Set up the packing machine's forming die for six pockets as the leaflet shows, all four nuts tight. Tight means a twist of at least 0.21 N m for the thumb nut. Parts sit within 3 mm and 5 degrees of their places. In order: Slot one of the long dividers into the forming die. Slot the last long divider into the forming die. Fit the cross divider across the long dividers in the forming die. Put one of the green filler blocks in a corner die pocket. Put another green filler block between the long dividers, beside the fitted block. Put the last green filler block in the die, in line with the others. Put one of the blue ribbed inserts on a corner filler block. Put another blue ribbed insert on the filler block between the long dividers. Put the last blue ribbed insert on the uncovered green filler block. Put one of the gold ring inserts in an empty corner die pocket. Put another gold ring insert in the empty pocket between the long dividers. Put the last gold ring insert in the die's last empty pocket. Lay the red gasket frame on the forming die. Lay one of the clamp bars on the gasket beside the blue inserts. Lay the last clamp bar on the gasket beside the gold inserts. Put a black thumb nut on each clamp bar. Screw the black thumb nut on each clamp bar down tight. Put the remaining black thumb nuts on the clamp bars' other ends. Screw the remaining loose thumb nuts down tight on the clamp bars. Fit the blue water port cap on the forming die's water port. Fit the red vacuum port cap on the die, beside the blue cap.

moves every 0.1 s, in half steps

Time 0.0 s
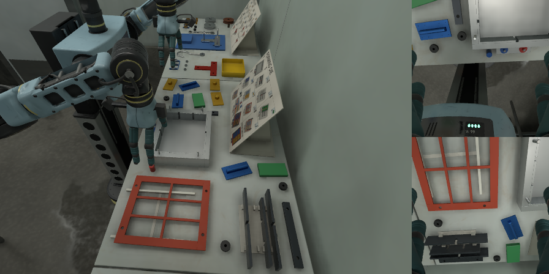C548 R464605342500600500512500599112t519434631i519566631m481566631r481434631e393575334 L470591433500600500488499401112t519566631i519434631m481434631r481566631e468562505

R497498503 L497500503
B500497503
B502489509
L498498501 B504479518
B506468527
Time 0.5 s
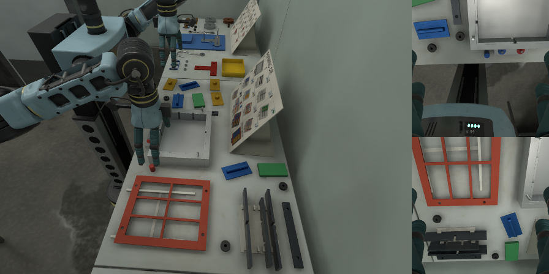C548 R469605340500600500508500600112t519434631i519566631m481566631r481434631e396575330 L471591431500600499491499400112t519566631i519434631m481434631r481566631e467562503

B508459535
B510452541
B511448545
B512445548
B512445548
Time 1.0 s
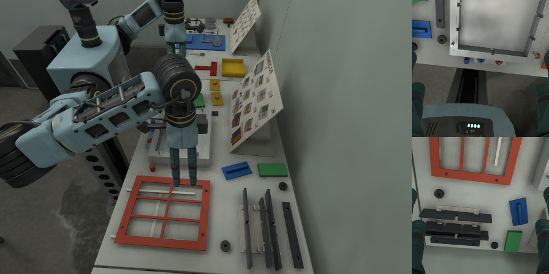C548 R490605327500600500493500600112t519434631i519566631m481566631r481434631e418575308 L478591417500600500507500400112t519566631i519434631m481434631r481566631e463562489

B511447546
B510451543
B509457537
B507465530
B504475521
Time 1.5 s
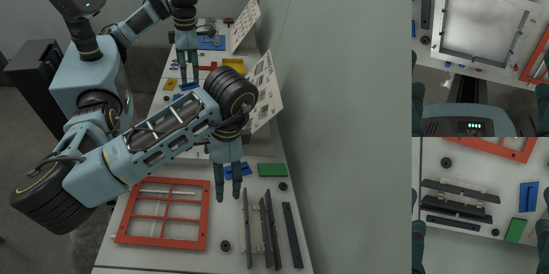C548 R510605319500600500479500598112t519434631i519566631m481566631r481434631e443575290 L486591407500600500520500402112t519566631i519434631m481434631r481566631e461562476

B502486512
hold
hold
R497498503
hold
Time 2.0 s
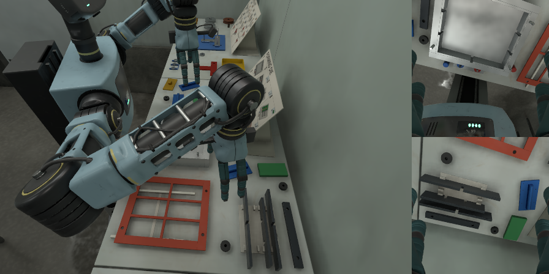C548 R512605319500600500478500598112t519434631i519566631m481566631r481434631e447575287 L486591407500600499522499402112t519566631i519434631m481434631r481566631e460562474

hold
hold
hold
hold
hold
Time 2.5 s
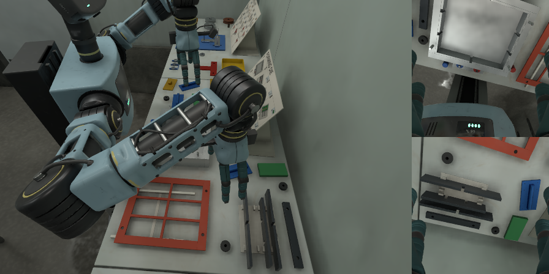C548 R512605319500600500478500598112t519434631i519566631m481566631r481434631e447575287 L486591406500600499522500402112t519566631i519434631m481434631r481566631e460562473

R497500499500504500500
R501506491502510499500
R500512480504524498500e493512494
R503520471506538500500
R504528462509552501500e486524488
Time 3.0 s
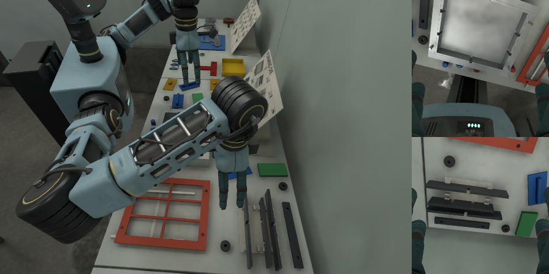C548 R513608315501600503494497600112t519434631i519566631m481566631r481434631e446577286 L486591406500600499522500402112t519566631i519434631m481434631r481566631e460562473

R508540456510564502500
R511552454510574502500
R515564457510580504500e495550487
R518574466512584508500e502556488
R523580477511586511500e512560493
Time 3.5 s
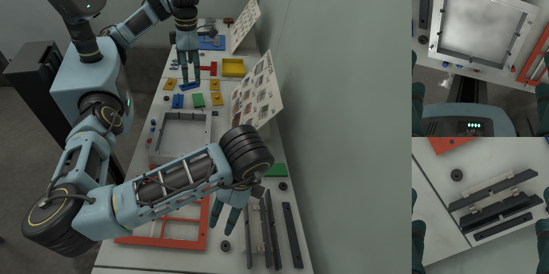C548 R516621306501599512549489586112t519434631i519566631m481566631r481434631e444586283 L486591406500600499522499402112t519566631i519434631m481434631r481566631e460563473

R528582490508586514500e523558497
R534582503504584514500
R536576513499580513500
R539568521496576512500e541534511
R540558522491570510500e545524514
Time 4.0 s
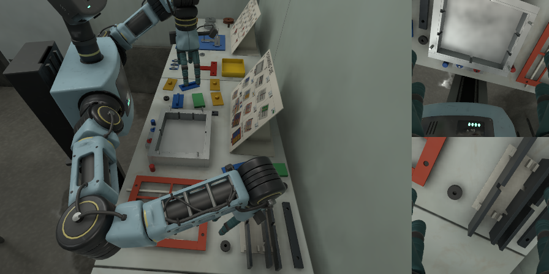C548 R524638307498599514591496542112t519434631i519566631m481566631r481434631e450597284 L486591406500600499522500402112t519566631i519434631m481434631r481566631e460563473

R540546522488564507500e544512516 Le501498497
R536534520484556504500
R534520514484554502500e537496517
R534508508482552499500
R526506504484540498500e527482513
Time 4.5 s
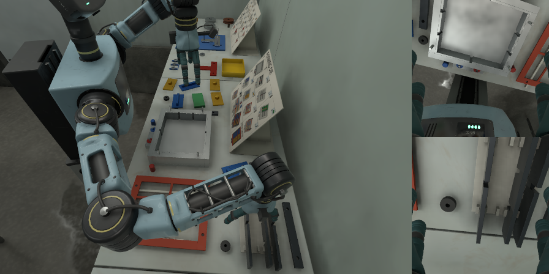C548 R532644309499600504600501503112t519434631i519566631m481566631r481434631e459598287 L486591406500600500522500402112t519566631i519434631m481434631r481566631e461562474

R516504502488526496500 Le500506494
R509500501493516499500e511490506
Le499510492
Re503486501
Le500510494
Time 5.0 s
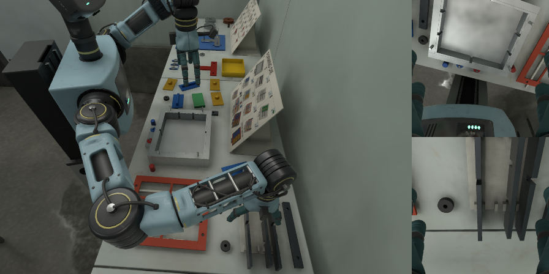C548 R534645309499600500600501493112t519434631i519566631m481566631r481434631e461598288 L486591406500600500522500402112t519566631i519434631m481434631r481566631e461562474

Re501490502
Le497510493
hold
hold
R499500503t500506500i500494500m500494500r500506500 L497508514500492500500e494496511
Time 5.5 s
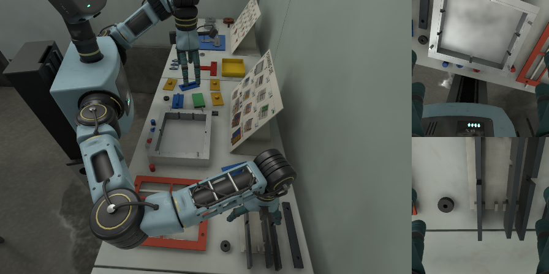C548 R534645309499600500600501494112t519434631i519566631m481566631r481434631e461599288 L486591406500600499522500402112t519566631i519434631m481434631r481566631e460562473

R497506503t500512500i500488500m500488500r500512500 L497520529500484500500e488490529
R497514503t500511500i500489500m500489500r500511500 L498532548500474500500
R496518502t500511500i500489500m500489500r500511500 L499540561500468500500
R496520502t500511500i500489500m500489500r500511500 L500548567500462500500
R496520502t500511500i500489500m500489500r500511500 L502550568500460500500
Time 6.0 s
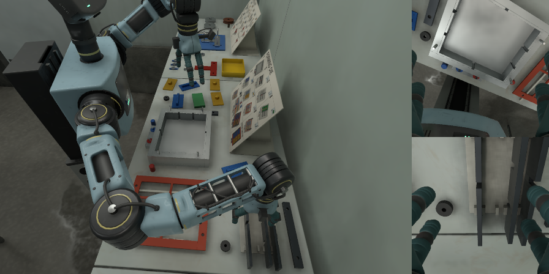C548 R534649309499600500600501494079t519453631i519548632m481548632r481452632e461599288 L487600417500600499543499410112t519566631i519434631m481434631r481566631e458563484

R496520502499500498500t500511500i500490500m500490500r500510500 L501550569500460500500
R496522502t500511500i500490500m500490500r500510500 L501550569500462500500
R496522502t500511500i500489500m500489500r500511500 L501548569500462500500
R496522502t500512500i500489500m500489500r500511500 L501548569503462501500
R496520502t500512499i500489499m500489499r500511499 L502548568503460501500e474516552
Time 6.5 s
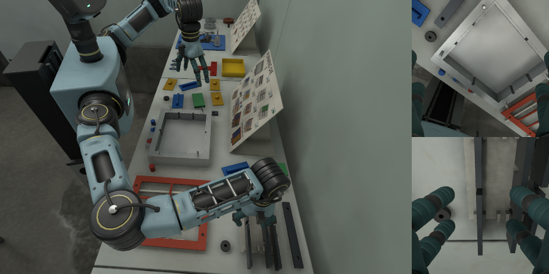C548 R534654310500600500600500494046t519471632i519533632m481533632r481467632e460600288 L488611432500600499567499426112t519566631i519434631m481434631r481566631e454568498

R496520502t500506499i500489499m500489499r500511499 L503550570500460500500
R496520502t500504500i500494500m500494500r500506500 L501550571500460500500
R496522502i500495500m500495500r500505500 L501548571500462500500
R498522501t500503499i500496499m500496499r500504499 L501548569502462499500
R498522501t500508498i500489497m500489497r500511497 L501548569502462499500
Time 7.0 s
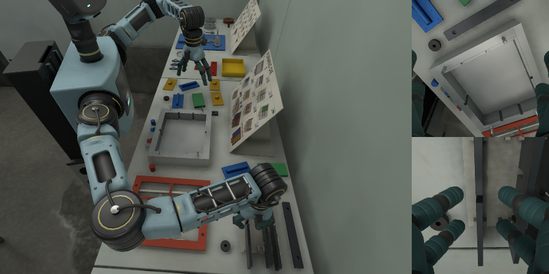C548 R534659310500600500600500494029t519478630i519523631m481523631r481477631e460601288 L489622447501600499586499449112t519566631i519434631m481434631r481566631e447573510

R498522501t500499500i500499500m500499500r500501500 L500548567502460499500
R496520502t500497501 L500548567500460500500
R494520502t500496501 L500550567500460500500
R497520503 L501550569500462500500
R497520503 L501548569500462500500
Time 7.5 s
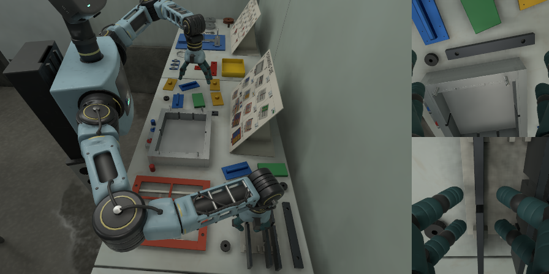C548 R534664310500600500600500494029t519477631i519523631m481523631r481478631e460602288 L489632461501600499597499477112t519566631i519434631m481434631r481566631e440579519

R496520502 L500548567503462501500
R496518502 L500540556502468499500
R498512501 L500530541502476499500
R498506501 L499516524
L498508512500494500500
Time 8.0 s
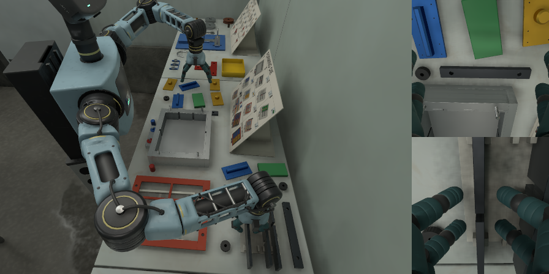C548 R534667310500600500600500494029t519477631i519523631m481523631r481477631e461602288 L490640471501600500600499496112t519566631i519434631m481434631r481566631e434584523

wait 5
R496498502 L496498502
R496496502
hold
L496498502
R496498502
hold
Rt500505500i500496500m500496500r500504500
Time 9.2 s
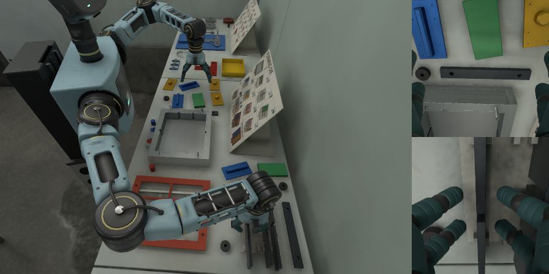C548 R534667310500600500600500494029t519477631i519523631m481523631r481477631e460602288 L490640471501600500600499496112t519566631i519434631m481434631r481566631e434584524

hold
R499498503t500505500i500495500m500495500r500505500
Rt500505500i500496500m500496500r500504500
Rt500505500i500496500m500496500r500504500
Rt500505500i500496500m500496500r500504500
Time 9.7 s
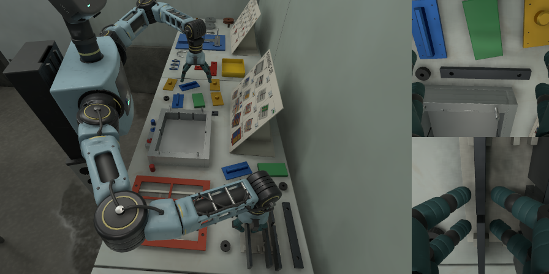C548 R534667310500600500600500494015t519485631i519517631m481517631r481483631e460602288 L490640471501600500600499496112t519566631i519434631m481434631r481566631e434584524

Rt500505500i500496500m500496500r500504500
Rt500505500i500496500m500496500r500504500
Rt500505500i500496500m500496500r500504500
Rt500505500i500496500m500496500r500504500
R498500501t500499500i500501500m500501500r500504500
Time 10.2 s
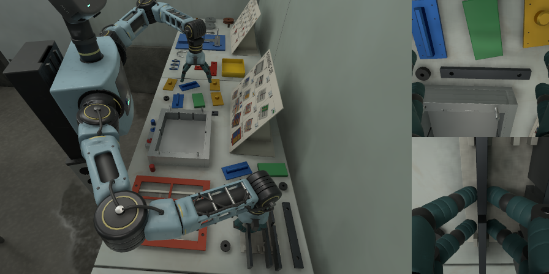C548 R534667310500600500600500494005t519491632i519512631m481512631r481489631e460602288 L490640471501600500600499496112t519566631i519434631m481434631r481566631e434584524

Ri500501500m500501500r500504500
Rt500499499r500505500
Rt500510496i500486495m500486495r500511495
Rt500518492i500474487m500474487r500522487
Rt500523488i500466479m500466479r500531478
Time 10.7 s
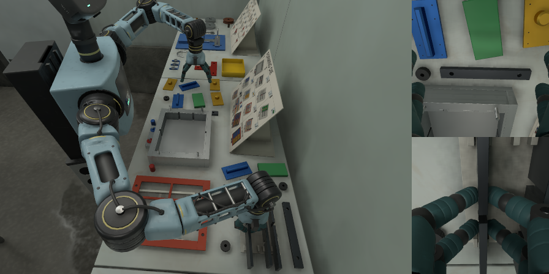C548 R534667310500600500600500494002t519493630i519511631m481511631r481493631e461602288 L490640471501600500600499496112t519566631i519434631m481434631r481566631e434584524

hold
Rt500521488
hold
R498498501
hold
R498496501
R498492501
R498486501
R498482501
R498482501
R498482501
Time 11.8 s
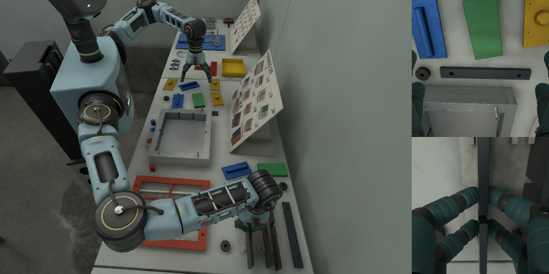C548 R534665310500600500600500494001t519493630i519511631m481511631r481493630e460602288 L490640471501600500600499496112t519566631i519434631m481434631r481566631e434584524

R498482501
R498480501
R498482501
R496482502
R496482502
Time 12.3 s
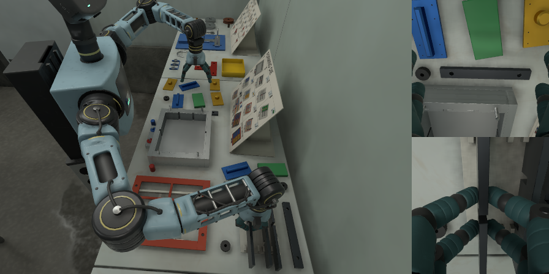C548 R534662310500600500600500494001t519493630i519511631m481511631r481493630e460602288 L490640471501600500600499496112t519566631i519434631m481434631r481566631e434584524

R496482502
R498482501
R498482501
R496482502m500468479r500529480
R496482502
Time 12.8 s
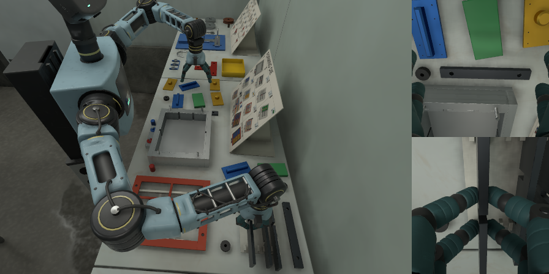C548 R534659310500600500600500494001t519493630i519511631m481511631r481493630e460601288 L490640471501600500600499496112t519566631i519434631m481434631r481566631e434584524

R496486502
hold
R499494503498500501500
hold
hold
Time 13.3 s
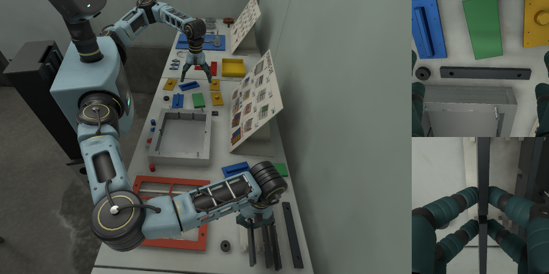C548 R534657310500600499600500494001t519493630i519511631m481511631r481493630e460601288 L490640471501600500600499496112t519566631i519434631m481434631r481566631e434584524

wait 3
R496496502
hold
hold
R493492505
R491484510
R480464526
R468444544
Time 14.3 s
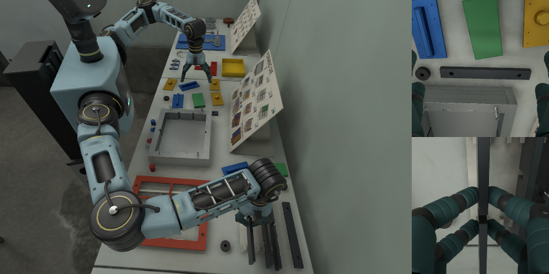C548 R533655311500600499600500493001t519493630i519511631m481511631r481493630e460601288 L490640471500600500600499496112t519566631i519434631m481434631r481566631e434584524

R456428562502498499500
R451426575
R447442587
R444464599
R442482606
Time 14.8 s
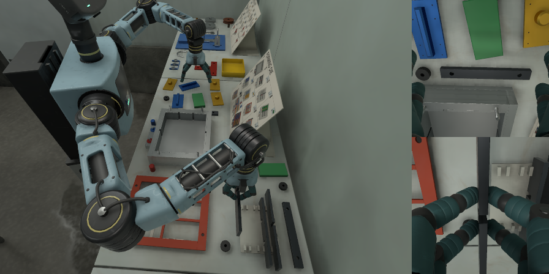C548 R523642327501600500600499494001t519493630i519511631m481511631r481493630e459599287 L490640471500600500600499496112t519566631i519434631m481434631r481566631e434584524

R440492612
R438496612e533496517
R437496613
R435496616
R435498616
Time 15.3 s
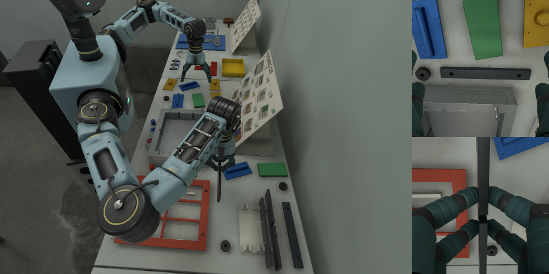C548 R510641351500600499600499494001t519493630i519511631m481511631r481493630e465599291 L490640471500600500600500496112t519566631i519434631m481434631r481566631e434583524

R435498616e565500547
R437498615 Le502508499
R438496617e573496567
R438498617
R438496617i500467478r500528481
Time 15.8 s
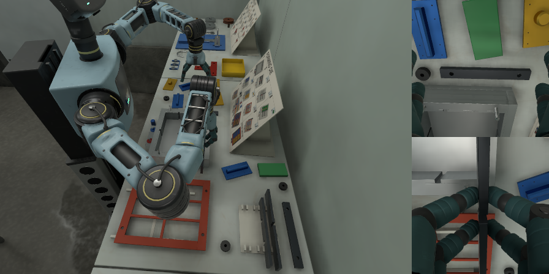C548 R498641376500600499600500494001t519493630i519511631m481511631r481493630e480599303 L490639471501600500600499496112t519566631i519434631m481434631r481566631e434583524

R437500615e569496599
R441510609 Le501508497
R448526600e551504596
R457544585
R469550565
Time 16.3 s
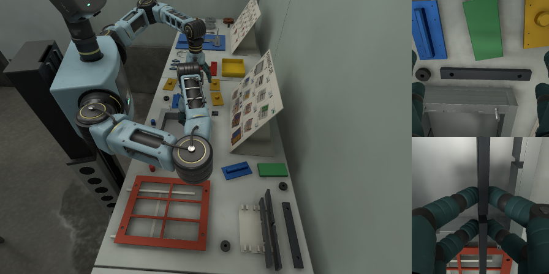C548 R487645399500600499600500494001t519493630i519511631m481511631r481493630e493600324 L490640472501600500600499496112t519566631i519434631m481434631r481566631e434585524

R478542542
R487526521
hold
R496502502
hold
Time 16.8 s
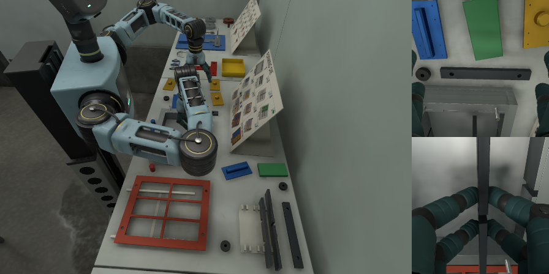C548 R484651405500600500600500494001t519493630i519511631m481511631r481493630e495602329 L490640471501600500600499496112t519566631i519434631m481434631r481566631e434585524

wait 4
R498498496
hold
hold
R499498498
hold
hold
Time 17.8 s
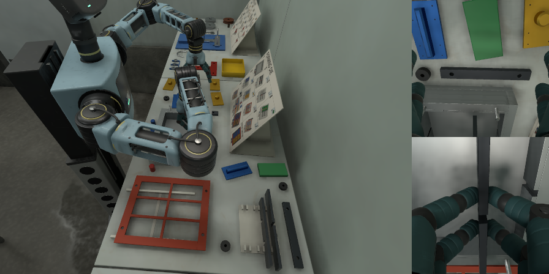C548 R484651404500600500600500494001t519493630i519511631m481511631r481493630e495602329 L490640471501600500600499496112t519566631i519434631m481434631r481566631e434585524

R497502499499500498500
R497508499500500494500
R499510498499500492500
R499510498
R498506496500500496500
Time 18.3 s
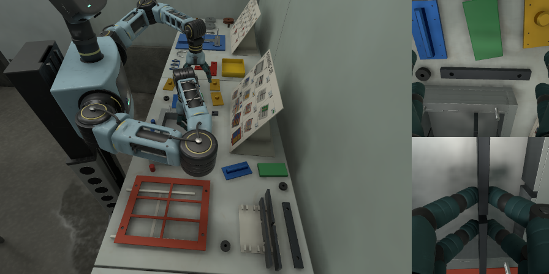C548 R484653404503600499600497494001t519493630i519511631m481511631r481493630e495603329 L490640471501600499600499496112t519566631i519434631m481434631r481566631e434585524

hold
hold
R497498499
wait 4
R497500499m500468478r500527482
R497502499
R497504499
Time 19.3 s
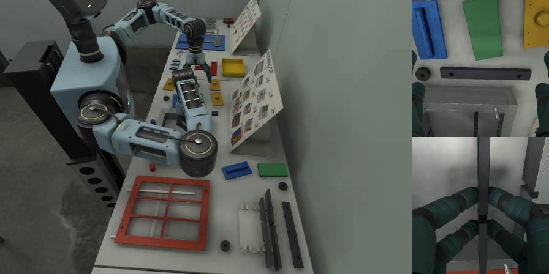C548 R484654404504600500600496494001t519493630i519511631m481510631r481493630e495603329 L490640471501600500600499496112t519566631i519434631m481434631r481566631e434585524

R500504500
R500504500
hold
R497504499
R497506499
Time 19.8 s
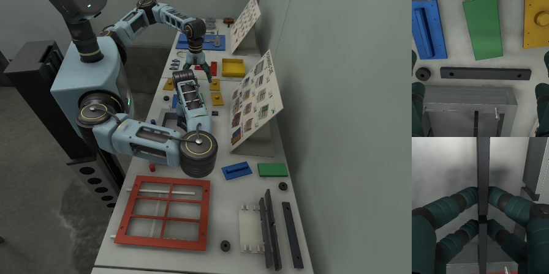C548 R484655404504600500600496494001t519493630i519511631m481510630r481493630e495604329 L490640471501600500600499496112t519566631i519434631m481434631r481566631e434585524

R497508499
R497508499
R497510499
R499512498
R499512498
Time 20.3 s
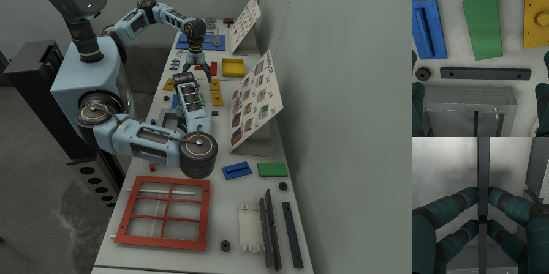C548 R484658404504600500600496494001t519493630i519511631m481510630r481493630e495605329 L490640471501600499600499496112t519566631i519434631m481434631r481566631e434585524

R498512496
R497512497
R497512499
R497512499
R497512499
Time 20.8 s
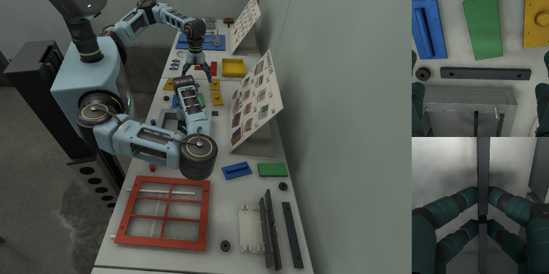C548 R484661404504600500600496494001t519493630i519511631m481510630r481493630e495606329 L490640471501600500600499496112t519566631i519434631m481434631r481566631e434585524

R497512499
R497512499
R497510499
R497510499
R499508498
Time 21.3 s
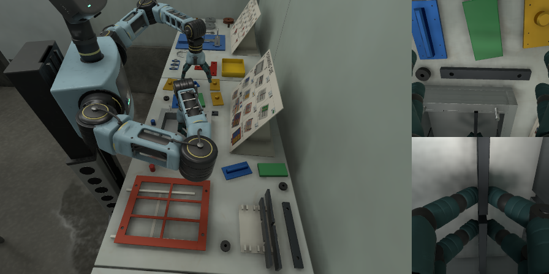C548 R484664404504600500600496494001t519493630i519511631m481510630r481493630e494608329 L490640471501600500600499496112t519566631i519434631m481434631r481566631e434585524

R499506498
R499506498
R497504499
hold
hold
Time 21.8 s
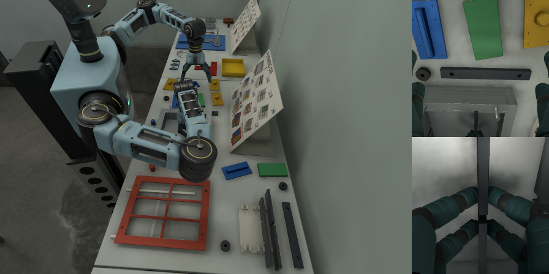C548 R484665404504600500600496494001t519493630i519511631m481510630r481493630e494608329 L490640471501600500600499496112t519566631i519434631m481434631r481566631e434585524

R498504501t500511495i500482491m500482492r500515493
Rt500499500i500500501m500500501r500499500
Rt500498500i500502500m500502500r500498500
Rt500496500i500504500m500504500r500496500
R499502498t500493500i500505499m500506499r500493500
Rt500493500i500505499m500506499r500493500
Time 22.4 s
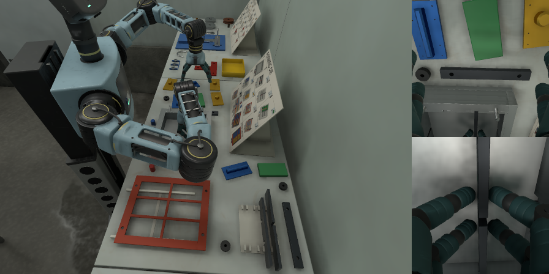C548 R485666404504600500600496494013t519487630i519516631m481516631r481487631e494609329 L490640471501600499600499496112t519566631i519434631m481434631r481566631e434585524

Ri500502500m500502500r500495500
hold
hold
Rm500499500
hold
Rt500500501
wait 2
R497490499
R497476499
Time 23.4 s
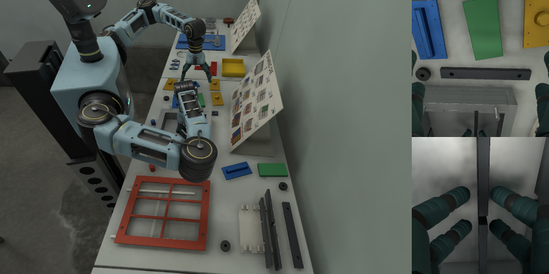C548 R484665404504600500600496494017t519483631i519517631m481517631r481483631e494609329 L490640471501600500600499496112t519566631i519434631m481434631r481566631e434585524

R501444493
R507416486e499456487
R519402473
R530410457
R546440433499500503500
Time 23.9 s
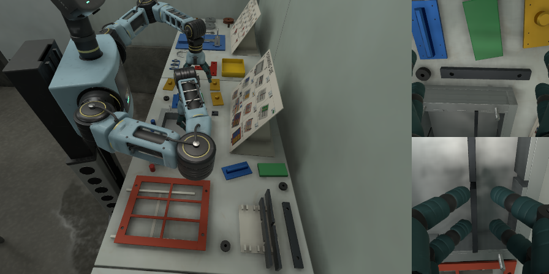C548 R487649400504600500600496494017t519483631i519517631m481517631r481483631e493601324 L490640471500600499600499496112t519566631i519434631m481434631r481566631e434583524

R561468416500500504500
R570490402
R573496398498502505500
R572498397498502505500
R571498399
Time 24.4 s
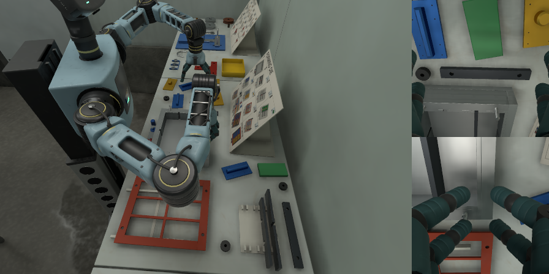C548 R502645381501600500600499494017t519483631i519517631m481517631r481483631e483600307 L490640471501600499600499496112t519566631i519434631m481434631r481566631e434583524

R571500399500500504500
R571500399
R573502398500500504500
R573502398
R573500398497500503500
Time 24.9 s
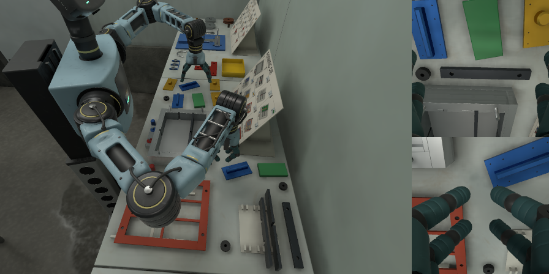C548 R517645359497600501600503494017t519483631i519517631m481517631r481483631e474600297 L490640471501600499600499496112t519566631i519434631m481434631r481566631e434583524

R571500399497502503500
R571500401497502503500
R571502401500500504500
R573502400499500503500
R573504400499500503500
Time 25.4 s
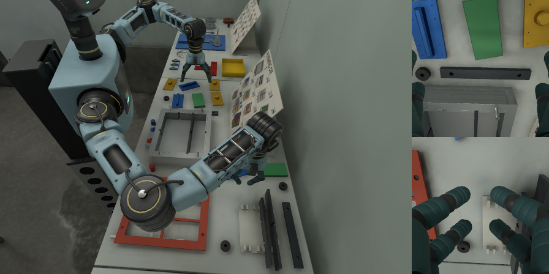C548 R533646337493600501600507494017t519483631i519517631m481517631r481483631e472600296 L490640471501600500600499496112t519566631i519434631m481434631r481566631e434583524

R571506401
R570510402498500501500
R569520404498500501500
R565532410
R553554428
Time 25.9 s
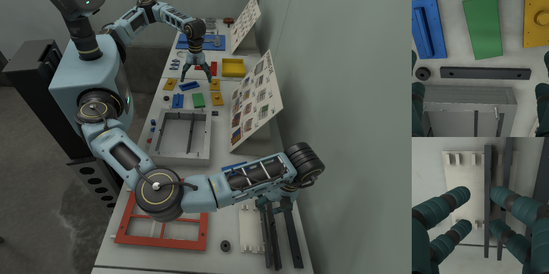C548 R547648317490600502599510493017t519483631i519517631m481517631r481483631e478601301 L490640471501600500600499496112t519566631i519434631m481434631r481566631e434583524

R539566449
R521560472e517512521
R508540488
R501518497
hold
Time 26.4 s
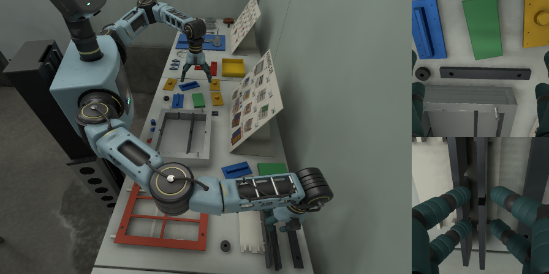C548 R554660308491600501599510493017t519483631i519517631m481517631r481483631e482603305 L490640471501600500600499496112t519566631i519434631m481434631r481566631e434584524

R498500501
hold
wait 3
R495498504
hold
hold
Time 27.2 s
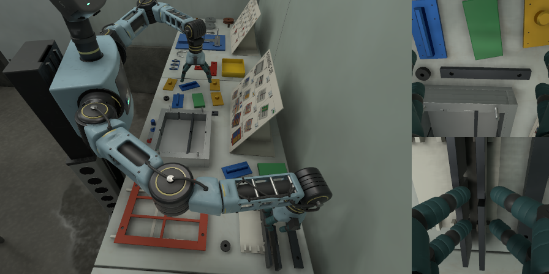C548 R554660309491600500599509493017t519483631i519517631m481517631r481483631e482603305 L490640471501600500600499496112t519566631i519434631m481434631r481566631e434584524

hold
Rt500504500i500496500m500496500r500504500
R499500503t500507497i500491497m500492497r500508497
R501504502t500503500i500496500m500497500r500503500
R501506502t500506498i500491497m500492497r500508497
R500508500t500499501i500501501m500501501r500499501
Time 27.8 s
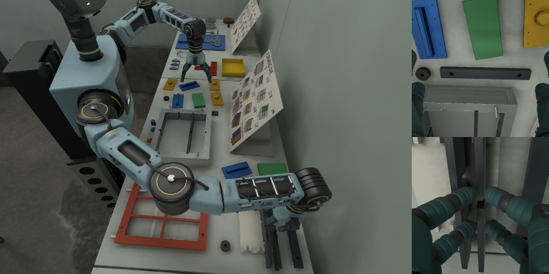C548 R554661309491600501599509493005t519489630i519510630m481511630r481489630e482603306 L490640471501600500600499496112t519566631i519434631m481434631r481566631e434584524

R498510501t500504498i500494498m500494498r500506498
R498510501t500497501i500504502m500503502r500497502
R496508502
R496508502
R496508502r500497501
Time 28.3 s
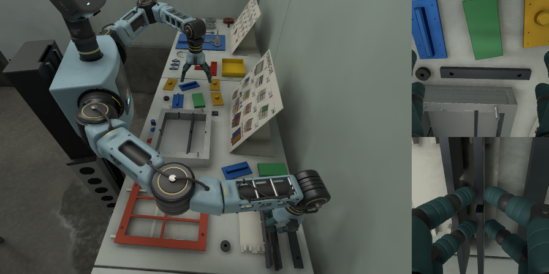C548 R554663309491600501599509493008t519488631i519512631m481512631r481489631e482604306 L490640471501600500600499496112t519566631i519434631m481434631r481566631e434584524

R498508501
R500506500r500499500
R501506502
R503506501
R503506501
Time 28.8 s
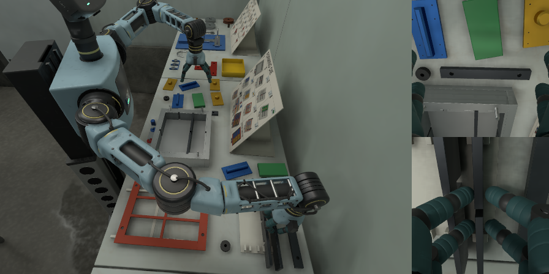C548 R555665309491600501599509493009t519487631i519512631m481512631r481487631e483605307 L490640471501600500600499496112t519566631i519434631m481434631r481566631e434584524

R500504500
hold
Rr500501500
hold
Rt500501500
Rt500500501i500495500m500495500r500505500
hold
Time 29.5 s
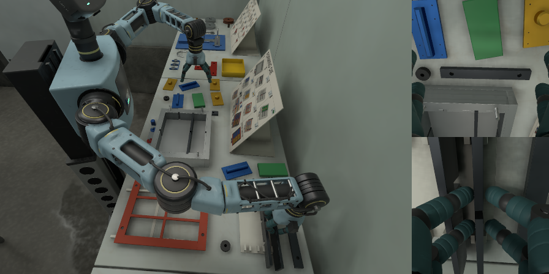C548 R555666309491600501599509493008t519487631i519512631m481511631r481488631e483605307 L490640471501600500600499496112t519566631i519434631m481434631r481566631e434584524

Ri500495500m500495500r500499500
Rt500503499i500498499m500498499r500503499
Rt500511495i500486493m500486493r500516493
Rt500519491i500475485m500475485r500528485
Rt500523487i500468478m500468478r500534478
hold
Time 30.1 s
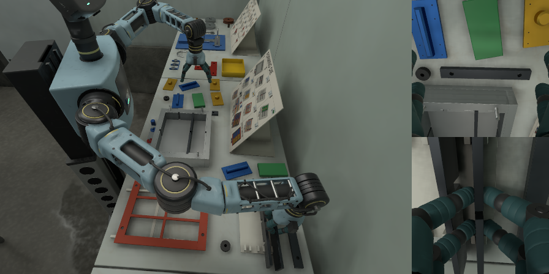C548 R555666309491600500599509493001t519490630i519507631m481508631r481490631e483605307 L490640471501600500600499496112t519566631i519434631m481434631r481566631e434584524

Rt500521488
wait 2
R498494501
R498492501
R498486501
R496484502
R496482502
R496482502
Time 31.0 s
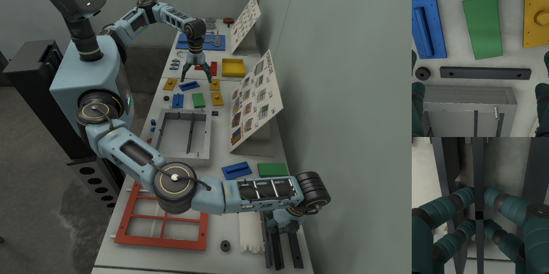C548 R555664309491600501599509493001t519490630i519508631m481508631r481490631e483605307 L490640471500600500600499496112t519566631i519434631m481434631r481566631e434584524

R496482502
R496480502
R496480502
R496480502
R496482502
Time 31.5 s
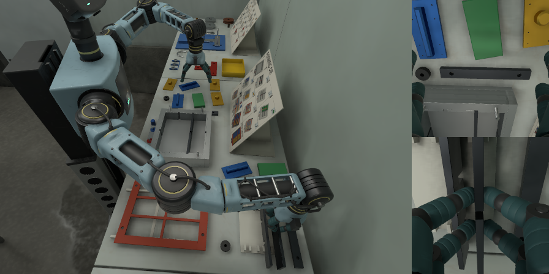C548 R555661309491600501599509493001t519490630i519508631m481508631r481490631e483603306 L490640471501600500600499496112t519566631i519434631m481434631r481566631e434584524

R496486502
hold
hold
hold
R496490502t500520489
R496476502
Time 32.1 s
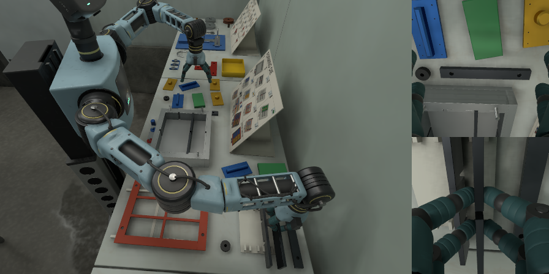C548 R555659309491600501599509493001t519490630i519508631m481508631r481490631e483603306 L490640471501600500600499496112t519566631i519434631m481434631r481566631e434584524

R492448506
R484422513499500498500
R464418534500500494500
R445428555498500490500
R428444571500500489500
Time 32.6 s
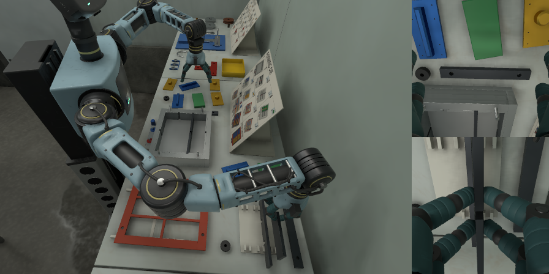C548 R552647312494600500600506493001t519490630i519508631m481508631r481490631e478599301 L490640471500600500600500496112t519566631i519434631m481434631r481566631e434584524

R418454579500498489500
R415468583e457490464
R413480588
R413492588
R411498589501500502500
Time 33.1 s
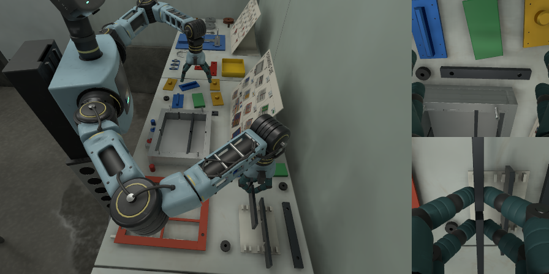C548 R534640331500600499600500494001t519490630i519507631m481508631r481490631e468598293 L490640471500600500600500496112t519566631i519434631m481434631r481566631e434583524

R411498589
R411498589
R412498591
R415498592
R415500592e521496515
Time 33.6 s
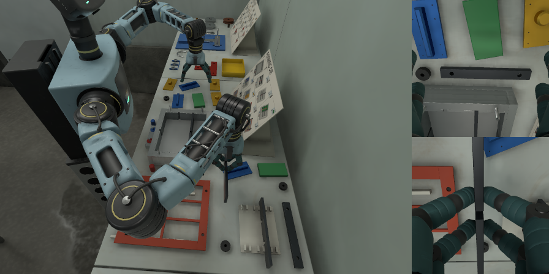C548 R516640350501600498600499494001t519490630i519507631m481508631r481490631e468598292 L490640471500600500600500496112t519566631i519434631m481434631r481566631e434583524

R416500589 Le501504497
R414500590e532494526
R414500590t500519490i500468478m500468478r500533478 Le501508497
R415498592e547486541
R412500591 Le501510497
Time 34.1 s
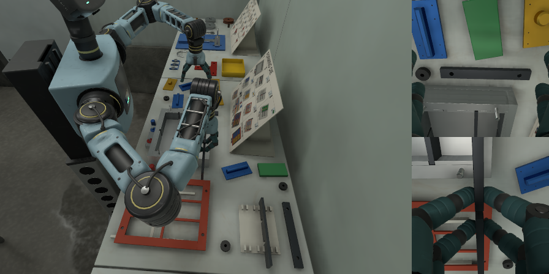C548 R498640369500600498600499494001t519490630i519507631m481508631r481490631e476598298 L490640471500600500600500496112t519566631i519434631m481434631r481566631e434583524

R412498591e556484561
R409500590
R411498589
R413500588
R419508586
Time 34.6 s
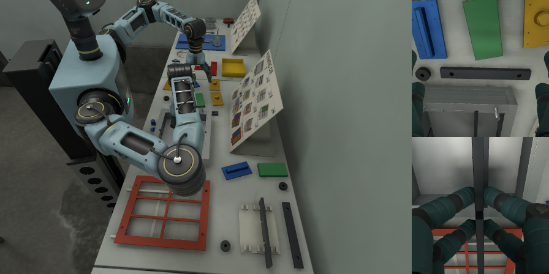C548 R480640389500600498600499494001t519490630i519507631m481508631r481490631e489596315 L490640471501600500600499496112t519566631i519434631m481434631r481566631e434583524

R426520583e545498603
R443542576
R460560566
R477552544
R487534525
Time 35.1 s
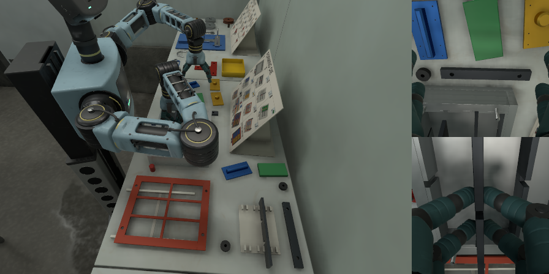C548 R469649404500600498600500494001t519490630i519507631m481508631r481490631e496598334 L490640472501600500600499496112t519566631i519434631m481434631r481566631e434585524

hold
hold
hold
hold
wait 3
R498500496
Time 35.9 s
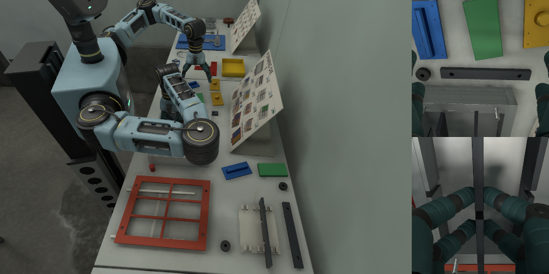C548 R469651406500600499600500494001t519490630i519507631m481508631r481490631e497599335 L490640471501600499600499496112t519566631i519434631m481434631r481566631e434585524

hold
hold
hold
R497500497501502497500
R497502497500502496500
R496504495500502494500
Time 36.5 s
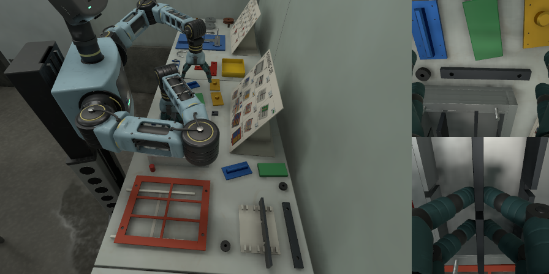C548 R469652405501600499600499493001t519490630i519507631m481508631r481490631e497599335 L490640471501600499600499496112t519566631i519434631m481434631r481566631e434585524

R496504495500502494500
hold
hold
R499498498
Rt500518491i500468477m500468477
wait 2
R498498501
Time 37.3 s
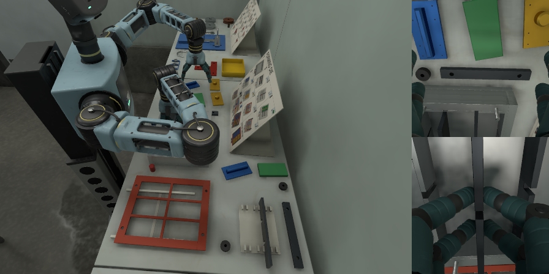C548 R469652405503600499600497493001t519490630i519507630m481508630r481490631e497599335 L490640471501600499600499496112t519566631i519434631m481434631r481566631e434585524

hold
hold
hold
R499500498
R499502498
R499504498
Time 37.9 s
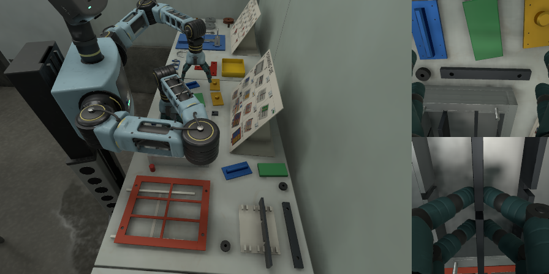C548 R469653405503600499600497493001t519490630i519507630m481508630r481490631e497599335 L490640471501600499600499496112t519566631i519434631m481434631r481566631e434585524

R497504499
R497504499
R497504499
R497504499
R497506499
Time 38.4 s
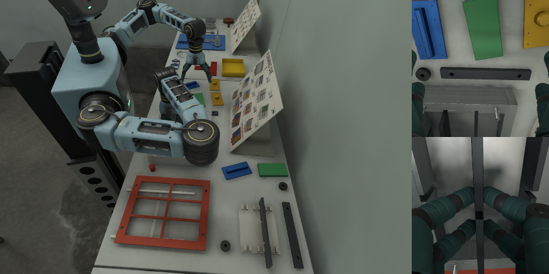C548 R469654405503600499600497493001t519490630i519507630m481508630r481490631e497600335 L490640471501600499600499496112t519566631i519434631m481434631r481566631e434585524

R497508499
R499508498
R499510498
R499510498
R499510498
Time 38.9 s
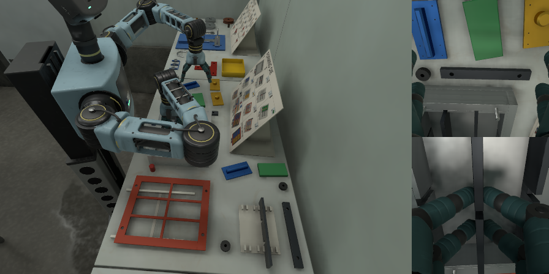C548 R469656405503600499600497493001t519490630i519507630m481508630r481490631e497601335 L490640471501600499600499496112t519566631i519434631m481434631r481566631e434585524

R499510498
R497512499
R497514499
R497514499
R499512498
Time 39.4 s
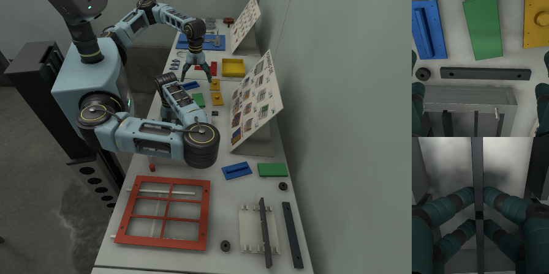C548 R469660405503600499600497493001t519490630i519507630m481508630r481490631e497603335 L490640471501600499600499496112t519566631i519434631m481434631r481566631e434585524

R497512499
R497512497
R497512499
R499510498
R499508498
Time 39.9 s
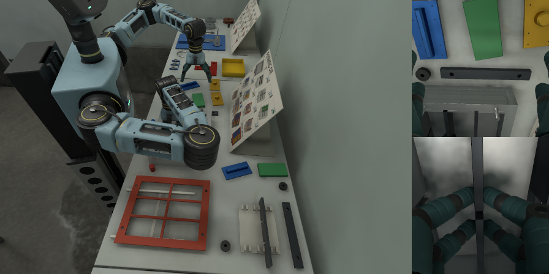C548 R469663405503600499600497493001t519490630i519507630m481508630r481490631e497604335 L490640471501600499600499496112t519566631i519434631m481434631r481566631e434585524

R497506499
R497506499
R497506499t500518492r500533477
hold
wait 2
R499498498
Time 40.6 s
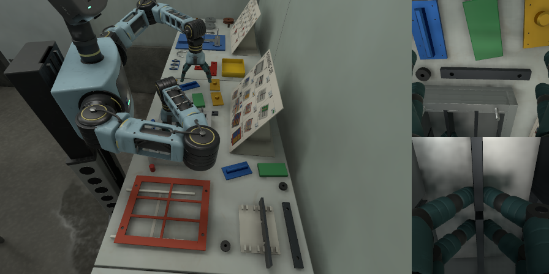C548 R469664405503600499600497493001t519490631i519507630m481508630r481490631e496605335 L490640471501600499600499496112t519566631i519434631m481434631r481566631e434585524

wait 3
R497500499t500511495i500480488m500479488r500522488
Rt500502499i500496498m500496498r500504498
Rt500498500i500502500m500502500r500498500
Rt500496500i500503500m500503500r500496500
Rt500494500i500508500m500507500r500494500
Rt500494500i500509500m500508500r500494500
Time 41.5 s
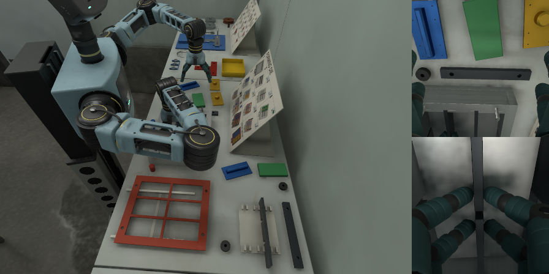C548 R469664405503600499600497493010t519485631i519512631m481512631r481486631e497605335 L490640471501600499600499496112t519566631i519434631m481434631r481566631e434585524

Rt500497500i500506500m500506500r500496500
hold
hold
hold
R499490498
R498478496
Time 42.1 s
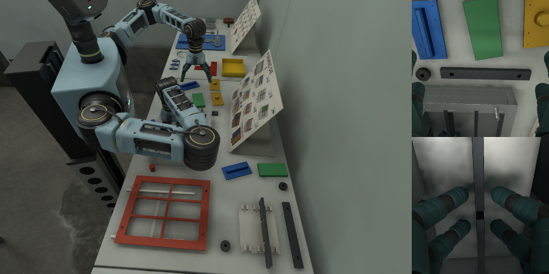C548 R469664405503600499600497493019t519482631i519517631m481518631r481482631e497605335 L490640471501600499600499496112t519566631i519434631m481434631r481566631e434585524

R503448492
R510422483
R522410469
R533418454
R549446434
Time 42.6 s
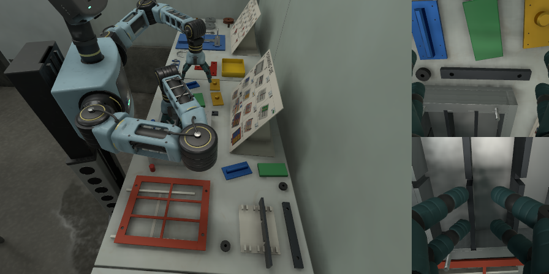C548 R472649401503600499600497493019t519482631i519517631m481518631r481482631e495598329 L490640472501600499600499496112t519566631i519434631m481434631r481566631e434585524

R563474417
R572494407
R572500403498498501500
R574502402
R574502402498500501500
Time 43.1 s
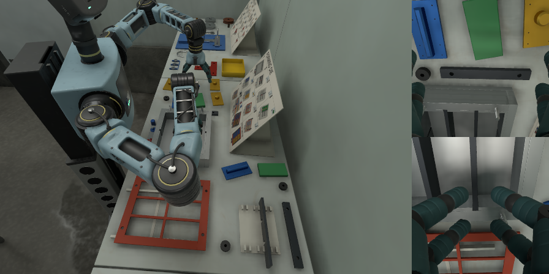C548 R487646382503600500600497494019t519482631i519517631m481518631r481482631e483599306 L490640471501600499600499496112t519566631i519434631m481434631r481566631e434585524

R575504404
R575504404
R577504403
R577502403498500501500
R577502403
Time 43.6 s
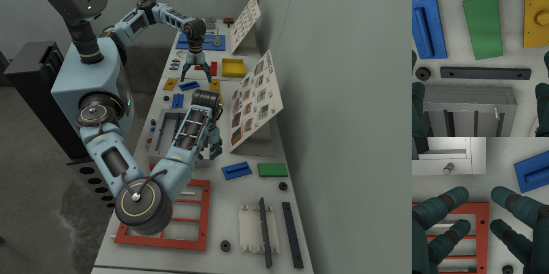C548 R503646362502600500600498493019t519482631i519517631m481518631r481482631e469600293 L490640471501600499600499496112t519566631i519434631m481434631r481566631e434585524

R574502402
R574502402
R575502404
R575500404
R575502404498500501500e497494499
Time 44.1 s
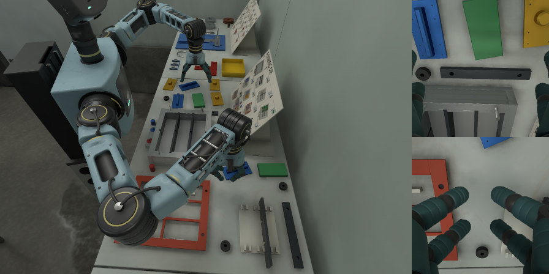C548 R520647341501600500600499493019t519482631i519517631m481518631r481482631e463600289 L490640471501600500600499496112t519566631i519434631m481434631r481566631e434585524

R575502404
R575504404
R575506404
R573508405
R571518405499498498500
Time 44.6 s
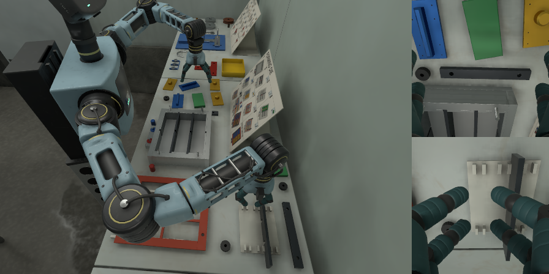C548 R537648320499600500600501493019t519482631i519517631m481518631r481482631e466600291 L490640471501600500600499496112t519566631i519434631m481434631r481566631e434584524

R564530409
R551550425
R534564447
R517556469
R505538487e507504506
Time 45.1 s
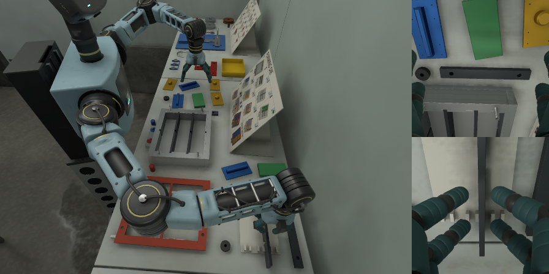C548 R547658306499600501600501494019t519482631i519517631m481518631r481482631e471603295 L490640471501600500600499496112t519566631i519434631m481434631r481566631e434584524

R498518496 Le503506497
Re503496501
Le501510497
Re503490503
R498500501 Le502508499
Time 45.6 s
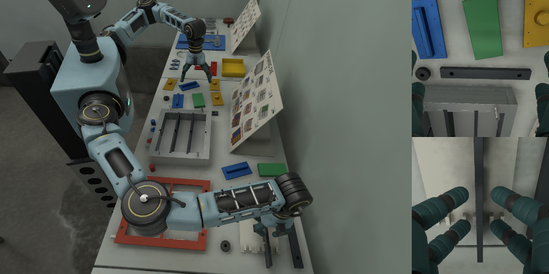C548 R547660305500600500600500494019t519482631i519517631m481518631r481482631e471604295 L490640471500600500600500496112t519566631i519434631m481434631r481566631e434584524

Re503492503
Le502510499
Re503492503
Le501506497
Re503494503
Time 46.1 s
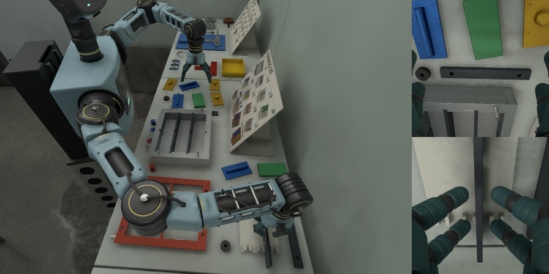C548 R548660305500600500600500494019t519482631i519517631m481518631r481482631e471603295 L490639471501600500600499496112t519566631i519434631m481434631r481566631e434584524

Le501508497
Re503490503
Le502510499
Re503490503
Le502508499
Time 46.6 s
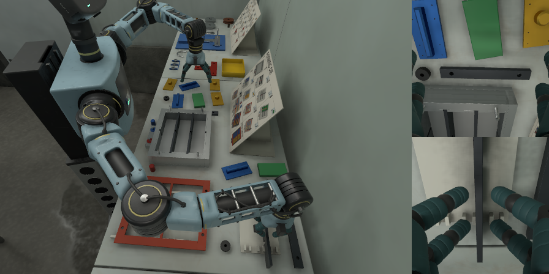C548 R547661305500600500600500494019t519482631i519517631m481518631r481482631e471603295 L490640471500600500600500496112t519566631i519434631m481434631r481566631e434584524

Re503492503
Le501508497
Re503494503
Le501508497
Re503490503
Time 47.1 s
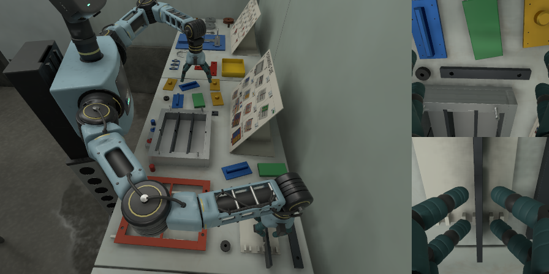C548 R548660305500600500600500494019t519482631i519517631m481518631r481482631e471603295 L490639471501600500600499496112t519566631i519434631m481434631r481566631e434584524

Le501510497
Re503490503
Le502510499
Re503492503
Le501510497
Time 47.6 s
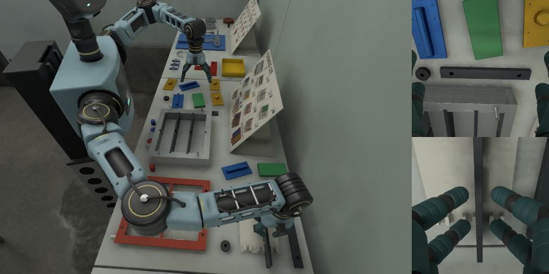C548 R547661305500600500600500494019t519482631i519517631m481518631r481482631e471603295 L490640471500600500600500496112t519566631i519434631m481434631r481566631e434584524

hold
hold
R497502503500502500500
R494510507
R495516509
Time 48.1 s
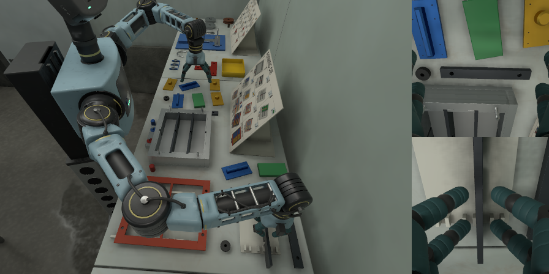C548 R547661305500600500600500493019t519482631i519517631m481518631r481482631e471605295 L490640471501600500600499496112t519566631i519434631m481434631r481566631e434585524

R495520509
R496520506
R497518503
R496514502
R498510501
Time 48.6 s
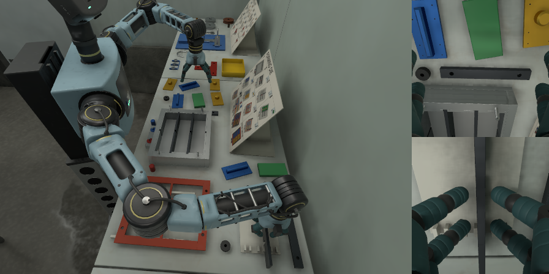C548 R547666306500600500600500493019t519482631i519517631m481518631r481482631e471606295 L490640471501600500600499496112t519566631i519434631m481434631r481566631e434585524

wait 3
R496498502
hold
Rt500504500i500496500m500496500r500505500
hold
Rt500504500i500496500m500496500r500505500
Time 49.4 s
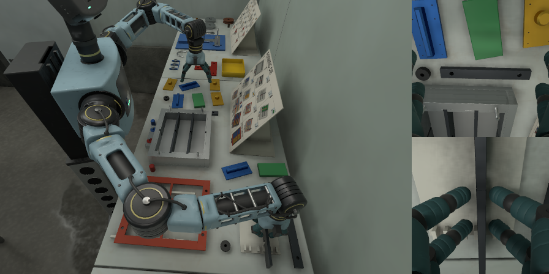C548 R547666306500600500600500493014t519485631i519515631m481515631r481485631e471606295 L490640471501600500600499496112t519566631i519434631m481434631r481566631e434585524

Rt500504500i500496500m500496500r500505500
Rt500504500i500496500m500496500r500505500
Rt500504500i500496500m500496500r500505500
Rt500504500i500496500m500495500r500505500
Rt500503499i500495498m500495498r500506498
Rt500511495i500482491m500482491r500518490
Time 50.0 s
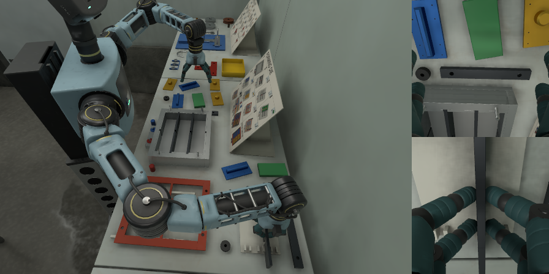C548 R547666306500600500600500493005t519490631i519511631m481511632r481490632e471606295 L490640471501600500600499496112t519566631i519434631m481434631r481566631e434585524

Rt500518490i500471482m500471482r500529481
Rt500520488i500468479m500468479r500532478
hold
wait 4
R497494503
hold
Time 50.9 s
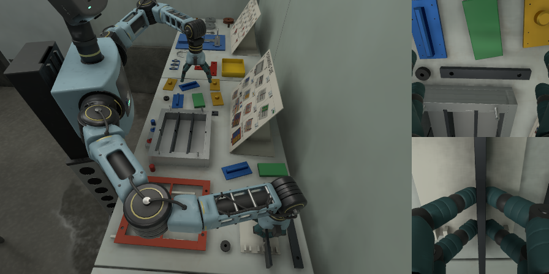C548 R547667306500600500600500493001t519492630i519510630m481510631r481492631e471606295 L490640471501600500600499496112t519566631i519434631m481434631r481566631e434585524

hold
hold
R496492502
R496486502
R496478502
R496472502
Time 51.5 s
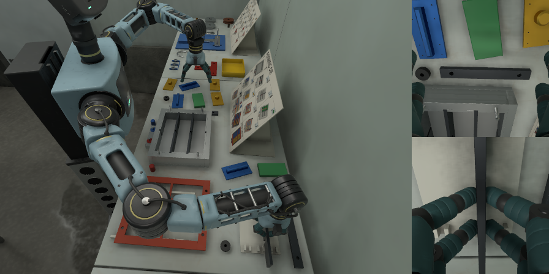C548 R547665307500600500600500493001t519492630i519510630m481510631r481492631e471606295 L490640471500600500600499496112t519566631i519434631m481434631r481566631e434585524

R496468502
R496466502
R496474502
R496484502
hold
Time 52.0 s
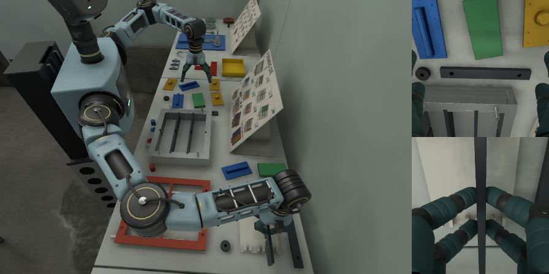C548 R547660306500600500600500493001t519492630i519510630m481510631r481492631e470604294 L490640471501600500600499496112t519566631i519434631m481434631r481566631e434585524

hold
hold
R498490501
R497478503
R486452514498494501500
R473430529498488501500t500518490m500468479
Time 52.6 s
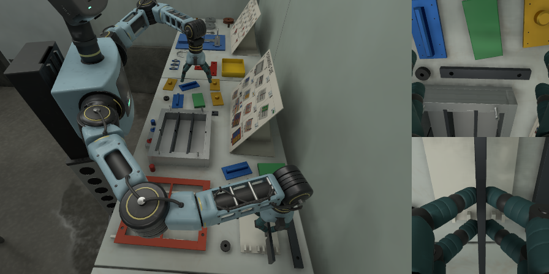C548 R546655308500600500600500495001t519492630i519510630m481510631r481492631e470604294 L490640471500600500600500496112t519566631i519434631m481434631r481566631e434585524

R454422550500480500500
R437428567500474500500
R429442579500468500500
R427454585501464502500
R431472585501460502500
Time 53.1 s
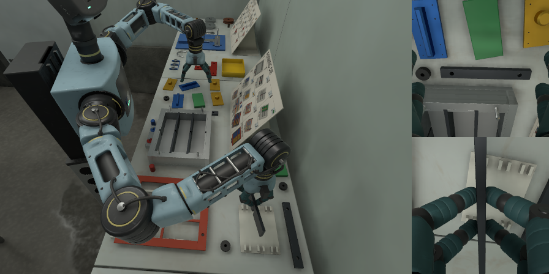C548 R533642322501600499599499516001t519492630i519510630m481510631r481492631e465601290 L490640471500600500600500496112t519566631i519434631m481434631r481566631e434585524

R435484588501458502500
R437494587501456502500
R437496587501456502500
R437498587501458502500
R435498590501458502500e517496510
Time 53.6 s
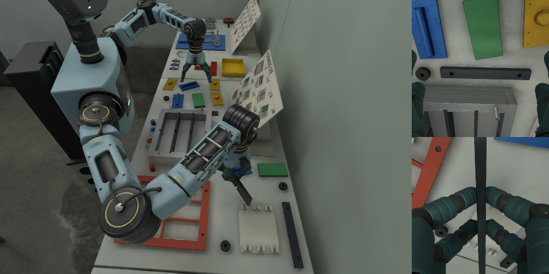C548 R520641341501600498588500547001t519492630i519509630m481510631r481492631e464601290 L490640471500600500600500496112t519566631i519434631m481434631r481566631e434585524

R434498590501458502500
R434498590501456502500
R435498590501456502500
R438498591501456502500
R437498589503456501500e544500534
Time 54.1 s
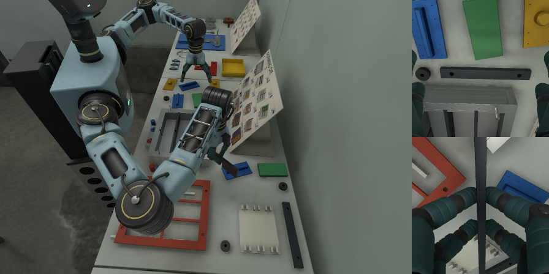C548 R507641360501600498569500573001t519492630i519509630m481510631r481492631e470601294 L490640471501600500600499496112t519566631i519434631m481434631r481566631e434584524

R437498587503456501500
R437496587501458502500
R437496587501458502500
R437498589501456502500
R437498587501456502500
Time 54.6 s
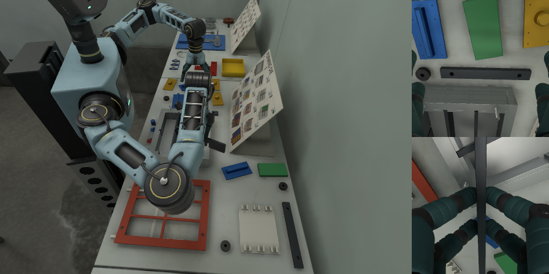C548 R494641379501600499542501591001t519492630i519509630m481510631r481492631e481601304 L490640471501600500600499496112t519566631i519434631m481434631r481566631e434585524

R437498587501456502500
R437500587503458501500e552496582
R437508589503460501500
R438520586503464501500
R445540575501470502500
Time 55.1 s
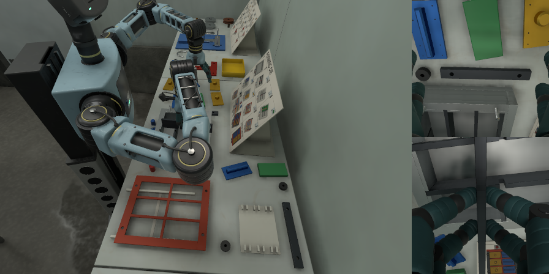C548 R481643398501600499513501599001t519492630i519509630m481510631r481492631e493602323 L490640471501600500600499496112t519566631i519434631m481434631r481566631e434585524

R454556560501478502500
R470550536
R485534517
R494516502
R497506499502500499500
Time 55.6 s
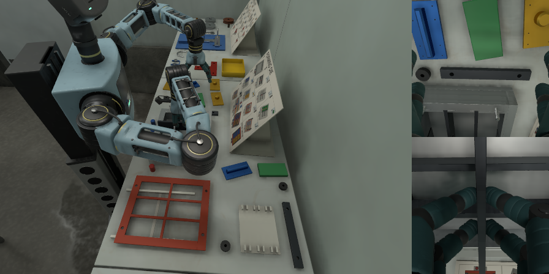C548 R477651405500600499506501600001t519492630i519509630m481510631r481492631e496606332 L490640471501600500600499496112t519566631i519434631m481434631r481566631e434585524

hold
R497498499t500517491i500469479m500468478
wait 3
R498500496
R500500496
hold
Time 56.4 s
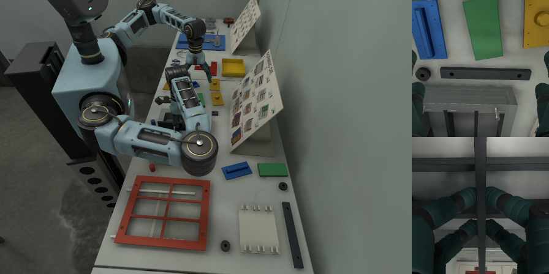C548 R477652404501600500506500600001t519492630i519509630m481509630r481492631e495606331 L490640471501600499600499496112t519566631i519434631m481434631r481566631e434585524

hold
hold
R496500502
R496502502
R497504503
R497506503500502500500
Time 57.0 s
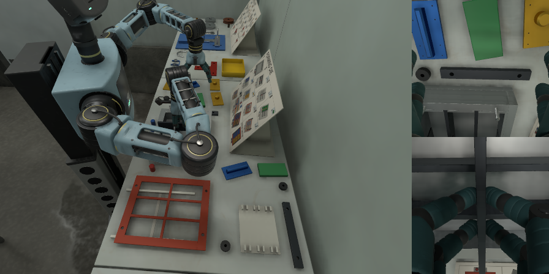C548 R477652405500600499506501600001t519492630i519509630m481509630r481492631e496606331 L490640471501600499600499496112t519566631i519434631m481434631r481566631e434585524

hold
hold
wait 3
R497500499
R497502499
hold
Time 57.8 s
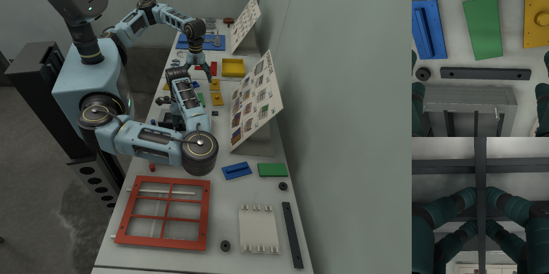C548 R477653405500600499507501600001t519492630i519509630m481509630r481492631e496607332 L490640471501600499600499496112t519566631i519434631m481434631r481566631e434585524

R499502498
R499502498
R499504498
R497504499
R497506499
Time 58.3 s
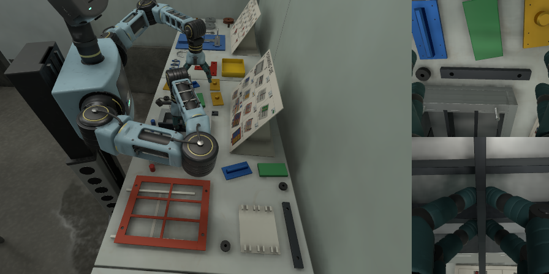C548 R477654405500600499507501600001t519492630i519509630m481509630r481492631e496607332 L490640471501600500600499496112t519566631i519434631m481434631r481566631e434585524

R497506499
R497508499
R499508498
R499510498
R499510498
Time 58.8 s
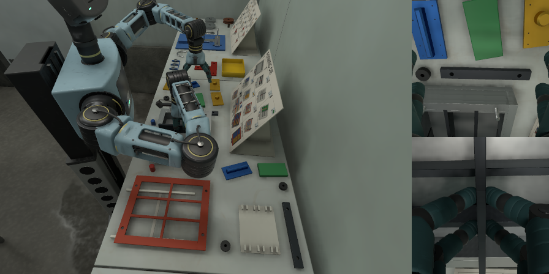C548 R477656405500600499507501600001t519492630i519509630m481509630r481492631e495608332 L490640471501600500600499496112t519566631i519434631m481434631r481566631e434585524

R497512499
R497512499
R497512499
R497512499
R497512499
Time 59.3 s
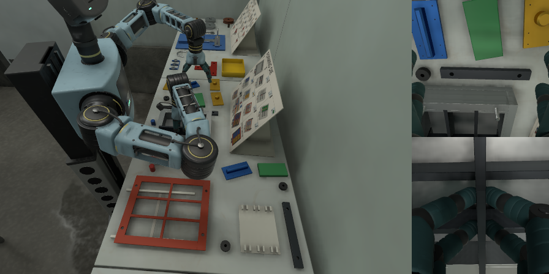C548 R477659405500600499507501600001t519492630i519509630m481509630r481492631e495610331 L490640471501600500600499496112t519566631i519434631m481434631r481566631e434585524

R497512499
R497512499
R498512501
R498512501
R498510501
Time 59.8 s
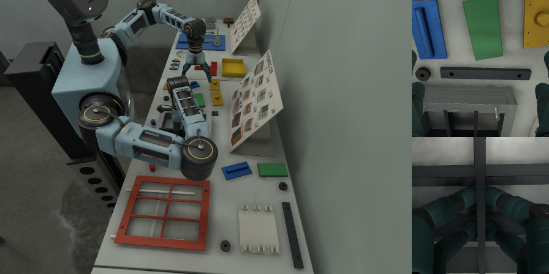C548 R477662405500600499507501600001t519492630i519509630m481509630r481492631e495611331 L490640471501600500600499496112t519566631i519434631m481434631r481566631e434585524

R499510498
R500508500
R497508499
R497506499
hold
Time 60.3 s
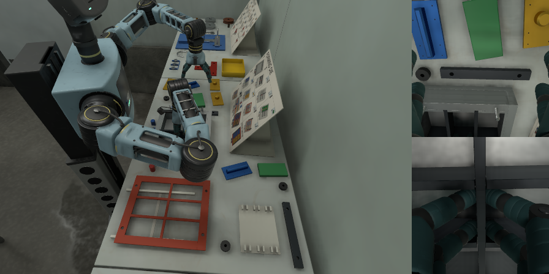C548 R477664405500600499507501600001t519492630i519509630m481509630r481492631e495612331 L490640471501600500600499496112t519566631i519434631m481434631r481566631e434585524

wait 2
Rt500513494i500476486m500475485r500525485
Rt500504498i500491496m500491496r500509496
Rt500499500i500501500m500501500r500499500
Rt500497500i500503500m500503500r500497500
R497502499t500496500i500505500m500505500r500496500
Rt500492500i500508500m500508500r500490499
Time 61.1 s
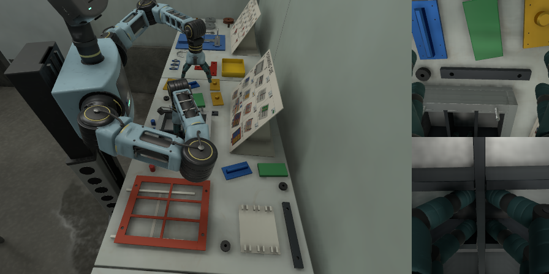C548 R477665405500600499507501600010t519487630i519513630m481514631r481488631e495612331 L490640471501600499600499496112t519566631i519434631m481434631r481566631e434585524

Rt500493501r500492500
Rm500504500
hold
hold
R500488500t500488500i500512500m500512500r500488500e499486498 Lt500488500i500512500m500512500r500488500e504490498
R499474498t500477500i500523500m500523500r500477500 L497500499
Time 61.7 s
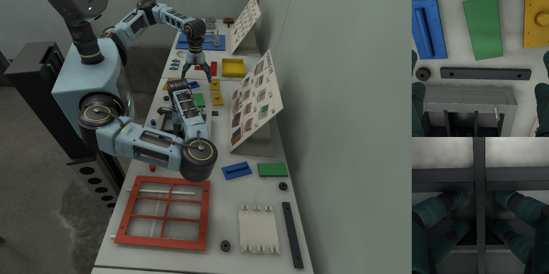C548 R477665405500600499507501600027t519478631i519521631m481521631r481479631e495612331 L490640471501600500600499496110t519563632i519437631m481437631r481563631e434585524

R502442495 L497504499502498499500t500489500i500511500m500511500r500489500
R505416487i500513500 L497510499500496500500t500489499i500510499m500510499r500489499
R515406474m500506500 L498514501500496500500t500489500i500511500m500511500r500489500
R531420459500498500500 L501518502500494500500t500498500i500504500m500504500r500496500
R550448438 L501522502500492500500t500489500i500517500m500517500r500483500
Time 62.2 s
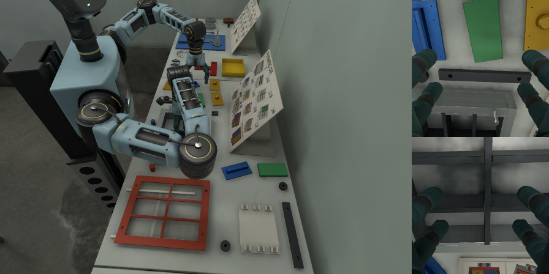C548 R479649402501600500507500600067t519458631i519541631m481542631r481459631e494604327 L490642472500600500600500499076t519546631i519453631m481453631r481547631e434585524

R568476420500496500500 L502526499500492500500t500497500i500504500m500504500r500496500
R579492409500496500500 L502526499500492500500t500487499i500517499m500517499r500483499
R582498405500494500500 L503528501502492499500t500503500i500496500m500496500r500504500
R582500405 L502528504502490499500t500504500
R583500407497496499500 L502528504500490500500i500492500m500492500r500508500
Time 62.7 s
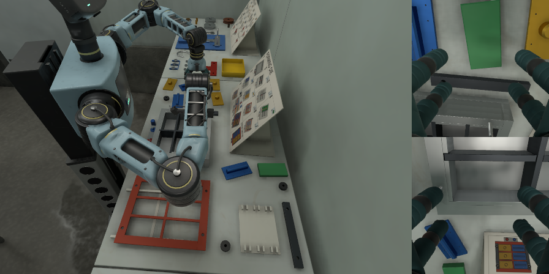C548 R494646385500600501504499600067t519458631i519541631m481542631r481458631e484603308 L491647472500600500600500504060t519539631i519463632m481463632r481537632e435587524

R583500407497496499500 L502528504500490500500
R584502411499496498500 L502528504500492500500
R594508429499496498500 L501528502499492498500
R605514450e503498503 L501528502499492498500
R613520470 L499528503500494500500
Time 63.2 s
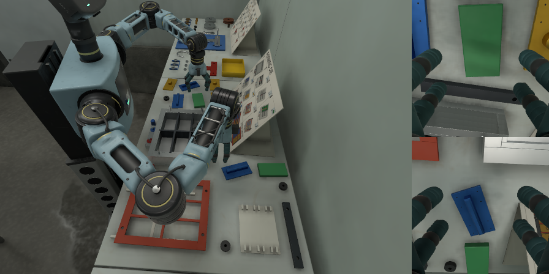C548 R515647366500600501500499600067t519458631i519542631m481542631r481458631e478603300 L491654473501600500599499512069t519543631i519457631m481457631r481543631e435589524

R618524481 L500530504500494500500
R618528488 L501528502
R618528488 L498528501
R620528487 L497528499
R620528487 L498528501
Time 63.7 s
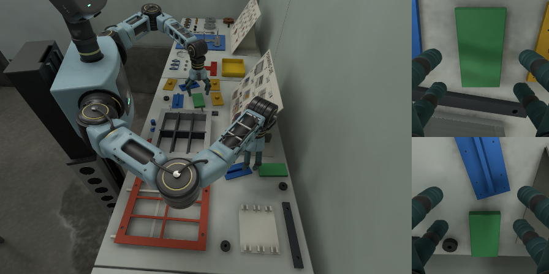C548 R542653363499600501500499600067t519458631i519542631m481542631r481458631e486604310 L492661473501600500599499514069t519543631i519457631m481457631r481543631e436592524

R617532490 L498526501
R611536497 L498524501
R595550510 L498518501
R576560521 L498514501e506498498
R545554520
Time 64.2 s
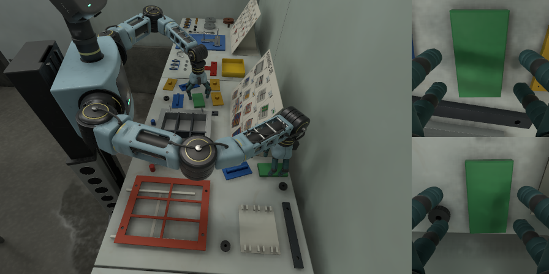C548 R563660362499600501500499600067t519458631i519542631m481542631r481458631e495606331 L492666473501600500599499514069t519543631i519457631m481457631r481543631e437593524

R520538511 L497504499
R504520505
R498508501
hold
hold
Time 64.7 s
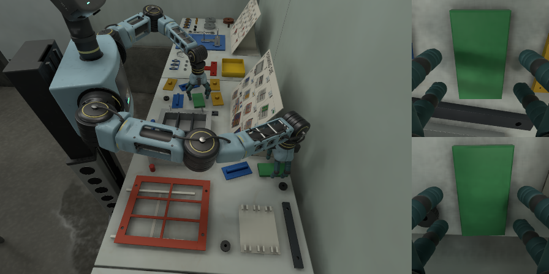C548 R568667364500600500500500600067t519458631i519542631m481542631r481458631e496607336 L492667473501600500599499514069t519543631i519457631m481457631r481543631e437593524

hold
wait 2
R496498500
R494498500
hold
hold
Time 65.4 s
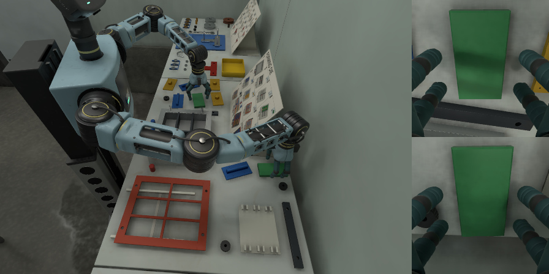C548 R567667364501600500500500600067t519458631i519542631m481542631r481458631e496608335 L492667473501600500599499514069t519543631i519457631m481457631r481543631e437593524

hold
R496506500 L496508502500498500500
R494514500 L496516502
R492524501 L496524502
R494526500 L496526500
R496526500 L497526499
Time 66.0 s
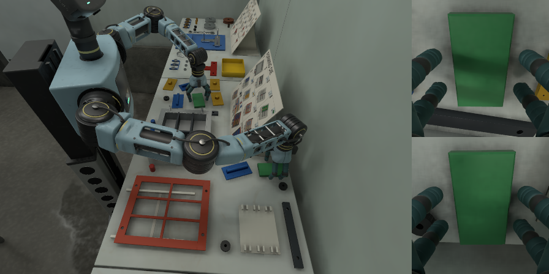C548 R567671364501600500500500600067t519458631i519542631m481542631r481458631e496609335 L491670473500600500599500515069t519543631i519457631m481457631r481543631e437594524

R497522499 L497522499
R497514499 L497514499
L497506499
hold
hold
Rt500505500i500495500m500495500r500505500 Lt500495500i500504500m500504500r500496500
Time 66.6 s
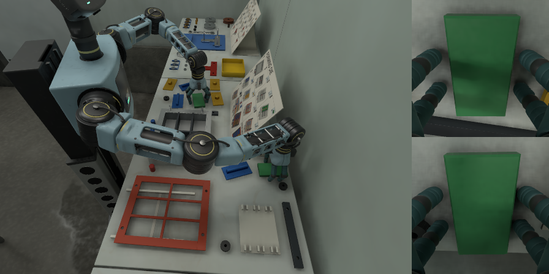C548 R567674364501600500500500600067t519458631i519542631m481542631r481458631e495611336 L491673473501600500599500515069t519543631i519457631m481457631r481543631e438596523

hold
Rt500505500i500495500m500495500r500505500 Lt500495500i500504500m500504500r500496500
Rt500505500i500495500m500495500r500505500 Lt500495500i500504500m500504500r500496500
Rt500505500i500495500m500495500r500505500 Lt500495500i500504500m500504500r500495500
Rt500505500i500495500m500495500r500505500 Lt500495500i500505500m500505500r500495500
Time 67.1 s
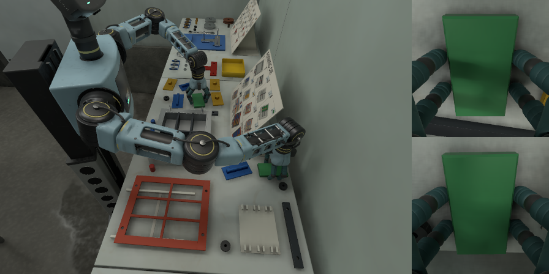C548 R567674364501600500500500600054t519465631i519536631m481536631r481465631e495611336 L491673473501600500599500515056t519535631i519462631m481462631r481537631e438596523

Rt500501500i500499500m500499500r500501500 Lt500495500i500505500m500505500r500495500
Rt500509499i500486498m500486498r500514498 Lt500501500i500500499m500505500r500495500
Rt500518496i500471493m500472493r500527493 Lt500496499i500506499m500506499r500494499
Rt500525492i500462487m500462487r500537487 Lt500486497i500521496m500520496r500480496
Lt500477493i500534490m500533489r500467489
Lt500475493i500537488m500537487r500463487
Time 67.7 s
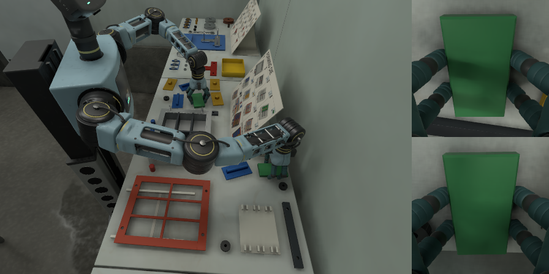C548 R567674364501600500500500600050t519468630i519534631m481534631r481468631e495611335 L491673473500600500599500515050t519532630i519465631m481466631r481532631e438596523

R496498500t500523494
Li500537487r500465487
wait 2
R496492500 L498494501
R496480500 L498488501
R489452494 L498474501
R479428487 L497458499
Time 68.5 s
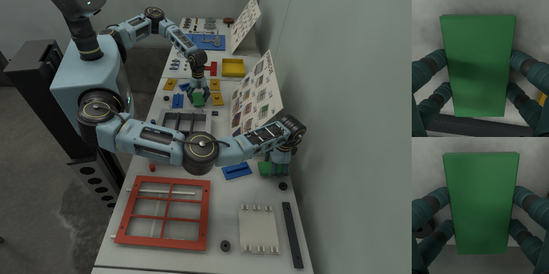C548 R566669364501600500500500600050t519468630i519534631m481534631r481468631e495610334 L492671474500600500599500515050t519532630i519465631m481466631r481532631e438595524

R465412478500502500500 L494444496
R450412473500504500500 L492436490
R430428477500516500500 L484436483500504500500
R412446487501526502500e466484423 L481440475500506500500
R401460496499534503500 L474444470500510500500
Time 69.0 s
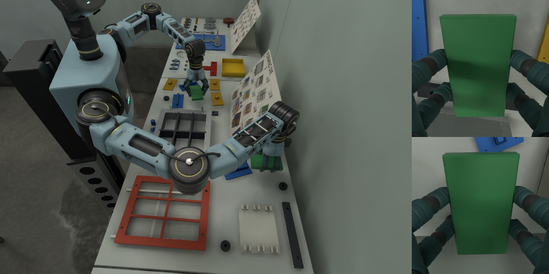C548 R553654360502600500511500599050t519468630i519534631m481534631r481468631e490605318 L489658470501600500599499513050t519532630i519465631m481466631r481532631e436591524

R394466501500538504500 L474444468500510500500
R392470501500540504500 L474446468501510502500
R392468501502540504500 L474448468500508500500
R397470502502540504500 L471458462500508500500
R406474502500540504500 L468470455500508500500
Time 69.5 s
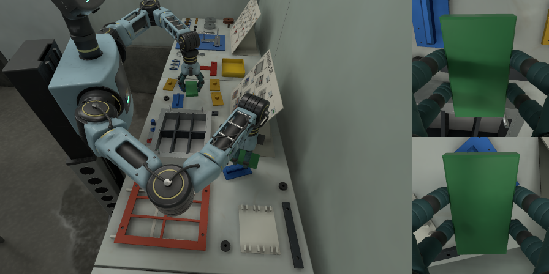C548 R531647361502600500539500592050t519468630i519534631m481534631r481468631e481603305 L484647463501600500600499506050t519532630i519465631m481466631r481532631e436586523

R424482505500542504500 L466484449
R447490507499542503500 L466494445501506502500
R460496508501542502500 L467498442e529486477
R467498509501542502500e495494493 L466500440498506501500
R467498509501542502500 L465498441
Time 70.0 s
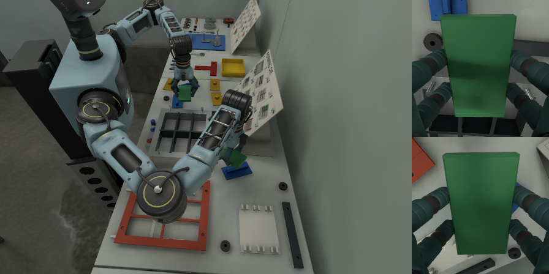C548 R521646362500600499566500575050t519468630i519534631m481534631r481468631e478603300 L477646450501600500600499502050t519531630i519465631m481466631r481532631e442583519

R466496508501542502500 L462496440498506501500
R464496508500540500500 L463498442
R466498508500540500500 L463498442500506500500
R469498509500540500500 L463500442
R469498509501542502500 L465500441498506501500
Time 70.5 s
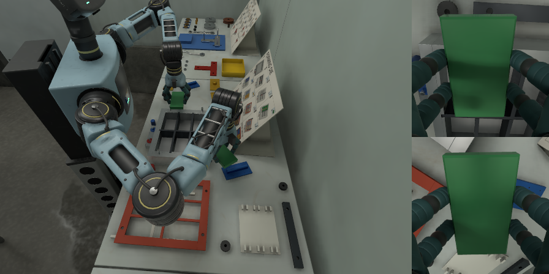C548 R514646364500600499586500552050t519468630i519534631m481534631r481468631e476602299 L469646438501600501600499498050t519531630i519465631m481466631r481532631e450581512

R467496509500542500500 L465500441498506501500
R467496509500540500500 L465500441
R467498509500540500500 L465502443500504500500
R467498509501540502500 L471508445498504501500
R467498509500542500500 L478522453
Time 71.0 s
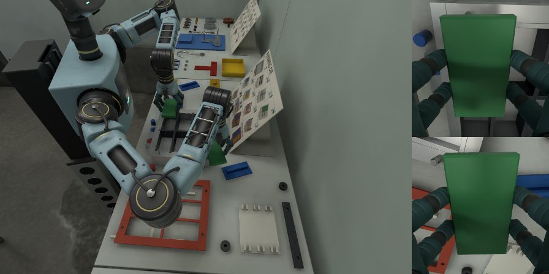C548 R507645366500600499597501523050t519468630i519534631m481534631r481468631e475602298 L462647425501600500600499495050t519531630i519465631m481466631r481532631e458579501

R467498509500540500500 L485536463
R467498509500540500500 L491544478
R469496509500536500500 L495544489499500498500
R477496507500528500500 L497532497
R486498504500516500500 L496518502
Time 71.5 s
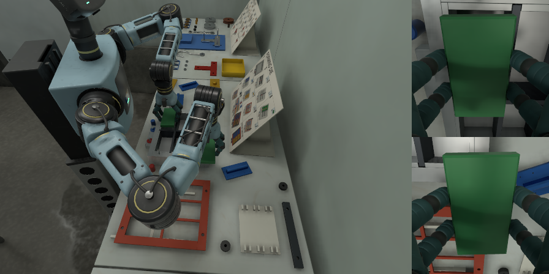C548 R502645367500600499600500496050t519468630i519534631m481534631r481468631e474602297 L461656421500600500600500495050t519531630i519465631m481466631r481532631e463583495

R493498503 L496506502
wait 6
R499498503
hold
hold
R496498502
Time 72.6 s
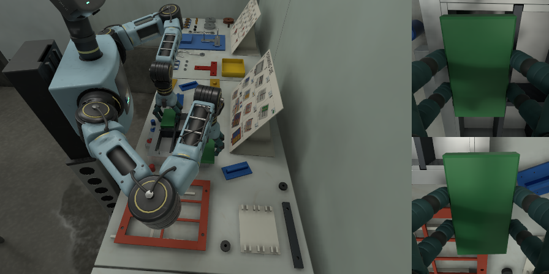C548 R501645368499600499600501495050t519468630i519534631m481534631r481468631e474602298 L461656421501600500600499495050t519531630i519465631m481466631r481532631e463583495

hold
R496498502500502500500
L498502501500502500500
L498504501500504500500
L498508501
L496506502500504500500
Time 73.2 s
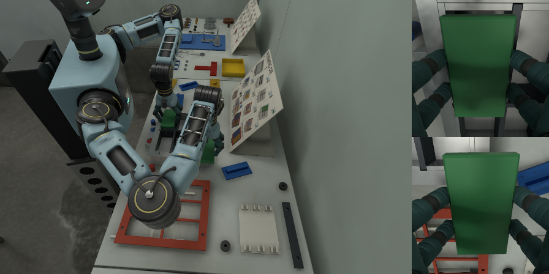C548 R501645368499600500600501494050t519468630i519534631m481534631r481468631e474602297 L461658420501600500600499493050t519531630i519465631m481466631r481532631e463584494

L497504503
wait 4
L498500501
hold
hold
L498502501
hold
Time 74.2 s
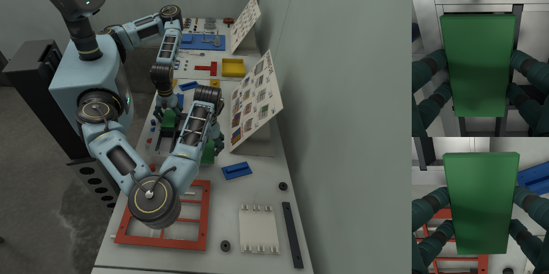C548 R501645368499600500600501494050t519468630i519534631m481534631r481468631e474602297 L461658421501600500600499492050t519531630i519465631m481466631r481532631e463584494

L498504501
hold
hold
L496500502
L496502502
hold
L498498501
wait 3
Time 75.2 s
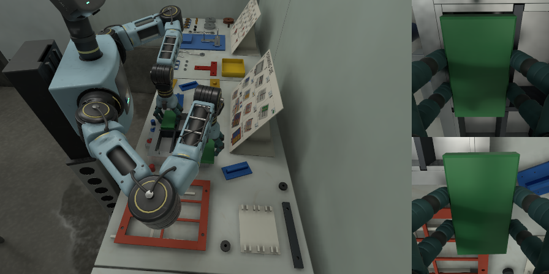C548 R501645368499600500600501494050t519468630i519534631m481534631r481468631e474602297 L461659421500600500600500492050t519532630i519465631m481466631r481532631e463585494

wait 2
L497498503
Lt500483497i500529493m500528492r500473492
Lt500487498i500522495m500522495r500479495
L496500502t500490499i500517497m500517497r500484497
Lt500492499i500514498m500514497r500487497
Lt500494499i500511498m500511498r500490498
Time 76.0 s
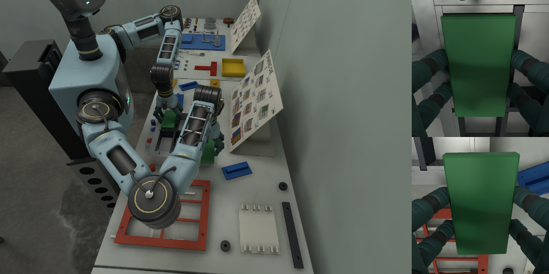C548 R501645368499600500600501494050t519468630i519534631m481534631r481468631e474602297 L461659421500600500600500492051t519533631i519465631m481466631r481533631e463585494

Lt500494500i500509499m500509499r500491499
Lt500495500i500508499m500508499r500492499
Li500507499m500507499r500493499
Lt500496499i500506499m500506499r500493499
Lm500505499r500494499
Li500505500
hold
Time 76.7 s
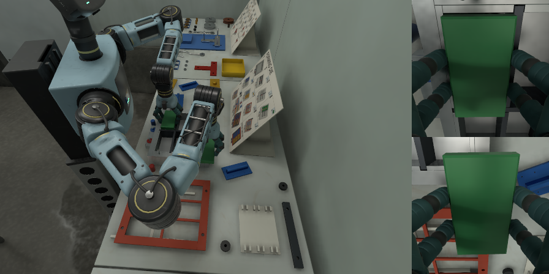C548 R501645368499600500600501494050t519468630i519534631m481534631r481468631e474602297 L461659421500600500600500492053t519533631i519464631m481465631r481534631e463585494

L496498502m500505500r500495499
L496500502t500497500
hold
Rt500522495i500462486 L496502502
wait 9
L498498501500500500500
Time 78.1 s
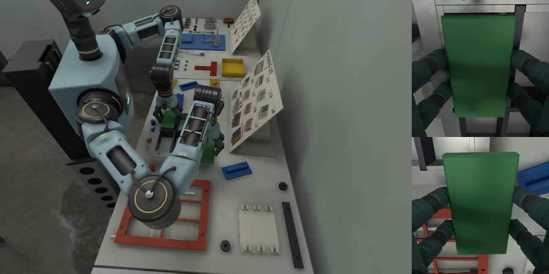C548 R501645368499600500600501494050t519468631i519534631m481534631r481468631e474602297 L461659421500600500600500492053t519534631i519464631m481465631r481534631e463585494

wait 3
L496500502t500498500i500503500m500503500r500497500
Lt500499500i500501500m500501500r500499500
Lt500502500i500498500m500498500r500502500
Lt500504500i500496500m500496500r500504500
Lt500509500i500492500m500492500r500508500
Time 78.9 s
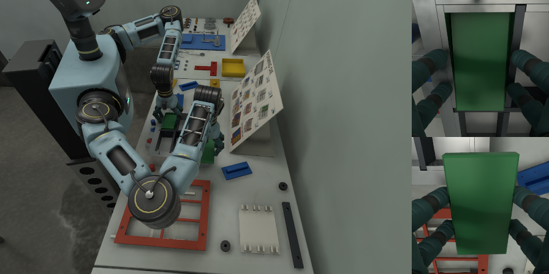C548 R501645368499600500600501494050t519468631i519534631m481534631r481468631e474602297 L461659421500600500600500492059t519537631i519462631m481462631r481537631e463585494

Li500491500m500491500
Li500494500m500495500
Li500499500m500499500
hold
Li500502500
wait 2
Rt500520496i500467488m500467489r500531489 L499492503
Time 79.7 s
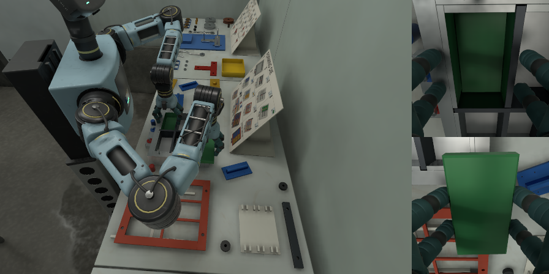C548 R501645368499600500600501494050t519468631i519534631m481534631r481468631e474602298 L461659421500600500600500492070t519543631i519457631m481457631r481543631e463585494

Rt500514498i500474492m500474493r500524493 L499482503499500498500
Rt500511499i500479495m500479496r500519496 L497454503
Rt500509499i500483496m500484497r500516497 L498432505
Rt500508499i500486497m500487497r500513497 L508432525
Rt500507499i500489498m500489498r500511498 L523448549
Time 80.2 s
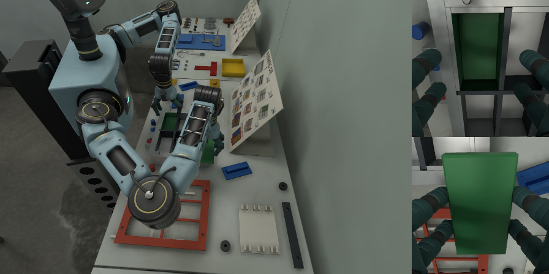C548 R501645367499600500600501494052t519466631i519534631m481534631r481466631e474602297 L462648423501600500600499492070t519543631i519457631m481457631r481543631e461581497

R495498509t500506499i500490498m500490498r500510498 L534468572
R491498519i500491499m500491499r500509499 L541480587500498500500
R477500544t500505500m500492499r500508499 L543484593
R466500568i500492499 L543486593
R456500588m500493499r500507499 L543486593
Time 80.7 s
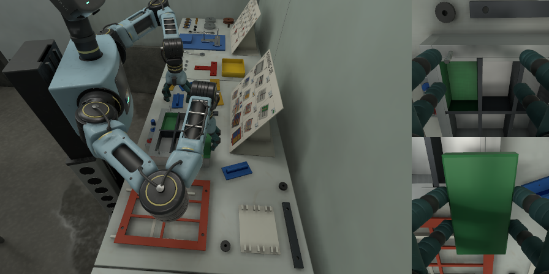C548 R498646376499600499600501494052t519466631i519535631m481535631r481466631e478604302 L472644441501600499600499493070t519543631i519457631m481457631r481543631e449582513

R454500593t500505499i500493499 L543488593502498499500
R453500595 L545488594
R452500594t500504499 L545488594
R452500594 L545488592
R452500594e542498595 L544488590e459504526
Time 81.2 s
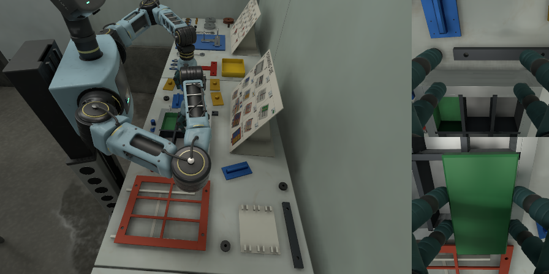C548 R488646396499600499600501494053t519466631i519535631m481535631r481466631e491606320 L482641461501600499600499493070t519543631i519457631m481457631r481543631e437585522

R455500595r500506499e537480595 L543488588501498497500
R454502593 L541488583
R457510589e522486595 L530492561
R458520582 L517494536
R468542563
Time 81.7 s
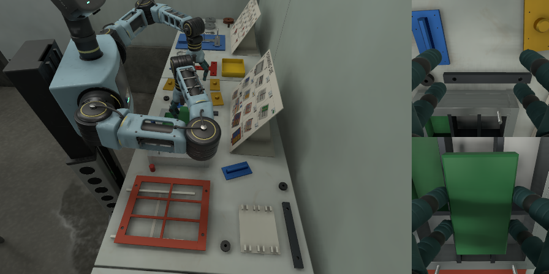C548 R479649416499600498600500494053t519466631i519535631m481535631r481466631e497604342 L489639475501600499600499494070t519543631i519457631m481457631r481543631e431586526

R478558542
R489554520
R496536506
hold
hold
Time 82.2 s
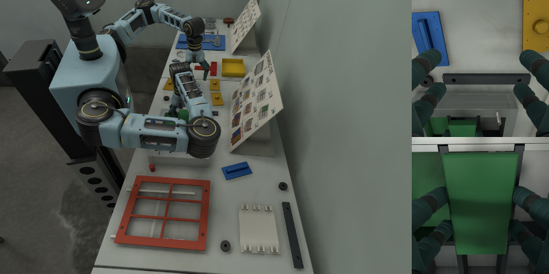C548 R477657420499600499600501494053t519466631i519535631m481535631r481466631e497608347 L489639475502600499600498494070t519543631i519457631m481457631r481543631e431586526

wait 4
R500500494 L498500496
hold
hold
L498498496
R499498498
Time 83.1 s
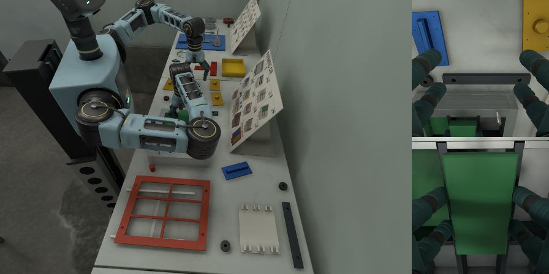C548 R477658420499600499600501494053t519466631i519535631m481535631r481466631e497608346 L489639475502600499600498494070t519543631i519457631m481457631r481543631e431586526

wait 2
R499500498
R499502498
hold
R497504499
hold
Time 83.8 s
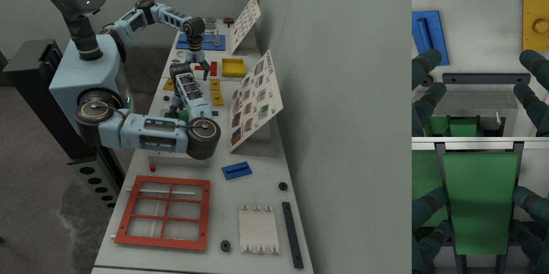C548 R478658420499600499600501494053t519466631i519535631m481535631r481466631e497609346 L489639475502600499600498494070t519543631i519457631m481457631r481543631e431586526

R497504497
R498502496
R498502496
R499502498
R499502498
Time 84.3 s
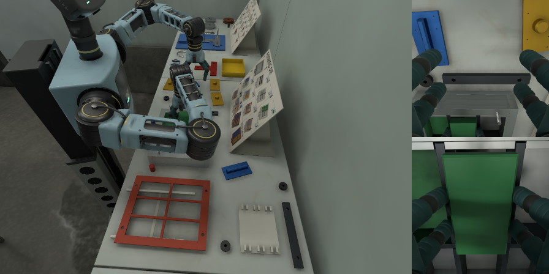C548 R478659420499600499600501494053t519466631i519535631m481535631r481466631e497609346 L489639475502600499600498494070t519543631i519457631m481457631r481543631e431586526

hold
R497502497
hold
R497502497
R499502498
R499498498
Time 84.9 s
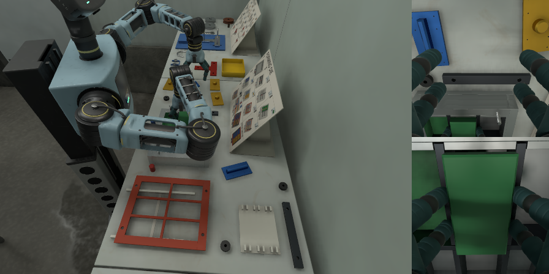C548 R478660420499600499600500494053t519466631i519535631m481535631r481466631e497609346 L489639475502600499600498494070t519543631i519457631m481457631r481543631e431586526

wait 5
Rt500504500i500494500m500494500
Rt500502500i500497500m500497500r500503500
Rt500499500i500501500m500501500r500499500
Rt500498500i500502500m500502500r500497500
Rt500496500i500504500m500504500r500496500
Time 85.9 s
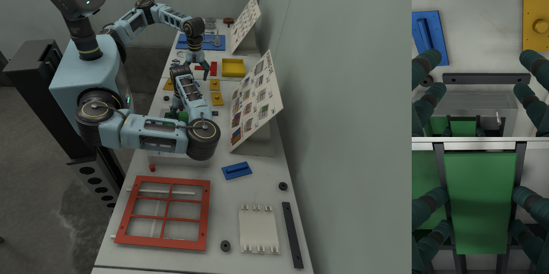C548 R478659420499600499600501494056t519464631i519536631m481537631r481464631e497609346 L489639475502600499600498494070t519543631i519457631m481457631r481543631e431586526

Rt500493500i500507500m500507500r500493500
Ri500506500m500505500
Rt500497500i500503500r500496500
hold
hold
R497490499
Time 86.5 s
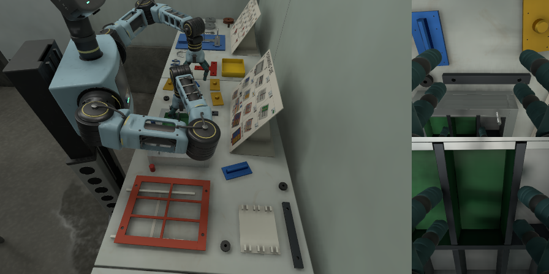C548 R478659420499600499600501494067t519458631i519542631m481542631r481458631e497609346 L489639475502600499600498494070t519543631i519457631m481457631r481543631e431586526

R497474499
R498442496502498499500
R501418491500494500500
R507422469499484498500
R514446444500470500500
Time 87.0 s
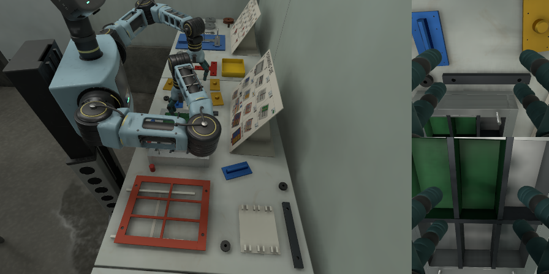C548 R478647417500600500600500500067t519458631i519542631m481542631r481458631e498604345 L489639475502600499600498494070t519543631i519457631m481457631r481543631e431586526

R518468423500460500500
R523480415500454500500
R524482412498452501500
R524484412498452501500
R524484412498452501500
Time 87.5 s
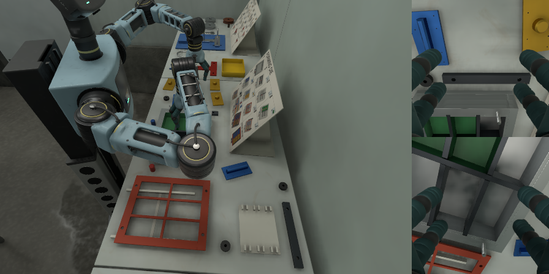C548 R483642399500600501594500533067t519458631i519542631m481542631r481458631e494603327 L489639475502600499600498494070t519543631i519457631m481457631r481543631e431586526

R524484412499452498500
R522482413499452498500
R521484415497454499500
R521488424498454501500
R519492436498452501500
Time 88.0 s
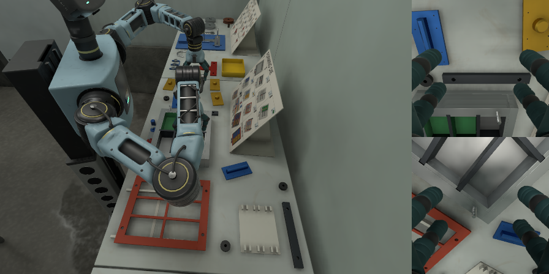C548 R488639382500600501577499564067t519458631i519542631m481542631r481458631e485602308 L489639475502600499600498494070t519543631i519457631m481457631r481543631e431586526

R518494445498452501500
R518494449498452501500
R519494451498452501500
R519494451499452498500
R517494452499454498500
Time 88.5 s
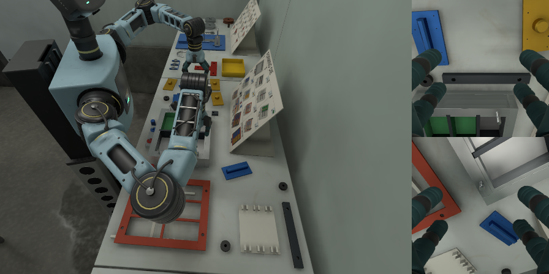C548 R493637371500600501549499587067t519458631i519542631m481542631r481458631e476601299 L489639475502600499600498494070t519543631i519457631m481457631r481543631e431586526

R517496452499454498500
R517496452498454501500
R518494454498452501500
R518494454500452500500
R518492454499452498500
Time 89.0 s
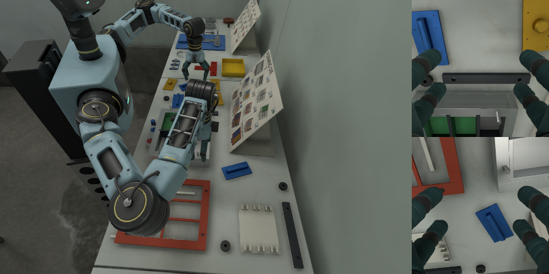C548 R497636360500600501515499599067t519458631i519542631m481542631r481458631e468600293 L489639475502600499600498494070t519543631i519457631m481457631r481543631e431586526

R517494452499452498500
R515494453499452498500
R516494454498454501500
R516494454498454501500
R516494454498454501500
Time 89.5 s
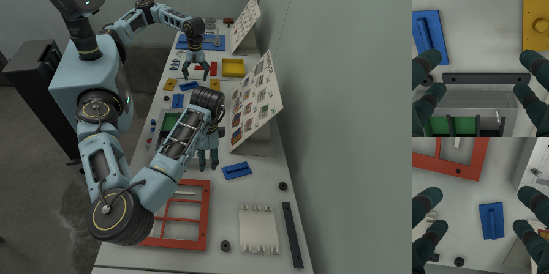C548 R501635350499600501480499598067t519458631i519542631m481542631r481458631e461598288 L489639475502600499600498494070t519543631i519457631m481457631r481543631e431586526

R516496456499456498500
R510496468499466498500
R505498481499478498500
R501498491
hold
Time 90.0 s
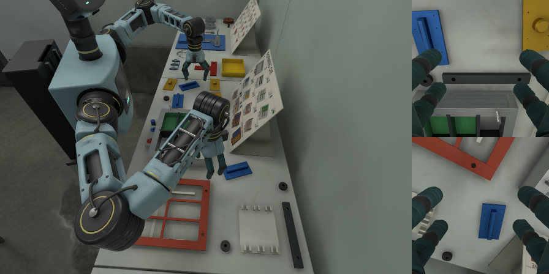C548 R503635345500600500461500592067t519458631i519542631m481542631r481458631e457597286 L489639475502600499600498494070t519543631i519457631m481457631r481543631e431586526

hold
hold
hold
R496498502
R495498504
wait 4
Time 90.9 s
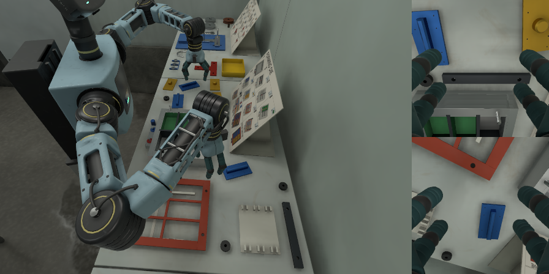C548 R503635345500600500461500592067t519458631i519542631m481542631r481458631e457597286 L489639475502600499600498494070t519543631i519457631m481457631r481543631e431586526

B500502497
B501508486
B502517471
B504526457
B505533445
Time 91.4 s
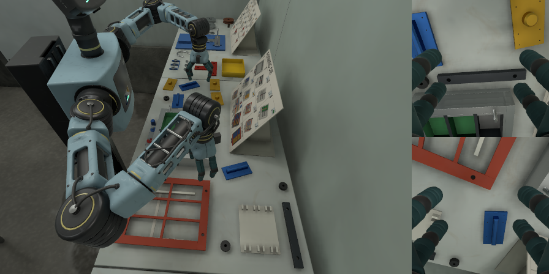C548 R498635343500600501468500595067t519458631i519542631m481542631r481458631e448597289 L494639474502600500599498487070t519543631i519457631m481457631r481543631e440586529

B507538435
B507542428
B508544425
B508544425
B507542429
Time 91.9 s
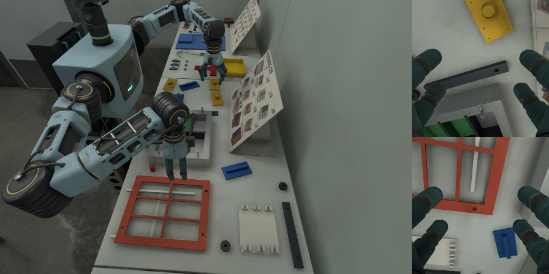C548 R478635343500600500496500600067t519458631i519542631m481542631r481458631e417597302 L511639469501600499591498460070t519543631i519457631m481457631r481543631e471586537

B506537436
B505531447
B504524459
B502516474
B501507488
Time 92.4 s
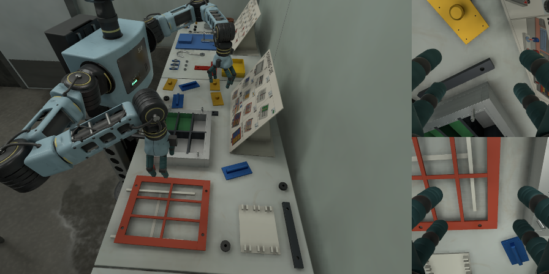C548 R467635345500600500511500599067t519458631i519542631m481542631r481458631e399597316 L519640465501600499584498446070t519543631i519457631m481457631r481543631e493586537

hold
hold
hold
hold
hold
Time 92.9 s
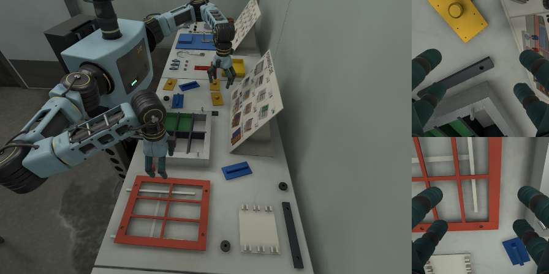C548 R467635344500600500511500599067t519458631i519542631m481542631r481458631e398597316 L519639464501600499584498446070t519543631i519457631m481457631r481543631e494586537

L499500507500496500500
L500500511500490500500
L503502523500478500500
L506504534500466500500
L506504545500458500500
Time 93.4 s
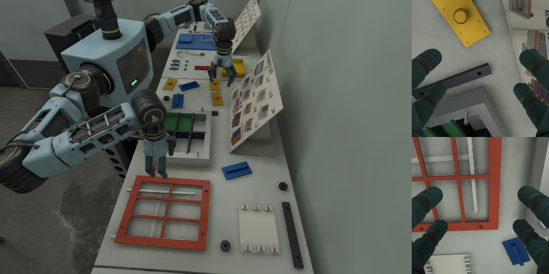C548 R467635344500600500511500599067t519458631i519542631m481542631r481458631e398597316 L520640468501600499591498458070t519543631i519457631m481457631r481543631e492587539

L506504550500456500500
L506504550500456500500
L506504550500454500500
L507504549500454500500
L507504549500454500500
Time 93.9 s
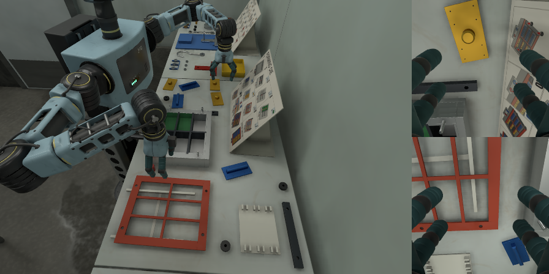C548 R467635344500600500511500599067t519458631i519542631m481542631r481458631e398597316 L522641479501600499600498492070t519543631i519457631m481457631r481543631e486589546

L507504549501454502500
L507504547501454502500
L508504546503456501500
L508504546502456499500
L507504547502454499500
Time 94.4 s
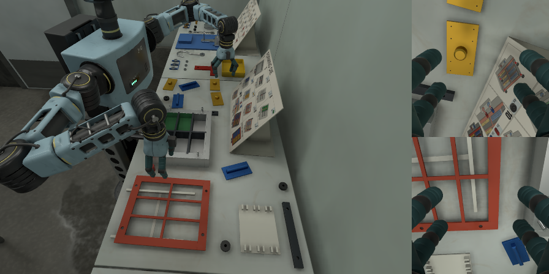C548 R467635344500600500511500599067t519458631i519542631m481542631r481458631e398597316 L524642489501600500597499526070t519543631i519457631m481457631r481543631e481591551

L507504547500454500500
L507504549500454500500
L507504549500456500500
L507504547500456500500
L508504546500454500500
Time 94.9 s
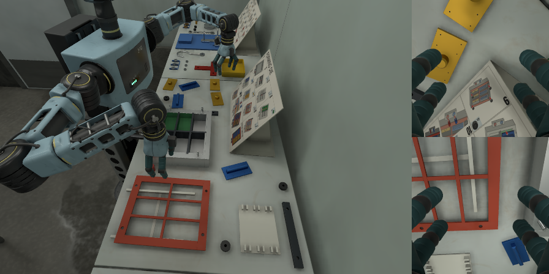C548 R467635345500600500511500599067t519458631i519542631m481542631r481458631e398597316 L526643499501600500582500557070t519543631i519457631m481457631r481543631e475594556

L516504543502454499500
L522508538503454501500
L532510534501456502500
L536514530500456500500
L540514529500456500500
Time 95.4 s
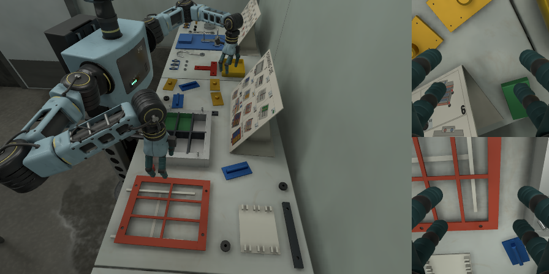C548 R467635345500600500511500599067t519458631i519542631m481542631r481458631e398597316 L532645507500600500558500581070t519543631i519457631m481457631r481543631e474595557

L542514528501454497500
L544514527501456497500e517492489
L548516526501458497500
L565520516502468499500
L584526504500480500500
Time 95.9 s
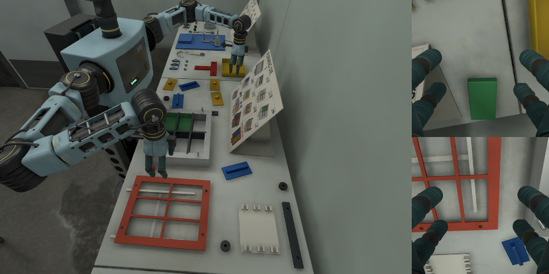C548 R467635345500600500511500599067t519458631i519542631m481542631r481458631e398597316 L544649512500600501531500595070t519543631i519457631m481457631r481543631e478593554

L601530493
L609534485e579494424
L610536478
L604540474
L587552464
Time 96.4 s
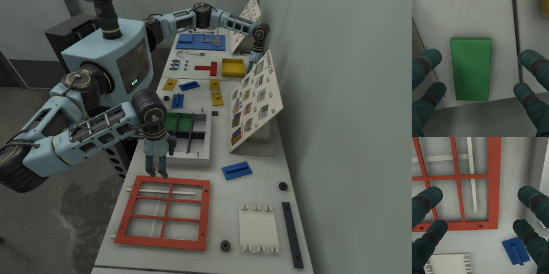C548 R467635345500600500511500599067t519458631i519542631m481542631r481458631e398597316 L567658508498600500529500596070t519543631i519457631m481457631r481543631e495593537

L565562458
L537554465
L516536480
L502518495
hold
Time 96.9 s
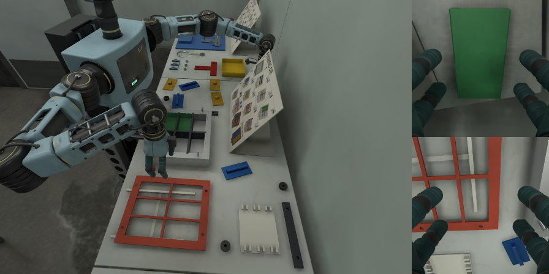C548 R467635344500600500511500599067t519458631i519542631m481542631r481458631e398597316 L574667503499600500529500596070t519543631i519457631m481457631r481543631e502598525

hold
hold
Re506512500 L494506496
L490514496
L490522496
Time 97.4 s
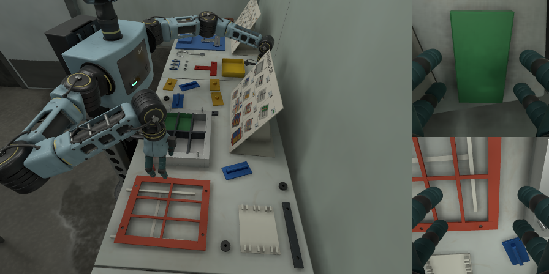C548 R467635344500600500511500599067t519458631i519542631m481542631r481458631e398598316 L574668503500600501529499596070t519543631i519457631m481457631r481543631e502599525

L493524499
L496524500
L496520502
L496512502
hold
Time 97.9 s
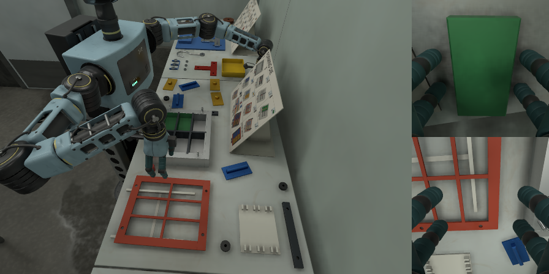C548 R467635345500600500511500599067t519458631i519542631m481542631r481458631e399598316 L573673503500600500529500596070t519543631i519457631m481457631r481543631e502601525

hold
hold
Lt500495500i500505500m500505500r500495500
hold
Lt500495500m500505500r500495500
Lt500495500i500505500m500505500r500495500
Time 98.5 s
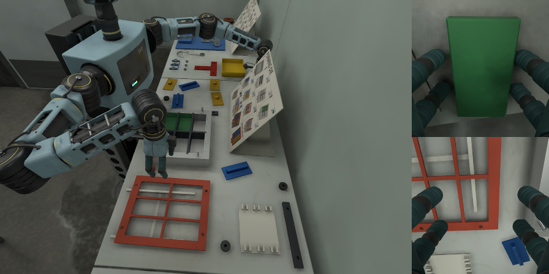C548 R467635345500600500511500599067t519458631i519542631m481542631r481458631e399598316 L573673503500600500529500596060t519538631i519461631m481461631r481538631e502601525

Lt500495500i500505500m500505500r500495500
Lt500495500i500505500m500505500r500495500
Lt500495500i500505500m500505500r500495500
Lt500498500i500503500m500503500r500497500
Lt500494499i500510499m500509499r500491499
Lt500490498i500516497m500516497r500485497
Lt500489498i500518497m500518497r500482497
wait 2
L497490499t500491498i500515497m500515497r500486497
L496478502t500492499i500513498m500513498r500488498
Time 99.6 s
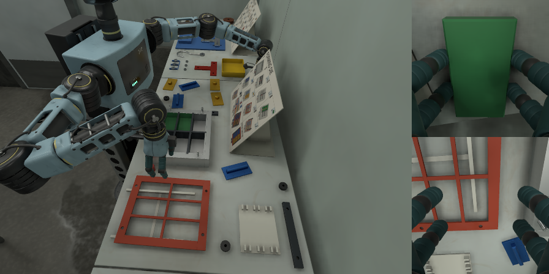C548 R467635345500600500511500599067t519458631i519542631m481542631r481458631e399598316 L573673503500600500529500596051t519533631i519465631m481466631r481534631e502601526

L490450508t500493499i500512498m500511498r500489498
L482424518t500494499i500511498r500490498
L466414534i500510498m500510498
L448418541m500509499r500491499
L424436536t500494500i500509499
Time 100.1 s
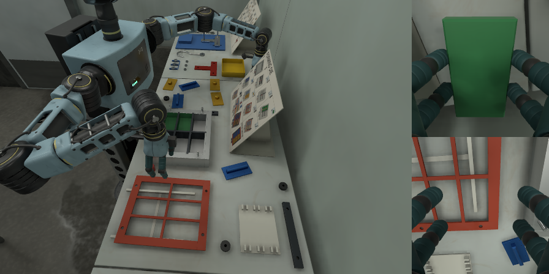C548 R467635344500600500511500599067t519458631i519542631m481542631r481458631e399598316 L568659507501600500529499596052t519534631i519465631m481466631r481534631e497595534

L406450524
L394462516t500495499r500491499
L389466509t500495499r500492499
L386468508
L390470502501504502500m500508499
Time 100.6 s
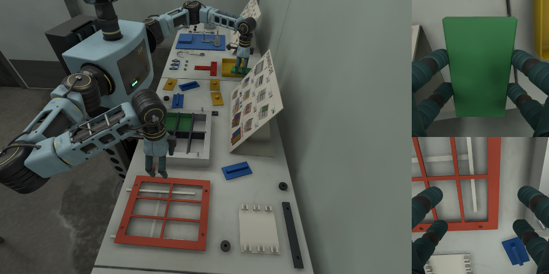C548 R467635345500600500511500599067t519458631i519542631m481542631r481458631e399598316 L547650511501600501529499596052t519534631i519465631m481466631r481534631e481594551

L404478483501514502500i500509499
L423484461499526503500
L437490442499536503500
L446494432499542503500
L449494428501544502500
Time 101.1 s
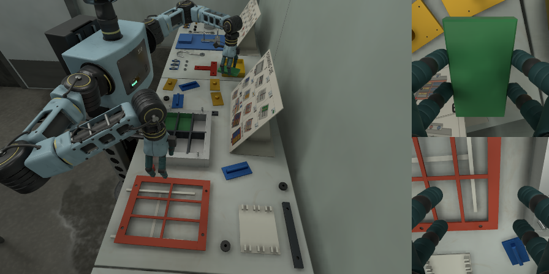C548 R467635345500600500511500599067t519458631i519542631m481542631r481458631e399598316 L530647503501600501547499589052t519534631i519465631m481465631r481534631e475596556

L449494428501546502500
L447494431498546501500
L447496431498546501500e523486482
L449496430498544501500
L451496429500544500500
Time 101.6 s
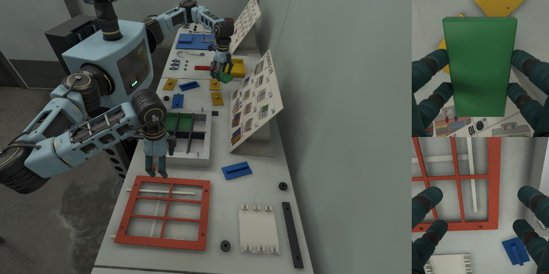C548 R467635345500600500511500599067t519458631i519542631m481542631r481458631e399598316 L520646488502600500574498568052t519534631i519465631m481465631r481534631e479593553

L449496430498544501500
L449496428498544501500
L447496429498544501500
L449496428500544500500
L454496420500540500500e550478442
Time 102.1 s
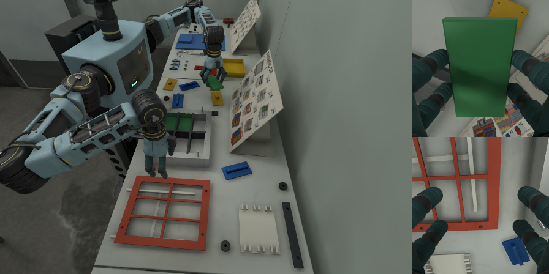C548 R467635345500600500511500599067t519458631i519542631m481542631r481458631e399598316 L509645472502600500592498540052t519534631i519465631m481465631r481534631e487591546

L458498409498536501500
L464500398498532501500
L468502392498528501500
L469502389498528501500e553482393
L471502389498526501500
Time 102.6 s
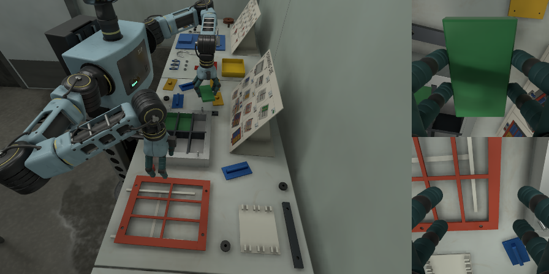C548 R467635344500600500511500599067t519458631i519542631m481542631r481458631e399599316 L502646453501600500598499518052t519534631i519465631m481466631r481534631e500586526

L471500389498526501500
L471500389498526501500
L472506390497526499500
L474516396497522499500
L481538419497514499500
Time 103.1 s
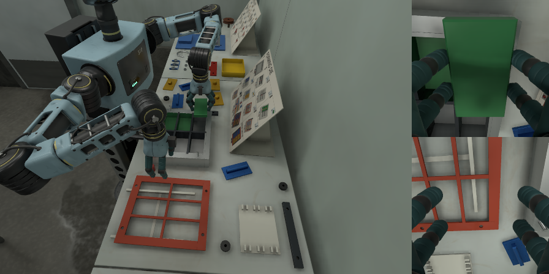C548 R467635344500600500511500599067t519458631i519542631m481542631r481458631e399599316 L495647426501600501600499497052t519534631i519465631m481466631r481534631e506585501

L490558444
L497556471
L500538489
hold
hold
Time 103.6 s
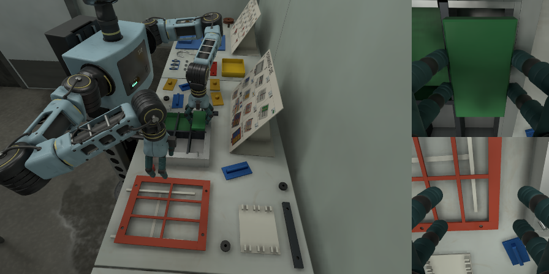C548 R467635344500600500511500599067t519458631i519542631m481542631r481458631e399599316 L494657418501600500600499494052t519534631i519465631m481466631r481534631e507590493

L499500503
hold
hold
hold
L500498504
L500498506
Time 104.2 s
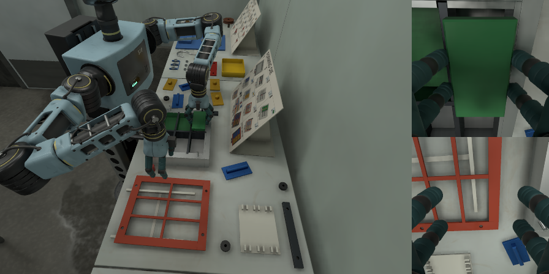C548 R467635344500600500511500599067t519458631i519542631m481542631r481458631e399599316 L494657418501600499600499494052t519534631i519465631m481466631r481534631e507590493

hold
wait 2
L498500505
L499502507500502500500
L497504508
L497504508
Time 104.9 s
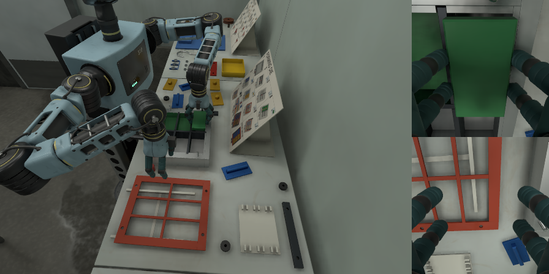C548 R467635344500600500511500599067t519458631i519542631m481542631r481458631e399599316 L494657419501600500600499493052t519534631i519465631m481466631r481534631e507590494

L498504505500502500500
hold
hold
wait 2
L496498502
hold
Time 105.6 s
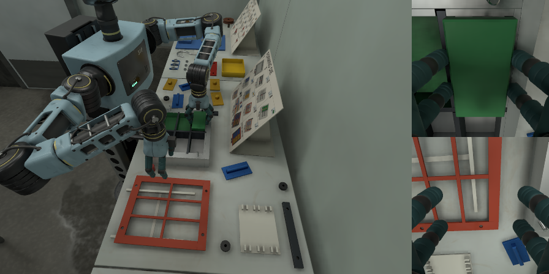C548 R467635344500600500511500599067t519458631i519542631m481542631r481458631e399599316 L494658420501600500600499492052t519534631i519465631m481466631r481534631e507590494

L498500501
hold
hold
L499500503
hold
L499502503
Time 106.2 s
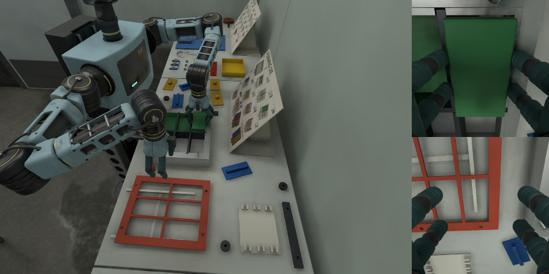C548 R467635344500600500511500599067t519458631i519542631m481542631r481458631e399599316 L494659419501600500600499492052t519534631i519465631m481466631r481534631e507591494

hold
L498502501
hold
L499500503
L497502503
hold
L499498503
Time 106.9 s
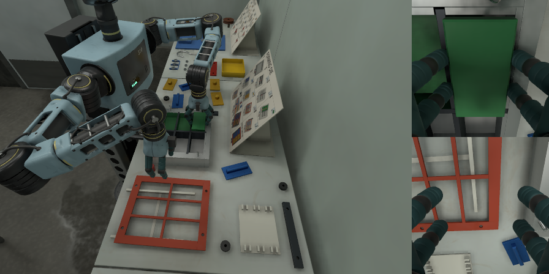C548 R467635344500600500511500599067t519458631i519542631m481542631r481458631e399599316 L494659419501600500600499492052t519534631i519465631m481466631r481534631e507591494

L499498503
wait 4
Lt500496500i500508499r500493499
Lt500498500i500503500m500503500r500497500
Lt500501500i500499500m500499500r500501500
Lt500503500i500497500m500497500r500503500
Lt500505500i500496500m500496500r500504500
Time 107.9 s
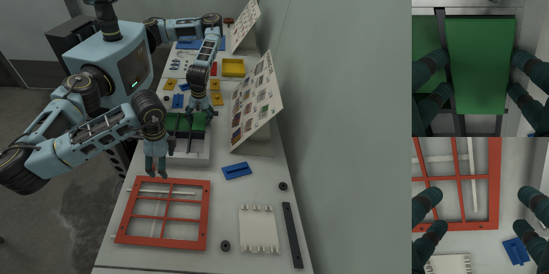C548 R467635344500600500511500599067t519458631i519542631m481542631r481458631e399599316 L494659419501600500600499492057t519536631i519463631m481464631r481536631e507591494

Lt500508500i500492500m500492500r500508500
Lt500506500i500494500m500494500r500506500
L499500503
hold
hold
R507500506500498500500t500508500i500491500m500491500r500509500 L499492503
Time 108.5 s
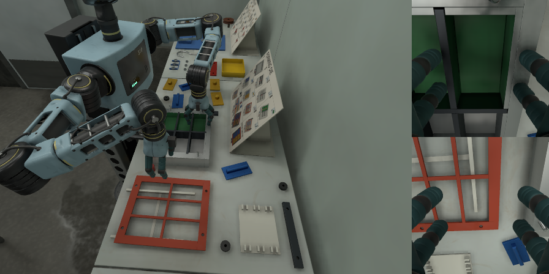C548 R467635344500600500511500599067t519458631i519542631m481541631r481458631e399599316 L494659419501600500600499492069t519543631i519457631m481457631r481542631e507591494

R517504510500496500500t500512500i500488500m500488500r500512500 L499482503
R546512518500490500500t500512500i500488500m500488500r500512500 L499456503
R572520528500486500500t500512500i500488500m500488500r500512500 L500432504
R594526534499482498500i500492500m500492500 L502428521
R600528537499480498500t500504499i500494499m500494499r500506499 L504438542498502501500
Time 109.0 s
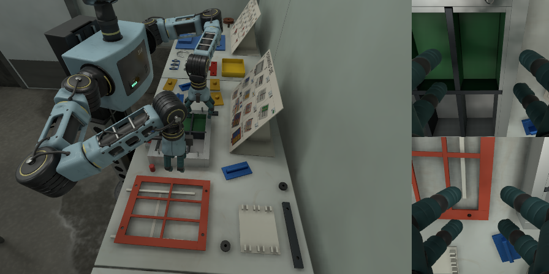C548 R480639348499600501502499600033t519476631i519525631m481525631r481474631e412603316 L494648421501600499600499492070t519543631i519457631m481457631r481543631e506587495

R602528536499480498500t500504500i500496500m500496500r500504500 L507460569500504500500
R602528536499480498500i500496499m500496499r500504499 L508476588500504500500
R602526536498480496500t500506499i500492498m500492498r500508498 L510488598501504502500
R603526535498480496500t500501500i500498500m500498500r500502500 L510492602501504502500
R602526536498478496500t500504499i500494499m500494499r500506499 L510492602
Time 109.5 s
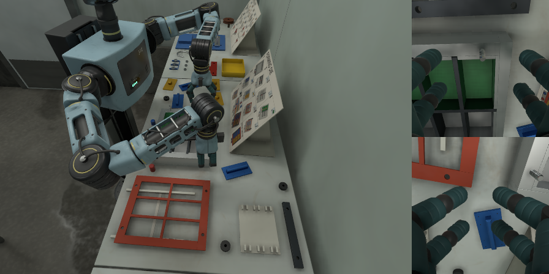C548 R503645355499600501487499599022t519481630i519519630m481519630r481481630e434608323 L497643439501600498599499490070t519543631i519457631m481457631r481543631e504586514

R602528536498478496500t500498500i500502501m500502501r500498501e587502553 L508494603503504501500
R602528536498480496500t500498501r500498501 L510492602503504501500
R601530534498480496500 L510492602503506501500
R592542529498484496500m500502501 L510492602
R582556525 L510494602502504499500
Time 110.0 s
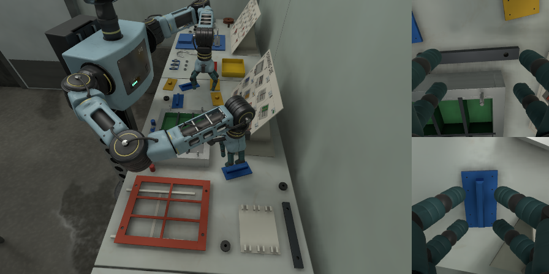C548 R525653362499600501473499596025t519479631i519520631m481521631r481480631e452608335 L500642461501600498599499486070t519543631i519457631m481457631r481543631e495588536

R562570518498494496500 L509494600502504499500
R542578513 L506494593
R522564506 L504494568503504501500
R508540503 L502496540
R502518499
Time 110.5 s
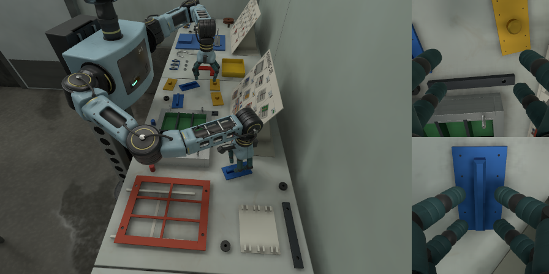C548 R532665365500600500471500596025t519479631i519520631m481521631r481479631e459613344 L501641477501600499599499484070t519543631i519457631m481457631r481543631e482592550

hold
L498500501
hold
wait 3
R497498497 L497500497
hold
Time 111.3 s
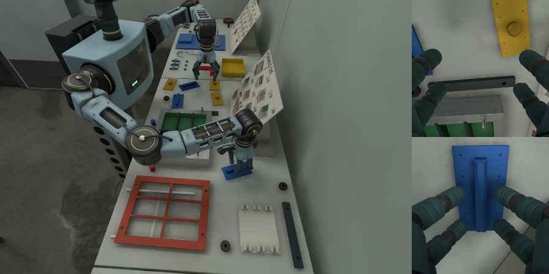C548 R532666365500600500471500596025t519479631i519520631m481521631r481479631e458613344 L501641477501600499599499484070t519543631i519457631m481457631r481543631e482592551

hold
hold
R494506502 L497498499
R493514503499502498500
R493522503
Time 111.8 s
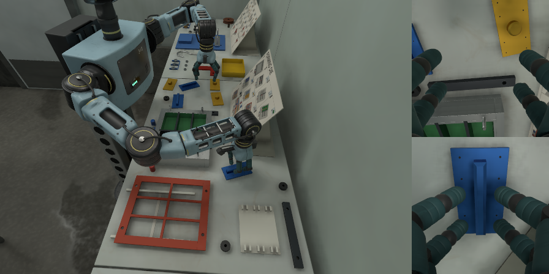C548 R532667365501600500471500596025t519479631i519520631m481521631r481479631e458614343 L501641477501600499599499484070t519543631i519457631m481457631r481543631e482592551

R496524500
R497524499
R498520501
hold
hold
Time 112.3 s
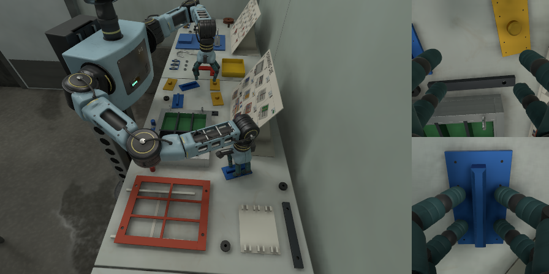C548 R532672365501600500472501596025t519479631i519520631m481521631r481479631e458616343 L501641477501600499599499484070t519543631i519457631m481457631r481543631e482592551

hold
R497500499t500506500i500496501m500495500r500505501
Rr500505501
Rt500506500i500495500m500495500r500505500
Rt500506500i500494500m500495500r500506500
Rt500506500i500494500m500495500r500506500
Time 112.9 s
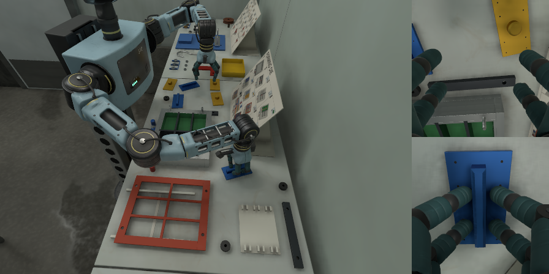C548 R532672365501600500472501596013t519486632i519516631m481516631r481485632e458616344 L501641477501600499599499484070t519543631i519457631m481457631r481543631e482592551

Rt500501500i500495500m500495500r500506500
Ri500499500m500497500r500506500
Rt500505498i500495498m500496498r500505498
Rt500509497i500491496m500491496r500510495
Rt500510496i500487494m500488494r500513493
Rt500508497m500488495
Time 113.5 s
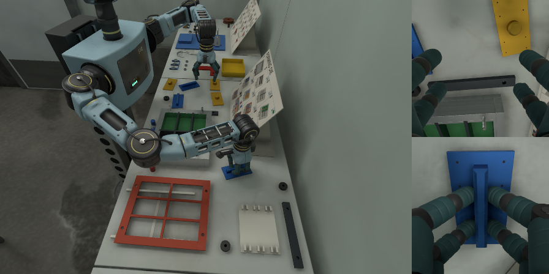C548 R532672365501600500472501596007t519489631i519512631m481512631r481489631e458616343 L501641477501600499599499484070t519543631i519457631m481457631r481543631e482592550

Ri500488495r500512495
hold
R498492501
R496478500
R488450498500506500500
R475422497500512500500
R458406498500520500500e482466466
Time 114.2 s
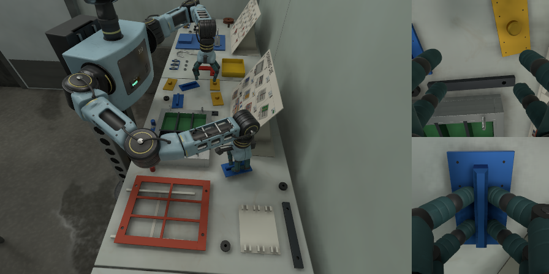C548 R530665365501600500475501597007t519489631i519512631m481512631r481489631e457614342 L501641477500600499599499484070t519543631i519457631m481457631r481543631e482592551

R442404500501528502500
R436412503501534502500
R438426508501538502500
R450452516501542502500
R461474525501544502500
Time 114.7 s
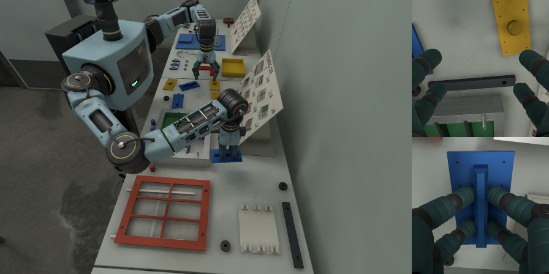C548 R519648366501600499499501600007t519489631i519512631m481512631r481489631e451609334 L501641477500600499599499484070t519543631i519457631m481457631r481543631e482592551

R470490532501546502500
R472494536501546502500
R472496536503546501500e499494498
R472496536502546499500e498484496
R473494535500546500500
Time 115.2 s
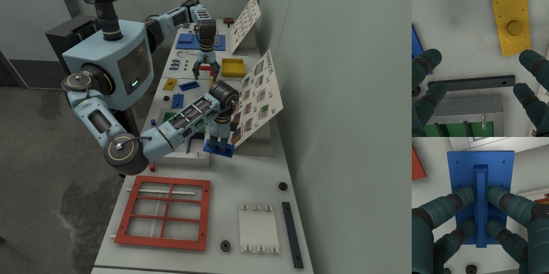C548 R513647373501600500533500594007t519489631i519512631m481512631r481489631e450608333 L501641477500600499599499484070t519543631i519457631m481457631r481543631e482592550

R472494536501544502500
R472494536501544502500
R471496534500544500500e503500501
R471496534500546500500e502490499
R471496534502546499500e501482497
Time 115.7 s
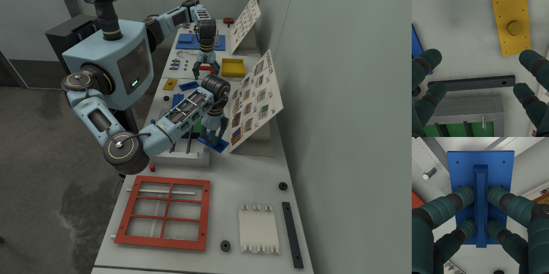C548 R507646381500600499563501578007t519489631i519512631m481512631r481489631e450608333 L501641477500600499599499484070t519543631i519457631m481457631r481543631e482592551

R473494535502546499500
R473494535502544499500
R473494535501544502500
R473496535501544502500
R474496541500546500500
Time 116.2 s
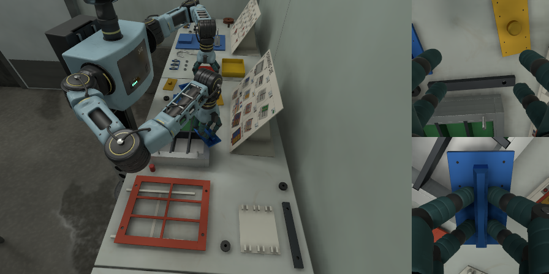C548 R502645389500600499585500552007t519489631i519512631m481512631r481489631e451606334 L501641477501600499599499484070t519543631i519457631m481457631r481543631e482592550

R474496548500546500500
R475496560502544499500e524492522
R477498570502544499500e529476527 Le498496501
R478498576500544500500t500508496r500511495
R478498578500546500500
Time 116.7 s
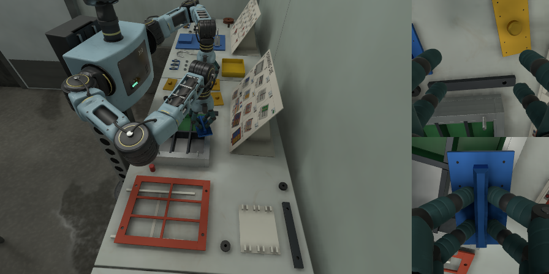C548 R497645402500600499598500521007t519489631i519512631m481512631r481489631e456604339 L501641477501600499599499484070t519543631i519457631m481457631r481543631e482592550

R478502578502544499500
R481510575502540499500
R485536563502528499500
R491558547
R494558528
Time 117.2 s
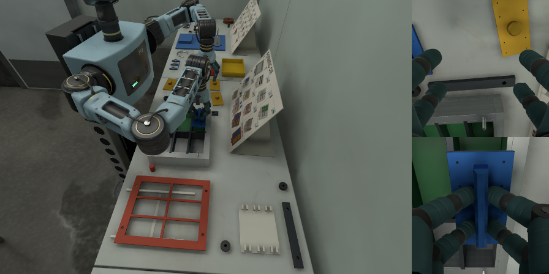C548 R494651417500600499600500495007t519489631i519512631m481512631r481489631e463606348 L501641477501600499599499484070t519543631i519457631m481457631r481543631e482592550

R496538512502502499500
R498518501e500502500
hold
hold
hold
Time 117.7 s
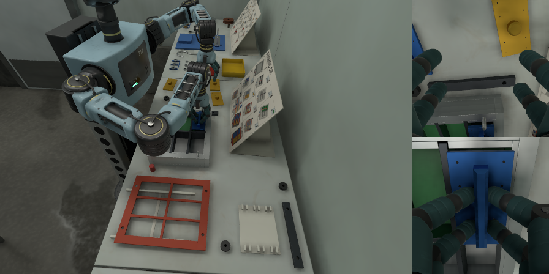C548 R494656419500600500600500494007t519489631i519512631m481512631r481489631e463608349 L501641477501600499599499484070t519543631i519457631m481457631r481543631e482592550

hold
R496498500
R496498502
R497500503
hold
R497502499
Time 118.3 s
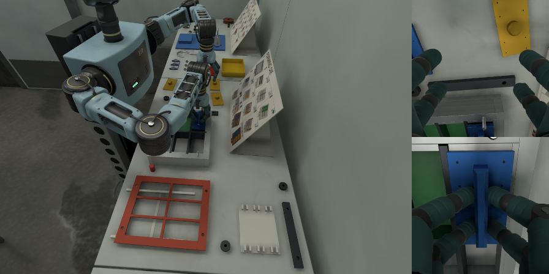C548 R494656419500600500600500494007t519489631i519512631m481512631r481489631e464608349 L501641477500600499599499484070t519543631i519457631m481457631r481543631e482592550

R497502499
R497504499
R497504499t500508497r500510496
R497504499
R497502499
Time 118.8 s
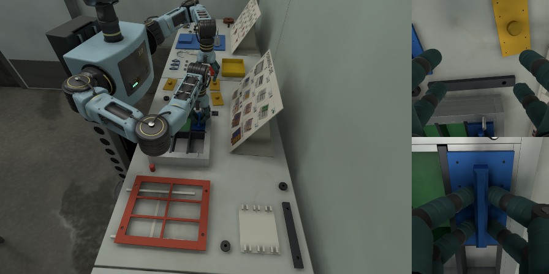C548 R494657419500600500600500494007t519489631i519512631m481512631r481489631e464609349 L501641477500600499599499484070t519543631i519457631m481457631r481543631e482592550

R497502499
R497504499498500501500
R497508499
R497498499500500500500
hold
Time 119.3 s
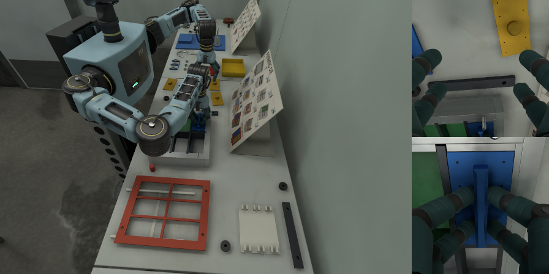C548 R494658419500600500600500494007t519489631i519512631m481512631r481489631e464609349 L501641477500600499599499484070t519543631i519457631m481457631r481543631e482592550

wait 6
R498496501
hold
hold
R498498501
R498500501
hold
R498502501
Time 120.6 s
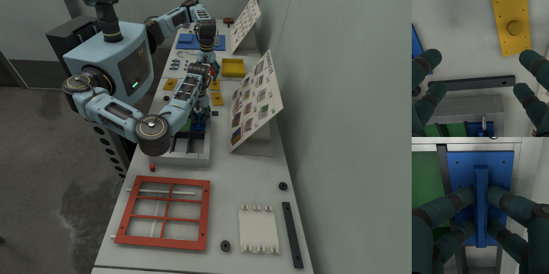C548 R494658419500600500600500494007t519489631i519512631m481512631r481489631e464609349 L501641477501600499599499484070t519543631i519457631m481457631r481543631e482592550

R498504501
R498504501
R498504501
R498506501
R498508501
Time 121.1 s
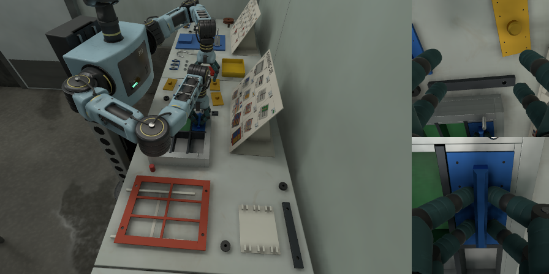C548 R494659419500600500600500494007t518489631i519512631m481512631r481489631e464609349 L501641477501600499599499484070t519543631i519457631m481457631r481543631e482592550

R496510502
R498498501
hold
hold
hold
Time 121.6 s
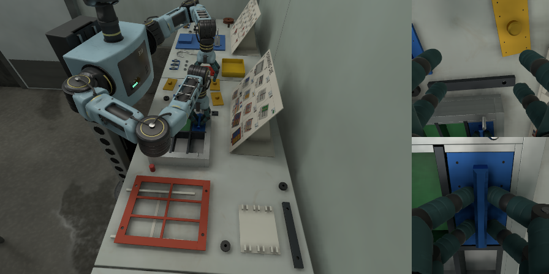C548 R494659419500600500600500494007t518489631i519512631m481512631r481489631e464610349 L501641477501600499599499484070t519543631i519457631m481457631r481543631e482592550

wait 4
R496498500
R496500500
Ri500487494
R497504499
R497506499
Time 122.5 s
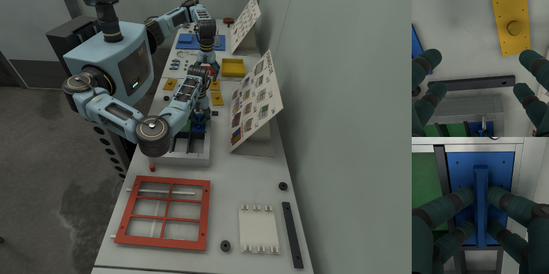C548 R494659419500600500600500494007t518489631i519512631m481512631r481489631e463610349 L501641477500600499599499484070t519543631i519457631m481457631r481543631e482592550

R497508499
R497508499
R497508499
R497508499
R497506499
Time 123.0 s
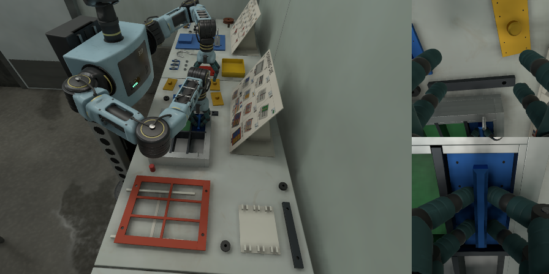C548 R494662419500600500600500494007t518489631i519512631m481512631r481489631e463611349 L501641477500600499599499484070t519543631i519457631m481457631r481543631e482592550

R497506499
hold
hold
hold
Rt500507498i500489496m500490496r500508497
Rt500503499i500495498m500496498r500504499
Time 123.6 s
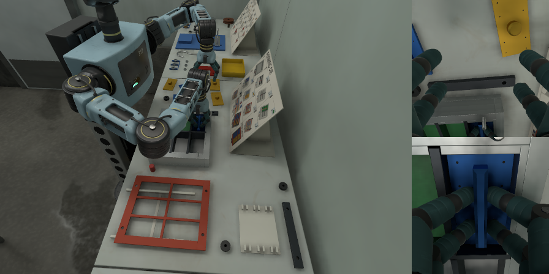C548 R494663419500600500600500494007t518489631i519512631m481512631r481489631e463611349 L501641477500600499599499484070t519543631i519457631m481457631r481543631e482592550

Rt500499500i500501500m500501500r500499500
Rt500497500i500503500m500503500r500497500
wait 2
R497500499t500499500r500498500
Rt500499500
hold
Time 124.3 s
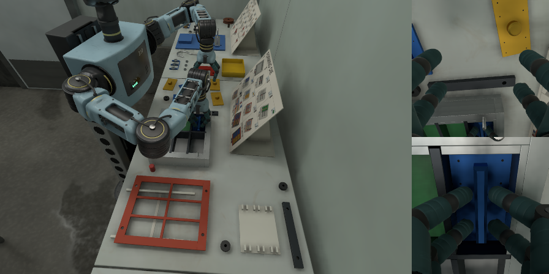C548 R494663419500600500600500494014t518485631i519515631m481515631r481484632e463611349 L501641477500600499599499484070t519543631i519457631m481457631r481543631e482592550

hold
R497488499
R497472499
R497438499
R498412494498496501500
R494412474498488501500
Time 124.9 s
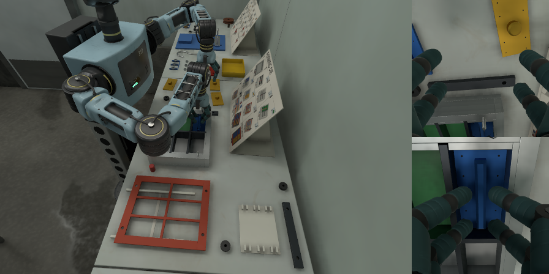C548 R494654419500600500600500494014t518485631i519515631m481515631r481484632e464608349 L501641477500600499599499484070t519543631i519457631m481457631r481543631e482592550

R492434449500476500500
R489460422500466500500
R487478406500458500500
R487486397498456501500
R486490398498454501500
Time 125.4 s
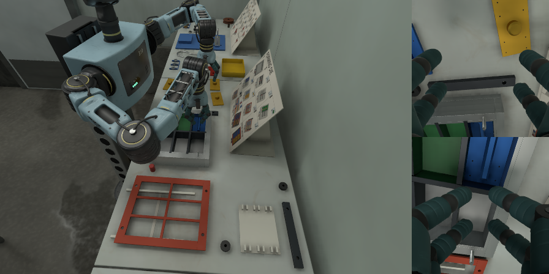C548 R492644404501600500598499519014t518485631i519515631m481515631r481484632e456604338 L501641477500600499599499484070t519543631i519457631m481457631r481543631e482592550

R486490398499454503500e433492437
R483490397499454503500
R484490394498454501500
R482494395498452501500
R480496394498452501500
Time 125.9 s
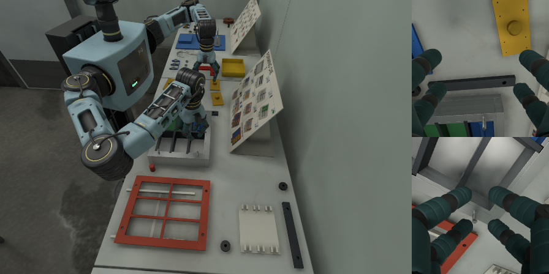C548 R489642382501600500586499551014t518485631i519515631m481515631r481484632e440603325 L501641477500600499599499484070t519543631i519457631m481457631r481543631e482592551

R479498396498454501500
R478500394498454501500
R478500394498454501500
R477500393498454501500
R478500394498454501500
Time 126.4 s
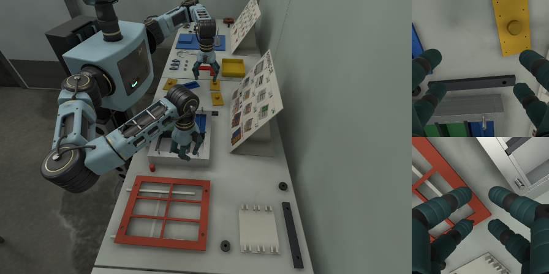C548 R485642359500600500563500578014t518485631i519515631m481515631r481484632e422603318 L501641477500600499599499484070t519543631i519457631m481457631r481543631e482592551

R478500394498454501500
R479498396498454501500
R479500396497454499500
R481500402497456499500
R485500426497468499500
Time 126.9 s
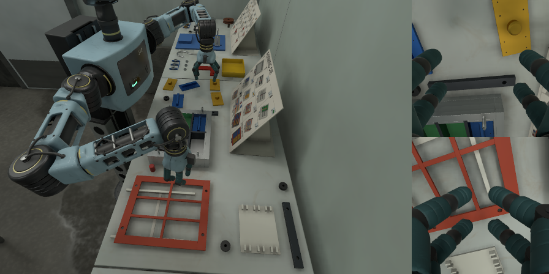C548 R480642336501600500533500594014t518485631i519515631m481515631r481484632e408601316 L501641477501600499599499484070t519543631i519457631m481457631r481543631e482592550

R490498456498480501500
R495500483
hold
hold
hold
hold
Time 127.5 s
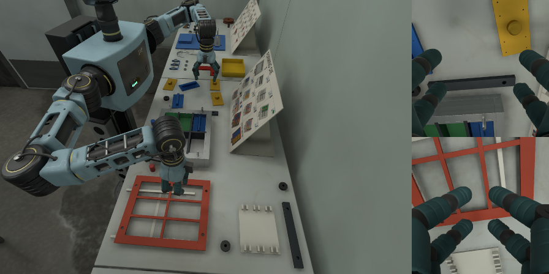C548 R479642330500600499524500597014t518485631i519515631m481515631r481484632e405601316 L501641477501600499599499484070t519543631i519457631m481457631r481543631e482592550

R498498501
B497497503
B489489510
B479477520
B469467530
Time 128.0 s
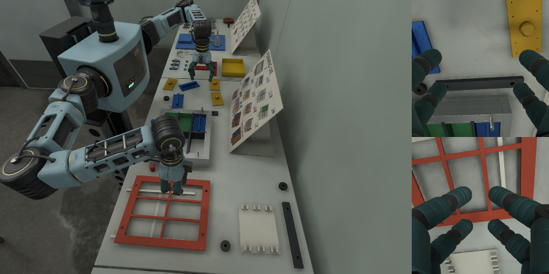C548 R478642330500600499520501598014t518485631i519515631m481515631r481484632e404601312 L494641477500600499599500488070t519543631i519457631m481457631r481543631e473592550

B463461536
B461459537
B464461535
B471468529
B480478520
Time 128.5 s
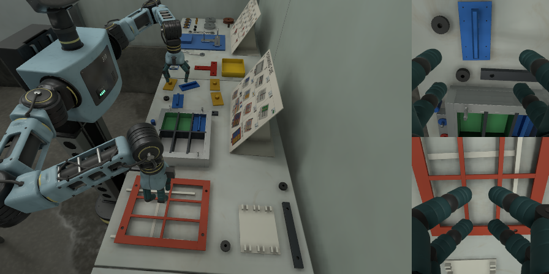C548 R467642324501600500509500600014t518485631i519515631m481515631r481484632e398601299 L465640472501600500600499500070t519543631i519457631m481457631r481543631e437592543

R504500505500500500500
R503498507
hold
hold
hold
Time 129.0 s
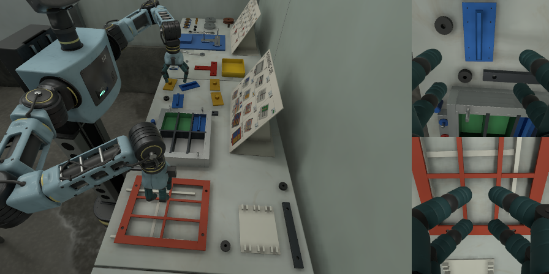C548 R468642324500600500508500600014t518485631i519515631m481515631r481484632e397601297 L465641473500600499600500501070t519543631i519457631m481457631r481543631e433592542

hold
hold
hold
hold
L499506503t500488500i500512500m500512500r500488500
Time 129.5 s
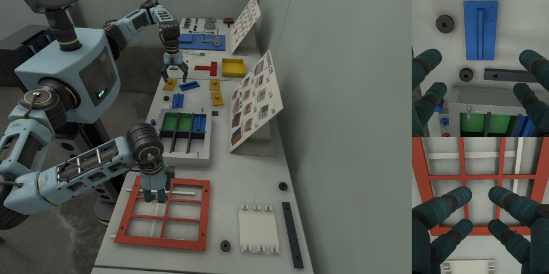C548 R468642324501600500508500600014t518485631i519515631m481515631r481484632e397601297 L465641472501600500600499501069t519542631i519457631m481458631r481542631e433592542

L496516502
L497538503t500488500i500512500m500512500r500488500
L500562504t500488500i500512500m500512500r500488500
L500578506t500495500i500505500m500505500r500495500
L500584504t500496499i500507499m500507499r500493499
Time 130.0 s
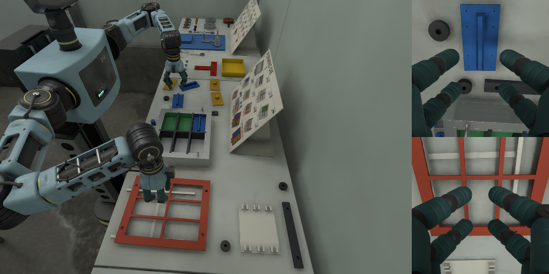C548 R467642324501600500508500600014t518485631i519515631m481515631r481484632e397601297 L465650473500600500600500501036t519525631i519473631m481473631r481527631e433594542

L497584503t500496500i500505500m500505500r500495500
L497578503t500497499i500504499m500504499r500496499
L496558502t500494499i500509498m500508498r500492498
L498534501t500499500i500502500m500502500r500498500
Lt500497500i500506499m500506499r500494499
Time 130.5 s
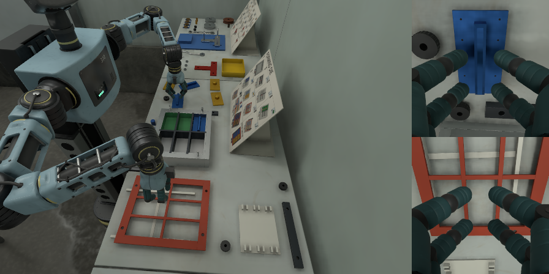C548 R467642324501600500508500600014t518485631i519515631m481515631r481484632e397601297 L465665473500600500600500501023t519520630i519481630m481481630r481519630e434599542

Lt500501501i500498501m500498501r500502501
hold
hold
L498506501500498500500
L498514501
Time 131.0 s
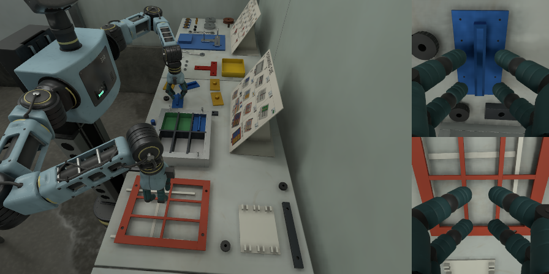C548 R467642324501600500508500600014t518485631i519515631m481515631r481484632e397601297 L465666473501600500600499501025t519521631i519479631m481479631r481521631e434599542

L498520501
L498522501
L499520503
L498518501
L498510501
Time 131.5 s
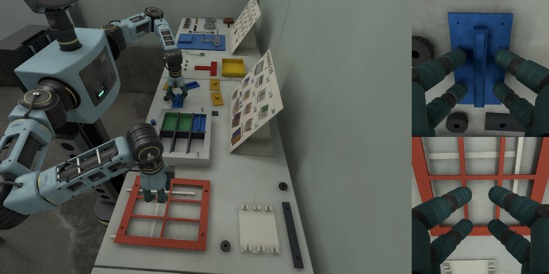C548 R467642324501600500508500600014t518485631i519515631m481515631r481484632e397601297 L465671473500600500600500501025t519521631i519479631m481479631r481521631e434600542

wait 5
L499500503
hold
hold
hold
Lt500495500i500505500m500505500r500496500
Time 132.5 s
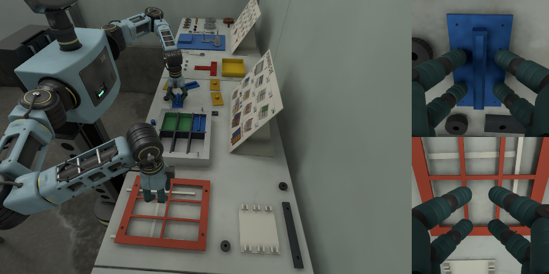C548 R467642324501600500508500600014t518485631i519515631m481515631r481484632e397601297 L465671473500600500600500501025t519520631i519479631m481479631r481521631e434600542

hold
Lt500495500i500505500r500496500
Lt500495500i500505500m500505500r500496500
Lt500495500i500505500r500496500
Lt500495500i500505500m500505500r500496500
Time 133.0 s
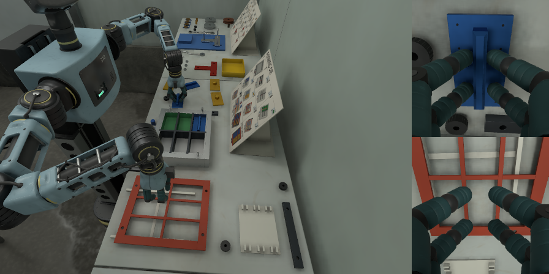C548 R467642324501600500508500600014t518485631i519515631m481515631r481484632e397601297 L465671473500600500600500501010t519512631i519486631m481486631r481514631e434600542

Lt500497500i500501500m500502500r500496500
Lt500500499m500499500r500496501
Lt500500499i500500499r500496500
Lt500497499i500504499m500504499r500498499
Lt500493498i500509497m500510497r500494497
Lt500491497i500514495m500514495r500489495
Lm500512495
hold
Li500512495
hold
L498498501
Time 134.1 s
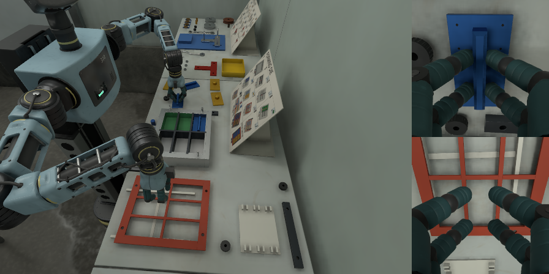C548 R467642324501600500508500600014t518485631i519515631m481515631r481484632e397601297 L465671473500600500600500501007t519511631i519488631m481488631r481511631e434600542

L498490501
L499478498
L502448495e504480498
Re502500499 L506422489500502500500
L513404473500506500500e527464482
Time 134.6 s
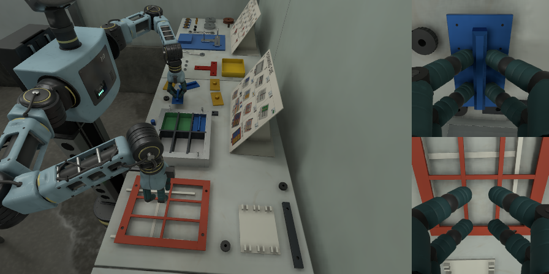C548 R467642324501600500508500600014t518485631i519515631m481515631r481484632e397600297 L466662472501600500600499501007t519511631i519488631m481488631r481511631e434598542

Re503508501 L521406457500508500500
L528410443500510500500e559456454
L529422434500510500500
L525440420500508500500
L519466405
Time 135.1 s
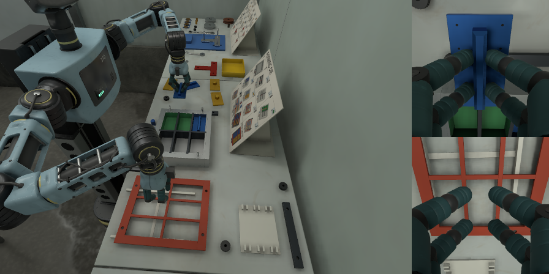C548 R467642324501600500508500600014t518485631i519515631m481515631r481484632e397601297 L472645458500600500600500494007t519511631i519488631m481488631r481511631e446590532

L517486395
L515496390e569482404
L516500387
L516502387
L515506390
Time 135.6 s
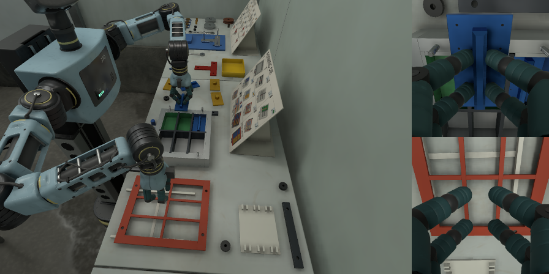C548 R467642324501600500508500600014t518485631i519515631m481515631r481484632e397601297 L476644434500600501600500494007t519511631i519488631m481488631r481511631e461586511

L513514395
L509540418
L507564445
L504560472
L501542491
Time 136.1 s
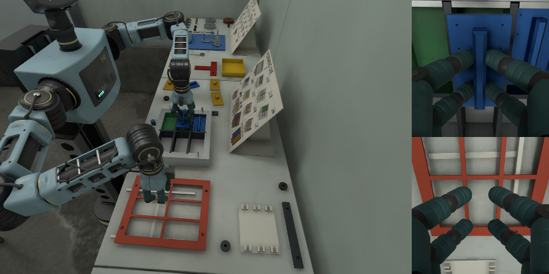C548 R467642324501600500508500600014t518485631i519515631m481515631r481484632e397601297 L478654419500600501600500494007t519511631i519488631m481488631r481511631e466590494

hold
hold
hold
L499500503
hold
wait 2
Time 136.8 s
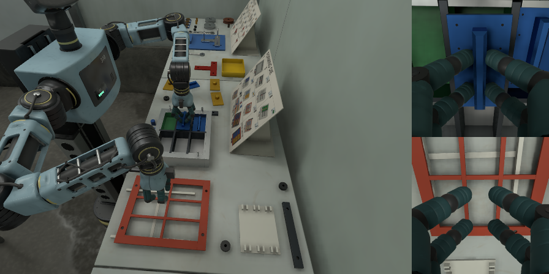C548 R467642324501600500508500600014t518485631i519515631m481515631r481484632e397601297 L478655419500600500600500494007t519511631i519488631m481488631r481511631e467591494

L497498503
L498498505
hold
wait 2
L497500503
L497500503500502500500
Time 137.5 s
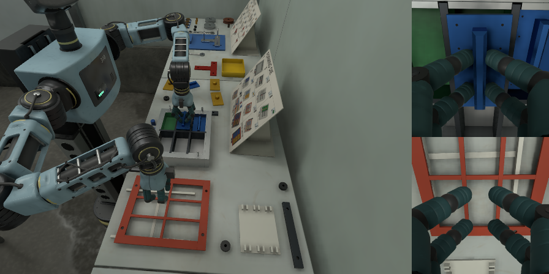C548 R467642324501600500508500600014t518485631i519515631m481515631r481484632e397601297 L478656419500600500600500494007t519511631i519488631m481488631r481511631e467591495

L497502503t500491496m500510496r500490496
L497502503501502497500
hold
hold
L497498503500502500500
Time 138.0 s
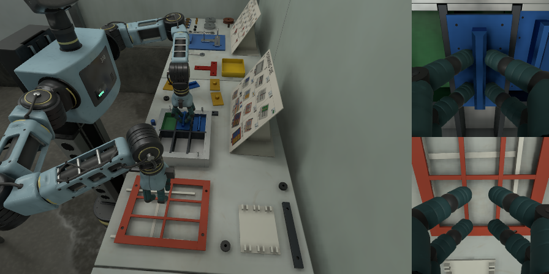C548 R467642324501600500508500600014t518485631i519515631m481515631r481484632e397601297 L478656420501600500600499493007t519510631i519487631m481488631r481511631e467591495

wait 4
L499498503
hold
L499500503
L497502503
L497502503
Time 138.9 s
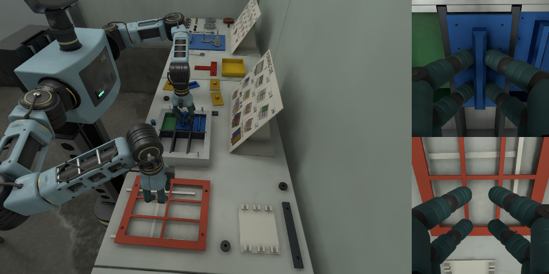C548 R467642324501600500508500600014t518485631i519515631m481515631r481484632e397601297 L478657420501600500600499492007t519510631i519487631m481488631r481511631e467591495

L497502503
L499502503
L499502503
L498504501
L496504502
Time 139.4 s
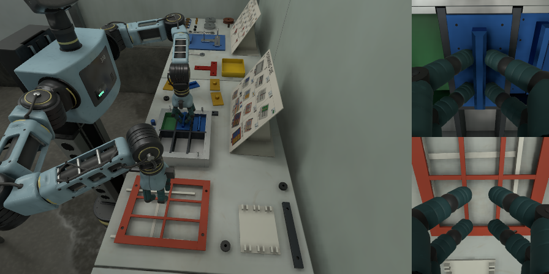C548 R467642324501600500508500600014t518485631i519515631m481515631r481484632e397601297 L478657420501600500600499492007t519510631i519487631m481488631r481511631e467592495

L496506502
L499506503
L499508503
L499510503
L496510502
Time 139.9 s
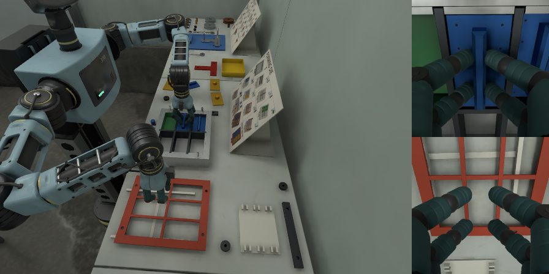C548 R467642324501600500508500600014t518485631i519515631m481515631r481484632e397601297 L478660420501600500600499492007t519510631i519487631m481488631r481511631e467593495

L496510502
L497508503
L499508503
L499508503i500513494r500491496
L499506503
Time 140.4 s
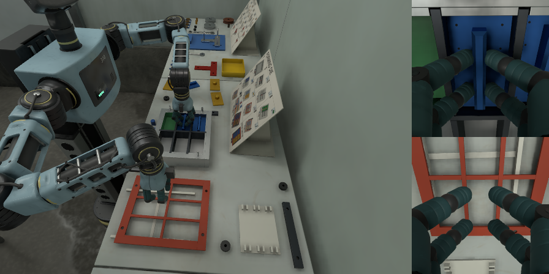C548 R467642324501600500508500600014t518485631i519515631m481515631r481484632e397601297 L478662420501600500600499492007t519510631i519487631m481488631r481511631e467594494

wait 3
Lt500494497i500510496m500508497r500493497
Lt500498499i500503499m500503499r500498499
Lt500501500i500499500m500499500r500501500
Lt500503500i500497500m500497500r500503500
hold
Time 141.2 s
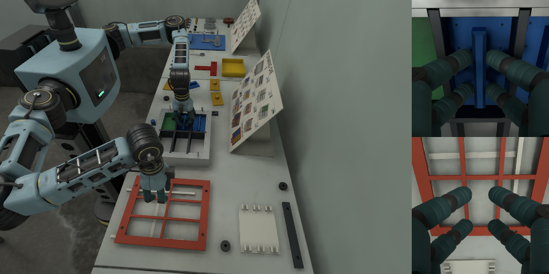C548 R467642324501600500508500600014t518485631i519515631m481515631r481484632e397601297 L478662420501600500600499492011t519512631i519485631m481486631r481513631e467594495

hold
Lt500502500
Lr500501500
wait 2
L498490501
L498474501e498482501
L497440503
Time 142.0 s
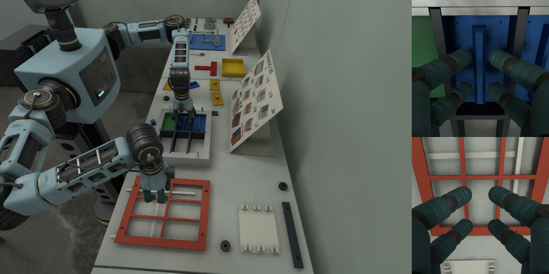C548 R467642324501600500508500600014t518485631i519515631m481515631r481484632e397601297 L478661420501600500600499492015t519515631i519484631m481485631r481515631e467593495

L498412510500502500500
L499418539500512500500
L499444572500522500500
L502474603501532502500
L502488620501538502500
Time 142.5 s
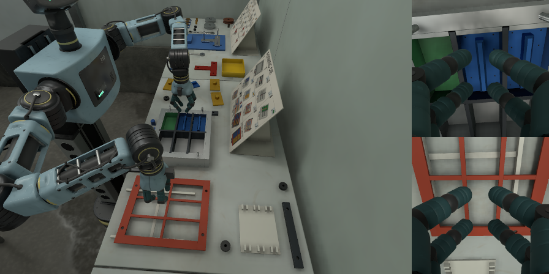C548 R467642324501600500508500600014t518485631i519515631m481515631r481484632e397601297 L478647429502600500598498482015t519515631i519484631m481485631r481515631e463587505

L501496627501540502500
L500500630501540502500
L498500631501540502500
L498500631501540502500
L497506629503542501500
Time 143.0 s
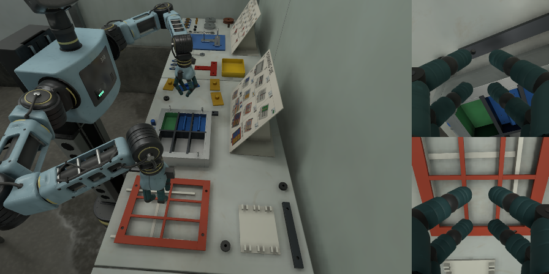C548 R467642324501600500508500600014t518485631i519515631m481515631r481484632e397601297 L478647457501600498589499453015t519515631i519484631m481485631r481515631e450591528

L497516627503544501500
L497522623503546501500
L494526622502546499500
L494528622502546499500
L494528622502546499500
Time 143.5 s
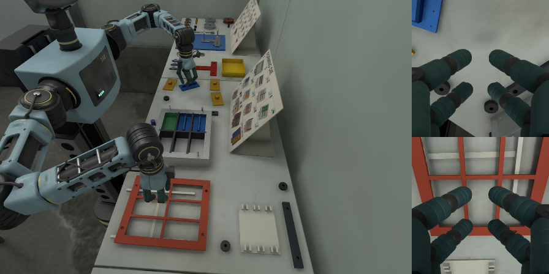C548 R467642324501600500508500600014t518485631i519515631m481515631r481484632e397601297 L478651483500600498568499427015t519515631i519484631m481485631r481515631e430597544

L493530620503546501500
L493532613503544501500
L493552594502534499500
L496568569502522499500
L497562540
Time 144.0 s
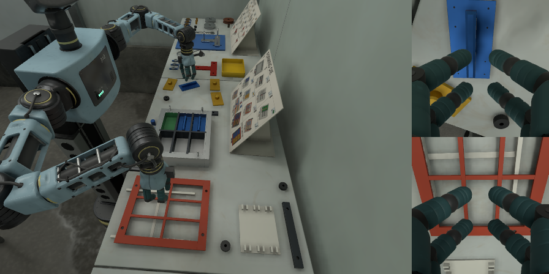C548 R467642324501600500508500600014t518485631i519515631m481515631r481484632e397601297 L477660505500600499545499410015t519515631i519484631m481485631r481515631e415600549

L499542518
hold
hold
L497500499
hold
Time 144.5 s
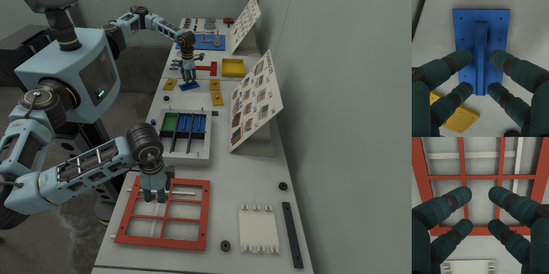C548 R467642324501600500508500600014t518485631i519515631m481515631r481484632e397601297 L477666508500600499543500410015t519515631i519484631m481485631r481515631e414601549

hold
hold
hold
L499498498
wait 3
L498506496t500504500i500497500m500496500r500504500
L498514496
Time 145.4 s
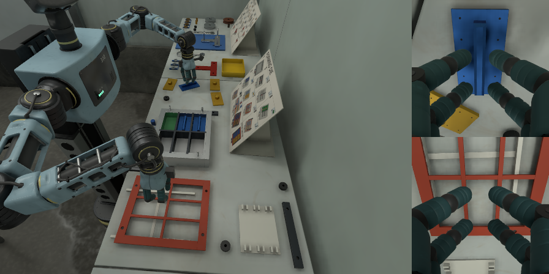C548 R467642324501600500508500600014t518485631i519515631m481515631r481484632e397601297 L478666507500600499543500410016t519516631i519484631m481484631r481516631e415601549

L498520496
L499522498
L498520501
L498518501
L498510501
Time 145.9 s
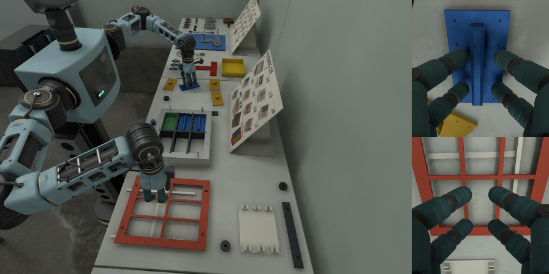C548 R467642324501600500508500600014t518485631i519515631m481515631r481484632e397601297 L478671507500600500543500410021t519519631i519481631m481481631r481519631e416601549

hold
hold
hold
Lt500496500i500505500m500505500r500495500
hold
Lt500496500i500505500m500505500r500495500
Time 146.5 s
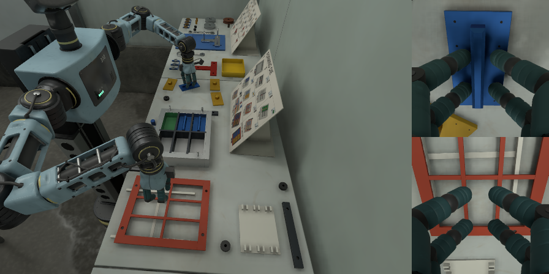C548 R467642324501600500508500600014t518485631i519515631m481515631r481484632e397601297 L478671507500600499543500410015t519516631i519485631m481484631r481515631e416601549

Lt500496500i500500499m500505500r500495500
Lt500496500i500499500m500505500r500495500
Lt500496500m500501500r500495500
Lt500496500r500500499
Lt500498499i500504499m500506498r500495498
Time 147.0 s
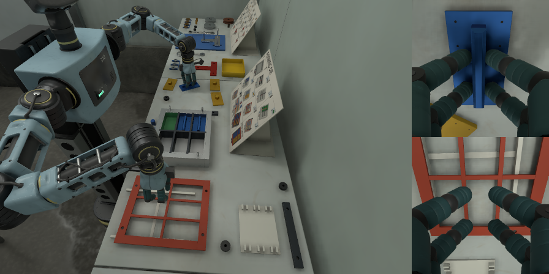C548 R467642324501600500508500600014t518485631i519515631m481515631r481484632e397601297 L478671507500600499543500410010t519511631i519484631m481486632r481512631e416601549

Lt500496498i500510497m500513495r500491496
Lt500495497i500512495m500515493r500488495
Li500510496m500514494
Lm500512495
Li500508497
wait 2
L498490501
L497476499
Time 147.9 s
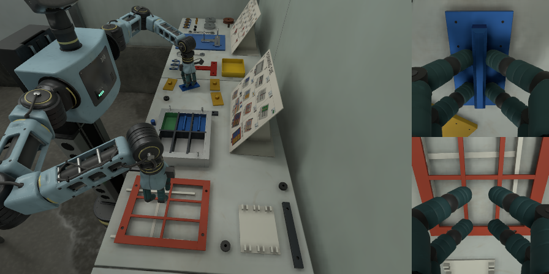C548 R467642324501600500508500600014t518485631i519515631m481515631r481484632e397601297 L478671507500600499543500410008t519511630i519487630m481488631r481511631e416601549

L496450491500494500500
L493430477500488500500
L488426455500476500500
L486436434500466500500
L484446420500458500500
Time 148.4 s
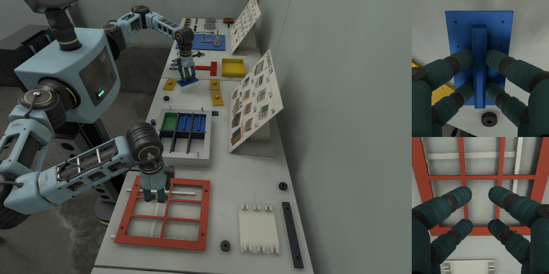C548 R467642324501600500508500600014t518485631i519515631m481515631r481484632e397601297 L476657499501600499557499418007t519511630i519487630m481488631r481511631e417600549

L484448416500454500500e551482483
L483448416500454500500
L480450415498454501500e557472476
Re502504499 L479456413498456501500
L479460409498458501500e567472463
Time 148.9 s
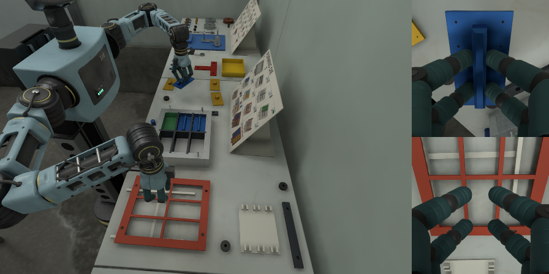C548 R467642324501600500508500600014t518485631i519515631m481515631r481484632e397600297 L472647480501600500581499441007t519511630i519487630m481488631r481511631e429596544

L478472401500462500500
L479482392500464500500
L477492388498466501500
L477496386498466501500e583472424
L474496385498466501500
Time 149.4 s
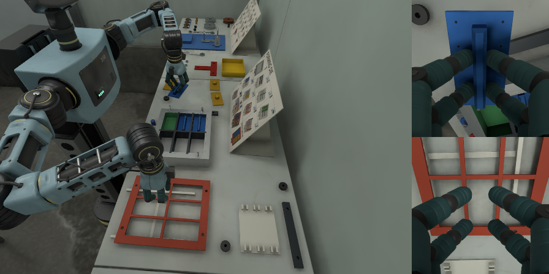C548 R467642324501600500508500600014t518485631i519515631m481515631r481484632e397601297 L468644456501600500594499465007t519511630i519487630m481488631r481511631e446590532

L473498383498466501500
L475498383497468499500
L477500382497468499500e559480393
L477506386497472499500
L477516393498476501500
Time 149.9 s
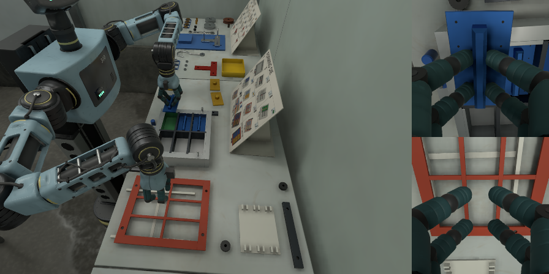C548 R467642324501600500508500600014t518485631i519515631m481515631r481484632e397601297 L463645431501600501599499488007t519511630i519487630m481488631r481511631e461585509

L482540414498484501500
L487562438
L492560466
L497540488
L499518498
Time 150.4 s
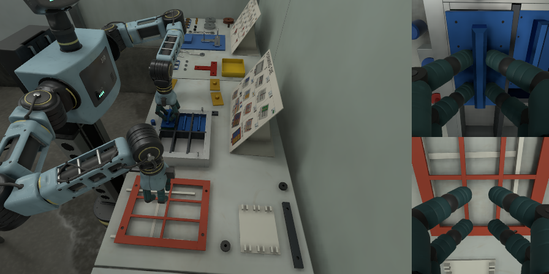C548 R467642324501600500508500600014t518485631i519515631m481515631r481484632e397601297 L461655421500600501600500494007t519511630i519487630m481488631r481511631e466588496

hold
hold
hold
hold
hold
L500498504
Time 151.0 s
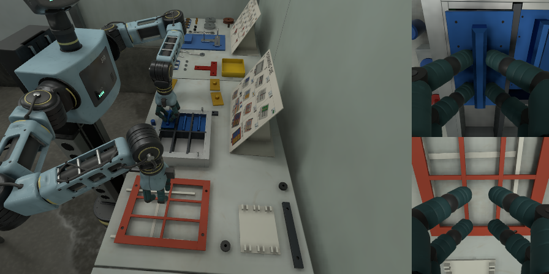C548 R467642324501600500508500600014t518485631i519515631m481515631r481484632e397601297 L461656420500600500600500494007t519511630i519487630m481488631r481511631e466589496

hold
L500498504
hold
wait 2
L497500503499502498500
L497502503
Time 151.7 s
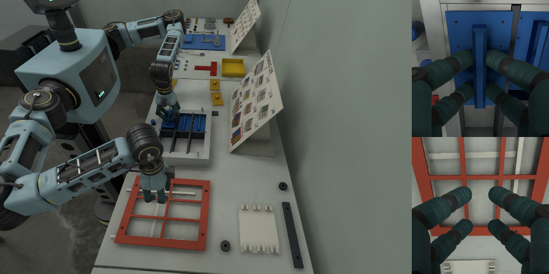C548 R467642324501600500508500600014t518485631i519515631m481515631r481484632e397601297 L461656421501600500600499493007t519511630i519487630m481488631r481511631e466589496

L499502503500502500500
hold
L498500501
hold
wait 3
L496498502500502500500
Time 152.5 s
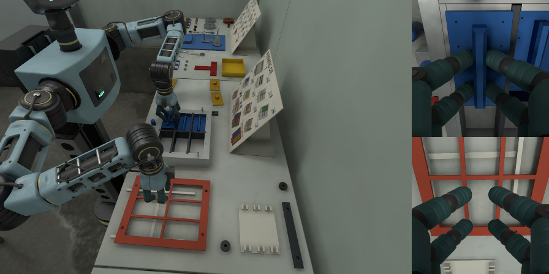C548 R467642324501600500508500600014t518485631i519515631m481515631r481484632e397601297 L461656421501600500600499492007t519511630i519487630m481488631r481511631e466589496

L496498500
hold
L498500501
hold
L499502503
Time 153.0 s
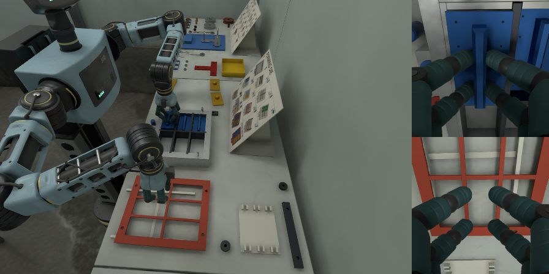C548 R467642324501600500508500600014t518485631i519515631m481515631r481484632e397601297 L461656420500600500600500492007t519511630i519487630m481488631r481511631e466589495

L497502503
L496504502
L496504502
L498504501
L499504503
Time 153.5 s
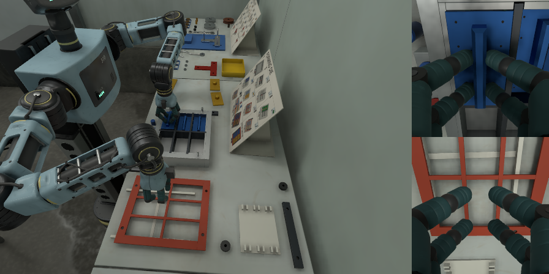C548 R467642324501600500508500600014t518485631i519515631m481515631r481484632e397601297 L461658420500600500600500492007t519511630i519487630m481488631r481511631e466590495

L499506503
L497508503
L498510501
L498510501
L498510501
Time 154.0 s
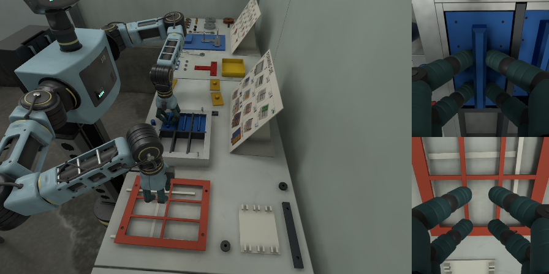C548 R467642324501600500508500600014t518485631i519515631m481515631r481484632e397601297 L461659420500600500600500492007t519511630i519487630m481488631r481511631e466591495

L497510503
L497510503
L497510503
L499508503
hold
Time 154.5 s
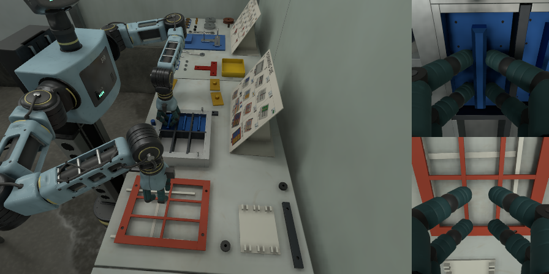C548 R467642324501600500508500600014t518485631i519515631m481515631r481484632e397601297 L461662420500600500600500492007t519511630i519487630m481488631r481511631e467592495

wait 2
L498500501t500497499i500506498m500509496r500490496
Lt500499500i500502500m500503499r500497499
Lt500501500i500499500m500499500r500501500
L497498503t500502500i500498500m500498500r500503500
hold
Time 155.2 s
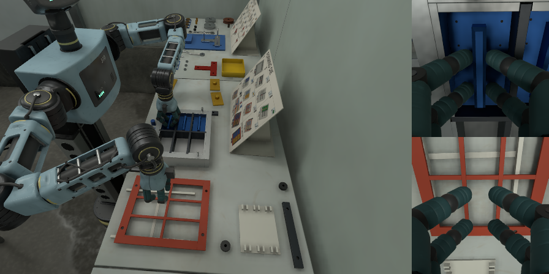C548 R467642324501600500508500600014t518485631i519515631m481515631r481484632e397601297 L461663420500600500600500492011t519512630i519485631m481486631r481513631e467592495

hold
Li500501500
Lt500501500i500501500m500499500r500501500
Lt500502500i500499500m500498500
Lr500501500
Lt500502501m500499500r500501500
hold
L498498501
L498488501
L498474501
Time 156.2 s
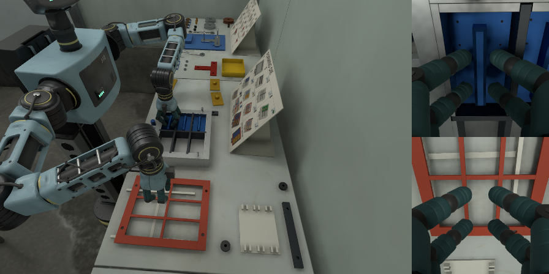C548 R467642324501600500508500600014t518485631i519515631m481515631r481484632e397601297 L461662420500600500600500492016t519516631i519484631m481484631r481516631e467592495

L499442503
L503416507499502498500
L514420522500512500500
L530442542500524500500
L547470561500536500500e482492560
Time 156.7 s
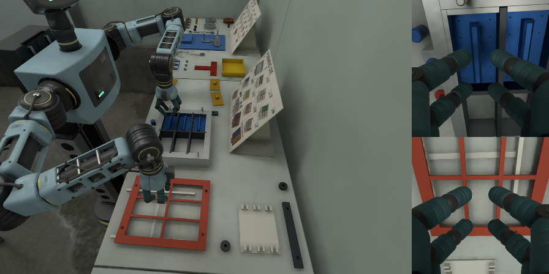C548 R467642324501600500508500600014t518485631i519515631m481515631r481484632e397601297 L463648423501600500599499485016t519516631i519484631m481484631r481516631e465587499

L555486570498542501500
L559494575500544500500
L559496575500546500500
L559496575500546500500
L557496576500546500500
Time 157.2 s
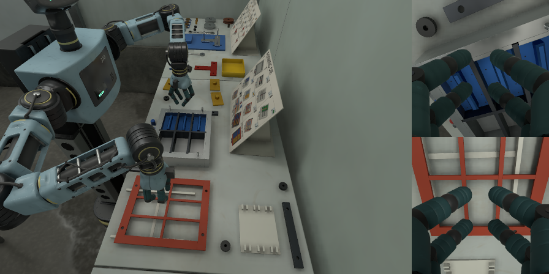C548 R467642324501600500508500600014t518485631i519515631m481515631r481484632e397601297 L476646438500600499589499454016t519516631i519484631m481484631r481516631e460588513

L557496576502546499500
L559498575501546497500
L560502570501546497500
L559508564499546498500
L560514560500546500500
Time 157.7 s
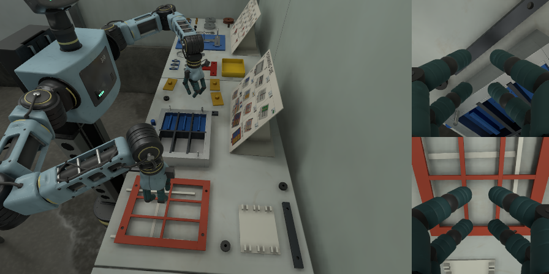C548 R467642324501600500508500600014t518485631i519515631m481515631r481484632e397601297 L490647454500600498568499427016t519516631i519484631m481484631r481516631e455591522

L560516560500546500500
L560516560502546499500
L560514560501546497500
L561514557501546497500e499502503
L561514557499546498500
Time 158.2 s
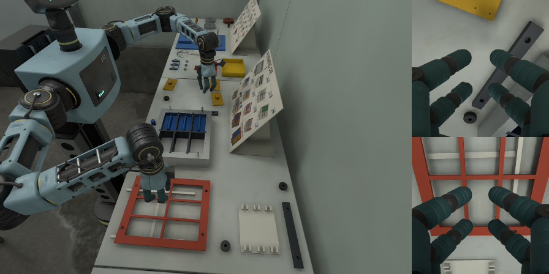C548 R467642324501600500508500600014t518485631i519515631m481515631r481484632e397601297 L503650466499600499539499408016t519516631i519484631m481484631r481516631e453594524

L558516556499544498500
L554516556501542497500
L539512542501532497500
L524506527501520497500
hold
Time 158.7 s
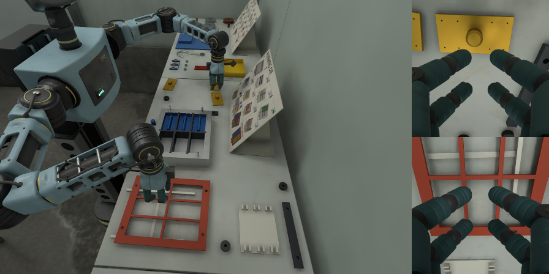C548 R467642324501600500508500600014t518485631i519515631m481515631r481484632e396600297 L514653477499600499512499401016t519516631i519484631m481484631r481516631e454595524

L502500504
hold
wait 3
L497498499
hold
hold
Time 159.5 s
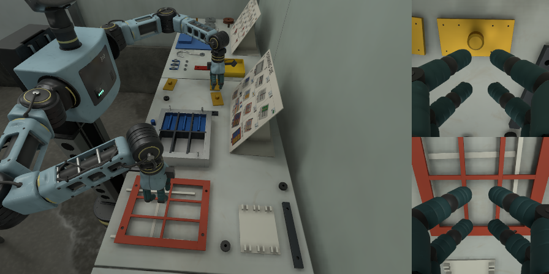C548 R467642324501600500508500600014t518485631i519515631m481515631r481484632e397600297 L515653477499600499511499401016t519516631i519484631m481484631r481516631e454595524

hold
Lr500501500
Lt500507502i500493502m500493502r500508502
Lt500523504i500476504m500476504r500524504
Lt500535502i500460502m500462502r500537502
Lt500540498i500461499m500461499r500539499
Lt500527496i500470496m500470496r500530496
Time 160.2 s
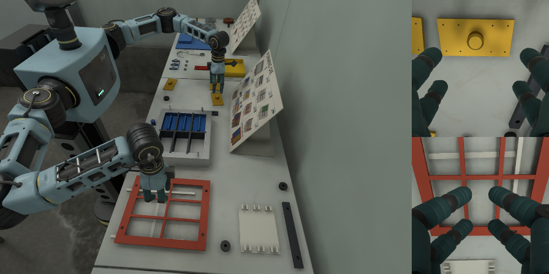C548 R467642324501600500508500600014t518485631i519515631m481515631r481484632e397600297 L515653477499600499511499401085t519552635i519450635m481451635r481549635e454595524

Lt500515496
Lt500505498
Li500497499
L498502501t500494500i500505500m500505500r500495500
L498508501500502500500t500488500i500512500m500511500r500488500
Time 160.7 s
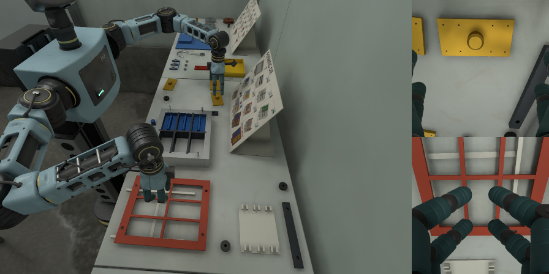C548 R467642324501600500508500600014t518485631i519515631m481515631r481484632e397600297 L515653477499600499511499401112t519564631i519435631m481436631r481564631e454595524

L498514501t500488500m500511500
L499524503t500489499i500510499m500510499r500489499
L499532503t500488500i500510500m500510500r500489500
L498536505t500488500i500511500m500511500r500489500
L498536505t500487500i500512500m500511500r500488500
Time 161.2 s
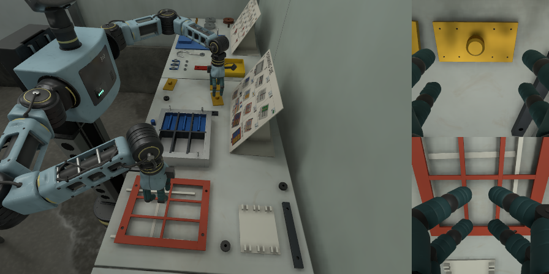C548 R467642324501600500508500600014t518485631i519515631m481515631r481484632e397600297 L515659477499600499510499401075t519544631i519452631m481453631r481546631e454597524

L500530504t500488500i500511500m500511500r500489500
L500522504t500488500i500511500m500511500r500489500
L499514503t500495500i500512500m500511500r500488500
Lt500496500i500506500m500506500r500495500
Li500505500m500505500r500495500
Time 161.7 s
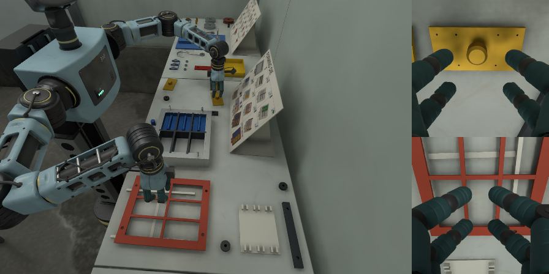C548 R467642324501600500508500600014t518485631i519515631m481515631r481484632e396600297 L515664478499600499510499401045t519530631i519468631m481468632r481531631e454598524

Lt500497499i500503499m500503499r500496499
Lt500494499i500509498m500509498r500491498
Lt500498500i500503499m500503499r500497499
L497498499502492499500t500501500i500501500m500501500r500500501
L499500498502482499500t500502501i500499501m500499501r500502501
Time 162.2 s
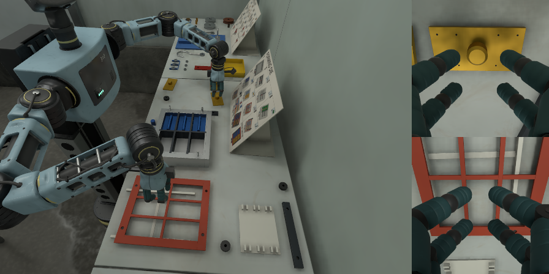C548 R467642324501600500508500600014t518485631i519515631m481515631r481484632e396600297 L515664478499600499511499401036t519526631i519474630m481473630r481526630e454598524

L499500498500470500500
L499502498500460500500
L501500497499454498500
L501502497499452498500
L501502497500454500500
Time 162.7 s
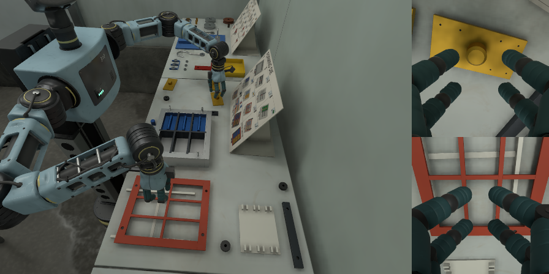C548 R467642324501600500508500600014t518485631i519515631m481515631r481484632e397600297 L515664477500600499539499408038t519527631i519473631m481473631r481527631e455599523

L501502497500454500500
L501500497500454500500
L501500497500452500500
L501502497500452500500e505494491
Re504506500 L500502496500454500500
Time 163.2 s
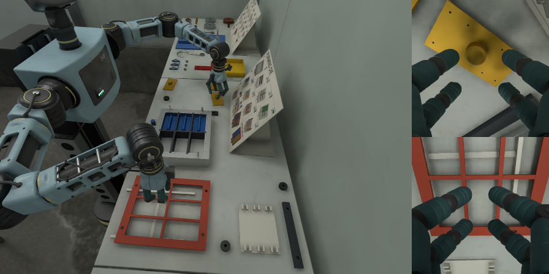C548 R467642324501600500508500600014t518485631i519515631m481515631r481484632e396600297 L516664476500600499569500427038t519527631i519473631m481473631r481527631e456599522

L500502496502454499500e506494493
L499502498502454499500
L501498497500452500500
L501502497500452500500
L501502497499454498500
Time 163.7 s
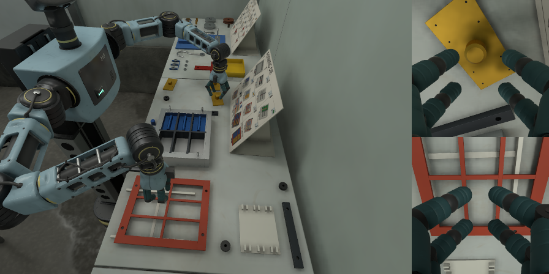C548 R467642324501600500508500600014t518485631i519515631m481515631r481484632e397601297 L516665475500600500590500456038t519527631i519473631m481473631r481527631e456598521

L501502497499454498500
L501502497500454500500
L501502497500454500500
L500502496500454500500
L499502498500454500500
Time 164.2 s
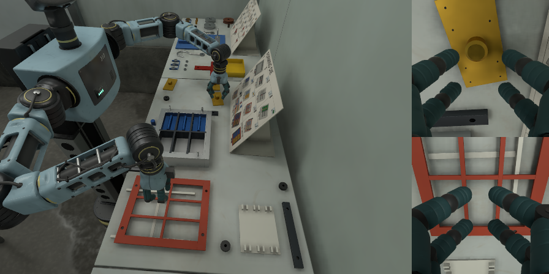C548 R467642324501600500508500600014t518485631i519515631m481515631r481484632e397601297 L517666474501600500599499490038t519527631i519473631m481473631r481527631e457599520

L499500498500462500500
L500500500500470500500
hold
L498500501
hold
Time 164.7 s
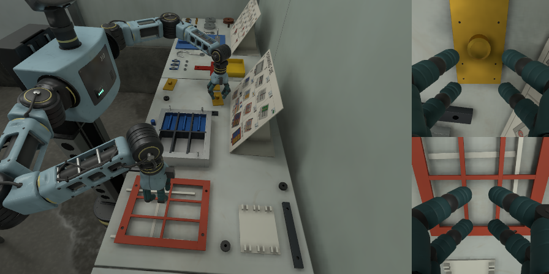C548 R467642324501600500508500600014t518485631i519515631m481515631r481484632e397601297 L517666474500600500599500510038t519527631i519473631m481473631r481527631e457599520

hold
L498506501
L498512501
L499520503
L497522503
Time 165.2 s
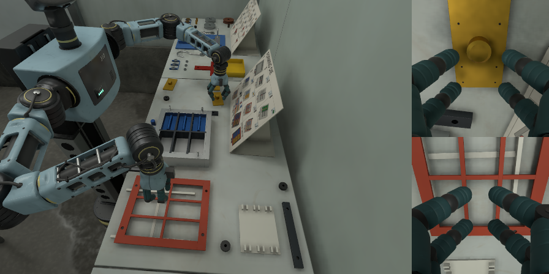C548 R467642324501600500508500600014t518485631i519515631m481515631r481484632e397601297 L517668474500600500599500510038t519527631i519473631m481473631r481527631e457600519

L496522502
L496518502
L498512501
hold
hold
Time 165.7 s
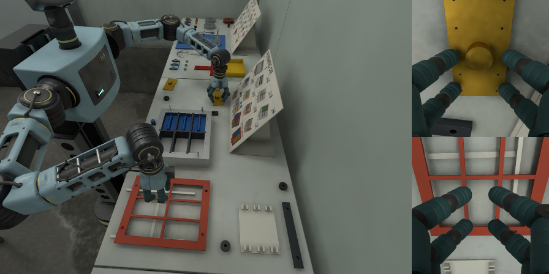C548 R467642324501600500508500600014t518485631i519515631m481515631r481484632e397601297 L517672474500600500600500510038t519527631i519473631m481473631r481527631e457601519

hold
Lt500493500i500506500m500506500r500494500
Lt500495500i500504500m500505500r500496500
Lt500495498i500507498m500508498r500493498
Lt500494498i500510497m500510497r500490497
Lt500493498i500511497m500510497r500489497
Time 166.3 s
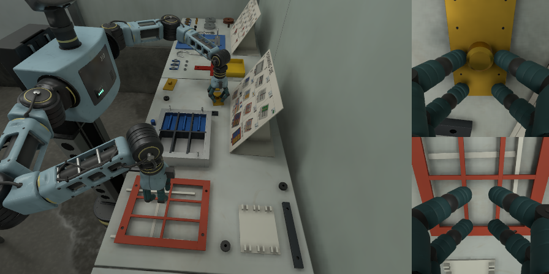C548 R467642324501600500508500600014t518485631i519515631m481515631r481484632e397601297 L517672474500600500600500510021t519519630i519481630m481483629r481517629e457601519

Li500509498m500508498r500491498
Lt500494498i500510497m500507498r500493498
Lt500493498i500512497m500507498r500494498
Lt500491498i500513496m500506498r500494498
Lt500490497i500514495m500506498r500494498
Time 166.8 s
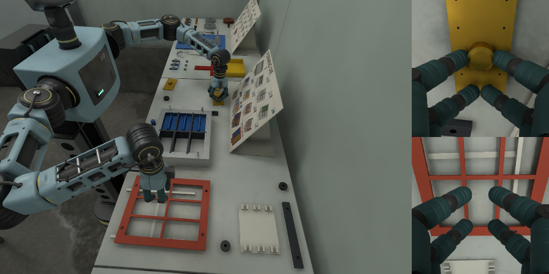C548 R467642324501600500508500600014t518485631i519515631m481515631r481484632e397601297 L517671474500600500599500510019t519518630i519483630m481492627r481507627e457601519

Lt500490497i500515495
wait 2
L498492501
L497482499
L496470500
L496462502
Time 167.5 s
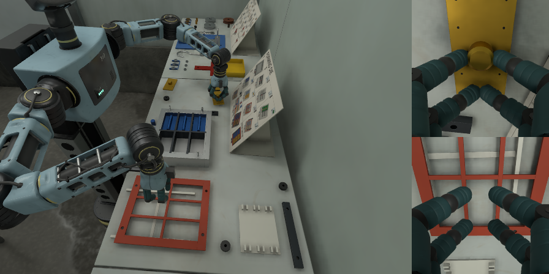C548 R467642324501600500508500600014t518485631i519515631m481515631r481484632e397601297 L517669474500600500599500510019t519517630i519483630m481493626r481506626e457600519

L496458502
L499460503
L500472500
hold
L498494501
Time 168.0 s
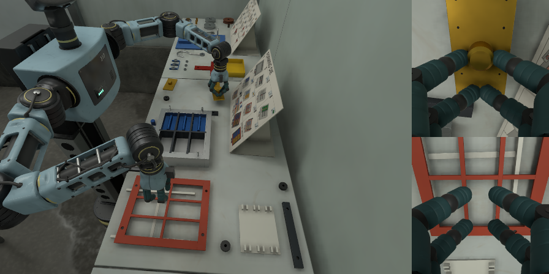C548 R467642324501600500508500600014t518485631i519515631m481515631r481484632e397601297 L517663474500600500600500510019t519517630i519482630m481493626r481506626e457598520

hold
hold
hold
L497490499
L495478498
L487450490
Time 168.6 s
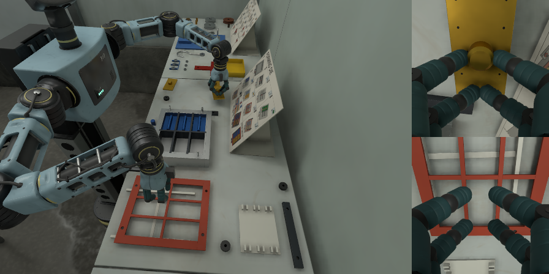C548 R467642324501600500508500600014t518485631i519515631m481515631r481484632e396601297 L517660474501600500599499510019t519517630i519482630m481493626r481506626e457598520

L478430479
L462430455500504500500
L451442434500510500500
L442454418500512500500
L441460410500512500500
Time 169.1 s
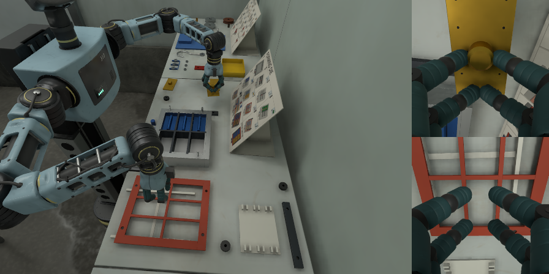C548 R467642324501600500508500600014t518485631i519515631m481515631r481484632e397601297 L508648462501600500600499505019t519517630i519482631m481493626r481506626e457593520

L449470402501510502500e523480456
L459480396501508502500
L468490392501506502500
L475496389498504501500
L477500388498504501500
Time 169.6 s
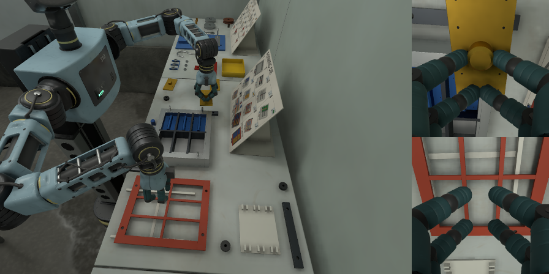C548 R467642324501600500508500600014t518485631i519515631m481515631r481484632e397601297 L501645438501600501600499500019t519517630i519482631m481493626r481506626e463590507

L477500388497504499500
L477500388
L477500388499504498500
L477500388500504500500i500516493
L477500388500504500500
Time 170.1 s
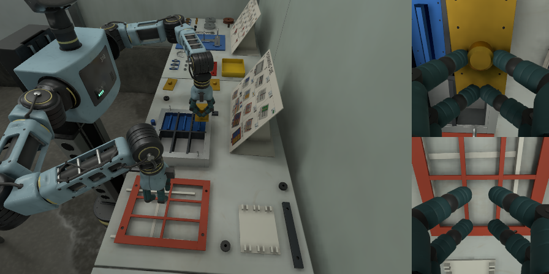C548 R467642324501600500508500600014t518485631i519515631m481515631r481484632e397601297 L496645414500600501600500497018t519517630i519483630m481493626r481506626e468590486

L477500388497504499500
L477500388497504499500
L478504390497504499500
L479514398
L485538417
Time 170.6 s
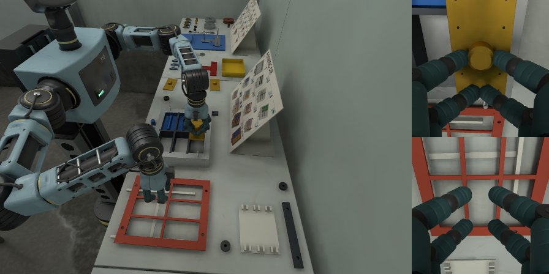C548 R467642324501600500508500600014t518485631i519515631m481515631r481484632e397601297 L492647390500600501600500494018t519517630i519483630m481493626r481506626e465591463

L491558443
L497556471
L499538492
hold
hold
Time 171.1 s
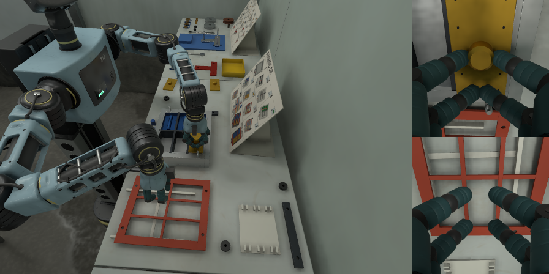C548 R467642324501600500508500600014t518485631i519515631m481515631r481484632e397601297 L492656384500600500600500495018t519517630i519483630m481493626r481506626e462596455

L499500503499502498500
hold
hold
L498498505
L499500507500502500500
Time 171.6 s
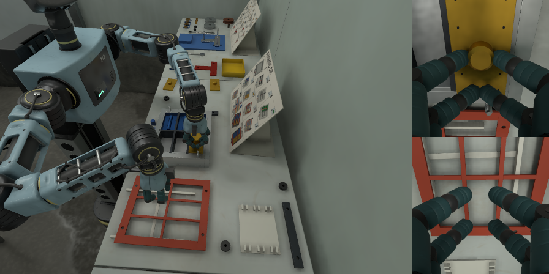C548 R467642324501600500508500600014t518485631i519515631m481515631r481484632e397601297 L492656384501600500600499494018t519517630i519483630m481493626r481506626e463596455

L499500509
L501502508500502500500
hold
hold
L498498505
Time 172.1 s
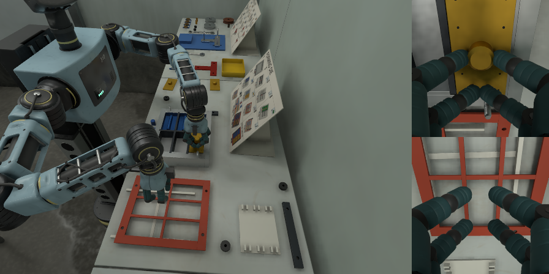C548 R467642324501600500508500600014t518485631i519515631m481515631r481484632e397601297 L492657385501600500600499492018t519517630i519483630m481493626r481506626e463597456

hold
hold
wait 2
L494498502
hold
L497500503
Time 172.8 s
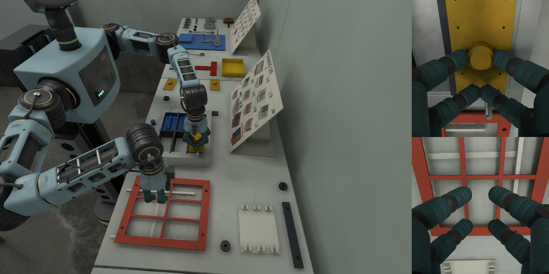C548 R467642324501600500508500600014t518485631i519515631m481515631r481484632e397601297 L492657385501600500600499492018t519517630i519483630m481493626r481506626e463597456

hold
L497502503
L497502503
L497502503
L497502503
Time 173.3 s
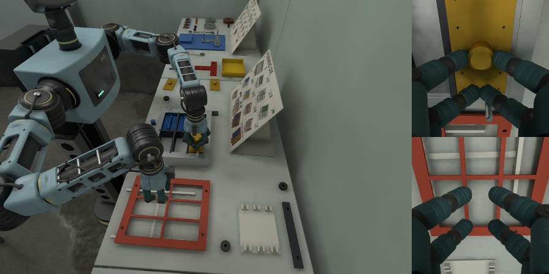C548 R467642324501600500508500600014t518485631i519515631m481515631r481484632e397601297 L492657385501600500600499492018t519517630i519483630m481493626r481506626e463597456

L497502503
L497504503
L499506503
L499508503
L499508503
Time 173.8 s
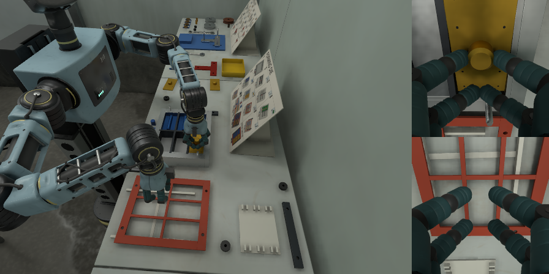C548 R467642324501600500508500600014t518485631i519515631m481515631r481484632e397601297 L492659385501600500600499492018t519517630i519483630m481493626r481506626e463598456

L498508505
L498506505
L498504505
L497496503
hold
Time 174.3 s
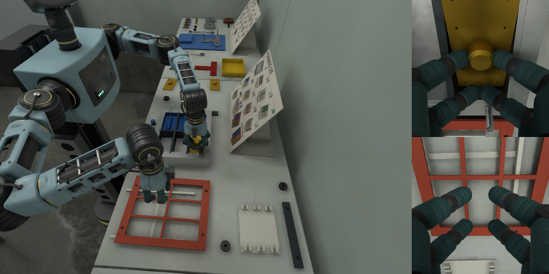C548 R467642324501600500508500600014t518485631i519515631m481515631r481484632e397601297 L492660385501600500600499492018t519518630i519483630m481493626r481506626e463598456

hold
hold
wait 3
L499496503
hold
L498498501
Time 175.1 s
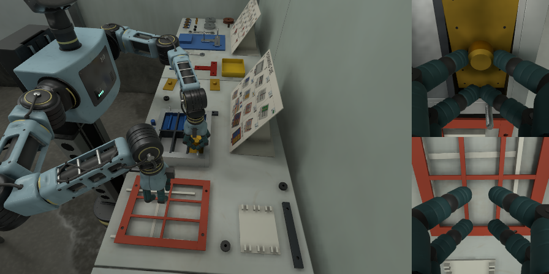C548 R467642324501600500508500600014t518485631i519515631m481515631r481484632e397601297 L492660385501600500600499492018t519518630i519483630m481493626r481506626e463598456

hold
L498500501
L498502501
hold
L497502503
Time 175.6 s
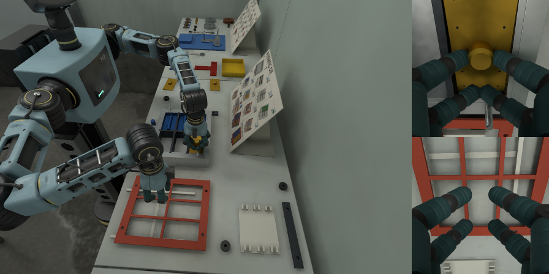C548 R467642324501600500508500600014t518485631i519515631m481515631r481484632e397601297 L492660384501600500600499492018t519518630i519483630m481493626r481506626e463599455

hold
L497500503
hold
hold
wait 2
L498498505
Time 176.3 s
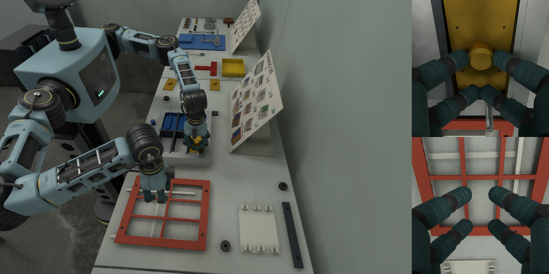C548 R467642324501600500508500600014t518485631i519515631m481515631r481484632e397601297 L492661384501600500600499492018t519518630i519483630m481493626r481506626e463599455

hold
hold
hold
Lt500495499i500509497m500502500r500498500
Lt500499500i500501500m500501500r500499500
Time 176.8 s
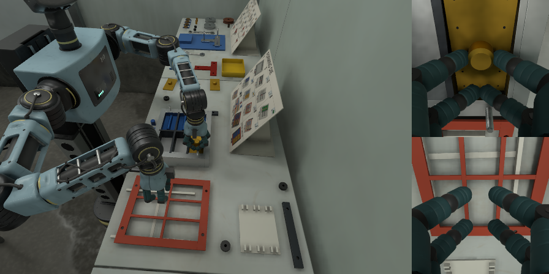C548 R467642324501600500508500600014t518485631i519515631m481515631r481484632e397601297 L492661385501600500600499492019t519518631i519483630m481493627r481507627e463599456

Lt500502500i500498500m500498500r500502500
Lt500502500i500498500m500497500r500503500
hold
Li500499500m500492502r500508502
Lt500501500i500498500m500491503r500509503
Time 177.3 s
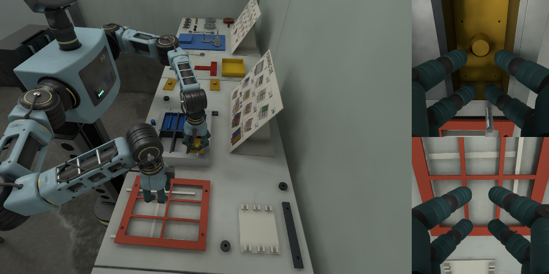C548 R467642324501600500508500600014t518485631i519515631m481515631r481484632e397601297 L492660385501600500600499492024t519520631i519480631m481487628r481512628e463599456

Lm500491503r500509503
Lm500494502r500507502
Lm500496501
Lm500497501r500503501
hold
L497494503
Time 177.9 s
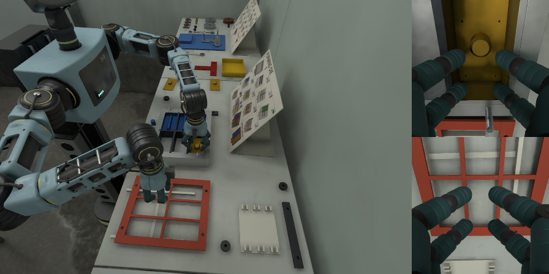C548 R467642324501600500508500600014t518485631i519515631m481515631r481484632e397601297 L492660385501600500600499492026t519521631i519479631m481479631r481521631e463599456

L497484503
L498462505
L499430507
L502420525
L505436559
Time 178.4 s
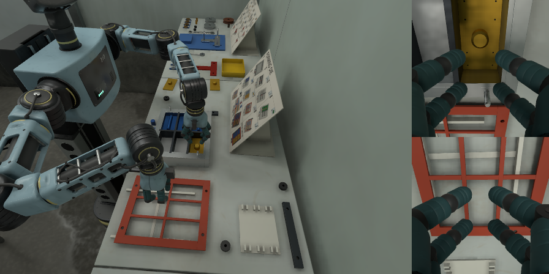C548 R467642324501600500508500600014t518485631i519515631m481515631r481484632e397601297 L492649387501600500600499493026t519521631i519479631m481479631r481521631e463594458

L510466591
L513488616
L517496623501498502500
L516498628
L515500626501496502500
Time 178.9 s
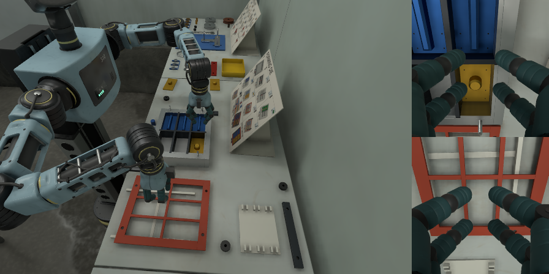C548 R467642324501600500508500600014t518485631i519515631m481515631r481484632e397601297 L496646411501600499600499493026t519521631i519479631m481479631r481521631e468591480

L515500626
L516502628
L517502629501498502500
L517502629
L516502628
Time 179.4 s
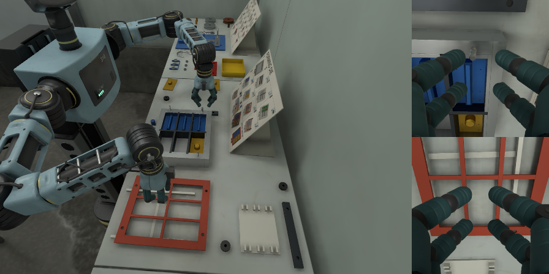C548 R467642324501600500508500600014t518485631i519515631m481515631r481484632e397601297 L500647438501600499600499495026t519521631i519479631m481479631r481521631e464592504

L518502627503498501500
L518502627
L518506627
L520512626501498502500
L523520623
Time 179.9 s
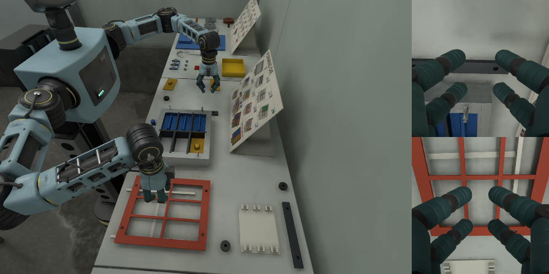C548 R467642324501600500508500600014t518485631i519515631m481515631r481484632e397601297 L504648465500600499600500496026t519521631i519479631m481479631r481521631e455594522

L527524621e462508548
L528526618502500499500
L526526619
L526528619
L525528622
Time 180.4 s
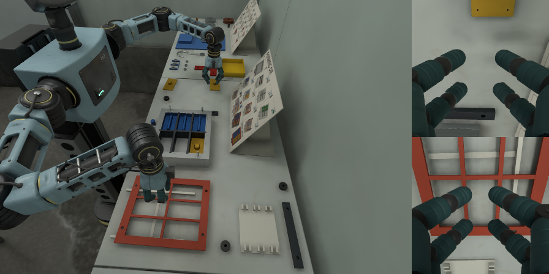C548 R467642324501600500508500600014t518485631i519515631m481515631r481484632e397601297 L511654491500600499600500496026t519521631i519479631m481479631r481521631e447596532

L523536614
L518552594
L512560564
L504550535
L501530513
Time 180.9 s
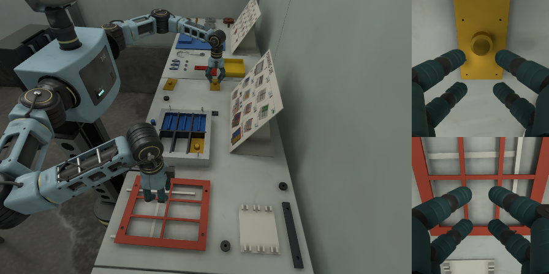C548 R467642324501600500508500600014t518485631i519515631m481515631r481484632e397601297 L514665507500600499600500496026t519521631i519479631m481479631r481521631e444600535

hold
L497504499
L497500499
hold
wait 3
L498498496
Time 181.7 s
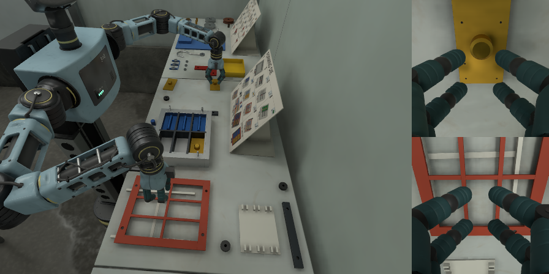C548 R467642324501600500508500600014t518485631i519515631m481515631r481484632e397601297 L514666507501600500600499497026t519521631i519479631m481479631r481521631e444600535

hold
hold
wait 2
L500506500500498500500t500506500i500494500m500494500r500506500
L503512501500496500500
L503518501
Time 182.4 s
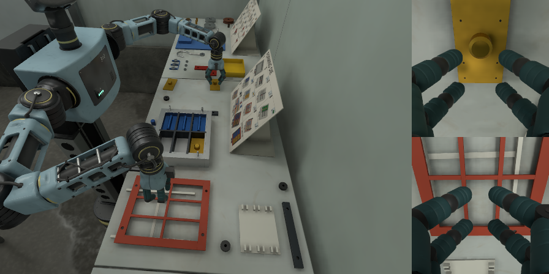C548 R467642324501600500508500600014t518485631i519515631m481515631r481484632e397601297 L515666506500600500600500497034t519525631i519475631m481475631r481525631e444600534

L501520502
L498520501
L496518502
hold
hold
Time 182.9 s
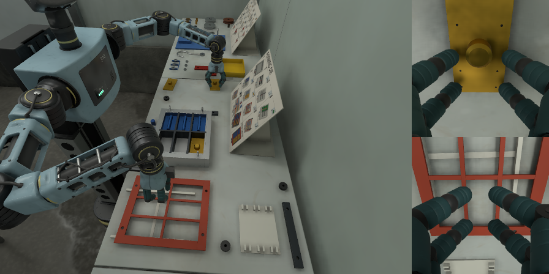C548 R467642324501600500508500600014t518485631i519515631m481515631r481484632e397601297 L515671507500600500600500498038t519527631i519473631m481473631r481527631e445602534

hold
hold
Lt500489500i500511500m500512500r500488500
hold
Lt500493500i500508500m500507500r500493500
Lt500498499i500505499m500505498r500495498
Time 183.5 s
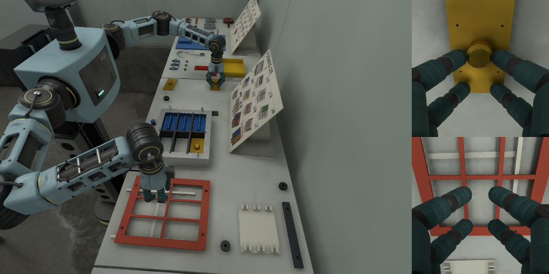C548 R467642324501600500508500600014t518485631i519515631m481515631r481484632e397601297 L515671507500600500600500498021t519518631i519480631m481483631r481517631e445602534

Lt500495498i500510496m500509496r500491496
Lt500491496i500516494m500514494r500486494
Li500514495
Lt500490497i500515495m500508497r500492497
Lr500496499
Lm500504499
hold
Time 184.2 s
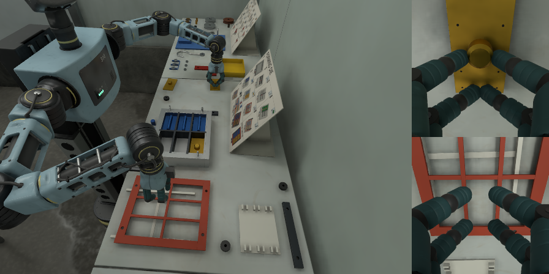C548 R467642324501600500508500600014t518485631i519515631m481515631r481484632e397601297 L515671507500600500600500498018t519517630i519482631m481494627r481506627e445602534

hold
L497490499
L497478497
L493452488
L487430473e499474503
L475426445500502500500
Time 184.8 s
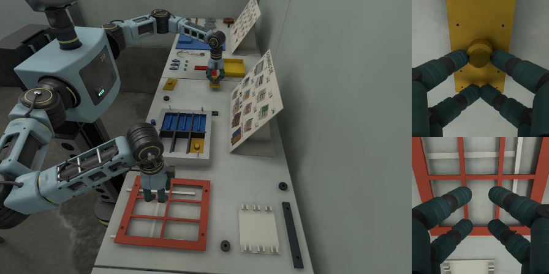C548 R468642324501600500508500600014t518485631i519515631m481515631r481484632e397601297 L514663504501600500600499498018t519517630i519482631m481494627r481506627e444600535

L464436420
L456446404500504500500
L455450397500504500500
L453452398
L455452397500504500500
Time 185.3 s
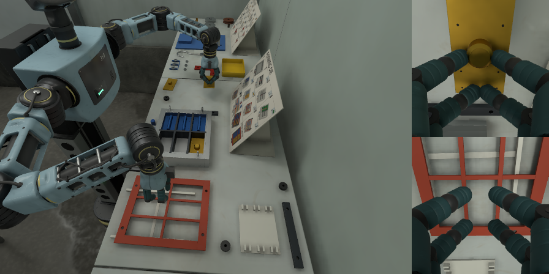C548 R467642324501600500508500600014t518485631i519515631m481515631r481484632e397600297 L505651483501600500600499496018t519516630i519482631m481494627r481506627e445596533

L455454397e530478468
L455458397499504503500
L458468394
L461480391
L463492385
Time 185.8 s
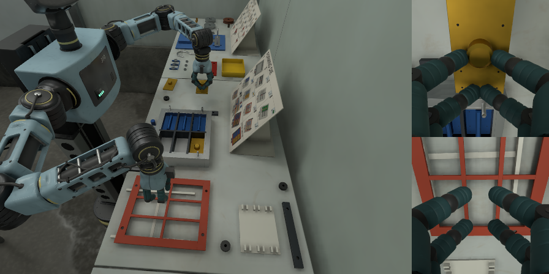C548 R467642324501600500508500600014t518485631i519515631m481515631r481484632e397602297 L496644460501600500600499494018t519516630i519482631m481494627r481506627e453592525

L465498385
L465500385
L465500385
L465498385
L466498386e534488410
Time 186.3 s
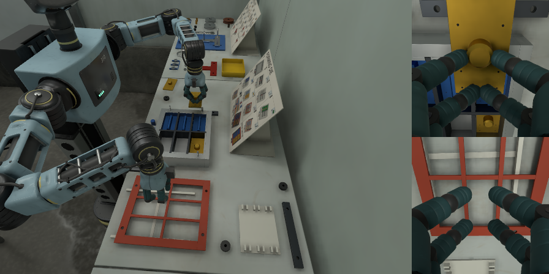C548 R467642324501600500508500600014t518485631i519515631m481515631r481484632e397602297 L489644435500600500600500494018t519516630i519482631m481494627r481506627e462591509

L466498386499500498500
L466498386
L466498386
L466498386
L468498388i500516494
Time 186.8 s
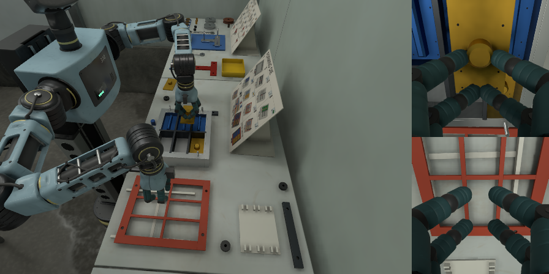C548 R467642324501600500508500600014t518485631i519515631m481515631r481484632e397602297 L482644410501600501600499494018t519516630i519482631m481494627r481506627e467589487

L468500388
L467504390
L470512396
L476536417
L487558443
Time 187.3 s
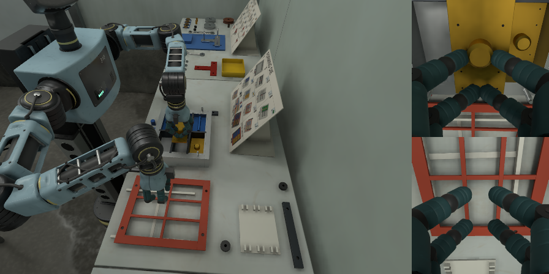C548 R467642324501600500508500600014t518485631i519515631m481515631r481484632e397602297 L476648387501600501600500494018t519516630i519482631m481494627r481506627e465590464

L494558470
L498540490
L500518500
L500506504
hold
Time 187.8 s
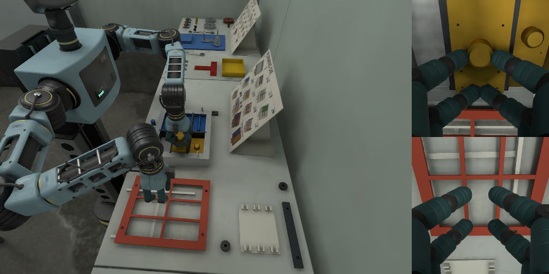C548 R467642324501600500508500600014t518485631i519515631m481515631r481484632e397602297 L476655385501600500600499494018t519516630i519482631m481494627r481506627e464595460

hold
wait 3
L498498505
hold
hold
hold
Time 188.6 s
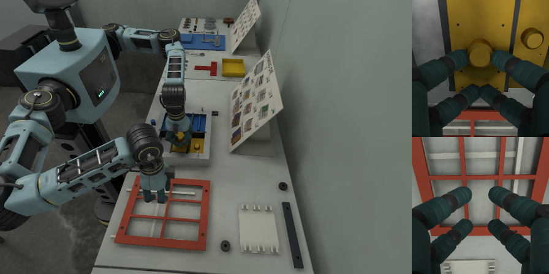C548 R467642324501600500508500600014t518485631i519515631m481515631r481484632e397602297 L476656385501600500600499494018t519516630i519482631m481494627r481506627e465595461

L497498503
L497500503
L495500504
L495502504
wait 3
L498498501
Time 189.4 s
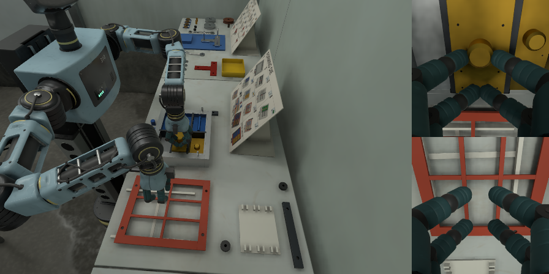C548 R467642324501600500508500600014t518485631i519515631m481515631r481484632e397602297 L475656385501600500600499494018t519516630i519482631m481494627r481506627e465595461

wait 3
L499498503
hold
L498500501
hold
hold
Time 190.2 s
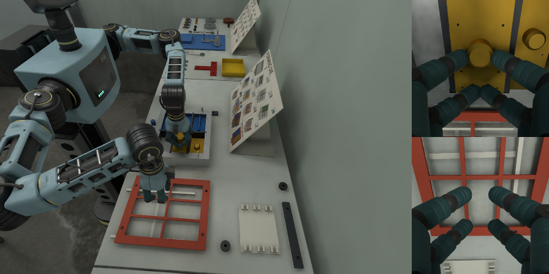C548 R467642324501600500508500600014t518485631i519515631m481515631r481484632e397602297 L476656385501600500600499494018t519516630i519482631m481494627r481506627e465595461

L499500503
L499502503
L499504503
L497504503
hold
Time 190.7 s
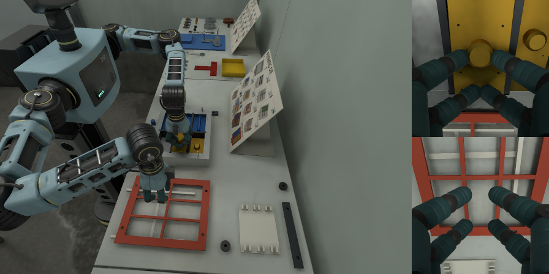C548 R467642324501600500508500600014t518485631i519515631m481515631r481484632e397602297 L476657385501600500600499494018t519516630i519482631m481494627r481506627e465595461

hold
L498500501
hold
hold
hold
L497498503
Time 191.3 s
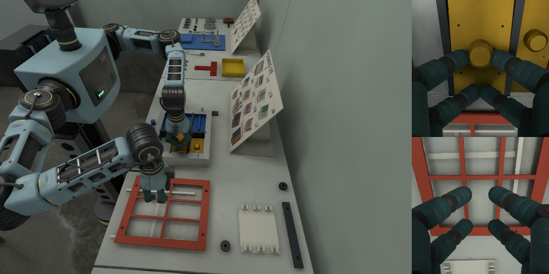C548 R467642324501600500508500600014t518485631i519515631m481515631r481484632e397602297 L476658385501600500600499494018t519516630i519482631m481494627r481506627e465596461

L498498505
hold
hold
hold
L499500503
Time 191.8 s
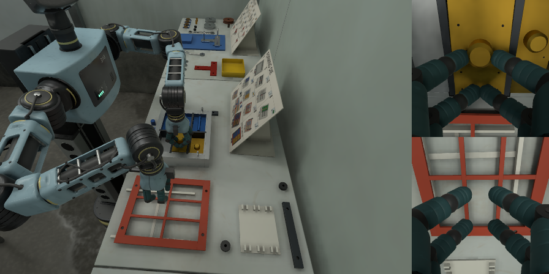C548 R467642324501600500508500600014t518485631i519515631m481515631r481484632e397602297 L476658385501600500600499494018t519516630i519482631m481494627r481506627e465595461

L499502503
L497504503
hold
hold
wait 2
L498502501
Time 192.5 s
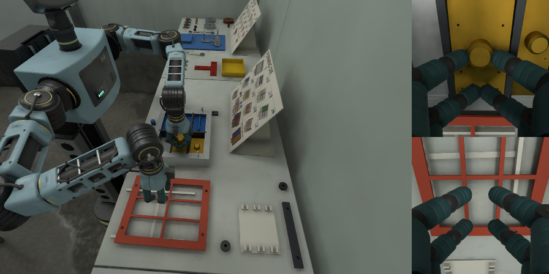C548 R467642324501600500508500600014t518485631i519515631m481515631r481484632e397602297 L475658385501600500600499494018t519516630i519482631m481494627r481506627e465596461

L498504501
L499506503
L499506503
L499506503
L497506503
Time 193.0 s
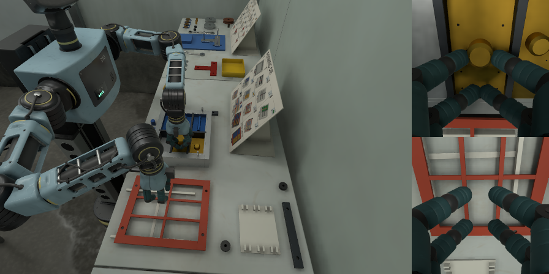C548 R467642324501600500508500600014t518485631i519515631m481515631r481484632e397602297 L476660385501600500600499494018t519516630i519482631m481494627r481506627e465597461

hold
hold
hold
Lt500494498i500512495
Lt500498500i500504499m500501500r500499500
Lt500501500i500499500m500499500r500501500
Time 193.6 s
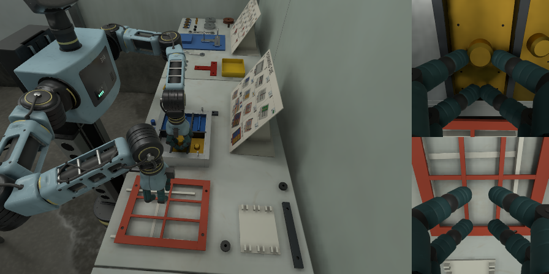C548 R467642324501600500508500600014t518485631i519515631m481515631r481484632e397602297 L475661385501600500600499494019t519517631i519482631m481493627r481507627e465597461

Lt500503500i500497500m500497500r500503500
L498498501i500497500m500496500r500504500
Li500498500m500492501r500507501
Lt500501500m500491502r500509502
L499500503t500501500m500491503r500509503
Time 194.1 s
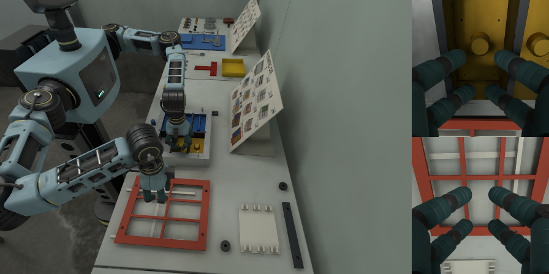C548 R467642324501600500508500600014t518485631i519515631m481515631r481484632e397602297 L476661385501600500600499494025t519520631i519479631m481486628r481514628e465597461

hold
Lm500496502r500505502
Lt500501500m500497501
hold
Lm500499500
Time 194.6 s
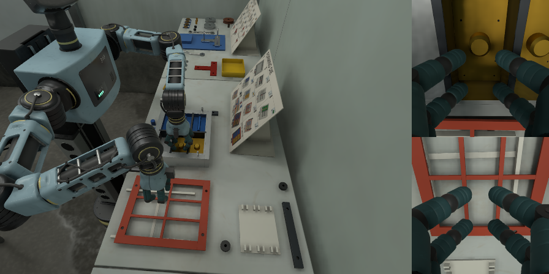C548 R467642324501600500508500600014t518485631i519515631m481515631r481484632e397602297 L476661385501600500600499494026t519521631i519479631m481479631r481521631e465597461

hold
hold
R499490503e502488499 L497490503e499490498
R499474503e502474499 L497474503e501474497
R497454503e503458501 L499454503e499458498
R497440503e503450501 L499440503e499448498
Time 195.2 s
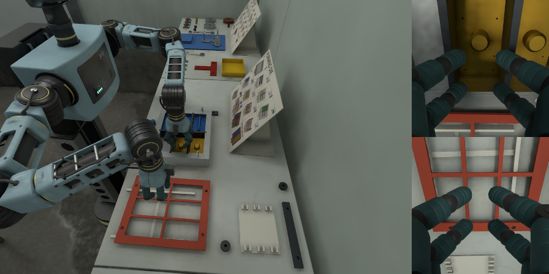C548 R467637324501600500508500600014t518485631i519515631m481515631r481484632e397598297 L476656385501600500600499494026t519521631i519479631m481479631r481521631e465593461

R497434503e504444500 L497434503e499444498
R498438501e504446500 L496440502e499444498
R498444501e503448501 L498444501e499448498
R498448501e502448499 L498448501e498450496
R497456503e500452500 L499456503e499454498
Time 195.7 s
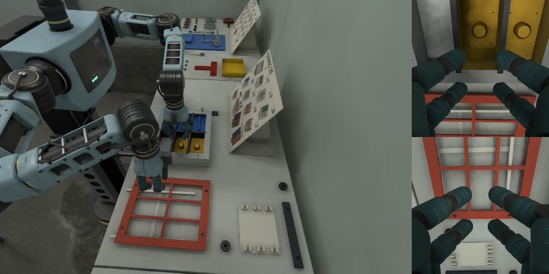C548 R467625324501600500508500600014t518485631i519515631m481515631r481484632e397586297 L476643385501600500600499494026t519522631i519479631m481479631r481521631e465581461

R497470503e500462500 L497472503e499466498
hold
hold
hold
hold
hold
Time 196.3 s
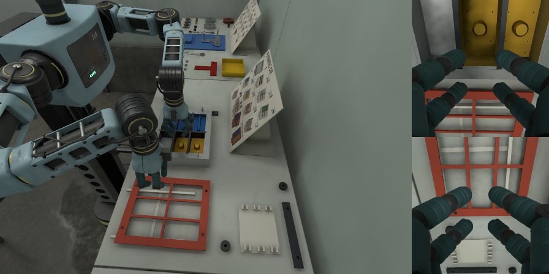C548 R467622324501600500508500600014t518485631i519515631m481515631r481484632e397581297 L476641385501600500600499494026t519522631i519479631m481479631r481521631e465577461

L496498512500502500500
L496500528
L497504562500504500500
L497506597498504501500
L495508619498506501500
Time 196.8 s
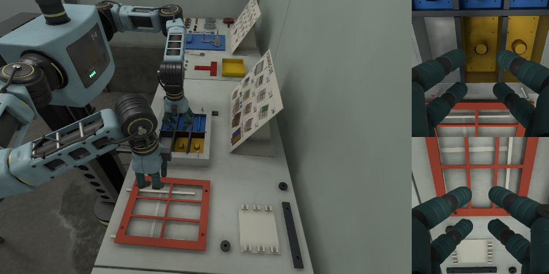C548 R467622324501600500508500600014t518485631i519515631m481515631r481484632e397581297 L475642394501600500600499492026t519522631i519479631m481479631r481521631e467576470

L495508628501506502500
L495508628501506502500
L495508628503506501500
L492506627501506502500
L492506627503506501500
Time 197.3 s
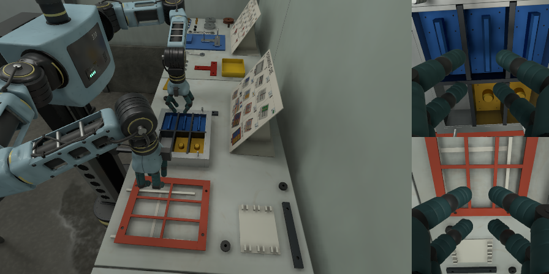C548 R467622324501600500508500600014t518485631i519515631m481515631r481484632e397581297 L475643423501600498599498487026t519522631i519479631m481479631r481521631e467576497

L493508629501508502500
L495508628
L495510628501506502500
L493512629503506501500e435500603
L483516626
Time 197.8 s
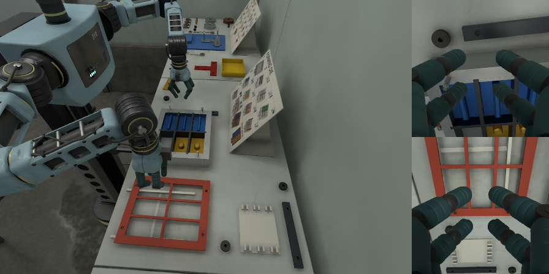C548 R467622324501600500508500600014t518485631i519515631m481515631r481484632e397581297 L474646451501600498598499482026t519522631i519479631m481479631r481521631e456577522

L475518621503504501500
L464522617
L461524616
L457526615
L458524617
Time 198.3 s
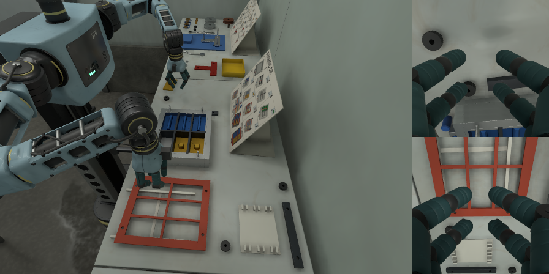C548 R467622324501600500508500600014t518485631i519515631m481515631r481484632e397581297 L466651476501600498598499481026t519522631i519479631m481479631r481521631e435579541

L456524618
L458524617
L454528612e367514529
L451536605
L441550587
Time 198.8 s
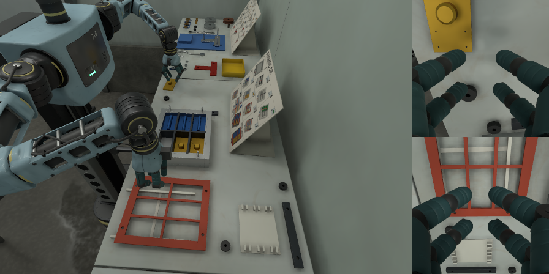C548 R467622324501600500508500600014t518485631i519515631m481515631r481484632e397581297 L457657500501600498598499481026t519522631i519479631m481479631r481521631e406582551

L439560567
L450552542
L472536520
L488516507
hold
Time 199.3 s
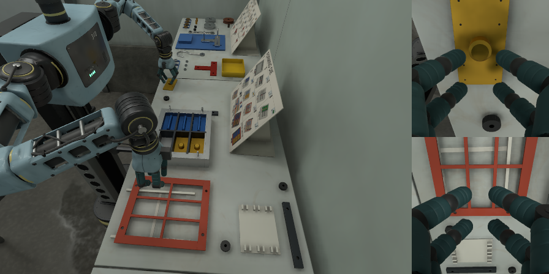C548 R467622324501600500508500600014t518485631i519515631m481515631r481484632e397581297 L450666507500600499598499481026t519522631i519479631m481479631r481521631e394581551

hold
hold
hold
hold
L499500498
hold
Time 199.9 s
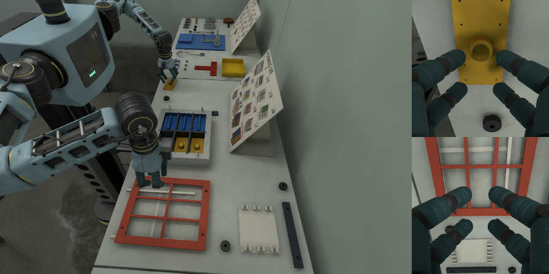C548 R467622324501600500508500600014t518485631i519515631m481515631r481484632e397581297 L449666507500600499598499481026t519522631i519479631m481479631r481521631e394581551

L499500498
hold
hold
L497506497500498500500t500506500i500494500m500494500r500506500
L498512496500496500500
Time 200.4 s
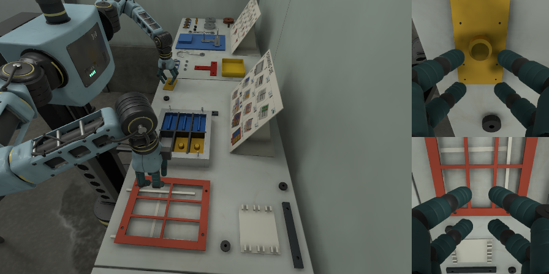C548 R467622324501600500508500600014t518485631i519515631m481515631r481484632e397581297 L449666506500600499598500481032t519525631i519476631m481476631r481524631e395581551

L498518496
L497520499
L498518501
L498516501
hold
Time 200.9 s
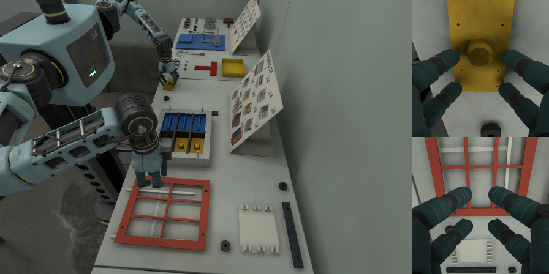C548 R467622324501600500508500600014t518485631i519515631m481515631r481484632e397581297 L450670506500600499598500483038t519527631i519473631m481473631r481527631e398581551

hold
hold
hold
Lt500489500i500512500m500512500r500488500
L498500501
Lt500495500i500505500m500505500r500495500
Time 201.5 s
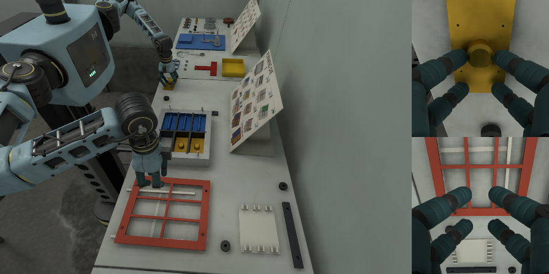C548 R467622324501600500508500600014t518485631i519515631m481515631r481484632e397581297 L450671506500600499598500483021t519519631i519481631m481482631r481518631e398581551

Lt500497499i500506498m500506498r500494498
Lt500494498i500511496m500510496r500490496
Lt500491497i500516494m500515494r500485494
Lt500491497
Lt500489497i500516494m500508497r500492497
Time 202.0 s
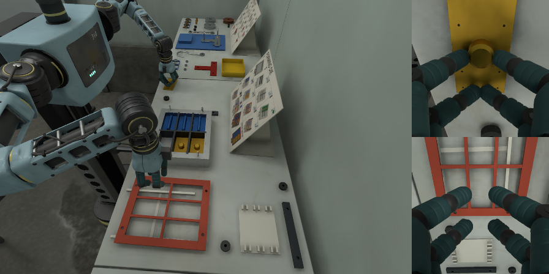C548 R467622324501600500508500600014t518485631i519515631m481515631r481484632e397581297 L450671506500600499598500483018t518517631i519483631m481494627r481506627e398581551

hold
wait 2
L497490499e489506500
L499478498
L512454486500498500500
L528434473500494500500
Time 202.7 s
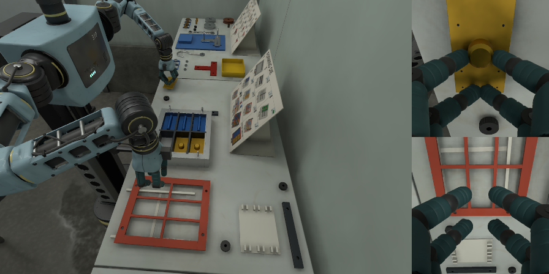C548 R467622324501600500508500600014t518485631i519515631m481515631r481484632e397582297 L451666505500600499599499483018t518517631i519483631m481494627r481506627e396582551

L547424457500490500500
L559426445500486500500
L562434435500486500500
L557440424500488500500
L543452411e613482475
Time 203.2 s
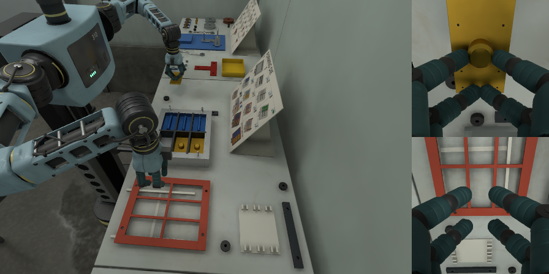C548 R468622324501600500508500600014t518485631i519515631m481515631r481484632e397582297 L463651492500600500600500492018t518517631i519483631m481494627r481506627e412582550

L529464397
L519472388e619476453
Re503504501 L515476385499500498500
L515476385e612476432
Re504510500 L515478385
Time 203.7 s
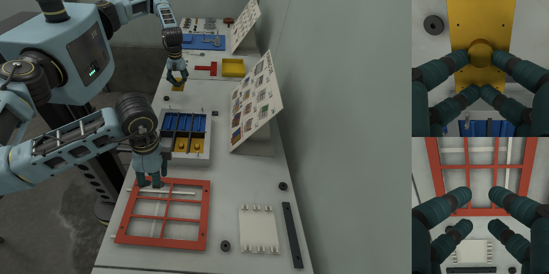C548 R467622324501600500508500600014t518485631i519515631m481515631r481484632e397581297 L468645468501600500600499493018t518517631i519483631m481494627r481506627e438578539

L511480385500500500500e600476413
L502488384
L493490384502500499500
L484496383502500499500
L480498385504500498500
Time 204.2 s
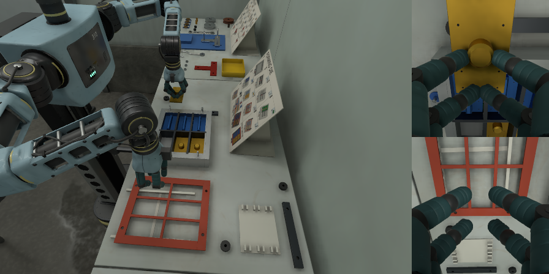C548 R467622324501600500508500600014t518485631i519515631m481515631r481484632e397581297 L468643442500600502600500493018t518517631i519483631m481494627r481506627e458574518

L480500385e555496382
L480500385502500499500
L480502385502500499500
L480502385502500499500
L483500386502500499500
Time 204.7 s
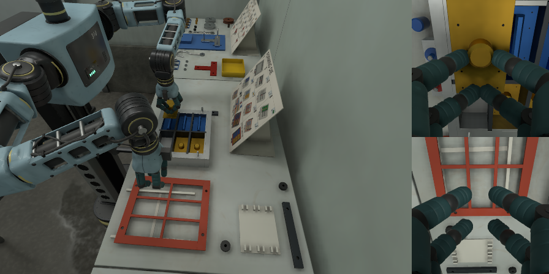C548 R467622324501600500508500600014t518485631i519515631m481515631r481484632e397581297 L464644417500600506600500493018t518517631i519483631m481494627r481506627e468574491

L483500386502500499500
L483502386502500499500
L481508387501500497500
L482518395501500497500
L486540415
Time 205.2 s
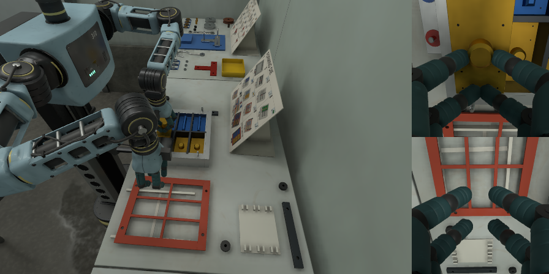C548 R467622324501600500508500600014t518485631i519515631m481515631r481484632e397581297 L460646392501600509600500493018t518517631i519483631m481494627r481506627e466577465

L492560438
L497556467
L500540489
L500520500
hold
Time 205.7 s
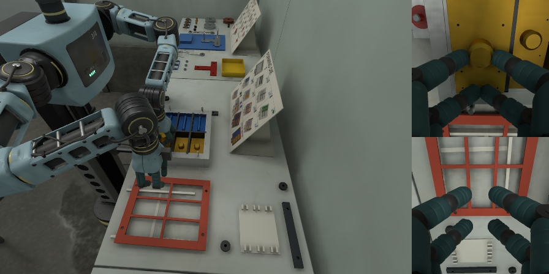C548 R467622324501600500508500600014t518485631i519515631m481515631r481484632e397581297 L459655386501600508600500493018t518517631i519483631m481494627r481506627e463583456

hold
L499498503
hold
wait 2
L500498504
L498498505
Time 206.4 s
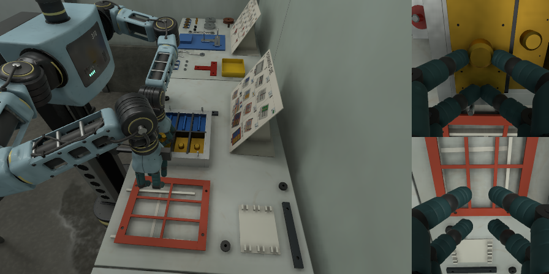C548 R467622324501600500508500600014t518485631i519515631m481515631r481484632e397581297 L459655386501600508600499493018t518517631i519483631m481494627r481506627e463583456

L498498505
hold
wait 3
L497500503
L496500502
L496502502500502500500
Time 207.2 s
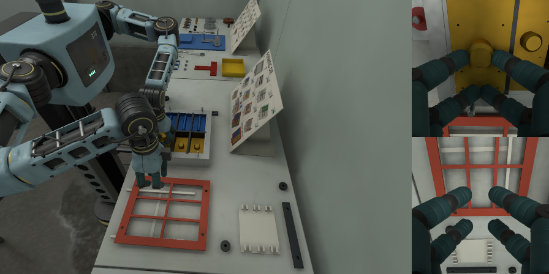C548 R467622324501600500508500600014t518485631i519515631m481515631r481484632e397581297 L459655386501600508600499493018t518517631i519483631m481494627r481506627e463583456

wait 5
L497498503
L497500503
L499502503
L499504503
L499504503
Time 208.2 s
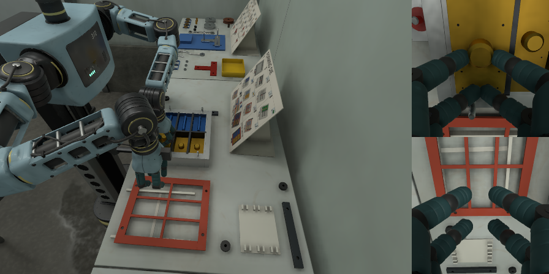C548 R467622324501600500508500600014t518485631i519515631m481515631r481484632e397581297 L459656386501600508600499493018t518517631i519483631m481494627r481506627e463583456

hold
L497500503
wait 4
L498498501
hold
L497500499
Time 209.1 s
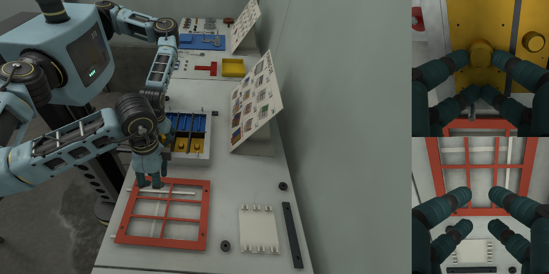C548 R467622324501600500508500600014t518485631i519515631m481515631r481484632e397581297 L459657386501600508600499493018t518517631i519483631m481494627r481506627e463584456

L498502501t500490496i500515495m500504498
L498504501
L499506503
L497508503
L497508503
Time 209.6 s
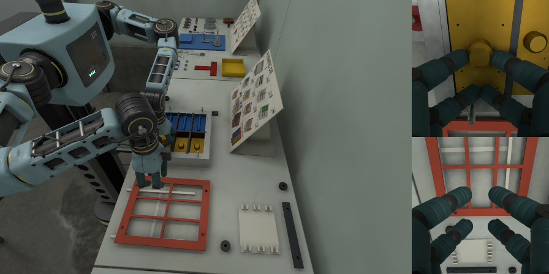C548 R467622324501600500508500600014t518485631i519515631m481515631r481484632e397581297 L459658386501600508600499493018t518516630i519482631m481494627r481506627e463584456

L497510503i500517494m500505498
L499510503
L499508503
L499506503
hold
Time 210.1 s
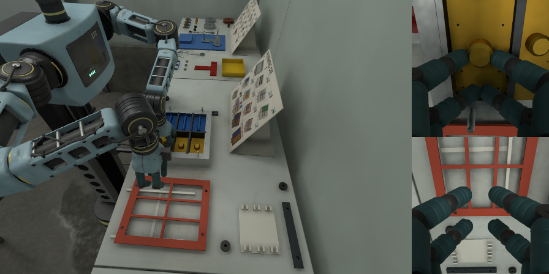C548 R467622324501600500508500600014t518485631i519515631m481515631r481484632e397581297 L459661386501600508600499493017t518516630i519482631m481494627r481506627e462585455

hold
hold
Lt500493498i500512496m500503499r500497499
Lt500498500i500504499m500501500r500499500
Lt500501500i500499500m500499500r500501500
Lt500503500i500497500m500497500r500503500
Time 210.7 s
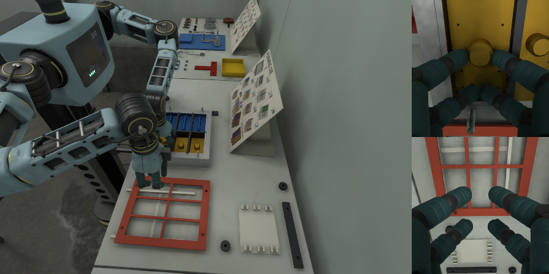C548 R467622324501600500508500600014t518485631i519515631m481515631r481484632e397581297 L459661386501600508600499493020t518517631i519481632m481493628r481507628e462586455

Lt500503500i500496500m500496500r500504500
Li500497500m500492501r500508501
Lm500491502r500509502
Lm500491503r500509503
Lt500501500
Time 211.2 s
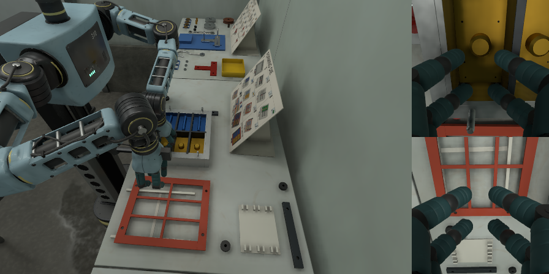C548 R467622324501600500508500600014t518485631i519515631m481515631r481484632e397581297 L459661386501600508600499493026t518520631i519478632m481483629r481517629e462586455

Lm500496501r500504501
Li500501500m500497501r500503501
hold
hold
R499500503t500488500i500512500m500512500r500489499 L498490501
R499504503t500476500i500524500m500524500r500477499 L499476503
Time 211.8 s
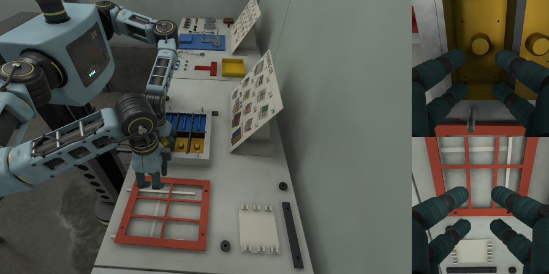C548 R467622324501600500508500600027t518478631i519521631m481521631r481479631e397581297 L459660386501600508600499493026t518521631i519479632m481479631r481521631e462585455

R499514503t500468500i500532500m500532500r500468500 L499442503
R499524503 L502416510
R499536503i500515499 L508416534
R500542504r500494499 L517438562
R500546504 L527464591498500501500
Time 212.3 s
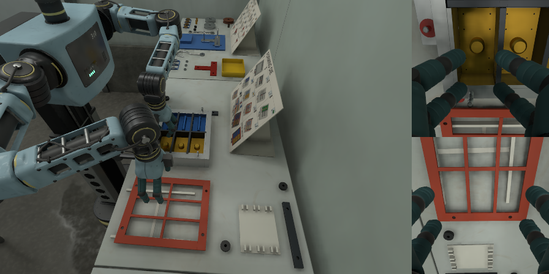C548 R468629324500600500508500600083t518450631i519549631m481549631r481451631e396582297 L461645392502600507600499493026t518521631i519479632m481479631r481521631e465578462

R502548506i500501500 L532478608
R502548506m500501500 L534486618496500502500
R500548504 L533488621
R499546503 L532490619498498501500
R498548501 L532490619498498501500
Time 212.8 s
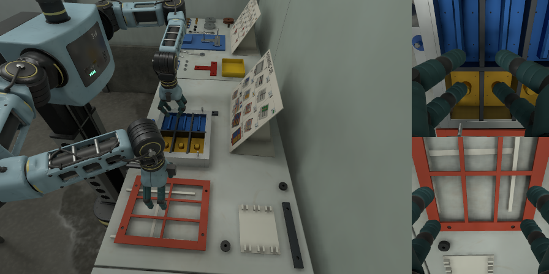C548 R468640324500600500508500600084t518450631i519550631m481550631r481450631e396584297 L469642416502600504600499493026t518521631i519479632m481479631r481521631e468575487

R500548500 L533490616
R501548502 L533490616498500501500
R501548502 L534490618
R499548503 L534490618498500501500e454492604
R497548503 L533490621
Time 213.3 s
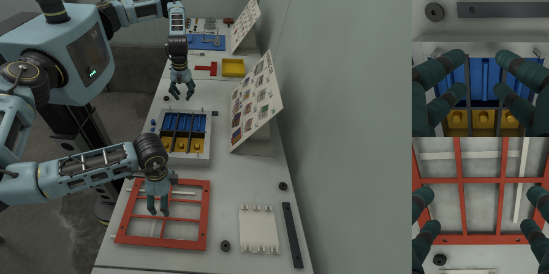C548 R469651324500600500508500600084t518450631i519550631m481550631r481450631e397586298 L477640441501600502600499493026t518521631i519479632m481479631r481521631e461574512

R497546503 L532490619498500501500
R497546503 L534488618498500501500
R497546503 L538490616498500501500
R498542501 L541492615
R498532501 L544496605
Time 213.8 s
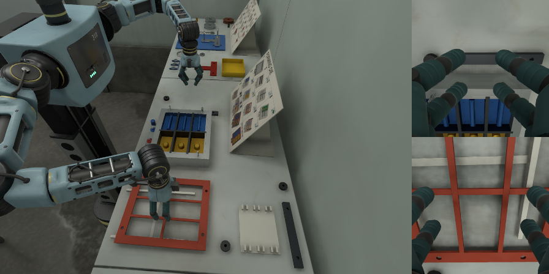C548 R469661324500600500508500600084t518450631i519550631m481550631r481450631e398590298 L485638466501600499600499493026t518521631i519479632m481479631r481521631e448575531

R500520500e508500503 L533500579
R498510501 L520500548
R498504501 L507500523
L501500508
hold
hold
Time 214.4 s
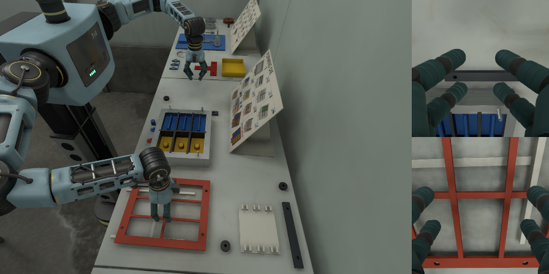C548 R469664324501600500508500600084t518450631i519550631m481550631r481450631e399590299 L489638474501600500600499493026t518521631i519479632m481479631r481521631e443575535

hold
hold
L497500499
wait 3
R498508501i500499500m500499500r500501500
R496516502500502500500t500504500i500492501m500493501r500507501
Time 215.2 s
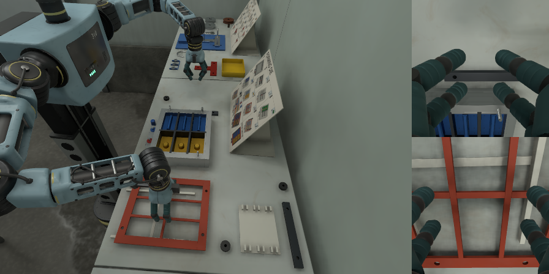C548 R469664324501600500508500600084t518450631i519550631m481550631r481450631e399590299 L489638474501600500600499493026t518521631i519479632m481479631r481521631e444575535

R496526502t500499500i500499500m500499500r500501500
R496530500t500505500i500492500m500492500r500508500
R497530499t500500499i500502500m500502500r500498500
R498528501
R498524501t500498500
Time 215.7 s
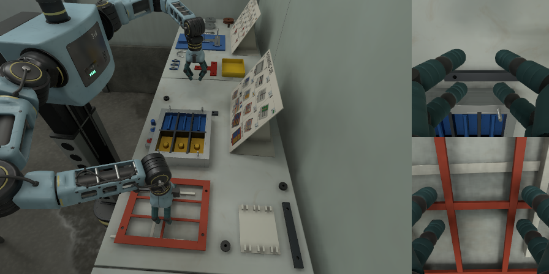C548 R469670324500600500509500600077t518453631i519546631m481546632r481454632e400592299 L489638474501600500600499493026t518521631i519479632m481479631r481521631e444575535

R498518501
R498510501m500501499
hold
hold
hold
Rt500505500i500496499m500494500r500504499
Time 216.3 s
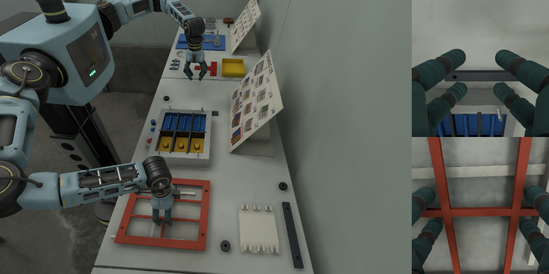C548 R469673324500600500509500600080t518452631i519548631m481548631r481452632e400593300 L489638474501600500600499493026t518521631i519479632m481479631r481521631e444575535

hold
Rt500505500i500496500m500494500r500504500
Rt500505500i500495500m500499500r500505500
Rt500501500i500494500r500505500
Rt500501500i500498500m500497500r500502500
Rt500509500i500487500m500485500r500513500
Rt500517498i500474497m500473497r500525497
Rt500522497i500466494m500466494r500532494
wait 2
R498494501
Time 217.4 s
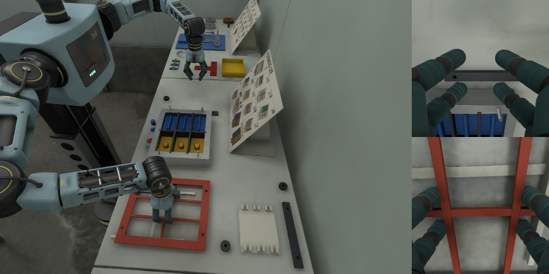C548 R469673324501600500509500600068t518459631i519543631m481543631r481459631e400593299 L489638474501600500600499493026t518521631i519479632m481479631r481521631e444575535

R498490501
R498484501
R498478501
R496472502
R496470502
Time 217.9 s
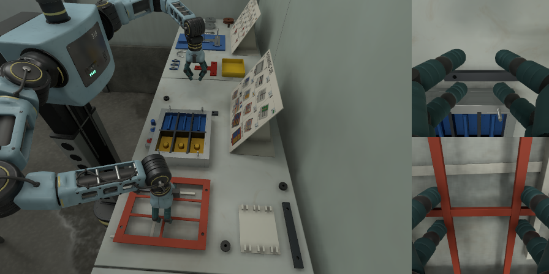C548 R469670324501600500509500600068t518459631i519543631m481543631r481459631e399592299 L489638473501600500600499493026t518521631i519479632m481479631r481521631e444575535

R499476503
R499486503
hold
hold
hold
R498490501
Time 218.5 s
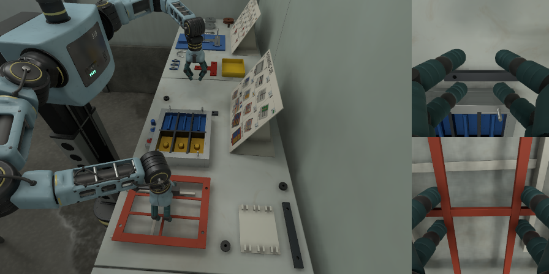C548 R469667324500600500509500600068t518459631i519543631m481543631r481459631e399591299 L489638473501600500600499493026t518521631i519479632m481479631r481521631e444575535

R498480501
R498454501
R499430503
R499412503
R499412507500504500500
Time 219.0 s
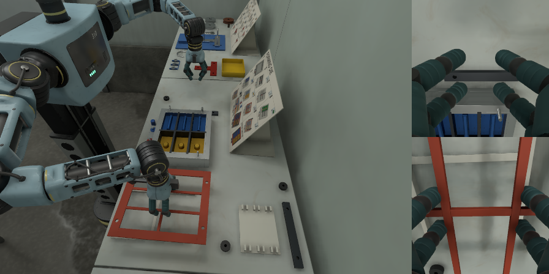C548 R469655324501600500509500600068t518459631i519543631m481543631r481459631e398588298 L489638474501600500600499493026t518521631i519479632m481479631r481521631e444575535

R500432522500514500500
R502456540501524502500
R504476557501532502500
R506486562500536500500
R505492565500538500500
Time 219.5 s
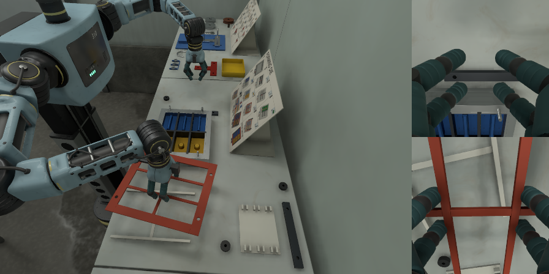C548 R470648334500600500529500596068t518459631i519543631m481543631r481459631e401588299 L489638474501600500600499493026t518521631i519479632m481479631r481521631e444575535

R505494565500538500500
R503494564500540500500e540510514
R503494566500540500500
R503494566500540500500
R503494566500538500500
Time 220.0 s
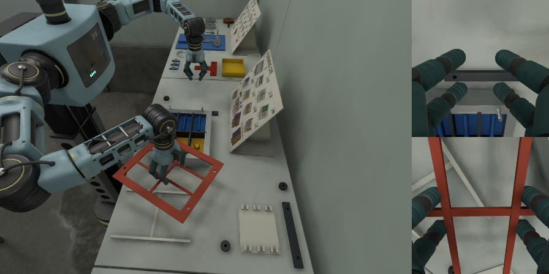C548 R471647348500600499556501583068t518459631i519543631m481543631r481459631e409591302 L489638474501600500600499493026t518521631i519479632m481479631r481521631e444575535

R505494563502538499500
R505492563502538499500
R505492563502538499500
R503492564500538500500
R503494566500538500500
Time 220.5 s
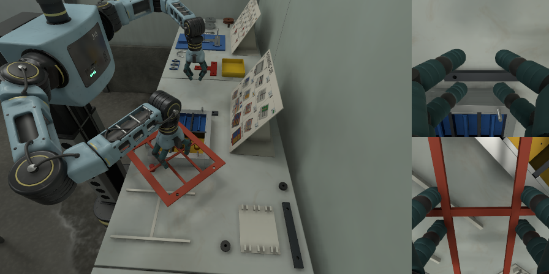C548 R473646362500600499578501563068t518459631i519543631m481543631r481459631e418595307 L489638474501600500600499493026t518521631i519479632m481479631r481521631e444575535

R503494566500538500500
R504496568502538499500
R505496569502540499500
R505498574502540499500e546510544
R503498575500538500500
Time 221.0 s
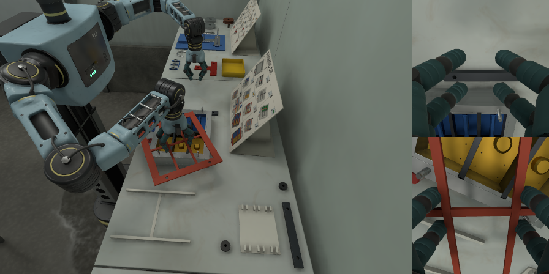C548 R474646377499600499593501537068t518459631i519543631m481543631r481459631e428598315 L489638474501600500600499493026t518521631i519479632m481479631r481521631e444575535

R504498576500538500500
R503496575500538500500
R505496574501538497500
R503496575501538497500
R504498576501538497500
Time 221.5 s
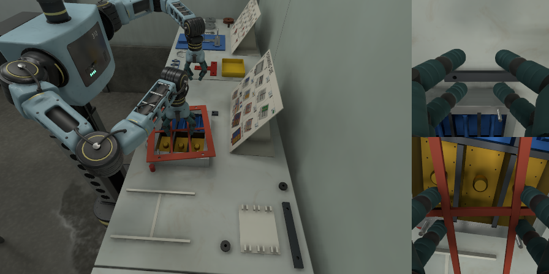C548 R476646393499600499600501509068t518459631i519543631m481543631r481459631e437601326 L489638474501600500600499493026t518521631i519479632m481479631r481521631e444575535

R503502575502534499500
R503518564500524500500
R501532549500514500500
R499532529
R498522512 L497498497
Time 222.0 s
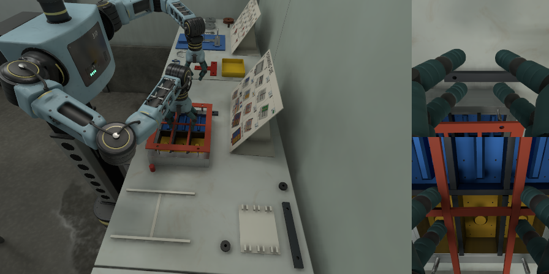C548 R477651405499600499600501494068t518459631i519543631m481543631r481459631e443604337 L489638474501600500600499493026t518521631i519479632m481479631r481521631e444575535

hold
hold
hold
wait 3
R497498497
hold
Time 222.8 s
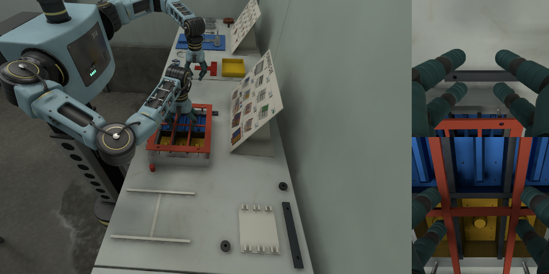C548 R477652405499600499600501494068t518459631i519543631m481543631r481459631e442605338 L489638474501600500600499493026t518521631i519479632m481479631r481521631e444575535

R497498497
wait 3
R495498498501502497500
R495500498
R495502498
hold
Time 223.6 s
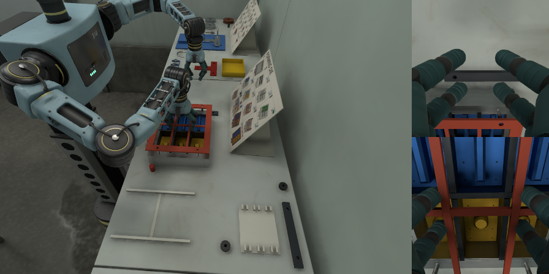C548 R476653405500600500600500493068t518459631i519543631m481543631r481459631e442605337 L489638474501600500600499493026t518521631i519479632m481479631r481521631e444575535

hold
hold
hold
R497500497
R497502497
R497504499
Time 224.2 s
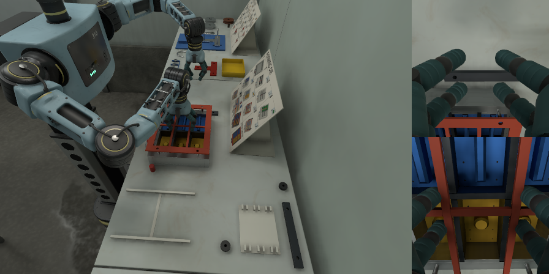C548 R476654405500600500600500493068t518459631i519543631m481543631r481459631e442606337 L489638474501600500600499493026t518521631i519479632m481479631r481521631e444575535

R497504499
R497504499
R497506499
R497506499
R497508499
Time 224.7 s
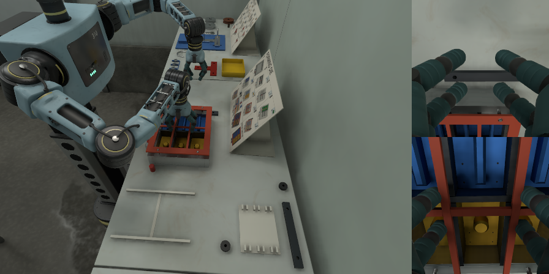C548 R477656405500600500600500493068t518459631i519543631m481543631r481459631e441606337 L489638474501600500600499493026t518521631i519479632m481479631r481521631e444575535

R497508499
R497508499
R497508499
R497508499
R497508499
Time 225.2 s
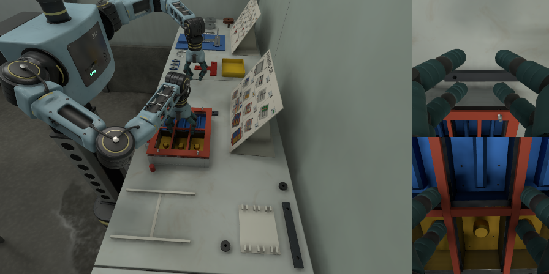C548 R477658405500600500600500493068t518459631i519543631m481543631r481459631e441607337 L489638474501600500600499493026t518521631i519479632m481479631r481521631e444575535

R497508499
R497506499
R497506499
R497504499
R497504499
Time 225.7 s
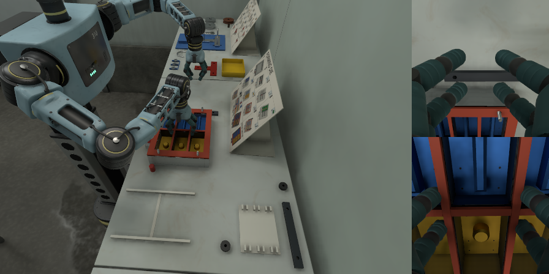C548 R477660405500600500600500493068t518459631i519543631m481543631r481459631e441608337 L489638474501600500600499493026t518521631i519479632m481479631r481521631e444575535

R497502499
R497502499
hold
R497502499
hold
hold
R497498499
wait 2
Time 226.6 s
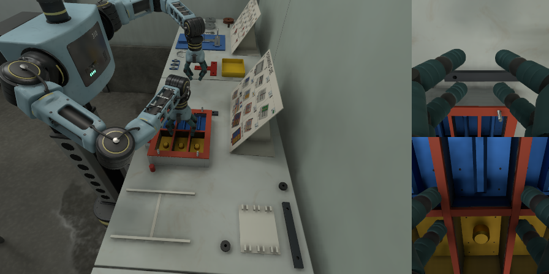C548 R477661405500600500600500493068t518459631i519543631m481543631r481459631e440608337 L489638474501600500600499493026t518521631i519479632m481479631r481521631e444575535

hold
R497496499
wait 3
Rt500519498i500469494m500469494r500530495 Lt500501500i500499499m500499500r500501500
R497500499t500509500i500485499m500485499r500514499 L498500496500508500500t500513500i500487499m500487500r500513500
Rt500499500i500501500m500501500r500499500 L500502494500516500500t500525500i500475500m500475500r500525500
Rt500498500i500502500m500502500r500498500 L500504489500528500500t500534500i500466500m500466500r500534500
R497498499t500496500i500504500m500504500r500496500 L501506487500536500500t500530500i500471500m500470500r500530500
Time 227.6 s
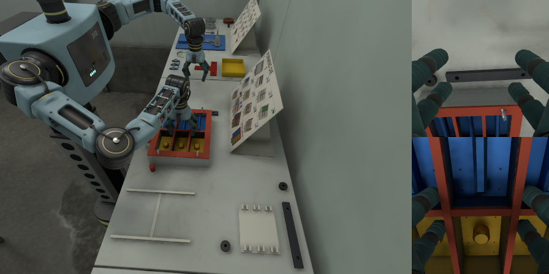C548 R476661405500600500600500493072t518457631i519545631m481545631r481457631e440608337 L489639473501600500599499485072t518545632i519457632m481457632r481543632e444575534

R499494498t500492500i500507500m500507500r500492500 L500506485500540500500i500479499m500479499r500521499
R498484496i500507500m500507500 L502506484500542500500
R497458497t500496500i500503500m500503500r500496500 L503506486500542500500m500495499
R497432497 L503506486500544500500
R497418488i500499500m500499500 L500506485500544500500
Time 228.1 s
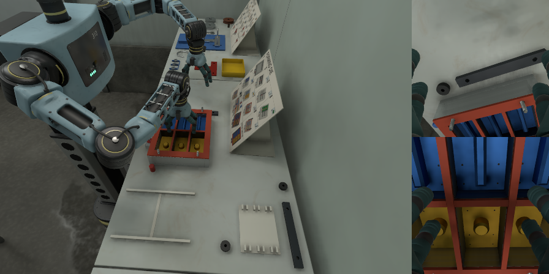C548 R476655405500600500600500493085t518449631i519551631m481551631r481450631e441607337 L490640470500600500589500455111t518564631i519437631m481437631r481563631e447576532

R499416477 L500506485500542500500
R500422459e500460468 L500506485500542500500
R498430444e494446455 L502504484499542498500
R499444431t500501500 L502504484499542498500
R497458421 L500506485500542500500
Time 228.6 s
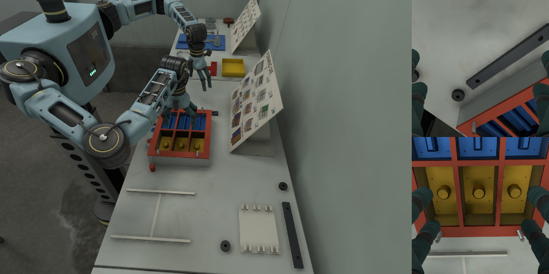C548 R477639396501600500600499494085t518450631i519550631m481550631r481450631e441597329 L491642467500600500570500429111t518564631i519436631m481436631r481564631e449576530

R499472414 L501506487500542500500
R499482409 L502506484500542500500
R498490406 L502506484499542498500
R497494404 L503506486500542500500
R497492404 L501506487500544500500
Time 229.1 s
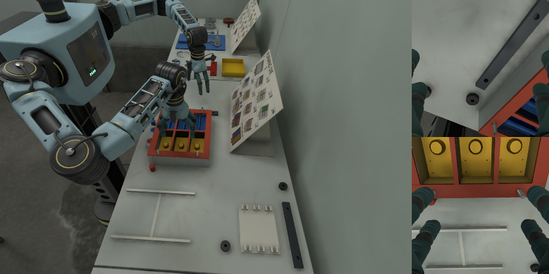C548 R477635377500600500600500493084t518450631i519550631m481550631r481450631e431594316 L492644464500600500544500410111t518564631i519436631m481436631r481564631e451577528

R498490406 L501506487500544500500
R498490406 L501506487499542498500e510496487
R498492406e449478461 L501506487499542498500
R497492408 L501506487500542500500
R499492414 L502506488500542500500
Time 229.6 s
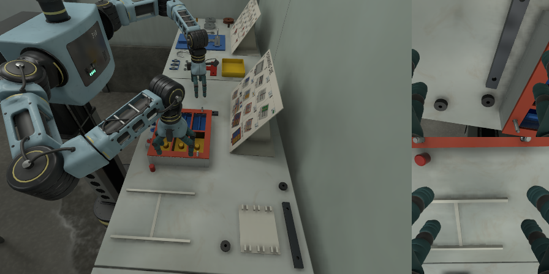C548 R476633358500600500600500494084t518450631i519550631m481550631r481450631e419590306 L493645461500600500516500401111t518564631i519436631m481436631r481564631e453576525

R497494436 L502506490500534500500
R498496464 L501504493500526500500
R498498486 L500502496500514500500
R498498496
hold
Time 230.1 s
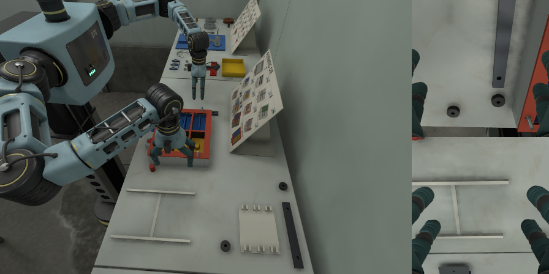C548 R476632347500600500600500494084t518450631i519550631m481550631r481450631e414589304 L493646459499600500495500400111t518564631i519436631m481436631r481564631e455576523

hold
L496498502
hold
hold
R497500503
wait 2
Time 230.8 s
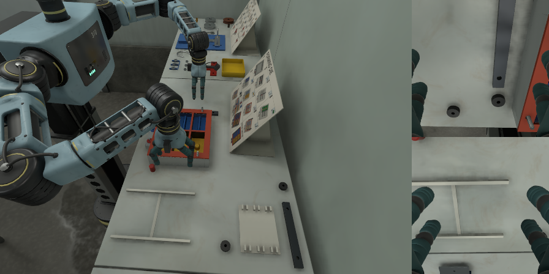C548 R476632348500600500600500493084t518450631i519550631m481550631r481450631e414589304 L493646459499600500495500400111t518564631i519436631m481436631r481564631e454576524

R499498503
hold
hold
L498510501
L496520502
L496536502499502498500
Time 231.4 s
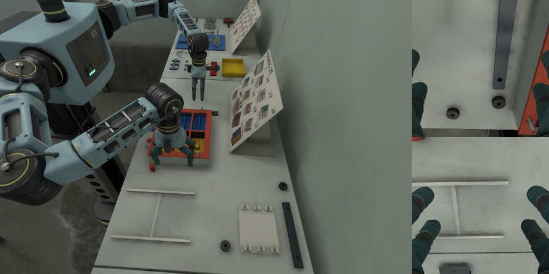C548 R476632348500600500600500493084t518450631i519550631m481550631r481450631e414589304 L493648459499600500495500400111t518564631i519436631m481436631r481564631e455577523

L497544503
L497542503
L497532503
L496518502
hold
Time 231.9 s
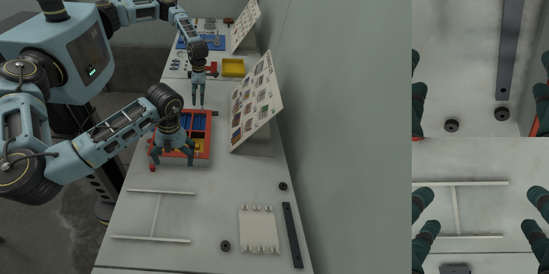C548 R477632348500600500600500493084t518450631i519550631m481550631r481450631e414589304 L493656460500600500494500400111t518564631i519436631m481436631r481564631e455580523

hold
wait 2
L498504501
L498508501
L498512501
L498512501
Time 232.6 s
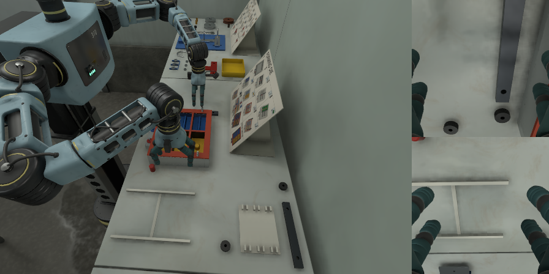C548 R476632348500600500600500493084t518450631i519550631m481550631r481450631e414589304 L493657460500600500494500400111t518564631i519436631m481436631r481564631e455581523

L498512501
L498514501
L498514501
L498514501
L498514501
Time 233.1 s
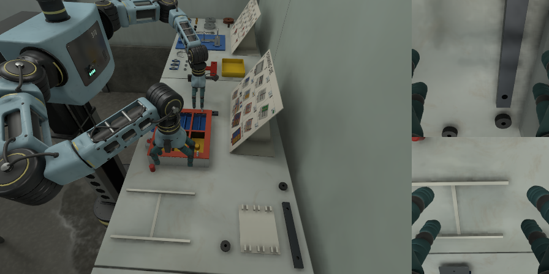C548 R476632348500600500600500493084t518450631i519550631m481550631r481450631e414589304 L493660460500600500494500400111t518564631i519436631m481436631r481564631e455582522

L498514501
L498514501
L498512501
L498512501
L498514501
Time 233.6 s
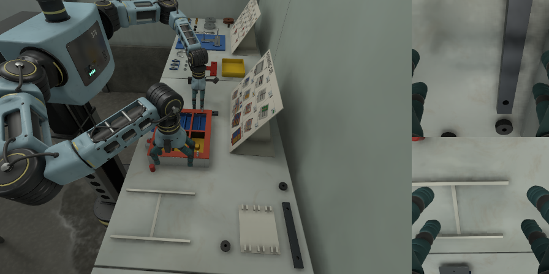C548 R476632348500600500600500493084t518450631i519550631m481550631r481450631e414589304 L493663460500600500494500400111t518564631i519436631m481436631r481564631e456583522

L498514501
L498514501
L498512501
L498514501
L498512501
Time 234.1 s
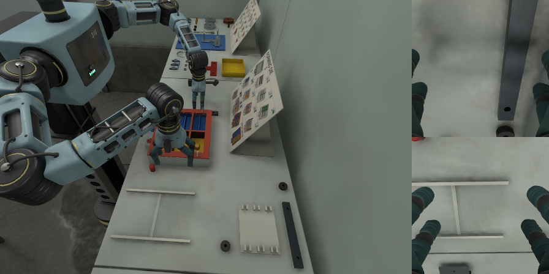C548 R476632348500600500600500493084t518450631i519550631m481550631r481450631e414589304 L493666460500600500494500400111t518564631i519436631m481436631r481564631e456585521

L497512499
L497512499
L498512501
L499514503
L499514503
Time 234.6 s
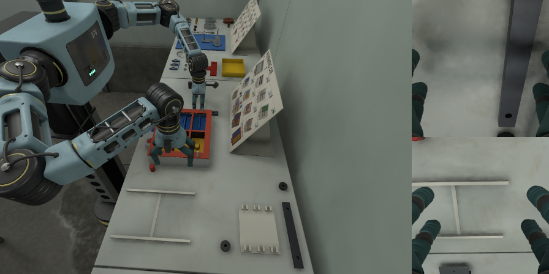C548 R476632348500600500600500493084t518450631i519550631m481550631r481450631e414589304 L493669460500600500494500400111t518564631i519436631m481436631r481564631e456586520

L498512501
L498508501
L498506501
L498506501
L498506501
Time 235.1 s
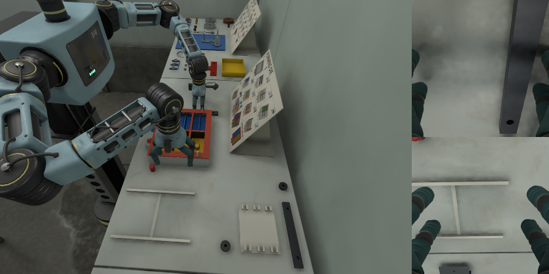C548 R476632348500600500600500493084t518450631i519550631m481550631r481450631e414589304 L493672460500600500494500400111t518564631i519436631m481436631r481564631e456587520

L498506501
hold
L498504501
hold
L496502502
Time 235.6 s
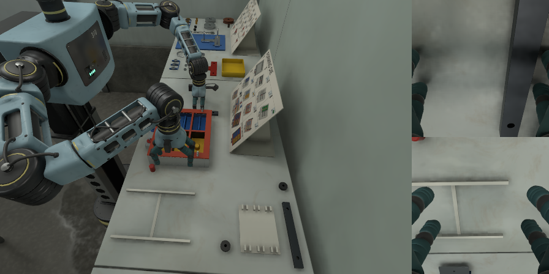C548 R476632348500600500600500493084t518450631i519550631m481550631r481450631e414589304 L493673460500600500494500400111t518564631i519436631m481436631r481564631e456587520

L496502502
hold
L498502501
L498502501
hold
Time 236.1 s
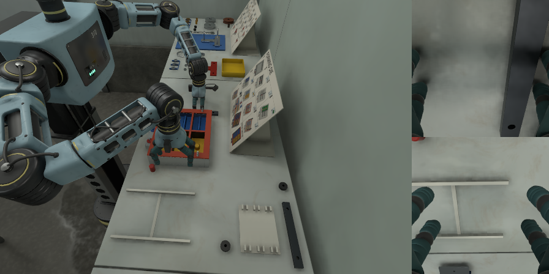C548 R476632348500600500600500493084t518450631i519550631m481550631r481450631e414589304 L493673460500600500494500400111t518564631i519436631m481436631r481564631e456588520

hold
L498500501
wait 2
Lt500495500i500505500m500505500r500495500
hold
Lt500496500i500505500m500505500
Lt500496500i500504500m500505500r500496500
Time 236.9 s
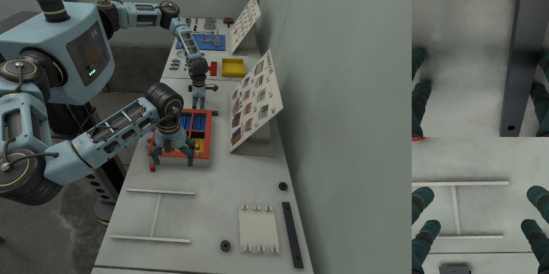C548 R476632348500600500600500493084t518450631i519550631m481550631r481450631e414589304 L493674460500600500494500400101t518559631i519441631m481441631r481559631e456588520

L498498501t500496500i500505500m500505500r500496500
Lt500496500m500505500r500496500
Lt500496500i500504500m500504500r500496500
Lt500496500i500504500m500504500r500496500
Lt500496500i500504500m500505500r500496500
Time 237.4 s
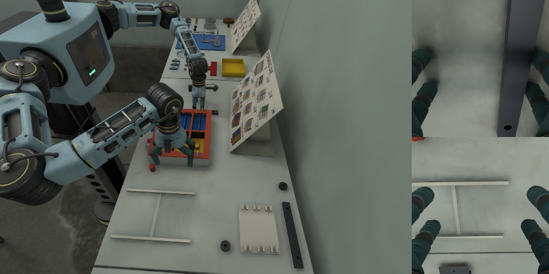C548 R476632348500600500600500493084t518450631i519550631m481550631r481450631e414589304 L493674460500600500494500400089t518553631i519447631m481448631r481554631e456588520

Lt500496500i500504500r500496500
Lt500496500i500504500m500505500r500496500
Lt500496500i500504500m500505500r500496500
Lt500496500i500504500m500505500r500496500
Lt500495500i500504500m500505500r500495500
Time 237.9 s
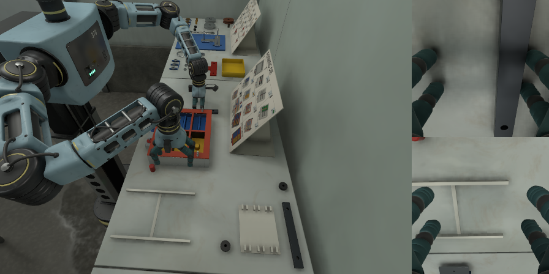C548 R476632348500600500600500493084t518450631i519550631m481550631r481450631e414589304 L493674460500600500494500400078t518547631i519453631m481455631r481549631e456588520

Lt500495500i500505500m500505500r500495500
Lt500495500m500505500r500495500
Lt500495500i500505500m500505500r500495500
Lt500495500i500505500m500505500r500495500
Lt500495500i500505500m500505500r500495500
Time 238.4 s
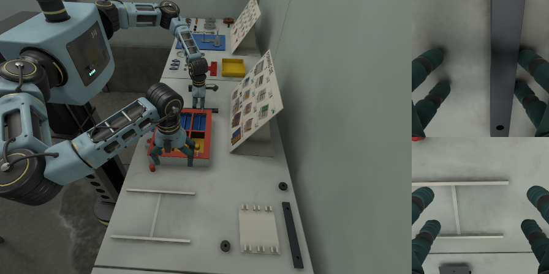C548 R476632348500600500600500493084t518450631i519550631m481550631r481450631e414589304 L493674460500600500494500400065t518540631i519459631m481462631r481542631e456588520

Lt500495500i500505500m500505500r500495500
Lt500495500i500505500m500505500r500495500
Lt500495500i500505500m500505500r500495500
Lt500495500i500505500m500505500r500495500
Lt500495500i500505500m500505500r500495500
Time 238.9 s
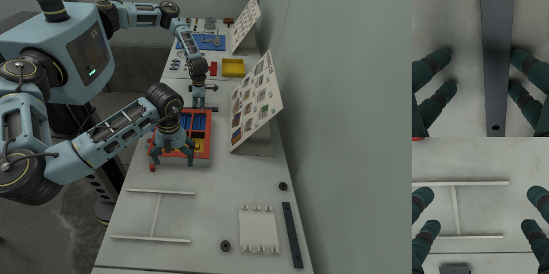C548 R476632348500600500600500493084t518450631i519550631m481550631r481450631e414589304 L493674460500600500494500400051t518533631i519466631m481469631r481536631e456588520

Lt500495500i500505500m500505500r500495500
Lt500495500i500505500m500505500r500495500
Lt500494500i500505500m500505500r500495500
Lt500494500i500505500m500506500r500495500
Lt500494500i500506500m500506500r500495500
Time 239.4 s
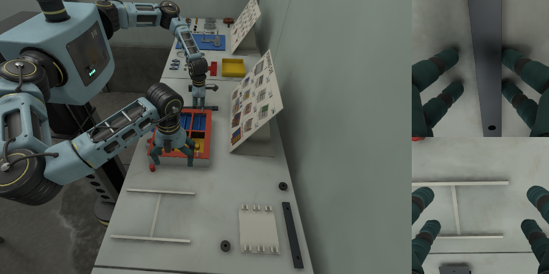C548 R476632348500600500600500493084t518450631i519550631m481550631r481450631e414589304 L493674460500600500494500400036t518525631i519473631m481476631r481529631e456588520

Lt500494500i500506500m500506500r500494500
Lt500494500i500506500m500506500r500494500
Lt500500499i500506500m500506500r500494500
Li500506500m500506500r500494500
Li500503500m500506500r500499500
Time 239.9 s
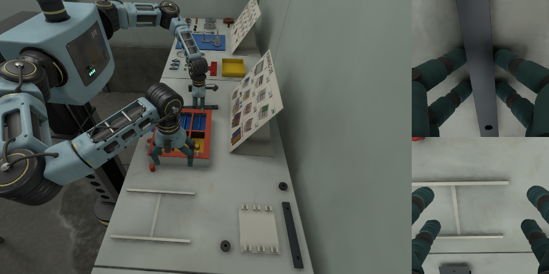C548 R476632348500600500600500493084t518450631i519550631m481550631r481450631e414589304 L493673460500600499494499400024t518521631i519481632m481484631r481523632e456588520

Lt500501500i500500499m500506499
Lt500493498i500513495m500511495r500486495
Lt500485495i500524489m500522489r500474490
Lt500480492i500531483m500530482r500465483
Li500529484
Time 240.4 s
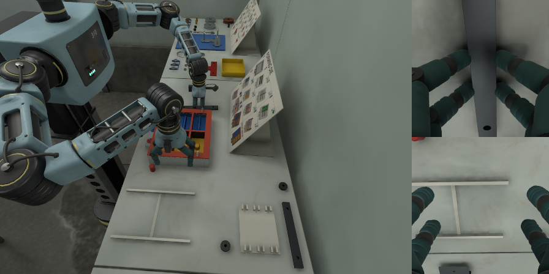C548 R476632348500600500600500493084t518450631i519550631m481550631r481450631e414589304 L493674460500600499494499400018t518519630i519485630m481488631r481522631e456588520

Li500529485r500467484
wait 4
L498496501
L498492501
L498488501
L498482501
L498476501
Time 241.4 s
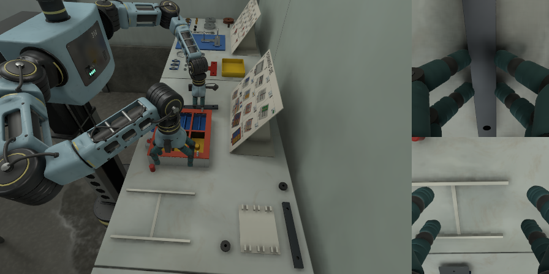C548 R477632348500600500600500493084t518450631i519550631m481550631r481450631e414589304 L493672460500600499494499400018t518519630i519485630m481488631r481522631e456587520

L498470501
L497470499
L497480499
hold
L498496501
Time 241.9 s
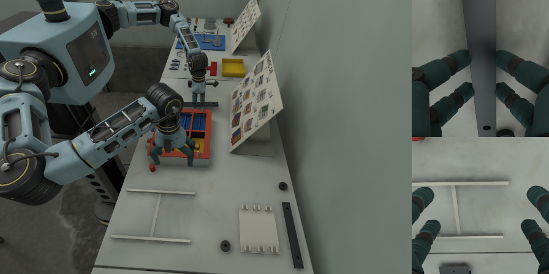C548 R477632348500600500600500493084t518450631i519550631m481550631r481450631e414589304 L493668460500600499494499400018t518519630i519485630m481488631r481521631e456585521

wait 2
L498492501
L497484499
L497466497498502501500
L494446496498504501500
L494432496
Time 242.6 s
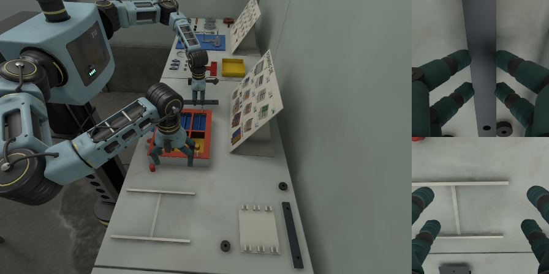C548 R477632348500600500600500493084t518450631i519550631m481550631r481450631e414589304 L493663459500600499493499400018t518519630i519485630m481488631r481521631e455584522

L491426495501504502500
L487436484501504502500
L478452468501506502500e511476485
Re503500501 L469470452
L463482442500506500500e523488467
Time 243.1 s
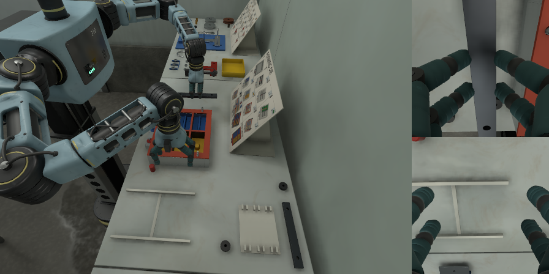C548 R477632348500600500600500493084t518450631i519550631m481550631r481450631e414588304 L490650454499600499490499401018t518519630i519485630m481488631r481521631e456579521

L458490435
L460490434500506500500
L459500439
L465508447
L474510463498502501500
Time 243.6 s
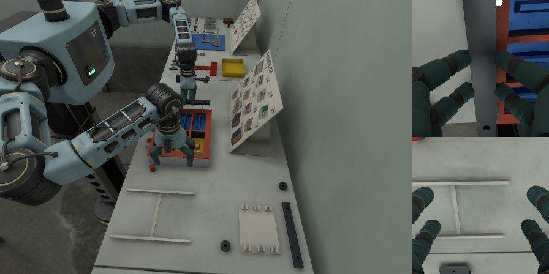C548 R476632348500600500600500493084t518450631i519550631m481550631r481450631e414588304 L482650441499600500487500401018t518519630i519485630m481488631r481521631e461578513

L484508478
hold
hold
hold
hold
L496498502
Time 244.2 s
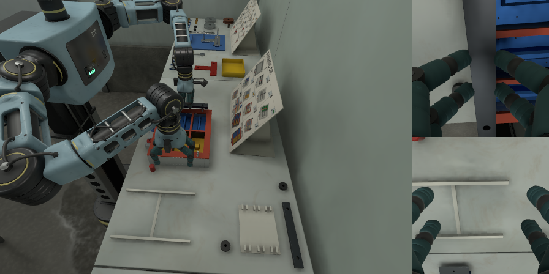C548 R476632348500600500600500493084t518450631i519550631m481550631r481450631e414588304 L480651438499600499486499401018t518519630i519485630m481488631r481521631e462579511

L496500502499500498500
L494502502
hold
L496502502
L498502501
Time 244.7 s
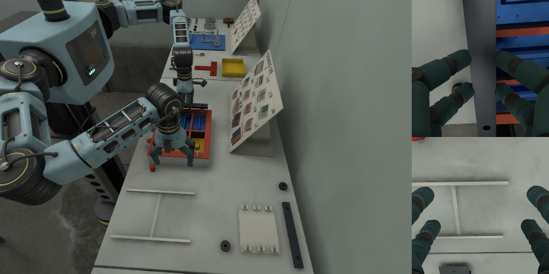C548 R476632348500600500600500493084t518450631i519550631m481550631r481450631e414588304 L480652438500600499486499401018t518519630i519485630m481488631r481521631e462580511

L498504501
L496504502
L496504502
L496504502
L498506501
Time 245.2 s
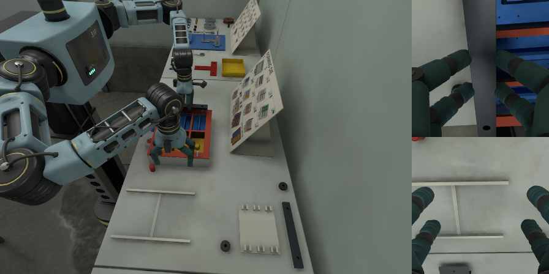C548 R476632348500600500600500493084t518450631i519550631m481550631r481450631e414588304 L479653438500600499486499401018t518519630i519485630m481488631r481521631e462580511

L498508501
L498508501
L498508501
L498508501
L499510503
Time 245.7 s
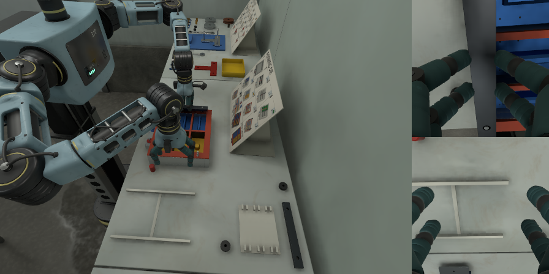C548 R476632348500600500600500493084t518450631i519550631m481550631r481450631e414588304 L479655438500600499486499401018t518519630i519485630m481488631r481521631e462581510

L499510503
L499508503
L498506501
L498504501
hold
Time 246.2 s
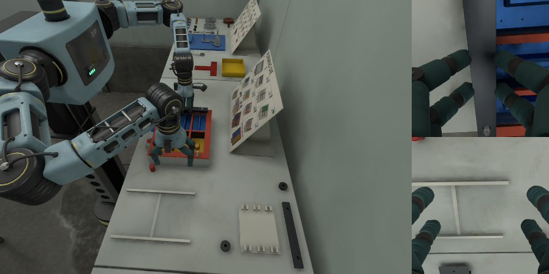C548 R476632348500600500600500493084t518450631i519550631m481550631r481450631e414588304 L480657438500600499486499401018t518519630i519485630m481488631r481521631e462582510

L496502502
L496502502
L496502502
hold
hold
Rt500512500i500488500m500488500r500512500 Lt500490497i500515494m500516493r500483494
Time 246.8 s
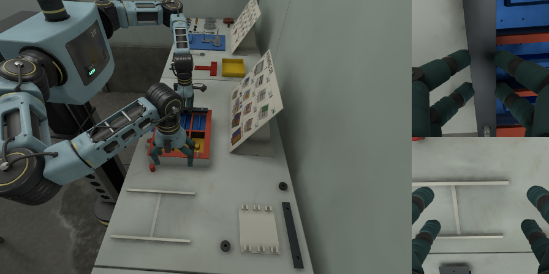C548 R476632348500600500600500493083t518451631i519550631m481550631r481450631e414588304 L479658438500600499486499401018t518519630i519485630m481488631r481521631e462582510

Lt499500500i500499500m500500501r500501500
Rt500512500i500489500m500488500r500511500 Lt500502500i500498500m500498500r500502500
Rt500502500i500497500m500497500r500503500 L497502503t500504500i500496500m500496500r500504500
Rt500509499i500487499m500487499r500513499 Lt500511500i500487500m500484499r500510500
Rt500502500i500497500m500497500r500503500 Lt500512500i500486500m500482499
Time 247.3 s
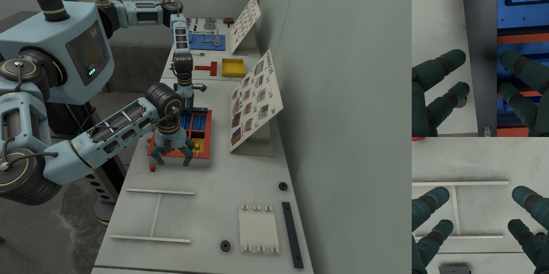C548 R476632348500600500600500493051t518466631i519534631m481534631r481466631e414588304 L479658438500600499486499401035t518528630i519476631m481477631r481529631e462582510

Rt500511499i500485498m500485498r500515498 L498498501t500506501i500490501m500487500r500505500
Rt500499500i500501500m500501500r500499500 Li500496500m500495500r500501500
Rr500497500
Li500499500
L498496501
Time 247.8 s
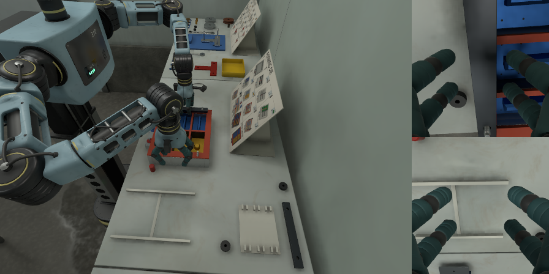C548 R476632348500600500600500493050t518467631i519533631m481533631r481467631e414588304 L479658438500600499486499401045t518531631i519469631m481469631r481532631e462582510

L499488503
R496500491500502500500 L497470503
R492500475500506500500 L497442503502498499500
R486502452500510500500 L495432504502492499500
R482504432500514500500 L492438508500480500500
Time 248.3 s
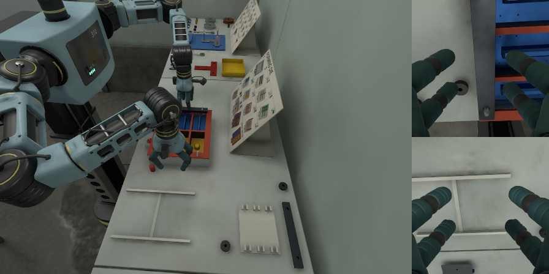C548 R475633342500600500599500490051t518466631i519534631m481533631r481466631e412588303 L479649438500600499489499401045t518531631i519469631m481469631r481532631e462579511

R480506415500518500500 L491456515500470500500
R478508410500520500500 L489470520500462500500
R477508408498520501500 L488478522501458502500
R477508408498520501500 L488480522501456502500
R477506408498520501500 L488480524501456502500
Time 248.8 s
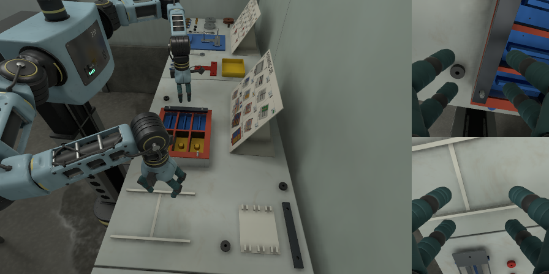C548 R471635322500600500597500475051t518466631i519534631m481533631r481466631e399584298 L477642442500600499518499402046t518531631i519469631m481469631r481532631e459576516

R477506408498520501500 L486480523502456499500
R476506406498520501500 L486480523502456499500
R476506406498520501500 L486482523502456499500e488486518
R477506408499520498500 L488484522501456502500
R475506409499520498500 L487490521501456502500
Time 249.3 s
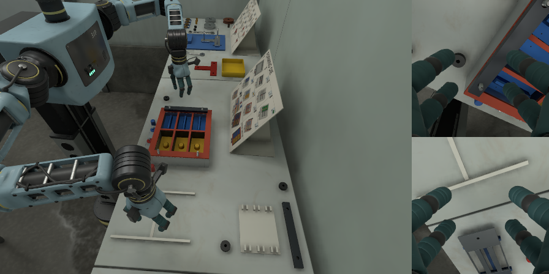C548 R466636302500600500592501461051t518466631i519534631m481533631r481466631e390581297 L474638447500600500550499413046t518531631i519469631m481469631r481532631e457574520

R476504410497520499500 L488494518500456500500
R476504410498520501500 L488498518500456500500
R478506410498518501500 L489498520500456500500
R478508410498520501500 L489498520500456500500
R481506417498518501500 L488498518500458500500
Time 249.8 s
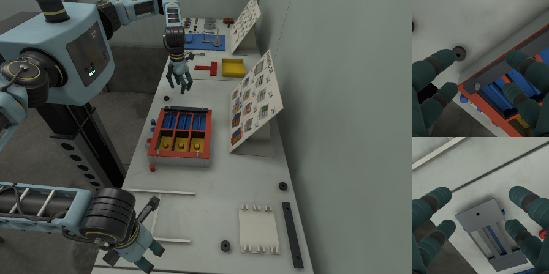C548 R461638282499600501585501448051t518466631i519534631m481533631r481466631e386580296 L472638451501600500576499435046t518531631i519469631m481469631r481532631e454574524

R484504435497514499500 L488498518500458500500
R489500459497508499500 L488498518501456502500
R492498482 L489498520501456502500
R496498495 L489498520500456500500
R498498501500502500500 L489498520500458500500
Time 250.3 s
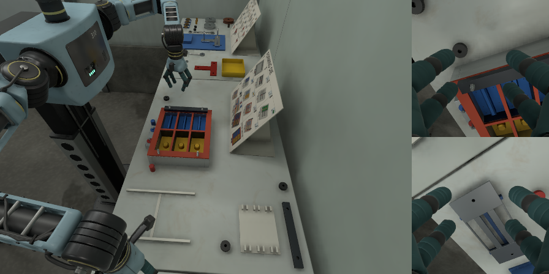C548 R460639274500600500582500443051t518466631i519534631m481533631r481466631e386580296 L470637454501600500593499463046t518531631i519469631m481469631r481532631e451575527

L490498517500464500500
L494498511500476500500
L496498506500488500500
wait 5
L497500503
R497496503
hold
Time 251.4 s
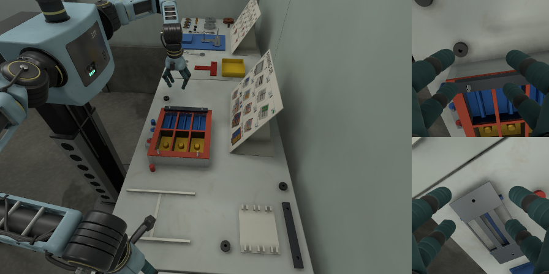C548 R460639274499600500582501443051t518466631i519534631m481533631r481466631e386580296 L469637456500600500597500476046t518531631i519469631m481469631r481532631e450575529

hold
R499498503
hold
B500500501
B502497507
B507492520
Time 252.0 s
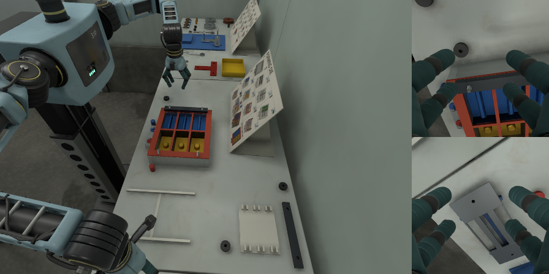C548 R461638275500600500582500443051t518466631i519534631m481533631r481466631e388580296 L469637456501600500597499477046t518531631i519469631m481469631r481532631e449575529

B512486535
B517480548
B521476559
B524473568
B526471573
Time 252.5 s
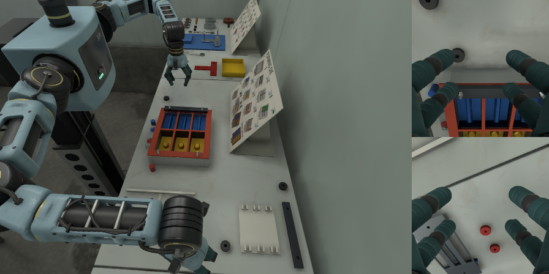C548 R496639281499600500591501459051t518466631i519534631m481533631r481466631e420580289 L470637461500600500600500495046t518531631i519469631m481469631r481532631e437575530

B527470575
B526470575
B525472571
B522475564
B519479554
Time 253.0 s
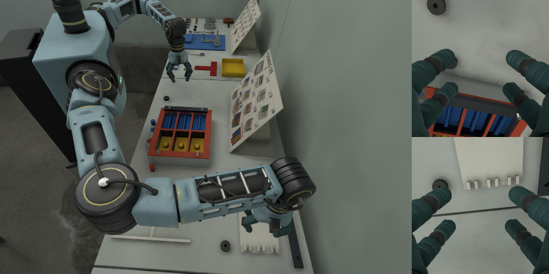C548 R542639302499600500599501484051t518466631i519534631m481533631r481466631e466580290 L470637469500600500598500521046t518531631i519469631m481469631r481532631e420575527

B514483542
B510488528
B505494514
hold
hold
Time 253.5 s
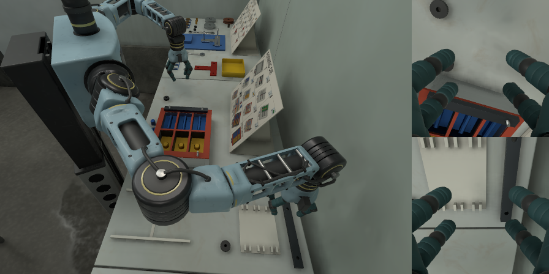C548 R556639312499600500600501493051t518466631i519534631m481533631r481466631e481580293 L470637472500600500596500530046t518531631i519469631m481469631r481532631e415575525

hold
hold
hold
R502502499t500505500i500495500m500495500r500505500
R504504498
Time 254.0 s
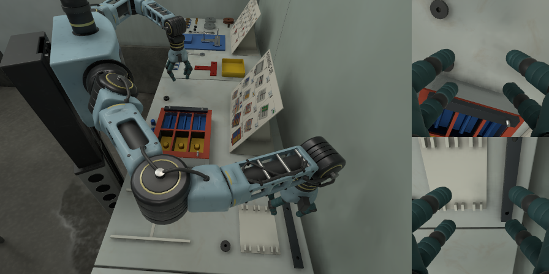C548 R556639312499600500600501493049t518467631i519533631m481533631r481467631e481580293 L470637472500600500596500529046t518531631i519469631m481469631r481532631e415575525

R512514493i500495500r500505500
R526524489t500503500i500495499m500495499r500505499
R535534485t500508499i500488498m500488498r500512498
R541540485t500502500i500496500m500496500r500504500
R543542484t500498501i500503501m500503501r500497501
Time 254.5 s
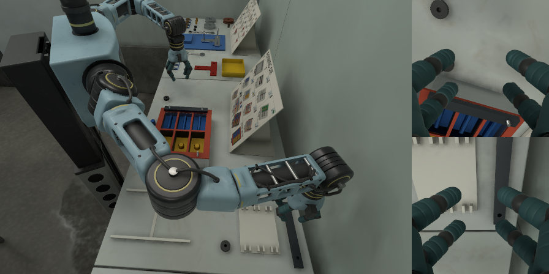C548 R562644309499600500600501493030t518476630i519522630m481522630r481477630e487584297 L470637472500600500596499529046t518531631i519469631m481469631r481532631e415575525

R543542484t500496501
R536546487
R525552492
R515558494
R509560496
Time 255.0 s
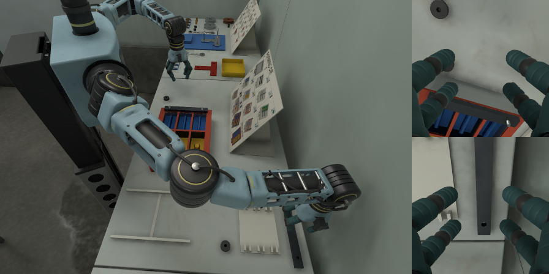C548 R569656306499600500600501493040t518472631i519528631m481528631r481472631e494590304 L470637472500600500596499529046t518531631i519469631m481469631r481532631e415575525

R505558496
R502552499
R500536500
R498520501
hold
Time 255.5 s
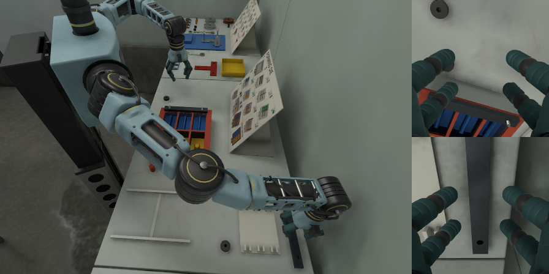C548 R571666306499600500600501493040t518472631i519528631m481528631r481472631e496594308 L470637472500600500596500529046t518531631i519469631m481469631r481532631e415575525

hold
hold
hold
R496502502
R496508502
R496512502
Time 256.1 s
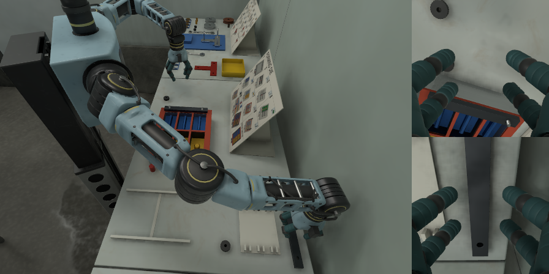C548 R571667306499600500600501493040t518472631i519528631m481528631r481472631e496594308 L470637472500600500596500529046t518531631i519469631m481469631r481532631e415575525

R496512502
R498512501
R498512501
R496512502
R494512502
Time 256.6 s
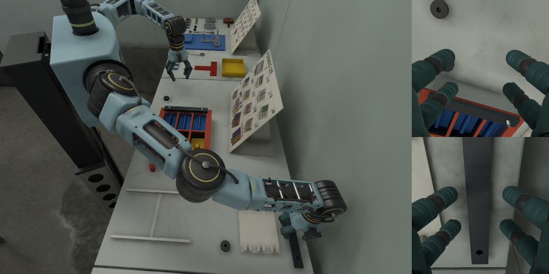C548 R571670306499600500600501493040t518472631i519528631m481528631r481472631e496596309 L470637472500600500596500529046t518531631i519469631m481469631r481532631e415575525

R494510502
R496508502
R498506501
R498506501
R498504501
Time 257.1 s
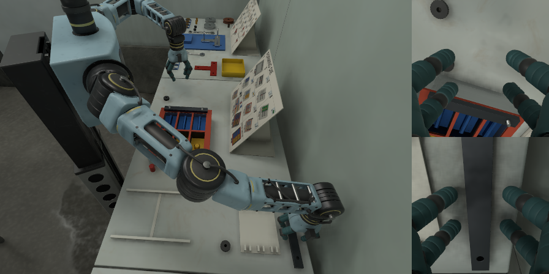C548 R571673306499600500600501493040t518472631i519528631m481528631r481472631e497597310 L470637472500600500596500529046t518531631i519469631m481469631r481532631e415575525

R496502502
R496502500
hold
hold
R496500502
hold
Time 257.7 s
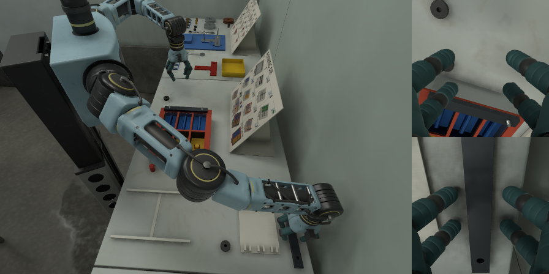C548 R570673306499600500600501493040t518472631i519528631m481528631r481472631e497597310 L470637472500600500596500529046t518531631i519469631m481469631r481532631e415575525

hold
hold
Rt500505500i500495500m500495500r500505500
hold
Rt500505500i500495500m500495500r500505500
Rt500505500i500495500m500495500r500505500
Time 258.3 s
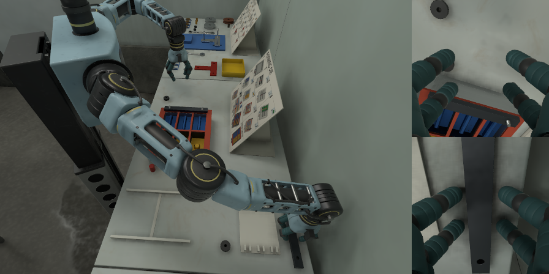C548 R570674306499600500600501493031t518477631i519524631m481524631r481476631e497597310 L470637472500600500596500529046t518531631i519469631m481469631r481532631e415575525

Rt500505500i500495500m500495500r500505500
Rt500505500i500495500m500495500r500505500
Rt500503500i500495500m500495500r500505500
Rt500499500i500495500m500495500r500505500
Rt500505498i500493498m500493498r500507498
Rt500514495i500482492m500482492r500518492
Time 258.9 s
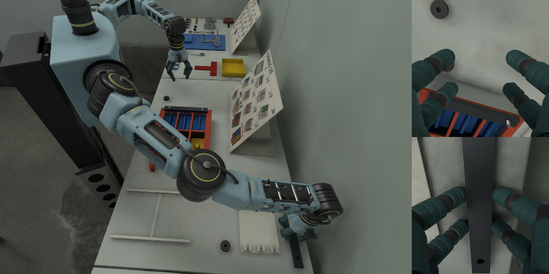C548 R570674306499600500600501493019t518482631i519517631m481517631r481482631e497597310 L470637472500600500596500529046t518531631i519469631m481469631r481532631e415575525

Rt500521491i500472485m500472485r500529485
Rt500522490i500470483m500470483r500531483
Rm500470484
Rt500520491r500530484
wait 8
R496488502
R496478502
R491452504500498500500
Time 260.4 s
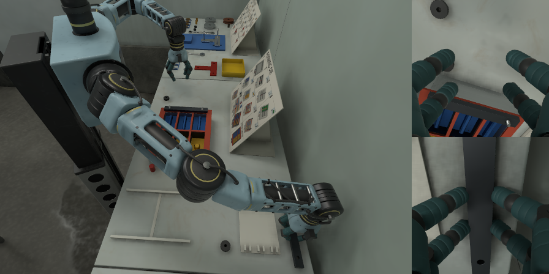C548 R570672306499600500600501493017t518483630i519517631m481517631r481483631e496597310 L470637472500600500596500529046t518531631i519469631m481469631r481532631e415575525

R483430507500494500500
R471414514499488498500
R458414520500482500500
R448426526500474500500
R443444530501470502500
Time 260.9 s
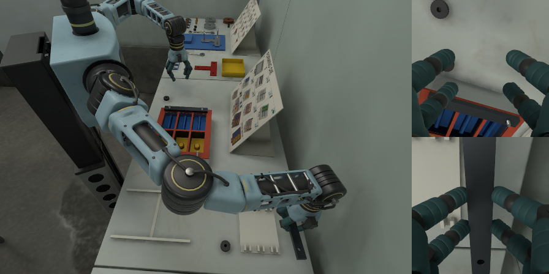C548 R565657309500600499600500503017t518483630i519517631m481517631r481483631e489589299 L470637472500600500596500529046t518531631i519469631m481469631r481532631e415575525

R440462538501466502500
R437476541501462502500
R435484542501460502500
R433486543501460502500
R433488541503460501500
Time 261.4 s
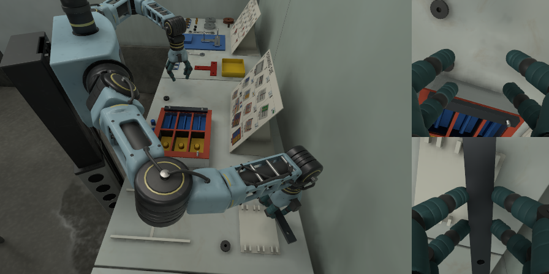C548 R552652317501600499595500530017t518483630i519517631m481517631r481483631e480581292 L470637472500600500596500529046t518531631i519469631m481469631r481532631e415575525

R433488543503460501500
R435488542501460502500
R435488542501460502500
R435488542501460502500
R435488542501460502500
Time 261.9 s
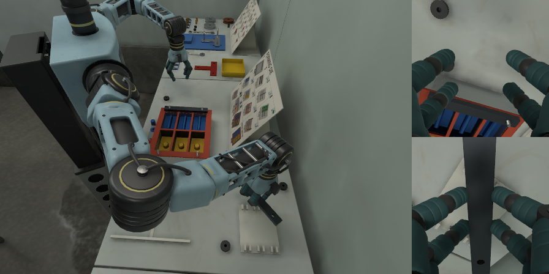C548 R538649326501600499582500557017t518483630i519517631m481517631r481483631e474574289 L470637472500600500596500529046t518531631i519469631m481469631r481532631e415575525

R435488542501460502500e476486490
R435490542501460502500
R436490544501460502500
R435488542500460500500
R437488541502460499500
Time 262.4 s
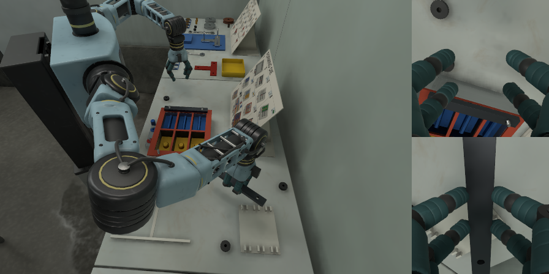C548 R525647335501600499562500579017t518483630i519517631m481517631r481483631e469571287 L470637472500600500596500529046t518531631i519469631m481469631r481532631e415575525

R440488538503462501500
R454490530501472502500
R471494519501482502500
hold
R494498502
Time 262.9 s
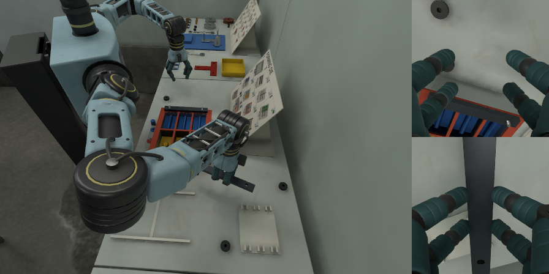C548 R516646341501600500545500589017t518483630i519517631m481517631r481483631e467568287 L470637472500600500596500529046t518531631i519469631m481469631r481532631e415575525

hold
hold
hold
R502498504 B499500499
R505498507 B498501497
R511498511500498500500 B497502494
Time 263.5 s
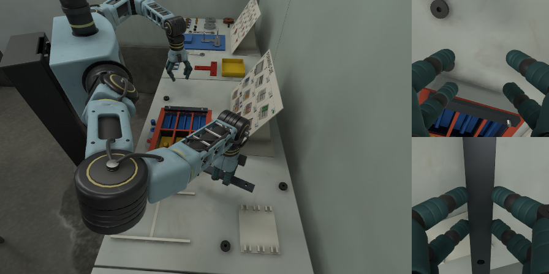C548 R516646341500600500545500589017t518483630i519517631m481517631r481483631e466569286 L470637472500600500596500529046t518531631i519469631m481469631r481532631e415575525

R515498515500496500500 B495502492
R522498521500494500500 B493502490
R527498523499494498500 B492503488
R533496527499494498500 B491504485
R537496532499492498500 B490504483
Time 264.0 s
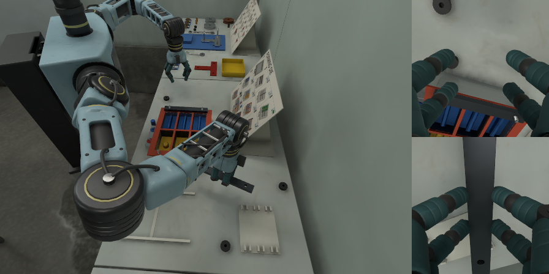C548 R516646340500600499546500589017t518483630i519517631m481517631r481483631e464574286 L469637469500600500597500525046t518531631i519469631m481469631r481532631e416575524

R542498539500492500500 B489505482
R547498539502490499500 B488505481
R550498542499490498500e556542531 B487505479
R552498546499490498500 B487506478
R554498547499488498500 B486506477
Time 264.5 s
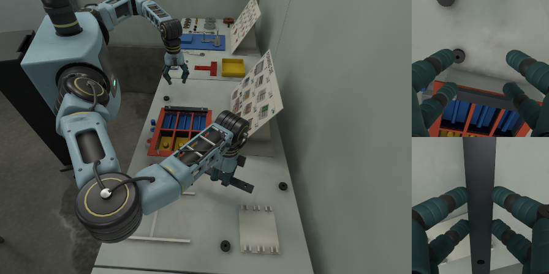C548 R516646340500600499546501589017t518483630i519517631m481517631r481483631e461584287 L467637463500600500598499517046t518531631i519469631m481469631r481532631e419575523

R556498550499488498500 B485506476
R558496550501488497500 B485506476
R558498550501488497500 B485507475
R560498551501488497500 B485507475
R558498552499488498500 B485506476
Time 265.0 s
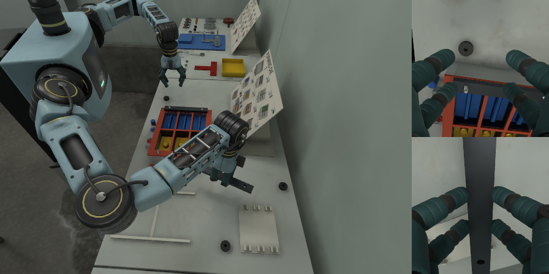C548 R515646340500600500546500589017t518483630i519517631m481517631r481483631e456592292 L464637458500600500600500508046t518531631i519469631m481469631r481532631e421575521

R558496550499488498500 B486506477
R554498547499490498500 B486506477
R553498545499490498500 B486506477
R551498544499490498500 B487505479
R547496541499490498500 B488505481
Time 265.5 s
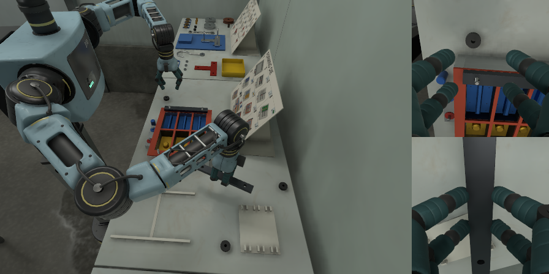C548 R515646340500600500546501589017t518483630i519517631m481517631r481483631e451596299 L460637453501600500600499500046t518531631i519469631m481469631r481532631e424575519

R544498538501490497500 B489505482
R540498533499492498500t500519492m500470483r500530483 B490504483
R534498529499494498500 B491503485
R530498524499494498500 B492503488
R524498520 B494503490
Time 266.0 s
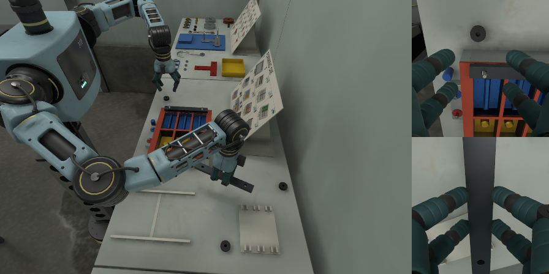C548 R516646340500600500545500589017t518483630i519517631m481517631r481483631e447597306 L458637450500600500600500495046t518531631i519469631m481469631r481532631e425575518

R520496518499496498500 B496502492
R514498514500496500500 B497501494
R508498510 B498501497
hold
hold
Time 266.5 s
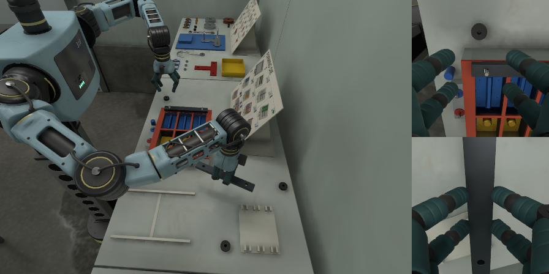C548 R516646341500600500545501589017t518483630i519517631m481517631r481483631e447596309 L458637449500600500600500493046t518531631i519469631m481469631r481532631e426575518

hold
R497498499
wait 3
R492498506500498500500
R483498511500496500500
R465498525500490500500
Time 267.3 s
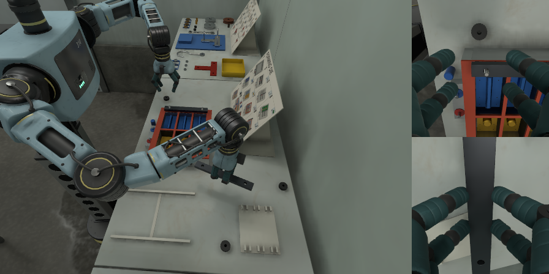C548 R515646342500600499544500590017t518483630i519517631m481517631r481483631e447596308 L458637449500600500600500493046t518531631i519469631m481469631r481532631e425575518

R446500538500486500500
R435500547500482500500
R430500551500480500500
R431500553501480502500
R429502553501480502500
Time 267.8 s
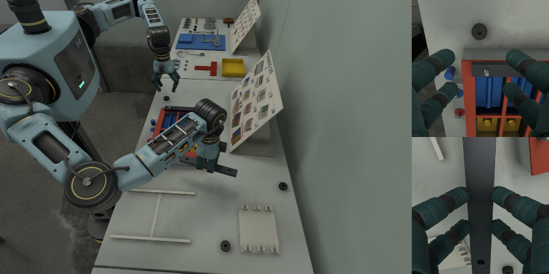C548 R502646352501600499531501595017t518483630i519517631m481517631r481483631e443599304 L458637449500600500600500493046t518531631i519469631m481469631r481532631e425575518

R431500553501480502500
R431500553501478502500
R431500553501478502500
R429500553501480502500
R429500553500480500500
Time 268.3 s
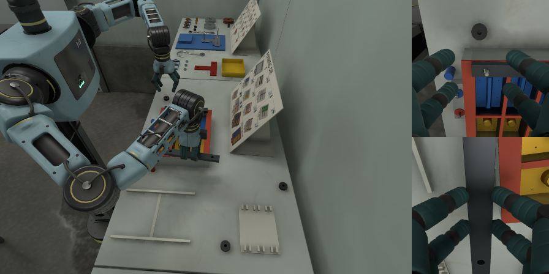C548 R487647364501600499516501599017t518483630i519517631m481517631r481483631e441601304 L458637449500600500600500493046t518531631i519469631m481469631r481532631e425575518

R432502554502480499500
R436512550503484501500
R445522545501488502500
R461522531
R477516518
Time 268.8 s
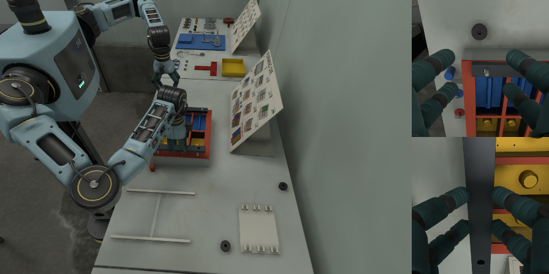C548 R476650373501600499506501600017t518483630i519517631m481517631r481483631e441605306 L458637449500600500600500493046t518531631i519469631m481469631r481532631e426575518

hold
hold
R497500499
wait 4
R497498499
hold
hold
R498500496500498500500
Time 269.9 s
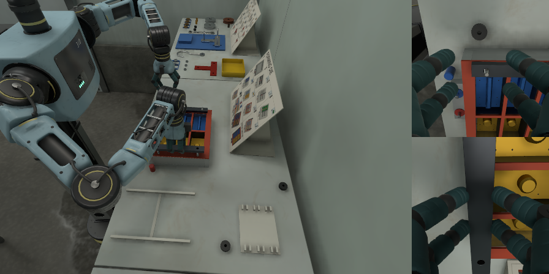C548 R475651374500600500506500600017t518483630i519517631m481517631r481483631e441605306 L458637449500600500600500493046t518531631i519469631m481469631r481532631e425575518

R498500494
R498500494
R498500494
hold
hold
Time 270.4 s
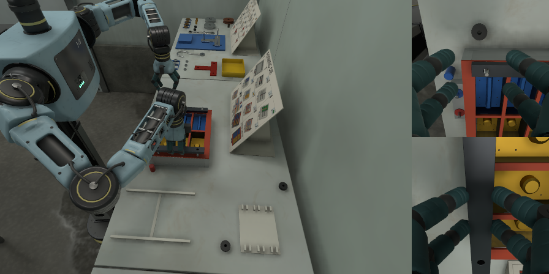C548 R475652373500600500505500600017t518483630i519517631m481517631r481483631e440605305 L458637449500600500600500493046t518531631i519469631m481469631r481532631e425575518

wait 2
R498500501
R498502501
R498504501
hold
R497502499
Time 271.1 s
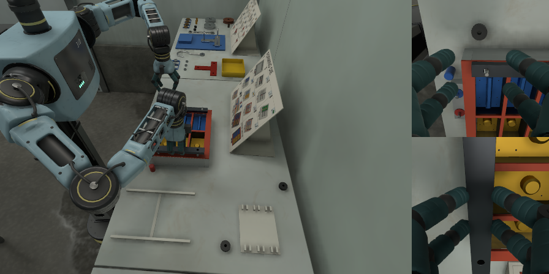C548 R475652373500600500505500600017t518483630i519517631m481517631r481483631e440605305 L458637449500600500600500493046t518531631i519469631m481469631r481532631e425575518

R497504499
R497504499
R497506499
R497506499
R497508499t500518493i500470483
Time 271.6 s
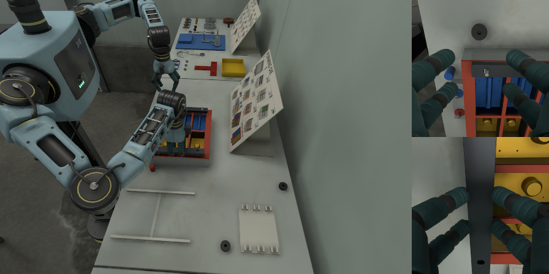C548 R475654373500600500505500600017t518483630i519517631m481517631r481483631e440606305 L458637449500600500600500493046t518531631i519469631m481469631r481532631e425575518

R497508499
R497508499
R497510499
R497510499
R497508499
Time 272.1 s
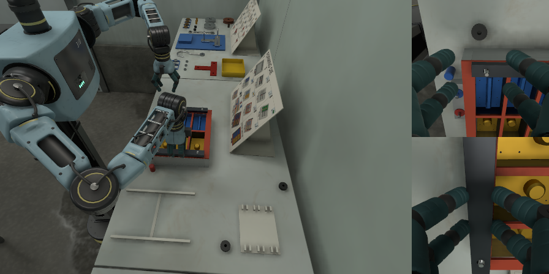C548 R475656373500600500506500600017t518483630i519517631m481517631r481483631e440607305 L458637449500600500600500493046t518531631i519469631m481469631r481532631e425575518

R497506499
R497504499
R497504499
hold
R499502498
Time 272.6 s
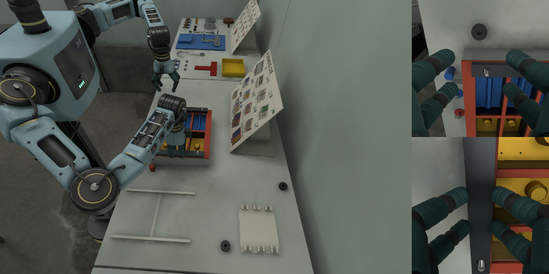C548 R475658373500600500506500600017t518483630i519517631m481516631r481483631e439607305 L458637449500600500600500493046t518531631i519469631m481469631r481532631e425575518

R497502499
R497502499
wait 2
R497502499t500509497i500484493m500484493r500517493
Rt500501500i500501500m500501500r500501500
Rt500498500i500502500m500502500r500498500
Rt500496500i500503500m500504500r500496500
Rt500492500i500507500m500507500r500493500
Ri500508500m500507500r500493500
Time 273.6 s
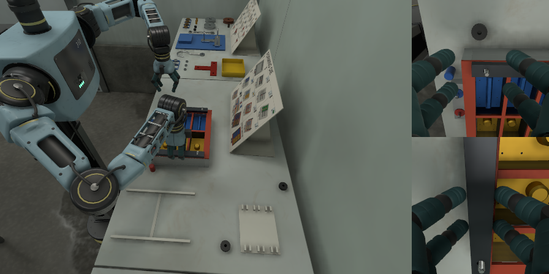C548 R475658373500600500505500600027t518478631i519521631m481522631r481479631e439607305 L458637449500600500600500493046t518531631i519469631m481469631r481532631e426575518

Ri500505500m500505500r500495500
Rm500502500r500498500
hold
hold
R498494501
R498486501e506488498
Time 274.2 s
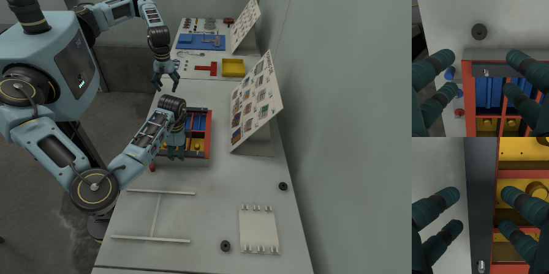C548 R475658373500600500505500600036t518474631i519526631m481526631r481474631e439607305 L458637449500600500600500493046t518531631i519469631m481469631r481532631e426575518

R498474501
R499462498
R497458499
R499462498
R498474501
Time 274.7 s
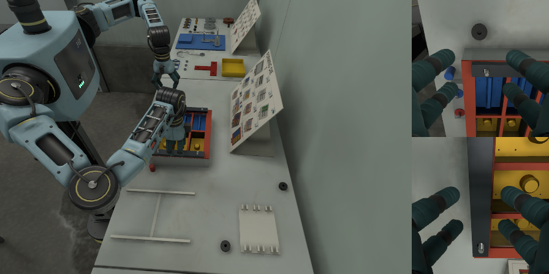C548 R475650373501600500505500600036t518474631i519526631m481526631r481474631e441604305 L458637449500600500600500493046t518531631i519469631m481469631r481532631e426575518

hold
hold
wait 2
R501498493t500502499i500496499m500496499r500504499 L497502499t500495500i500505500m500505500r500495500
R506498482t500509498i500486497m500487497r500514497 L497504499
R516494456t500503500i500495499m500495499r500505499 L498508501t500495500i500505500m500505500r500495500
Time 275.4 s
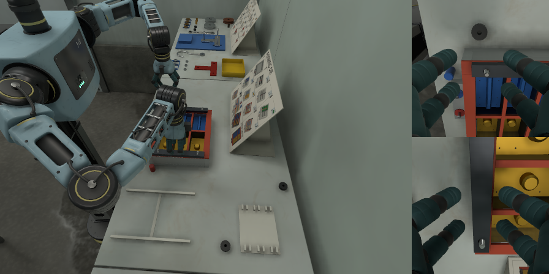C548 R476649372500600500505500600029t519477630i519522630m481522630r481479630e441603305 L458638449500600500600500493039t518527631i519472631m481472631r481529631e426575518

R526492433t500509498i500486496m500486496r500514496 L498510501t500496500i500505500m500505500r500495500
R534488414t500498502i500505502m500505502r500495502 L498510501t500494499i500509498m500509498r500491498
R536488409m500506502 L497510499t500498500i500502500m500502500r500497500
R538488408 L497512499
R539488410t500498500 L498512501
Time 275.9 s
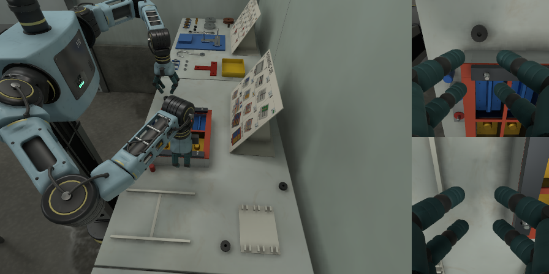C548 R483647355500600500505500600027t518478631i519521631m481521631r481479631e435599296 L458640449500600500600500493028t518522631i519478631m481478631r481522631e426576518

R541496411r500498500 L498512501
R542504413i500501500 L496512502
R543512415499502498500 L496512502
R543514415 L496512502
R545516414 L499512503
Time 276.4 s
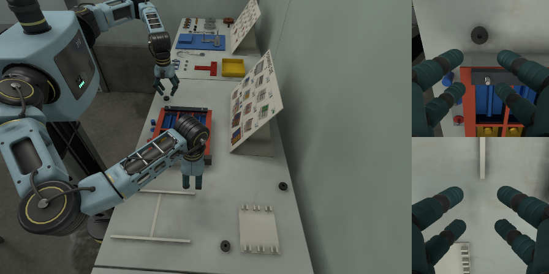C548 R492648336500600500506500600030t518477631i519523631m481523631r481477631e430596291 L458643449500600500600500493030t518523631i519477631m481477631r481523631e426577518

R545516416 L497512503
R545516416 L497512503
R546514418 L497514503
R545514416 L498512501
R545516416 L498512501
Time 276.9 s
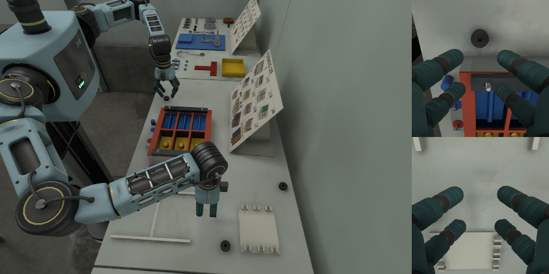C548 R503652317500600501506499600030t518477631i519523631m481523631r481477631e431596291 L458646450500600500600500493030t518523631i519477631m481477631r481523631e425578518

R545516416 L498510501
R545516416 L499512503
R543520421 L497512503
R540526429 L497512503
R530546448 L497512503
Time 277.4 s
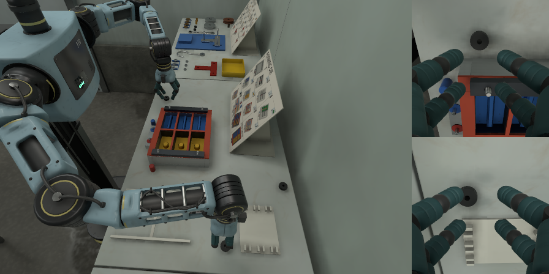C548 R513656299500600501506499600030t518477631i519523631m481523631r481477631e436596296 L458648450500600500600500493030t518523631i519477631m481477631r481523631e425579518

R522562469 L498512501
R512554486 L498510501
R507536495 L498506501
hold
hold
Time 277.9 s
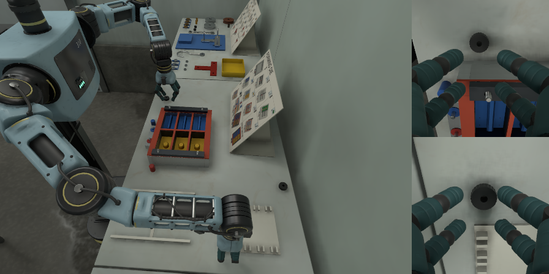C548 R516666295500600500506500600030t518477631i519523631m481523631r481477631e440599301 L458651450500600500600500493030t518523631i519477631m481477631r481523631e426580518

L496500502
R497498503500500500500
hold
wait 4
R497498503
hold
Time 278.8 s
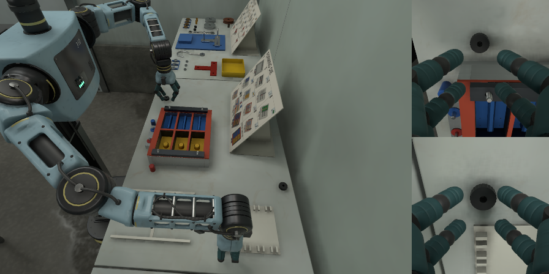C548 R516666295500600500506500600030t518477631i519523631m481523631r481477631e440599302 L458651450500600500600500493030t518523631i519477631m481477631r481523631e426580518

hold
hold
L498500501
L498504501
L497510503
L497512503
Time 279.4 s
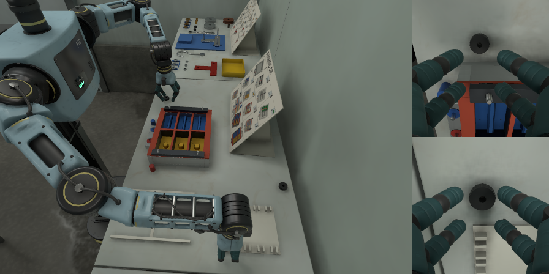C548 R516666295500600500506500600030t518477631i519523631m481523631r481477631e440599302 L458652450500600500600500493030t518523631i519477631m481477631r481523631e426580518

L497514503
L497514503
L496514502
L496514502499500498500
L498514501
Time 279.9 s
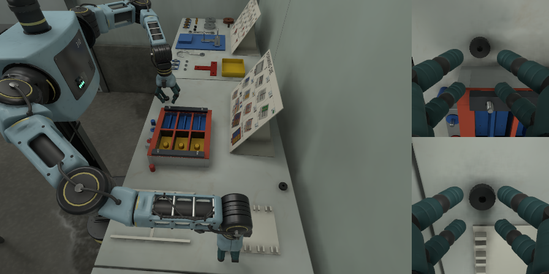C548 R516666295500600500506500600030t518477631i519523631m481523631r481477631e440599302 L457655451501600500600499493030t518523631i519477631m481477631r481523631e425582518

L498514501
L498514501
L498512501
L498512501
L498512501
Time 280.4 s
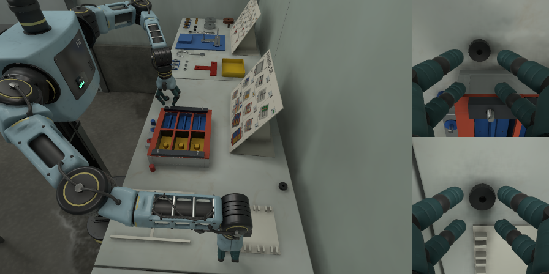C548 R516666295500600500506500600030t518477631i519523631m481523631r481477631e440599302 L458658451501600500600499493030t518523631i519477631m481477631r481523631e426583517

L498514501
L498514501
L498514501
L496514502
L496514502
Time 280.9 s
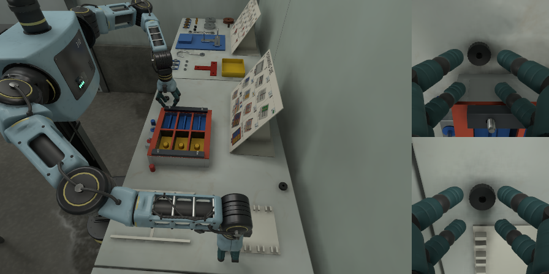C548 R516666295500600500506500600030t518477631i519523631m481523631r481477631e440599302 L458661450501600500600499493030t518523631i519477631m481477631r481523631e426584517

L496514502
L498512501
L498512501
L498514501
R496502502 L498514501
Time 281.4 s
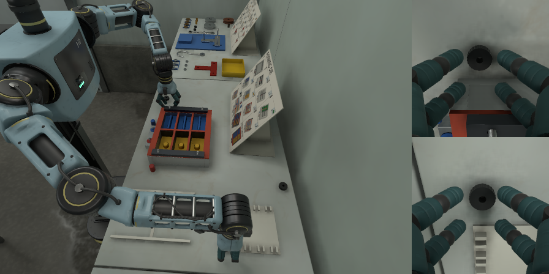C548 R516666295500600500506500600030t518477631i519523631m481523631r481477631e440599302 L457664450501600500600499493030t518523631i519477631m481477631r481523631e426586517

R497506503 L498514501
R495510504 L498512501
R498510505 L498514501e505500496
R497510503 L498514501
R497510503 L498514501
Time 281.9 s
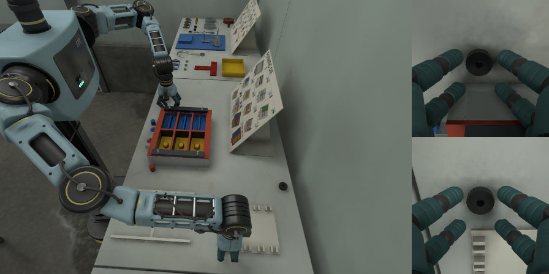C548 R516669296500600500506500600030t518477631i519523631m481523631r481477631e441600302 L458667450501600500600499493030t518523631i519477631m481477631r481523631e427586516

R496512502 L496514502
R496512502 L496512502
R498510501 L498512501
R498508501 L498512501
R496506502 L498512501
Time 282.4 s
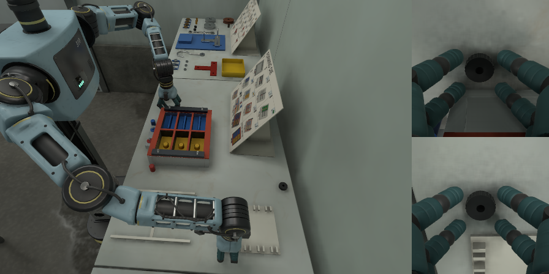C548 R516671296500600500506500600030t518477631i519523631m481523631r481477631e441601304 L457670450501600500600499493030t518523631i519477631m481477631r481523631e427588515

R496506502 L498512501
R496504502 L498510501
R498504501 L496508502
R498504501 L496506502
L498506501
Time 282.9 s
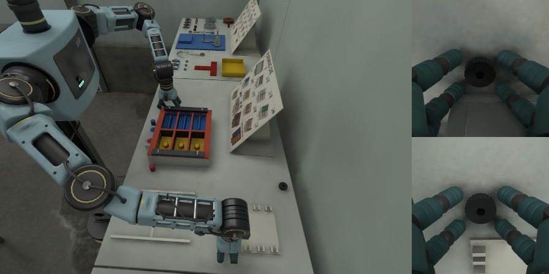C548 R516673296500600500506500600030t518477631i519523631m481523631r481477631e442601304 L457672451501600500600499493030t518523631i519477631m481477631r481523631e428589515

L498504501
R496500502
hold
L498500501
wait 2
Rt500505500i500494500m500495500r500505500 Lt500495500i500505500m500505500r500494500
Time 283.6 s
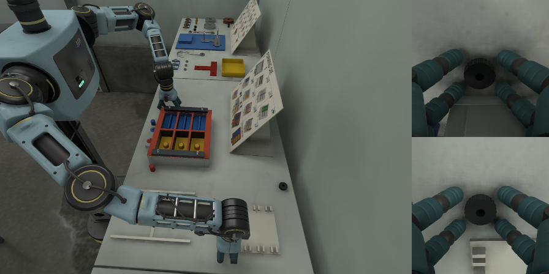C548 R516673296500600500506500600030t518477631i519523631m481522631r481477631e442601304 L457673450501600500600499493029t518523631i519477631m481477631r481523631e428589515

hold
Rt500505500i500494500r500505500 L496500502t500495500i500505500m500505500r500494500
Rt500505500i500494500m500495500r500505500 Lt500495500i500505500m500505500r500494500
Rt500505500i500494500r500505500 Lt500495500i500505500m500505500r500494500
Rt500505500i500494500m500496500r500505500 Lt500495500i500505500m500505500r500494500
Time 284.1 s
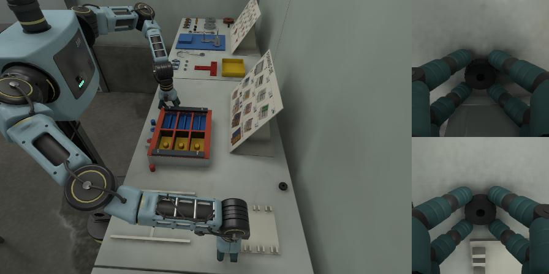C548 R516673296500600500506500600011t518486631i519514631m481515631r481485631e442601304 L457673451501600500600499493013t518514631i519485631m481485631r481513631e428589515

Rt500505500i500494500m500495500r500505500 Lt500495500i500505500m500505500r500494500
Rt500505500i500494500r500505500 Lt500495500i500505500m500505500r500494500
Rt500505500i500494500m500495500r500505500 Lt500495500i500505500m500505500r500494500
Rt500500499i500499499m500501500r500503500 Lt500494500i500505500m500506500r500495500
Rt500504498i500493497m500494498r500506498 Li500506499m500506499
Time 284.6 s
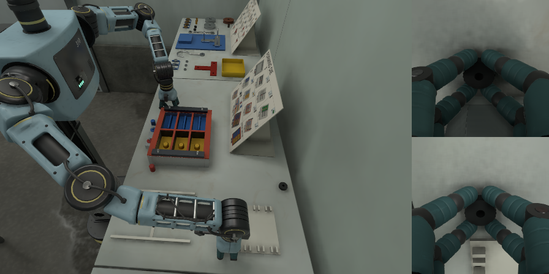C548 R516673296500600500506500600003t519490631i519509632m481513631r481489632e442601304 L457673451501600500600499493002t518508632i519490632m481490632r481508632e428589515

Rt500508496i500487493m500488494r500512494 Lt500497499i500505499m500505499r500497499
Ri500488494m500488495 Lt500494497i500509496m500509496r500490496
Rt500505498 Lt500490495i500515493m500515493r500484492
Rt500505498i500491496 Lt500488494i500518491m500519491r500481490
hold
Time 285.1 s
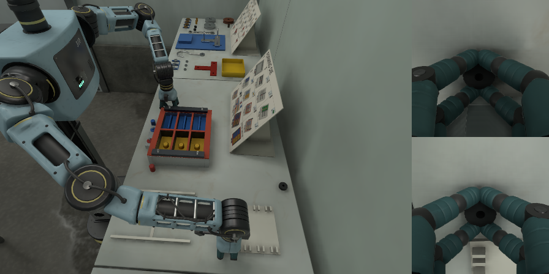C548 R516673296500600500506500600000t519493630i519506630m481507629r481493630e442601304 L457673451501600500600499493000t519504630i519492631m481494631r481505631e428589515

Lm500516492
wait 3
Rt500508497i500486493m500489495r500513494 Lt500486493i500523487m500522487r500476486
Rt500509496i500484492m500487494r500514493 L498500501t500485492i500525486m500523486r500474484
L498502501i500525485m500524486
Rm500489495 Lm500521487
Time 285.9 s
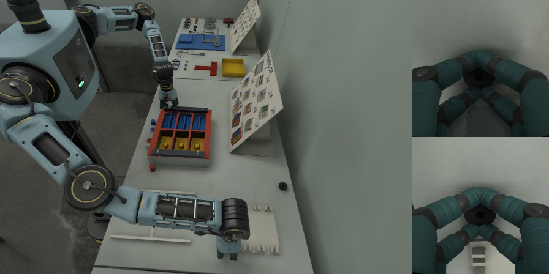C548 R516673296500600500506500600000t519496628i519503629m481504628r481494629e441601304 L457673451501600500600499493000t520500628i519495630m481496630r481503631e428589515

Ri500486493r500514493 Lt499491495i500519488m500518489r500479487
L498500501t499494497i500517491m500515492r500483490
hold
Rt499507497
hold
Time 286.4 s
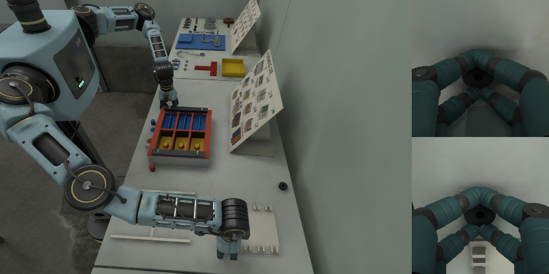C548 R516673296500600500506500600000t519497628i519503629m481504628r481494629e442601304 L457673451501600500600499493000t520499628i519494631m481496630r481503631e428589515

R498500501 Li500518490r500482490
hold
Lr500483490
R496498502 Lr500482490
hold
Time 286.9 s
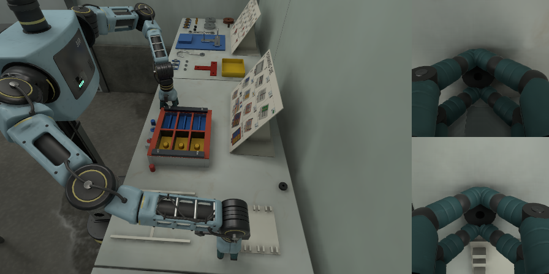C548 R516673296500600500506500600000t519497629i519503630m481504628r481494629e442601305 L457673451501600500600499493000t520500628i519493631m481496630r481503631e428589515

Li500519489m500516491
R496496502 L498498501r500482489
R496492502 L498494501t498492497i500520489r500481489
R496486502 L498488501t498492496m500517490r500480488
R496478502 L499480503i500520488
R498470501 L499472503r500481488
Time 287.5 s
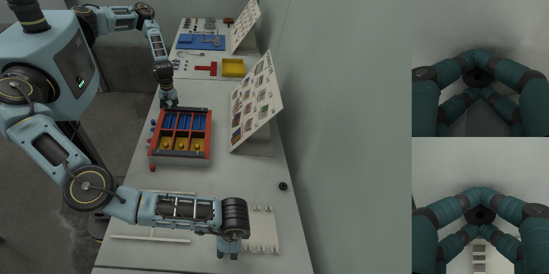C548 R516672296501600500506500600000t519497629i519503630m481504628r481494629e441601304 L457672451501600500600499493000t520500628i519493631m481497630r481503631e427588515

R498464501 L498466501t498491495i500522487m500518489r500479487
R496466502 L498468501
R496478502 Lr500478487
Li500523486m500519489r500477486
Lt498490495
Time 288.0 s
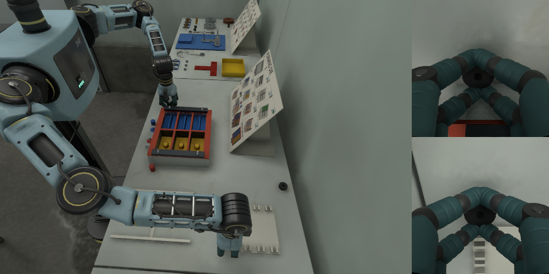C548 R516666296501600500506500600000t519497629i519503630m481504628r481495629e440599302 L458667451501600500600499493000t520499628i519493631m481497629r481504631e427586516

hold
Li500524486r500476485
R497496503500498500500e502508499 L497496499t498490494i500525485m500520488r500475484e500508500
R496490506500496500500 L497494499t498489494
R493476514500486500500 L498482501i500525484m500521487
R487456525500474500500 L498466501
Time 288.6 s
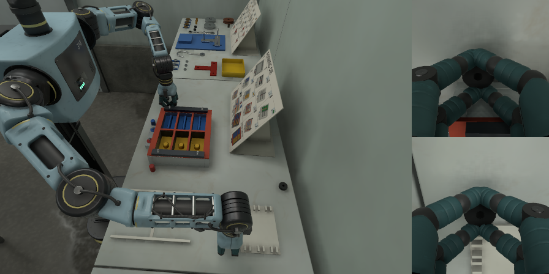C548 R516665297500600500503500600000t519497629i519503629m481504628r481495629e440600301 L458666450501600500600499493000t520499628i519493631m481497629r481504631e426587517

R482442534500464500500 L496450502
R478436540500458500500t499507496i500484491m500488493r500515492 L496442502
R478444546500456500500t499509496i500482490m500486492r500517491 L496436502499498503500
R478458552500456500500t499510495i500480488m500484491r500519489 L498436501
R480474560501456502500t499511494i500479486m500483489r500520488 L500444500501494502500
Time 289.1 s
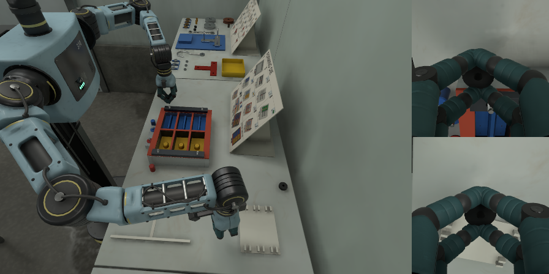C548 R512654305501600500474501596000t520498628i519503630m481503628r481496629e436597295 L457653450501600499600499494000t520499628i519493631m481497629r481504631e425583518

R479482565501454502500i500478486m500483490 L501460497500486500500
R479486565501454502500r500520488 L501474493500476500500
R479488565500454500500t498509496i500479488m500485492r500518490 L500486489500470500500
R479490565500456500500t498510494i500477485m500483489r500520488 L500490489500468500500
R479490563500456500500t498508496i500480488m500486492r500517491 L500494489500466500500
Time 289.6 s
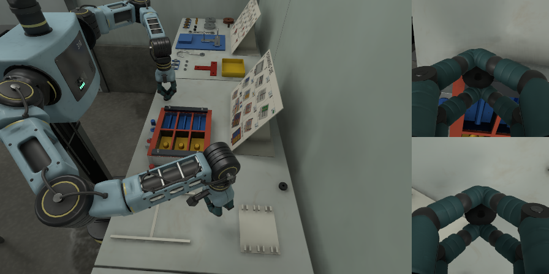C548 R509651319501600499443501582000t520498628i519504631m481502628r481496629e435597295 L458647449501600500599499511000t520499628i519493631m481497629r481504631e426581518

R479490563501456502500t498510495i500478486m500483490r500519489 L500494489500466500500e511494491
R481488564503454501500t498509496i500480488m500486492r500517490 L499494487500466500500
R481488564503454501500t498507497i500483490m500489494r500513492 L499492487500466500500
R480490562502456499500 L500494489500466500500
R479488563500456500500 L500492489500466500500
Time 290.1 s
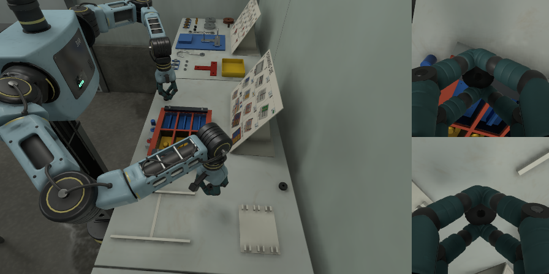C548 R505649333501600500419500558000t520498629i519504631m481503628r481497629e437597297 L458646446500600500593500536000t520499628i519493631m481497629r481504631e428581516

R479488563500456500500i500483491r500513493 L500492489500466500500
R479488563500456500500 L499492487500464500500
R479488563500456500500 L499494487499464498500
R479488565500454500500 L499496487499466498500
R481488564500454500500m500488494r500513493 L500496489500466500500
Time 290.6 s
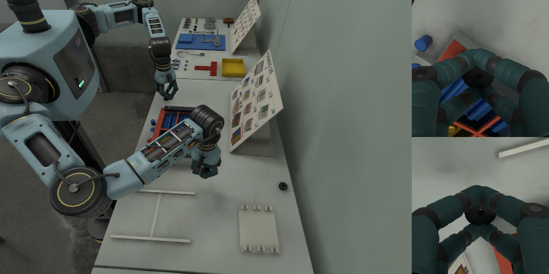C548 R501646347501600500404501528000t520497629i519503631m481503628r481497629e440597300 L459645443501600500581499559000t520499628i519493631m481497629r481504631e430581514

R481488564501454502500 L500498489500466500500e511496491
R481488564501456502500 L500498489500466500500
R480490560503456501500i500483490 L500500489500466500500
R481492553502456499500 L500500489500466500500
R484496546500456500500 L500500489500466500500
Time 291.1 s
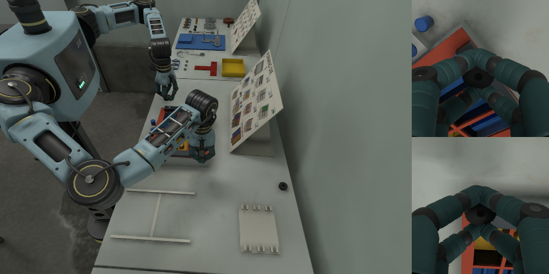C548 R498644359500600501400500497000t520497629i519503631m481503629r481497629e444598305 L459645441501600500565499576000t520499628i519493631m481497629r481504631e432581512

R488500540500456500500 L500500489500466500500
R489500535500454500500 L500500489499466498500
R489502535502454499500 L500500489499466498500
R488500533502456499500 L500500489499466498500
R490500532502458499500t498510495i500481489m500485492r500515492 L498500490498468501500
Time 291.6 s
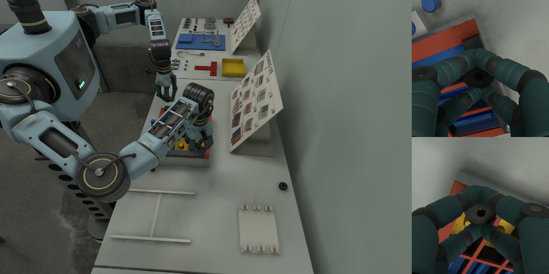C548 R495645368500600501408500461000t520497629i519503631m481503629r481498629e446599309 L460645439501600501540499591000t520499628i519493631m481497629r481504631e434581510

R492500527500464500500t498509496i500484491m500487493r500513493 L499500492498474501500
R494500518500476500500 L498500496500484500500
R495500509500488500500
Ri500483490 L497500499500498500500
hold
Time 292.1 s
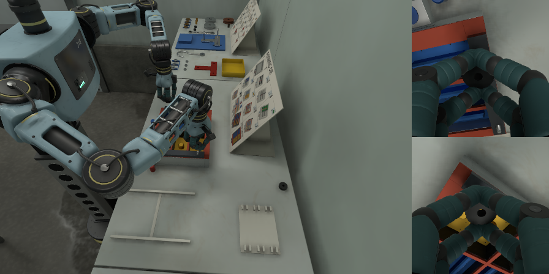C548 R494645372500600501416500445000t520497630i519503631m481504630r481498629e448599311 L460645438501600500529499596000t520499628i519493631m481497629r481504631e435582510

hold
L498498501
Rt498510495
hold
hold
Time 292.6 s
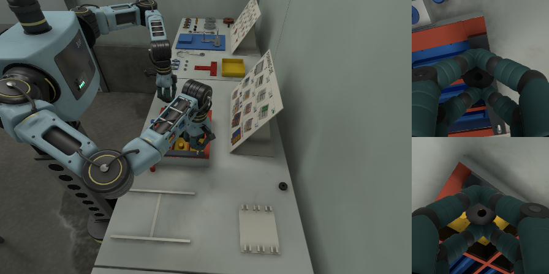C548 R494645372500600501416500446000t520496630i519503631m481505630r481499628e448599311 L460645438500600500529500596000t520499628i519493631m481497629r481504631e434582510

R497500499
hold
hold
R497504499496500502500r500511494 L498506501
R497510499493500503500 L498512501
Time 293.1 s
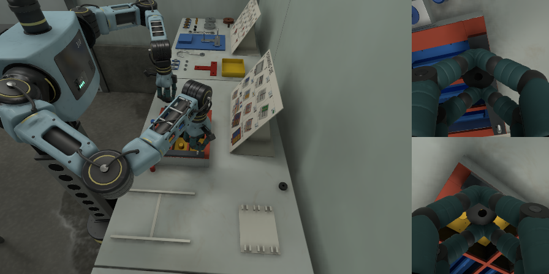C548 R494645372500600500416500446000t520496630i519503631m481506630r481500628e448599311 L460645438501600500529500596000t520499628i519493631m481497629r481504631e434582510

R498516501490500506500 L498518501
R499520503490500506500m500484491 L499520503
R497520503490500506500 L499520503497500499500
R496518502490500506500 L499518503
R496514502492500506500 L498514501
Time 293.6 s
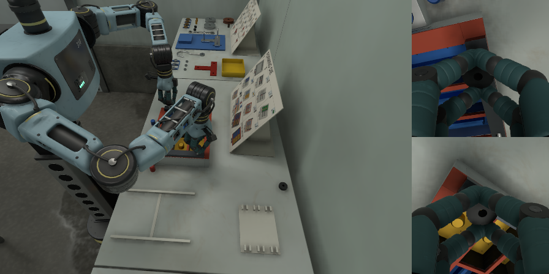C548 R494649372495600493416492446000t520496630i519502630m481506630r481500628e450600316 L460650438500600499529501596000t520499628i519493631m481497629r481504631e434584510

R498510501 L498512501
R497506499496500502500 Le504496498
R497502499e505496502
R497500499
hold
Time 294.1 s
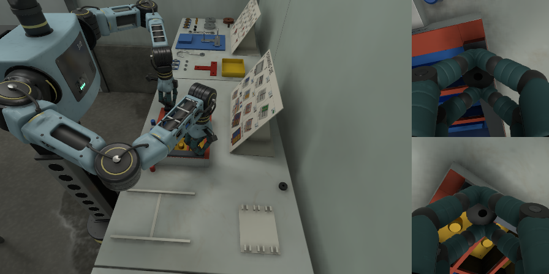C548 R494651372493599490417489446000t520496630i519502630m481506630r481500628e451600317 L460651438501600499529501596000t520499628i519493631m481497629r481504631e434583510

hold
hold
hold
L499498498
L498498496
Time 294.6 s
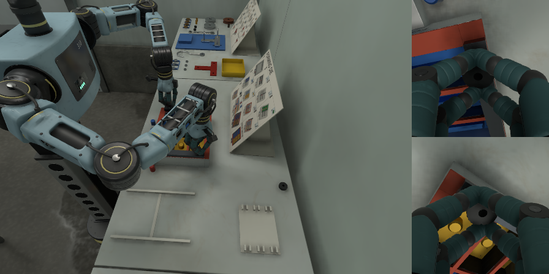C548 R494651372493599490417488446000t520496630i519502630m481507631r481500628e451599317 L460651438501600499529501596000t520499628i519493631m481497629r481504631e434583510

hold
hold
hold
hold
R498498501 L498500501
R499500503
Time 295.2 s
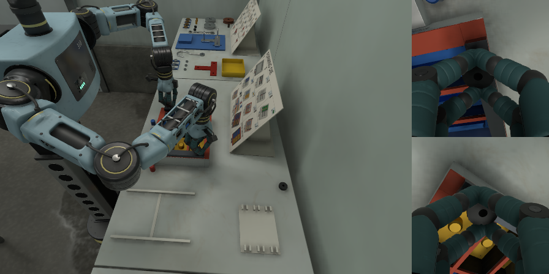C548 R494651372493599490417488446000t520495630i519502630m481507631r481500628e451599317 L460651438501600499529501596000t520499628i519493631m481497629r481504631e434583510

hold
L498500501
R498500501 L498502501
hold
R498502501
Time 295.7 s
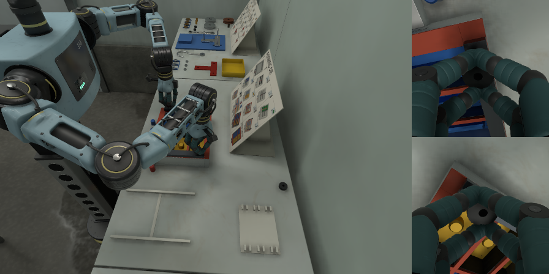C548 R494651372493599490417488446000t520495630i519502630m481507631r481500628e451600318 L460652438501600499529501596000t520499628i519493631m481497629r481504631e434583510

hold
R497502499 L497502499
hold
R497502499
L498500501
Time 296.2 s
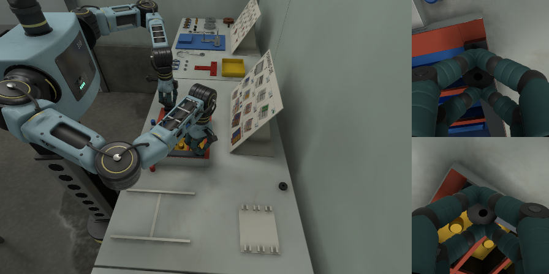C548 R494652372493599490417488446000t520495630i519502630m481507631r481500628e451600318 L460652438501600499529501596000t520499628i519493631m481497629r481504631e434583510

L498502501
R497502499
hold
L497502499
R497500499
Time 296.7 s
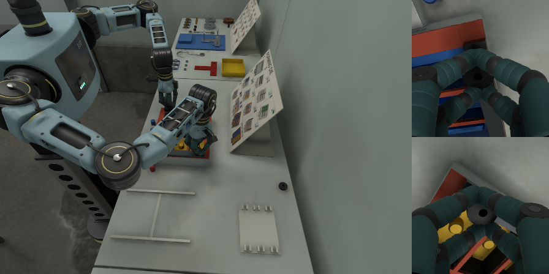C548 R494652372493599490417488446000t519495631i519502630m481507631r481500628e451600318 L460653438501600499529501596000t520499628i519493631m481497629r481504631e434583510

hold
R497500499
hold
hold
R497500499
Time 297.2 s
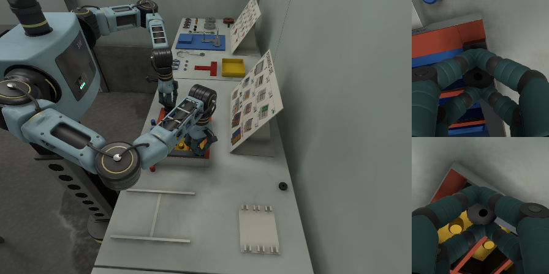C548 R494653372493599490417488446000t519495631i519502630m481507631r481500628e451600318 L460653438501600499529501596000t520499628i519493631m481497629r481504631e434584510

hold
R497502499 L497500499
L497502499
hold
R497500499t499513494i500484490m500481490r500511494
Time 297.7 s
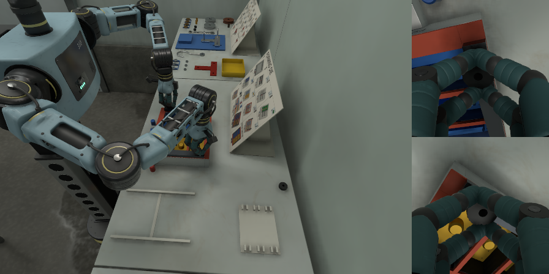C548 R494653373493599490417488446000t519494631i519501630m481507631r481500628e451600318 L460653438501600499529501596000t520499628i519493631m481497629r481504631e434584510

R497502499t499512494i500485491m500482491r500510494 L499500498
Lr500474483
R497498499 L497498499
Ri500484491m500481490r500511494
hold
hold
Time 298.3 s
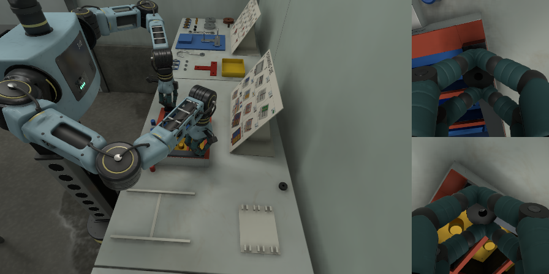C548 R494653373493599490417488446000t519494631i519501630m481507631r481500628e451600318 L460653438501600499529501596000t520499628i519493631m481498629r481504632e434584510

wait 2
Lt499489494
Rt499509495i500490493m500486492r500506496 Lt499494496i500519488m500514491r500481487
Rt499498498i500504498m500499497r500494501 Lt499507500i500504495m500499498r500497495
Rt499489500i500516501m500510500r500483503 Lt498516502i500490499m500486501r500512499
Rt499486501i500519502m500512501r500481504 Lt498519504i500487501m500483503r500516501
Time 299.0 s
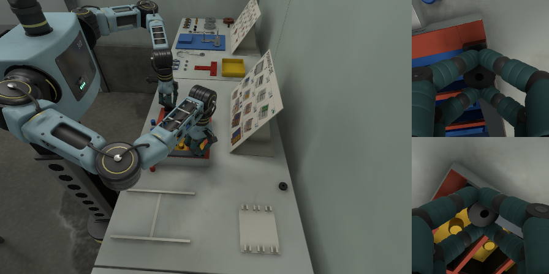C548 R494653372493599490417489446004t519488630i519508629m481510630r481492629e451600318 L460653438501600499529501596002t520509629i519490630m481492629r481509630e434584510

Rt500488502i500519503m500513502r500480504 Lt499518503i500485502m500482503r500517502
Rt500495501i500514502m500510501r500491502 Lt499510501i500489501m500488502r500508501
Rt500499500i500506500m500505500r500497500 Lt499502500i500497500m500496500r500502500
Rt500501500i500499500m500500499r500501500 Lt500498500i500501500m500501500
Ri500496500m500498500
Rm500498500
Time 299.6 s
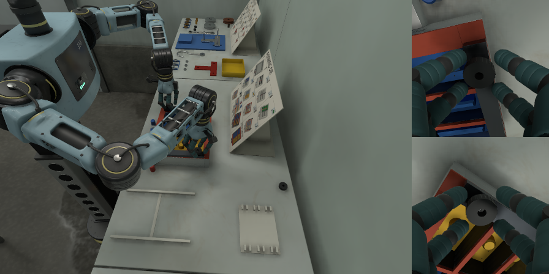C548 R494653372493599490417488446024t519481631i519521631m481521631r481480631e451600318 L460653438501600499529501596023t519520631i519480631m481480631r481520631e434584510

R497498499504498498500i500498500
R497498497507498495500m500499500 L497498499500498500500
R497498497510498494500 L499498498502496499500
R494498496513498490500 L498498496502496499500
R494498496514498492500 L497498497502496499500
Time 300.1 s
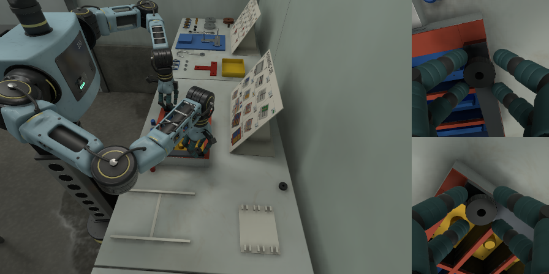C548 R494653372496600495417494445022t519481631i519520631m481519631r481481631e449601314 L460653438501600500528500596023t519519631i519481631m481481631r481520631e435584509

R495498498512498493500
L497498499
L498498501500498500500
R498500501502500499500
R497500499
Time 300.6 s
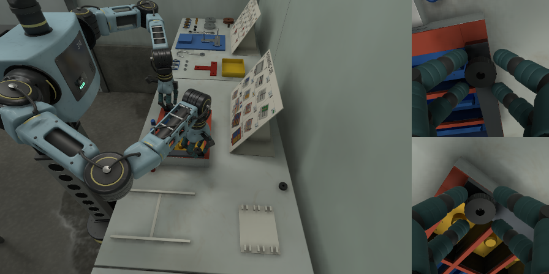C548 R494653372500600501417500444022t519481631i519520631m481519631r481481631e447601311 L460653438501600500526500597023t519519631i519481631m481481631r481520631e435584509

L497500499
R497498499t500504500i500496500m500497500r500504500 Lt500496500i500504500m500503500r500496500
R497500499t500506500i500494500m500495500r500505500 L497502499t500495500i500505500m500505500r500495500
R498502501t500506500i500494500r500505500 Lt500495500i500505500r500495500
Rt500506500i500494500m500495500r500505500 L498502501t500495500i500505500m500505500r500495500
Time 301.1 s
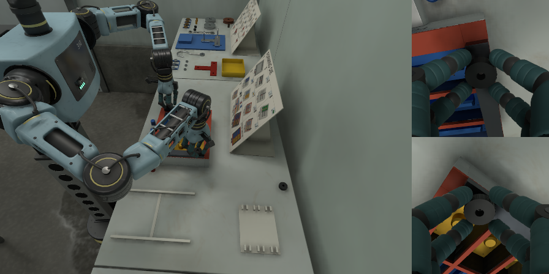C548 R494653372500600501417500444012t519486631i519515631m481515631r481485631e447601311 L460653438501600500526500597014t519515631i519485631m481485631r481515631e435584509

Rt500506500i500494500m500495500r500505500 Lt500495500i500505500m500505500r500495500
R497500499t500506500i500494500m500495500r500505500 Lt500495500i500505500m500505500r500495500
Rt500506500i500494500m500495500r500505500 Lt500494500i500505500m500505500r500495500
Rt500505499i500494499m500495500r500505500 L499500498t500494500i500506500m500505500r500495500
Rm500495500r500506500 Lt499494499i500506499m500505500r500495500
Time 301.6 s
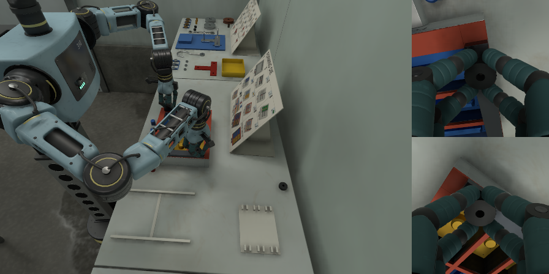C548 R494653372500600501417500444000t519492632i519509632m481510631r481491632e447601311 L460653438501600500526500597003t519509632i519490632m481491631r481509631e435584509

Ri500497499r500504499 Lt499497498i500504498m500502499r500498499
Rt500507497i500492496m500494497r500507496 Lt499493497i500509496m500507497r500492497
Rt499510496i500487494m500489495r500512494 Lt500490496i500514494m500512495r500488495
R498500501500502500500t499512495i500484492m500487493r500514493 L499498498500504500500t500488495i500516493m500514494r500486493
R498498501500538500500 L499498498500538500500
R498498501500582500500i500485493 L499498498500584500500t499491496m500512494
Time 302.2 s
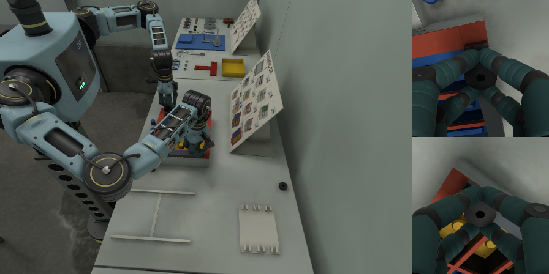C548 R494654372500600501414500448000t519496631i519506631m481506631r481493631e447602311 L460654438500600500531500595000t520505631i519493631m481495631r481507631e435584509

R497498499500620500500 L499498498500620500500
R496498500500634500500 L499498498499636498500e505488496
R497498499500638500500e496516506 L499498498499640498500
R497498499500638500500 L499498498499640498500
R498498501500640500500 L499498498502640499500
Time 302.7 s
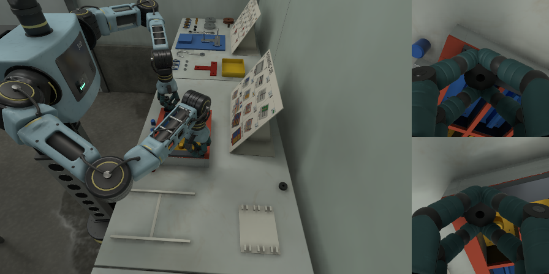C548 R494654372500600501408500540000t519496631i519506631m481506630r481493631e446605312 L460654438500600499596500529000t520504630i519493631m481496630r481506630e436582509

R498498501500640500500 L499498498502640499500
R498498501500640500500 L499498498500640500500
R498498501500640500500 L499498498500640500500
R498498501500640500500 L500498500497640499500
R497498499500636500500 L500498500499638498500
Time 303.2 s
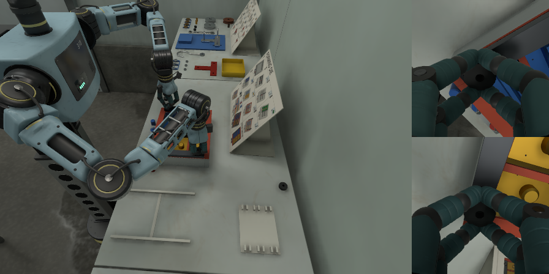C548 R494654372501600500489500599000t519496631i519505631m481506630r481493631e445610314 L460654438499600500573500432000t520503630i519493631m481495630r481505630e436581508

R497498499500602500500 L500498500499602498500
R497498499500556500500 L499498498499558498500
hold
hold
Rt499508496i500488494m500490495r500511494 L500498500500500500500
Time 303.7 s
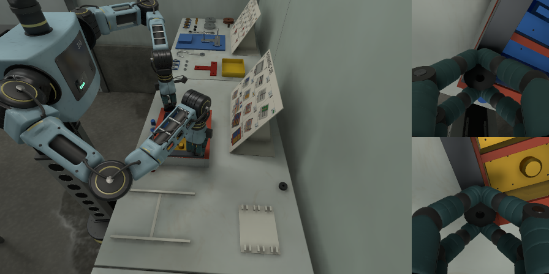C548 R494654372500600499534500594000t519496631i519505631m481506630r481494631e444612315 L460654438500600499535499406000t520503630i519493631m481495630r481505630e436580508

R497498499500502500500i500487494m500489495r500512494 L500498500500502500500
R497498499500538500500 L500498500500536500500e503490497
R498498501500582500500t499507497i500489495m500491496r500510496 L500498500500582500500
R496498502500620500500t499506497i500490495m500492496r500508496e499510507 L499498498500620500500
R496498500500634500500t499507497i500489495m500491496r500510496e503506503 L499498498500636500500
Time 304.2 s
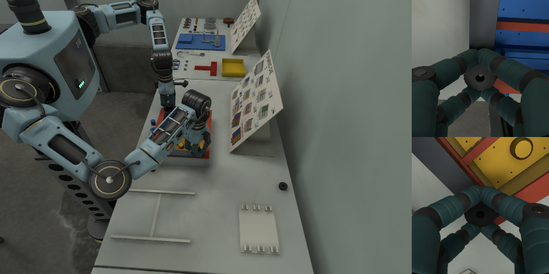C548 R494654372500600499574500567000t519496631i519506631m481506630r481494631e443613316 L460654438499600500488500401000t520503630i519493631m481495630r481505630e436579508

R497498499500638500500t499508496i500488494m500490495r500511494 L501498497500640500500
R497498499500638500500i500486493m500488494r500512494e503498501 L501498497499640498500e503488497
R496498500500640500500 L501498497497640499500
R497498499500640500500e504496498 L501498497500640500500
R498498501500640500500e503500501 L501498497500640500500
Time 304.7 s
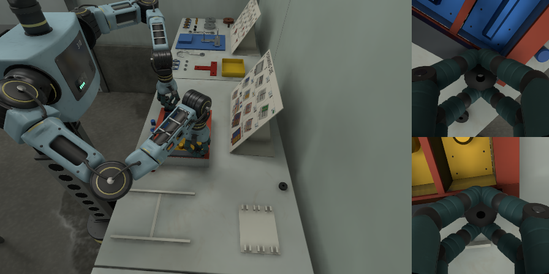C548 R493654372499600500595501469000t519497631i519506631m481506630r481495630e443614316 L460654438499600500408499461000t520503630i519493631m481496630r481506630e437578508

R498498501500638500500e503498501 L499498498500640500500
R497498499500638500500e501498502 L499498498500640500500
R497498499500640500500 L499498498500640500500
R497498499499640498500e500498500 L499498498500640500500
R497498499499636498500 L499498498500638500500
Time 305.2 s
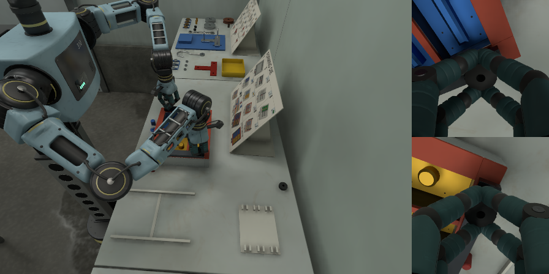C548 R494654372499600500521501402000t519497631i519505631m481506630r481495630e443614316 L460654438500600501420499560000t520503630i519493631m481496630r481506630e437576507

R497498499500602500500 L499498498500602500500
R497498499500556500500 L499498498500558500500
hold
Rt499505498i500490496m500492497r500508497
hold
R497498499500500500500
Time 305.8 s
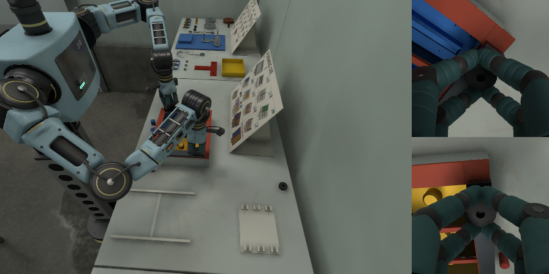C548 R494654372500600500487500401000t519496631i519506631m481506631r481494631e443615317 L460654438500600501446499584000t520503630i519493631m481496630r481506630e437576507

Rt499502498i500494496m500496497r500505497 Lt499497498i500509495m500506497r500492496
Rt499494499i500503498m500504499r500496499 Lt499506500i500499499m500496500r500502499
Rt499488500i500511500m500510500r500489500 L497498499t499513501i500490500m500488501r500510501
Rt499487500i500512500m500511501r500488500 Lt499513500i500489500m500486501r500511500
Rt500489501i500512501m500511501r500488501 Lt499512501i500488501m500486502r500512501
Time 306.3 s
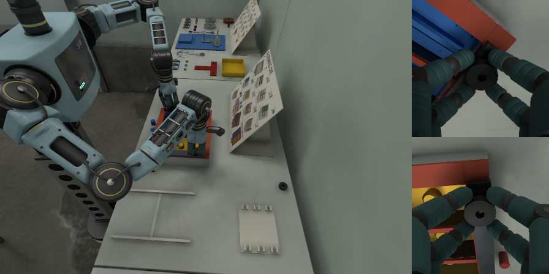C548 R494654372499600501487500401015t518484631i519515631m481516631r481484631e443615317 L460654438500600501446499584015t519516631i519485631m481485631r481515631e437576507

Rt500495500i500506500m500505500r500494500 Lt499505500i500494500m500493500r500507500
Rt500499500i500502500m500501500r500499500 Lt500501500i500498500m500498500r500502500
R498500501500498500500t500501500i500499500 L498500501500496500500t500499500i500501500
R498500501500462500500e507488495 L498498501500462500500m500501500r500499500
R498498501500418500500 L498498501500418500500t500499500e501498497
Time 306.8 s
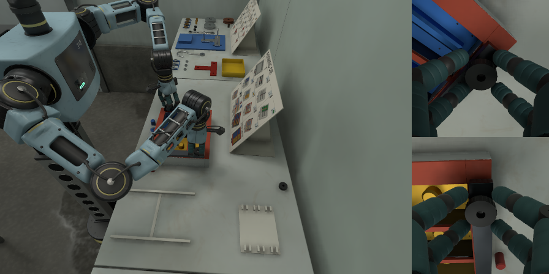C548 R494654372499600500498500400020t519482631i519518631m481518631r481482631e443615317 L460654438500600501436499577021t518519631i519482631m481481631r481519631e437576507

R497498499500380500500 L497498499500382500500
R497498499500366500500 L497500499500366500500
R497498499500362500500 L497498499500362500500
R497498499500362500500e507474491 L498498501500360500500
R498498501500362500500 L498498501500360500500
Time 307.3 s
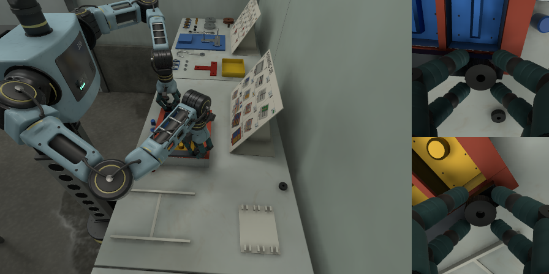C548 R493654372500600499583500444020t519482631i519518631m481518631r481482631e445610314 L460654438499600500401499488020t518518631i519482631m481482631r481518631e437577507

R498498501501360502500 L498500501500360500500
R500498500501360502500 L497500499502362499500
R499498498501362502500 L497500499502362499500e502504499
R497498499500362500500 L497498499500362500500
R497500499500362500500 L497498499499360498500
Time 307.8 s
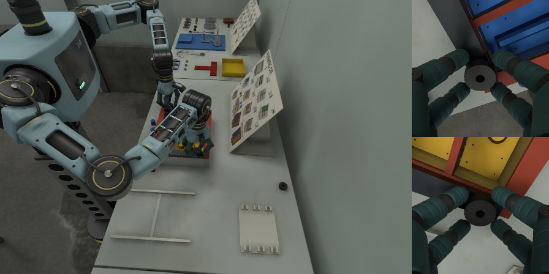C548 R494654372500600499590501544020t519482631i519518631m481518631r481482631e446605313 L460654438499600499461499408020t518518631i519482631m481482631r481518631e437578508

R496498500500360500500 L498500501500360500500
R498498501500360500500 L498500501500360500500e500506500
R498498501500360500500e507480495 L500500500500362500500
R498498501500362500500 L498500501502362499500
R497498499500362500500 L497498499502362499500
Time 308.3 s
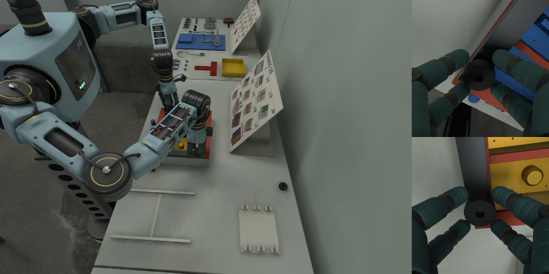C548 R494654372501600499507501600020t519482631i519518631m481518631r481482631e447601311 L460654438500600499560499420020t518518631i519482631m481482631r481518631e436580508

R497498499501362502500 L497498499500360500500
R497498499500360500500 L497498499500360500500
R500498500500360500500 L498500501500360500500
R498500501500362500500 L498500501500362500500e500506500
R498500501500362500500e506484500 L497500499500362500500
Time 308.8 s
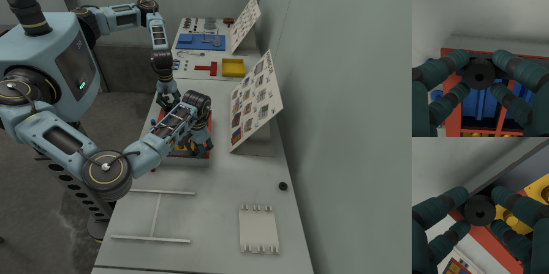C548 R494654372500600501417500556020t519482631i519518631m481518631r481482631e447599311 L460654438501600499599499512020t518518631i519482631m481482631r481518631e435582509

R497498499500362500500 L497500499500362500500
R497498499500360500500 L497498499500360500500
R497500499500360500500 L498500501500360500500
R498500501500364500500 L498500501500364500500
R498498501499400498500 L498500501500398500500
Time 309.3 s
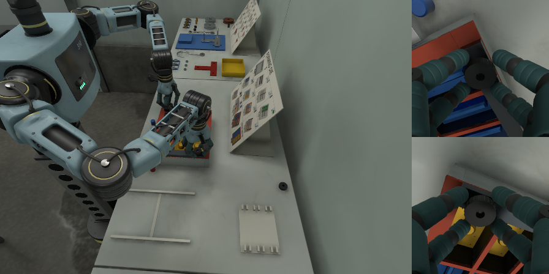C548 R494654372499600501410500457020t519482631i519518631m481518631r481482631e448596310 L460654438501600500540499591020t518518631i519482631m481482631r481518631e435584509

R498498501499444498500 L497500499500444500500
R497498499
hold
L498498501
Rt500503500i500497500m500497500r500503500 Lt500497500i500504500m500503500r500497500
Rt500505500i500495500m500496500r500504500 Lt500495500i500505500m500505500r500495500
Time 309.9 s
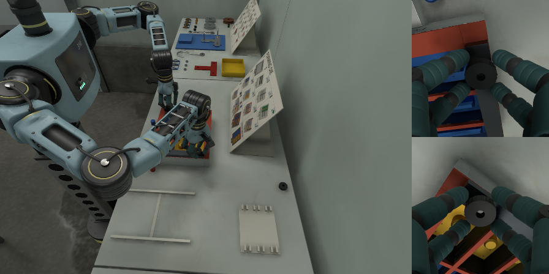C548 R494654372500600500417500444019t519482631i519517631m481518631r481482631e448596310 L460654438501600501526499597018t518518631i519483631m481482631r481518631e435585509

Rm500496500r500504500 Lt500495500i500505500
Rt500505500i500495500m500496500r500504500 Lt500495500i500505500m500505500r500495500
Rt500505500i500495500m500496500r500504500 Lt500497500i500505500m500505500r500495500
Rt500505500i500495500m500496500r500504500 Lt500501500i500505500m500505500r500495500
Rt500505500i500495500m500496500r500504500 Li500506500m500505500r500495500
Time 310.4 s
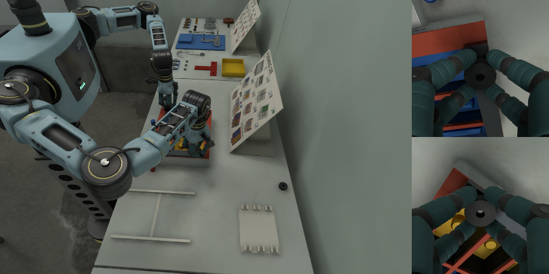C548 R494654372500600500417500444004t519490631i519511631m481512631r481488631e448596310 L460654438501600501526499597008t518513631i519489632m481490631r481510631e435585509

Rt500505500i500495500m500496500r500504500 Li500506499m500505500r500495500
Rt500505500i500494500m500495500r500505500 Li500506499m500505500r500495500
Rm500495500r500505500 Lt500497499i500505498m500503499r500497499
R498500501500502500500m500494499r500506499 L498500501500502500500t500493498i500510495m500507496r500492496
R498500501500538500500t500506497i500492496m500493497r500507497 L498500501500538500500t500492497i500512494m500509495r500491495
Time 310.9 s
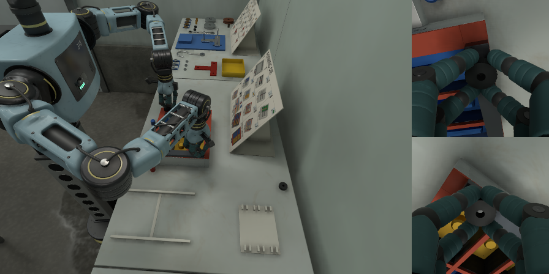C548 R494653372500600500417500444000t519493632i519508633m481509632r481491632e448596310 L460654438501600501526499596005t519513631i519491632m481494631r481508631e435585509

R498500501500582500500t500509496i500487494m500489495r500511495e501502502 L498500501500582500500e504488498
R498500501502620499500t500512495i500483492m500485493r500515493 L498498501500620500500
R497498499502634499500i500484492 L498498501500634500500t500495499i500512495m500509496r500490496
R497498499500638500500 L498498501500640500500t500494498i500513494m500510495r500489495
R498500501500640500500t499510495i500485493m500487494r500512494 L498498501500640500500i500514493m500511494r500488494
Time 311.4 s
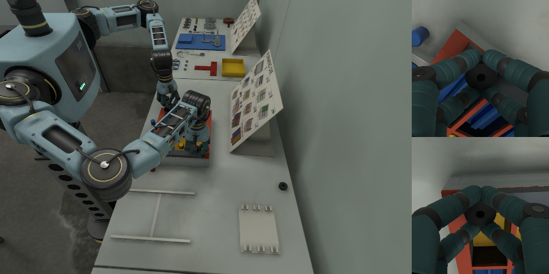C548 R494654372501600501402501520000t519495632i519507632m481507631r481493631e448597310 L460654438500600500587500548000t519509630i519493631m481494630r481507631e435583509

R498500501500640500500t499509495m500488494 L500498500499640498500m500512494r500487494e503488497
R498500501500640500500 L500498500499638498500t500495498
R498500501500640500500t499510495i500484492m500487493 L500498500499638498500i500514494
R498500501500640500500e500510504 L500498500500640500500r500488494
R498500501500638500500 L500498500500640500500
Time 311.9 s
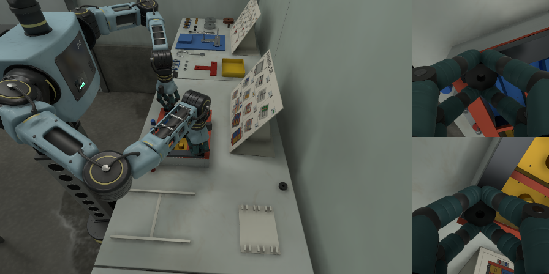C548 R494654372501600499469501595000t519494631i519506632m481507631r481493631e447600311 L460654438500600499586499449000t519508629i519493631m481494630r481507631e436581509

R497498499500638500500 L501498497500640500500e505488496
R497498499502638499500 L501498497499638498500m500511495
R497498499502640499500 L501498497499638498500
R497500499500640500500 L499498498499640498500
R497500499500640500500 L499498498500640500500
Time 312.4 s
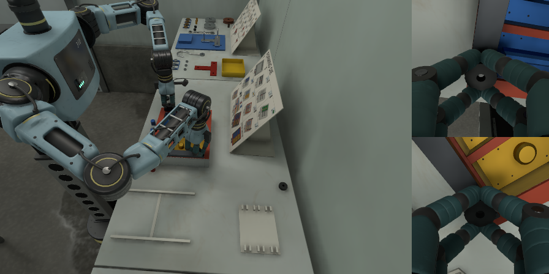C548 R494654372500600499567501574000t519494631i519506632m481506631r481494631e446603312 L460654438499600500498500400000t519508629i519494631m481496630r481506630e436580508

R498498501500638500500 L499498498500640500500r500488495e503490497
R497498499499638498500e498520505 L498498496498640501500
R497500499499638498500 L498498496498640501500e503488497
R497500499499640498500e499528507 L498498496498640501500
R498498501500640500500 L498498496500638500500e504486494
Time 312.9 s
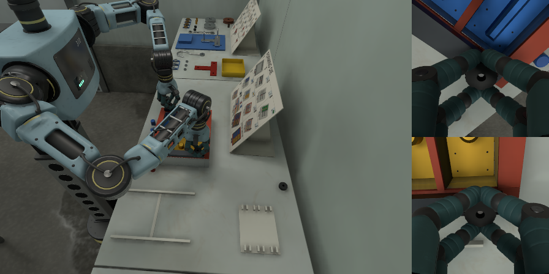C548 R494654372499600499598500480000t519495631i519505631m481506630r481494631e445606313 L460654438499600500412499452000t519508629i519494631m481496630r481506631e437578508

R496498500500640500500e499530509 L498500496500638500500
R497498499500640500500 L497498497500640500500e504486494
R496498500499640498500 L497498497500640500500
R498498501500638500500 L497498497500640500500
R497498499499636498500 L496500500500636500500
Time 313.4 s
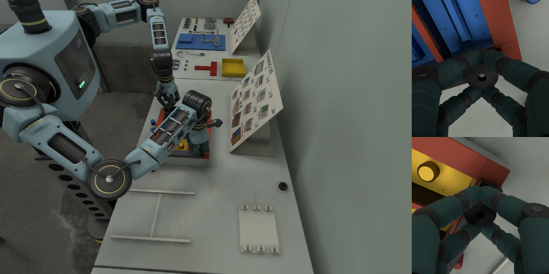C548 R494654372499600500531501405000t519496631i519505631m481506630r481494631e443611315 L460654438500600501414499552000t519508629i519495631m481497630r481506631e437576507

R497498499500602500500 L496498500500602500500
L496498500500556500500
R498498501500520500500
hold
hold
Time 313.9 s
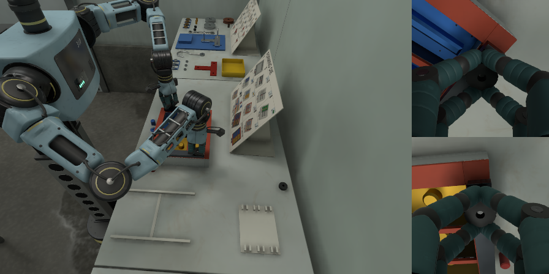C548 R494654372499600501486501401000t519496631i519505631m481506630r481494631e442614317 L460654438500600501446499584000t519508629i519495631m481496630r481506631e437576507

Rm500488494r500512494 Lt499495498i500513494r500488494
Rt499505497i500491495m500492496r500508496 Lt499498499i500508496m500506497r500492496
Rt499494499i500503498m500503499r500497499 L498498501t499505501i500497499m500495500r500503499
Rt499486500i500513499m500512500r500488500 Lt499511501i500487500m500486501r500512500
Rt499485501i500515500m500513501r500486501 Lt500512501i500486500m500484501r500514500
Rt500488501i500515501m500513501r500486501 L498498501500500500500t500510501i500486500m500485501r500514501
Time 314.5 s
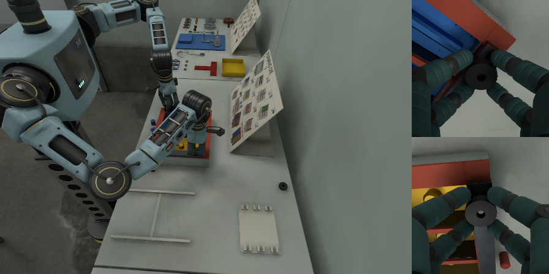C548 R494654372499600501486501401019t518482631i519517631m481517631r481483631e443614317 L460654438500600501446499584019t519519631i519483631m481483631r481517631e437576507

Rt500495501i500508501m500507501r500493501 Lt500504500i500493500m500493500r500507500
Rt500499500i500502500m500502500r500498500 Li500498500m500498500r500502500
R497498499500496500500t500501500i500499500 L497500499500496500500t500499500
R497498499500462500500r500501500 L497500499500462500500i500501500m500501500r500499500
R497498499500418500500 L497498499500418500500
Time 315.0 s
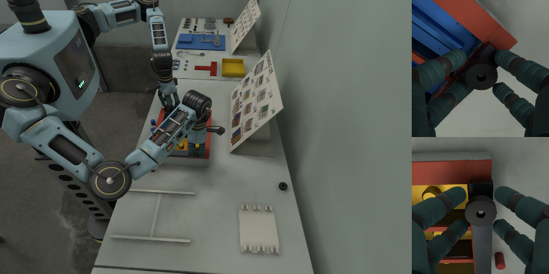C548 R494654372499600501498501400025t518480631i519520631m481521631r481479631e443614317 L460654438500600501436499577025t519520631i519479631m481480631r481520631e437576507

R497500499500382500500 L498498501500382500500
R497500499500366500500 L498500501500366500500
R498498501500362500500 L498500501500362500500e498506501
R496498502500360500500e511474489 L497498499500360500500
R497498499500360500500 L497498499500360500500
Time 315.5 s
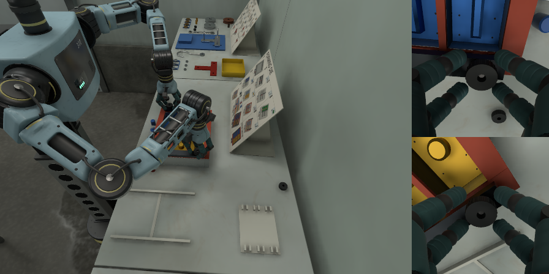C548 R494654372499600499583500445024t518480631i519520631m481521631r481480631e445610315 L460654438499600501401499488024t519520631i519480631m481480631r481520631e437578507

R497498499500362500500 L497498499499360498500
R497498499501362502500 L497500499499362498500
R498498501500362500500 L496500502500362500500
R498498501501360502500 L496500502500362500500
R497498499500360500500 L498500501500360500500
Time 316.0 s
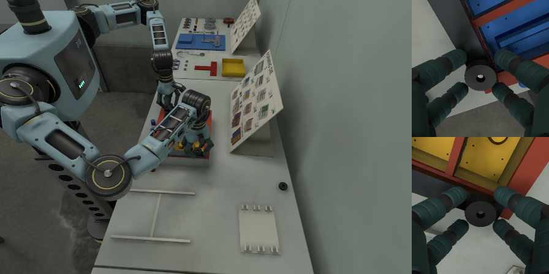C548 R493654372500600499590501544024t518480631i519520631m481521631r481480631e446605313 L460654438499600499461499408024t519520631i519480631m481480631r481520631e436580508

R497498499501362502500e506478493 L497500499500360500500e500506500
R497498499500362500500 L498498501500360500500
R499500498500362500500 L498498501500362500500
R500500500500360500500 L498498501500362500500
R498500501500360500500 L497500499502362499500
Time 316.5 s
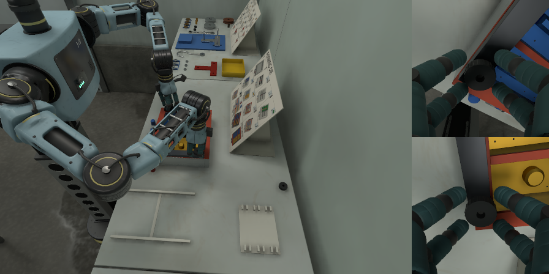C548 R494654372501600499506501600024t518480631i519520631m481521631r481480631e447601311 L460654438500600499560499420024t519520631i519480631m481480631r481520631e435582509

R498498501500362500500 L497500499502362499500
R497498499500362500500 L497500499500360500500e501506497
R497498499500362500500 L498498501500360500500
R498498501500360500500e506480500 L498498501500360500500
R498498501500360500500 L497500499500362500500
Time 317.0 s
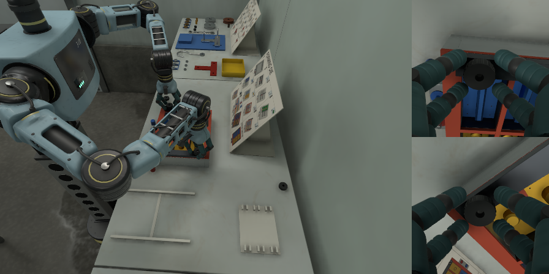C548 R494654372501600501417500555024t518480631i519520631m481521631r481480631e447598311 L460654438501600500599499512024t519520631i519480631m481480631r481520631e435584509

R498498501500360500500 L497500499500362500500
R497500499500362500500 L497500499500362500500
R497500499500362500500 L498498501500360500500
R497498499499364498500 L498500501500364500500e498508501
R497498499499398498500 L500500500500398500500
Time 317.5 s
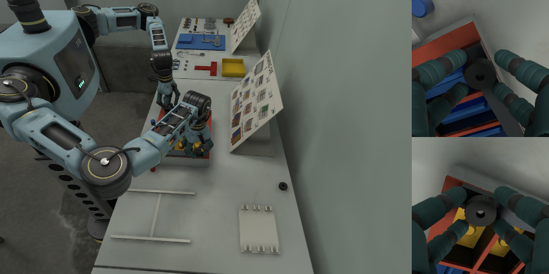C548 R494654372500600501410500457024t518480631i519520631m481521631r481480631e448595310 L460654438501600501540499591024t519520631i519480631m481480631r481520631e434587509

R498498501500444500500 L498500501500444500500
hold
L497498499
hold
Rt500504500i500497500m500497500r500504500 Lt500497500i500503500m500503500r500497500
Rt500506500i500495500m500495500r500505500 Lt500496500i500504500m500504500r500496500
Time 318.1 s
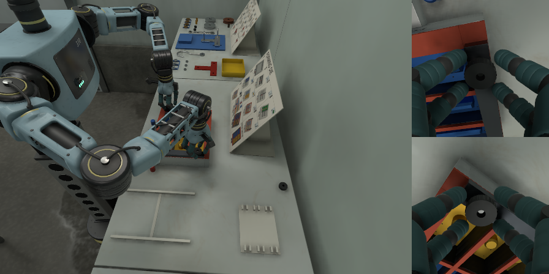C548 R494654372500600501417500444023t518481631i519520631m481520631r481481631e448595311 L460654438501600501526499597023t519519631i519480631m481480631r481519631e434587509

Rm500495500r500505500 Lt500496500i500504500m500504500r500496500
Rt500506500i500495500m500495500r500505500 Lt500496500i500504500m500504500r500496500
Rt500506500i500495500m500495500r500505500 Lt500496500i500504500m500504500r500496500
Rt500506500i500495500m500495500r500505500 Lt500496500i500504500m500504500r500496500
Rt500506500i500495500m500495500r500505500 Lt500496500i500504500m500504500r500496500
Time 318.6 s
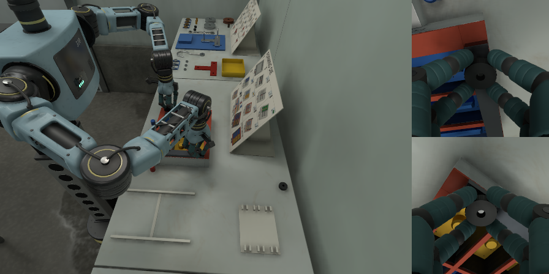C548 R494654372500600501417500444007t518490632i519513631m481512631r481488631e448595310 L460654438501600501526499597011t519513631i519486631m481487631r481513631e434587509

Rt500506500i500495500m500495500r500505500 Lt500501500i500504500m500504500r500496500
Ri500494500m500495500r500506500 Li500505500m500504500r500496500
Rt500504499i500494500m500494500r500506500 Li500505500m500504500r500496500
R496500500500502500500t500504498i500496499m500497499r500503499 L498500501500502500500i500505500m500504500r500496500
R496500500500538500500t500507497i500491496m500492496r500509496 L498500501500538500500i500506499m500505500r500495500
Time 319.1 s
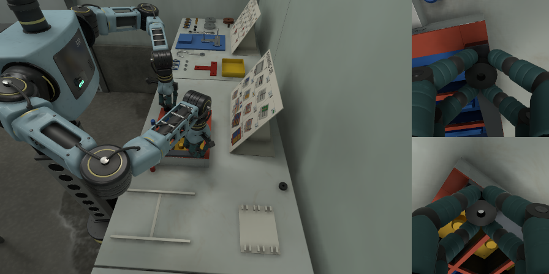C548 R494654372500600501417500444001t519493632i519510633m481509632r481492632e448595310 L460654438501600501526499596008t519514631i519490632m481492631r481509631e435587509

R497500499500582500500t500510495i500487493m500487494r500513493 L498500501500582500500t500498499i500504498m500502499r500497499
R497500499500620500500t500512494i500485492m500485493r500515492 L498500501500620500500t500495498i500509495m500506496r500493496
R497500499500634500500i500486493r500514493e501508502 L498500501500634500500t500492497i500513493m500511494r500489494
R496498502500638500500m500487494 L498498501500638500500t500492497i500514493m500512494r500488494e504484498
R498498501500638500500t499510496 L498498501500638500500m500511495
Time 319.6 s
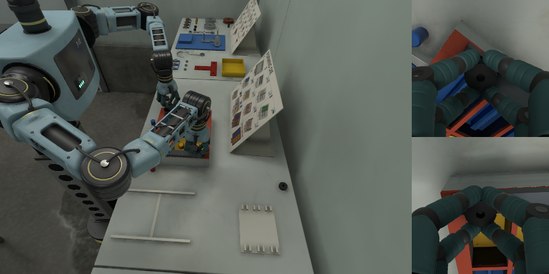C548 R494654372500600501402500520000t519495631i519507631m481506631r481494631e448596310 L460654438500600500587500549001t519509629i519492630m481494630r481506630e435586509

R498498501500640500500 L500498500500640500500
R497498499500640500500 L500498500499640498500
R497498499498640501500 L500498500497640499500
R498498501500640500500 L500498500500640500500
R498498501500640500500 L500498500500638500500e507486495
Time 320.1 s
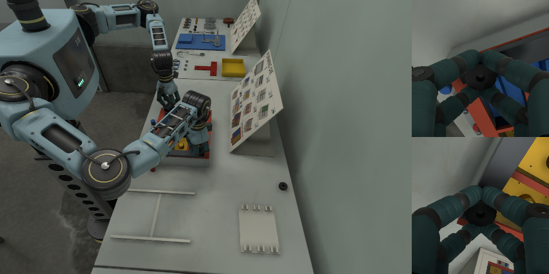C548 R494654372501600500469501595000t519495631i519507631m481506631r481495631e447599311 L460654438500600499586500448000t519508629i519493630m481494630r481506630e435583509

R496498502500638500500 L500498500500638500500
R497498499500638500500e500516504 L500498500499640498500
R498498501500638500500 L502498499499640498500
R497498499500640500500 L502498499499640498500
R498498501500640500500 L502498499500638500500i500512495e505488496
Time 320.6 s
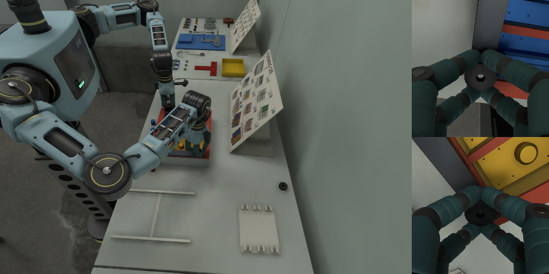C548 R494654372500600499567501575000t519495631i519507631m481506631r481495631e446603312 L460654438499600500498500400000t519508629i519493630m481495630r481505630e436581508

R498498501500640500500 L501498497500638500500
R498498501499640498500 L501498497500640500500
R498498501499638498500 L499498498500640500500
R498498501499638498500e496516506 L499498498498640501500
R498498501502638499500 L499498498498640501500e503488497
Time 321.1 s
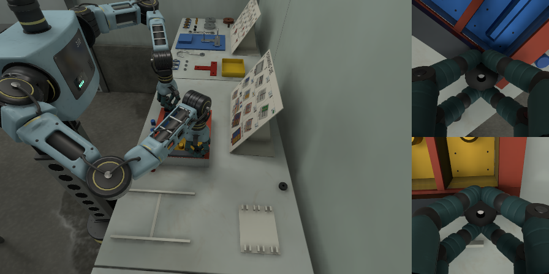C548 R493654372499600499598501480000t519495631i519507631m481506631r481495631e445607314 L460654438499600501412500452000t519508629i519494630m481495630r481506630e436579508

R498498501500640500500 L498498496498640501500
R498498501500640500500 L498498496500638500500
R498498501499640498500 L497498497500638500500
R497498499499640498500 L497498499500638500500
R499498498499636498500 L497498499500636500500
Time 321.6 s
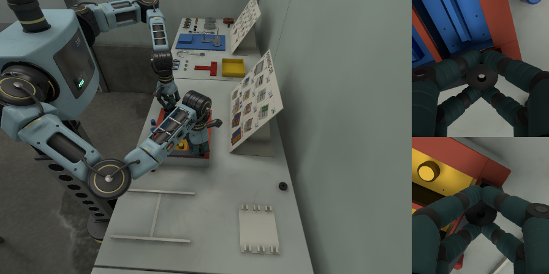C548 R494654372499600500531501405000t519495631i519507631m481506631r481495631e443611316 L460655438500600501414499551000t519508629i519494630m481496629r481506630e437577507

R499498498500602500500 L497498499500602500500
R497498499500556500500 L497498499500558500500
Le503492497
Lt499499500i500508497m500505498r500493497
Rt499507497i500491496m500492496r500508496
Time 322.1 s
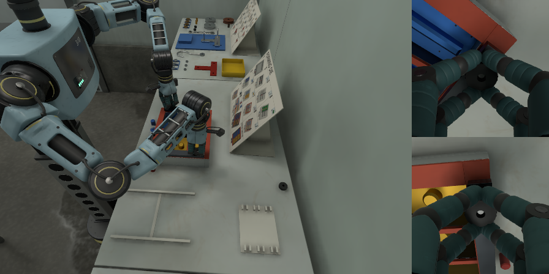C548 R494654372499600501486501401000t519495631i519507631m481506631r481495631e442614317 L460655438500600501446499584000t519509629i519494630m481496629r481506630e437576507

hold
Lm500506497
Rt499503497i500494497m500496497r500504497 Lt499500500i500504497m500502498r500496498
Rt499494499i500503499m500505499r500495499 Lt500505501i500495499m500493500r500505500
Rt499487500i500511500m500512500r500487500 Lt500510501i500488500m500486501r500512500
Rt499486501i500513501m500514501r500486501 Lt500510502i500487501m500485502r500513501
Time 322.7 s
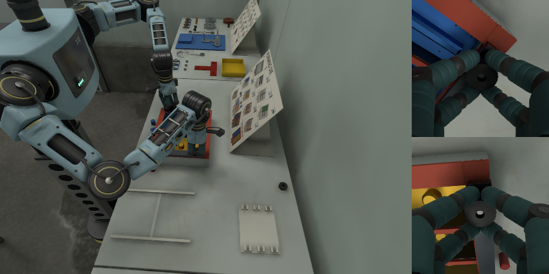C548 R494654372499600501487501401005t519489631i519510630m481510630r481491630e442613317 L460654438500600501446499584008t519514630i519490630m481490630r481510630e437576507

Rt500488500i500513501m500512501r500486501 Lt500508501i500487501r500513501
Rt500495500i500506501m500505501r500493501 Lt500503501i500494501r500506501
Rt500499500i500501500r500498500 Li500499500m500498500r500502500
R498500501500498500500t500501500r500501500 L498498501500496500500t500499500
R498500501500462500500 L497498499500462500500r500499500
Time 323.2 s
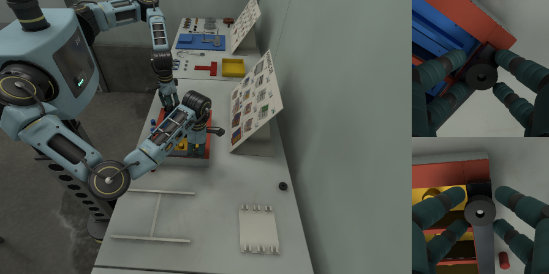C548 R494654372499600501487501401025t519479631i519521631m481520631r481479631e442613317 L460654438500600501445499584025t519521631i519479631m481480631r481521631e437576507

R497498499500418500500t500501500 L497498499500418500500
R497498499500380500500 L497498499500382500500
R499498498500366500500 L498500501500366500500
R498500501500362500500 L498500501500362500500
R498498501500362500500e511472489 L498500501500360500500e498506501
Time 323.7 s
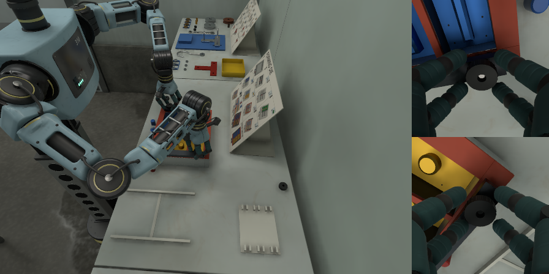C548 R494654372499600500562500422024t519480631i519520631m481520631r481480631e443610315 L460654438499600501402499519024t519520631i519480631m481480631r481520631e437578507

R498498501500362500500 L498500501500360500500
R499498498502362499500 L498498501502360499500
R497498499502360499500 L497498499502362499500
R497498499500360500500 L497498499500362500500
R498498501500360500500 L497500499499362498500
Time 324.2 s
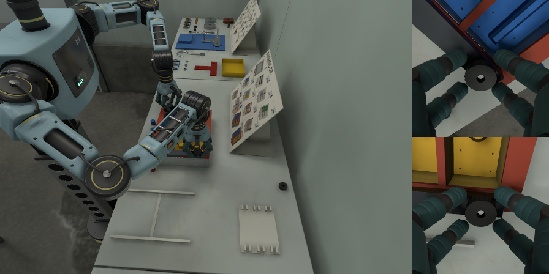C548 R493654372500600499599500515024t519480631i519520631m481520631r481480631e445605313 L460654438499600500434499425024t519520631i519480631m481480631r481520631e436580508

R498498501500362500500 L498498501499360498500e497506503
R498498501500362500500e509478496 L496500502500360500500
R497498499500362500500 L498498501500360500500
R497498499498362501500 L497500499500362500500
R497500499498362501500 L497500499502362499500
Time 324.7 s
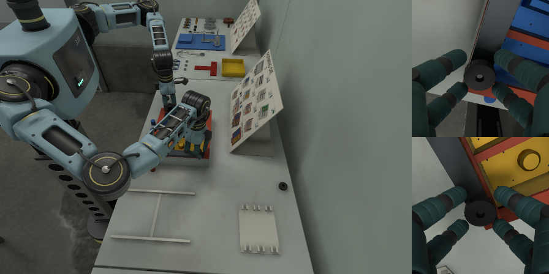C548 R493654372501600499537500593024t519480631i519520631m481520631r481480631e446601312 L460654438500600499533499406024t519520631i519480631m481480631r481520631e435582508

R498500501500360500500 L497498499500362500500
R497498499500360500500 L496498502500362500500
R497498499500360500500 L498498501500360500500e498510501
R497498499500362500500e506482500 L498500501500360500500
R498500501500362500500 L497500499500360500500
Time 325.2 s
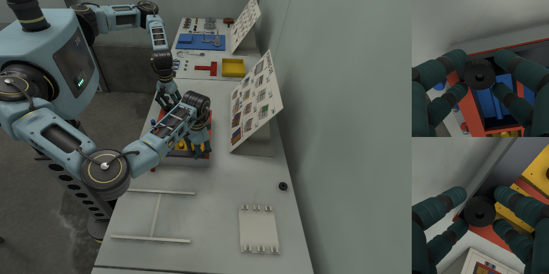C548 R493654372501600500438500578024t519480631i519520631m481520631r481480631e447598311 L460654438501600499598499481024t519520631i519480631m481479631r481520631e435585509

R500498500500362500500 L497500499500362500500
R498498501500360500500 L497500499500362500500
R497498499500360500500 L498500501500362500500
R497498499500362500500 L498500501500360500500
R497498499500364500500 L498500501500364500500e499510498
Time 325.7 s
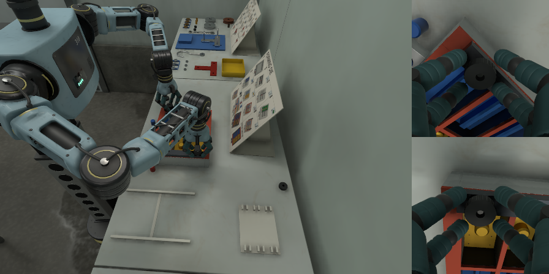C548 R494654372500600501401500486024t519480631i519520631m481520631r481480631e448595310 L460654438501600500566499575024t519520631i519480631m481479631r481520631e434588509

R498498501499398498500 L498500501500398500500
L497498499500444500500
hold
R497500499500496500500 L497498499
hold
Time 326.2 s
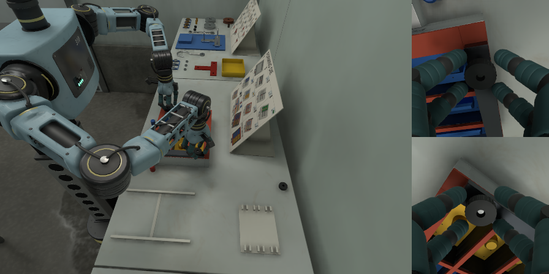C548 R494654372500600500417500444024t519480631i519520631m481520631r481480631e448594310 L460654438501600501526499597024t519520631i519480631m481479631r481520631e434588509

hold
Rt500504500i500496500m500495500r500504500 Lt500496500i500503500m500504500r500496500
Rt500505500i500494500m500494500r500505500 Lt500495500i500505500m500505500r500495500
R498496501t500505500m500494500r500505500 Lt500495500m500505500r500495500
Rt500505500i500494500m500494500r500505500 Lt500495500i500505500m500505500r500495500
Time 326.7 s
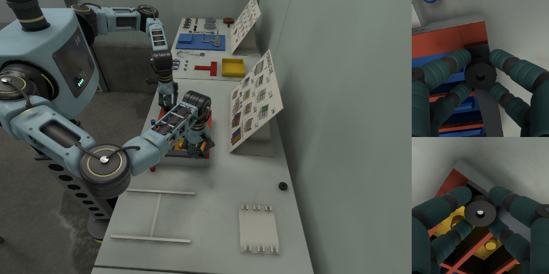C548 R494654372500600500417500444014t519485631i519515631m481515631r481485631e448594310 L460654438501600501526499597014t519515631i519484631m481484631r481515631e434588509

Rt500505500i500494500m500494500r500505500 Lt500495500i500505500m500505500r500495500
Rt500505500i500494500m500494500r500505500 Lt500494500i500505500m500505500r500495500
Rt500505500i500494500m500494500r500505500 Lt500494500i500505500m500505500r500495500
Rt500505500i500494500m500494500r500505500 Lt500494500i500505500m500505500r500495500
Rt500506500i500493499r500506500 Lt500494499i500505500m500505500r500494500
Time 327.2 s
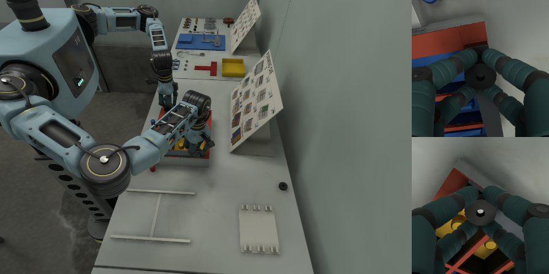C548 R494654372500600500417500444002t519491632i519510633m481508632r481490632e448594311 L460654438501600501526499597002t519508632i519490632m481490632r481509632e434588509

Rt500503499i500496498m500497498r500504499 Li500506500m500506500
R497500499500504500500t500506497i500490496m500491496r500507497 L499500498500502500500i500504498m500504498r500496498
R497500499500538500500t500509496i500485494m500485494r500512495e502498499 L499500498500538500500t499492497i500509496m500509496r500491496
R497500499500582500500t500511495i500483492m500483492r500515493 L500500500500582500500t499489495i500514493m500513493r500486493
R498500501500618500500 L498498501500620500500t499489495i500515493m500514493r500485493
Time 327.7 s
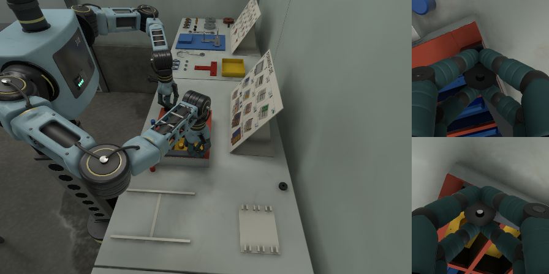C548 R494654372500600500405500469000t519494631i519507632m481506632r481493631e448594310 L460654438501600500552499585000t519505631i519492631m481494631r481507631e434588509

R498498501500634500500 L499498498500636500500e504484498
R498498501500640500500 L499498498500640500500
R498498501500640500500 L499498498500640500500
R497498499500640500500 L497498499500638500500
R497498499500638500500 L497498499500638500500
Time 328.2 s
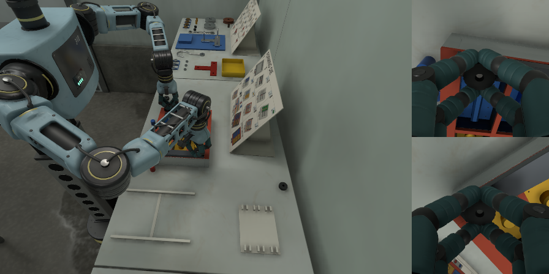C548 R494654372500600500425500567000t519494631i519506631m481505631r481494631e447596311 L460654438500600500600500498000t519505631i519492631m481494631r481506631e435586509

R497498499500640500500 L498498501500638500500e506484498
R497498499500640500500 L498498501499640498500
R497498499499640498500e500512504 L498498501499640498500
R497498499500638500500 L498498501500640500500
R497498499500638500500 L498498501500640500500
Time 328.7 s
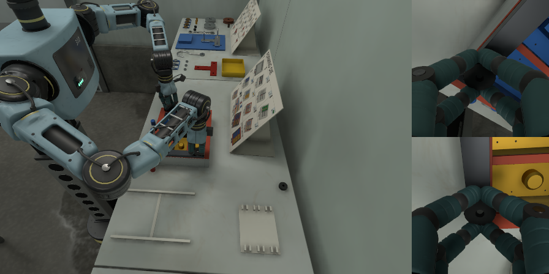C548 R494654372500600500520500598000t519494631i519506631m481505631r481495631e447600311 L460654438500600499548500412000t519504631i519492631m481494631r481506631e435583509

R497498499500640500500 L500498500500640500500e505486496
R497498499500640500500 L500498500500638500500
R497500499500640500500 L500498500500638500500
R497500499500638500500 L500498500500638500500
R496498500500638500500 L500498500500640500500
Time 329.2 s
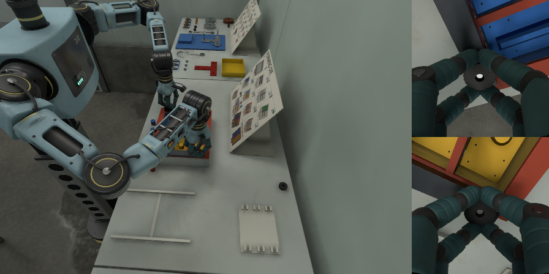C548 R494654372499600499595501531000t519494631i519506631m481505631r481495631e445603313 L460654438499600500449499414000t519504631i519492631m481494631r481506631e436581508

R496498502500640500500 L500498500500640500500
R496500502500640500500e497518508 L500498500500640500500e504486498
R496498502499640498500 L500498500498640501500
R496498502499638498500 L500498500498638501500
R498498501500638500500 L502498499498638501500
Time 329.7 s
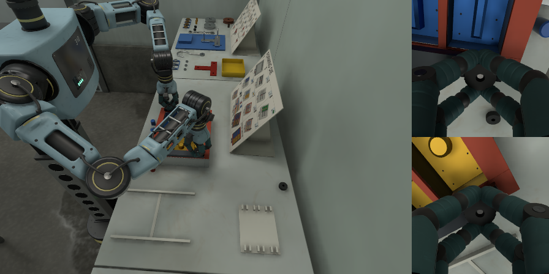C548 R494654372499600500575500433000t519494631i519506631m481505631r481495631e444608314 L460655438499600501400499502000t519504631i519493631m481494631r481506631e437578507

R498498501500638500500 L499498498499638498500e505486496
R498498501500640500500e495522513 L499498498499640498500
R498498501500636500500 L500498500500638500500
R498498501500602500500 L500498500500602500500
R498498501500556500500 L500498500500556500500
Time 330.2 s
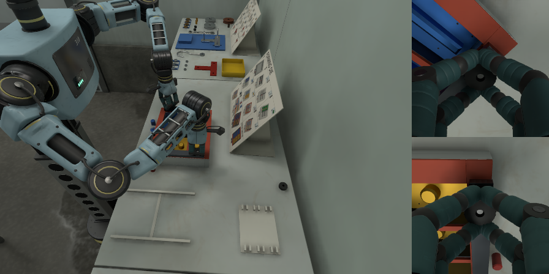C548 R494654372499600501491501400000t520494631i519506631m481505631r481495631e442613317 L460655438500600501442499582000t519504631i519493631m481494631r481506631e437576507

hold
Rt499507497i500489495m500490495r500508496
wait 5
R499498503
hold
hold
Rt499506497i500489495r500507496 Lt499493496i500512494m500511494r500487493
Rt499499499i500497497m500498498r500500498 Lt499501498i500503497m500503497r500496496
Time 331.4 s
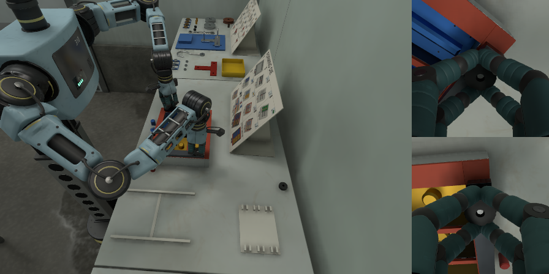C548 R494654372499600500487500401000t519494631i519507632m481505631r481495630e442613317 L460655438500600501446499584000t519504631i519493631m481494631r481507631e437576507

R498496501t499490500i500508499m500509500r500490500 Lt499511500i500492500m500491500r500508499
Rt499487501i500513500m500514500r500486501 Lt499515501i500487500m500486501r500513500
Rt499487500i500513500m500515500r500486501 Lt499515501i500486501m500485501r500513501
R498498501t500493500i500510500m500511500r500490501 Lt500512501
Rt500498500i500504500m500504500r500496500 Lt500504500i500497500m500497500r500503500
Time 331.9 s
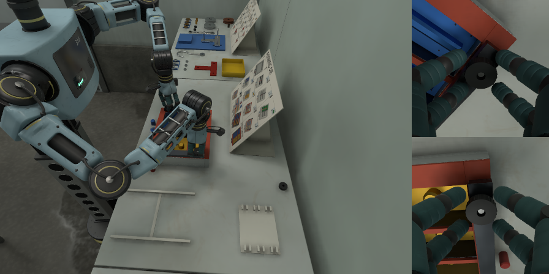C548 R494654372499600501487500401024t518480631i519520631m481520631r481480631e442613317 L460654438500600501445499584025t518521631i519480631m481480631r481520631e437576507

Ri500501500r500499500 Lt500499500
R497500499500484500500i500499500m500499500r500501500 L497498499500484500500
R497500499500440500500 L497498499500440500500
R497498499499398498500 L497500499500398500500
R498498501499372498500 L497500499500370500500
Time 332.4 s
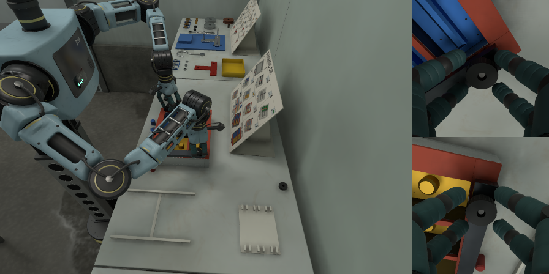C548 R494654372499600500525500403024t518480631i519520631m481520631r481480631e443612317 L460654438500600501418499557025t518520631i519479631m481480631r481520631e437577507

R498498501500364500500e512472488 L498500501500364500500
R498498501500362500500 L498498501500362500500e500506500
R497498499501360502500e511472489 L498498501500362500500
R497498499501360502500 L497500499500360500500
R499498498501362502500 L497498499500360500500
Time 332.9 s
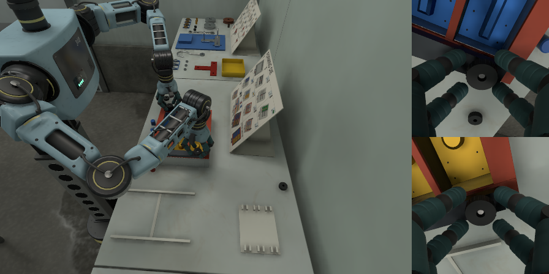C548 R494654372499600499596500473024t518480631i519520631m481520631r481480631e445606314 L460654438499600500409499458025t518520631i519479631m481480631r481520631e437578507

R497500499500362500500 L497500499500360500500
R497498499500362500500 L497498499502362499500
R498498501500360500500 L497498499502362499500
R498498501501360502500 L496500500500362500500
R497500499501360502500e507478495 L498500501499360498500
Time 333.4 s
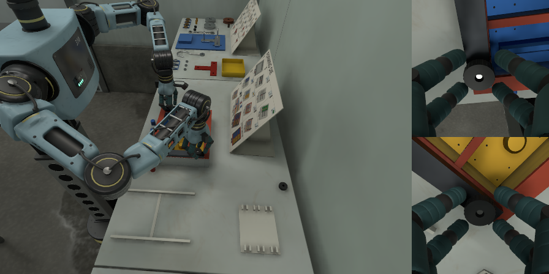C548 R494654372500600499571501570024t518480631i519520631m481520631r481480631e446603313 L460654438499600499491499400025t518520631i519479631m481480631r481520631e436581508

R497498499500362500500 L496500502500360500500
R497498499500362500500 L498498501500360500500
R497498499500362500500 L497498499500362500500
R497498499500362500500 L497500499502362499500e500508500
R498498501500362500500 L498500501502362499500
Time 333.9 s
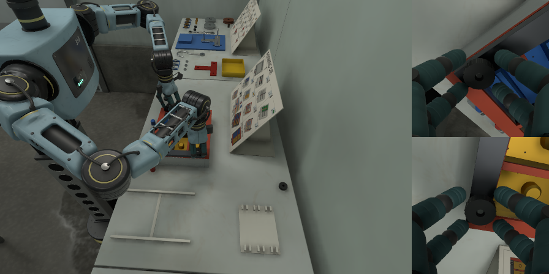C548 R494654372501600500476501597024t518480631i519520631m481520631r481480631e447599311 L460654438500600499582499443025t518520631i519479631m481480631r481520631e435584509

R498498501500360500500 L498500501500362500500
R498500501500360500500 L498498501500360500500
R500498500500360500500e506482500 L497498499500360500500
R498500501500362500500 L497500499500360500500
R497498499500362500500 L497500499500362500500e499508498
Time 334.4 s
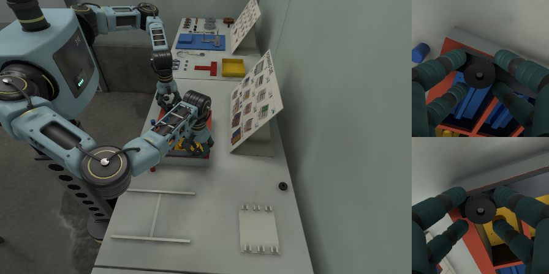C548 R494654372500600501404500527024t518480631i519520631m481520631r481480631e448596311 L460654438501600500591499543025t518520631i519479631m481480631r481520631e434586509

R497500499500362500500 L498500501500362500500
R497498499500360500500 L498500501500362500500
R498498501500378500500 L498500501500378500500
R497498499500422500500 L498500501500420500500
R497500499500464500500
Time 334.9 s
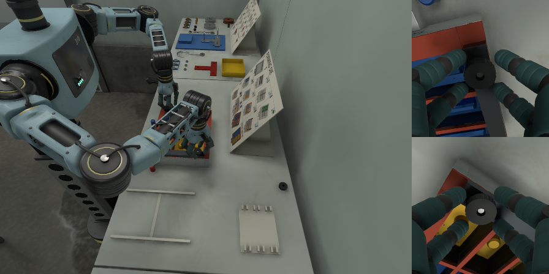C548 R494654372499600501416500445024t518480631i519520631m481520631r481480631e448594311 L460654438501600501527499596025t518520631i519479631m481480631r481520631e434589509

L497498499
hold
R498498501
Rt500505500i500495500m500495500r500505500 Lt500495500i500505500m500505500r500495500
hold
R497496499t500505500m500495500r500505500 Lt500495500i500505500m500505500r500495500
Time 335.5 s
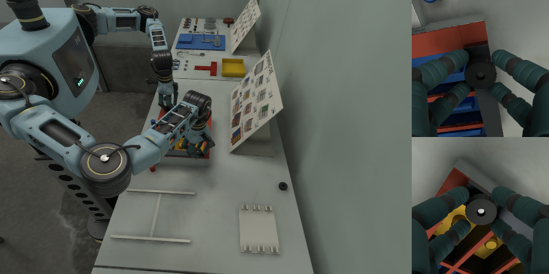C548 R494654372499600501417500444018t518483631i519517631m481517631r481483631e448594311 L460654438501600501526499597018t518517631i519483631m481483631r481517631e434589509

Rt500505500i500495500m500495500r500505500 Lt500495500i500505500m500505500r500495500
R497498499t500505500m500495500r500505500 Lt500495500i500505500m500505500r500495500
Rt500505500i500495500m500495500r500505500 Lt500495500i500505500m500505500r500495500
Rt500506500i500495500m500495500r500505500 Lt500500499i500505500m500505500r500495500
Rt500506500i500495500m500495500r500505500 Lt500501499i500505500m500505500r500495500
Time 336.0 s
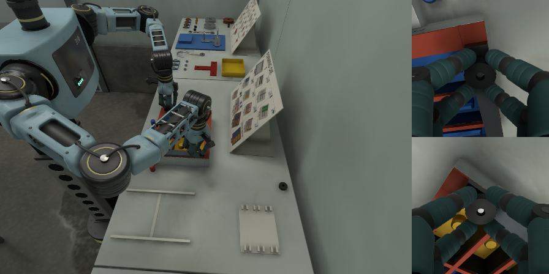C548 R494654372499600501417500444006t518490632i519512631m481510631r481490631e448593311 L460654438501600501526499597007t519512632i519489631m481489631r481510631e434589509

Rt500506500i500494500m500495500r500506500 Li500500499m500505500r500495500
Ri500494499m500494499 Li500499500m500505500r500499500
R496500502500510500500t500504499i500496499m500497499r500504499 L498498501500510500500t500497499i500506498m500503498r500496498
R498500501500532500500t500508496i500491496m500491496r500509496 L498498501500532500500t500494498i500512496m500507496r500491496
R498500501500556500500t500510495i500487494m500487494r500513494 L497498499500556500500t500494498r500491496
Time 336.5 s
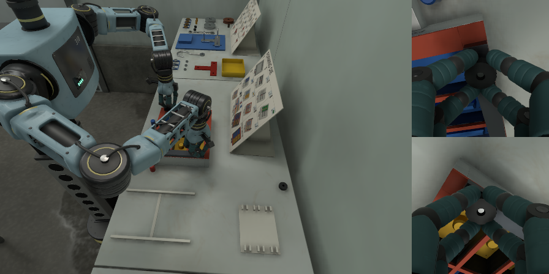C548 R494654372499600501414500449000t519493632i519510632m481508632r481493632e448594311 L460654438501600501532499595005t519512630i519491631m481493631r481508631e434589509

R497500499499570498500t500512494i500484492m500484492r500515492 L497498499500570500500r500491496e504488498
R496498500499574498500i500485493m500485493r500514493 L498498501500574500500m500507496
R496498502499574498500 L498498501500574500500t500495498i500510496m500509496r500490495
R498498501500574500500 L498498501500574500500i500511495m500510496r500489495
R498498501500576500500 L498498501500576500500t500494498i500512494m500511495r500488494
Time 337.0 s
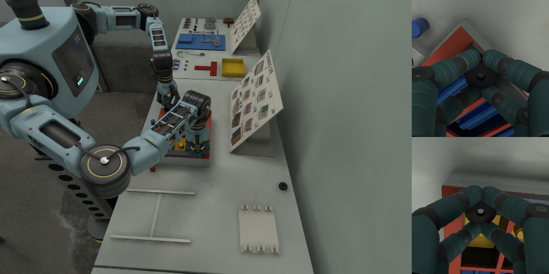C548 R494654372500600500400500501000t520495631i519508631m481505631r481495631e448595311 L460654438500600500576500565000t519509629i519493631m481494630r481507631e434587509

R498498501500576500500 L498498501499576498500i500512494
R498498501500576500500e502502499 L498498501499576498500
R498498501500574500500 L500498500499574498500i500512494r500487494e504488500
R497498499500574500500 L500498500500574500500
R497498499500574500500 L500498500500574500500m500511494
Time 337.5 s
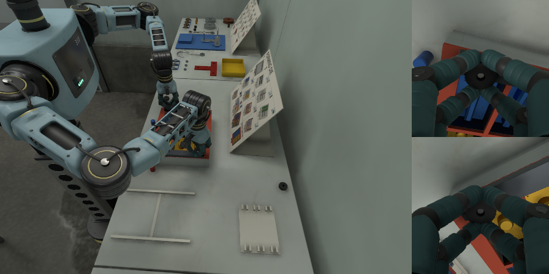C548 R494654372500600500416500554000t520495631i519508631m481505631r481496631e448596311 L460654438501600499599499513000t519508629i519493630m481494630r481506631e434585509

R498498501500576500500 L500498500500576500500
R498498501500576500500 L498498501500576500500
R498496501500576500500 L500498500500576500500
R498496501500574500500 L500498500500574500500
R498498501500574500500 L500498500499574498500
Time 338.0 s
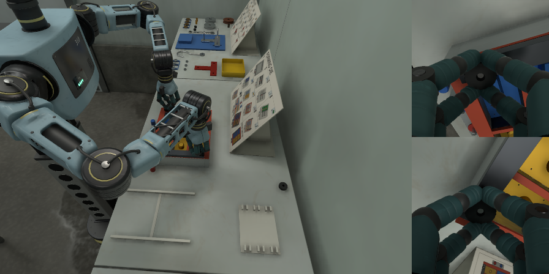C548 R494654372500600500459500591000t520495631i519508631m481505631r481496631e447598311 L460655438500600499591500458000t519508629i519493630m481494630r481506631e435584509

R498498501499574498500 L500498500499574498500m500512495
R498498501499576498500t499509496i500487495m500489495r500511495 L500498500499576498500
R496498502500576500500t499510496i500486494m500488494r500512494 L500498500500576500500e505488496
R498498501502574499500 L500498500500576500500
R498498501502574499500 L500498500500574500500
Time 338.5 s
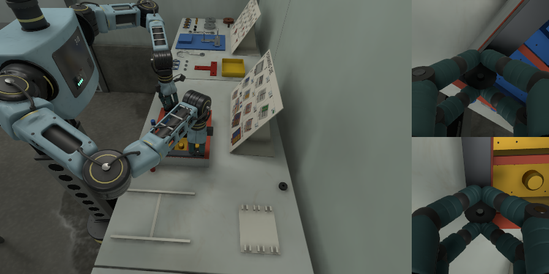C548 R494654372500600499514501599000t520495632i519507631m481505631r481495631e447600312 L460655438499600499554500416000t519507629i519493630m481494630r481506631e435583509

R496498502500574500500t499510495 L500498500499574498500
R496498502500576500500 L499498498500574500500i500513494
R496498502500576500500 L499496498500576500500
R496496502500576500500e501504502 L499496498500576500500
R496496502500574500500 L499498498499574498500t499496498
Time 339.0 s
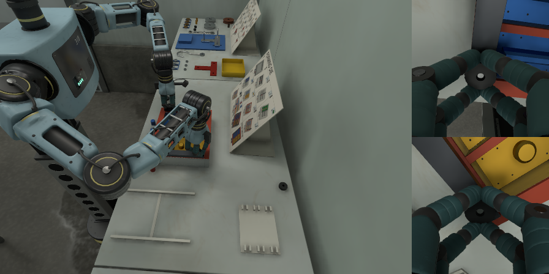C548 R494654372500600499565501576000t520495631i519507631m481505631r481495631e446602312 L460654438499600500500500400000t519507629i519493630m481494631r481506631e436582508

R496496502500574500500 L499498498499574498500e504490498
R498496501499574498500 L499496498499574498500
R498498501499574498500 L499496498500576500500
R498496501500574500500 L499496498500576500500
R498496501500576500500 L499498498500576500500
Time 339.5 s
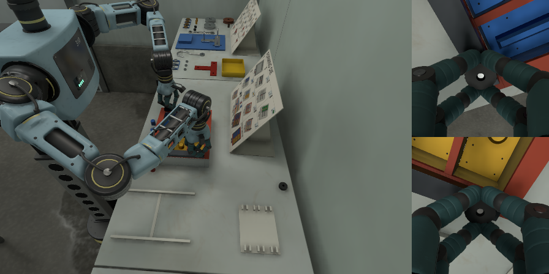C548 R494654372500600499596501529000t520495631i519507631m481505631r481496631e446604313 L460654438499600500446500416000t519507629i519493630m481494630r481507631e436580508

R498498501500576500500e498504505 L499498498498574501500
R498498501499576498500 L499498498498574501500
R498498501499574498500 L499498498500576500500
R498498501499574498500 L497498499500576500500
R498498501502576499500 L497496497500576500500
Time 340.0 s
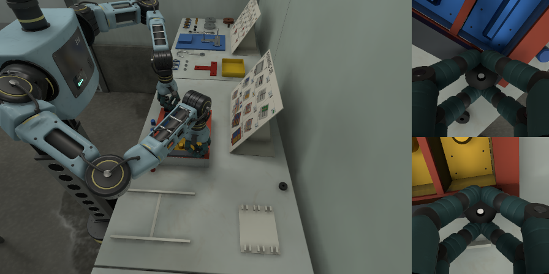C548 R494654372499600499596501473000t520495631i519507631m481505631r481496631e445606314 L460655438499600501410499457000t519507629i519493630m481495630r481507631e436579508

R498498501500570500500 L497496497500570500500
R498498501500554500500 L497496497500554500500
R498498501500538500500 L497498499500538500500
R497498499500484500500 L497498499500484500500
hold
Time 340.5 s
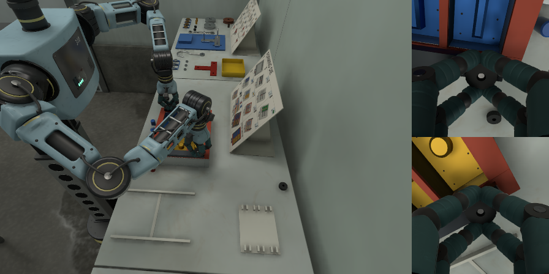C548 R493654372499600500582501443000t519494631i519507631m481506631r481497630e444608314 L460655438499600501401499489000t519507629i519493631m481496630r481508631e437579507

hold
hold
hold
R497498499500514500500t499507497i500490495m500492496r500508496 L497498499500514500500t500498500i500508497m500507497r500490496
R497498499500526500500 L497498499500526500500
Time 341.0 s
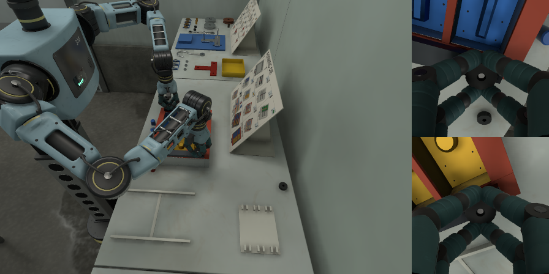C548 R494654372499600500587501451000t520495631i519507631m481505631r481496631e444607314 L460655438499600501402499480000t519508629i519494630m481495631r481507631e437579507

R497498499500536500500 L497500499500536500500
R497498499500540500500m500490496r500509496 L497500499500540500500t499497499i500510496m500508496r500488495
R497498499499540498500t499509496i500489495m500488495r500509495 L497500499500540500500t499497499i500511495m500509496r500487494
R497498499499540498500t499511495i500488494m500486494r500510495 L498500501500540500500t499496498i500513494m500510495r500485493
R497498499500498500500m500485493 L497498499500498500500i500514493
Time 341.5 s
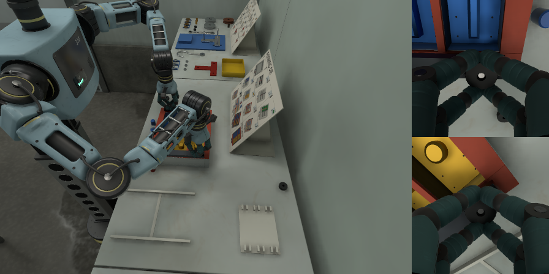C548 R493654372499600500570501428000t519494632i519506631m481507631r481498630e444609315 L460654438499600501400499508000t519506629i519493631m481496630r481508632e437579507

Ri500488494
Rm500486493 Lm500510495
Ri500487494r500511494
hold
Lm500511494r500484492
Rt499514493i500482490m500482490r500516491 Lt500492496i500518490m500516491r500480489
Ri500481490m500481490r500517490 Li500519490r500479489
R497498499500506500500 L497498499500506500500
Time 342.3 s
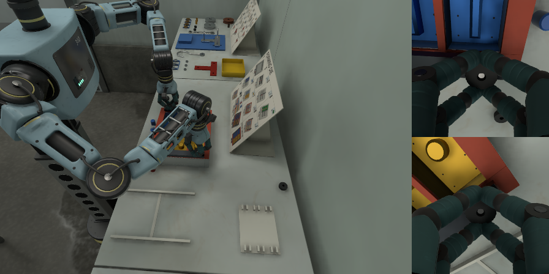C548 R493654372499600500574501433000t520495631i519507631m481505631r481497630e444609315 L460655438499600501400499501000t519506629i519494631m481496630r481508631e437579507

R497498499500510500500 L497498499500512500500
R497498499500516500500 L497498499500516500500
R497498499500518500500 L497498499500516500500
R497498499500518500500 L497498499500518500500
R497498499500518500500 L497500499500518500500t499493497
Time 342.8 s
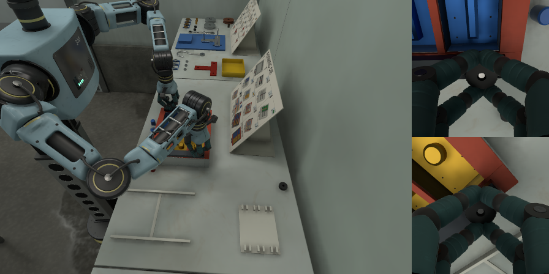C548 R493654372499600500568501426000t520495631i519506631m481505631r481498630e443609315 L460654438499600501401499511000t520505629i519493631m481497630r481508632e437579507

R497498499500516500500 L497500499500516500500
R497498499500512500500 L497498499500512500500
R497498499500508500500 L497498499500510500500m500515491
R497498499500508500500 L497498499499508498500
R497498499500508500500 L497500499499508498500
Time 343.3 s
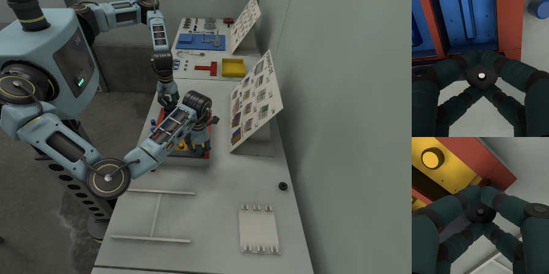C548 R493654372499600501562501421000t520494631i519506631m481506631r481498630e443610315 L460655438499600501402499519000t520505629i519493631m481497630r481508632e437579507

R497498499500508500500
L497498499500506500500
hold
hold
hold
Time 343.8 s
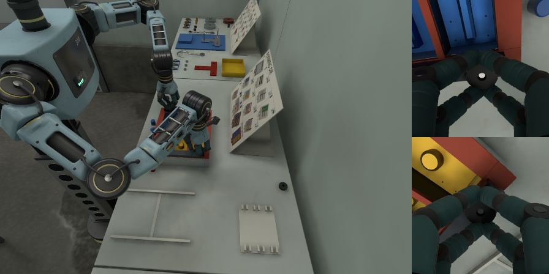C548 R493654372499600501559501420000t520494632i519506631m481506631r481498630e443610315 L460655438500600501402499522000t520505629i519493631m481497630r481508632e437579508

hold
hold
Rt499515493m500481489r500514492
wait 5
R497498497
hold
hold
R497498497500508500500
R497498497500512500500
R497498497499516498500 L496498500500506500500
R497498499499518498500 L496498500500512500500
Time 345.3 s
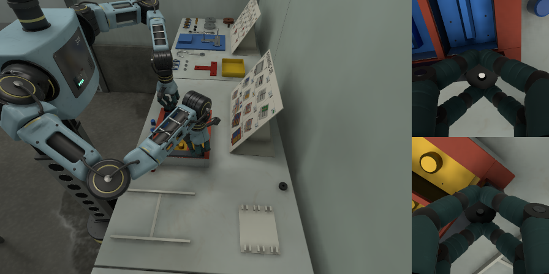C548 R493654372499600501554501416000t520494632i519506631m481506631r481498630e443610315 L460654438500600501403499523000t520505629i519493631m481497630r481508632e437579508

R497498499500518500500 L496498500500516500500
R497498499500518500500 L497498499500516500500
R497498497500518500500i500483491 L497498499500516500500
R497498497500518500500 L497498499502516499500
L497498499502512499500
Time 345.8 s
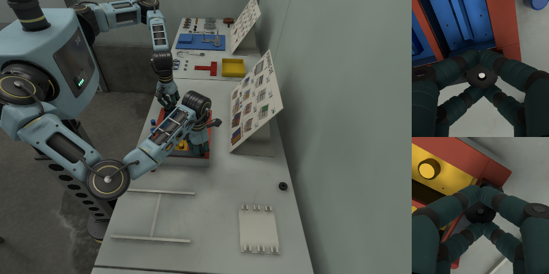C548 R494654372499600501544501410000t520494632i519505631m481506631r481499630e443611315 L460654438500600501406499534000t520505628i519493631m481497630r481508632e437579507

hold
L496498500500504500500
hold
hold
R497498497498504501500 L497498499500508500500
R497498497498508501500 L497498499500514500500
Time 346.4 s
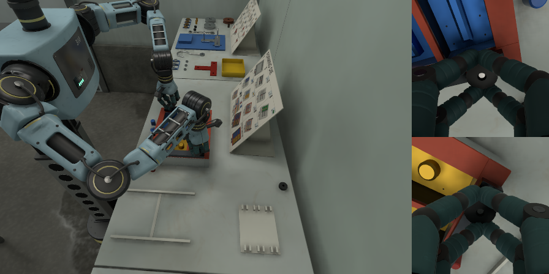C548 R494654372499600501543501410000t520494632i519505631m481506631r481499630e443611315 L460654438500600501407499536000t520504628i519493631m481498630r481508632e437578507

R497498499500510500500 L497498499500518500500
R497498499500512500500m500480489 L496498500500518500500
R497498497500510500500 L496498500500518500500
R497498497500510500500 L496498500500520500500
R497498497500510500500 L496498500500520500500
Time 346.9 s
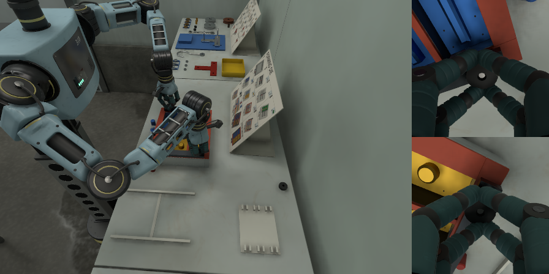C548 R494654372499600501537501407000t520494632i519505631m481506631r481499630e442612316 L460654438500600501412499547000t520504628i519492631m481498630r481508632e437578507

R497498497500510500500 L497500499500518500500
hold
L496498500502508499500
Ri500484491
Rm500481489
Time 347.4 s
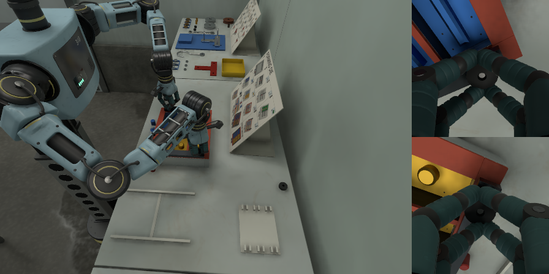C548 R494654372499600501534501406000t520494632i519505630m481506631r481499630e442612316 L460654438500600501416499554000t520504628i519492631m481498629r481508632e437578507

L496500500500502500500
hold
hold
R497498499500500500500
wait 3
Rt499513493i500486492m500483491r500512493 Lt499494497i500521489m500515491r500478488
Rt500506498i500494498m500493497r500505498 Lt499498498i500515492m500509494r500484491
Rt500499500i500501500m500501500r500499500 Lt499509502i500500498m500494500r500499497
Rt500497500i500503500m500503500r500497500 Lt499517503i500487500m500482502r500512499
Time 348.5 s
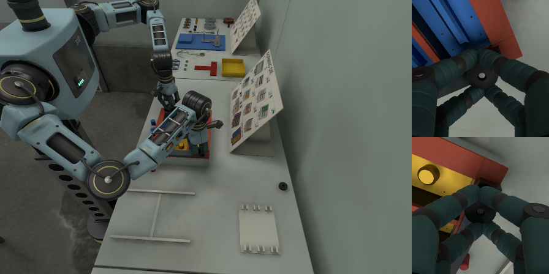C548 R494654372499600501534501406000t520493632i519506631m481507631r481498630e442612316 L460655438500600501416499554000t520505628i519491631m481498629r481509631e437578507

Rt500496500i500505500m500504500r500495500 L497498499t499519503i500485500m500479502r500514500
Rt499486499i500516500m500514500r500483500 Lt499519503i500485500m500477503
Rt499482498i500523500m500520499r500475501 Lt499507501i500493500
Rt499488499i500526500m500515499r500472501 Lt499501500i500498500m500495500
Rt500497500i500514500m500506500r500476500 Lm500501500
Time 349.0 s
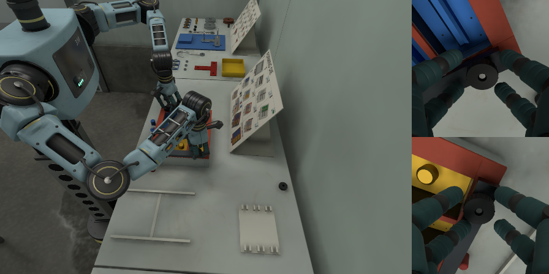C548 R493654372499600501534501406033t519475631i519525630m481524631r481478630e442612316 L460654438500600501416499555032t518525631i519476631m481475631r481523631e437578507

Ri500500501m500499500r500495500 Lm500502500
Ri500495501r500504501 Lt500499500
Ri500495501r500508501
Ri500497500
hold
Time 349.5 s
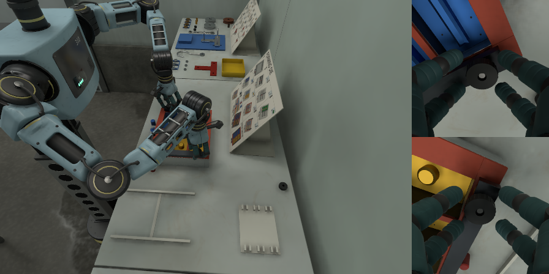C548 R494654372499600501533501406031t519477631i519524631m481523631r481476631e442612316 L460655438500600501416499555030t518523631i519476631m481477631r481523631e437578507

hold
R497494499 L496494502
R497490499500502500500 L496488502
R497480499 L496478502
R497472499 L498472501
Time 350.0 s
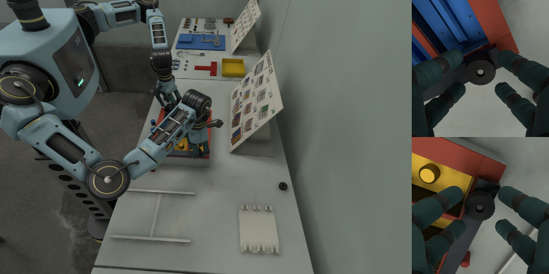C548 R493652372499600501533501406031t519477631i519524631m481523631r481477631e443611316 L460652438500600501416499555030t518523631i519476631m481477631r481523631e436578508

R497464499e513482499 L500466500
R498462501e515472494 L500462500
R498470501 L498470501
hold
L497494499
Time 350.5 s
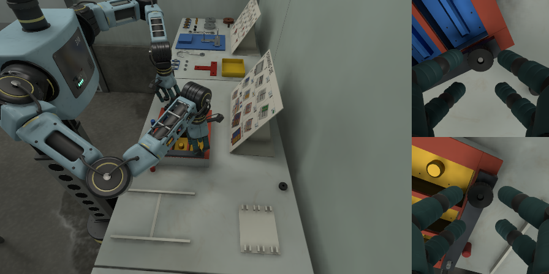C548 R493646372499600501533501406031t519477631i519524631m481523631r481477631e445607315 L460646438500600501416499555030t518523631i519476631m481477631r481523631e436575509

hold
hold
R497498499 L498500501500496500500
R498498494499496498500 L498500501500492500500
R498496486499490498500 L496498502500478500500
R499496477500482500500 L494496502500468500500
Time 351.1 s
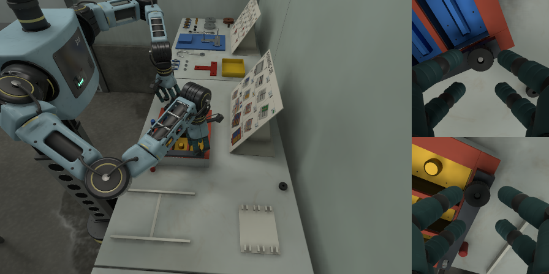C548 R493646371499600501536501407031t519477631i519524631m481523631r481477631e444607314 L460646438500600501412499548030t518523631i519477631m481477631r481523631e436575509

R498494470500476500500 L493494505500458500500
R500494468500472500500 L493496505500456500500
R500492468499470498500 L493496505500454500500
R500494468500470500500 L493496505500454500500
R497494467500470500500 L493496505500454500500
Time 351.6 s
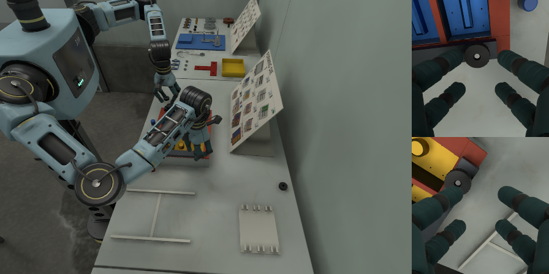C548 R494645364499600501555501416031t519477631i519524631m481523631r481477631e442605309 L459645439499600501401499516030t518523631i519476631m481477631r481523631e435575510

R497494467498472501500 L493496505500456500500
R497494467498472501500 L493496505500456500500
R500494468500472500500 L493494505500456500500
R500494468500470500500 L492496506499456498500e495494504
R499494466499470498500 L492496506499454498500
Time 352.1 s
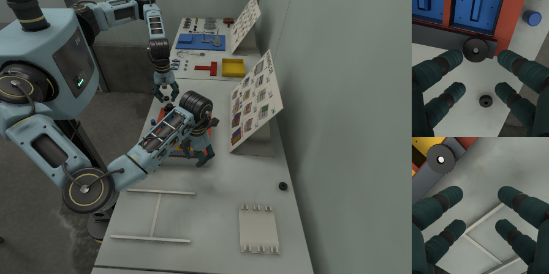C548 R494644356499600500572501430031t519477631i519524631m481523631r481477631e440603304 L458645441499600501402499483030t518523631i519477631m481477631r481523631e433576511

R497494467499470498500 L493496505500454500500
R497496467499472498500 L493496505500454500500
R500494468500472500500 L493494505500456500500
R501494467500472500500 L493494505500456500500
R501494467500470500500 L494496507500456500500
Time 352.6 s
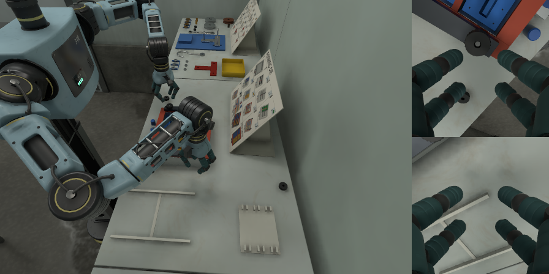C548 R494643349500600500585500448031t519477631i519524631m481523631r481477631e437600300 L457644442499600500413499450030t518523631i519477631m481477631r481523631e432575512

R500494468498470501500 L492498508500456500500
R498496468498472501500 L493498509500454500500
R498498468500472500500 L491498510500454500500
R498500468500472500500 L491498510500454500500
R500500468500470500500 L489500511500456500500
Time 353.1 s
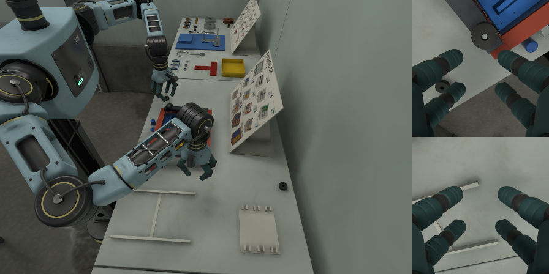C548 R494643342500600500595500468031t519477631i519524631m481523631r481477631e434598296 L456644444499600500435499424030t518523631i519477631m481477631r481523631e430576514

R500500468500470500500 L490500513500456500500
R500500468499472498500 L490500513500456500500
R500502468499472498500 L490498513500456500500e490494508
R498502468500472500500 L490498513500454500500
R498502468500470500500 L489498511500454500500
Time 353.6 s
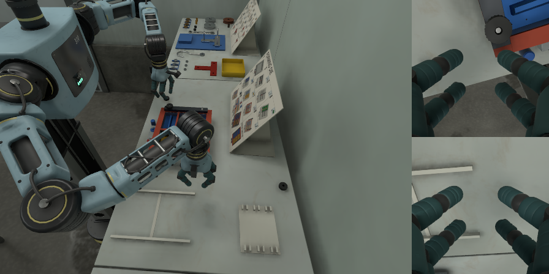C548 R494643335500600500599500489031t519477631i519524631m481523631r481477631e431597293 L454643446499600499465499407030t518523631i519477631m481477631r481523631e427576516

R498500468500470500500 L489500511500456500500
R500500468500472500500 L490500513500456500500
R500498468500472500500 L490500513500456500500
R500500468500472500500 L492500512500454500500
R498500468500470500500 L492500512500454500500
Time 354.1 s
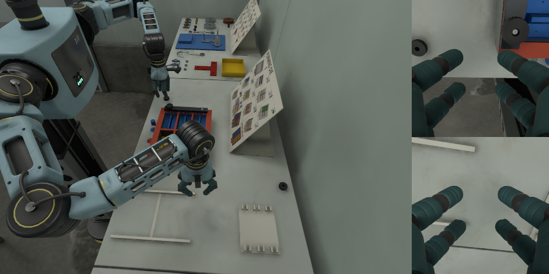C548 R495643328500600500599500511031t519477631i519524631m481523631r481477631e428595290 L452644449499600499498499400030t518523631i519477631m481477631r481523631e424576519

R498500468498470501500 L490500513500456500500
R498500468498472501500 L490498513502456499500
R498500468499472498500 L490498513502456499500
R498500468499472498500 L489498511500454500500
R498500470500470500500 L489500511500454500500
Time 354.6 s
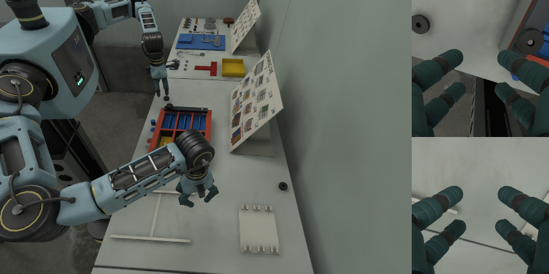C548 R495644321500600500594500533031t519477631i519524631m481523631r481477631e425593288 L451643451500600499532499405030t518523631i519477631m481477631r481523631e421577521

R498500468500470500500 L489502511500456500500
R500500468500472500500 L489502511500456500500
R500502468500472500500 L489502509500456500500
R500502470500472500500 L487502510500454500500e490496506
R500500470500470500500 L487504510500454500500
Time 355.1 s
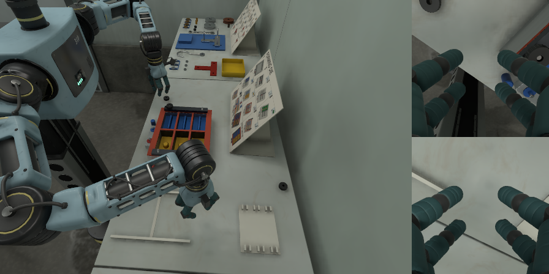C548 R495644314500600500585500553031t519477631i519524631m481523631r481477631e423592286 L449644453500600499562499421030t518523631i519477631m481477631r481523631e418577522

R500500468499470498500 L489502509500456500500
R498500468499470498500 L489502509500456500500
R498500468498472501500 L489502509501456502500
R498500468498472501500 L487504510500454500500
R498500468500472500500 L489504509500454500500
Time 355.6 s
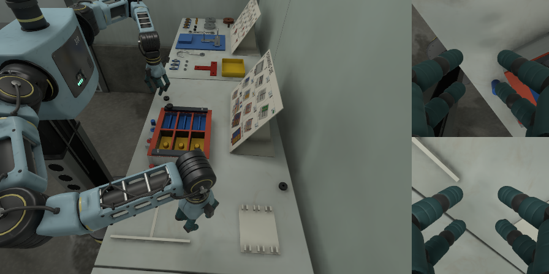C548 R495644307500600500571500570031t519477631i519524631m481523631r481477631e422591285 L446645455501600499585499447030t518523631i519477631m481477631r481523631e416578524

R498500468500472500500 L489502511500456500500
R498498468500472500500 L487502510500456500500
R500500468499470498500 L487502510500456500500
R500500468499470498500 L487504510500454500500
R500500468499472498500 L489502511500454500500
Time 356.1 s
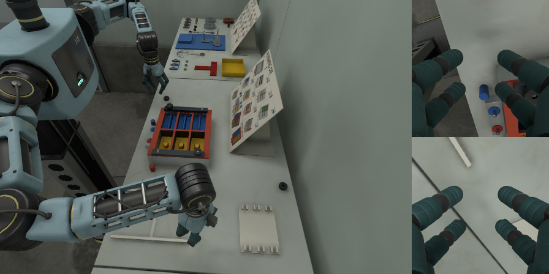C548 R495645299500600500554499584031t519477631i519524631m481523631r481477631e420590284 L444646457501600499598499478030t518523631i519477631m481477631r481523631e412578525

R498500470498474501500 L489502511500456500500
R498500475498476501500 L489502509500458500500
R499500481500482500500 L490502506500470500500
R498500490500490500500 L493500505500482500500
L497500503500492500500
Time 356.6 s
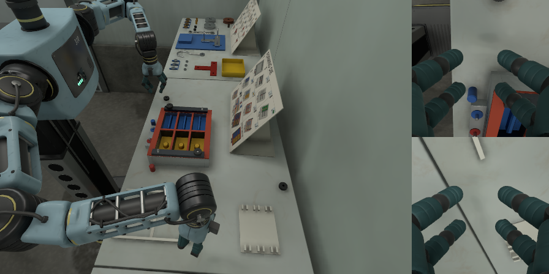C548 R495645295500600500542500591031t519477631i519524631m481523631r481477631e419589283 L443646459501600500600499502030t518523631i519477631m481477631r481523631e409579527

hold
hold
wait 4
R497498503
hold
hold
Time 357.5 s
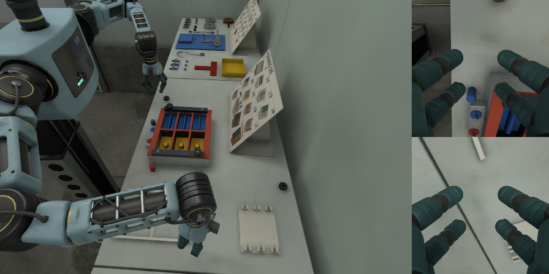C548 R495645295500600500542500591031t519477631i519524631m481523631r481477631e419589283 L443646459501600500600499503030t518523631i519477631m481477631r481523631e409579527

R498498501
hold
B501500501
B506498509
B515494524
B525491542
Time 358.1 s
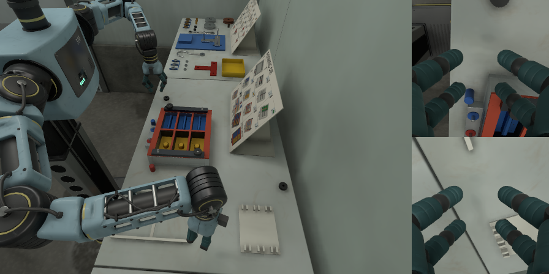C548 R500644298500600500539500592031t519477631i519524631m481523631r481477631e426589284 L443646460501600500600499506030t518523631i519477631m481477631r481523631e408579527

B534488556
B540487565
B543486569
B542486568
B538487561
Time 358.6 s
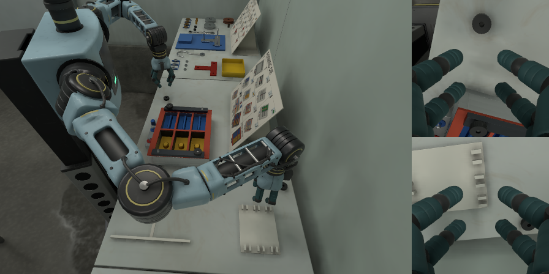C548 R547645329500600500514500599031t519477631i519524631m481523631r481477631e472589296 L451646472501600500595499531030t518523631i519477631m481477631r481523631e400579528

L492498501500500500500 B531490550
B521493535
B510497517
hold
hold
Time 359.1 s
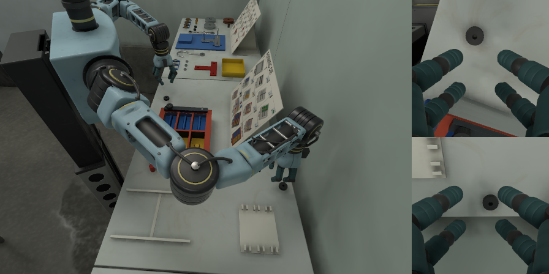C548 R559645343500600500506500600031t519477631i519524631m481523631r481477631e493589304 L451646476501600500592499539030t518523631i519477631m481477631r481523631e396579528

hold
hold
hold
hold
hold
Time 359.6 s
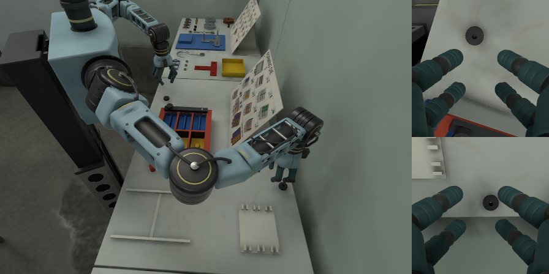C548 R560645343500600500506500600031t519477631i519524631m481523631r481477631e493589305 L452646476500600500592500539030t518523631i519477631m481477631r481523631e396579528

hold
R498500501 L496502500
R505506502 L496506502
R516518506 L494518502
R526528511 L492530501
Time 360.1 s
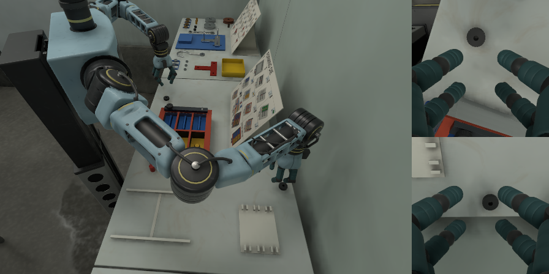C548 R561647343500600500506500600031t519477631i519524631m481523631r481477631e494590306 L451648477501600500592499539030t518523631i519477631m481477631r481523631e396579528

R536536513499500498500 L487540501
R540540514 L486546502
R542542513 L486550502
R540544512 L488552503
R530550509 L492552501
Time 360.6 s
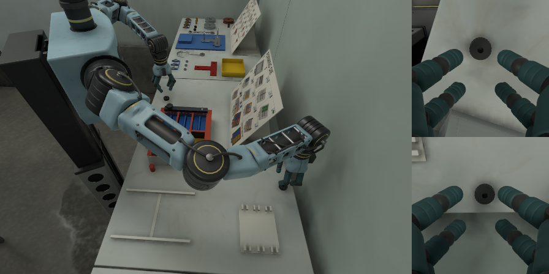C548 R570656346500600500506500600031t519477631i519524631m481523631r481477631e499595315 L449658477500600500592500539030t518523631i519477631m481477631r481523631e395583527

R520554507498500496500 L494552500
R511556506 L496548500
R508552503 L496542500
R503538503 L497528499
R501522502 L497516499
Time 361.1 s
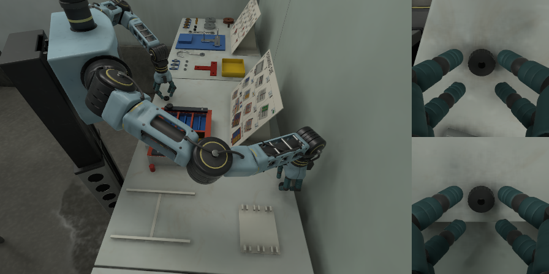C548 R573667347500600500506500600031t519477631i519524631m481523631r481477631e501600321 L449667477500600500592500539030t518523631i519477631m481477631r481523631e397586527

L497506499
hold
hold
hold
R500502500 L498502501
R500506500 L499506503
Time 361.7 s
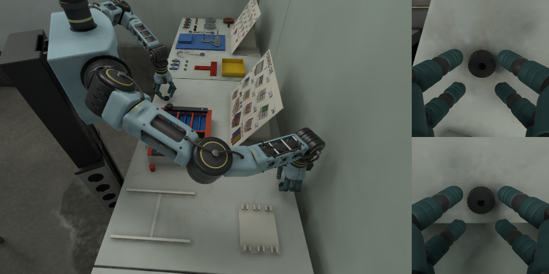C548 R573668347501600500506500600031t519477631i519524631m481523631r481477631e501600322 L449668477501600500592499539030t518523631i519477631m481477631r481523631e397587527

R500510500 L499510503
R500512500 L499510503
R500514500 L500510500
R500514500 L500510500
R498512501 L500512500
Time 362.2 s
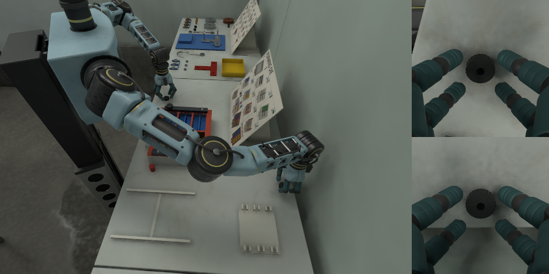C548 R574671347501600500506500600031t519477631i519524631m481523631r481477631e502601323 L449671477501600500592499539030t518523631i519477631m481477631r481523631e398587527

R498510501 L498510501
R497508499 L497508499
R497508499 L497506499
R496506500 L498506501
R496504502 L498506501
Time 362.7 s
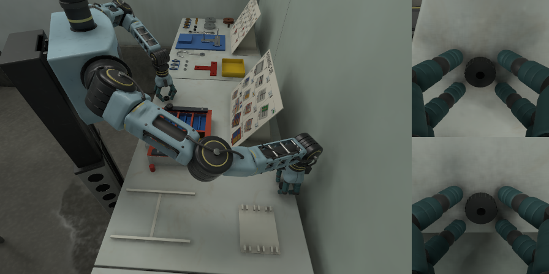C548 R574673347501600500506500600031t519477631i519524631m481523631r481477631e502602324 L449673477501600500592499539030t518523631i519477631m481477631r481523631e398588527

R498502501
hold
hold
Rt499502500i500499500 Lt500499500i500501500m500501500r500498500
Rt499505500i500495500m500496500r500504500 L498500501t500495500i500505500m500505500r500494500
Rt500505500 L498502501
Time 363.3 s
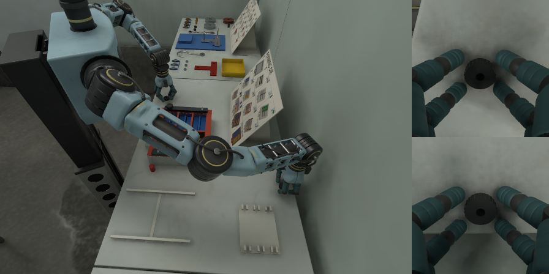C548 R574674347501600499506500600027t518479631i519522631m481522631r481478631e502602324 L449673477501600500592499539027t518521631i519478631m481478631r481521631e398588527

Rt500505500i500495500m500496500r500504500 Lt500495500i500505500m500505500r500494500
Rt500505500i500495500m500496500r500504500 Lt500495500i500505500m500505500r500494500
Rt500505500i500495500m500496500r500504500 Lt500495500i500505500m500505500r500494500
Rt500505500i500495500m500496500r500504500 Lt500495500i500505500m500505500r500494500
Rt500505500i500495500m500496500r500504500 Lt500495500i500505500m500505500r500494500
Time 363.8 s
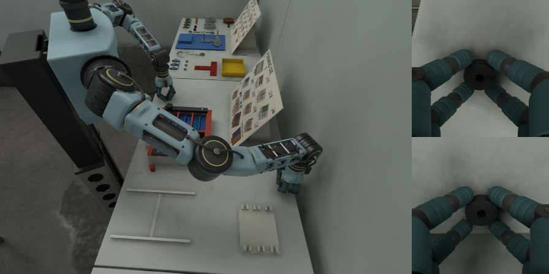C548 R574674347501600499506501600011t519487631i519514631m481516631r481485631e502602324 L449673477501600500592499539010t518513631i519486631m481486631r481512631e398588527

Rt500505500i500495500m500496500r500504500 Lt500495500i500505500m500505500r500494500
Rt500505500i500495500m500496500r500504500 Lt500495500i500505500m500505500r500494500
Rt500505500i500495500m500496500r500504500 Lt500498499i500502499m500502499r500497499
Rt500505500i500495500m500496500r500504500 Lt500496498i500507497m500507497r500493496
Ri500495500m500495500r500504500 Lt500493496i500512494m500512494r500488493
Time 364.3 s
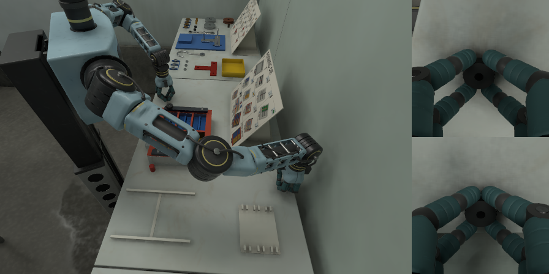C548 R574674347501600499506501600000t519493632i519509632m481512631r481489631e502602324 L449673477501600500592499539004t518509631i519489631m481489631r481508631e398588527

Rm500495500r500505500 Lt500492496i500513494m500514494r500487493
Ri500496499m500494500r500505500 Lr500489495
Rm500493499r500506499 Lm500512495
R497500499t500506497i500493497m500494497r500506497 Lr500490496
R497498499t500509496i500488495m500489495r500511495 L499496498
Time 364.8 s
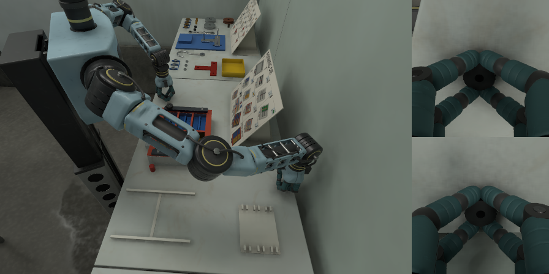C548 R574674347501600500506500600000t519495631i519507632m481508632r481492631e502602324 L449673477501600500592499539000t519506629i519492629m481493630r481505630e398588527

R497492499t500511495i500483493m500485493r500514493 L499490498
R497482499i500485493 L497482499
R496474500m500489494 L496476500
R496466500 L496468500
R496464500 L497466499
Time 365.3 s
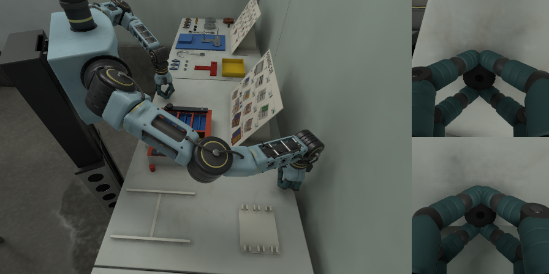C548 R574669347501600499506500600000t520498630i519504631m481505630r481493631e501601323 L449669477501600500592499539000t519506629i519492629m481493630r481505630e397587527

R498472501 L497474499e501486502
hold
hold
hold
L498500501
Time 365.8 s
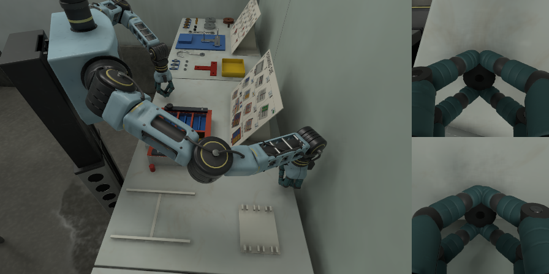C548 R574667347501600500506500600000t520498630i519504631m481504629r481494630e502600322 L449666477501600500592499539000t519506629i519492629m481493630r481505630e397585527

R497498499
hold
L498500501
hold
Rt498505498i500489495m500493497r500509496
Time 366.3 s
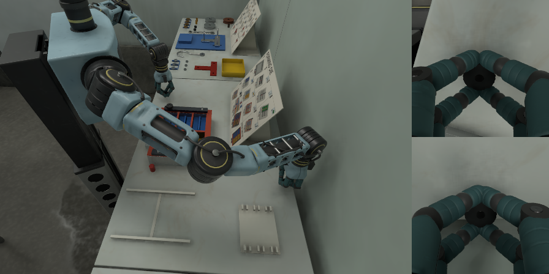C548 R574667347501600500506500600000t520498630i519504631m481504629r481494630e502600322 L449666477501600500592499539000t519506629i519492629m481493630r481505630e397585527

hold
Rt498504498i500491495m500495498r500507497
hold
hold
R494494500500498500500t499504498i500490495m500494497r500508496e500510494 L498496501e498510501
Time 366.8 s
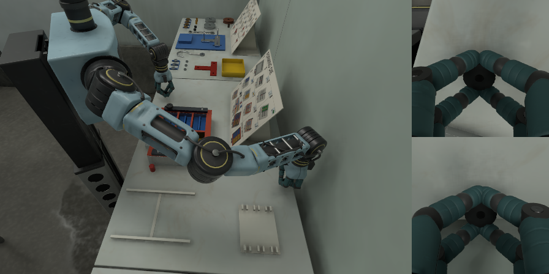C548 R574667347501600500506500600000t520498630i519504631m481504630r481494630e502600322 L449666477501600500592499539000t519506629i519492629m481493630r481505630e397585527

R487484501500494500500 L500492500500498500500
R473464503500486500500 L505482496500494500500
R460442504501476502500m500493497r500509496 L511468489500490500500
R448434506501470502500t498506497i500488494m500492496r500510495 L515458485500486500500
R445436508501466502500i500487494m500491496r500511495 L517454484500484500500
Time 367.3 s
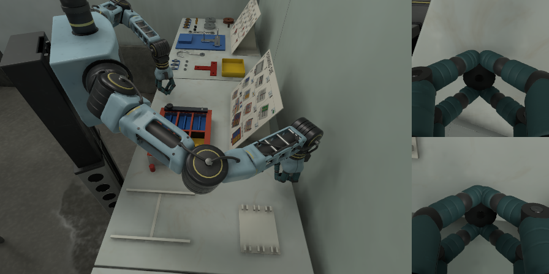C548 R567657348501600500491501600000t520498630i519504631m481504629r481495630e499598314 L451661476501600500590499545000t519506629i519492629m481493630r481505630e398586527

R441450509501464502500 L517452484500482500500
R438468513501462502500 L519452483500482500500
R432482513502458504500i500487493 L523460482500480500500
R432486513501458502500 L526468478500478500500
R430488514501458502500 L529476475500476500500
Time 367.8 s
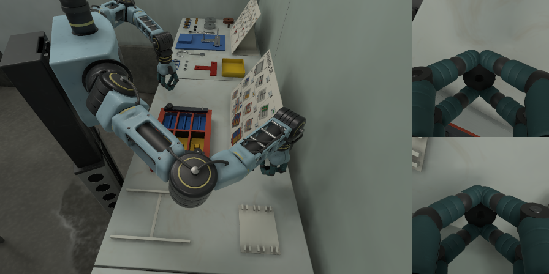C548 R554651350501600500463501593000t520498630i519504631m481503629r481495630e493594305 L456652472500600500582499558000t519506629i519492629m481493630r481505630e404584527

R432488513501458502500 L530482472500476500500
R430490514499458503500 L532486472499474498500
R432488513499456503500 L532488474499474498500
R432488513501456502500 L532488472499474498500
R433488515501458502500 L532488472500474500500
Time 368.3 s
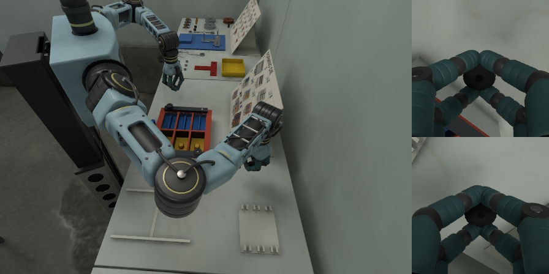C548 R539649353501600500435501576000t520498630i519504631m481503629r481496630e487589299 L464649465501600500569499572000t519506629i519492629m481493630r481505630e415584525

R432488513501458502500 L532488472500474500500
R432490513501458502500 L532490472500474500500
R432488513501458502500 L532488472499474498500
R432488513501458502500 L530490472499474498500e542494482
R432488513501458502500e483476485 L529490475499476498500
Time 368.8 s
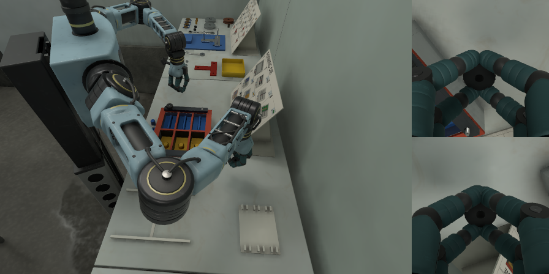C548 R525647356501600500415501553000t520498630i519503631m481503629r481496630e482584294 L471647459500600501553499585000t519506629i519492629m481493630r481505630e425584521

R437490511501460502500 L526490478500478500500
R454492508501470502500 L517492484
R472496505501482502500 L508496492499492498500
L501498497499496498500
R492498501
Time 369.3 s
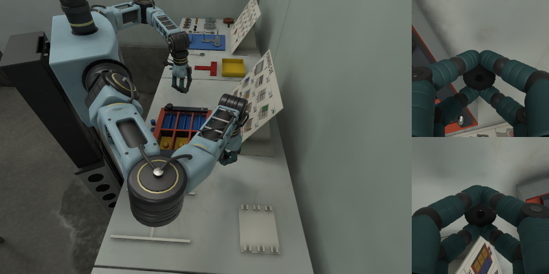C548 R518646358500600501407500537000t520498630i519503631m481503629r481496630e479580292 L474646456500600501546499589000t519506629i519493629m481493630r481505630e430583519

L498500501
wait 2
R498498501
R502498504 L499498503 B499500499
R505498507500498500500 L500498504500498500500 B498501497
R511498511499496498500 L500498506 B497502494
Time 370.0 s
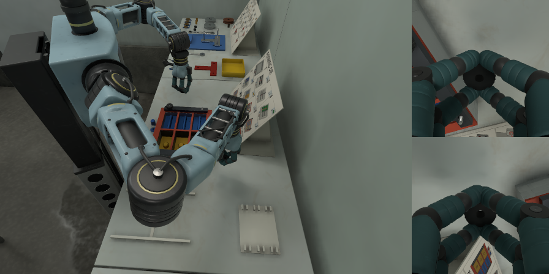C548 R518646358500600501407499538000t520498630i519503631m481503629r481496630e479580292 L475646456500600501546499589000t519506629i519493629m481493630r481505630e430583518

R515498515499496498500 L502500510500496500500 B495502492
R519498520499496498500 L504500514500496500500 B493503490
R525498524500494500500 L504500516500494500500 B492504488
R529498527500492500500 L505498517500494500500 B491504485
R534498534500492500500 L507500521500492500500 B490504483
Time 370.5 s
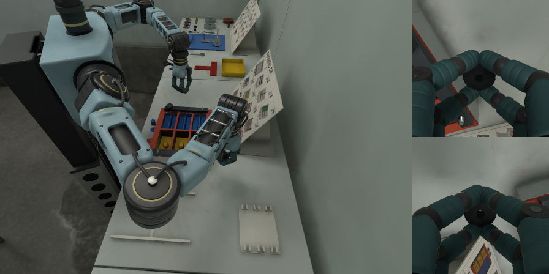C548 R517646357500600500407500537000t520497630i519503631m481503629r481496629e476586293 L474646456500600501546499589000t519506629i519493629m481493630r481505630e430583518

R538500534499492498500 L509500522500492500500 B489505482
R541498537499492498500 L509500522499490498500 B488506481
R544498542499490498500 L511498526499490498500 B486506479
R545498546500490500500 L512498528502488499500 B486507478
R548498547501488497500 L512498528502488499500 B485507477
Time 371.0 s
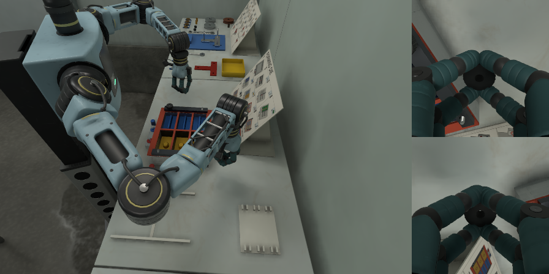C548 R517646357499600500407499538000t520497630i519503631m481503629r481496629e470594297 L474646456500600500546499589000t519506629i519493629m481493630r481505630e429582518

R552500548501488497500 L512500530502488499500 B485507476
R552500548501488497500 L512500530500490500500 B485507475
R552498548499488498500 L512498530500490500500 B485507475
R553498549499488498500 L515498531500488500500 B485507476
R553498549499488498500 L515498531499488498500 B485507476
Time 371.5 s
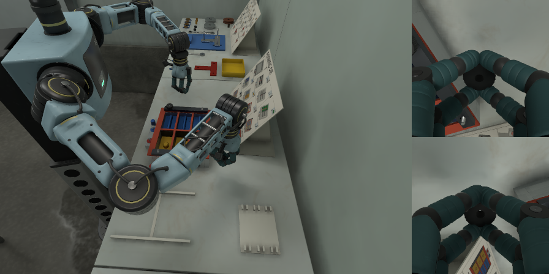C548 R517646357499600500407499538000t520497630i519503631m481503629r481496629e463599303 L474646456500600501547499588000t519506629i519493629m481493630r481505630e429582517

R552498548501490497500 L514500529499488498500 B485507476
R550498546501490497500 L512500530500488500500 B486507477
R548498543499490498500 L511500526502490499500 B486506478
R547498541499490498500 L511498526502490499500 B487506479
R544498538499490498500 L512498523500492500500 B488505481
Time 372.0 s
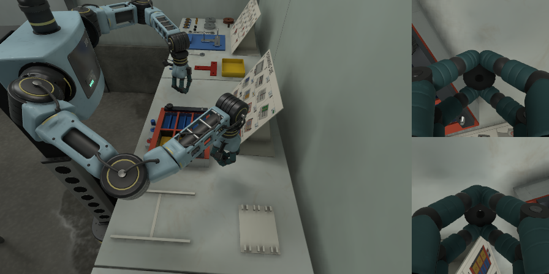C548 R517646357499600500408499538000t520497630i519503631m481503629r481496629e456600311 L474646456501600501546499589000t519506629i519493629m481493630r481505630e428582516

R538498534501492497500 L509498522500492500500 B489505483
R535500531501492497500 L510500520500492500500 B490505484
R530498526501494497500 L507500517500492500500 B491504485
R527498523499494498500 L506500515500494500500 B492503488
R521498519499494498500 L505498511500496500500 B494503491
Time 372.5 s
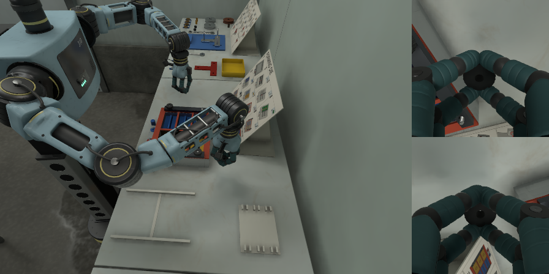C548 R517646357499600500408499538000t520497630i519503631m481503629r481496629e452599318 L474646456500600501546499589000t519506629i519493629m481493630r481505630e428582516

R517498515 L503498507500496500500 B496502493
R512500512 L501498508 B497501494
hold
hold
hold
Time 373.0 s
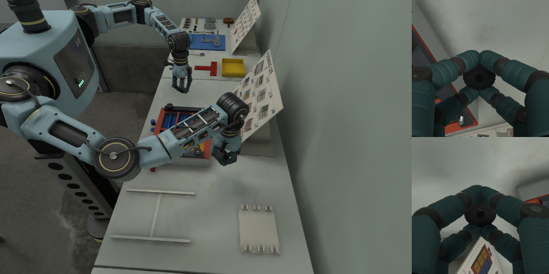C548 R518646357500600500407500538000t520497630i519503631m481503629r481496629e451598320 L474646456500600501546499589000t519506629i519493629m481493630r481505630e427582516

hold
R484498502500492500500 L502498495500496500500
R470498506500482500500 L509498490500494500500
R451500512500470500500 L515498483500488500500
R439500515500462500500 L519500479500486500500
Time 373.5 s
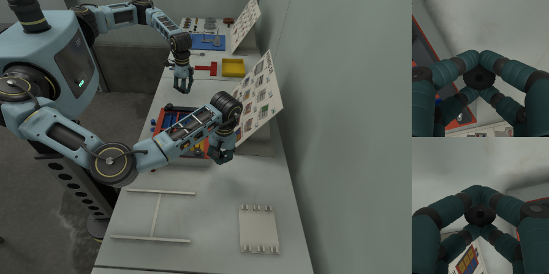C548 R512646359500600500404500527000t520497630i519503631m481503629r481496629e449599318 L476645455500600501542500591000t519506629i519493629m481493630r481505630e429582515

R429500517500458500500 L522500476499484498500
R425500518501456502500 L522500476499482498500
R426500520501456502500 L522500476499482498500
R428500519501456502500 L523500477500482500500
R428500519501456502500 L525500477500482500500
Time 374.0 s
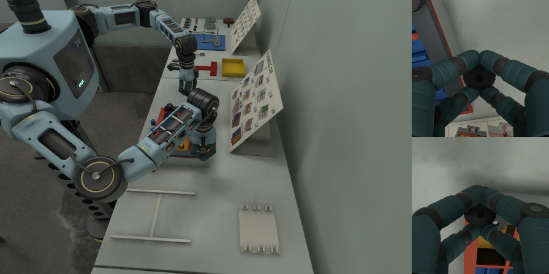C548 R499646362501600500400501498000t520497630i519503631m481503629r481496629e444602310 L481646450500600500531500595000t519506629i519493629m481493630r481505630e434583510

R427500517501454502500 L524498475502482499500
R425500518501454502500 L524498475501484497500
R425500518501454502500 L522498476499484498500
R426500520501456502500 L523500477499482498500
R427500522501456502500 L523500477499482498500
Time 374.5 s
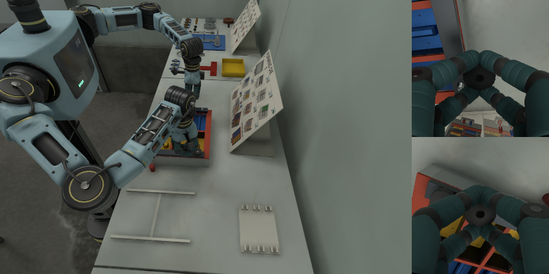C548 R482646367501600501408501461000t520497630i519503631m481503629r481496629e439603305 L488646444500600501517499599000t519506629i519493629m481493630r481505630e439583504

R426500520501456502500 L523500477499482498500
R428500519499454503500 L523500477499484498500
R428500519499454503500 L522500476500482500500
R428500519501454502500 L524500475500482500500
R428500519501456502500 L525500477499482498500
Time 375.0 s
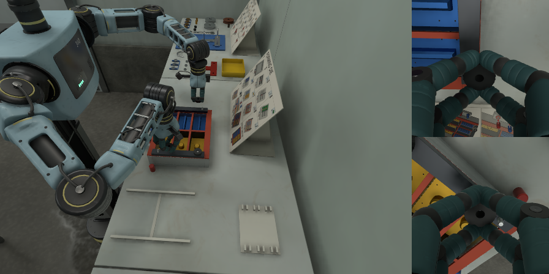C548 R467646371500600501426501433000t520497630i519503631m481503629r481496629e437603302 L493646439499600501503499600000t519506629i519493629m481493630r481505630e443584497

R430500518501456502500 L523500477501484497500
R440500516501464502500 L518500482501486497500
R455502512501472502500 L514498486499490498500
R473500507
hold
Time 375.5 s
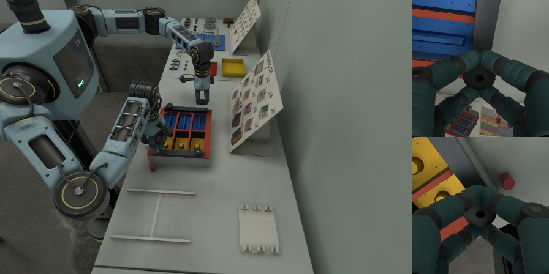C548 R456647374500600501442501418000t520497630i519503631m481503629r481496629e436604301 L497646435500600501495499600000t519506629i519493629m481493630r481505630e446584492

R494498502500498500500
hold
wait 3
R498504501 L498504501
R498510501 L499510503
R496516502497500499500 L499516503
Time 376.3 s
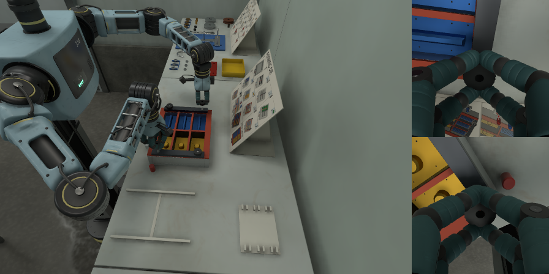C548 R456648374500600501443500418000t520498630i519503631m481503629r481496629e436604301 L497647435500600500495500600000t519506629i519493629m481493630r481505630e445585492

R496518502 L499518503
R496518502497500497500 L497518503
R496514502 L497518503
R496512502 L499514503
R496508502 L501510502
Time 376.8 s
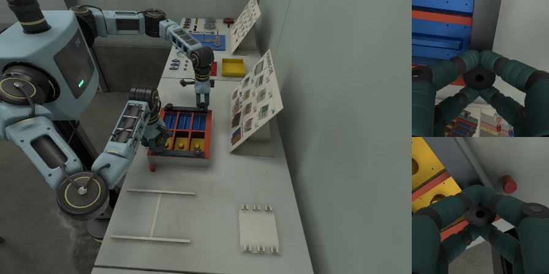C548 R456651374501600499443500418000t520498630i519503631m481503629r481497629e435605302 L497651436500600500495500600000t519506629i519493629m481493630r481505630e445586492

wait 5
L496498500
hold
hold
hold
L498498501
R497500499
R497502499 L498500501
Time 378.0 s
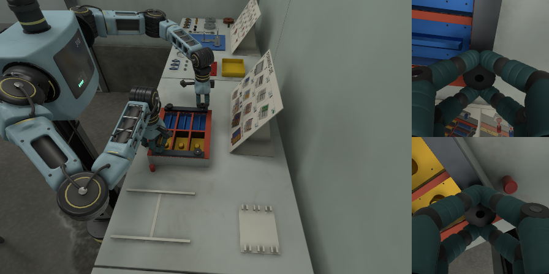C548 R456652374501600499443500418000t520498630i519503631m481503629r481497629e435606302 L497652436500600500495500600000t519506629i519493629m481493630r481505630e445587492

hold
R498504501 L496502502
L496502502
R498502501 L496502502
R498502501 L498502501
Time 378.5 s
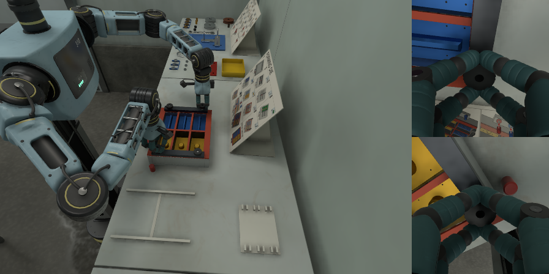C548 R456652374501600499443500418000t520498630i519503631m481503629r481497629e435606302 L497652436500600500495500600000t519506629i519493629m481493630r481505630e445587492

L497502499
R498502501 L497502499
R497502499 L498502501
R497502499
L498502501
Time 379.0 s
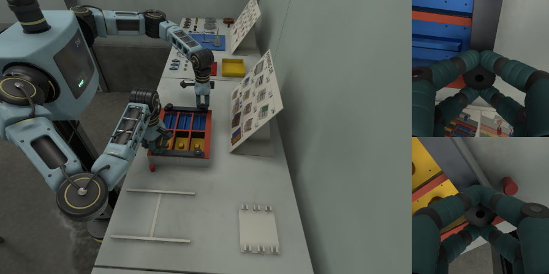C548 R456653374501600499443500418000t520497630i519503631m481503629r481497629e435606302 L498653436500600500495500600000t519506629i519493629m481493630r481505630e445587492

R498502501
hold
hold
L498500501
R498502501
L497502499
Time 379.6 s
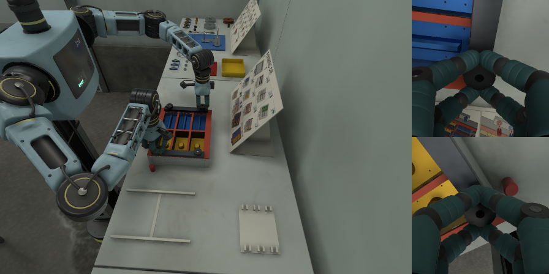C548 R456654374501600499443500418000t520497630i519503631m481503629r481496629e435606302 L497653436500600500495500600000t519506629i519493629m481493630r481505630e445587492

hold
R497498499 L498498501
hold
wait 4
R497500499501500502500 L497498499
R498500501503508503500 L497498499500506500500
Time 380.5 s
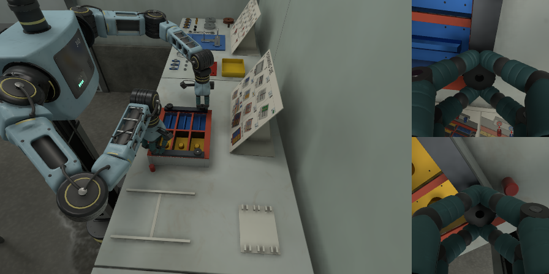C548 R456654374501600499443500418000t520497630i519503631m481503629r481496630e435606302 L497654436500600500495500600000t519506629i519493629m481493630r481505630e445588492

R498500501503544503500 L497498499500544500500
R498500501503588501500 L497498499500588500500
R497500499502620499500 L497498499500620500500
R498500501500630500500 L496498500502630499500
R497500499500632500500 L496498500502632499500
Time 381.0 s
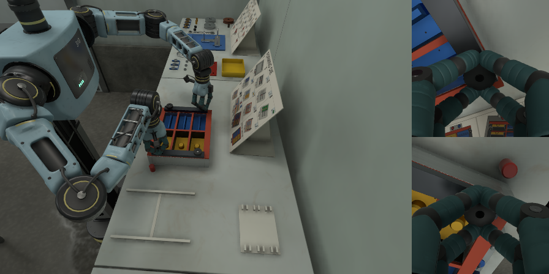C548 R456654374500600501403500475000t520497630i519503630m481503629r481496630e433609302 L497654436501600500561499579000t519506629i519493629m481494629r481506630e445587492

R497500499500634500500 L496498500502634499500
R497500499500634500500 L496498500500634500500
R497500499500630500500 L496498500500630500500
R497500499500604500500e495510504 L496498502500604500500
R497500499500576500500e502496499 L496498502502576499500
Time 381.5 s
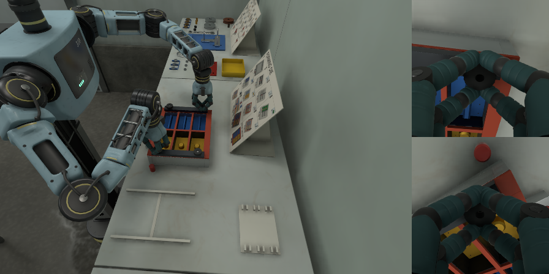C548 R456654374501600500421500562000t520497630i519503630m481503629r481496630e431613303 L497654436501600499600499499000t519506629i519493629m481494629r481506630e445587492

R497500499500554500500 L496498502502554499500
R497500499500546500500 L496498502500546500500
R496500500500544500500 L496498502500544500500
R496500500500550500500 L496498502500548500500
R496500500500574500500e501496497 L496498502502574499500
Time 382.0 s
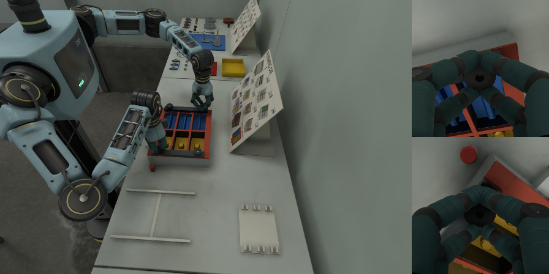C548 R456654374500600500450500587000t520497630i519503630m481503629r481496630e431613304 L497654436501600499593499463000t519506629i519493629m481494629r481506630e445586492

R496500500500602500500 L496498502500602500500
R496500500500622500500e502500499 L496498502500624500500
R496500500500632500500e502498499 L496498502500632500500
R496500500500634500500 L496498502500634500500
R496500500500634500500e502494499 L496498502500634500500
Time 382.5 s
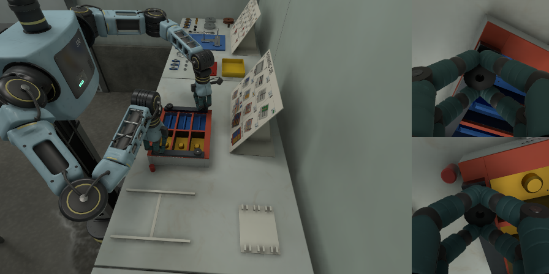C548 R456654374500600500539500592000t520497630i519503630m481503629r481496630e431613304 L497654436499600499526499403000t519506629i519493629m481494629r481506630e446586491

R496500500500634500500 L496498502499634498500
R496500500500634500500e504494498 L496498502499634498500
R496500500500634500500e504498498 L497498503499634498500
R496500500500632500500 L497498503500634500500
R496500500500634500500e503498501 L497498503500634500500
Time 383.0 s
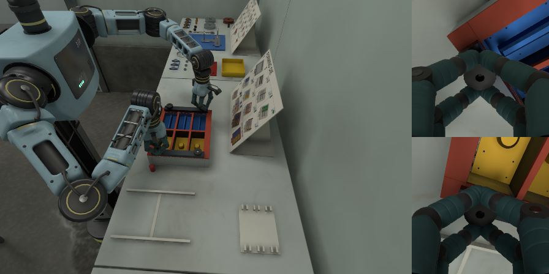C548 R456654374500600500599500517000t520498630i519503630m481503630r481497630e431613303 L497654436499600500432499427000t519506629i519493629m481494629r481506630e446585492

R496500502498634501500 L498498501500634500500
R496500502498634501500e503494501 L498498501500634500500
R496500502500634500500e500496500 L498498501500632500500
R496500502499634498500 L498498501500634500500
R496500502500626500500 L498498501498626501500
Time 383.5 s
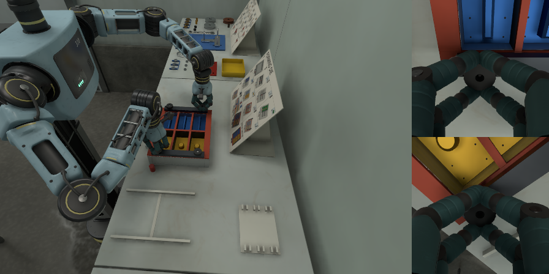C548 R456654374499600500567500426000t520498630i519503630m481503630r481497630e431613303 L497654436499600501402499518000t519506629i519493629m481494629r481506630e446585491

R496500502500588500500 L498498501498590501500
R498500501500546500500
hold
hold
hold
Rt499507497i500489494
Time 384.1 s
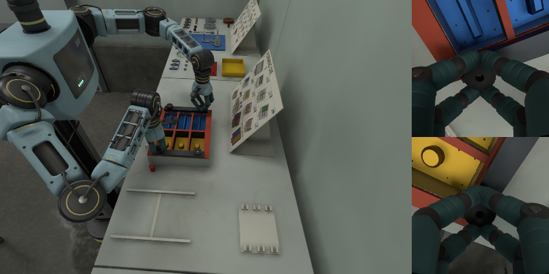C548 R456654374499600500542501409000t520498630i519503630m481503629r481497630e430615304 L497654436499600501411499545000t519506629i519493629m481494629r481506630e446585491

Rt499501499i500495497m500497498r500503498 Lt500500499i500504498m500503498r500495497
Rt499490500i500508499m500508500r500492500 Lt500508502i500495501m500494501r500506500
Rt499485501i500516501m500516502r500485502 Lt500513502i500488502m500487502r500513501
Rt499483501i500517501m500517502r500483502 Lt500514502i500487502m500486502r500514501
R498498501t499487501i500516501m500516502r500485502 Lt500510501i500489501m500487501r500512501
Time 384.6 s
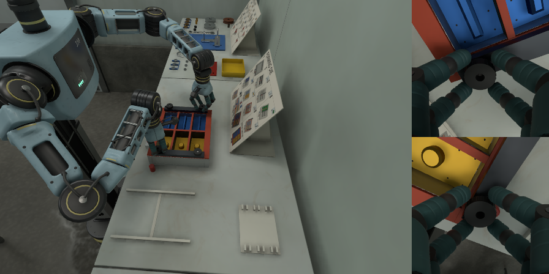C548 R456654374499600500542501409019t519482631i519517631m481517631r481483631e430615304 L497654436499600500411499545021t519519631i519482631m481482631r481518631e446585491

Rt499495500i500507500m500508500r500494500 Lt500503500i500495500m500495500r500505500
Rt499500500i500501500m500502500r500499500 Li500499500m500499500r500501500
R496498502500492500500m500498500 L498500501499494498500m500501500
R496500502500454500500r500501500 L496498502499456498500t500499500
R496500502500410500500 L496498502500412500500m500501500
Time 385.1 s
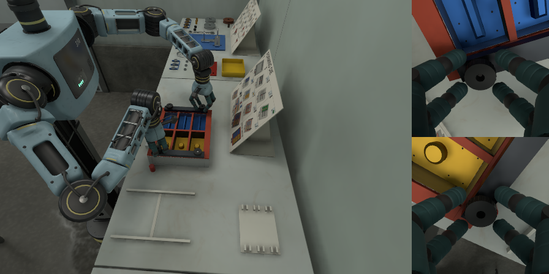C548 R456654374499600500555501416025t518480631i519521631m481520631r481479631e430615304 L497654436499600500406499533024t519520631i519480631m481479631r481520631e446585491

R497500499500380500500 L498498501500378500500
R497498499500368500500 L498500501500366500500e502496495
R499498498500364500500 L498500501500364500500
R498498501500364500500 L498498501500364500500
R498500501500364500500 L496500502500364500500
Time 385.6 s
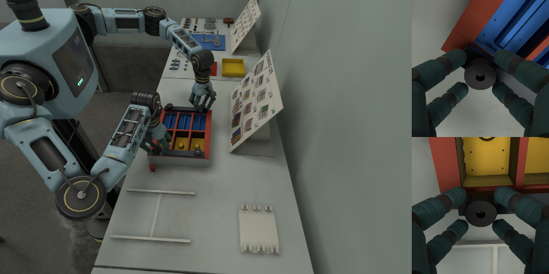C548 R456654374500600499600500500024t518480631i519520631m481520631r481480631e432609303 L497654436499600500421499438024t519520631i519480631m481480631r481520631e446584491

R498498501500364500500 L496498502500364500500
R498498501500364500500 L496500502500364500500
R498498501500364500500 L497498499500364500500
R498498501500364500500 L497500499502364499500
R498498501500364500500 L497498499502364499500
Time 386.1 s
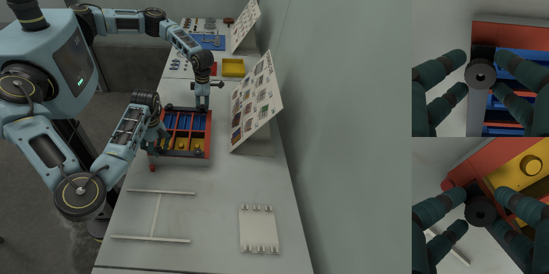C548 R456654374501600499552500586024t518480631i519520631m481520631r481480631e434605301 L497654436500600499512499401024t519520631i519480631m481480631r481520631e445586491

R496500500500364500500 L498498501500364500500
R497500499500364500500 L498498501500364500500
R497500499500364500500 L498500501500362500500e502498499
R498498501500364500500e514480498 L496500502500362500500
R498498501498364501500 L498498501500364500500
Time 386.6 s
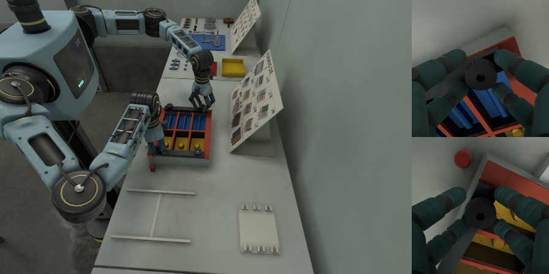C548 R456654374501600500453500588024t518480631i519520631m481520631r481480631e436602300 L497654436501600499591499459024t519520631i519480631m481480631r481520631e446586492

R498498501500364500500 L498496501500364500500
R498500501500364500500 L498498501500364500500
R498500501500364500500 L496500502500364500500
R498498501500364500500 L496500502500364500500
R498498501500362500500 L498498501500364500500
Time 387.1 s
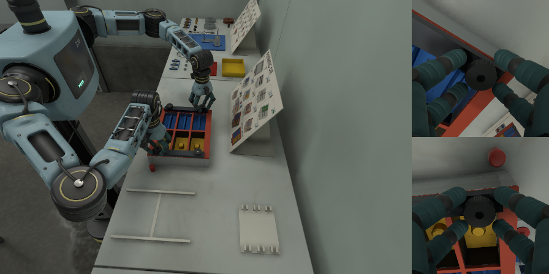C548 R456654374500600501400500506024t518480631i519520631m481520631r481480631e437598300 L497654436501600500582499557024t519520631i519480631m481480631r481520631e445587492

R498498501499362498500 L498498501500364500500
R497498499499364498500 L498498501500364500500
R498498501500364500500e506480500 L498500501500364500500
R497500499500372500500 L498500501500370500500
R498500501500410500500 L498500501498408501500
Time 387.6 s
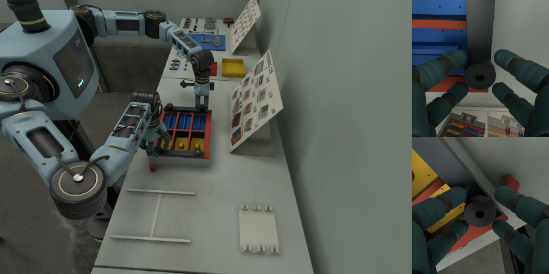C548 R456654374499600500441500419024t518480631i519520631m481520631r481480631e438595300 L497654436500600501497499600024t519520631i519480631m481480631r481520631e445587491

R498500501500454500500
hold
R498498501 L498498501500498500500
hold
Rt500505500i500496500m500495500r500505500 Lt500495500i500505500m500505500r500495500
hold
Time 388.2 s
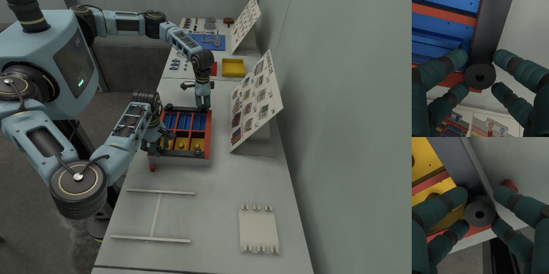C548 R456654374499600500451500413020t518482631i519519631m481518631r481482631e438594300 L497654436500600501485499599019t519517631i519482631m481482631r481518631e445588491

Rt500505500i500496500m500495500r500505500 L496498500t500495500i500505500m500505500r500495500
Rt500505500i500496500m500495500r500505500 Lt500495500i500505500m500505500r500495500
Rt500505500i500496500m500495500r500505500 Lt500495500i500505500m500505500r500495500
Rt500505500i500496500m500495500r500505500 Lt500495500i500505500m500505500r500495500
Rt500505500i500496500m500495500r500505500 Lt500495500i500505500m500503500r500495500
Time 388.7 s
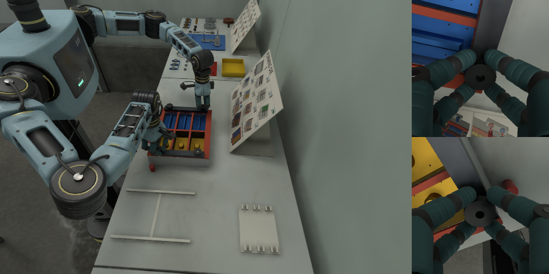C548 R456654374499600500451500413007t518489631i519513631m481511631r481489631e438594300 L497654436500600501485499599005t519510631i519489631m481488632r481511631e445588491

Rt500505500i500496500m500495500r500505500 Lt499500500i500505500m500500499r500494500
Rt500506500i500496500m500495500r500506500 Lt500501500i500505500r500500499
Ri500495500m500495499 Lt500496499i500504498m500506498r500495498
R497498499500506500500i500495500m500495499r500505499 L498500501500508500500t500492497i500508495m500512496r500490495
R497500499500546500500i500494500 L498500501500546500500t500491496i500511494m500514495r500487494
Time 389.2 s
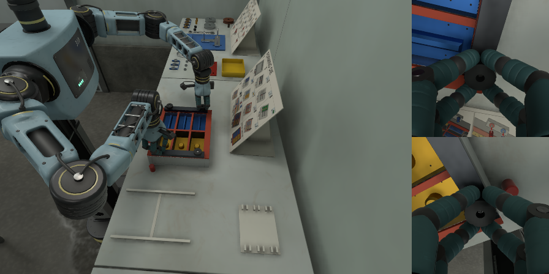C548 R456654374499600500449500414001t519492633i519509632m481508632r481492632e439594300 L497654436500600501488499599000t519507630i519492630m481489631r481509631e445588491

R496500500500590500500t500506497i500496498m500494497r500506497 L498498501500590500500r500488495
R496500500500624500500t500509496i500491495m500489495r500512495 L498498501500624500500
R496500500500636500500t500512495i500487493m500485493r500516493 L498498501500636500500i500511495m500512495r500488495
R497500499500638500500t500512495m500485493r500516493 L496498502499640498500t500494498m500512495
R497498499500640500500r500515493 L496498502499640498500r500489495
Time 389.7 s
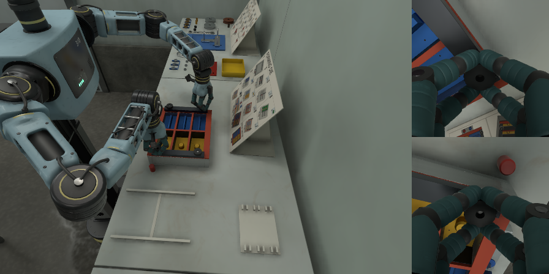C548 R456654374500600501401500488000t519495631i519507631m481505631r481495631e437597300 L497654436501600500572500570000t519505630i519493630m481492630r481507630e445587491

R497498499500640500500t499510495e499510503 L496498502500640500500
R496498500498640501500 L496498502502638499500
R496498500498640501500 L496498502500638500500
R496498500500638500500 L496498502499638498500
R496498500500638500500 L496498502500640500500
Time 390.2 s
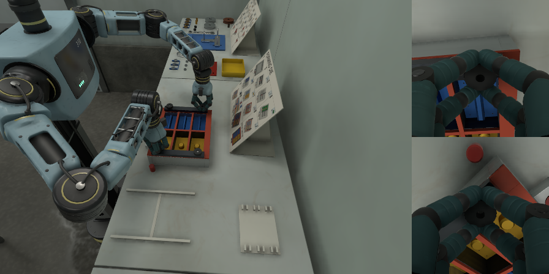C548 R456654374501600501440500580000t519495631i519507631m481505631r481495631e436600300 L497654436500600499596500473000t519505630i519493630m481493630r481507630e445587492

R496498500500638500500 L496498502499640498500
R496498502498640501500 L496498502500640500500e503490497
R496498502500640500500e498516505 L496498502500638500500
R496498502500640500500 L496498502500638500500
R496498502500640500500 L496498502500640500500
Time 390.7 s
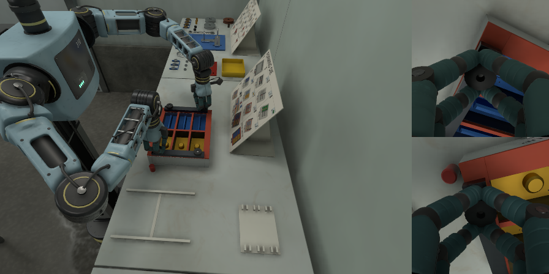C548 R456654374500600500540500592000t519495631i519508631m481506631r481495631e435604301 L497654436500600500525500403000t519505630i519493630m481493630r481507630e446585491

R496498502500640500500 L496498502500640500500
R496498502500638500500 L496498502500640500500
R496498502500638500500 L496498502498638501500
R496498502500638500500 L496498502498638501500
R496498502500640500500e492516506 L496498502498640501500
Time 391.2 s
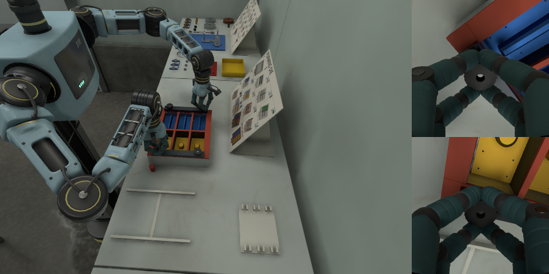C548 R456654374499600499599501512000t519495631i519508631m481506631r481496631e434609302 L497654436499600500429499430000t519505630i519493630m481493630r481507630e446585491

R496498502499640498500 L496498502500640500500
R496498502499640498500 L496498502500640500500
R498498501499640498500 L496498502500638500500
R498498501500638500500 L496498502500640500500
R498500501500632500500 L496498502500632500500
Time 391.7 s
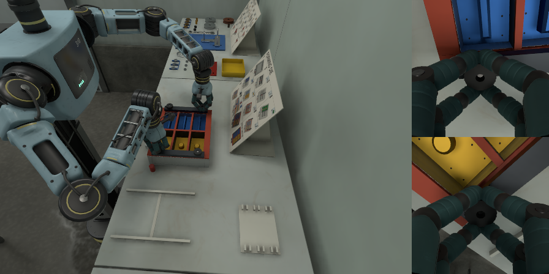C548 R456654374499600500560501420000t519495631i519508631m481505631r481496631e431613304 L497654436499600501404499527000t519505630i519493630m481493630r481507630e446585491

R498498501500592500500 L496498502500594500500
R498498501499548498500
hold
Rt499507497i500491496m500491495r500509495
R498498501500500500500m500490495r500510495
Ri500490496 Lt499496498m500509496
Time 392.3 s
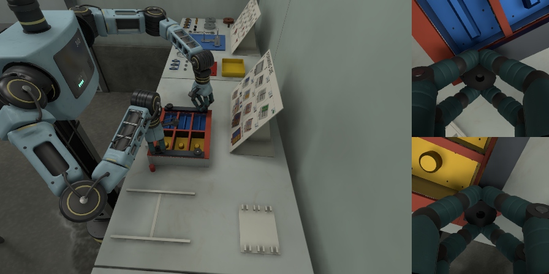C548 R456654374499600500533500406000t519495631i519508631m481506631r481495631e430616305 L497654436499600501416499555000t519505630i519492630m481493630r481507630e446584491

Rt499502498i500495497m500495497r500505497 Lt499500499i500505497m500504497r500495497
Rt499493499i500505499m500506499r500493499 Lt499509501i500495500m500494500r500505500
Rt499486500i500511500m500513500r500486500 Lt500514501i500488501m500488501r500512501
Rt499486500i500513501m500514500r500485500 Lt500514501i500487501m500487501r500513501
Rt500489500i500512501m500513501r500487500 Lt500510501i500488501m500488502
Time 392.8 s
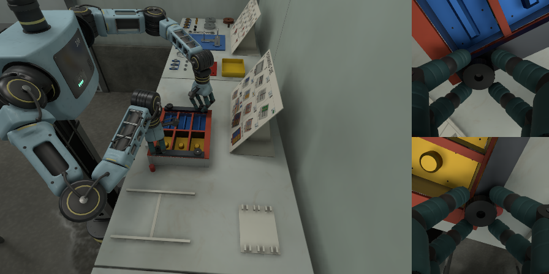C548 R456654374499600500533500406021t518481631i519518631m481517631r481482631e430616305 L497654436499600501416499554021t519519631i519482631m481482631r481518631e446584491

Rt500496500i500505500m500505500r500494500 Lt500503500i500496500m500494500r500504500
Rt500500501i500501500r500499500 Lm500499500
R497498499500492500500t500501500i500499500m500499500 L498498501500492500500t500499500m500501500
R496498500500454500500t500501500e508486494 L498498501500454500500i500501500
R496500500500410500500 L498498501500410500500m500501500
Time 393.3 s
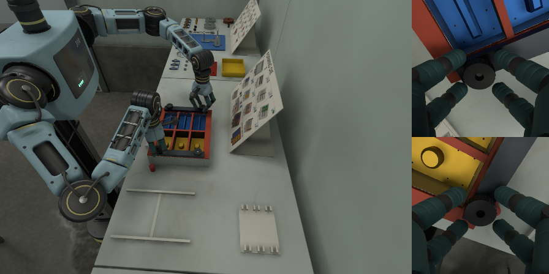C548 R456654374499600500546500411025t519480631i519521631m481520631r481479631e430615304 L497654436499600501409499542024t519520631i519479631m481479631r481520631e446584491

R498500501500376500500 L498498501500378500500
R500500500500364500500 L498498501500364500500
R500498500500362500500 L498498501499362498500
R498498501500362500500 L498498501499360498500e502496499
R496498502500362500500e512474493 L498498501500360500500
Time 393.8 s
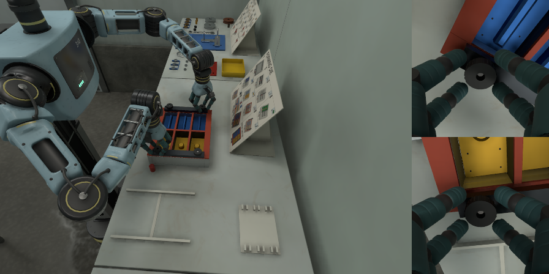C548 R456654374500600499600500492024t519480631i519520631m481520631r481480631e433610303 L497654436499600500416499445024t519520631i519480631m481480631r481520631e446585491

R498498501500362500500 L498498501500360500500
R498498501500360500500 L496498502500362500500
R498500501500360500500 L496500500502362499500
R497498499500360500500 L496500500500362500500
R497498499500362500500 L497500499500360500500
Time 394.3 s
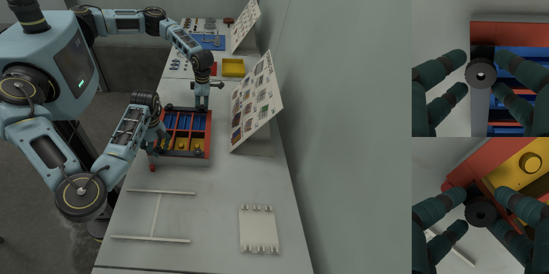C548 R456654374501600500556500583024t519480631i519520631m481520631r481480631e435605301 L497654436500600499506499400024t519520631i519480631m481480631r481520631e446585491

R497498499500362500500 L498498501500360500500
R498500501498362501500 L498498501500360500500
R498500501498360501500 L498498501500362500500
R498500501500360500500e511478500 L498498501500362500500
R498498501500362500500 L498498501500362500500
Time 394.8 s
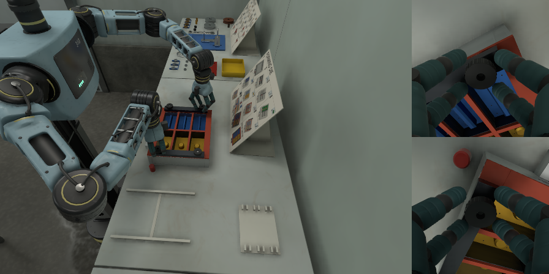C548 R456654374501600500457500590024t519480631i519520631m481520631r481480631e436602300 L497654436500600499589499455024t519520631i519480631m481480631r481520631e446586492

R498498501500362500500 L498498501502360499500
R498498501500362500500 L498500501500360500500
R498498501500360500500 L498500501500360500500
R498500501500360500500 L496500502500362500500
R498498501500362500500 L496498502500362500500
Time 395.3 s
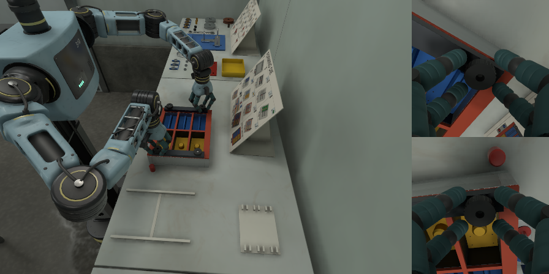C548 R456654374500600501400500507024t519480631i519520631m481520631r481480631e437598300 L497654436501600500584499555024t519520631i519480631m481480631r481520631e445587492

R497500499500362500500 L497498499500362500500
R498498501499362498500e506482500 L498498501500360500500
R498498501499360498500 L498498501500360500500
R498498501500368500500 L498500501500368500500
R496500502500408500500 L498500501498408501500
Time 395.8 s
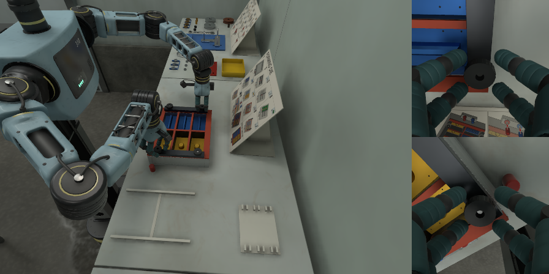C548 R456654374499600500441500419024t519480631i519520631m481520631r481480631e438595300 L497654436500600501497499600024t519520631i519480631m481480631r481520631e445588491

R498500501500452500500
L498498501500486500500
hold
hold
Rt500505500i500495500m500495500r500505500 Lt500495500i500505500m500505500r500495500
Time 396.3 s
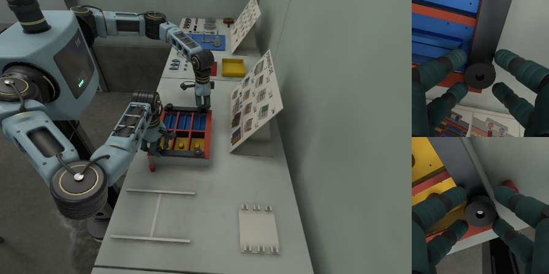C548 R456654374500600500452500412024t519480631i519520631m481520631r481480631e439594300 L497654436500600501485499599024t519520631i519480631m481480631r481520631e445588491

hold
R496498502t500505500i500495500m500495500r500505500 Lt500495500i500505500m500505500r500495500
Rt500505500i500495500m500495500r500505500 Lt500495500i500505500m500505500r500495500
Rt500505500i500495500m500495500r500505500 Lt500495500i500505500m500505500r500495500
R497498499t500505500i500495500m500495500r500505500 Lt500495500i500505500m500505500r500495500
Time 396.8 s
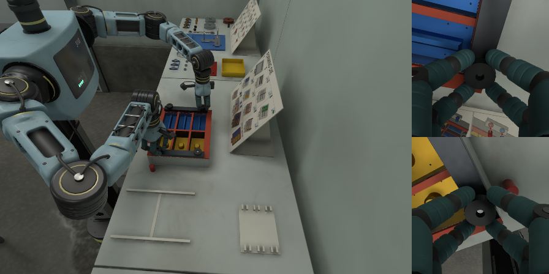C548 R456654374500600500452500412009t519488631i519513631m481512631r481488631e439594300 L497654436500600501485499599008t519512631i519488631m481487631r481512631e445588491

Rt500505500i500499500m500495500r500505500 Lt500495500i500505500m500505500r500495500
Rt500506500m500495500r500505500 Lt500501500i500505500m500500499r500495500
Rt500506499m500495500r500505500 Li500499500m500499500r500495500
Rm500495500r500506500 Lt500497499i500503499m500504499r500497499
R498500501500508500500t500505498i500494498m500495498r500505498 L496500502500508500500t500493498i500508497m500510497r500493497
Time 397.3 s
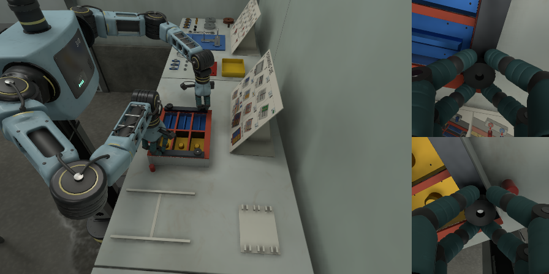C548 R456654374500600500452500412005t519492632i519513631m481508632r481492632e439594300 L497654436500600501485499599004t519510631i519489631m481489631r481508631e445588491

R497500499500546500500t500508496i500488496m500490495r500509495 L497500499500546500500t500492497i500511495m500512495r500492495
R497500499500592500500t500512495i500484494m500486493r500514493 L497500499500590500500m500510496r500492496
R497498499500624500500t500508497i500491497m500490496r500509496 L497498499500624500500i500509496e502490499
R496498500500636500500t499508497i500491496m500490495r500510495e496510500 L496498502500636500500t499495498i500509496m500508497r500492496
R497498499500638500500i500490496m500489495r500511495 L496498502500638500500i500511495m500509496r500490495
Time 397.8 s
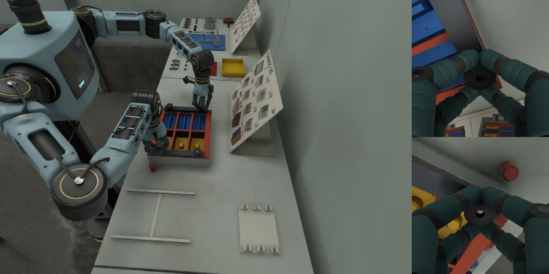C548 R456654374500600501405500468000t519494631i519508630m481506631r481494631e438597300 L497654436500600501555499583000t519506630i519492630m481493630r481507630e446587491

R497498499500640500500t499509496i500489495m500488494r500512494 L496498502500638500500t499494498i500512495m500510496r500489495
R497498499500640500500 L496498502500640500500m500510495
R497498499500640500500i500489495 L496498502500640500500
R496498500500640500500 L496498502500640500500
R496498500500640500500 L496498502500638500500
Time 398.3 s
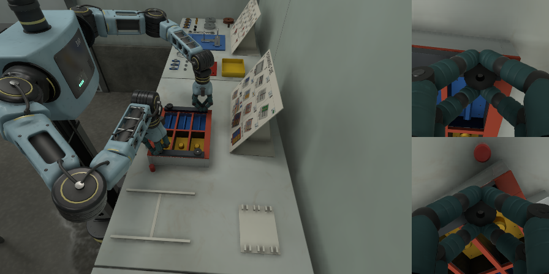C548 R456654374501600501425500566000t519495631i519508630m481506631r481495630e436599300 L497654436500600500600500494000t519506630i519492631m481493630r481507630e446586491

R496498500500638500500e500512504 L496498502500638500500
R496498500500638500500 L496498502500640500500
R496498502498638501500 L496498502499640498500
R496498502500640500500 L498498501499640498500
R496498502500640500500 L498498501500638500500
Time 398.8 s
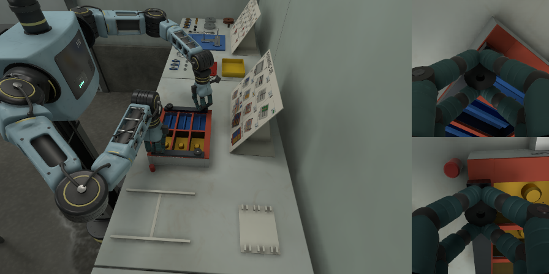C548 R456654374500600499520501598000t519495631i519508630m481506631r481495630e436603301 L497654436500600499544499410000t519506630i519492631m481493630r481507630e446586492

R496498502500640500500 L498498501500638500500
R496498502500638500500 L498498501500640500500
R496498502500638500500 L496498502498640501500
R496498502500638500500e493514503 L496498502500640500500
R496498502500640500500 L496498502500638500500
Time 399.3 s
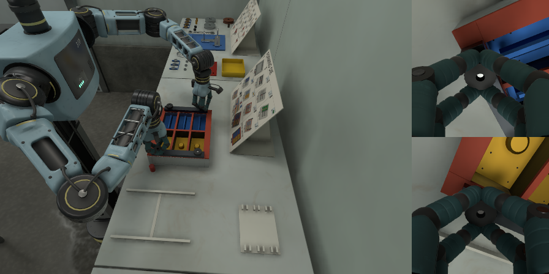C548 R456654374499600499595501532000t519495631i519508630m481506631r481495630e434607302 L497654436499600500445499417000t519506630i519492631m481493630r481507630e446586491

R496498502499640498500 L498498501500640500500
R498498501499640498500 L498498501500640500500
R498498501499638498500 L498498501500640500500
R498498501500640500500 L498498501500638500500
R496498502500640500500 L498498501500638500500
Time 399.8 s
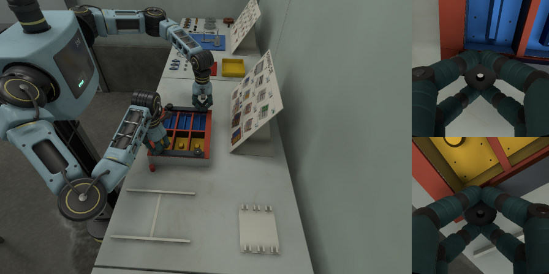C548 R456654374499600500575501434000t519495631i519508630m481505631r481495630e432612303 L498654436500600500400500506000t519506630i519493631m481493630r481507630e446585491

R496498502500632500500e490520508 L498498501500632500500
R497498499499592498500 L498498501500594500500
R497498499499548498500
hold
Ri500490495r500510495
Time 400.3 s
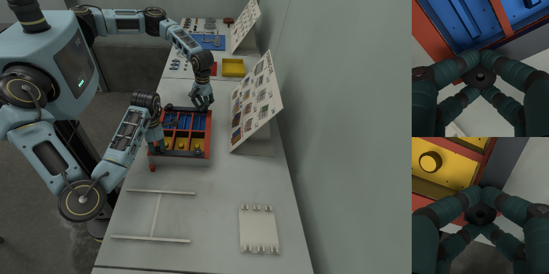C548 R456654374500600500532501405000t519495631i519508630m481505631r481495630e430615304 L498654436500600501416499555000t519506630i519493631m481493630r481507630e446585491

Rt499509496i500489495m500488494r500511495
L498498501500500500500i500511495
Rt499503498i500494497m500494497r500505497 Lt500499499i500505497m500504498r500495497
Rt499493499i500505499m500506499r500494499 Lt500508500i500495499m500494500r500505499
Rt499486500i500511501m500514501r500486501 Lt500513501i500488501m500487502r500512501
R496498502t499486501i500513502m500515501r500486501 Lt499513501i500487501m500486501r500513501
Rt500488501i500512502m500513501r500487501 L496498502t499511501i500490501m500489501r500511501
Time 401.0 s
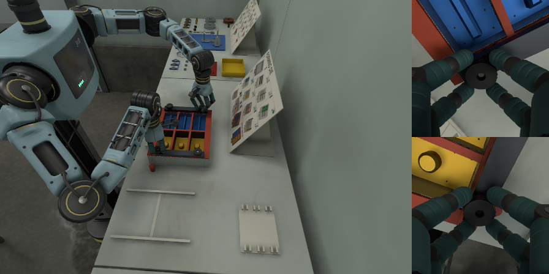C548 R456654374500600500532500405017t519483631i519516631m481516631r481484631e430615304 L498654436500600501416499555018t519518631i519484631m481484631r481516631e446585491

Rt500496500i500505500m500505500r500495500 Lt500504500i500496500m500496500r500505500
Rt500500499i500501500 Lt500500501r500501500
R500498500500492500500t500502500m500499500r500501500 L498498501500492500500t500498500
R498498501500454500500i500499500 L496498502500454500500
R498498501500410500500 L496498500500410500500
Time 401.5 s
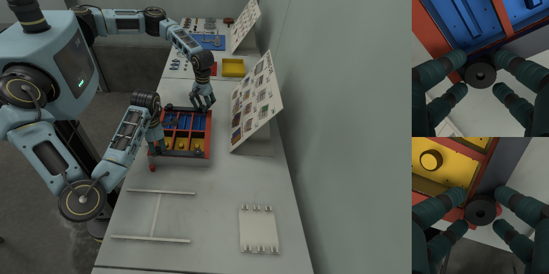C548 R456654374499600500540500408024t519480631i519521631m481520631r481480631e430614304 L498654436500600501412499548024t518520631i519480631m481479631r481520631e446585491

R498500501500376500500 L496500500500376500500e501496497
R497500499500364500500 L498500501500364500500
R497500499500362500500 L498498501500362500500
R498498501500360500500 L498498501500362500500
R498498501500360500500 L496498502500362500500
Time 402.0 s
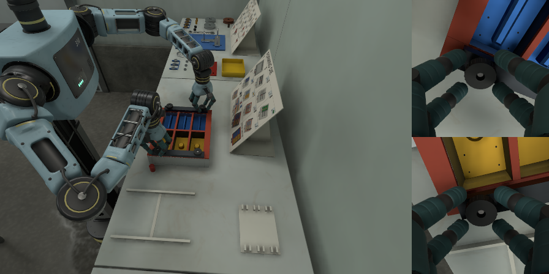C548 R456654374500600500598500482024t519480631i519520631m481520631r481480631e433610302 L497654436499600500411499454024t518520631i519480631m481479631r481520631e446585491

R498498501500360500500 L496498502500360500500
R498498501500362500500 L498498501500360500500
R498498501500362500500 L497498499500360500500
R497500499500362500500 L497498499502362499500
R497500499500362500500e511476495 L497500499502362499500
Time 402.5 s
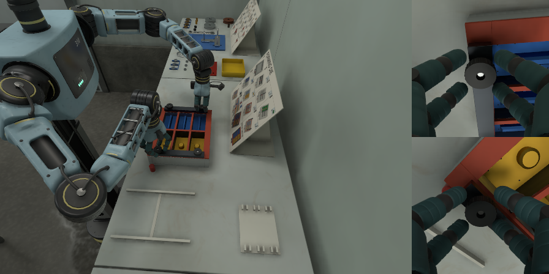C548 R456654374500600500565500576024t519480631i519520631m481520631r481480631e434605301 L497654436499600499495499400024t518520631i519480631m481479631r481520631e446586491

R498500501500362500500 L498500501502362499500
R498498501498360501500 L498500501500360500500e502500499
R498498501500360500500e509482501 L498498501500360500500
R498498501500360500500 L496498502500360500500
R498498501500362500500 L498496501500362500500
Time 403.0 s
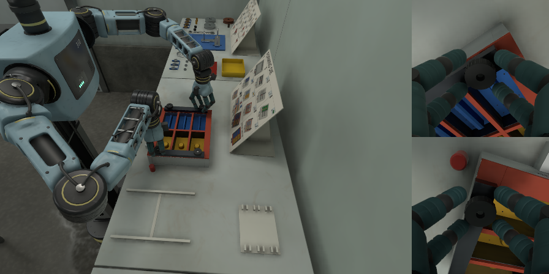C548 R456654374501600500466500594024t519480631i519520631m481520631r481480631e436601300 L497654436500600499584499446024t518520631i519480631m481479631r481520631e446585491

R498498501500362500500 L496500502500362500500
R498498501500362500500 L498500501500362500500
R498498501500360500500 L498500501500360500500
R498500501499360498500 L498498501500360500500
R498500501499362498500 L498498501500360500500
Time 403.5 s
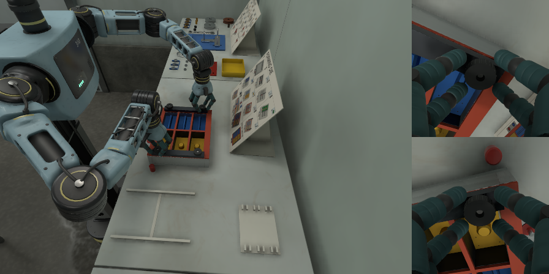C548 R456654374500600501402500518024t519480631i519520631m481520631r481480631e437598300 L497654436501600500589499546024t518520631i519480631m481479631r481520631e446586492

R497498499500362500500e506480500 L496498502500362500500
R497498499500362500500 L496500502500362500500
R498498501500360500500 L498498501500362500500
R498500501500368500500 L498500501500368500500
R498500501500408500500 L498498501500406500500
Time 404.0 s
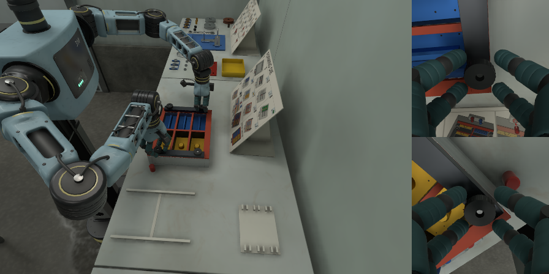C548 R456654374499600500435500424024t519480631i519520631m481520631r481480631e438595300 L497654436501600501506499600024t518520631i519480631m481479631r481520631e445587492

R498500501500452500500
hold
hold
hold
Rt500506500i500494500m500495500r500505500 Lt500495500i500505500m500505500r500495500
R498498501
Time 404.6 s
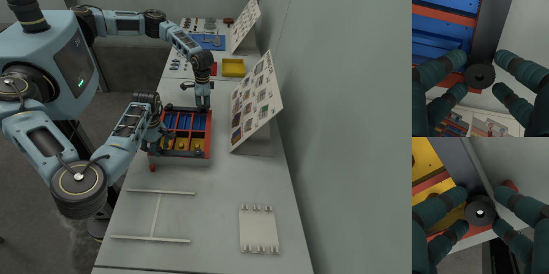C548 R456654374499600500452500412021t519482631i519519631m481519631r481481631e439594300 L497654436500600501485499599022t518519631i519481631m481480631r481519631e445587492

Rt500506500i500494500m500494500r500505500 Lt500495500i500505500r500495500
Rt500506500i500494500m500494500r500505500 Lt500495500i500505500m500505500r500495500
Rt500506500i500494500m500495500r500505500 Lt500495500i500505500m500505500r500495500
Rt500506500i500494500m500494500r500505500 Lt500495500i500505500m500505500r500495500
Rt500506500i500494500m500494500r500505500 Lt500495500i500505500m500502500r500495500
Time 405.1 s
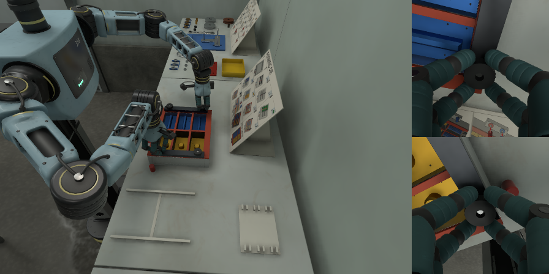C548 R456654374499600500452500412003t519491632i519511632m481511631r481488631e439594300 L497654436500600501485499599006t518511631i519488631m481487631r481512631e445587492

Ri500494500m500494500r500505500 Lt500500499i500505500m500499500r500495500
Rt500504499m500494499r500506499 Lt500501500i500501500r500495500
Rt500504498i500495498m500496498r500504499 Lt500496498i500504498m500505498r500496498
R496498502500508500500t500508496i500490495m500490495r500508496 L498498501500508500500t500492498i500509496m500511496r500492496
R496498500500546500500t500511495i500485493m500486493r500513494 L497498499500546500500i500509496m500511496
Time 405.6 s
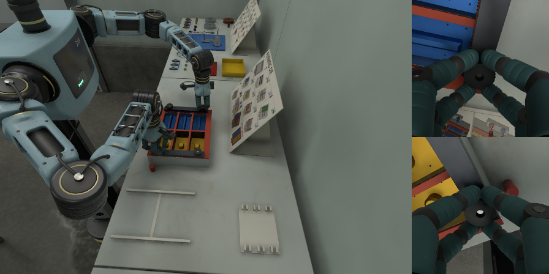C548 R456654374499600500449500414000t519494632i519507632m481507631r481492631e439594300 L497654436500600501488499599000t519507630i519491631m481489630r481508631e445587492

R496498502500592500500t499511495i500484492m500485493r500514493 L497498499500590500500t500495498
R498498501500624500500 L498498501500624500500
R498498501500636500500 L498498501500636500500t500495498i500509496m500508497r500491496
R497498499499638498500e497508499 L496498502500638500500i500510495m500509496r500490495
R497498499499640498500 L496498502500638500500t500494497i500511494m500510495r500489494
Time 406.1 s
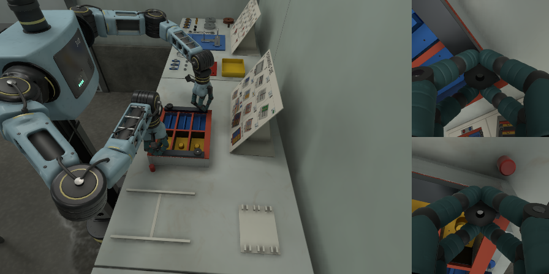C548 R456654374500600501401500488000t519494631i519507632m481506631r481494630e438597300 L497654436501600500571499570000t519506630i519492630m481492630r481507630e445587491

R497498499500640500500 L496498502500640500500i500511495r500489495
R497498499500640500500 L496498502500640500500
R496498500500640500500 L496496502500640500500t499495498m500509496
R496498500500640500500 L496496502500638500500
R496498500500638500500 L496496502500638500500
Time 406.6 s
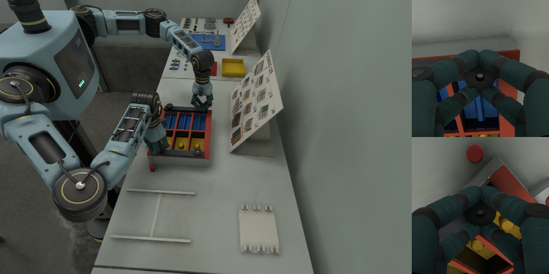C548 R456654374501600500441500580000t519494631i519507632m481506631r481494630e436600300 L497654436500600500596500473000t519505630i519492630m481492629r481507630e446586491

R496498500500638500500 L496498502499640498500
R496498500500638500500e498512505 L496498502499640498500
R496498502500640500500 L496498502500640500500
R496498502500640500500 L496498502500638500500
R496498502500640500500 L496496502500638500500
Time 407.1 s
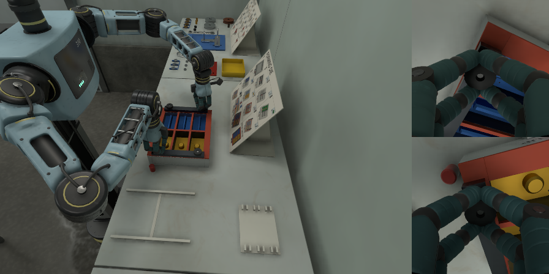C548 R456654374500600499540500592000t519495631i519507632m481506631r481494630e435603301 L497654436500600499525499403000t519505630i519493630m481493629r481507630e446586491

R496498500500640500500 L496496502500640500500
R496498500500638500500 L496498502500640500500
R496498502500638500500 L496498502500640500500
R496498502500638500500e493516505 L496498502500638500500
R496498502500640500500 L496498502500640500500
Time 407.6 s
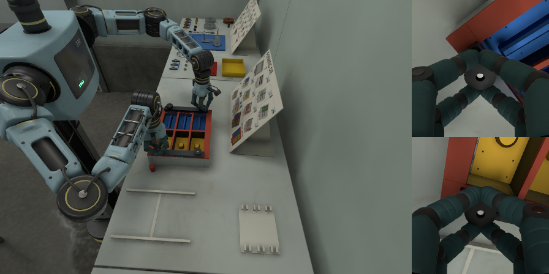C548 R456654374499600499599501512000t519496631i519506631m481506631r481494630e434608302 L497654436499600500429500430000t519505630i519493630m481493629r481507630e446585491

R496498500500640500500 L496498502498640501500
R496498500499640498500 L496498502498640501500
R497498499499640498500 L497498503500638500500
R496498500500640500500 L496498502500638500500
R496498500500632500500e493520509 L498498501500632500500
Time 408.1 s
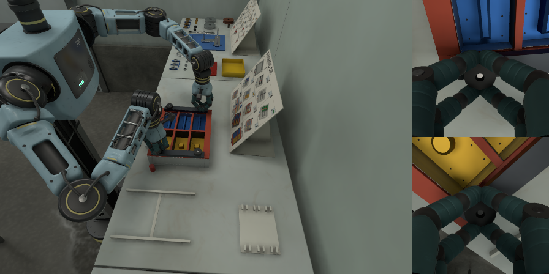C548 R456655374499600500560501420000t519496631i519506631m481506631r481494630e431613303 L497654436499600501404499526000t519505630i519492630m481493629r481507630e446585491

R496498500500592500500 L498498501500594500500
hold
R496498500500514500500
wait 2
Rt499509496r500511495
Rt499503498i500493496m500494496r500505497 Lt500499499i500505497m500504498r500495497
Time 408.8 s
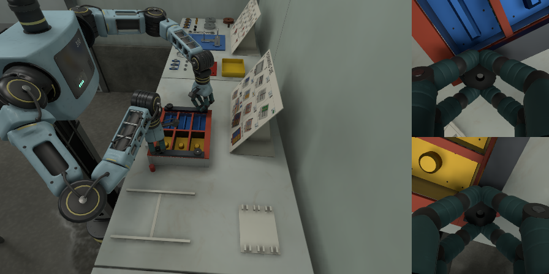C548 R456655374499600501532501405000t519496631i519506631m481506631r481494630e430615304 L497654436499600501416499554000t519505630i519493630m481493629r481507630e446585491

R498496501t499493500i500505499m500505499r500494500 L496496502t500508501i500495500m500494501r500505500
Rt499486500i500513500m500513500r500487501 Lt500514501i500488501m500488502r500512501
Rt499485500i500514500m500514501r500486501 Lt499514501i500487501m500487502r500513501
Rt500488500i500513500m500513501r500487501 Lt499510501i500489501m500488502
Rt500496500i500506500m500506500r500495500 Lt500503500i500496500m500495500r500504500
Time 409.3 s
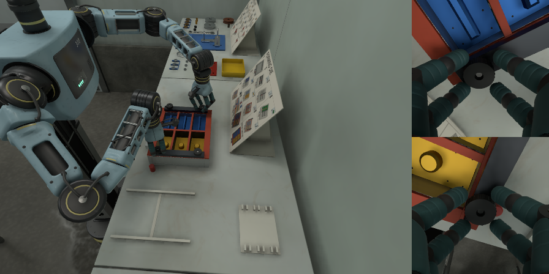C548 R456654374499600501533501406023t518480631i519519631m481519631r481480631e430614304 L497654436500600501416499554023t518520631i519480631m481481631r481519631e446585491

Ri500501500m500501500r500499500 Lm500499500
R498500501500492500500t500501500r500501500 L498500501500494500500t500499500i500501500e503494497
R496500500500454500500t500501500 L498498501500454500500m500501500
R496498500500410500500e509482496 L498498501500410500500
R498498501499378498500 L498496501500376500500
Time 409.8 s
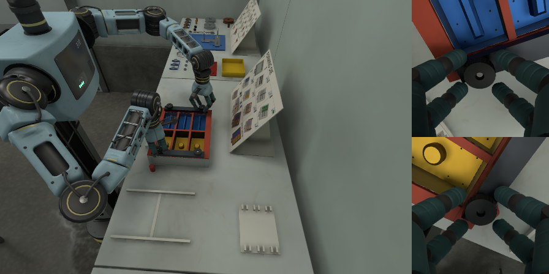C548 R456654374499600500554501416025t519480631i519520631m481520631r481479631e431614303 L497654436499600501406499534024t518520631i519480631m481480631r481520631e446584491

R498498501499364498500 L498500501500364500500
R498500501500362500500 L498500501500362500500
R498498501500360500500 L498498501500362500500
R498500501500362500500 L497498499500362500500
R498500501500362500500 L496498500499360498500
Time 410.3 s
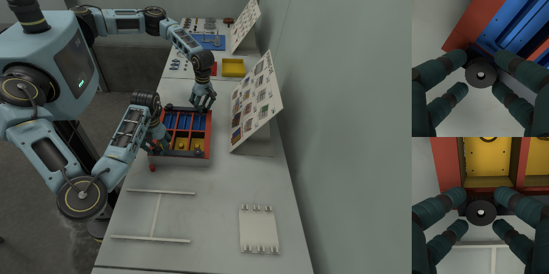C548 R456654374500600499600500503024t519480631i519520631m481520631r481480631e433609302 L498654436499600500422499437024t518520631i519480631m481480631r481520631e446584491

R497500499500362500500 L496500500501360497500
R497498499500360500500e511474495 L496500502502360499500
R498498501500360500500 L498500501500362500500
R498498501500360500500 L498498501500362500500
R498498501498362501500 L498498501500362500500
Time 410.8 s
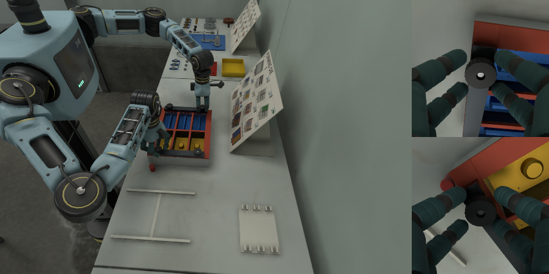C548 R456654374501600500547500588024t519480631i519520631m481520631r481480631e435604301 L497654436500600499516499401024t518520631i519480631m481480631r481520631e446585491

R498498501500362500500 L498498501500360500500
R498498501500362500500 L498498501500360500500
R498500501500360500500 L498498501500360500500
R498500501500360500500 L498500501500362500500
R498500501500362500500e508478499 L496500502500362500500
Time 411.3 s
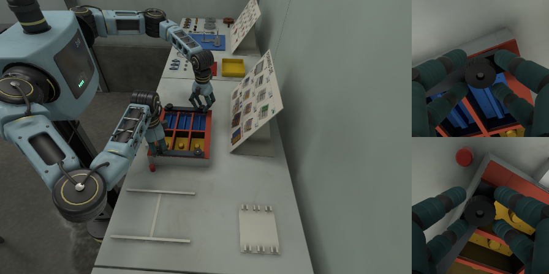C548 R456654374501600500447500585024t519480631i519520631m481520631r481480631e436601300 L497654436500600499594499465024t518520631i519480631m481480631r481520631e446586492

R498498501500362500500 L496500502500362500500
R498498501499362498500 L498498501500360500500
R497498499499360498500 L498500501500360500500
R497498499500360500500 L498500501500360500500
R498498501500362500500 L498500501500362500500e502500495
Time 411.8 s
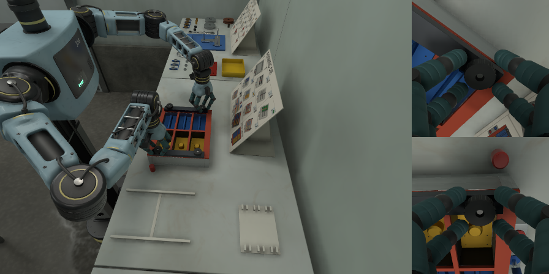C548 R456654374500600501400500497024t519480631i519520631m481520631r481480631e437597300 L497654436501600500577499563024t518520631i519480631m481480631r481520631e445588492

R498500501500362500500 L498498501500362500500
R498500501499362498500 L497498499500362500500
R497500499500368500500 L497498499500368500500
R498498501500406500500 L497498499500406500500
hold
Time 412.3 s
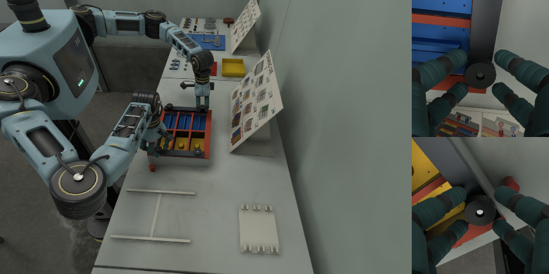C548 R456654374499600500446500416024t519480631i519520631m481520631r481480631e438594300 L497654436500600501491499600024t518520631i519480631m481480631r481520631e445588491

hold
hold
hold
Rt500505500i500495500m500495500r500505500 Lt500495500i500505500m500505500r500495500
R498498501
Rt500505500i500495500m500495500r500505500 Lt500495500i500505500m500505500
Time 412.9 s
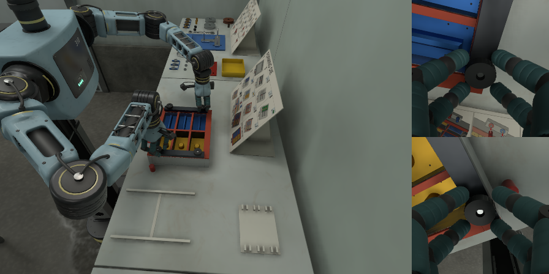C548 R456654374499600500451500413018t519483631i519517631m481517631r481483631e439594300 L497654436500600501485499599017t518517631i519483631m481483631r481517631e445588491

R498496501t500505500i500495500m500495500r500505500 Lt500495500i500505500m500505500r500495500
Rt500505500i500495500m500495500r500505500 Lt500495500i500505500m500505500r500495500
Rt500505500i500495500m500495500r500505500 Lt500495500i500505500m500505500r500495500
Rt500505500i500495500m500495500r500505500 Lt501500500i500505500m500505500r500495500
Rt500505500i500495500m500495500r500505500 Lt500501500i500505500m500500499r500495500
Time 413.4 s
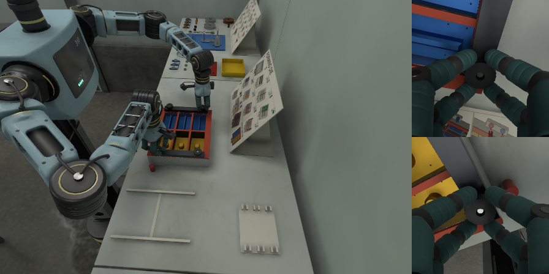C548 R456654374499600500451500413006t519490631i519512631m481511631r481489631e439594300 L497654436500600501485499599006t519511631i519489631m481488631r481511631e445588491

Rt500505500i500494500m500495500r500506500 Li500501500m500499500r500495500
Rt500505500i500494500m500494500r500506500 Lt500496499i500504498m500505498r500497498
R497500499500504500500t500504498i500494497m500494497r500506497 L496500502500504500500t500492497i500509496m500511496r500493496
R497500499500528500500t500509496i500488495m500488495r500512495 L496500502500528500500t500490496i500514494m500515494r500488494
R497502499500558500500t500512494i500483492m500483492r500516492 L496498502500558500500i500513494
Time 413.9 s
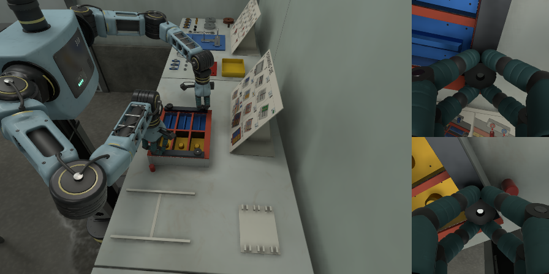C548 R456654374499600501448500415000t519493632i519508631m481507632r481492632e438594300 L497654436500600501489499599000t519507630i519492631m481493630r481507630e445588491

R498500501500578500500i500485493m500484493 L496498502500578500500
R498500501499586498500t499510496i500487494m500486494r500514494 L496498502500586500500r500489495
R498500501499588498500i500486493m500486493r500515493 L496498502500588500500
R498500501499588498500m500485493 L496498502500588500500
R497500499500588500500e500504500 L498498501500588500500
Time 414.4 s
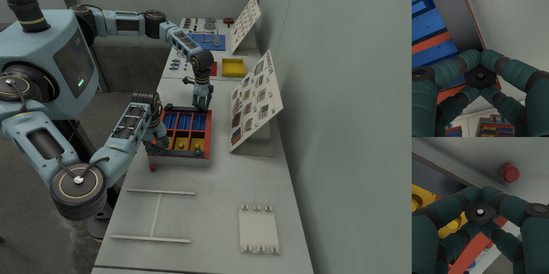C548 R456654374500600501408500461000t519494631i519506631m481506632r481494631e438596300 L497654436501600501549499587000t519507629i519493630m481493630r481507630e445588491

R497500499500588500500 L498498501500588500500
R498500501500588500500 L496498502500588500500
R498500501500588500500 L496498502500588500500
R498500501500588500500 L496498502500588500500e502490499
R497500499500588500500 L498498501500588500500
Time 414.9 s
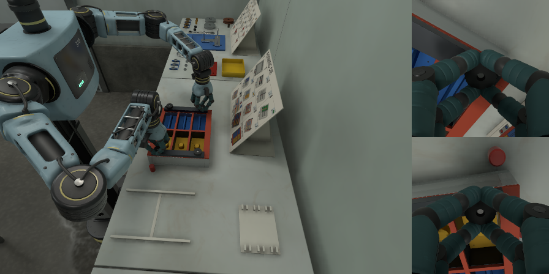C548 R456654374501600501404500526000t519494631i519507631m481506631r481495631e437598300 L497654436500600500592500538000t519507629i519493630m481494630r481507630e445587491

R497500499500588500500 L498498501500588500500
R497500499500588500500 L498498501500588500500
R498500501500588500500 L498498501500588500500
R498500501500588500500 L498498501499588498500
R498500501500588500500e499504503 L498498501499588498500
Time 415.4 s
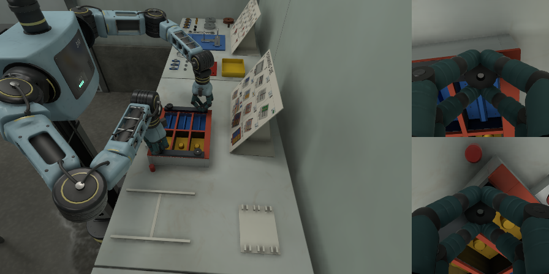C548 R456654374501600500435500576000t519494631i519506631m481506631r481495631e437600300 L497654436500600500598500480000t519507629i519493630m481494630r481507630e446586491

R497500499500588500500 L498498501499588498500
R498500501500588500500 L498498501500588500500
R498500501500588500500 L498498501500588500500
R498500501500588500500 L498498501500588500500
R497500499500588500500 L498498501500588500500
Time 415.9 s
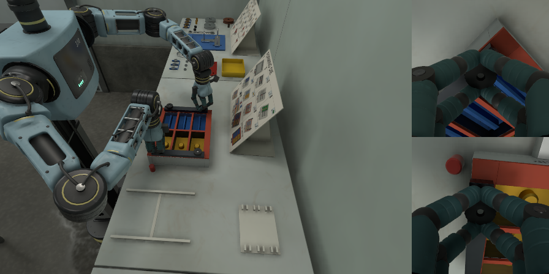C548 R456654374501600500503500600000t519494631i519506631m481506631r481495631e436602301 L497654436500600499559499420000t519507629i519493630m481494630r481507630e446586491

R497500499500586500500 L498498501500588500500
R497500499500586500500 L498498501500588500500
R498500501500588500500 L498498501499588498500
R498500501500588500500 L498498501499588498500
R496500502500588500500 L498498501500588500500
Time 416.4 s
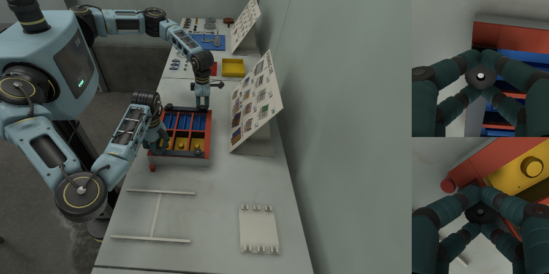C548 R456654374500600499563501577000t519494631i519506631m481506631r481495631e435605301 L497654436500600499497499400000t519507629i519493630m481494630r481507630e446585491

R496500502500588500500 L498500501500588500500
R496500500499588498500e496508502 L497500499500586500500
R496500502499582498500 L498498501500582500500
R496500502500558500500 L498498501500558500500
R498500501500530500500
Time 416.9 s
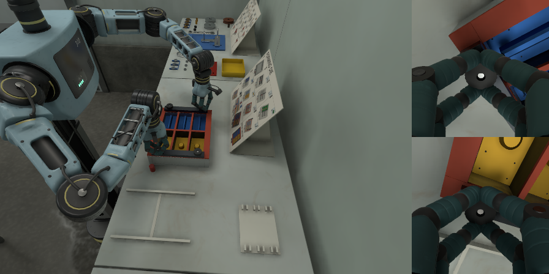C548 R456654374500600499596500527000t519494631i519506631m481506631r481495631e434607302 L498654436499600500440499420000t519507629i519493630m481494630r481507630e446585491

L498498501500510500500
hold
hold
R498500501500508500500t500512494i500484492m500484491r500515492 L496500500500508500500t499494497i500513493m500512494r500487493
R498500501500514500500t500514493i500481490m500481489r500518490 L496500500500514500500t499491496i500516491m500515492r500484491
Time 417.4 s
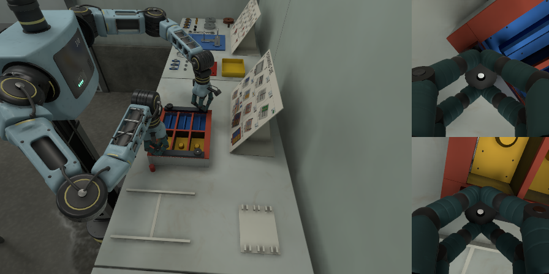C548 R456654374500600499598501522000t519494631i519506631m481506631r481495631e434607302 L498654436499600500436499423000t519506629i519493630m481494630r481507630e446585491

R496500502500520500500i500480489m500480489r500519489 L496500500500520500500i500517491r500483491
R496500502500522500500t499514493 L496498500500522500500m500515492
R496500502500522500500 L496498502500522500500
R498498501500522500500 L496498502500522500500
R496498502500522500500 L496498502500522500500
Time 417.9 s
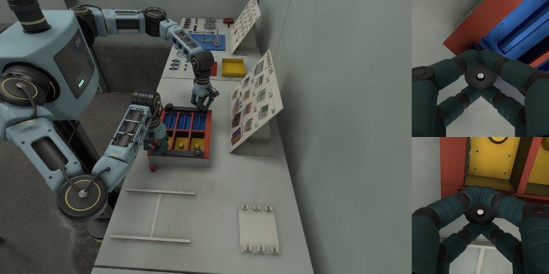C548 R456654374499600499600501506000t520496631i519505631m481505631r481496631e434608302 L497655436499600500425499434000t519505629i519493630m481495629r481507630e446585491

R496500502500522500500 L496498502500522500500
R496500502499522498500 L496498502500522500500
R496500502499522498500 L496498500499522498500
R496500502500522500500 L496498500499522498500
R498500501500522500500 L496498502498522501500
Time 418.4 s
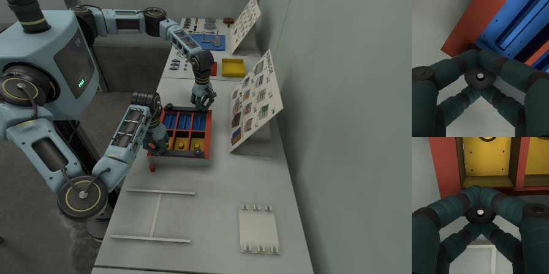C548 R456654374500600499600500490000t520496631i519505630m481505631r481496630e433609302 L497654436500600500415500447000t519505629i519493630m481495629r481507630e446585491

R498498501500522500500 L498498501498522501500
R498498501500522500500 L498498501500522500500
R498500501500522500500 L498498501500522500500
R498500501500522500500 L498498501500522500500
R496500502500522500500 L496498502500522500500
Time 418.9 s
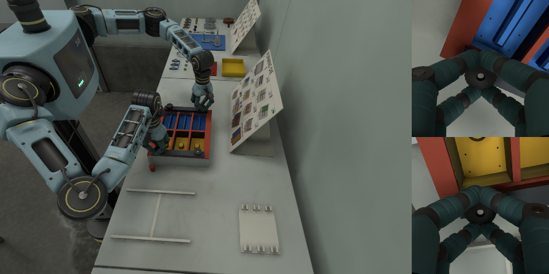C548 R456654374499600499597501474000t520496631i519504630m481505631r481496630e433610303 L498654436499600500408499461000t519505629i519493630m481495629r481507630e446585491

R496500502500522500500 L496498502500522500500
R496500502500524500500 L496498502500524500500
R496498502499524498500 L496498502500524500500
R496498502499522498500 L496498502500524500500
R496500502500522500500 L496498502500522500500
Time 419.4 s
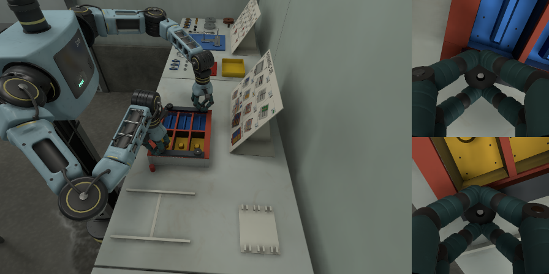C548 R456654374499600499591500459000t520496631i519504630m481505631r481497630e432611303 L498654436499600500403499477000t519505629i519493630m481495629r481507630e446585491

R498500501500522500500 L496498502500522500500
R498498501500522500500 L496498502500520500500
L496498502500516500500
R496498502500508500500
hold
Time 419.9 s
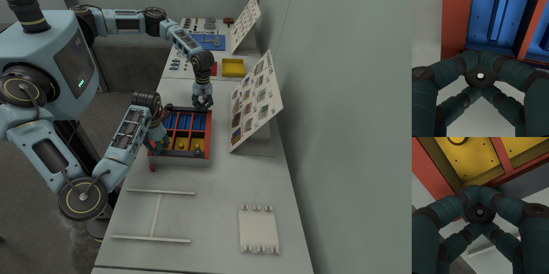C548 R456654374499600499585500448000t520496631i519504630m481505631r481497630e432611303 L498654436499600500401499489000t519504629i519492630m481496629r481507630e446585491

hold
hold
R496498502500508500500e503494497 L496498502499508498500
R498498501500514500500 L496498502499514498500
R498498501500518500500 L496498502500520500500
R498500501500520500500 L496498502500520500500
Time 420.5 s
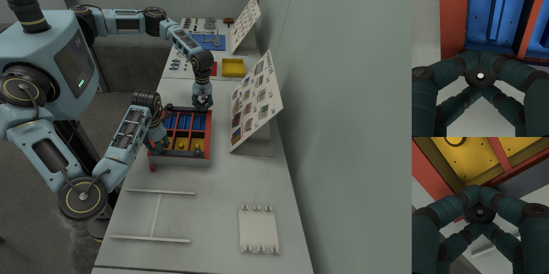C548 R456654374499600499582501443000t520496631i519504630m481506631r481497630e432611303 L498654436499600500400499495000t519504629i519492630m481496629r481508630e446585491

R496500502500520500500 L498498501500520500500
R496500502500520500500 L498498501500520500500
R496498502499518498500 L496498502500522500500
R498498501499518498500 L496498502500522500500
R498498501500520500500 L496498502500522500500
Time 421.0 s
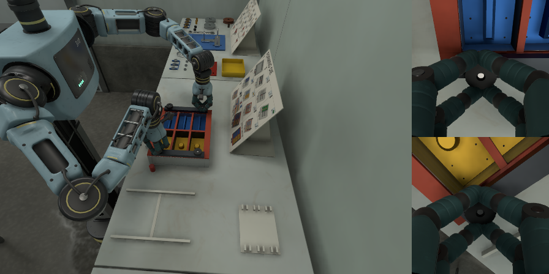C548 R456654374499600499574500433000t520496631i519504630m481506631r481497630e432612303 L498654436499600500400499510000t519504629i519492630m481496629r481508630e446585491

R498498501500520500500 L496498502500520500500
R498498501500520500500 L496498502500520500500
R498498501500520500500 L496498502500522500500
R496498502500520500500 L496498500500522500500
R496500502500520500500 L496498500500522500500
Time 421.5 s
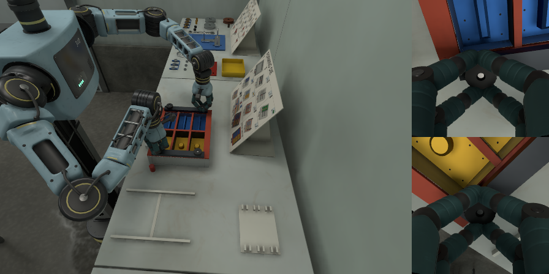C548 R456654374499600500564501423000t520495631i519504630m481506631r481498630e432612303 L498654436499600501403499525000t519504628i519492631m481496629r481508630e446585491

R496500502499520498500 L496498500500520500500
R498500501500518500500 L496498500500520500500
R498500501500514500500
Rr500516491
L496498500500504500500
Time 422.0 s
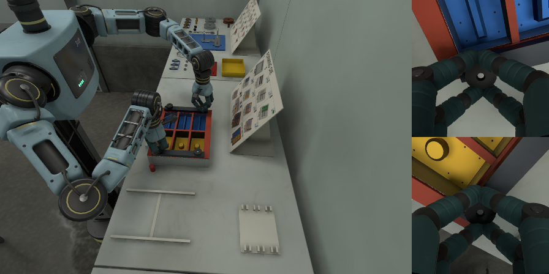C548 R456654374499600500555500417000t520495631i519504630m481506631r481498630e431613304 L498654436499600501406499535000t520503628i519492631m481497629r481508630e446585491

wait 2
Rt499513494i500484491r500515491 Lt499494497m500513493r500482491
Rt499505496i500492495m500489493r500507495 Lt499500499i500512494m500506496r500489494
Rt499491499i500508499m500505498r500491499 Lt499510502i500498499m500493501r500502499
Rt499483500i500519501m500517500r500480501 Lt499517502i500489500m500484502r500512500
R496498502t499482501i500522502m500518501r500477502 Lt499518503i500487501m500482503r500512501
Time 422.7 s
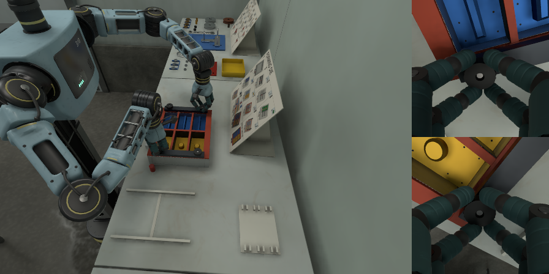C548 R456655374499600500555500417012t519483631i519511629m481515631r481489629e431613304 L497655436499600501407499535013t519515630i519486630m481491629r481514630e446585491

Rt499487501i500523503m500516501r500477503 Lt499515502i500488501m500480503r500511501
Rt499495500i500512501m500507500r500487501 Lt500505501i500494501r500505501
Rt500499500i500503500m500502500r500497500 Lt500499500i500499500m500496500
R498498501500498500500i500498500m500499500r500502500 L498498501499498498500t500498500m500501500
R498494501500484500500 L496494502499486498500m500503500
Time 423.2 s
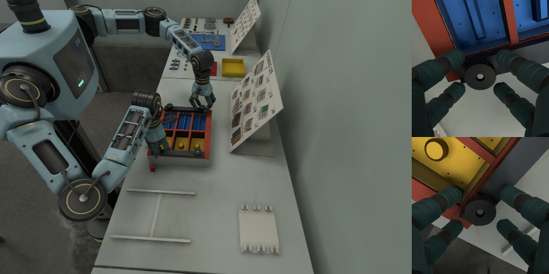C548 R456654374499600500555501417034t519475631i519526631m481524631r481475631e431613304 L497654436499600501406499535027t519522631i519478631m481477631r481522631e446585491

R498488501500470500500 L496490502500470500500r500499500
R497484499500458500500 L498486501500458500500
R497484499500454500500 L498486501500454500500
R498486501500454500500 L498484501500454500500
R498486501500454500500 L498484501500454500500
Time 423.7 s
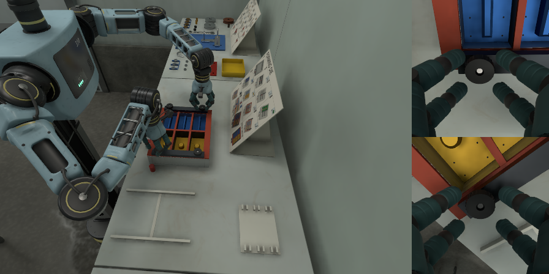C548 R456652374499600499578501438033t519475631i519524631m481524631r481476631e432611303 L497652436499600500400499505027t519521631i519478631m481479631r481521631e446584491

R498484501500454500500 L498484501500454500500
R498484501500454500500 L498484501500454500500
R498486501500454500500 L498484501500454500500e502488499
R498486501500454500500e509486496 L498484501500454500500
R498486501500454500500 L498484501500454500500
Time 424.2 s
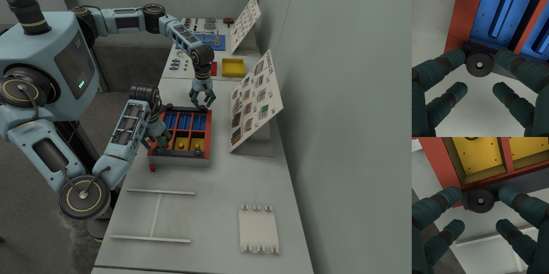C548 R456648374499600499595501468033t519475631i519524631m481524631r481476631e434609303 L497648436499600500404499470027t519521631i519478631m481479631r481521631e446582492

R498484501502458499500 L498484501500456500500
R496490502500470500500 L496490502500470500500
hold
L498498501
hold
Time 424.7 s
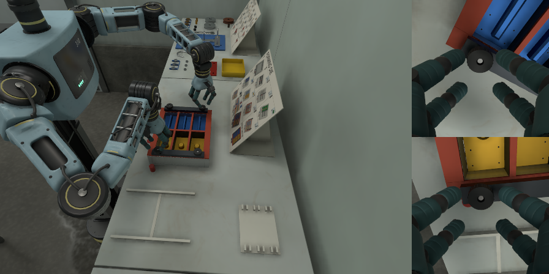C548 R456647374499600499599501485033t519475631i519524631m481524631r481476631e435607303 L497647436499600500411499455027t519521631i519478631m481479631r481521631e446580492

hold
R497500499500498500500 L496500500
R497500497500492500500 L494500500500498500500
R496500495500480500500 L489498500500494500500
R495498493502468499500 L482498499500492500500
R494498492502460499500 L473498498499488498500
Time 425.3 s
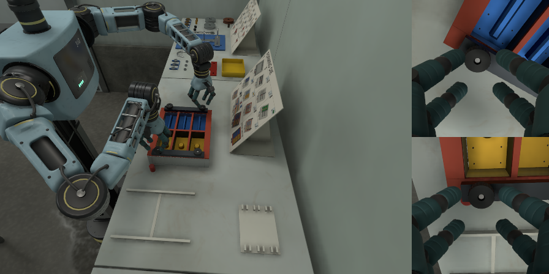C548 R456647374499600499600501492033t519475631i519524631m481524631r481476631e435606302 L497647436499600500412499453027t519521631i519478631m481479631r481521631e446580492

R494500490500456500500 L467498499499484498500
R494500490500456500500 L465498499500482500500
R494500490500456500500 L465498499500482500500
R494500490500454500500 L464500498501482502500
R494500490500454500500 L464500498500482500500
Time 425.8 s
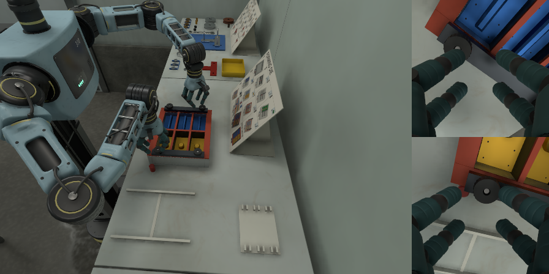C548 R455647371500600500596500528033t519475631i519524631m481524631r481476631e433605299 L489647435500600500419500442027t519521631i519478631m481479631r481521631e444580496

R494500490500454500500 L462498496500482500500
R494500490500456500500 L462498496500482500500
R494500490500456500500 L462498498501480502500
R494498490500456500500 L462498498501482502500
R494498490500456500500 L462498498500482500500
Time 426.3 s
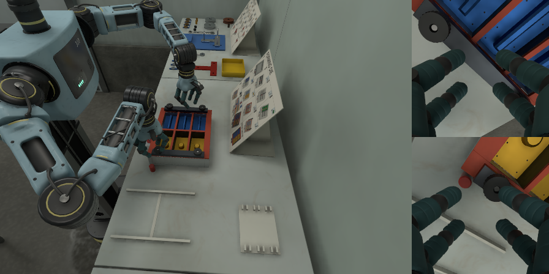C548 R454647369500600500581500558033t519475631i519524631m481524631r481476631e431603297 L482647435500600500428500431027t519521631i519478631m481479631r481521631e442580499

R494500490500456500500 L462498498500482500500
R494500490500456500500 L464498498500480500500
R494500490500454500500 L462498496500480500500
R494500490500454500500 L464498498500482500500
R494500490500454500500 L462498498500482500500
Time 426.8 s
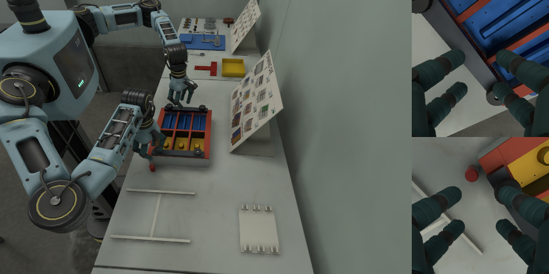C548 R453647366500600500557500582033t519475631i519524631m481524631r481476631e429601294 L474646434500600500438500421027t519521631i519478631m481479631r481521631e440580502

R492498490500456500500 L464498498501482502500
R494498490500456500500 L462500496501482502500
R494500490500456500500 L462500496500482500500
R494500490500456500500 L464500498500482500500
R494500490500456500500 L464498498498482501500
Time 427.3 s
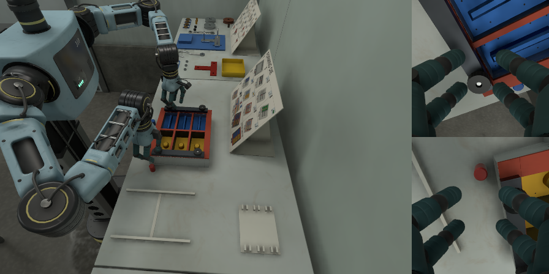C548 R452647364500600500526500597033t519475631i519524631m481524631r481476631e427599292 L466646433500600500450500414027t519521631i519478631m481479631r481521631e439580504

R494500492500456500500 L464500496498482501500
R495502493500454500500 L464500496500482500500
R496502495500454500500 L464500496501484502500
R497502497499454498500e501490497 L464500496501484502500
R495502498499456498500 L464500496500484500500
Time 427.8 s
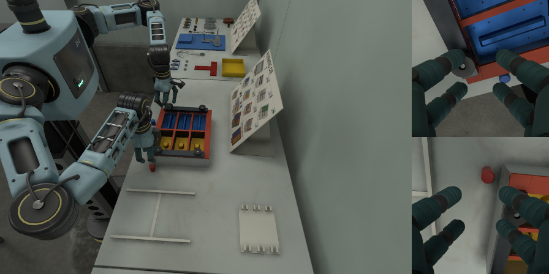C548 R451648362500600500492499600033t519475631i519524631m481524631r481476631e426597291 L459646432500600500461500408027t519521631i519478631m481479631r481521631e438580505

R495500498500456500500 L464500496500484500500
R495500498498456501500 L463500494500484500500
R497500497498456501500 L463500494501484502500
R497502497500456500500 L463502494500484500500
R497502497500456500500 L464502496500484500500
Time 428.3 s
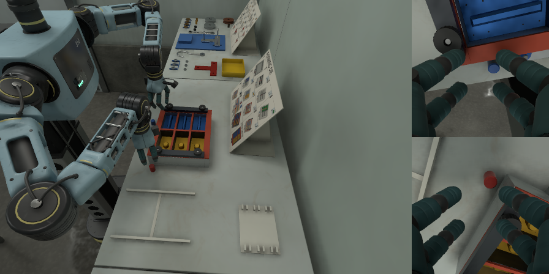C548 R451648362500600500459500591033t519475631i519524631m481524631r481476631e426596290 L451647431500600500473500404027t519521631i519478631m481479631r481521631e438581505

R497502497500454500500 L464500496500484500500
R495500498500454500500 L464500496500484500500
R496500495500456500500 L464500496500484500500
R496502495500456500500 L464500496498484501500
R497502497499456498500 L464502496499484503500
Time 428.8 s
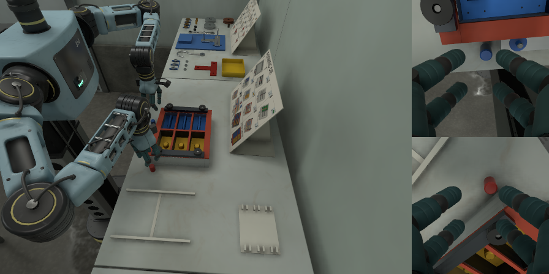C548 R450649361500600500431500572033t519475631i519524631m481524631r481476631e425595289 L444647430500600500485500401027t519521631i519478631m481479631r481521631e438582505

R495502498499454498500 L465504495501486502500
R495500498500454500500 L470508495500488500500
R497500497500456500500 L475514497500492500500
R497500497500456500500 L482522499500494500500
R497502497500456500500 L487528499
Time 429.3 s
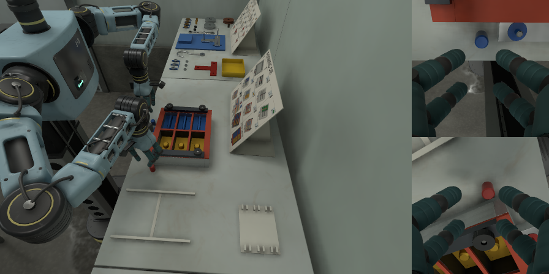C548 R450649360500600500411500545033t519475631i519524631m481524631r481476631e424595289 L438649429500600500493500400027t519521631i519478631m481479631r481521631e438584504

R497502497500456500500 L489530500
R496502495500456500500 L489532500
R495504498500456500500 L489532500
R495514498500462500500 L489532500
R496530500500470500500 L492532501
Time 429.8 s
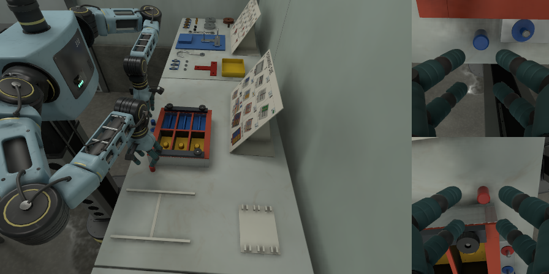C548 R449650359500600500401500513033t519475631i519524631m481524631r481476631e423594288 L436656429500600500494500400027t519521631i519478631m481479631r481521631e438588504

R496548502 L494526500
R496560502 L494522500
R495550504 L496512500
R496530502 L496506502
L496502502
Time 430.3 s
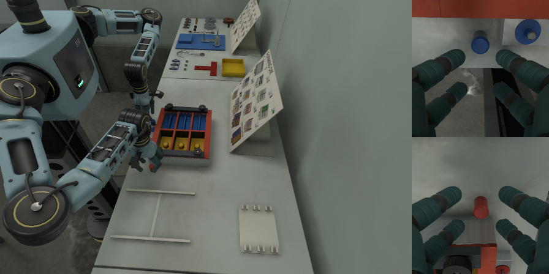C548 R449661360499600500400499506033t519475631i519524631m481524631r481476631e423598289 L435661429500600500494500400027t519521631i519478631m481479631r481521631e438590503

R498502501
hold
hold
R499502503 L499502503500506500500
R497506503 L499506503500516500500
R497508503 L500508504500524500500
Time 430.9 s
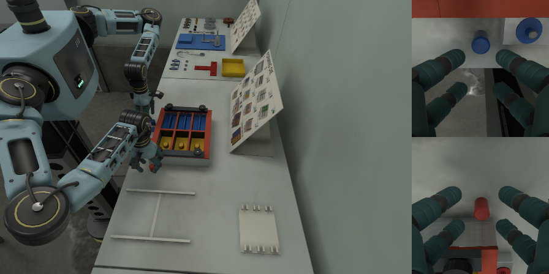C548 R449661360500600500400500506033t519475631i519524631m481524631r481476631e423598289 L435661429500600500490500400027t519521631i519478631m481479631r481521631e438590503

R497510503 L500510504500528500500
R498510505 L500510506500530500500
R498510505 L499512507500530500500
R498510505 L499510507500530500500
R497510503 L500510506500530500500e501492502
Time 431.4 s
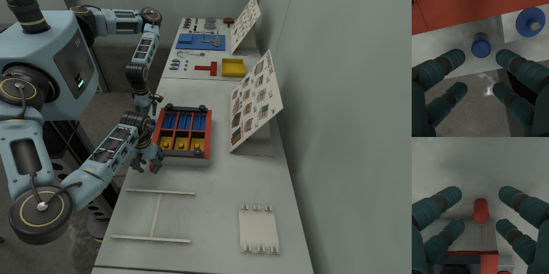C548 R449664361500600500400500506033t519475631i519524631m481524631r481476631e423600290 L435664430499600500469500405027t519521631i519478631m481479631r481521631e438590504

R497510503 L500510504499524498500
R498512501 L499510503499516498500
R498512501 L498510501500506500500
R498512501 L498510501
R498510501 L496512502
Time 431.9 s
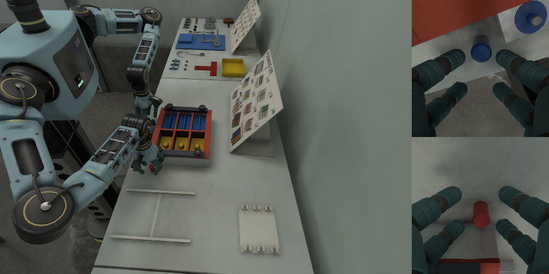C548 R449667361500600500400500506033t519475631i519524631m481524631r481476631e423601290 L436666431500600500458500409027t519521631i519478631m481479631r481521631e438590503

R498510501 L496512502
R498510501 L498510501
R496510502 L498508501
R498510501 L498508501
R498508501 L498508501
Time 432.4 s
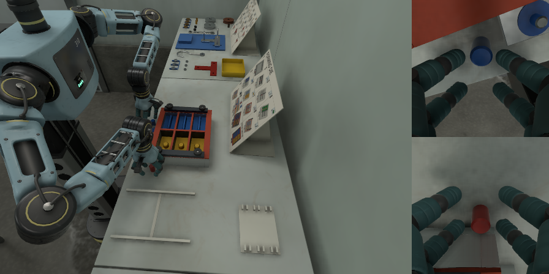C548 R449669361500600500400500506033t519475631i519524631m481524631r481476631e423601290 L436668431499600500458500409027t519521631i519478631m481479631r481521631e438591503

R498508501 L498508501
R498506501 L498506501
R498504501
hold
hold
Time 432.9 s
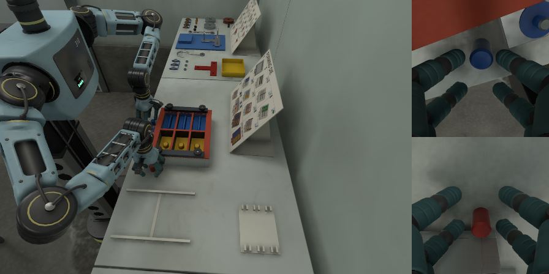C548 R449670361500600500400500506033t519475631i519524631m481524631r481476631e423602291 L436670431499600500458500409027t519521631i519478631m481479631r481521631e438592503

hold
Rt500505500i500495500m500495500r500505500 Lt500495500i500505500m500505500r500494500
R497498499498500501500 L497500499
Rt500505500i500495500m500495500r500505500 Lt500495500i500505500m500506500r500494500
Rt500505500i500495500m500495500r500505500 Lt500495500i500505500m500506500r500494500
Rt500505500i500495500m500495500r500505500 Lt500499500i500501500m500506500r500494500
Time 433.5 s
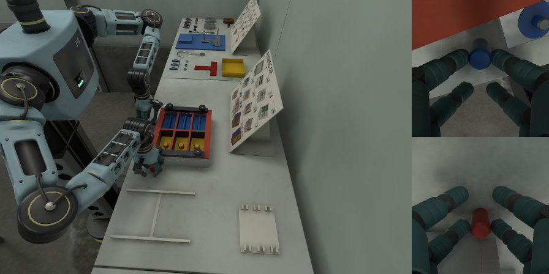C548 R449670361499600499400499506019t519483631i519518631m481517631r481482631e423602291 L436670431499600500458500409017t519516632i519483632m481486631r481513631e438592503

Rt500505500i500495500m500495500r500505500 Lm500506500r500494500
Rt500505500i500495500m500499500r500501500 Lm500506500r500494500
Rt500505500i500495500r500499500 Lm500506500r500494500
Rt500505500i500495500 Lm500505500
Rt500505500i500495500 Lt500493498i500510497m500507496r500492496
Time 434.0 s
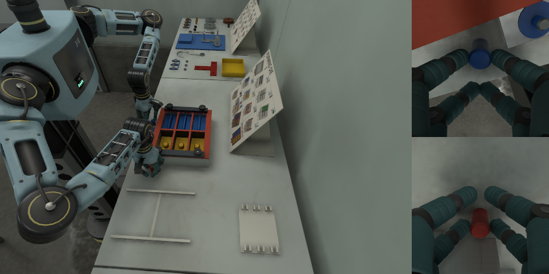C548 R449670361499600499400499506004t519491631i519511631m481517632r481482632e423602291 L436670431500600500458500409017t519516631i519483632m481493632r481507632e438592503

Rt500505500i500495500r500501500 Lt500488495i500518492m500515491r500485491
R498500501t500505500i500495500 Lt500484493i500524489m500521487r500479487
Rt500501499i500497499m500495499r500504499 Lm500520488
Rt500505497i500491495m500488496r500511496
Rt500510494i500483491m500481492r500519492
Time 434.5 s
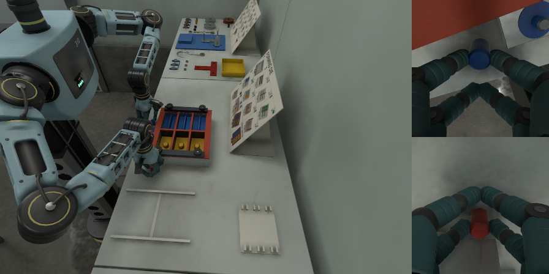C548 R449670361499600499400499506000t519494630i519506631m481515631r481483631e423602291 L436670431499600500458500409014t519514630i519484631m481494630r481505630e438592503

Rt500513493i500480488m500477489r500523489
hold
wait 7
R498496501 L498496501
R498490501 L498490501
R498482501 L498482501
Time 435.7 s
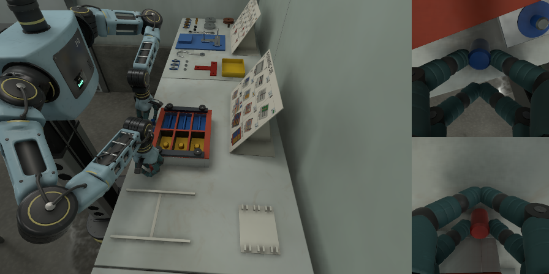C548 R449670361499600499400499506000t519495630i519506630m481514631r481484631e423602291 L436669431500600500458500409014t519514630i519484631m481494630r481505630e438592503

R498474501 L498476501
R498468501 L498470501
R498464501 L498466501
R498464501 L498464501
R498464501 L499464503
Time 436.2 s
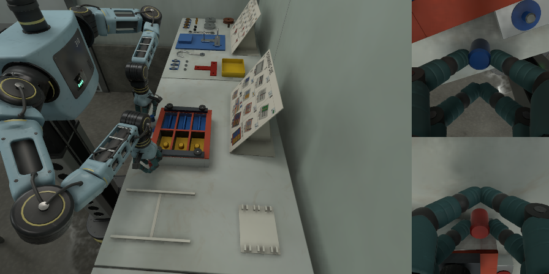C548 R449663361499600499400500506000t519495630i519506630m481514631r481484631e423600290 L436662431500600500459500409014t519514630i519484631m481494630r481505630e438589504

R498470501 L498470501
R498478501 L498478501
R498488501 L498488501
R498494501
hold
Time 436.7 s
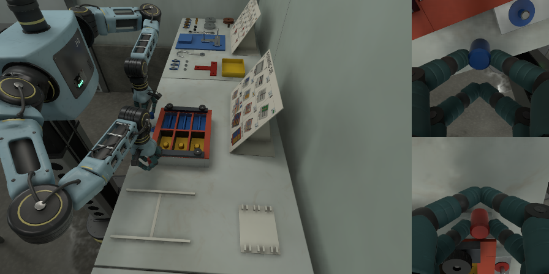C548 R449659361499600499400499506000t519495630i519506630m481514631r481484631e424598290 L436659431500600500458500409014t519514630i519484631m481494630r481505630e438586505

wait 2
L500498500
L504498500 B497500500
L511498500 B494501500
L515500500 B491501500
L520498500 B489502500
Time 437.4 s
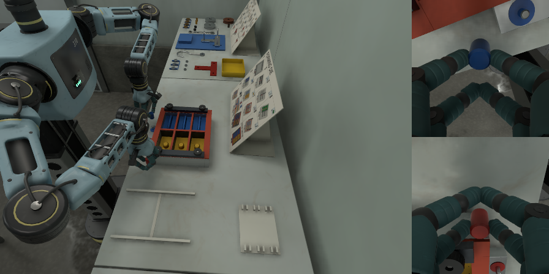C548 R446659361499600499400499506000t519495630i519506630m481514631r481484631e422598290 L435659431499600500458500409014t519514630i519484631m481494630r481505630e436586505

L526500500 B487502500
L532498498 B486502500
L533500497 B486502500
L535500496499500498500 B485502500
L534500499 B486502500
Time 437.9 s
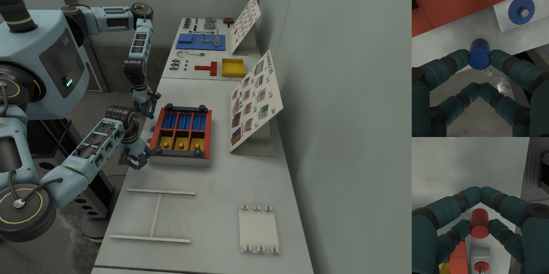C548 R439659361499600499400499506000t519495630i519506630m481514631r481484631e414598290 L435659431499600500458500409014t519514630i519484631m481494630r481505630e429586504

L530498498 B487501500
L526498500 B489501500
L521500498i500524489 B491501500
L515500500 B494501500
L509500501e503492497 B497501500
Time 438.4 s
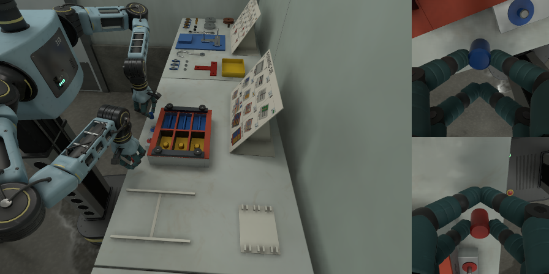C548 R434659362499600499400499506000t519495630i519506630m481514631r481484631e409598291 L435658431500600500458500409014t519514630i519484631m481494630r481505630e425586504

hold
hold
hold
hold
R496498502500508500500
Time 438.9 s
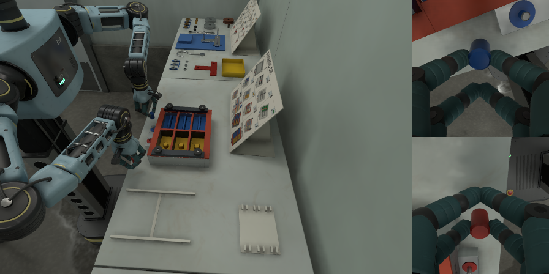C548 R434659362499600499400499507000t519495630i519506630m481514631r481484631e409598291 L436659431500600500458500409014t519514630i519484631m481494630r481505630e425584504

R498498505500518500500 L498498501
R498498510500528500500 L499500498500498500500
R498500510500536500500 L500500496500496500500
R496500510499540498500 L499500492500494500500
R496498510499542498500 L498498490500492500500
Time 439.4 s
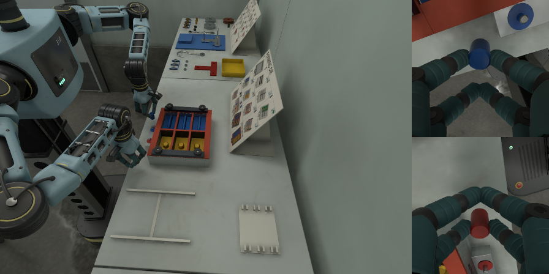C548 R434659363499600499404500530000t519495630i519506630m481514631r481484631e410599292 L436659430500600500461500408014t519514630i519484631m481494630r481505630e425585503

R495498513499544498500 L497498488500488500500
R495498513500544500500 L498498486500486500500
R495498513500544500500 L499500483499486498500
R496498512500542500500 L501500482499486498500
R496498510502542499500 L501498482497486499500
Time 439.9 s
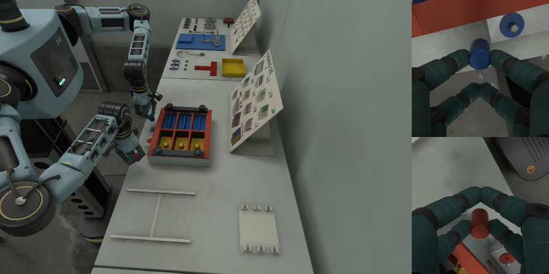C548 R433659366499600499419500559000t519495630i519506630m481514631r481484631e411602294 L436659426500600500470500405014t519514630i519484631m481494630r481505630e427586500

R496498512502542499500 L499496483498486501500
R495498513500542500500 L499498483500486500500
R495498513499542498500 L499498483500486500500
R496498510499544498500 L499500483500486500500
R496498510500544500500 L499500481500486500500
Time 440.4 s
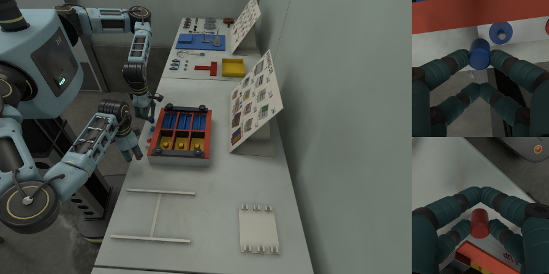C548 R433658368500600499443500582000t519495630i519506630m481514631r481484631e412604295 L437658422500600500480500402014t519514630i519484631m481494630r481505630e429586497

R496498510500544500500 L499502481500488500500
R496498512500542500500 L500502480499488498500
R496498512499542498500 L501502482499488498500
R496498512500542500500 L501500482499488498500
R495498513500542500500 L499500483500490500500
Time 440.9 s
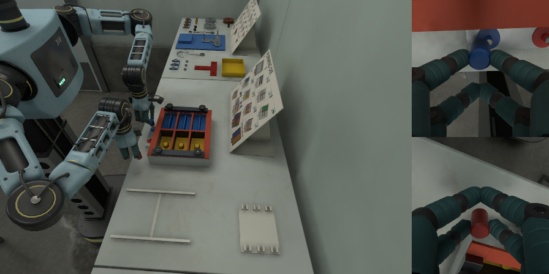C548 R432658371500600499472501596000t519495630i519506630m481514631r481484631e413607297 L437659418500600500490500401014t519514630i519484631m481494630r481505630e430588493

R494498511502542499500 L500502485500492500500
R496498510501544497500 L500502489498494501500t500487495i500524488
R496498510499542498500 L500500494
R496498510500534500500 L498500496
R497500508500526500500 L499500498500498500500
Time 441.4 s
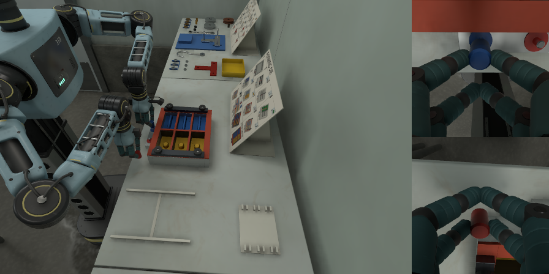C548 R432658373500600499499501600000t519495630i519506630m481514631r481484631e413609299 L437659416500600499493499400014t519514631i519484631m481494630r481505630e431588490

R498500505
hold
R496498502500502500500
hold
hold
hold
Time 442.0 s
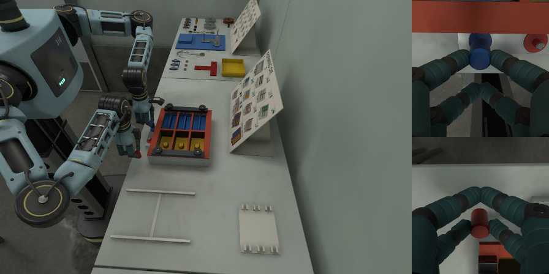C548 R432658373500600500506500600000t519495630i519506630m481514631r481484631e413610300 L438659416500600499494499400014t519514631i519484631m481494630r481505630e431589490

hold
L498500501
L498502501
L498504501
L498504501
L498504501
L498504501
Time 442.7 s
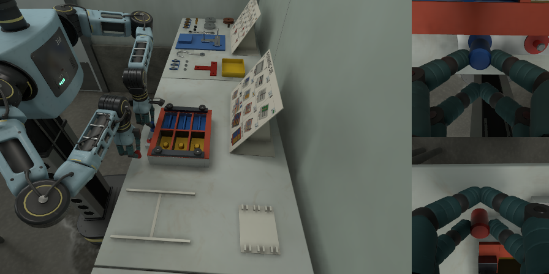C548 R432658373500600500506500600000t519495630i519506630m481514631r481484631e413610300 L438660416500600499494499400014t519514631i519484631m481494630r481505630e431589490

L496504502
L496504502
L498504501
L498504501
L498504501
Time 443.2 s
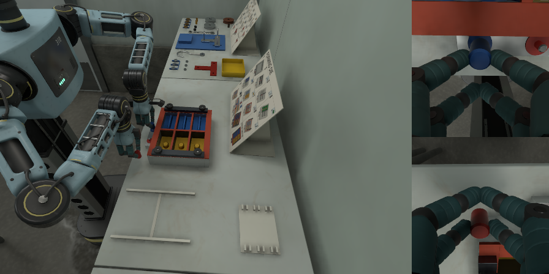C548 R432658373500600500506500600000t519495630i519506630m481514631r481484631e413610300 L438661416500600499494499400014t519514631i519484631m481494630r481505630e431590490

L498504501
L498504501
L498506501
hold
L498506501
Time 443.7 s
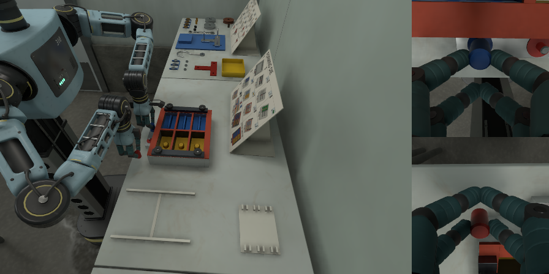C548 R432658373500600500506500600000t519495630i519506630m481514631r481484631e413610300 L438662416500600499494499400014t519514631i519484631m481494630r481505630e431590490

hold
L498504501
hold
L498504501
hold
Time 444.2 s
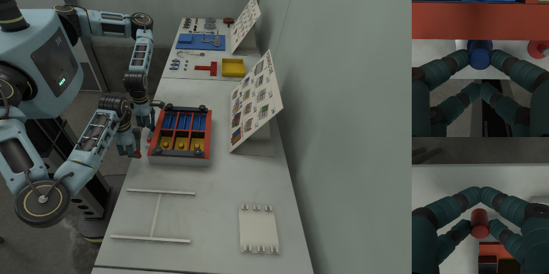C548 R432658373500600500506500600000t519495630i519506630m481514631r481484631e413610300 L438663416500600499494499400014t519514631i519484631m481494630r481505630e431591489

L496504502
hold
L498502501
L498502501
hold
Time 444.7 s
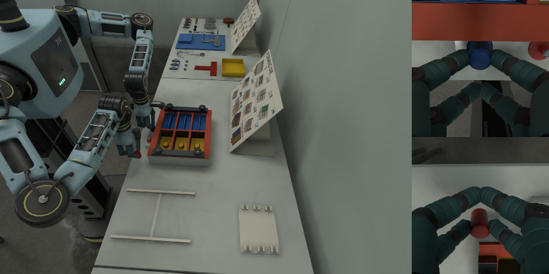C548 R432658373500600500506500600000t519495630i519506630m481514631r481484631e413610300 L438664416500600499494499400014t519514631i519485631m481494630r481505630e431591489

L496502502
hold
hold
L498502501
hold
L498504501
hold
hold
L498506501
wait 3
L496508502
hold
hold
L498500501500500500500
hold
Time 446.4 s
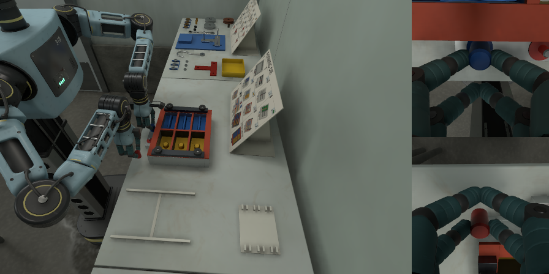C548 R432658373500600500506500600000t519495630i519506630m481514631r481484631e413610300 L438664416501600499494499400013t519514631i519485630m481494630r481505630e431591489

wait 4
Lt500491497i500516494m500513493r500487493
Lt500498500i500504499m500503499r500497499
Lt500502500i500499500m500498500r500502500
Lt500504500i500497500m500497500r500503500
Lt500507500i500494500m500492500r500508500
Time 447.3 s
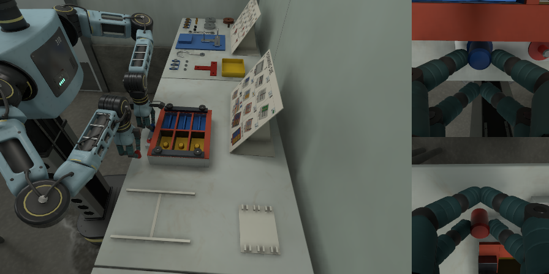C548 R432658373500600500506500600000t519495630i519506630m481514631r481484631e413610300 L438664416501600499494499400018t519517631i519482631m481492631r481507631e431591489

L498500501t500513500i500486500m500483500r500518500
Lt500507500i500490500r500517500
Li500497500m500489500r500512500
hold
hold
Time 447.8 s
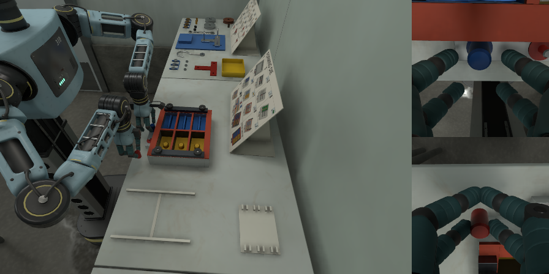C548 R432658373500600500506500600000t519495630i519506630m481514631r481484631e413610300 L438664416500600499494499400037t519526631i519473631m481475631r481525631e431591489

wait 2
L498496501
L498490501
L496480502
L494468500
L494462500
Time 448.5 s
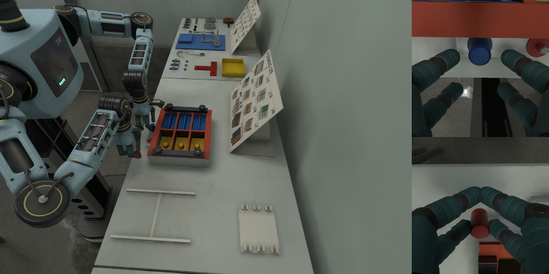C548 R432658373500600500506500600000t519495630i519506630m481514631r481484631e413610300 L438661416501600499494499400036t519526631i519474631m481474631r481526631e431590490

L494464500
L496474502
hold
L498494501
hold
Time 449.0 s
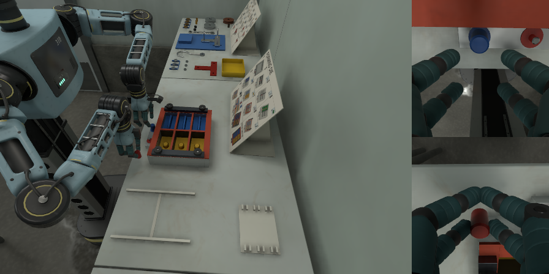C548 R432658373500600500506500600000t519495630i519506630m481514631r481484631e413610300 L437656415500600499494499400036t519526631i519474631m481474631r481526631e431588490

hold
L498494505
L496488512
L499472529
L499456544
L499446555
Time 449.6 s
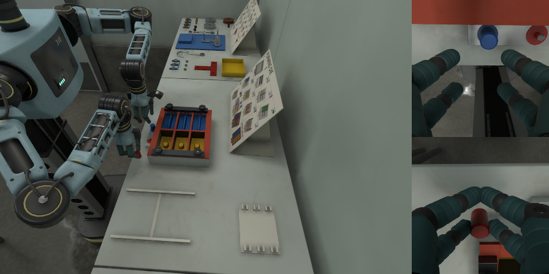C548 R432658373500600500506500600000t519495630i519506630m481514631r481484631e413610300 L437652419501600499494499400036t519526631i519474631m481474631r481526631e430585495

L499442559
R498500505 L504448561501500502500
R501500513 L513456562
R504500531 L525468565
R507500549 L534476570
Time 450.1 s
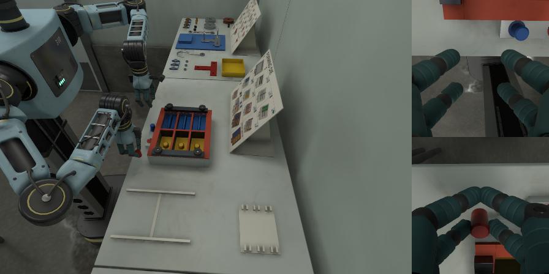C548 R432658375500600500506500600000t519495630i519506630m481514631r481484631e414611302 L439642432500600499494499400036t519526631i519474631m481474631r481526631e423580507

R510502565 L540484574
R510502572 L541488574
R511502573 L543488573
R510502572501500497500 L543486573
R509504568 L543484571
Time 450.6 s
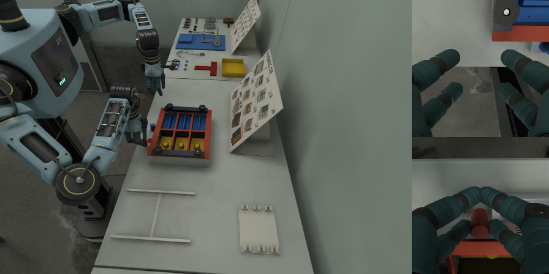C548 R435659390500600499506501600000t519495630i519506630m481514631r481484631e423616316 L449639448500600499494499400036t519526631i519474631m481474631r481526631e414578516

R508506562 L543484571
R508506544 L542486569
R506504524 L542486569
R501500508 L544486568
L544486568e485490511
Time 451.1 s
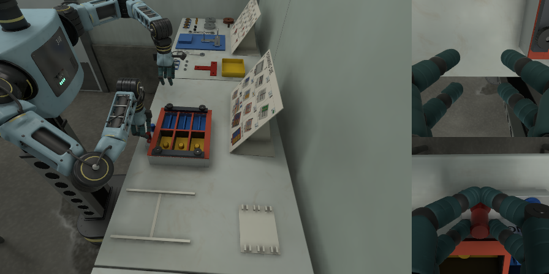C548 R437660399500600499506501600000t519495630i519506630m481514631r481484631e426618325 L459636464500600499494499400036t519526631i519474631m481474631r481526631e408577521

L542486569
R497500499 L539486568
L539486568
L537486563
L527490545
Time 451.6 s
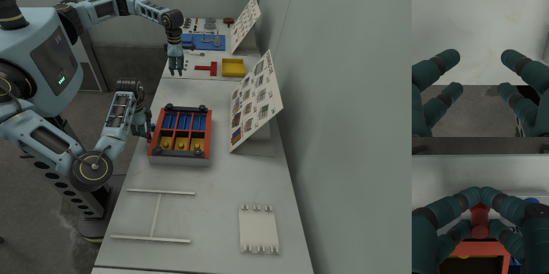C548 R437660399501600500506500600000t519495630i519506630m481514631r481484631e426618325 L468633479500600499494499400036t519526631i519474631m481474631r481526631e405576523

L515494526
hold
hold
hold
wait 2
R498500496 L498498496
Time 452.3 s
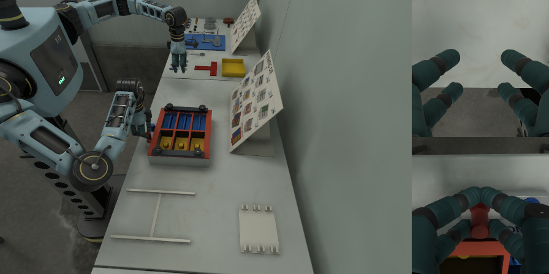C548 R437660399501600500506500600000t519495630i519506630m481514631r481484631e426618325 L470632483500600499494499400036t519526631i519474631m481474631r481526631e405576523

hold
R498500496
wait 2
R499500498
hold
R500502500
R500504500
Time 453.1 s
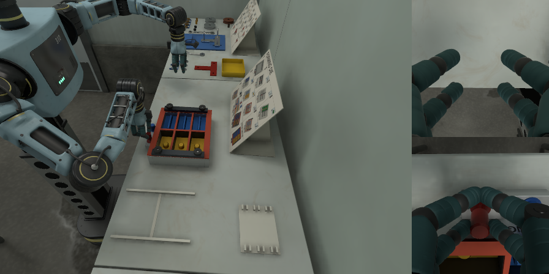C548 R437660399501600500506500600000t519495630i519506630m481514631r481484631e425618324 L470632482500600499494499400036t519526631i519474631m481474631r481526631e405576523

R497504499
R497504497
R497504497
L497498497
R499504498
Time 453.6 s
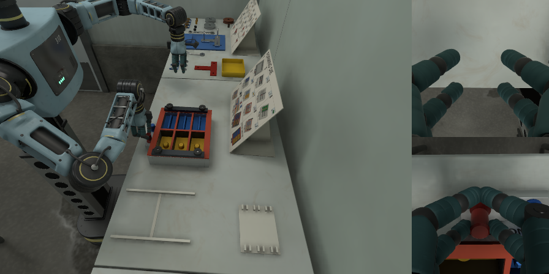C548 R437661399501600500506500600000t519495630i519506630m481514631r481484631e425618324 L470632482500600499494499400036t519526631i519474631m481474631r481526631e405576523

R499504498
R497506499
R497508499
R497506499
R498506496
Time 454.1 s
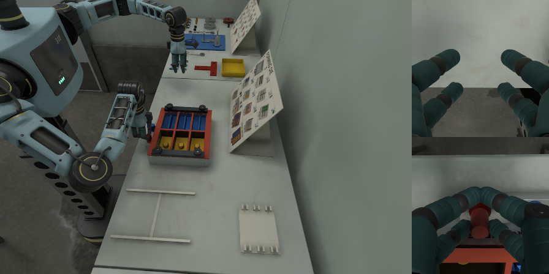C548 R437663399501600500506500600000t519495630i519506630m481514631r481484631e425618324 L470632482500600499494499400036t519526631i519474631m481474631r481526631e405576523

R498506496
R498506496
hold
R499504498
R499504498
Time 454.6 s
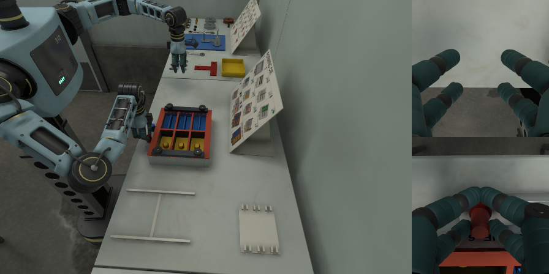C548 R437664399501600500506500600000t519495630i519506630m481514631r481484631e425618324 L470632482500600499494499400036t519526631i519474631m481474631r481526631e405576523

R499504498
hold
R499502498
hold
hold
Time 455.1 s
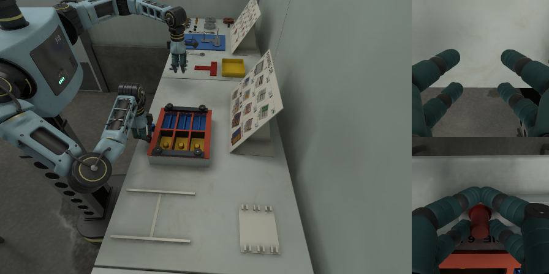C548 R437665399501600500506500600000t519495630i519506630m481514631r481484631e424619324 L470632482500600499494499400036t519526631i519474631m481474631r481526631e405576523

hold
R499502498
hold
hold
R499504498
hold
hold
R499506498
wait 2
R499506498
R498508496
hold
Rr500522490
R499508498
R499500498500500500500
hold
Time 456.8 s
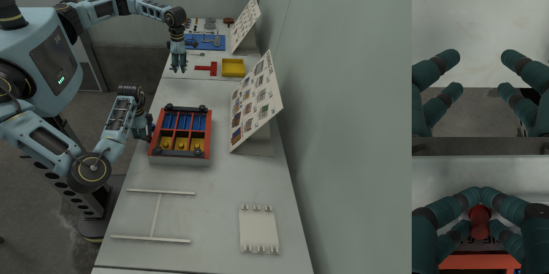C548 R437665399502600500506500600000t519495630i519506630m481514631r481484630e424619324 L470632482500600499494499400036t519526631i519474631m481474631r481526631e405576523

hold
hold
hold
hold
R499500498
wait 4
Rt500508495i500485491m500482491r500519492
Rt500496499i500500497m500494497r500507497
Rt500484501i500516501m500508500r500494500
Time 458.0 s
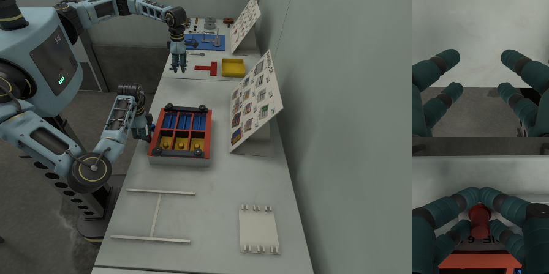C548 R437665399501600500506500600000t519492629i519506629m481515631r481483630e424619324 L470632482500600499494499400036t519526631i519474631m481474631r481526631e405576523

Rt500482502i500520502m500511501r500490501
Rt500485502m500512501r500489501
Rm500507501r500493501
Rt500497500m500503500r500498500
Ri500502500
hold
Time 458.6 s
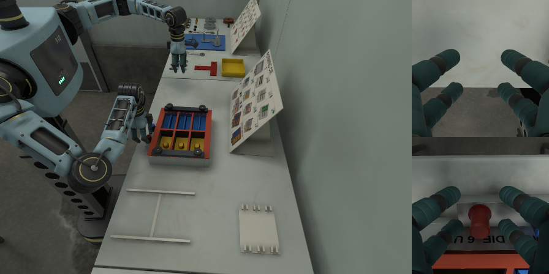C548 R437665399501600500506500600035t519474631i519526631m481526631r481474631e424619324 L470632482500600499494499400036t519526631i519474631m481474631r481526631e405576523

hold
R497492499
R497482497
R495464498
R495450498e516482502
R493448499e522474502
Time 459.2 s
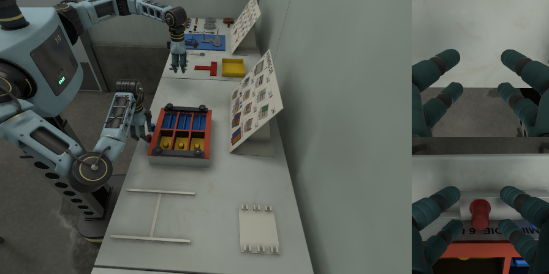C548 R436660399501600500506500600035t519474631i519526631m481526631r481474631e426617324 L470632482500600499494499400036t519526631i519474631m481474631r481526631e405576523

R495456498
R497472497e517478499
hold
R497494499
hold
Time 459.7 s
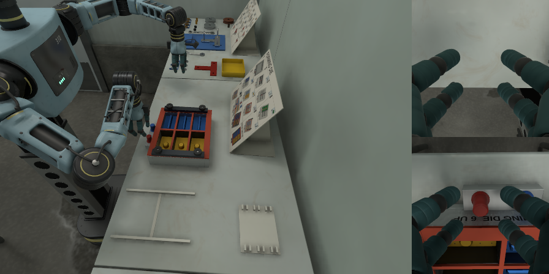C548 R436654399501600500506500600035t519474631i519526631m481526631r481474631e429613324 L470632482500600499494499400036t519526631i519474631m481474631r481526631e405576523

hold
Rt500499500i500501500r500499500e505510502 Lt500501500i500499500m500498500r500502500e502512499
R498494496t500487500i500513500m500512500r500487500 L497498499t500513500i500487500m500486500r500514500
R500484494t500475500i500525500m500524500r500476500e514490496 L498496501t500525500i500475500m500475500r500525500
R499458487t500467500i500534500m500534500r500466500e521458487 Lt500532500i500466500m500466500r500534500
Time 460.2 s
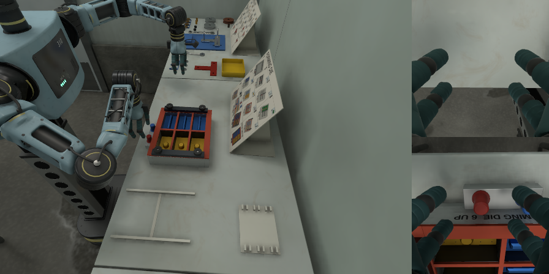C548 R436652399501600500506500600070t519456632i519542632m481542632r481458632e430614324 L470632483500600499494499400071t519545632i519458632m481458632r481542632e405578523

R498436479501500502500t500475500i500526500r500474500e528432480 L499494503t500527500i500472500m500472500r500528500
R497422471i500518499m500519499r500481499e527418471 L498494501t500516499i500482499m500482499r500518499
R498422464t500493499i500509499e520412464 L497492503
R506440448499500503500e503422449 L497492503
R515460433 L497492503
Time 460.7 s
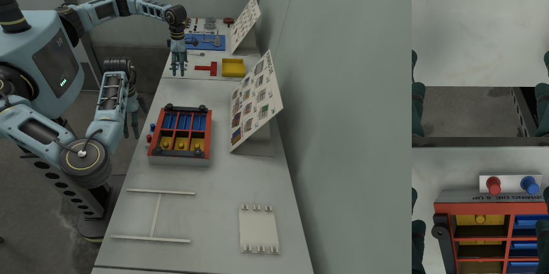C548 R437637391501600500506500600112t519434631i519566631m481566631r481434631e434598317 L470631484500600499494499400112t519566631i519434631m481434631r481566631e405577523

R523476419 L498494501
R526480416 L498492501
R527482413 L498492501
R525484414 L499492503
R527484413 L497494503
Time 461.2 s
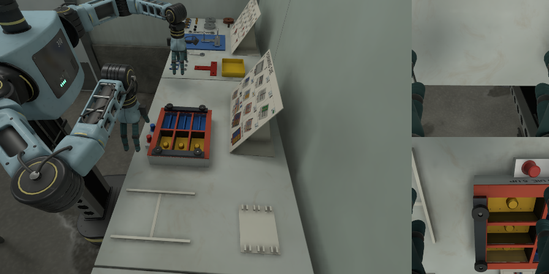C548 R442633373500600501506499600112t519434631i519566631m481566631r481434631e425592301 L471630484500600499494499400112t519566631i519434631m481434631r481566631e404577524

R527484413 L497494503
R527484413 L497494503
R526484411 L499492503
R526484411 L500492504
R527484413 L498492505
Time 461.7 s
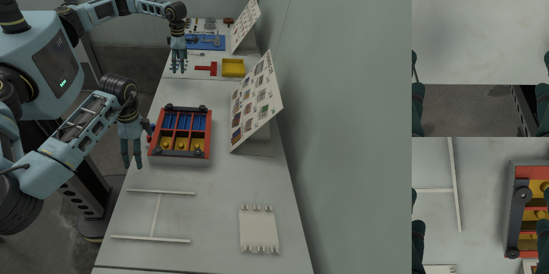C548 R448630354500600500506500600112t519434631i519566631m481566631r481434631e411587289 L471628485500600499494499400112t519566631i519434631m481434631r481566631e404577524

R526484416 L498494505
R523484421 L497494503
R517488441 L497494503
R509492464
hold
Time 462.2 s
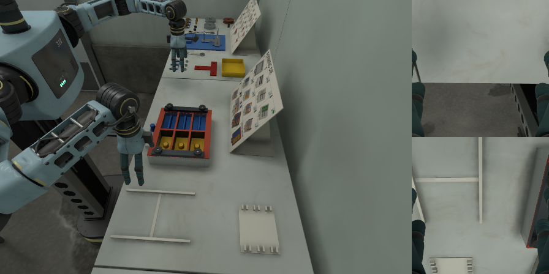C548 R453627341500600500506500600112t519434631i519566631m481566631r481434631e402584284 L470627486500600499494499400112t519566631i519434631m481434631r481566631e404576524

hold
hold
R498500501
hold
R498500501 L498498501
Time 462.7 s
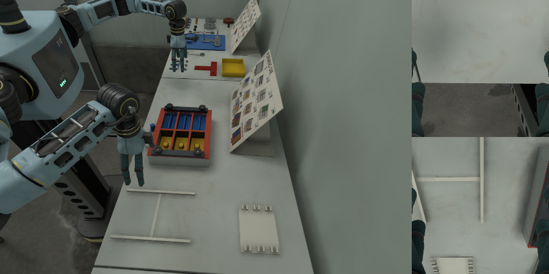C548 R453627340500600500506500600112t519434631i519566631m481566631r481434631e402584284 L470627486500600499494499400112t519566631i519434631m481434631r481566631e404576524

hold
hold
hold
hold
hold
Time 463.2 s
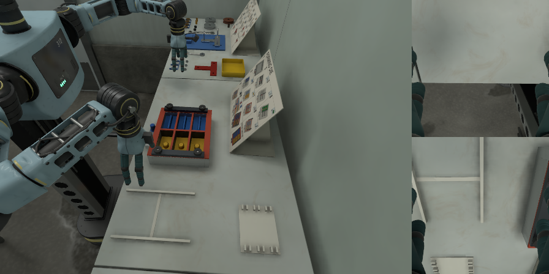C548 R453628340500600500506500600112t519434631i519566631m481566631r481434631e402584284 L471627486500600499494499400112t519566631i519434631m481434631r481566631e404576524

done
